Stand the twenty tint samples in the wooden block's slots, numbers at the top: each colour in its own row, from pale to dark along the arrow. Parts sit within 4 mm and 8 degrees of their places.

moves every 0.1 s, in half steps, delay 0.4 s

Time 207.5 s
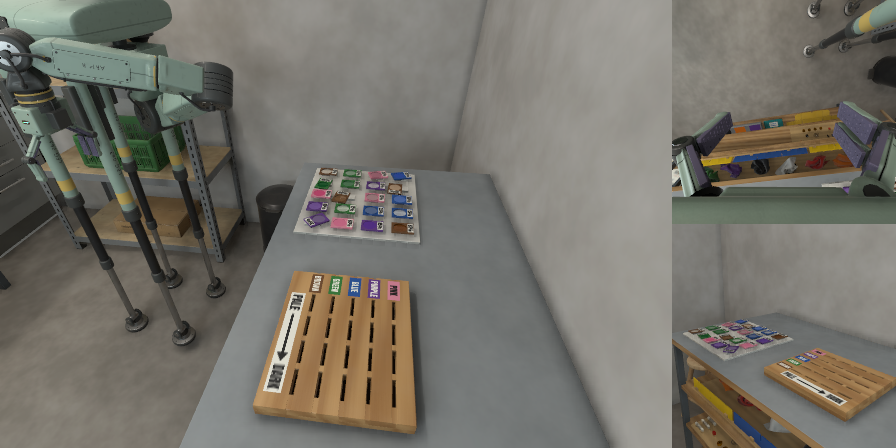C537 R349599436500600500530500595120e428564472

hold
B503499501
B511496504
B523492508
B535488512
B545485516
B551483519
B557482521
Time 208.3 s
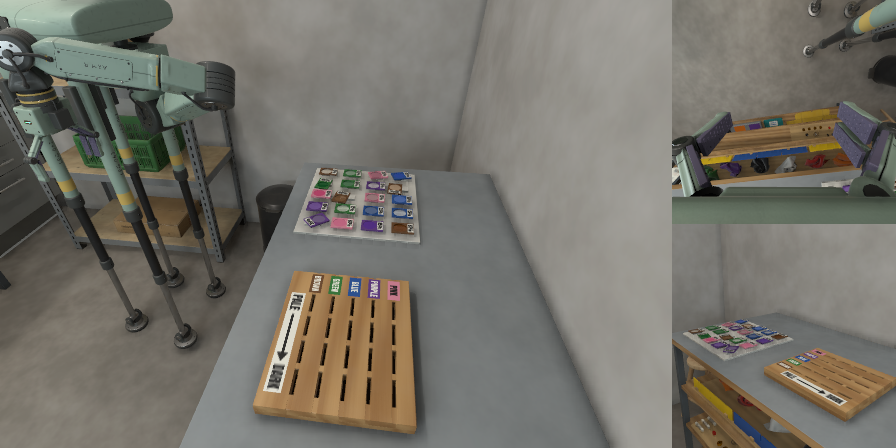C537 R353599434500600500529500596120e432564470

B561480521
B561480521
B559481521
B557482521
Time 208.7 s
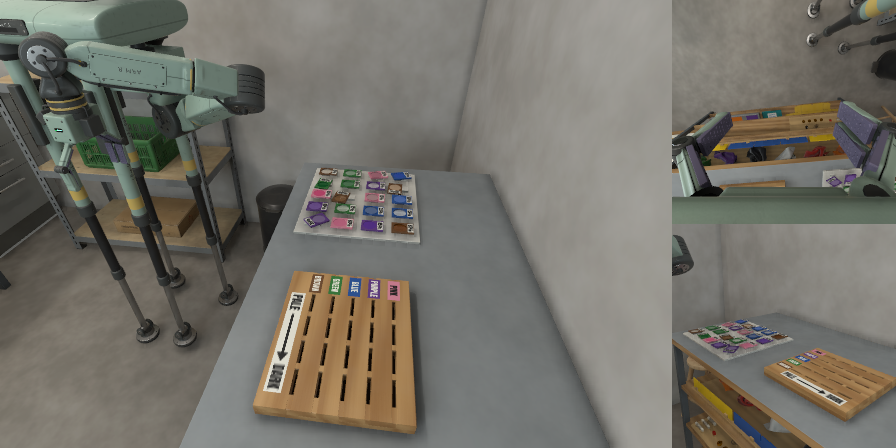C537 R382599421500600500523500597120e455564464

B552483519
B542486515
B533489512
B523492508
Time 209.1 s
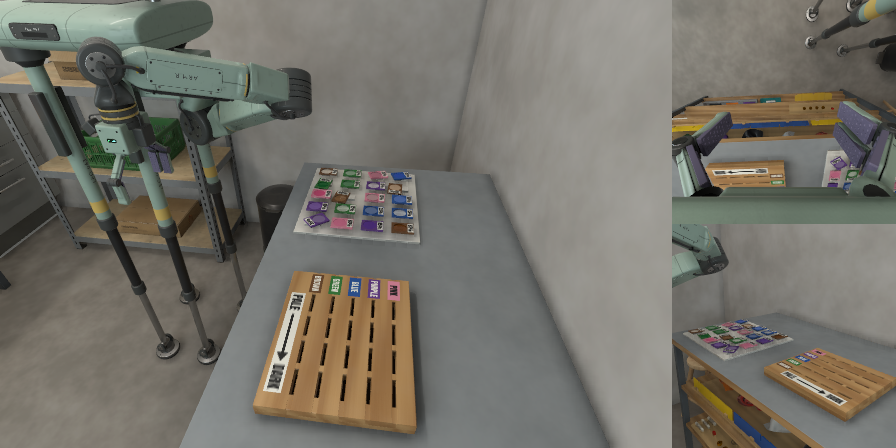C537 R409599412500600500517500598120e483564457

B511496504
hold
hold
hold
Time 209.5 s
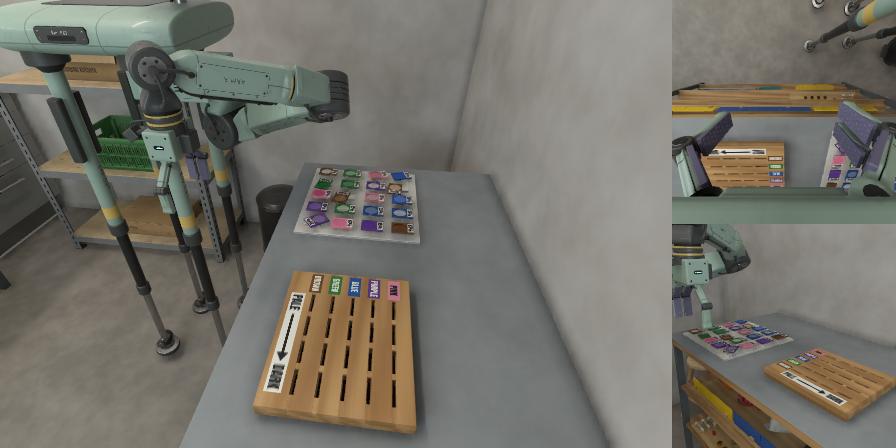C537 R427599406500600500514500599120e499564455

hold
hold
hold
R519504486499486502500
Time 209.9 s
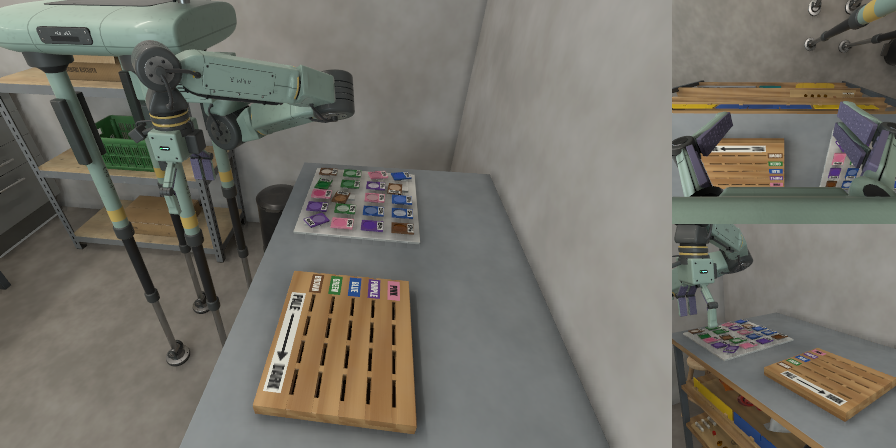C537 R428599406500600500514500599120e499564455

R538508474497472505500
R545508470495466506500
R545508468495464506500
R545508468495466504500
R543508471495466504500
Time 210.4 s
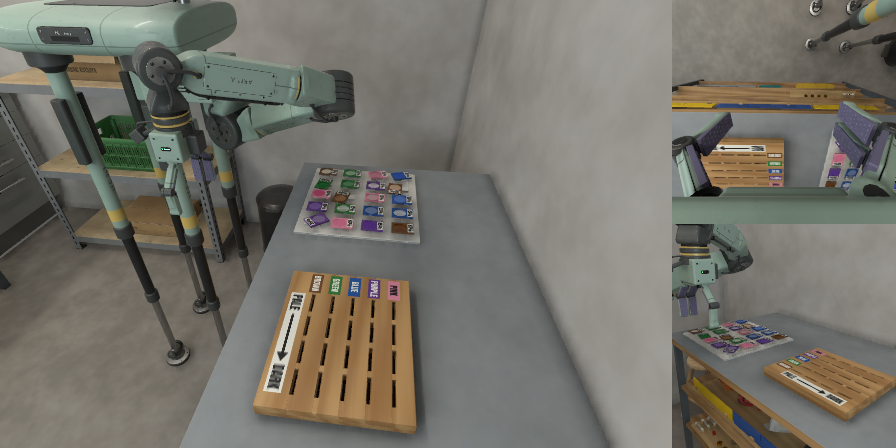C537 R432600403498600499503501600120e501565457

R543508471495466506500
R545508468497466505500
R543508469497466505500
R543508471495466504500
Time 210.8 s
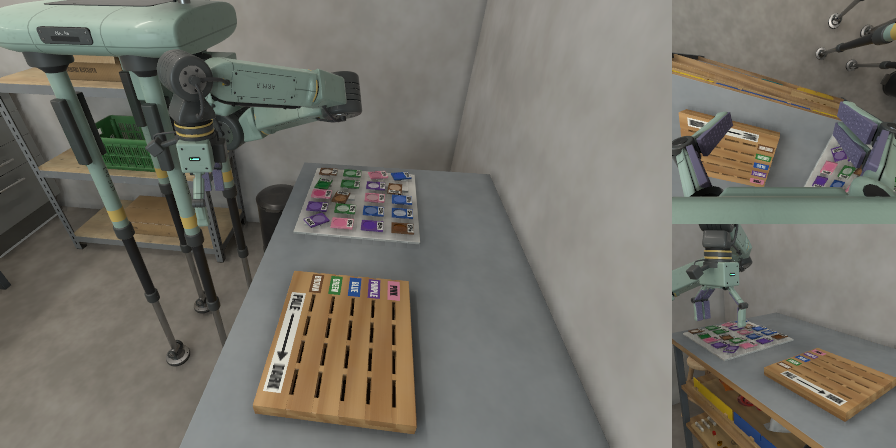C537 R440601397496600495481504598120e505566462

R545508470495466504500
R543508469495466506500
R545508468495466506500
R543508471495468504500
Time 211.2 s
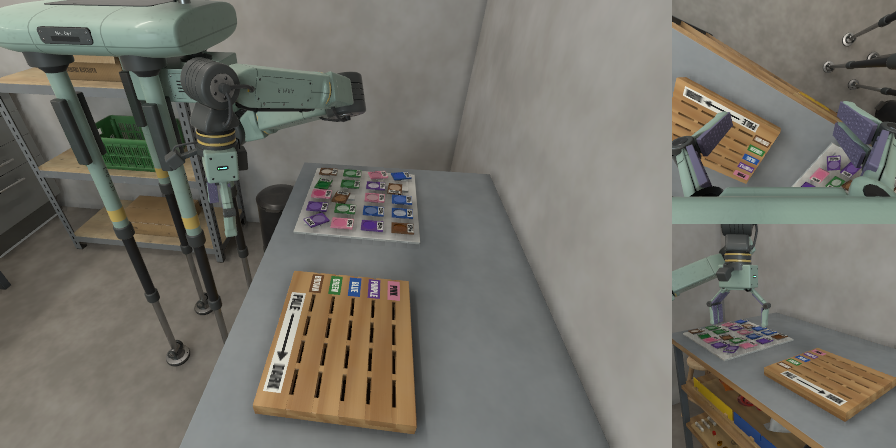C537 R450603390493599492455504589120e507567465

R545508470495466504500
R543508469495466504500
R543506469495466506500
R545506470495466506500
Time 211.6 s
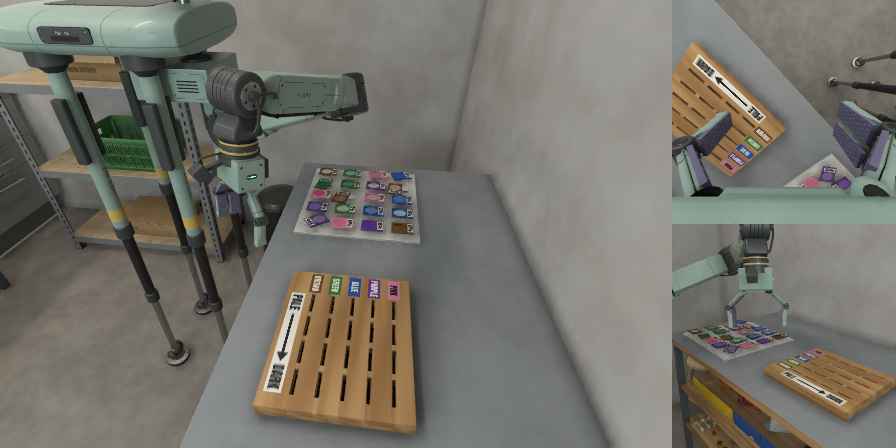C537 R460605383492599487434505575120e508568468

R545508470495466504500
R543508469495466504500
R543508469495466506500
R545506470495466506500
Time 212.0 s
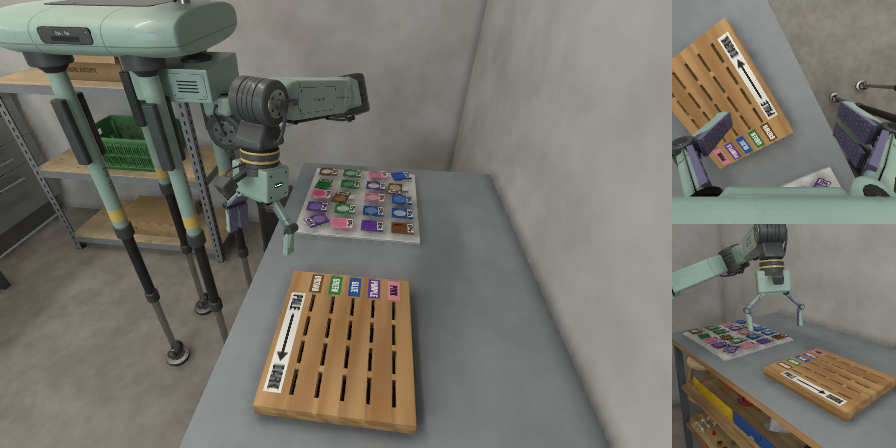C537 R471607376493598481415504552120e508569469

R547508469495466504500
R542508471497468503500
R526506482498480501500
hold
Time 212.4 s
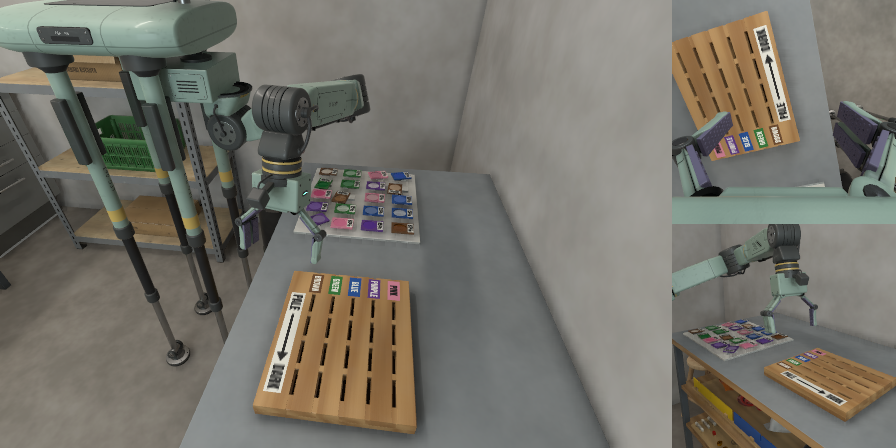C537 R479608370494597477405502532120e508569468

hold
hold
hold
hold
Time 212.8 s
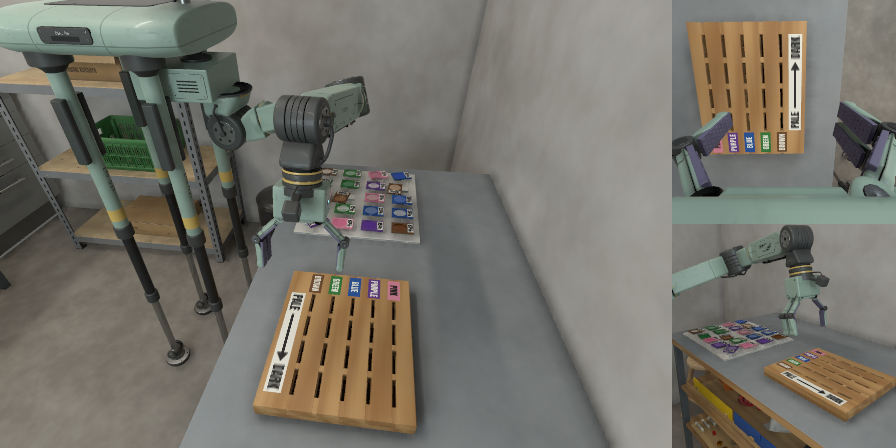C537 R487610365497597475401500513120e508570467

R498498501
hold
hold
hold
R505502494496486499500
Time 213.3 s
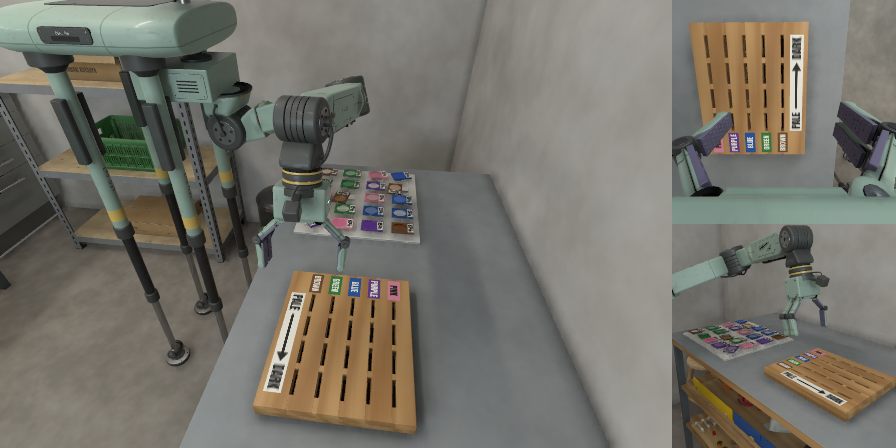C537 R486609365497597475401501514120e508569467

R508504491493474496500
R510504491492470494500e499494502
R512504490494468495500
R511504488493468496500
R509502489492470494500e498500494
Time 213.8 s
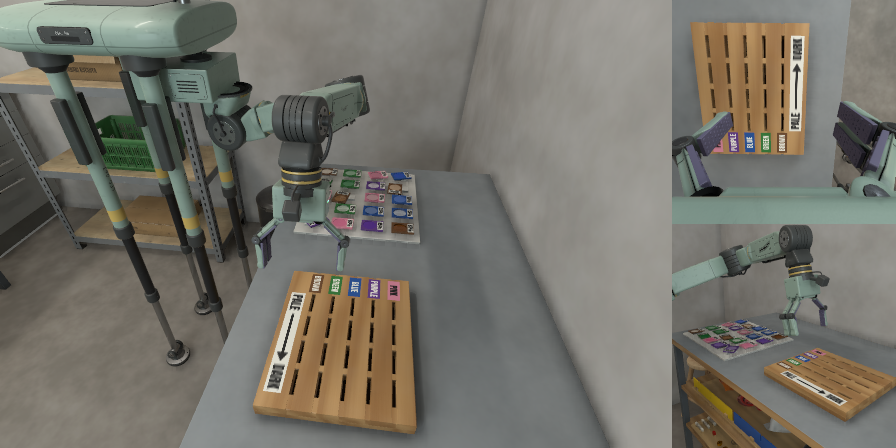C537 R487610364501596472400502504120e508568468

R510502491492470494500e501512489
R511504488492468494500
R511504488492468494500
R510502491494470493500
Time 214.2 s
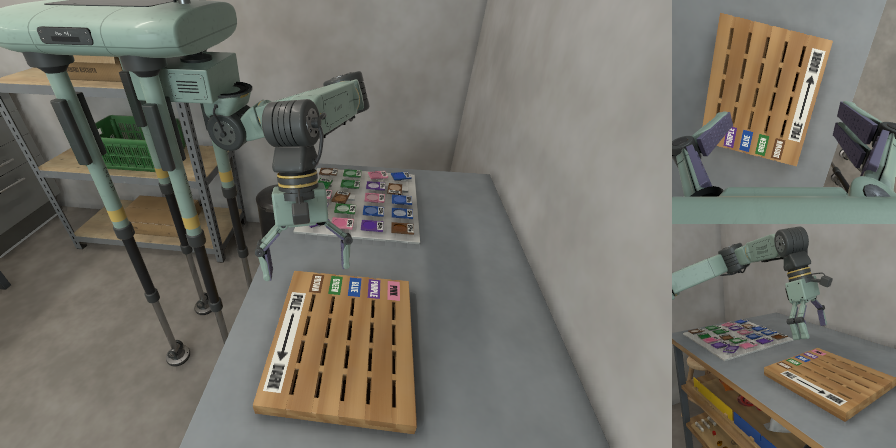C537 R489611362510594469402505483120e507567467

R510502491494470493500e492494486
R510502491492468494500e494508481
R510504491492470494500e498518478
R512504490492470494500
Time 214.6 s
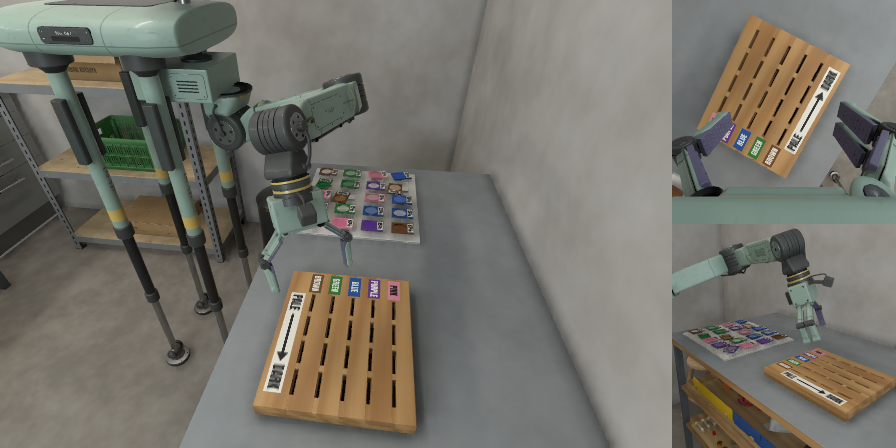C537 R491611360522592467409507460120e506567465

R509504489494470495500
R510502491494470493500
R510502491492468494500
R512504490492468494500
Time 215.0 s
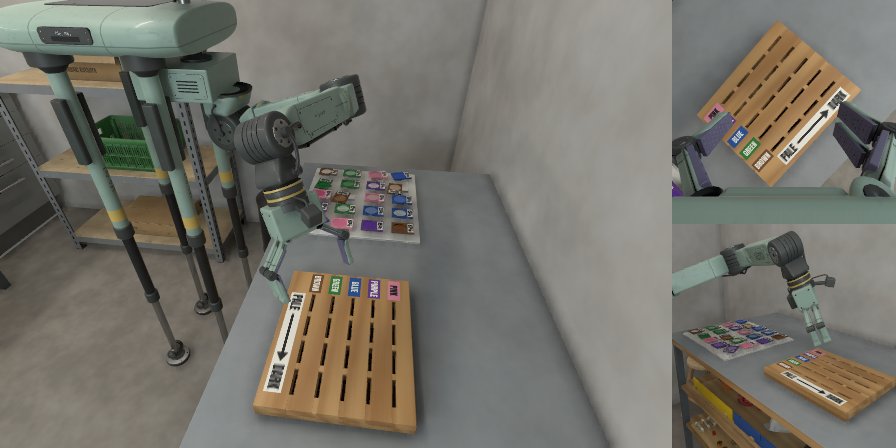C537 R494612358535589469423508437120e505569460

R510504491494468493500
R510502491494470493500
R508502491492470494500
R510502491492468494500
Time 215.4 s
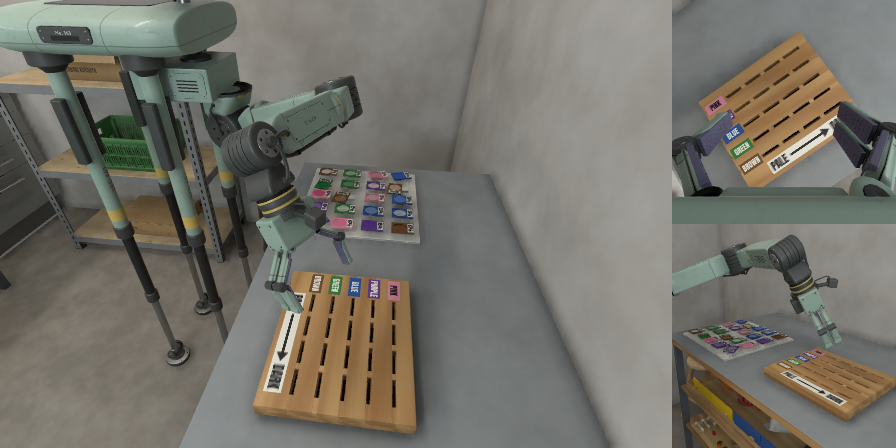C537 R496612356544586473438507422120e501567455

R510502491493470496500
R510504491494470495500
R510504491494468493500
R508502491494472493500
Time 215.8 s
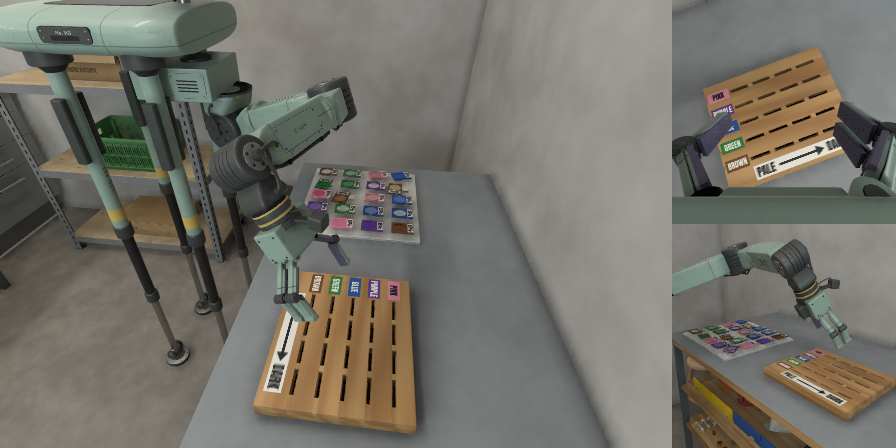C537 R498613354553582480459505409120e497567449

R505502494494482495500
hold
hold
R500498500
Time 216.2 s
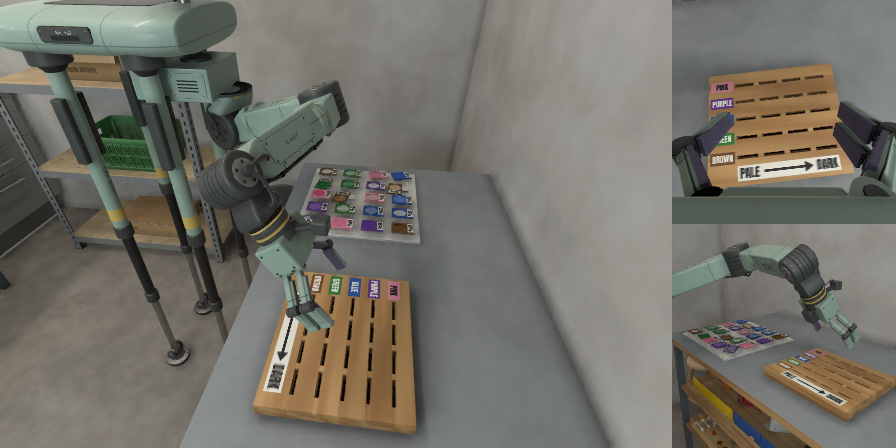C537 R500614352560580490482501402120e493568443

hold
hold
R504500541501500504500
R510498583502500506500
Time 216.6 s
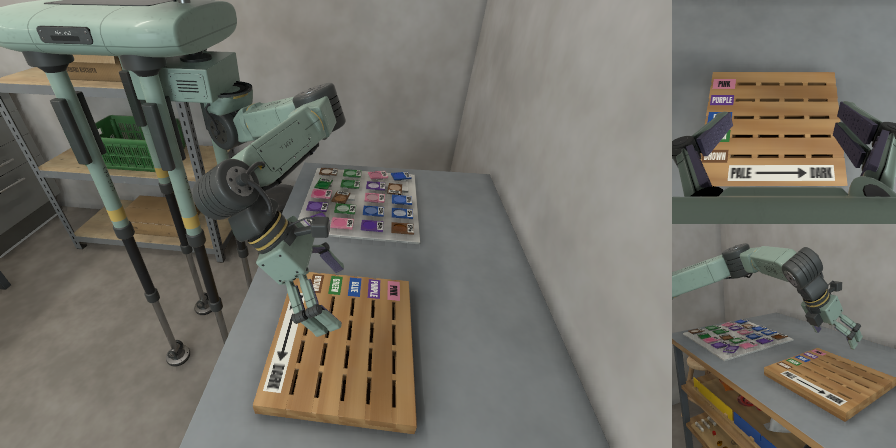C537 R501614352561579492487500401120e492568442

R513496600500500506500
R510496597500500506500
R510498597502500508500e542496586
R509498595504498507500
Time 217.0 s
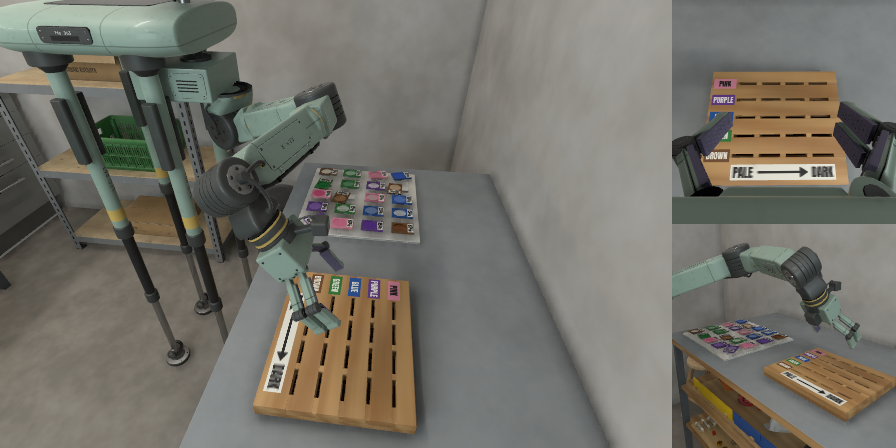C537 R502614360560580492486500401120e497566450

R510498599504498507500
R510496597502498508500
R510496599502498508500
R510496597502500508500
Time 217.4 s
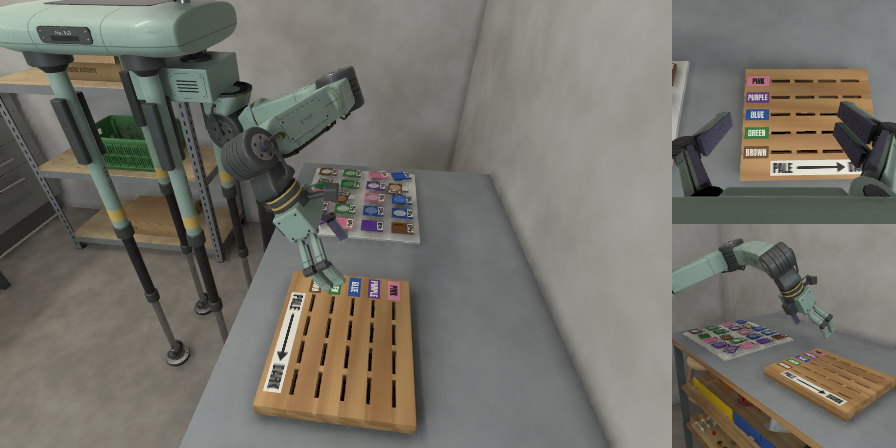C537 R503613378557582491486499401120e506564468

R510496599502500508500
R511498601504498507500
R509498602504498507500e504516599
R510498599502498508500
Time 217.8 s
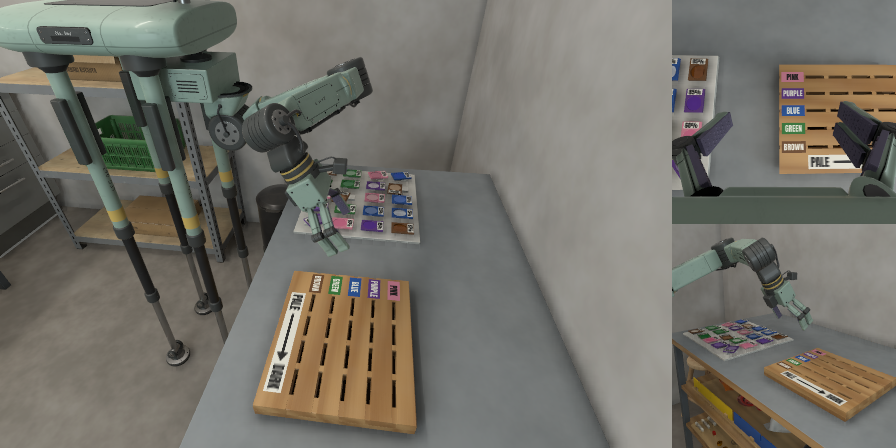C537 R505612399553585492486499401120e511563489

R510496597502500506500
R510496599502500506500
R510498597502498508500e469510607
R512500597504498507500e456500607
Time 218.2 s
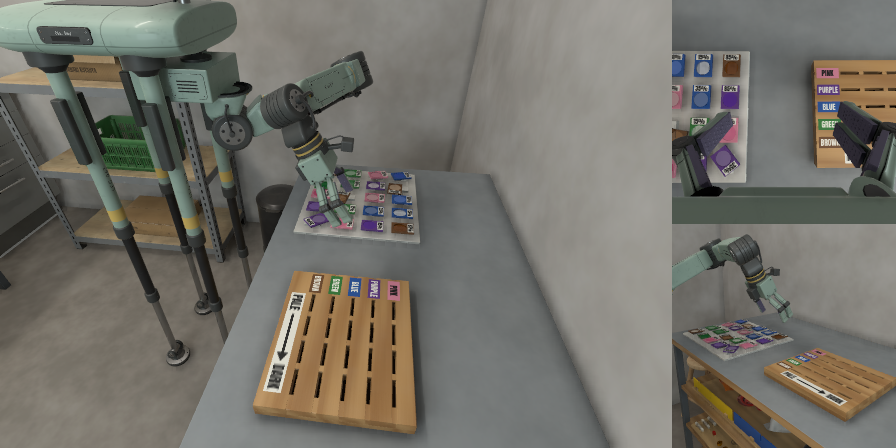C537 R507611421549587493486499401120e512566511

R510498597504500507500
R510496597502500508500e441508605
R510496599502498508500e427504607
R510494597502498506500
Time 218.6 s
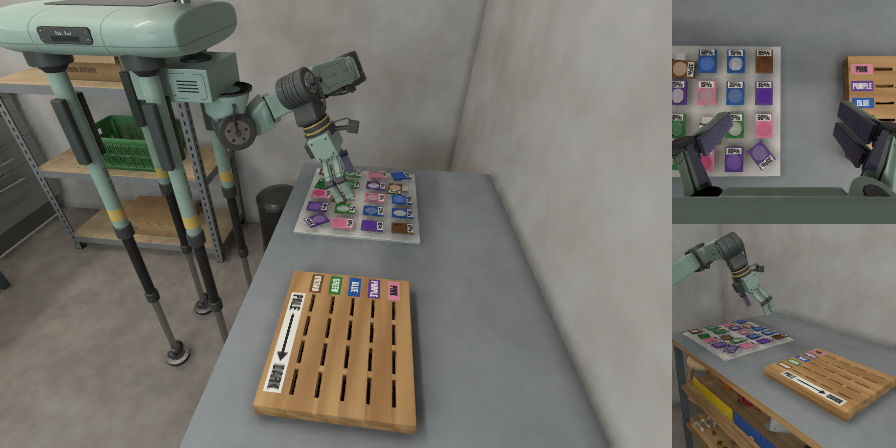C537 R510611442545589493486499401120e505569535

R510496597502500506500e422520590
R510498591502500506500e415508581
R504498555
R501500518
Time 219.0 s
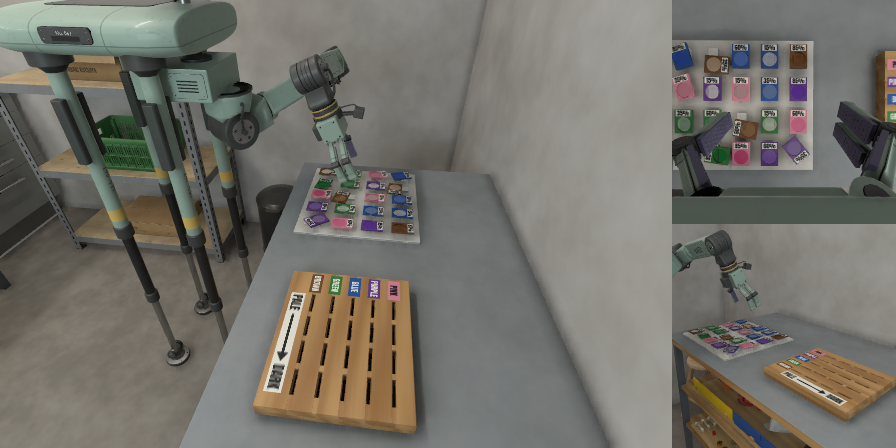C537 R512610466540591494486500401120e491573558

hold
R502500499
R502500501501500502460
R509510502500500508460
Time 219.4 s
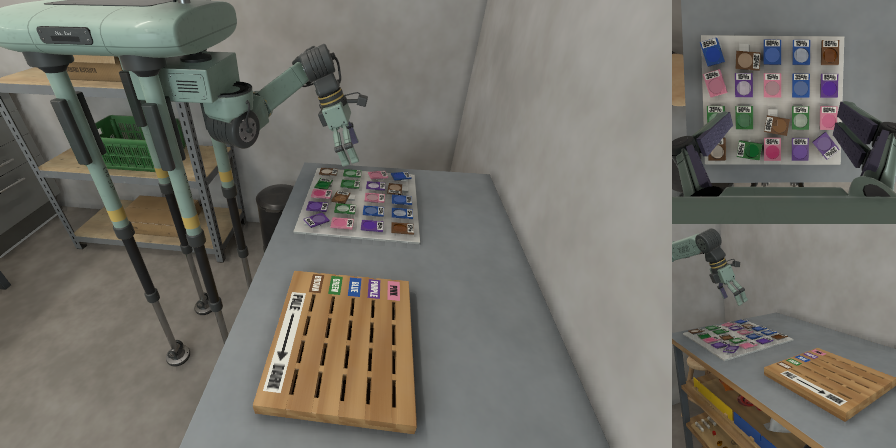C537 R513609478538592494486500401120e480574569

R518524503503500516460
R529534506504500522460
R535542506504500528460
R536544508505500530460
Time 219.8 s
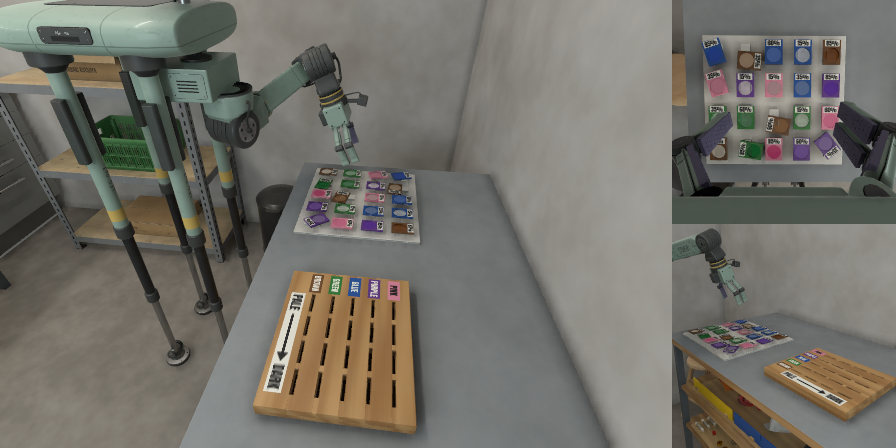C537 R514610478536593495486500401119e480575568

R536544508505500532463e523502481
R538542508503500530500e519488480
R538540508504500528500
R536542508505498530500
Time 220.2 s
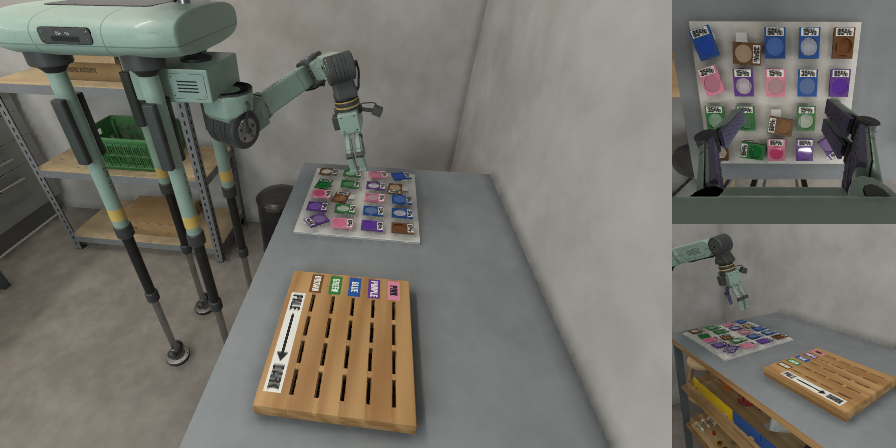C537 R520618480519598497486500401088e486579565

R535544506505500530500e532508468
R533540507504500528500e528492467
R529534506503500524500
R522526504503500516500e522502475
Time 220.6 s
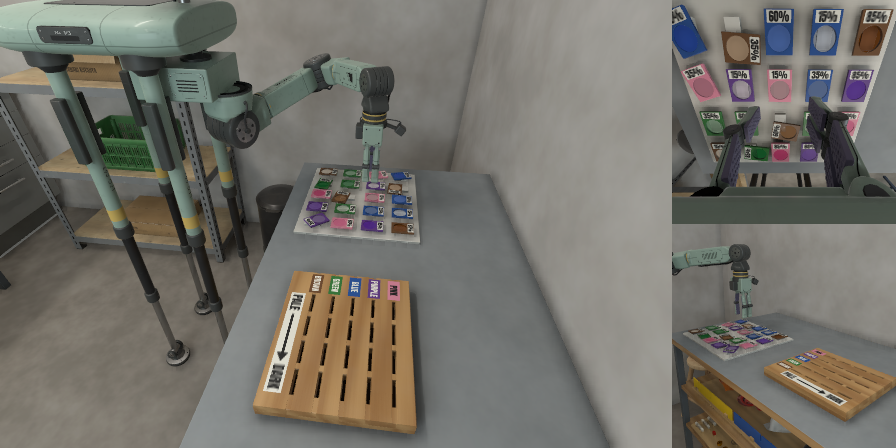C537 R529628482492600501486500401055e492579560

R513518502503500510500e511494482
R507506502502500506500
hold
hold
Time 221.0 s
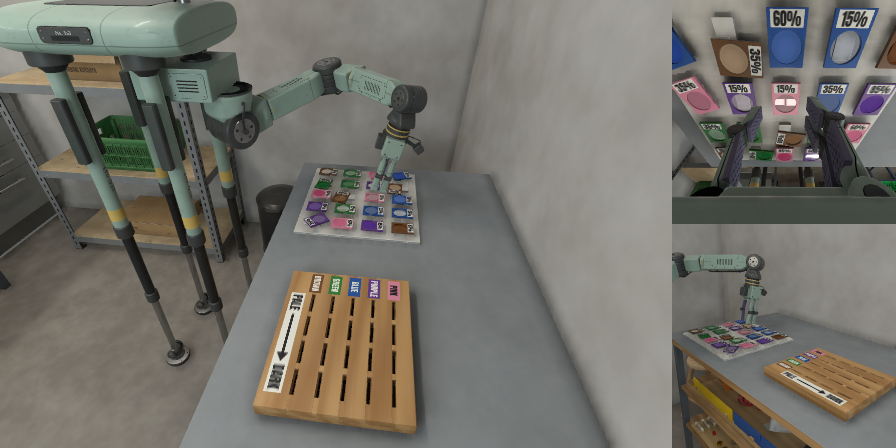C537 R535636483474597503486500401055e498580553

hold
R499510498
R501520498
R501530496
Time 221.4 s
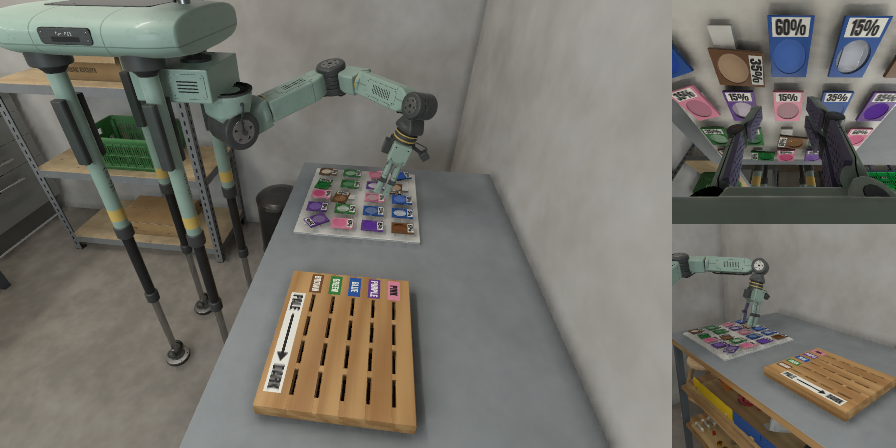C537 R537637483471595504486500401055e499579552

R501534496
R501530496
R499518498
R499508498
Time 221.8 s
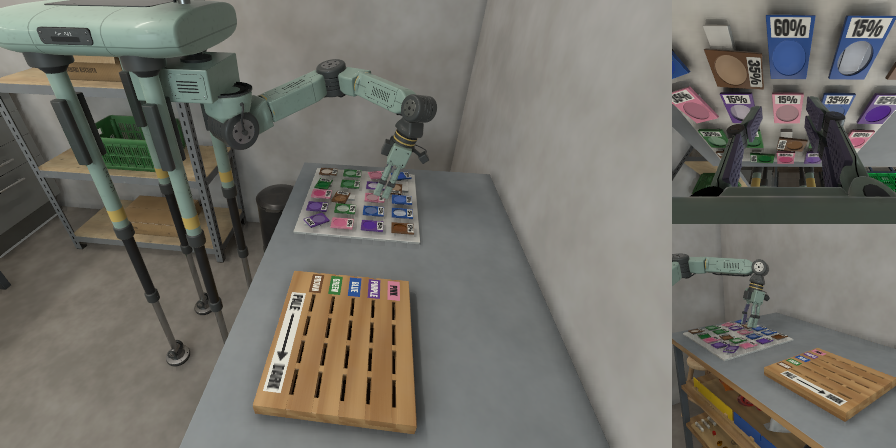C537 R537640483471595504486500401055e499581551

hold
hold
hold
hold
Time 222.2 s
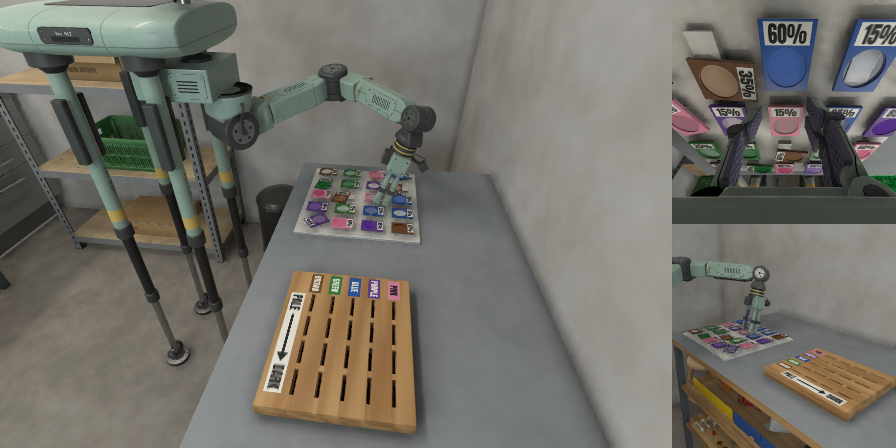C537 R537645482471595504486500401055e500583551

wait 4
R499500498
R498502499500502500484
R498502499
hold
hold
hold
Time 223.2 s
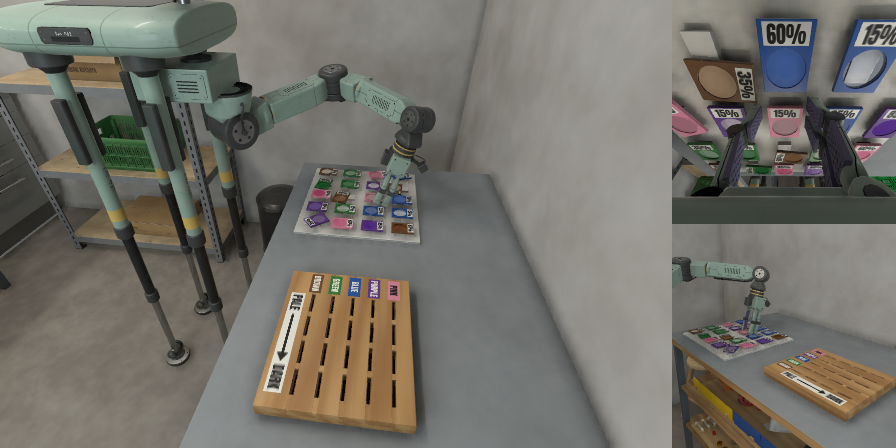C537 R537645482471596504486500401055e500583551

hold
hold
R500502500500500500496
hold
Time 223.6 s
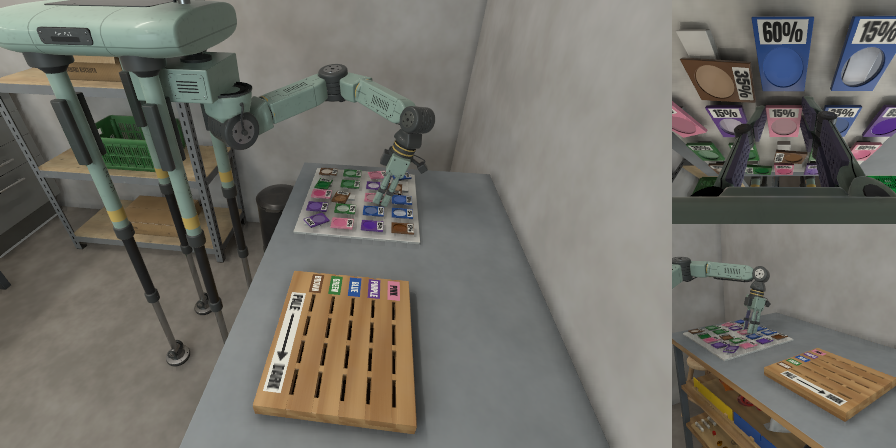C537 R536645482471596504485500401043e500583551

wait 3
R500476500
R499452496499500498500
R498444471499500488500
R496448445498500478500
R494466424495500470500
R494482414494500466500
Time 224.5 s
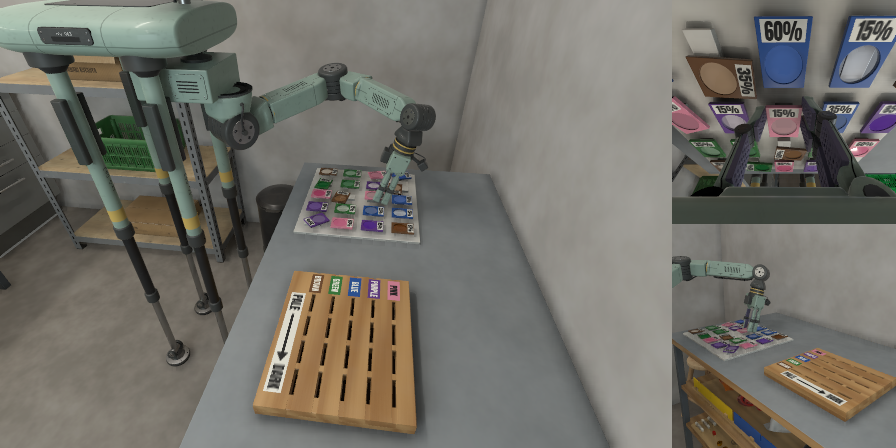C537 R536641481472596504485500401043e500580551

R492490410496498464500
R492492409494498464500
R492490410494500464500e517480458
R495490412493500462500e528504452
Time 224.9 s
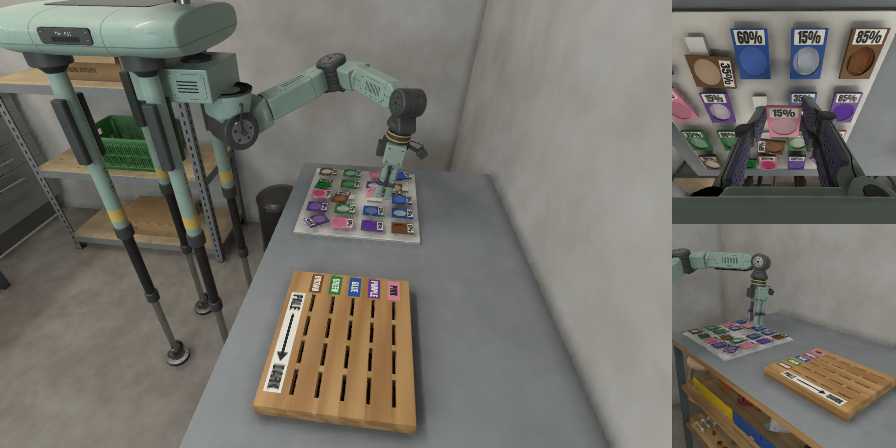C537 R535633467492600502485500401043e500573546

R494490410493500462500
R492490410494500464500e531504435
R491490413496500464500e533512428
R492490410495500462500
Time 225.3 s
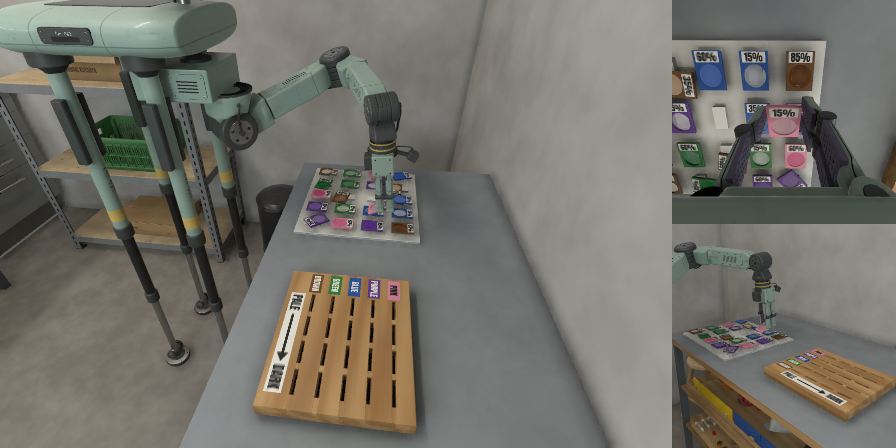C537 R534630444523597497486501401043e505569537

R494490410495500462500e522502412
R493486412494500464500e521514408
R493488412496500464500
R493488412495500462500
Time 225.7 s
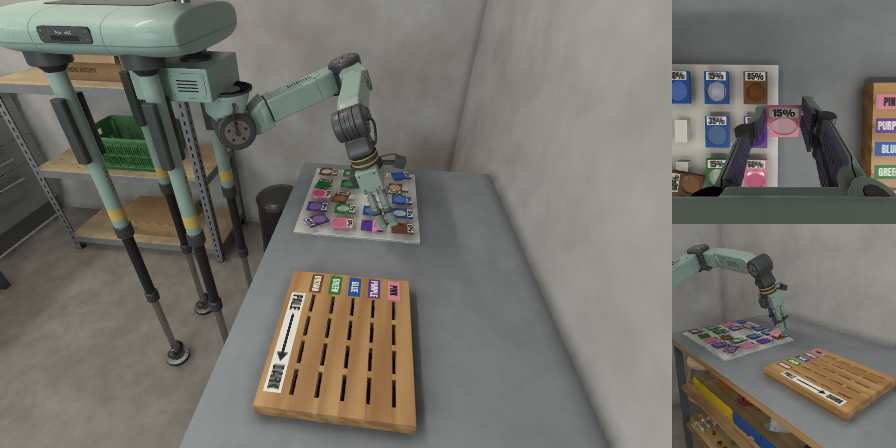C537 R532628425549587494487501401043e511569520

R490488411495500462500
R490488411496500464500
R492488410496500464500
R492488410495500462500
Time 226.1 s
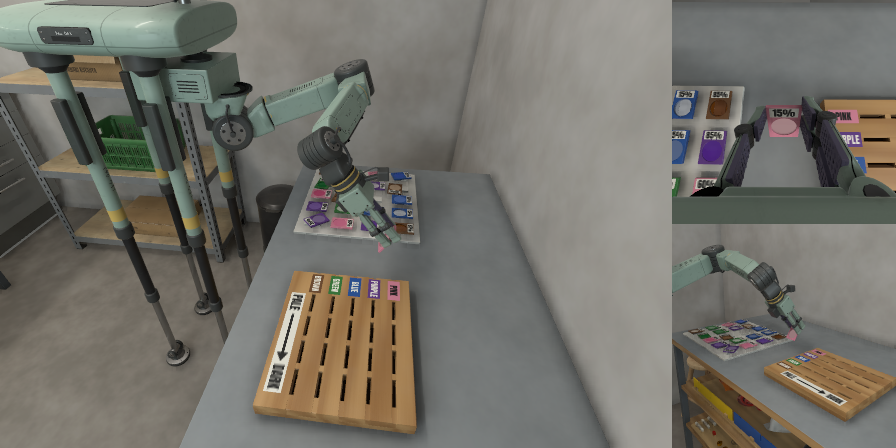C537 R530625406570571491487500401043e514569499

R493488412495500462500
R492494415496502464500e464506398
R493510427495502470500
R496524445497500476500
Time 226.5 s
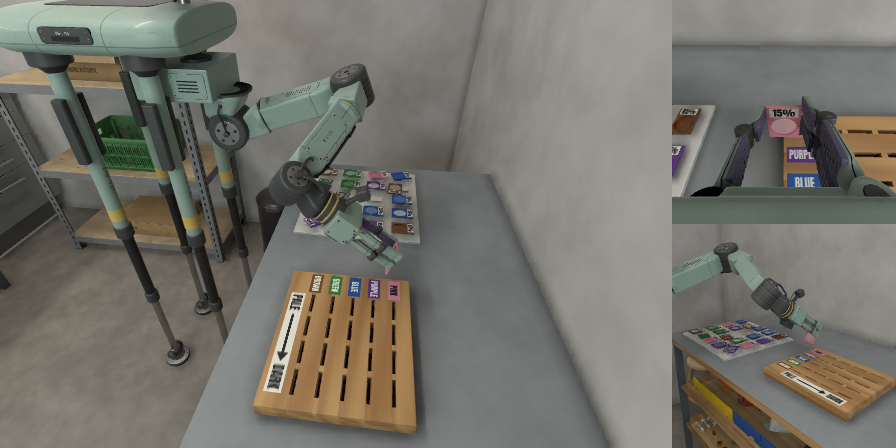C537 R529623388585552490488500401043e510568475

R500532471499500488500
R502530491501500496500
R502520501
R501512502
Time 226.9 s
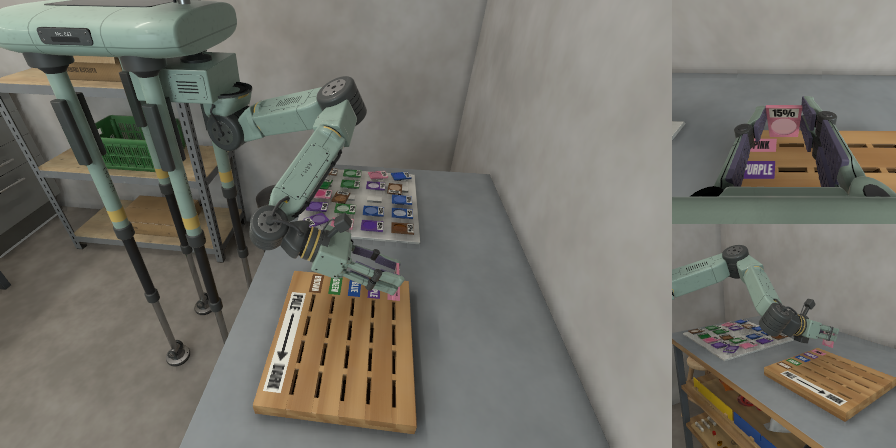C537 R527626372595530488488500401043e503572456

R500506500
R500504500
hold
hold
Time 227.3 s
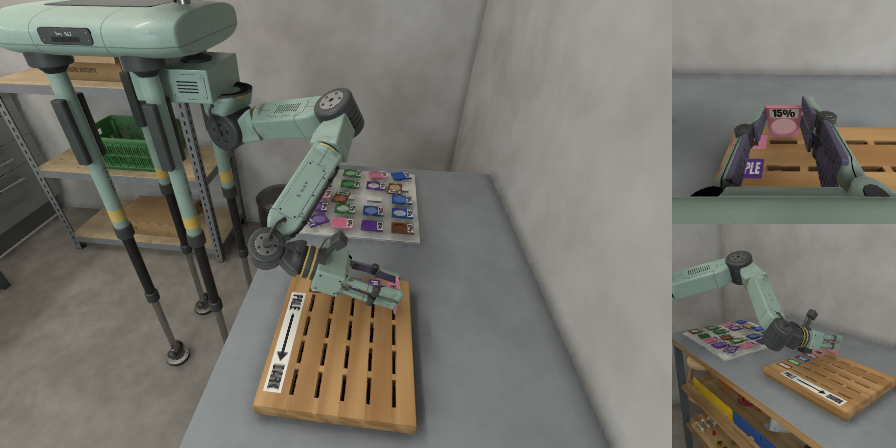C537 R527629371595529488488500401043e503575453

hold
R500506500
R502512501
R502514499
R500512500
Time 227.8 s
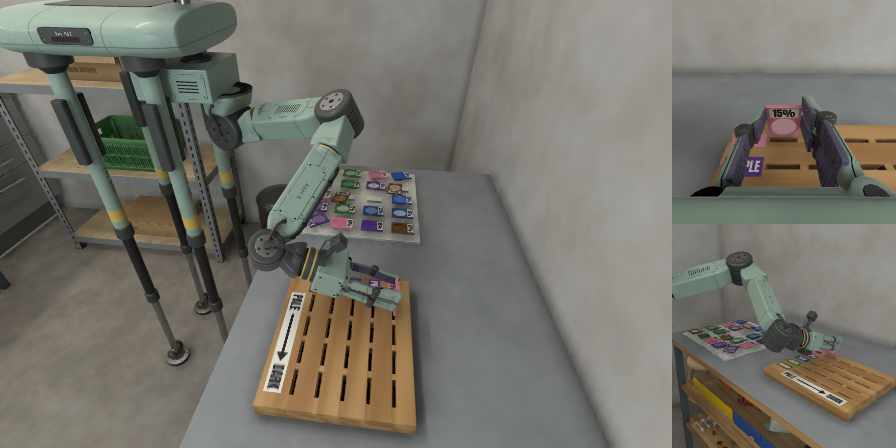C537 R527630371595529488488500401043e503575453

R500512500
R501514502
R500516500
R500518500e498502494
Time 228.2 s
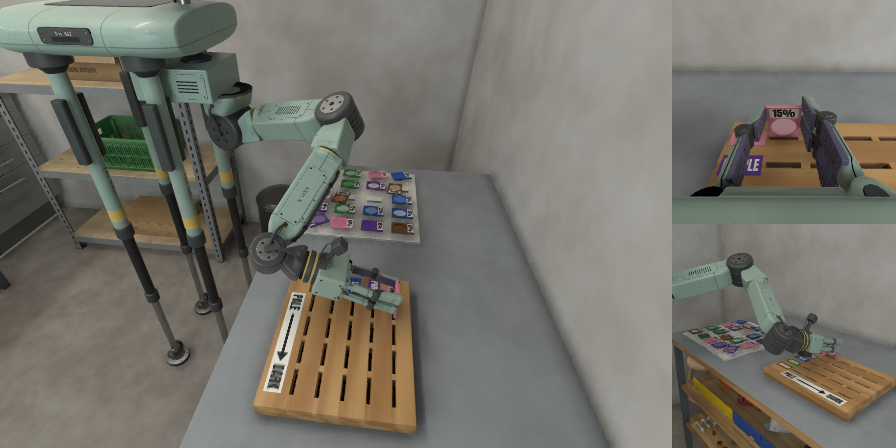C537 R527632371595529488488500401043e503577453

R500514500
R500508500
R500506500
R500502500
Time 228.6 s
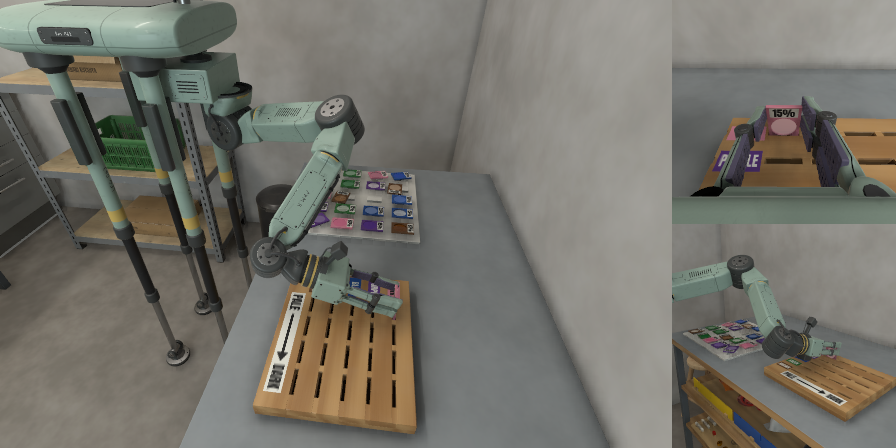C537 R527636371595529488488500401043e503578452

hold
hold
hold
R500502500500500500515
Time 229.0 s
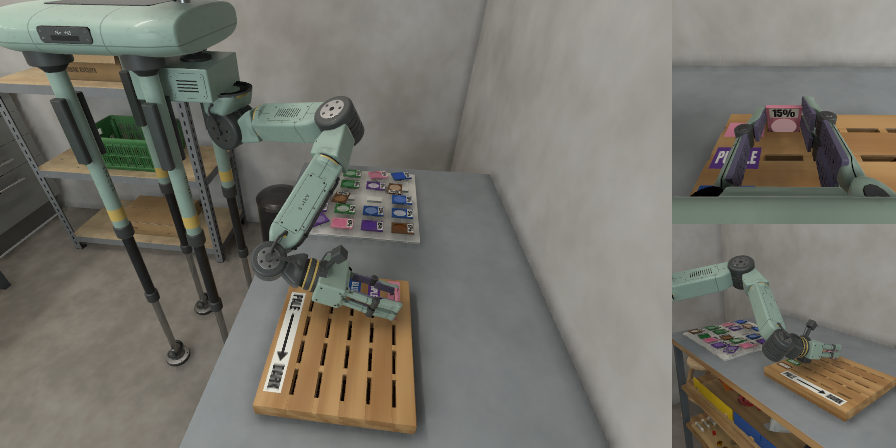C537 R527637371595529488488500401043e503579452

R500502500500500500506
hold
hold
hold
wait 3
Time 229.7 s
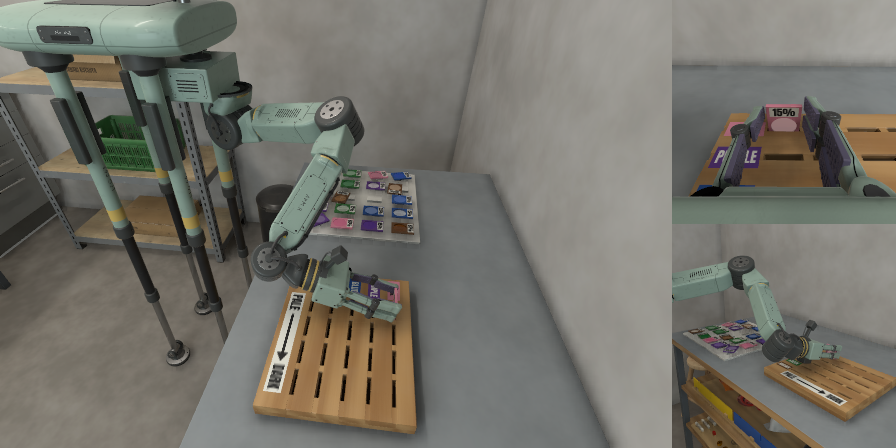C537 R527637371595529488488500401049e503579452

R492496500
R482490503
R474476504
R474464505500500500505
R481456512
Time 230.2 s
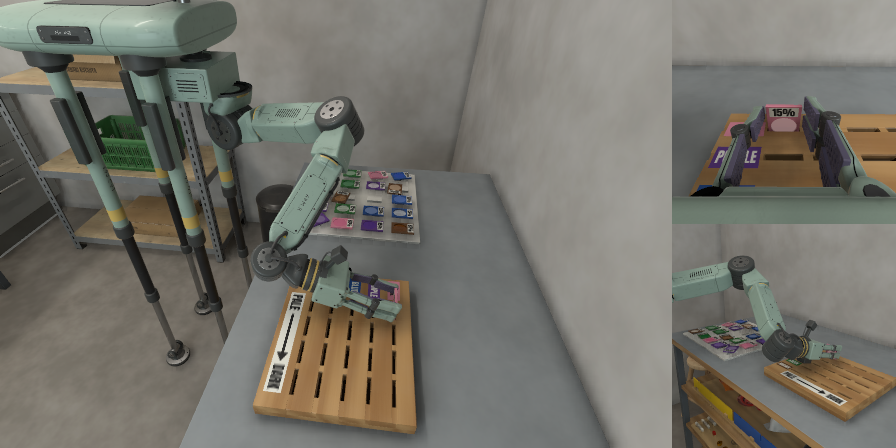C537 R527637371595529488488500401049e503579451

R492454523501500502500
R501452546500498508500
R506460569501496516500
R511482586501496525500
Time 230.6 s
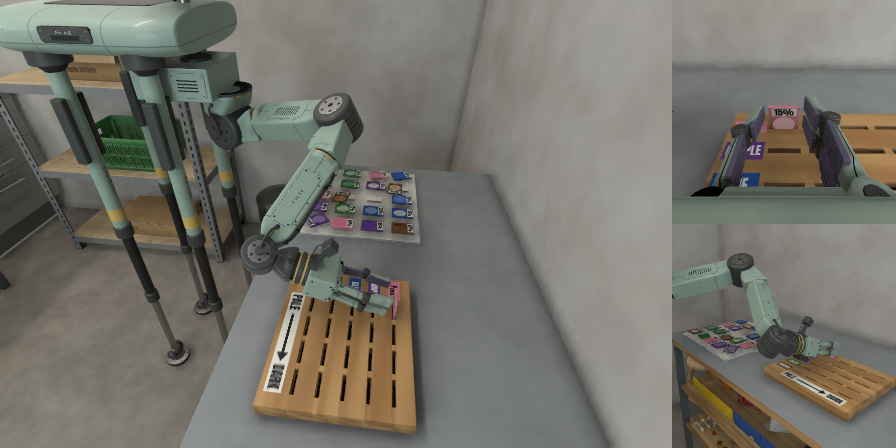C537 R521630373595529488487500401054e503575452

R516500595500496529500
R517510601499494532500e528486615
R517512601499494532500
R517512599501494531500
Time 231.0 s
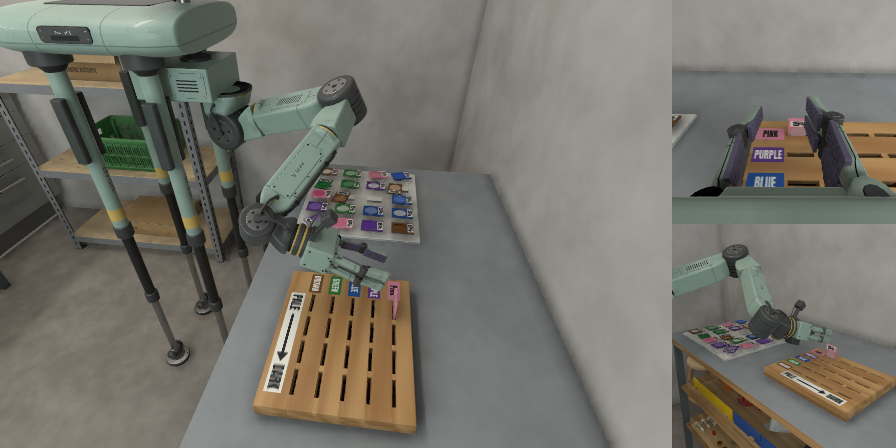C537 R522622384592537489488499401054e507567467

R516512604501494533500
R515510600499494534500
R517510599499494534500
R516510597499494532500
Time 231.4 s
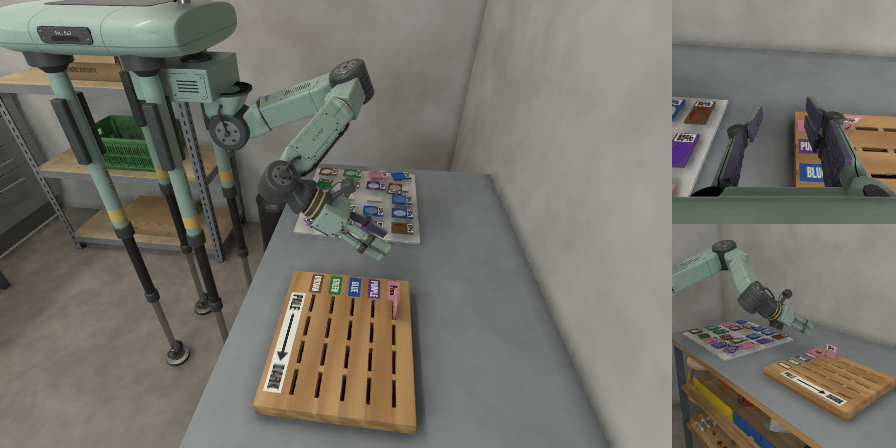C537 R525624406582557491492497400054e512565493

R518512597499494532500
R517512599499496534500
R517510599501496533500
R514510598501494531500
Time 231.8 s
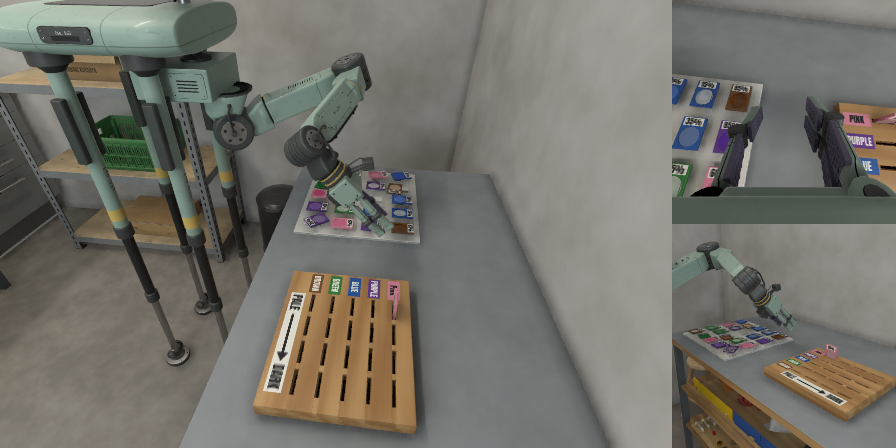C537 R529626427566575494497495400054e511569521

R515510600499494532500
R515508600499494532500
R517508599501496531500
R517510601501496533500
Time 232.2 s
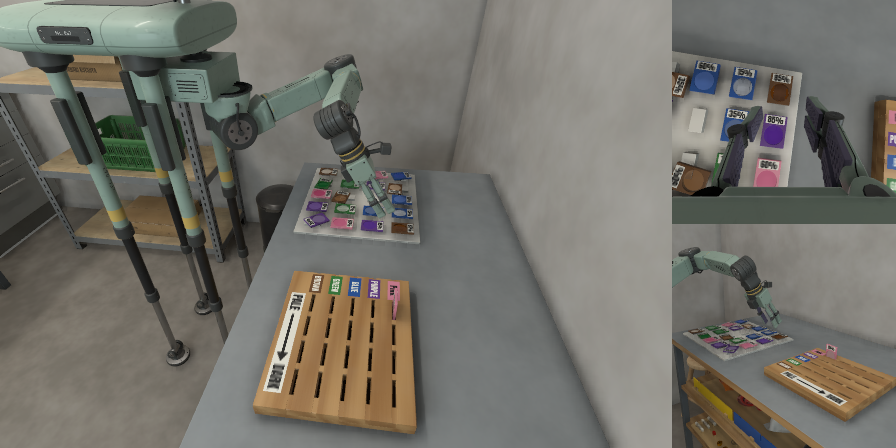C537 R532628449546589496501494400054e503575544

R515510600501494533500
R514508598501494531500
R513508600501496531500e470524532
R513508600501496533500
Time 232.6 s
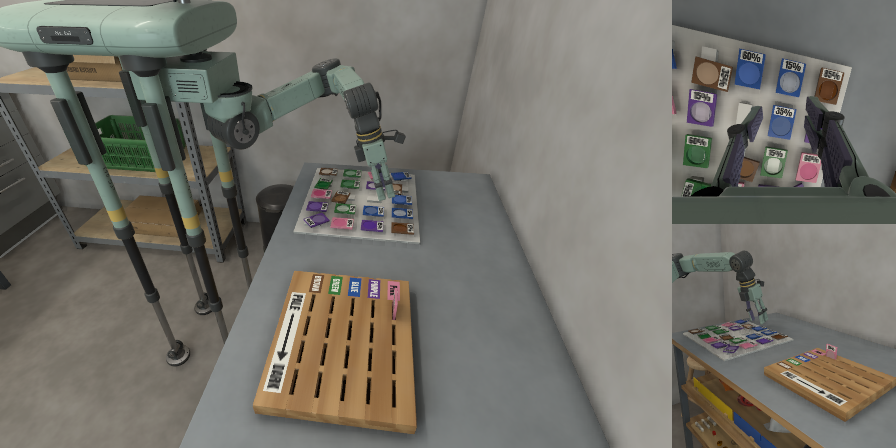C537 R535630471524597496506494400054e493582560

R515508600501494533500e476484518
R514508598501494531500e478456509
R514510596501496531500e484456503
R512524576501498525500e494470495
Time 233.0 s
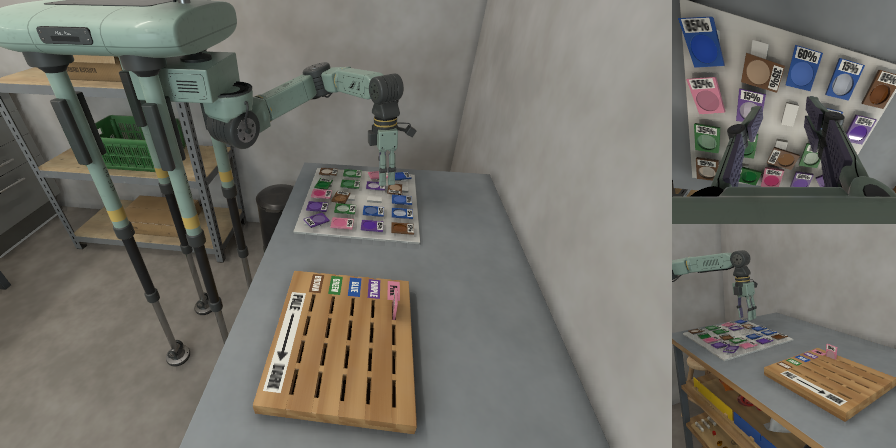C537 R538632492500600496510496401054e486587567

R509538558501498518500e501486496
R505538530
R501528510
R500518500
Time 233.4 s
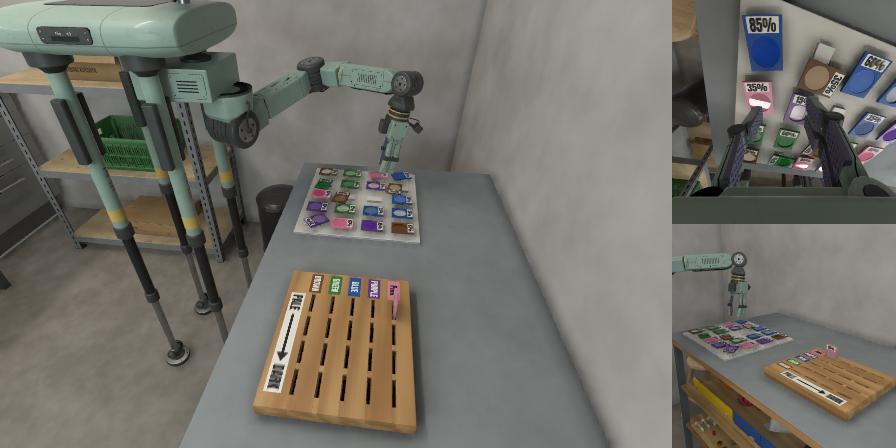C537 R541634513477597495514498401054e482579568

R499510498
R499506498
hold
hold
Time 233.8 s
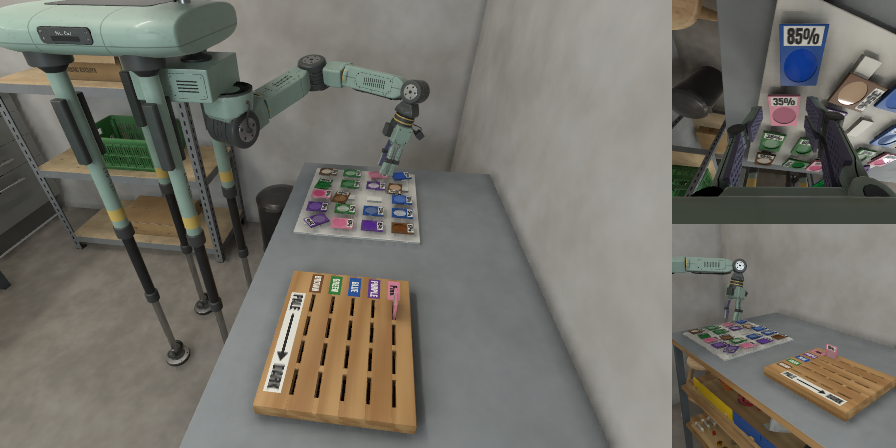C537 R542641519471596495515500401054e482580569

hold
hold
R500508500501498502500
R500514500
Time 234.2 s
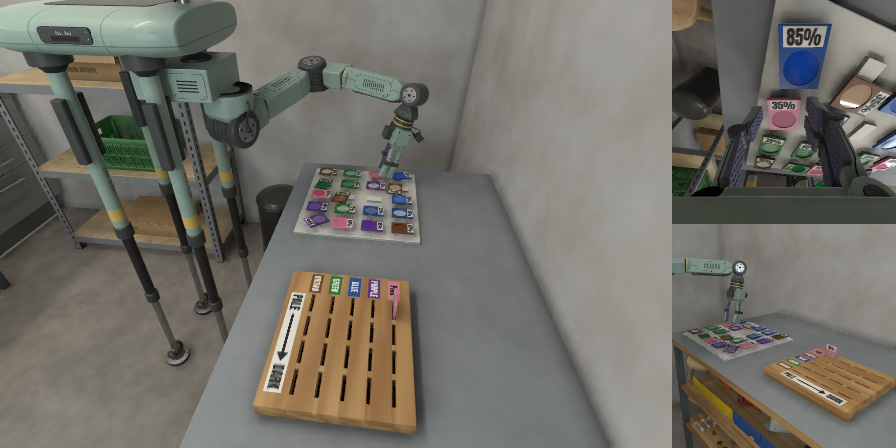C537 R542642519471596496515500401054e482581569

R500516500
R500512500
R500508500
R500504500
hold
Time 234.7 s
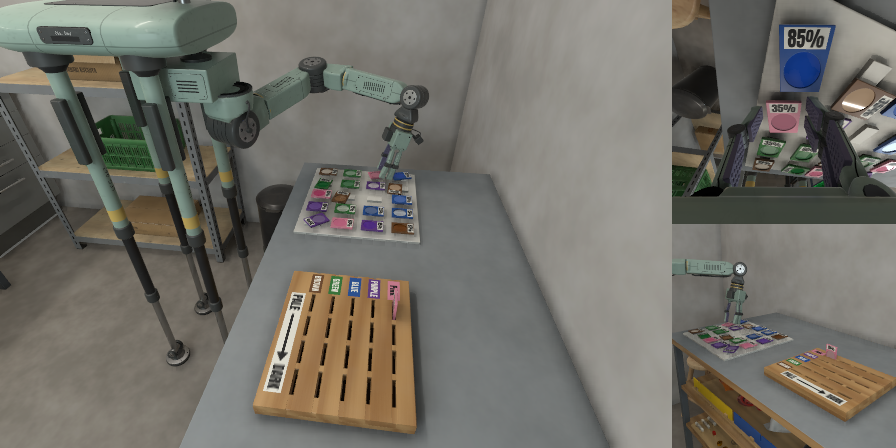C537 R542644519471595495516500401054e483582569

R500500500499500498485
hold
hold
hold
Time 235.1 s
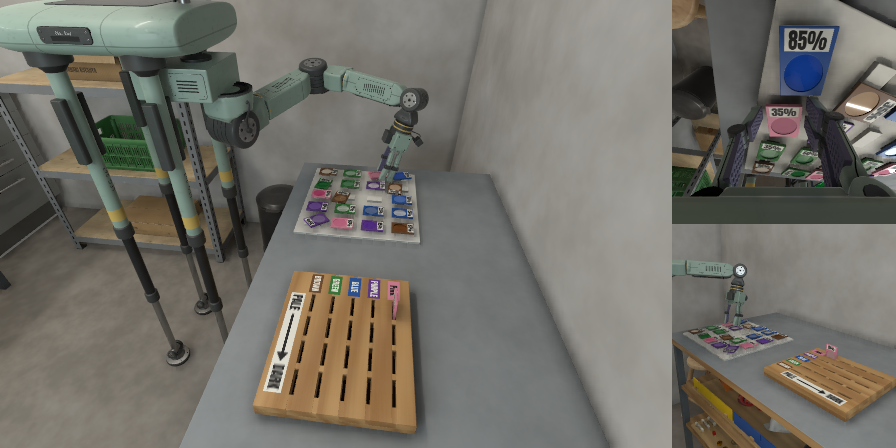C537 R542646519471596495516500401054e483582569

hold
hold
R500476500
R498452494
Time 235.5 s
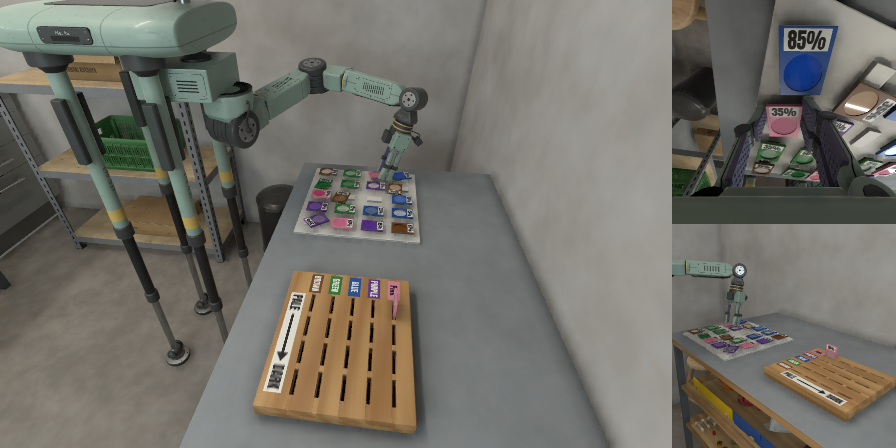C537 R542645519472596495516500401043e483582569

R497442468502500491500
R493448435501502481500
R490464411500504473500
R488482401500506471500
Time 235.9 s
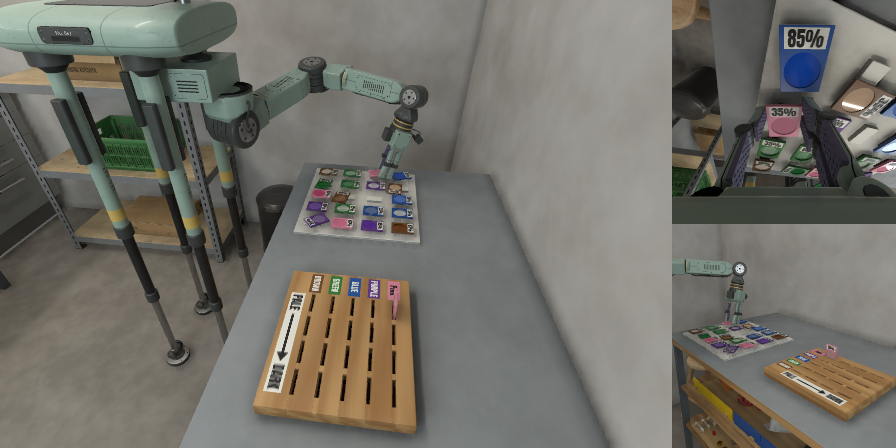C537 R542640518472596495516500401043e482580569

R488490395499506469500
R489490393499504469500
R488488395499504469500e524480470
R487486393499504467500e537504468
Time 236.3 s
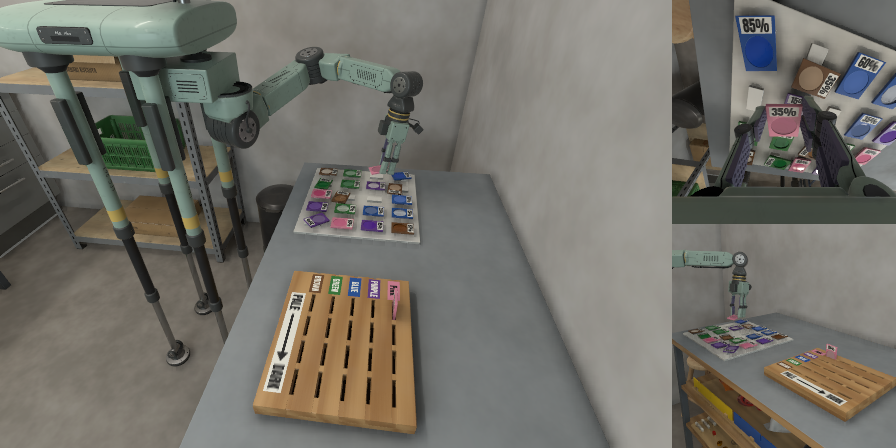C537 R540632501489599497513498401043e482572566

R487488393499506467500e543504460
R490488395499506467500e543490448
R490488395499506467500e553500439
R487486393501504468500e558506427
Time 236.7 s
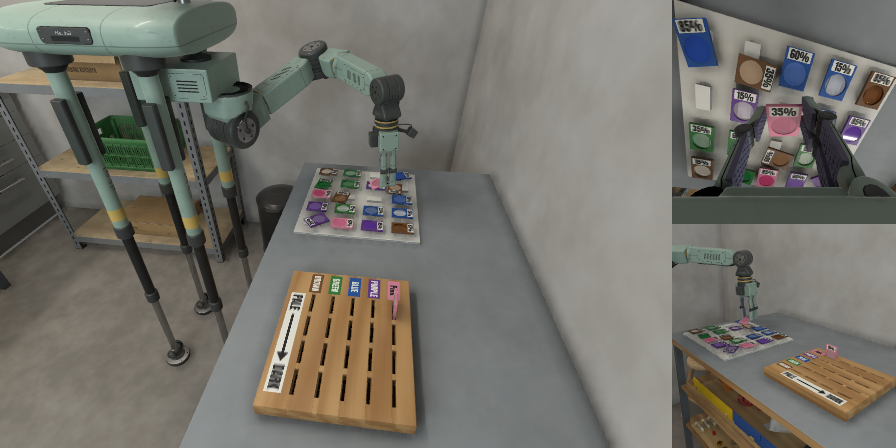C537 R537630478513599497509496400043e488569560

R488488395501504468500e559514416
R488488397501506468500e553502409
R487486393499506467500e545488399
R487488393499504467500e545502391
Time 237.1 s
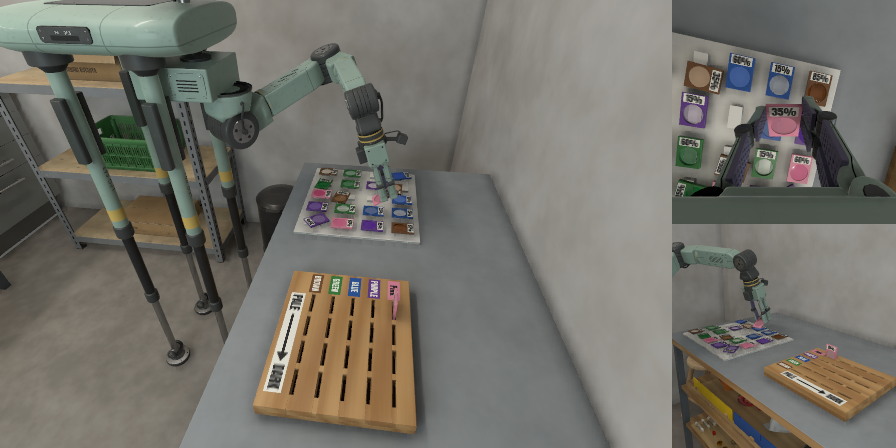C537 R535627454537593497504495400043e499569546

R488490397501504468500e537506385
R488488395501506466500
R485486394501506466500
R485484392501506466500
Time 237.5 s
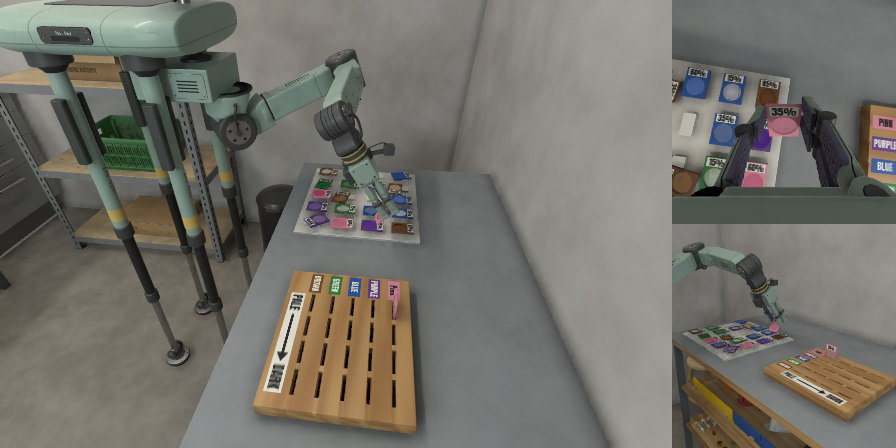C537 R532624432558582495499494400043e510569524

R488486395501506468500
R488486397499506469500
R488486395499506469500
R490488395501504468500
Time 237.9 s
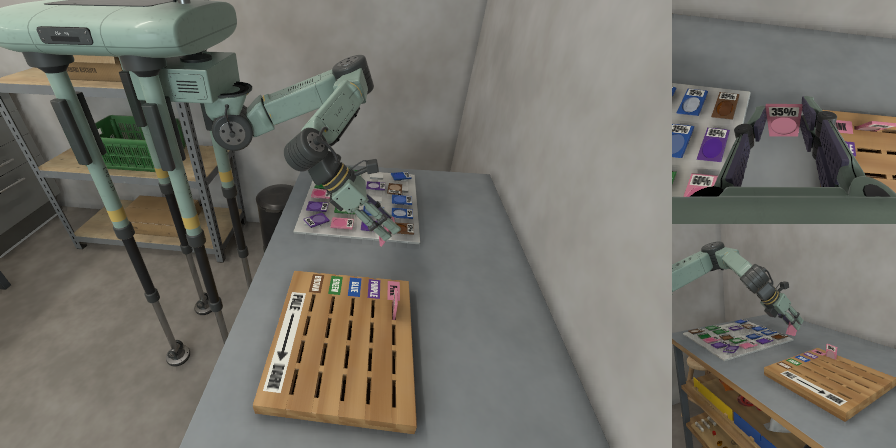C537 R529621408576565493494496400043e513566496

R492494396500504473500
R496496393500504477500
R498500394501504481500e456514407
R500508400501504483500
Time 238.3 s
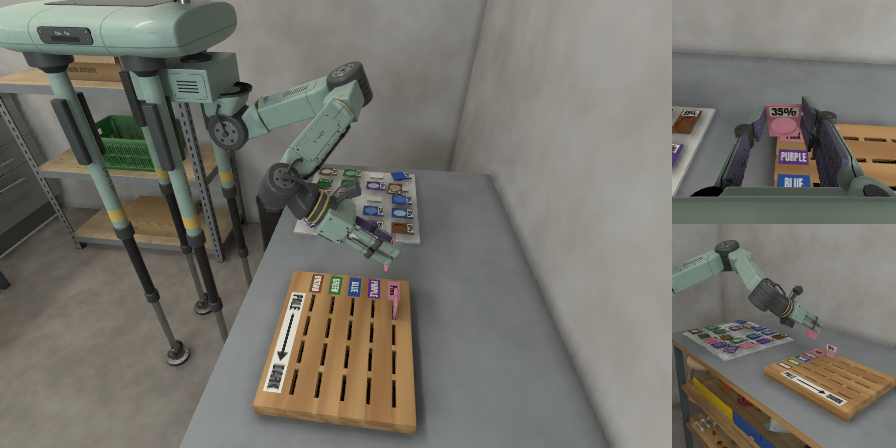C537 R526618382589544490490498401043e508566470

R501530427500504487500
R503556460500504494500
R504554486
R503538497
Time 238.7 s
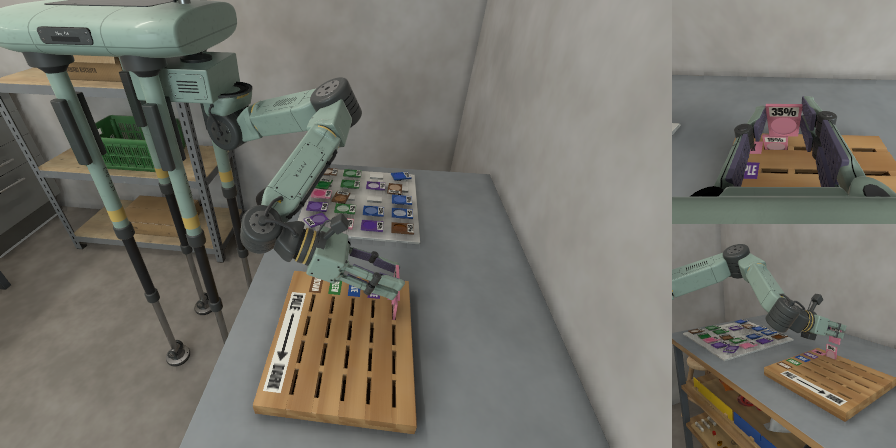C537 R525619360595531489488500401043e499570449

R502520499500500500500
R502512501
R502506501
R500502500
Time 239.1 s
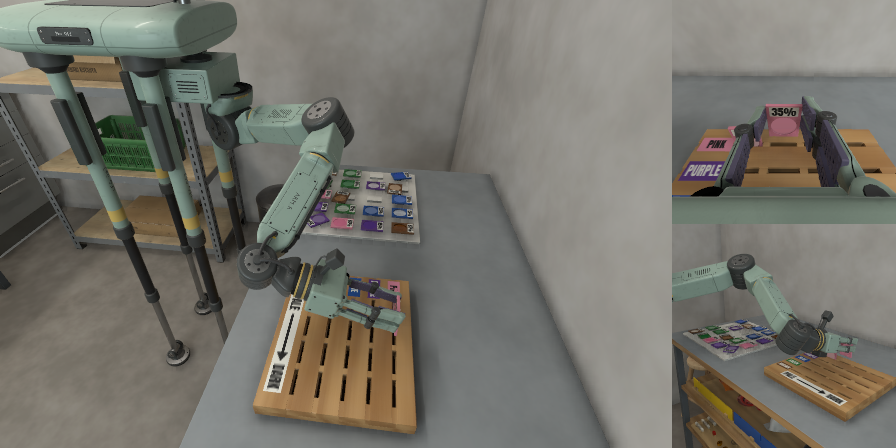C537 R525628357595529487487500401043e497578443

R500502500
hold
hold
hold
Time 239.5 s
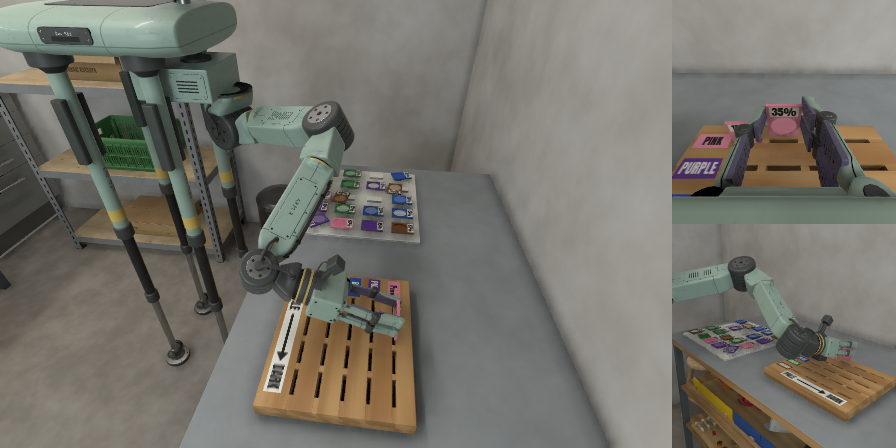C537 R525630357595529487487500401043e497579443

R498506501
R498512501e496500495
R498514499
R499514498
R500516500
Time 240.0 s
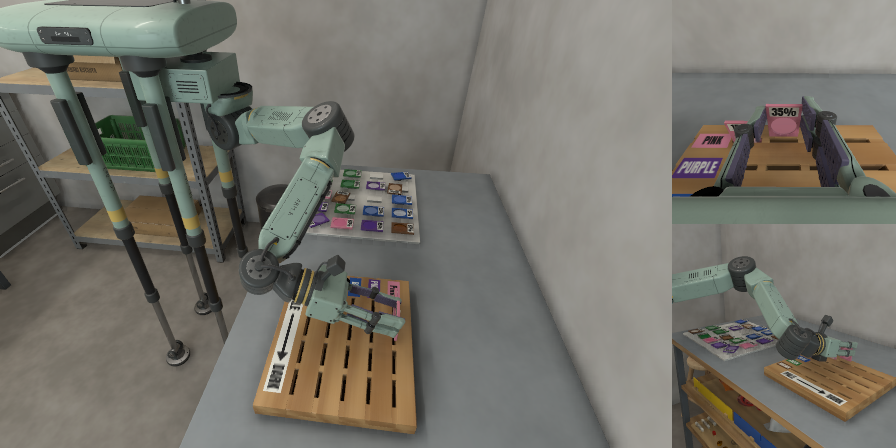C537 R525631357595529488487500401043e497579443

R501514502
R500514500
R500516500
R500512500
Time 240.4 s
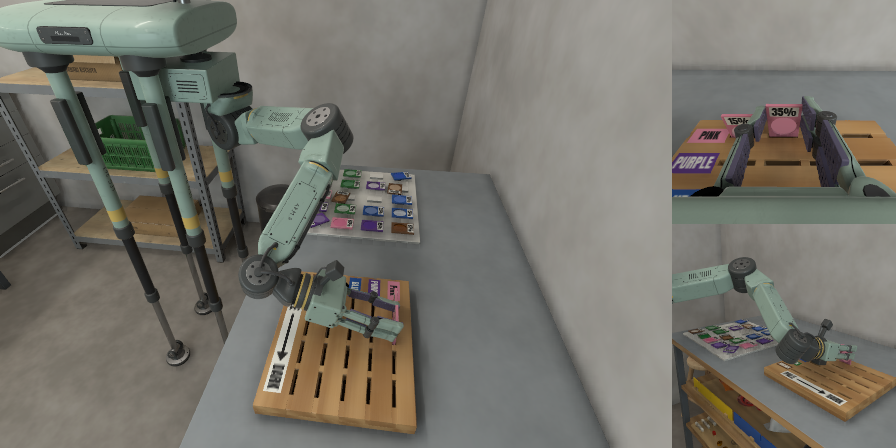C537 R525634357595529488487500401043e496580442

R499506498
hold
R500502500
hold
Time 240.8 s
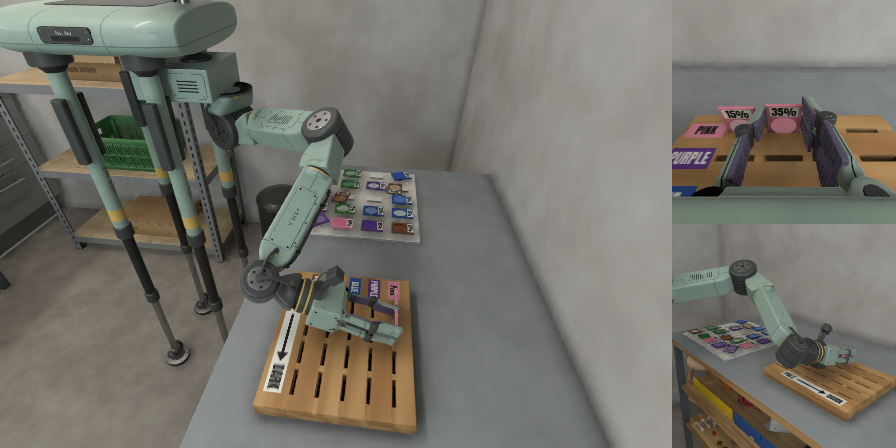C537 R525637357595529488487500401043e496582441

hold
hold
R499502498
R499502498500500500515
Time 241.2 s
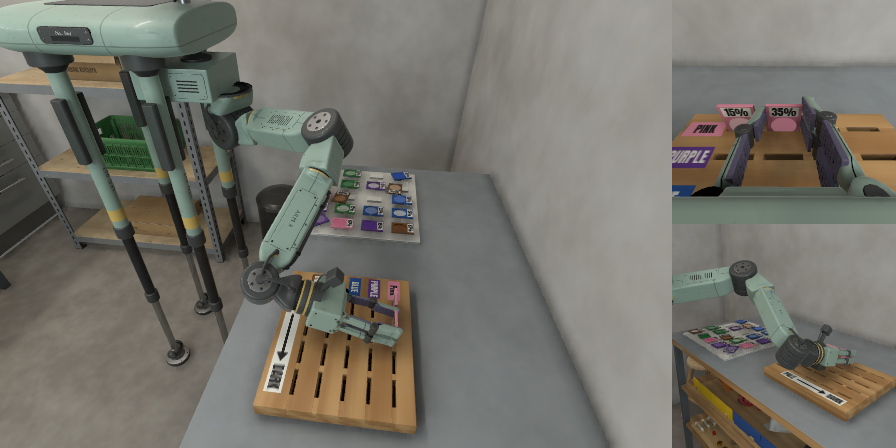C537 R525637357595529488487500401043e496582441

R499502498500500500504
hold
hold
hold
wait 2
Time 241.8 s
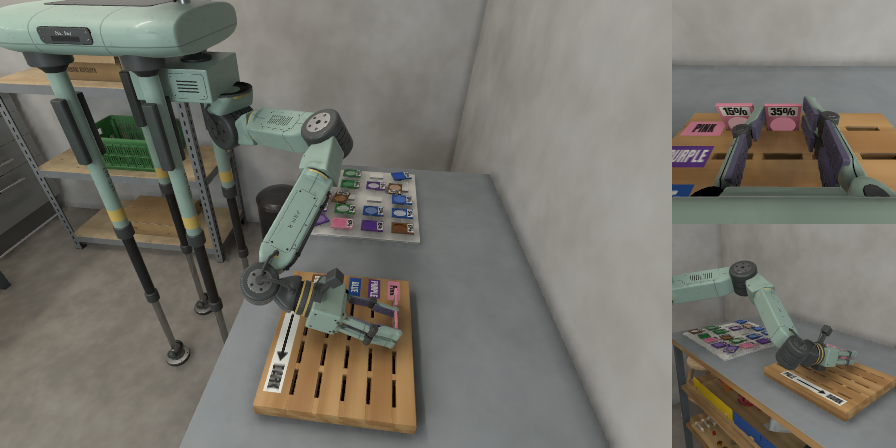C537 R525638356595529488487500401048e496583441

R498498501
R496498501
R490496503
R482492503
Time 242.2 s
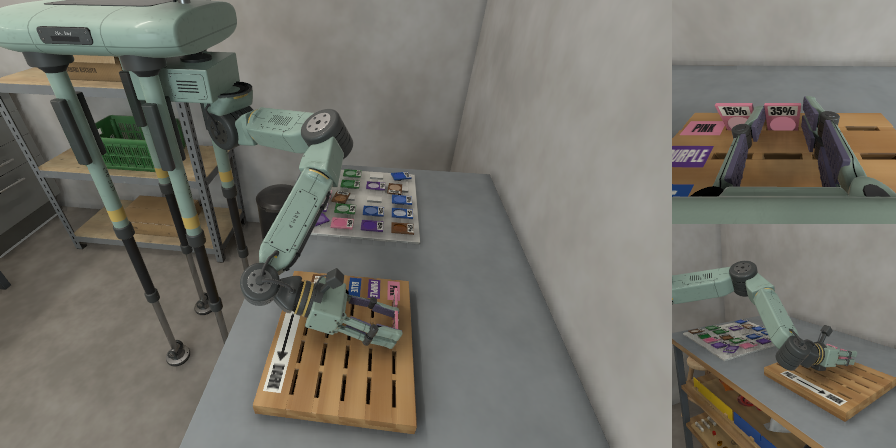C537 R525638357595529488487500401047e496583441

R478478502
R476464505500500500507
R483454511
R492452523501500502500
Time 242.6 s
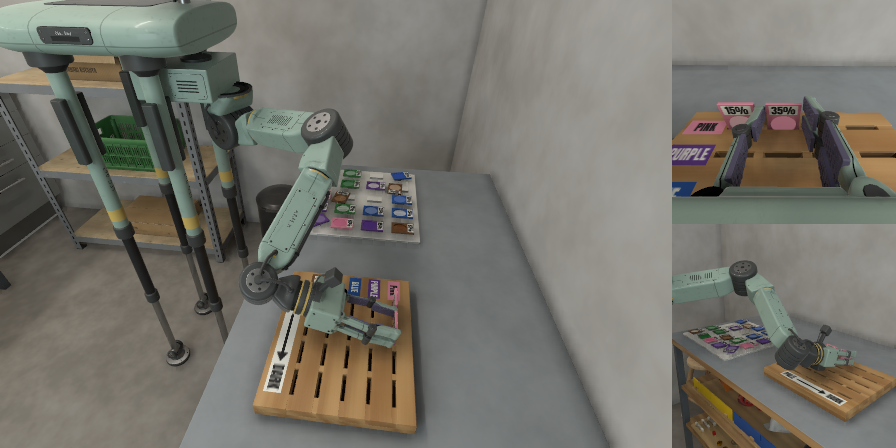C537 R524637357595529488487500401047e496582441

R496456543501500510500
R493464560504500522500
R493484567505498530500
R495504568504498534500
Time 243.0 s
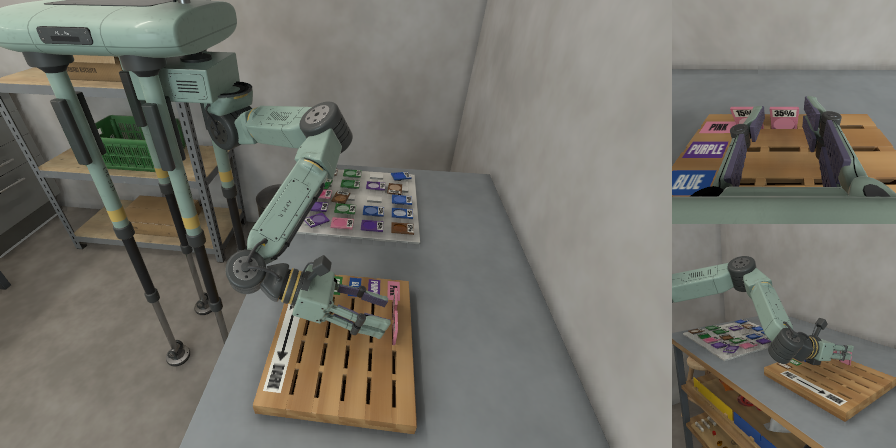C537 R519629359595529487487500401054e497576444

R498514570504500536500e533486576
R496512570506500536500
R494510571507498538500
R494510573506498540500
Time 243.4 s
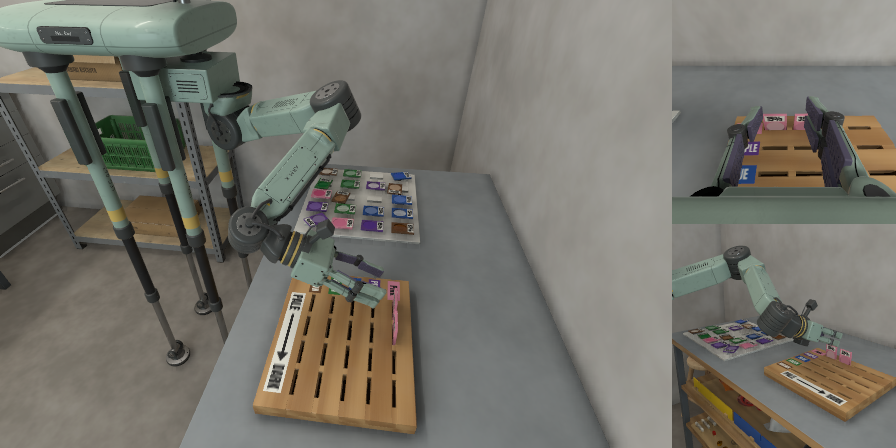C537 R518623372588545488486500401054e504569459

R496512570505500538500
R496512570505500538500
R495512568507498538500
R493512569507498538500
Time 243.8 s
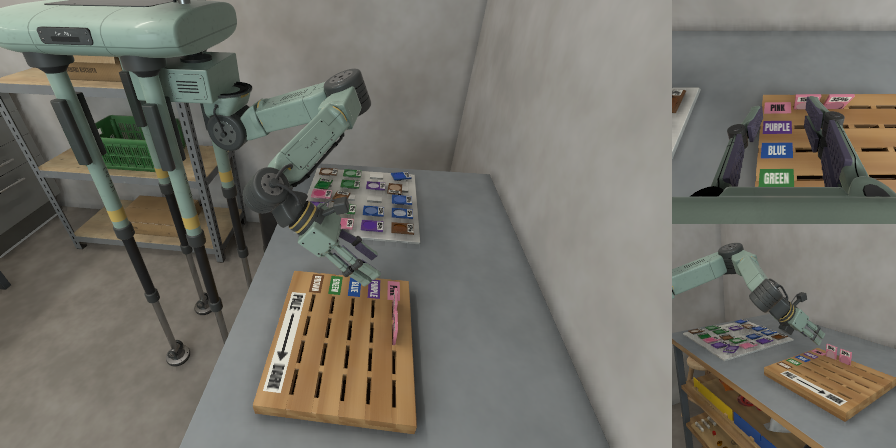C537 R517625387573568490486500401054e510568476

R494512571505500538500
R494512571505500538500
R494512571505500538500
R496512570505500538500
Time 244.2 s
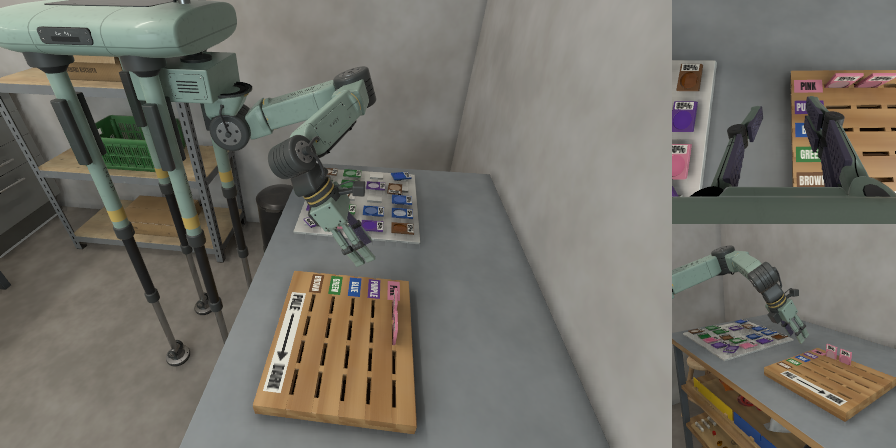C537 R515627403552585493486501401054e515572494

R496512572507500538500
R496512570507498538500
R494510571505500538500e494542558
R494510571505500538500e489524555
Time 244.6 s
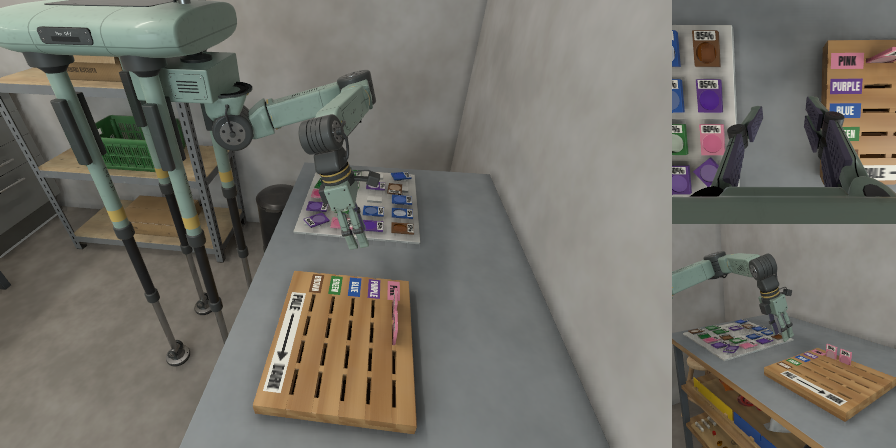C537 R514630420523597496485500401054e516578511

R494508571507500538500e483504557
R493510567506500536500e480490552
R494526558505500532500e483494542
R496538543505500524500
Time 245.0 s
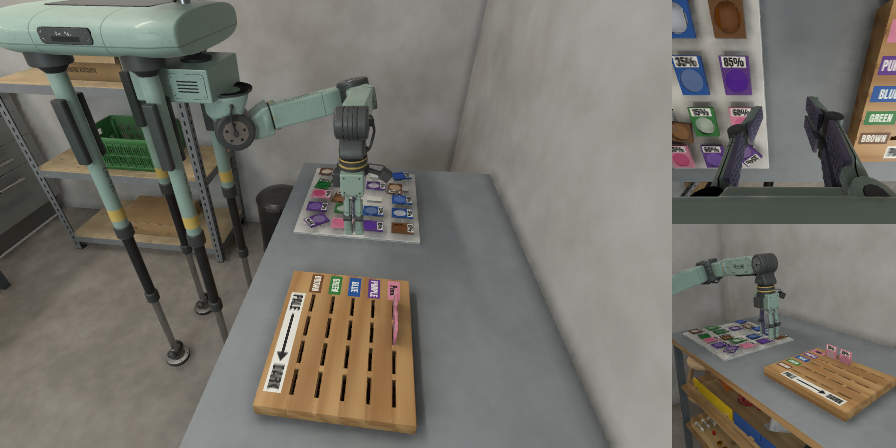C537 R513632433499600500485500401054e514585524

R499538523501500512500
R500530508501500504500
R501518502
R500510500
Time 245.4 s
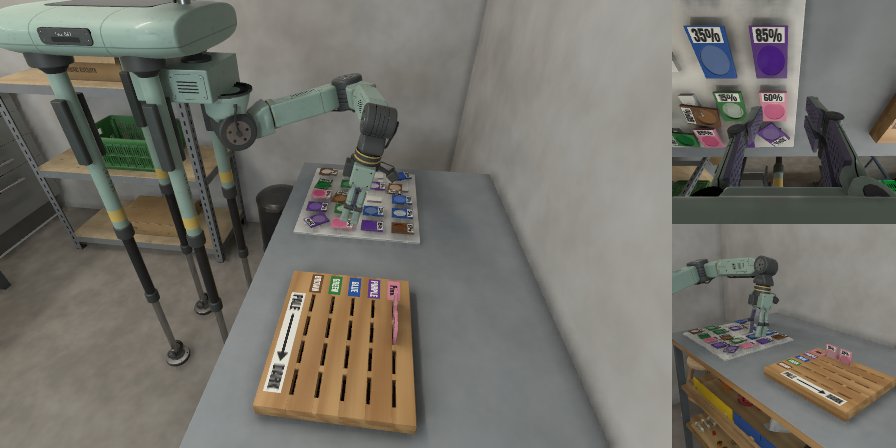C537 R511636447475597503485500401054e511586534

R500506500
hold
hold
hold
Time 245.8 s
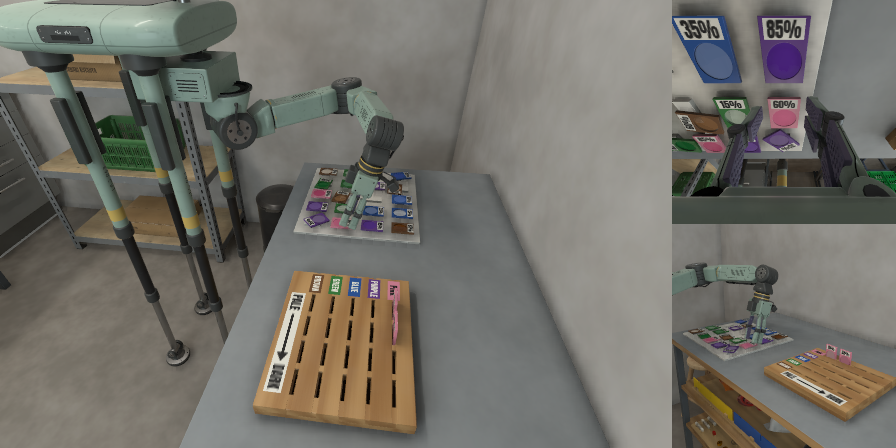C537 R511642449471596504485500401054e511588535

hold
R498508499500498500500
R498516499
R500518500
R500514500
hold
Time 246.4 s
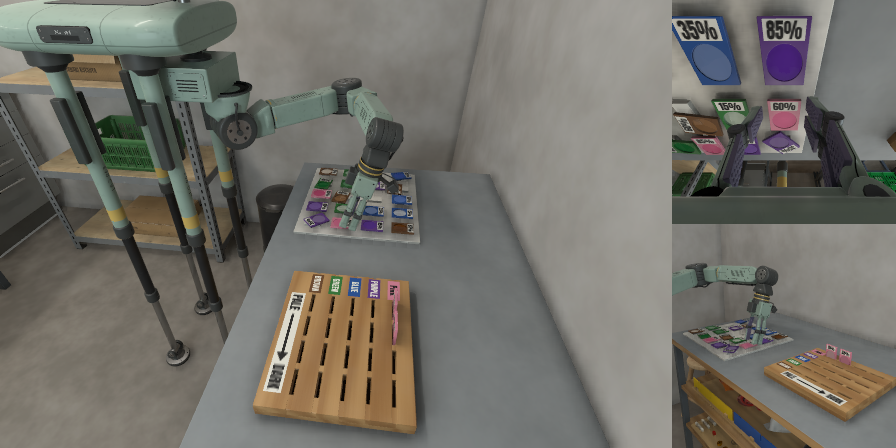C537 R511643449471596504486500401054e511589535

R498502501
R500502500500500500486
R500502500
hold
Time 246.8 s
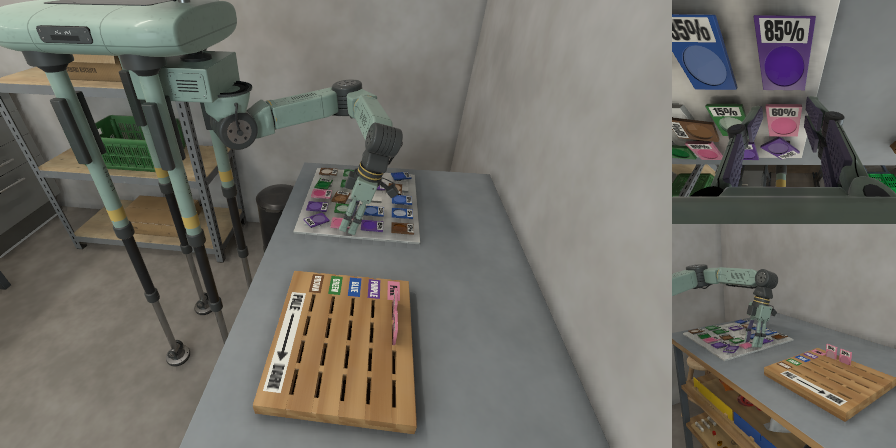C537 R511646449471596504486500401054e511590535

hold
hold
hold
R501504502502500499495
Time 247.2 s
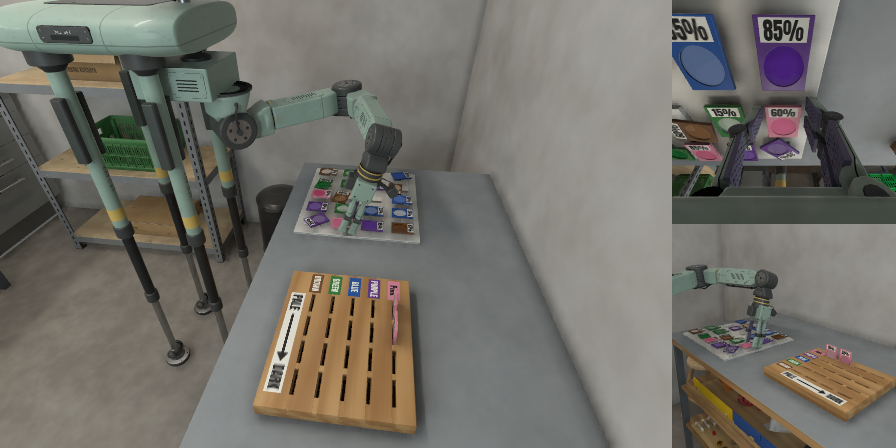C537 R511645448471596503486499401047e511590535

hold
hold
hold
hold
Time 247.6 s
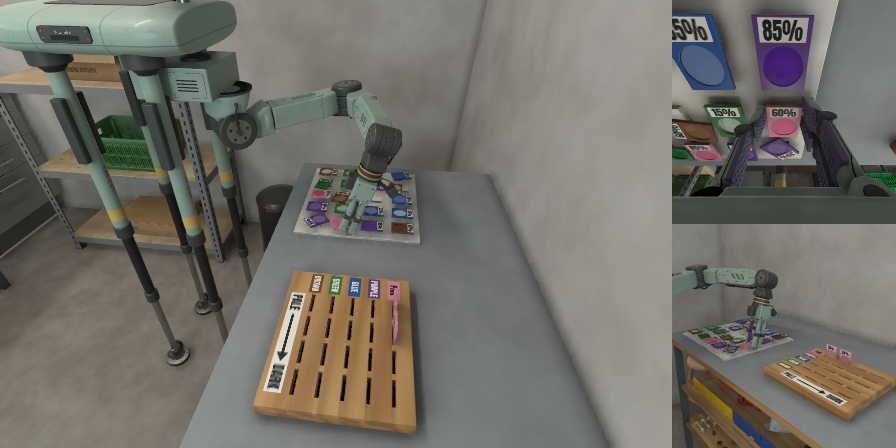C537 R511645449471596504486500401043e511590535

R501478502
R502454499
R504442478499500490500
R508446456496500478500
R512462440495500470500
R515478431494500464500
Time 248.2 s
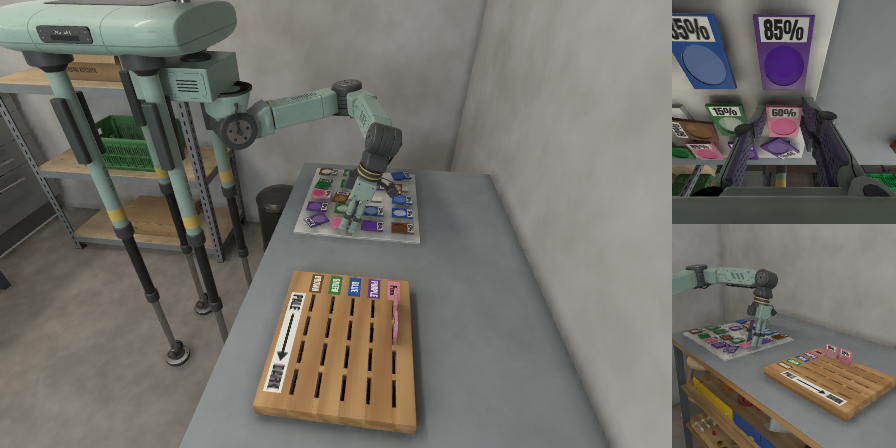C537 R511642449472596504486500401043e511587535

R516484428495500462500
R518484428493500462500
R518484428493500462500
R519484430493500462500
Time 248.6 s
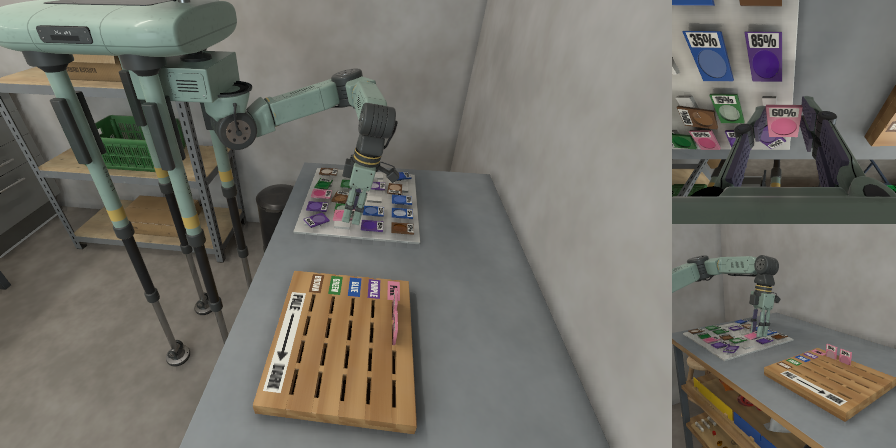C537 R513632437492600501486500401043e512577526

R517484430493500462500e503482439
R516482428493500462500e509504433
R517484430495500462500
R517484430495500462500e498488430
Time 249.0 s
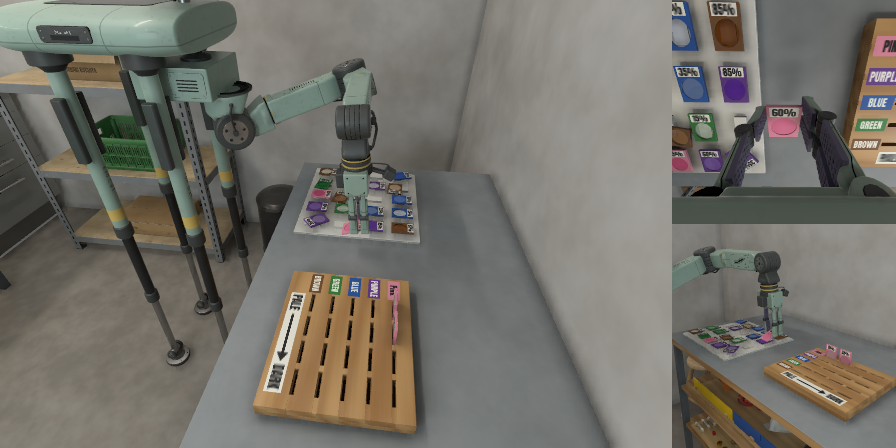C537 R517629423516599498486500401043e513568513

R516482428493500462500e499506427
R516482433493500462500e500510429
R515482431495500462500
R513482430495500462500
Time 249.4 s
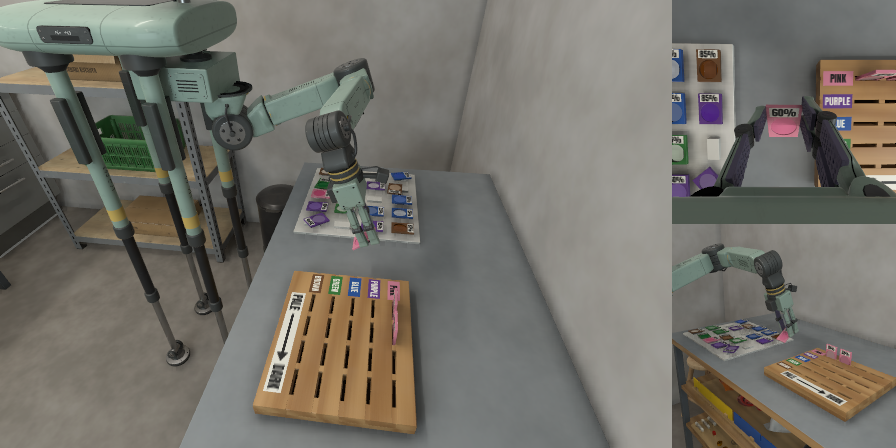C537 R521625406546588493486500401043e513567497

R513484423493500462500
R511486416493500462500
R505490405496500466500
R497494399497500468500
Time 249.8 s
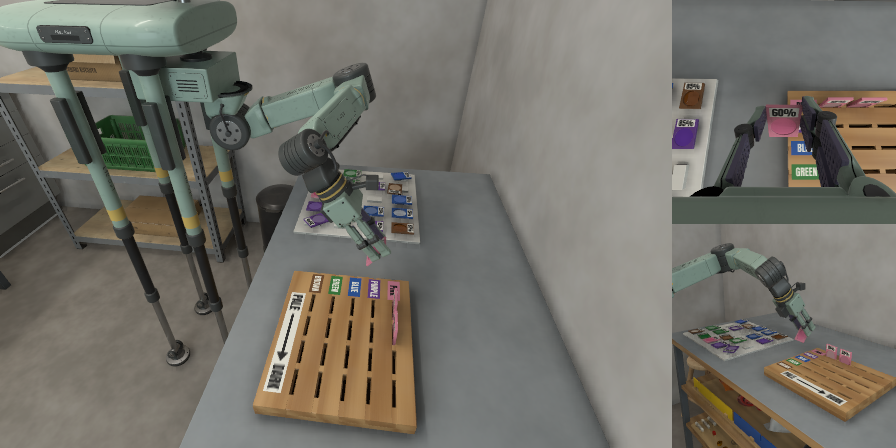C537 R524621391568572490487500401043e511567481

R495500397495500470500
R494502395494502473500
R495504397496502472500e441526405
R496508401496502472500
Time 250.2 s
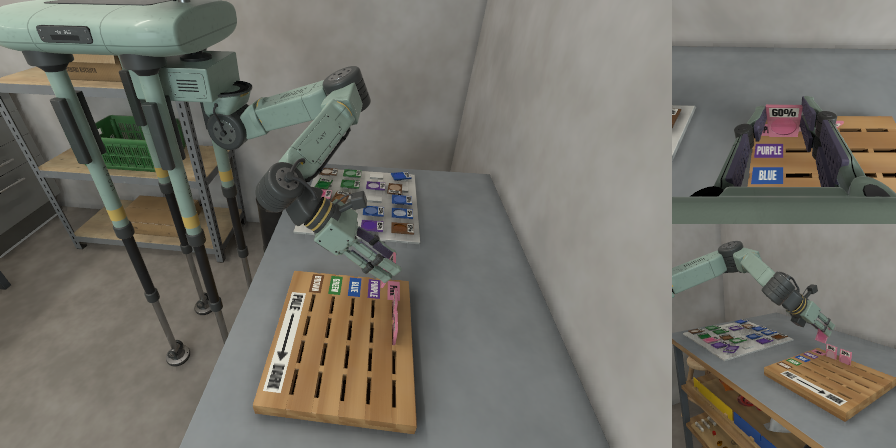C537 R525618370584552489487500401043e504567460

R497532428496502480500
R499558461499502488500
R502556485
R501538496
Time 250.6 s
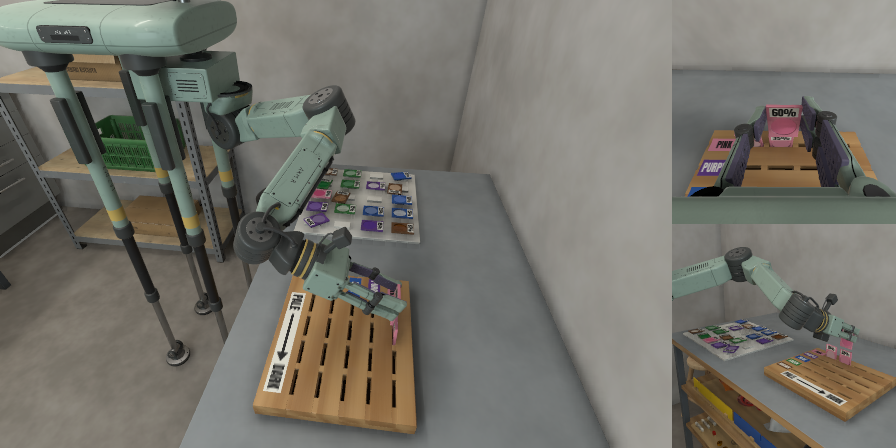C537 R524618351593536488487499401043e492574439

R500520500
R501512502
R501508502
hold
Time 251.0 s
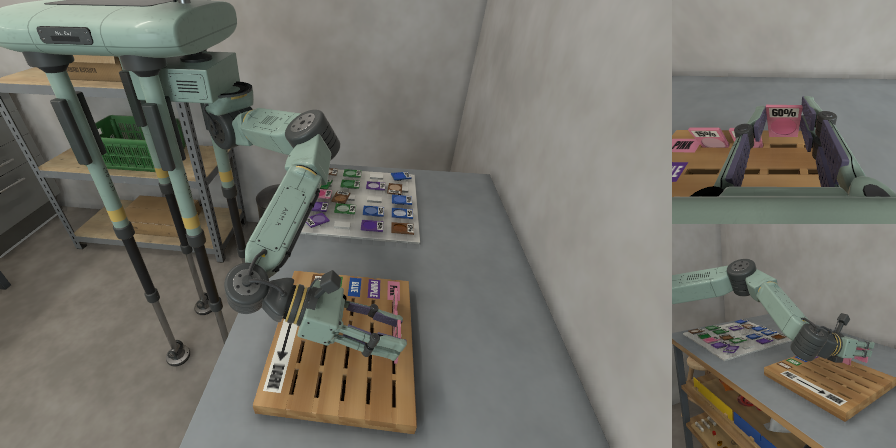C537 R524628342595528486486499401043e488582433

R500502500
hold
hold
R499506498
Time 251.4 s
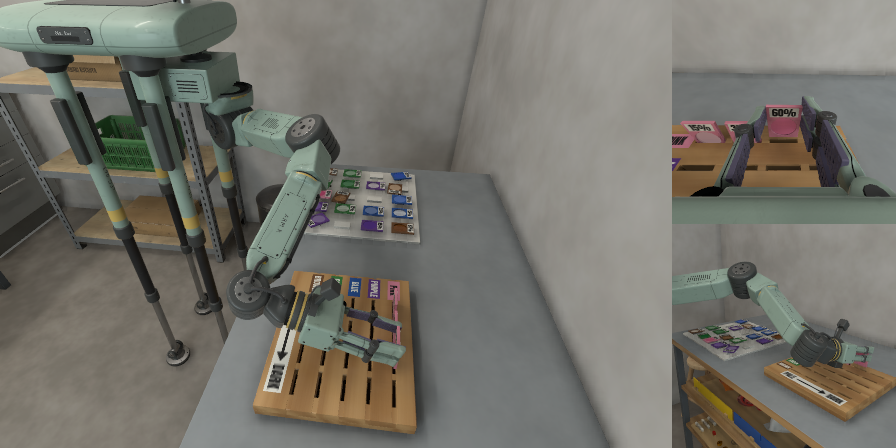C537 R523630343595528486486499401043e489583433

R499510498
R500514500
R500512500
R500514500
R500514500
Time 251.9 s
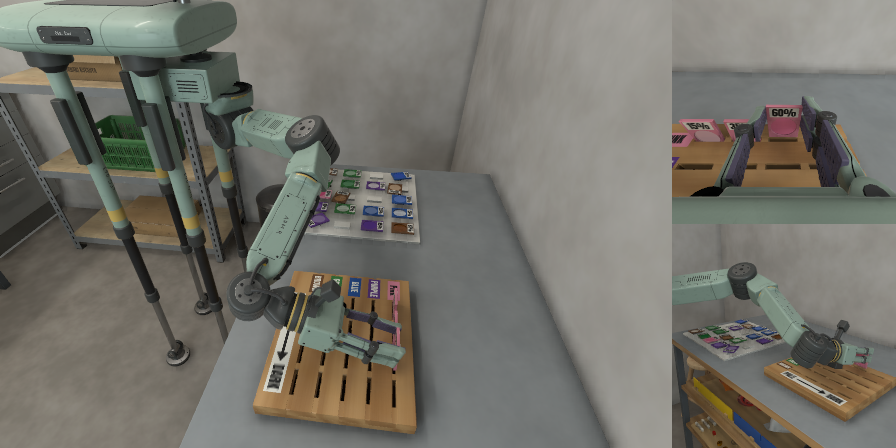C537 R523632342595529486486499401043e488584432

R500514500
R500514500
R500512500
R500508500
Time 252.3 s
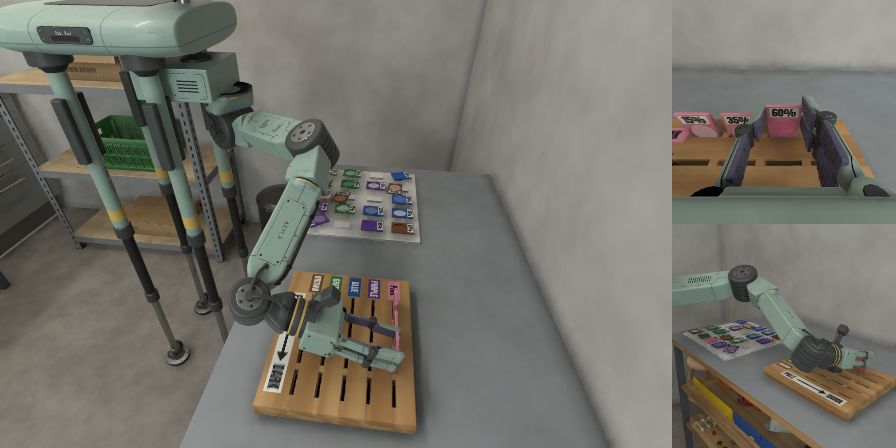C537 R523635343595529486486499401043e488585432

R500504500
hold
hold
R500502500500500500514
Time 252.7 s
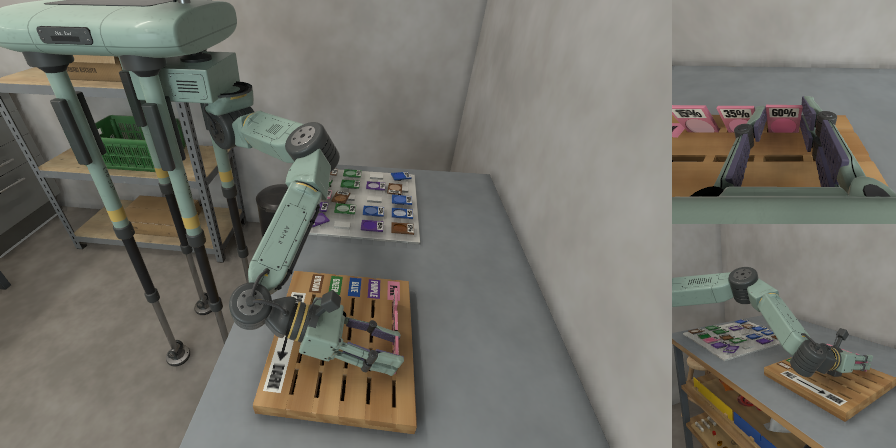C537 R523637343595529486486499401043e488587432

R500502500500500500504
hold
hold
hold
hold
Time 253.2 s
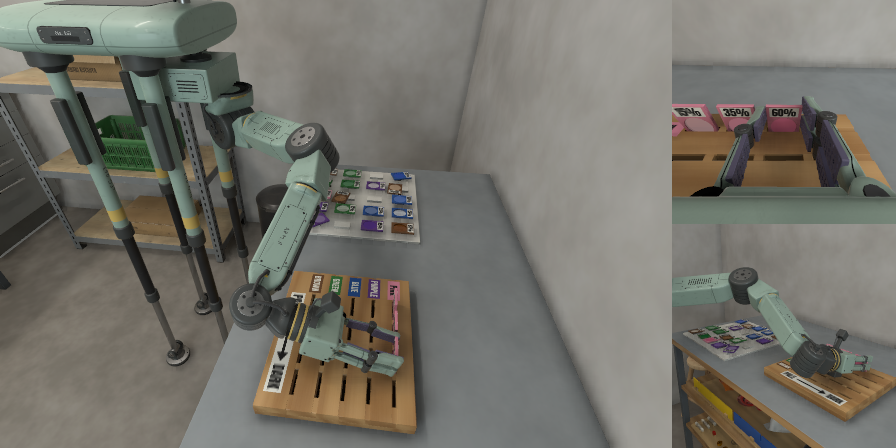C537 R523637343595528486486499401047e488587432

R498498499
R496496499
R490496501
R484492501
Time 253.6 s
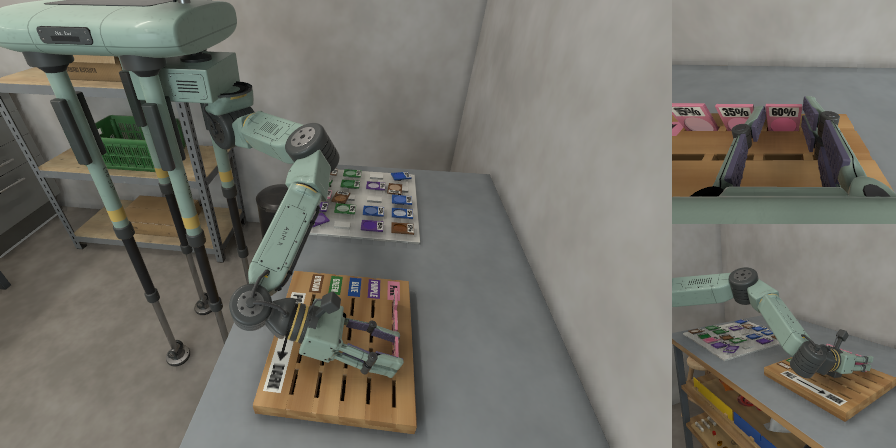C537 R523637343595528486486499401047e488587432

R476478503
R473464506500500500507e494470500
R481454514
R490450524499498502500
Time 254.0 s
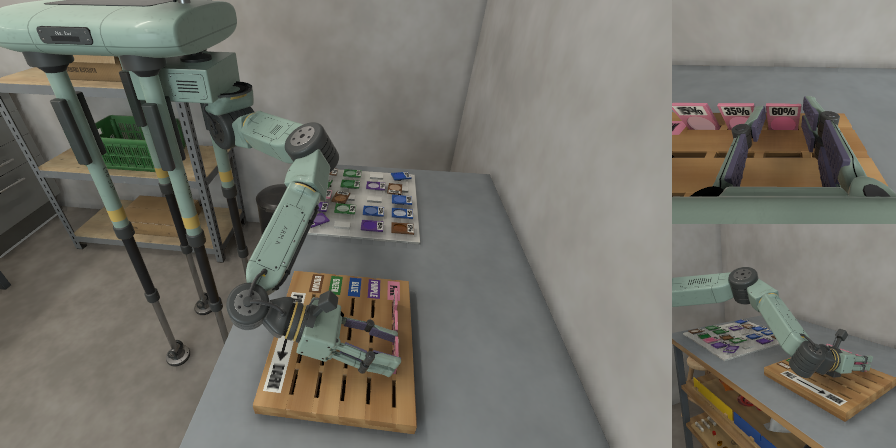C537 R521636343595528486486499401047e488586431

R494454550496492507500
R491464576492488515500
R488482593487484520500
R488500601485480525500
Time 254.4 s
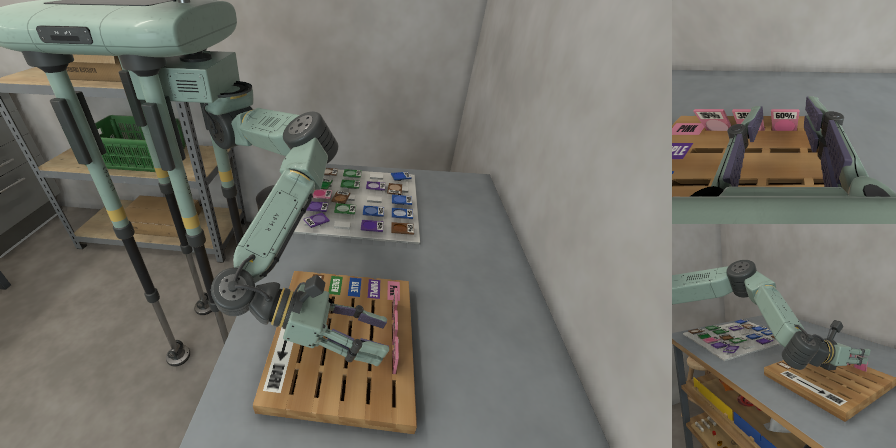C537 R517627346595529486486498401054e488579434

R487510604485478527500
R487510606485478527500
R487510604485478525500e537482575
R486512608483476528500e530470581
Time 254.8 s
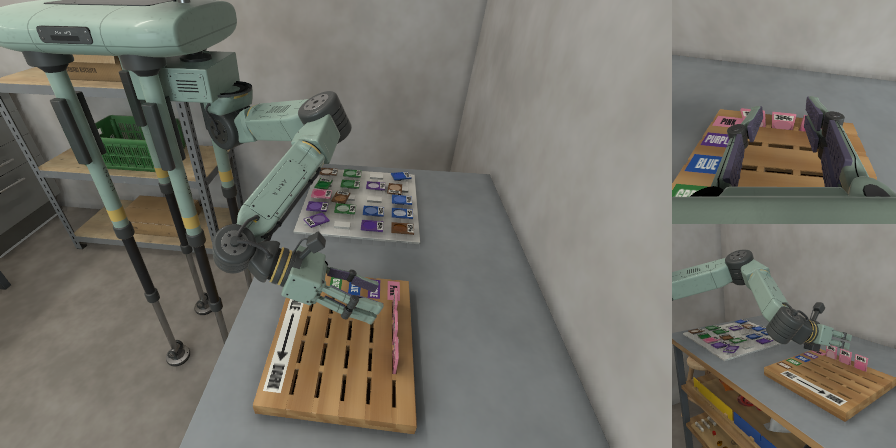C537 R514623367590544494500487401054e498573446

R484512609483476528500
R485510606483478528500
R487510604485478527500
R487508604485478527500e520496605
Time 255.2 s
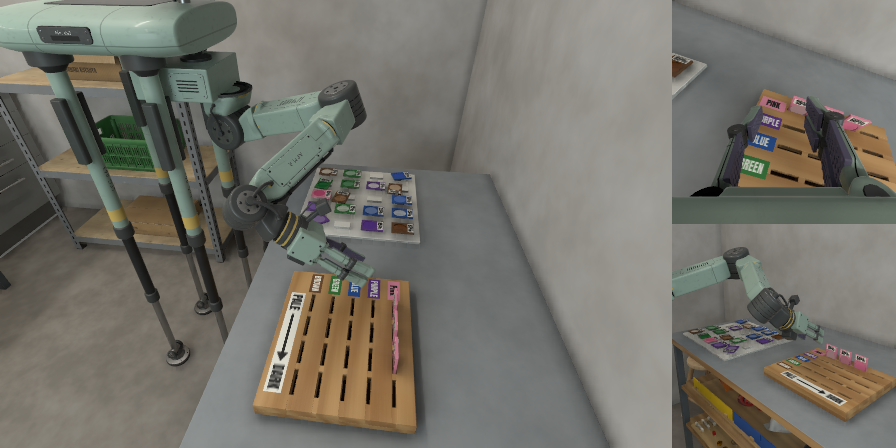C537 R511625390580560500518476405054e506569463

R487510604486478529500e511484614
R487510604486478529500
R485510606485478527500
R485510605483478528500e491512634
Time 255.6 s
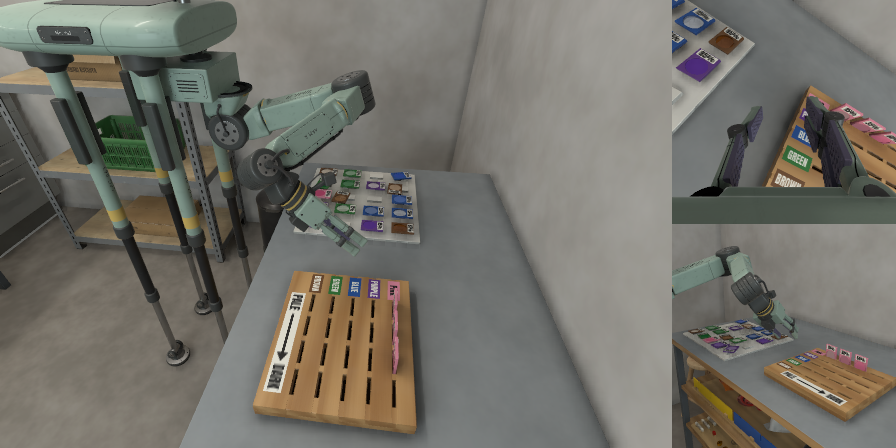C537 R508626413566575502537470412054e513570485

R484510603483478528500e475502641
R484508603485480527500
R483510605486480529500
R482510603484478530500
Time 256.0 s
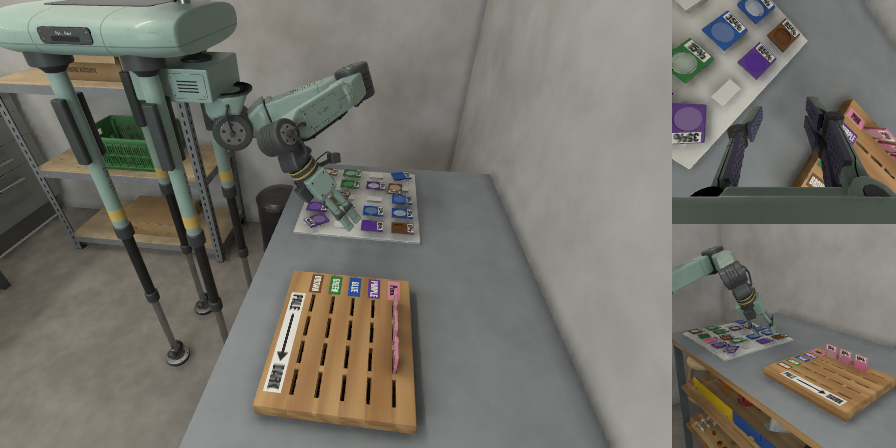C537 R504628436549587501556469423054e513571513

R484510601483478528500
R485508606483478528500e396544643
R487508604484480530500
R485506605484480530500
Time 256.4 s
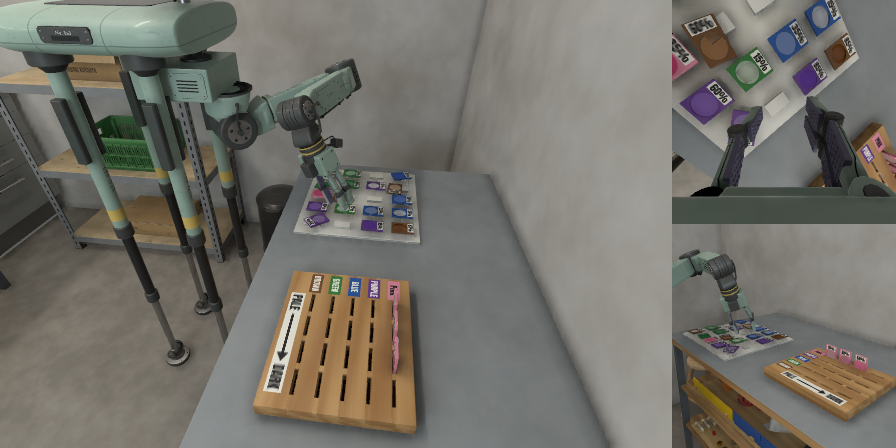C537 R501630455533594497570473434054e504579544

R484508603485480527500
R485508605485480527500
R485508605483480528500e359550560
R486510600485480525500e363526545
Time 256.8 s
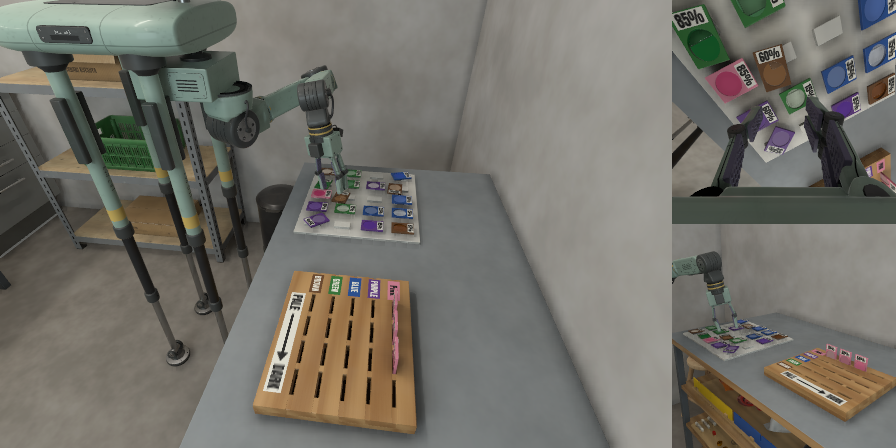C537 R498631478514598488584482449054e480592573

R489524583488482522500
R491536563491488517500
R496536535497494509500
R499528511
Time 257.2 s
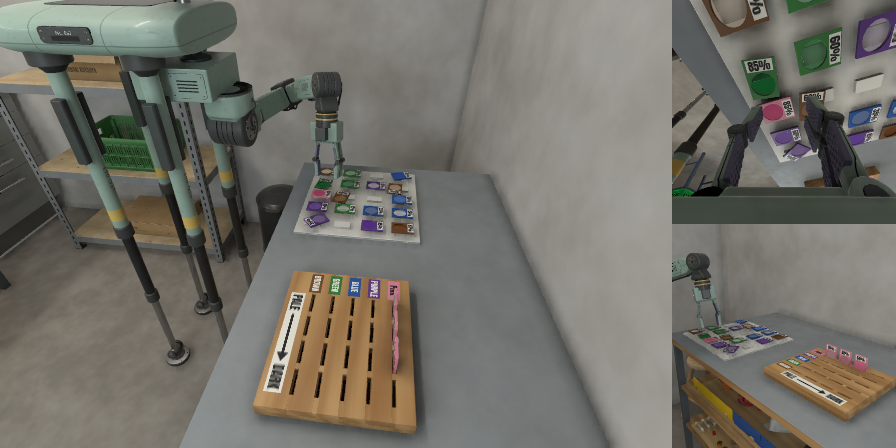C537 R494633500498597477593493464054e450603586

R500520500
R500512500
R501506502500500500500
hold
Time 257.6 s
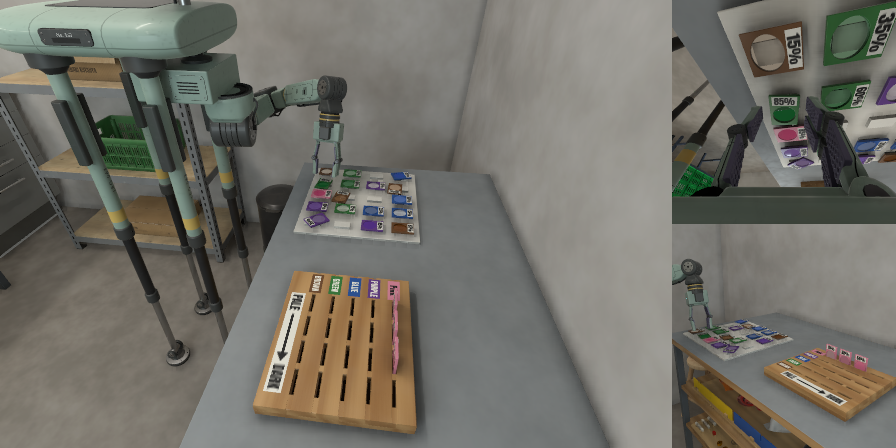C537 R493640509491596472595500470054e439610588

hold
hold
hold
R499508498501498502500
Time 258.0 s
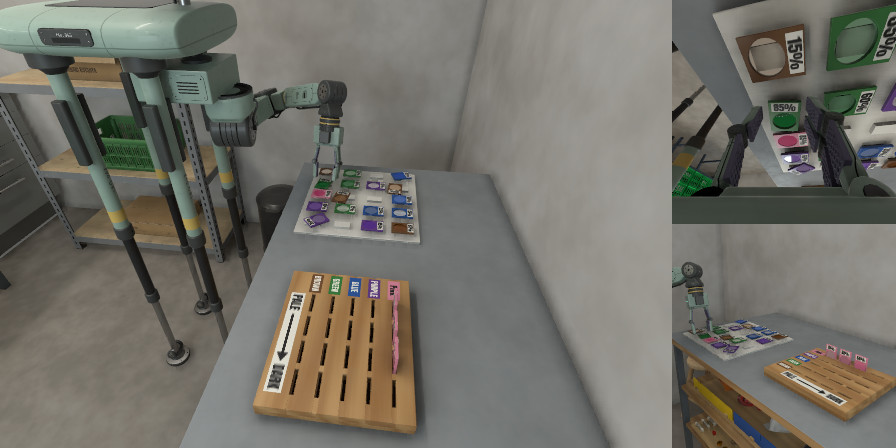C537 R493642509491596472595500470054e439611588

R501516496
R501516496
R500512500
R499508502
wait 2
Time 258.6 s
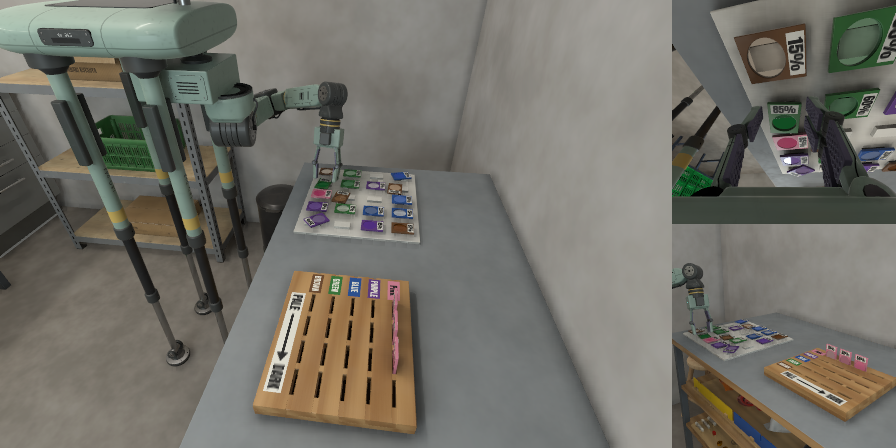C537 R493644508491596472596501470054e439612587

R500500500500500500485
hold
hold
hold
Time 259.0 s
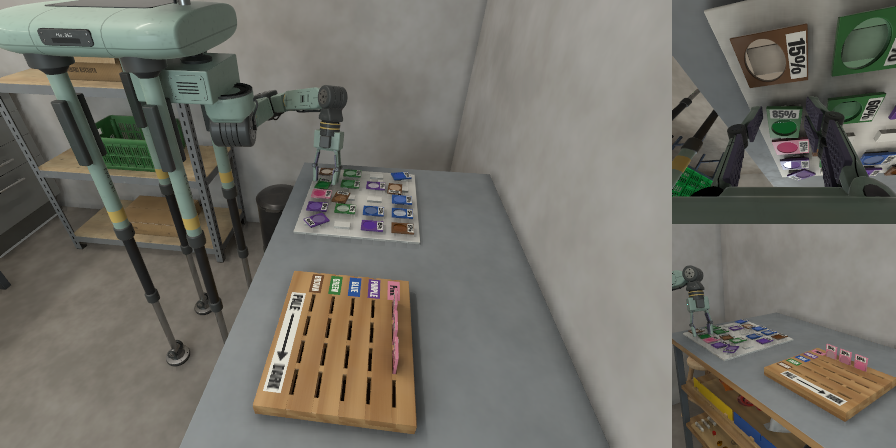C537 R493646509491596472596501470054e438613587

hold
hold
R500502500500500500495
hold
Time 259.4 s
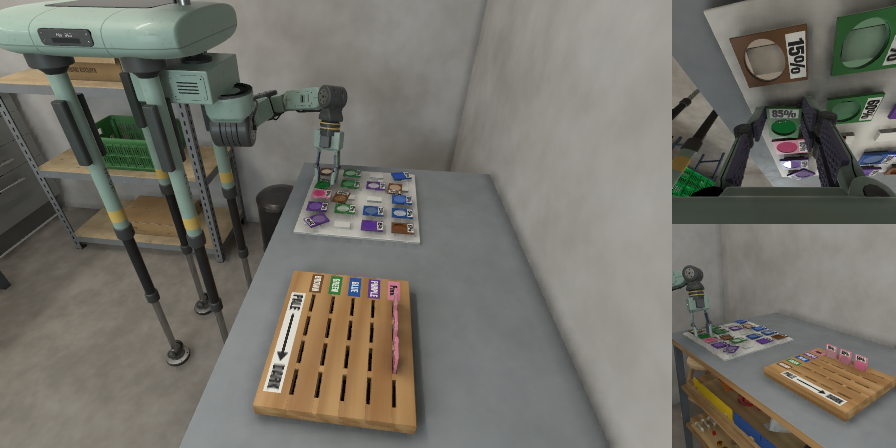C537 R493645509491596472596500470044e438613587

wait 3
R500486500
R500472500500504500500
R502466499500516500500
R503466497499528498500e525468499
R505482496500532500500e525458499
R505498496500534500500e523468500
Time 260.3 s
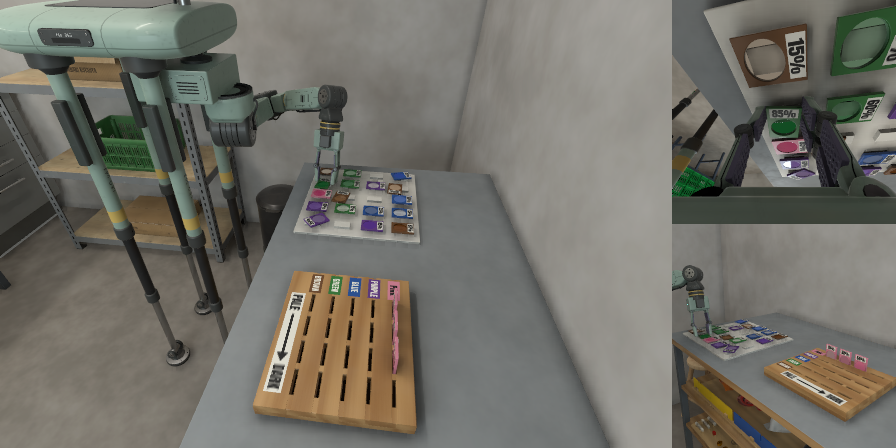C537 R493644508490596472596501470044e439611588

R503506497500534500500e522474498
R505502496500534500500e522466498
R505500496500536500500
R503500497500536500500e526476495
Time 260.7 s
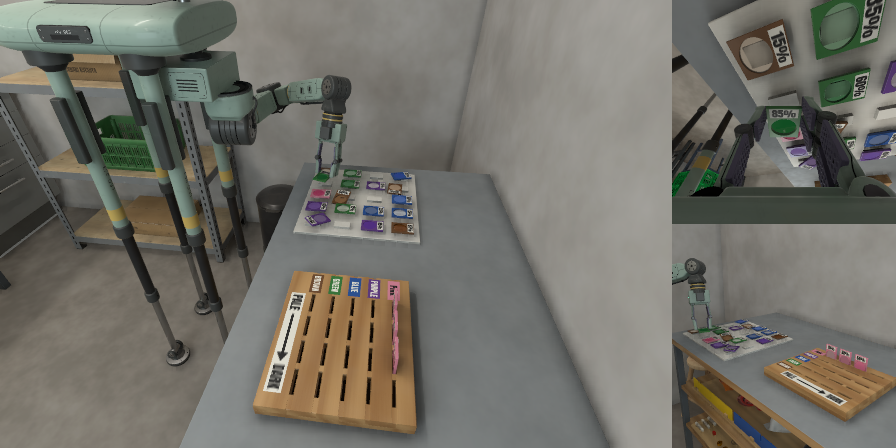C537 R494639508485596475586501448043e445604587

R505500496500534500500e523462493
R505500496500534500500
R503500497500536500500
R506498498500534500500e526478490
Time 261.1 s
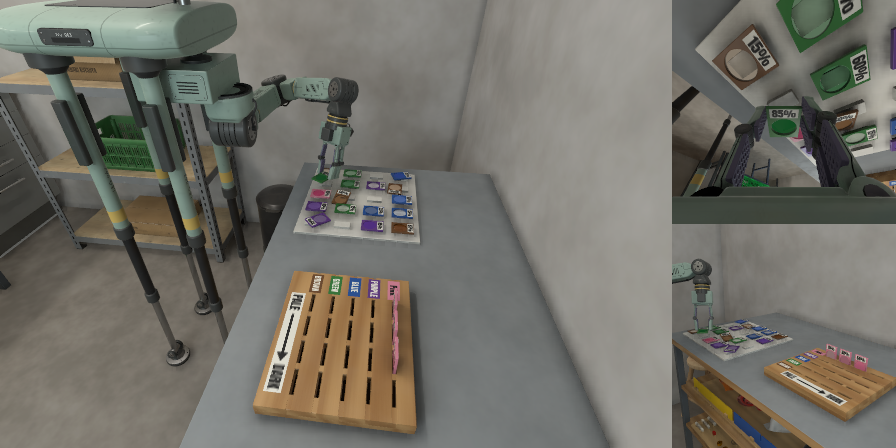C537 R495639507479596479571501430043e450598586

R506500498500534500500e521462492
R503500497500536500500
R503502497500536500500e524472489
R505500496500534500500e521462487
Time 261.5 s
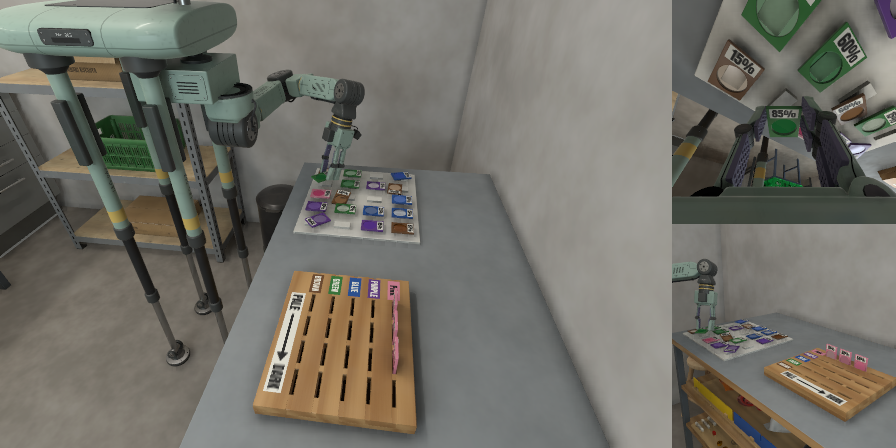C537 R496639507474596486550501413043e456593584

R506498498500534500500
R505500496500536500500e521474486
R505502496500536500500e518464484
R503502497500534500500
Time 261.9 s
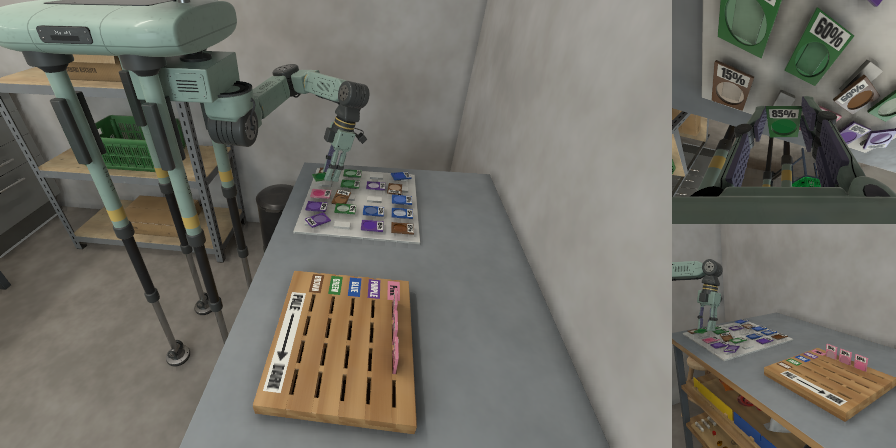C537 R497639506471595494523501403043e461586582

R504514499500528500500
R504528499500520500500
R502526499500512500500
R500518500
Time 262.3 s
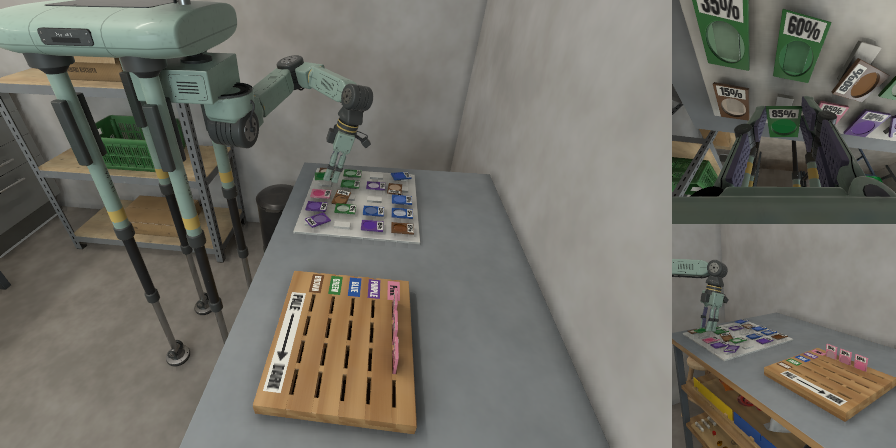C537 R498639505470595501499501400043e466581579

R500510500
R500506500
R500504500
hold
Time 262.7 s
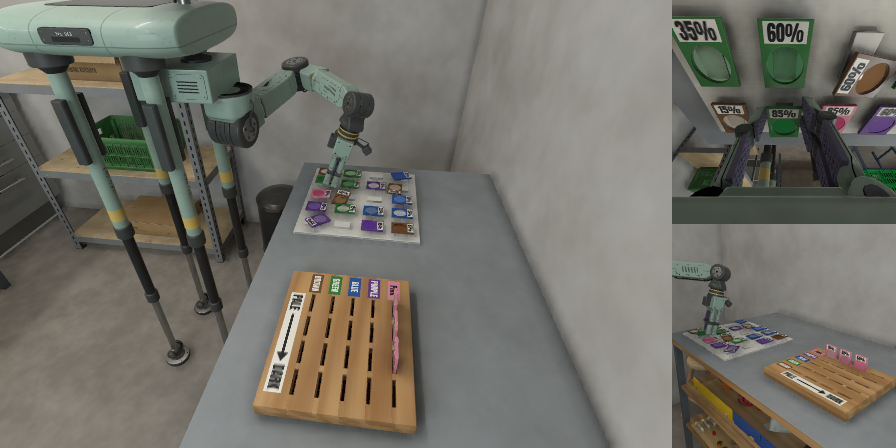C537 R499644505470595505486501401043e468584578

hold
hold
hold
R500502500500502500515
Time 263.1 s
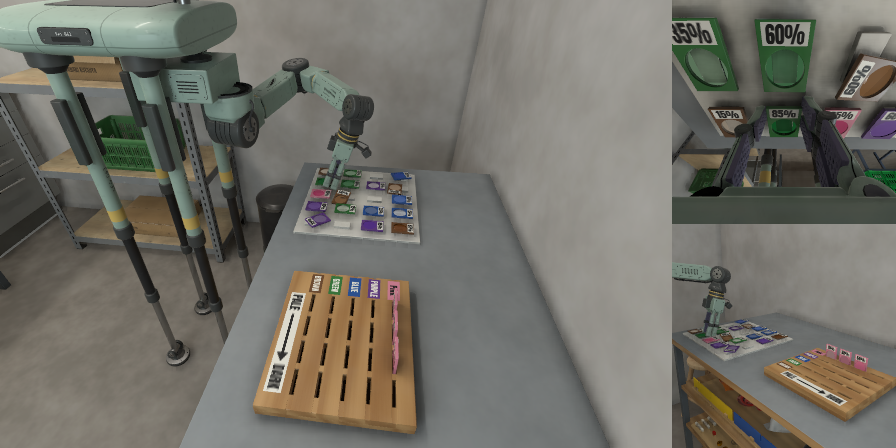C537 R499645505471595505486501401043e468584578

R500502500500502500510
hold
hold
hold
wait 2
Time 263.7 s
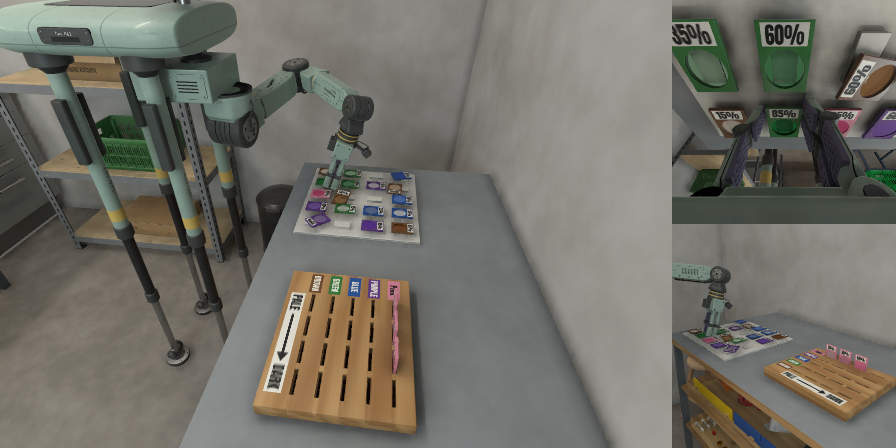C537 R499645505471595505485501401053e468584578

hold
R499486498500500500503
R498470494500500500503
R494466481500500500503
R490470465500500500495
R487482450
R485496442
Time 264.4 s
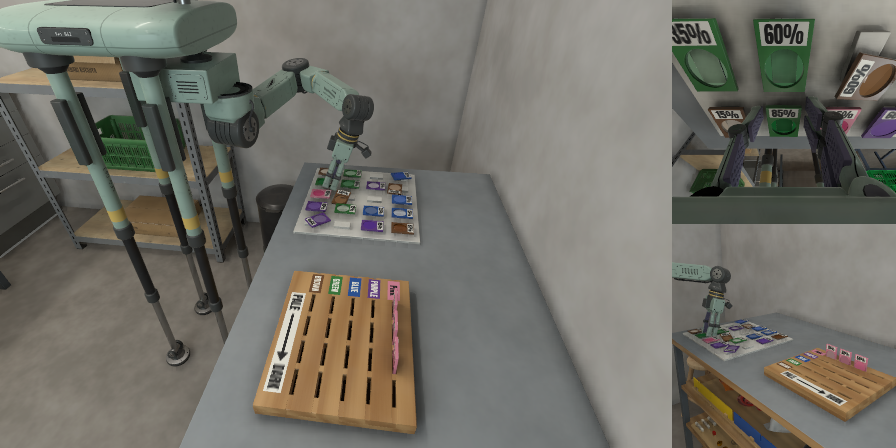C537 R499642505471595505485501401056e468583578

R486506446
R487512456498498501500
R492516471
R499516488
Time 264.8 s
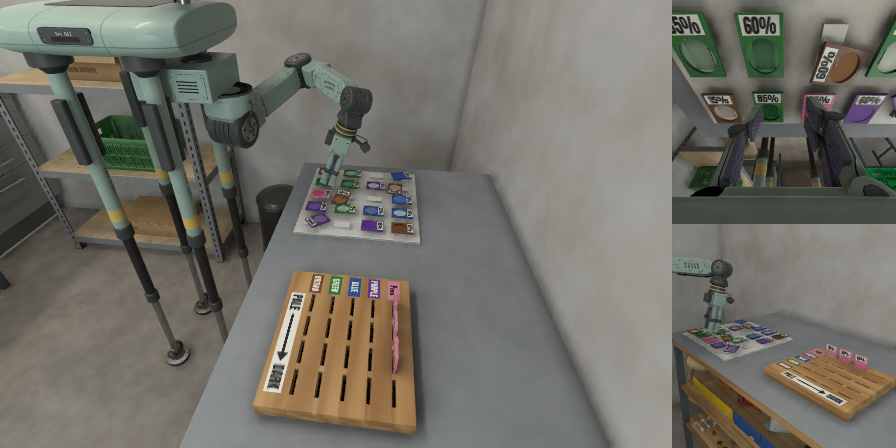C537 R496638495471596505485501401051e475579573

R501510496
R499506498
hold
hold
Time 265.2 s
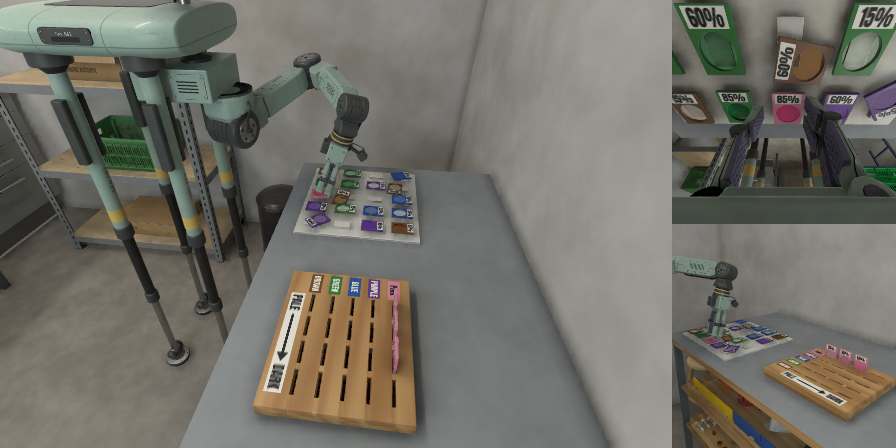C537 R494641488471595505486500401051e480579570

R500500500
hold
hold
R499508498499500498500
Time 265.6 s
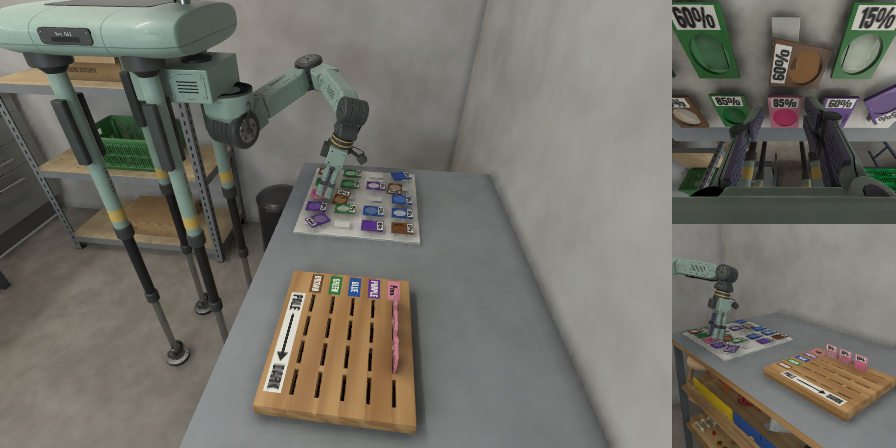C537 R494642488471596504486500401051e480580570

R499516498
R499516498
R499510498
R500506500
R500504500
hold
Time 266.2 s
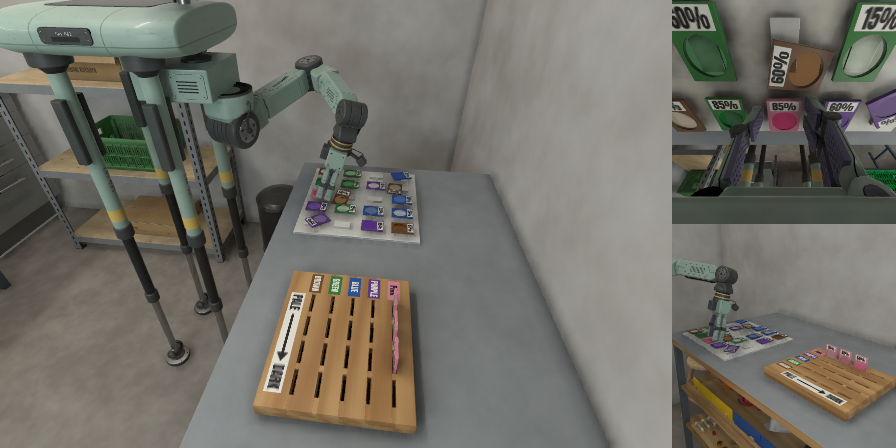C537 R494645487471596504486500401051e481581570

hold
R498500501500500500489
hold
hold
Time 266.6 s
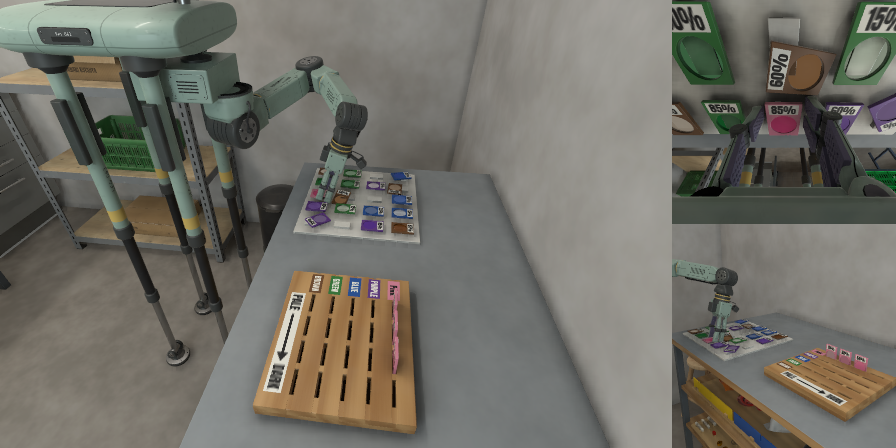C537 R494646487472596504486500401051e481581570

hold
hold
hold
R500502500500500500496
hold
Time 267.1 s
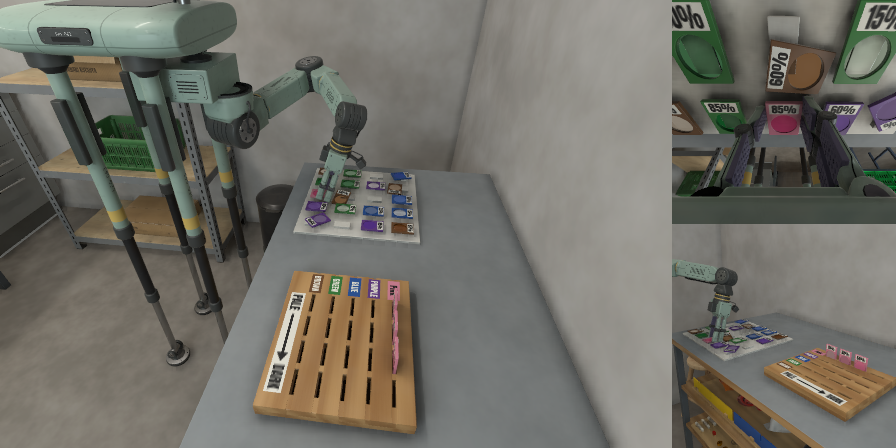C537 R494645487472596504486500401043e481581570

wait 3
R502476499
R503450495501500498500
R510442470499500490500
R519448438496500480500
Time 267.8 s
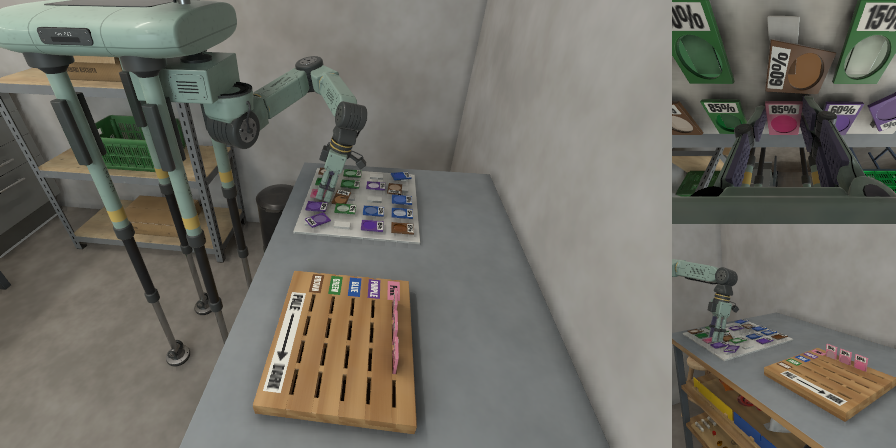C537 R494645487472596504486500401043e481581570

R527466415496500472500
R529482402496500466500
R530488395494500464500e563482425
R530488397494500464500e567500422
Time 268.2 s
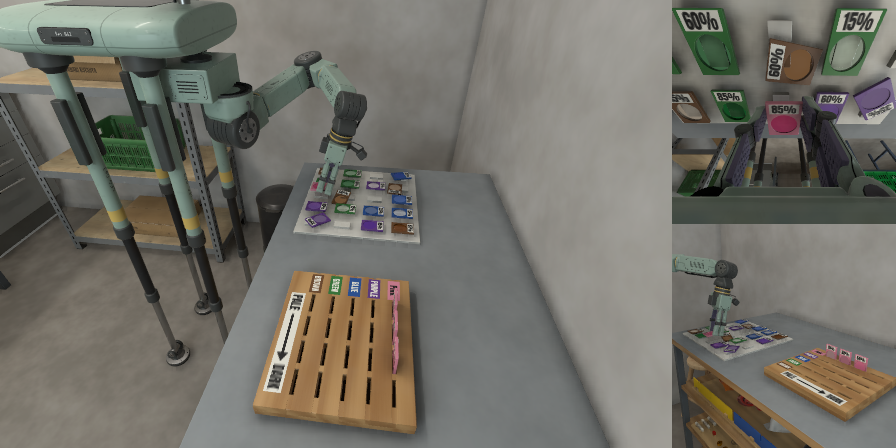C537 R495636483477597503486500401043e483574566

R532488397494500464500e566506414
R533488394493500462500e560502405
R533488394493500462500e556506400
R535486398494500464500e547504397
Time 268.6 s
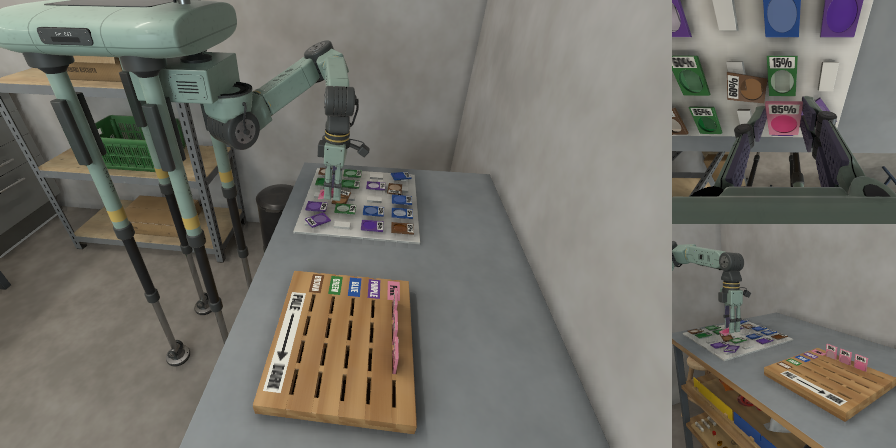C537 R501631462501600501486501401043e497568549

R534486396494500464500
R533484394493500462500e528492390
R532484397493500462500e524508389
R532486397494500464500
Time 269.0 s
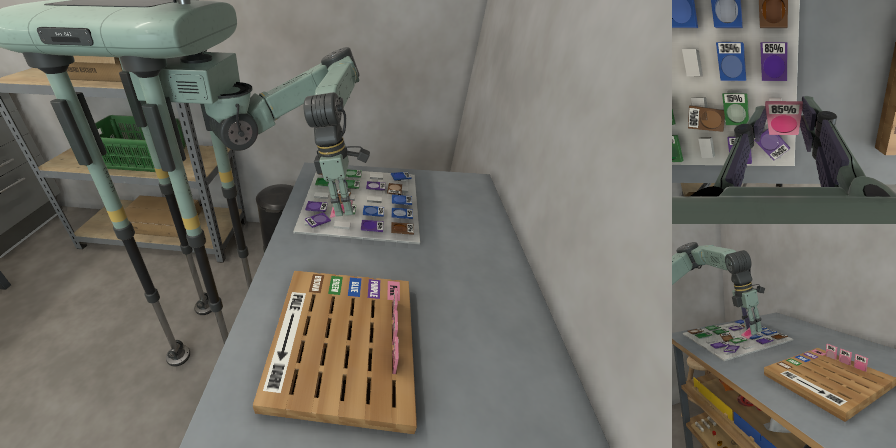C537 R509628439527596497486501401043e509569527

R532486397496500464500
R532482395495500462500
R534484396493500462500
R533484399494500464500
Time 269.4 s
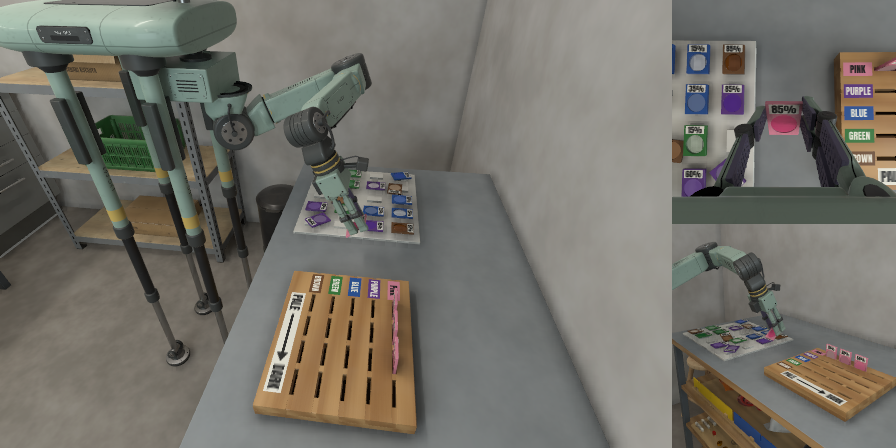C537 R515625417551586494487501401043e513567503

R525486395494502466500
R515490395495502470500
R506496394496502474500
R498498394498500478500
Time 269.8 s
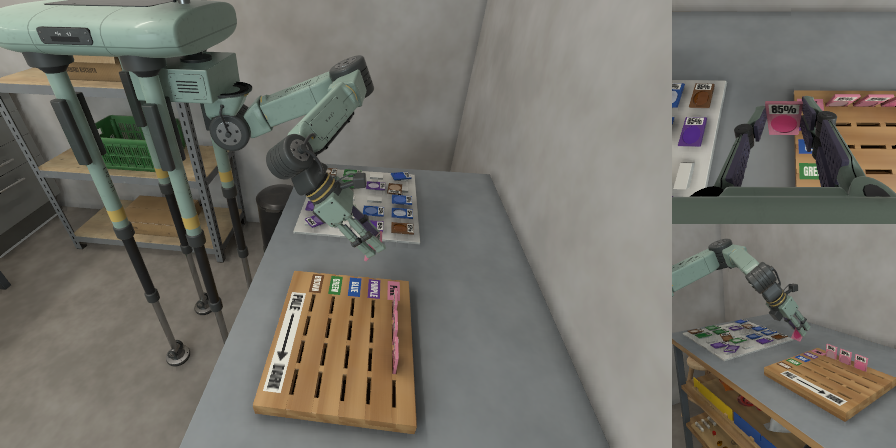C537 R523621394572569491488501401043e510564480

R493500392498500480500
R492502394496502480500
R492500396496502480500
R494500395496502480500e434530411
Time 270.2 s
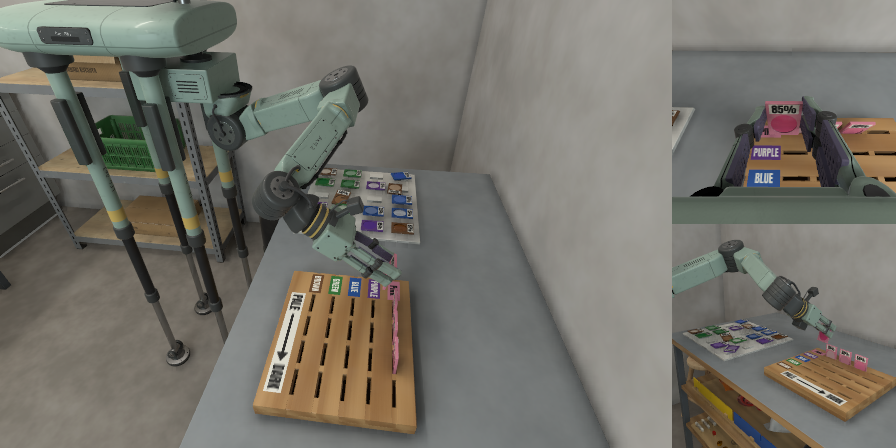C537 R525619371584553490488500401043e502567457

R493502392498502480500
R492508396499502482500
R494532424498502486500
R498554457497504490500
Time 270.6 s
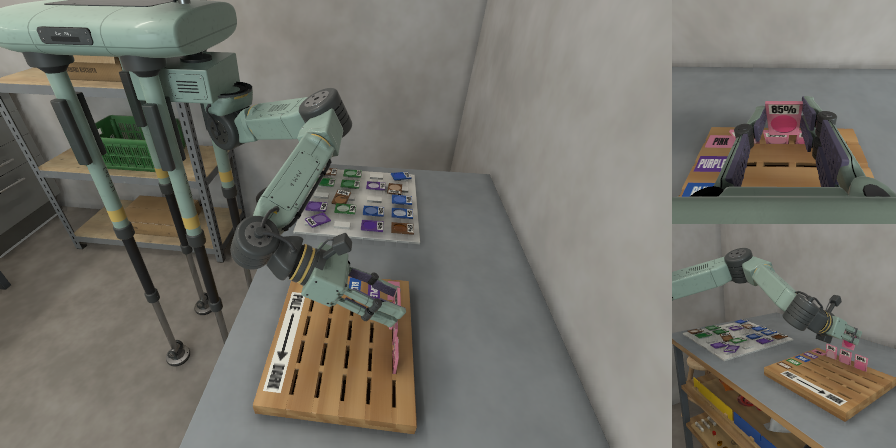C537 R523619345592539489488500401043e490574437

R501552483
R503538495
R502522501
R501514502
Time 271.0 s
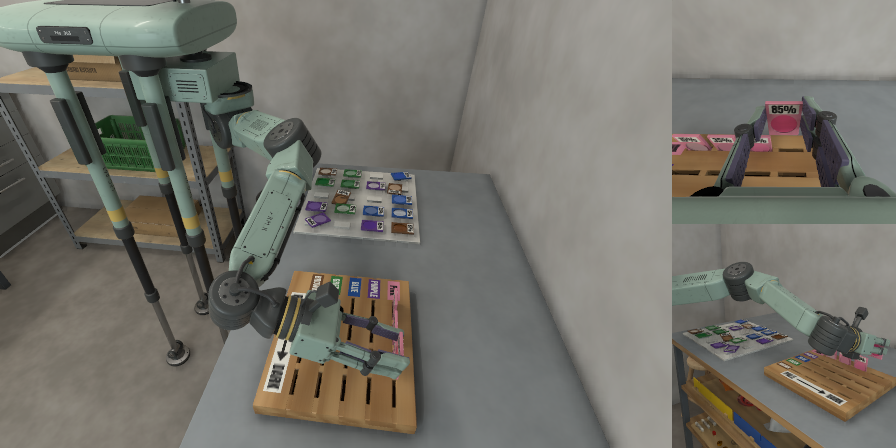C537 R521623329595530489488500401043e476586423

hold
R500504500
hold
hold
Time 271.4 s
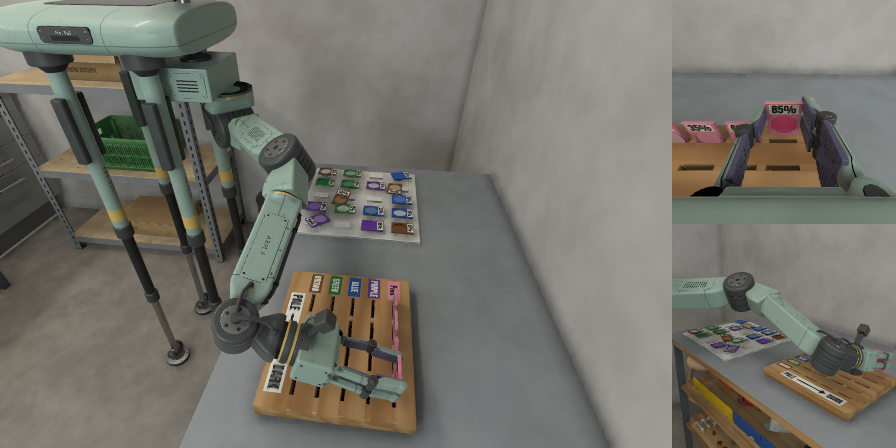C537 R522630328595529487487500401043e476589422

hold
R500504500502498499500
R500506500
R500508500
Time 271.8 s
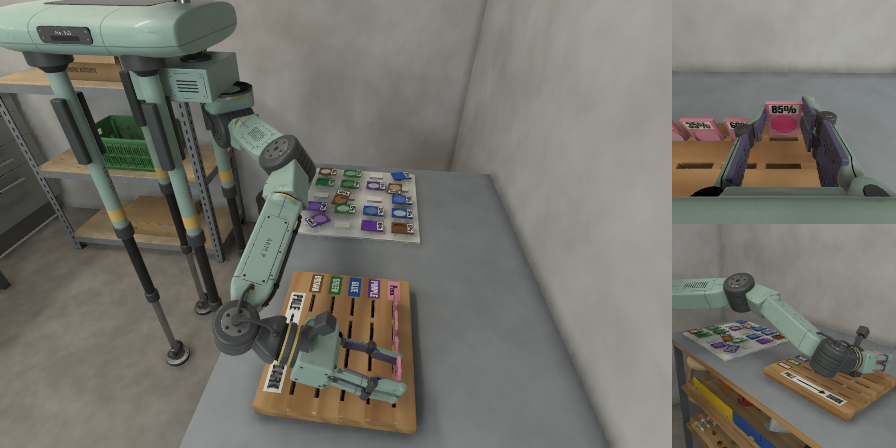C537 R522631328595529488487500401043e476590422

R500510500
R500512500
R500512500
R500514500
R500514500
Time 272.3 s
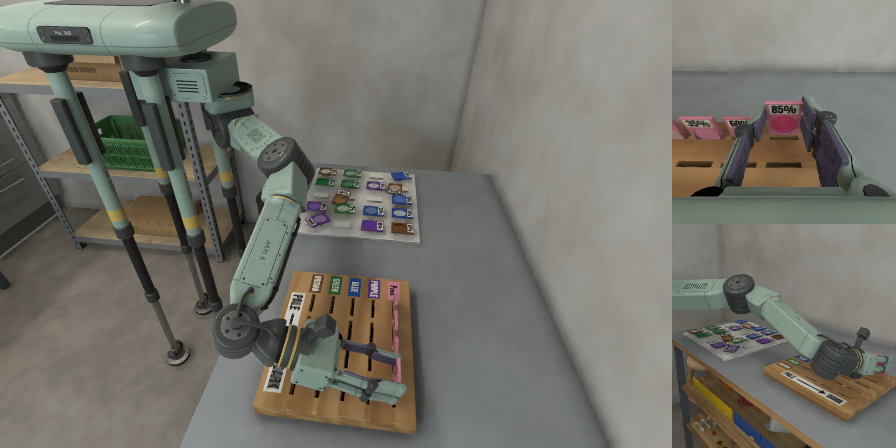C537 R522632328595529489488501401043e475591421

R500516500
R500516500
R498510501
R500506500
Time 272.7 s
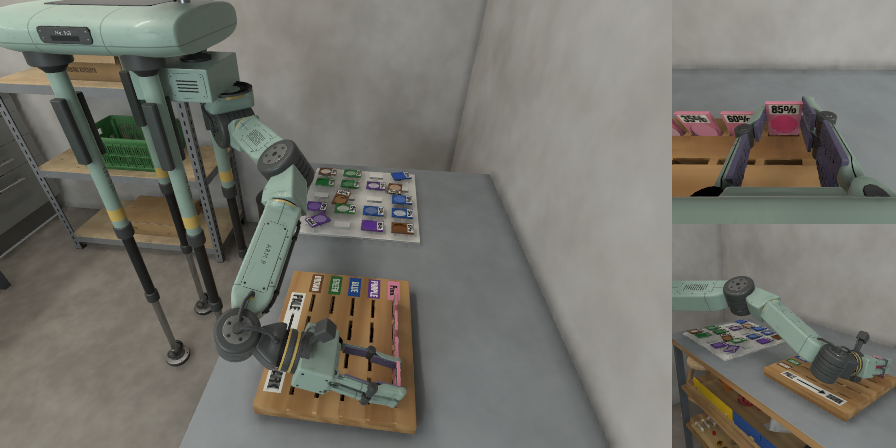C537 R522635328595528489488501401043e475593421

hold
R500502500
hold
hold
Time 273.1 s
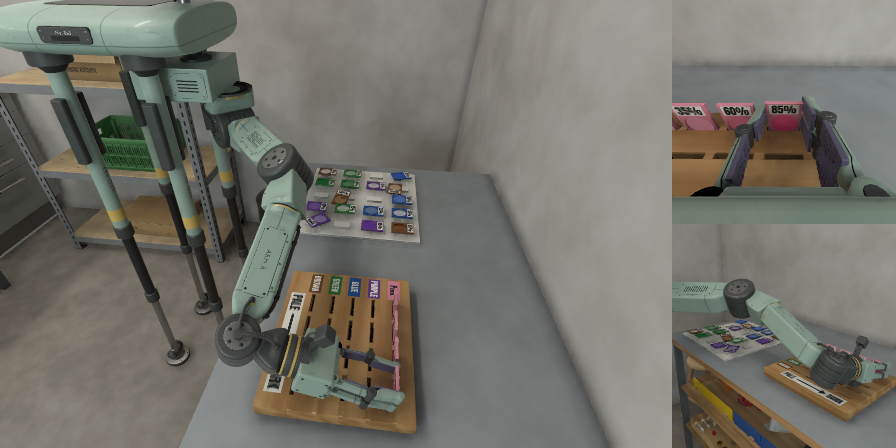C537 R521638328595529489488501401043e474594421

hold
R500500500500500500515
R500500500500500500504
hold
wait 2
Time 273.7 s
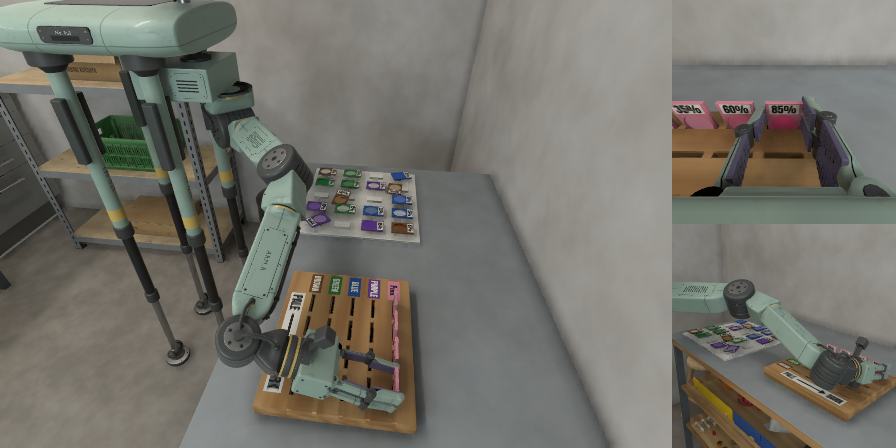C537 R522638328595529489488501401043e474594421

hold
R492496500
R480490504
R474478504
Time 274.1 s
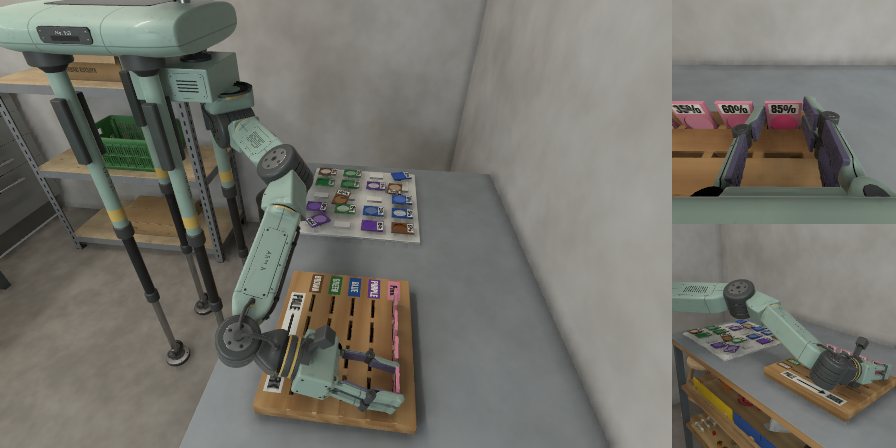C537 R521638328595529489488501401047e474594421

R474464505500500500505
R481454512
R492450523501500502500
R501452546500500508500
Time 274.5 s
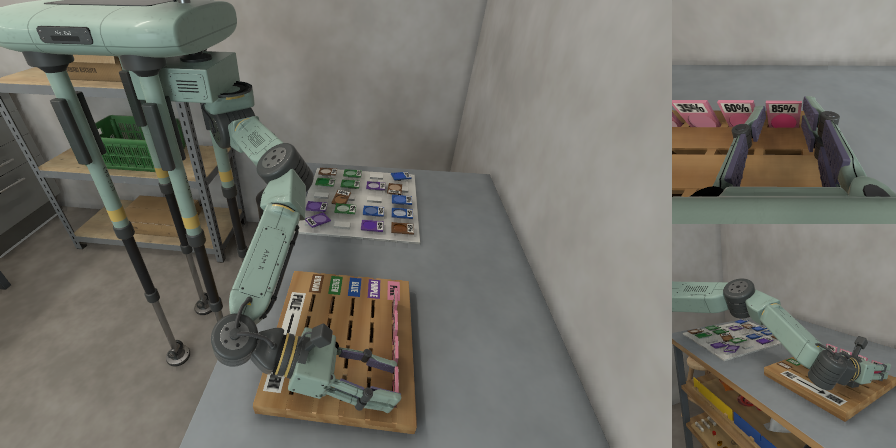C537 R519637329595529488488501401047e474592421

R506462571502500514500e557436558
R511482588504500520500
R515498600504498526500
R517506599504498528500
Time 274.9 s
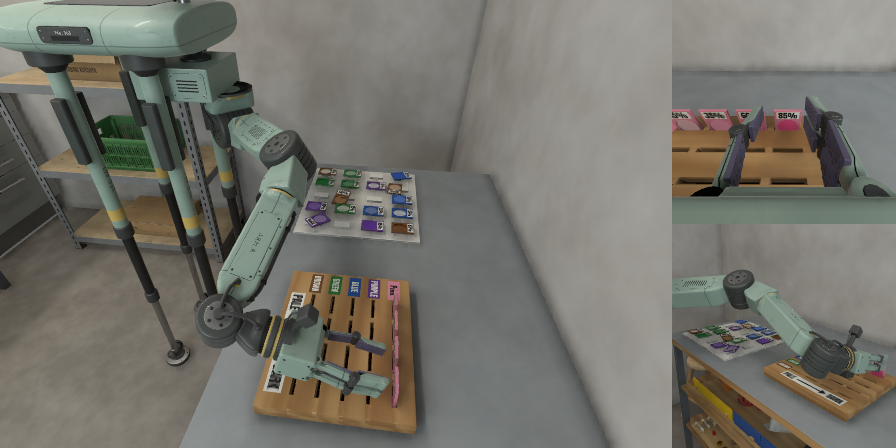C537 R515627332595530488487501401052e480583426

R517508599504498528500
R518508603504498528500
R516510604505498530500
R513510602505498530500
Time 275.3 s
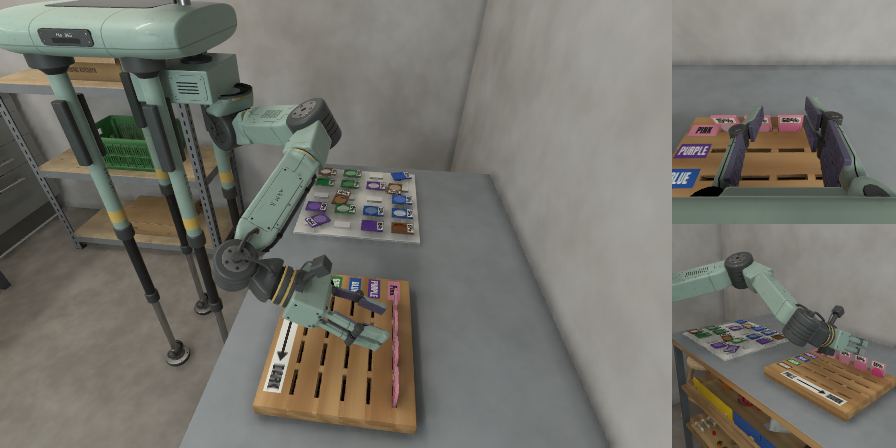C537 R518624354588547488486500401052e495572443

R512508599504498528500
R515508600506498527500
R515510600506498527500
R513512602505500530500
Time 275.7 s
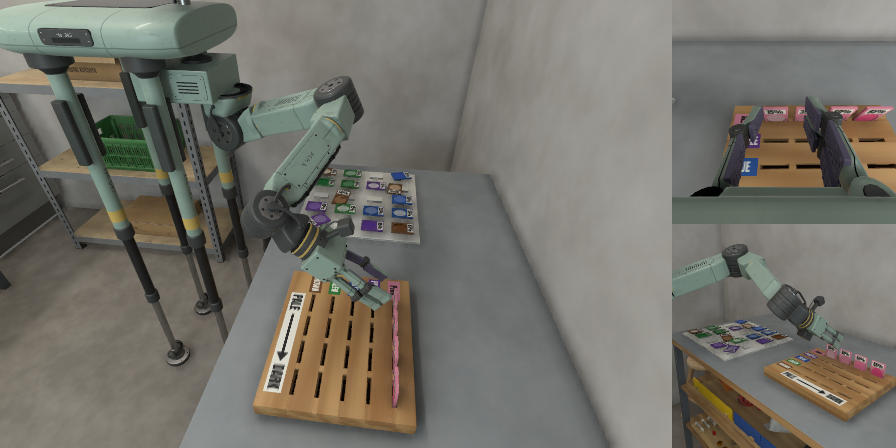C537 R521625374578562489486500401052e506568466

R513510600505500530500
R514508598504498528500
R514508598504498528500
R512508599504500528500
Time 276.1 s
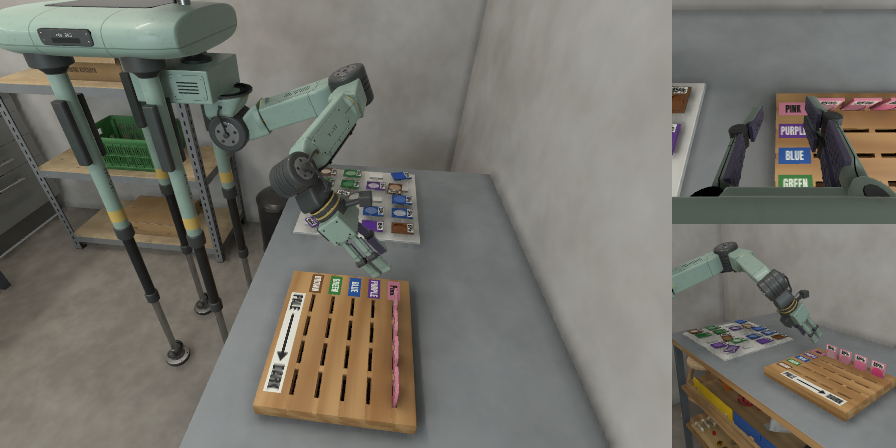C537 R524627396564577492486501401052e512567489

R514508604505500530500
R513508602505500530500
R513508600504498528500
R513506600504498528500
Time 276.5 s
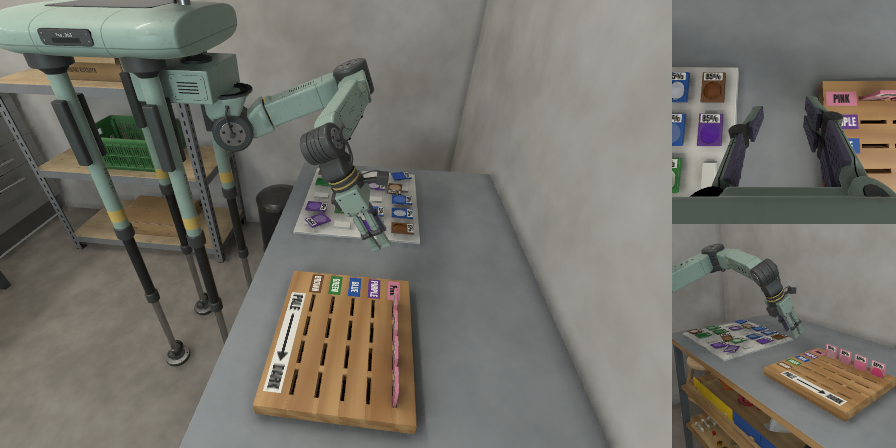C537 R527629420544589494486501401052e513570513

R514506604504500528500
R513508602504500528500
R514508598504500528500
R514506598504500528500
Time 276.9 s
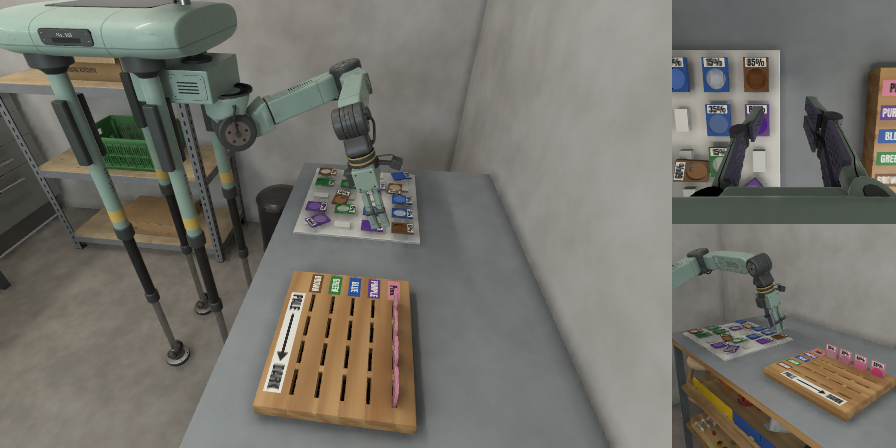C537 R529630439527596497486500401052e508575534

R513504600504500528500
R512504603506500527500
R513506600506500527500e469490536
R514508598506500527500e467464529
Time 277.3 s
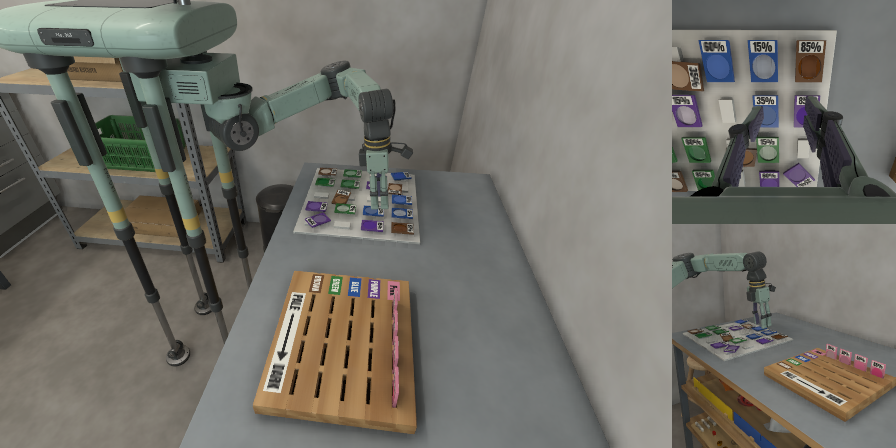C537 R532632464504600499486500401052e501581549

R514510596505500526500e471466521
R509522581504500522500
R507534560503498516500
R505534530502500508500
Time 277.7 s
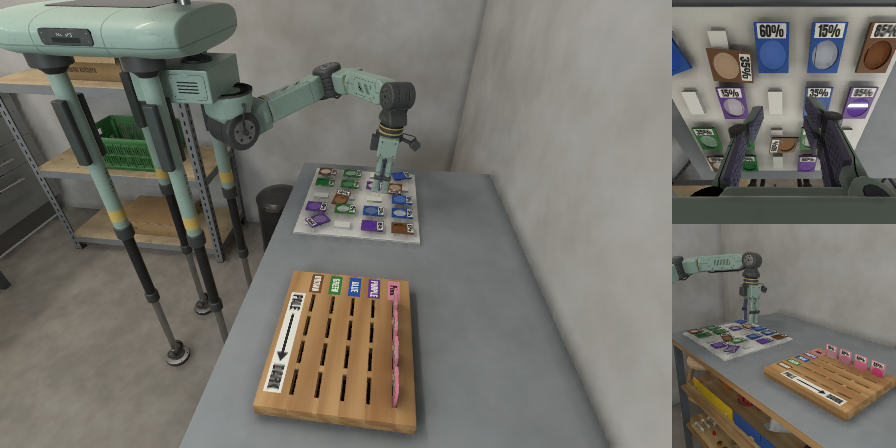C537 R535633484486599502485500401052e493579558

R502528508
R500518500502500499500
R500510500
R500506500
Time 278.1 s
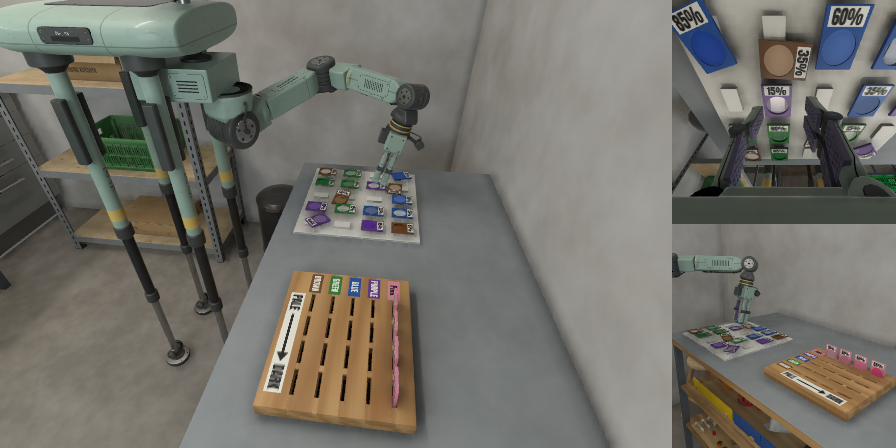C537 R537639500471596504486499401052e491581561

hold
hold
R502500499
hold
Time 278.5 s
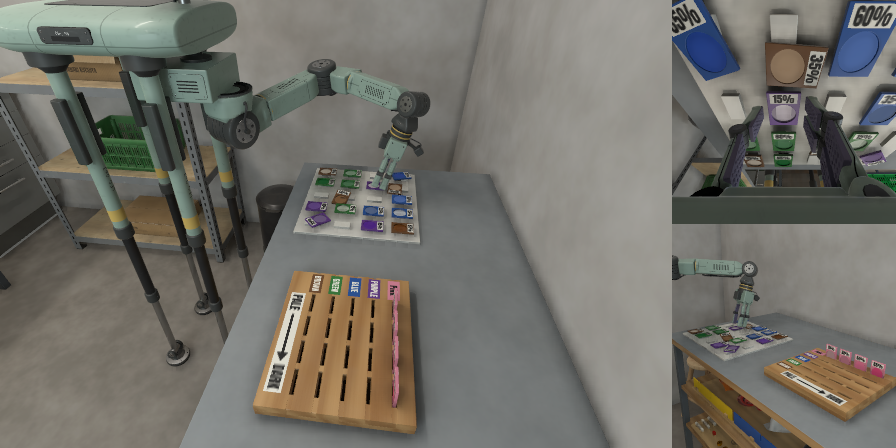C537 R537642500471596504486500401052e491582561

hold
hold
R500508500
R500516500
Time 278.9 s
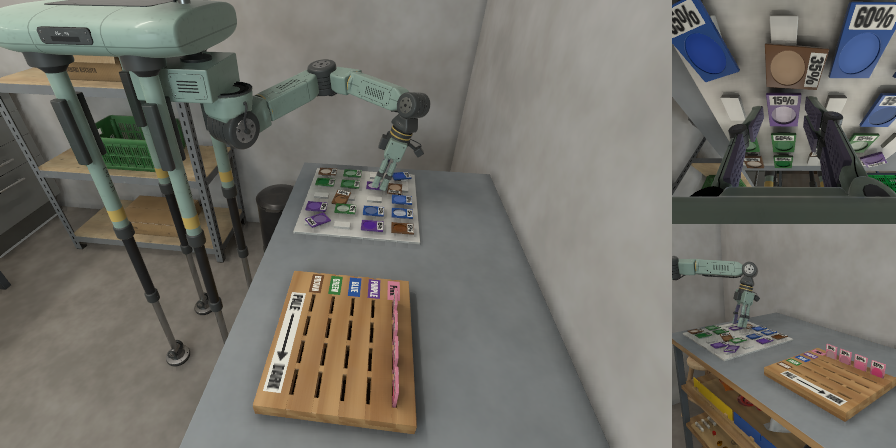C537 R537642500471596504486500401052e491582561

R500516500
R500512500
R500508500
hold
R500502500
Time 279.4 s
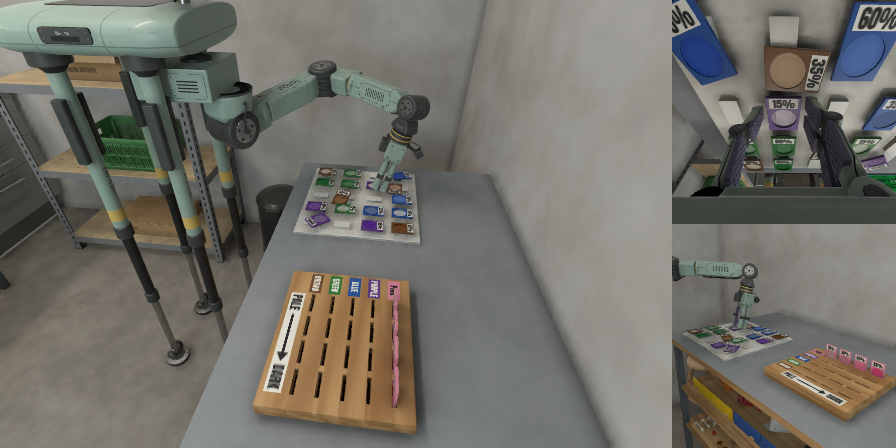C537 R537645500471596504486500401052e491583561

R500500500498500501488
hold
hold
hold
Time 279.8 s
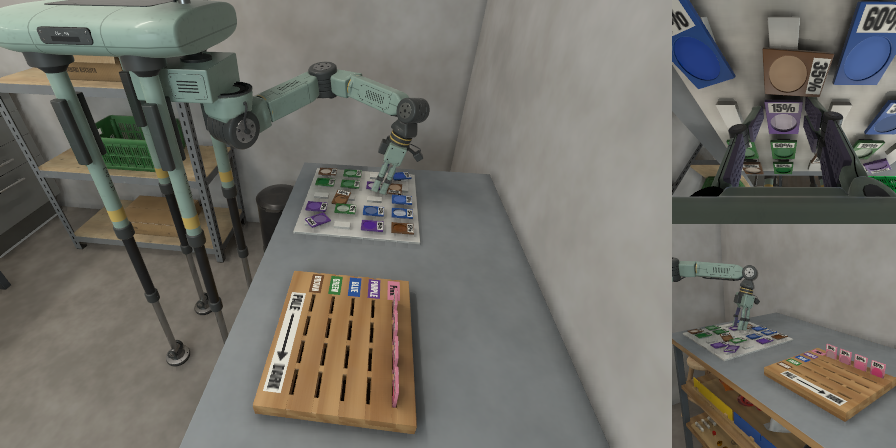C537 R537645500471596504486500401052e491584561

hold
hold
R500490500500500500496
R500478500
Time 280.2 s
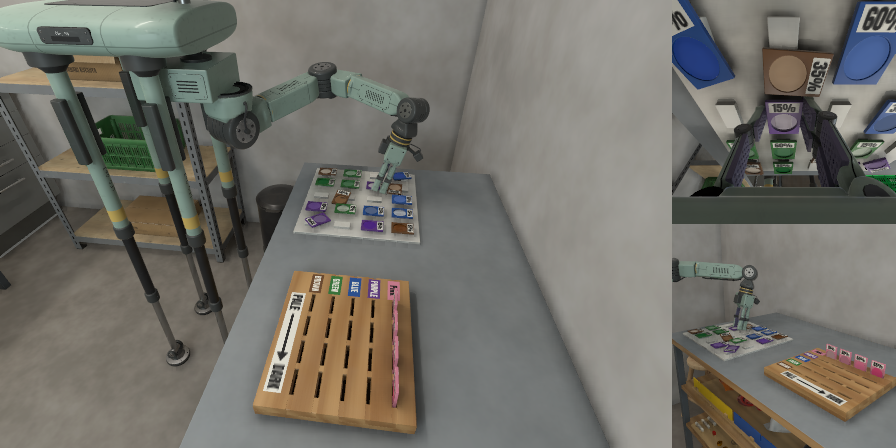C537 R537645500471596504486499401043e491584562

R502462499501500498500
R500452492501500496500
R493456460498500486500
R489468426497500476500
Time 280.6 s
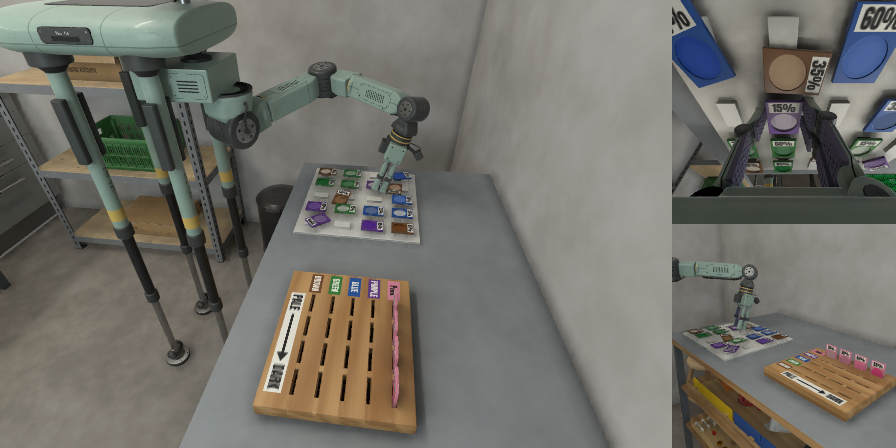C537 R537643500471596504486499401043e491583562

R486482408495500470500
R486488402494500466500
R485492398494500464500
R483494399494500464500
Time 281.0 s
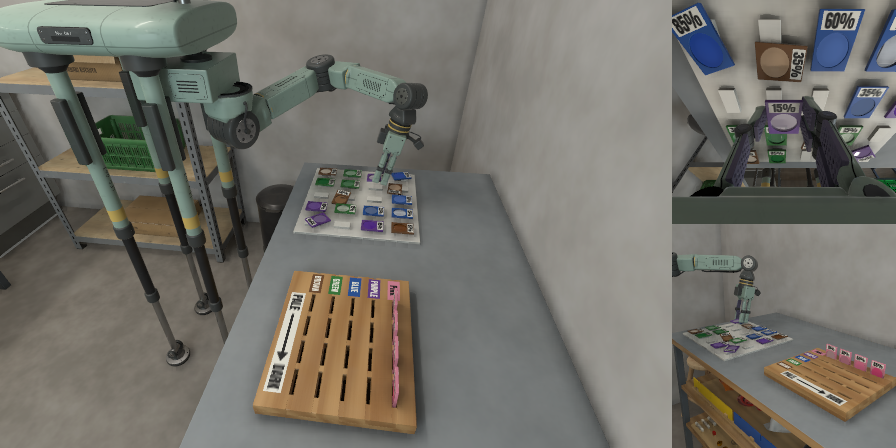C537 R536634489484599503486501401043e491577560

R483494401494500464500
R485490398494500464500e535494450
R484490396494500464500e546510438
R485492398494500464500e546500428
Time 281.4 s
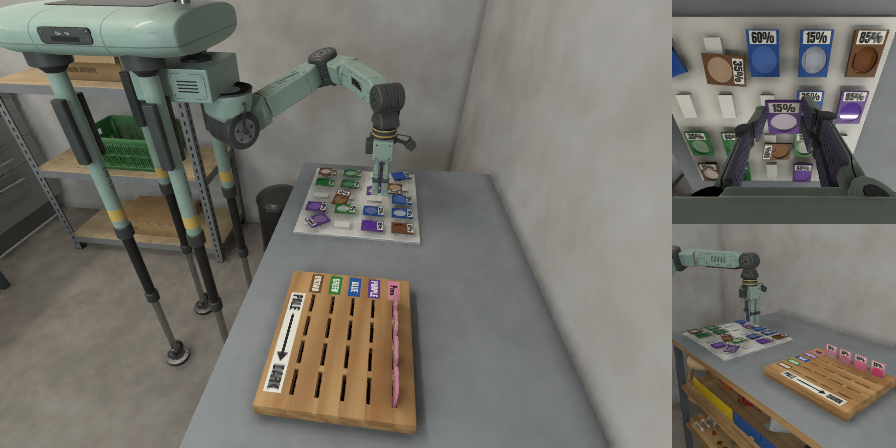C537 R532632469508600500486501401043e494570553

R485492398494500464500e550506414
R485492398496500464500e545504403
R487494400496500464500
R485492398494502464500e531496387
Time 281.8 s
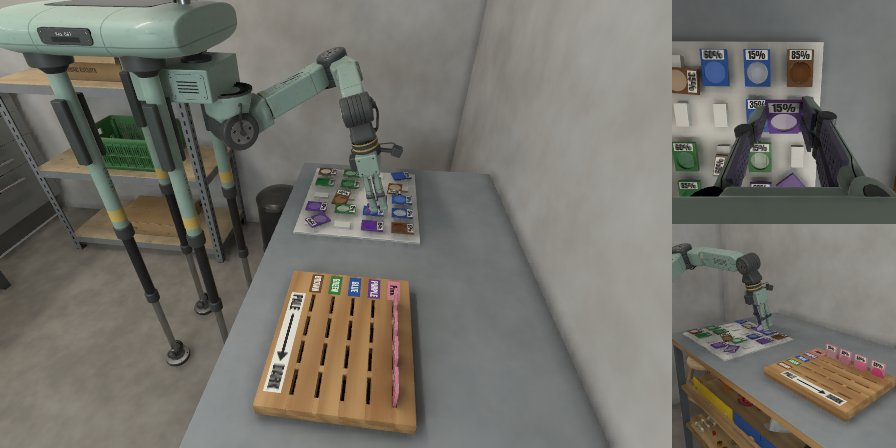C537 R529630447534594496486501401043e503569540

R483490399494502464500e531512380
R483494399496500464500
R482494397496500464500
R483490399496500464500
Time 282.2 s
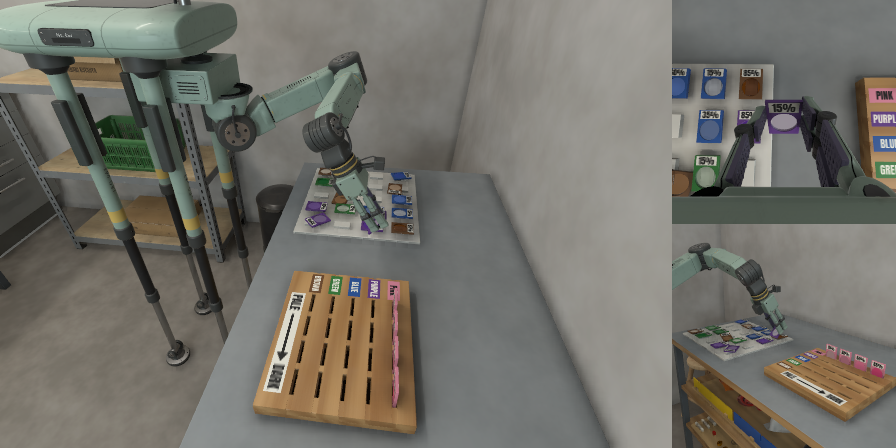C537 R525628422560579492486500401043e512569516

R485488400496500464500
R485490398496502464500
R483492399496502464500e460500378
R484494405496500466500
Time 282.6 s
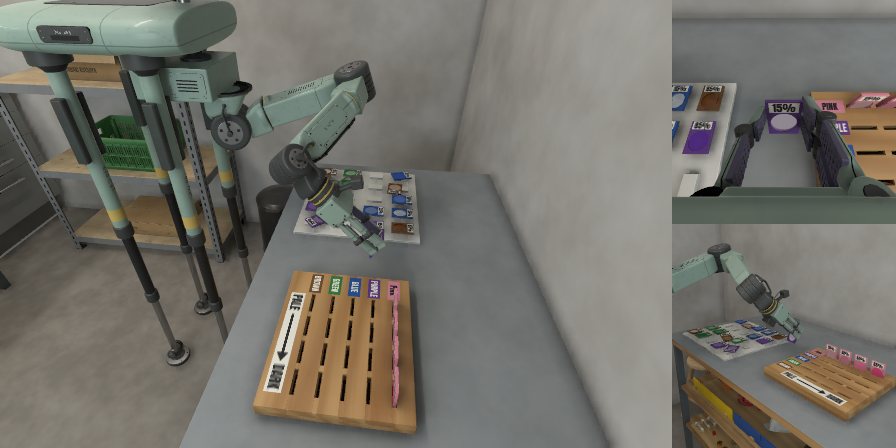C537 R522627402577563490487501401043e513568487

R487510420495500470500
R489530443498502478500
R495534470
R502528491
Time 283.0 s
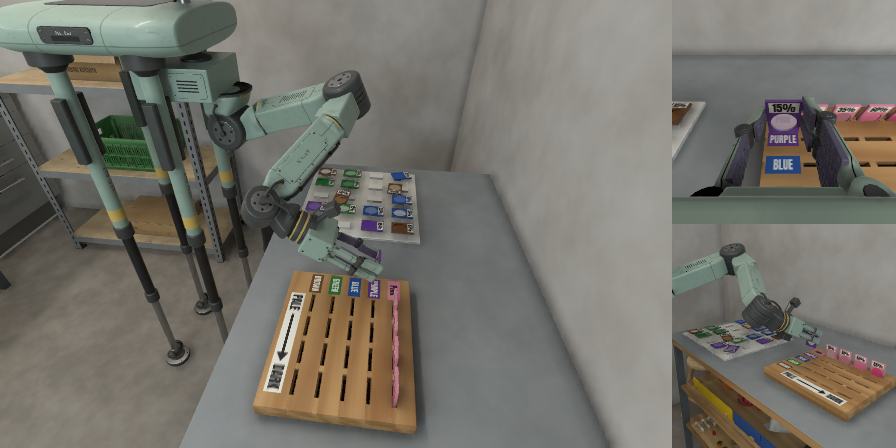C537 R518625381591540488487501401043e505569461

R502518501500500500500
R502512501
hold
R500502500
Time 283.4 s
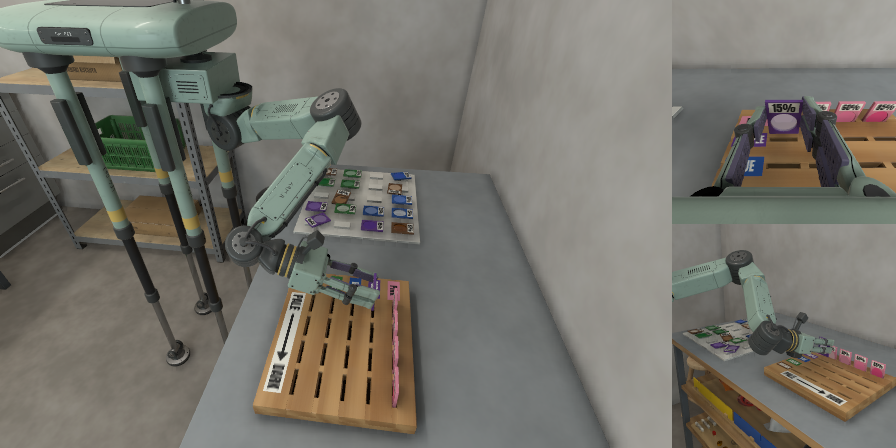C537 R516631372595530487486501401043e501575450

hold
hold
hold
R502504499
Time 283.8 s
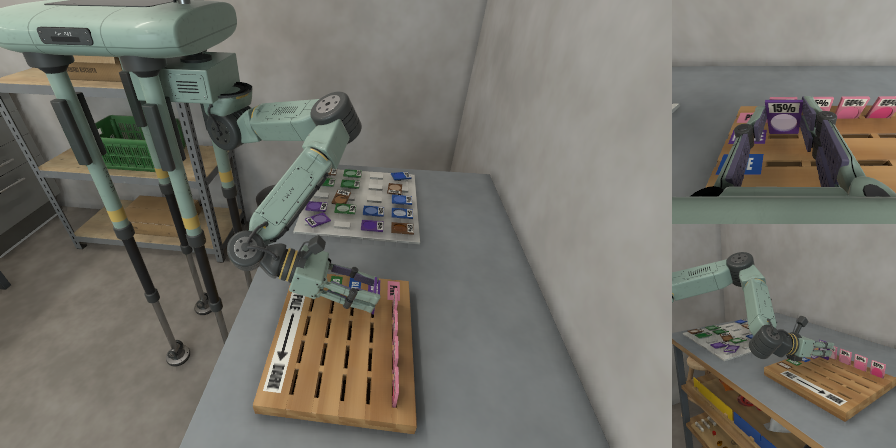C537 R517633373595530487486501401043e501576450

R502508499500498500500
R500510500
R500510500e496498495
R500512500
R500514500e494494493
R500516500e491490492
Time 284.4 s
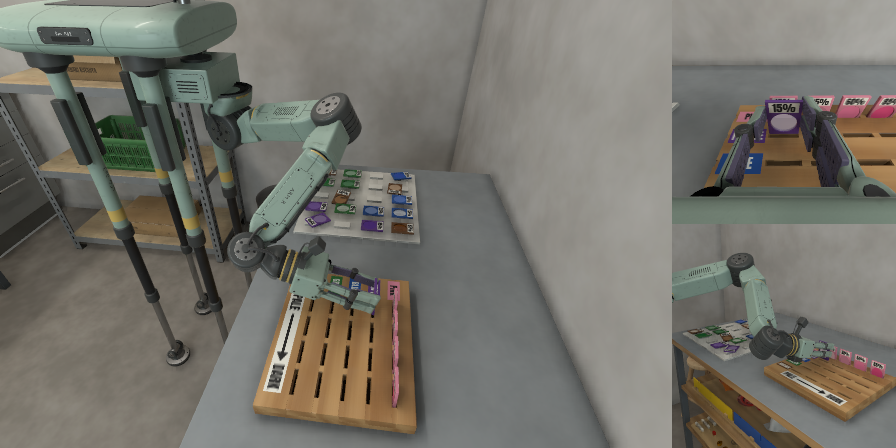C537 R517634372595530488487501401043e501577449

R500514500e491490492
R500510500
R500508500
hold
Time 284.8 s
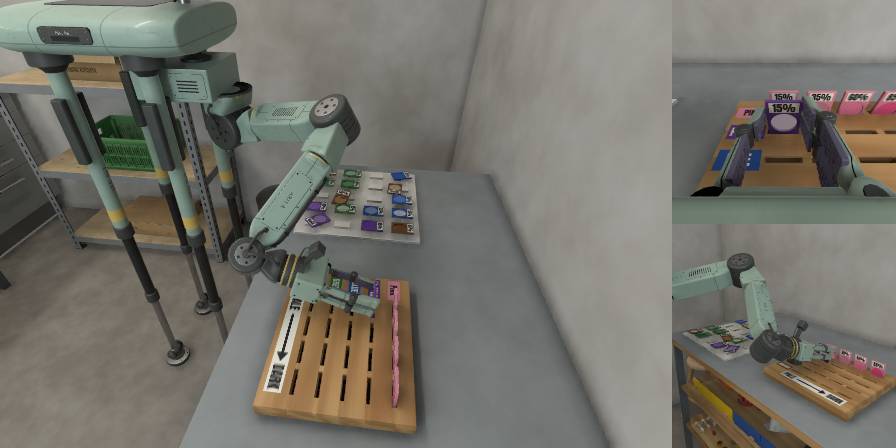C537 R517636373595530488487501401043e500576448

hold
hold
R500500500498500501514
R500500500498500501506
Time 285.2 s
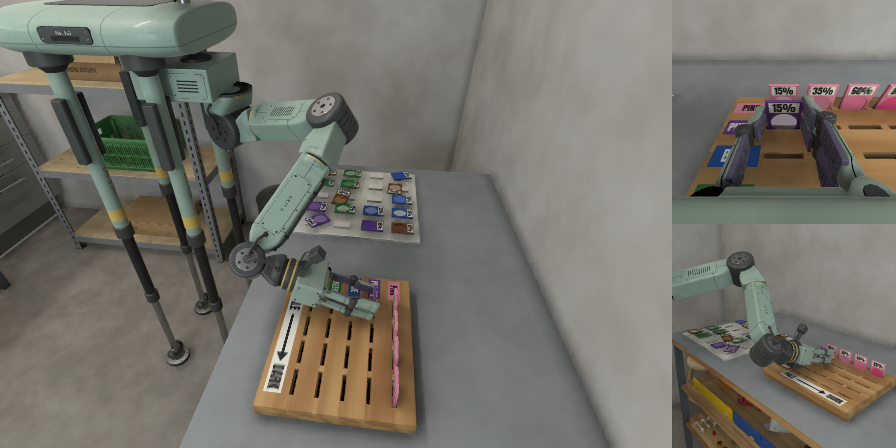C537 R517639373595530488487501401043e499576447

hold
hold
hold
hold
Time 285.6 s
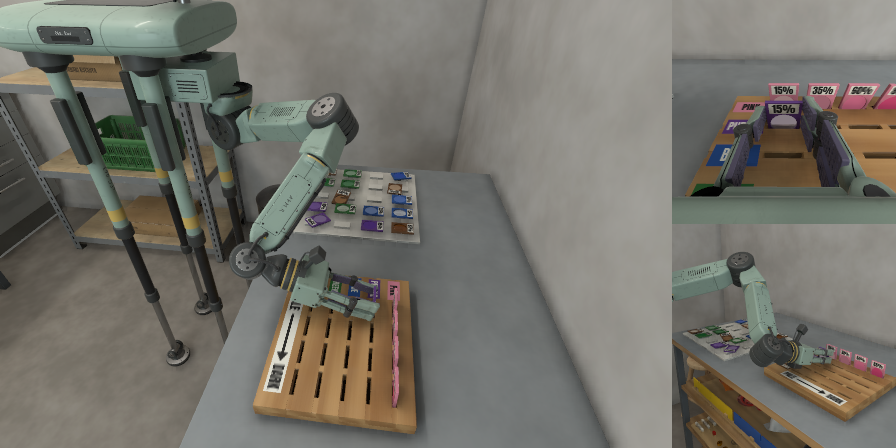C537 R517639373595530488487500401049e499576447

R490496501
R480490502
R474476504
R474464505502500499507
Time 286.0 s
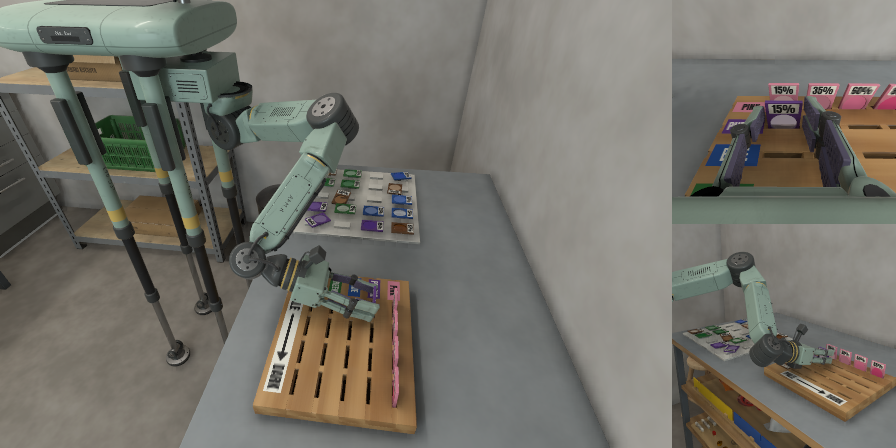C537 R517639373595530488487500401049e499576447

R483456513
R491454519
R498472513
hold
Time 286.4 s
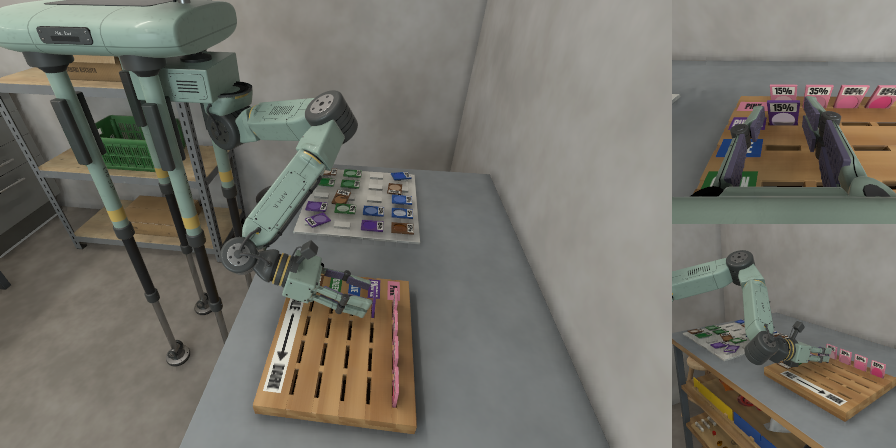C537 R511632374595530488487501401051e498573447

R500500500
R500500500
hold
hold
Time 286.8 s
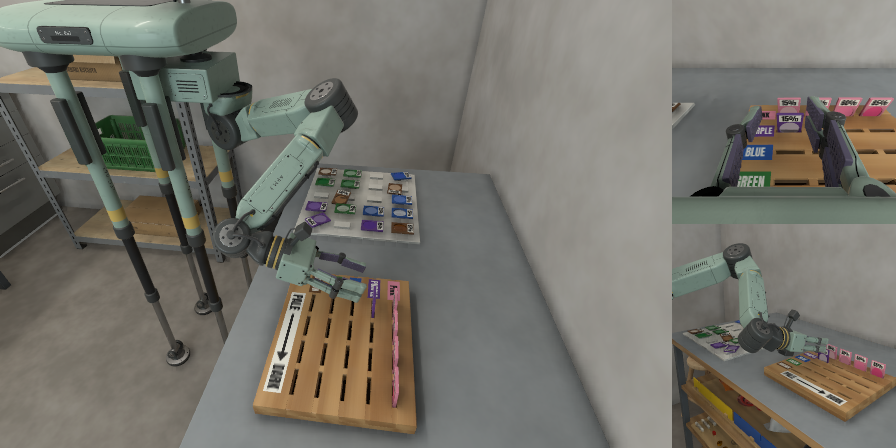C537 R511627376595530488487501401056e499569450

R495484518507508502500
R489468534516516504500
R487476539522520504500e505448551
R487496535524522505500
R489506533524524505500e517482549
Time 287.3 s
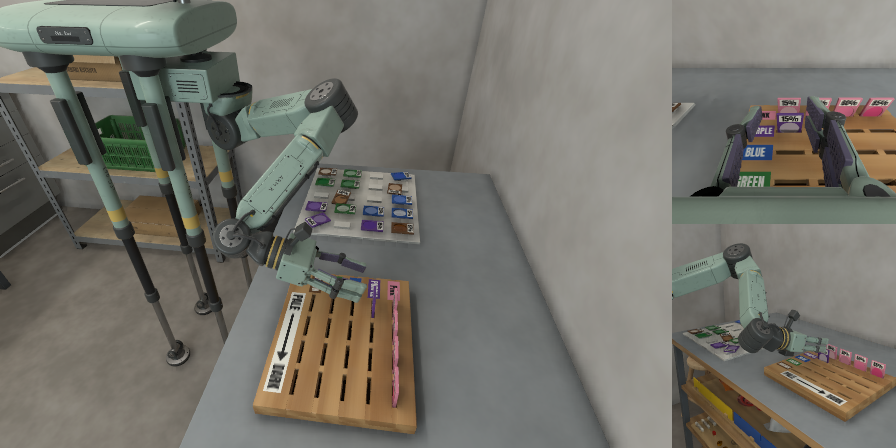C537 R510626377594531486485503401056e499567452

R489504533524524505500e527500555
R487506533526524505500e529510556
R486506531527524507500e529514556
R486506531525524507500e527516557
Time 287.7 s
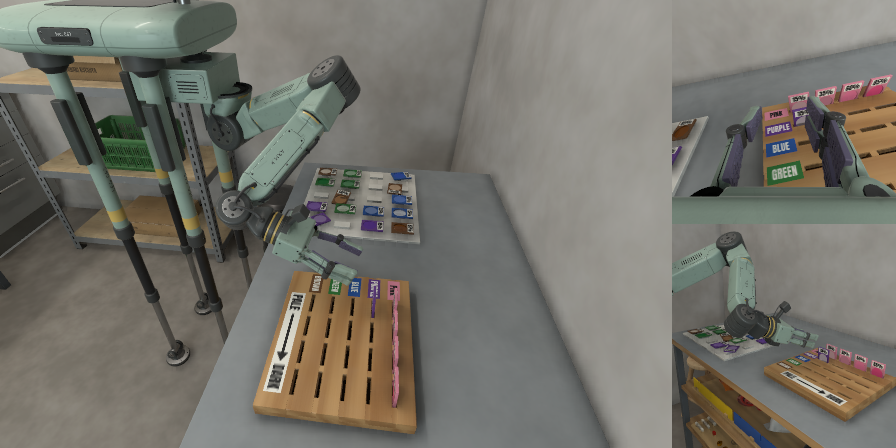C537 R507624385590537476468519407056e501559463

R487506533524524505500e526518559
R489506533526526505500e523522558
R488506531526524505500e523524558
R489504533524524505500e521528556
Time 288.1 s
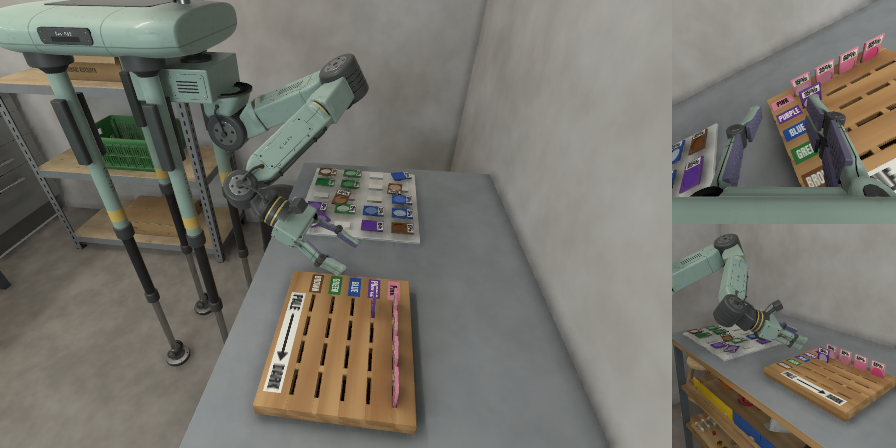C537 R504625392583547468450534420056e507561475

R489506533524524505500e516526556
R486506531525524507500
R486506531525524507500e503500551
R487504533524524505500e505512551
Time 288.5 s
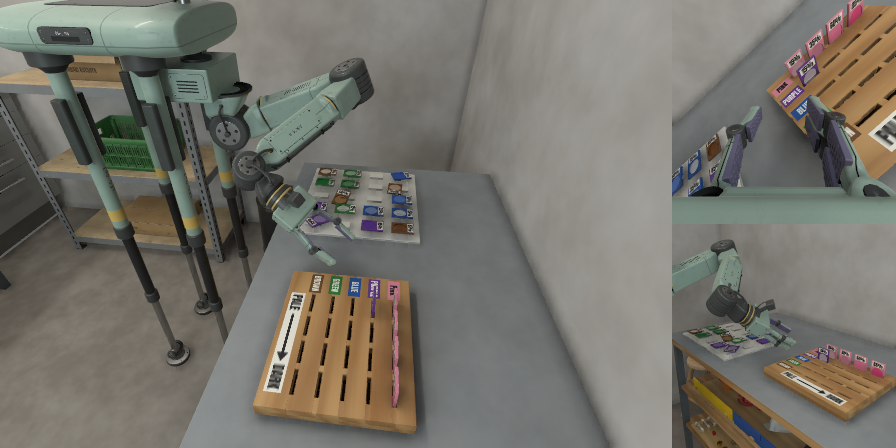C537 R501626400574556463435546439056e512567488

R487506535526524505500e508526548
R487506535526524505500
R487506533527526507500
R487506533525524507500
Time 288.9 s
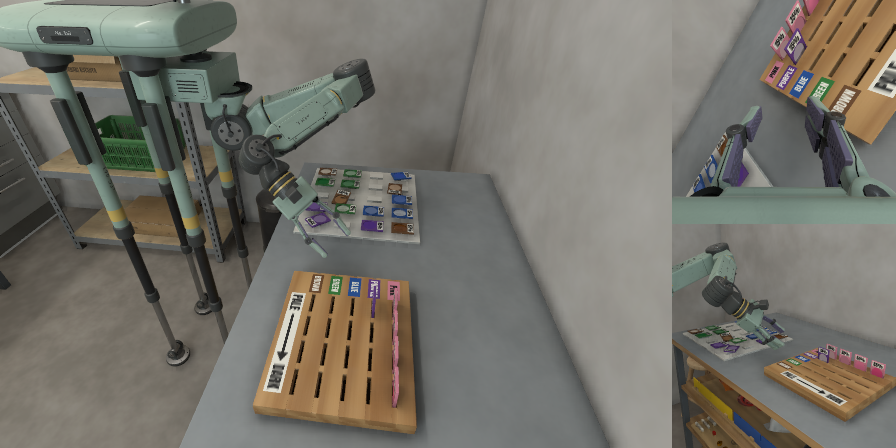C537 R498627407564567462424552462056e514569500

R487506535524524505500
R487506535526524505500
R487506533527524507500
R487506533527524507500
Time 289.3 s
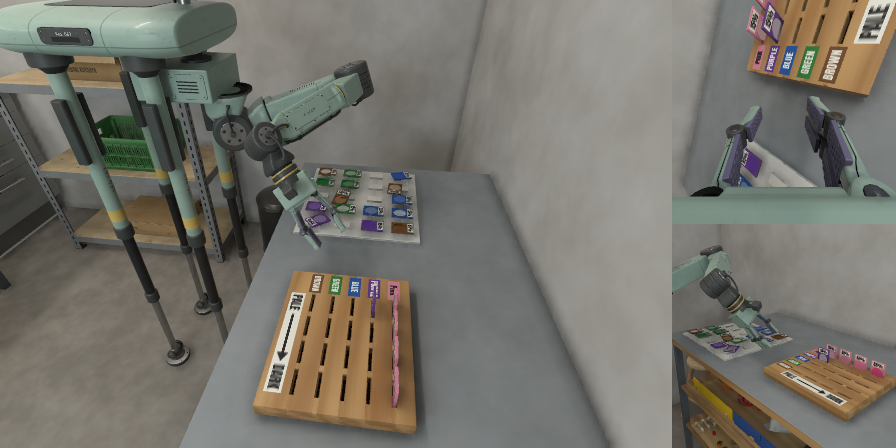C537 R496628414554576465417554487056e513570509

R486506531524524505500
R487506533525524507500
R487504535525524507500
R489504534526524505500
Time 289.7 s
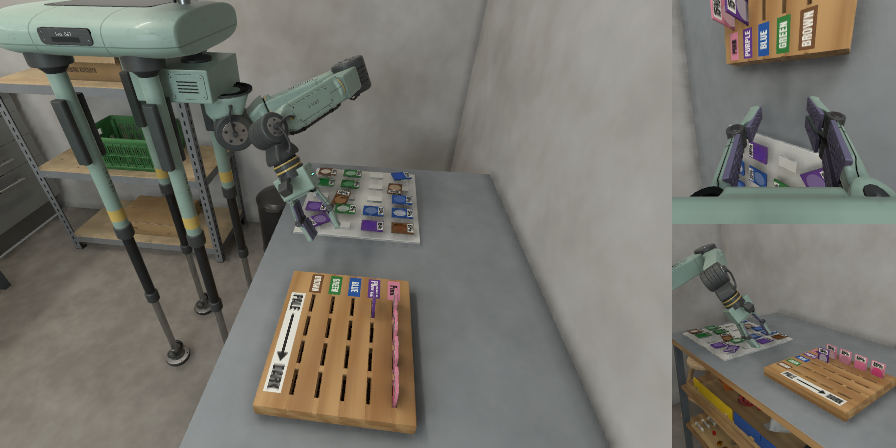C537 R493630422545585472415550514056e512569516

R487506535526526505500
R487506535527524507500
R487504535527524507500
R487504535526524505500
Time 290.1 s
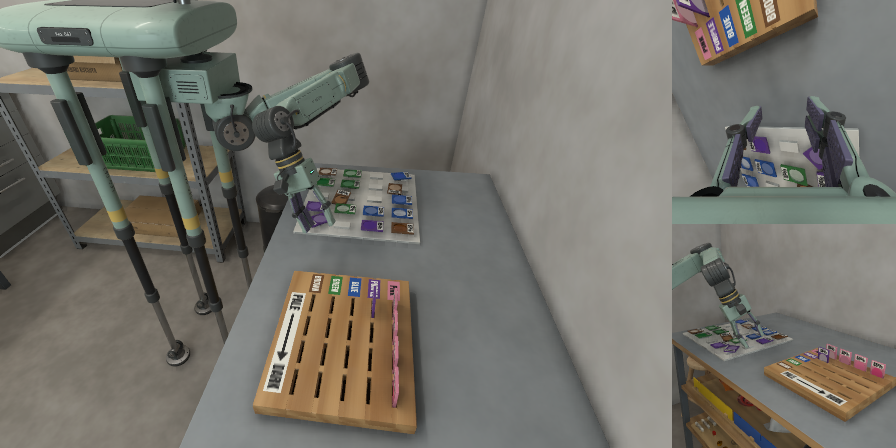C537 R490631429537591481418542539056e511568520

R485504536526524505500
R485506536527524507500
R487506535527526507500
R487504533527524507500
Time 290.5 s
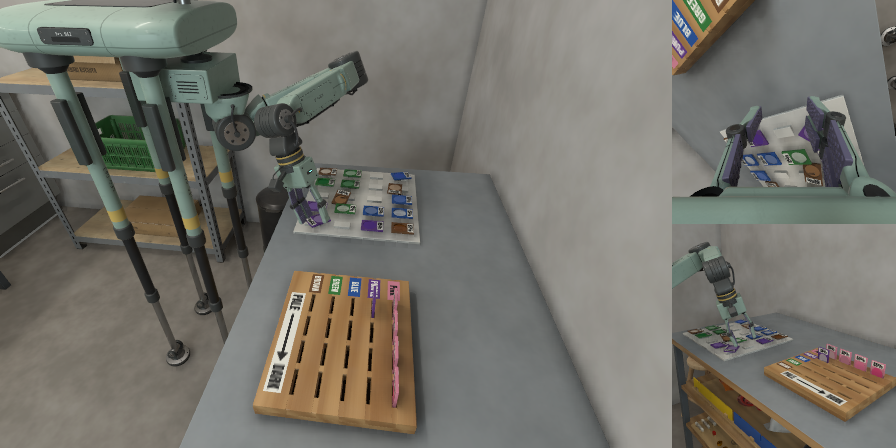C537 R487632437531595493426529561056e510568521

R487506533524522505500
R490522528520520505500
R492536521516516504500
R495534512511508503500
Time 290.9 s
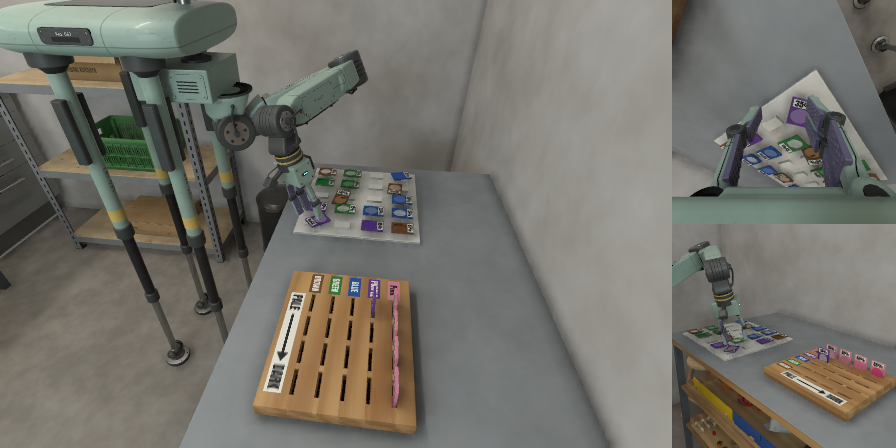C537 R484633444526596506438512578056e510567520

R499526504504502501500
R500518500
R500510500
R500506500
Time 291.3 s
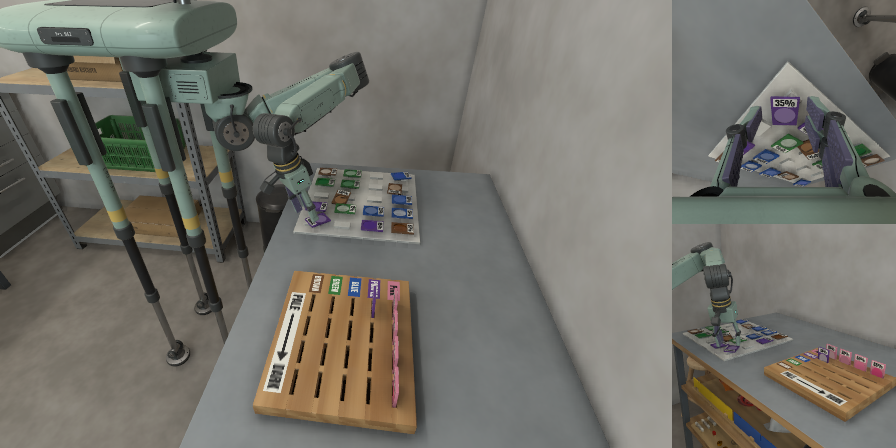C537 R482639449525596515447500585056e511568518

hold
Re504508499
hold
hold
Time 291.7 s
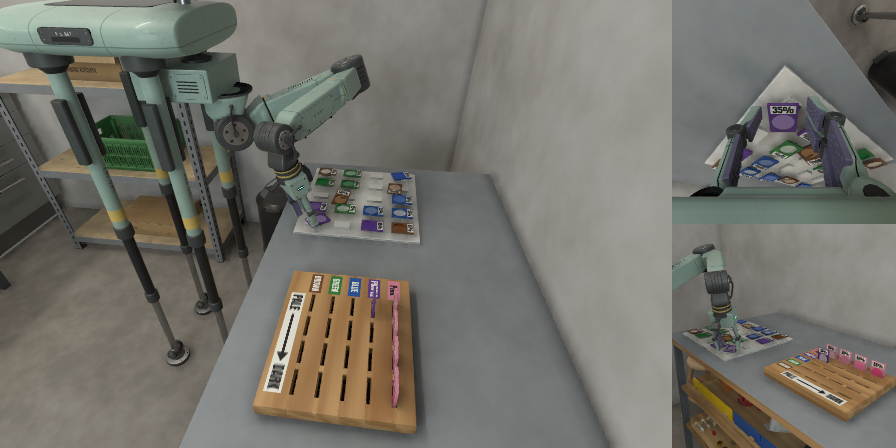C537 R482642449525596516447500585056e512569517

hold
R502506499
R502510501
R502512501
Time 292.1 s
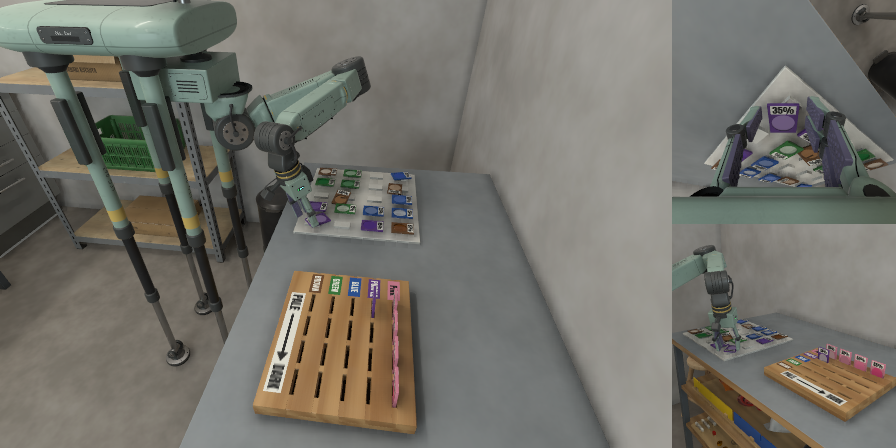C537 R482642449525596516447500585056e512570517

R500510500
R500510500
R500508500
R500506500
hold
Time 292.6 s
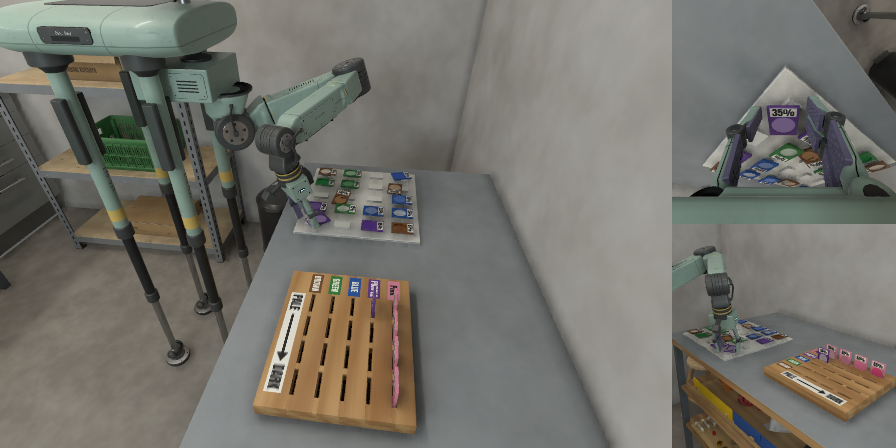C537 R483644449525596516447500585056e513571517

R500502500
hold
hold
hold
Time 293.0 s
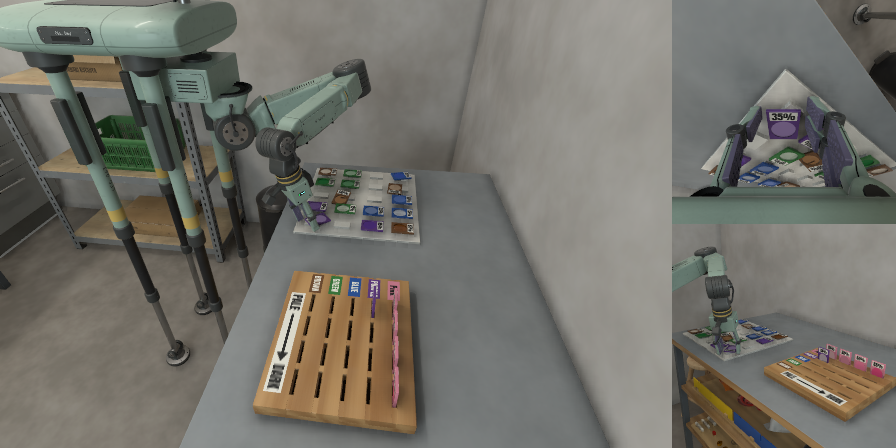C537 R482645449525596516447500585056e513572517

hold
R502500499
R502500499498500501484
hold
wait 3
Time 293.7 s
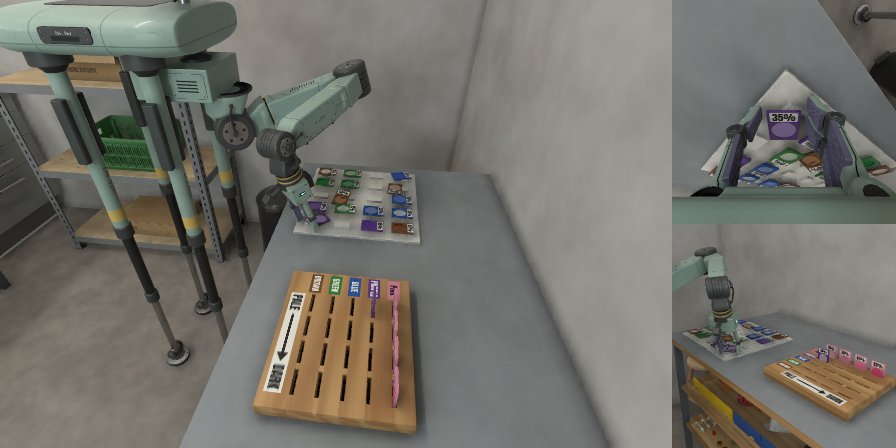C537 R483646449525596515447500585056e513572517

hold
hold
R501502498500500500495
hold
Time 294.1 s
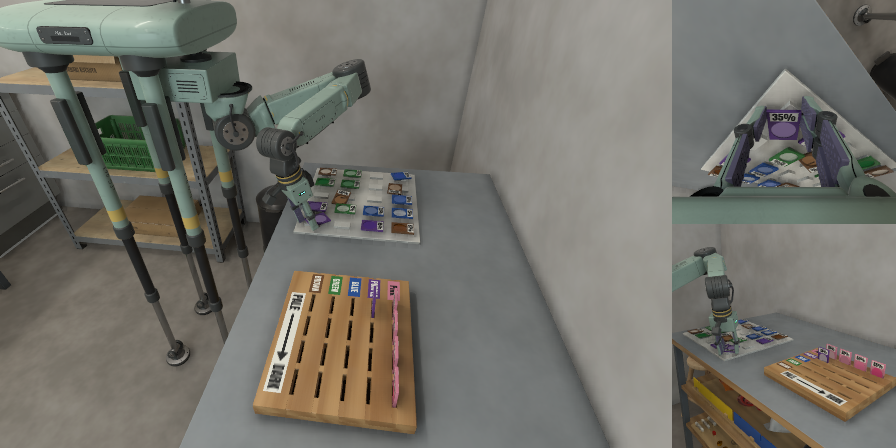C537 R483645450524596515447500585043e513572518

hold
R500502500
hold
hold
R500498500
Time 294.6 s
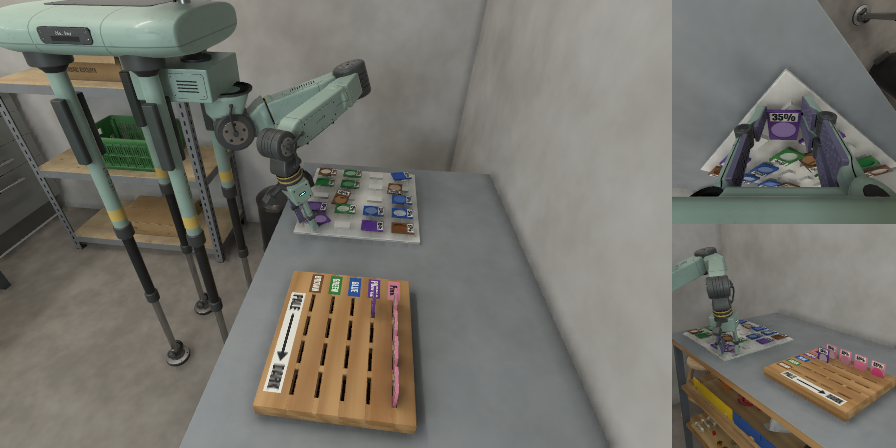C537 R483645449524596515447500585043e513572517

R500494500
R501486502
R501482502
R500484500
R499488498
hold
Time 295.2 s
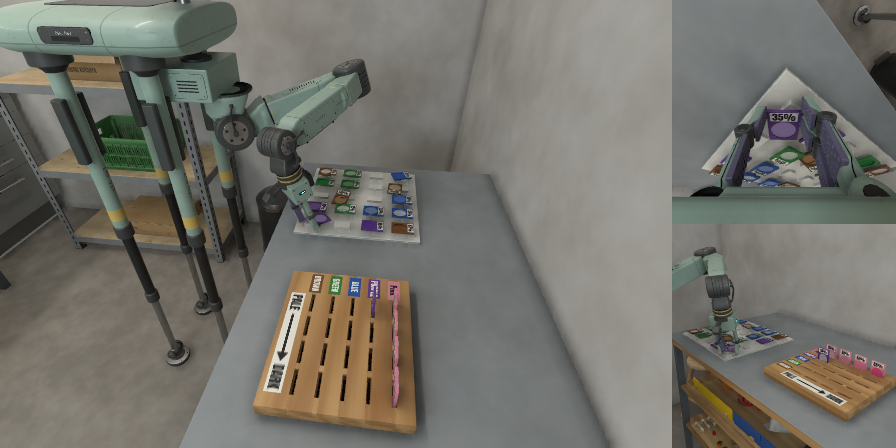C537 R483644449524596515447500585043e512572518

R500498500
hold
hold
R501476498
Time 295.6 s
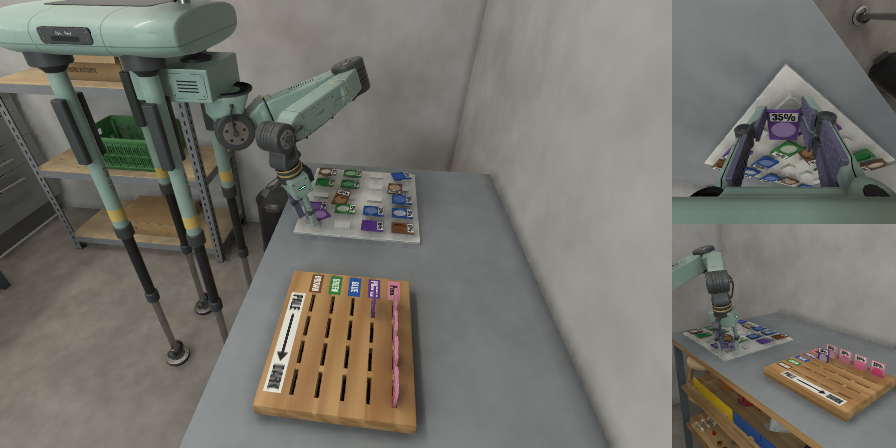C537 R483641449524596515447500585043e512570518

R501456498498500499500
R499466498
R500490500500498500500
hold
hold
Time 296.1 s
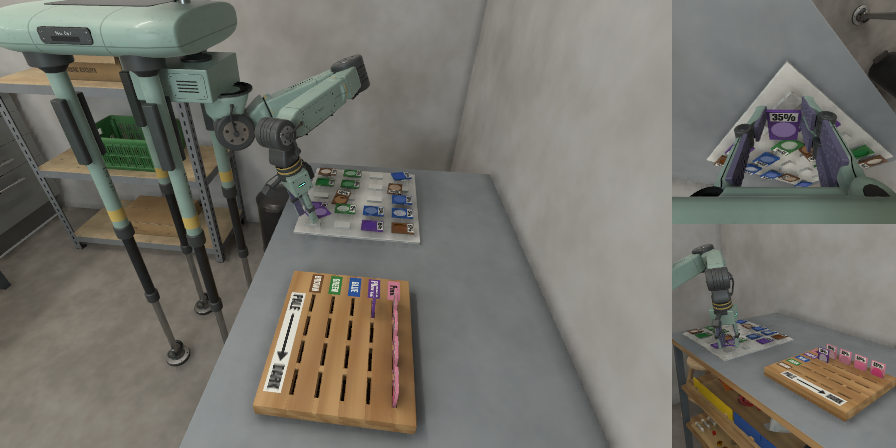C537 R483635449525596514447502585043e511568519

R508490483489490497500
R516482468478480496500
R520484463476476495500
R518488461474474495500
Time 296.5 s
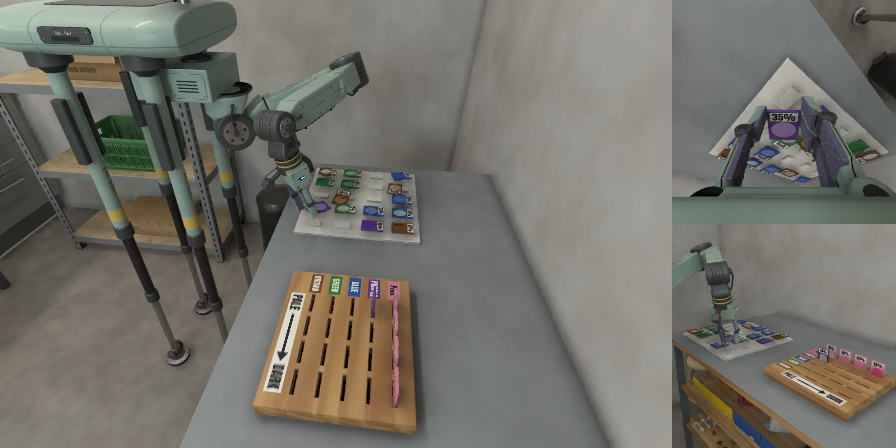C537 R483635448525596514446502584043e511568519

R518490461473474493500
R518490461473476493500
R518490461473476493500
R518490463474474495500
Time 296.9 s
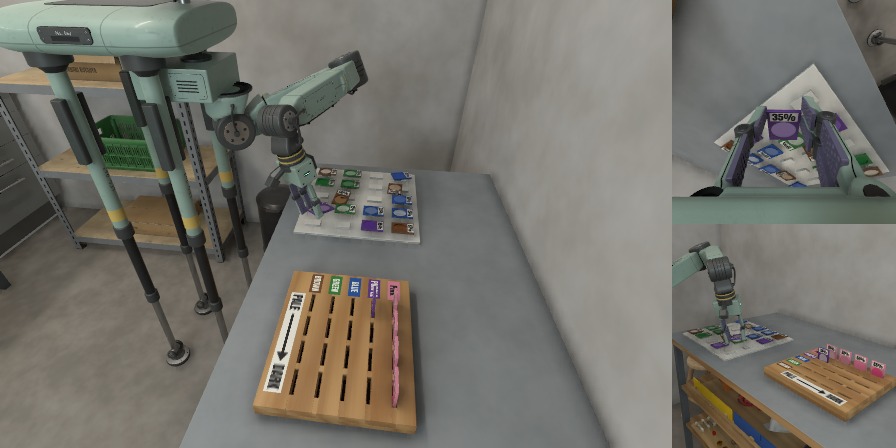C537 R487632441527596502433517572043e510567521

R518492461474474495500
R518492461474476495500
R518490463473476493500
R518490463473476493500
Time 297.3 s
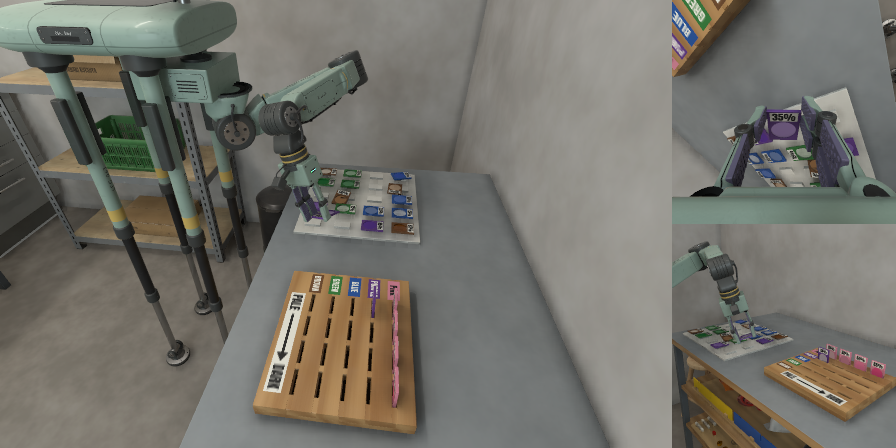C537 R491629432532594487421534551043e510567521

R518490463475476493500
R518490463473476493500
R518490461474476495500
R518488463474474495500
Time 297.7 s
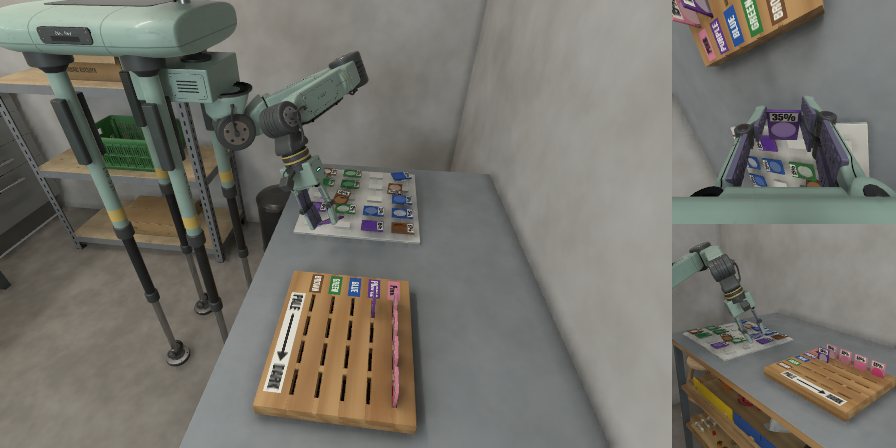C537 R495627425539589477416544530043e511568520

R520488463473474493500e509506472
R520488461473474493500
R518490463474476495500
R519490465476476495500
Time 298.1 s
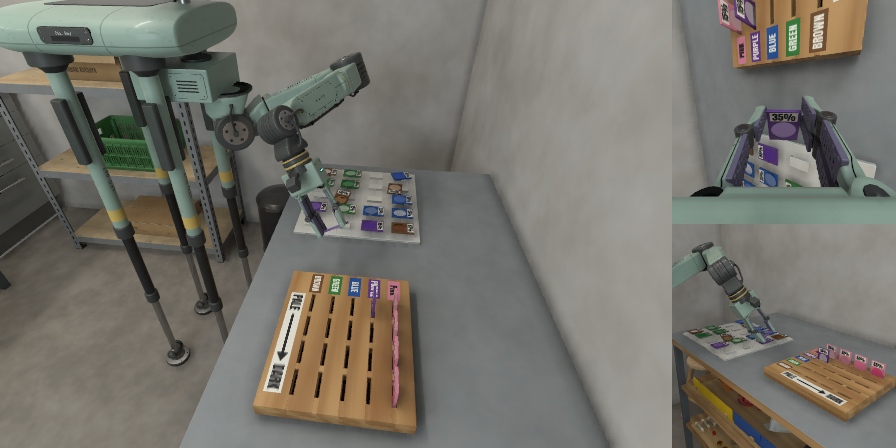C537 R499625415549581468414552501043e512568516

R518490463475476493500
R518488461473474493500
R518490463473474493500
R518490463475476493500
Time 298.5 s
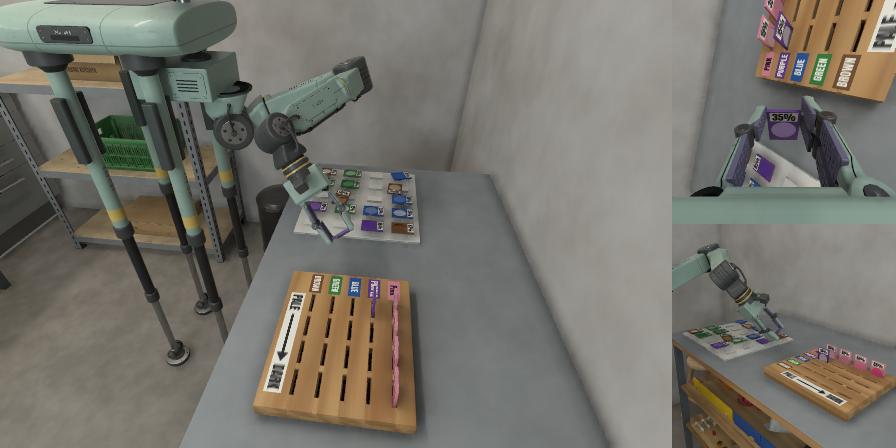C537 R503623408557574463418553478043e513569509

R517490466476476495500
R517490466474476495500
R518490463473476493500
R518490463475476493500
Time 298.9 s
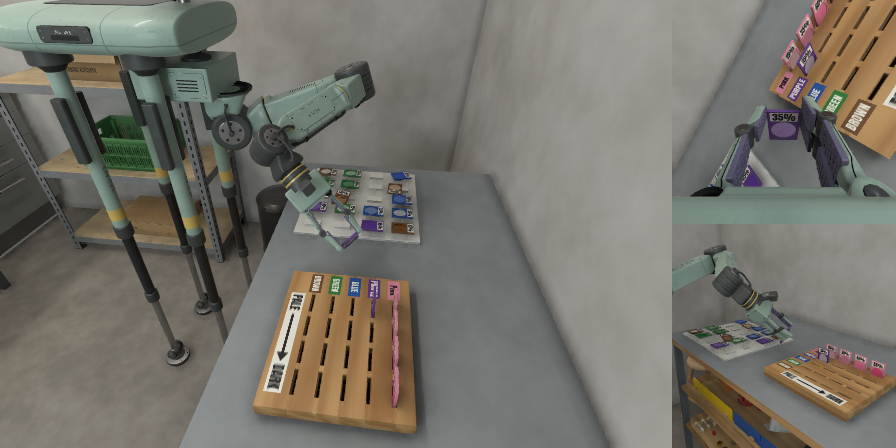C537 R508620399569562462429549450043e514570499

R517490466476474495500
R519490465474474495500
R518490463473476493500
R515492460475476493500e484496440
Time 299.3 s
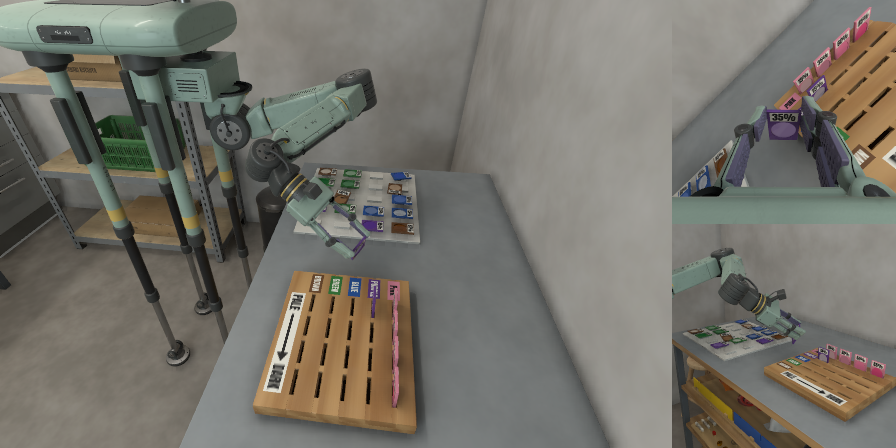C537 R511618392577553464440541432043e514573488

R508494448476476495500e474484424
R502496435476476495500e464484415
R499498427474474495500e458490408
R497500428474476495500e453494410
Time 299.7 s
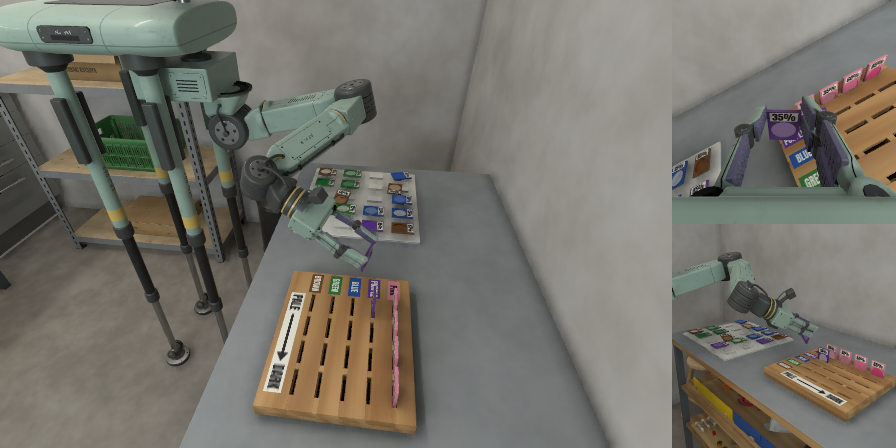C537 R515617384585543471457528414043e513575476

R497500426473476493500e449498411
R496508430476478495500e449504417
R499536452482486497500e461512438
R500562477491494498500e474516462
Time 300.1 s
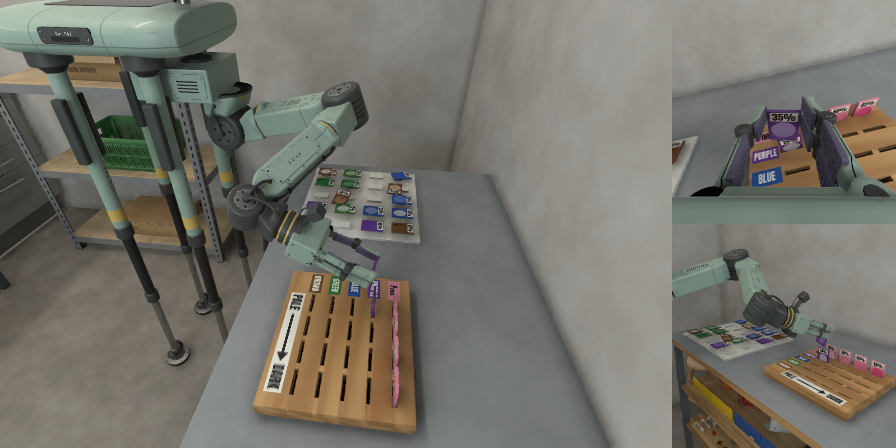C537 R515616367592534482477509403043e504572456

R500556494e486510479
R500534500
R498520501501500502500e496500495
R500514500
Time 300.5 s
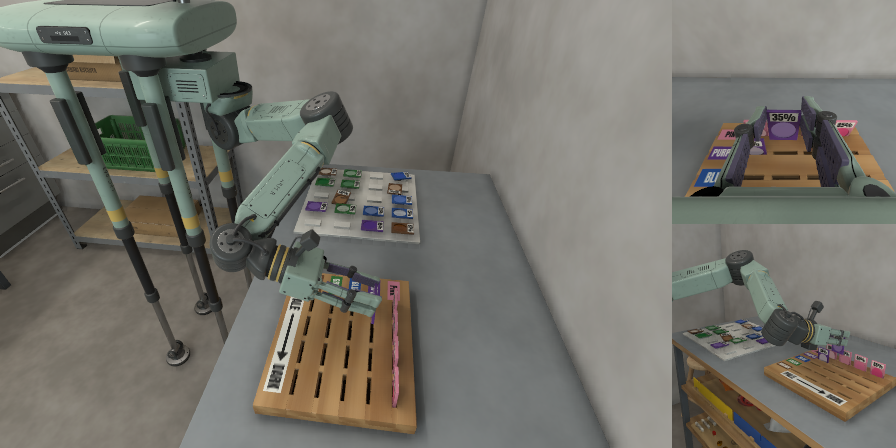C537 R515625358595529488487499401043e495575442

R500506500
R500504500
hold
hold
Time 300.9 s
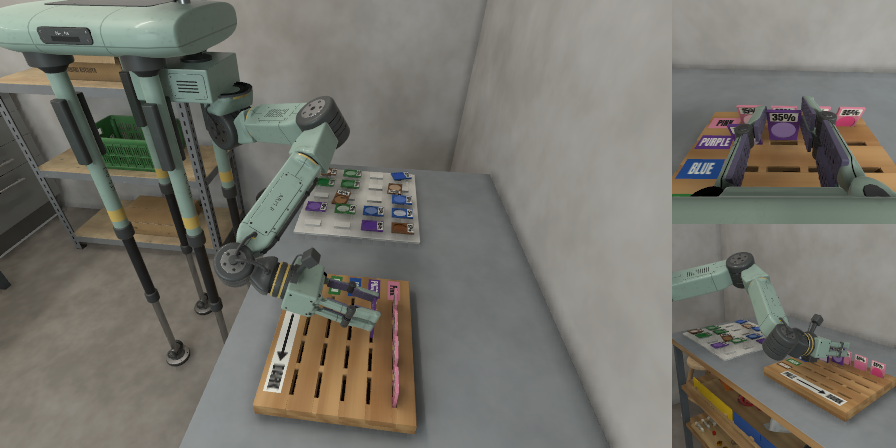C537 R515629358595529488487499401043e494575440

hold
R500504500
R499508498
R499510498500502500500
R500508500
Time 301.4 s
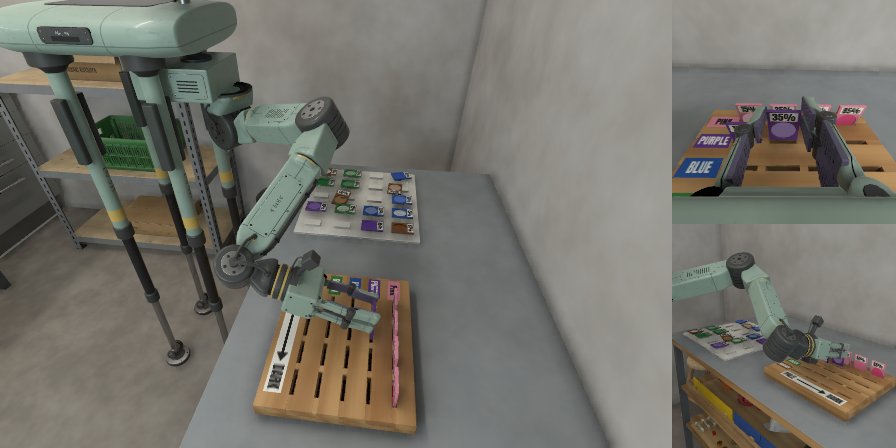C537 R515629358595530488487499401043e494576440

R502510499
R500514500
R500516500
R499520498
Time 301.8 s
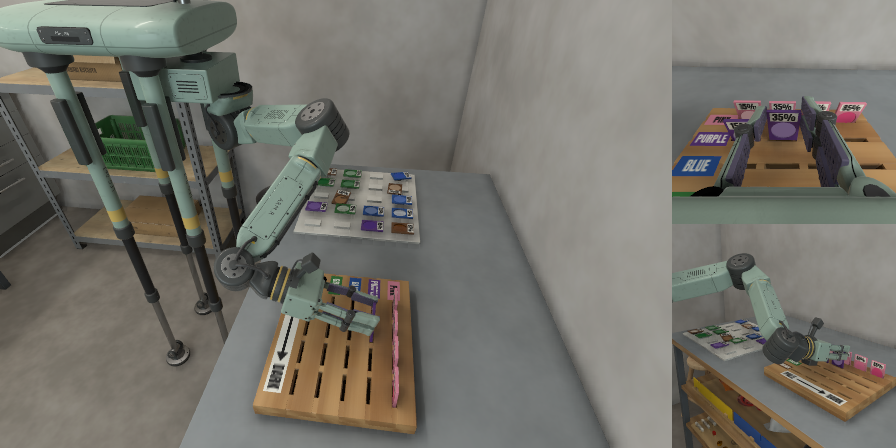C537 R515631358595530487487499401043e494577440

R499512498
R499506498498500501500
hold
R499502498
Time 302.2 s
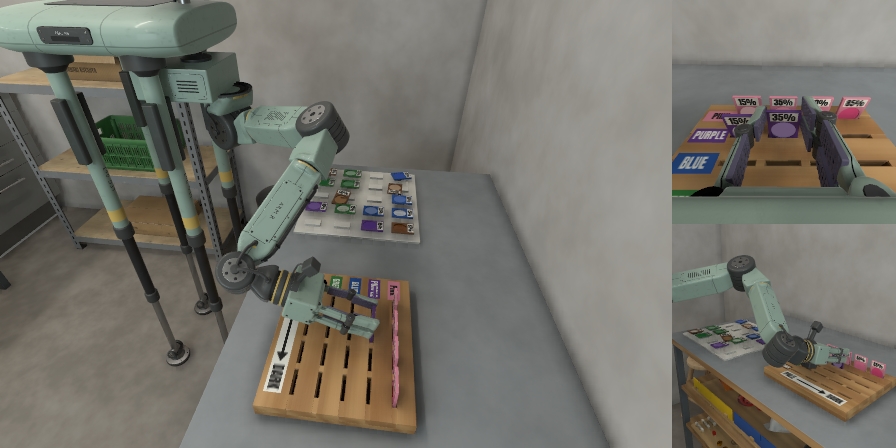C537 R515634358595530487487499401043e494579440

hold
hold
hold
R499500498500500500515
R499500498500500500504
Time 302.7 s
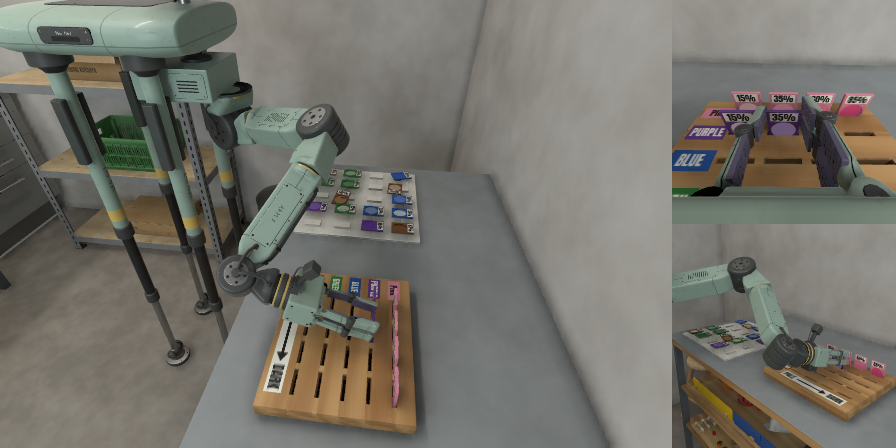C537 R515635358595530487487499401043e494579439

hold
hold
hold
hold
R499498502
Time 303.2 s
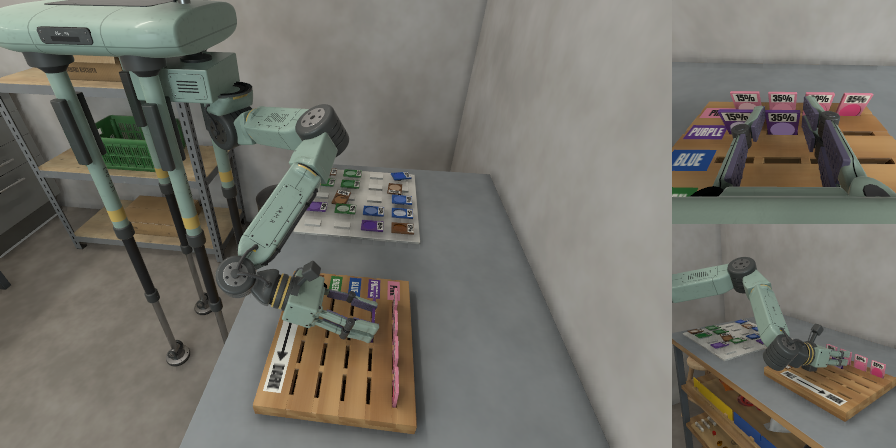C537 R515635358595530487487499401047e494579439

R497498503
R490496503
R484492503
R476478503
R472464504500500500507
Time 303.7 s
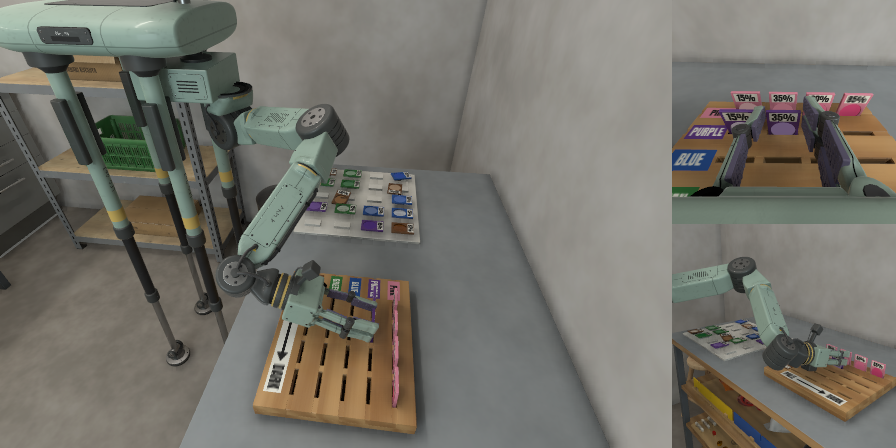C537 R515635358595530487487499401047e494579439

R478454511
R490452524501500502500
R495456547501500510500
R491466569502500520500
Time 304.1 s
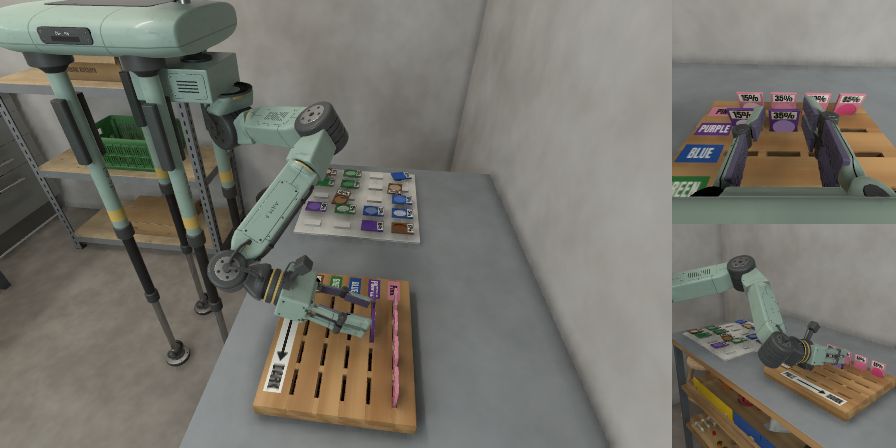C537 R510630359595530487487499401047e493576439

R488484581505500530500
R491504582506500534500
R492514588507498538500
R490516586507498538500e538494587
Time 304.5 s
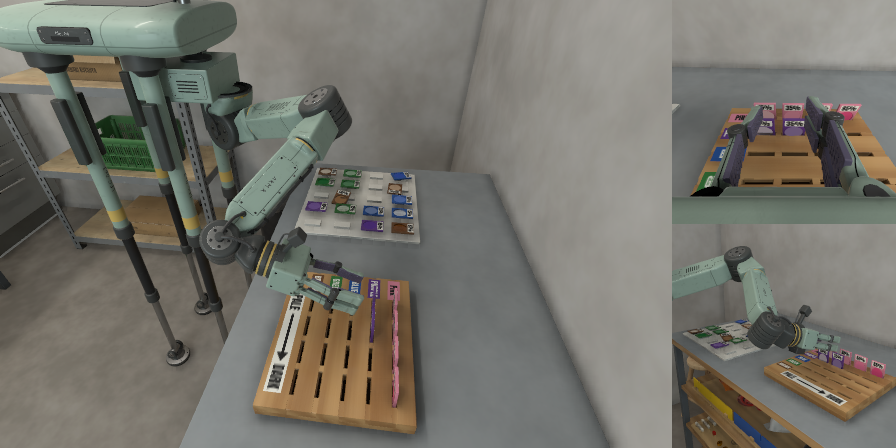C537 R507620371591539486486498401054e497568449

R488514587507500538500
R487512585506500536500
R487514585507498538500
R487516585507498538500
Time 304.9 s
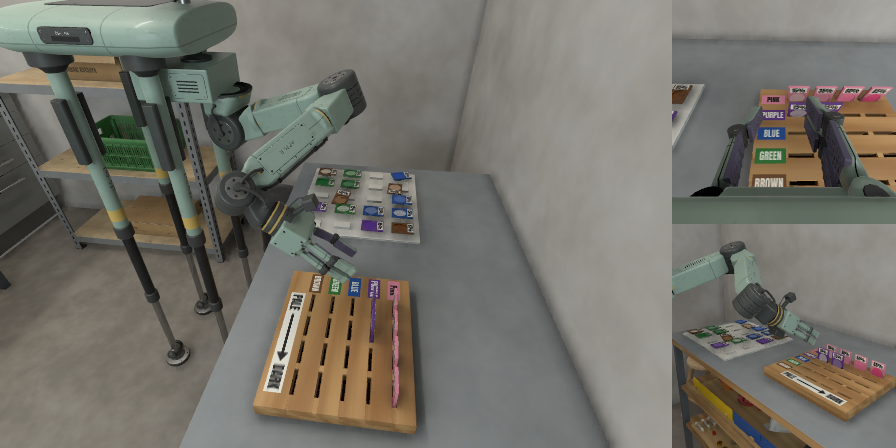C537 R505623390577563488486499401054e507566467

R487516585507500538500
R488516587505500538500
R489514589505500538500
R488512587507500538500e495512604
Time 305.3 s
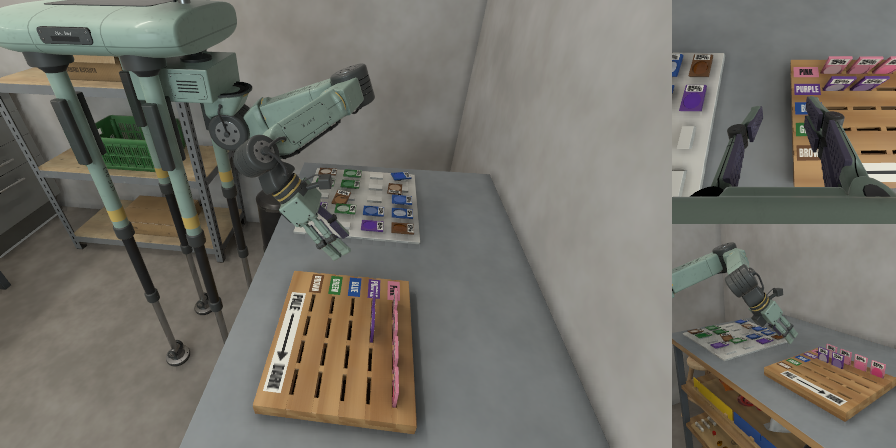C537 R502625406560579491486499401054e513569488

R488512587507500540500
R487512585507500538500
R487514585507500538500
R486512587507500538500
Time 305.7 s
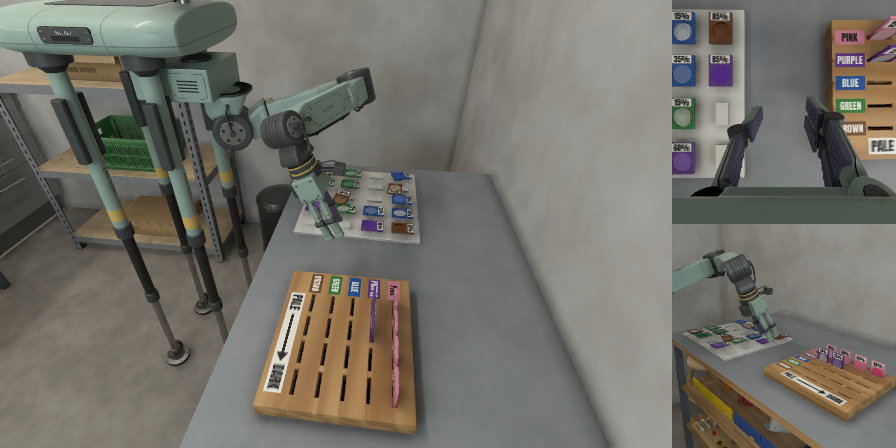C537 R499628427533594495485500401054e515574511

R487510589507500540500e467526593
R486510587507500540500e458510590
R487510585507500538500
R489514583506500536500e457518573
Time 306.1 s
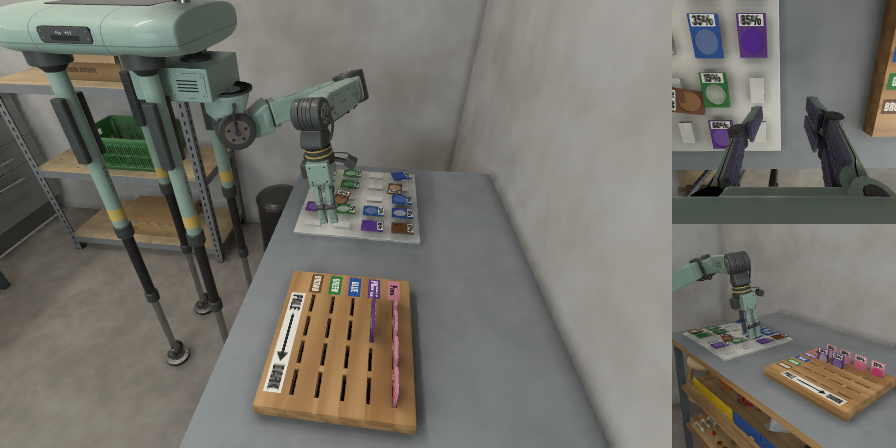C537 R496630446506600499485500401054e511582532

R489528570505500532500e460506562
R491538555505500524500
R496536528502500514500
R498528509
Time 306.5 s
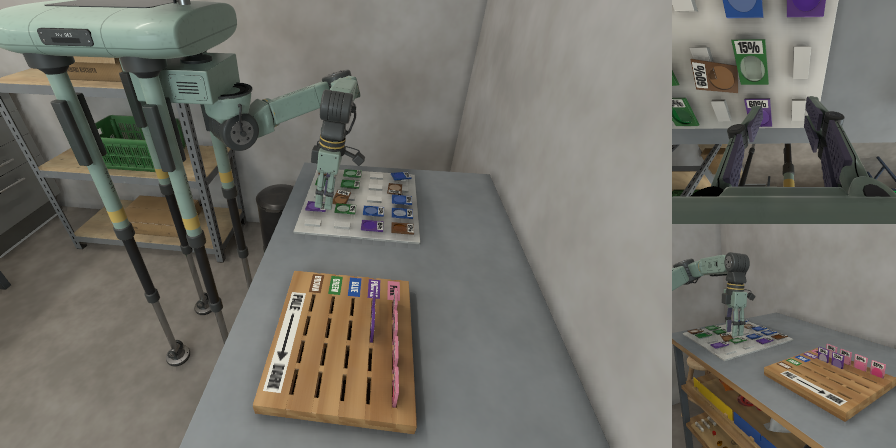C537 R494633464480598503485500401054e502586550

R501520502
R501512502
R502506499
hold
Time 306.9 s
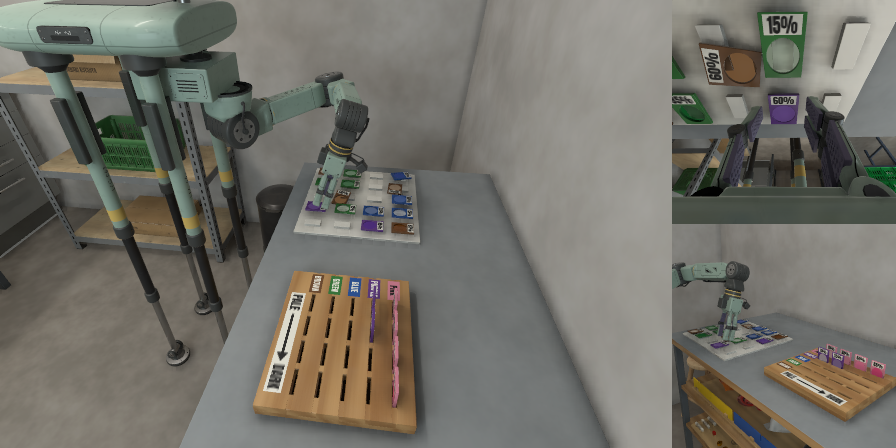C537 R493640470471596504485499401054e498590556

hold
hold
hold
R498510501
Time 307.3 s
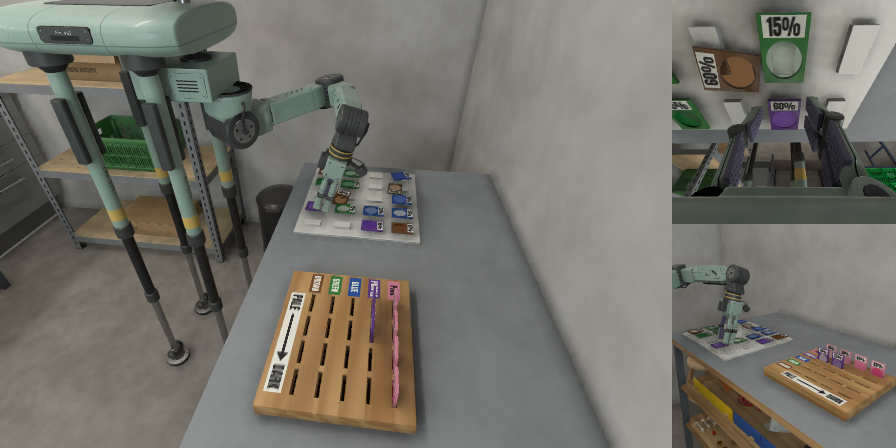C537 R493642470471596504485500401054e498591556

R498518501501498498500
R500518500
R499512498
R499506498
R500504500
hold
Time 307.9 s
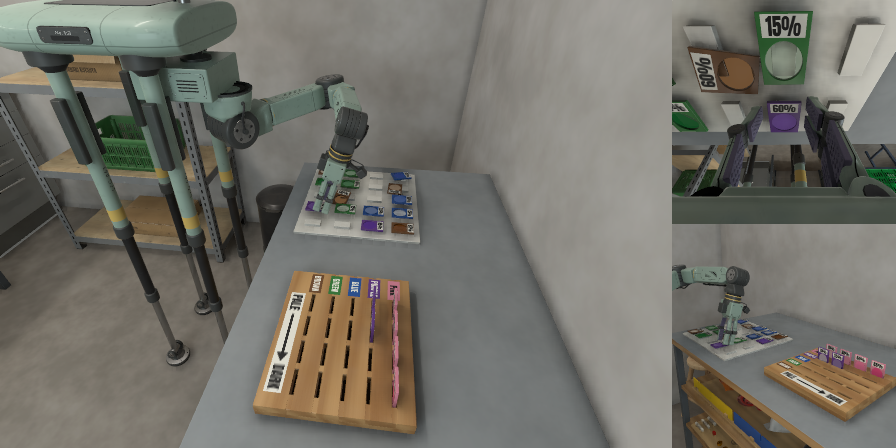C537 R493644470472596505485500401054e498591556

hold
R500500500500500500485
hold
hold
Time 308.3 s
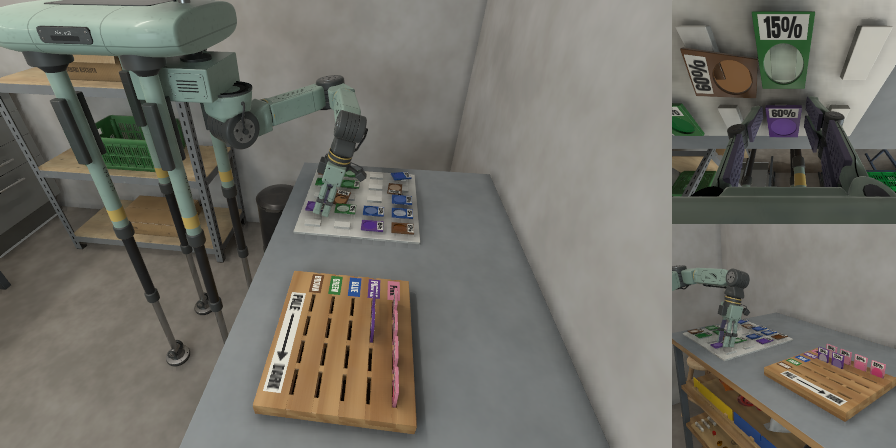C537 R493646470472596504486500401054e498592556

hold
hold
hold
R500492500
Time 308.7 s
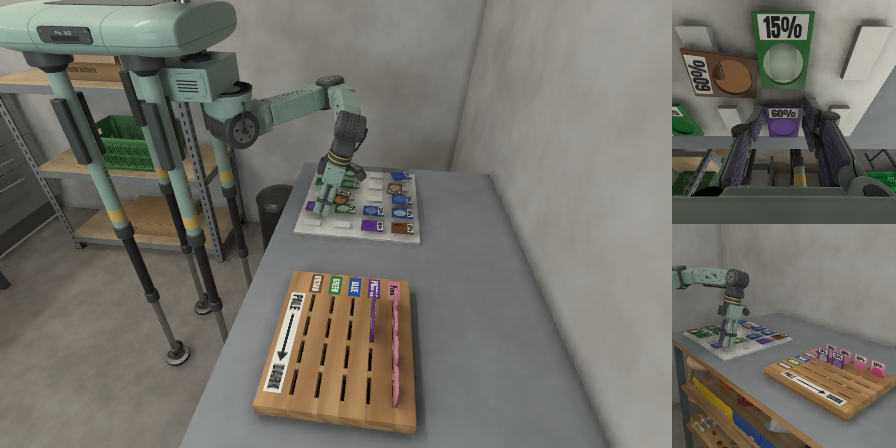C537 R493645469472596504486500401043e498592556

R500480500
R500462500
R502452493499500498500
R509452466498500486500
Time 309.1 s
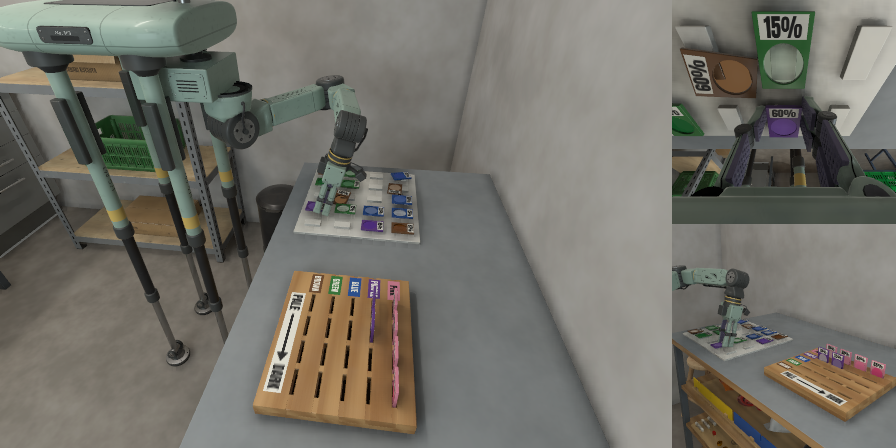C537 R493645470472596504486500401043e498591556

R515462439497500476500
R519470423497500468500
R522480419494500466500
R521486417494500464500
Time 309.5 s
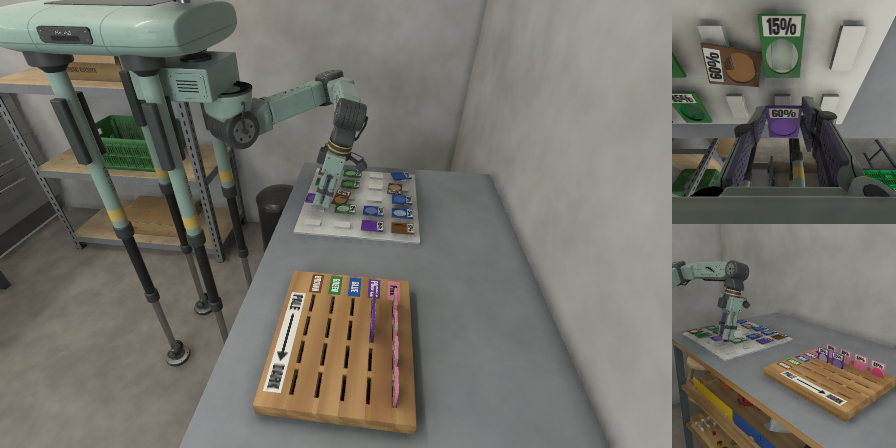C537 R494636467476597503486500401043e499585554

R524486418494500464500e525458424
R523486416494500464500
R524486418494500464500e517464418
R523486416494500464500e522490412
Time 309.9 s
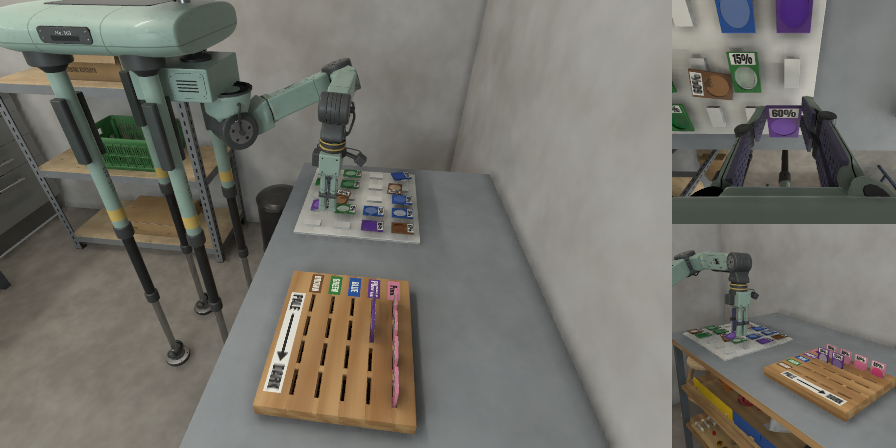C537 R498631449501600501486501401043e506574538

R522486419494500464500e520494411
R524486418494500464500e510482407
R524482418496500464500e510498405
R524482418496500464500
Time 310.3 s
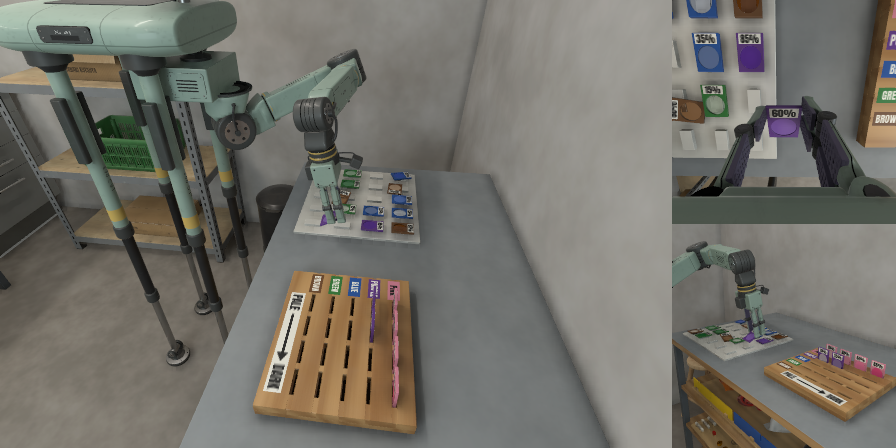C537 R503627431527596497486501401043e510567520

R522484419494500464500e494486410
R522482419493500462500
R522484420496500464500
R522486419496500464500
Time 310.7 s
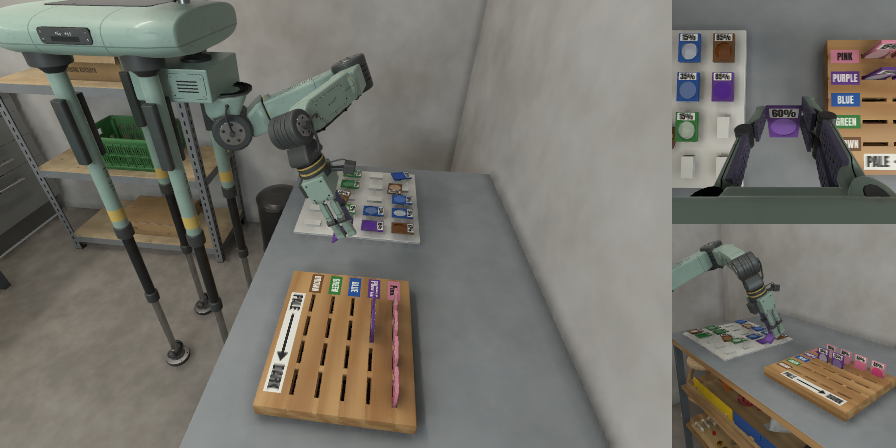C537 R509623411554584494487502401043e512565499

R521486417494500464500
R516488412494502466500
R512490407497502468500
R504494401498500471500
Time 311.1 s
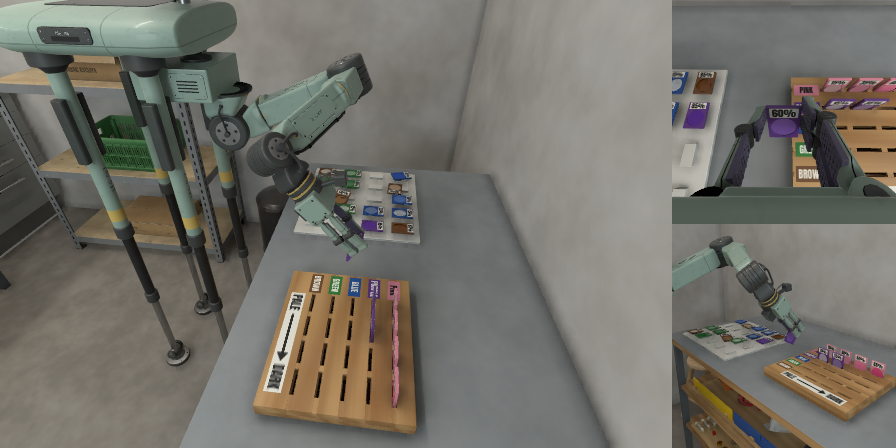C537 R512620395572569492488501401043e508561479

R498498401497500476500
R496500401496502478500
R496500401496502478500
R496504401498502478500
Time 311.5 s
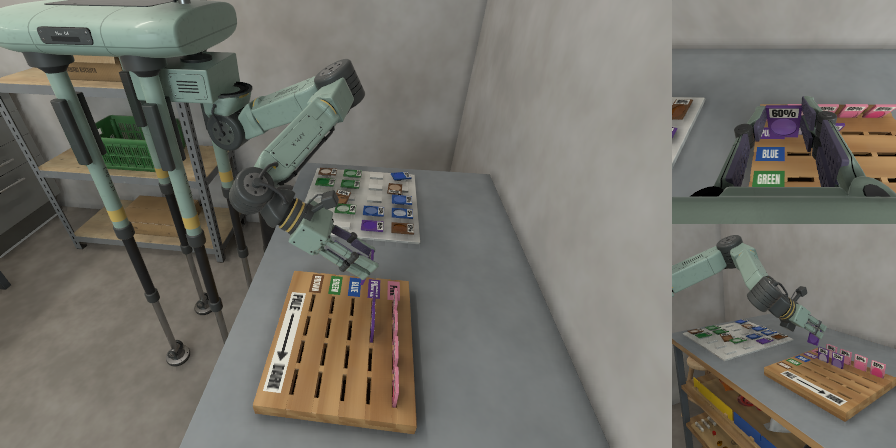C537 R515618374586550491488501401043e501563458

R495512406498502478500e439534420
R497538434497502484500
R498560465500502492500
R503558491
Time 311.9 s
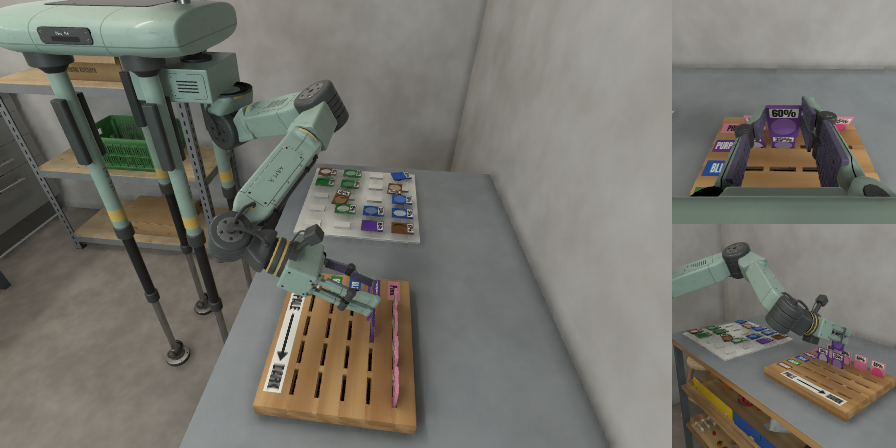C537 R513617353593536489488501401043e490570439

R502536499
R501522502
R501514502
hold
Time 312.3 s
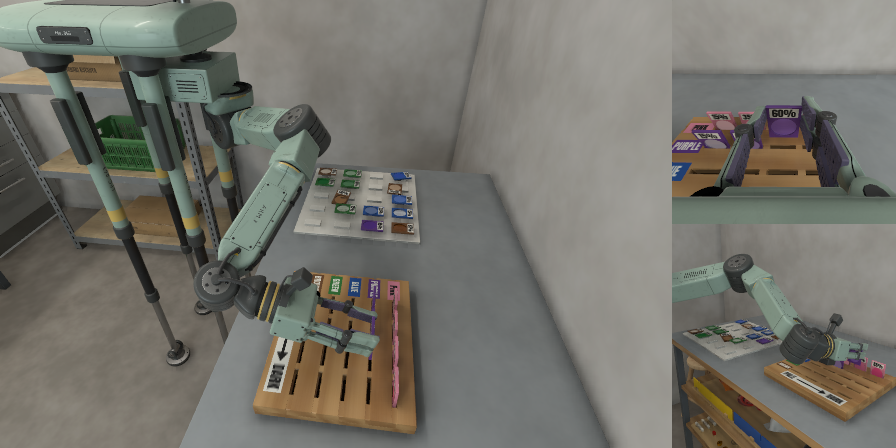C537 R513627343595529489488501401043e483578430

R502504501
hold
hold
hold
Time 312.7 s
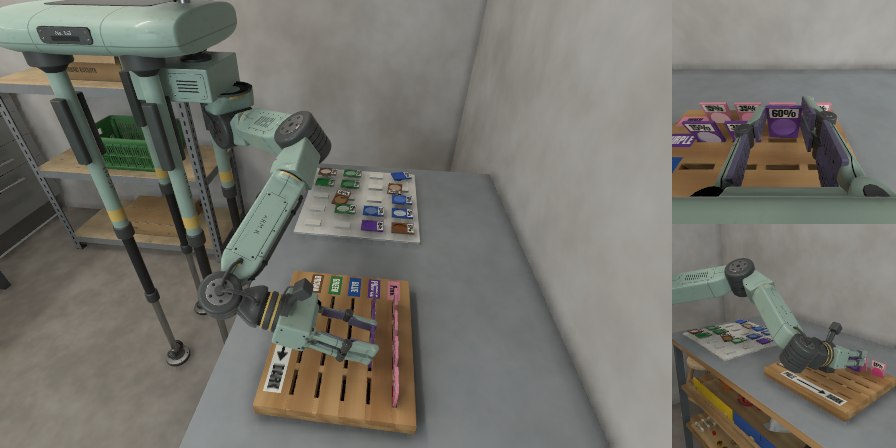C537 R513630343595529488488501401043e484580429

R501504502498500499500
R501510502
R501512502
R500512500
R500512500
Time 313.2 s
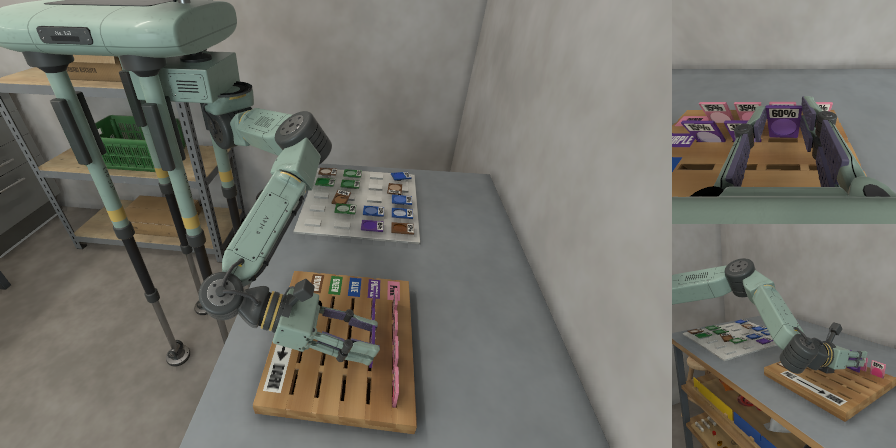C537 R513631344595528488488500401043e484580430

R500514500
R501516502
R502520501
R502514499
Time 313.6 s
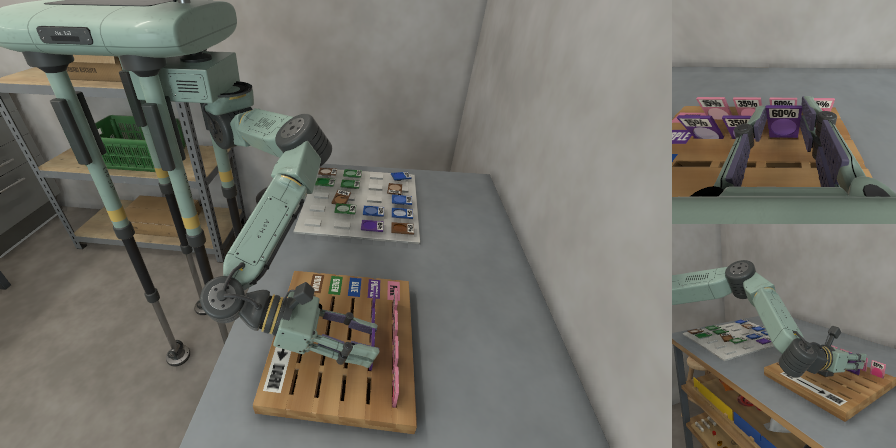C537 R513633344595528488488500401043e484582429

R500506500
R500504500
hold
hold
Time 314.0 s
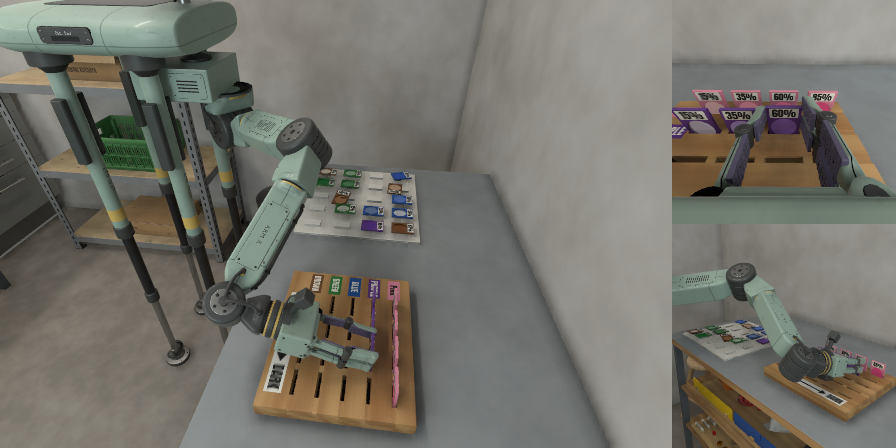C537 R513636344595528488488500401043e484583429

R500500500500500500514
R500500500500500500504
hold
hold
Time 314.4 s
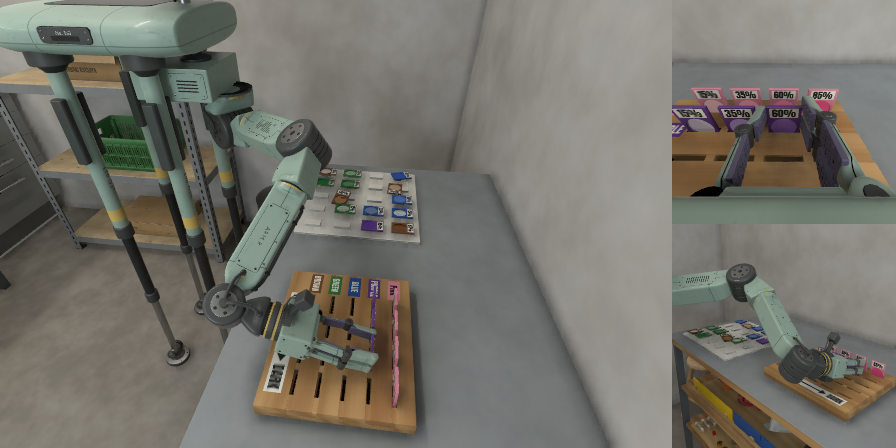C537 R513637344595528488488500401043e484584429

hold
hold
hold
hold
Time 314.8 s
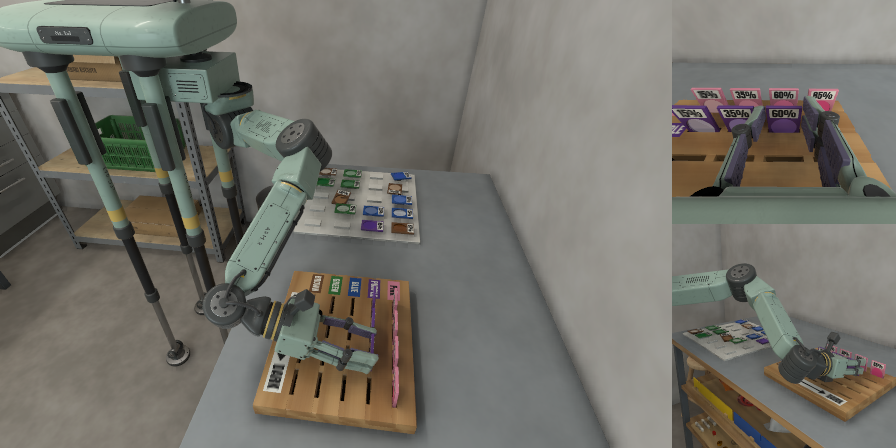C537 R513637344595528488488500401047e484584429

R496498499
R489496499
R482492501
R476480505
R474464505500500500507
R483454511e498462509
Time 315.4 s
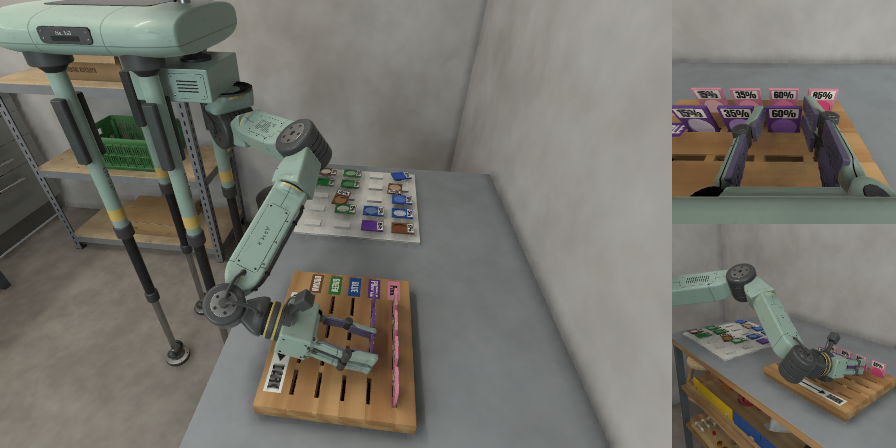C537 R512636344595528488488500401047e484583429

R492448523501500502500
R503454545501500510500
R511464566502500522500
R518486576505498530500
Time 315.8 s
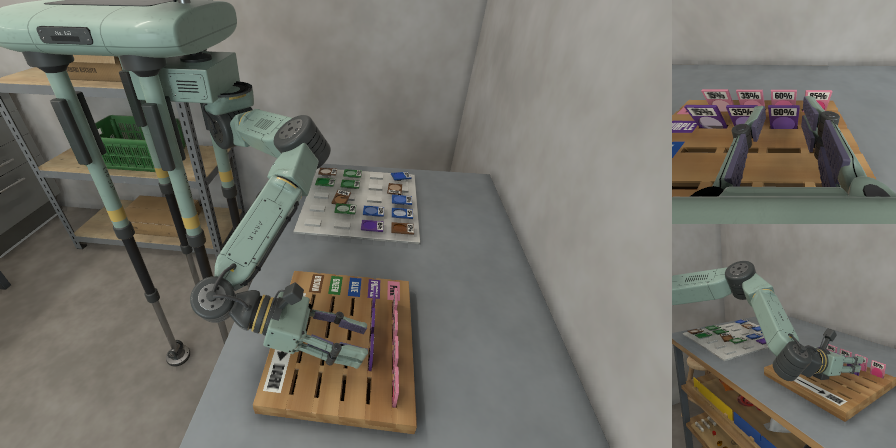C537 R507631345595528488487500401050e483578429

R523504579506498536500
R523512577505500538500
R521512577504500536500
R522512581504498536500
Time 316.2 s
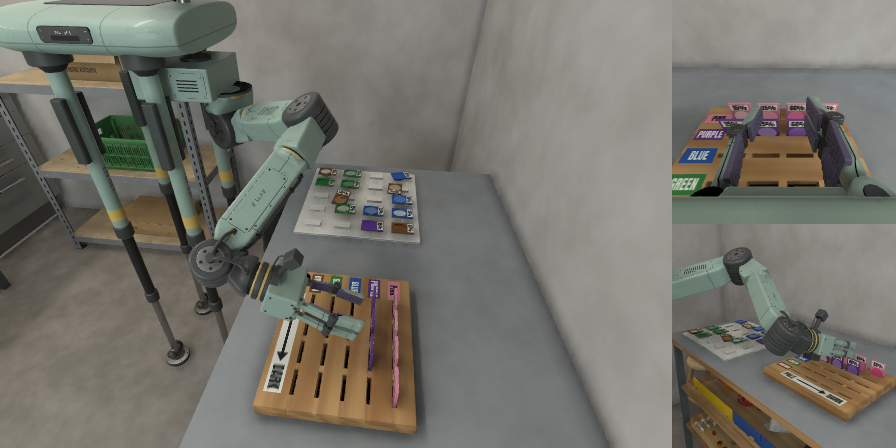C537 R508622356591539488487500401054e492568442

R521512579505498538500
R523510579507500538500
R523510577507500538500
R521512579505500538500
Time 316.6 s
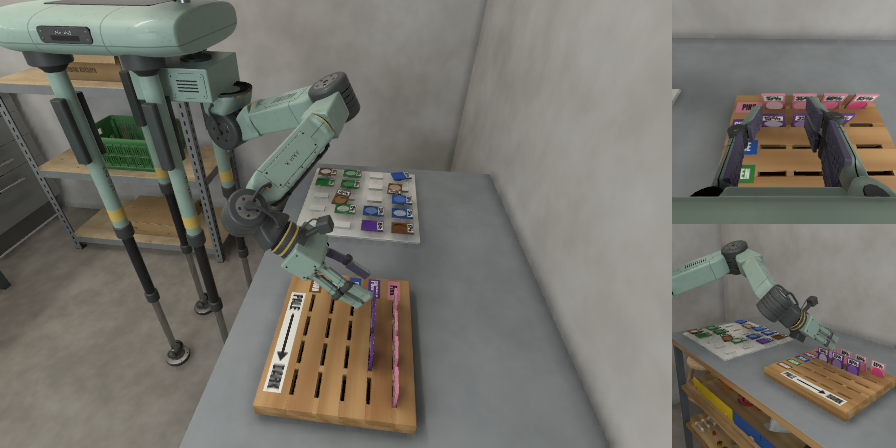C537 R513624373578562489486500401054e504565462

R519514580505500538500
R521512577505498538500
R521512577505498538500
R521510579507500538500
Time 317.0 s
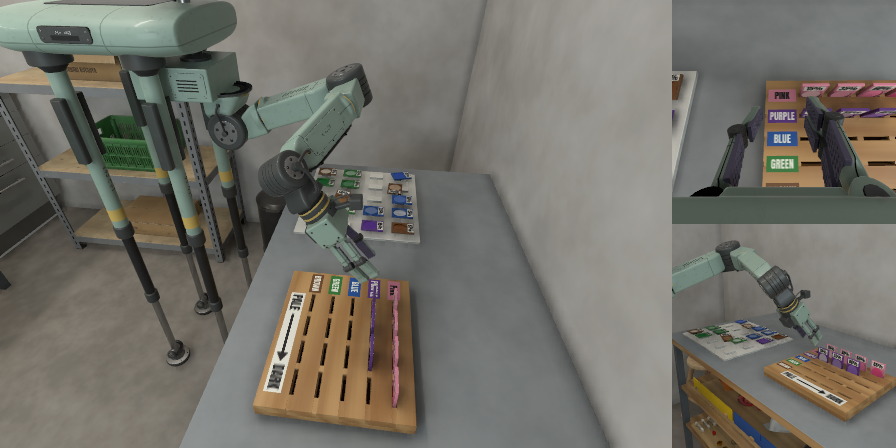C537 R518627392555583492486500401054e512567483

R521510577507500538500
R521510577505500538500
R519512580505500538500
R520512582506500536500
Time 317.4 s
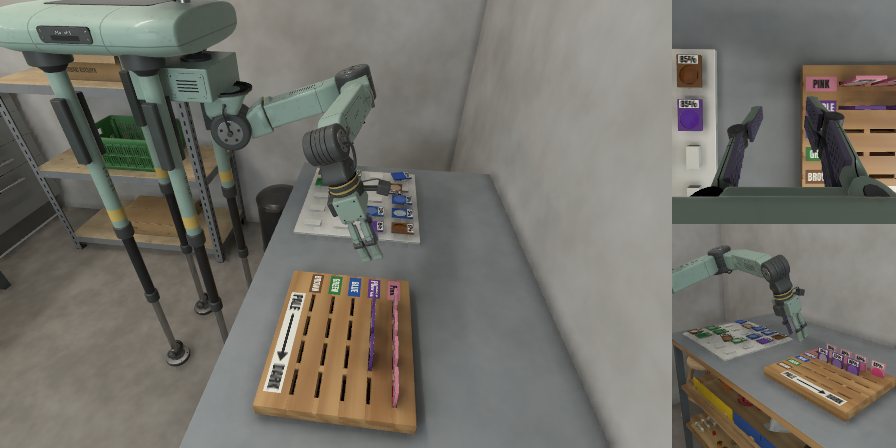C537 R522629407533594495486500401054e515572502

R519510580506500536500
R518508576504500536500
R518512574506500536500e492516538
R517526564507500531500e491504528
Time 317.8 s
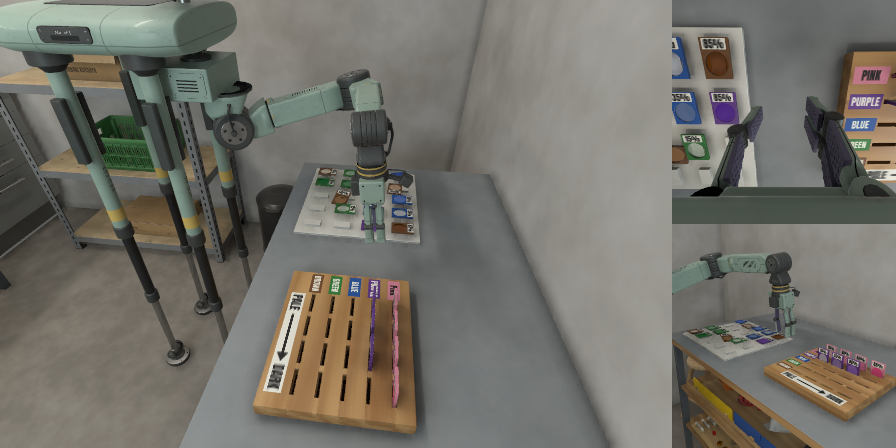C537 R527631427502600500486500401054e515580516

R512538549505500524500
R508538527
R502528508501500504500
R500518500
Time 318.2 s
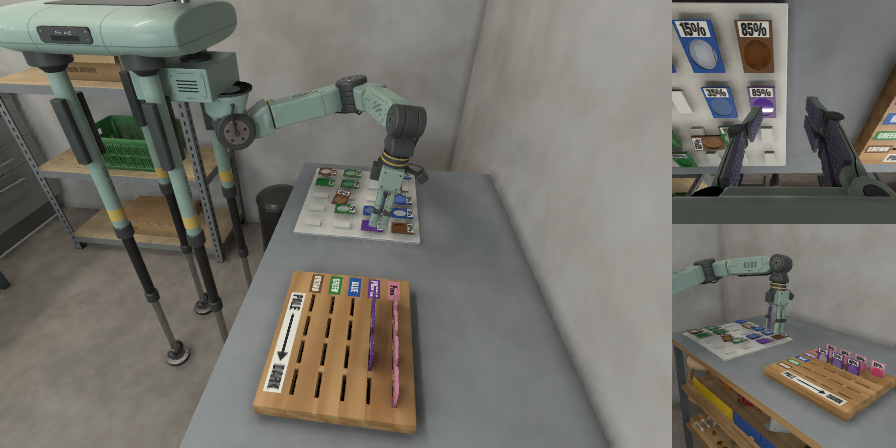C537 R530635442477597503486500401054e513583525

R500510500
R500506500
hold
hold
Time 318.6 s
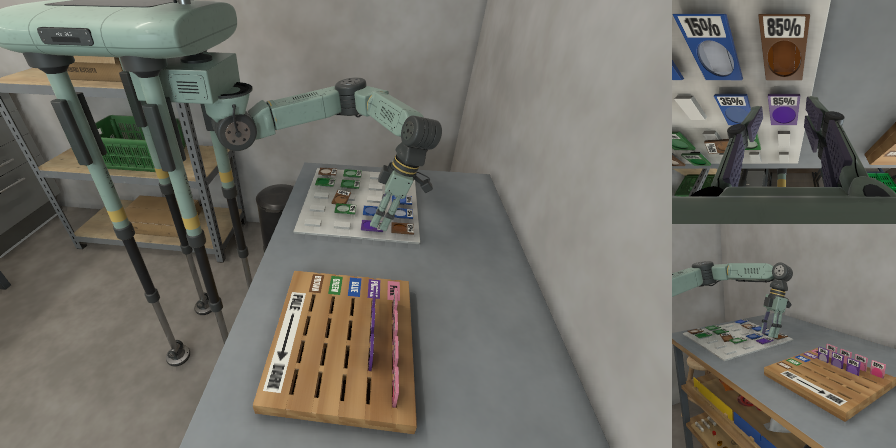C537 R531641446470595504486500401054e514587526

hold
hold
R502510499499500498500
R502518499
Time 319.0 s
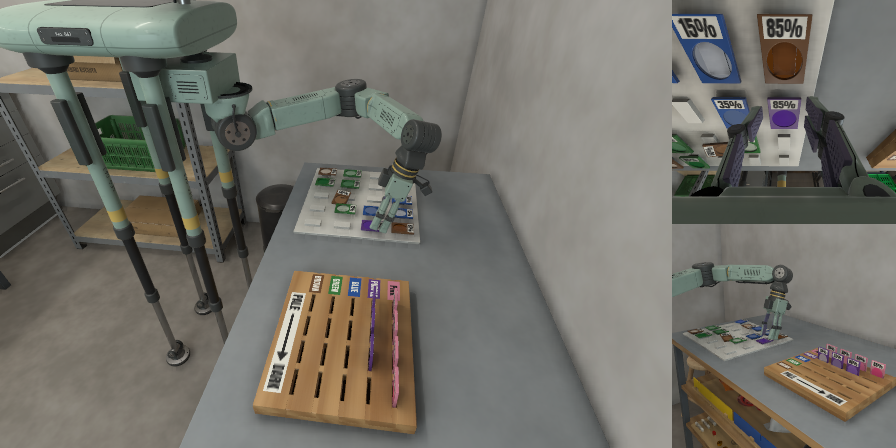C537 R531642446471596504486500401054e514587526

R500518500
R500512500
R500508500
hold
hold
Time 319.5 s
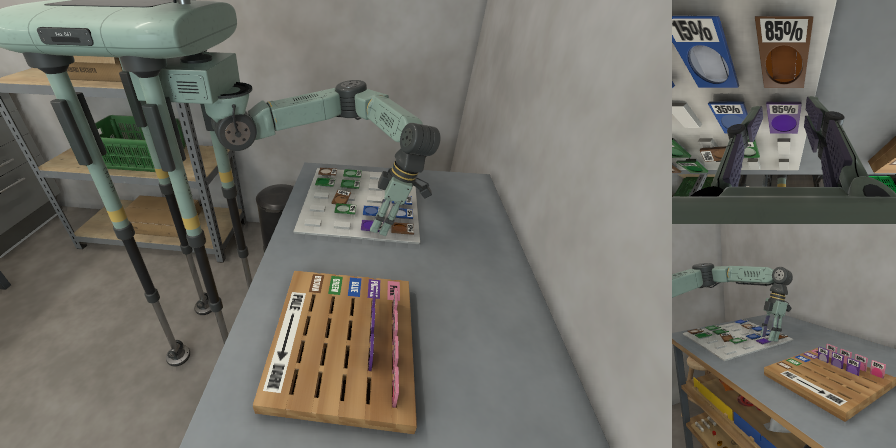C537 R531645446471596504486500401054e514589527

R500500500500500500486
hold
hold
hold
hold
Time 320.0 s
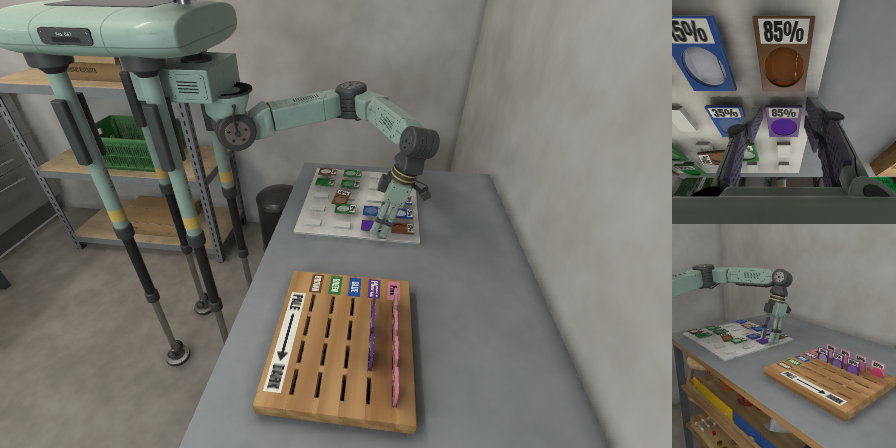C537 R531646446472596504486500401054e514589527

hold
R500502500500500500496
hold
hold
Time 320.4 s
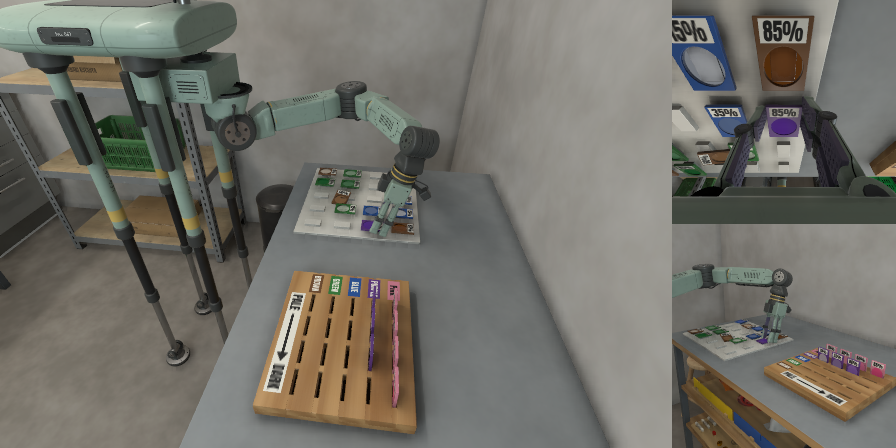C537 R531645446472596504486500401043e514589527

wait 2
R500492500
R500480500
R499464498
R498452494501500498500
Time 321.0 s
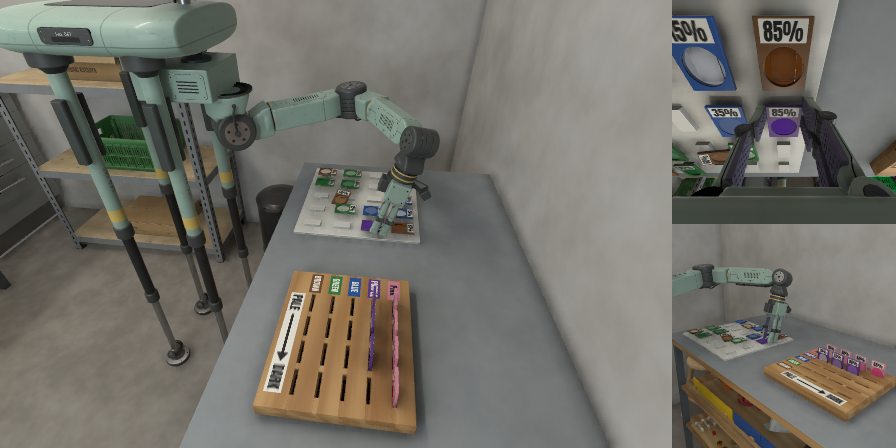C537 R531645446472596504486500401043e514589527

R492452473500500485500
R485458448496500474500
R483470436495500468500
R482478432494500466500
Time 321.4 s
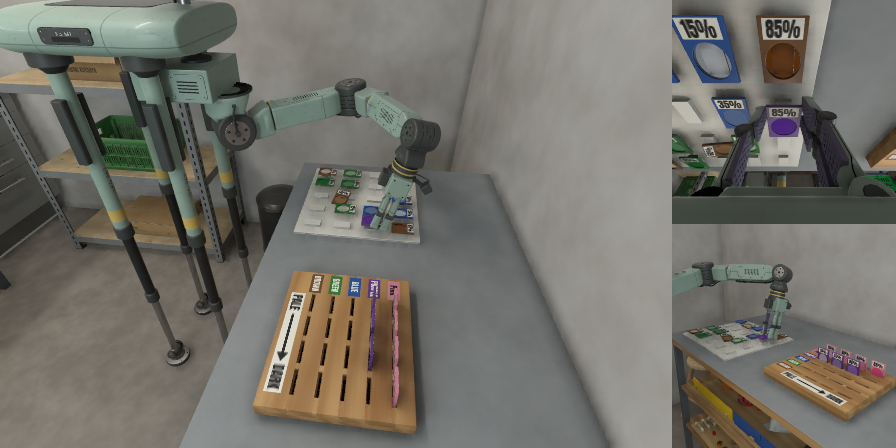C537 R531638445472596504486500401043e513585526

R482482430494500466500
R484482430494498466500
R484482430494500464500
R484482430496500464500e498468444
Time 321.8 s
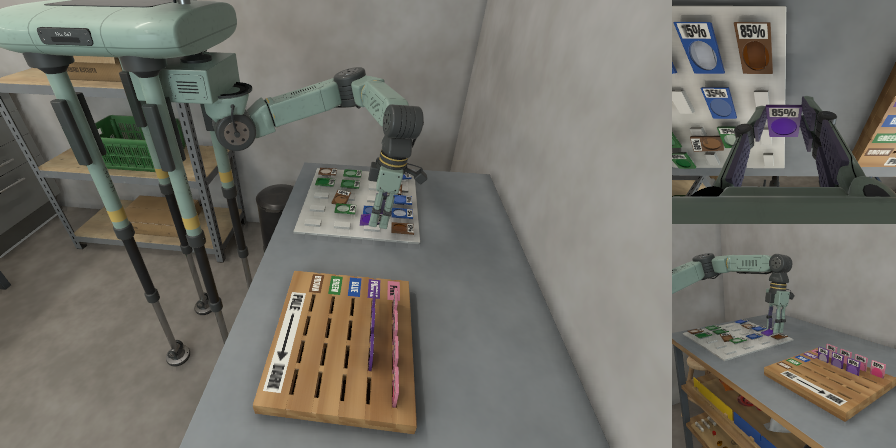C537 R528631433495600501486501401043e513576520

R482482432496500464500e505492440
R482482430494500466500e506498436
R482482430494500466500e501494431
R482482432496500464500e499500425
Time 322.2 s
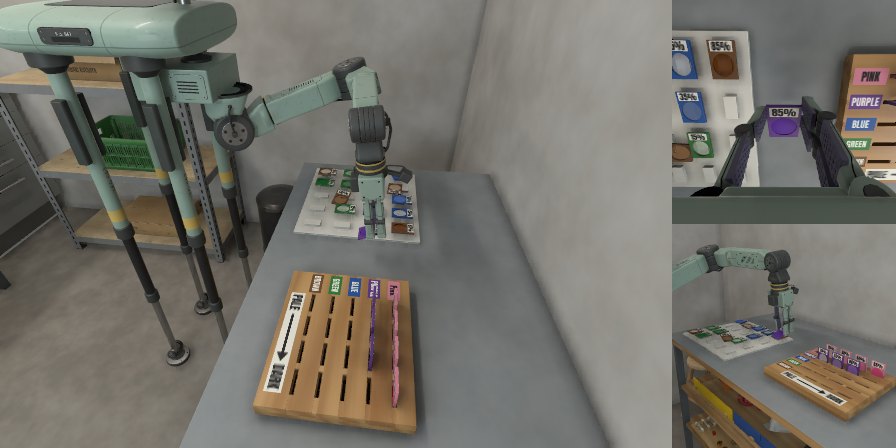C537 R524627416524597498487501401043e513568509

R480482433496500464500
R480480431494500464500
R481478428494500464500
R482482426496500466500
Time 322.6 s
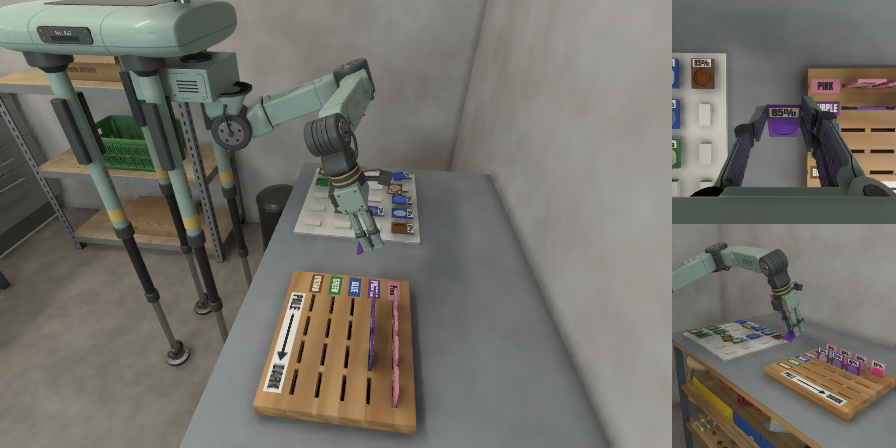C537 R520623401549587494487501401043e513568493

R486488419497500468500
R487492406495500470500
R492496400496500472500
R493500400496502474500
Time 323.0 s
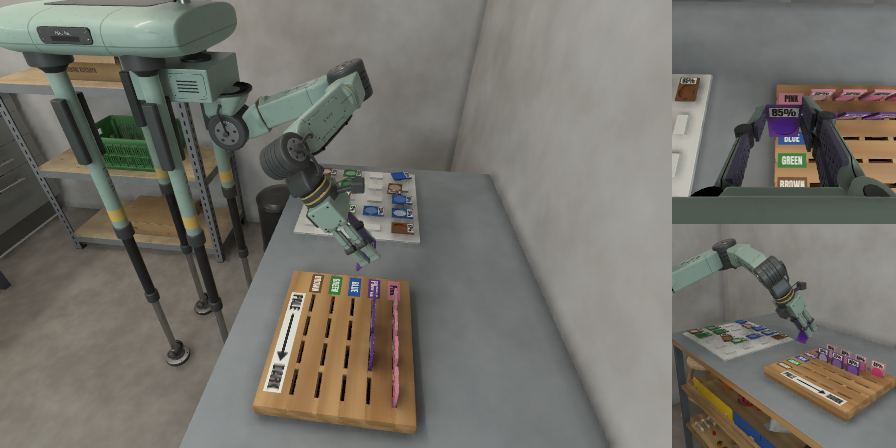C537 R516619387567574492488501401043e508563475

R492502402495502476500
R492502400495502476500
R492500400497502476500
R494500402497502476500
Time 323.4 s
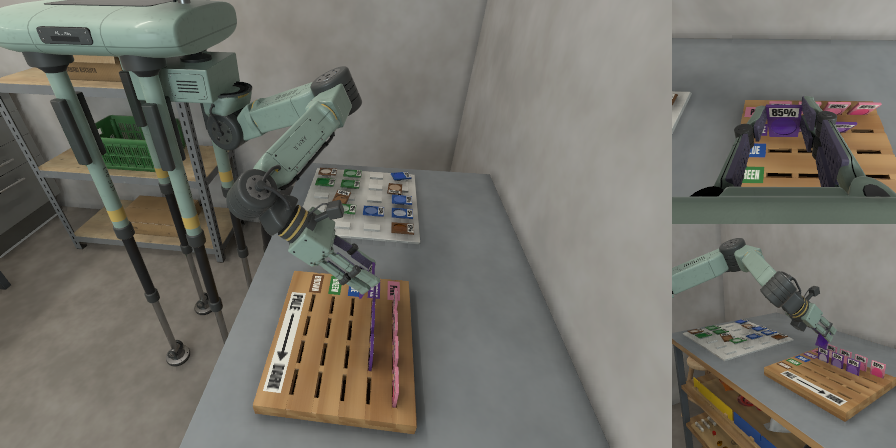C537 R514618366581558491488501401043e499565453

R494502402496502474500e424538420
R493512406497502476500
R495536435497502484500
R500558471498502492500
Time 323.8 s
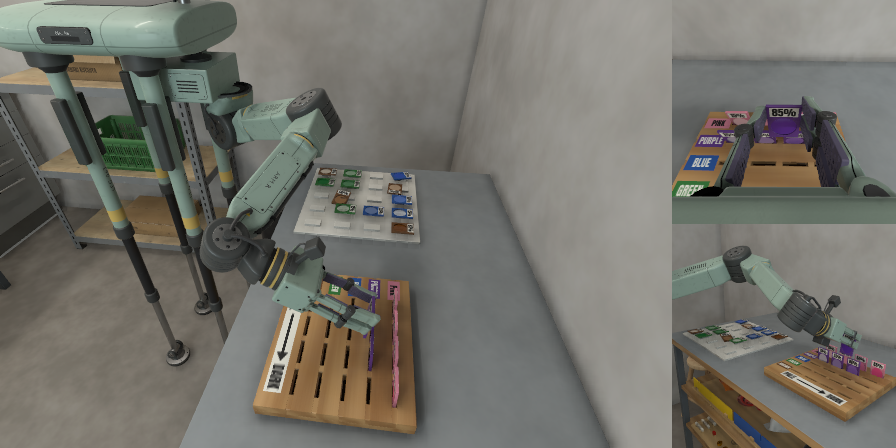C537 R512618341591540490489500401043e486572434

R503554491
R502538499
R501520502
R501512502
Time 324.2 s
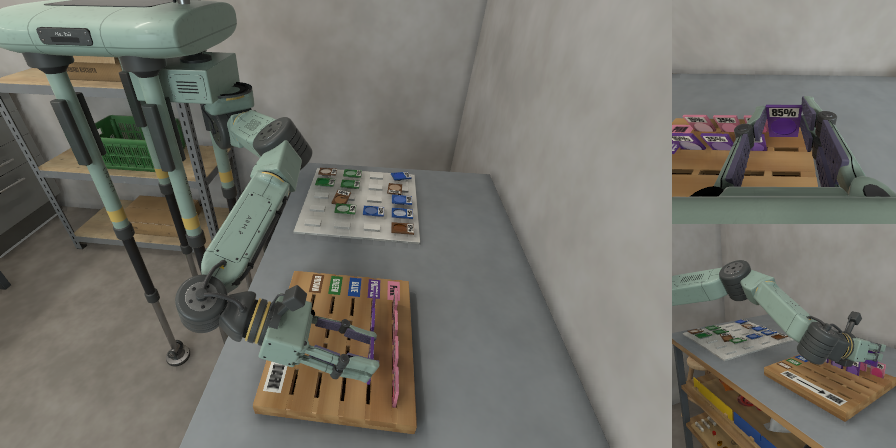C537 R511626329595530488488500401043e473583421

R502506499
R502504499
hold
hold
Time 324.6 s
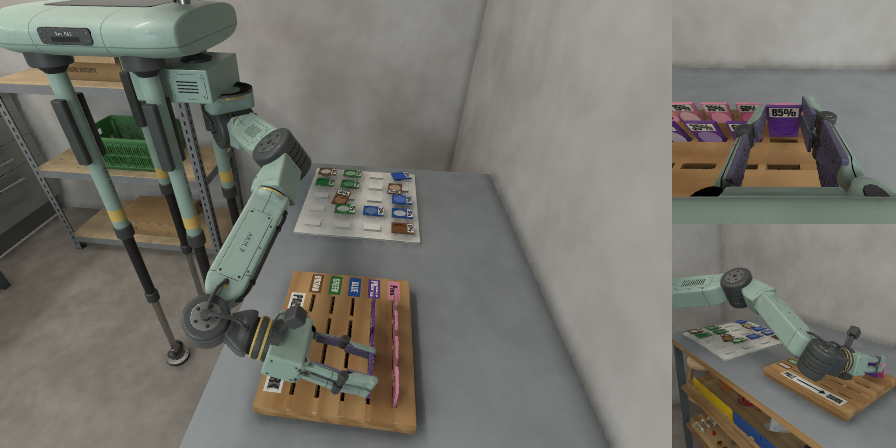C537 R511630330595530488488500401043e473586421

hold
R500506500499502498500
R502512499
R502516499
R500514500
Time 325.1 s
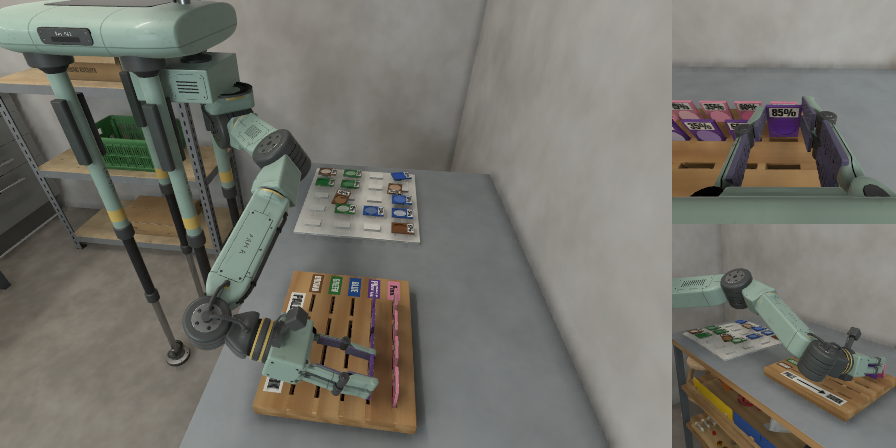C537 R511630329595530488488500401043e473586421

R499512498
R499512498
R500516500
R500520500
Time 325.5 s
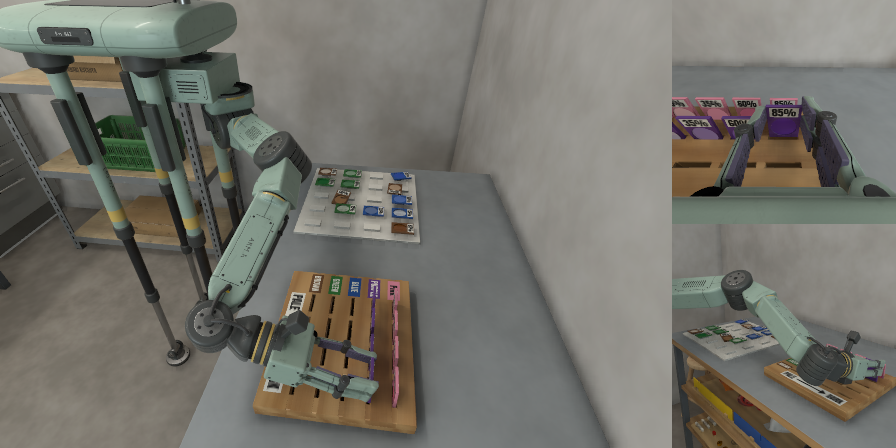C537 R511633329595529487487500401043e473588421

R501518498
R499508498
hold
hold
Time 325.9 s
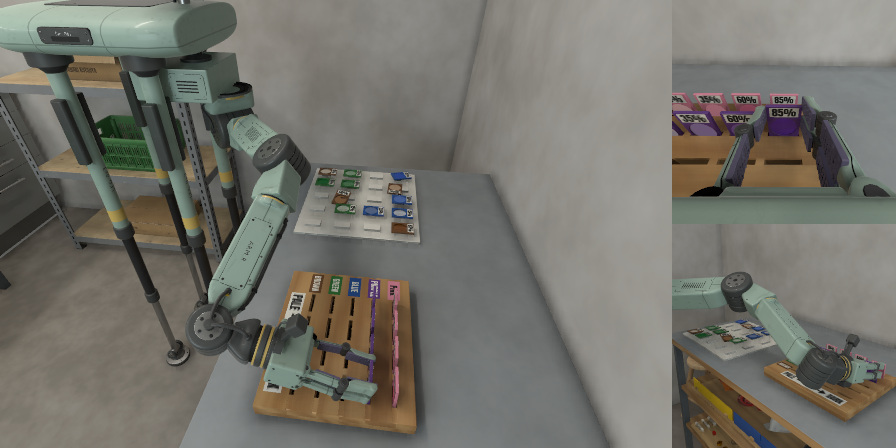C537 R511636329595529487487500401043e473589420

hold
R499500498500502500515
R499500498500502500504
R502500499500500500500
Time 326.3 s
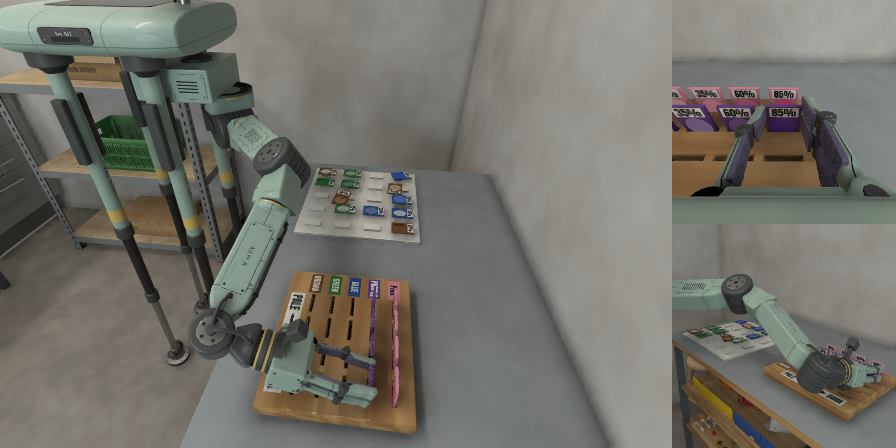C537 R511637329595529488487500401043e473590420

hold
R500500500
hold
hold
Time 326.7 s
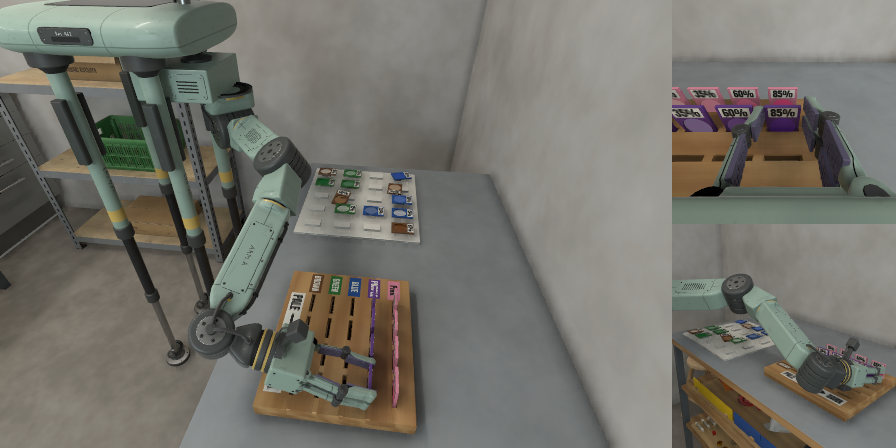C537 R512637329595529487487500401047e473590420

R498500501
R495498504
R488494503
R484490503
R476480503
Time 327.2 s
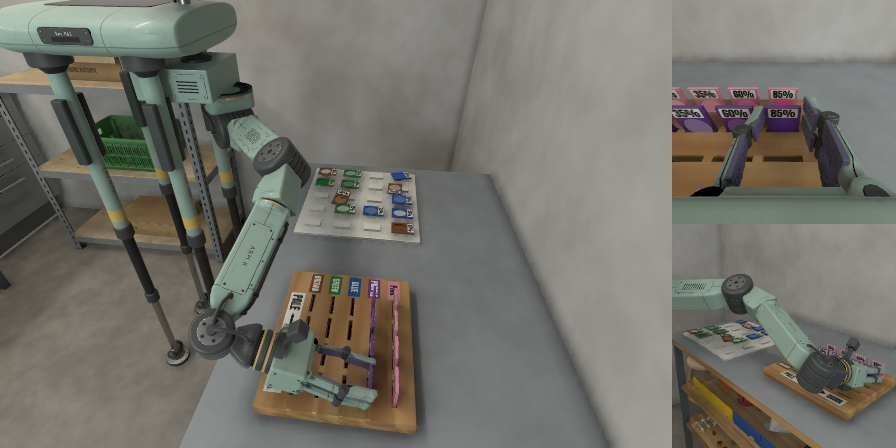C537 R512637329595529487487500401047e473590420

R474466505500500500507
R481452512
R495450524
R509456545502500508500
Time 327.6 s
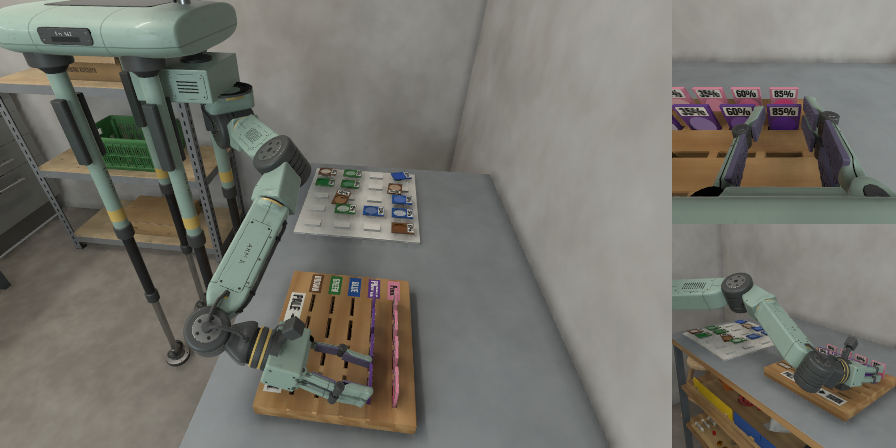C537 R508635330595529487486500401047e473588420

R518464568503498518500
R529482583504498526500e572444575
R535502592505500532500
R541512596506500536500
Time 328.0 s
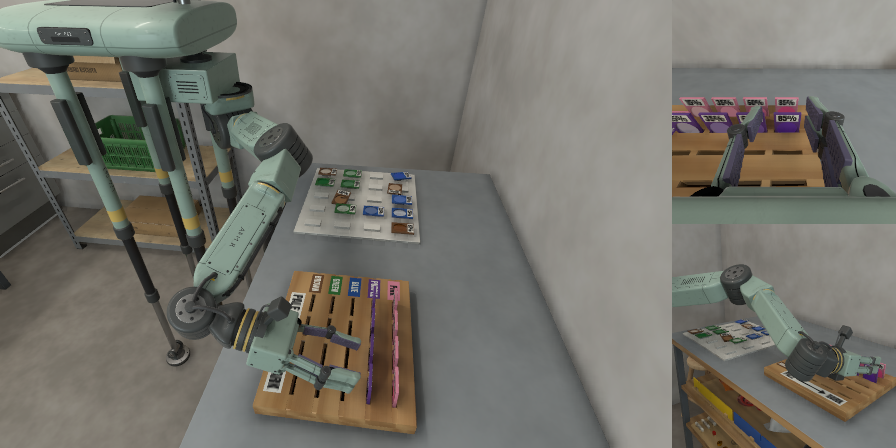C537 R506625336594531487486500401054e478579425

R541512596504498536500
R538510595504498536500
R536512596506498536500
R538514595506498534500e556520604
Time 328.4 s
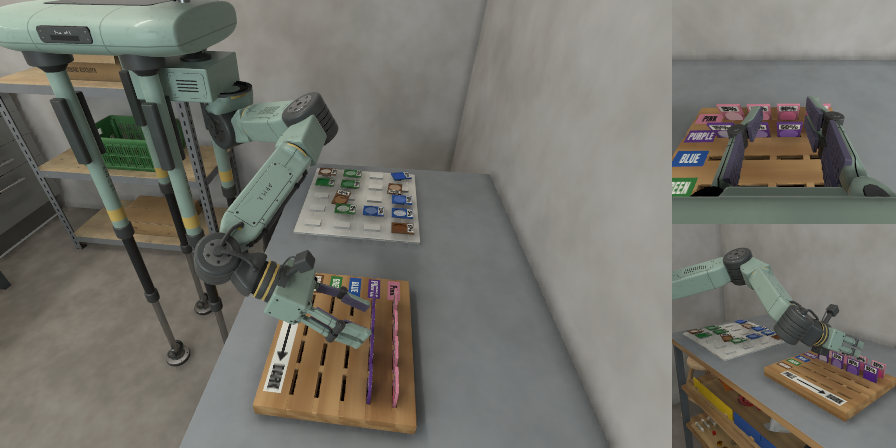C537 R512623352587548487485500401054e494569443

R538514595506498536500
R541514596506500536500
R539510597506500534500
R537510598504498534500
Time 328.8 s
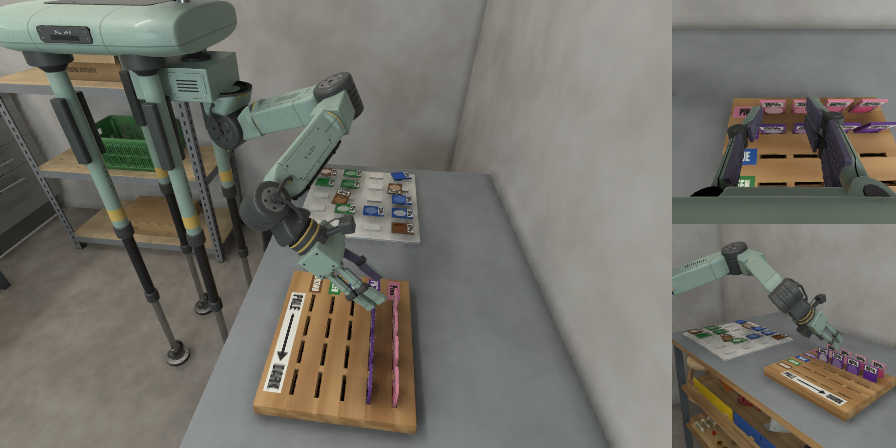C537 R520625373572569490486500401054e507568466

R538508595504498536500e519528599
R538510593506500536500
R538512595506500536500
R538510595506500534500e497512580
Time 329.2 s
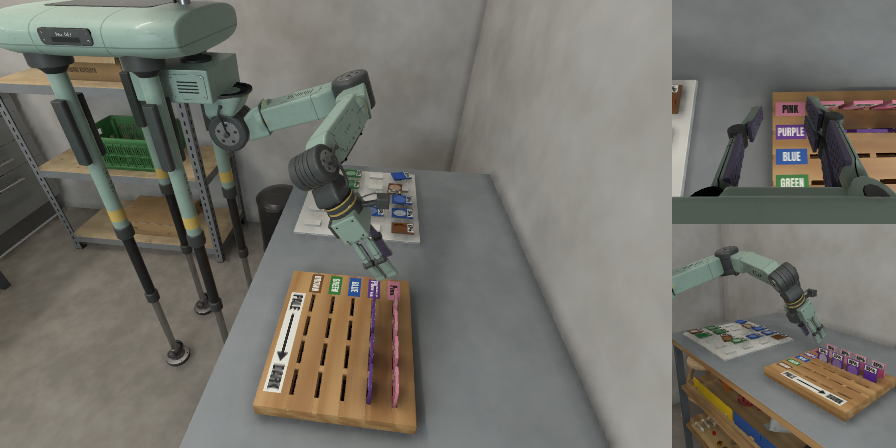C537 R529628397549587493486500401054e514572490

R539508597506500534500
R536508594506500534500
R538510595506498536500
R538510595506498534500
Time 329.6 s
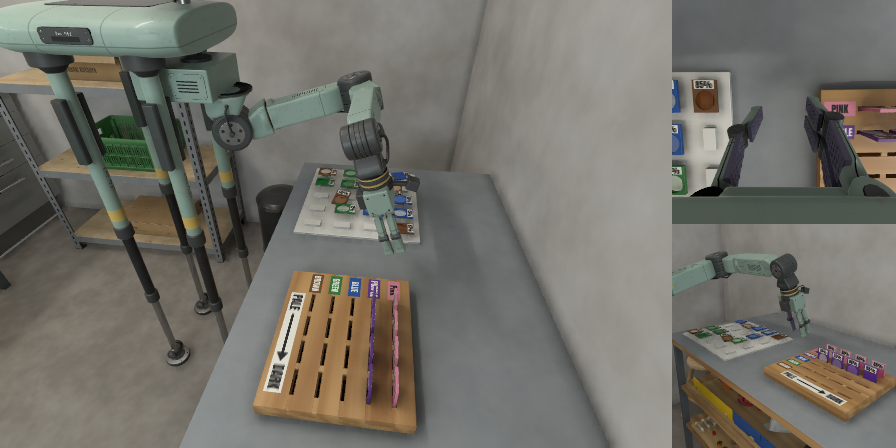C537 R536630414528596496485500401054e515577509

R536508594505500532500
R536508596506500534500e494506529
R535512592506500534500e492484517
R529524577504500528500
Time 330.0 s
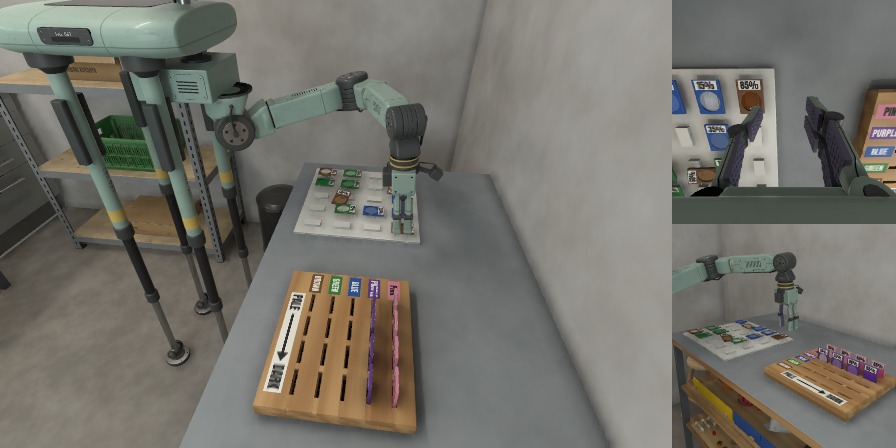C537 R544631435502600500486500401054e514581521

R521536556504500520500e499502504
R510536528503500510500e499496498
R503526510
R500516500
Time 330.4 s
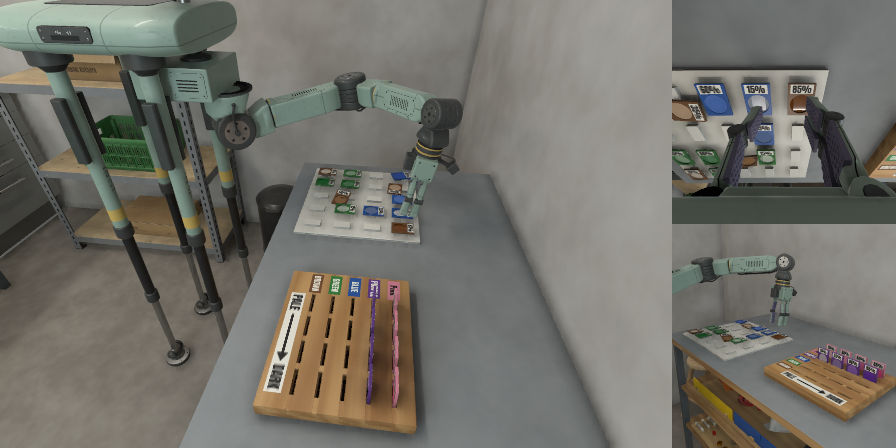C537 R552635457475597503485499401054e513582527

R500510500
R500506500
R500504500
hold
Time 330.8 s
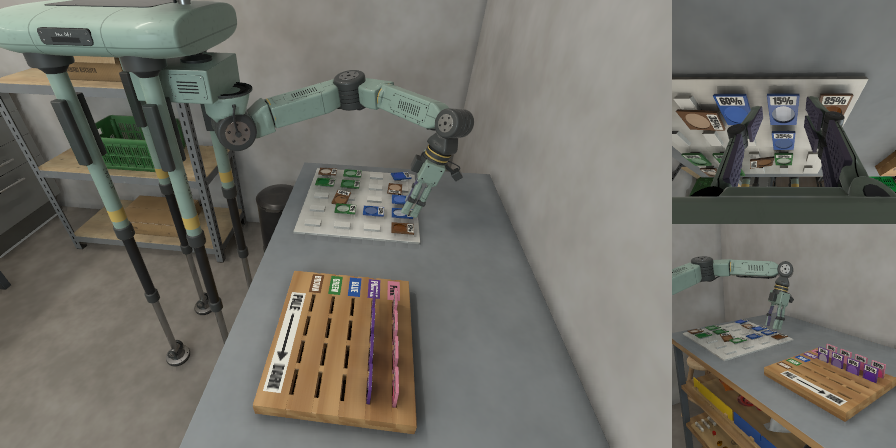C537 R554641461471596504485500401054e513582527

hold
hold
R502510501
R502518501
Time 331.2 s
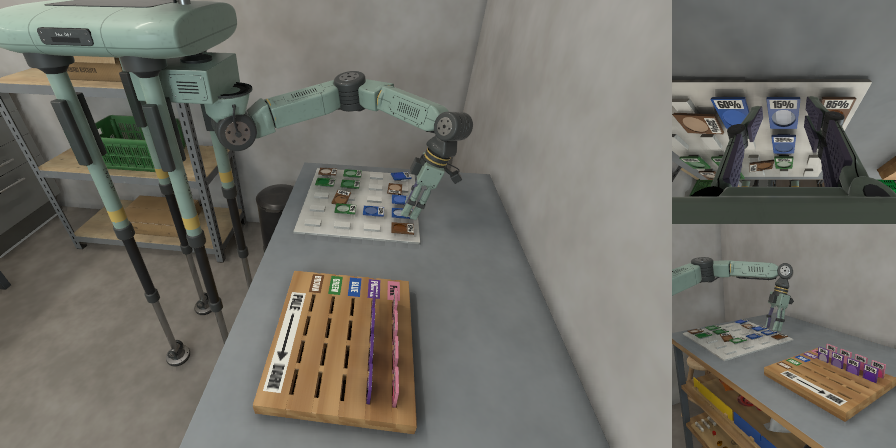C537 R554642461471596504485500401054e513583527

R502518499
R502512499
R500508500
hold
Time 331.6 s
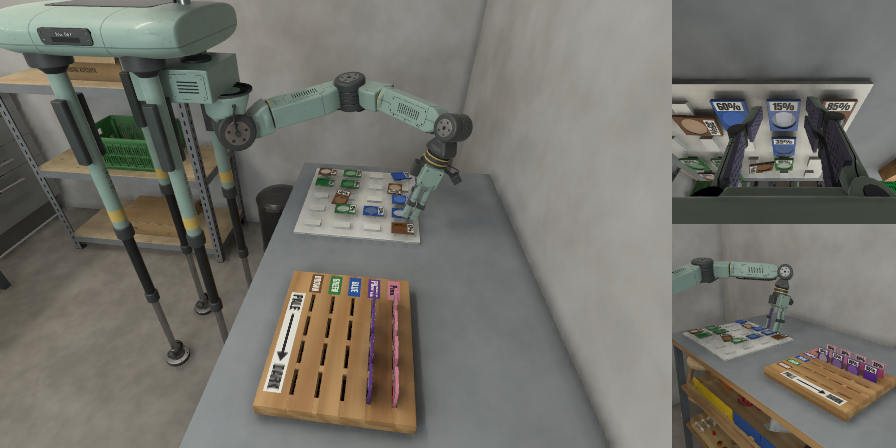C537 R554644461471596504485500401054e513584527

hold
R500500500500498500486
hold
hold
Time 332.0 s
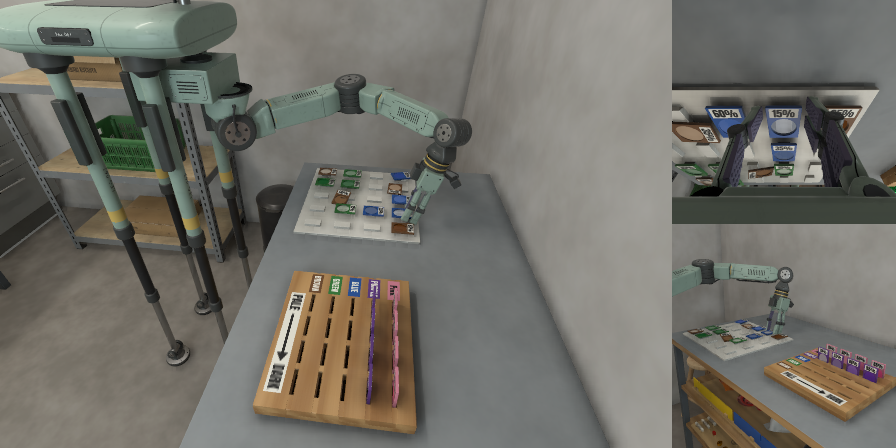C537 R554646461471596504485500401054e513585527

R501502502
hold
hold
R501502502502500499495
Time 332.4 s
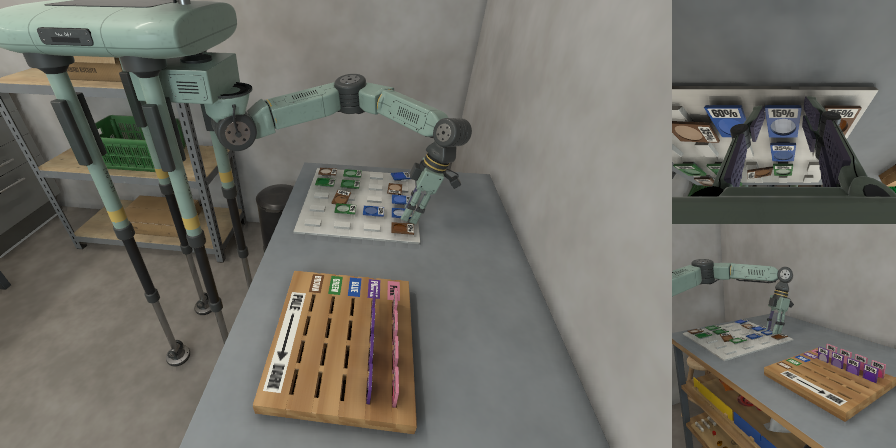C537 R554645461471596504486500401043e513585527

hold
hold
hold
hold
R500492500
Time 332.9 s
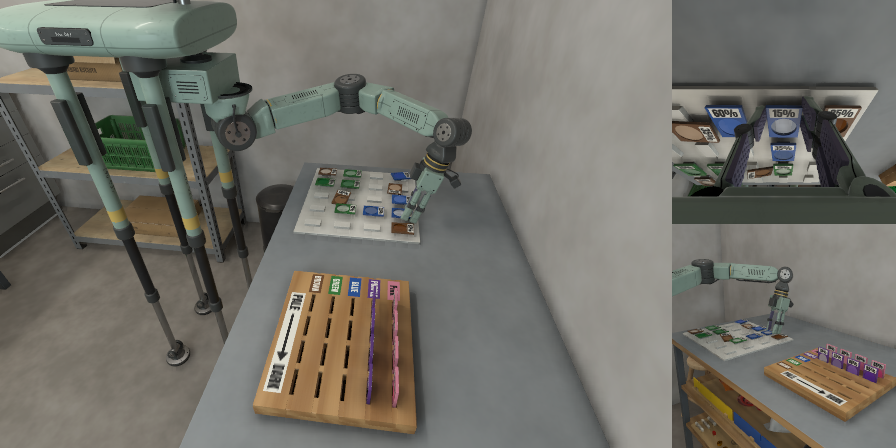C537 R554645461472596504486500401043e513584527

R500480500
R499462498
R496452495499500498500
R485454471498500486500
R472464448496500474500
R464478434495500468500
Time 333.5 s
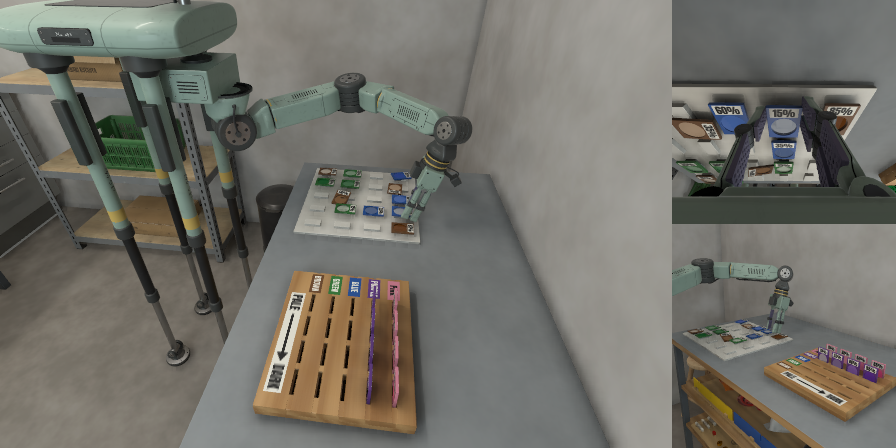C537 R554642461472596504486500401043e513582527

R463486432494500466500
R463490432494500464500
R461490430494500464500
R461492432494500466500e503484480
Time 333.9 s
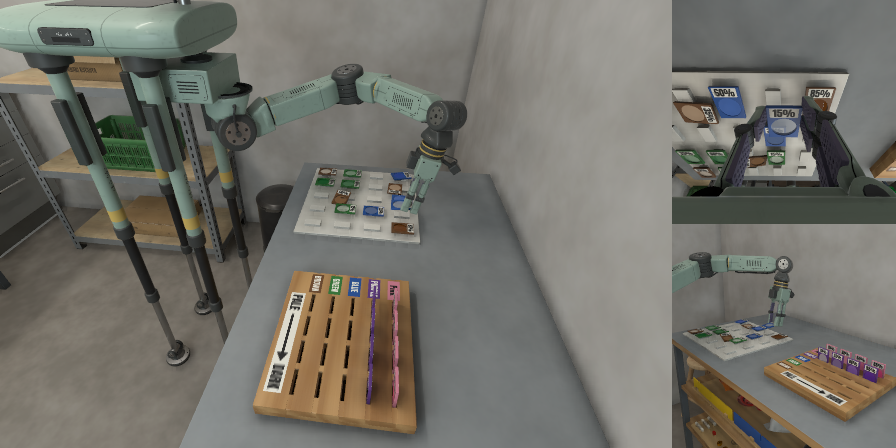C537 R550634453485599503486501401043e510575528

R461490430494500466500e509498472
R463490430494500464500e515510464
R465490429496500464500e513504452
R465490431496500464500e512496442
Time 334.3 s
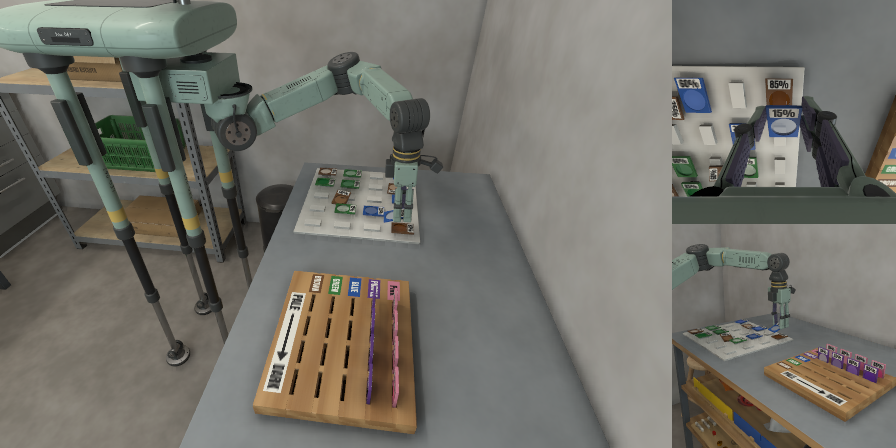C537 R542631438512599499487501401043e509568525

R463488430494502464500e514504433
R463488430494500464500
R465492429494500464500e502486416
R463492430496500464500
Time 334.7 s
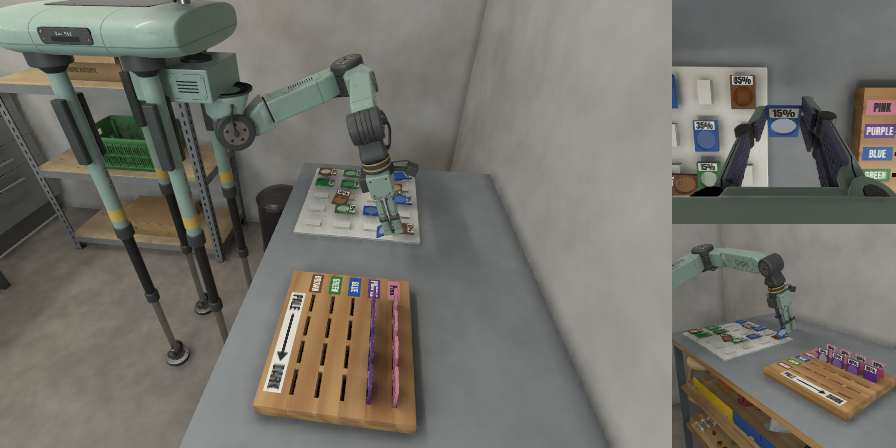C537 R533629421541591495487500401043e512569514

R462492434496500466500
R461490432496500466500
R461490432494500466500
R461488432494500464500
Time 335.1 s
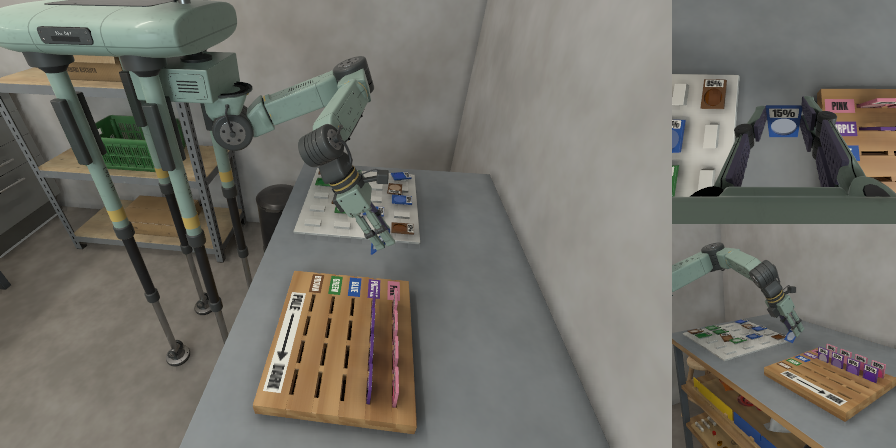C537 R526627408561579492487500401043e513566496

R461488432496500464500
R461488430496500466500
R461492432496500466500
R465510446495500470500e453510412
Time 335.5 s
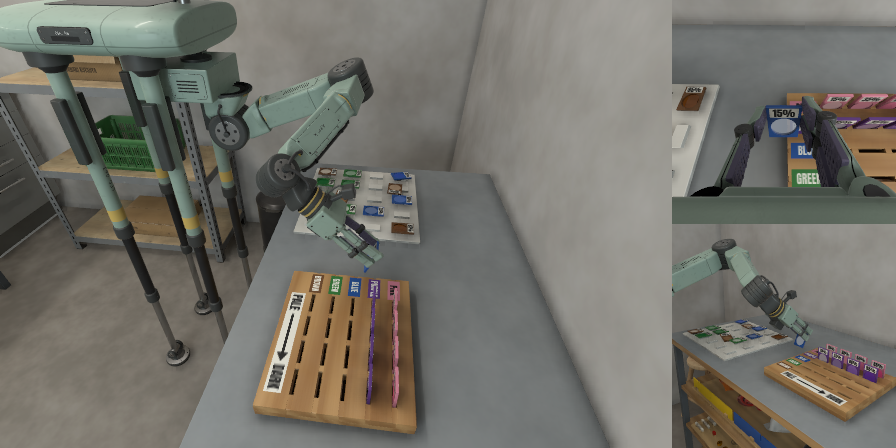C537 R517625393579560489487499401043e508564473

R474528460496502478500
R487530477499502488500
R496528493
R500518500
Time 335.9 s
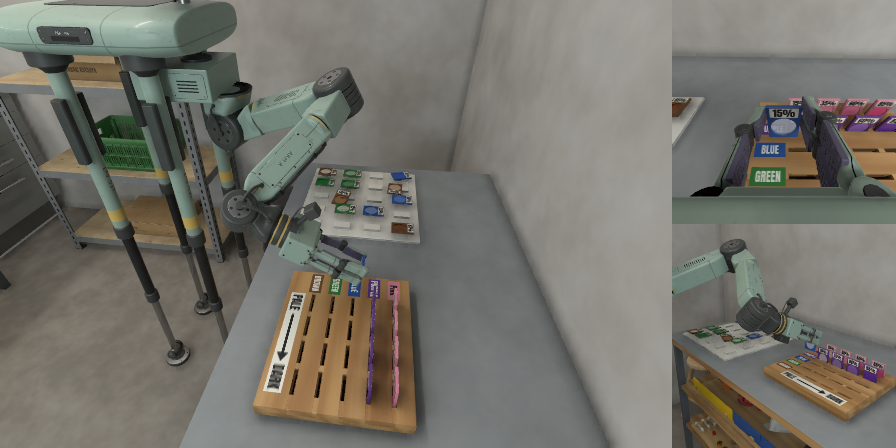C537 R508624377593534488488499401043e498566452

R500512500
R500506500
R500504500
hold
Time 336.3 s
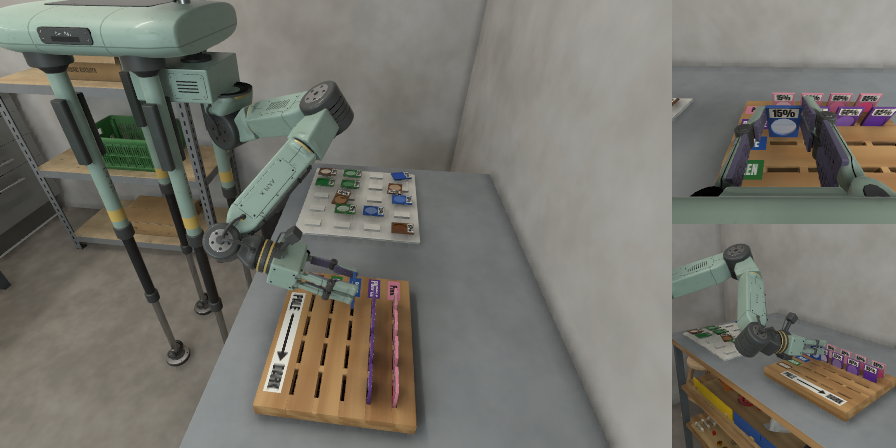C537 R506629374595529487487500401043e496570446

hold
hold
R500504500
R500506500
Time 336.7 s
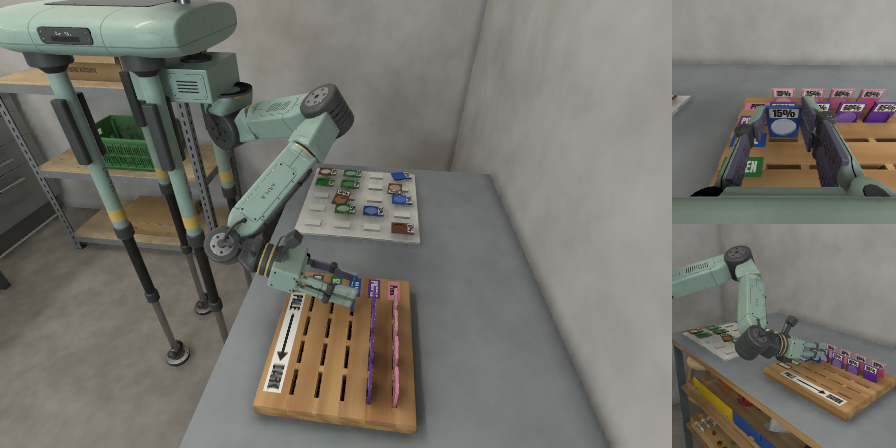C537 R506631374595529487487500401043e496571446

R500508500
R500510500
R500514500
R500514500
R500514500
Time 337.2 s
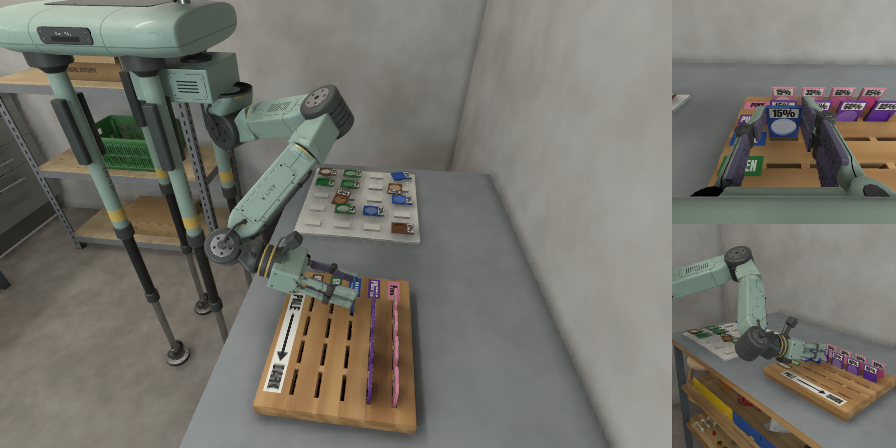C537 R506631374595529487487500401043e496571446

R500514500
R500510500
R500506500
R500504500
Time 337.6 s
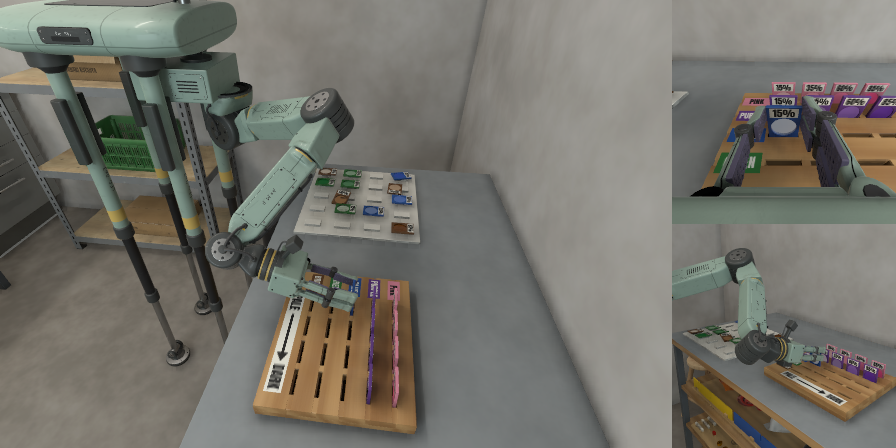C537 R506634374595529487487499401043e496573445

hold
hold
hold
R500500500498500501515
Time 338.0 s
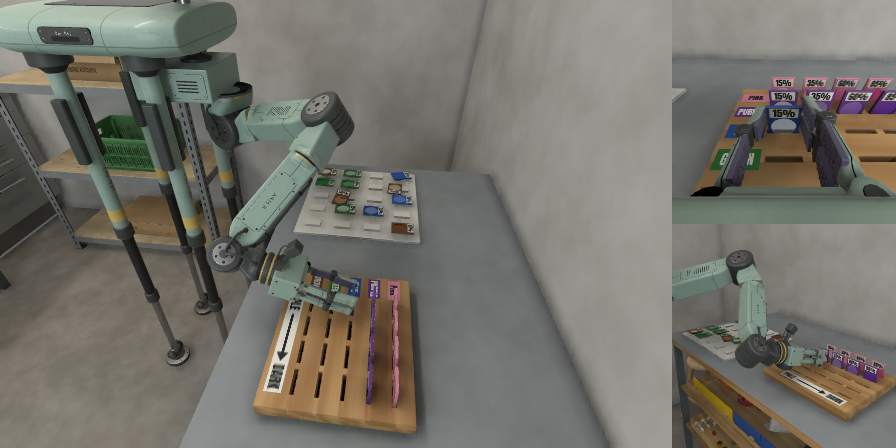C537 R506636374595529487487500401043e496574444

R500500500498500501506
hold
hold
hold
hold
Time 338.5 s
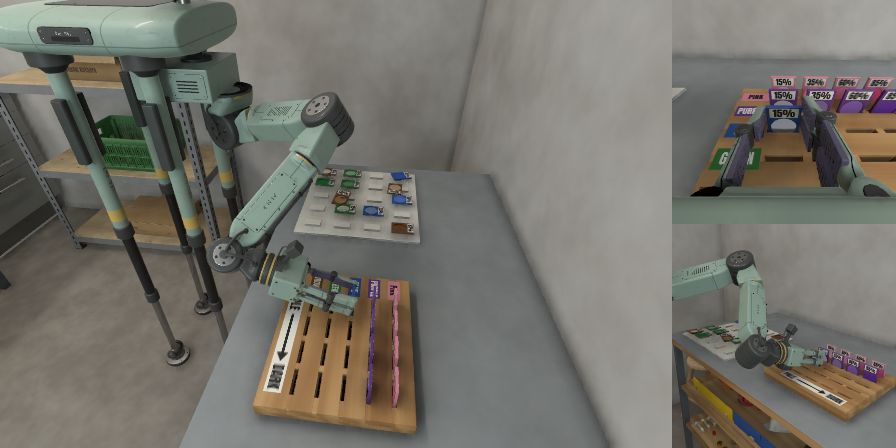C537 R506636374595530487487499401046e497574444

R490496503
R480490504
R473478502
R474466504500500500505
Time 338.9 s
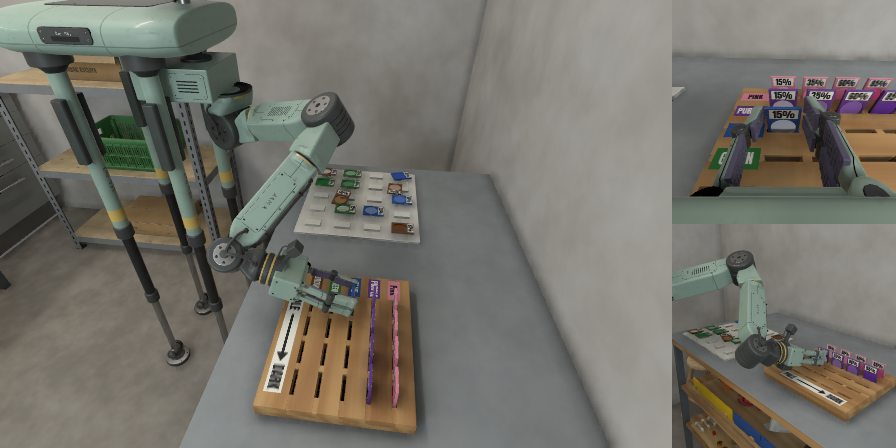C537 R506636374595530487487499401049e497574444

R481454514
R492450523501500502500e501460525
R506454542503500510500
R518466559504498522500
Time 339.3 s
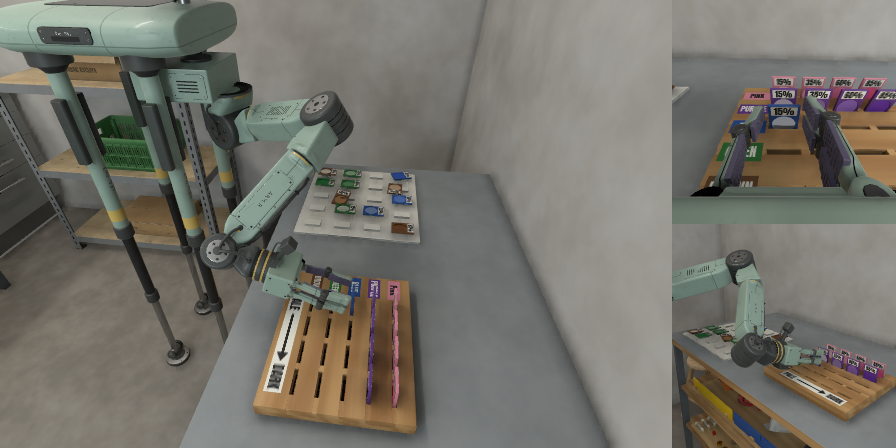C537 R502633375595530487487499401049e495572444

R525484570505498530500
R529502569504500534500
R528512567504500536500
R529512569506500536500
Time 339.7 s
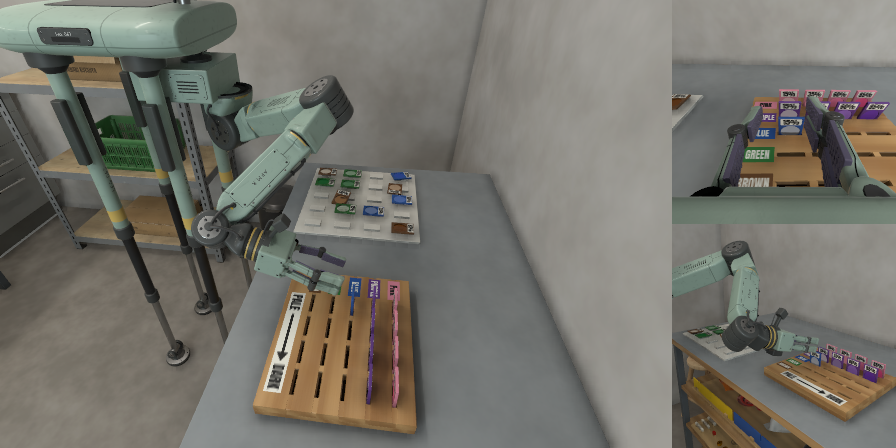C537 R501623382593535487486499401054e499563455

R528512567506500536500
R528512567504500536500
R528512567505500538500
R529512569507500538500
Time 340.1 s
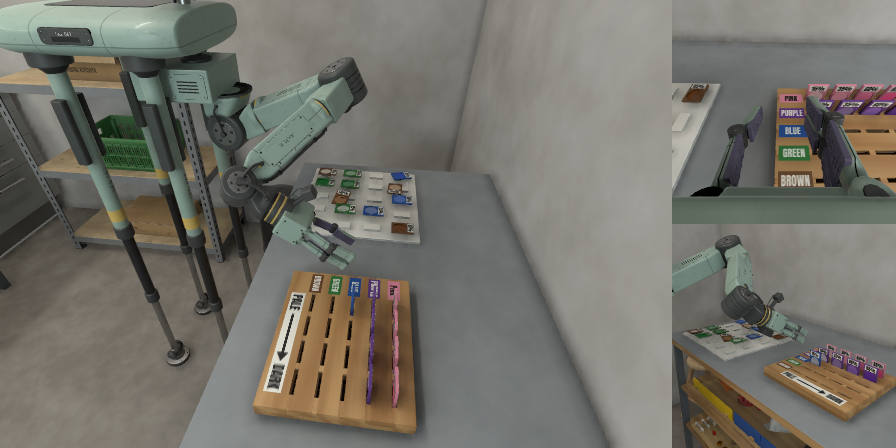C537 R507623397581558488486499401054e508562477

R530510566506500536500
R529510569504498536500
R527510569504500536500
R528510567506500536500
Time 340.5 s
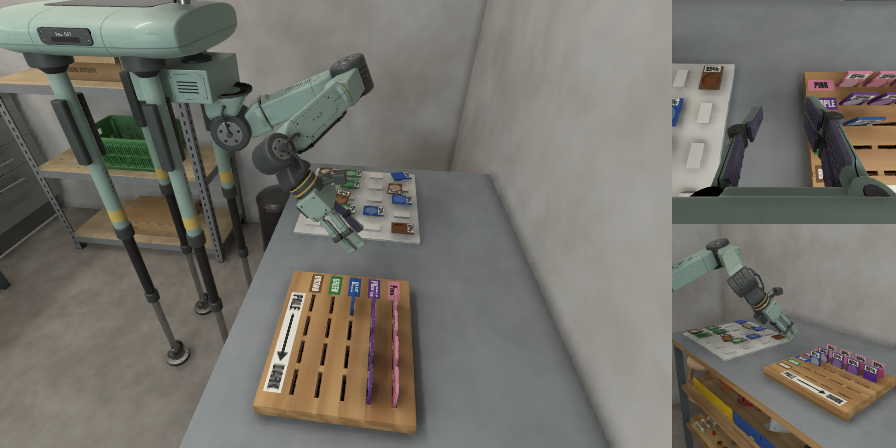C537 R514626413559580491486499401054e512566501

R529510569506500536500
R526510567506500536500
R527510569506500536500
R529512569506500536500
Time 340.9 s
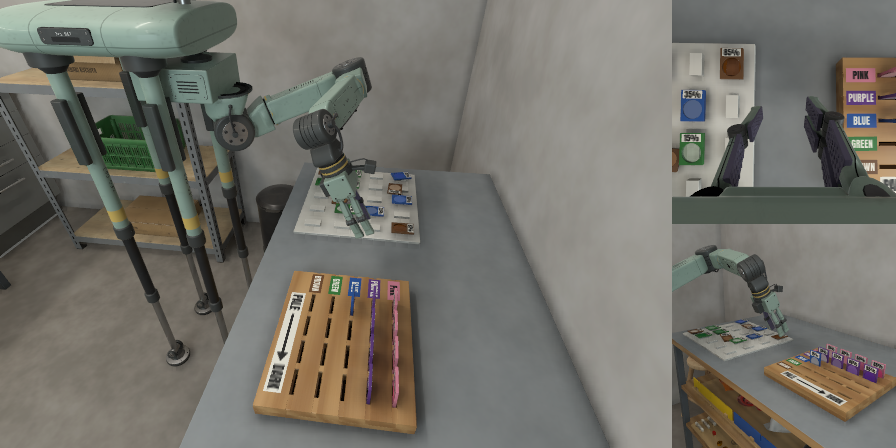C537 R519628426538592494486499401054e512573521

R526512567506500536500
R524512566506500536500
R526510565506500534500e488502524
R526512565506500534500e487476519
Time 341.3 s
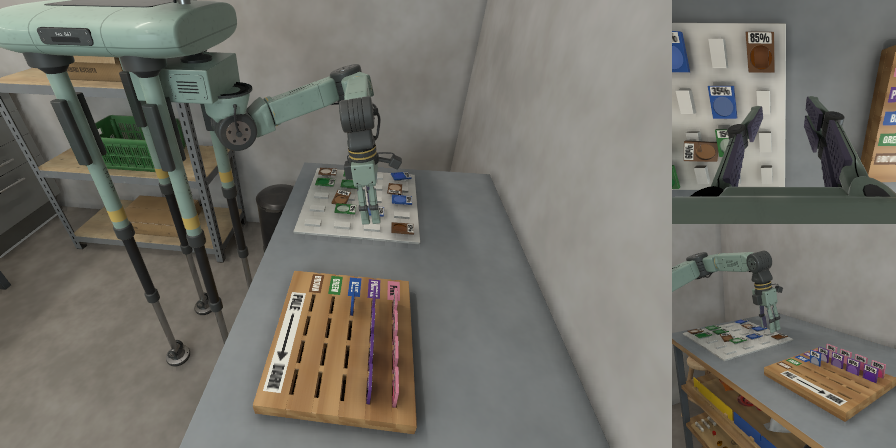C537 R525630442511599498486500401054e510580533

R523524558507500529500e489478512
R517536543504500522500
R509538524501500512500
R504528507
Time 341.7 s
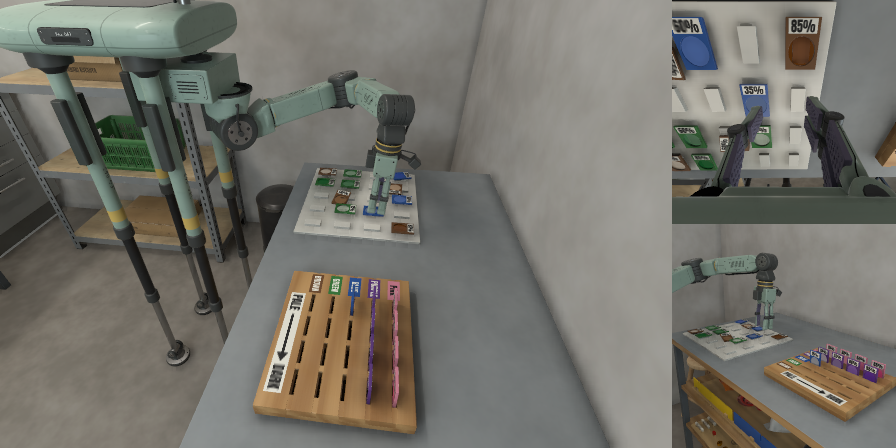C537 R531633456485599502486499401054e507581539

R500518500
R500510500
R500506500
hold
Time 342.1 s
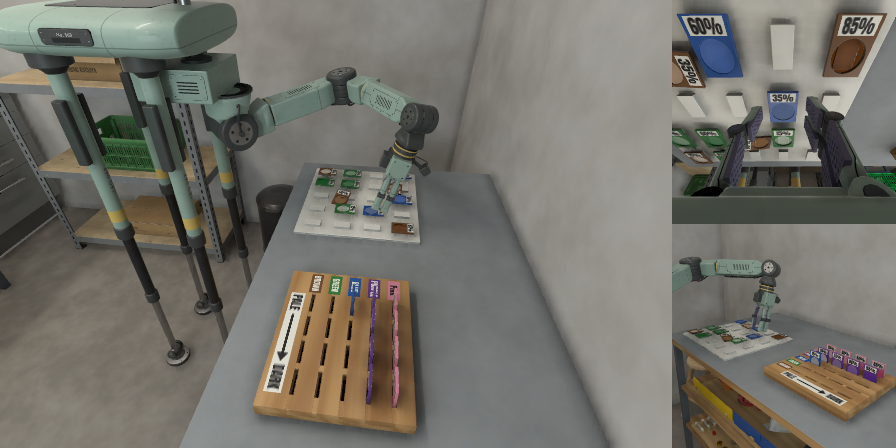C537 R534640464471596504485499401054e507584540

R500502500
hold
hold
hold
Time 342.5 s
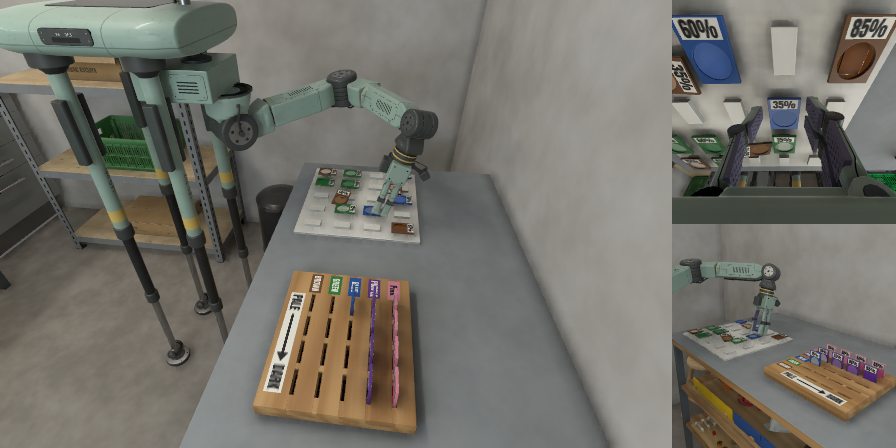C537 R534642464471596504485500401054e507584540

R501508498502498499500
R501516498
R502518499
R500514500
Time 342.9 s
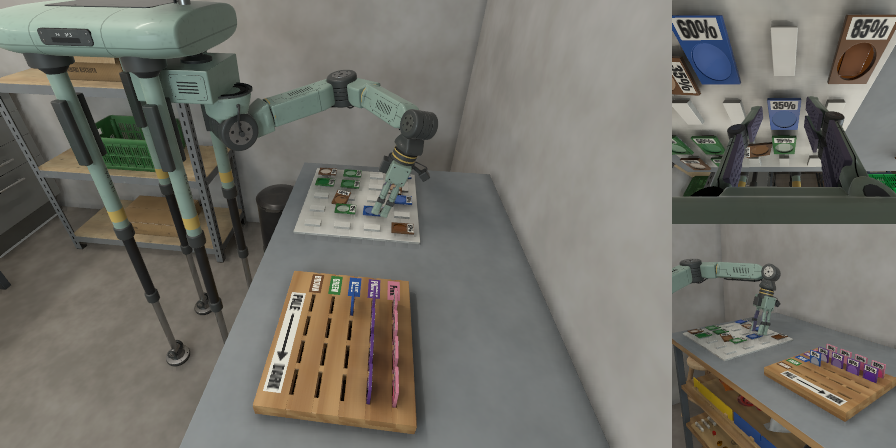C537 R534642464471596504485500401054e507584540

hold
R500504500
R500502500500500500486
hold
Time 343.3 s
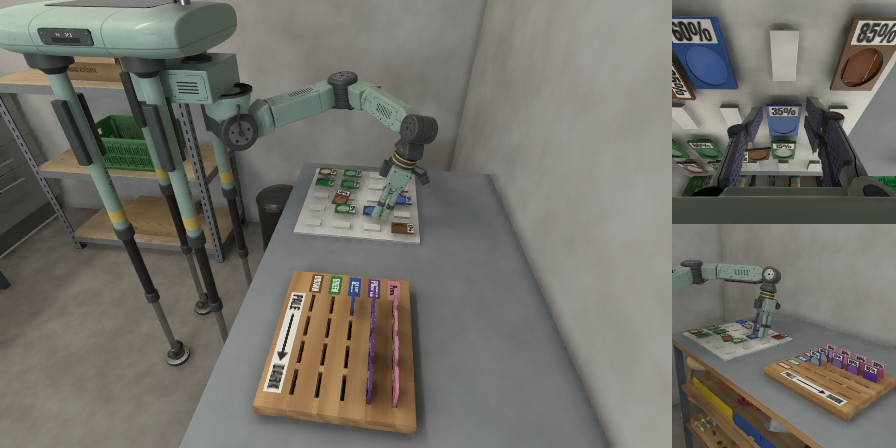C537 R534645464471596505486501401054e508586540

hold
hold
hold
hold
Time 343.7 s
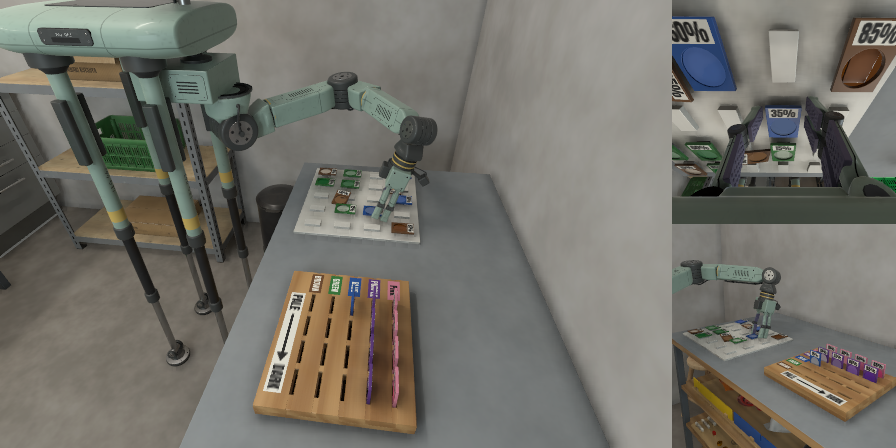C537 R534645463471596504486500401049e508586540

R501502502500500500495
hold
hold
hold
hold
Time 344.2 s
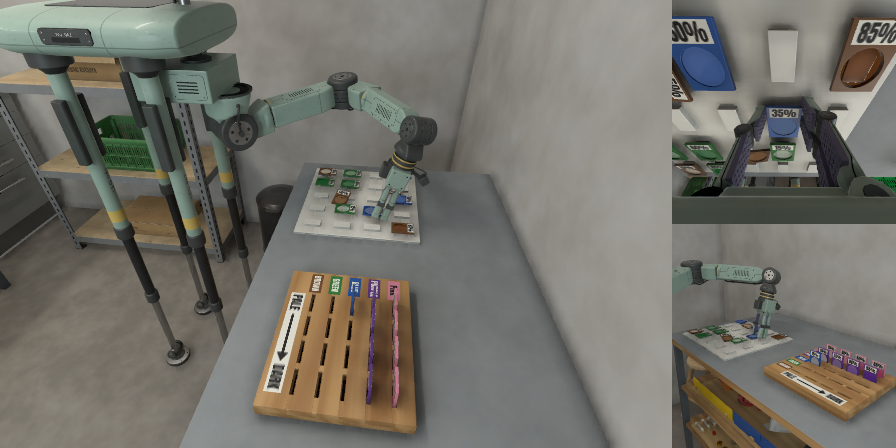C537 R534645463471596504486500401043e508586540

hold
hold
hold
R500492500
R500480500
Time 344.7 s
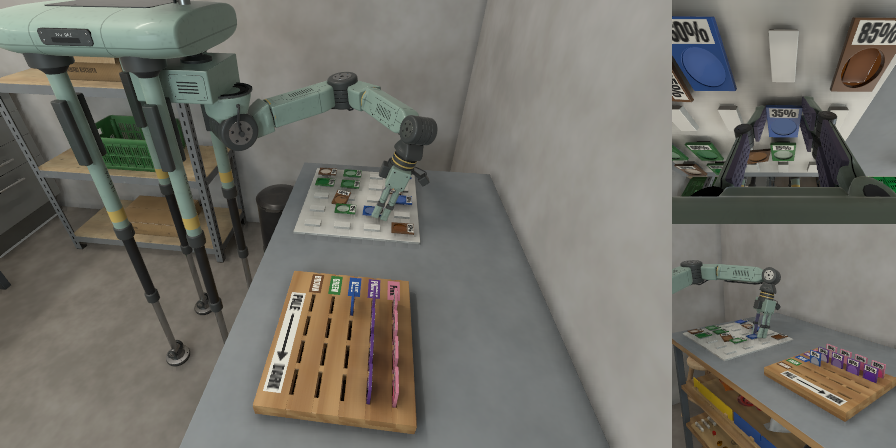C537 R534645464471596504486500401043e508586540

R500462500
R498450494501500498500
R490452472498500486500
R478464446496500474500
R474474433497500468500
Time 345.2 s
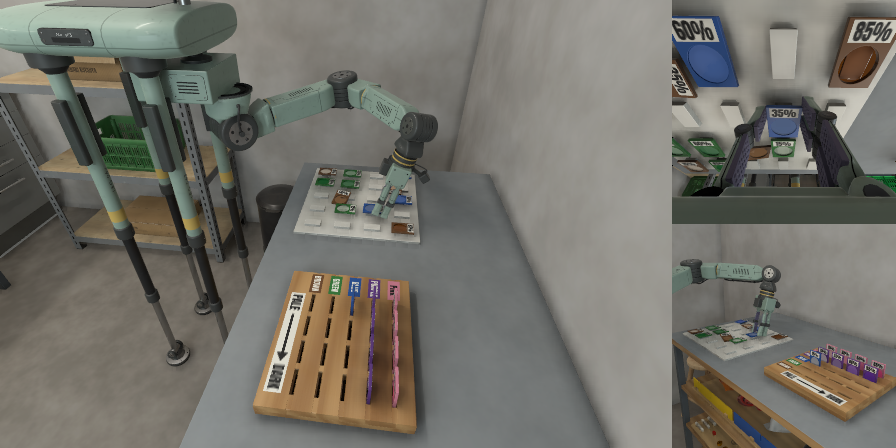C537 R534641464472596504486500401043e507584540

R474480426494500466500
R474484426494500466500
R474486426494500464500
R474486426494500464500e510474457
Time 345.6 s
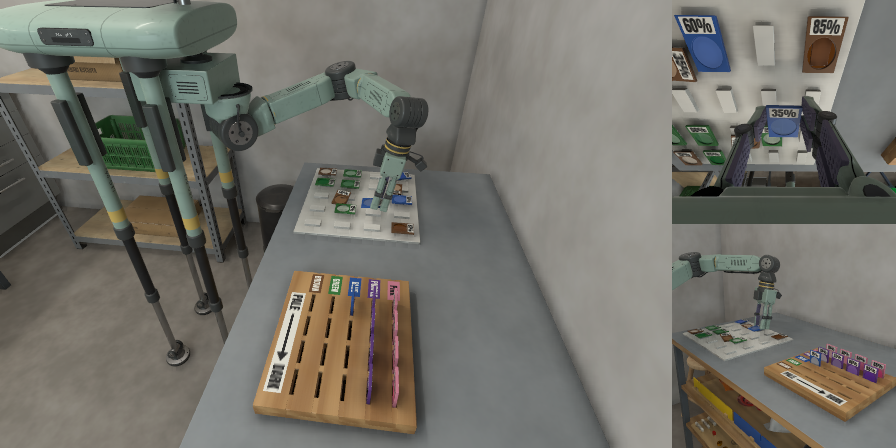C537 R530633454488599503486501401043e507575537

R472486427494500464500e518496449
R472486427494500464500e520502440
R475486428494500464500e521506431
R475484428494500464500
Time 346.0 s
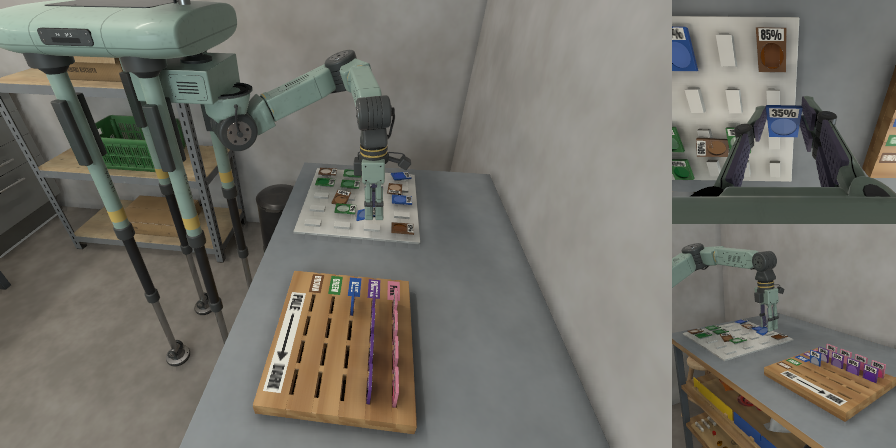C537 R524629435518598498487501401043e508568528

R472484427494500464500e508480412
R473484429496500464500e508496406
R473484429496500464500e505502403
R473486429494500466500
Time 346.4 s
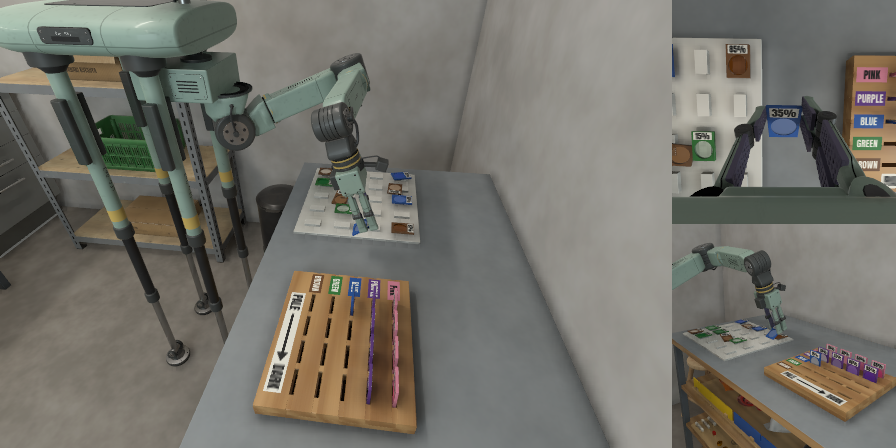C537 R518626420544590494487500401043e512567513

R473484429494500466500
R473484429496500464500
R474484426496500464500
R475486424494500464500
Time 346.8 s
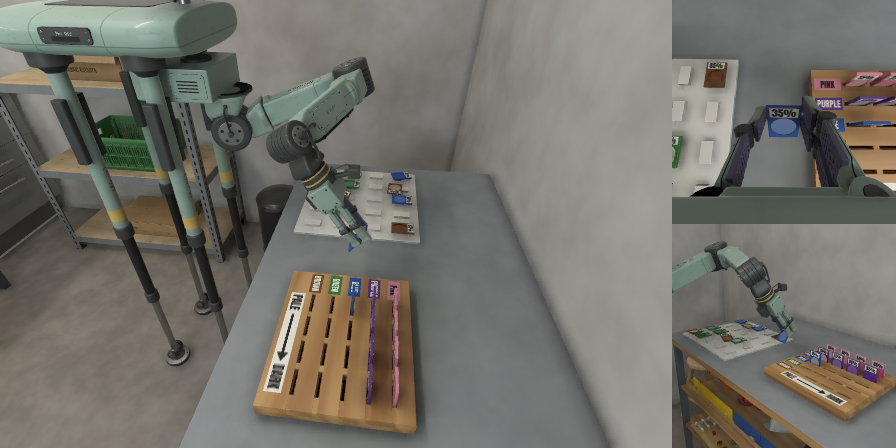C537 R513623406563577492487499401043e512565492

R476486419494500464500
R484490411495500468500
R492496400496500472500
R496502401497502476500
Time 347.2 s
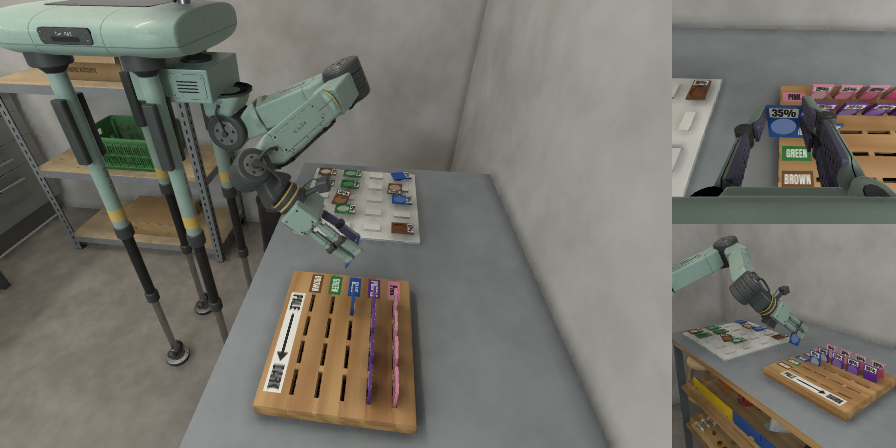C537 R507619390582557489488499401043e505561469

R498510407497502476500e447520418
R500534435497502482500
R501558466500502492500
R501556489
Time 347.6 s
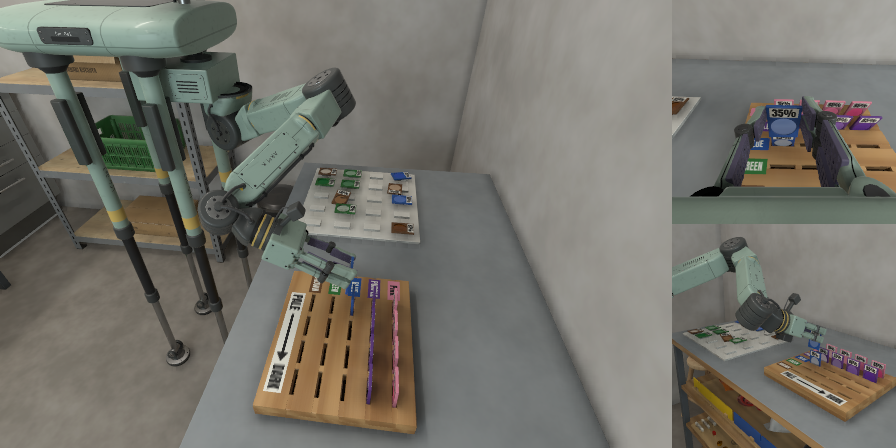C537 R505618369592537489488499401043e495565447

R501538498
R501518502
R501512502500500500500
hold
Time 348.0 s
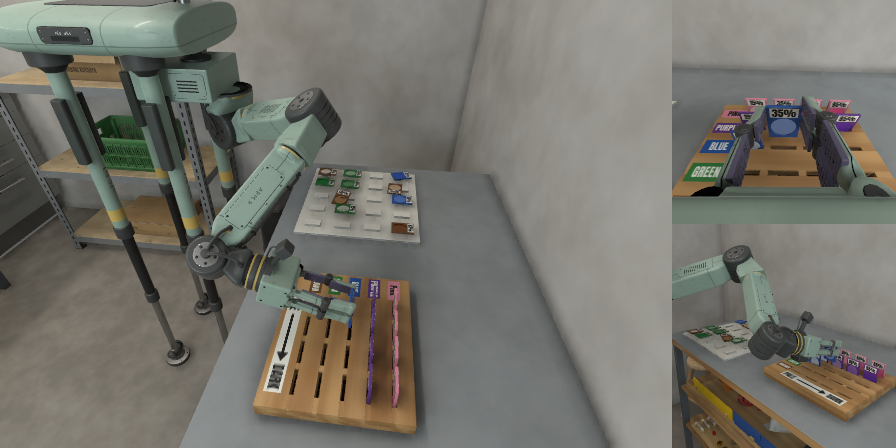C537 R504628359595529488488499401043e489572437

R500502500
hold
hold
hold
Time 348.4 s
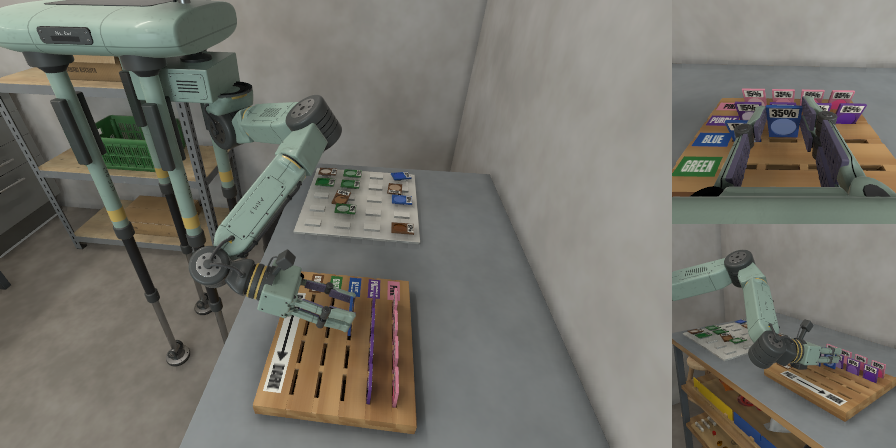C537 R504630359595529488487499401043e489574436

R502506499
R502510499
R500512500
R500512500
R500514500
R500514500
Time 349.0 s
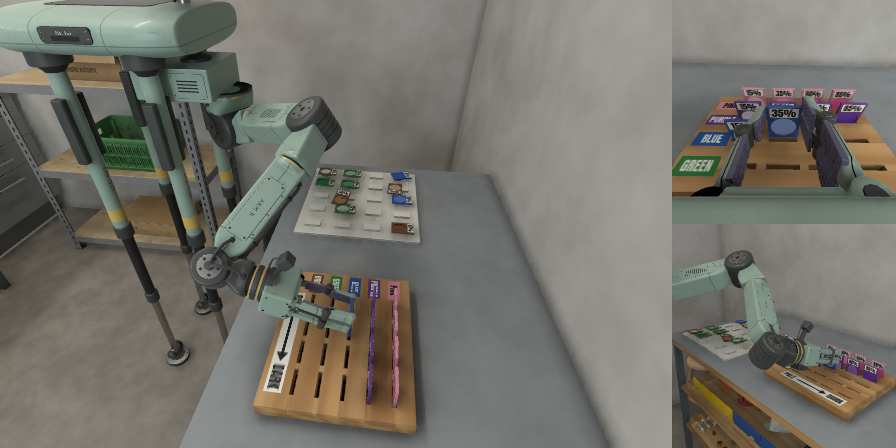C537 R505631359595529488488499401043e489574436

R500514500501500502500
R500518500501500502500
R502512499
R499506498
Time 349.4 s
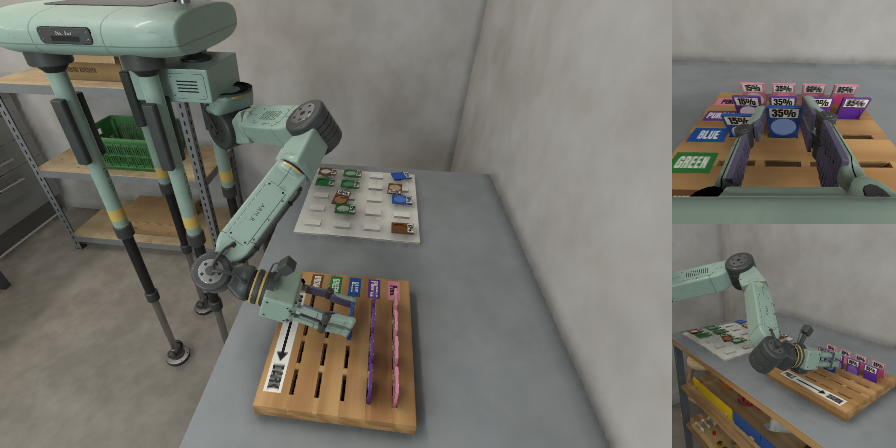C537 R505633360595529488488498401043e489576436

R499504498
hold
hold
hold
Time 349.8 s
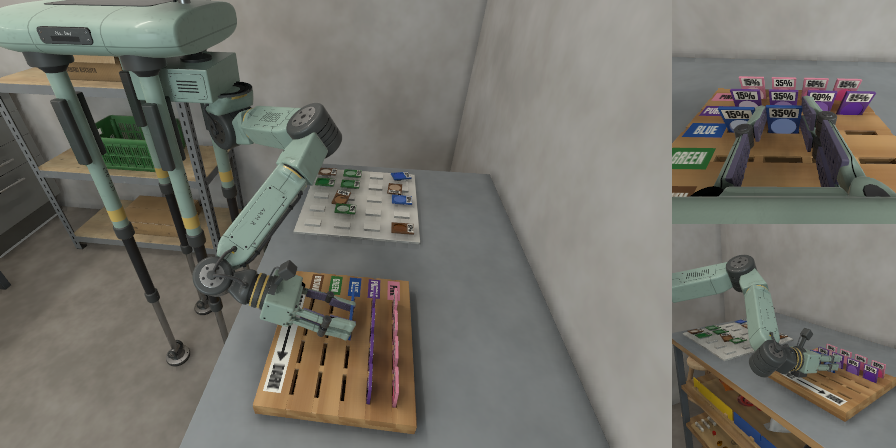C537 R505636360595529488488499401043e489578435

R500500500500500500515
R500500500500500500504
hold
R500500500
hold
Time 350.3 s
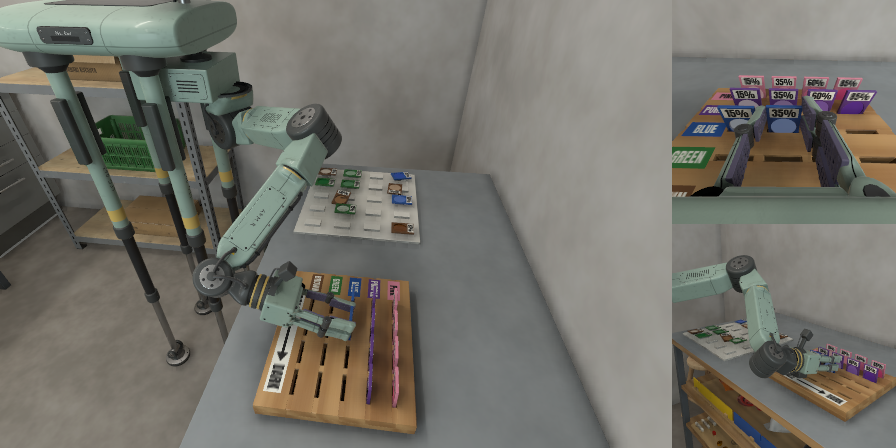C537 R505636360595529488488499401043e489578435

hold
R498500501
R496498499
R489496499
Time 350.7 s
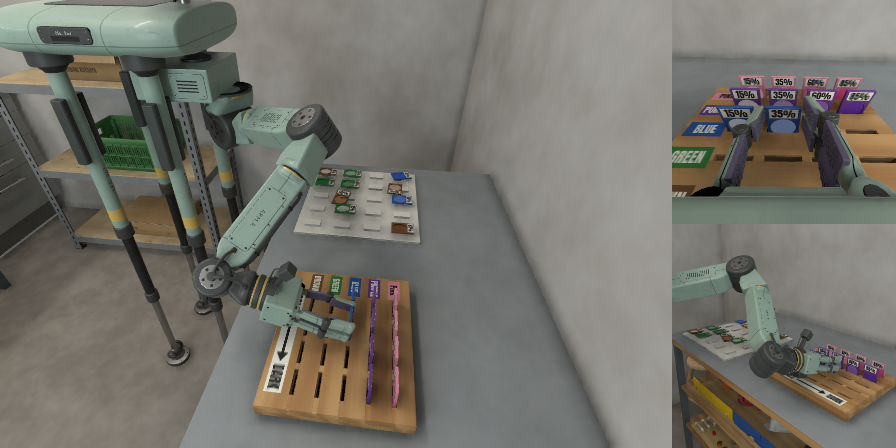C537 R505636359595529488488499401047e489578435

R484490501
R476478503
R474466505500500500507
R481456514
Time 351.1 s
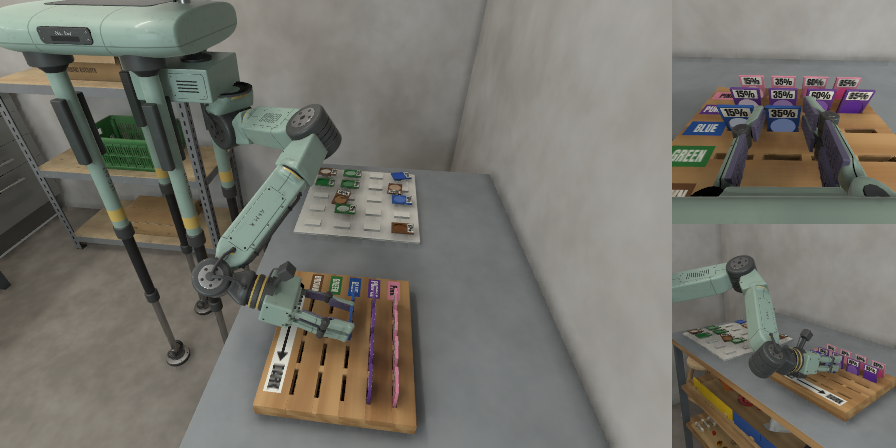C537 R503636359595529488488499401047e489578435

R495448524501500502500e507458523
R512456547501500510500
R525466570502500520500
R538486587505500530500
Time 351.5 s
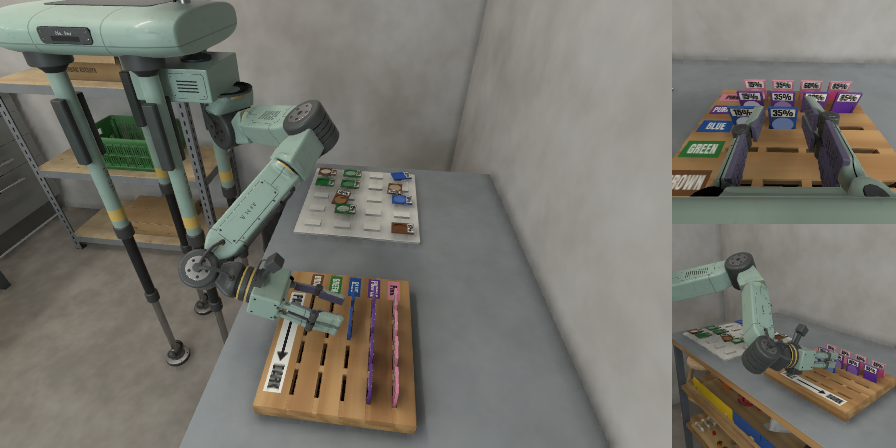C537 R498629361595529488488499401052e488574435

R546504591506500534500
R550512594504498536500
R552512597505498538500
R549512596507500538500e555524636
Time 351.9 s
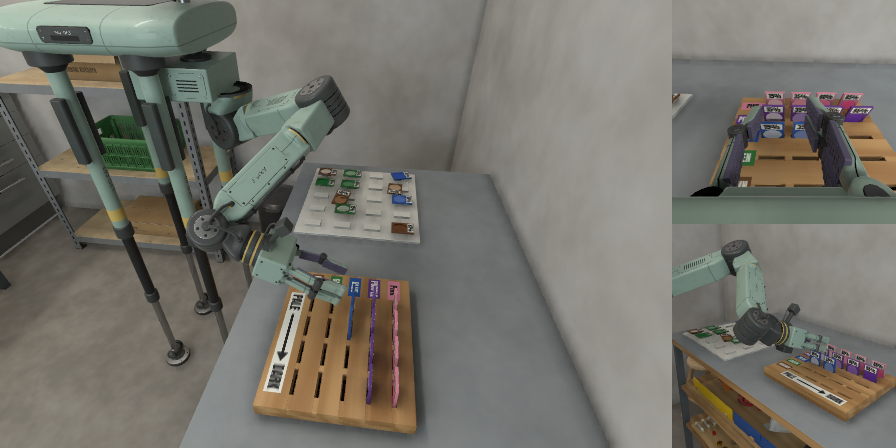C537 R504622377588545488487499401054e497564451

R547512590506500536500
R550512592504500536500
R548510592505500538500e518530630
R550510594507500538500
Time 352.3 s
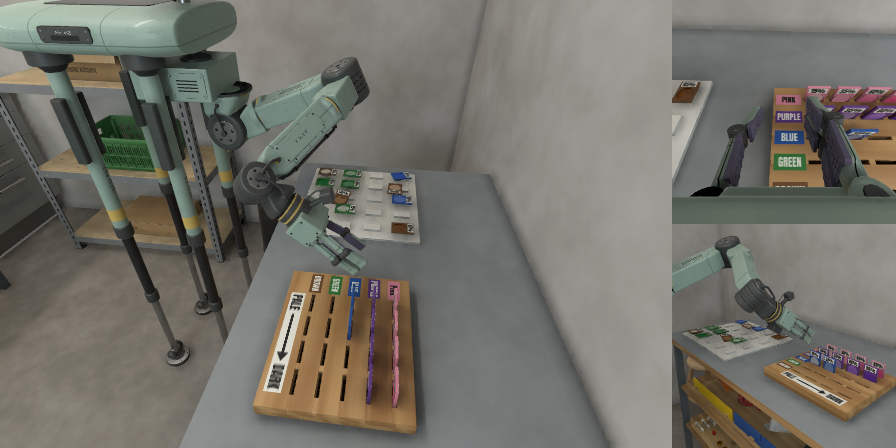C537 R515625398572568490487499401054e510564479

R552512593506500536500
R550512592504500536500
R549512594505500538500
R549512594506500536500e479518579
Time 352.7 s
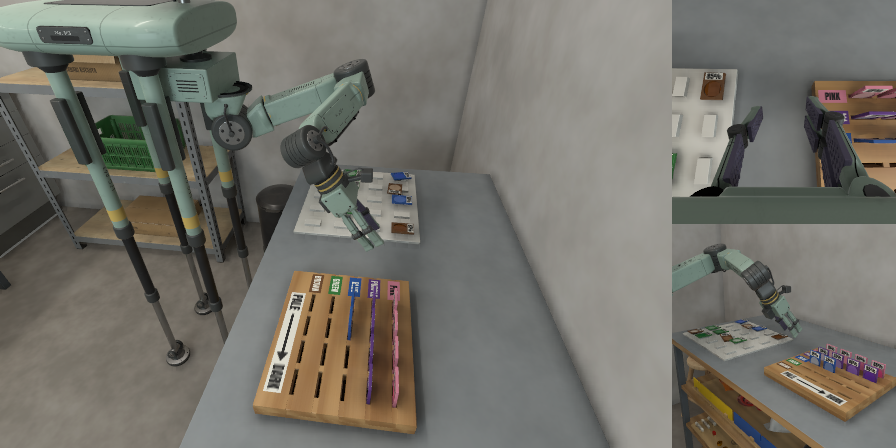C537 R526627418551586493486500401054e514571507

R546512593506500536500
R547510595506500536500
R546510593506500536500
R546510593506500536500
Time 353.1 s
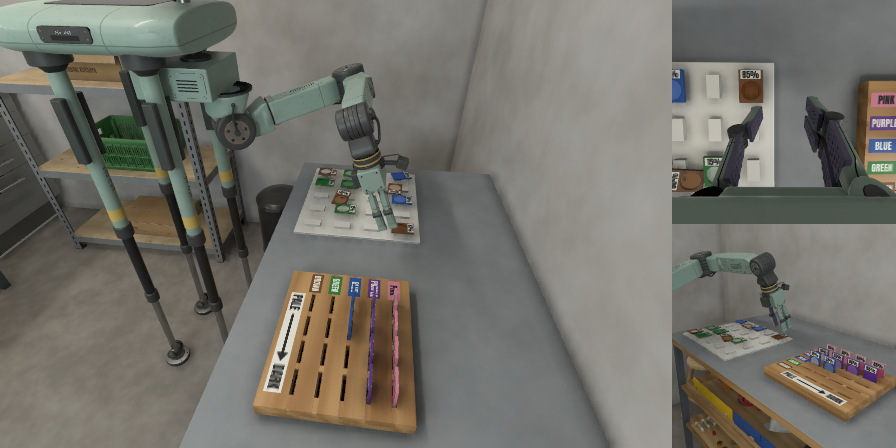C537 R535629436529596495486499401054e511577528

R546510593506500536500
R548510592507500538500e497500505
R547512588506500536500e498480494
R539522574506500527500e501482489
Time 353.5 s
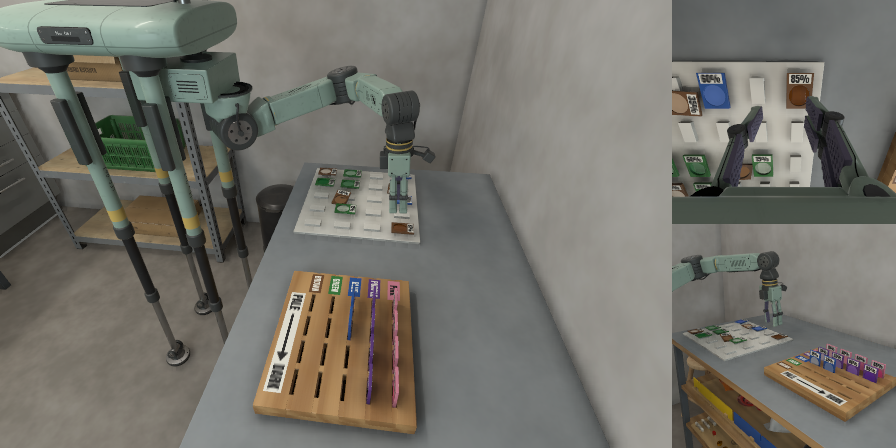C537 R546632459498600500486499401054e508582538

R527536555504500520500e505490488
R515536529503500512500
R507526508
R501520502
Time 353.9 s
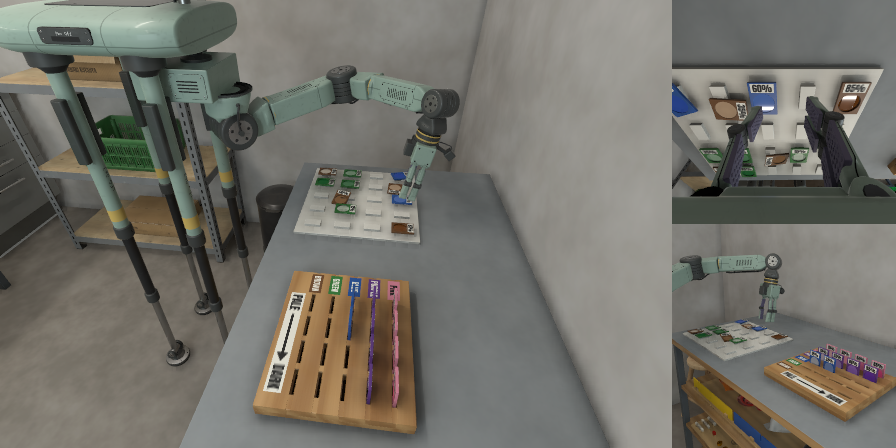C537 R555636476474597503486499401054e507581539

R500512500
R500506500
hold
hold
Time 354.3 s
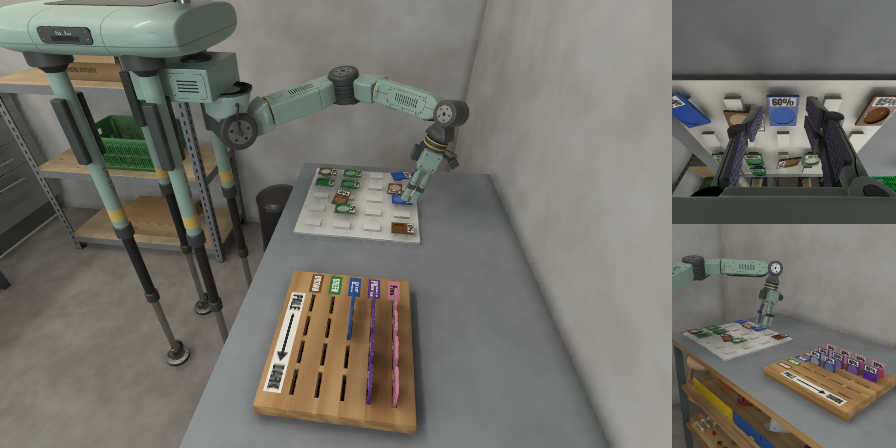C537 R557641479471595504486500401054e508582537

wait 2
R500510500
R501518502
R501518502
R500512500
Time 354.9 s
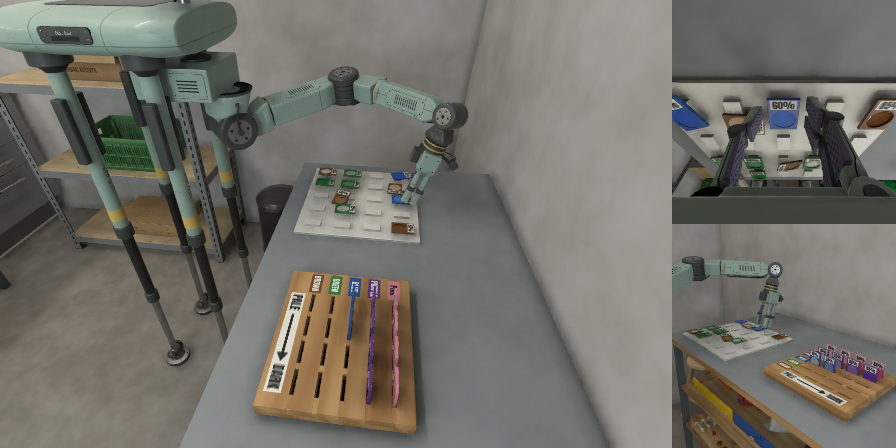C537 R557642479471596504486500401054e508582538

R499508498
hold
hold
R500500500500500500486
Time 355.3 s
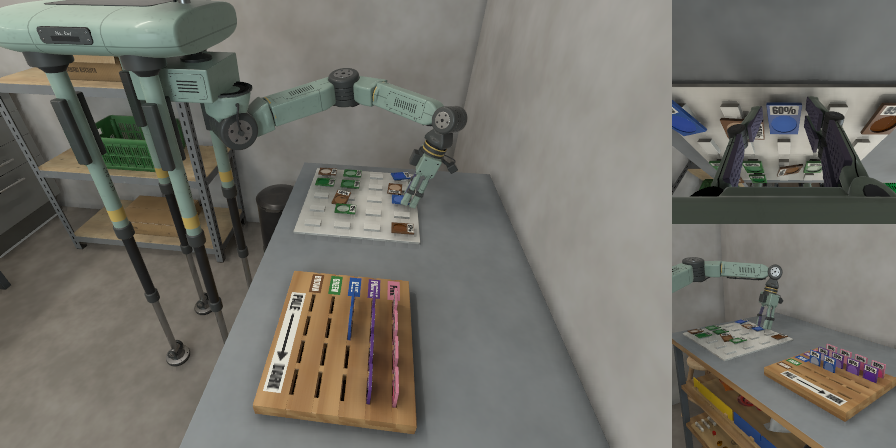C537 R557645479471596504486500401054e508584538

hold
hold
hold
R501502502
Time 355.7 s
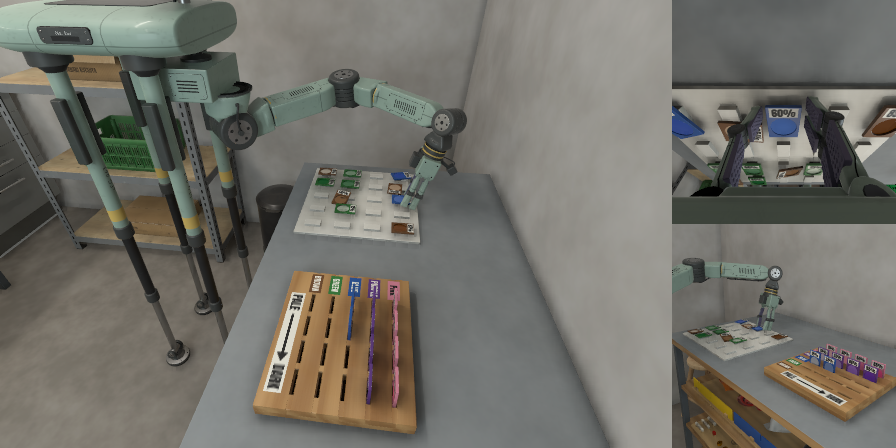C537 R557646479471596504486500401051e508584538

hold
R501502502502500499496
hold
hold
R500502500500500500500
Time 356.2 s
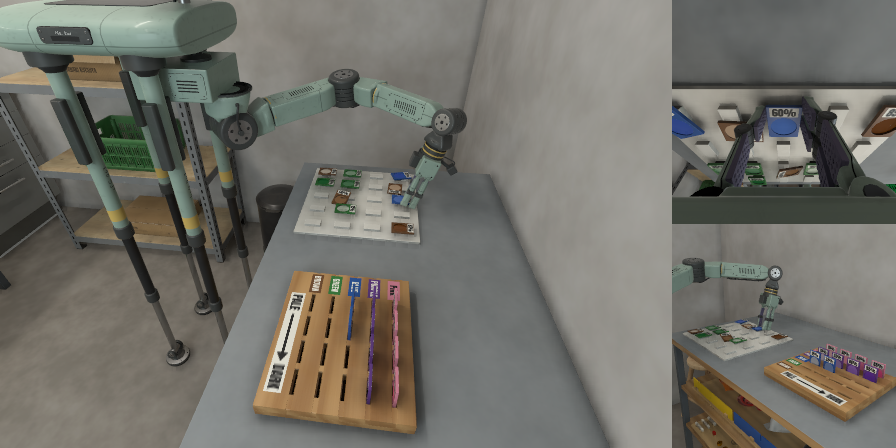C537 R557645479471596504486500401043e508584538

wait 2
R500492500
R500480500
R499462498
R496452493499500496500
R481452464498500486500
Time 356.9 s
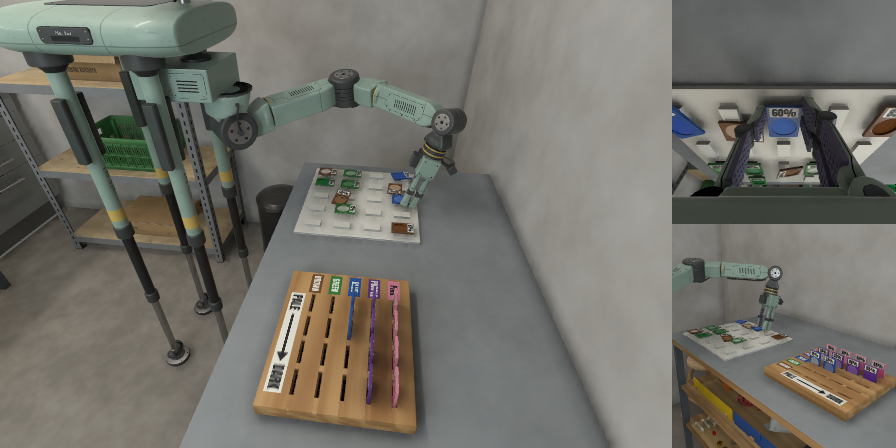C537 R557645479471596504486500401043e508583538

R464458435496500474500
R455472417497500468500
R451482412494500466500
R453486412494500466500
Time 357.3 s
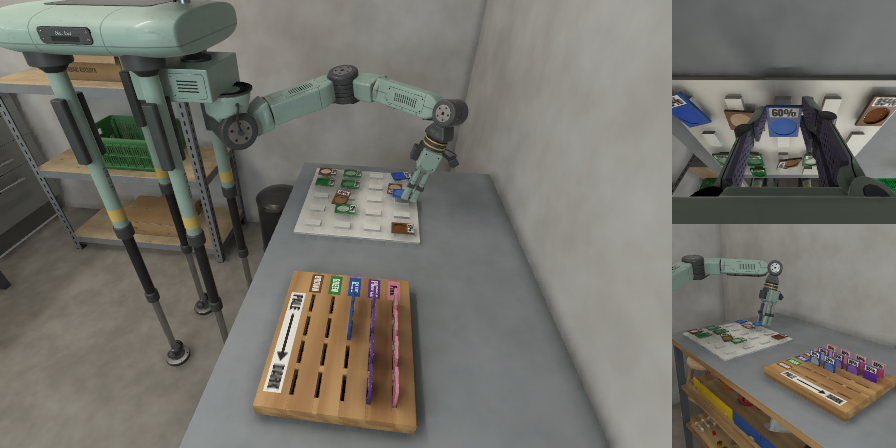C537 R556637477474596504486500401043e507578538

R451486412494500466500e501480483
R451486412494500466500e511496474
R451488410494500466500e520506463
R451486410494500464500e523504450
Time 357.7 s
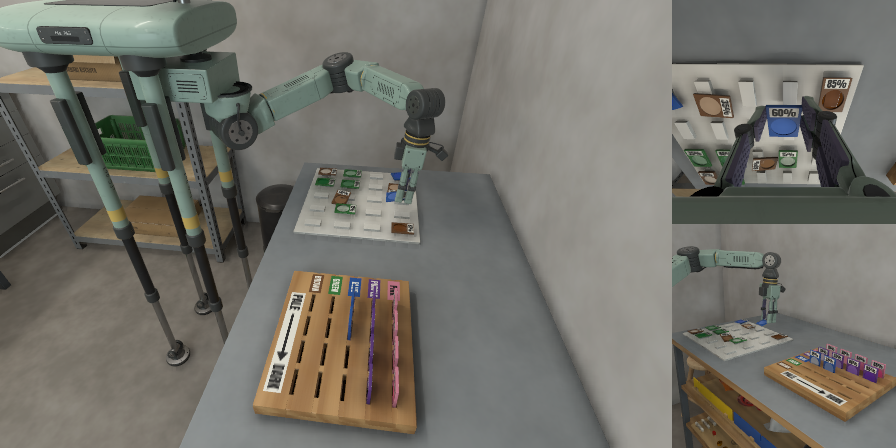C537 R545631457502600501486501401043e504569538

R451484410494500464500e525506436
R449482411494500464500e527504421
R451482410494500466500
R451484410494500464500e511474395
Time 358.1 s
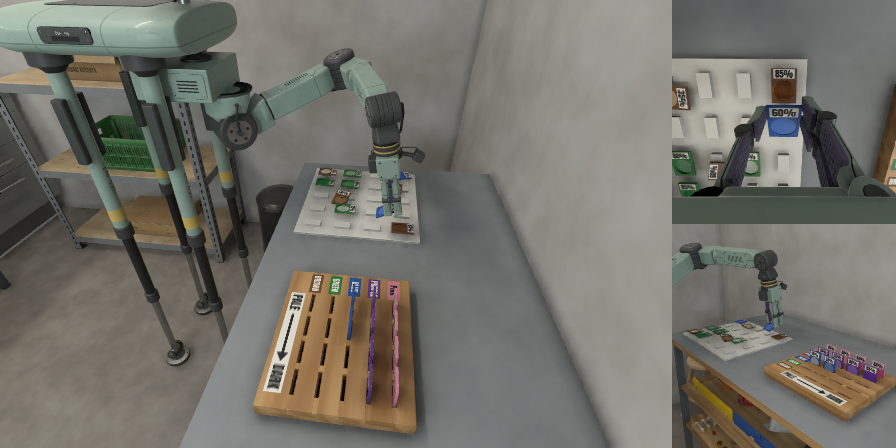C537 R535628440525597498486501401043e508569529

R451486410496500464500e512496386
R451486412496500466500e504500380
R451484412496500464500
R451482412496500464500
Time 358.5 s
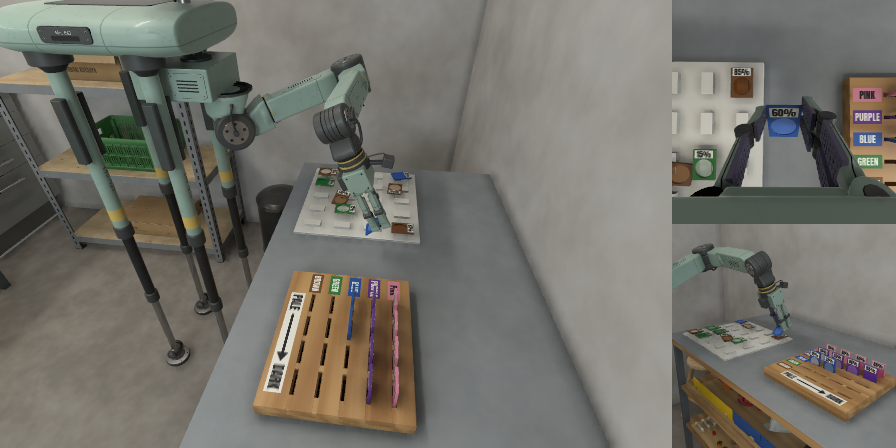C537 R524624420550587494487500401043e512566509

R451482412494500464500
R457484411494500466500
R466488406495500470500
R477492400497500476500
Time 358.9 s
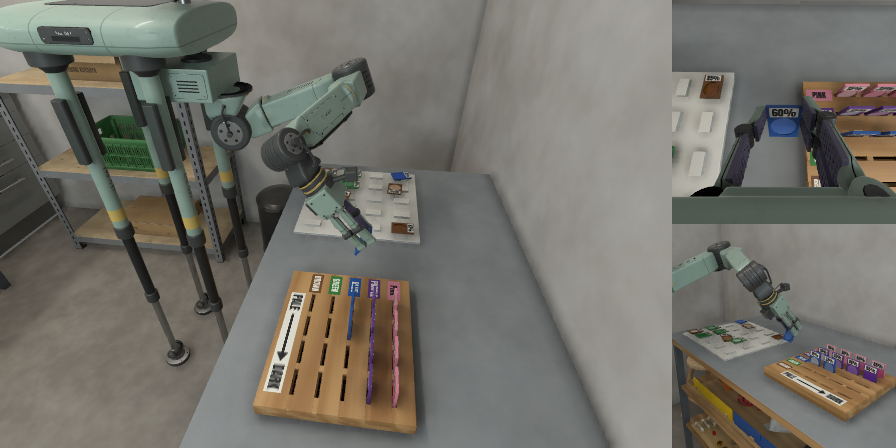C537 R514621401571570491487501401043e510564482

R488496397496502480500
R494500395496502480500e447514413
R495502397496502480500
R495502397497502482500
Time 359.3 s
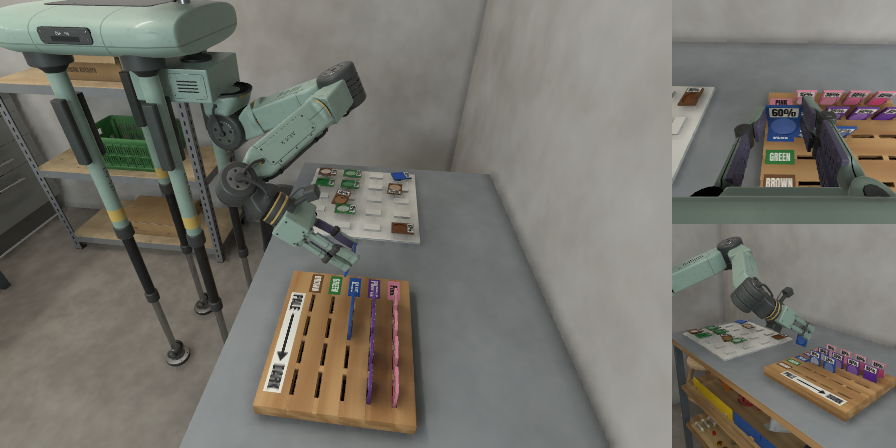C537 R505618378587549490488500401043e500564456

R496510403497502484500
R497536432499502488500
R498560465500502492500
R502554487
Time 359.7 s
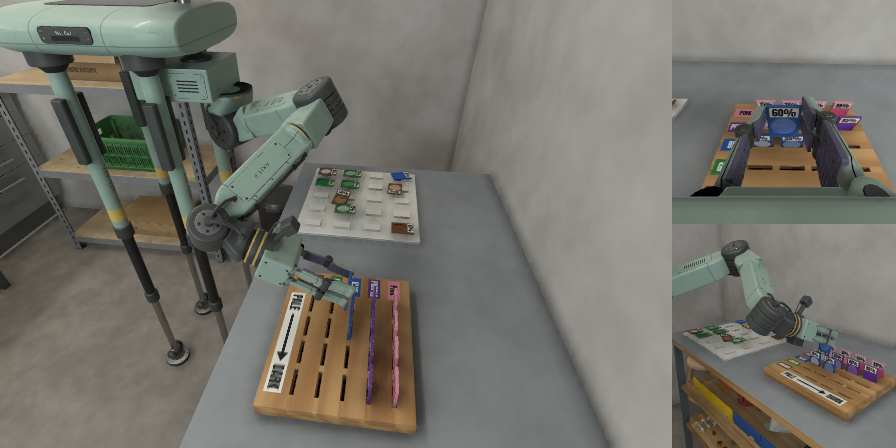C537 R503618358592537489489499401043e488569437

R501538498
R502520501
R502512499
R502508499
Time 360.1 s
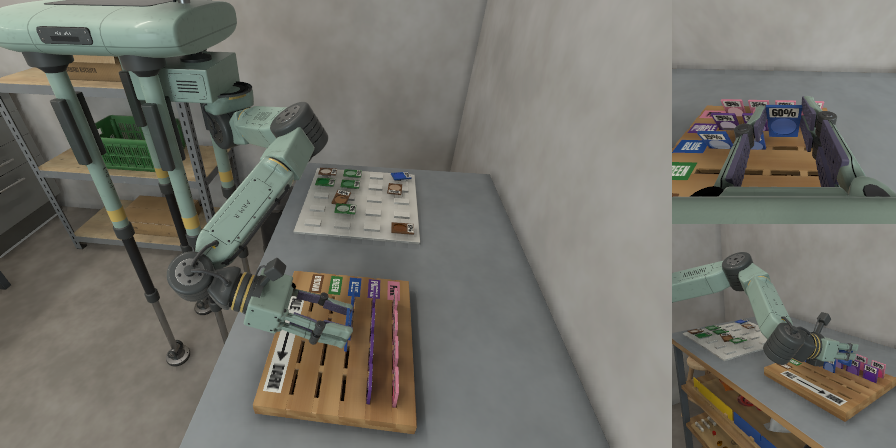C537 R502626345595529489488500401043e481578428

hold
hold
hold
hold
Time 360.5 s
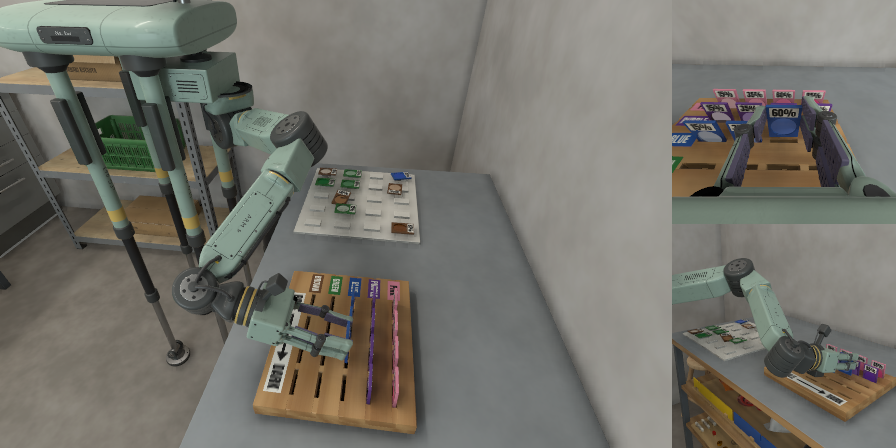C537 R503630345595529488488499401043e482580428

R500506500500502500500
R500512500
R502514499
R502512499
R500512500
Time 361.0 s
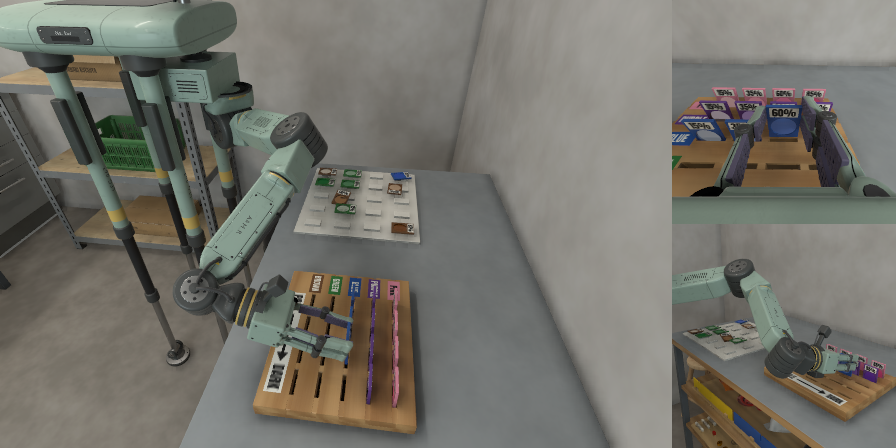C537 R503631345595529487487499401043e482580428

R500514500
R500516500
R502514499
R501510498
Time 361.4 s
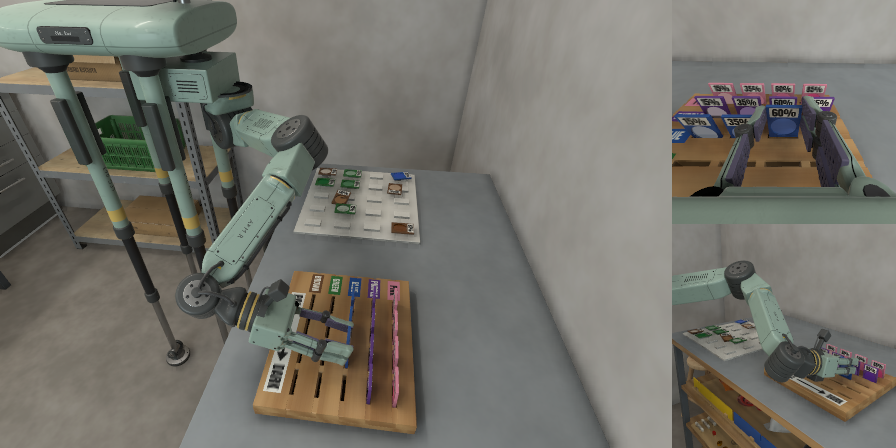C537 R503633345595529487487499401043e482582428

R501508498
R499506498
hold
hold
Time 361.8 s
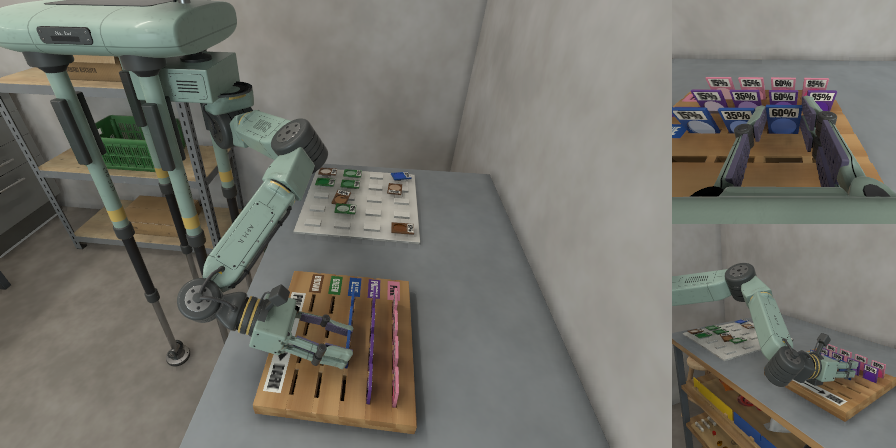C537 R503636345595530488487500401043e482583427

hold
R500502500498500501514
R500502500498500501504
hold
hold
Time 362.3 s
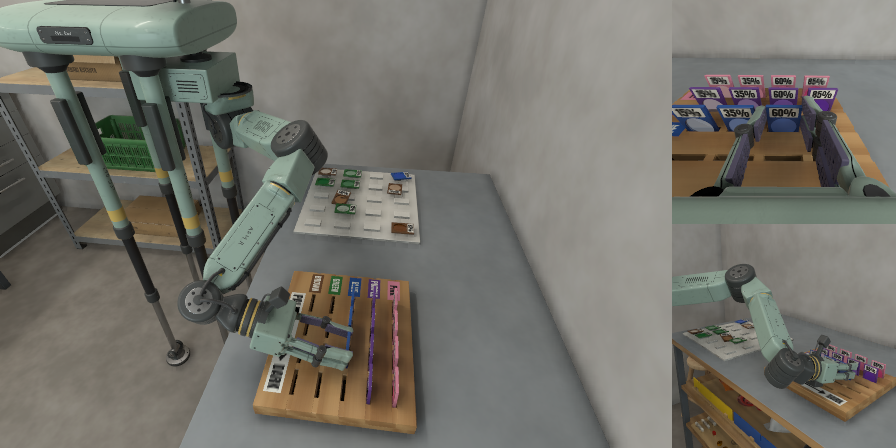C537 R503637345595529488487500401043e482584427

hold
hold
R498498499
hold
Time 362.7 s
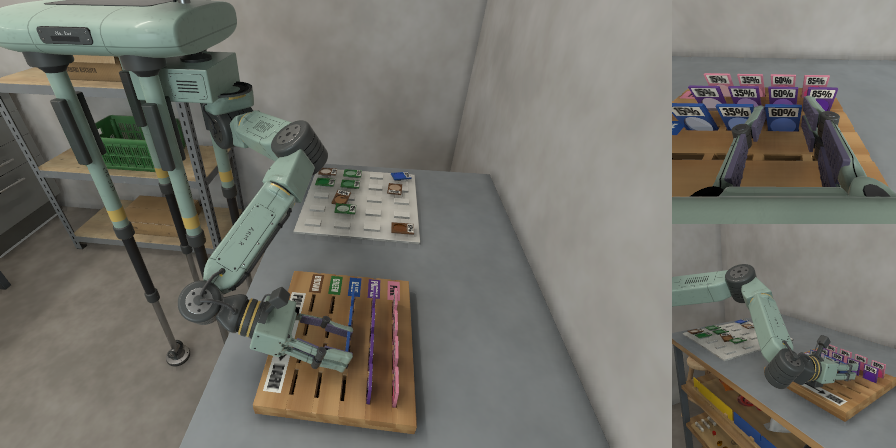C537 R503637345595530488487499401047e482584427

R498498499
hold
hold
hold
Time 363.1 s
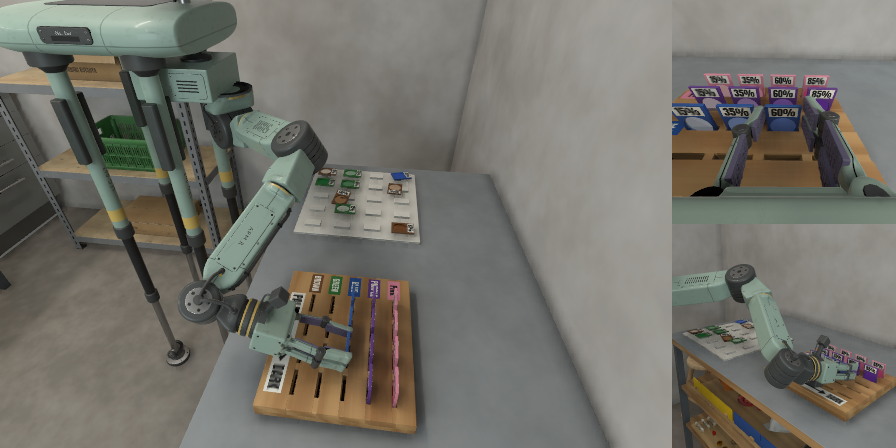C537 R502637345595530488487499401047e482584427

R492498502
R484492503
R476478503
R474466504500500500507e490472501
R481456512
R492452523501500502500
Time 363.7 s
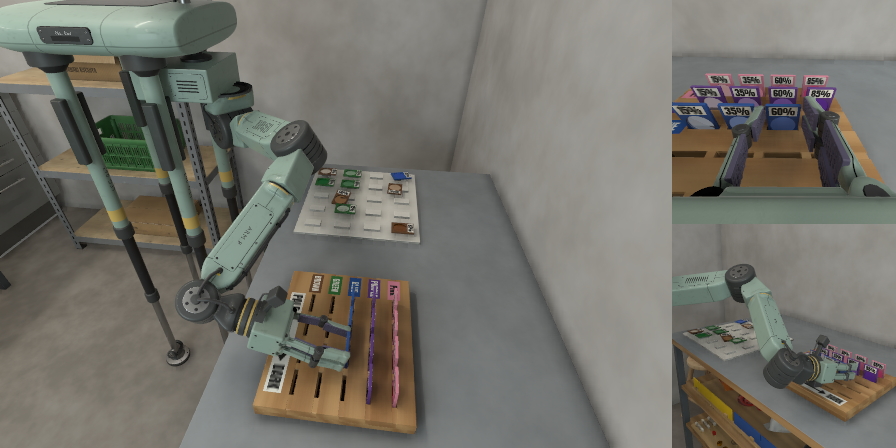C537 R501636345595530488487499401047e481583427

R508452548502498508500
R518458570502498514500
R527478586499496519500
R536498594499494523500
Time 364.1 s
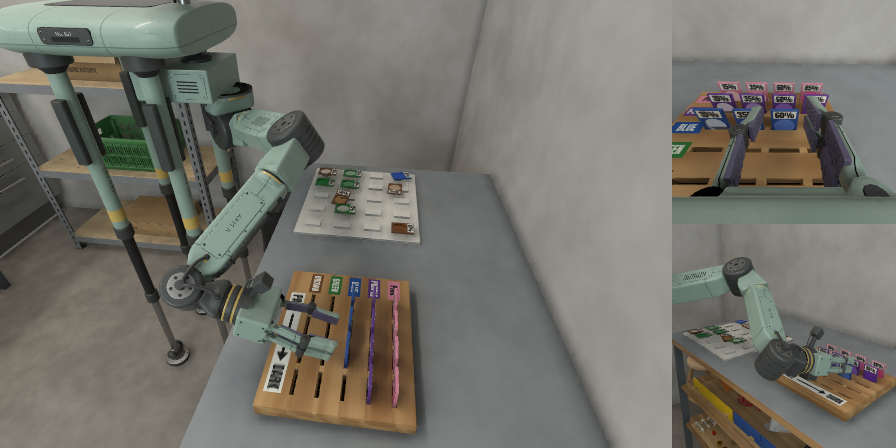C537 R497627348594530487487499401054e481576429

R538510595500494527500
R539510597502496527500
R539508597502496527500
R541510596500494527500
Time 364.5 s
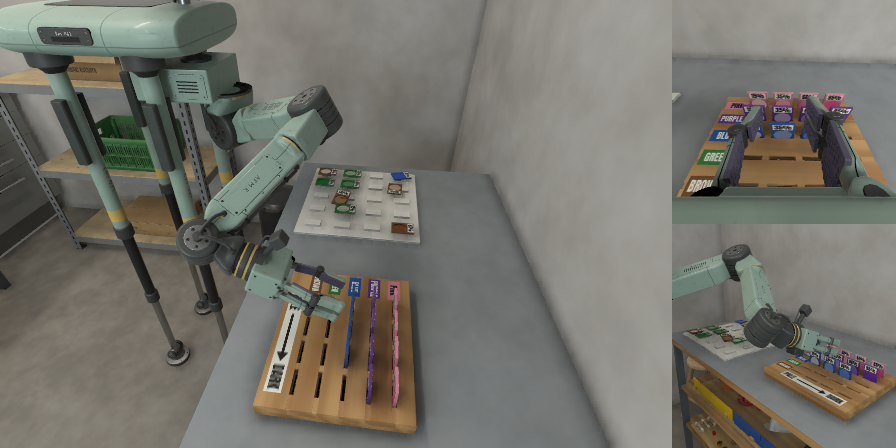C537 R503622368589545489489497401054e494568444

R540510593499494525500
R541510596502494527500
R538508593502494527500
R538508593500496527500
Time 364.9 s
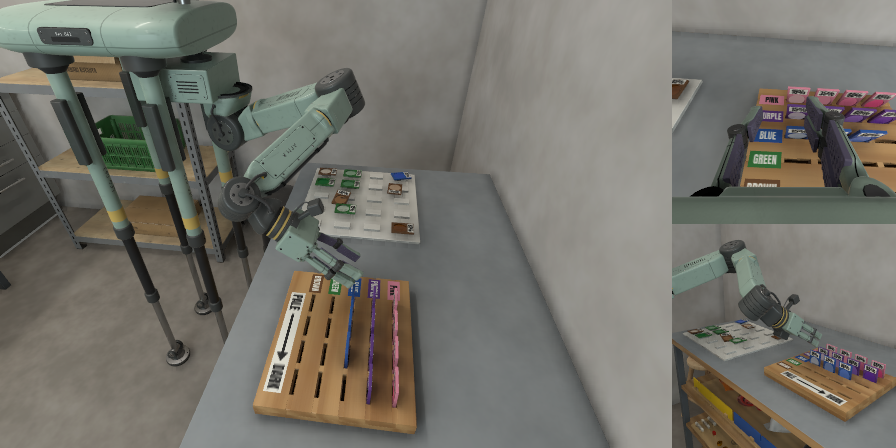C537 R510624386580559491492495400054e506565466

R538508593499496525500
R539510597501494525500
R539508597502494527500
R536506594500496527500
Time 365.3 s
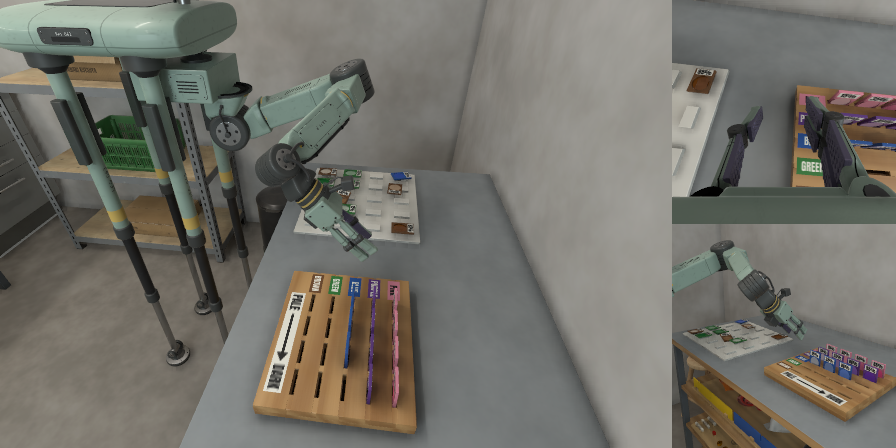C537 R519626409565575493496494400054e512566493

R538506593499496525500
R538506593501496525500
R538508595501496525500
R538508595501496525500
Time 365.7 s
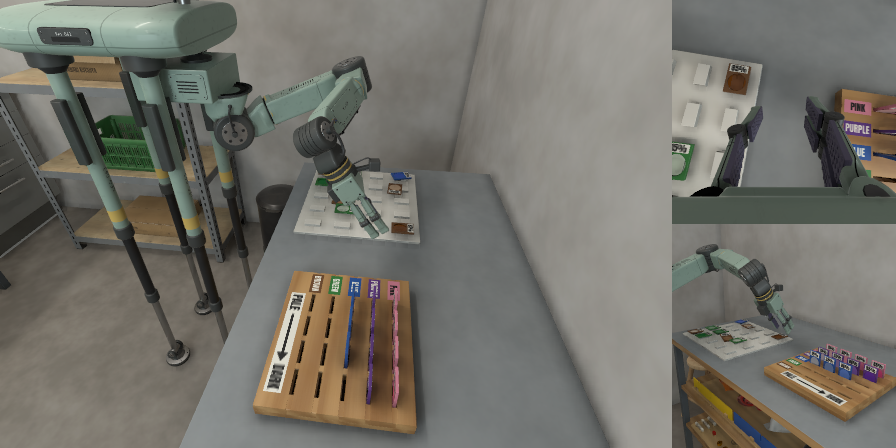C537 R528627430550587494501493400054e512571519

R536510596502496527500
R536508594500496527500
R535506592499496525500
R536506596501496525500
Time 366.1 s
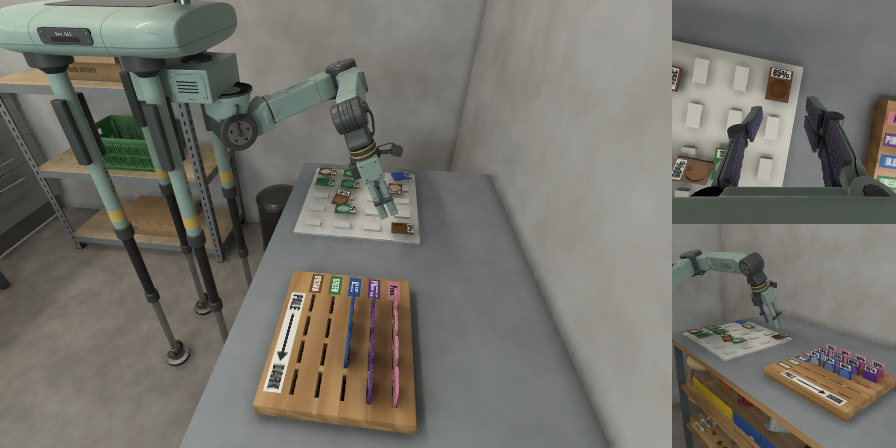C537 R536629451533594496504494400054e505577540

R534506594501496525500
R535508596501496525500
R535506592501496525500
R538506593501496525500
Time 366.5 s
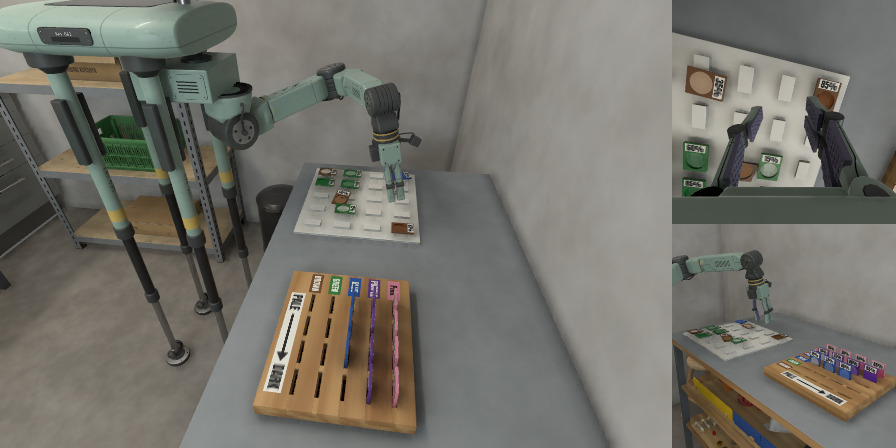C537 R544630471513599496508495400054e498583553

R538506595501496525500e490486507
R536506594501496525500e496476499
R536504594501496525500e502470491
R535510590501496525500e508468483
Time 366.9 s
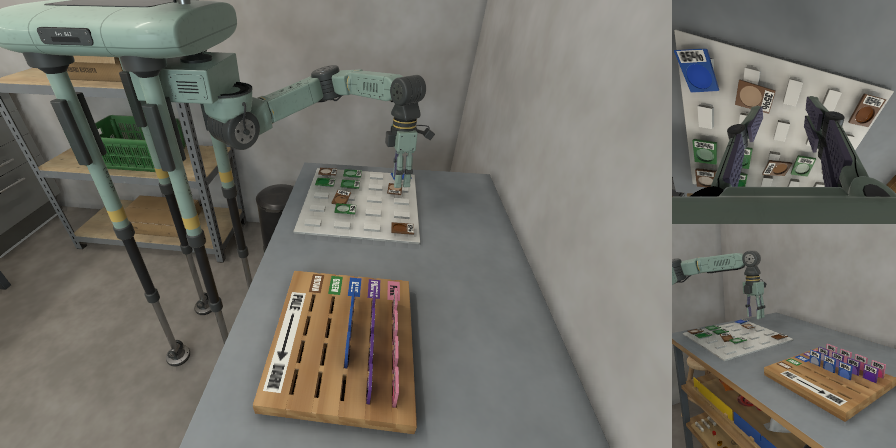C537 R551632489496600496511496401054e494586559

R530522574501496518500e511480482
R523536556502498514500
R510536528
R504528507
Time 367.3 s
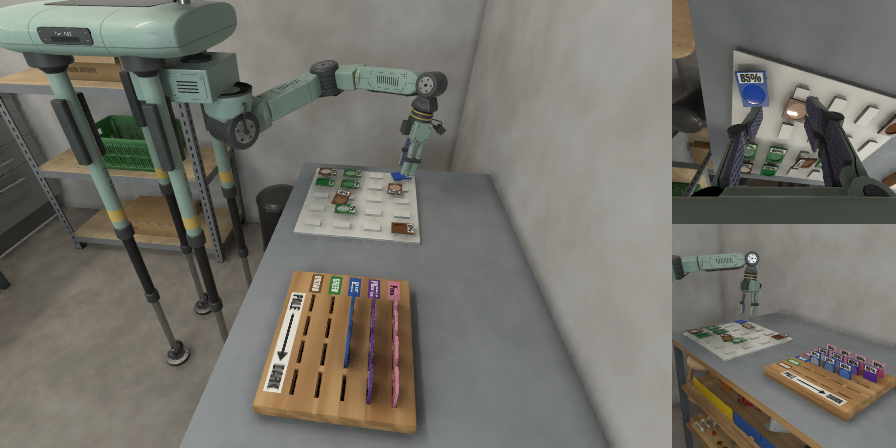C537 R558633509477597495515498401054e494580558

R500518500
R500512500
hold
R500502500
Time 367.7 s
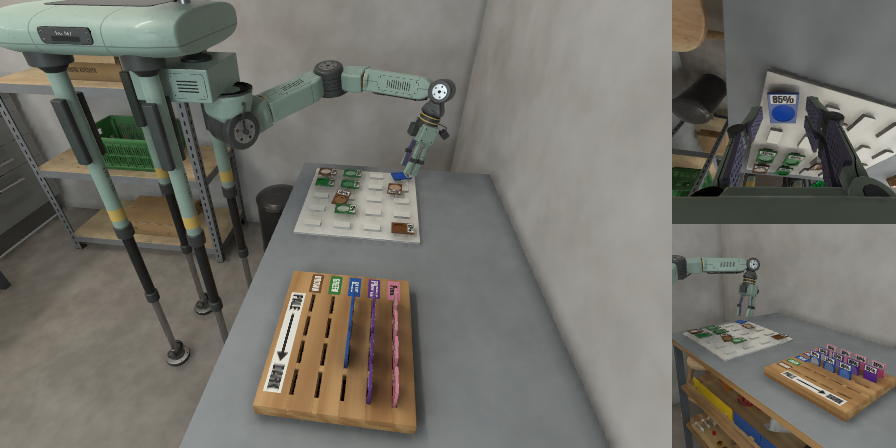C537 R561640517471596495516500401054e496582556

hold
hold
R500502500
hold
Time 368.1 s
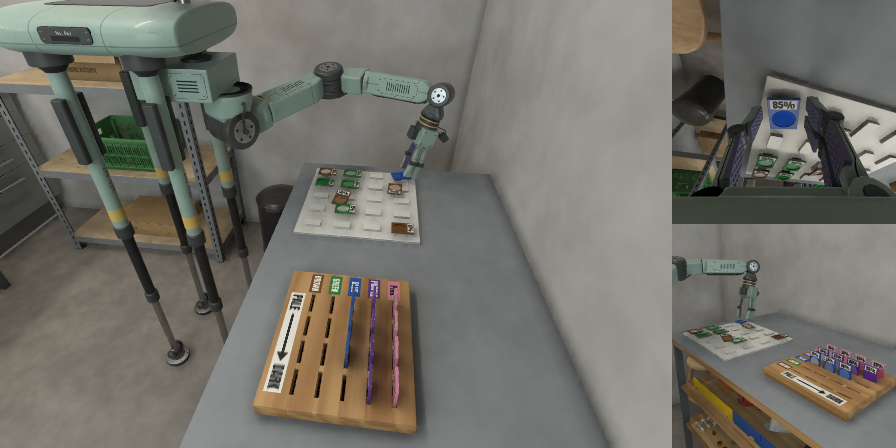C537 R561642517471596495516500401054e496583556

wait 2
R502508499
R502516499
R502516499
R500512500
R500508500
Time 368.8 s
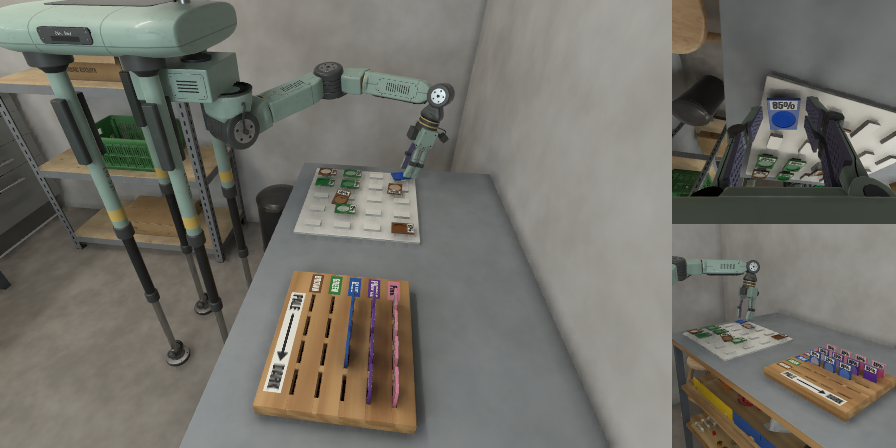C537 R562642517471596495516500401054e496583556

hold
hold
R500500500500500500486
hold
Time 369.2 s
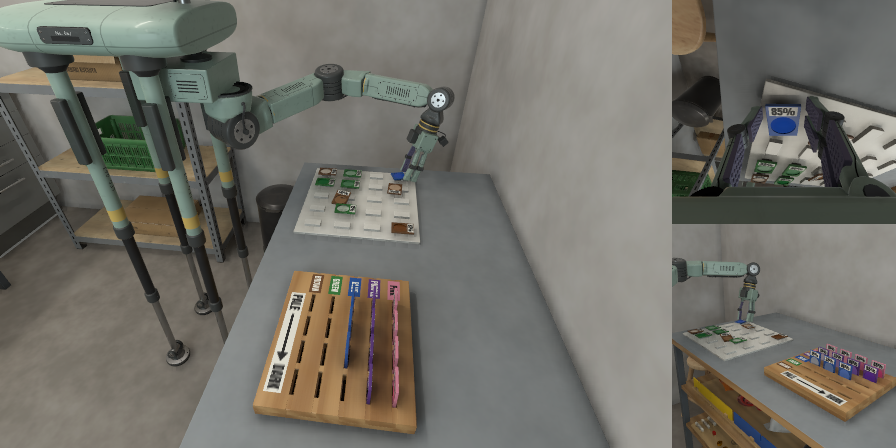C537 R562645517471596496516500401054e497585556

hold
hold
hold
hold
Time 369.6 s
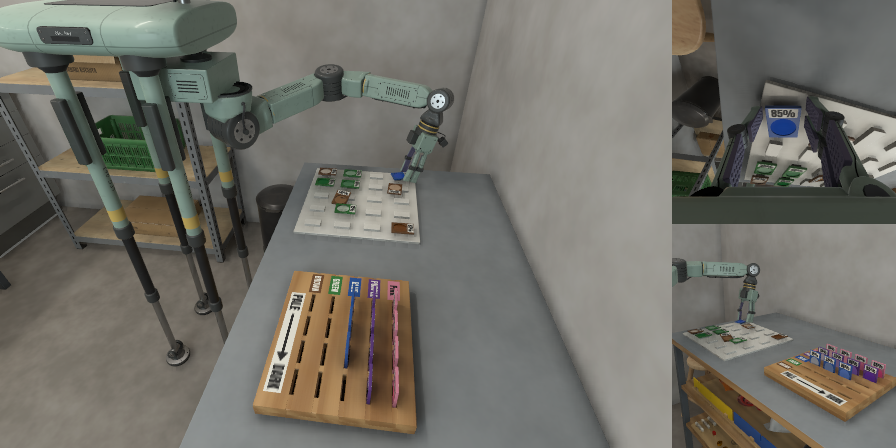C537 R562646517471596495516500401051e497585556

R501500502501500502495
hold
hold
hold
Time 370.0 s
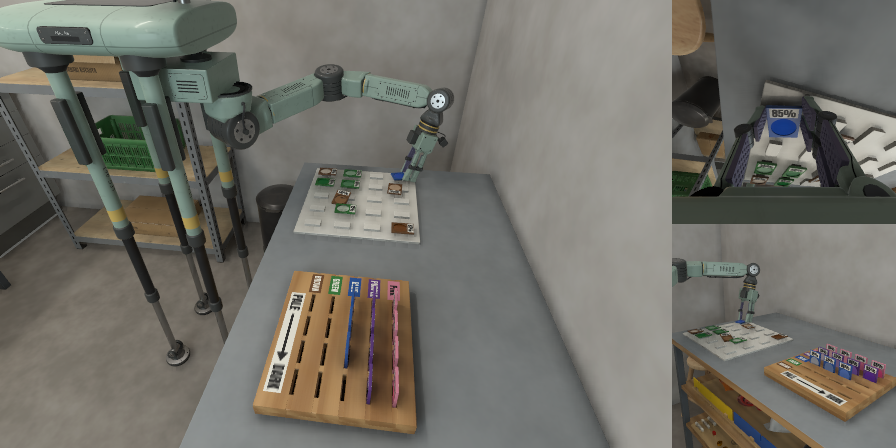C537 R562645517471596495516500401043e497585556

hold
R500492500
R499478498
R499460498501500498500
R495450491501500496500
R482456459499502490500
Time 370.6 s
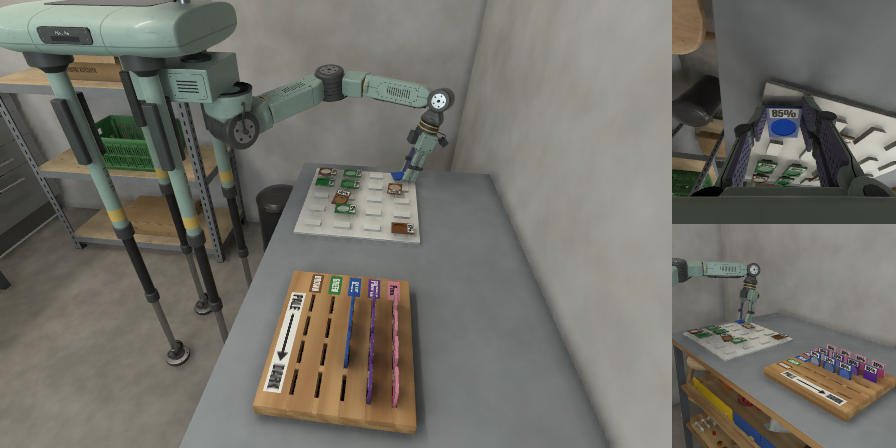C537 R562645517471595496516500401043e497584556

R468466428501504481500
R461476409501504475500
R460484406498502473500
R459490402498504473500
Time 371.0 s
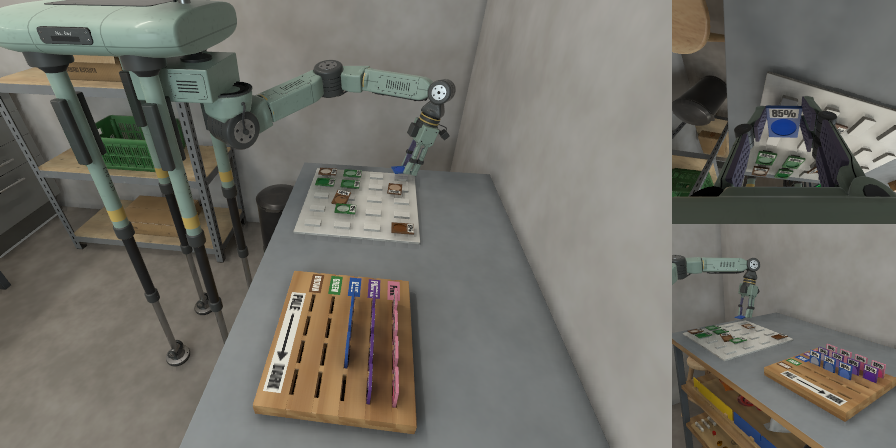C537 R561637515473596496516500401043e495579557

R461490403498504473500
R461488403498504473500
R459488404498504473500e510490485
R458488400498504471500e522504477
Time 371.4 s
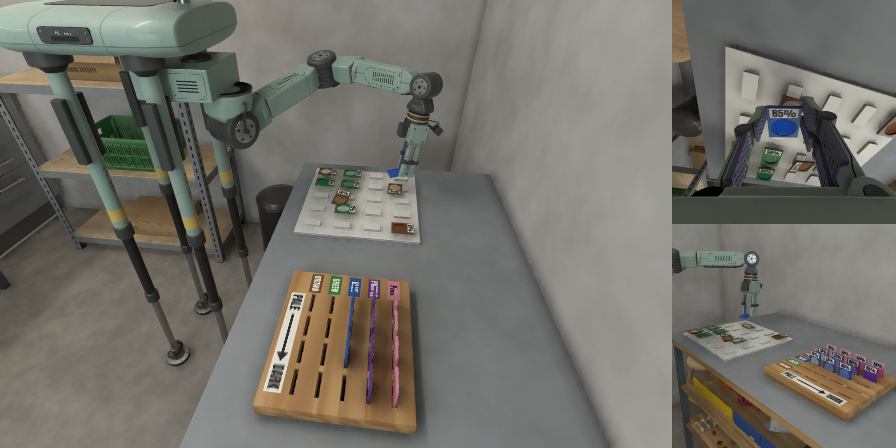C537 R552632496492600497513498401043e491572558

R460488406498504473500
R457488404500504473500e533494457
R458486406500504473500e541504448
R460488406498504473500e548510436
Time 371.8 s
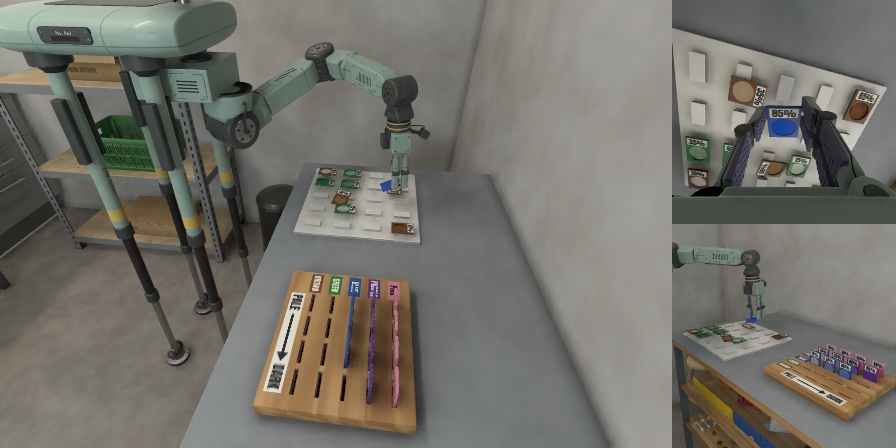C537 R544630475513599497509496400043e493569555

R459488404498504473500e550508423
R459490402500504473500
R460490401500504473500e540492394
R460488401500504471500e539502386
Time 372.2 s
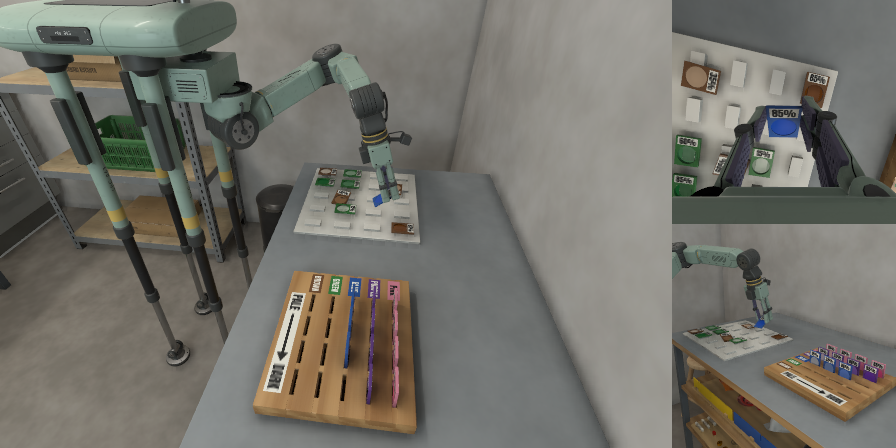C537 R534627454534594497505495400043e501569543

R459488402500504473500
R457486404500504473500
R457488404500504473500
R457488404500506471500
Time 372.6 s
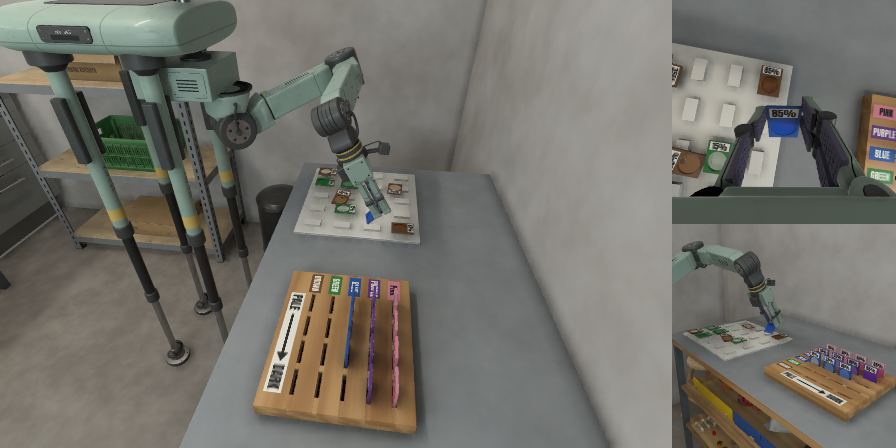C537 R525624432552585495501494400043e511568520

R460488406498506473500
R460486406498504473500
R459486402500504473500
R465488402501504475500
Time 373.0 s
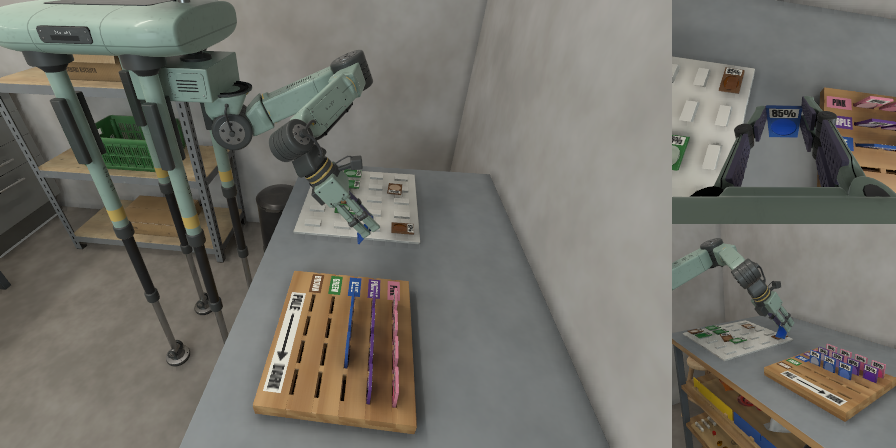C537 R515621408571570494496495400043e511562492

R470490398500504477500
R482496397499504482500
R490500397499504484500
R492502394500504485500
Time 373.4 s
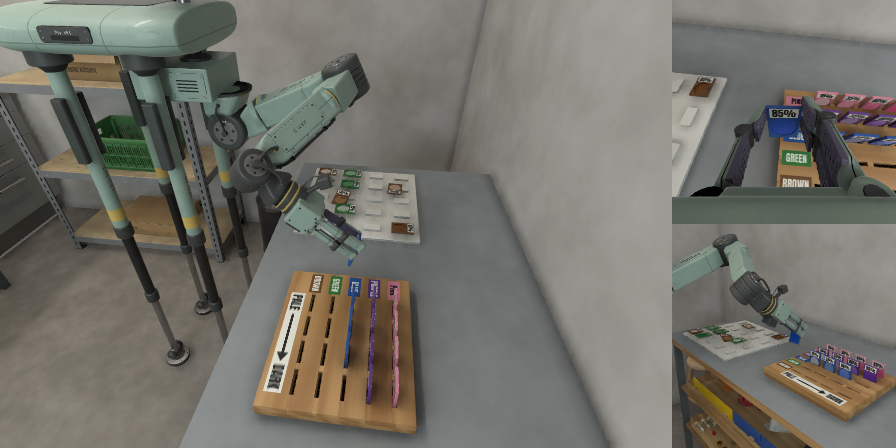C537 R507619390582557492493496400043e503560465

R492502394500504485500
R491502392500504485500e436524423
R494500393500504485500
R494500393500504485500
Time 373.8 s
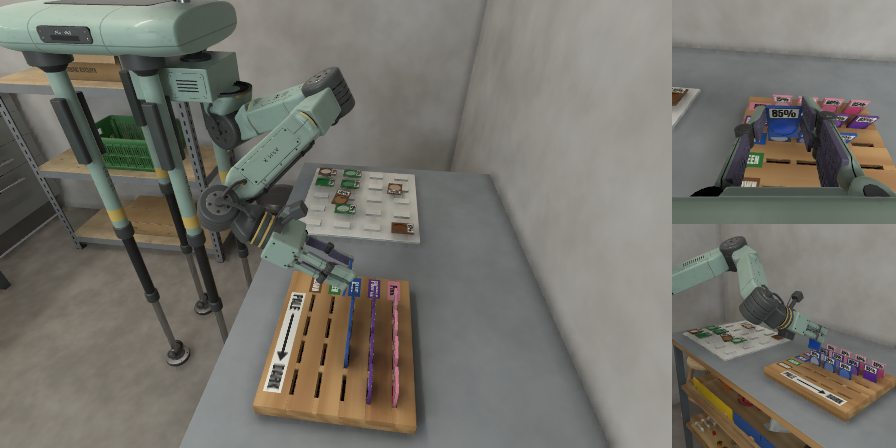C537 R503618364589544491491497400043e493565444

R495510399500506487500
R497536428500506492500
R499558463498504494500
R502556485499502498500
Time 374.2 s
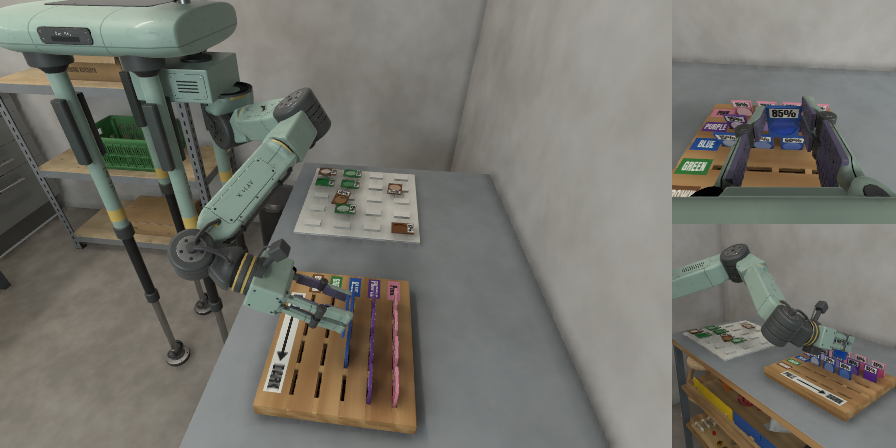C537 R501617341594534490490498400043e478572427

R503538497
R502522501
R502514501
hold
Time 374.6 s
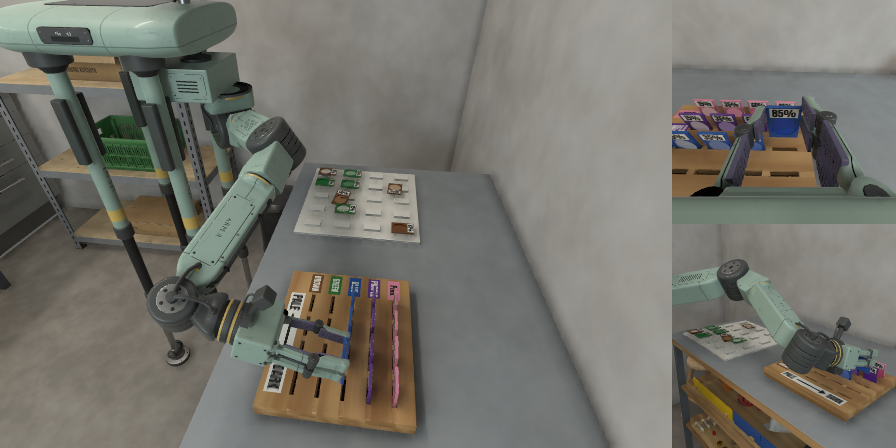C537 R500626331595529488488498401043e470583420

hold
hold
hold
hold
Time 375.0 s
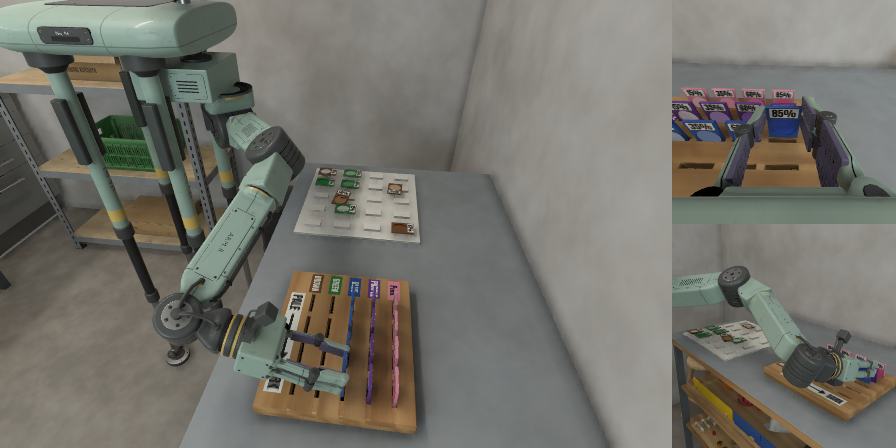C537 R501630331595529488488498401043e470584419

R501506502
R501510502
R500512500
R500512500
R500512500
R500514500
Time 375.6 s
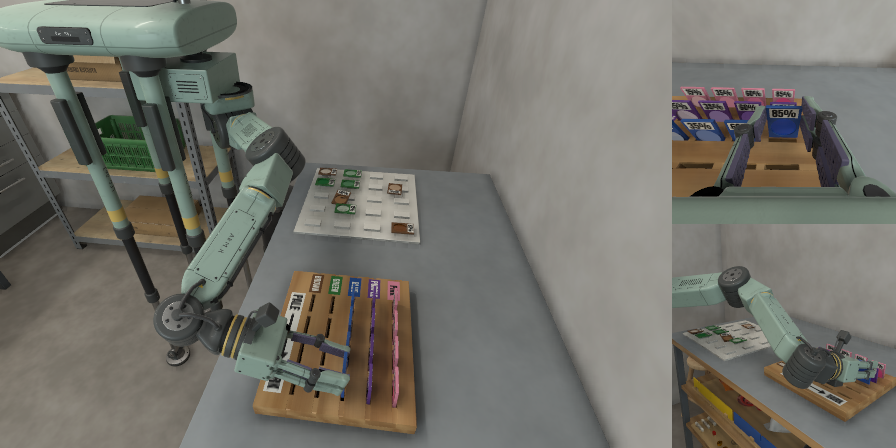C537 R501631331595530488488499401043e470585420

R500514500
R500516500
R500512500
R500508500
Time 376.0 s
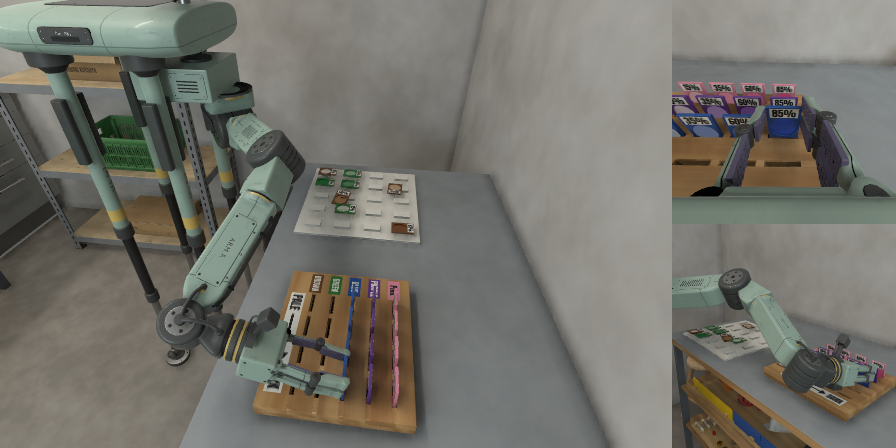C537 R501633331595529488488498401043e470586419

hold
hold
R500500500
hold
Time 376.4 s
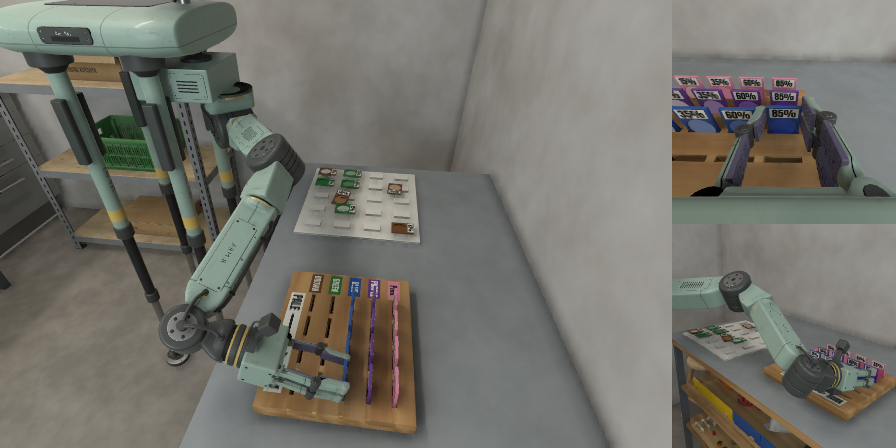C537 R501636331595529488488499401043e470588419

hold
R500500500500500500514
R500500500500500500504
hold
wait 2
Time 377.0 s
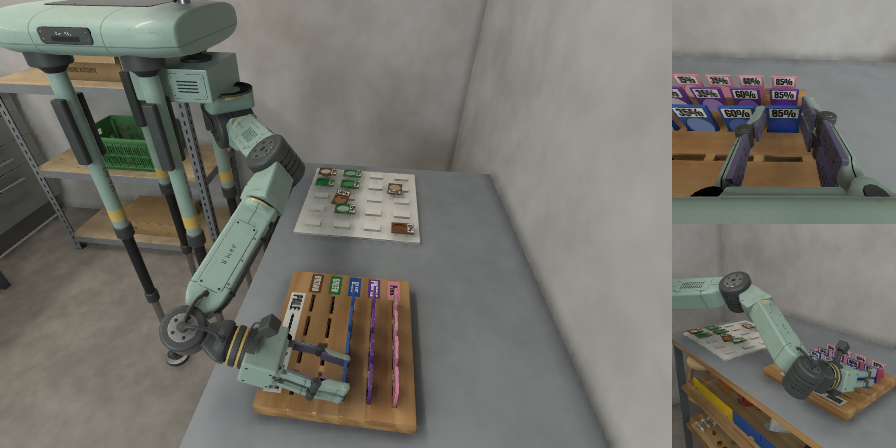C537 R501636331595530488488499401048e470588419

hold
hold
R490496501
R480490502
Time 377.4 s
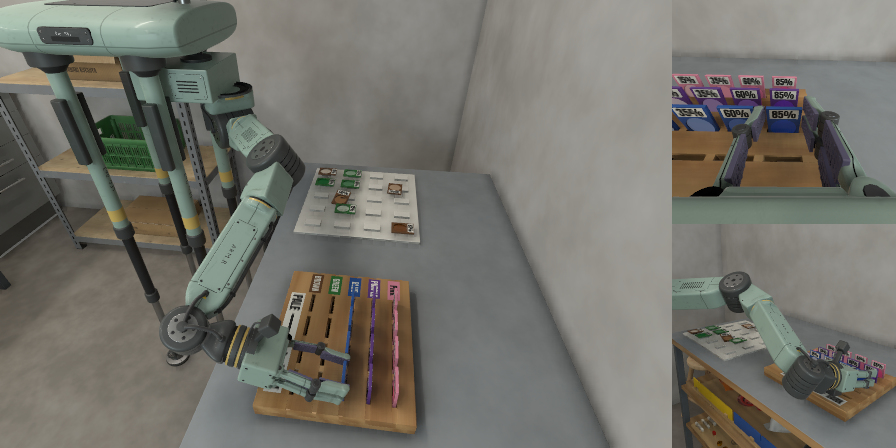C537 R501636331595530488488499401047e470588419

R474476504
R474464505500500500507
R483456513
R492452523
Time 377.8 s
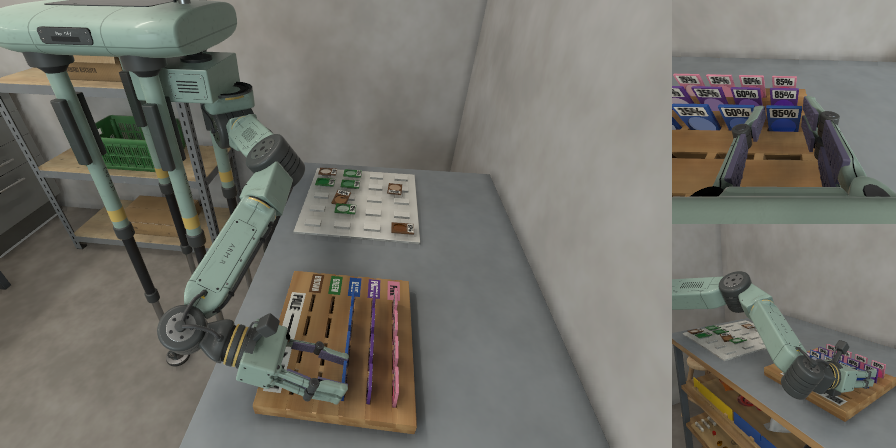C537 R499635331595530488488499401047e469587419

R501454546502500508500
R506462569503498518500e555438553
R513482586504498526500
R516500595505498532500
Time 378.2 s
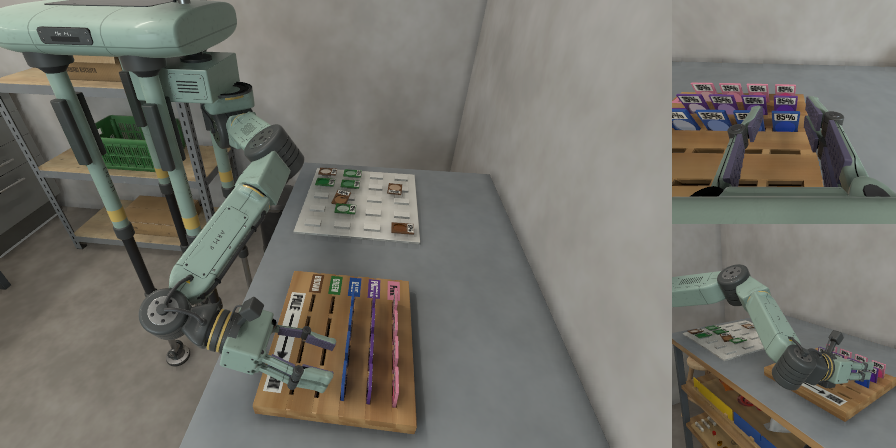C537 R495627334595530487487498401054e471581421

R518512597506500534500
R517512599504498534500
R515512602504498536500
R515510600506498536500
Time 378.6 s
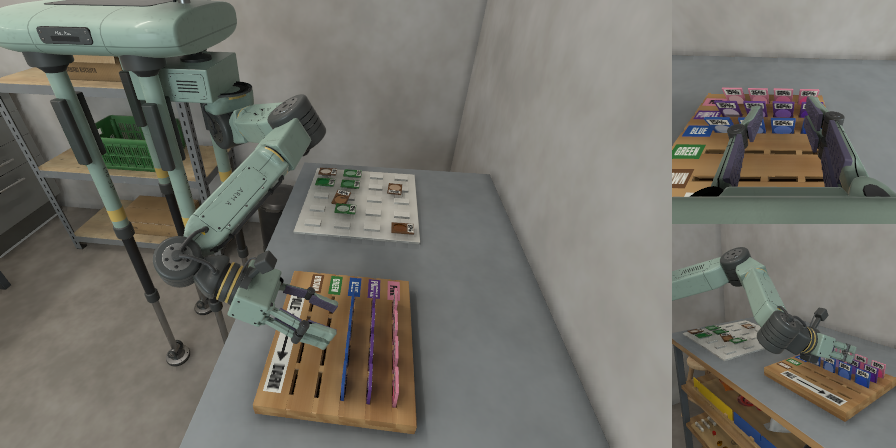C537 R497622352588546488487499401054e485569435

R517512601506498536500
R516512597506500536500
R517512599506500536500
R514512598506498534500
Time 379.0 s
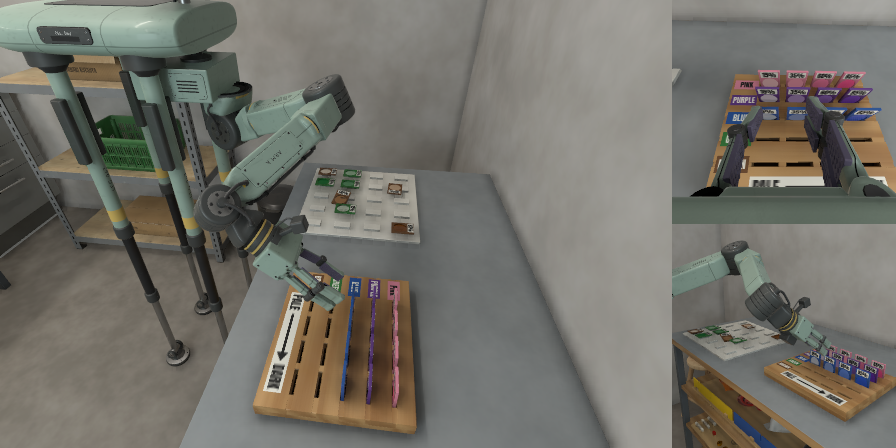C537 R500624376572569490487499401054e501565455

R515512600506498536500
R517512601506500536500
R516512597504500536500
R516512597504498536500
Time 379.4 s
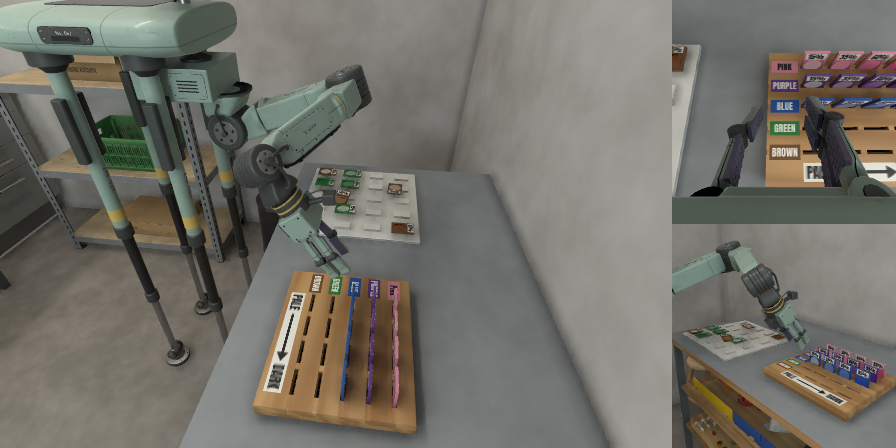C537 R503626394555583492487499401054e511567479

R516510597506498536500
R514510598506500536500
R515512600506500536500
R516512595506500534500e483548592
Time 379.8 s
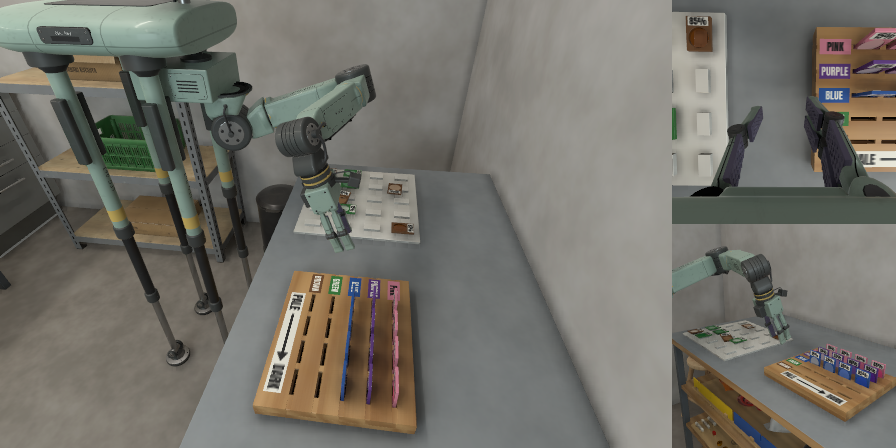C537 R507629416531595495487499401054e515573505

R516510597506500536500
R517508601504500536500e467512587
R515508600504500536500e461494580
R511512595506500534500e461486566
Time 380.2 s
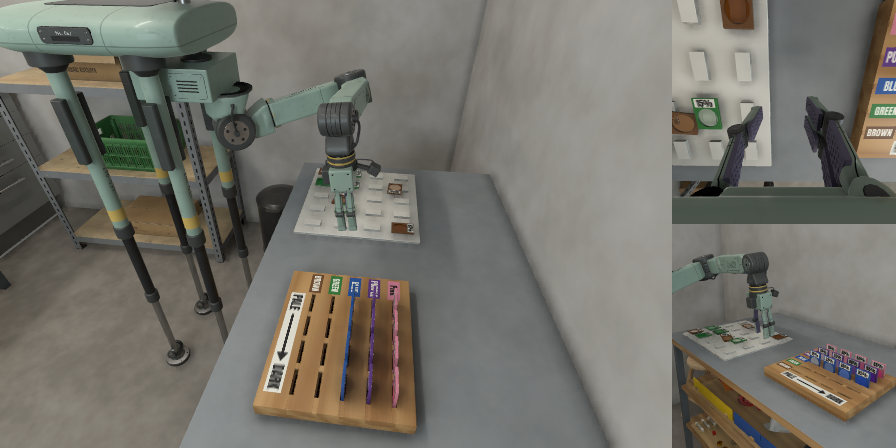C537 R510631440503600499487500401054e512582527

R511526578506500527500
R510536555504500520500
R505538530
R503530510501500504500
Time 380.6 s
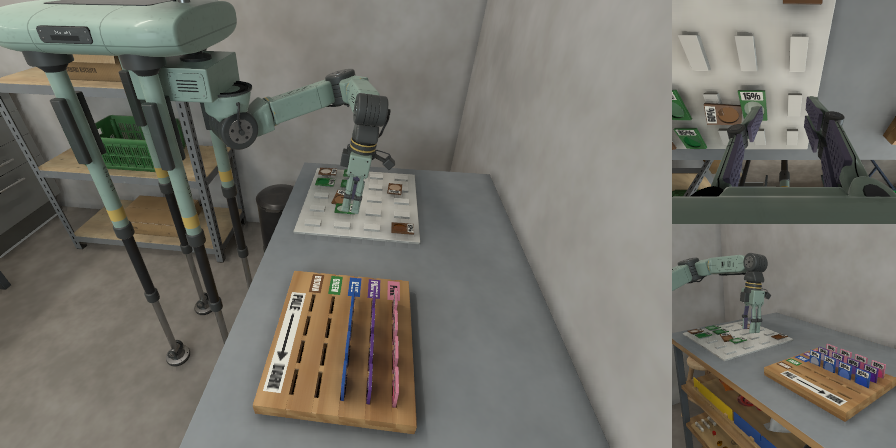C537 R513633459480598502487500401054e504583545

R500518500
R500510500
R500506500
hold
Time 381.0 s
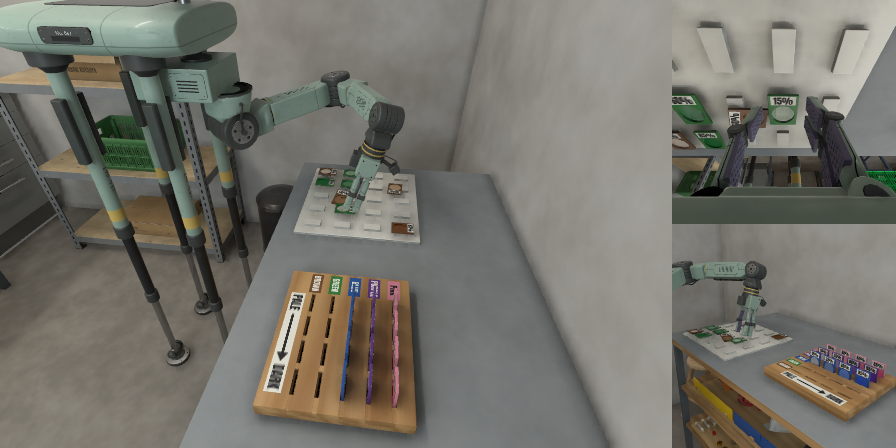C537 R514641466471596504487500401054e502588549

R500500500
hold
hold
R498510501
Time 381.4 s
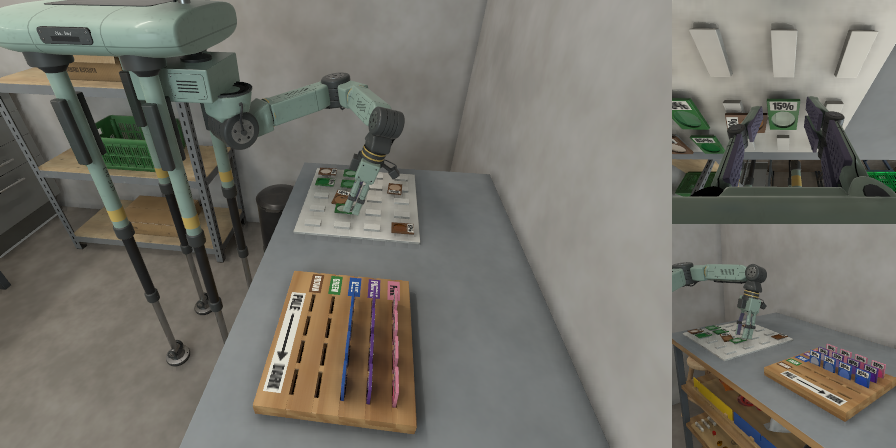C537 R514642466471596504487500401054e503588549

R499518502501502498500
R501518502
R500512500
R499508498
R500504500
hold
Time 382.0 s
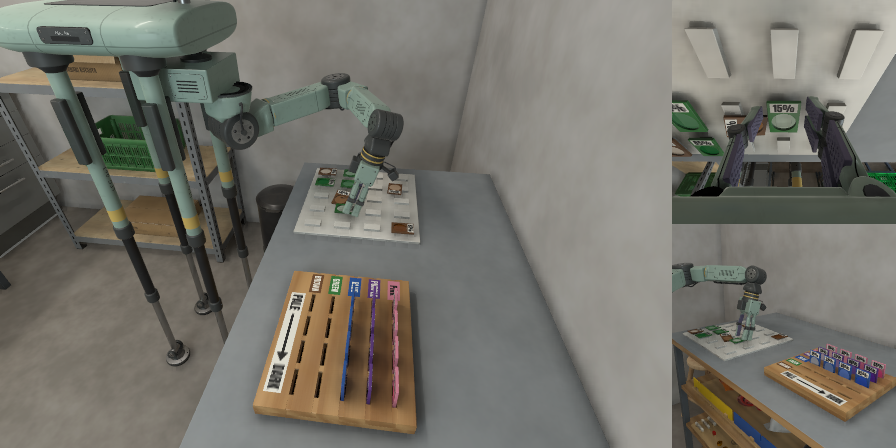C537 R514644467472596505486501401054e502589549

R500502500500500500485
hold
hold
hold
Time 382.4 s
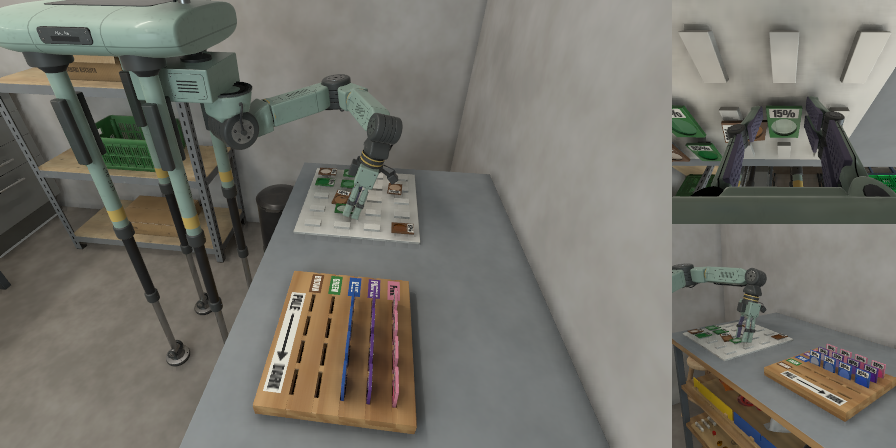C537 R514646467472596505486501401054e503590549

hold
hold
hold
hold
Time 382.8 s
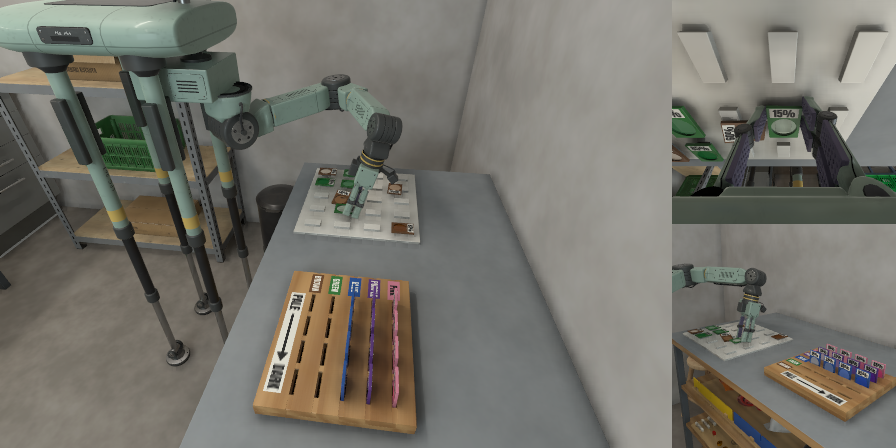C537 R514645466472596504486500401043e503590549

R501492502
R501480502
R499462498
R498452492499500496500
R493456471498500486500
R491466447496500474500
R488476431497500468500
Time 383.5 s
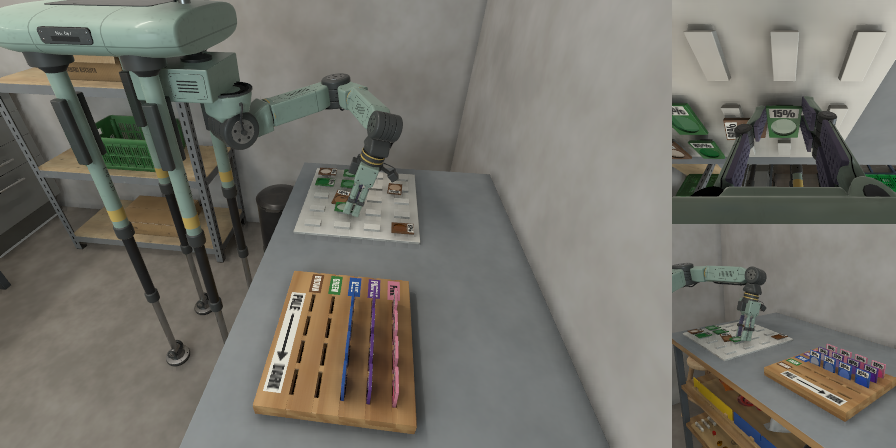C537 R514641467472596505486500401043e502587549

R487486429494500466500
R485492429494500464500
R487492429494500464500
R487490427494500464500
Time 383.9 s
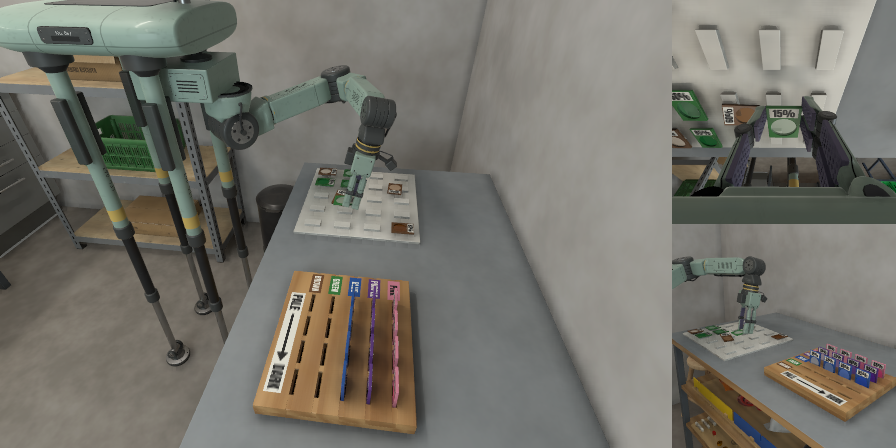C537 R512634458486599503486501401043e504579543

R487490427494500464500e515466431
R487490427494500464500e523490422
R485490427494500464500e523494414
R487490429494500466500e517488408
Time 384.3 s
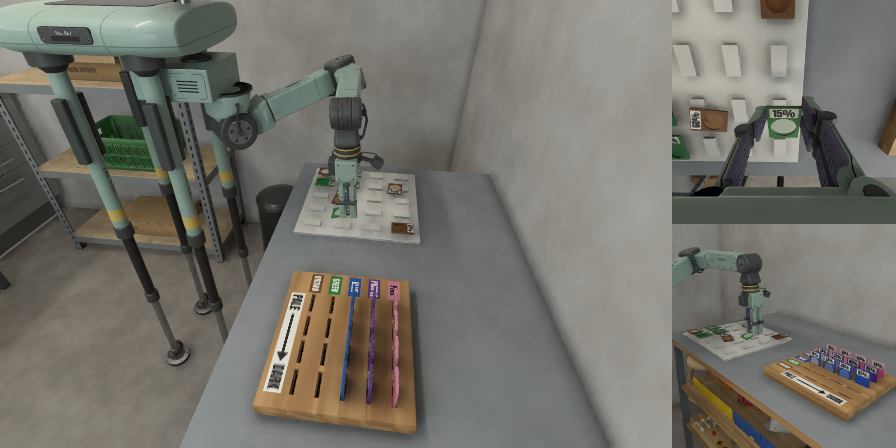C537 R510632443512599499486501401043e507569531

R487490429494500464500e516498399
R486490425494500464500
R485490427496500464500
R485488427496500464500e482476391
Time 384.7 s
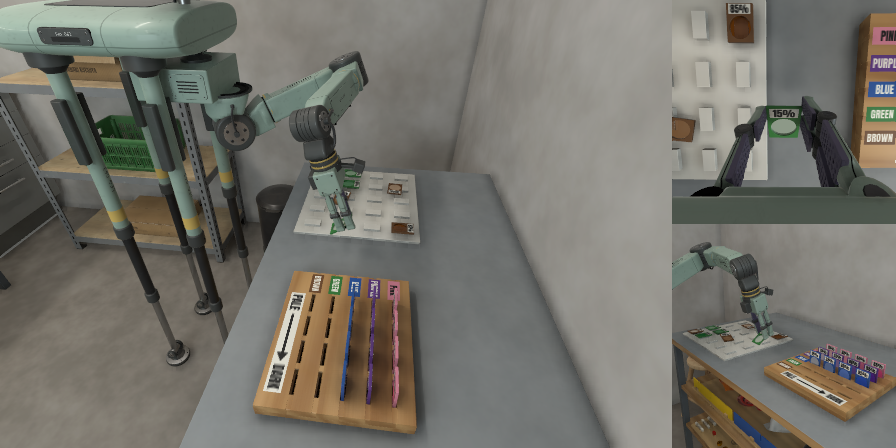C537 R506629425541591495487501401043e512566513

R483488428494500464500
R485490429494500464500
R485490427496502464500
R485490427496500464500
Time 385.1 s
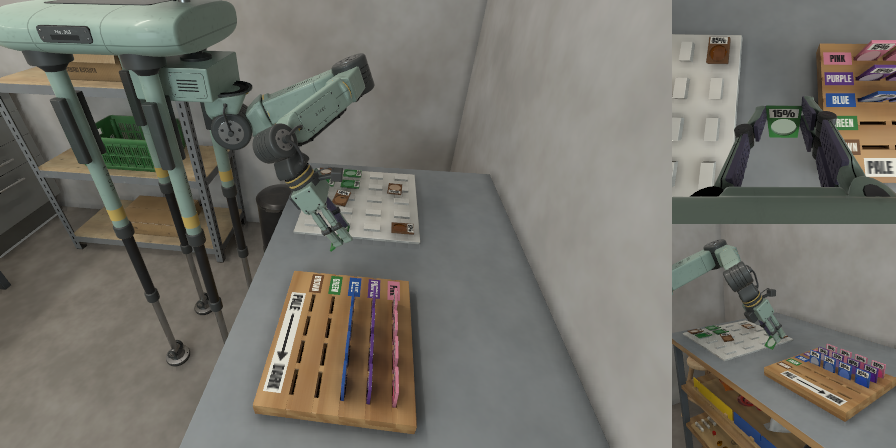C537 R503627411561579492487500401043e511563489

R485488427494500464500
R485488427494500464500
R487492433496502466500
R487510441497502470500e450512421
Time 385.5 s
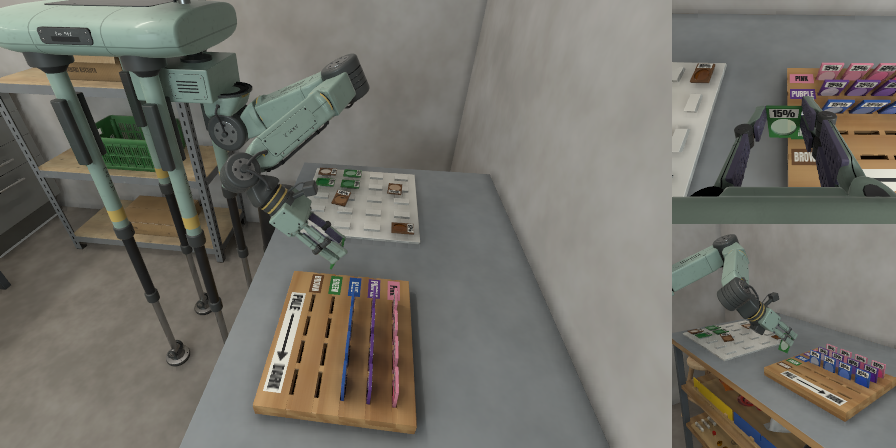C537 R500625395580559490487500401043e503560466

R489528457498500478500
R495532474
R500530492499502498500
R501518502
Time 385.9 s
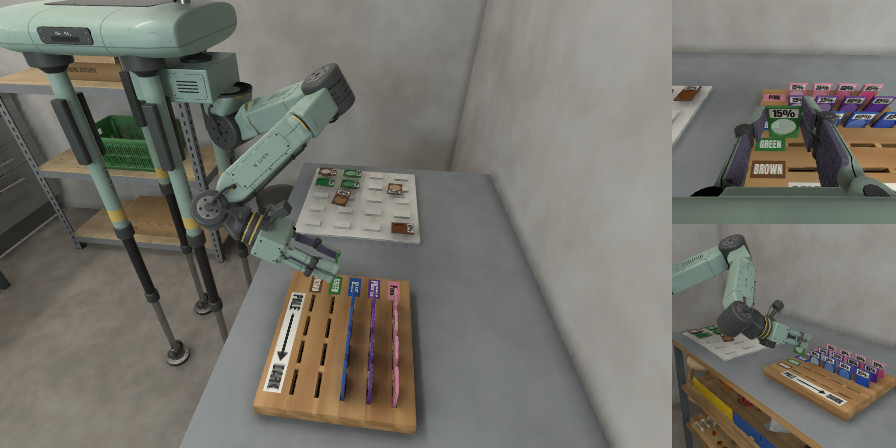C537 R497623380592536488487500401043e493563446

R499512502
hold
R500504500
hold
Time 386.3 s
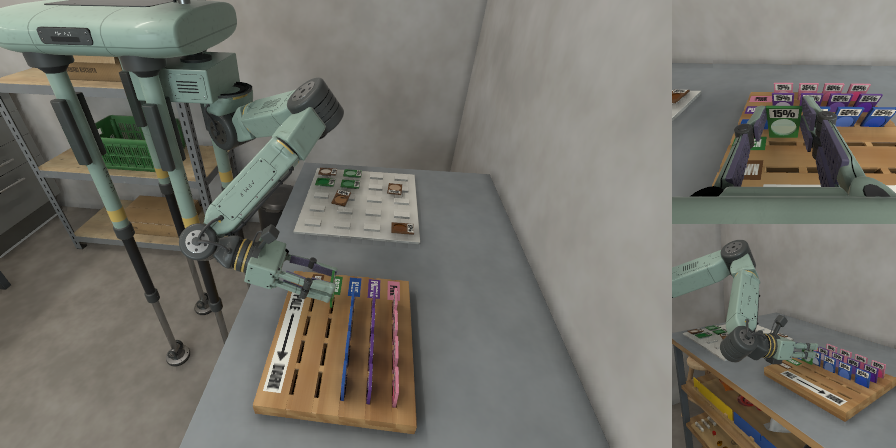C537 R496629375595529487487500401043e490567441

hold
hold
R500504500500498500500
R500506500
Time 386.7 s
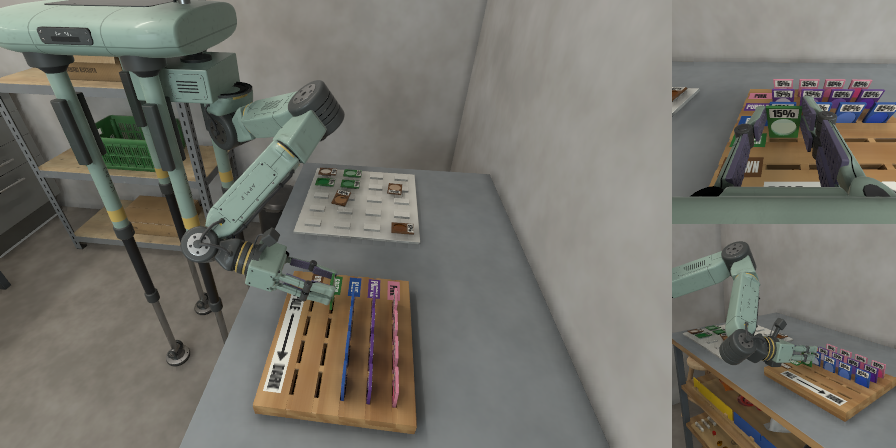C537 R496630375595529487487500401043e491568441

R502508499
R502510501
R501514502
R498514501
R500514500
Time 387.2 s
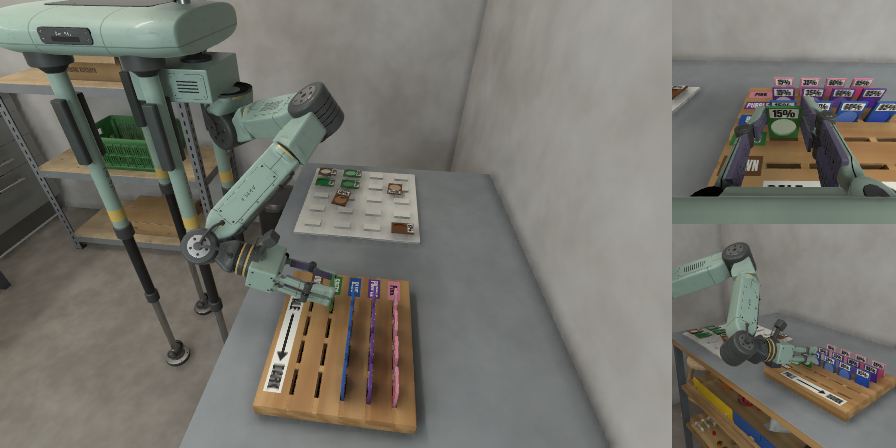C537 R496631375595529488488500401043e490568440

R500514500
R500510500
R500506500
R500504500
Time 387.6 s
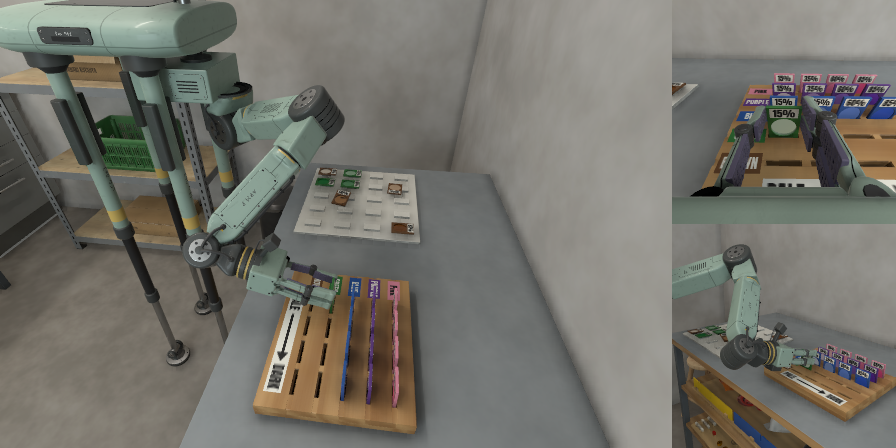C537 R496634375595529488488500401043e491570439

hold
hold
hold
R500500500500500500514
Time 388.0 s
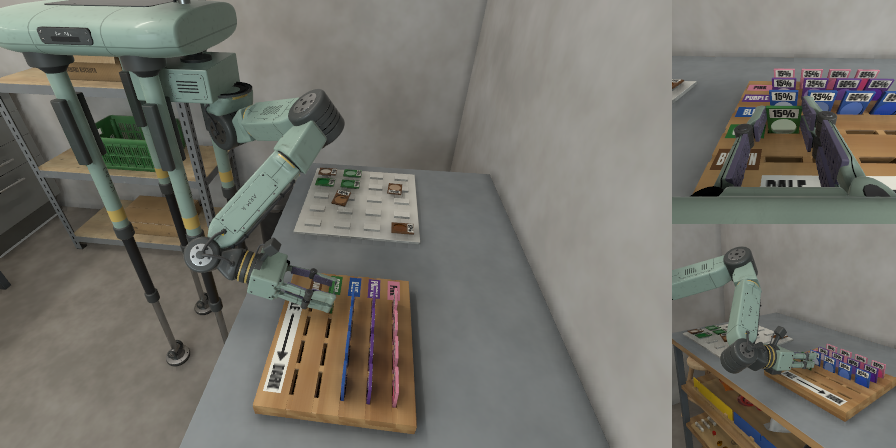C537 R496636375595529488488500401043e491572439

R500500500500500500506
hold
hold
hold
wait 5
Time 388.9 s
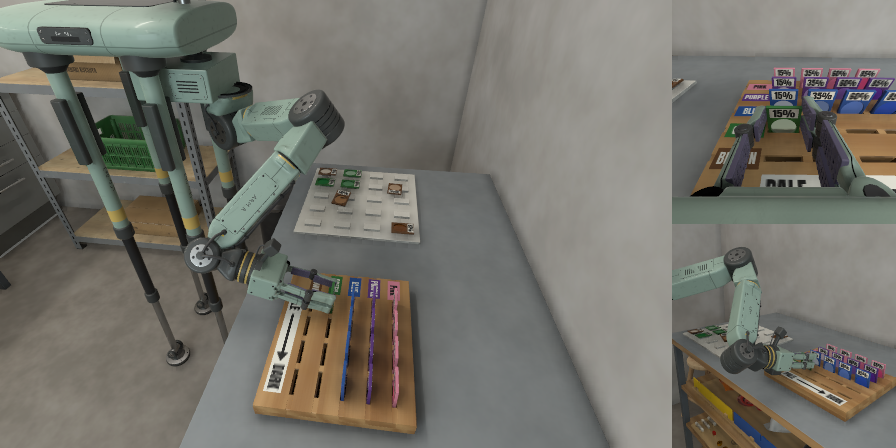C537 R496636375595529488488500401048e491572439

hold
R490496501
R480490504
R474478504
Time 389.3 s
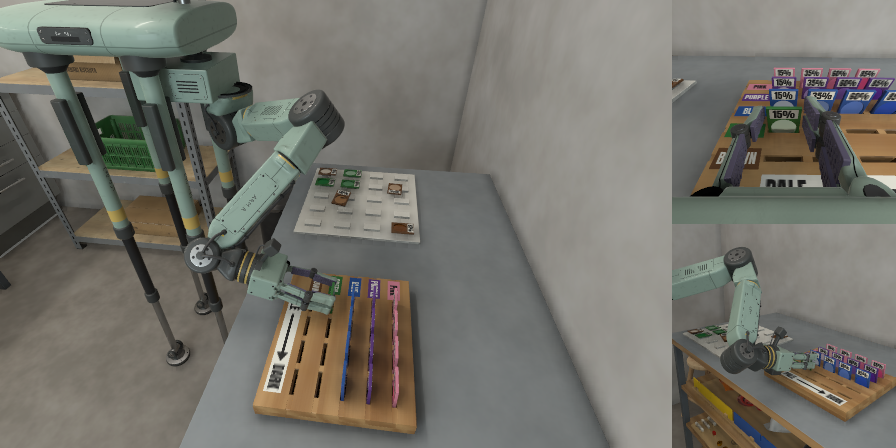C537 R496636375595529488488500401049e491572439

R472466504500500500505e484472496
R481454512
R492450523e497454524
R505456551501498510500
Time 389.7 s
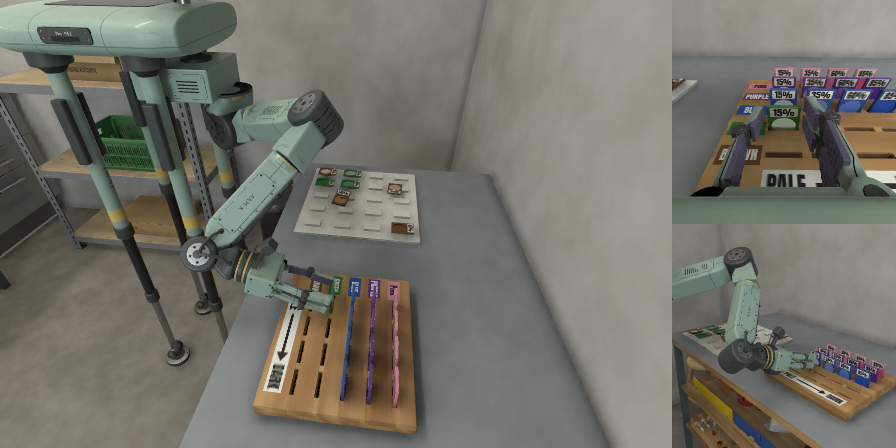C537 R493635376595529488487500401049e490571438

R512464576502498520500
R519482594504500526500
R523504600505500530500
R526514603506498534500e561498624
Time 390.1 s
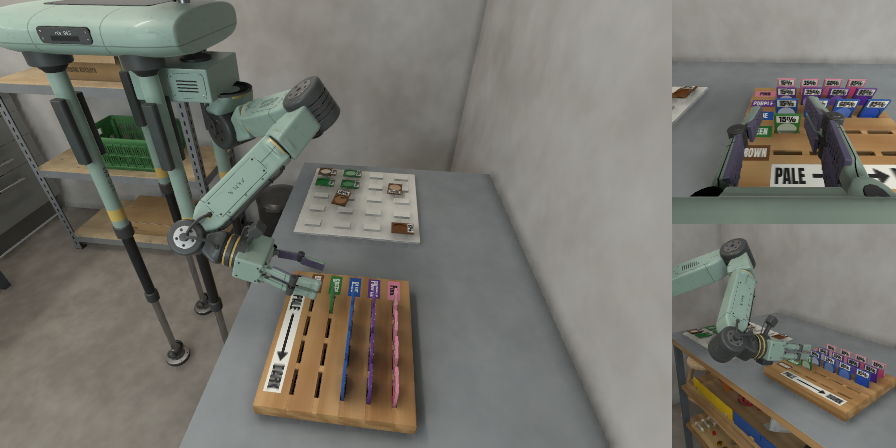C537 R490625380595530488487499401054e490561444

R527514605506498534500e565522637
R527512607504500534500
R529512604504500534500
R527512607506498534500
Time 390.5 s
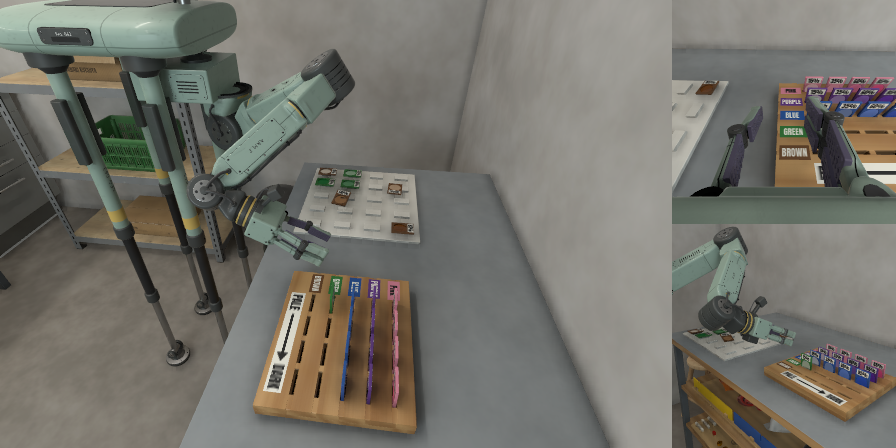C537 R495623403585552489487500401054e502556468

R524512603506498534500
R524512603506500534500
R525512605504500536500
R523510606504498534500e456550657
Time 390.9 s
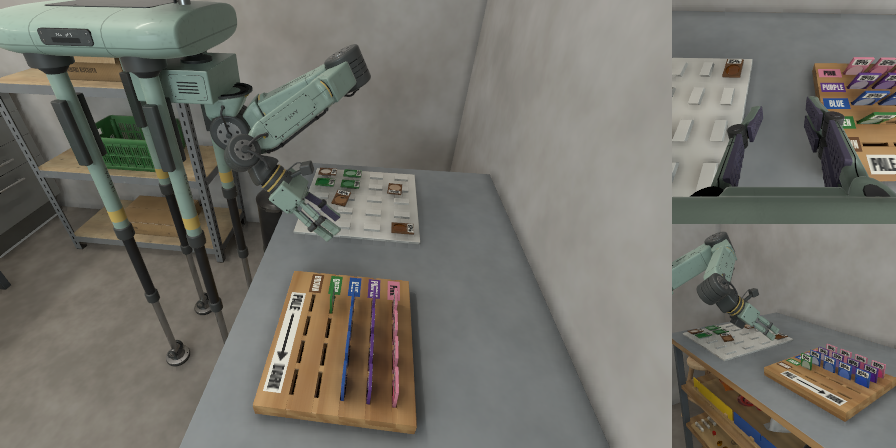C537 R500625423571570490487499401054e510560503

R523510606506498534500
R525508605506500534500
R527508605506500534500
R525510605506500534500
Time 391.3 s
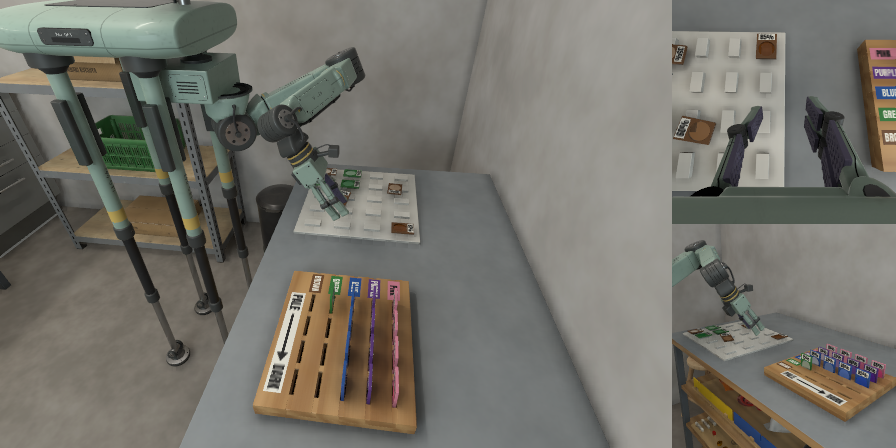C537 R505627446551586493487499401054e504571538

R524510603506500534500
R522510604506500534500
R522510604506500534500e440504545
R523510606506500534500e439470535
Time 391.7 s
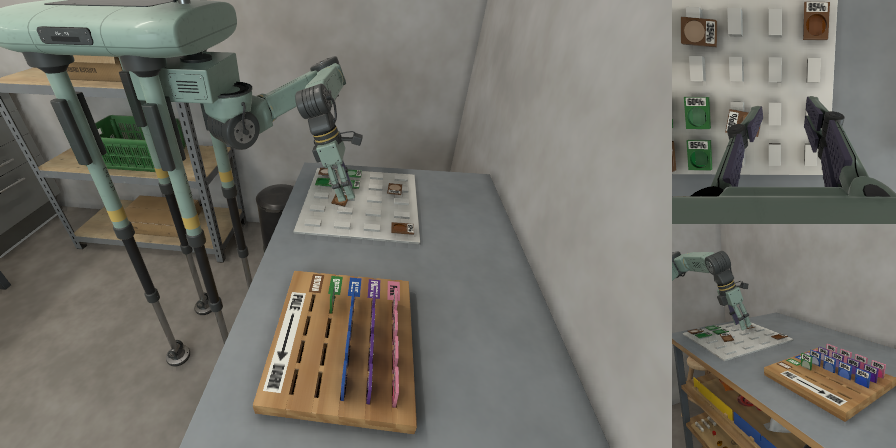C537 R510629469528596496487500401054e489582563

R522508602508500533500e450452521
R524508603508500533500e462452511
R522510598505500532500e475452501
R518522582505500526500
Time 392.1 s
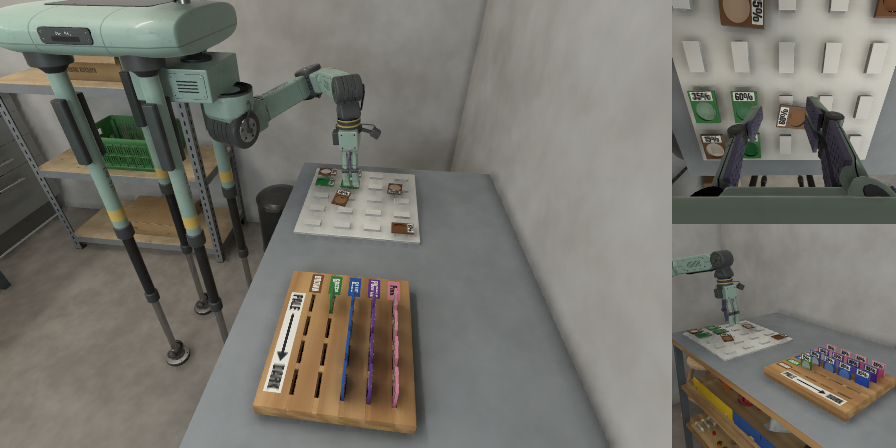C537 R515631492502600499486499401054e475584574

R514536563506500519500
R510536533503500510500
R503528512
R500520500502500499500
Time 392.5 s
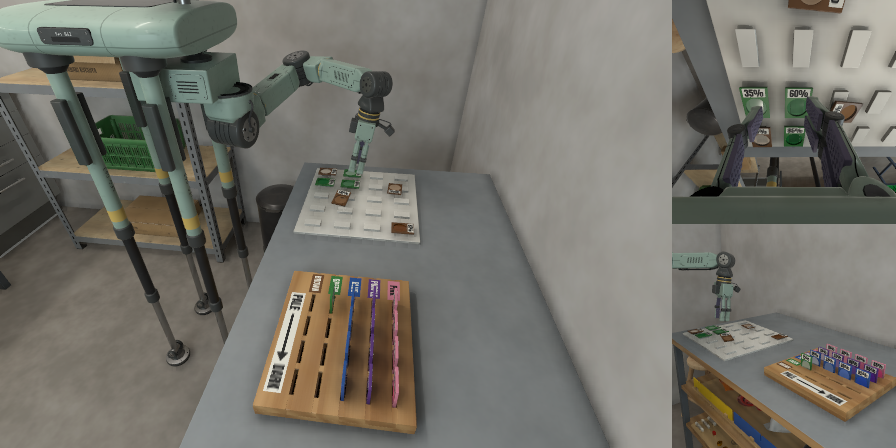C537 R520634515476597503486499401054e469576576

R500514500
hold
R500502500
hold
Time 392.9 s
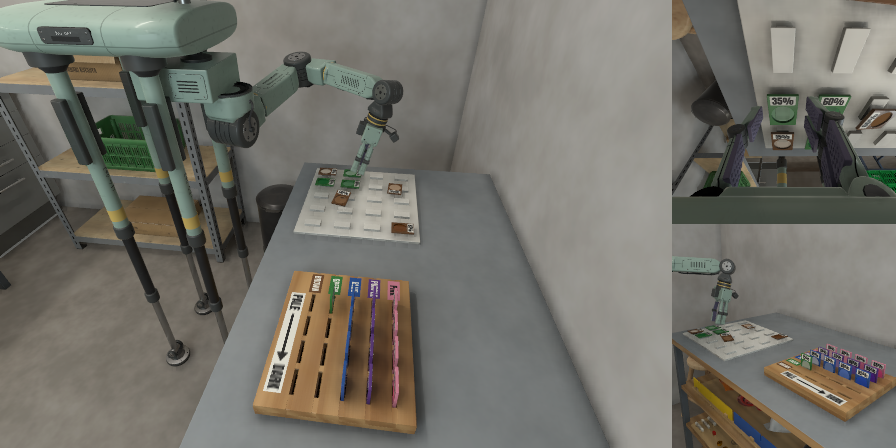C537 R521640520471596503487499401054e470580576

hold
hold
R500508500
R500516500
R500518500
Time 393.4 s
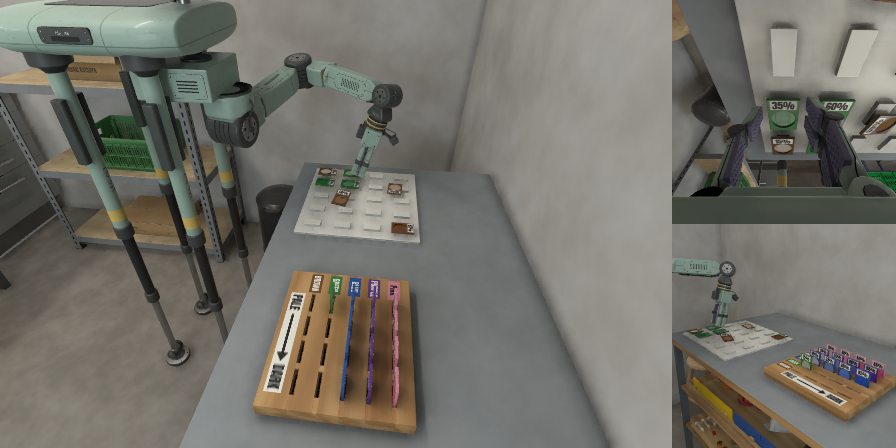C537 R521642520471596504487500401054e471580576

R500514500
R500508500
hold
hold
R500500500500500500486
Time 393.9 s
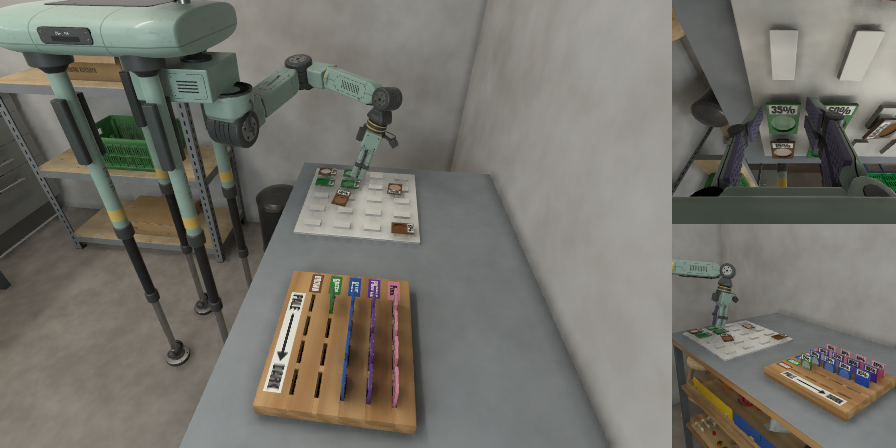C537 R521645520471596504487500401054e471582576

hold
hold
hold
hold
hold
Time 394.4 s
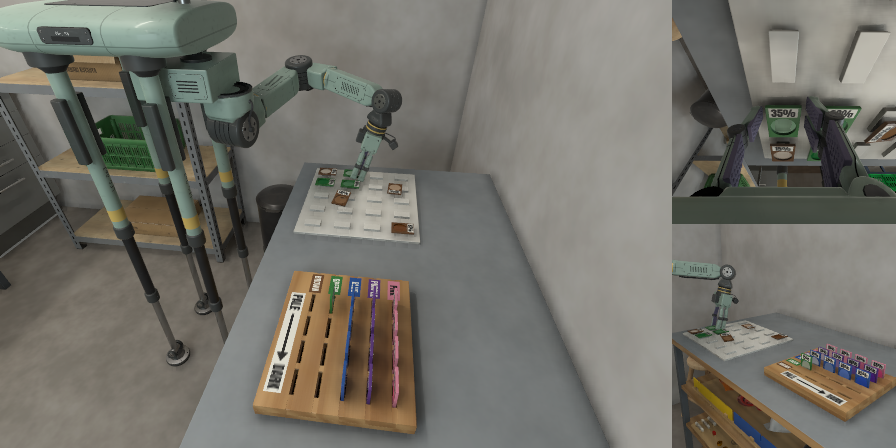C537 R521645520471596504487500401053e471582576

R500502500500500500495
hold
hold
hold
hold
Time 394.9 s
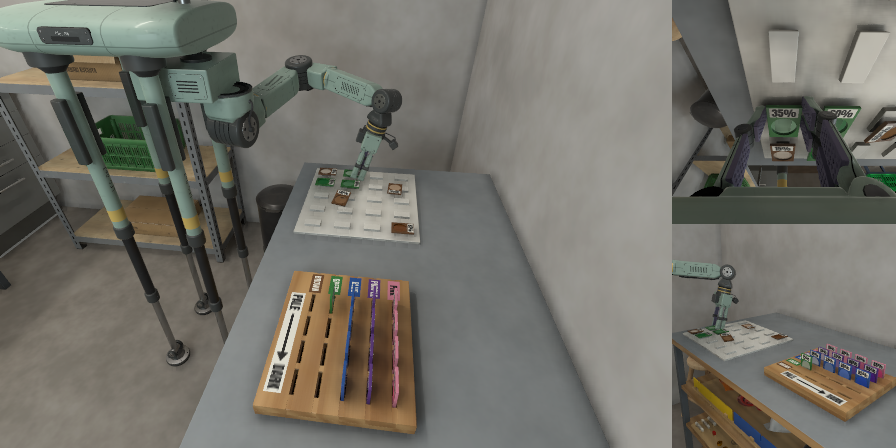C537 R521645520471596504486500401043e471582576

R500492500
R500480500
R499462498499500498500
R500450492499500496500
R493452460499500488500
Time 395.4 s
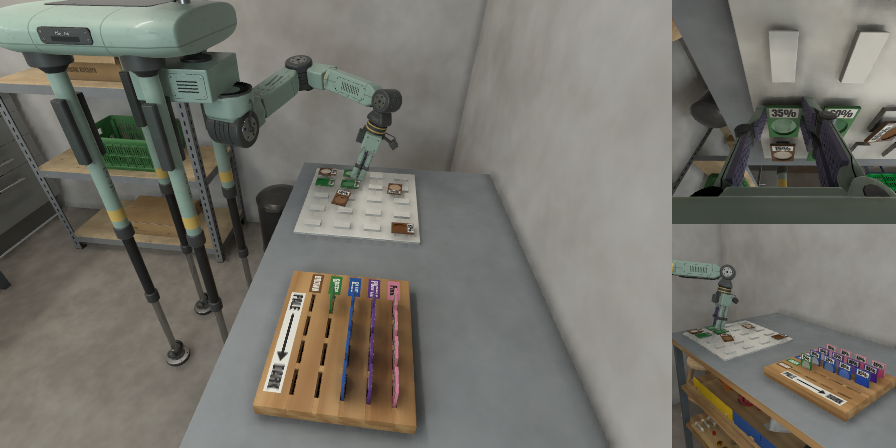C537 R521644520471596504486500401043e471582576

R484464425498500478500
R480476404496500472500
R481484399495500470500
R480488397495500470500
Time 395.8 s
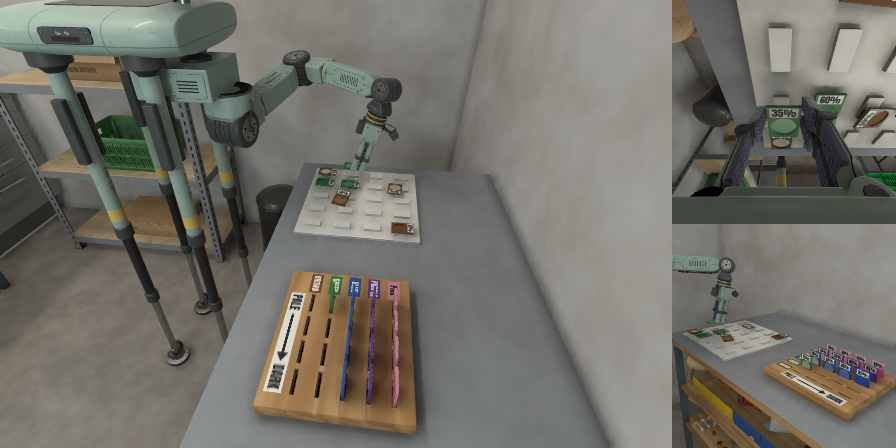C537 R521636516476597503487500401043e470577576

R480490397493500471500
R480490395493500469500e536476466
R480490397493500469500e553498461
R480488397493500469500e564500450
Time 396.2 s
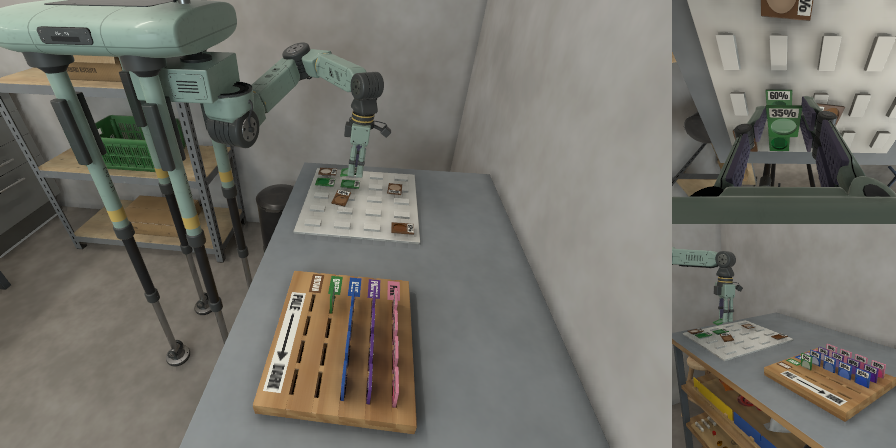C537 R516631495498600502487501401043e473570572

R480486397495500470500e576504434
R480486397495500470500e586508416
R480488397495500468500e583500400
R481486399495500468500e577492386
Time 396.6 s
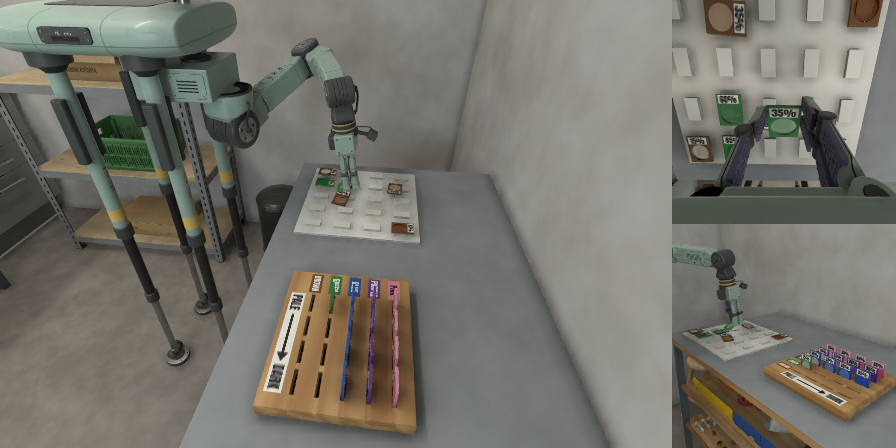C537 R512629472521598498487500401043e484567563

R481486399495500470500e567488374
R480488397495500470500
R481488399495500468500e537476356
R479486400495502468500e529494352
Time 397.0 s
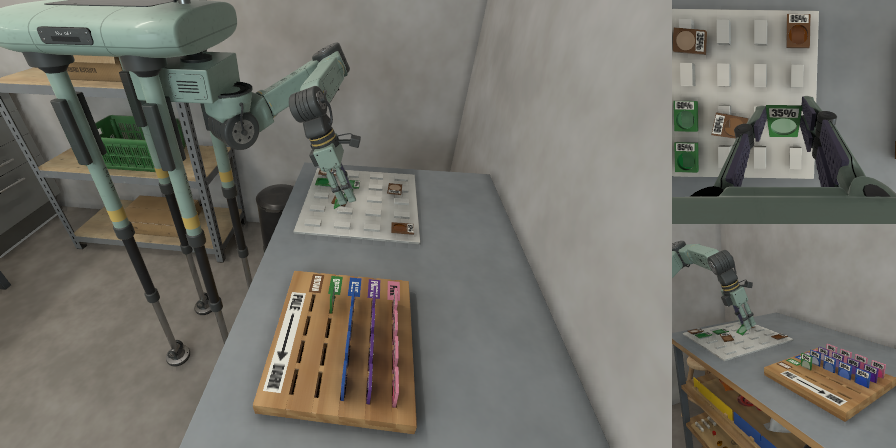C537 R507626450544590495487500401043e502567541

R478488398495502470500
R478486398495500468500
R478486398495500468500
R478486396495500468500
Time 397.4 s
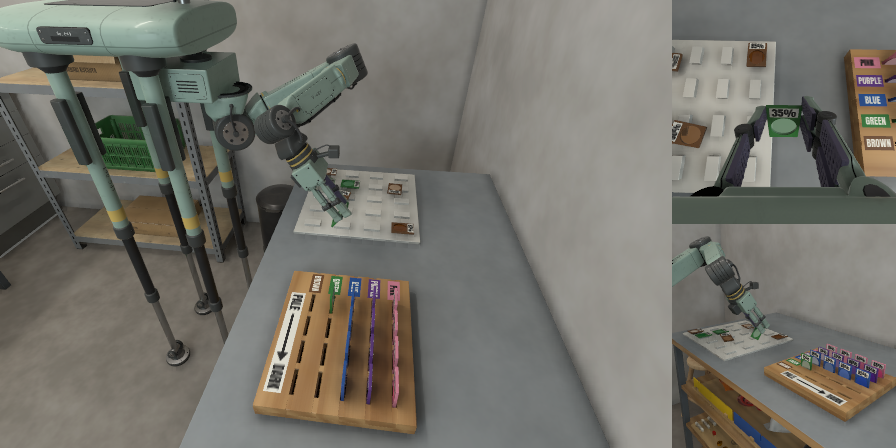C537 R503623428563577492487500401043e511563509

R480486397495502470500
R480486397497502470500
R481488399495500470500
R487492398497502476500
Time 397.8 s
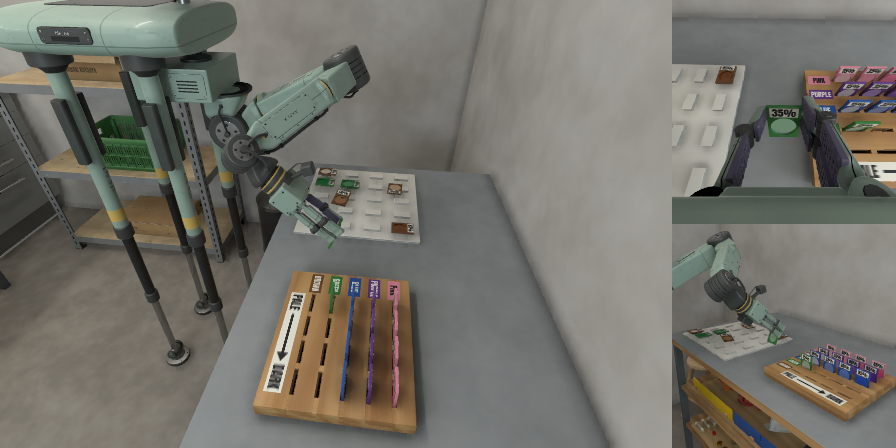C537 R498620405580560490488500401043e506557477

R495498397498502480500
R499502396497502482500e450522421
R498510401497502484500
R501536431499502490500
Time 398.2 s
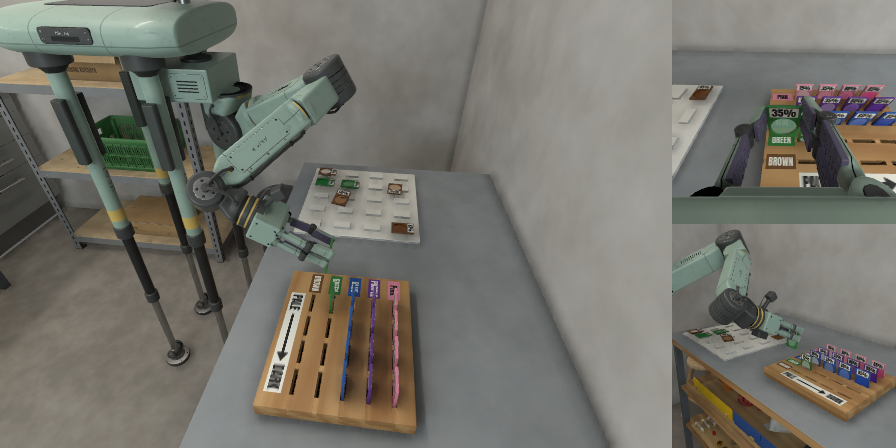C537 R494617383590541489488500401043e495559452

R502560464500502494500
R504554486
R503536497
R502522501
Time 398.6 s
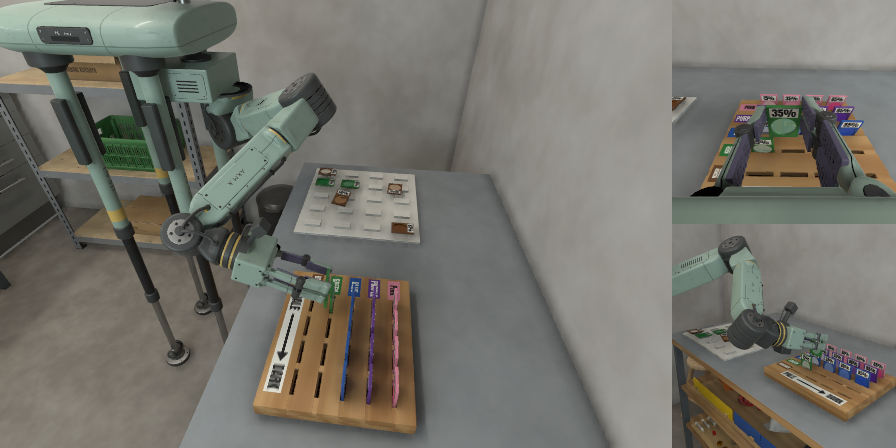C537 R493621363595530489488499401043e485566436

R502514501
hold
R501504502
R500502500
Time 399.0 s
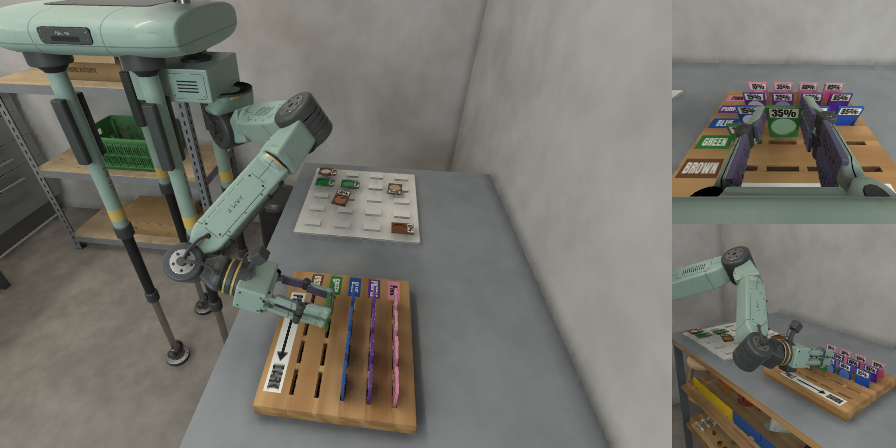C537 R494629361595529488487500401043e484571433

hold
hold
hold
R500506500
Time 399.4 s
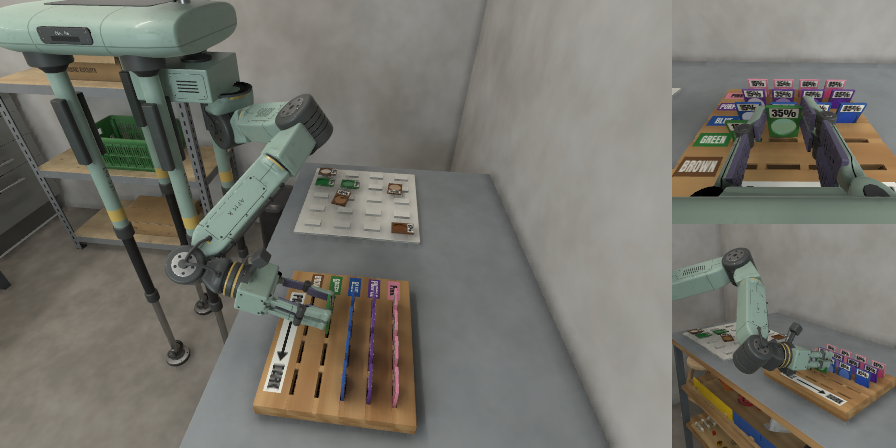C537 R494630361595529488487500401043e484572433

R502510499499500502500
R502512499
R500512500500500500500
R500514500
R500514500e497502497
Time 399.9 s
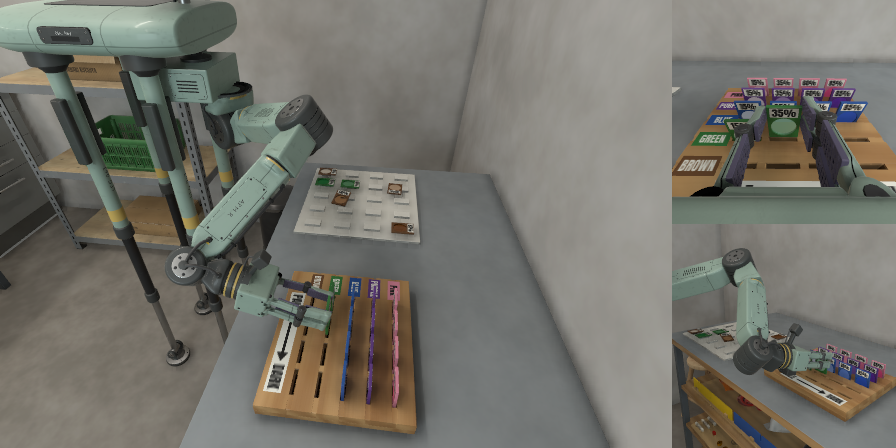C537 R494631361595530488487499401043e485573433

R500514500
R500520500
R502516499
R500506500
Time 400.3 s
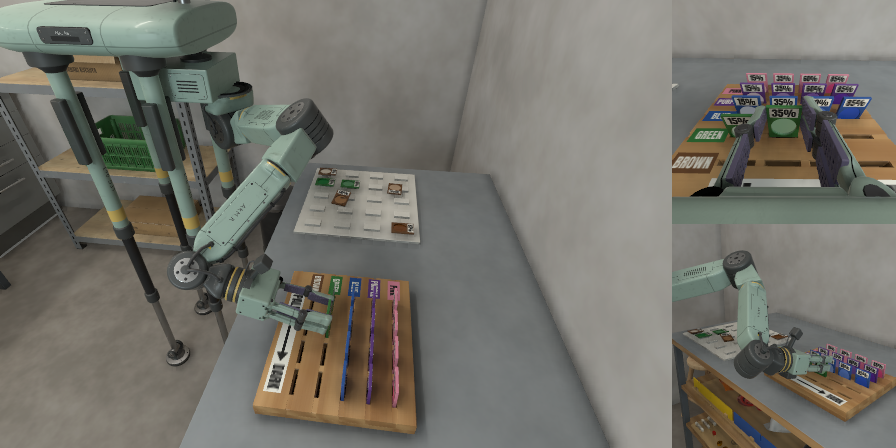C537 R494633361595529488488499401043e484574432

R500504500
hold
hold
hold
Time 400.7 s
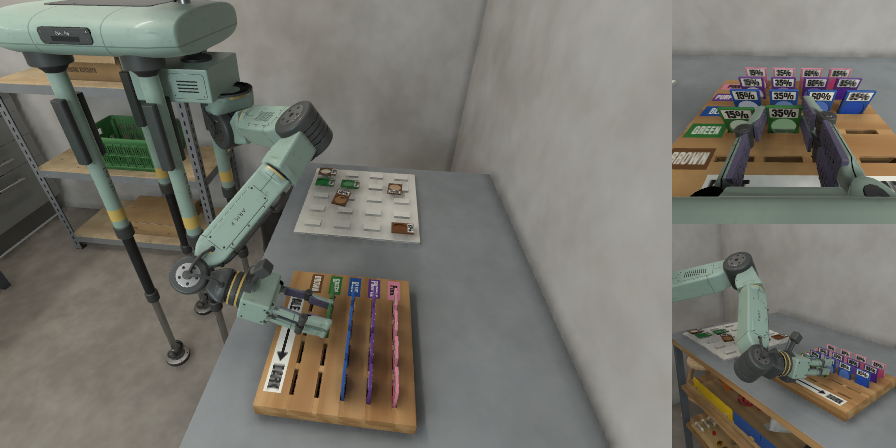C537 R494636361595530488487499401043e484575431

R499500498500500500514
R499500498500500500504
hold
hold
hold
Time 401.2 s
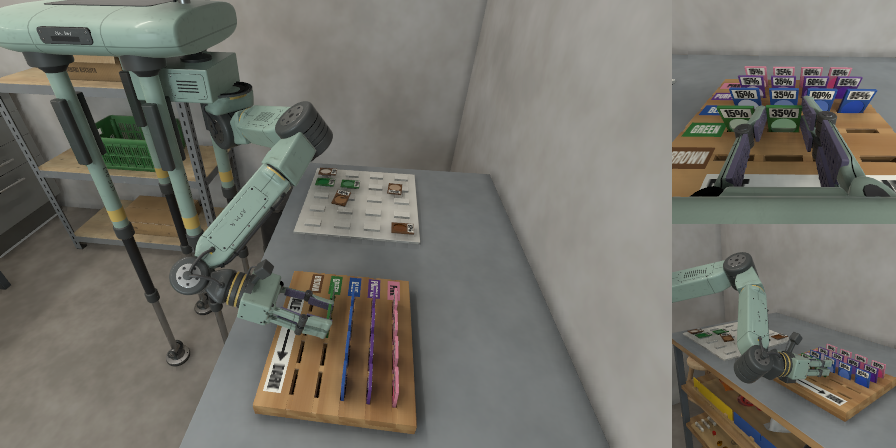C537 R494637361595530488487499401043e484575431

hold
hold
hold
hold
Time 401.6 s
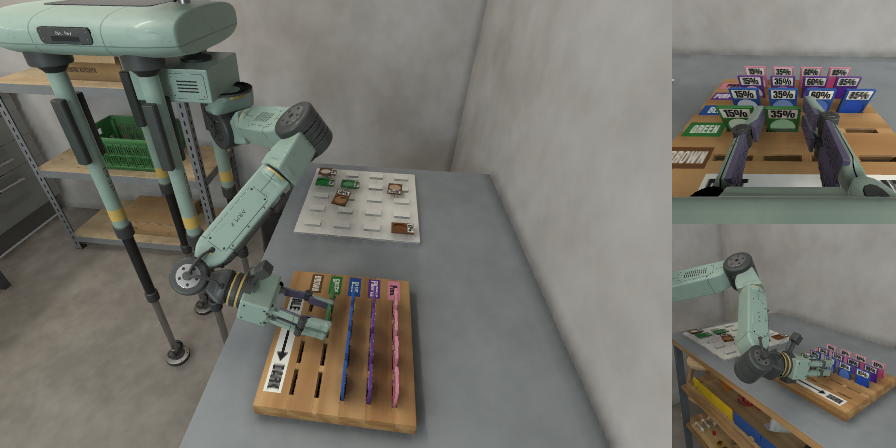C537 R494637361595530488487499401047e484575431

R499500502
R497498503
R490496503
R484492503
R476478503
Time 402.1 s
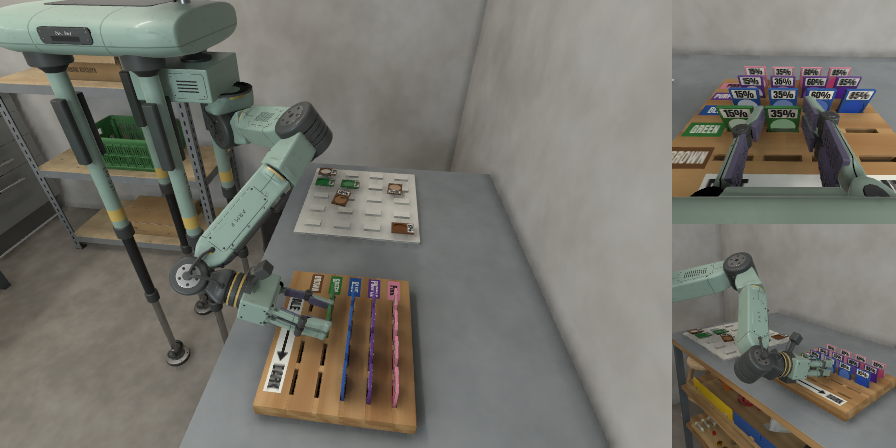C537 R494637361595530488487500401047e484575431

R474464504500500500507
R481452512
R493450525501500502500
R504452549501500510500
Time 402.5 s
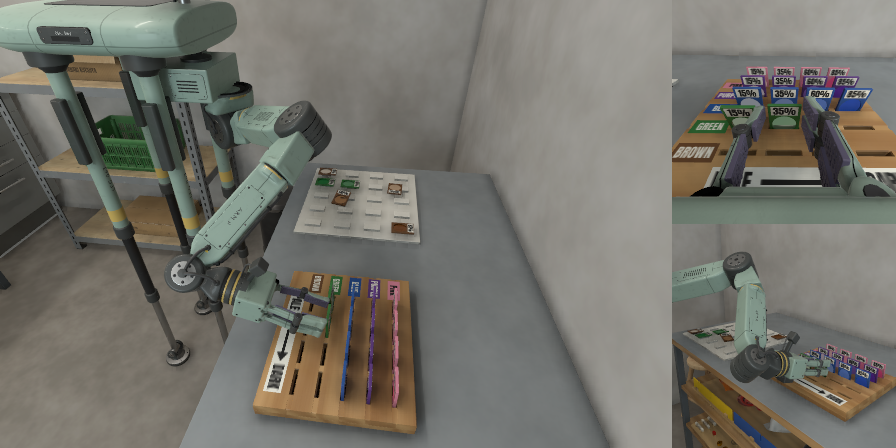C537 R491634362595530488487500401047e483574431

R509464574503500518500
R516484591504498526500
R522502598505498530500
R526512603506498534500e561478609
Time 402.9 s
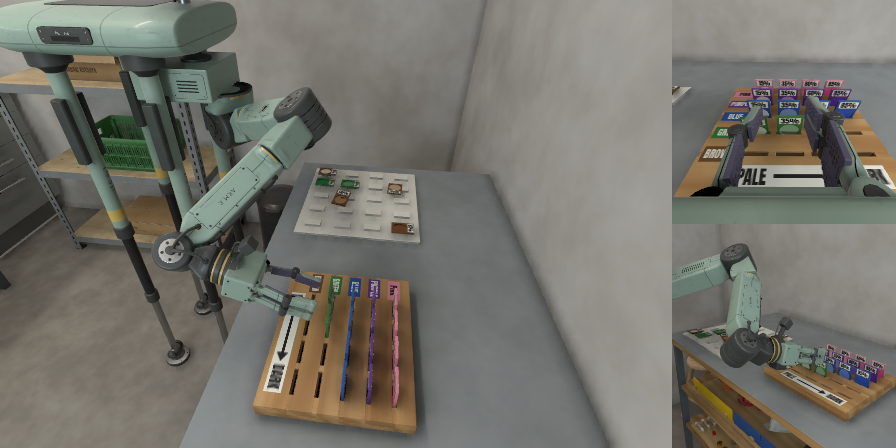C537 R488624367594533487487499401054e486566437

R526514603506498534500
R524512603506500534500
R524512603506500534500
R524512601504498534500
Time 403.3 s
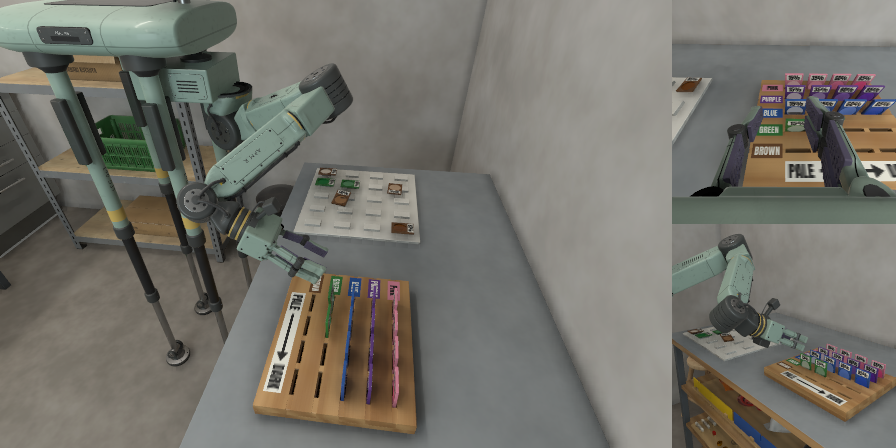C537 R493623388584552488487500401054e499560457

R524512601504498536500
R526512603506500536500
R526510601506500534500
R526510601506498534500
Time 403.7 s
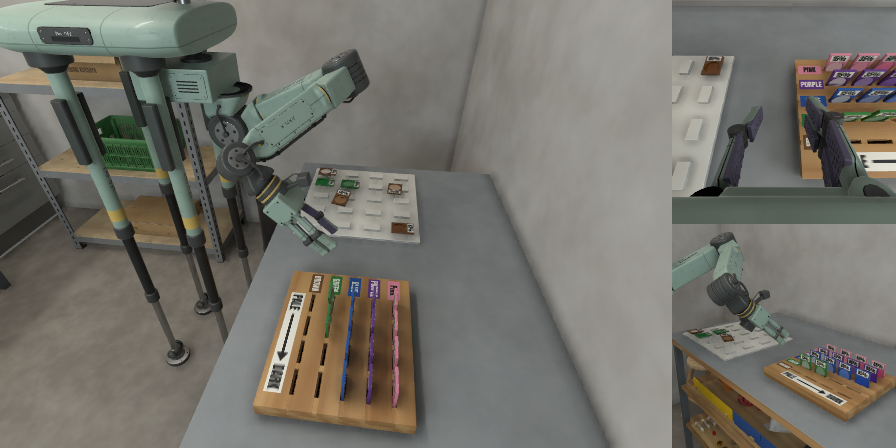C537 R498625410569572490486500401054e509560486

R524512603506498536500
R524512601506500534500
R522512598506500534500e466560618
R523512600506500534500
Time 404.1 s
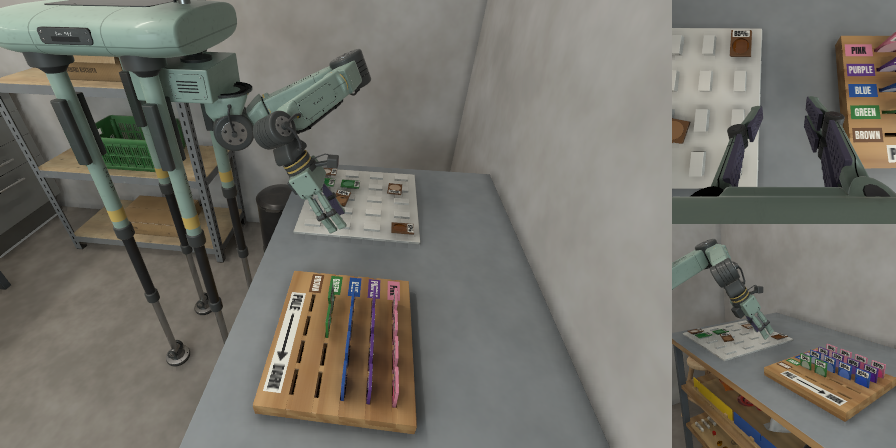C537 R503627433548587493486500401054e511567519

R524512601506500534500
R525512605506500534500
R522510602506500534500e439508574
R524508601506500534500e439490562
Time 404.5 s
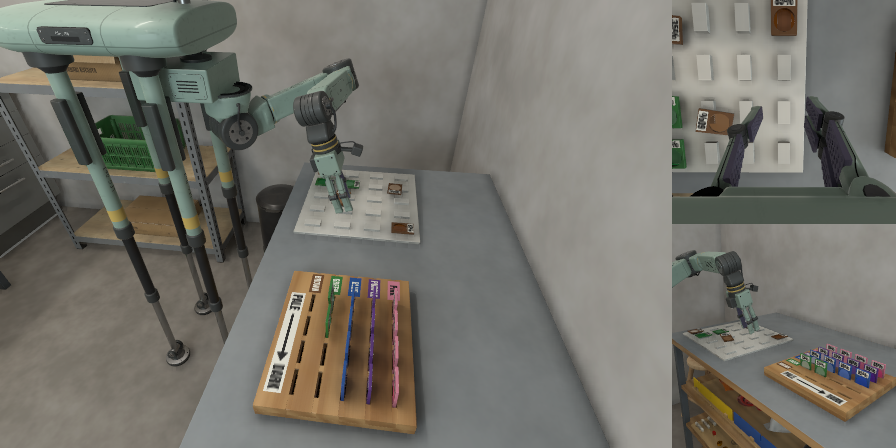C537 R508630455525597496486500401054e503579546

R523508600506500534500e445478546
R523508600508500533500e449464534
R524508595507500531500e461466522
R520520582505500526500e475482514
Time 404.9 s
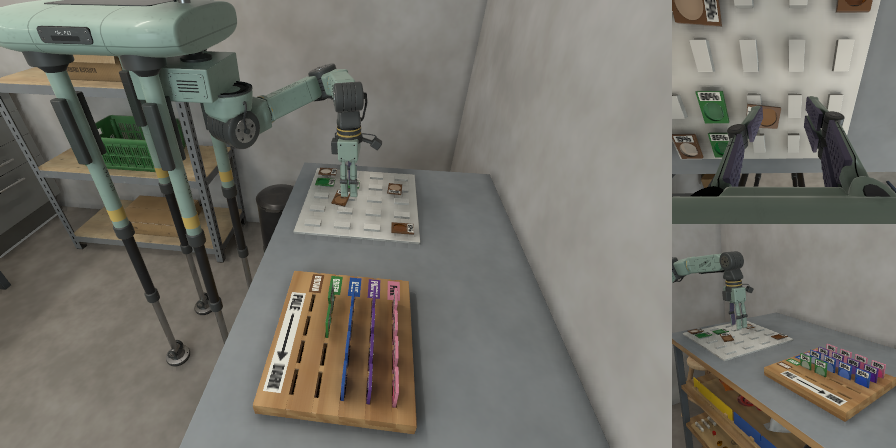C537 R513632477499600500485499401054e489584564

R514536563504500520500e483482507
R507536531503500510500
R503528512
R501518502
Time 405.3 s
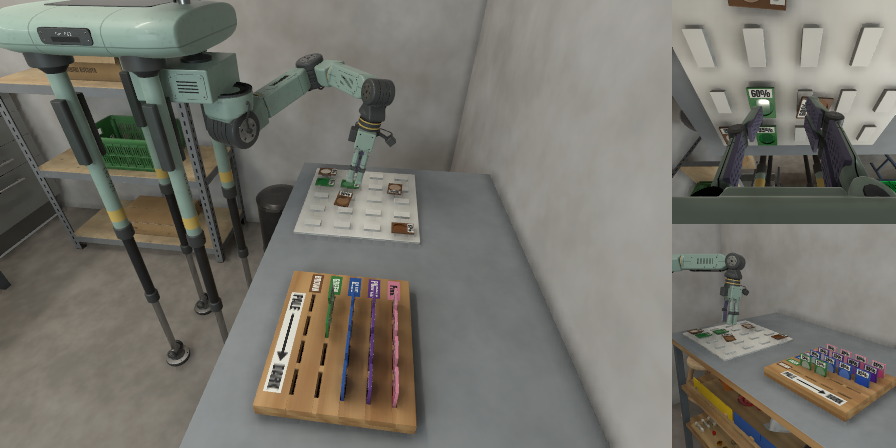C537 R518636499474596503485499401054e481578569

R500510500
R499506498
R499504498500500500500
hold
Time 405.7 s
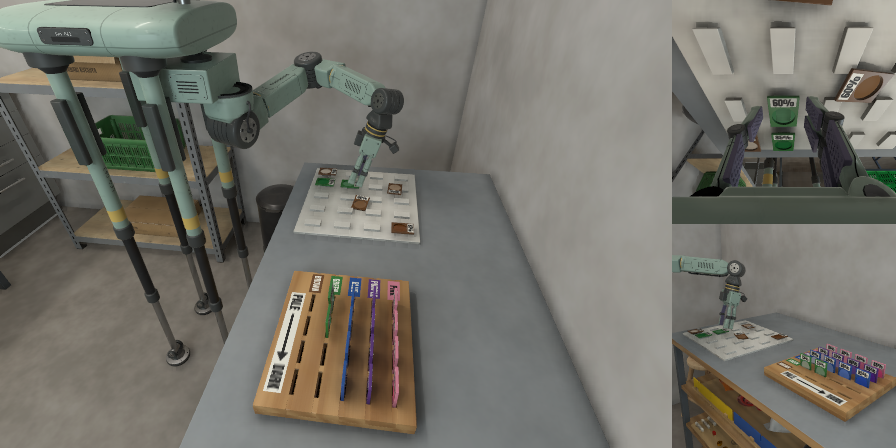C537 R519641502471596504485500401054e480578570

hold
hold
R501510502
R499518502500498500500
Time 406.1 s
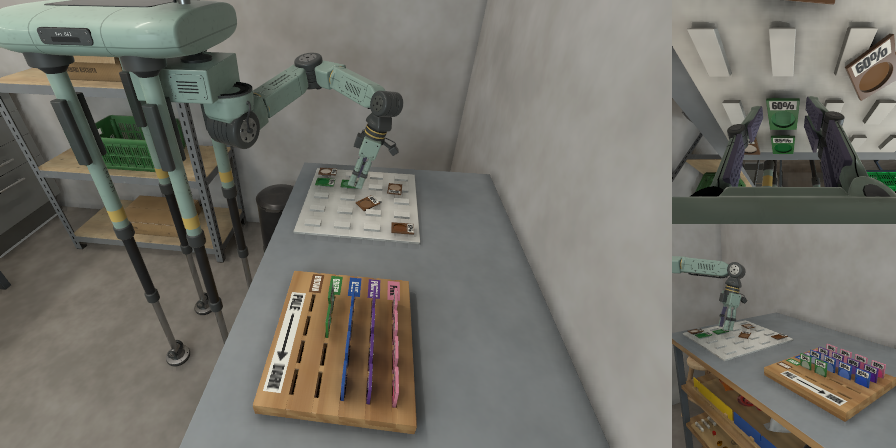C537 R519642502471596504485500401054e480579570

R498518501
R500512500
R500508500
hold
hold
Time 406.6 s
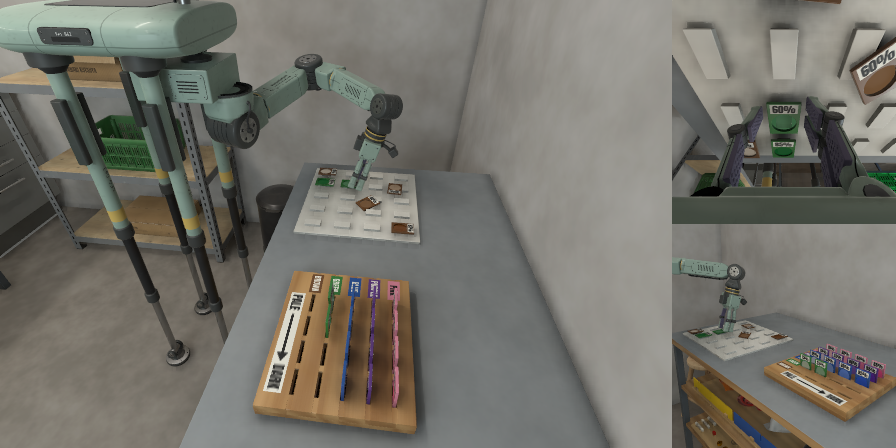C537 R519645502471596504486500401054e480580570

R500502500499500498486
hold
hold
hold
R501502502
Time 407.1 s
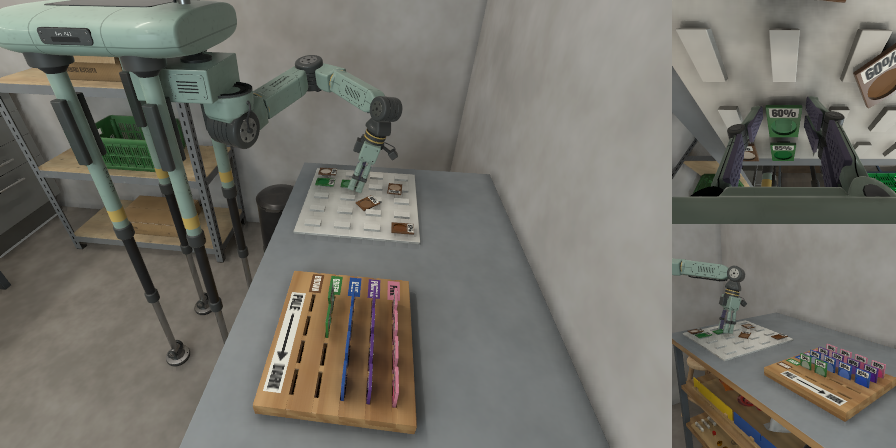C537 R519646502471596504486500401054e480581570

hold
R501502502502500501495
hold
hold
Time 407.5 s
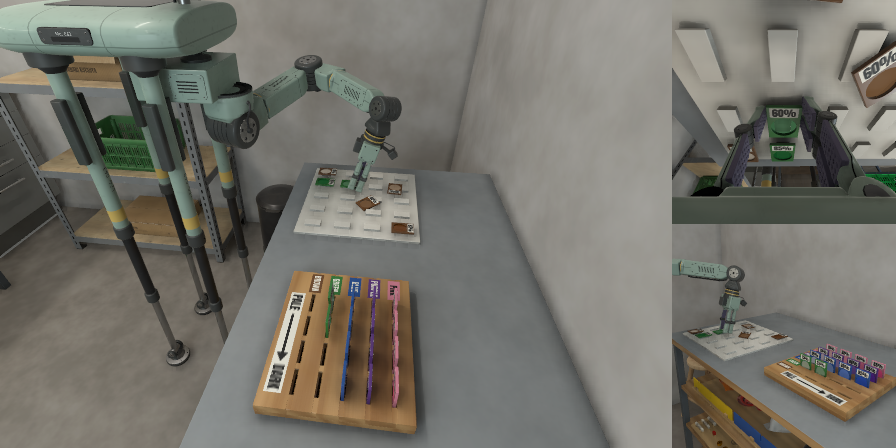C537 R519645502472596503486499401043e480581571

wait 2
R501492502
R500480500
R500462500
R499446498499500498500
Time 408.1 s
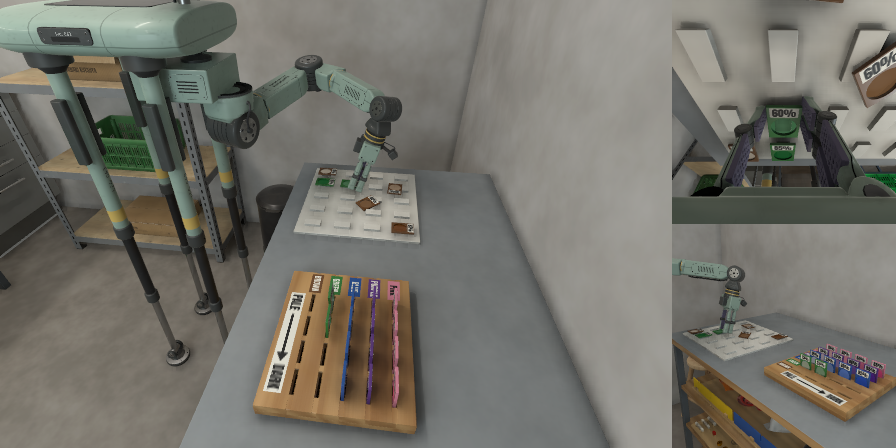C537 R519645502471596504486500401043e480580570

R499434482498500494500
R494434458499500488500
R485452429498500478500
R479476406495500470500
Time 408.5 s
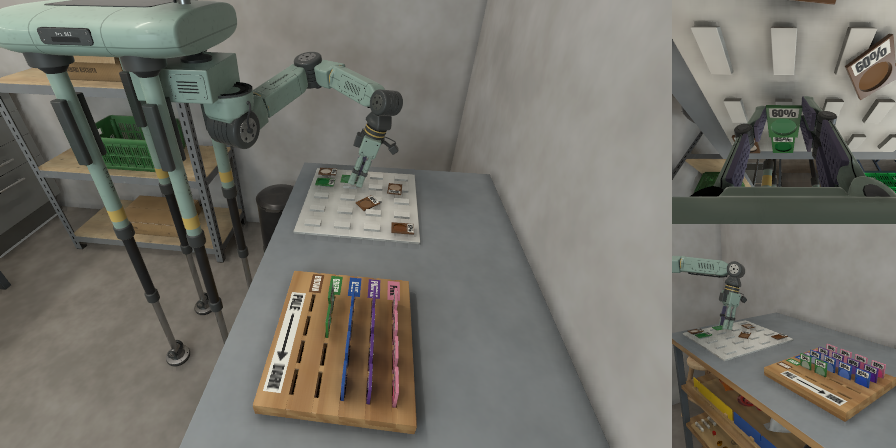C537 R519638502472596504486500401043e479576570

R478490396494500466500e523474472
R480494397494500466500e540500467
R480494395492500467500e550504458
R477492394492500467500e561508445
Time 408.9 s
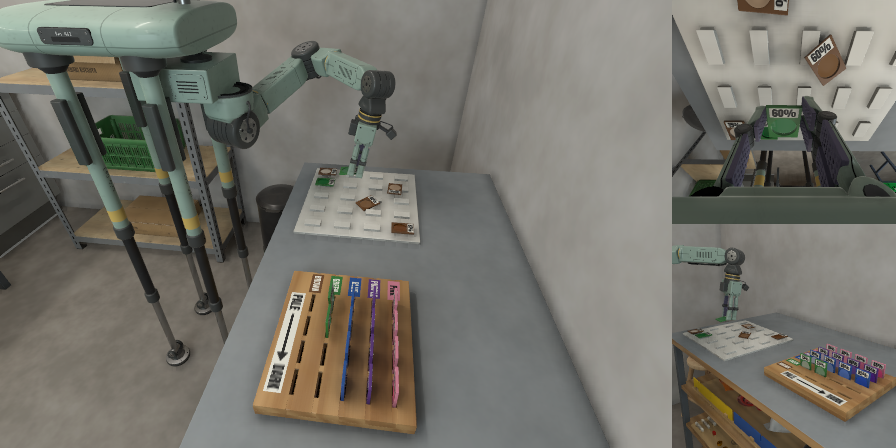C537 R515627485491600502486501401043e480568566

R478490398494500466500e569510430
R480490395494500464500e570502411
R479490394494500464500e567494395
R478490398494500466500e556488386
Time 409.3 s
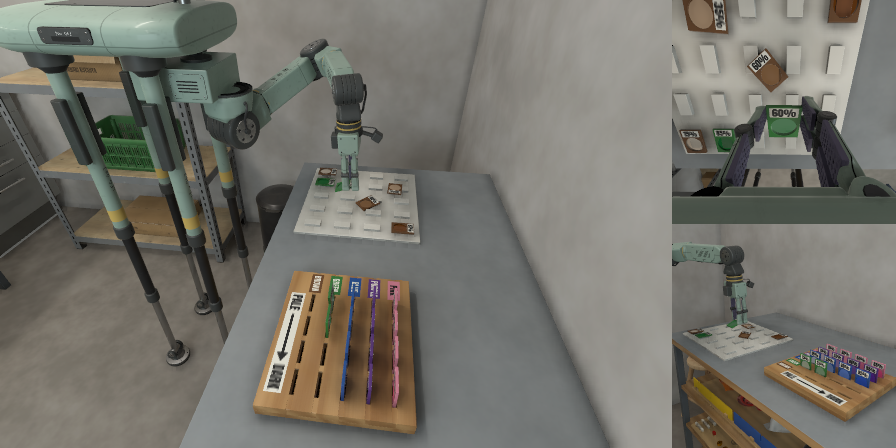C537 R511626465513599499486501401043e491567556

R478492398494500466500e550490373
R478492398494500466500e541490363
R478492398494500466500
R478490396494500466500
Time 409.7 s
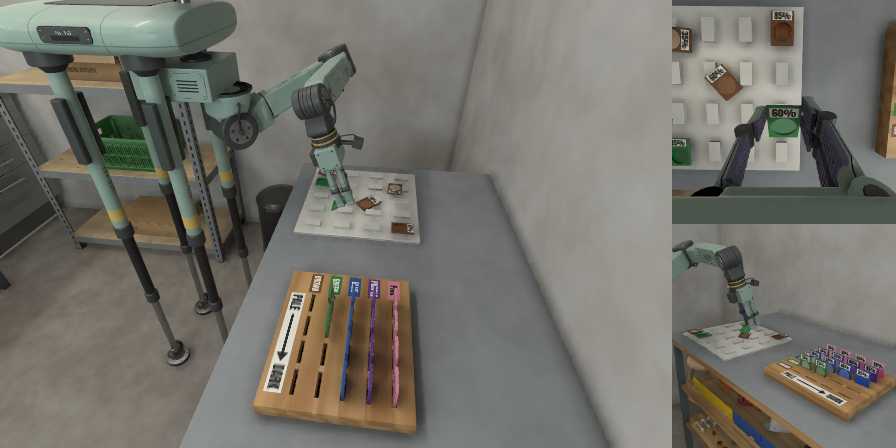C537 R506623442539592495487500401043e505566533

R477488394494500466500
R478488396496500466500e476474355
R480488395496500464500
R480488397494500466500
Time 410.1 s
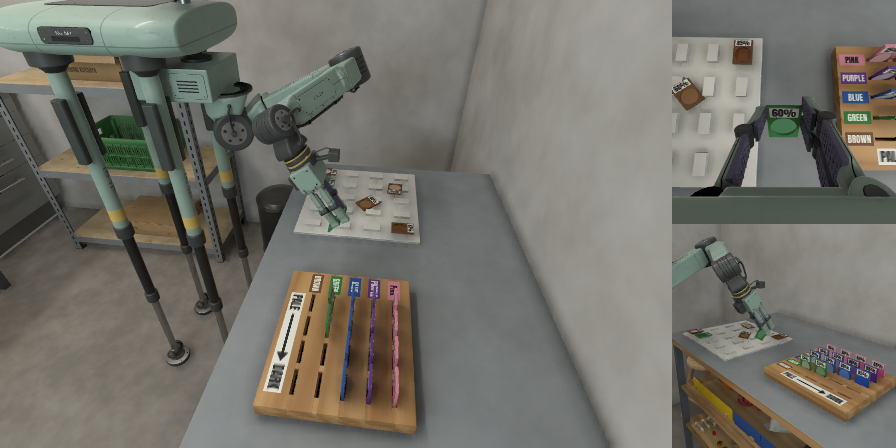C537 R502622420561579492487500401043e510560502

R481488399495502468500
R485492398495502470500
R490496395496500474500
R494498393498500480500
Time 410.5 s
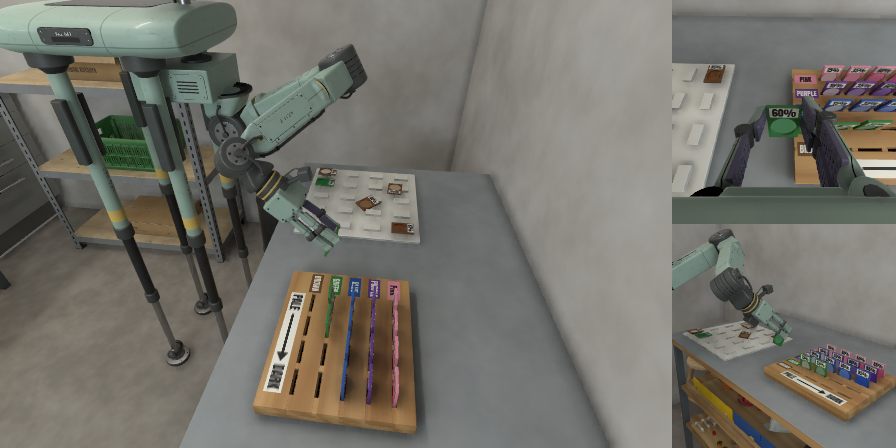C537 R497619397579561490488499401043e503556470

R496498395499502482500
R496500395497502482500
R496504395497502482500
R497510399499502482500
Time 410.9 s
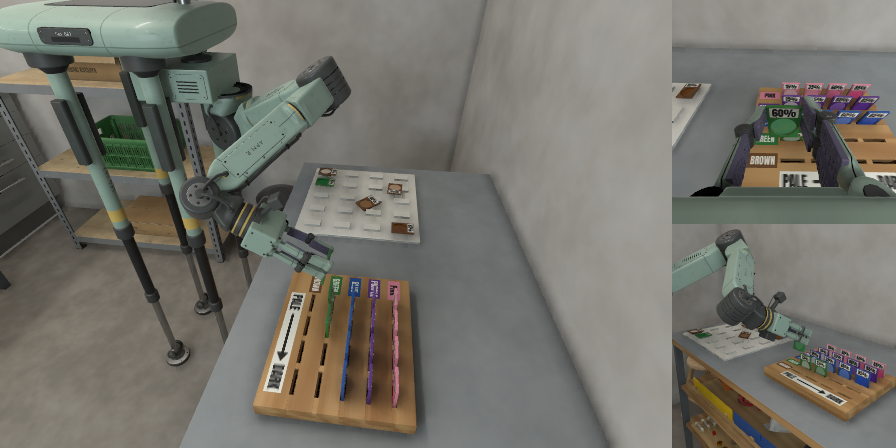C537 R494618374589544489488499401043e492559447

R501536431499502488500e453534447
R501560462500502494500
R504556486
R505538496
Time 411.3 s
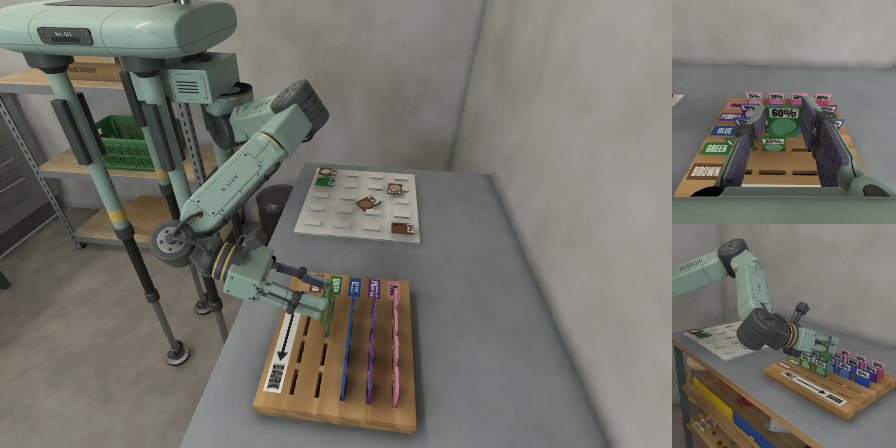C537 R492618351594532488488499401043e479568431

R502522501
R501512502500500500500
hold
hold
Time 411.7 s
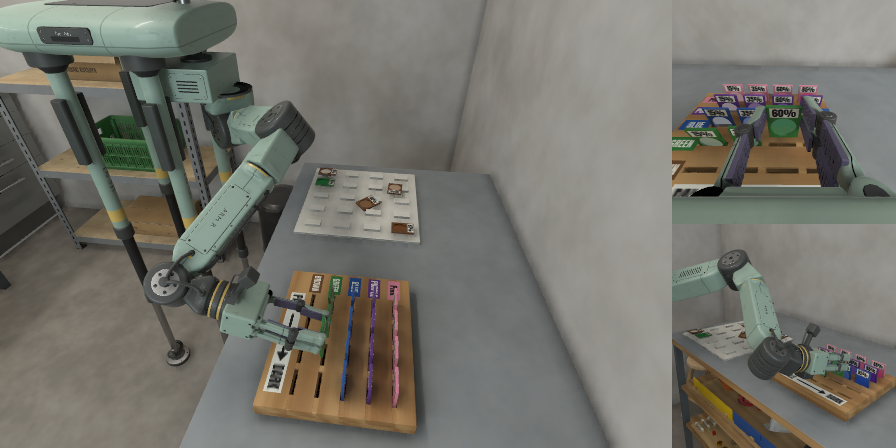C537 R492629346595529487487499401043e475574425

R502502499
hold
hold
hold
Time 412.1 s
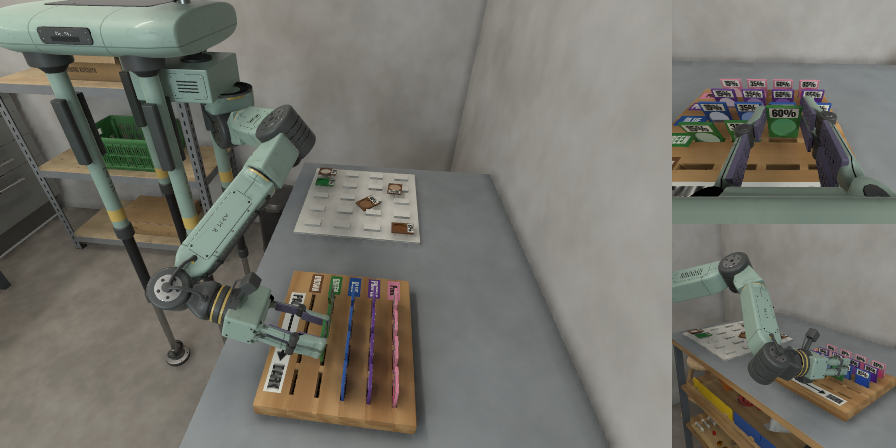C537 R492630346595528487487499401043e475575425

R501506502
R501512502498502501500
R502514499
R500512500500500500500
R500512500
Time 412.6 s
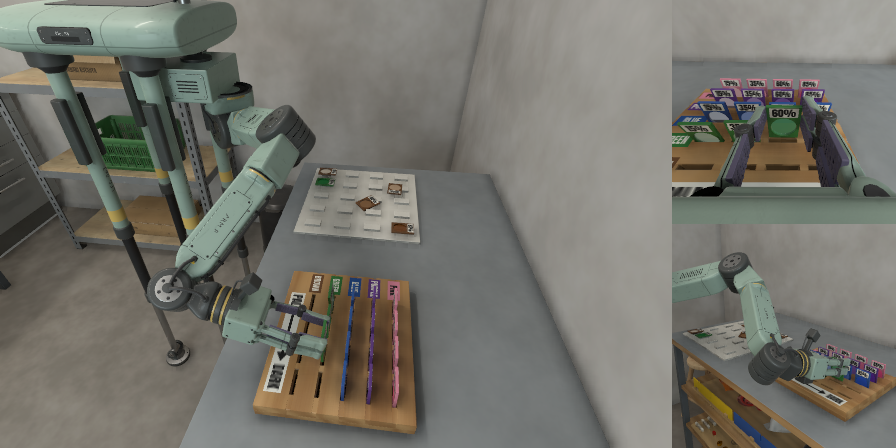C537 R492631346595529487487499401043e475575425

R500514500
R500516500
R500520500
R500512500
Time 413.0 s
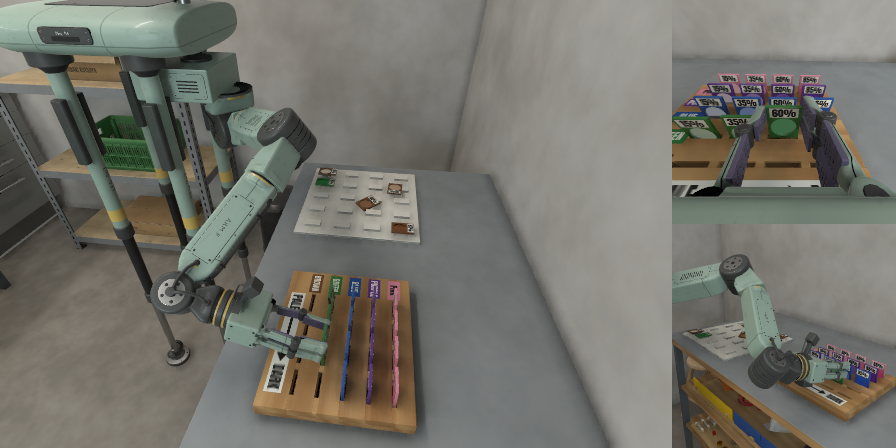C537 R492633346595528487486499401043e476577425

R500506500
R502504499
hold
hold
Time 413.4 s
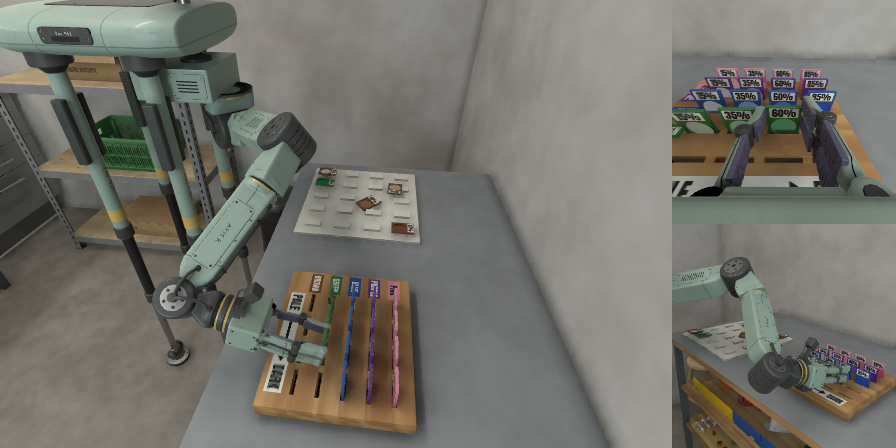C537 R492636347595529487486499401043e476579424

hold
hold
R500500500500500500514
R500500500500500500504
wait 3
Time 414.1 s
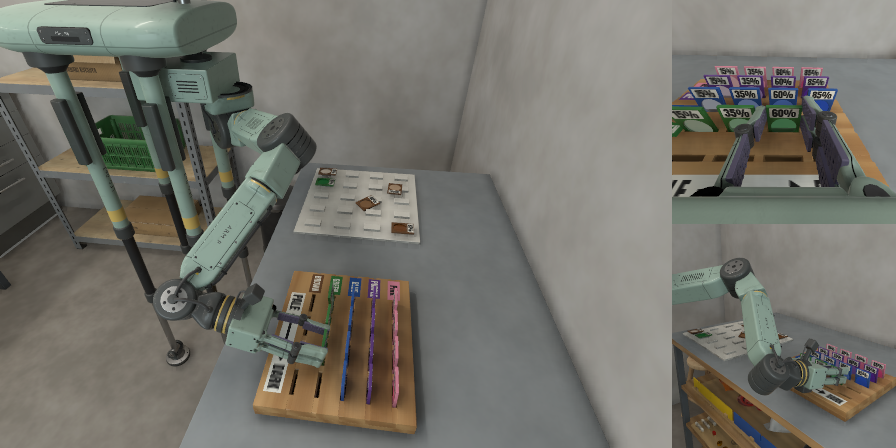C537 R492637347595529487486499401044e476579424

hold
R498500499
R495498497
R489496499
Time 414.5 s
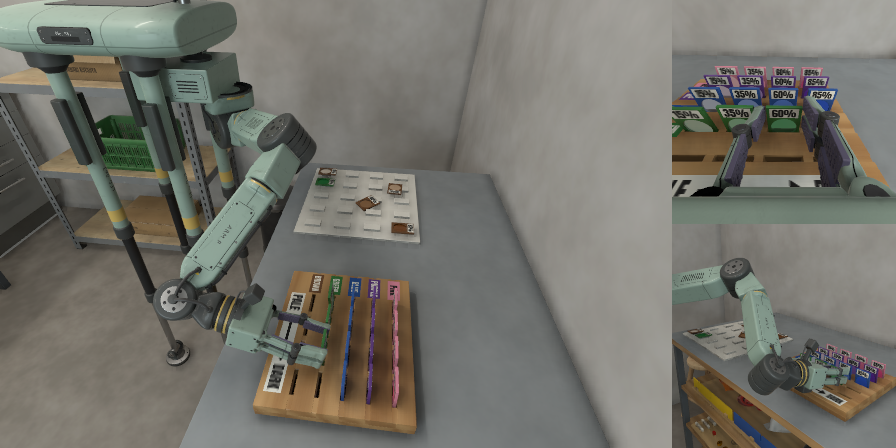C537 R492637347595529487486499401047e476579424

R484492503
R476478505
R474464505500500500507
R483456511
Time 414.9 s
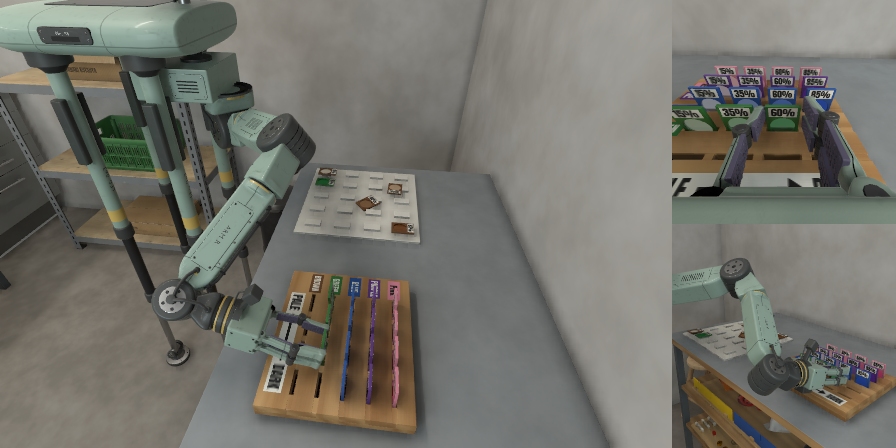C537 R491637346595529487486499401047e475579424

R494450523
R503454547500500508500
R505460574503500516500e544440558
R508476591505498524500
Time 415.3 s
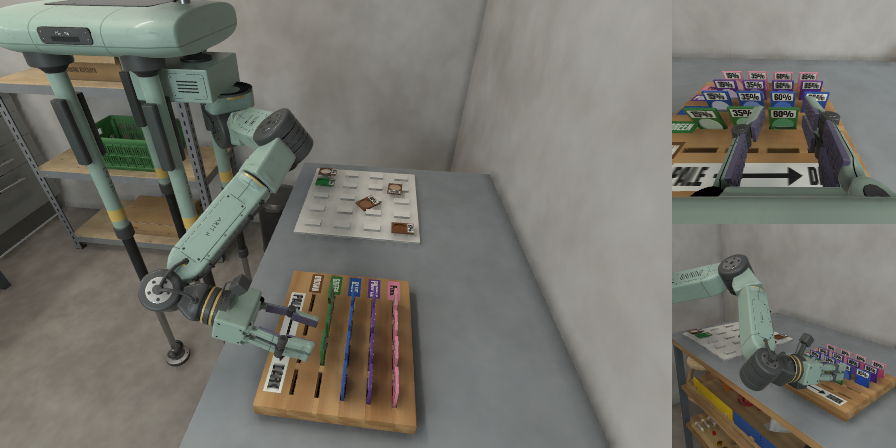C537 R486628349595529486486499401054e474575424

R508496600504498528500
R509506602505498530500
R509506602505500532500
R509508602505498532500
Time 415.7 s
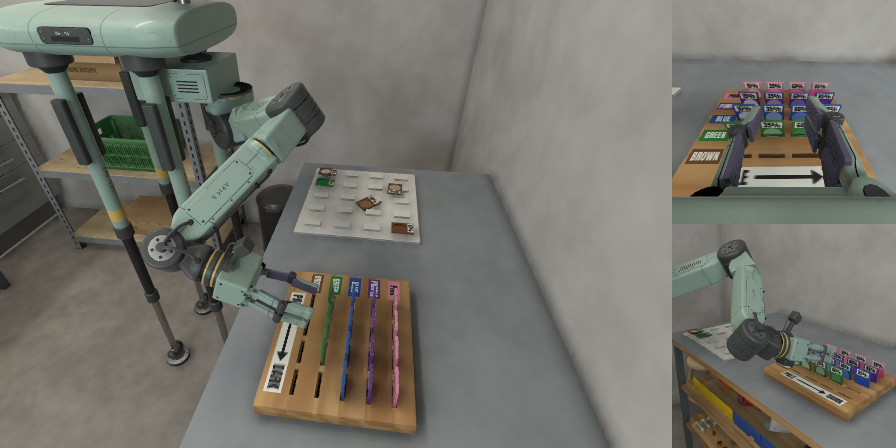C537 R487621362591539486486499401054e483563436

R510508603507498529500
R509508602507498529500
R510506603505498532500e553512616
R509506602505498532500
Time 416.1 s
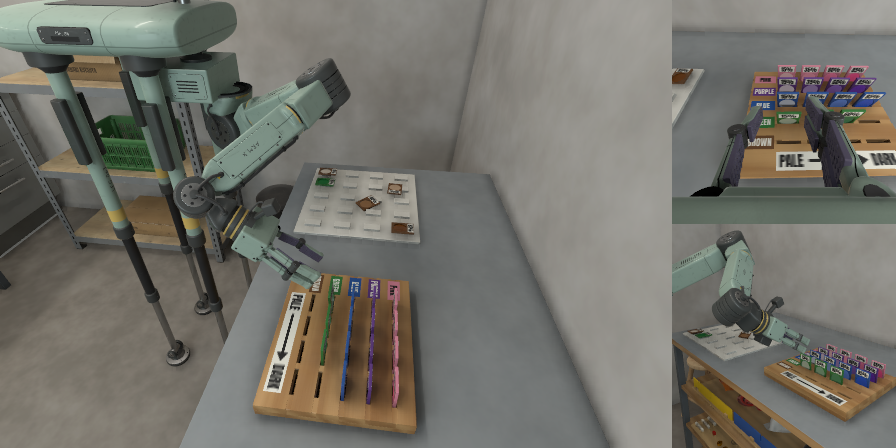C537 R489622385580559487486498401054e497558456

R509506602507500531500e539528624
R508506604507500531500
R508506606505498532500
R508508606505498532500
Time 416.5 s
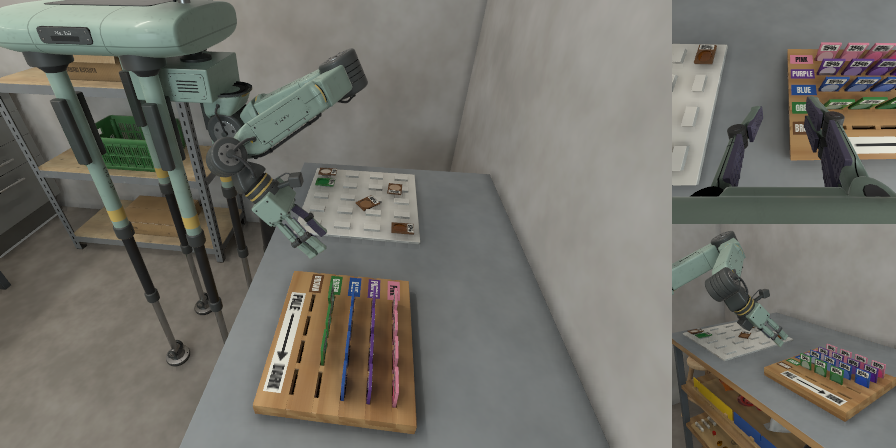C537 R491624407565576490486499401054e508559481

R508508606505500532500e498556640
R508506604505500532500
R507506602507500531500e468546630
R507506602507500529500e452534627
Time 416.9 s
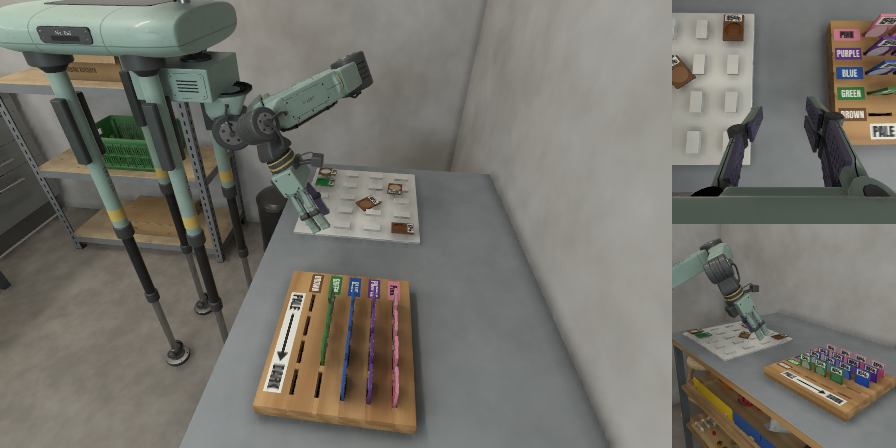C537 R493625433543590493486499401054e512567511

R507504602505498532500e433518626
R508502604505498532500
R508502604505500532500e422520602
R509504602505500532500e416504591
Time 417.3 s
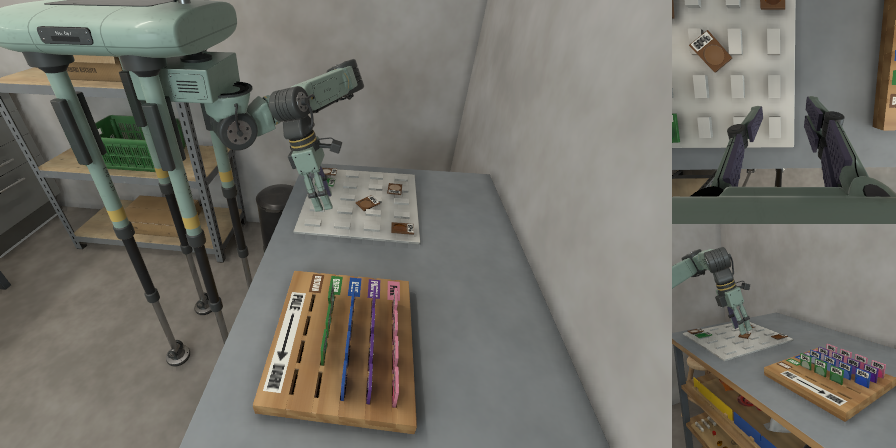C537 R494626452525597496485499401054e506577540

R510504603507500531500e411488578
R508504604507500531500e408478564
R508504604505500530500e415474550
R509508602505500530500e425470537
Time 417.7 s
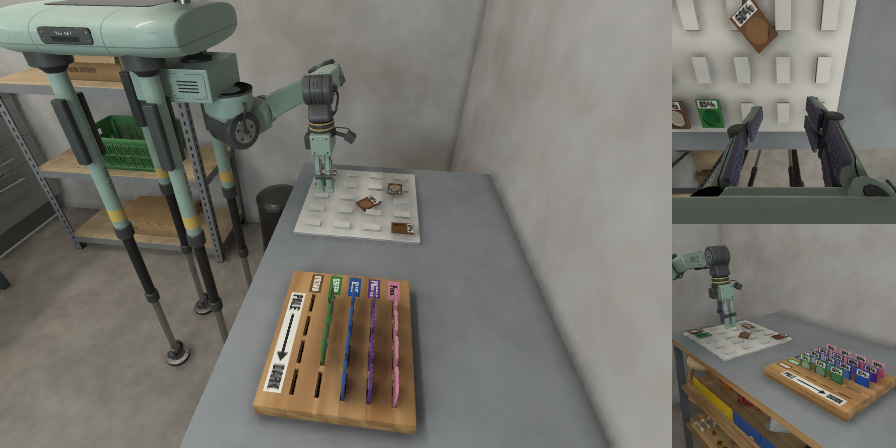C537 R496626475502600499486499401054e488581564

R508520591505500526500
R505546561505500517500e475516516
R503564524502500508500
R502556506
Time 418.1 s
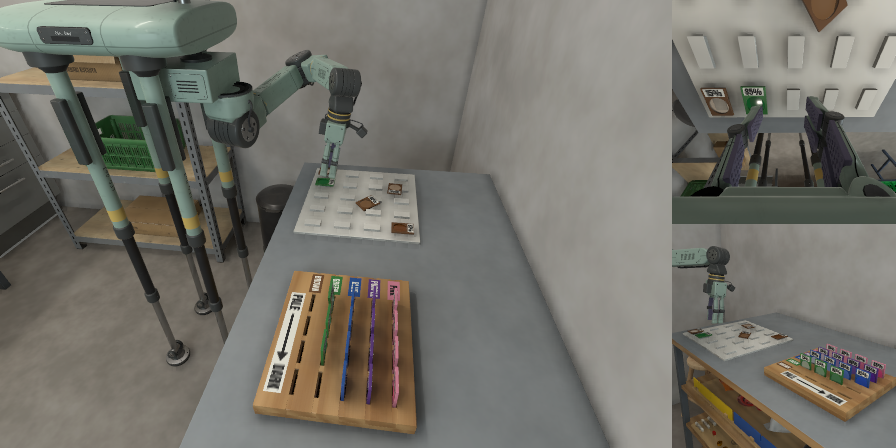C537 R498628497479598502486499401054e470576576

R500536500
R499520498
R499510498
R500506500
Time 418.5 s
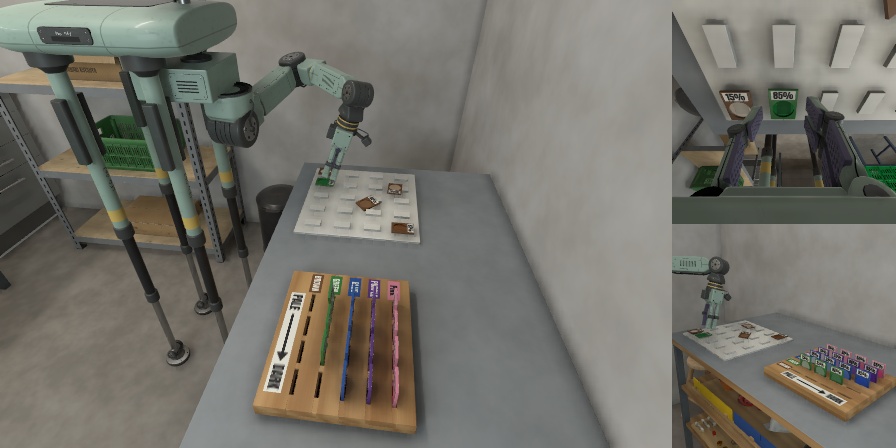C537 R498639505470595504486499401054e467581578

hold
hold
hold
hold
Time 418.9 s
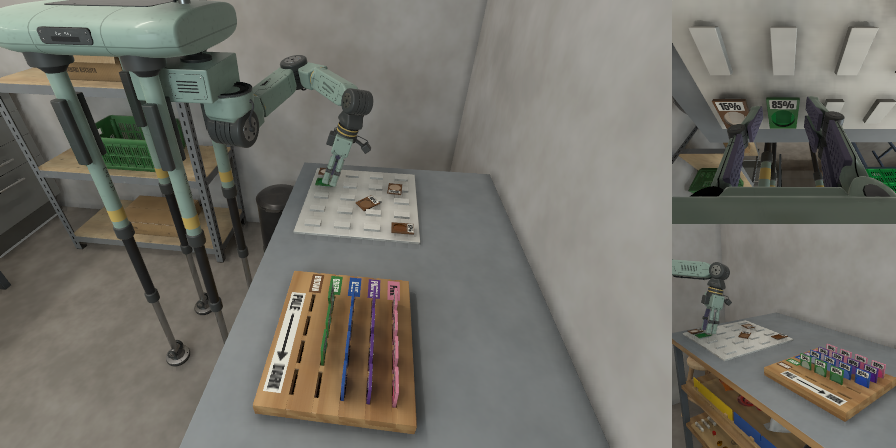C537 R498642505471596504486500401054e467582578

R501508502
R501516502499502498500
R501518502
R501512502
R500508500
hold
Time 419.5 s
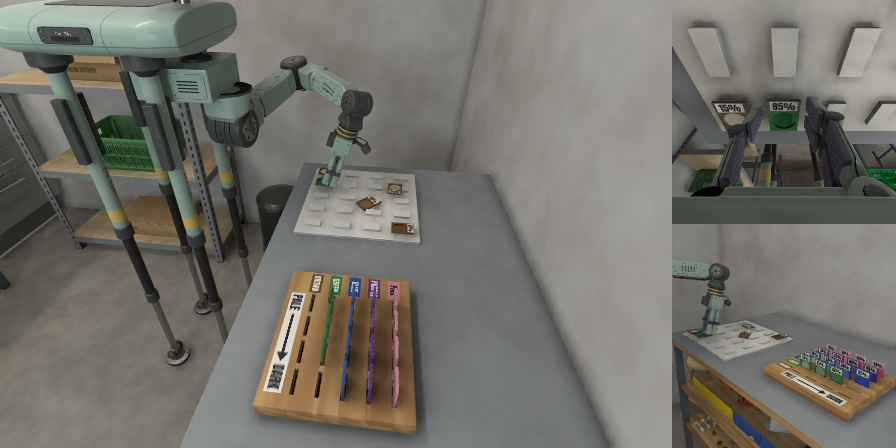C537 R498644505471596504485500401054e467583579

hold
R500500500500500500486
hold
hold
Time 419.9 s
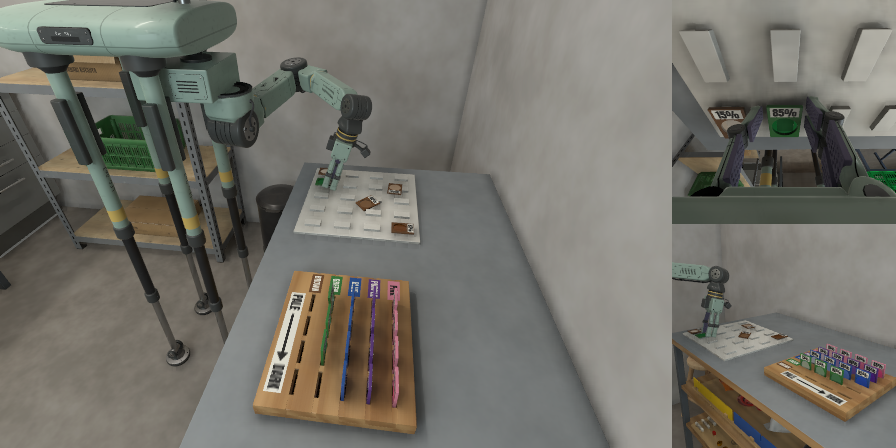C537 R498646505472596504485500401054e467584579

hold
hold
hold
R500502500502500499496
hold
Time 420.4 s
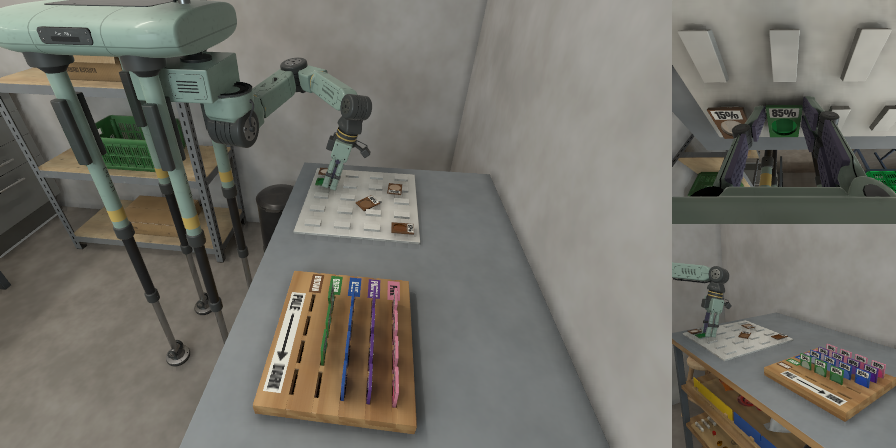C537 R498645505472596504485500401043e467584579

hold
hold
hold
R501492502
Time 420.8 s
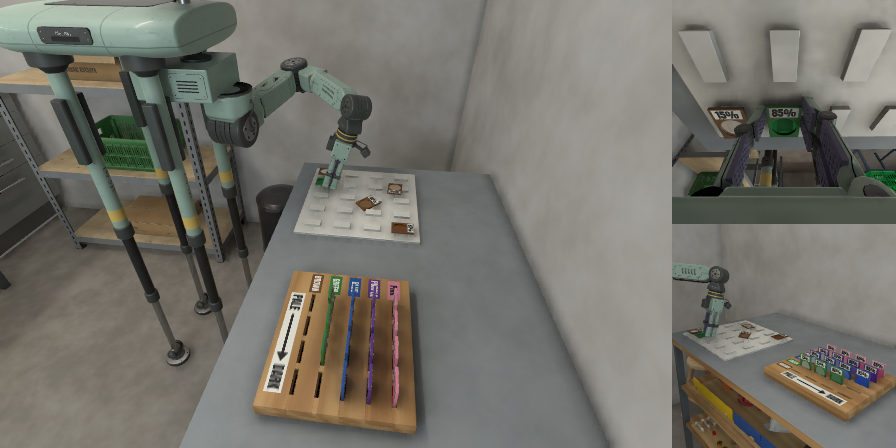C537 R498645505472596504485500401043e467584579

R499480502
R498462501
R499446496
R501434481499500496500
R499430463497500490500
R497452434496500480500
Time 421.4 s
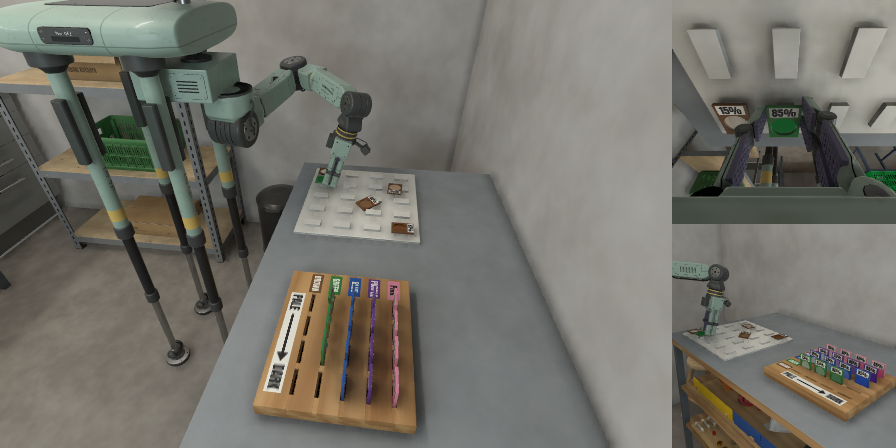C537 R498641506472596505485500401043e466581579

R496480409496500474500
R499494396495500470500
R498494394495500468500e560468449
R498492394495500468500e575490443
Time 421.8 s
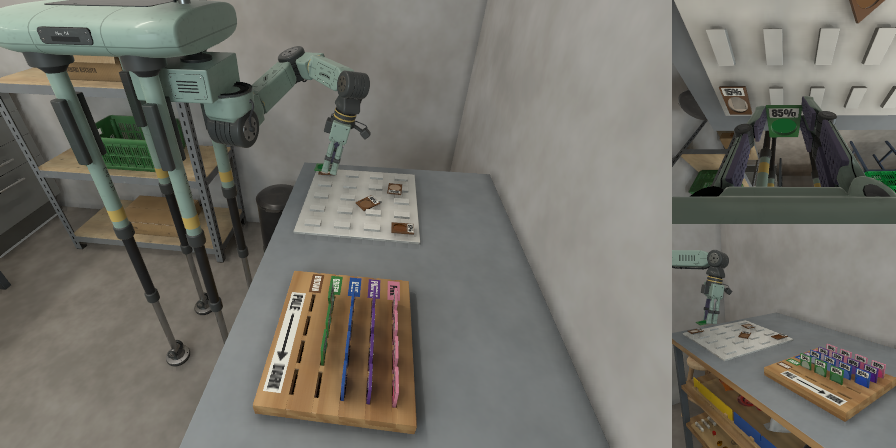C537 R498628498480598503485500401043e468573575

R499492396493500469500e578492431
R499492396493500469500e580492418
R497490397493500469500e584498404
R496492395495500468500e582498388
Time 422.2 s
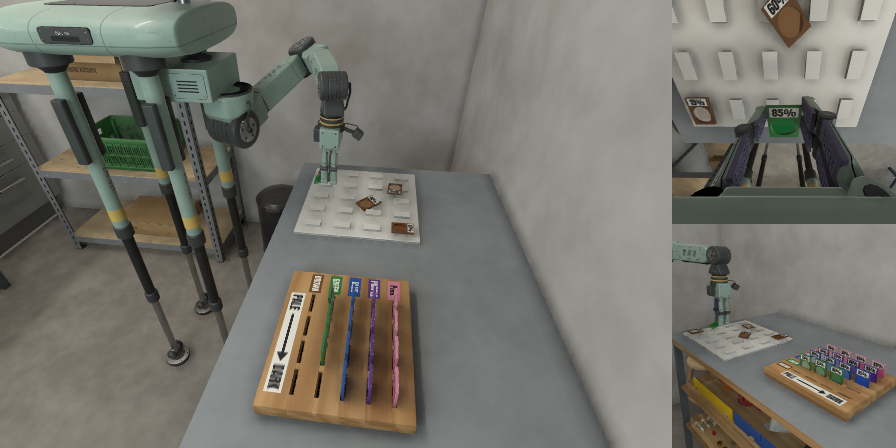C537 R498626475503600501485502401043e482567564

R497492399495500468500e570498377
R497490399495500468500e554488373
R495490397495500468500e547490363
R495490399495500468500e529482364
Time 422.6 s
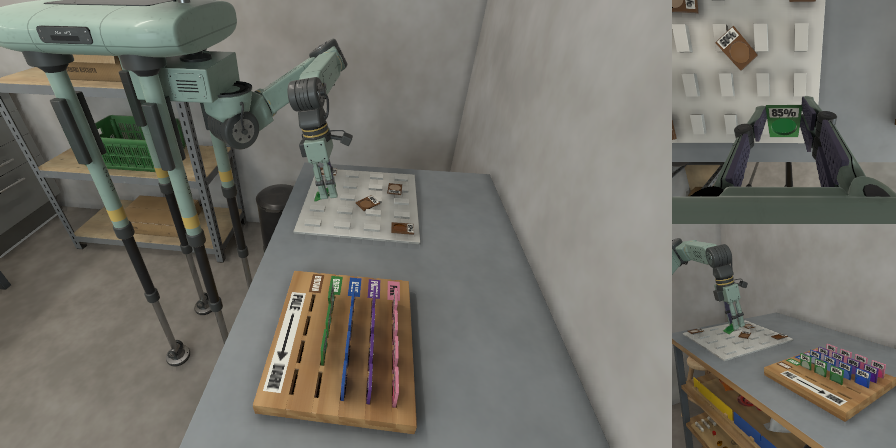C537 R497624450529596498486502401043e500565542

R497490399495500468500e511472367
R498488401495500468500e507492367
R497490399495502470500
R497492399495502468500e481486372
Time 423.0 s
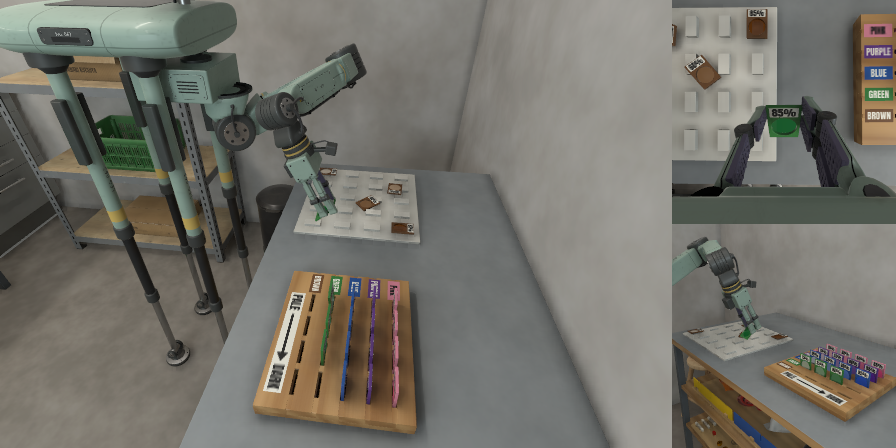C537 R496622430548587495486502401043e510562512

R495490399495500468500
R495490399495500468500
R497492399495500468500
R498494401496502474500
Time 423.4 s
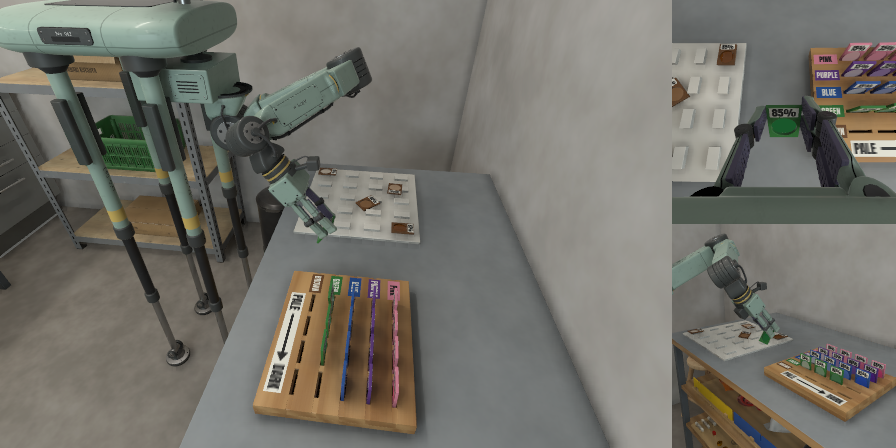C537 R495620408567574492487502401043e508559484

R497496397498502478500
R497498399497502482500
R495498397497502482500
R495500399497502484500
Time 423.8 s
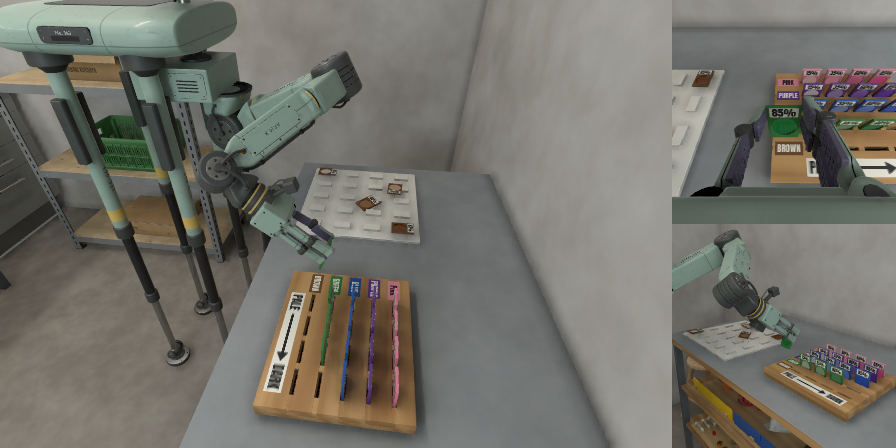C537 R494618386582557490487501401043e499558459

R495500399497502484500
R496500401499502484500e436524431
R495500397499502482500
R495502397497502482500
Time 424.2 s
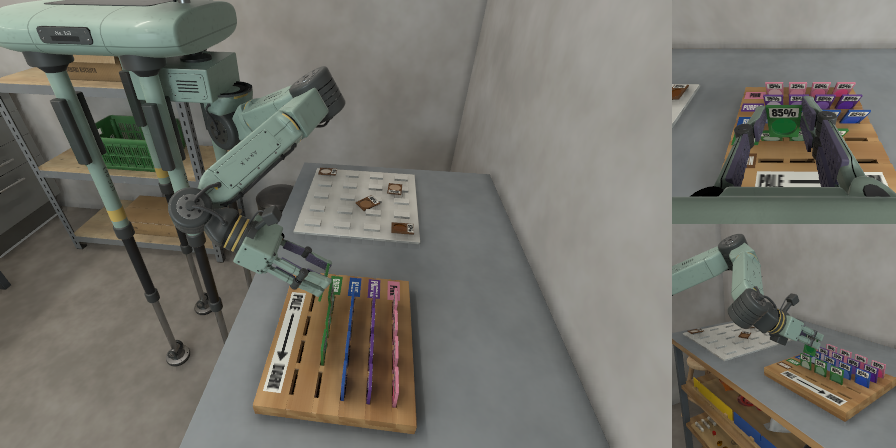C537 R493618364588546489488501401043e488563441

R495510406497502484500
R497536434499502490500
R501560466500502494500
R503554489
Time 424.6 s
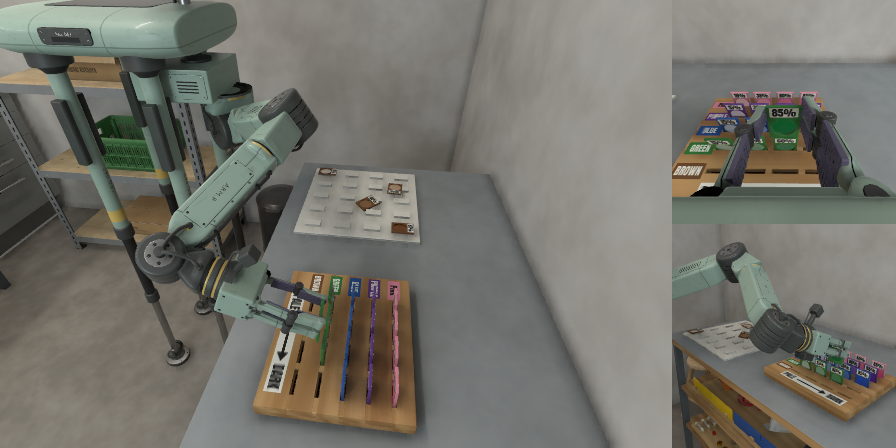C537 R491618342593534489488501401043e473571425

R503536497500502500500
R502520501
R502512501
hold
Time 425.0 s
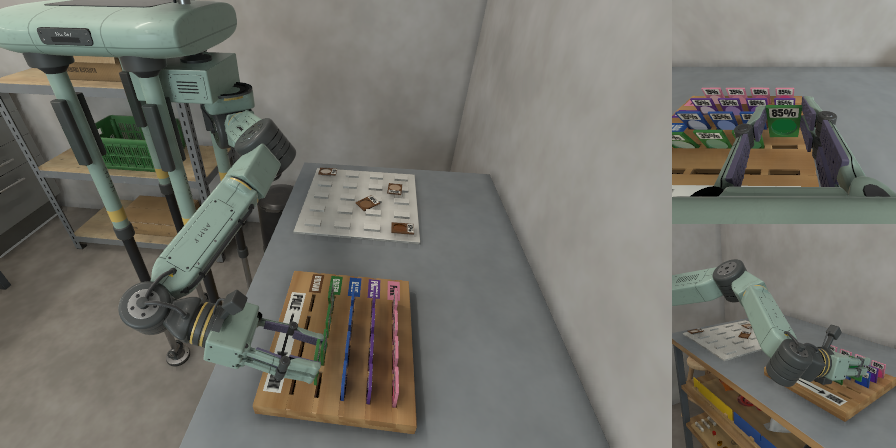C537 R490627332595529489488501401043e465581418

R500504500
hold
hold
hold
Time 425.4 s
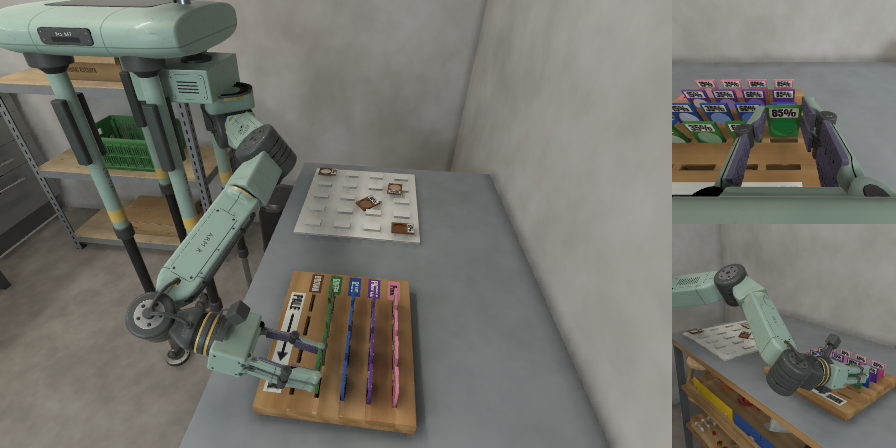C537 R490630332595529488487501401043e466583418

R500506500
R502510499
R502512499
R500512500
R498514501
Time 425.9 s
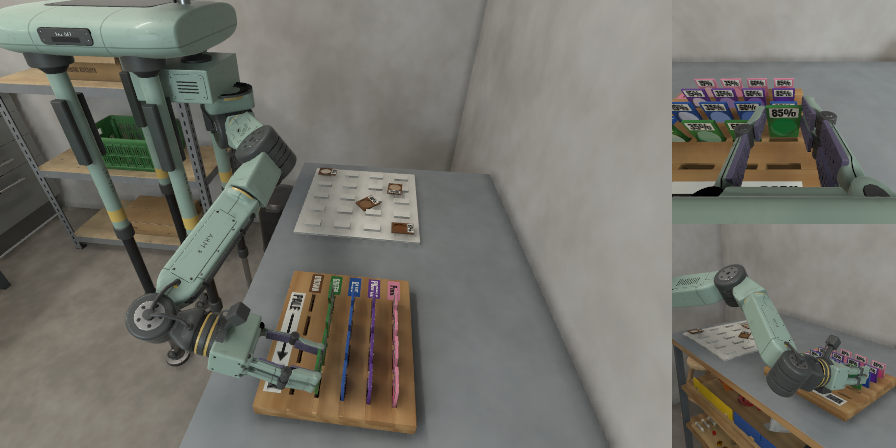C537 R490631332595529488487501401043e466583418

R500516500
R500516500
R500514500
R500510500
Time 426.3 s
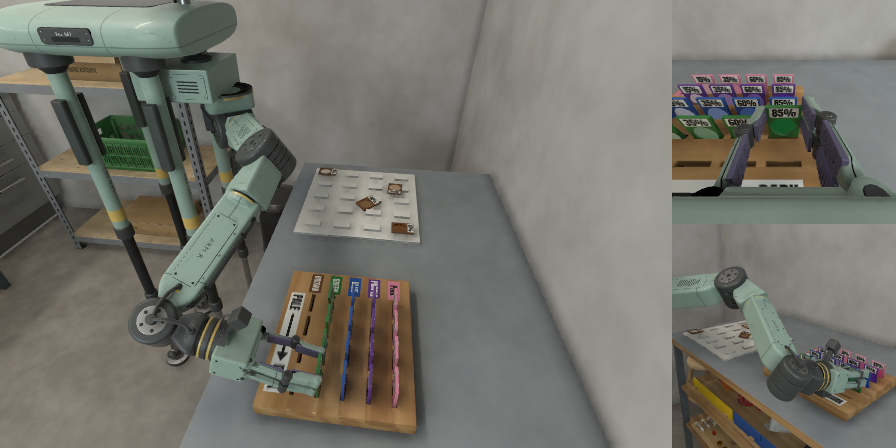C537 R490634332595529488487501401043e465585417

R500508500
hold
hold
hold
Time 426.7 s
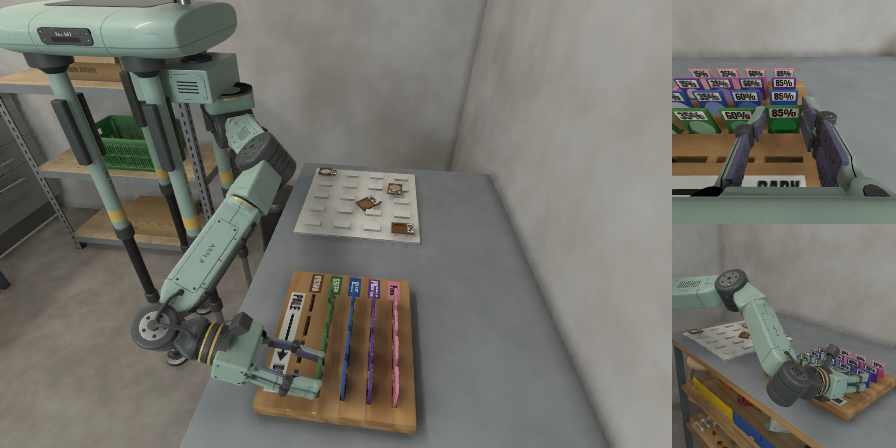C537 R490636332595529488487501401043e465586417

R500500500500500500515
R500500500500500500504
hold
hold
hold
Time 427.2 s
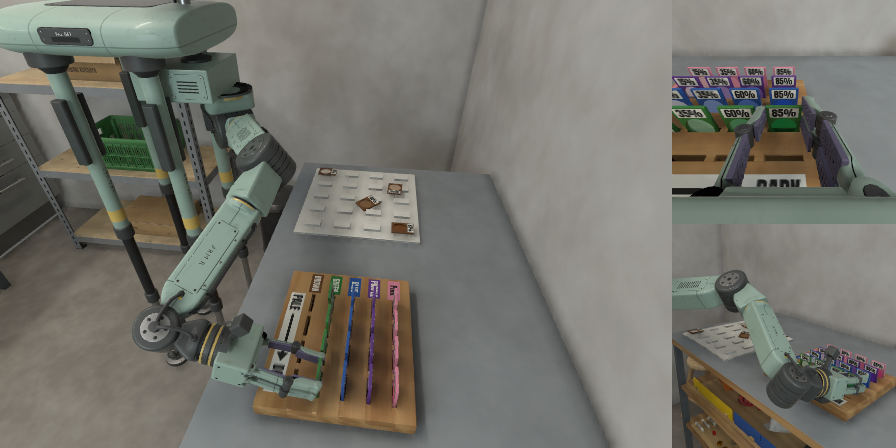C537 R490637332595529488487501401043e465587417

R501502502
hold
hold
hold
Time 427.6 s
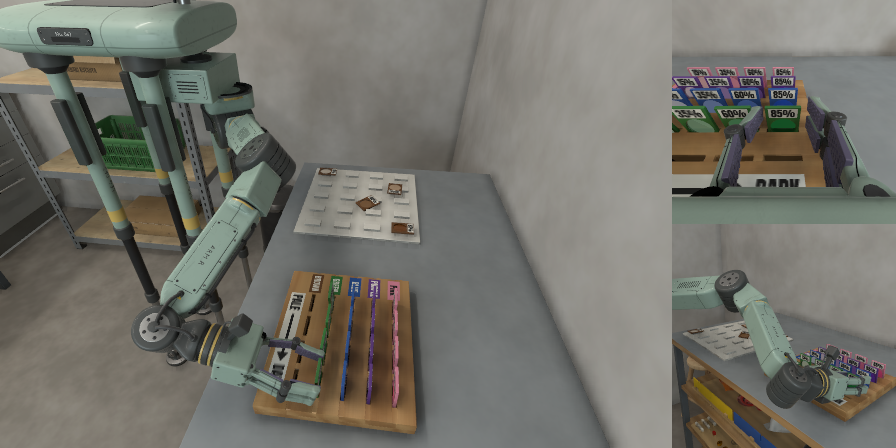C537 R490637332595529488487501401055e465587417

hold
hold
R498498499
R496498499
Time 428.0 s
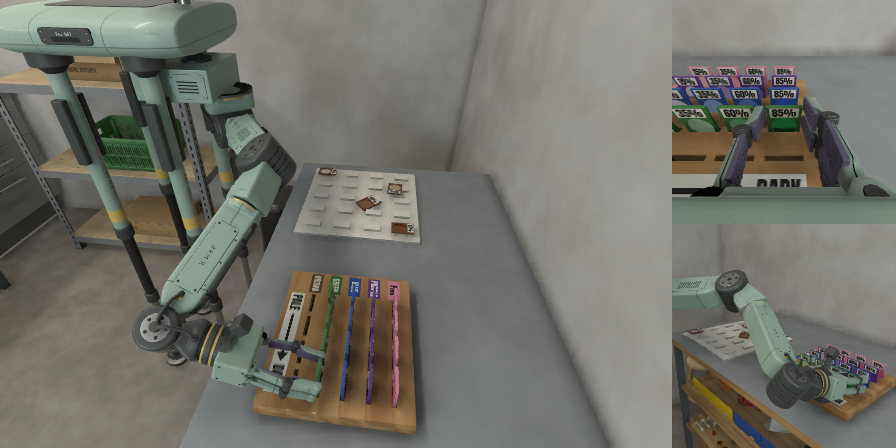C537 R490637332595529488487501401047e465587417

R490496501
R486494502
R488496501
hold
hold
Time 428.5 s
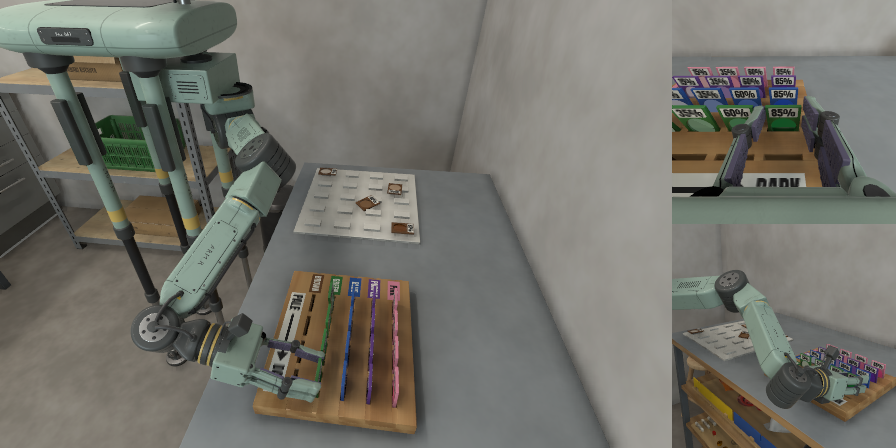C537 R490637332595529488487501401047e465586417

hold
R488482501
R478464504500500500507
R481452512
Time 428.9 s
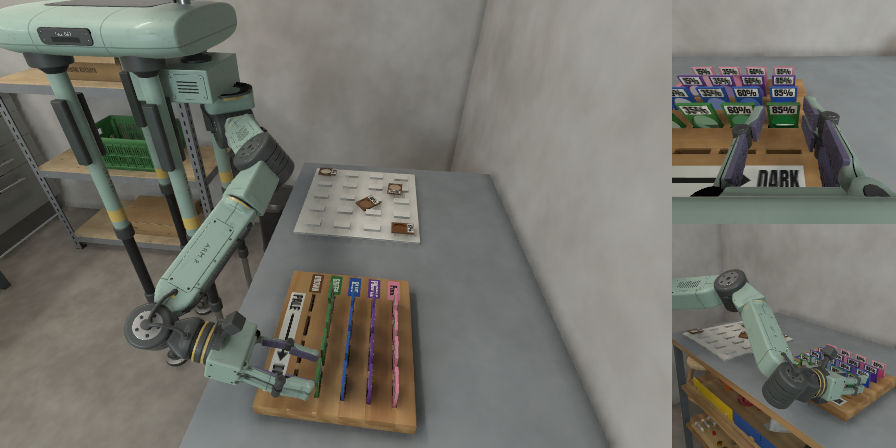C537 R488636332595529488487501401047e464586417

R495450524e513454515
R503452547500500506500
R504460572502500514500
R508478591504498520500
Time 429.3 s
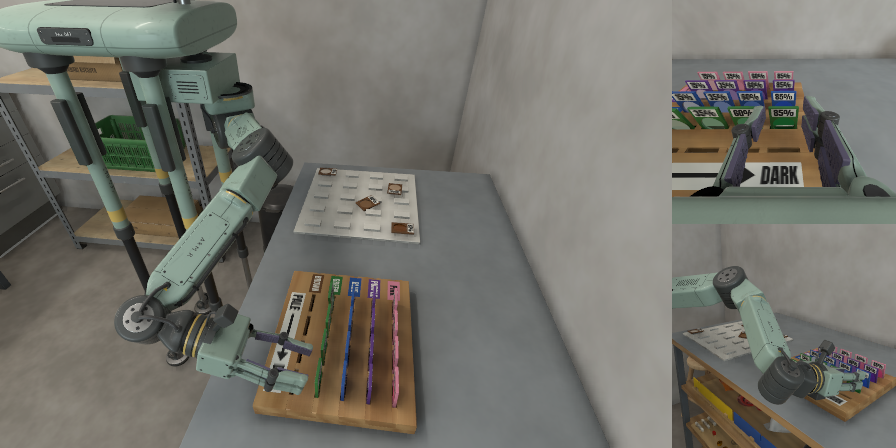C537 R485630334595529488487501401052e464582417

R511496601504498522500
R512504605503498524500
R511504601504498526500
R511506601505498526500
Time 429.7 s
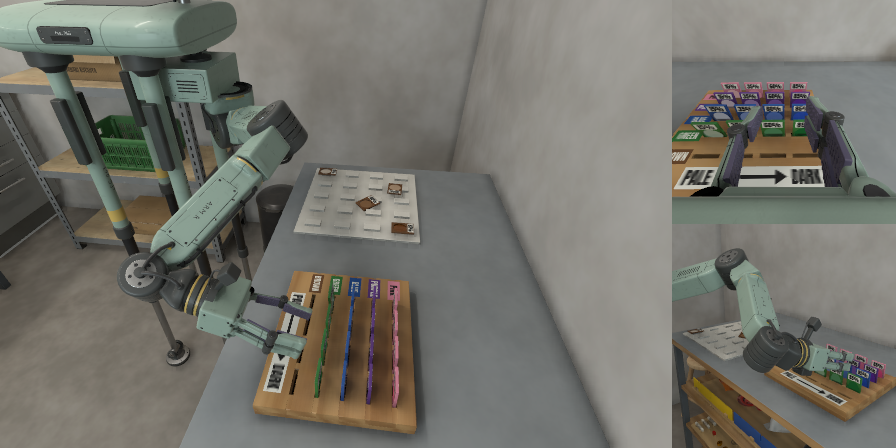C537 R485622348592537487486501401054e475570427

R509506602505496526500
R510506603504496526500
R511504601504498526500
R512504603505498526500
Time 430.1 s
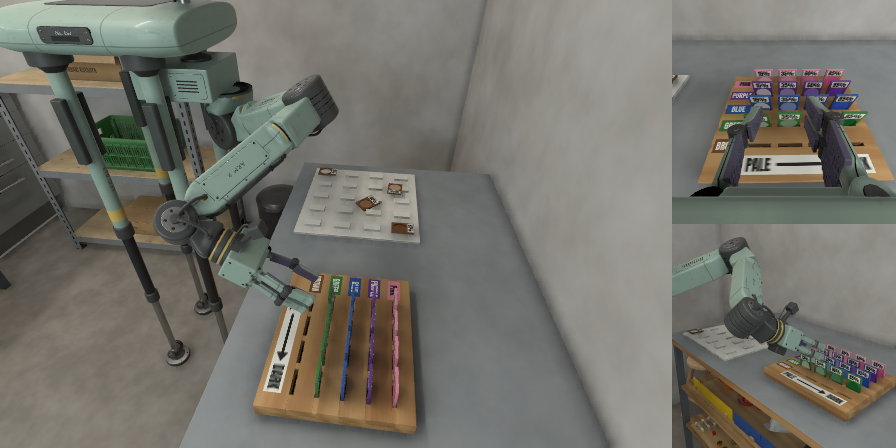C537 R488622370584553488485501401054e491563444

R511506601505498526500
R511506601504498526500
R510506603504498526500
R507506602505498526500
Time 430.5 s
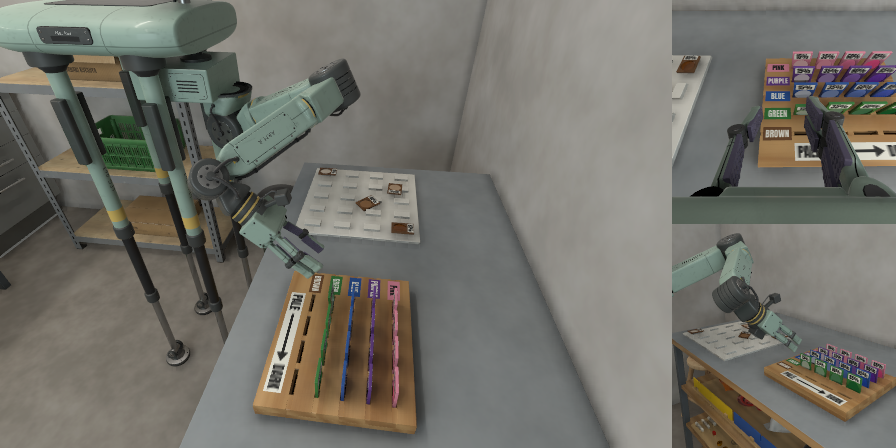C537 R490623393572568490486500401054e503560465

R508506604506498527500
R508504600504500526500
R509504602504500526500
R510504603505498526500
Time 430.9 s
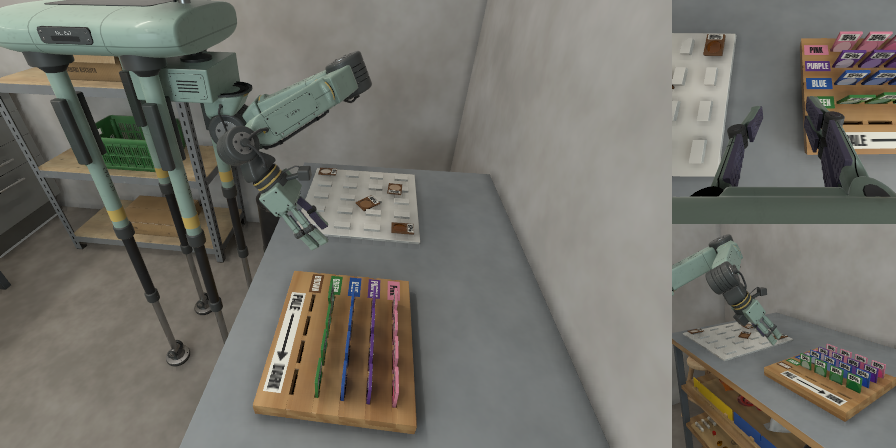C537 R492624415558581492486500401054e510562490

R510504603505498526500
R510504603504500526500e462538638
R510504603504500526500e443528638
R509504602504498526500
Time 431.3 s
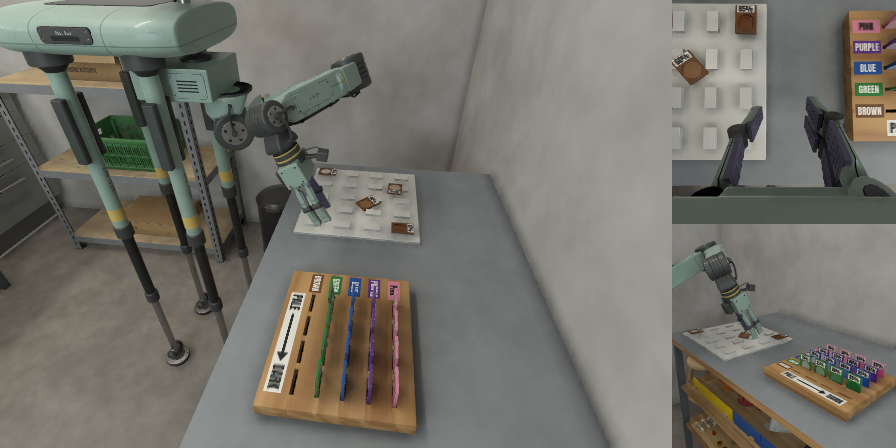C537 R494625440540591495486500401054e511569519

R509504602505498526500e427532613
R510502603505500526500e413520609
R507502602504500526500e405508597
R507502602504500526500e405506582
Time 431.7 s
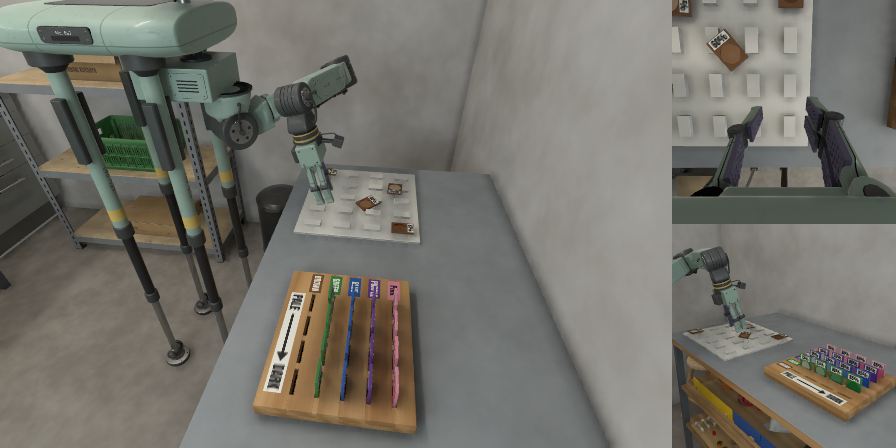C537 R495626462522598497486500401054e500577549

R509502602505500526500e407498567
R508504600505500526500e409488552
R509502602504498526500e408472542
R510502603503498524500e415462529
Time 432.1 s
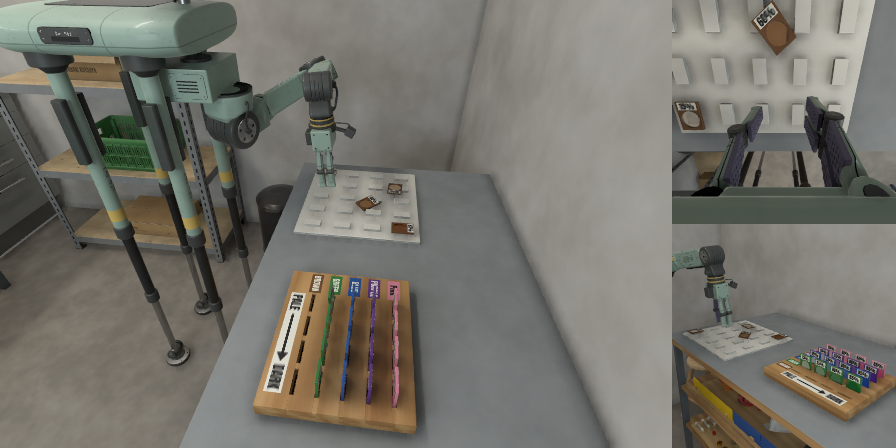C537 R497626485503600499486500401054e480581570

R508504600505500524500e432468518
R508510598505500524500e447472509
R509518593504500522500e460474506
R505544561504500513500
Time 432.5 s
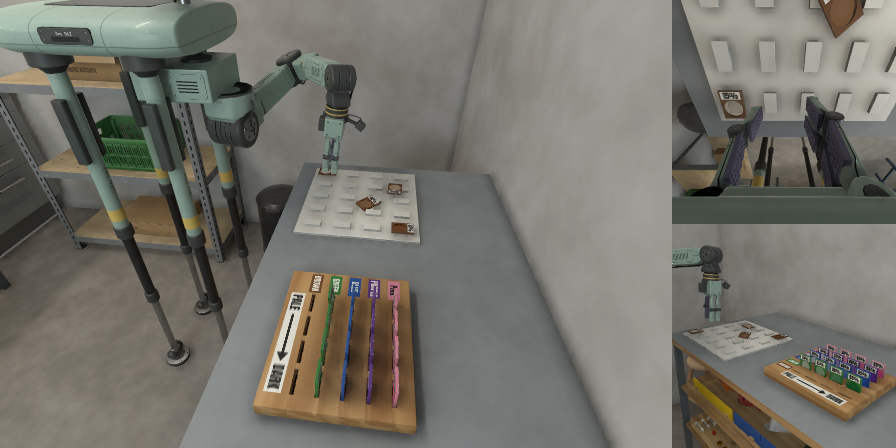C537 R499627504486599501487499401054e460576580

R501566525
R501556504
R500536500502500499500
R500518500
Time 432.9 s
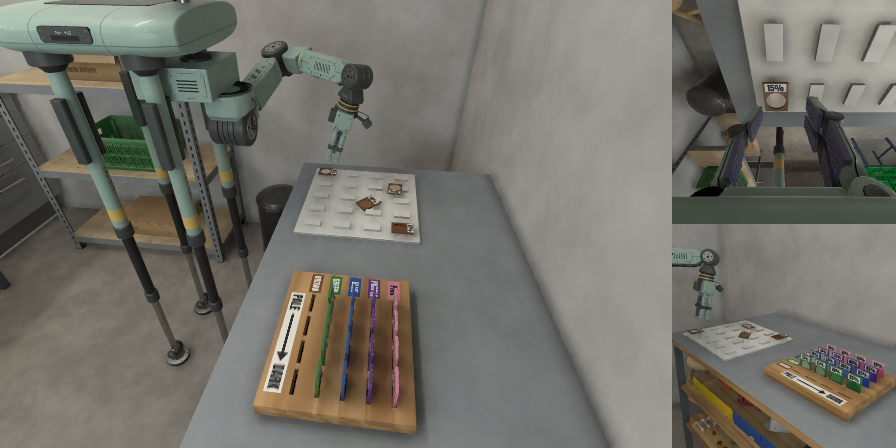C537 R500634523471596503487499401054e452573582

R500510500
hold
R500502500
hold
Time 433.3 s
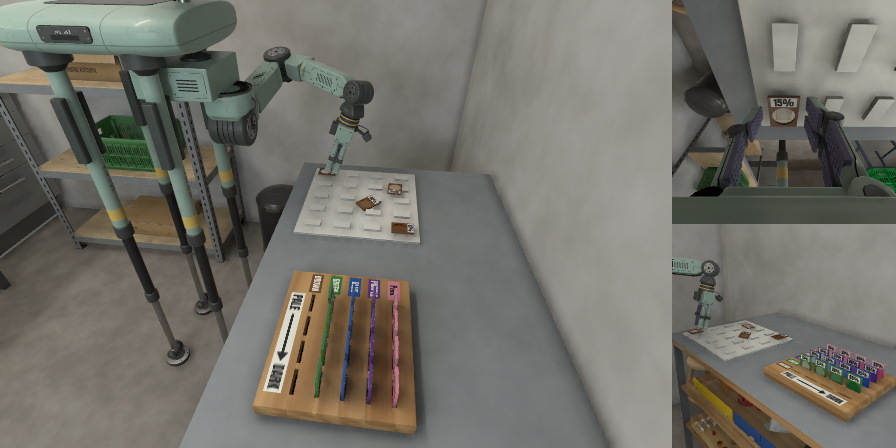C537 R500641523471596504487500401054e453577583

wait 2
R500510500
R498518501
R500518500
R500512500
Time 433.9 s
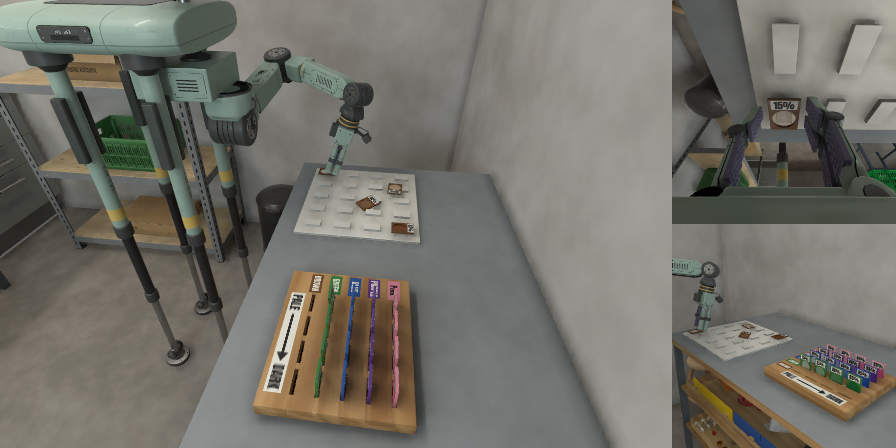C537 R500642523471596504487500401054e453577583

R500508500
R500504500
hold
R500502500500500500486
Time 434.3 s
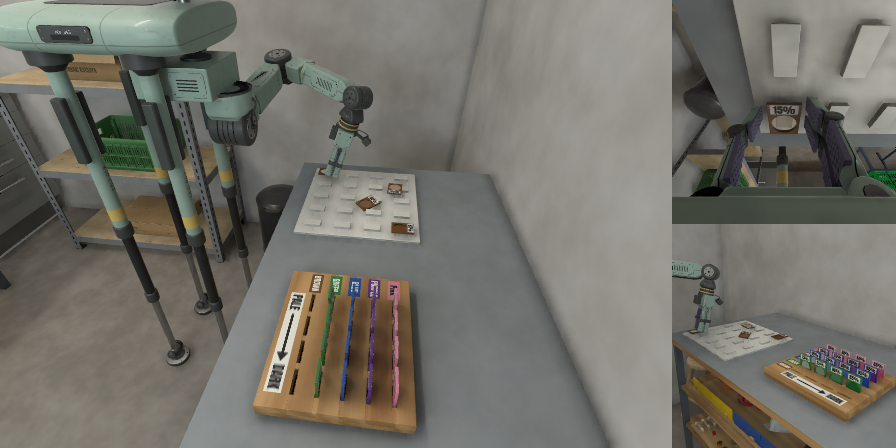C537 R500645523471596504487500401054e453579583

hold
hold
hold
hold
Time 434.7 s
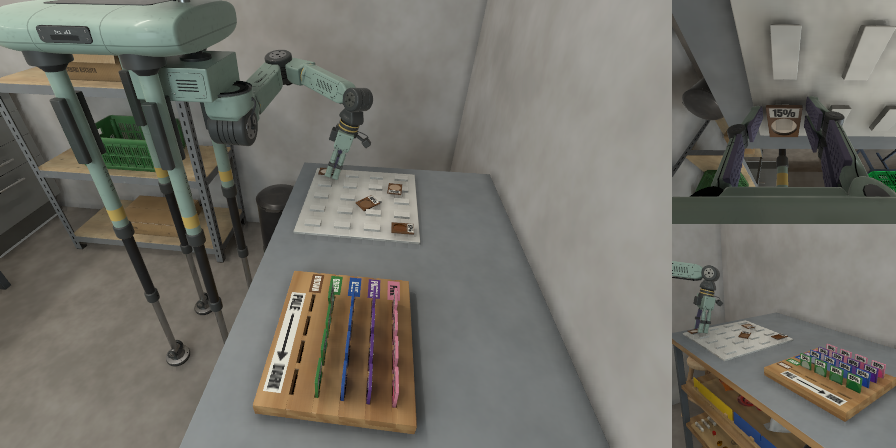C537 R500646523471596504487500401054e453579583

hold
R501502502502500499495
hold
hold
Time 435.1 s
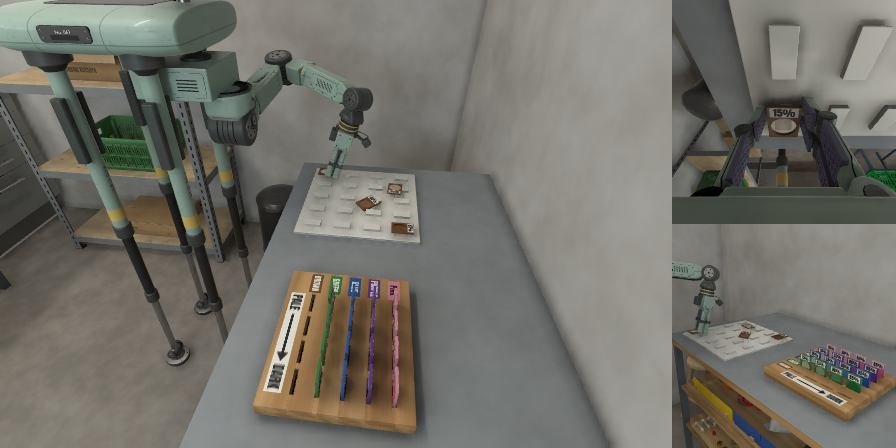C537 R500645523471596504487500401043e453579583

R500502500500500500500
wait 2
R500492500
R498480501
R498462501
R501450496
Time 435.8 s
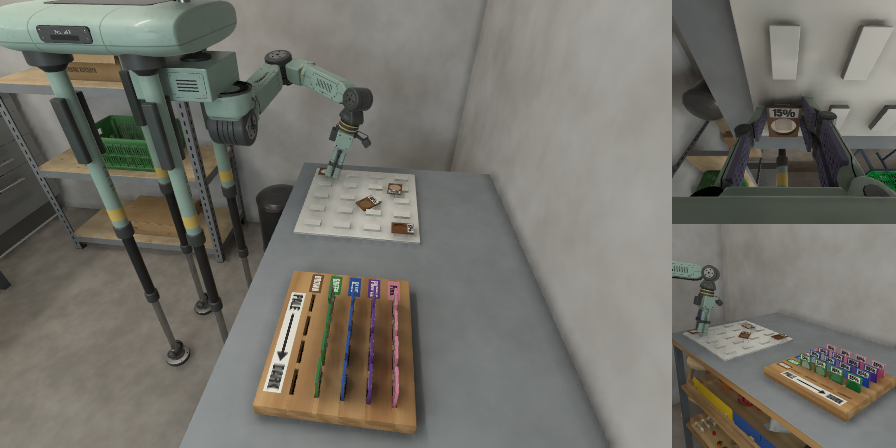C537 R500645523471596504486500401043e453579583

R506444469498500494500
R511450438499500488500
R515468416499500484500
R517484401496500480500
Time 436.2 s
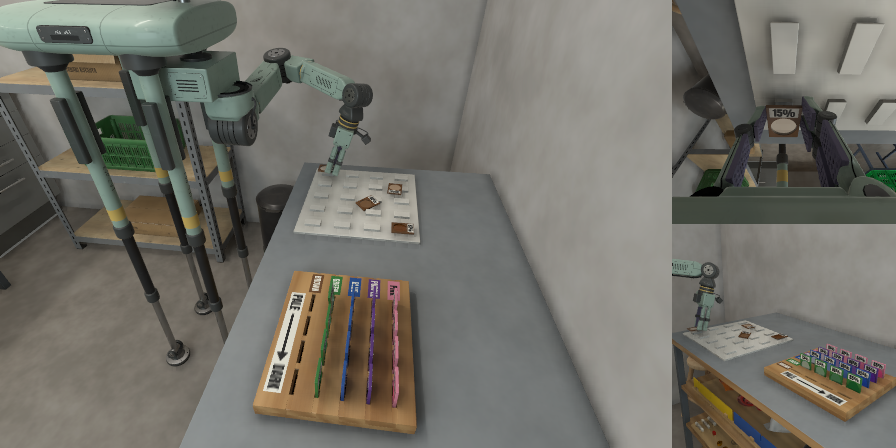C537 R500639523472596504486500401043e452575583

R518492397496500478500
R518492399496500478500e560484464
R518490399496500478500e574508461
R518490399496500478500e577508457
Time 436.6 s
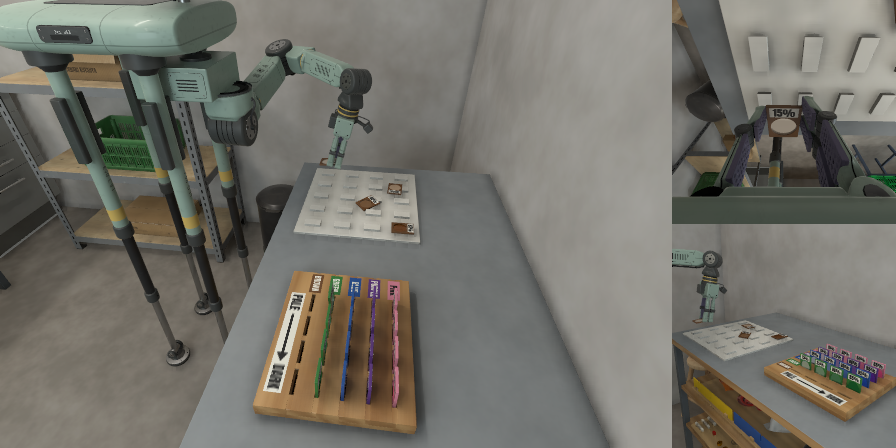C537 R502631509481598503486501401043e461569577

R517492395495500476500e582504447
R513492396495500474500e580504439
R501494398493500471500e576506434
R489496399495500468500e569500423
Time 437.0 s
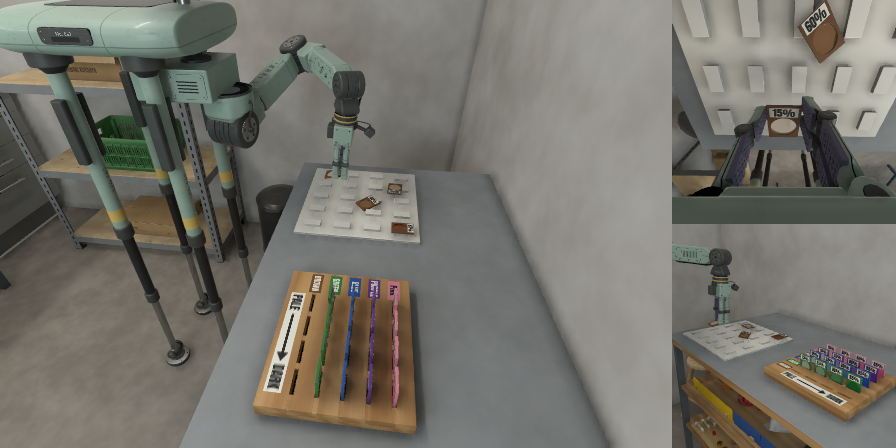C537 R507628484499600501486501401043e477567568

R480496397494500464500e569496409
R478496398494500464500e569494394
R477494400494500464500e570498377
R474494399494500464500e555482363
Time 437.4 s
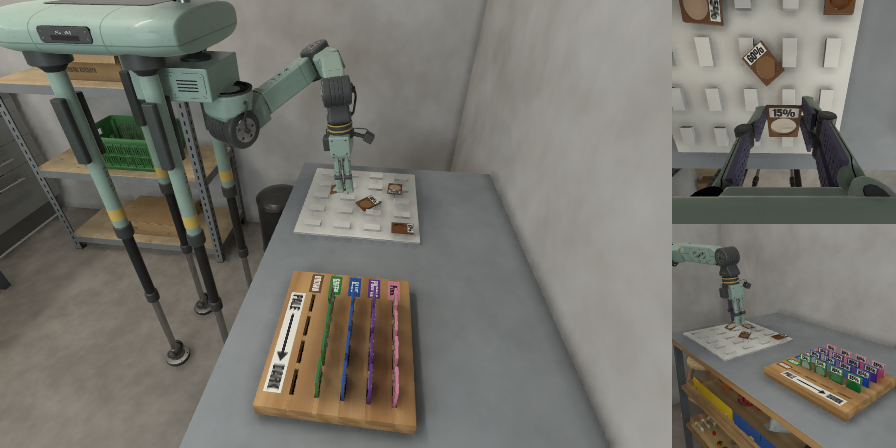C537 R508627464517598498486501401043e494567552

R475496401494500464500e538480353
R474494404495500462500e527486344
R474494404496500464500
R475494401494500464500
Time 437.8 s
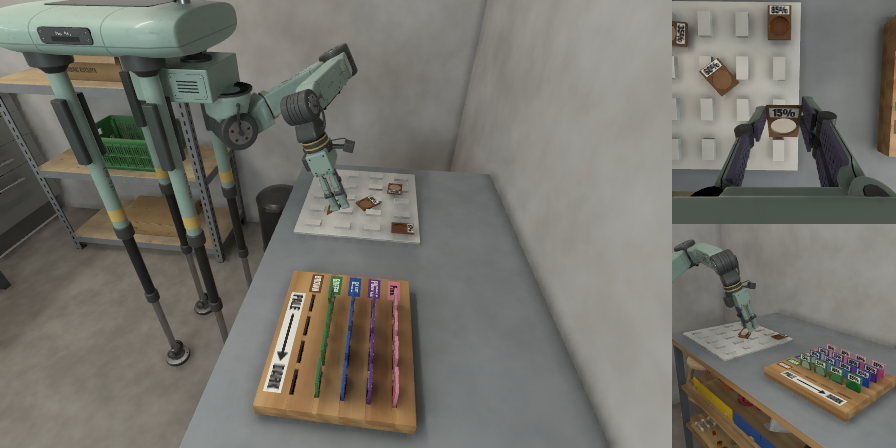C537 R503626442543590495487500401043e508565526

R473494402494500464500
R473494402494502464500
R473492402496502464500
R473492400496500464500
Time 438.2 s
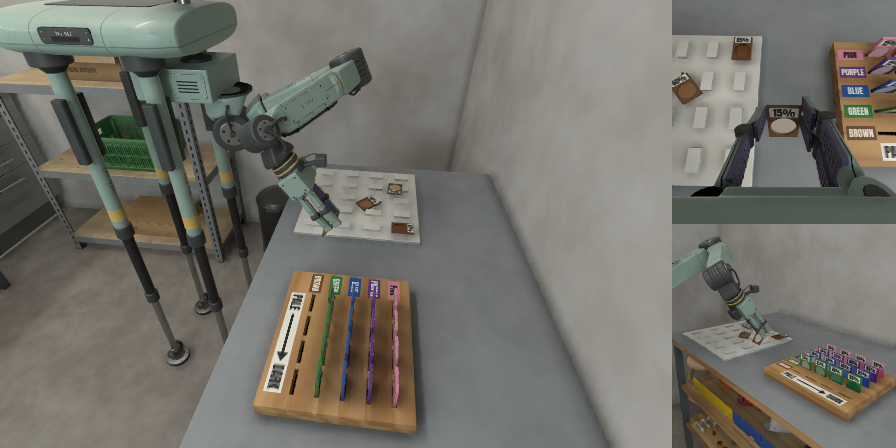C537 R496624417569572491488500401043e509559491

R473492402496500464500
R474496405496500466500
R479514423496502472500e440524411
R484530438496502478500e445522427
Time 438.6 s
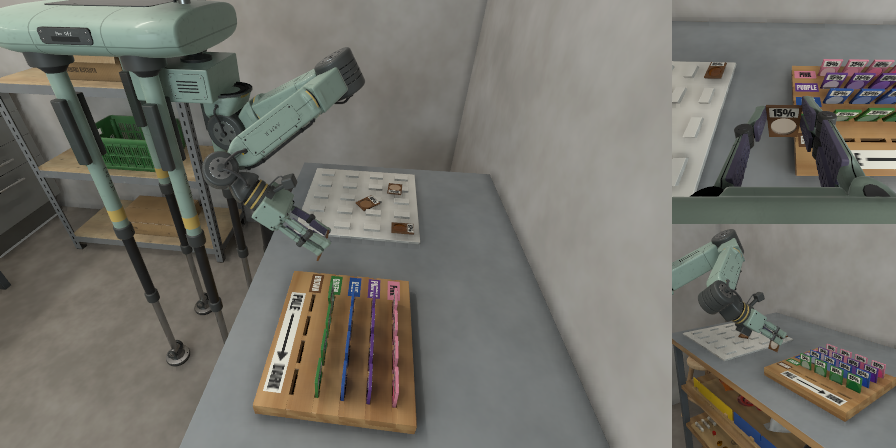C537 R491623398584553489487500401043e498557459

R495534468499502488500
R500530492
R503522503e496504495
R502514501
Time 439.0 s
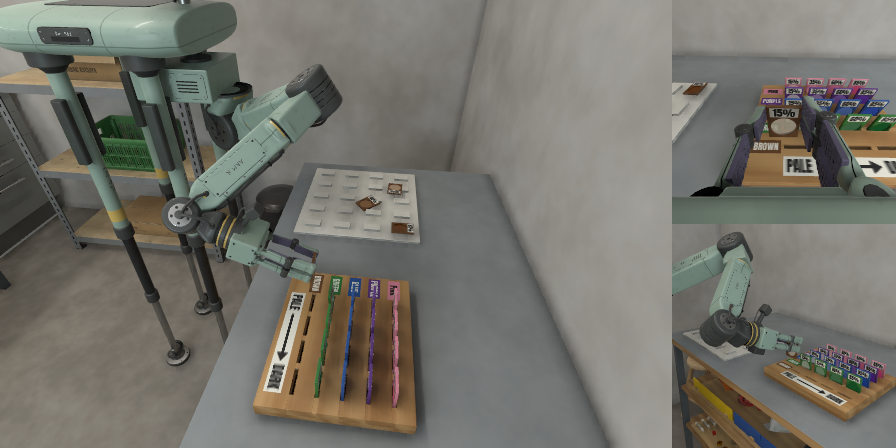C537 R486624379594532488488499401043e485562438

R502508499e493494498
hold
R501502502
hold
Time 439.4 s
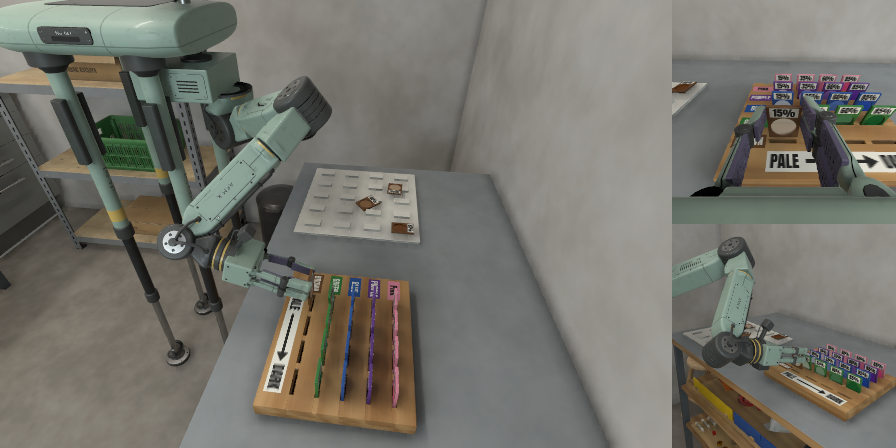C537 R485630377595528487487499401043e483564436

hold
hold
R502504499
R502508501501500502500
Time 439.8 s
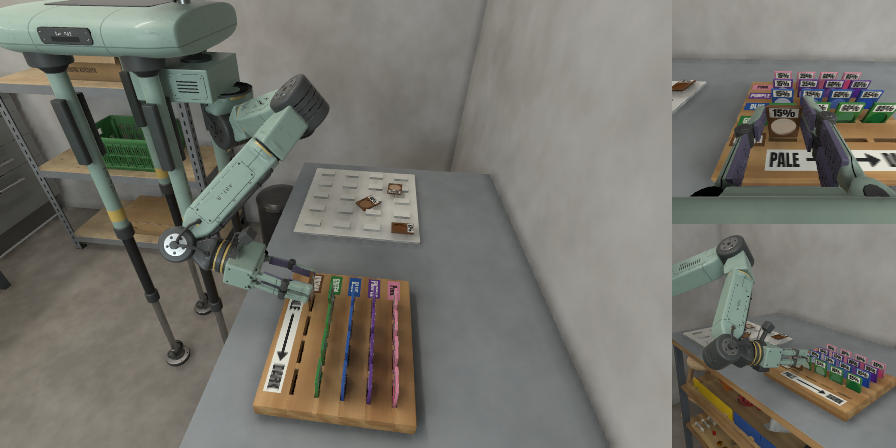C537 R485630377595529487487499401043e482563435

R502510501
R500512500
R500514500
R500514500
R500514500
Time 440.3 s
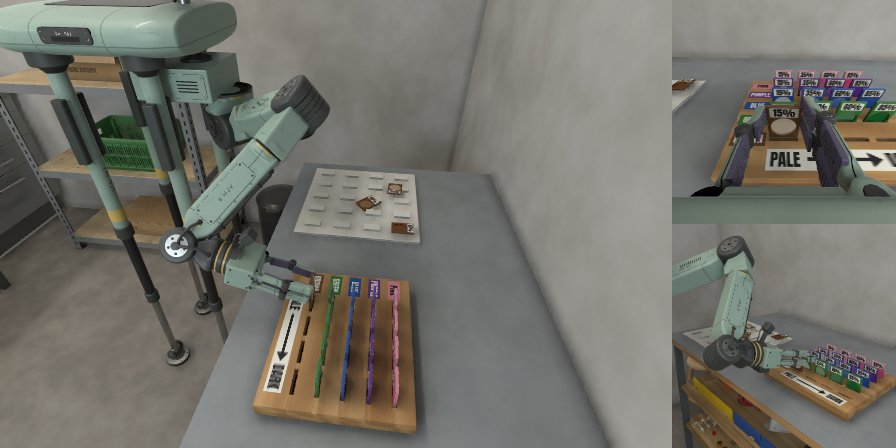C537 R486631377595529487487499401043e483564435

R500514500
R500510500
R500506500
R500504500
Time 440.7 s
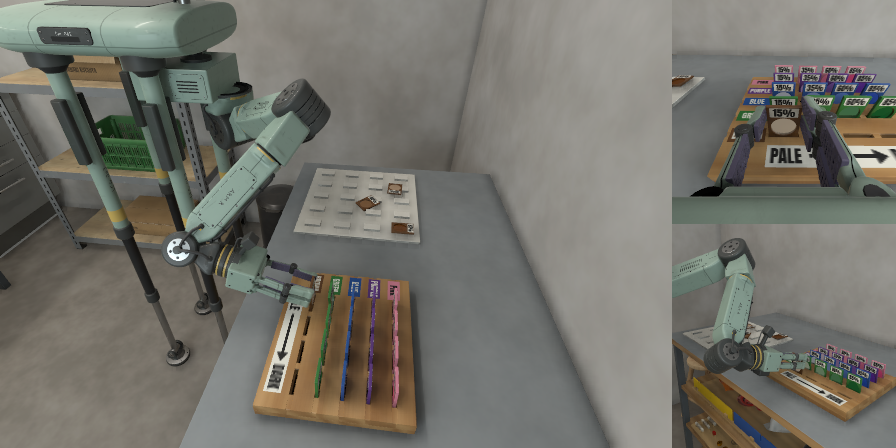C537 R486634377595529487487499401043e483566434

hold
hold
hold
R500500500500500500514
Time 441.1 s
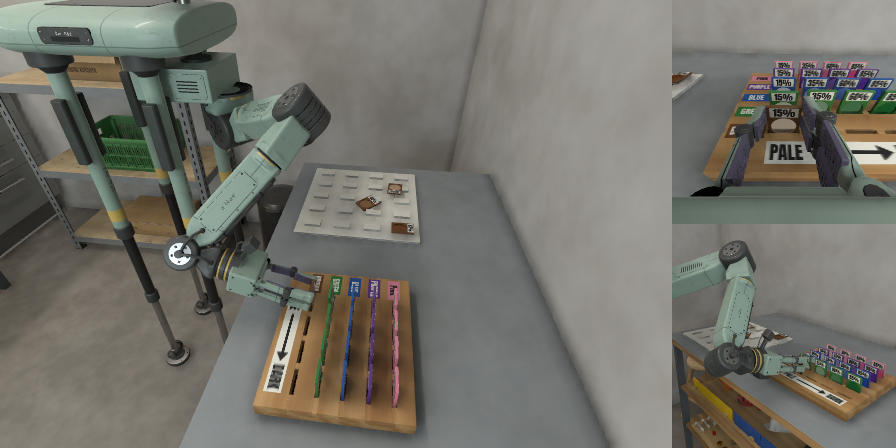C537 R486636377595529487487499401043e483567434

R500500500500500500506
hold
hold
hold
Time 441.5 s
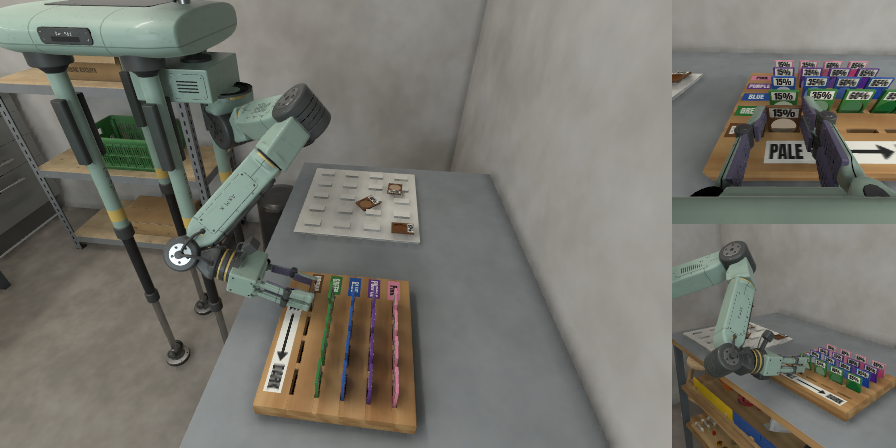C537 R486637377595529487487499401047e483567434

hold
R490496501
R480490504
R474478504
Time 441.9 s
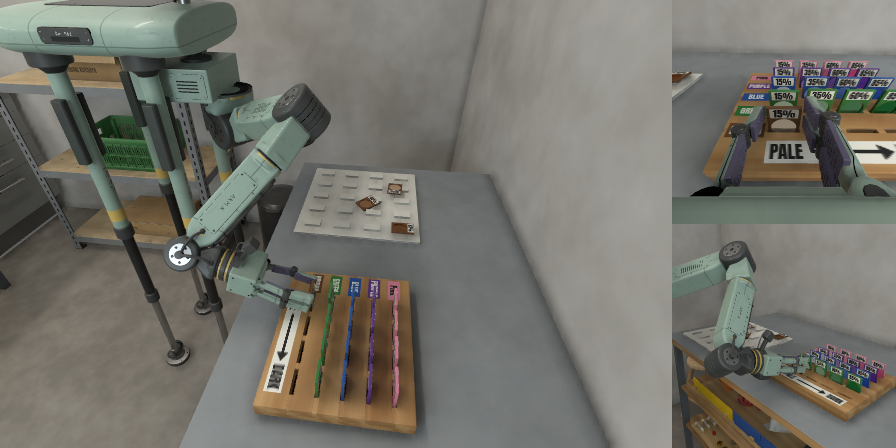C537 R486637377595529487487499401049e483567434

R474466505500500500505e484472501
R485456513
R496450522
R512454540507506504500e515446550
R525460555514512511500
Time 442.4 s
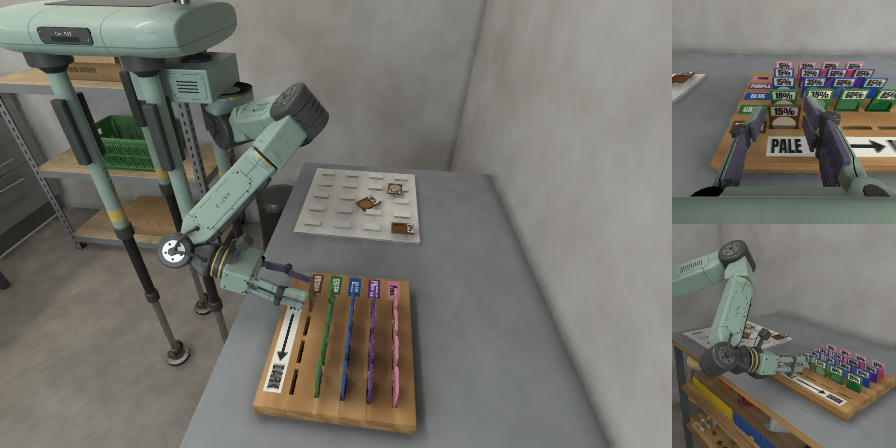C537 R481633377595530487487499401049e481564433

R533476561519516513500e551460589
R536496560523520516500e566486595
R540506559523520516500e569500601
R538506560523520516500e570516604
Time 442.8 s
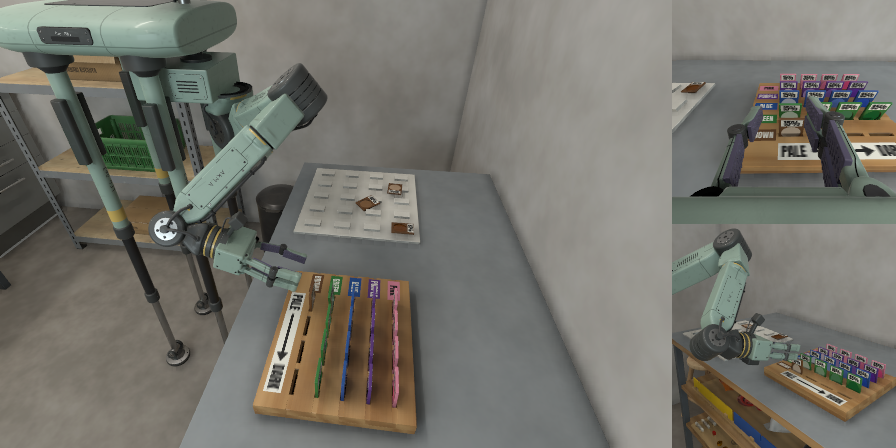C537 R482622386593534484482503402054e484553444

R538506560523520516500e571534615
R538506560523520516500e565546621
R541504561523522516500e552546628
R539504562523522516500e540546630
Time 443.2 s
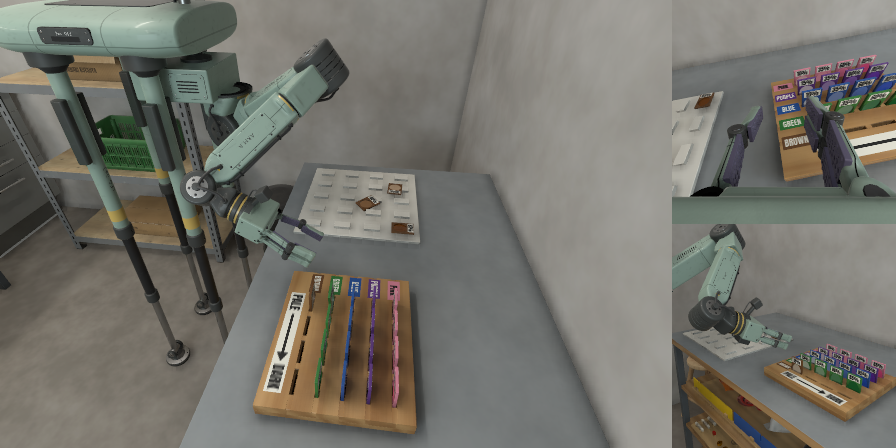C537 R491622399585548477466517408054e499552466

R541504563523520516500e528550629
R541506563523520516500
R541506563525522515500
R539504562525522515500
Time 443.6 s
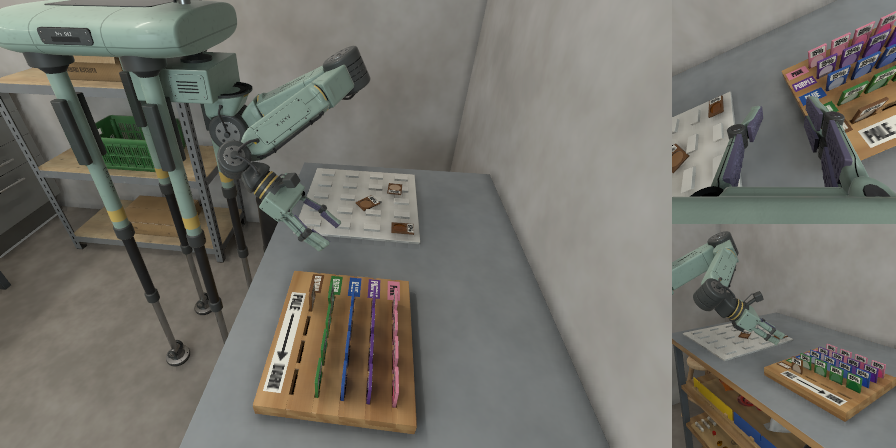C537 R498623410575560474451526417054e511562494

R540504563523522516500
R540504563523522516500
R538504560523520516500
R538504560523520516500e474522566
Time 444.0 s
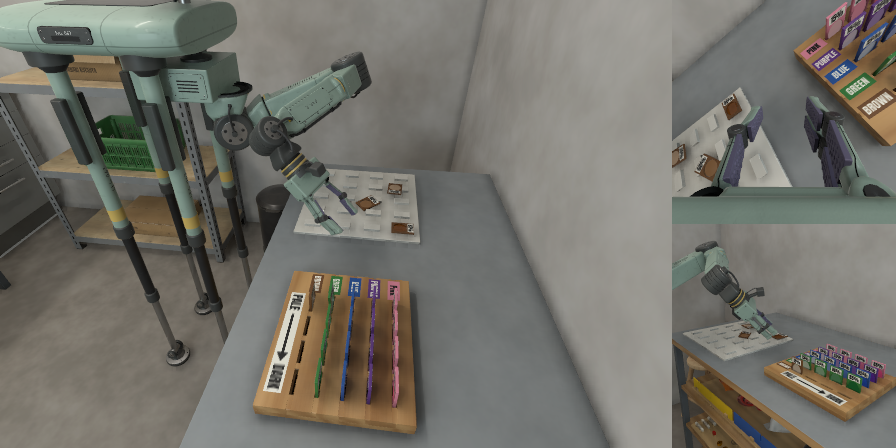C537 R507624424563573475435533432054e510567521

R539504562523522516500
R540504563524522518500
R540504563525520515500
R538504564525520515500
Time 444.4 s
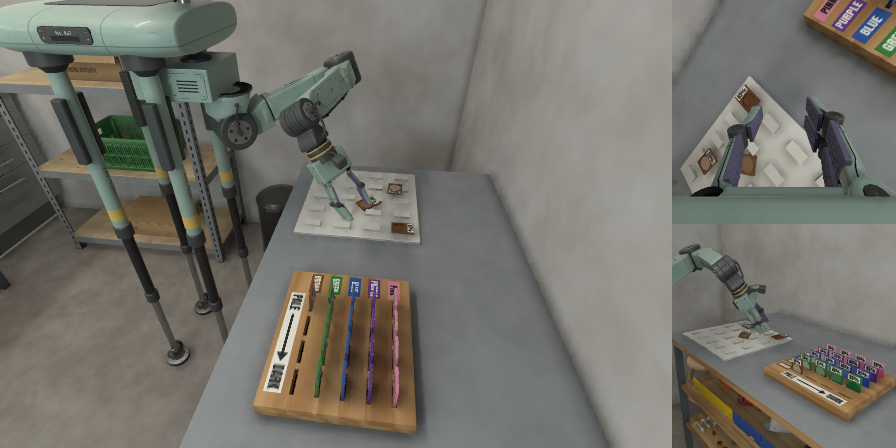C537 R515625438550585480421535450054e504572540

R538504564525522515500
R540502563523522516500
R537502562523520516500
R538502564525522515500e491484505
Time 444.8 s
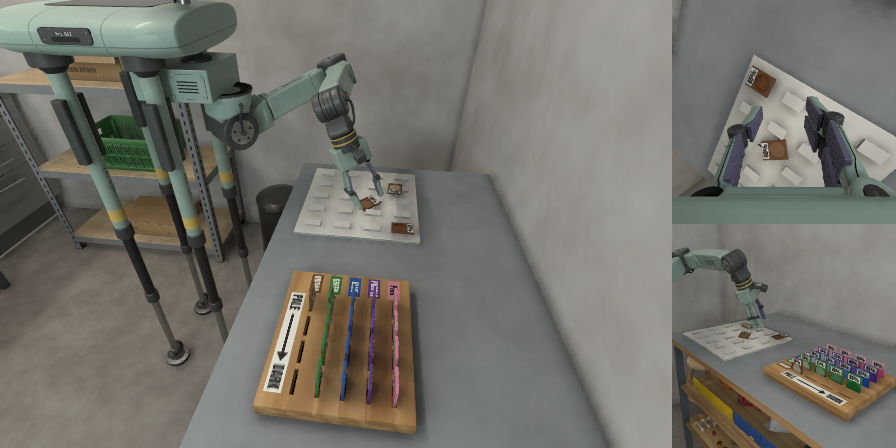C537 R524625451536593489410531470054e499574549

R539504562525522515500
R540504563525520515500
R538504564525520515500
R537502562523522516500
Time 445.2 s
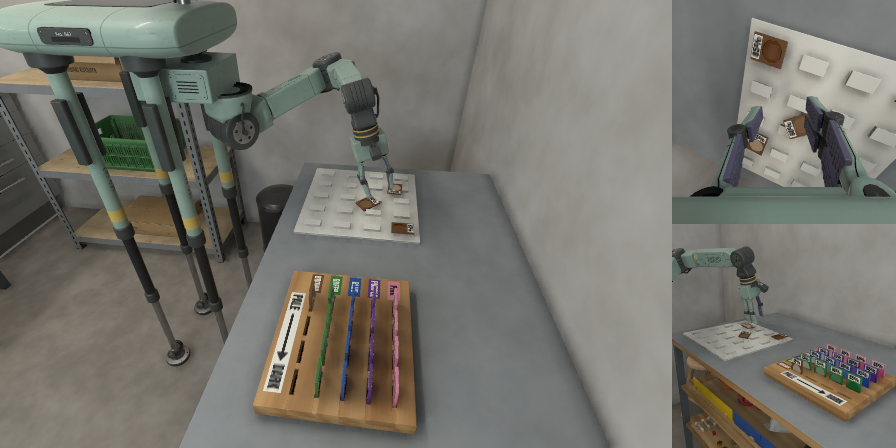C537 R532626465523597501403523490054e496573552

R540508563523522516500
R538520558523520514500
R525544534515512508500
R510566514507506502500
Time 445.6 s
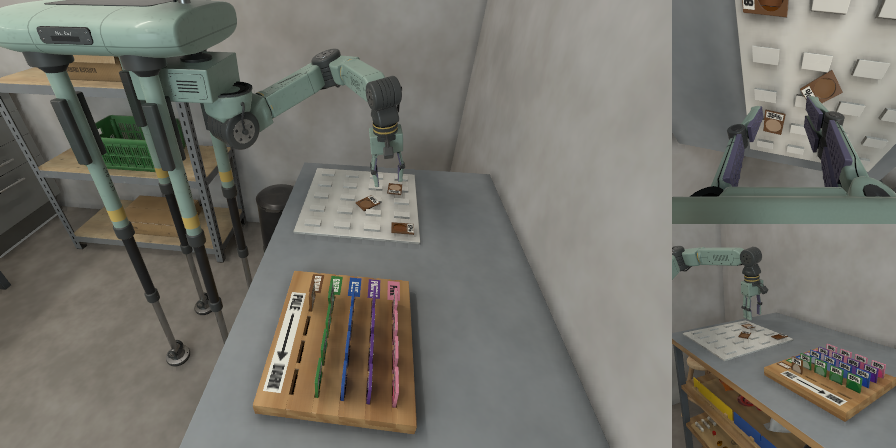C537 R541627479512598516401511509054e496572552

R501556504
R498534501502500499500
R498518501
R499510498
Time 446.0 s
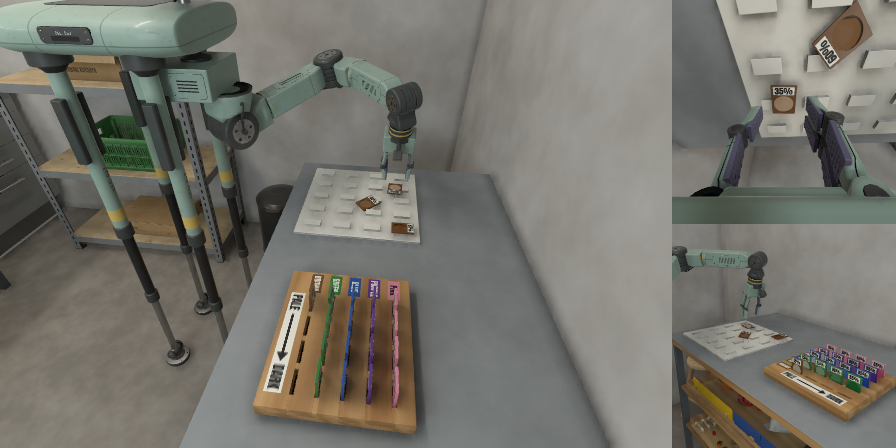C537 R547634489506596528402500522054e498575551

R500506500
hold
hold
R500500500
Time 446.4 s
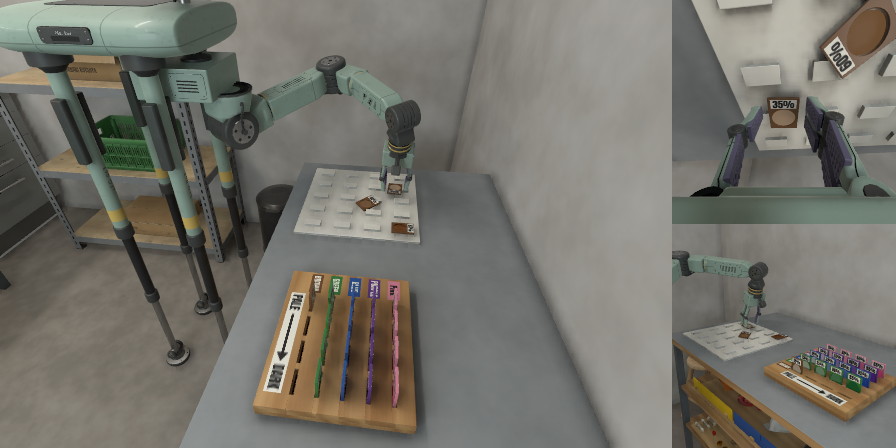C537 R547641489506596529402500522054e499577551

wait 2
R502510499500498500500
R502518501
R501518502498498501500
R500512500
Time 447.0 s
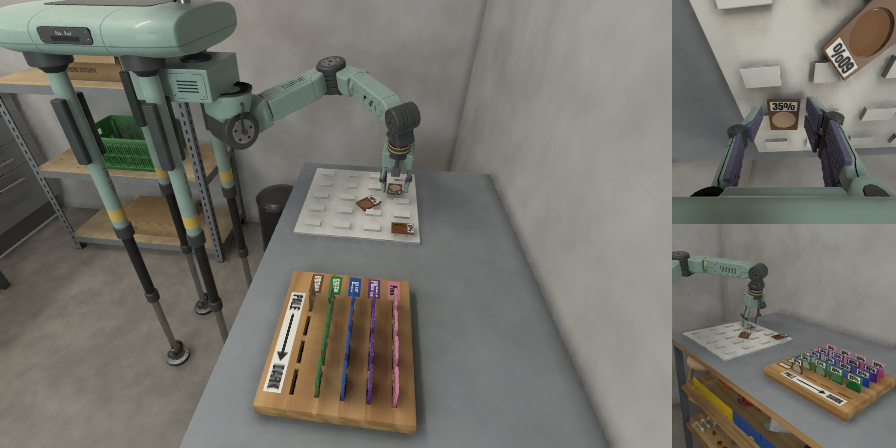C537 R547642489506596529402500522054e499577551

R499508498
hold
hold
R500500500499500498485
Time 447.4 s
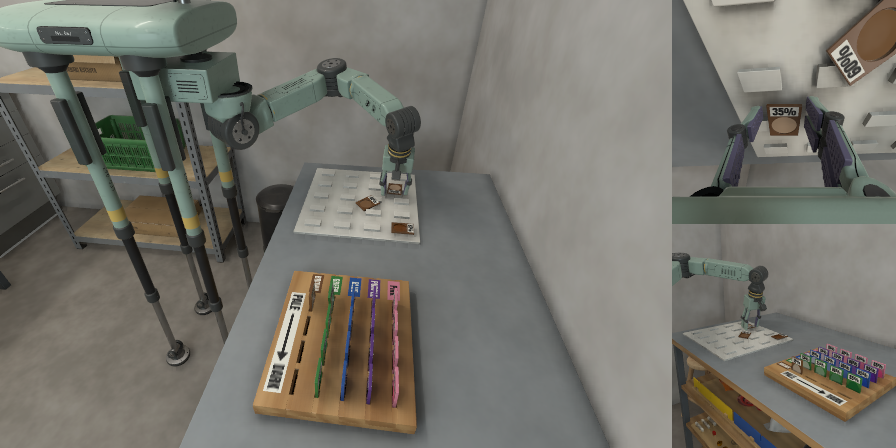C537 R547645490506596528402500521054e499579551

hold
R502500501500500500500
R502502501
R500502500
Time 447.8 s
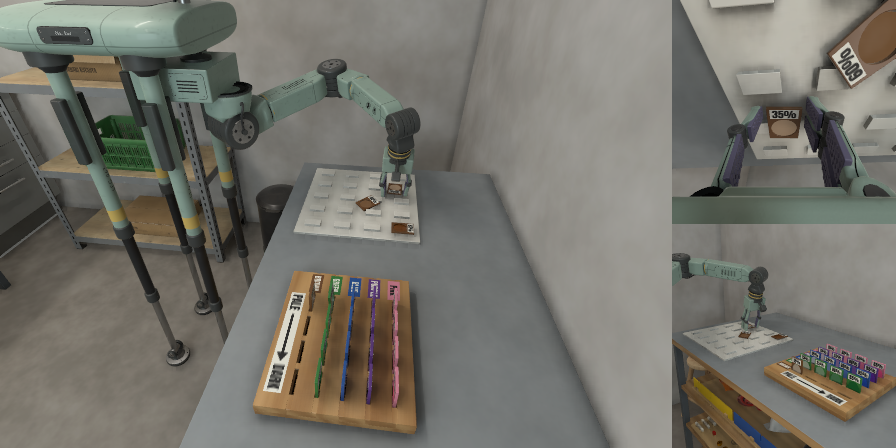C537 R547646489506596528402500521053e499579551

hold
hold
R500492500
R500480500
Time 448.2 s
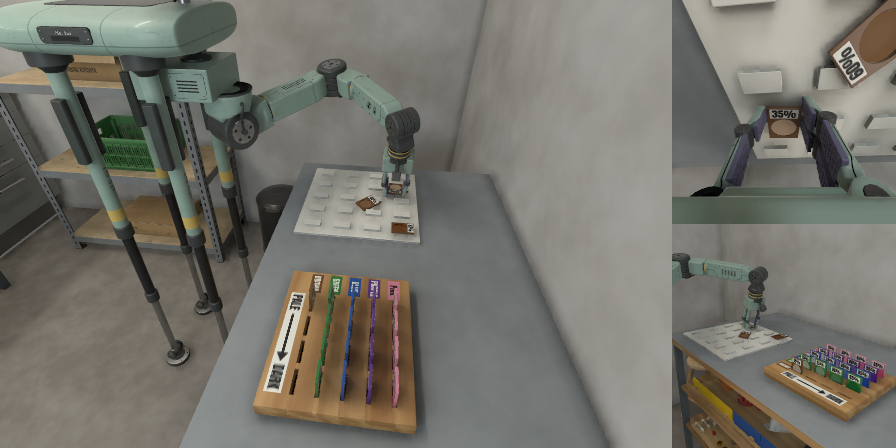C537 R547645489506596528402500521043e499579551

R500462500
R499446498
R492434486497496497500
R481430470490490493500
R469452453484484488500
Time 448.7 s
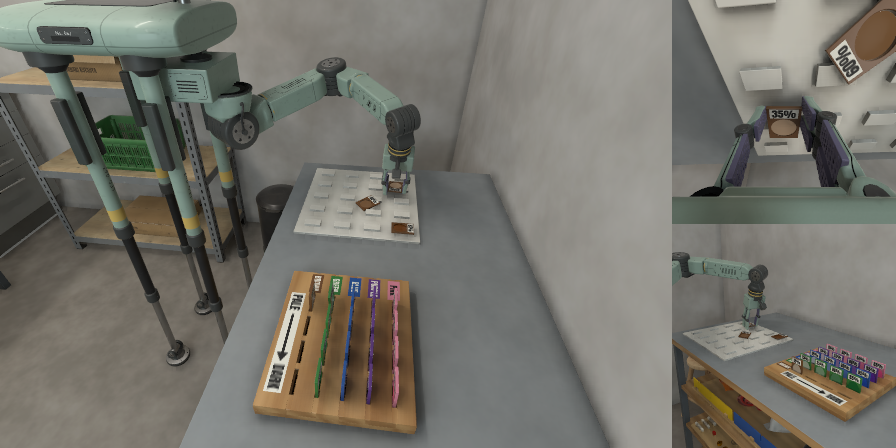C537 R547640489506596528402500521043e499577551

R462482440479480485500
R458494429477478484500
R458494429474478483500
R458494429474480483500
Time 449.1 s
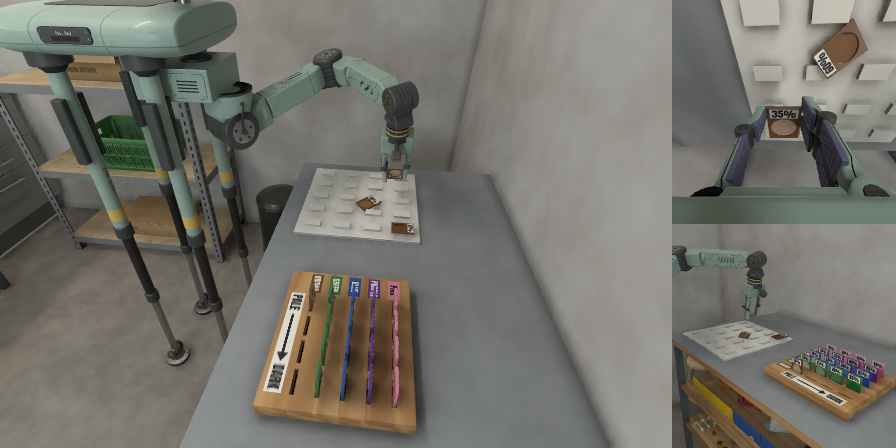C537 R543628483510597522401507514043e497571551

R458496429475478485500
R458494429475478485500e509504489
R458492429474478483500
R456492429474478483500
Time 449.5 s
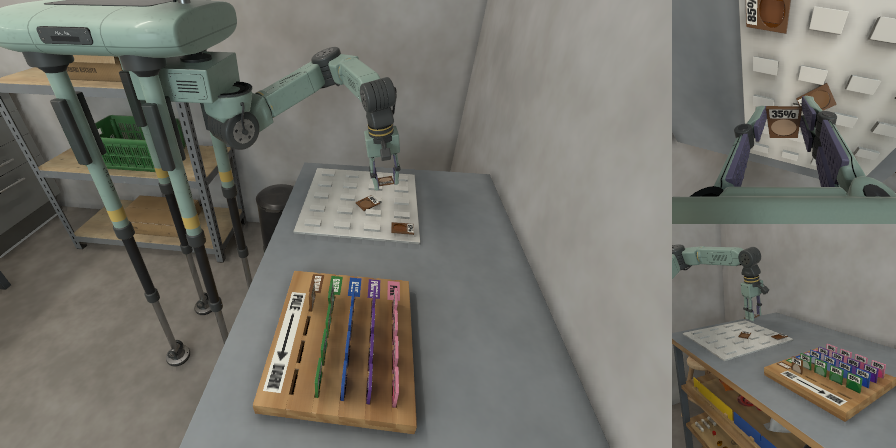C537 R534627468521598506402521495043e496571551

R459492431476480482500
R459492431476480482500
R457492431475478485500e524490453
R455490432475478485500e537512443
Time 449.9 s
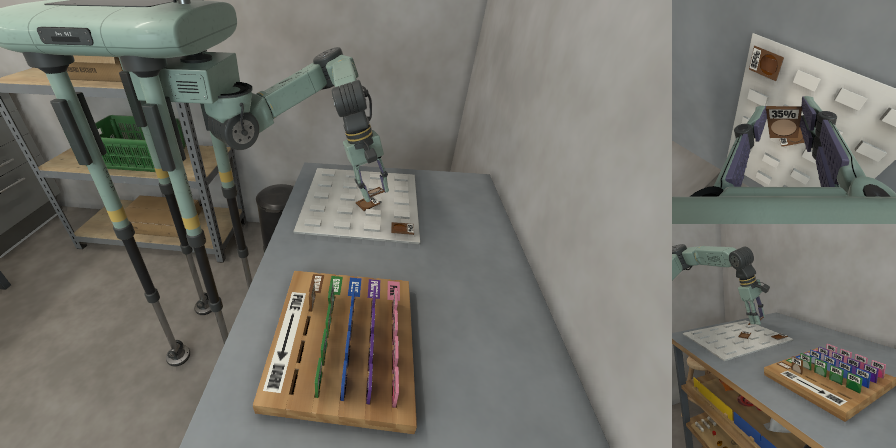C537 R525625453533594493409530473043e499570547

R457490431474478483500e540514430
R457492431474478483500
R459494431476478482500
R459492431476478482500
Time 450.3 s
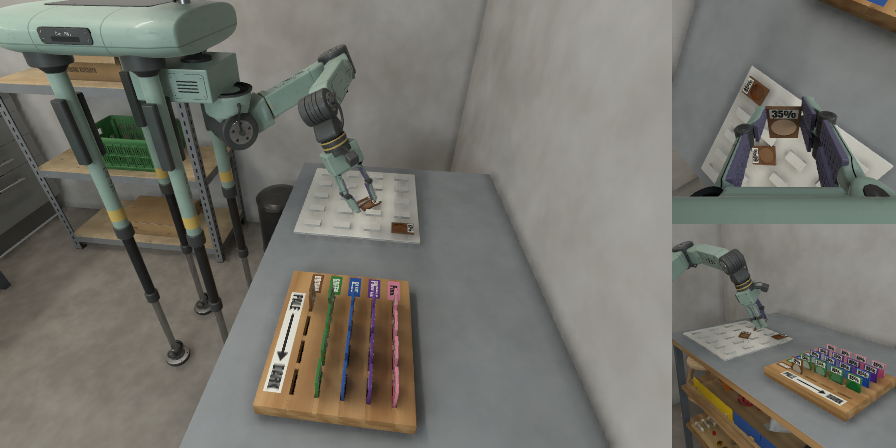C537 R514623436549585482420535451043e504568537

R456492429476478482500
R456492434476478482500
R456492436476478482500
R457492433475478485500e491492371
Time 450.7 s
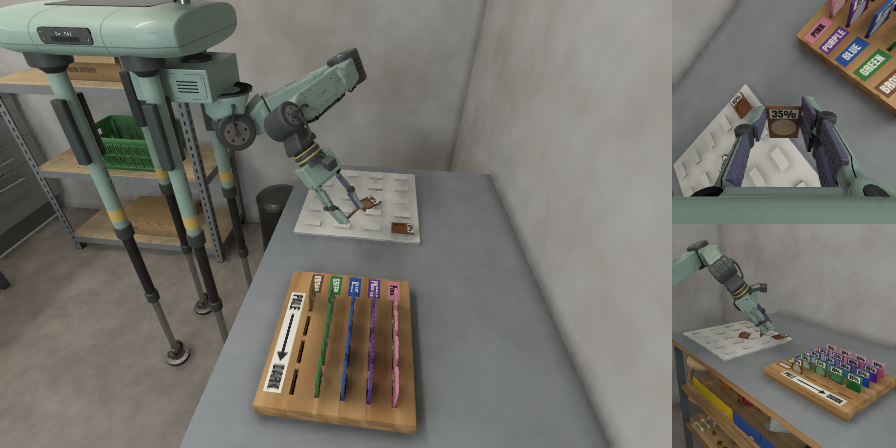C537 R506621423562575477433535434043e510564516

R459490433475478485500
R457490431476478482500
R457492433476480482500
R459492431476478482500
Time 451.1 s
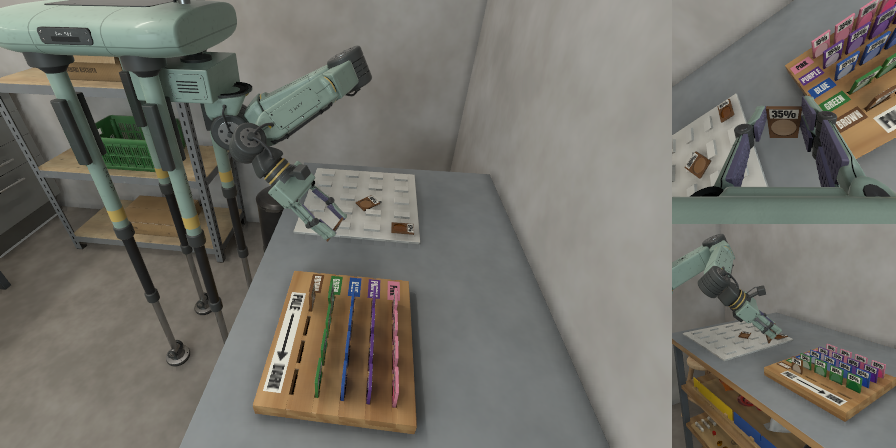C537 R497619408575562476450529419043e509560488

R463494425477478484500e438496387
R474496412479482485500e428488398
R488498401481484485500e432500412
R494502395481484487500e434516417
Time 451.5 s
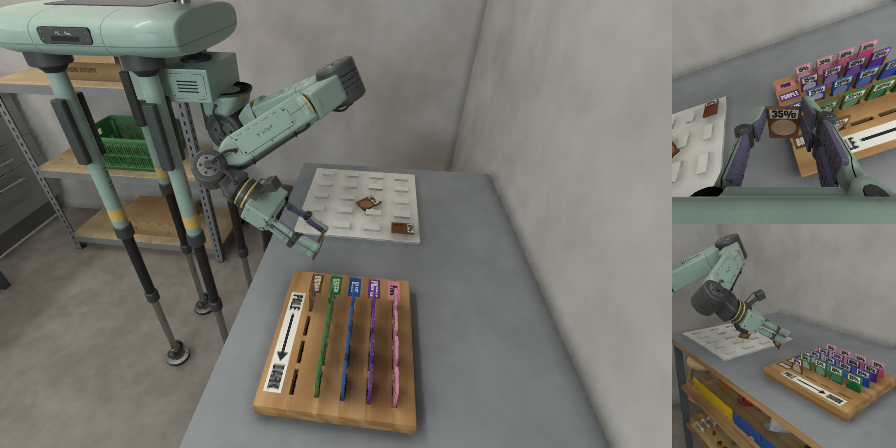C537 R488618393586547479468518407043e501561460

R497510399482488489500
R498534430488494493500
R500558465493498496500e474534462
R502556487
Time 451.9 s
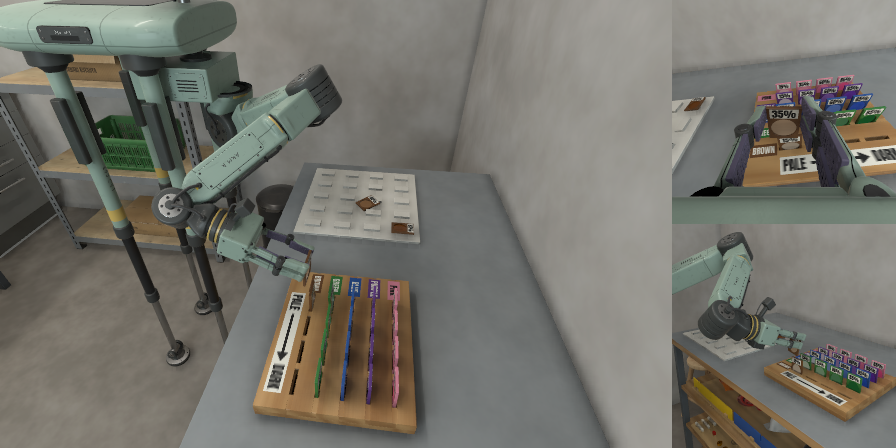C537 R484617372593534487484506402043e485562439

R501536498
R500522500
R500512500
R500506500
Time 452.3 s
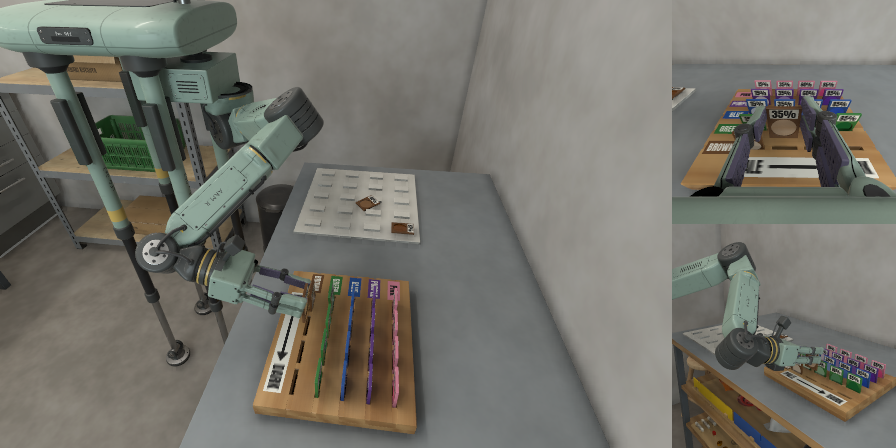C537 R483626362595528488488500401043e479569430

hold
hold
R500502500
hold
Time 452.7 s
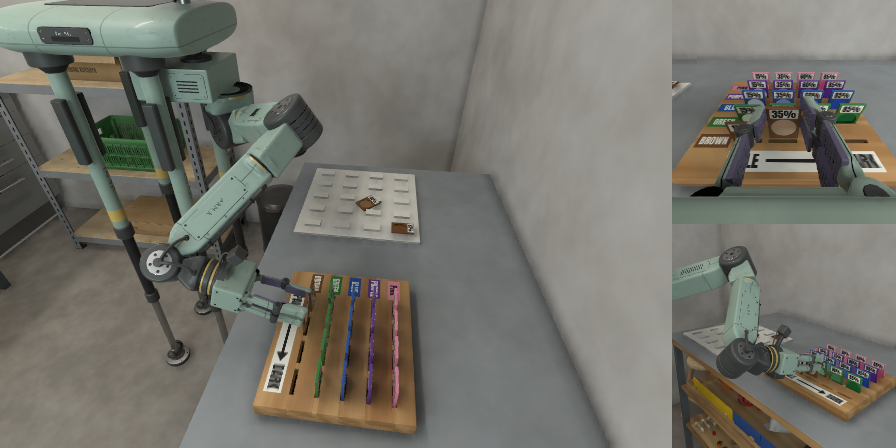C537 R483630362595529488487500401043e479571429

hold
hold
R502504501
R502508501499500498500
R502512501
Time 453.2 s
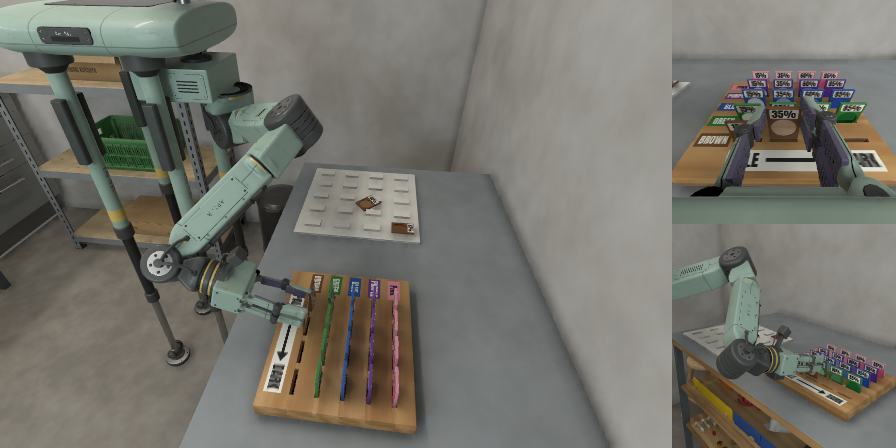C537 R483630362595529488487500401043e479571429

R500512500
R500512500
R500514500
R500516500
R502516499
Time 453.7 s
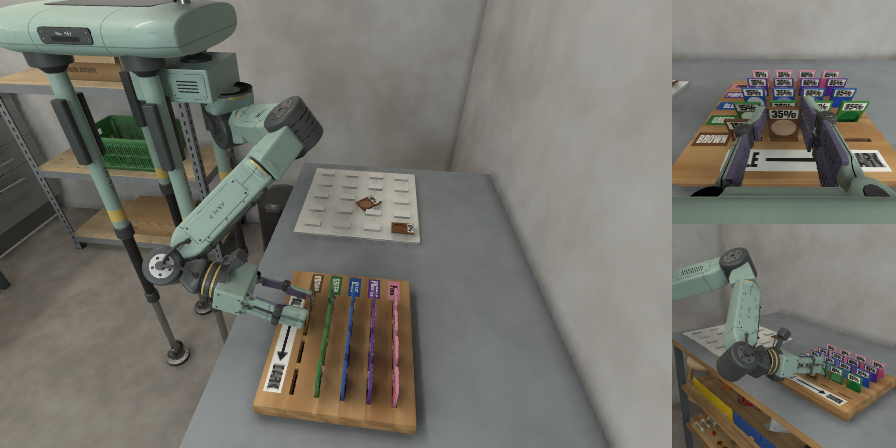C537 R484632362595528488487500401043e479572429

R500510500
R500508500
hold
hold
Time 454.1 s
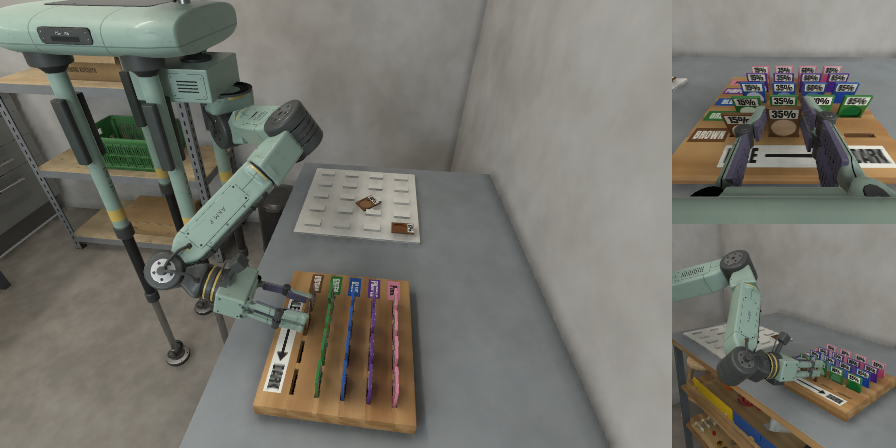C537 R484635362595529488487500401043e479574428

hold
R502500499500500500515
R502500499500500500504
hold
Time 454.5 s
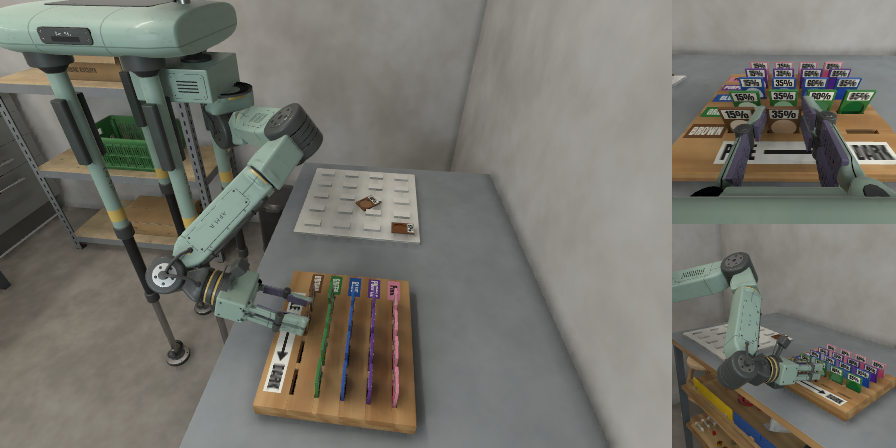C537 R484636362595528488487500401043e479575427

hold
hold
hold
hold
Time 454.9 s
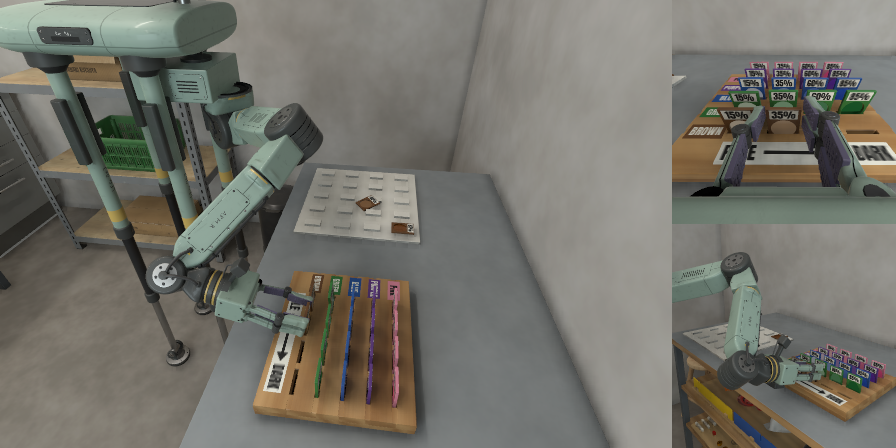C537 R484636362595529488487500401047e479575428

hold
hold
R490496501
R480490502
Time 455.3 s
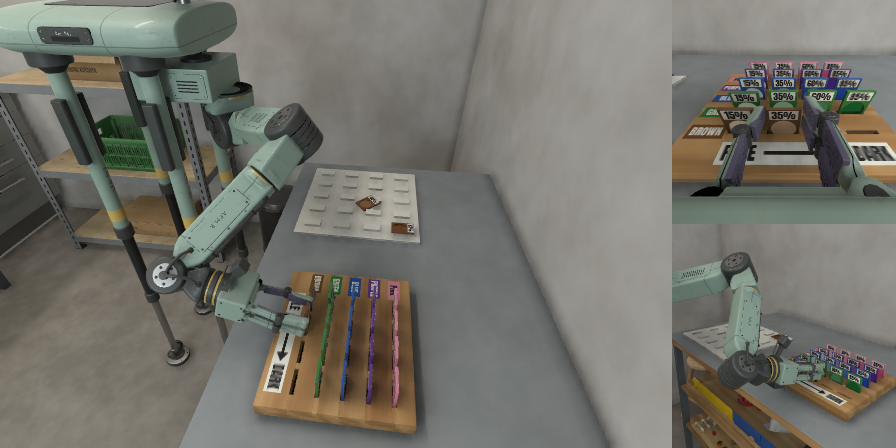C537 R484636362595529488487500401047e479575428

R474478504e484482496
R474466505500500500505e481466499
R483454511
R496450522501498502500e502454520
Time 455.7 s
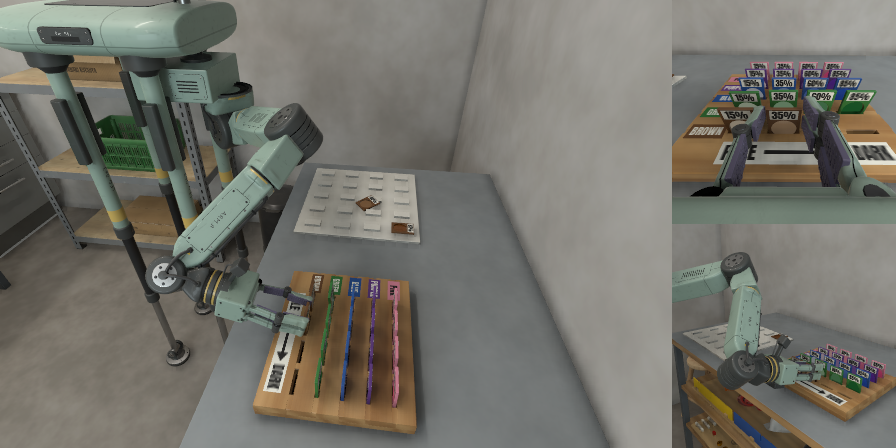C537 R483636362595529488487500401047e478575427

R512454547499494511500
R522462567497492518500
R533478582495488524500
R541496588494484531500
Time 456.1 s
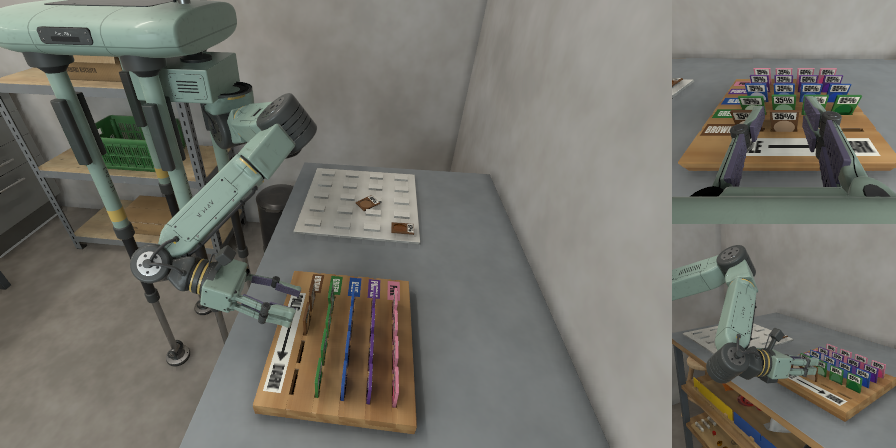C537 R478628364595529488487500401052e477566429

R543506589495484533500
R543508589495484533500
R545508589495484533500e558488606
R545506589496482535500
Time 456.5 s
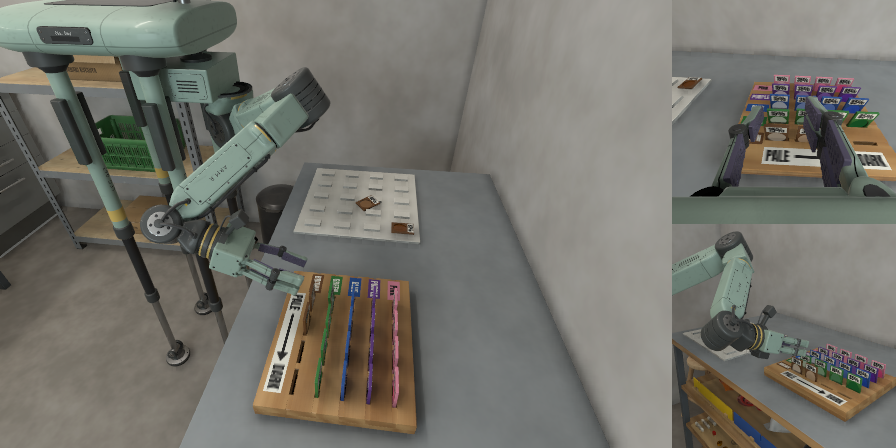C537 R483621379590542493494496400052e489558445

R542504586497484532500
R542506586497484532500
R543508589495484533500
R546506591496484535500
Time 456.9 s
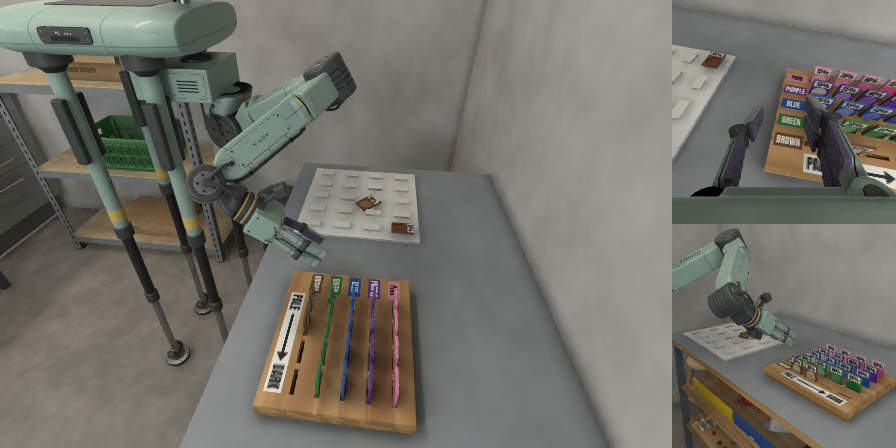C537 R493622399578563500506492401052e502556468

R542506588495484533500
R541506588495484533500
R540504586495484533500
R539504584497484532500e492548613
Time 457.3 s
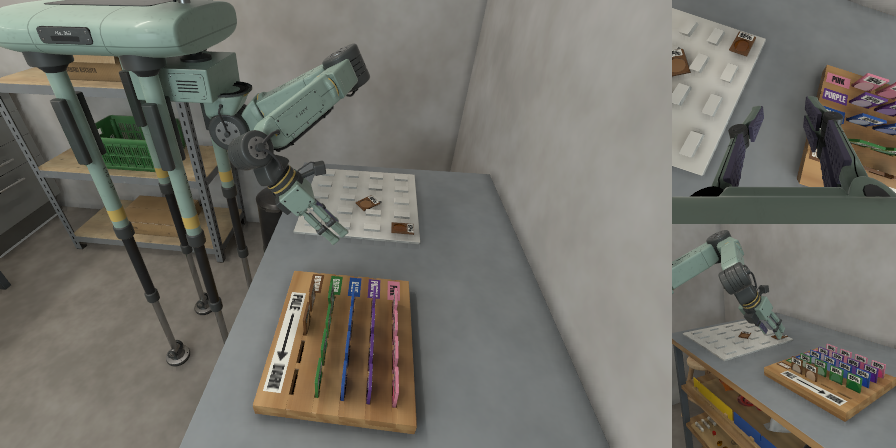C537 R502624418560580505519492402052e510559496

R540504586497486532500
R540504586497486532500
R539502584496484530500
R541504584494484531500e463510580
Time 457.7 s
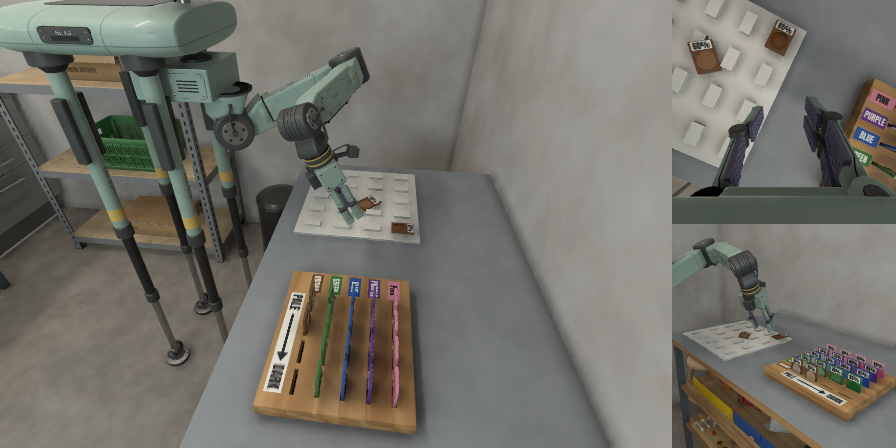C537 R511624437537593507533494406052e510568523

R542506588495484533500
R541506588497486532500e467514558
R539512582497486532500e465500546
R537518577496486528500
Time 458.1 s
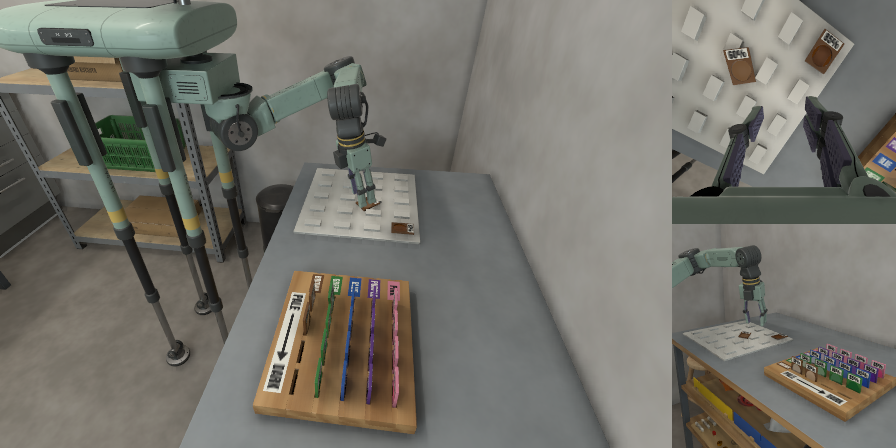C537 R519625455513599506543500410052e503575543

R523542551497492518500
R508564519500498506500
R501556502
R500534500
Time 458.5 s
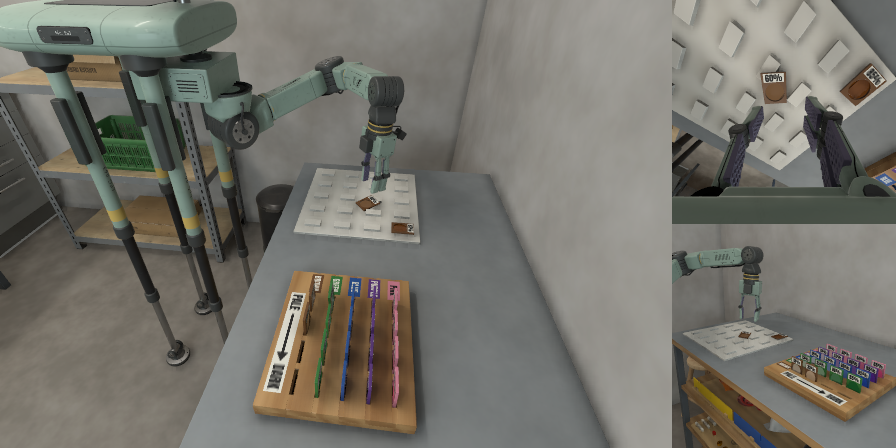C537 R528627474487599503552509415052e496577554

R500518500
R500510500
R500506500
hold
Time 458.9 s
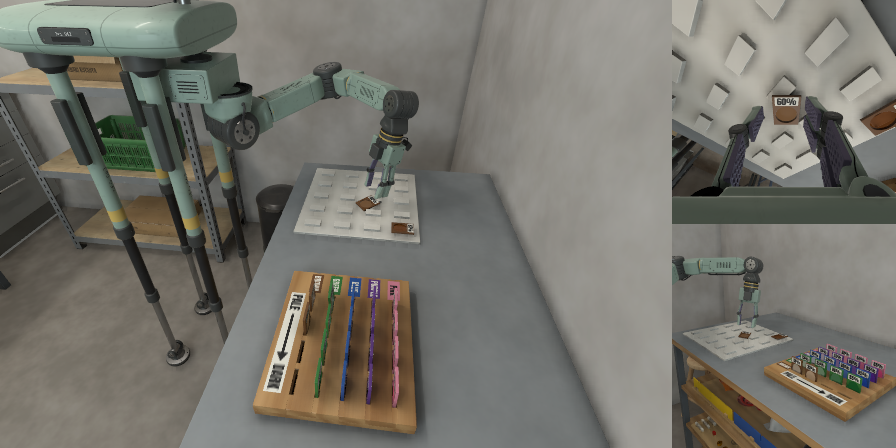C537 R530639479482598501553511416052e496583556

hold
hold
hold
R500506500
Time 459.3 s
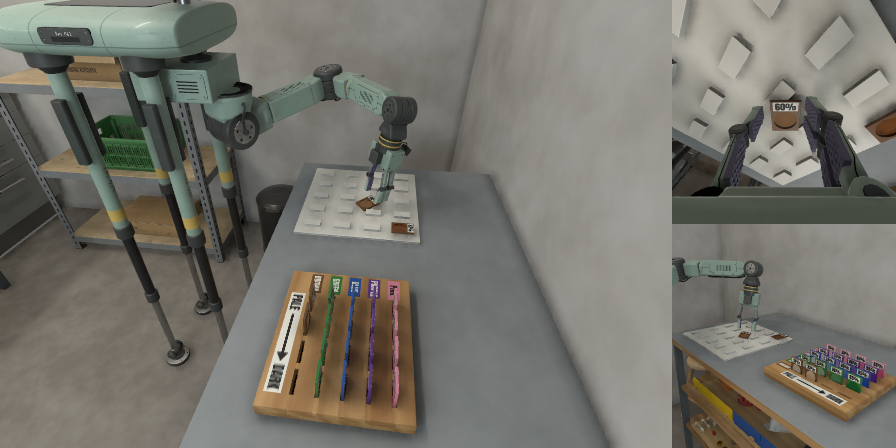C537 R530640479482598501553511416052e496584556

R500514500502498501500
R500516500
R500514500500500500500
R500512500
R500512500
R500508500
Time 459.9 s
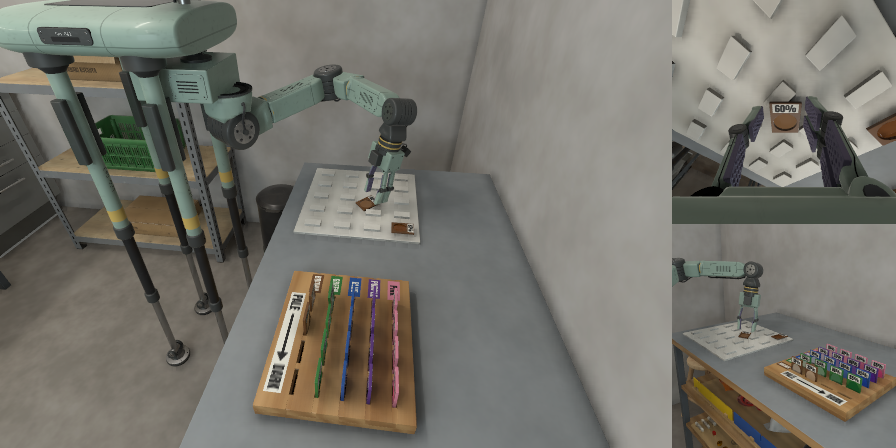C537 R530642479481598502554512417052e497585556

R500504500
hold
R500502500500500500488
hold
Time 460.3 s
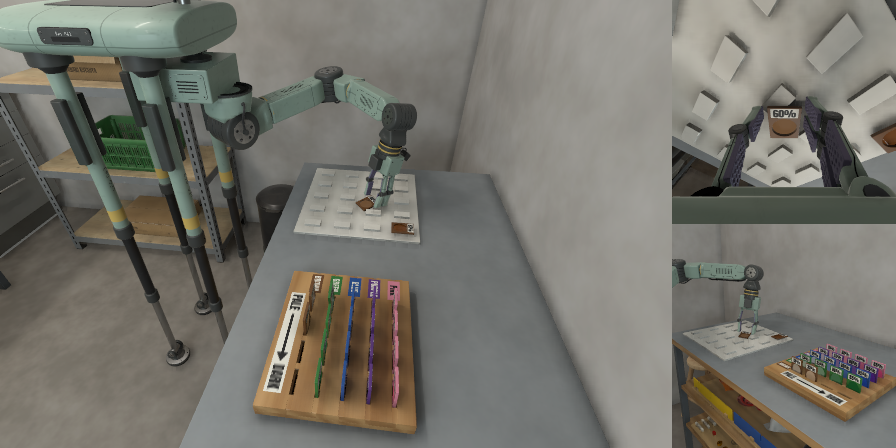C537 R530645479482598502554512416052e497586556

hold
hold
hold
hold
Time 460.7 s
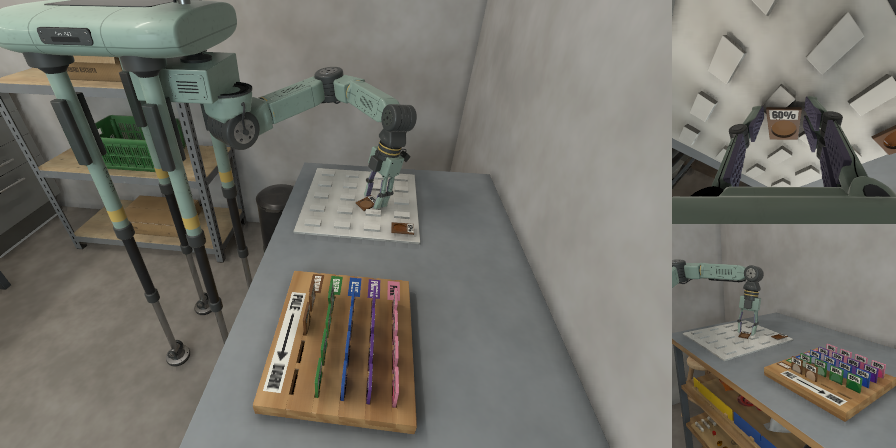C537 R530645479482598502554511416047e497586556

R501502502500500500495
hold
hold
hold
hold
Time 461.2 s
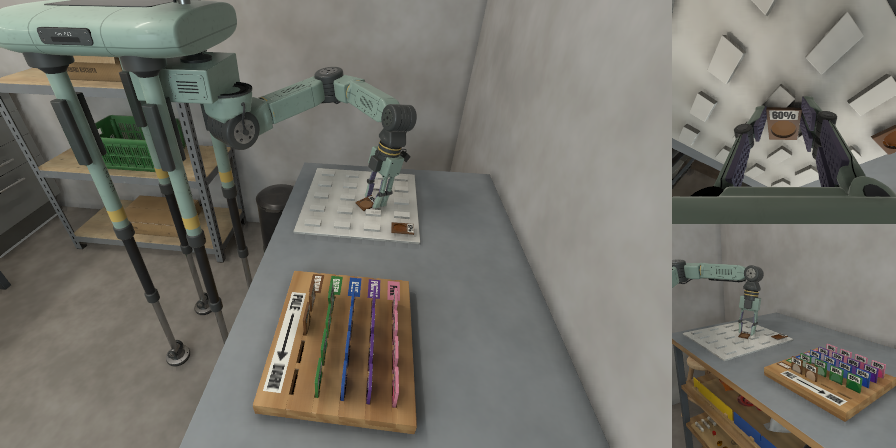C537 R530645479482598502554511416043e497586556

R501492502
R501480502
R500462500
R497448497
R489440483502502493500
R479440463504506484500
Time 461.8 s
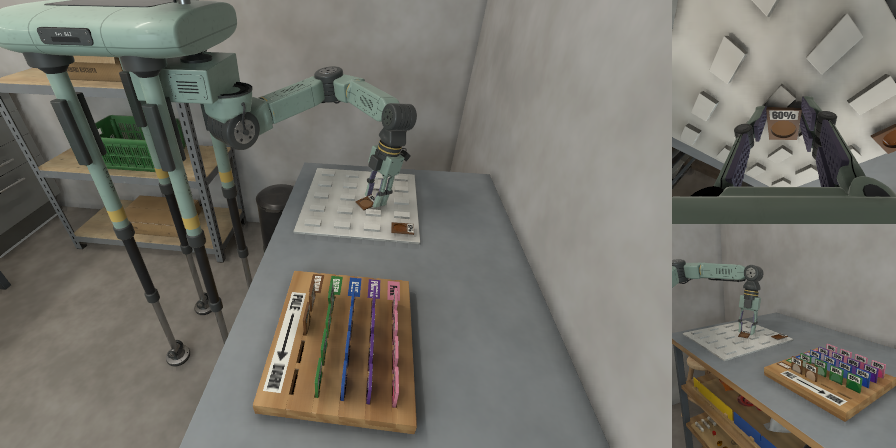C537 R531643479482598502554512416043e497585556

R470456440504510478500
R463476423504514472500
R461488416504514470500
R459490416503514468500e524462441
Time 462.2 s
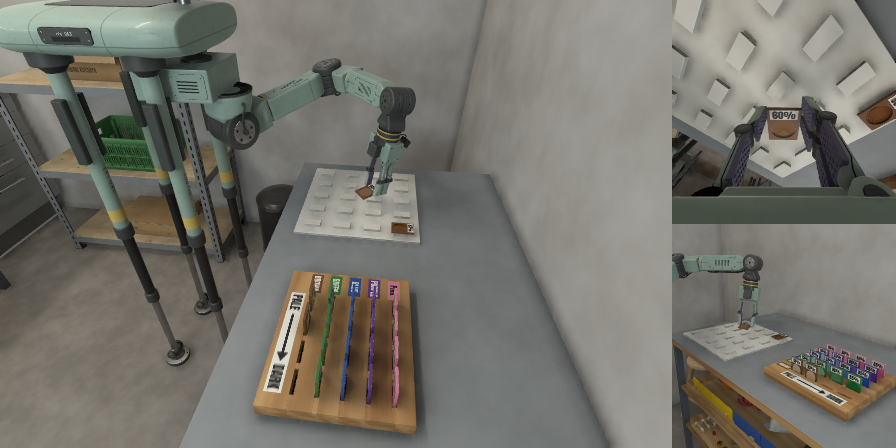C537 R527630473490599504552509415043e496577554

R459490418503514468500e528468431
R459490418504514470500e538490422
R457490417504516470500e536488408
R457488419506514469500e525472401
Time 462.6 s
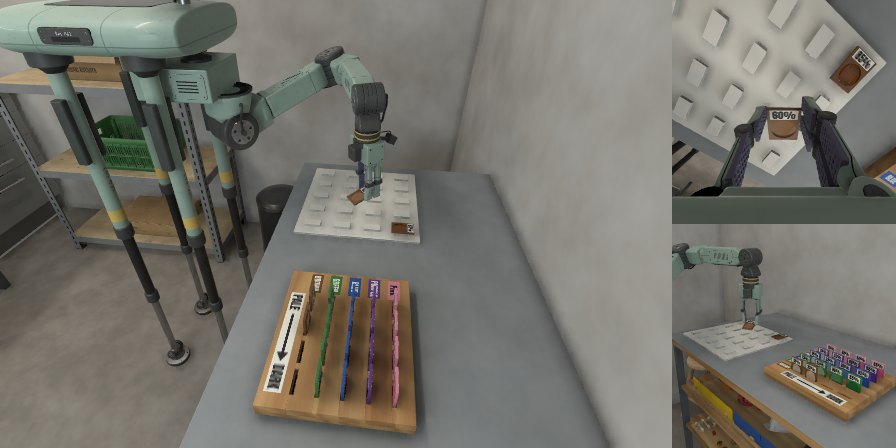C537 R519627455514599507544500410043e501567543

R457486419505514467500e526486390
R459488418503514468500e520488384
R460490420504514470500
R457488419505514467500
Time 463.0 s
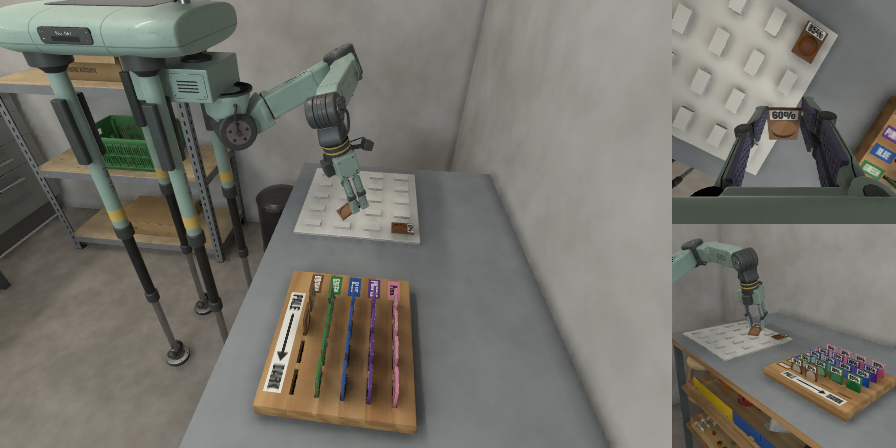C537 R510625440535593508534495406043e508563523

R459486418503516468500e480474377
R461486418503516468500e487506377
R459488418503514468500
R457490419504514470500e461496382
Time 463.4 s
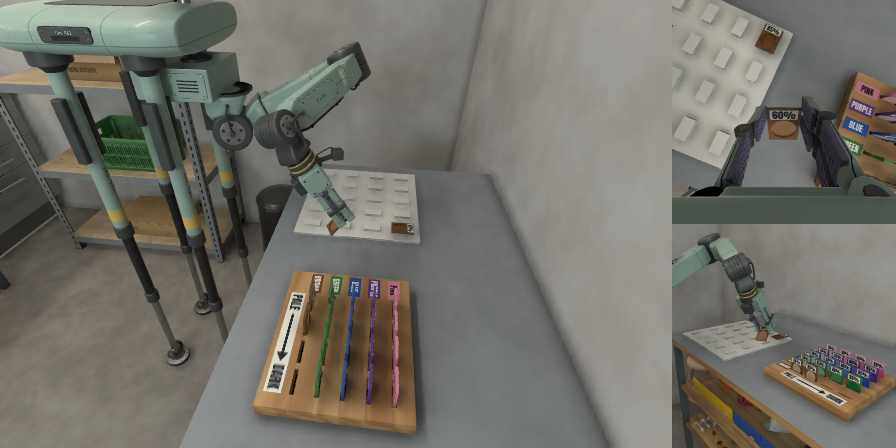C537 R501622422558581507523492403043e508557496

R454488415505516467500
R459488416505514467500
R466490412504514470500
R473492408503514474500
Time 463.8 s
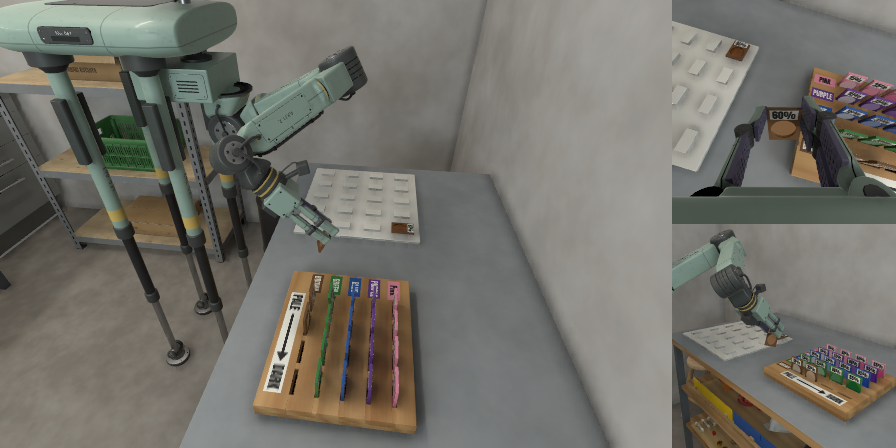C537 R492619404576565501510491401043e503556469

R481496401502512479500
R491500398503510480500e442512432
R495502399503510482500
R497500399503510482500
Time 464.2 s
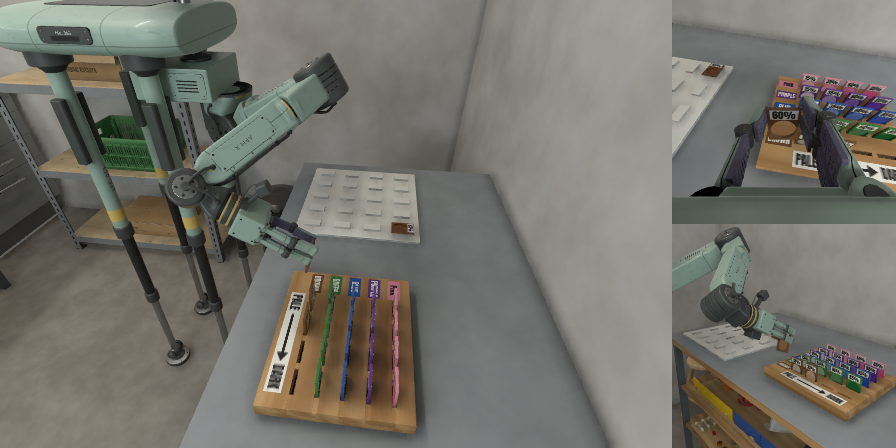C537 R484617382589545495497494400043e490557447

R496502401501510483500
R496510407501510483500
R498538438501508489500
R501562468501506496500
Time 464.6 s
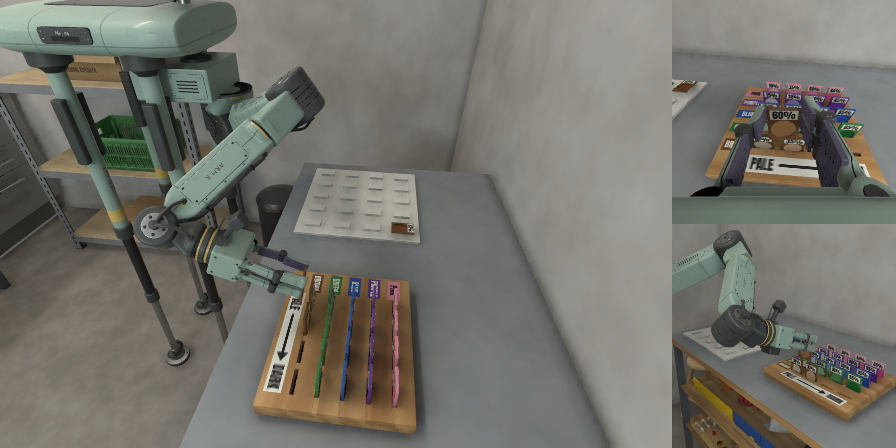C537 R483617362594534491492497400043e477561432

R503558491
R501536498
R501520502
R501514502
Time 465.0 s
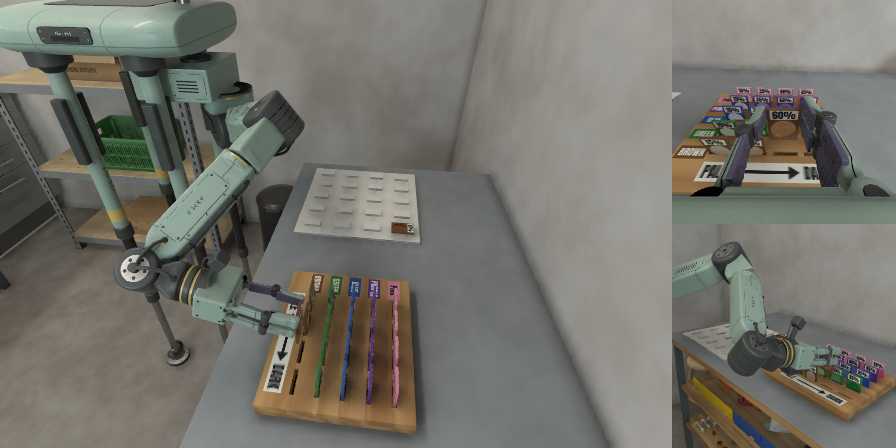C537 R482624348596525487487498401043e470570423

hold
hold
R500500500
hold
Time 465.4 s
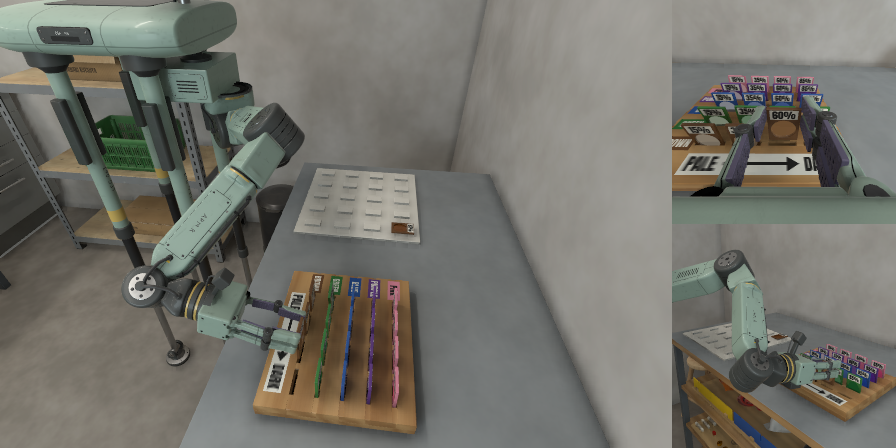C537 R482630348596525486486498401043e470574422

hold
R500502500499500498500
R499506498
R498510499
R498510501
R500512500
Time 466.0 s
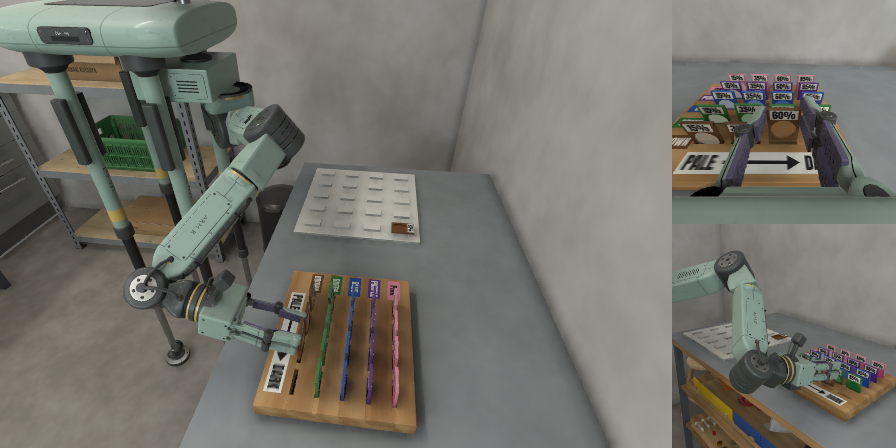C537 R482630348596525486486498401043e470574422

R500514500
R500516500
R500518500
R502512499
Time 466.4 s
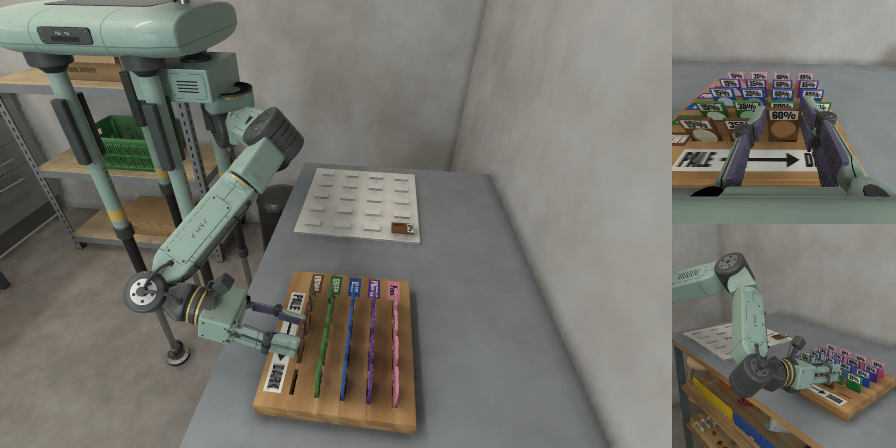C537 R482632348596525486486498401043e470576421

R500506500
R499504498
hold
R499502498
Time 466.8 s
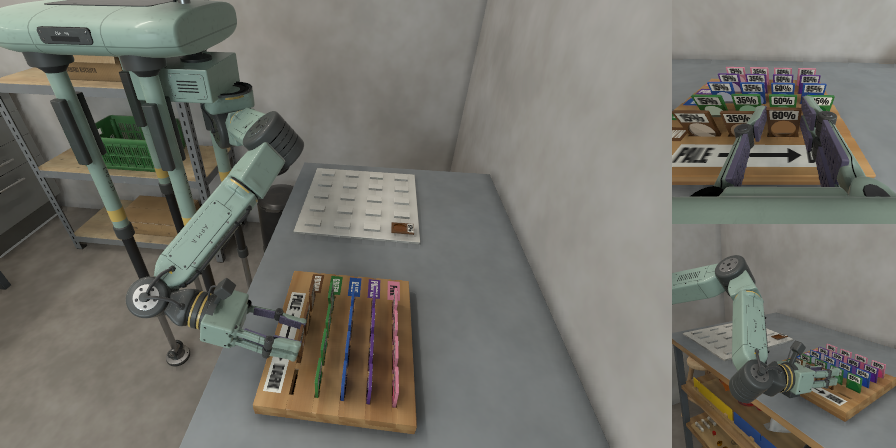C537 R482635348596525486486498401043e470577421

hold
hold
hold
R500500500500502500515
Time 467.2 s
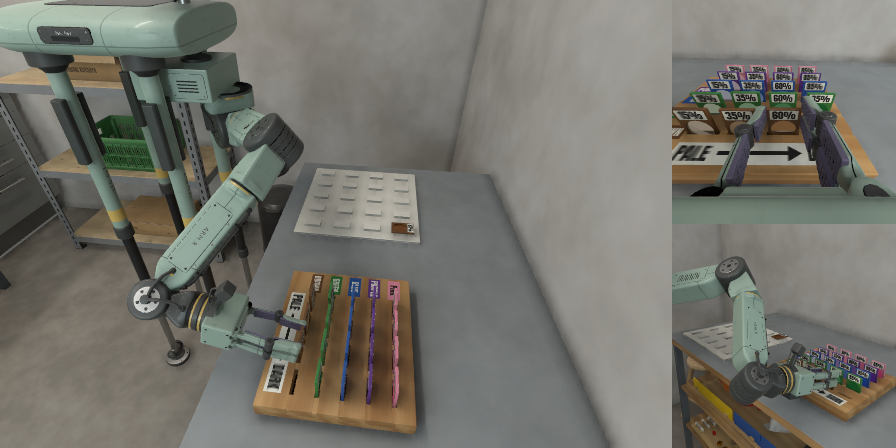C537 R482636348596525487486498401043e469578421

R500500500500502500504
hold
hold
hold
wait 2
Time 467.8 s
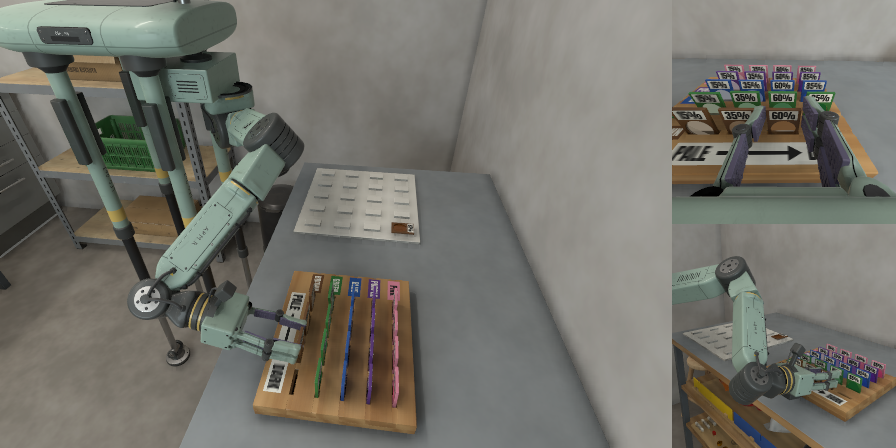C537 R482636348596525486486499401047e470578421

hold
hold
R492496500e491494497
R482490501
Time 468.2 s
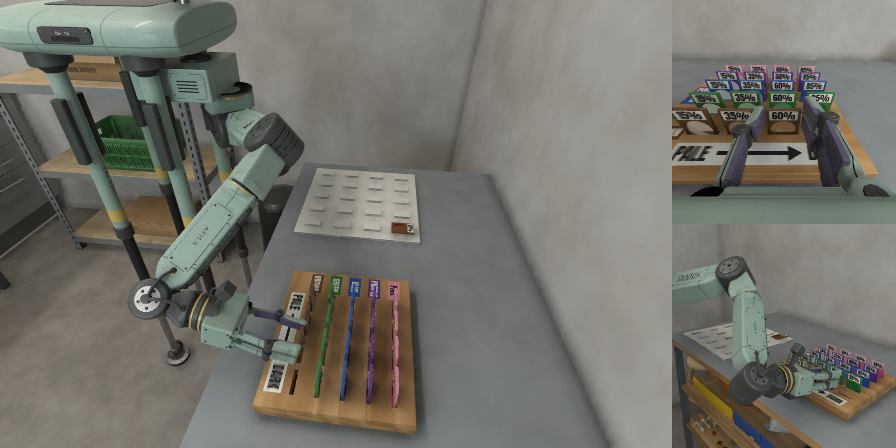C537 R482636348596525486486499401047e470578421

R473476502
R474464504500500500507
R483456511
R496450522
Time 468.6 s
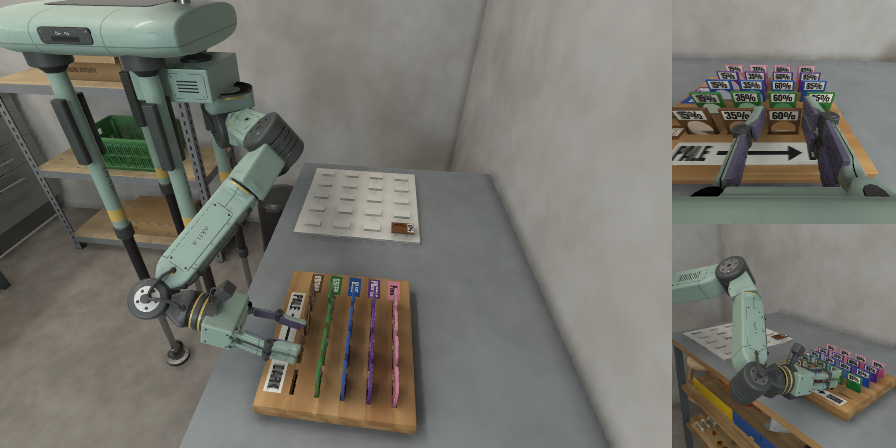C537 R480635348596525486486499401047e468576420

R517452543501498510500
R534462559504498522500
R549480567505500530500
R556500569506500534500
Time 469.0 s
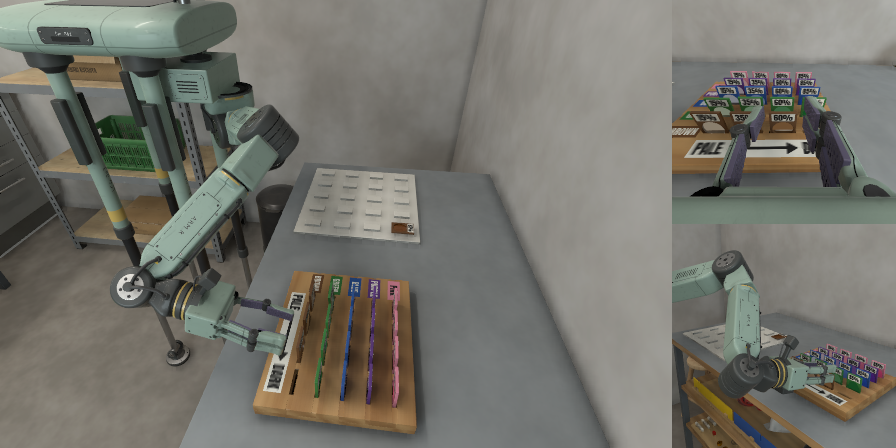C537 R476627350596525485485498401054e468570422

R560508570506498536500
R563510571506498536500e587498597
R563508571504500536500
R563510571505500538500e574508610
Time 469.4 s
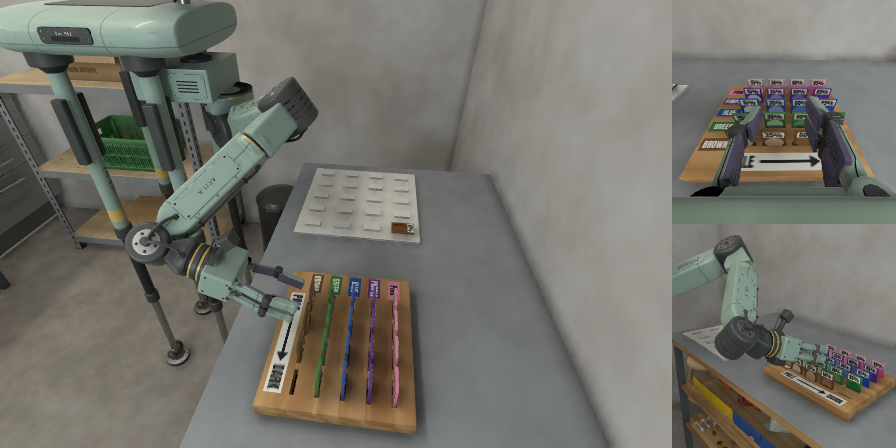C537 R484621363590541486485498401054e483560438

R561508572507500538500e570528611
R561508572506500536500e565546608
R563508571506498536500
R560506570506498536500
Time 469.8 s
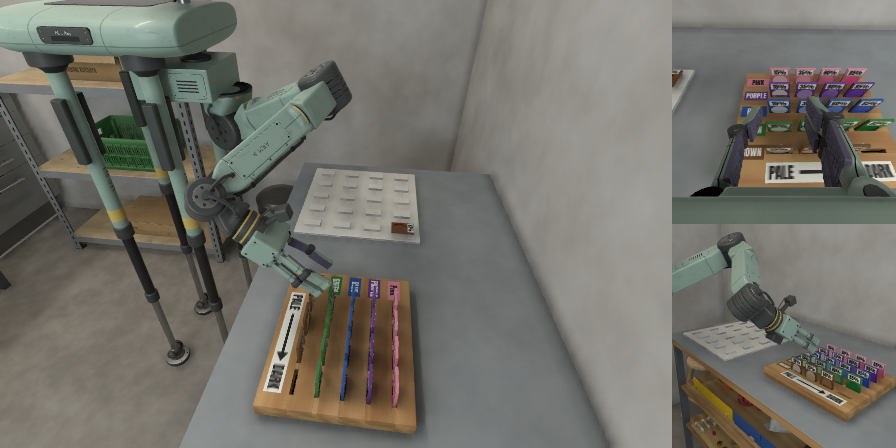C537 R499623380573567488486499401054e501560461

R558504568506500536500
R558506570506500536500
R558506570506500536500
R558506570504500536500e506524576
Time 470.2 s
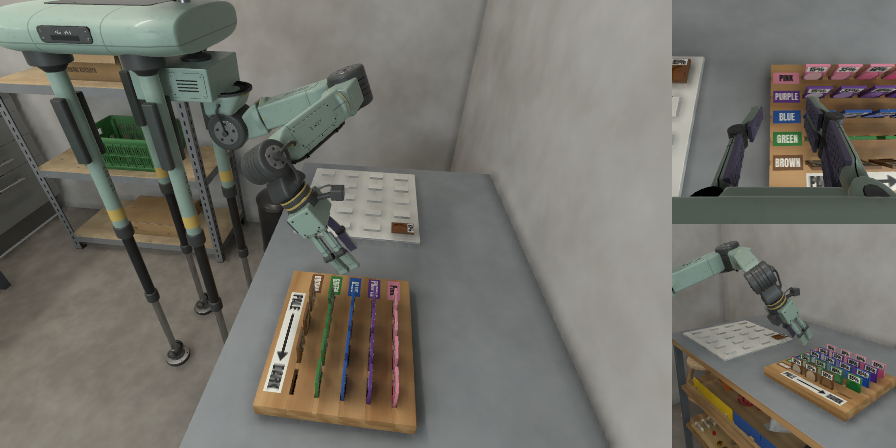C537 R510624393556583491486499401054e512568484

R558504568504500534500
R558504568506500534500
R558506570506500536500
R558506568506500536500
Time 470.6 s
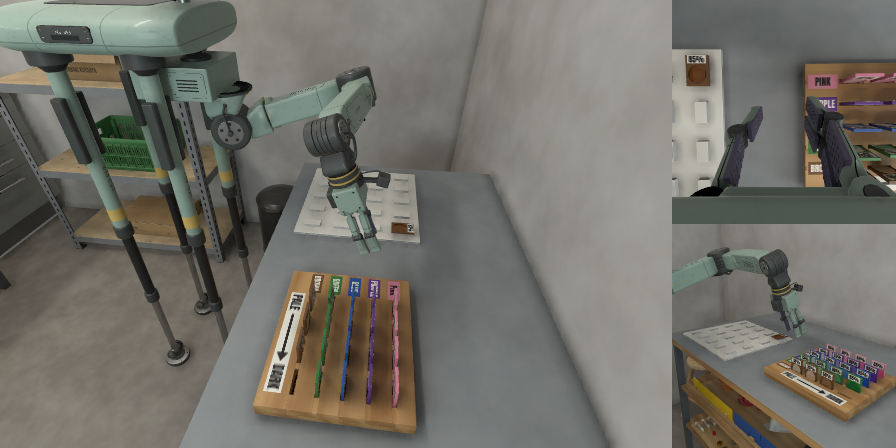C537 R525625411527596495485499401054e515574503

R558506568508500535500e499510517
R558506568508500535500e496492507
R558510568506500534500e498490501
R552518562505500530500e500490492
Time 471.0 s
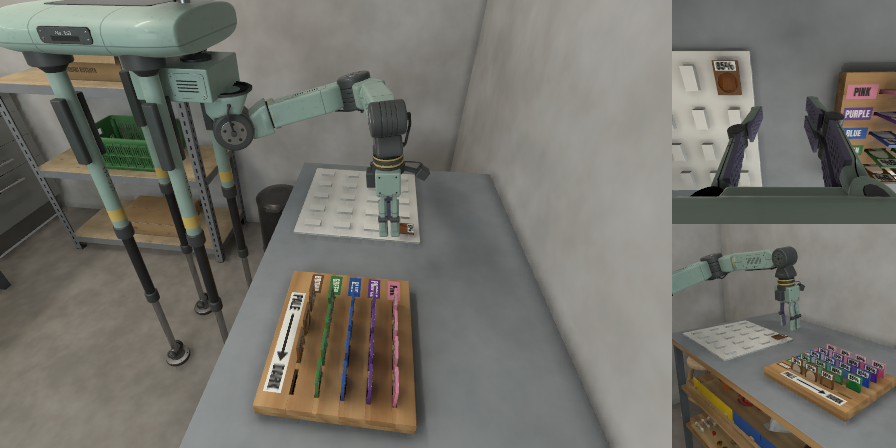C537 R536626424504600498485499401054e516580513

R535544542504500520500
R515566516502500508500
R505558503
R500536500
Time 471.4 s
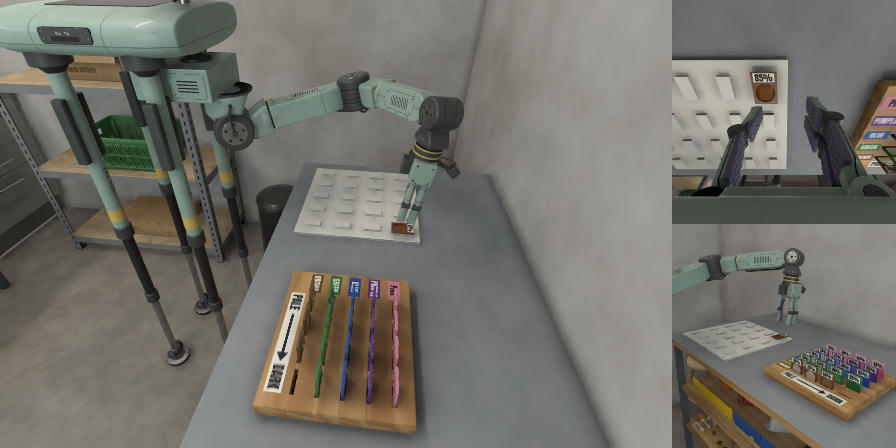C537 R549629441475597503485499401054e515578513

R500518500
R500512500
R500506500
R501504502
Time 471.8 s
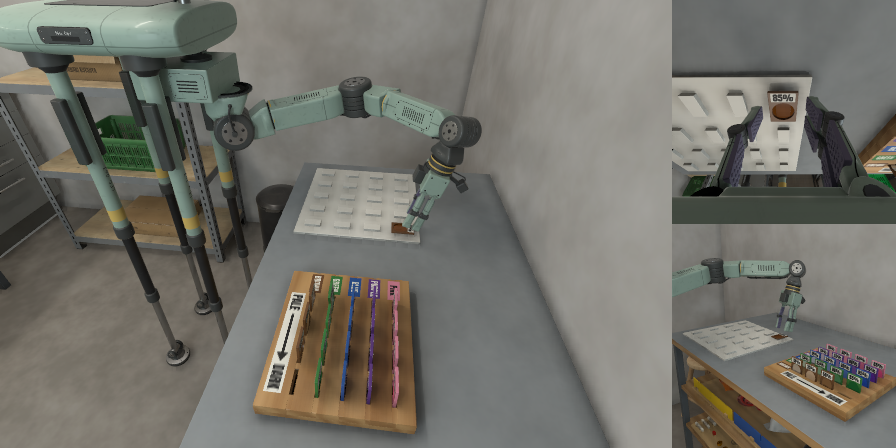C537 R552639443471596504485500401054e516584513

hold
hold
hold
R500508500500498500500
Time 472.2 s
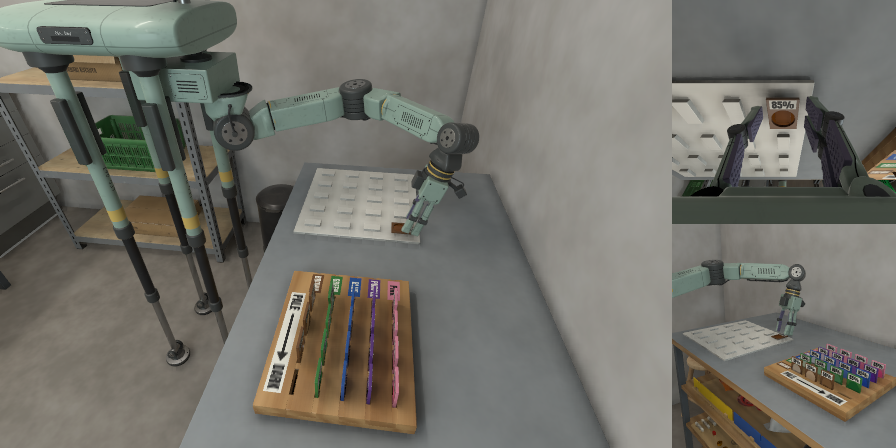C537 R552642443471596504485500401054e516585514

R499518502
R499518502
R500514500
hold
R500504500
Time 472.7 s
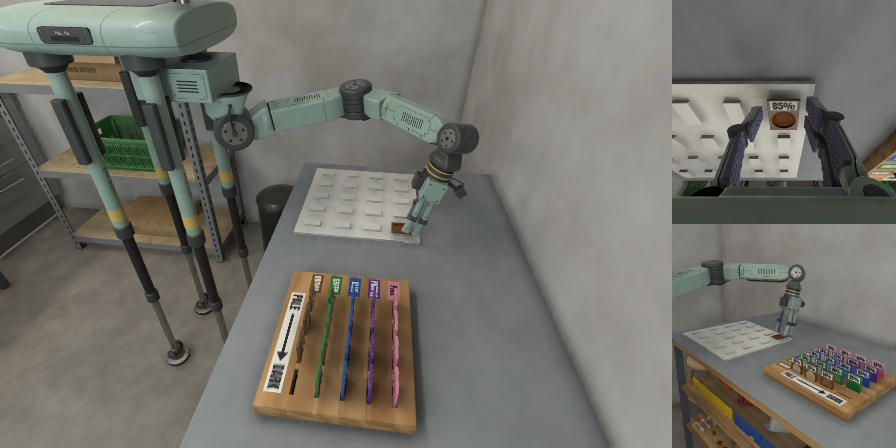C537 R552643443471596504486500401054e516586514

R500500500500500500486
hold
hold
R501502502
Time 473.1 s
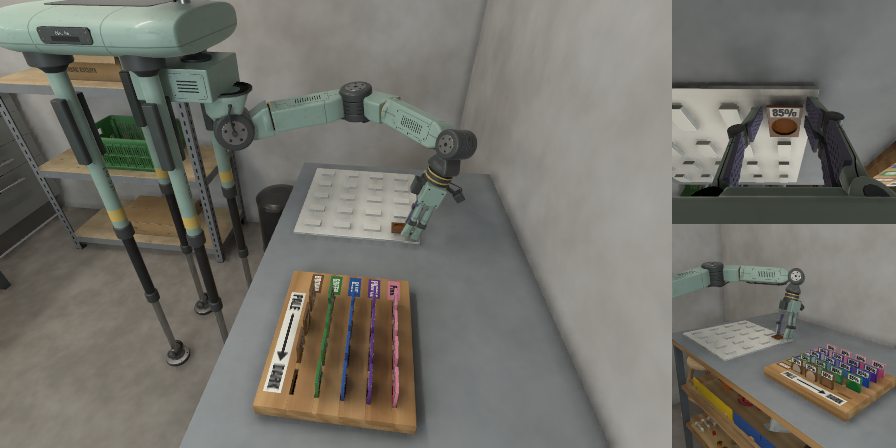C537 R552646443471596504486500401054e517586514

hold
hold
R500502500500500500496
hold
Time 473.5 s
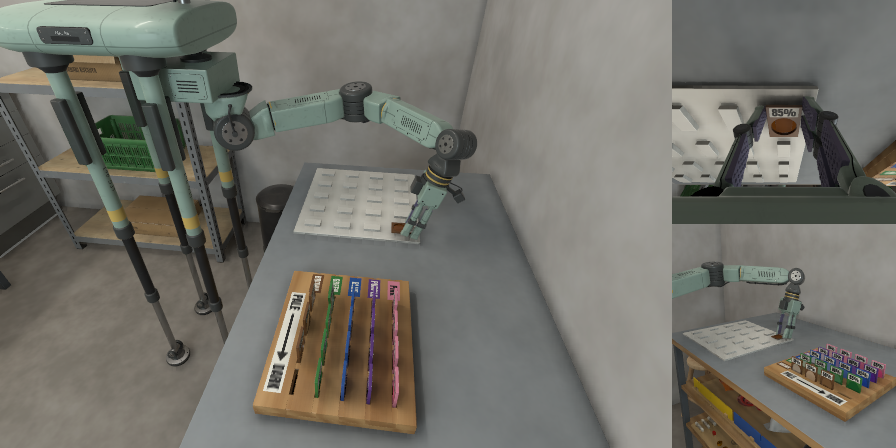C537 R552645443471596504486500401043e517586514

hold
hold
hold
R500492500
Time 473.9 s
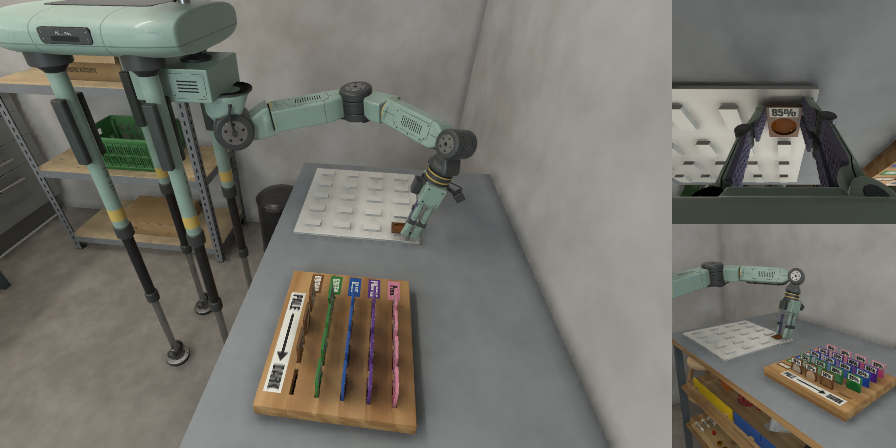C537 R552645443471596504486500401043e517586514

R500480500
R500462500
R498450499499500498500
R481442487500500492500
R464438471499500484500
R448458457499500475500
R436478446495500468500
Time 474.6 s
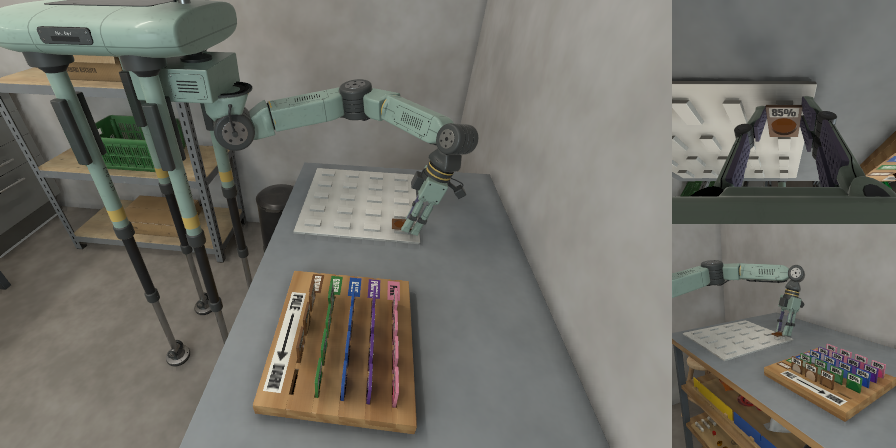C537 R552640443472596504486500401043e516583514

R433488443494500466500
R431488443494500466500
R433488443495500468500e497482482
R431486443494500466500e504492470
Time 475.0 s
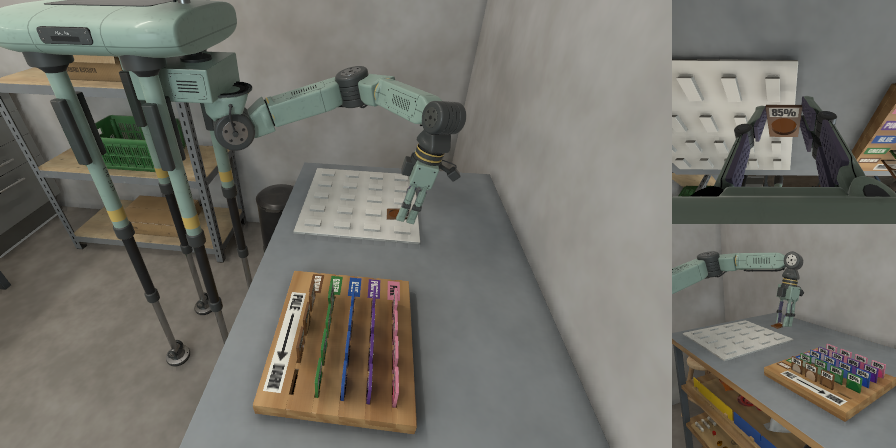C537 R543629436487599503486501401043e513573517

R431488441494500466500e508502458
R429488442494500466500e506496444
R429490444496500466500e506502429
R432486445496500466500e499490419
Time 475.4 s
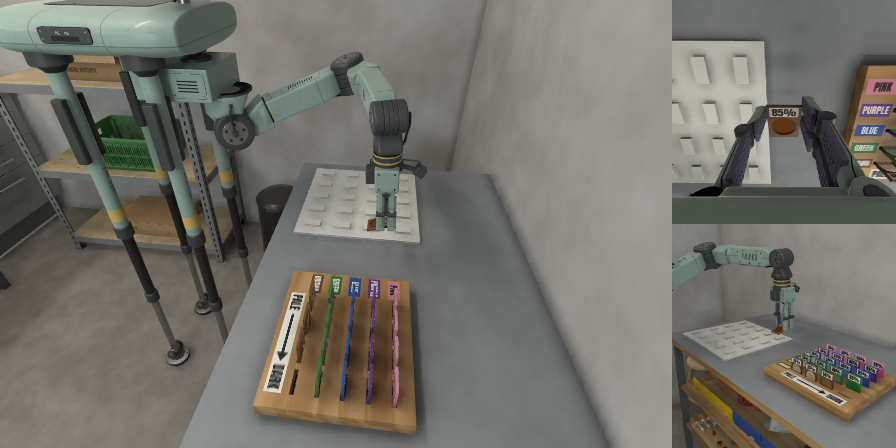C537 R528627423513599499486501401043e512568513

R429486442496500466500
R429486442496500466500
R429486444494500466500
R432486445494500466500
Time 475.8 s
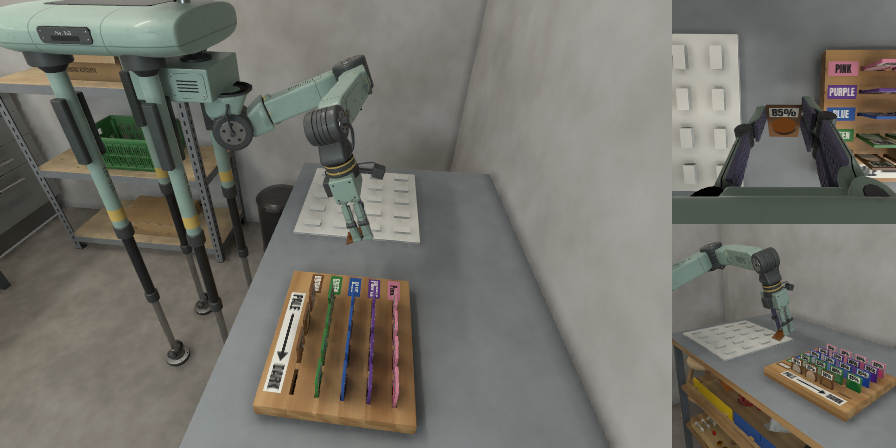C537 R512624411538592495486500401043e513567499

R429486442496500464500
R433486436496500466500
R451490425495500470500
R468494413496500474500
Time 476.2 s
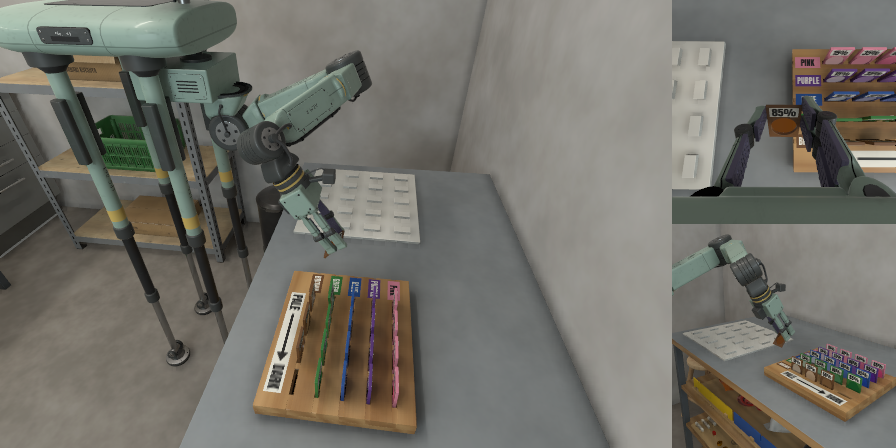C537 R497621399561579492487500401043e506558476

R482496405498502478500
R490498401496502480500
R493498398496502480500
R493500400497502482500
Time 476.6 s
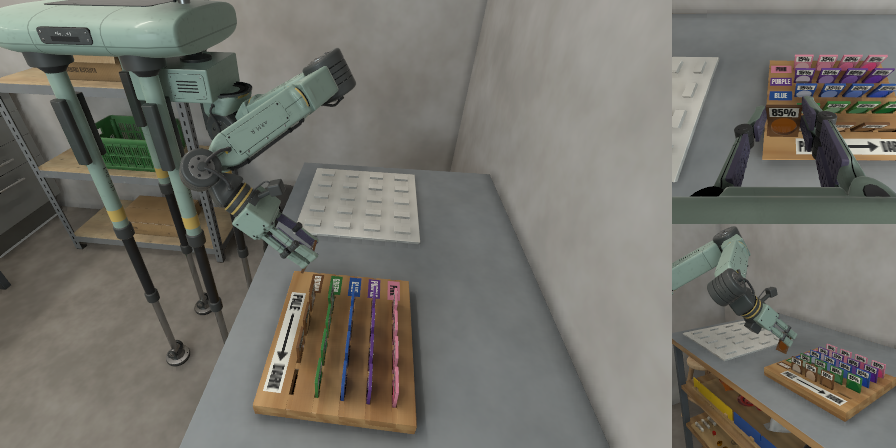C537 R485618384579561491488501401043e492556451

R493500400497502482500
R496502401496502480500e431534435
R495504399496504480500
R495508406497504482500
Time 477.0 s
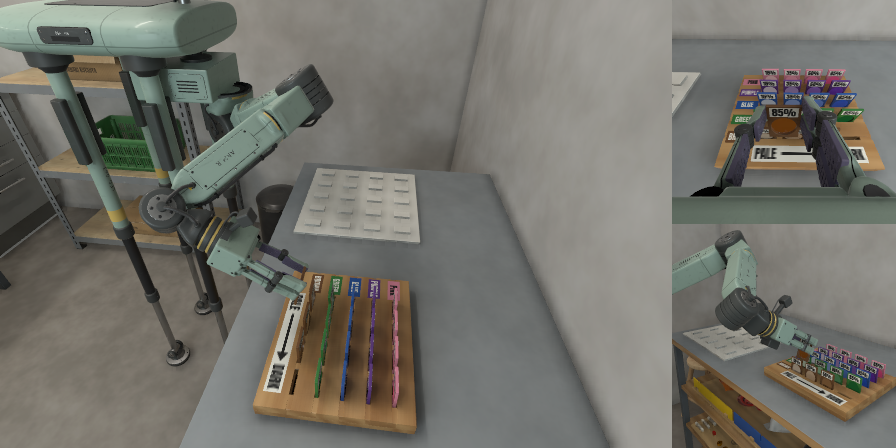C537 R482618362587548490488501401043e480562434

R496536437499502488500
R499560467500502494500
R503556489
R506536498500502500500
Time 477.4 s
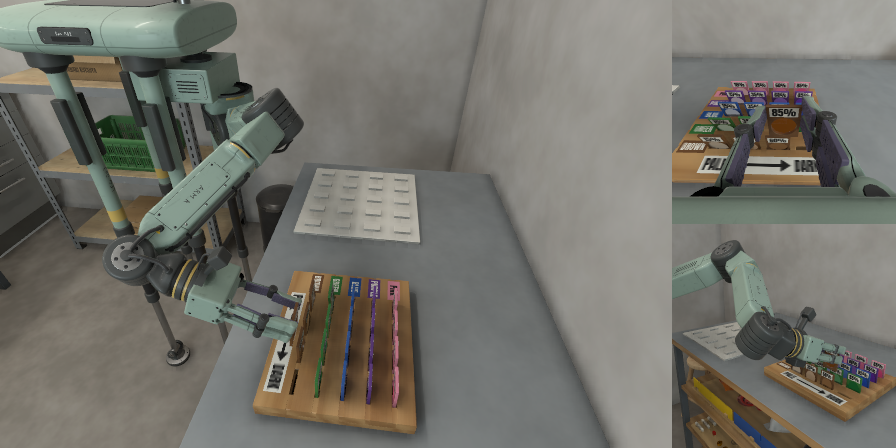C537 R480618340593535489488500401043e464571420

R502522501
R502514499
R502508499
hold
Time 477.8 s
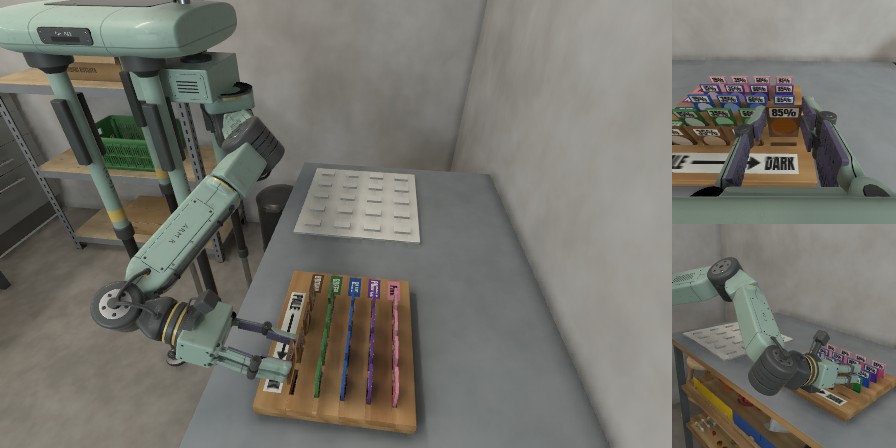C537 R480628333595530488487500401043e460579416

hold
hold
hold
R501506502499500498500
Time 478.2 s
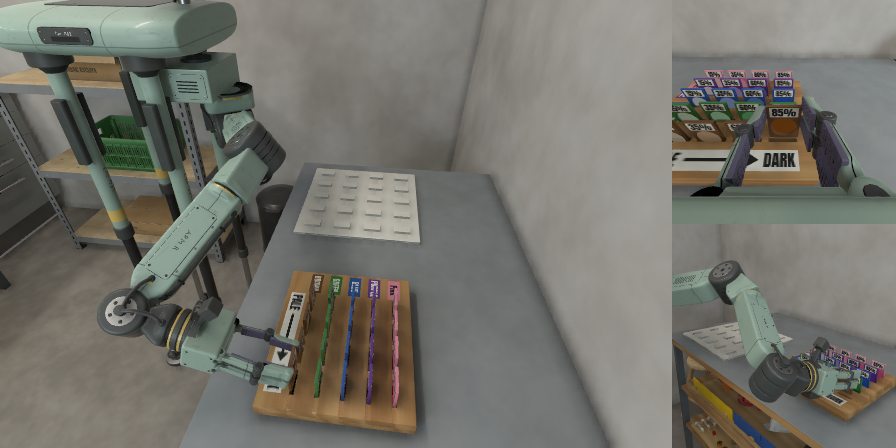C537 R480630333594531488487500401043e461580416

R502512501499498496500
R500516500
R500514500
R500512500
R500514500
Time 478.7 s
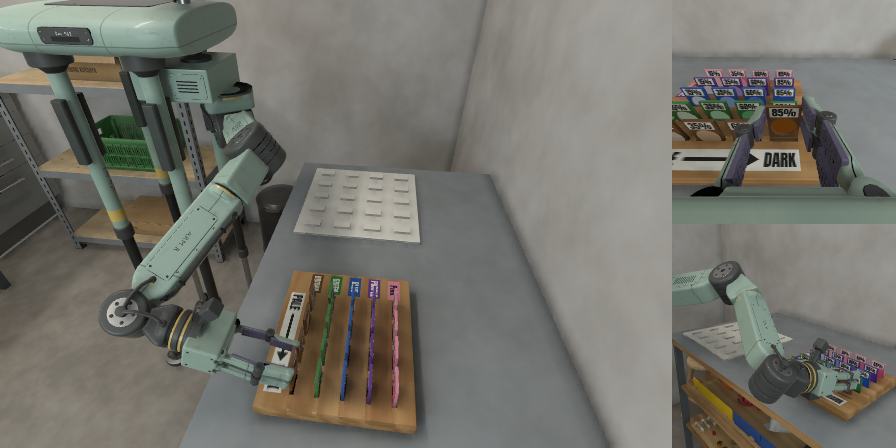C537 R480631334595529488488500401043e460581416

R500516500
R502514499
R502510499
R502508499
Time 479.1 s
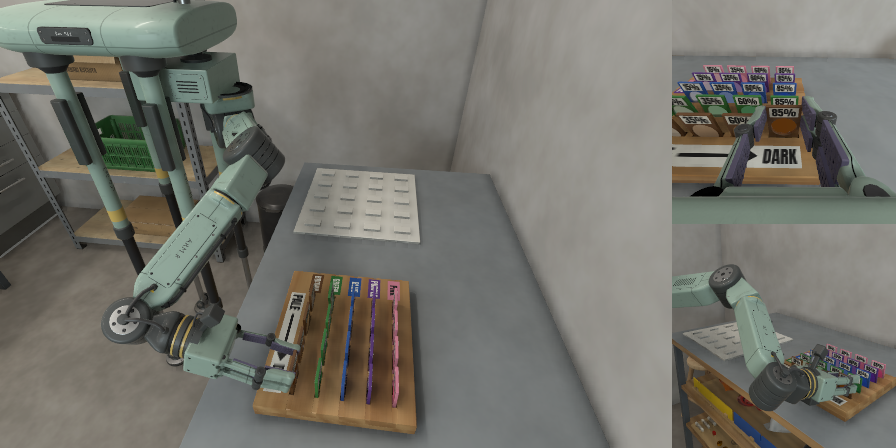C537 R480635334595529489488500401043e460583415

hold
R500502500
hold
hold
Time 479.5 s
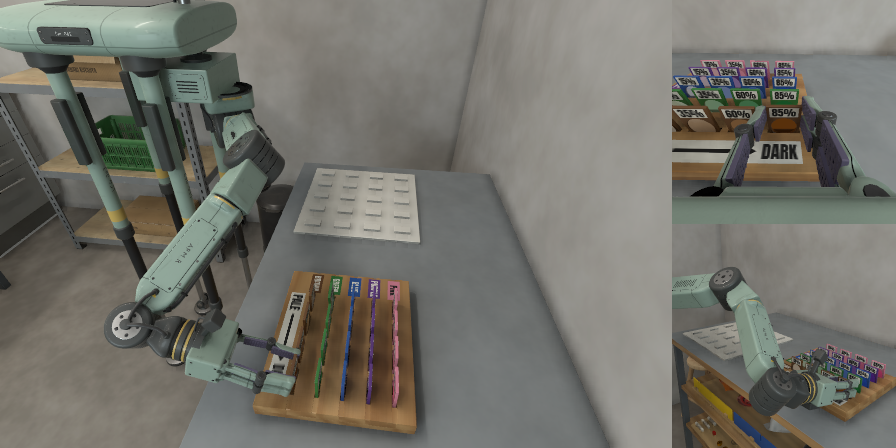C537 R480637333595529488488500401043e460585415

hold
R502500501500500500515
R502500501500500500504
R500500500
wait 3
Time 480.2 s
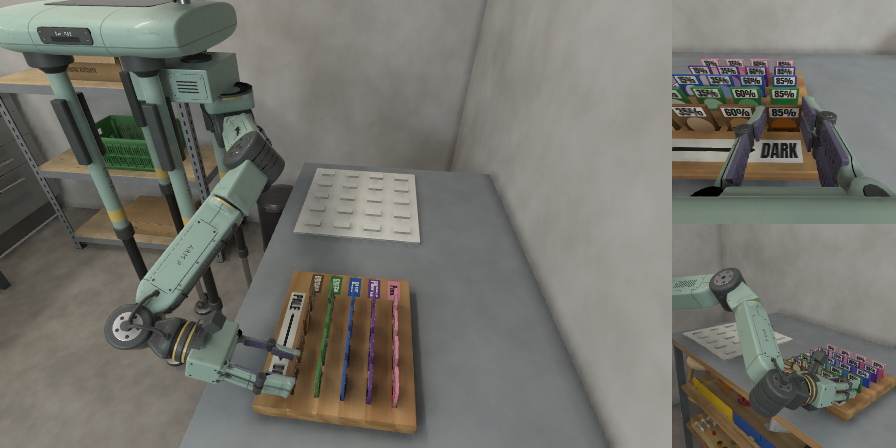C537 R480637334595529489488500401046e460585415

hold
R498500499
R495498497
R489496499
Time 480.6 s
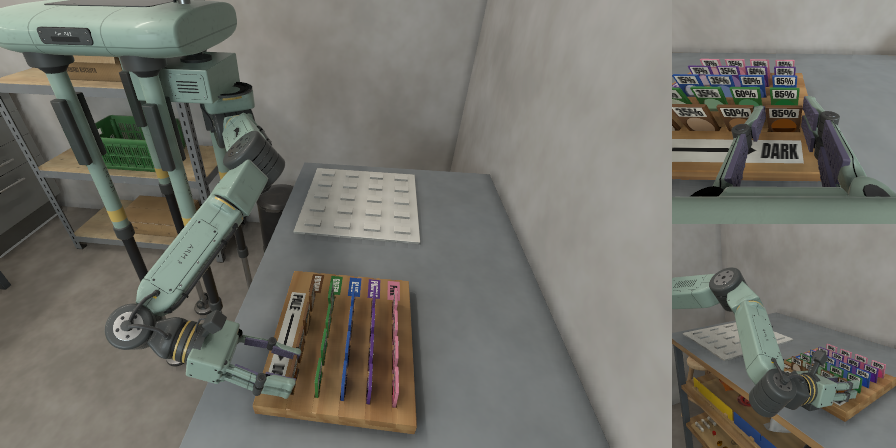C537 R480637334595529489488500401047e460585415

R484492503
R478478504
R476464503
R483456505
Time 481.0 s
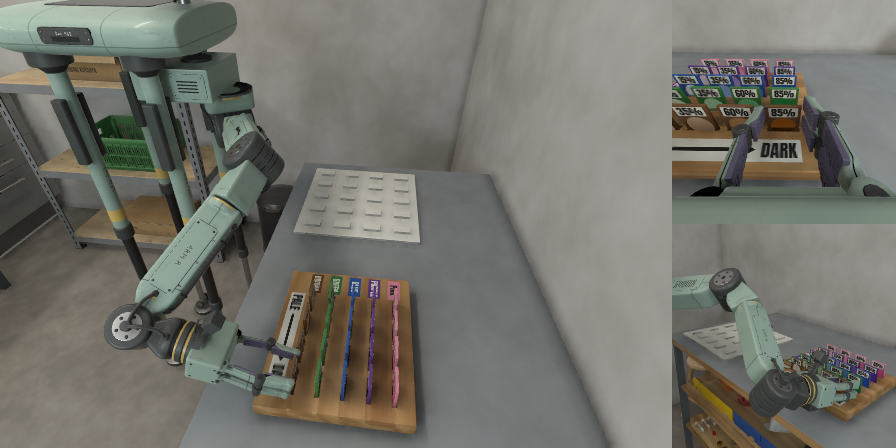C537 R479637333595529489488500401047e459585415

R493454506500500500540
R502446514502500506540e513452517
R507436523501500512540
R509444531504500520540
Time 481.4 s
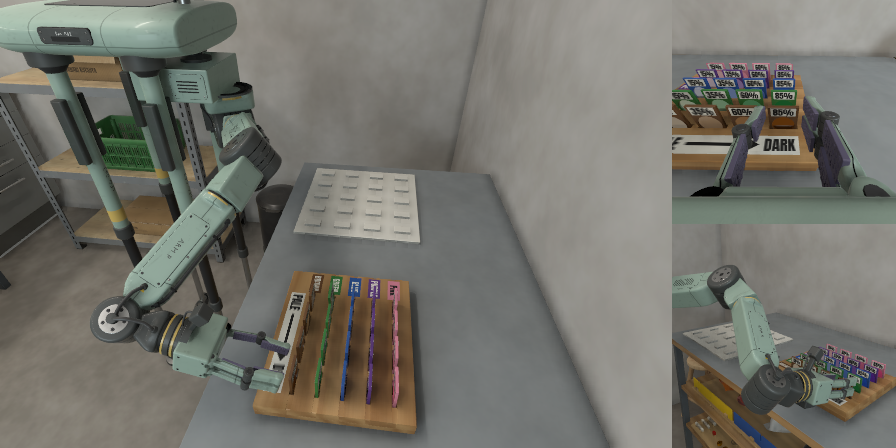C537 R474630334595529488488500401047e458581415

R515464535504500526540
R519468536504500528540
R519468536505500530540
R517470537505500530537
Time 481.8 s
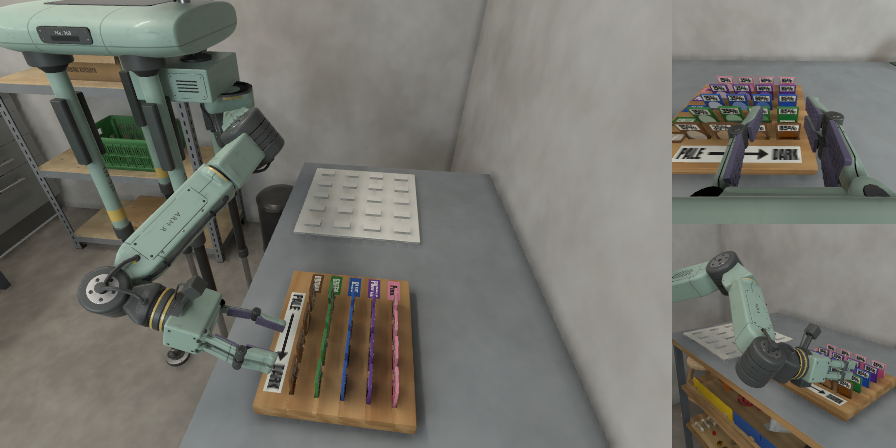C537 R475619338593535488487500401062e463569420

R517472537504500528500
R516472535504500526500
R513474530503500524500
R508482521503498518500
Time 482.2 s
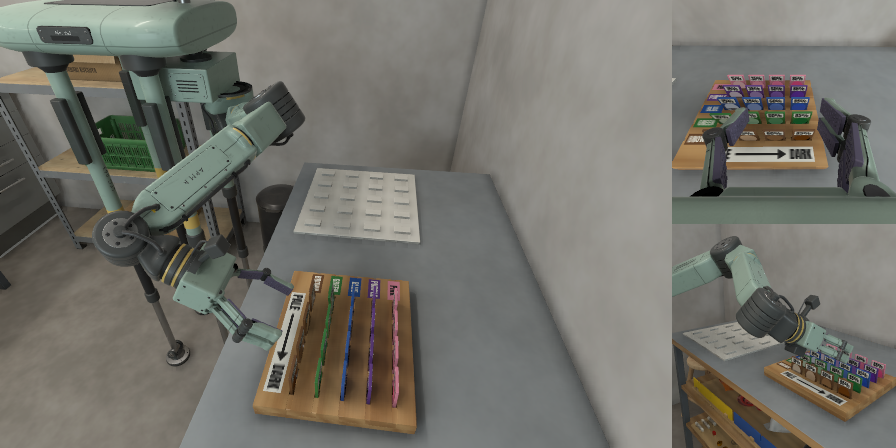C537 R479612346583554489487500401096e474561430

R506492513503498510500
R504496507501500504500
R503498503501500502500
hold
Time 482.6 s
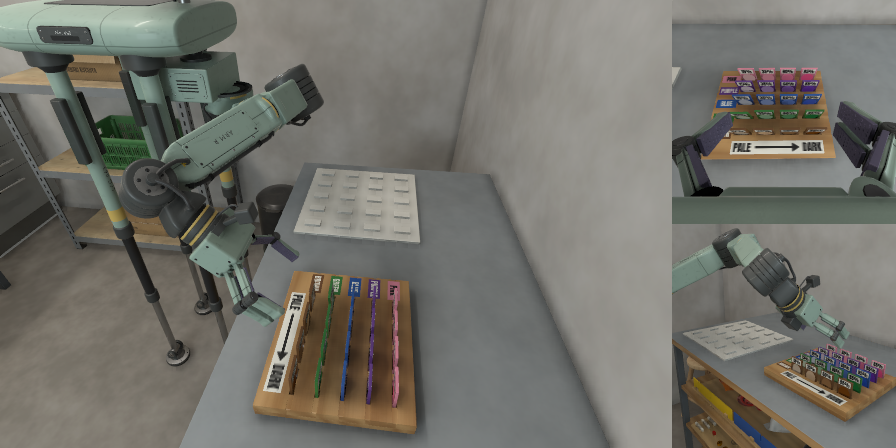C537 R482606353572569490486500401120e482557438

R500500500501500502500
hold
hold
hold
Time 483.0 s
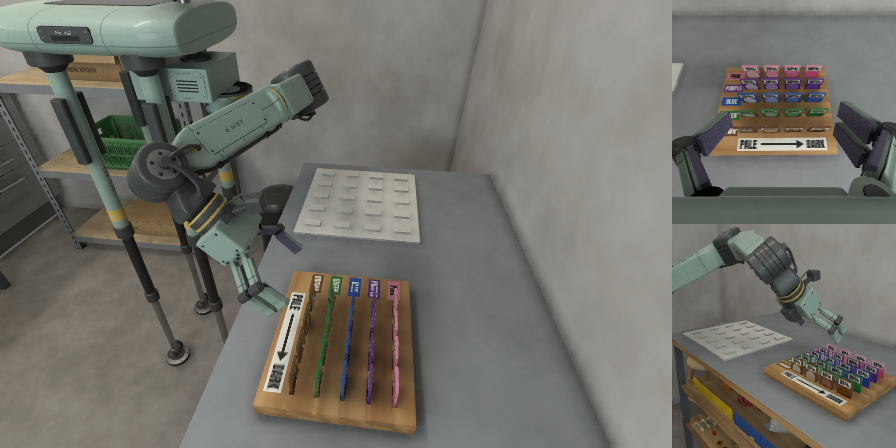C537 R482605354569571491486500401120e483557439

hold
hold
hold
hold
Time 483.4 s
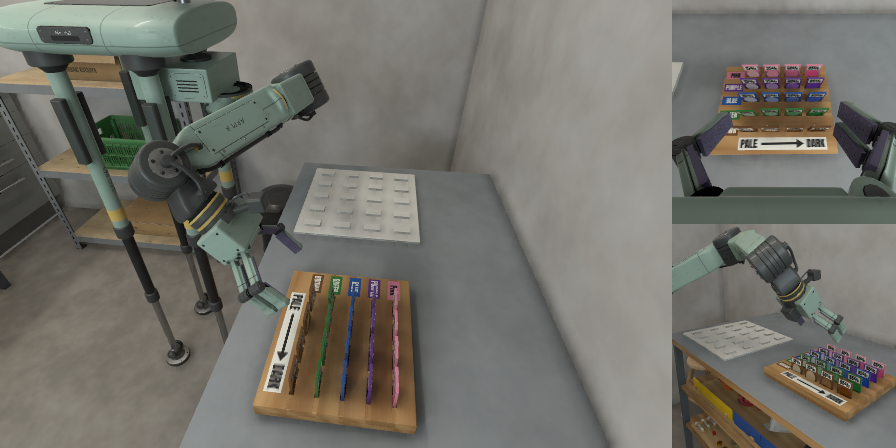C537 R482605354569572491486500401120e483557440

hold
hold
hold
hold
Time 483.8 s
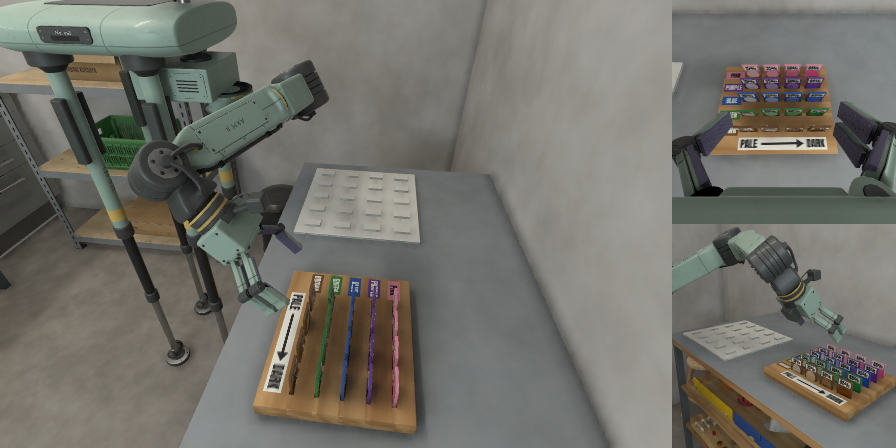C537 R482605354569572491486500401120e483557439

hold
hold
hold
hold
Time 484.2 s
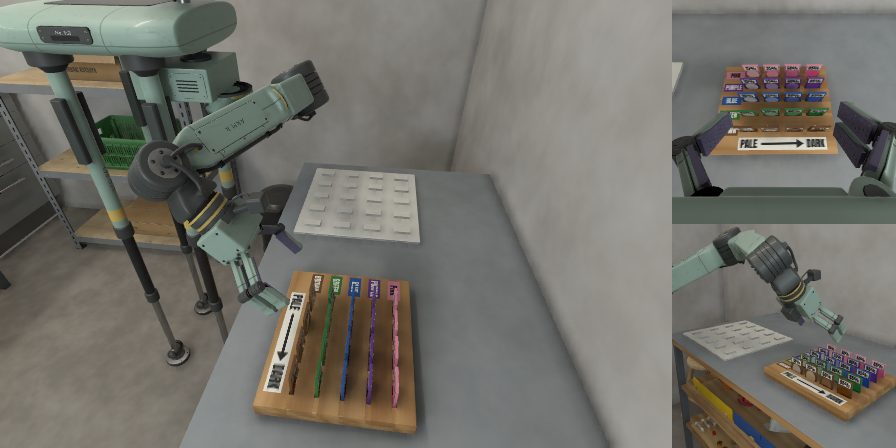C537 R482605354569572491486500401120e483557439

done
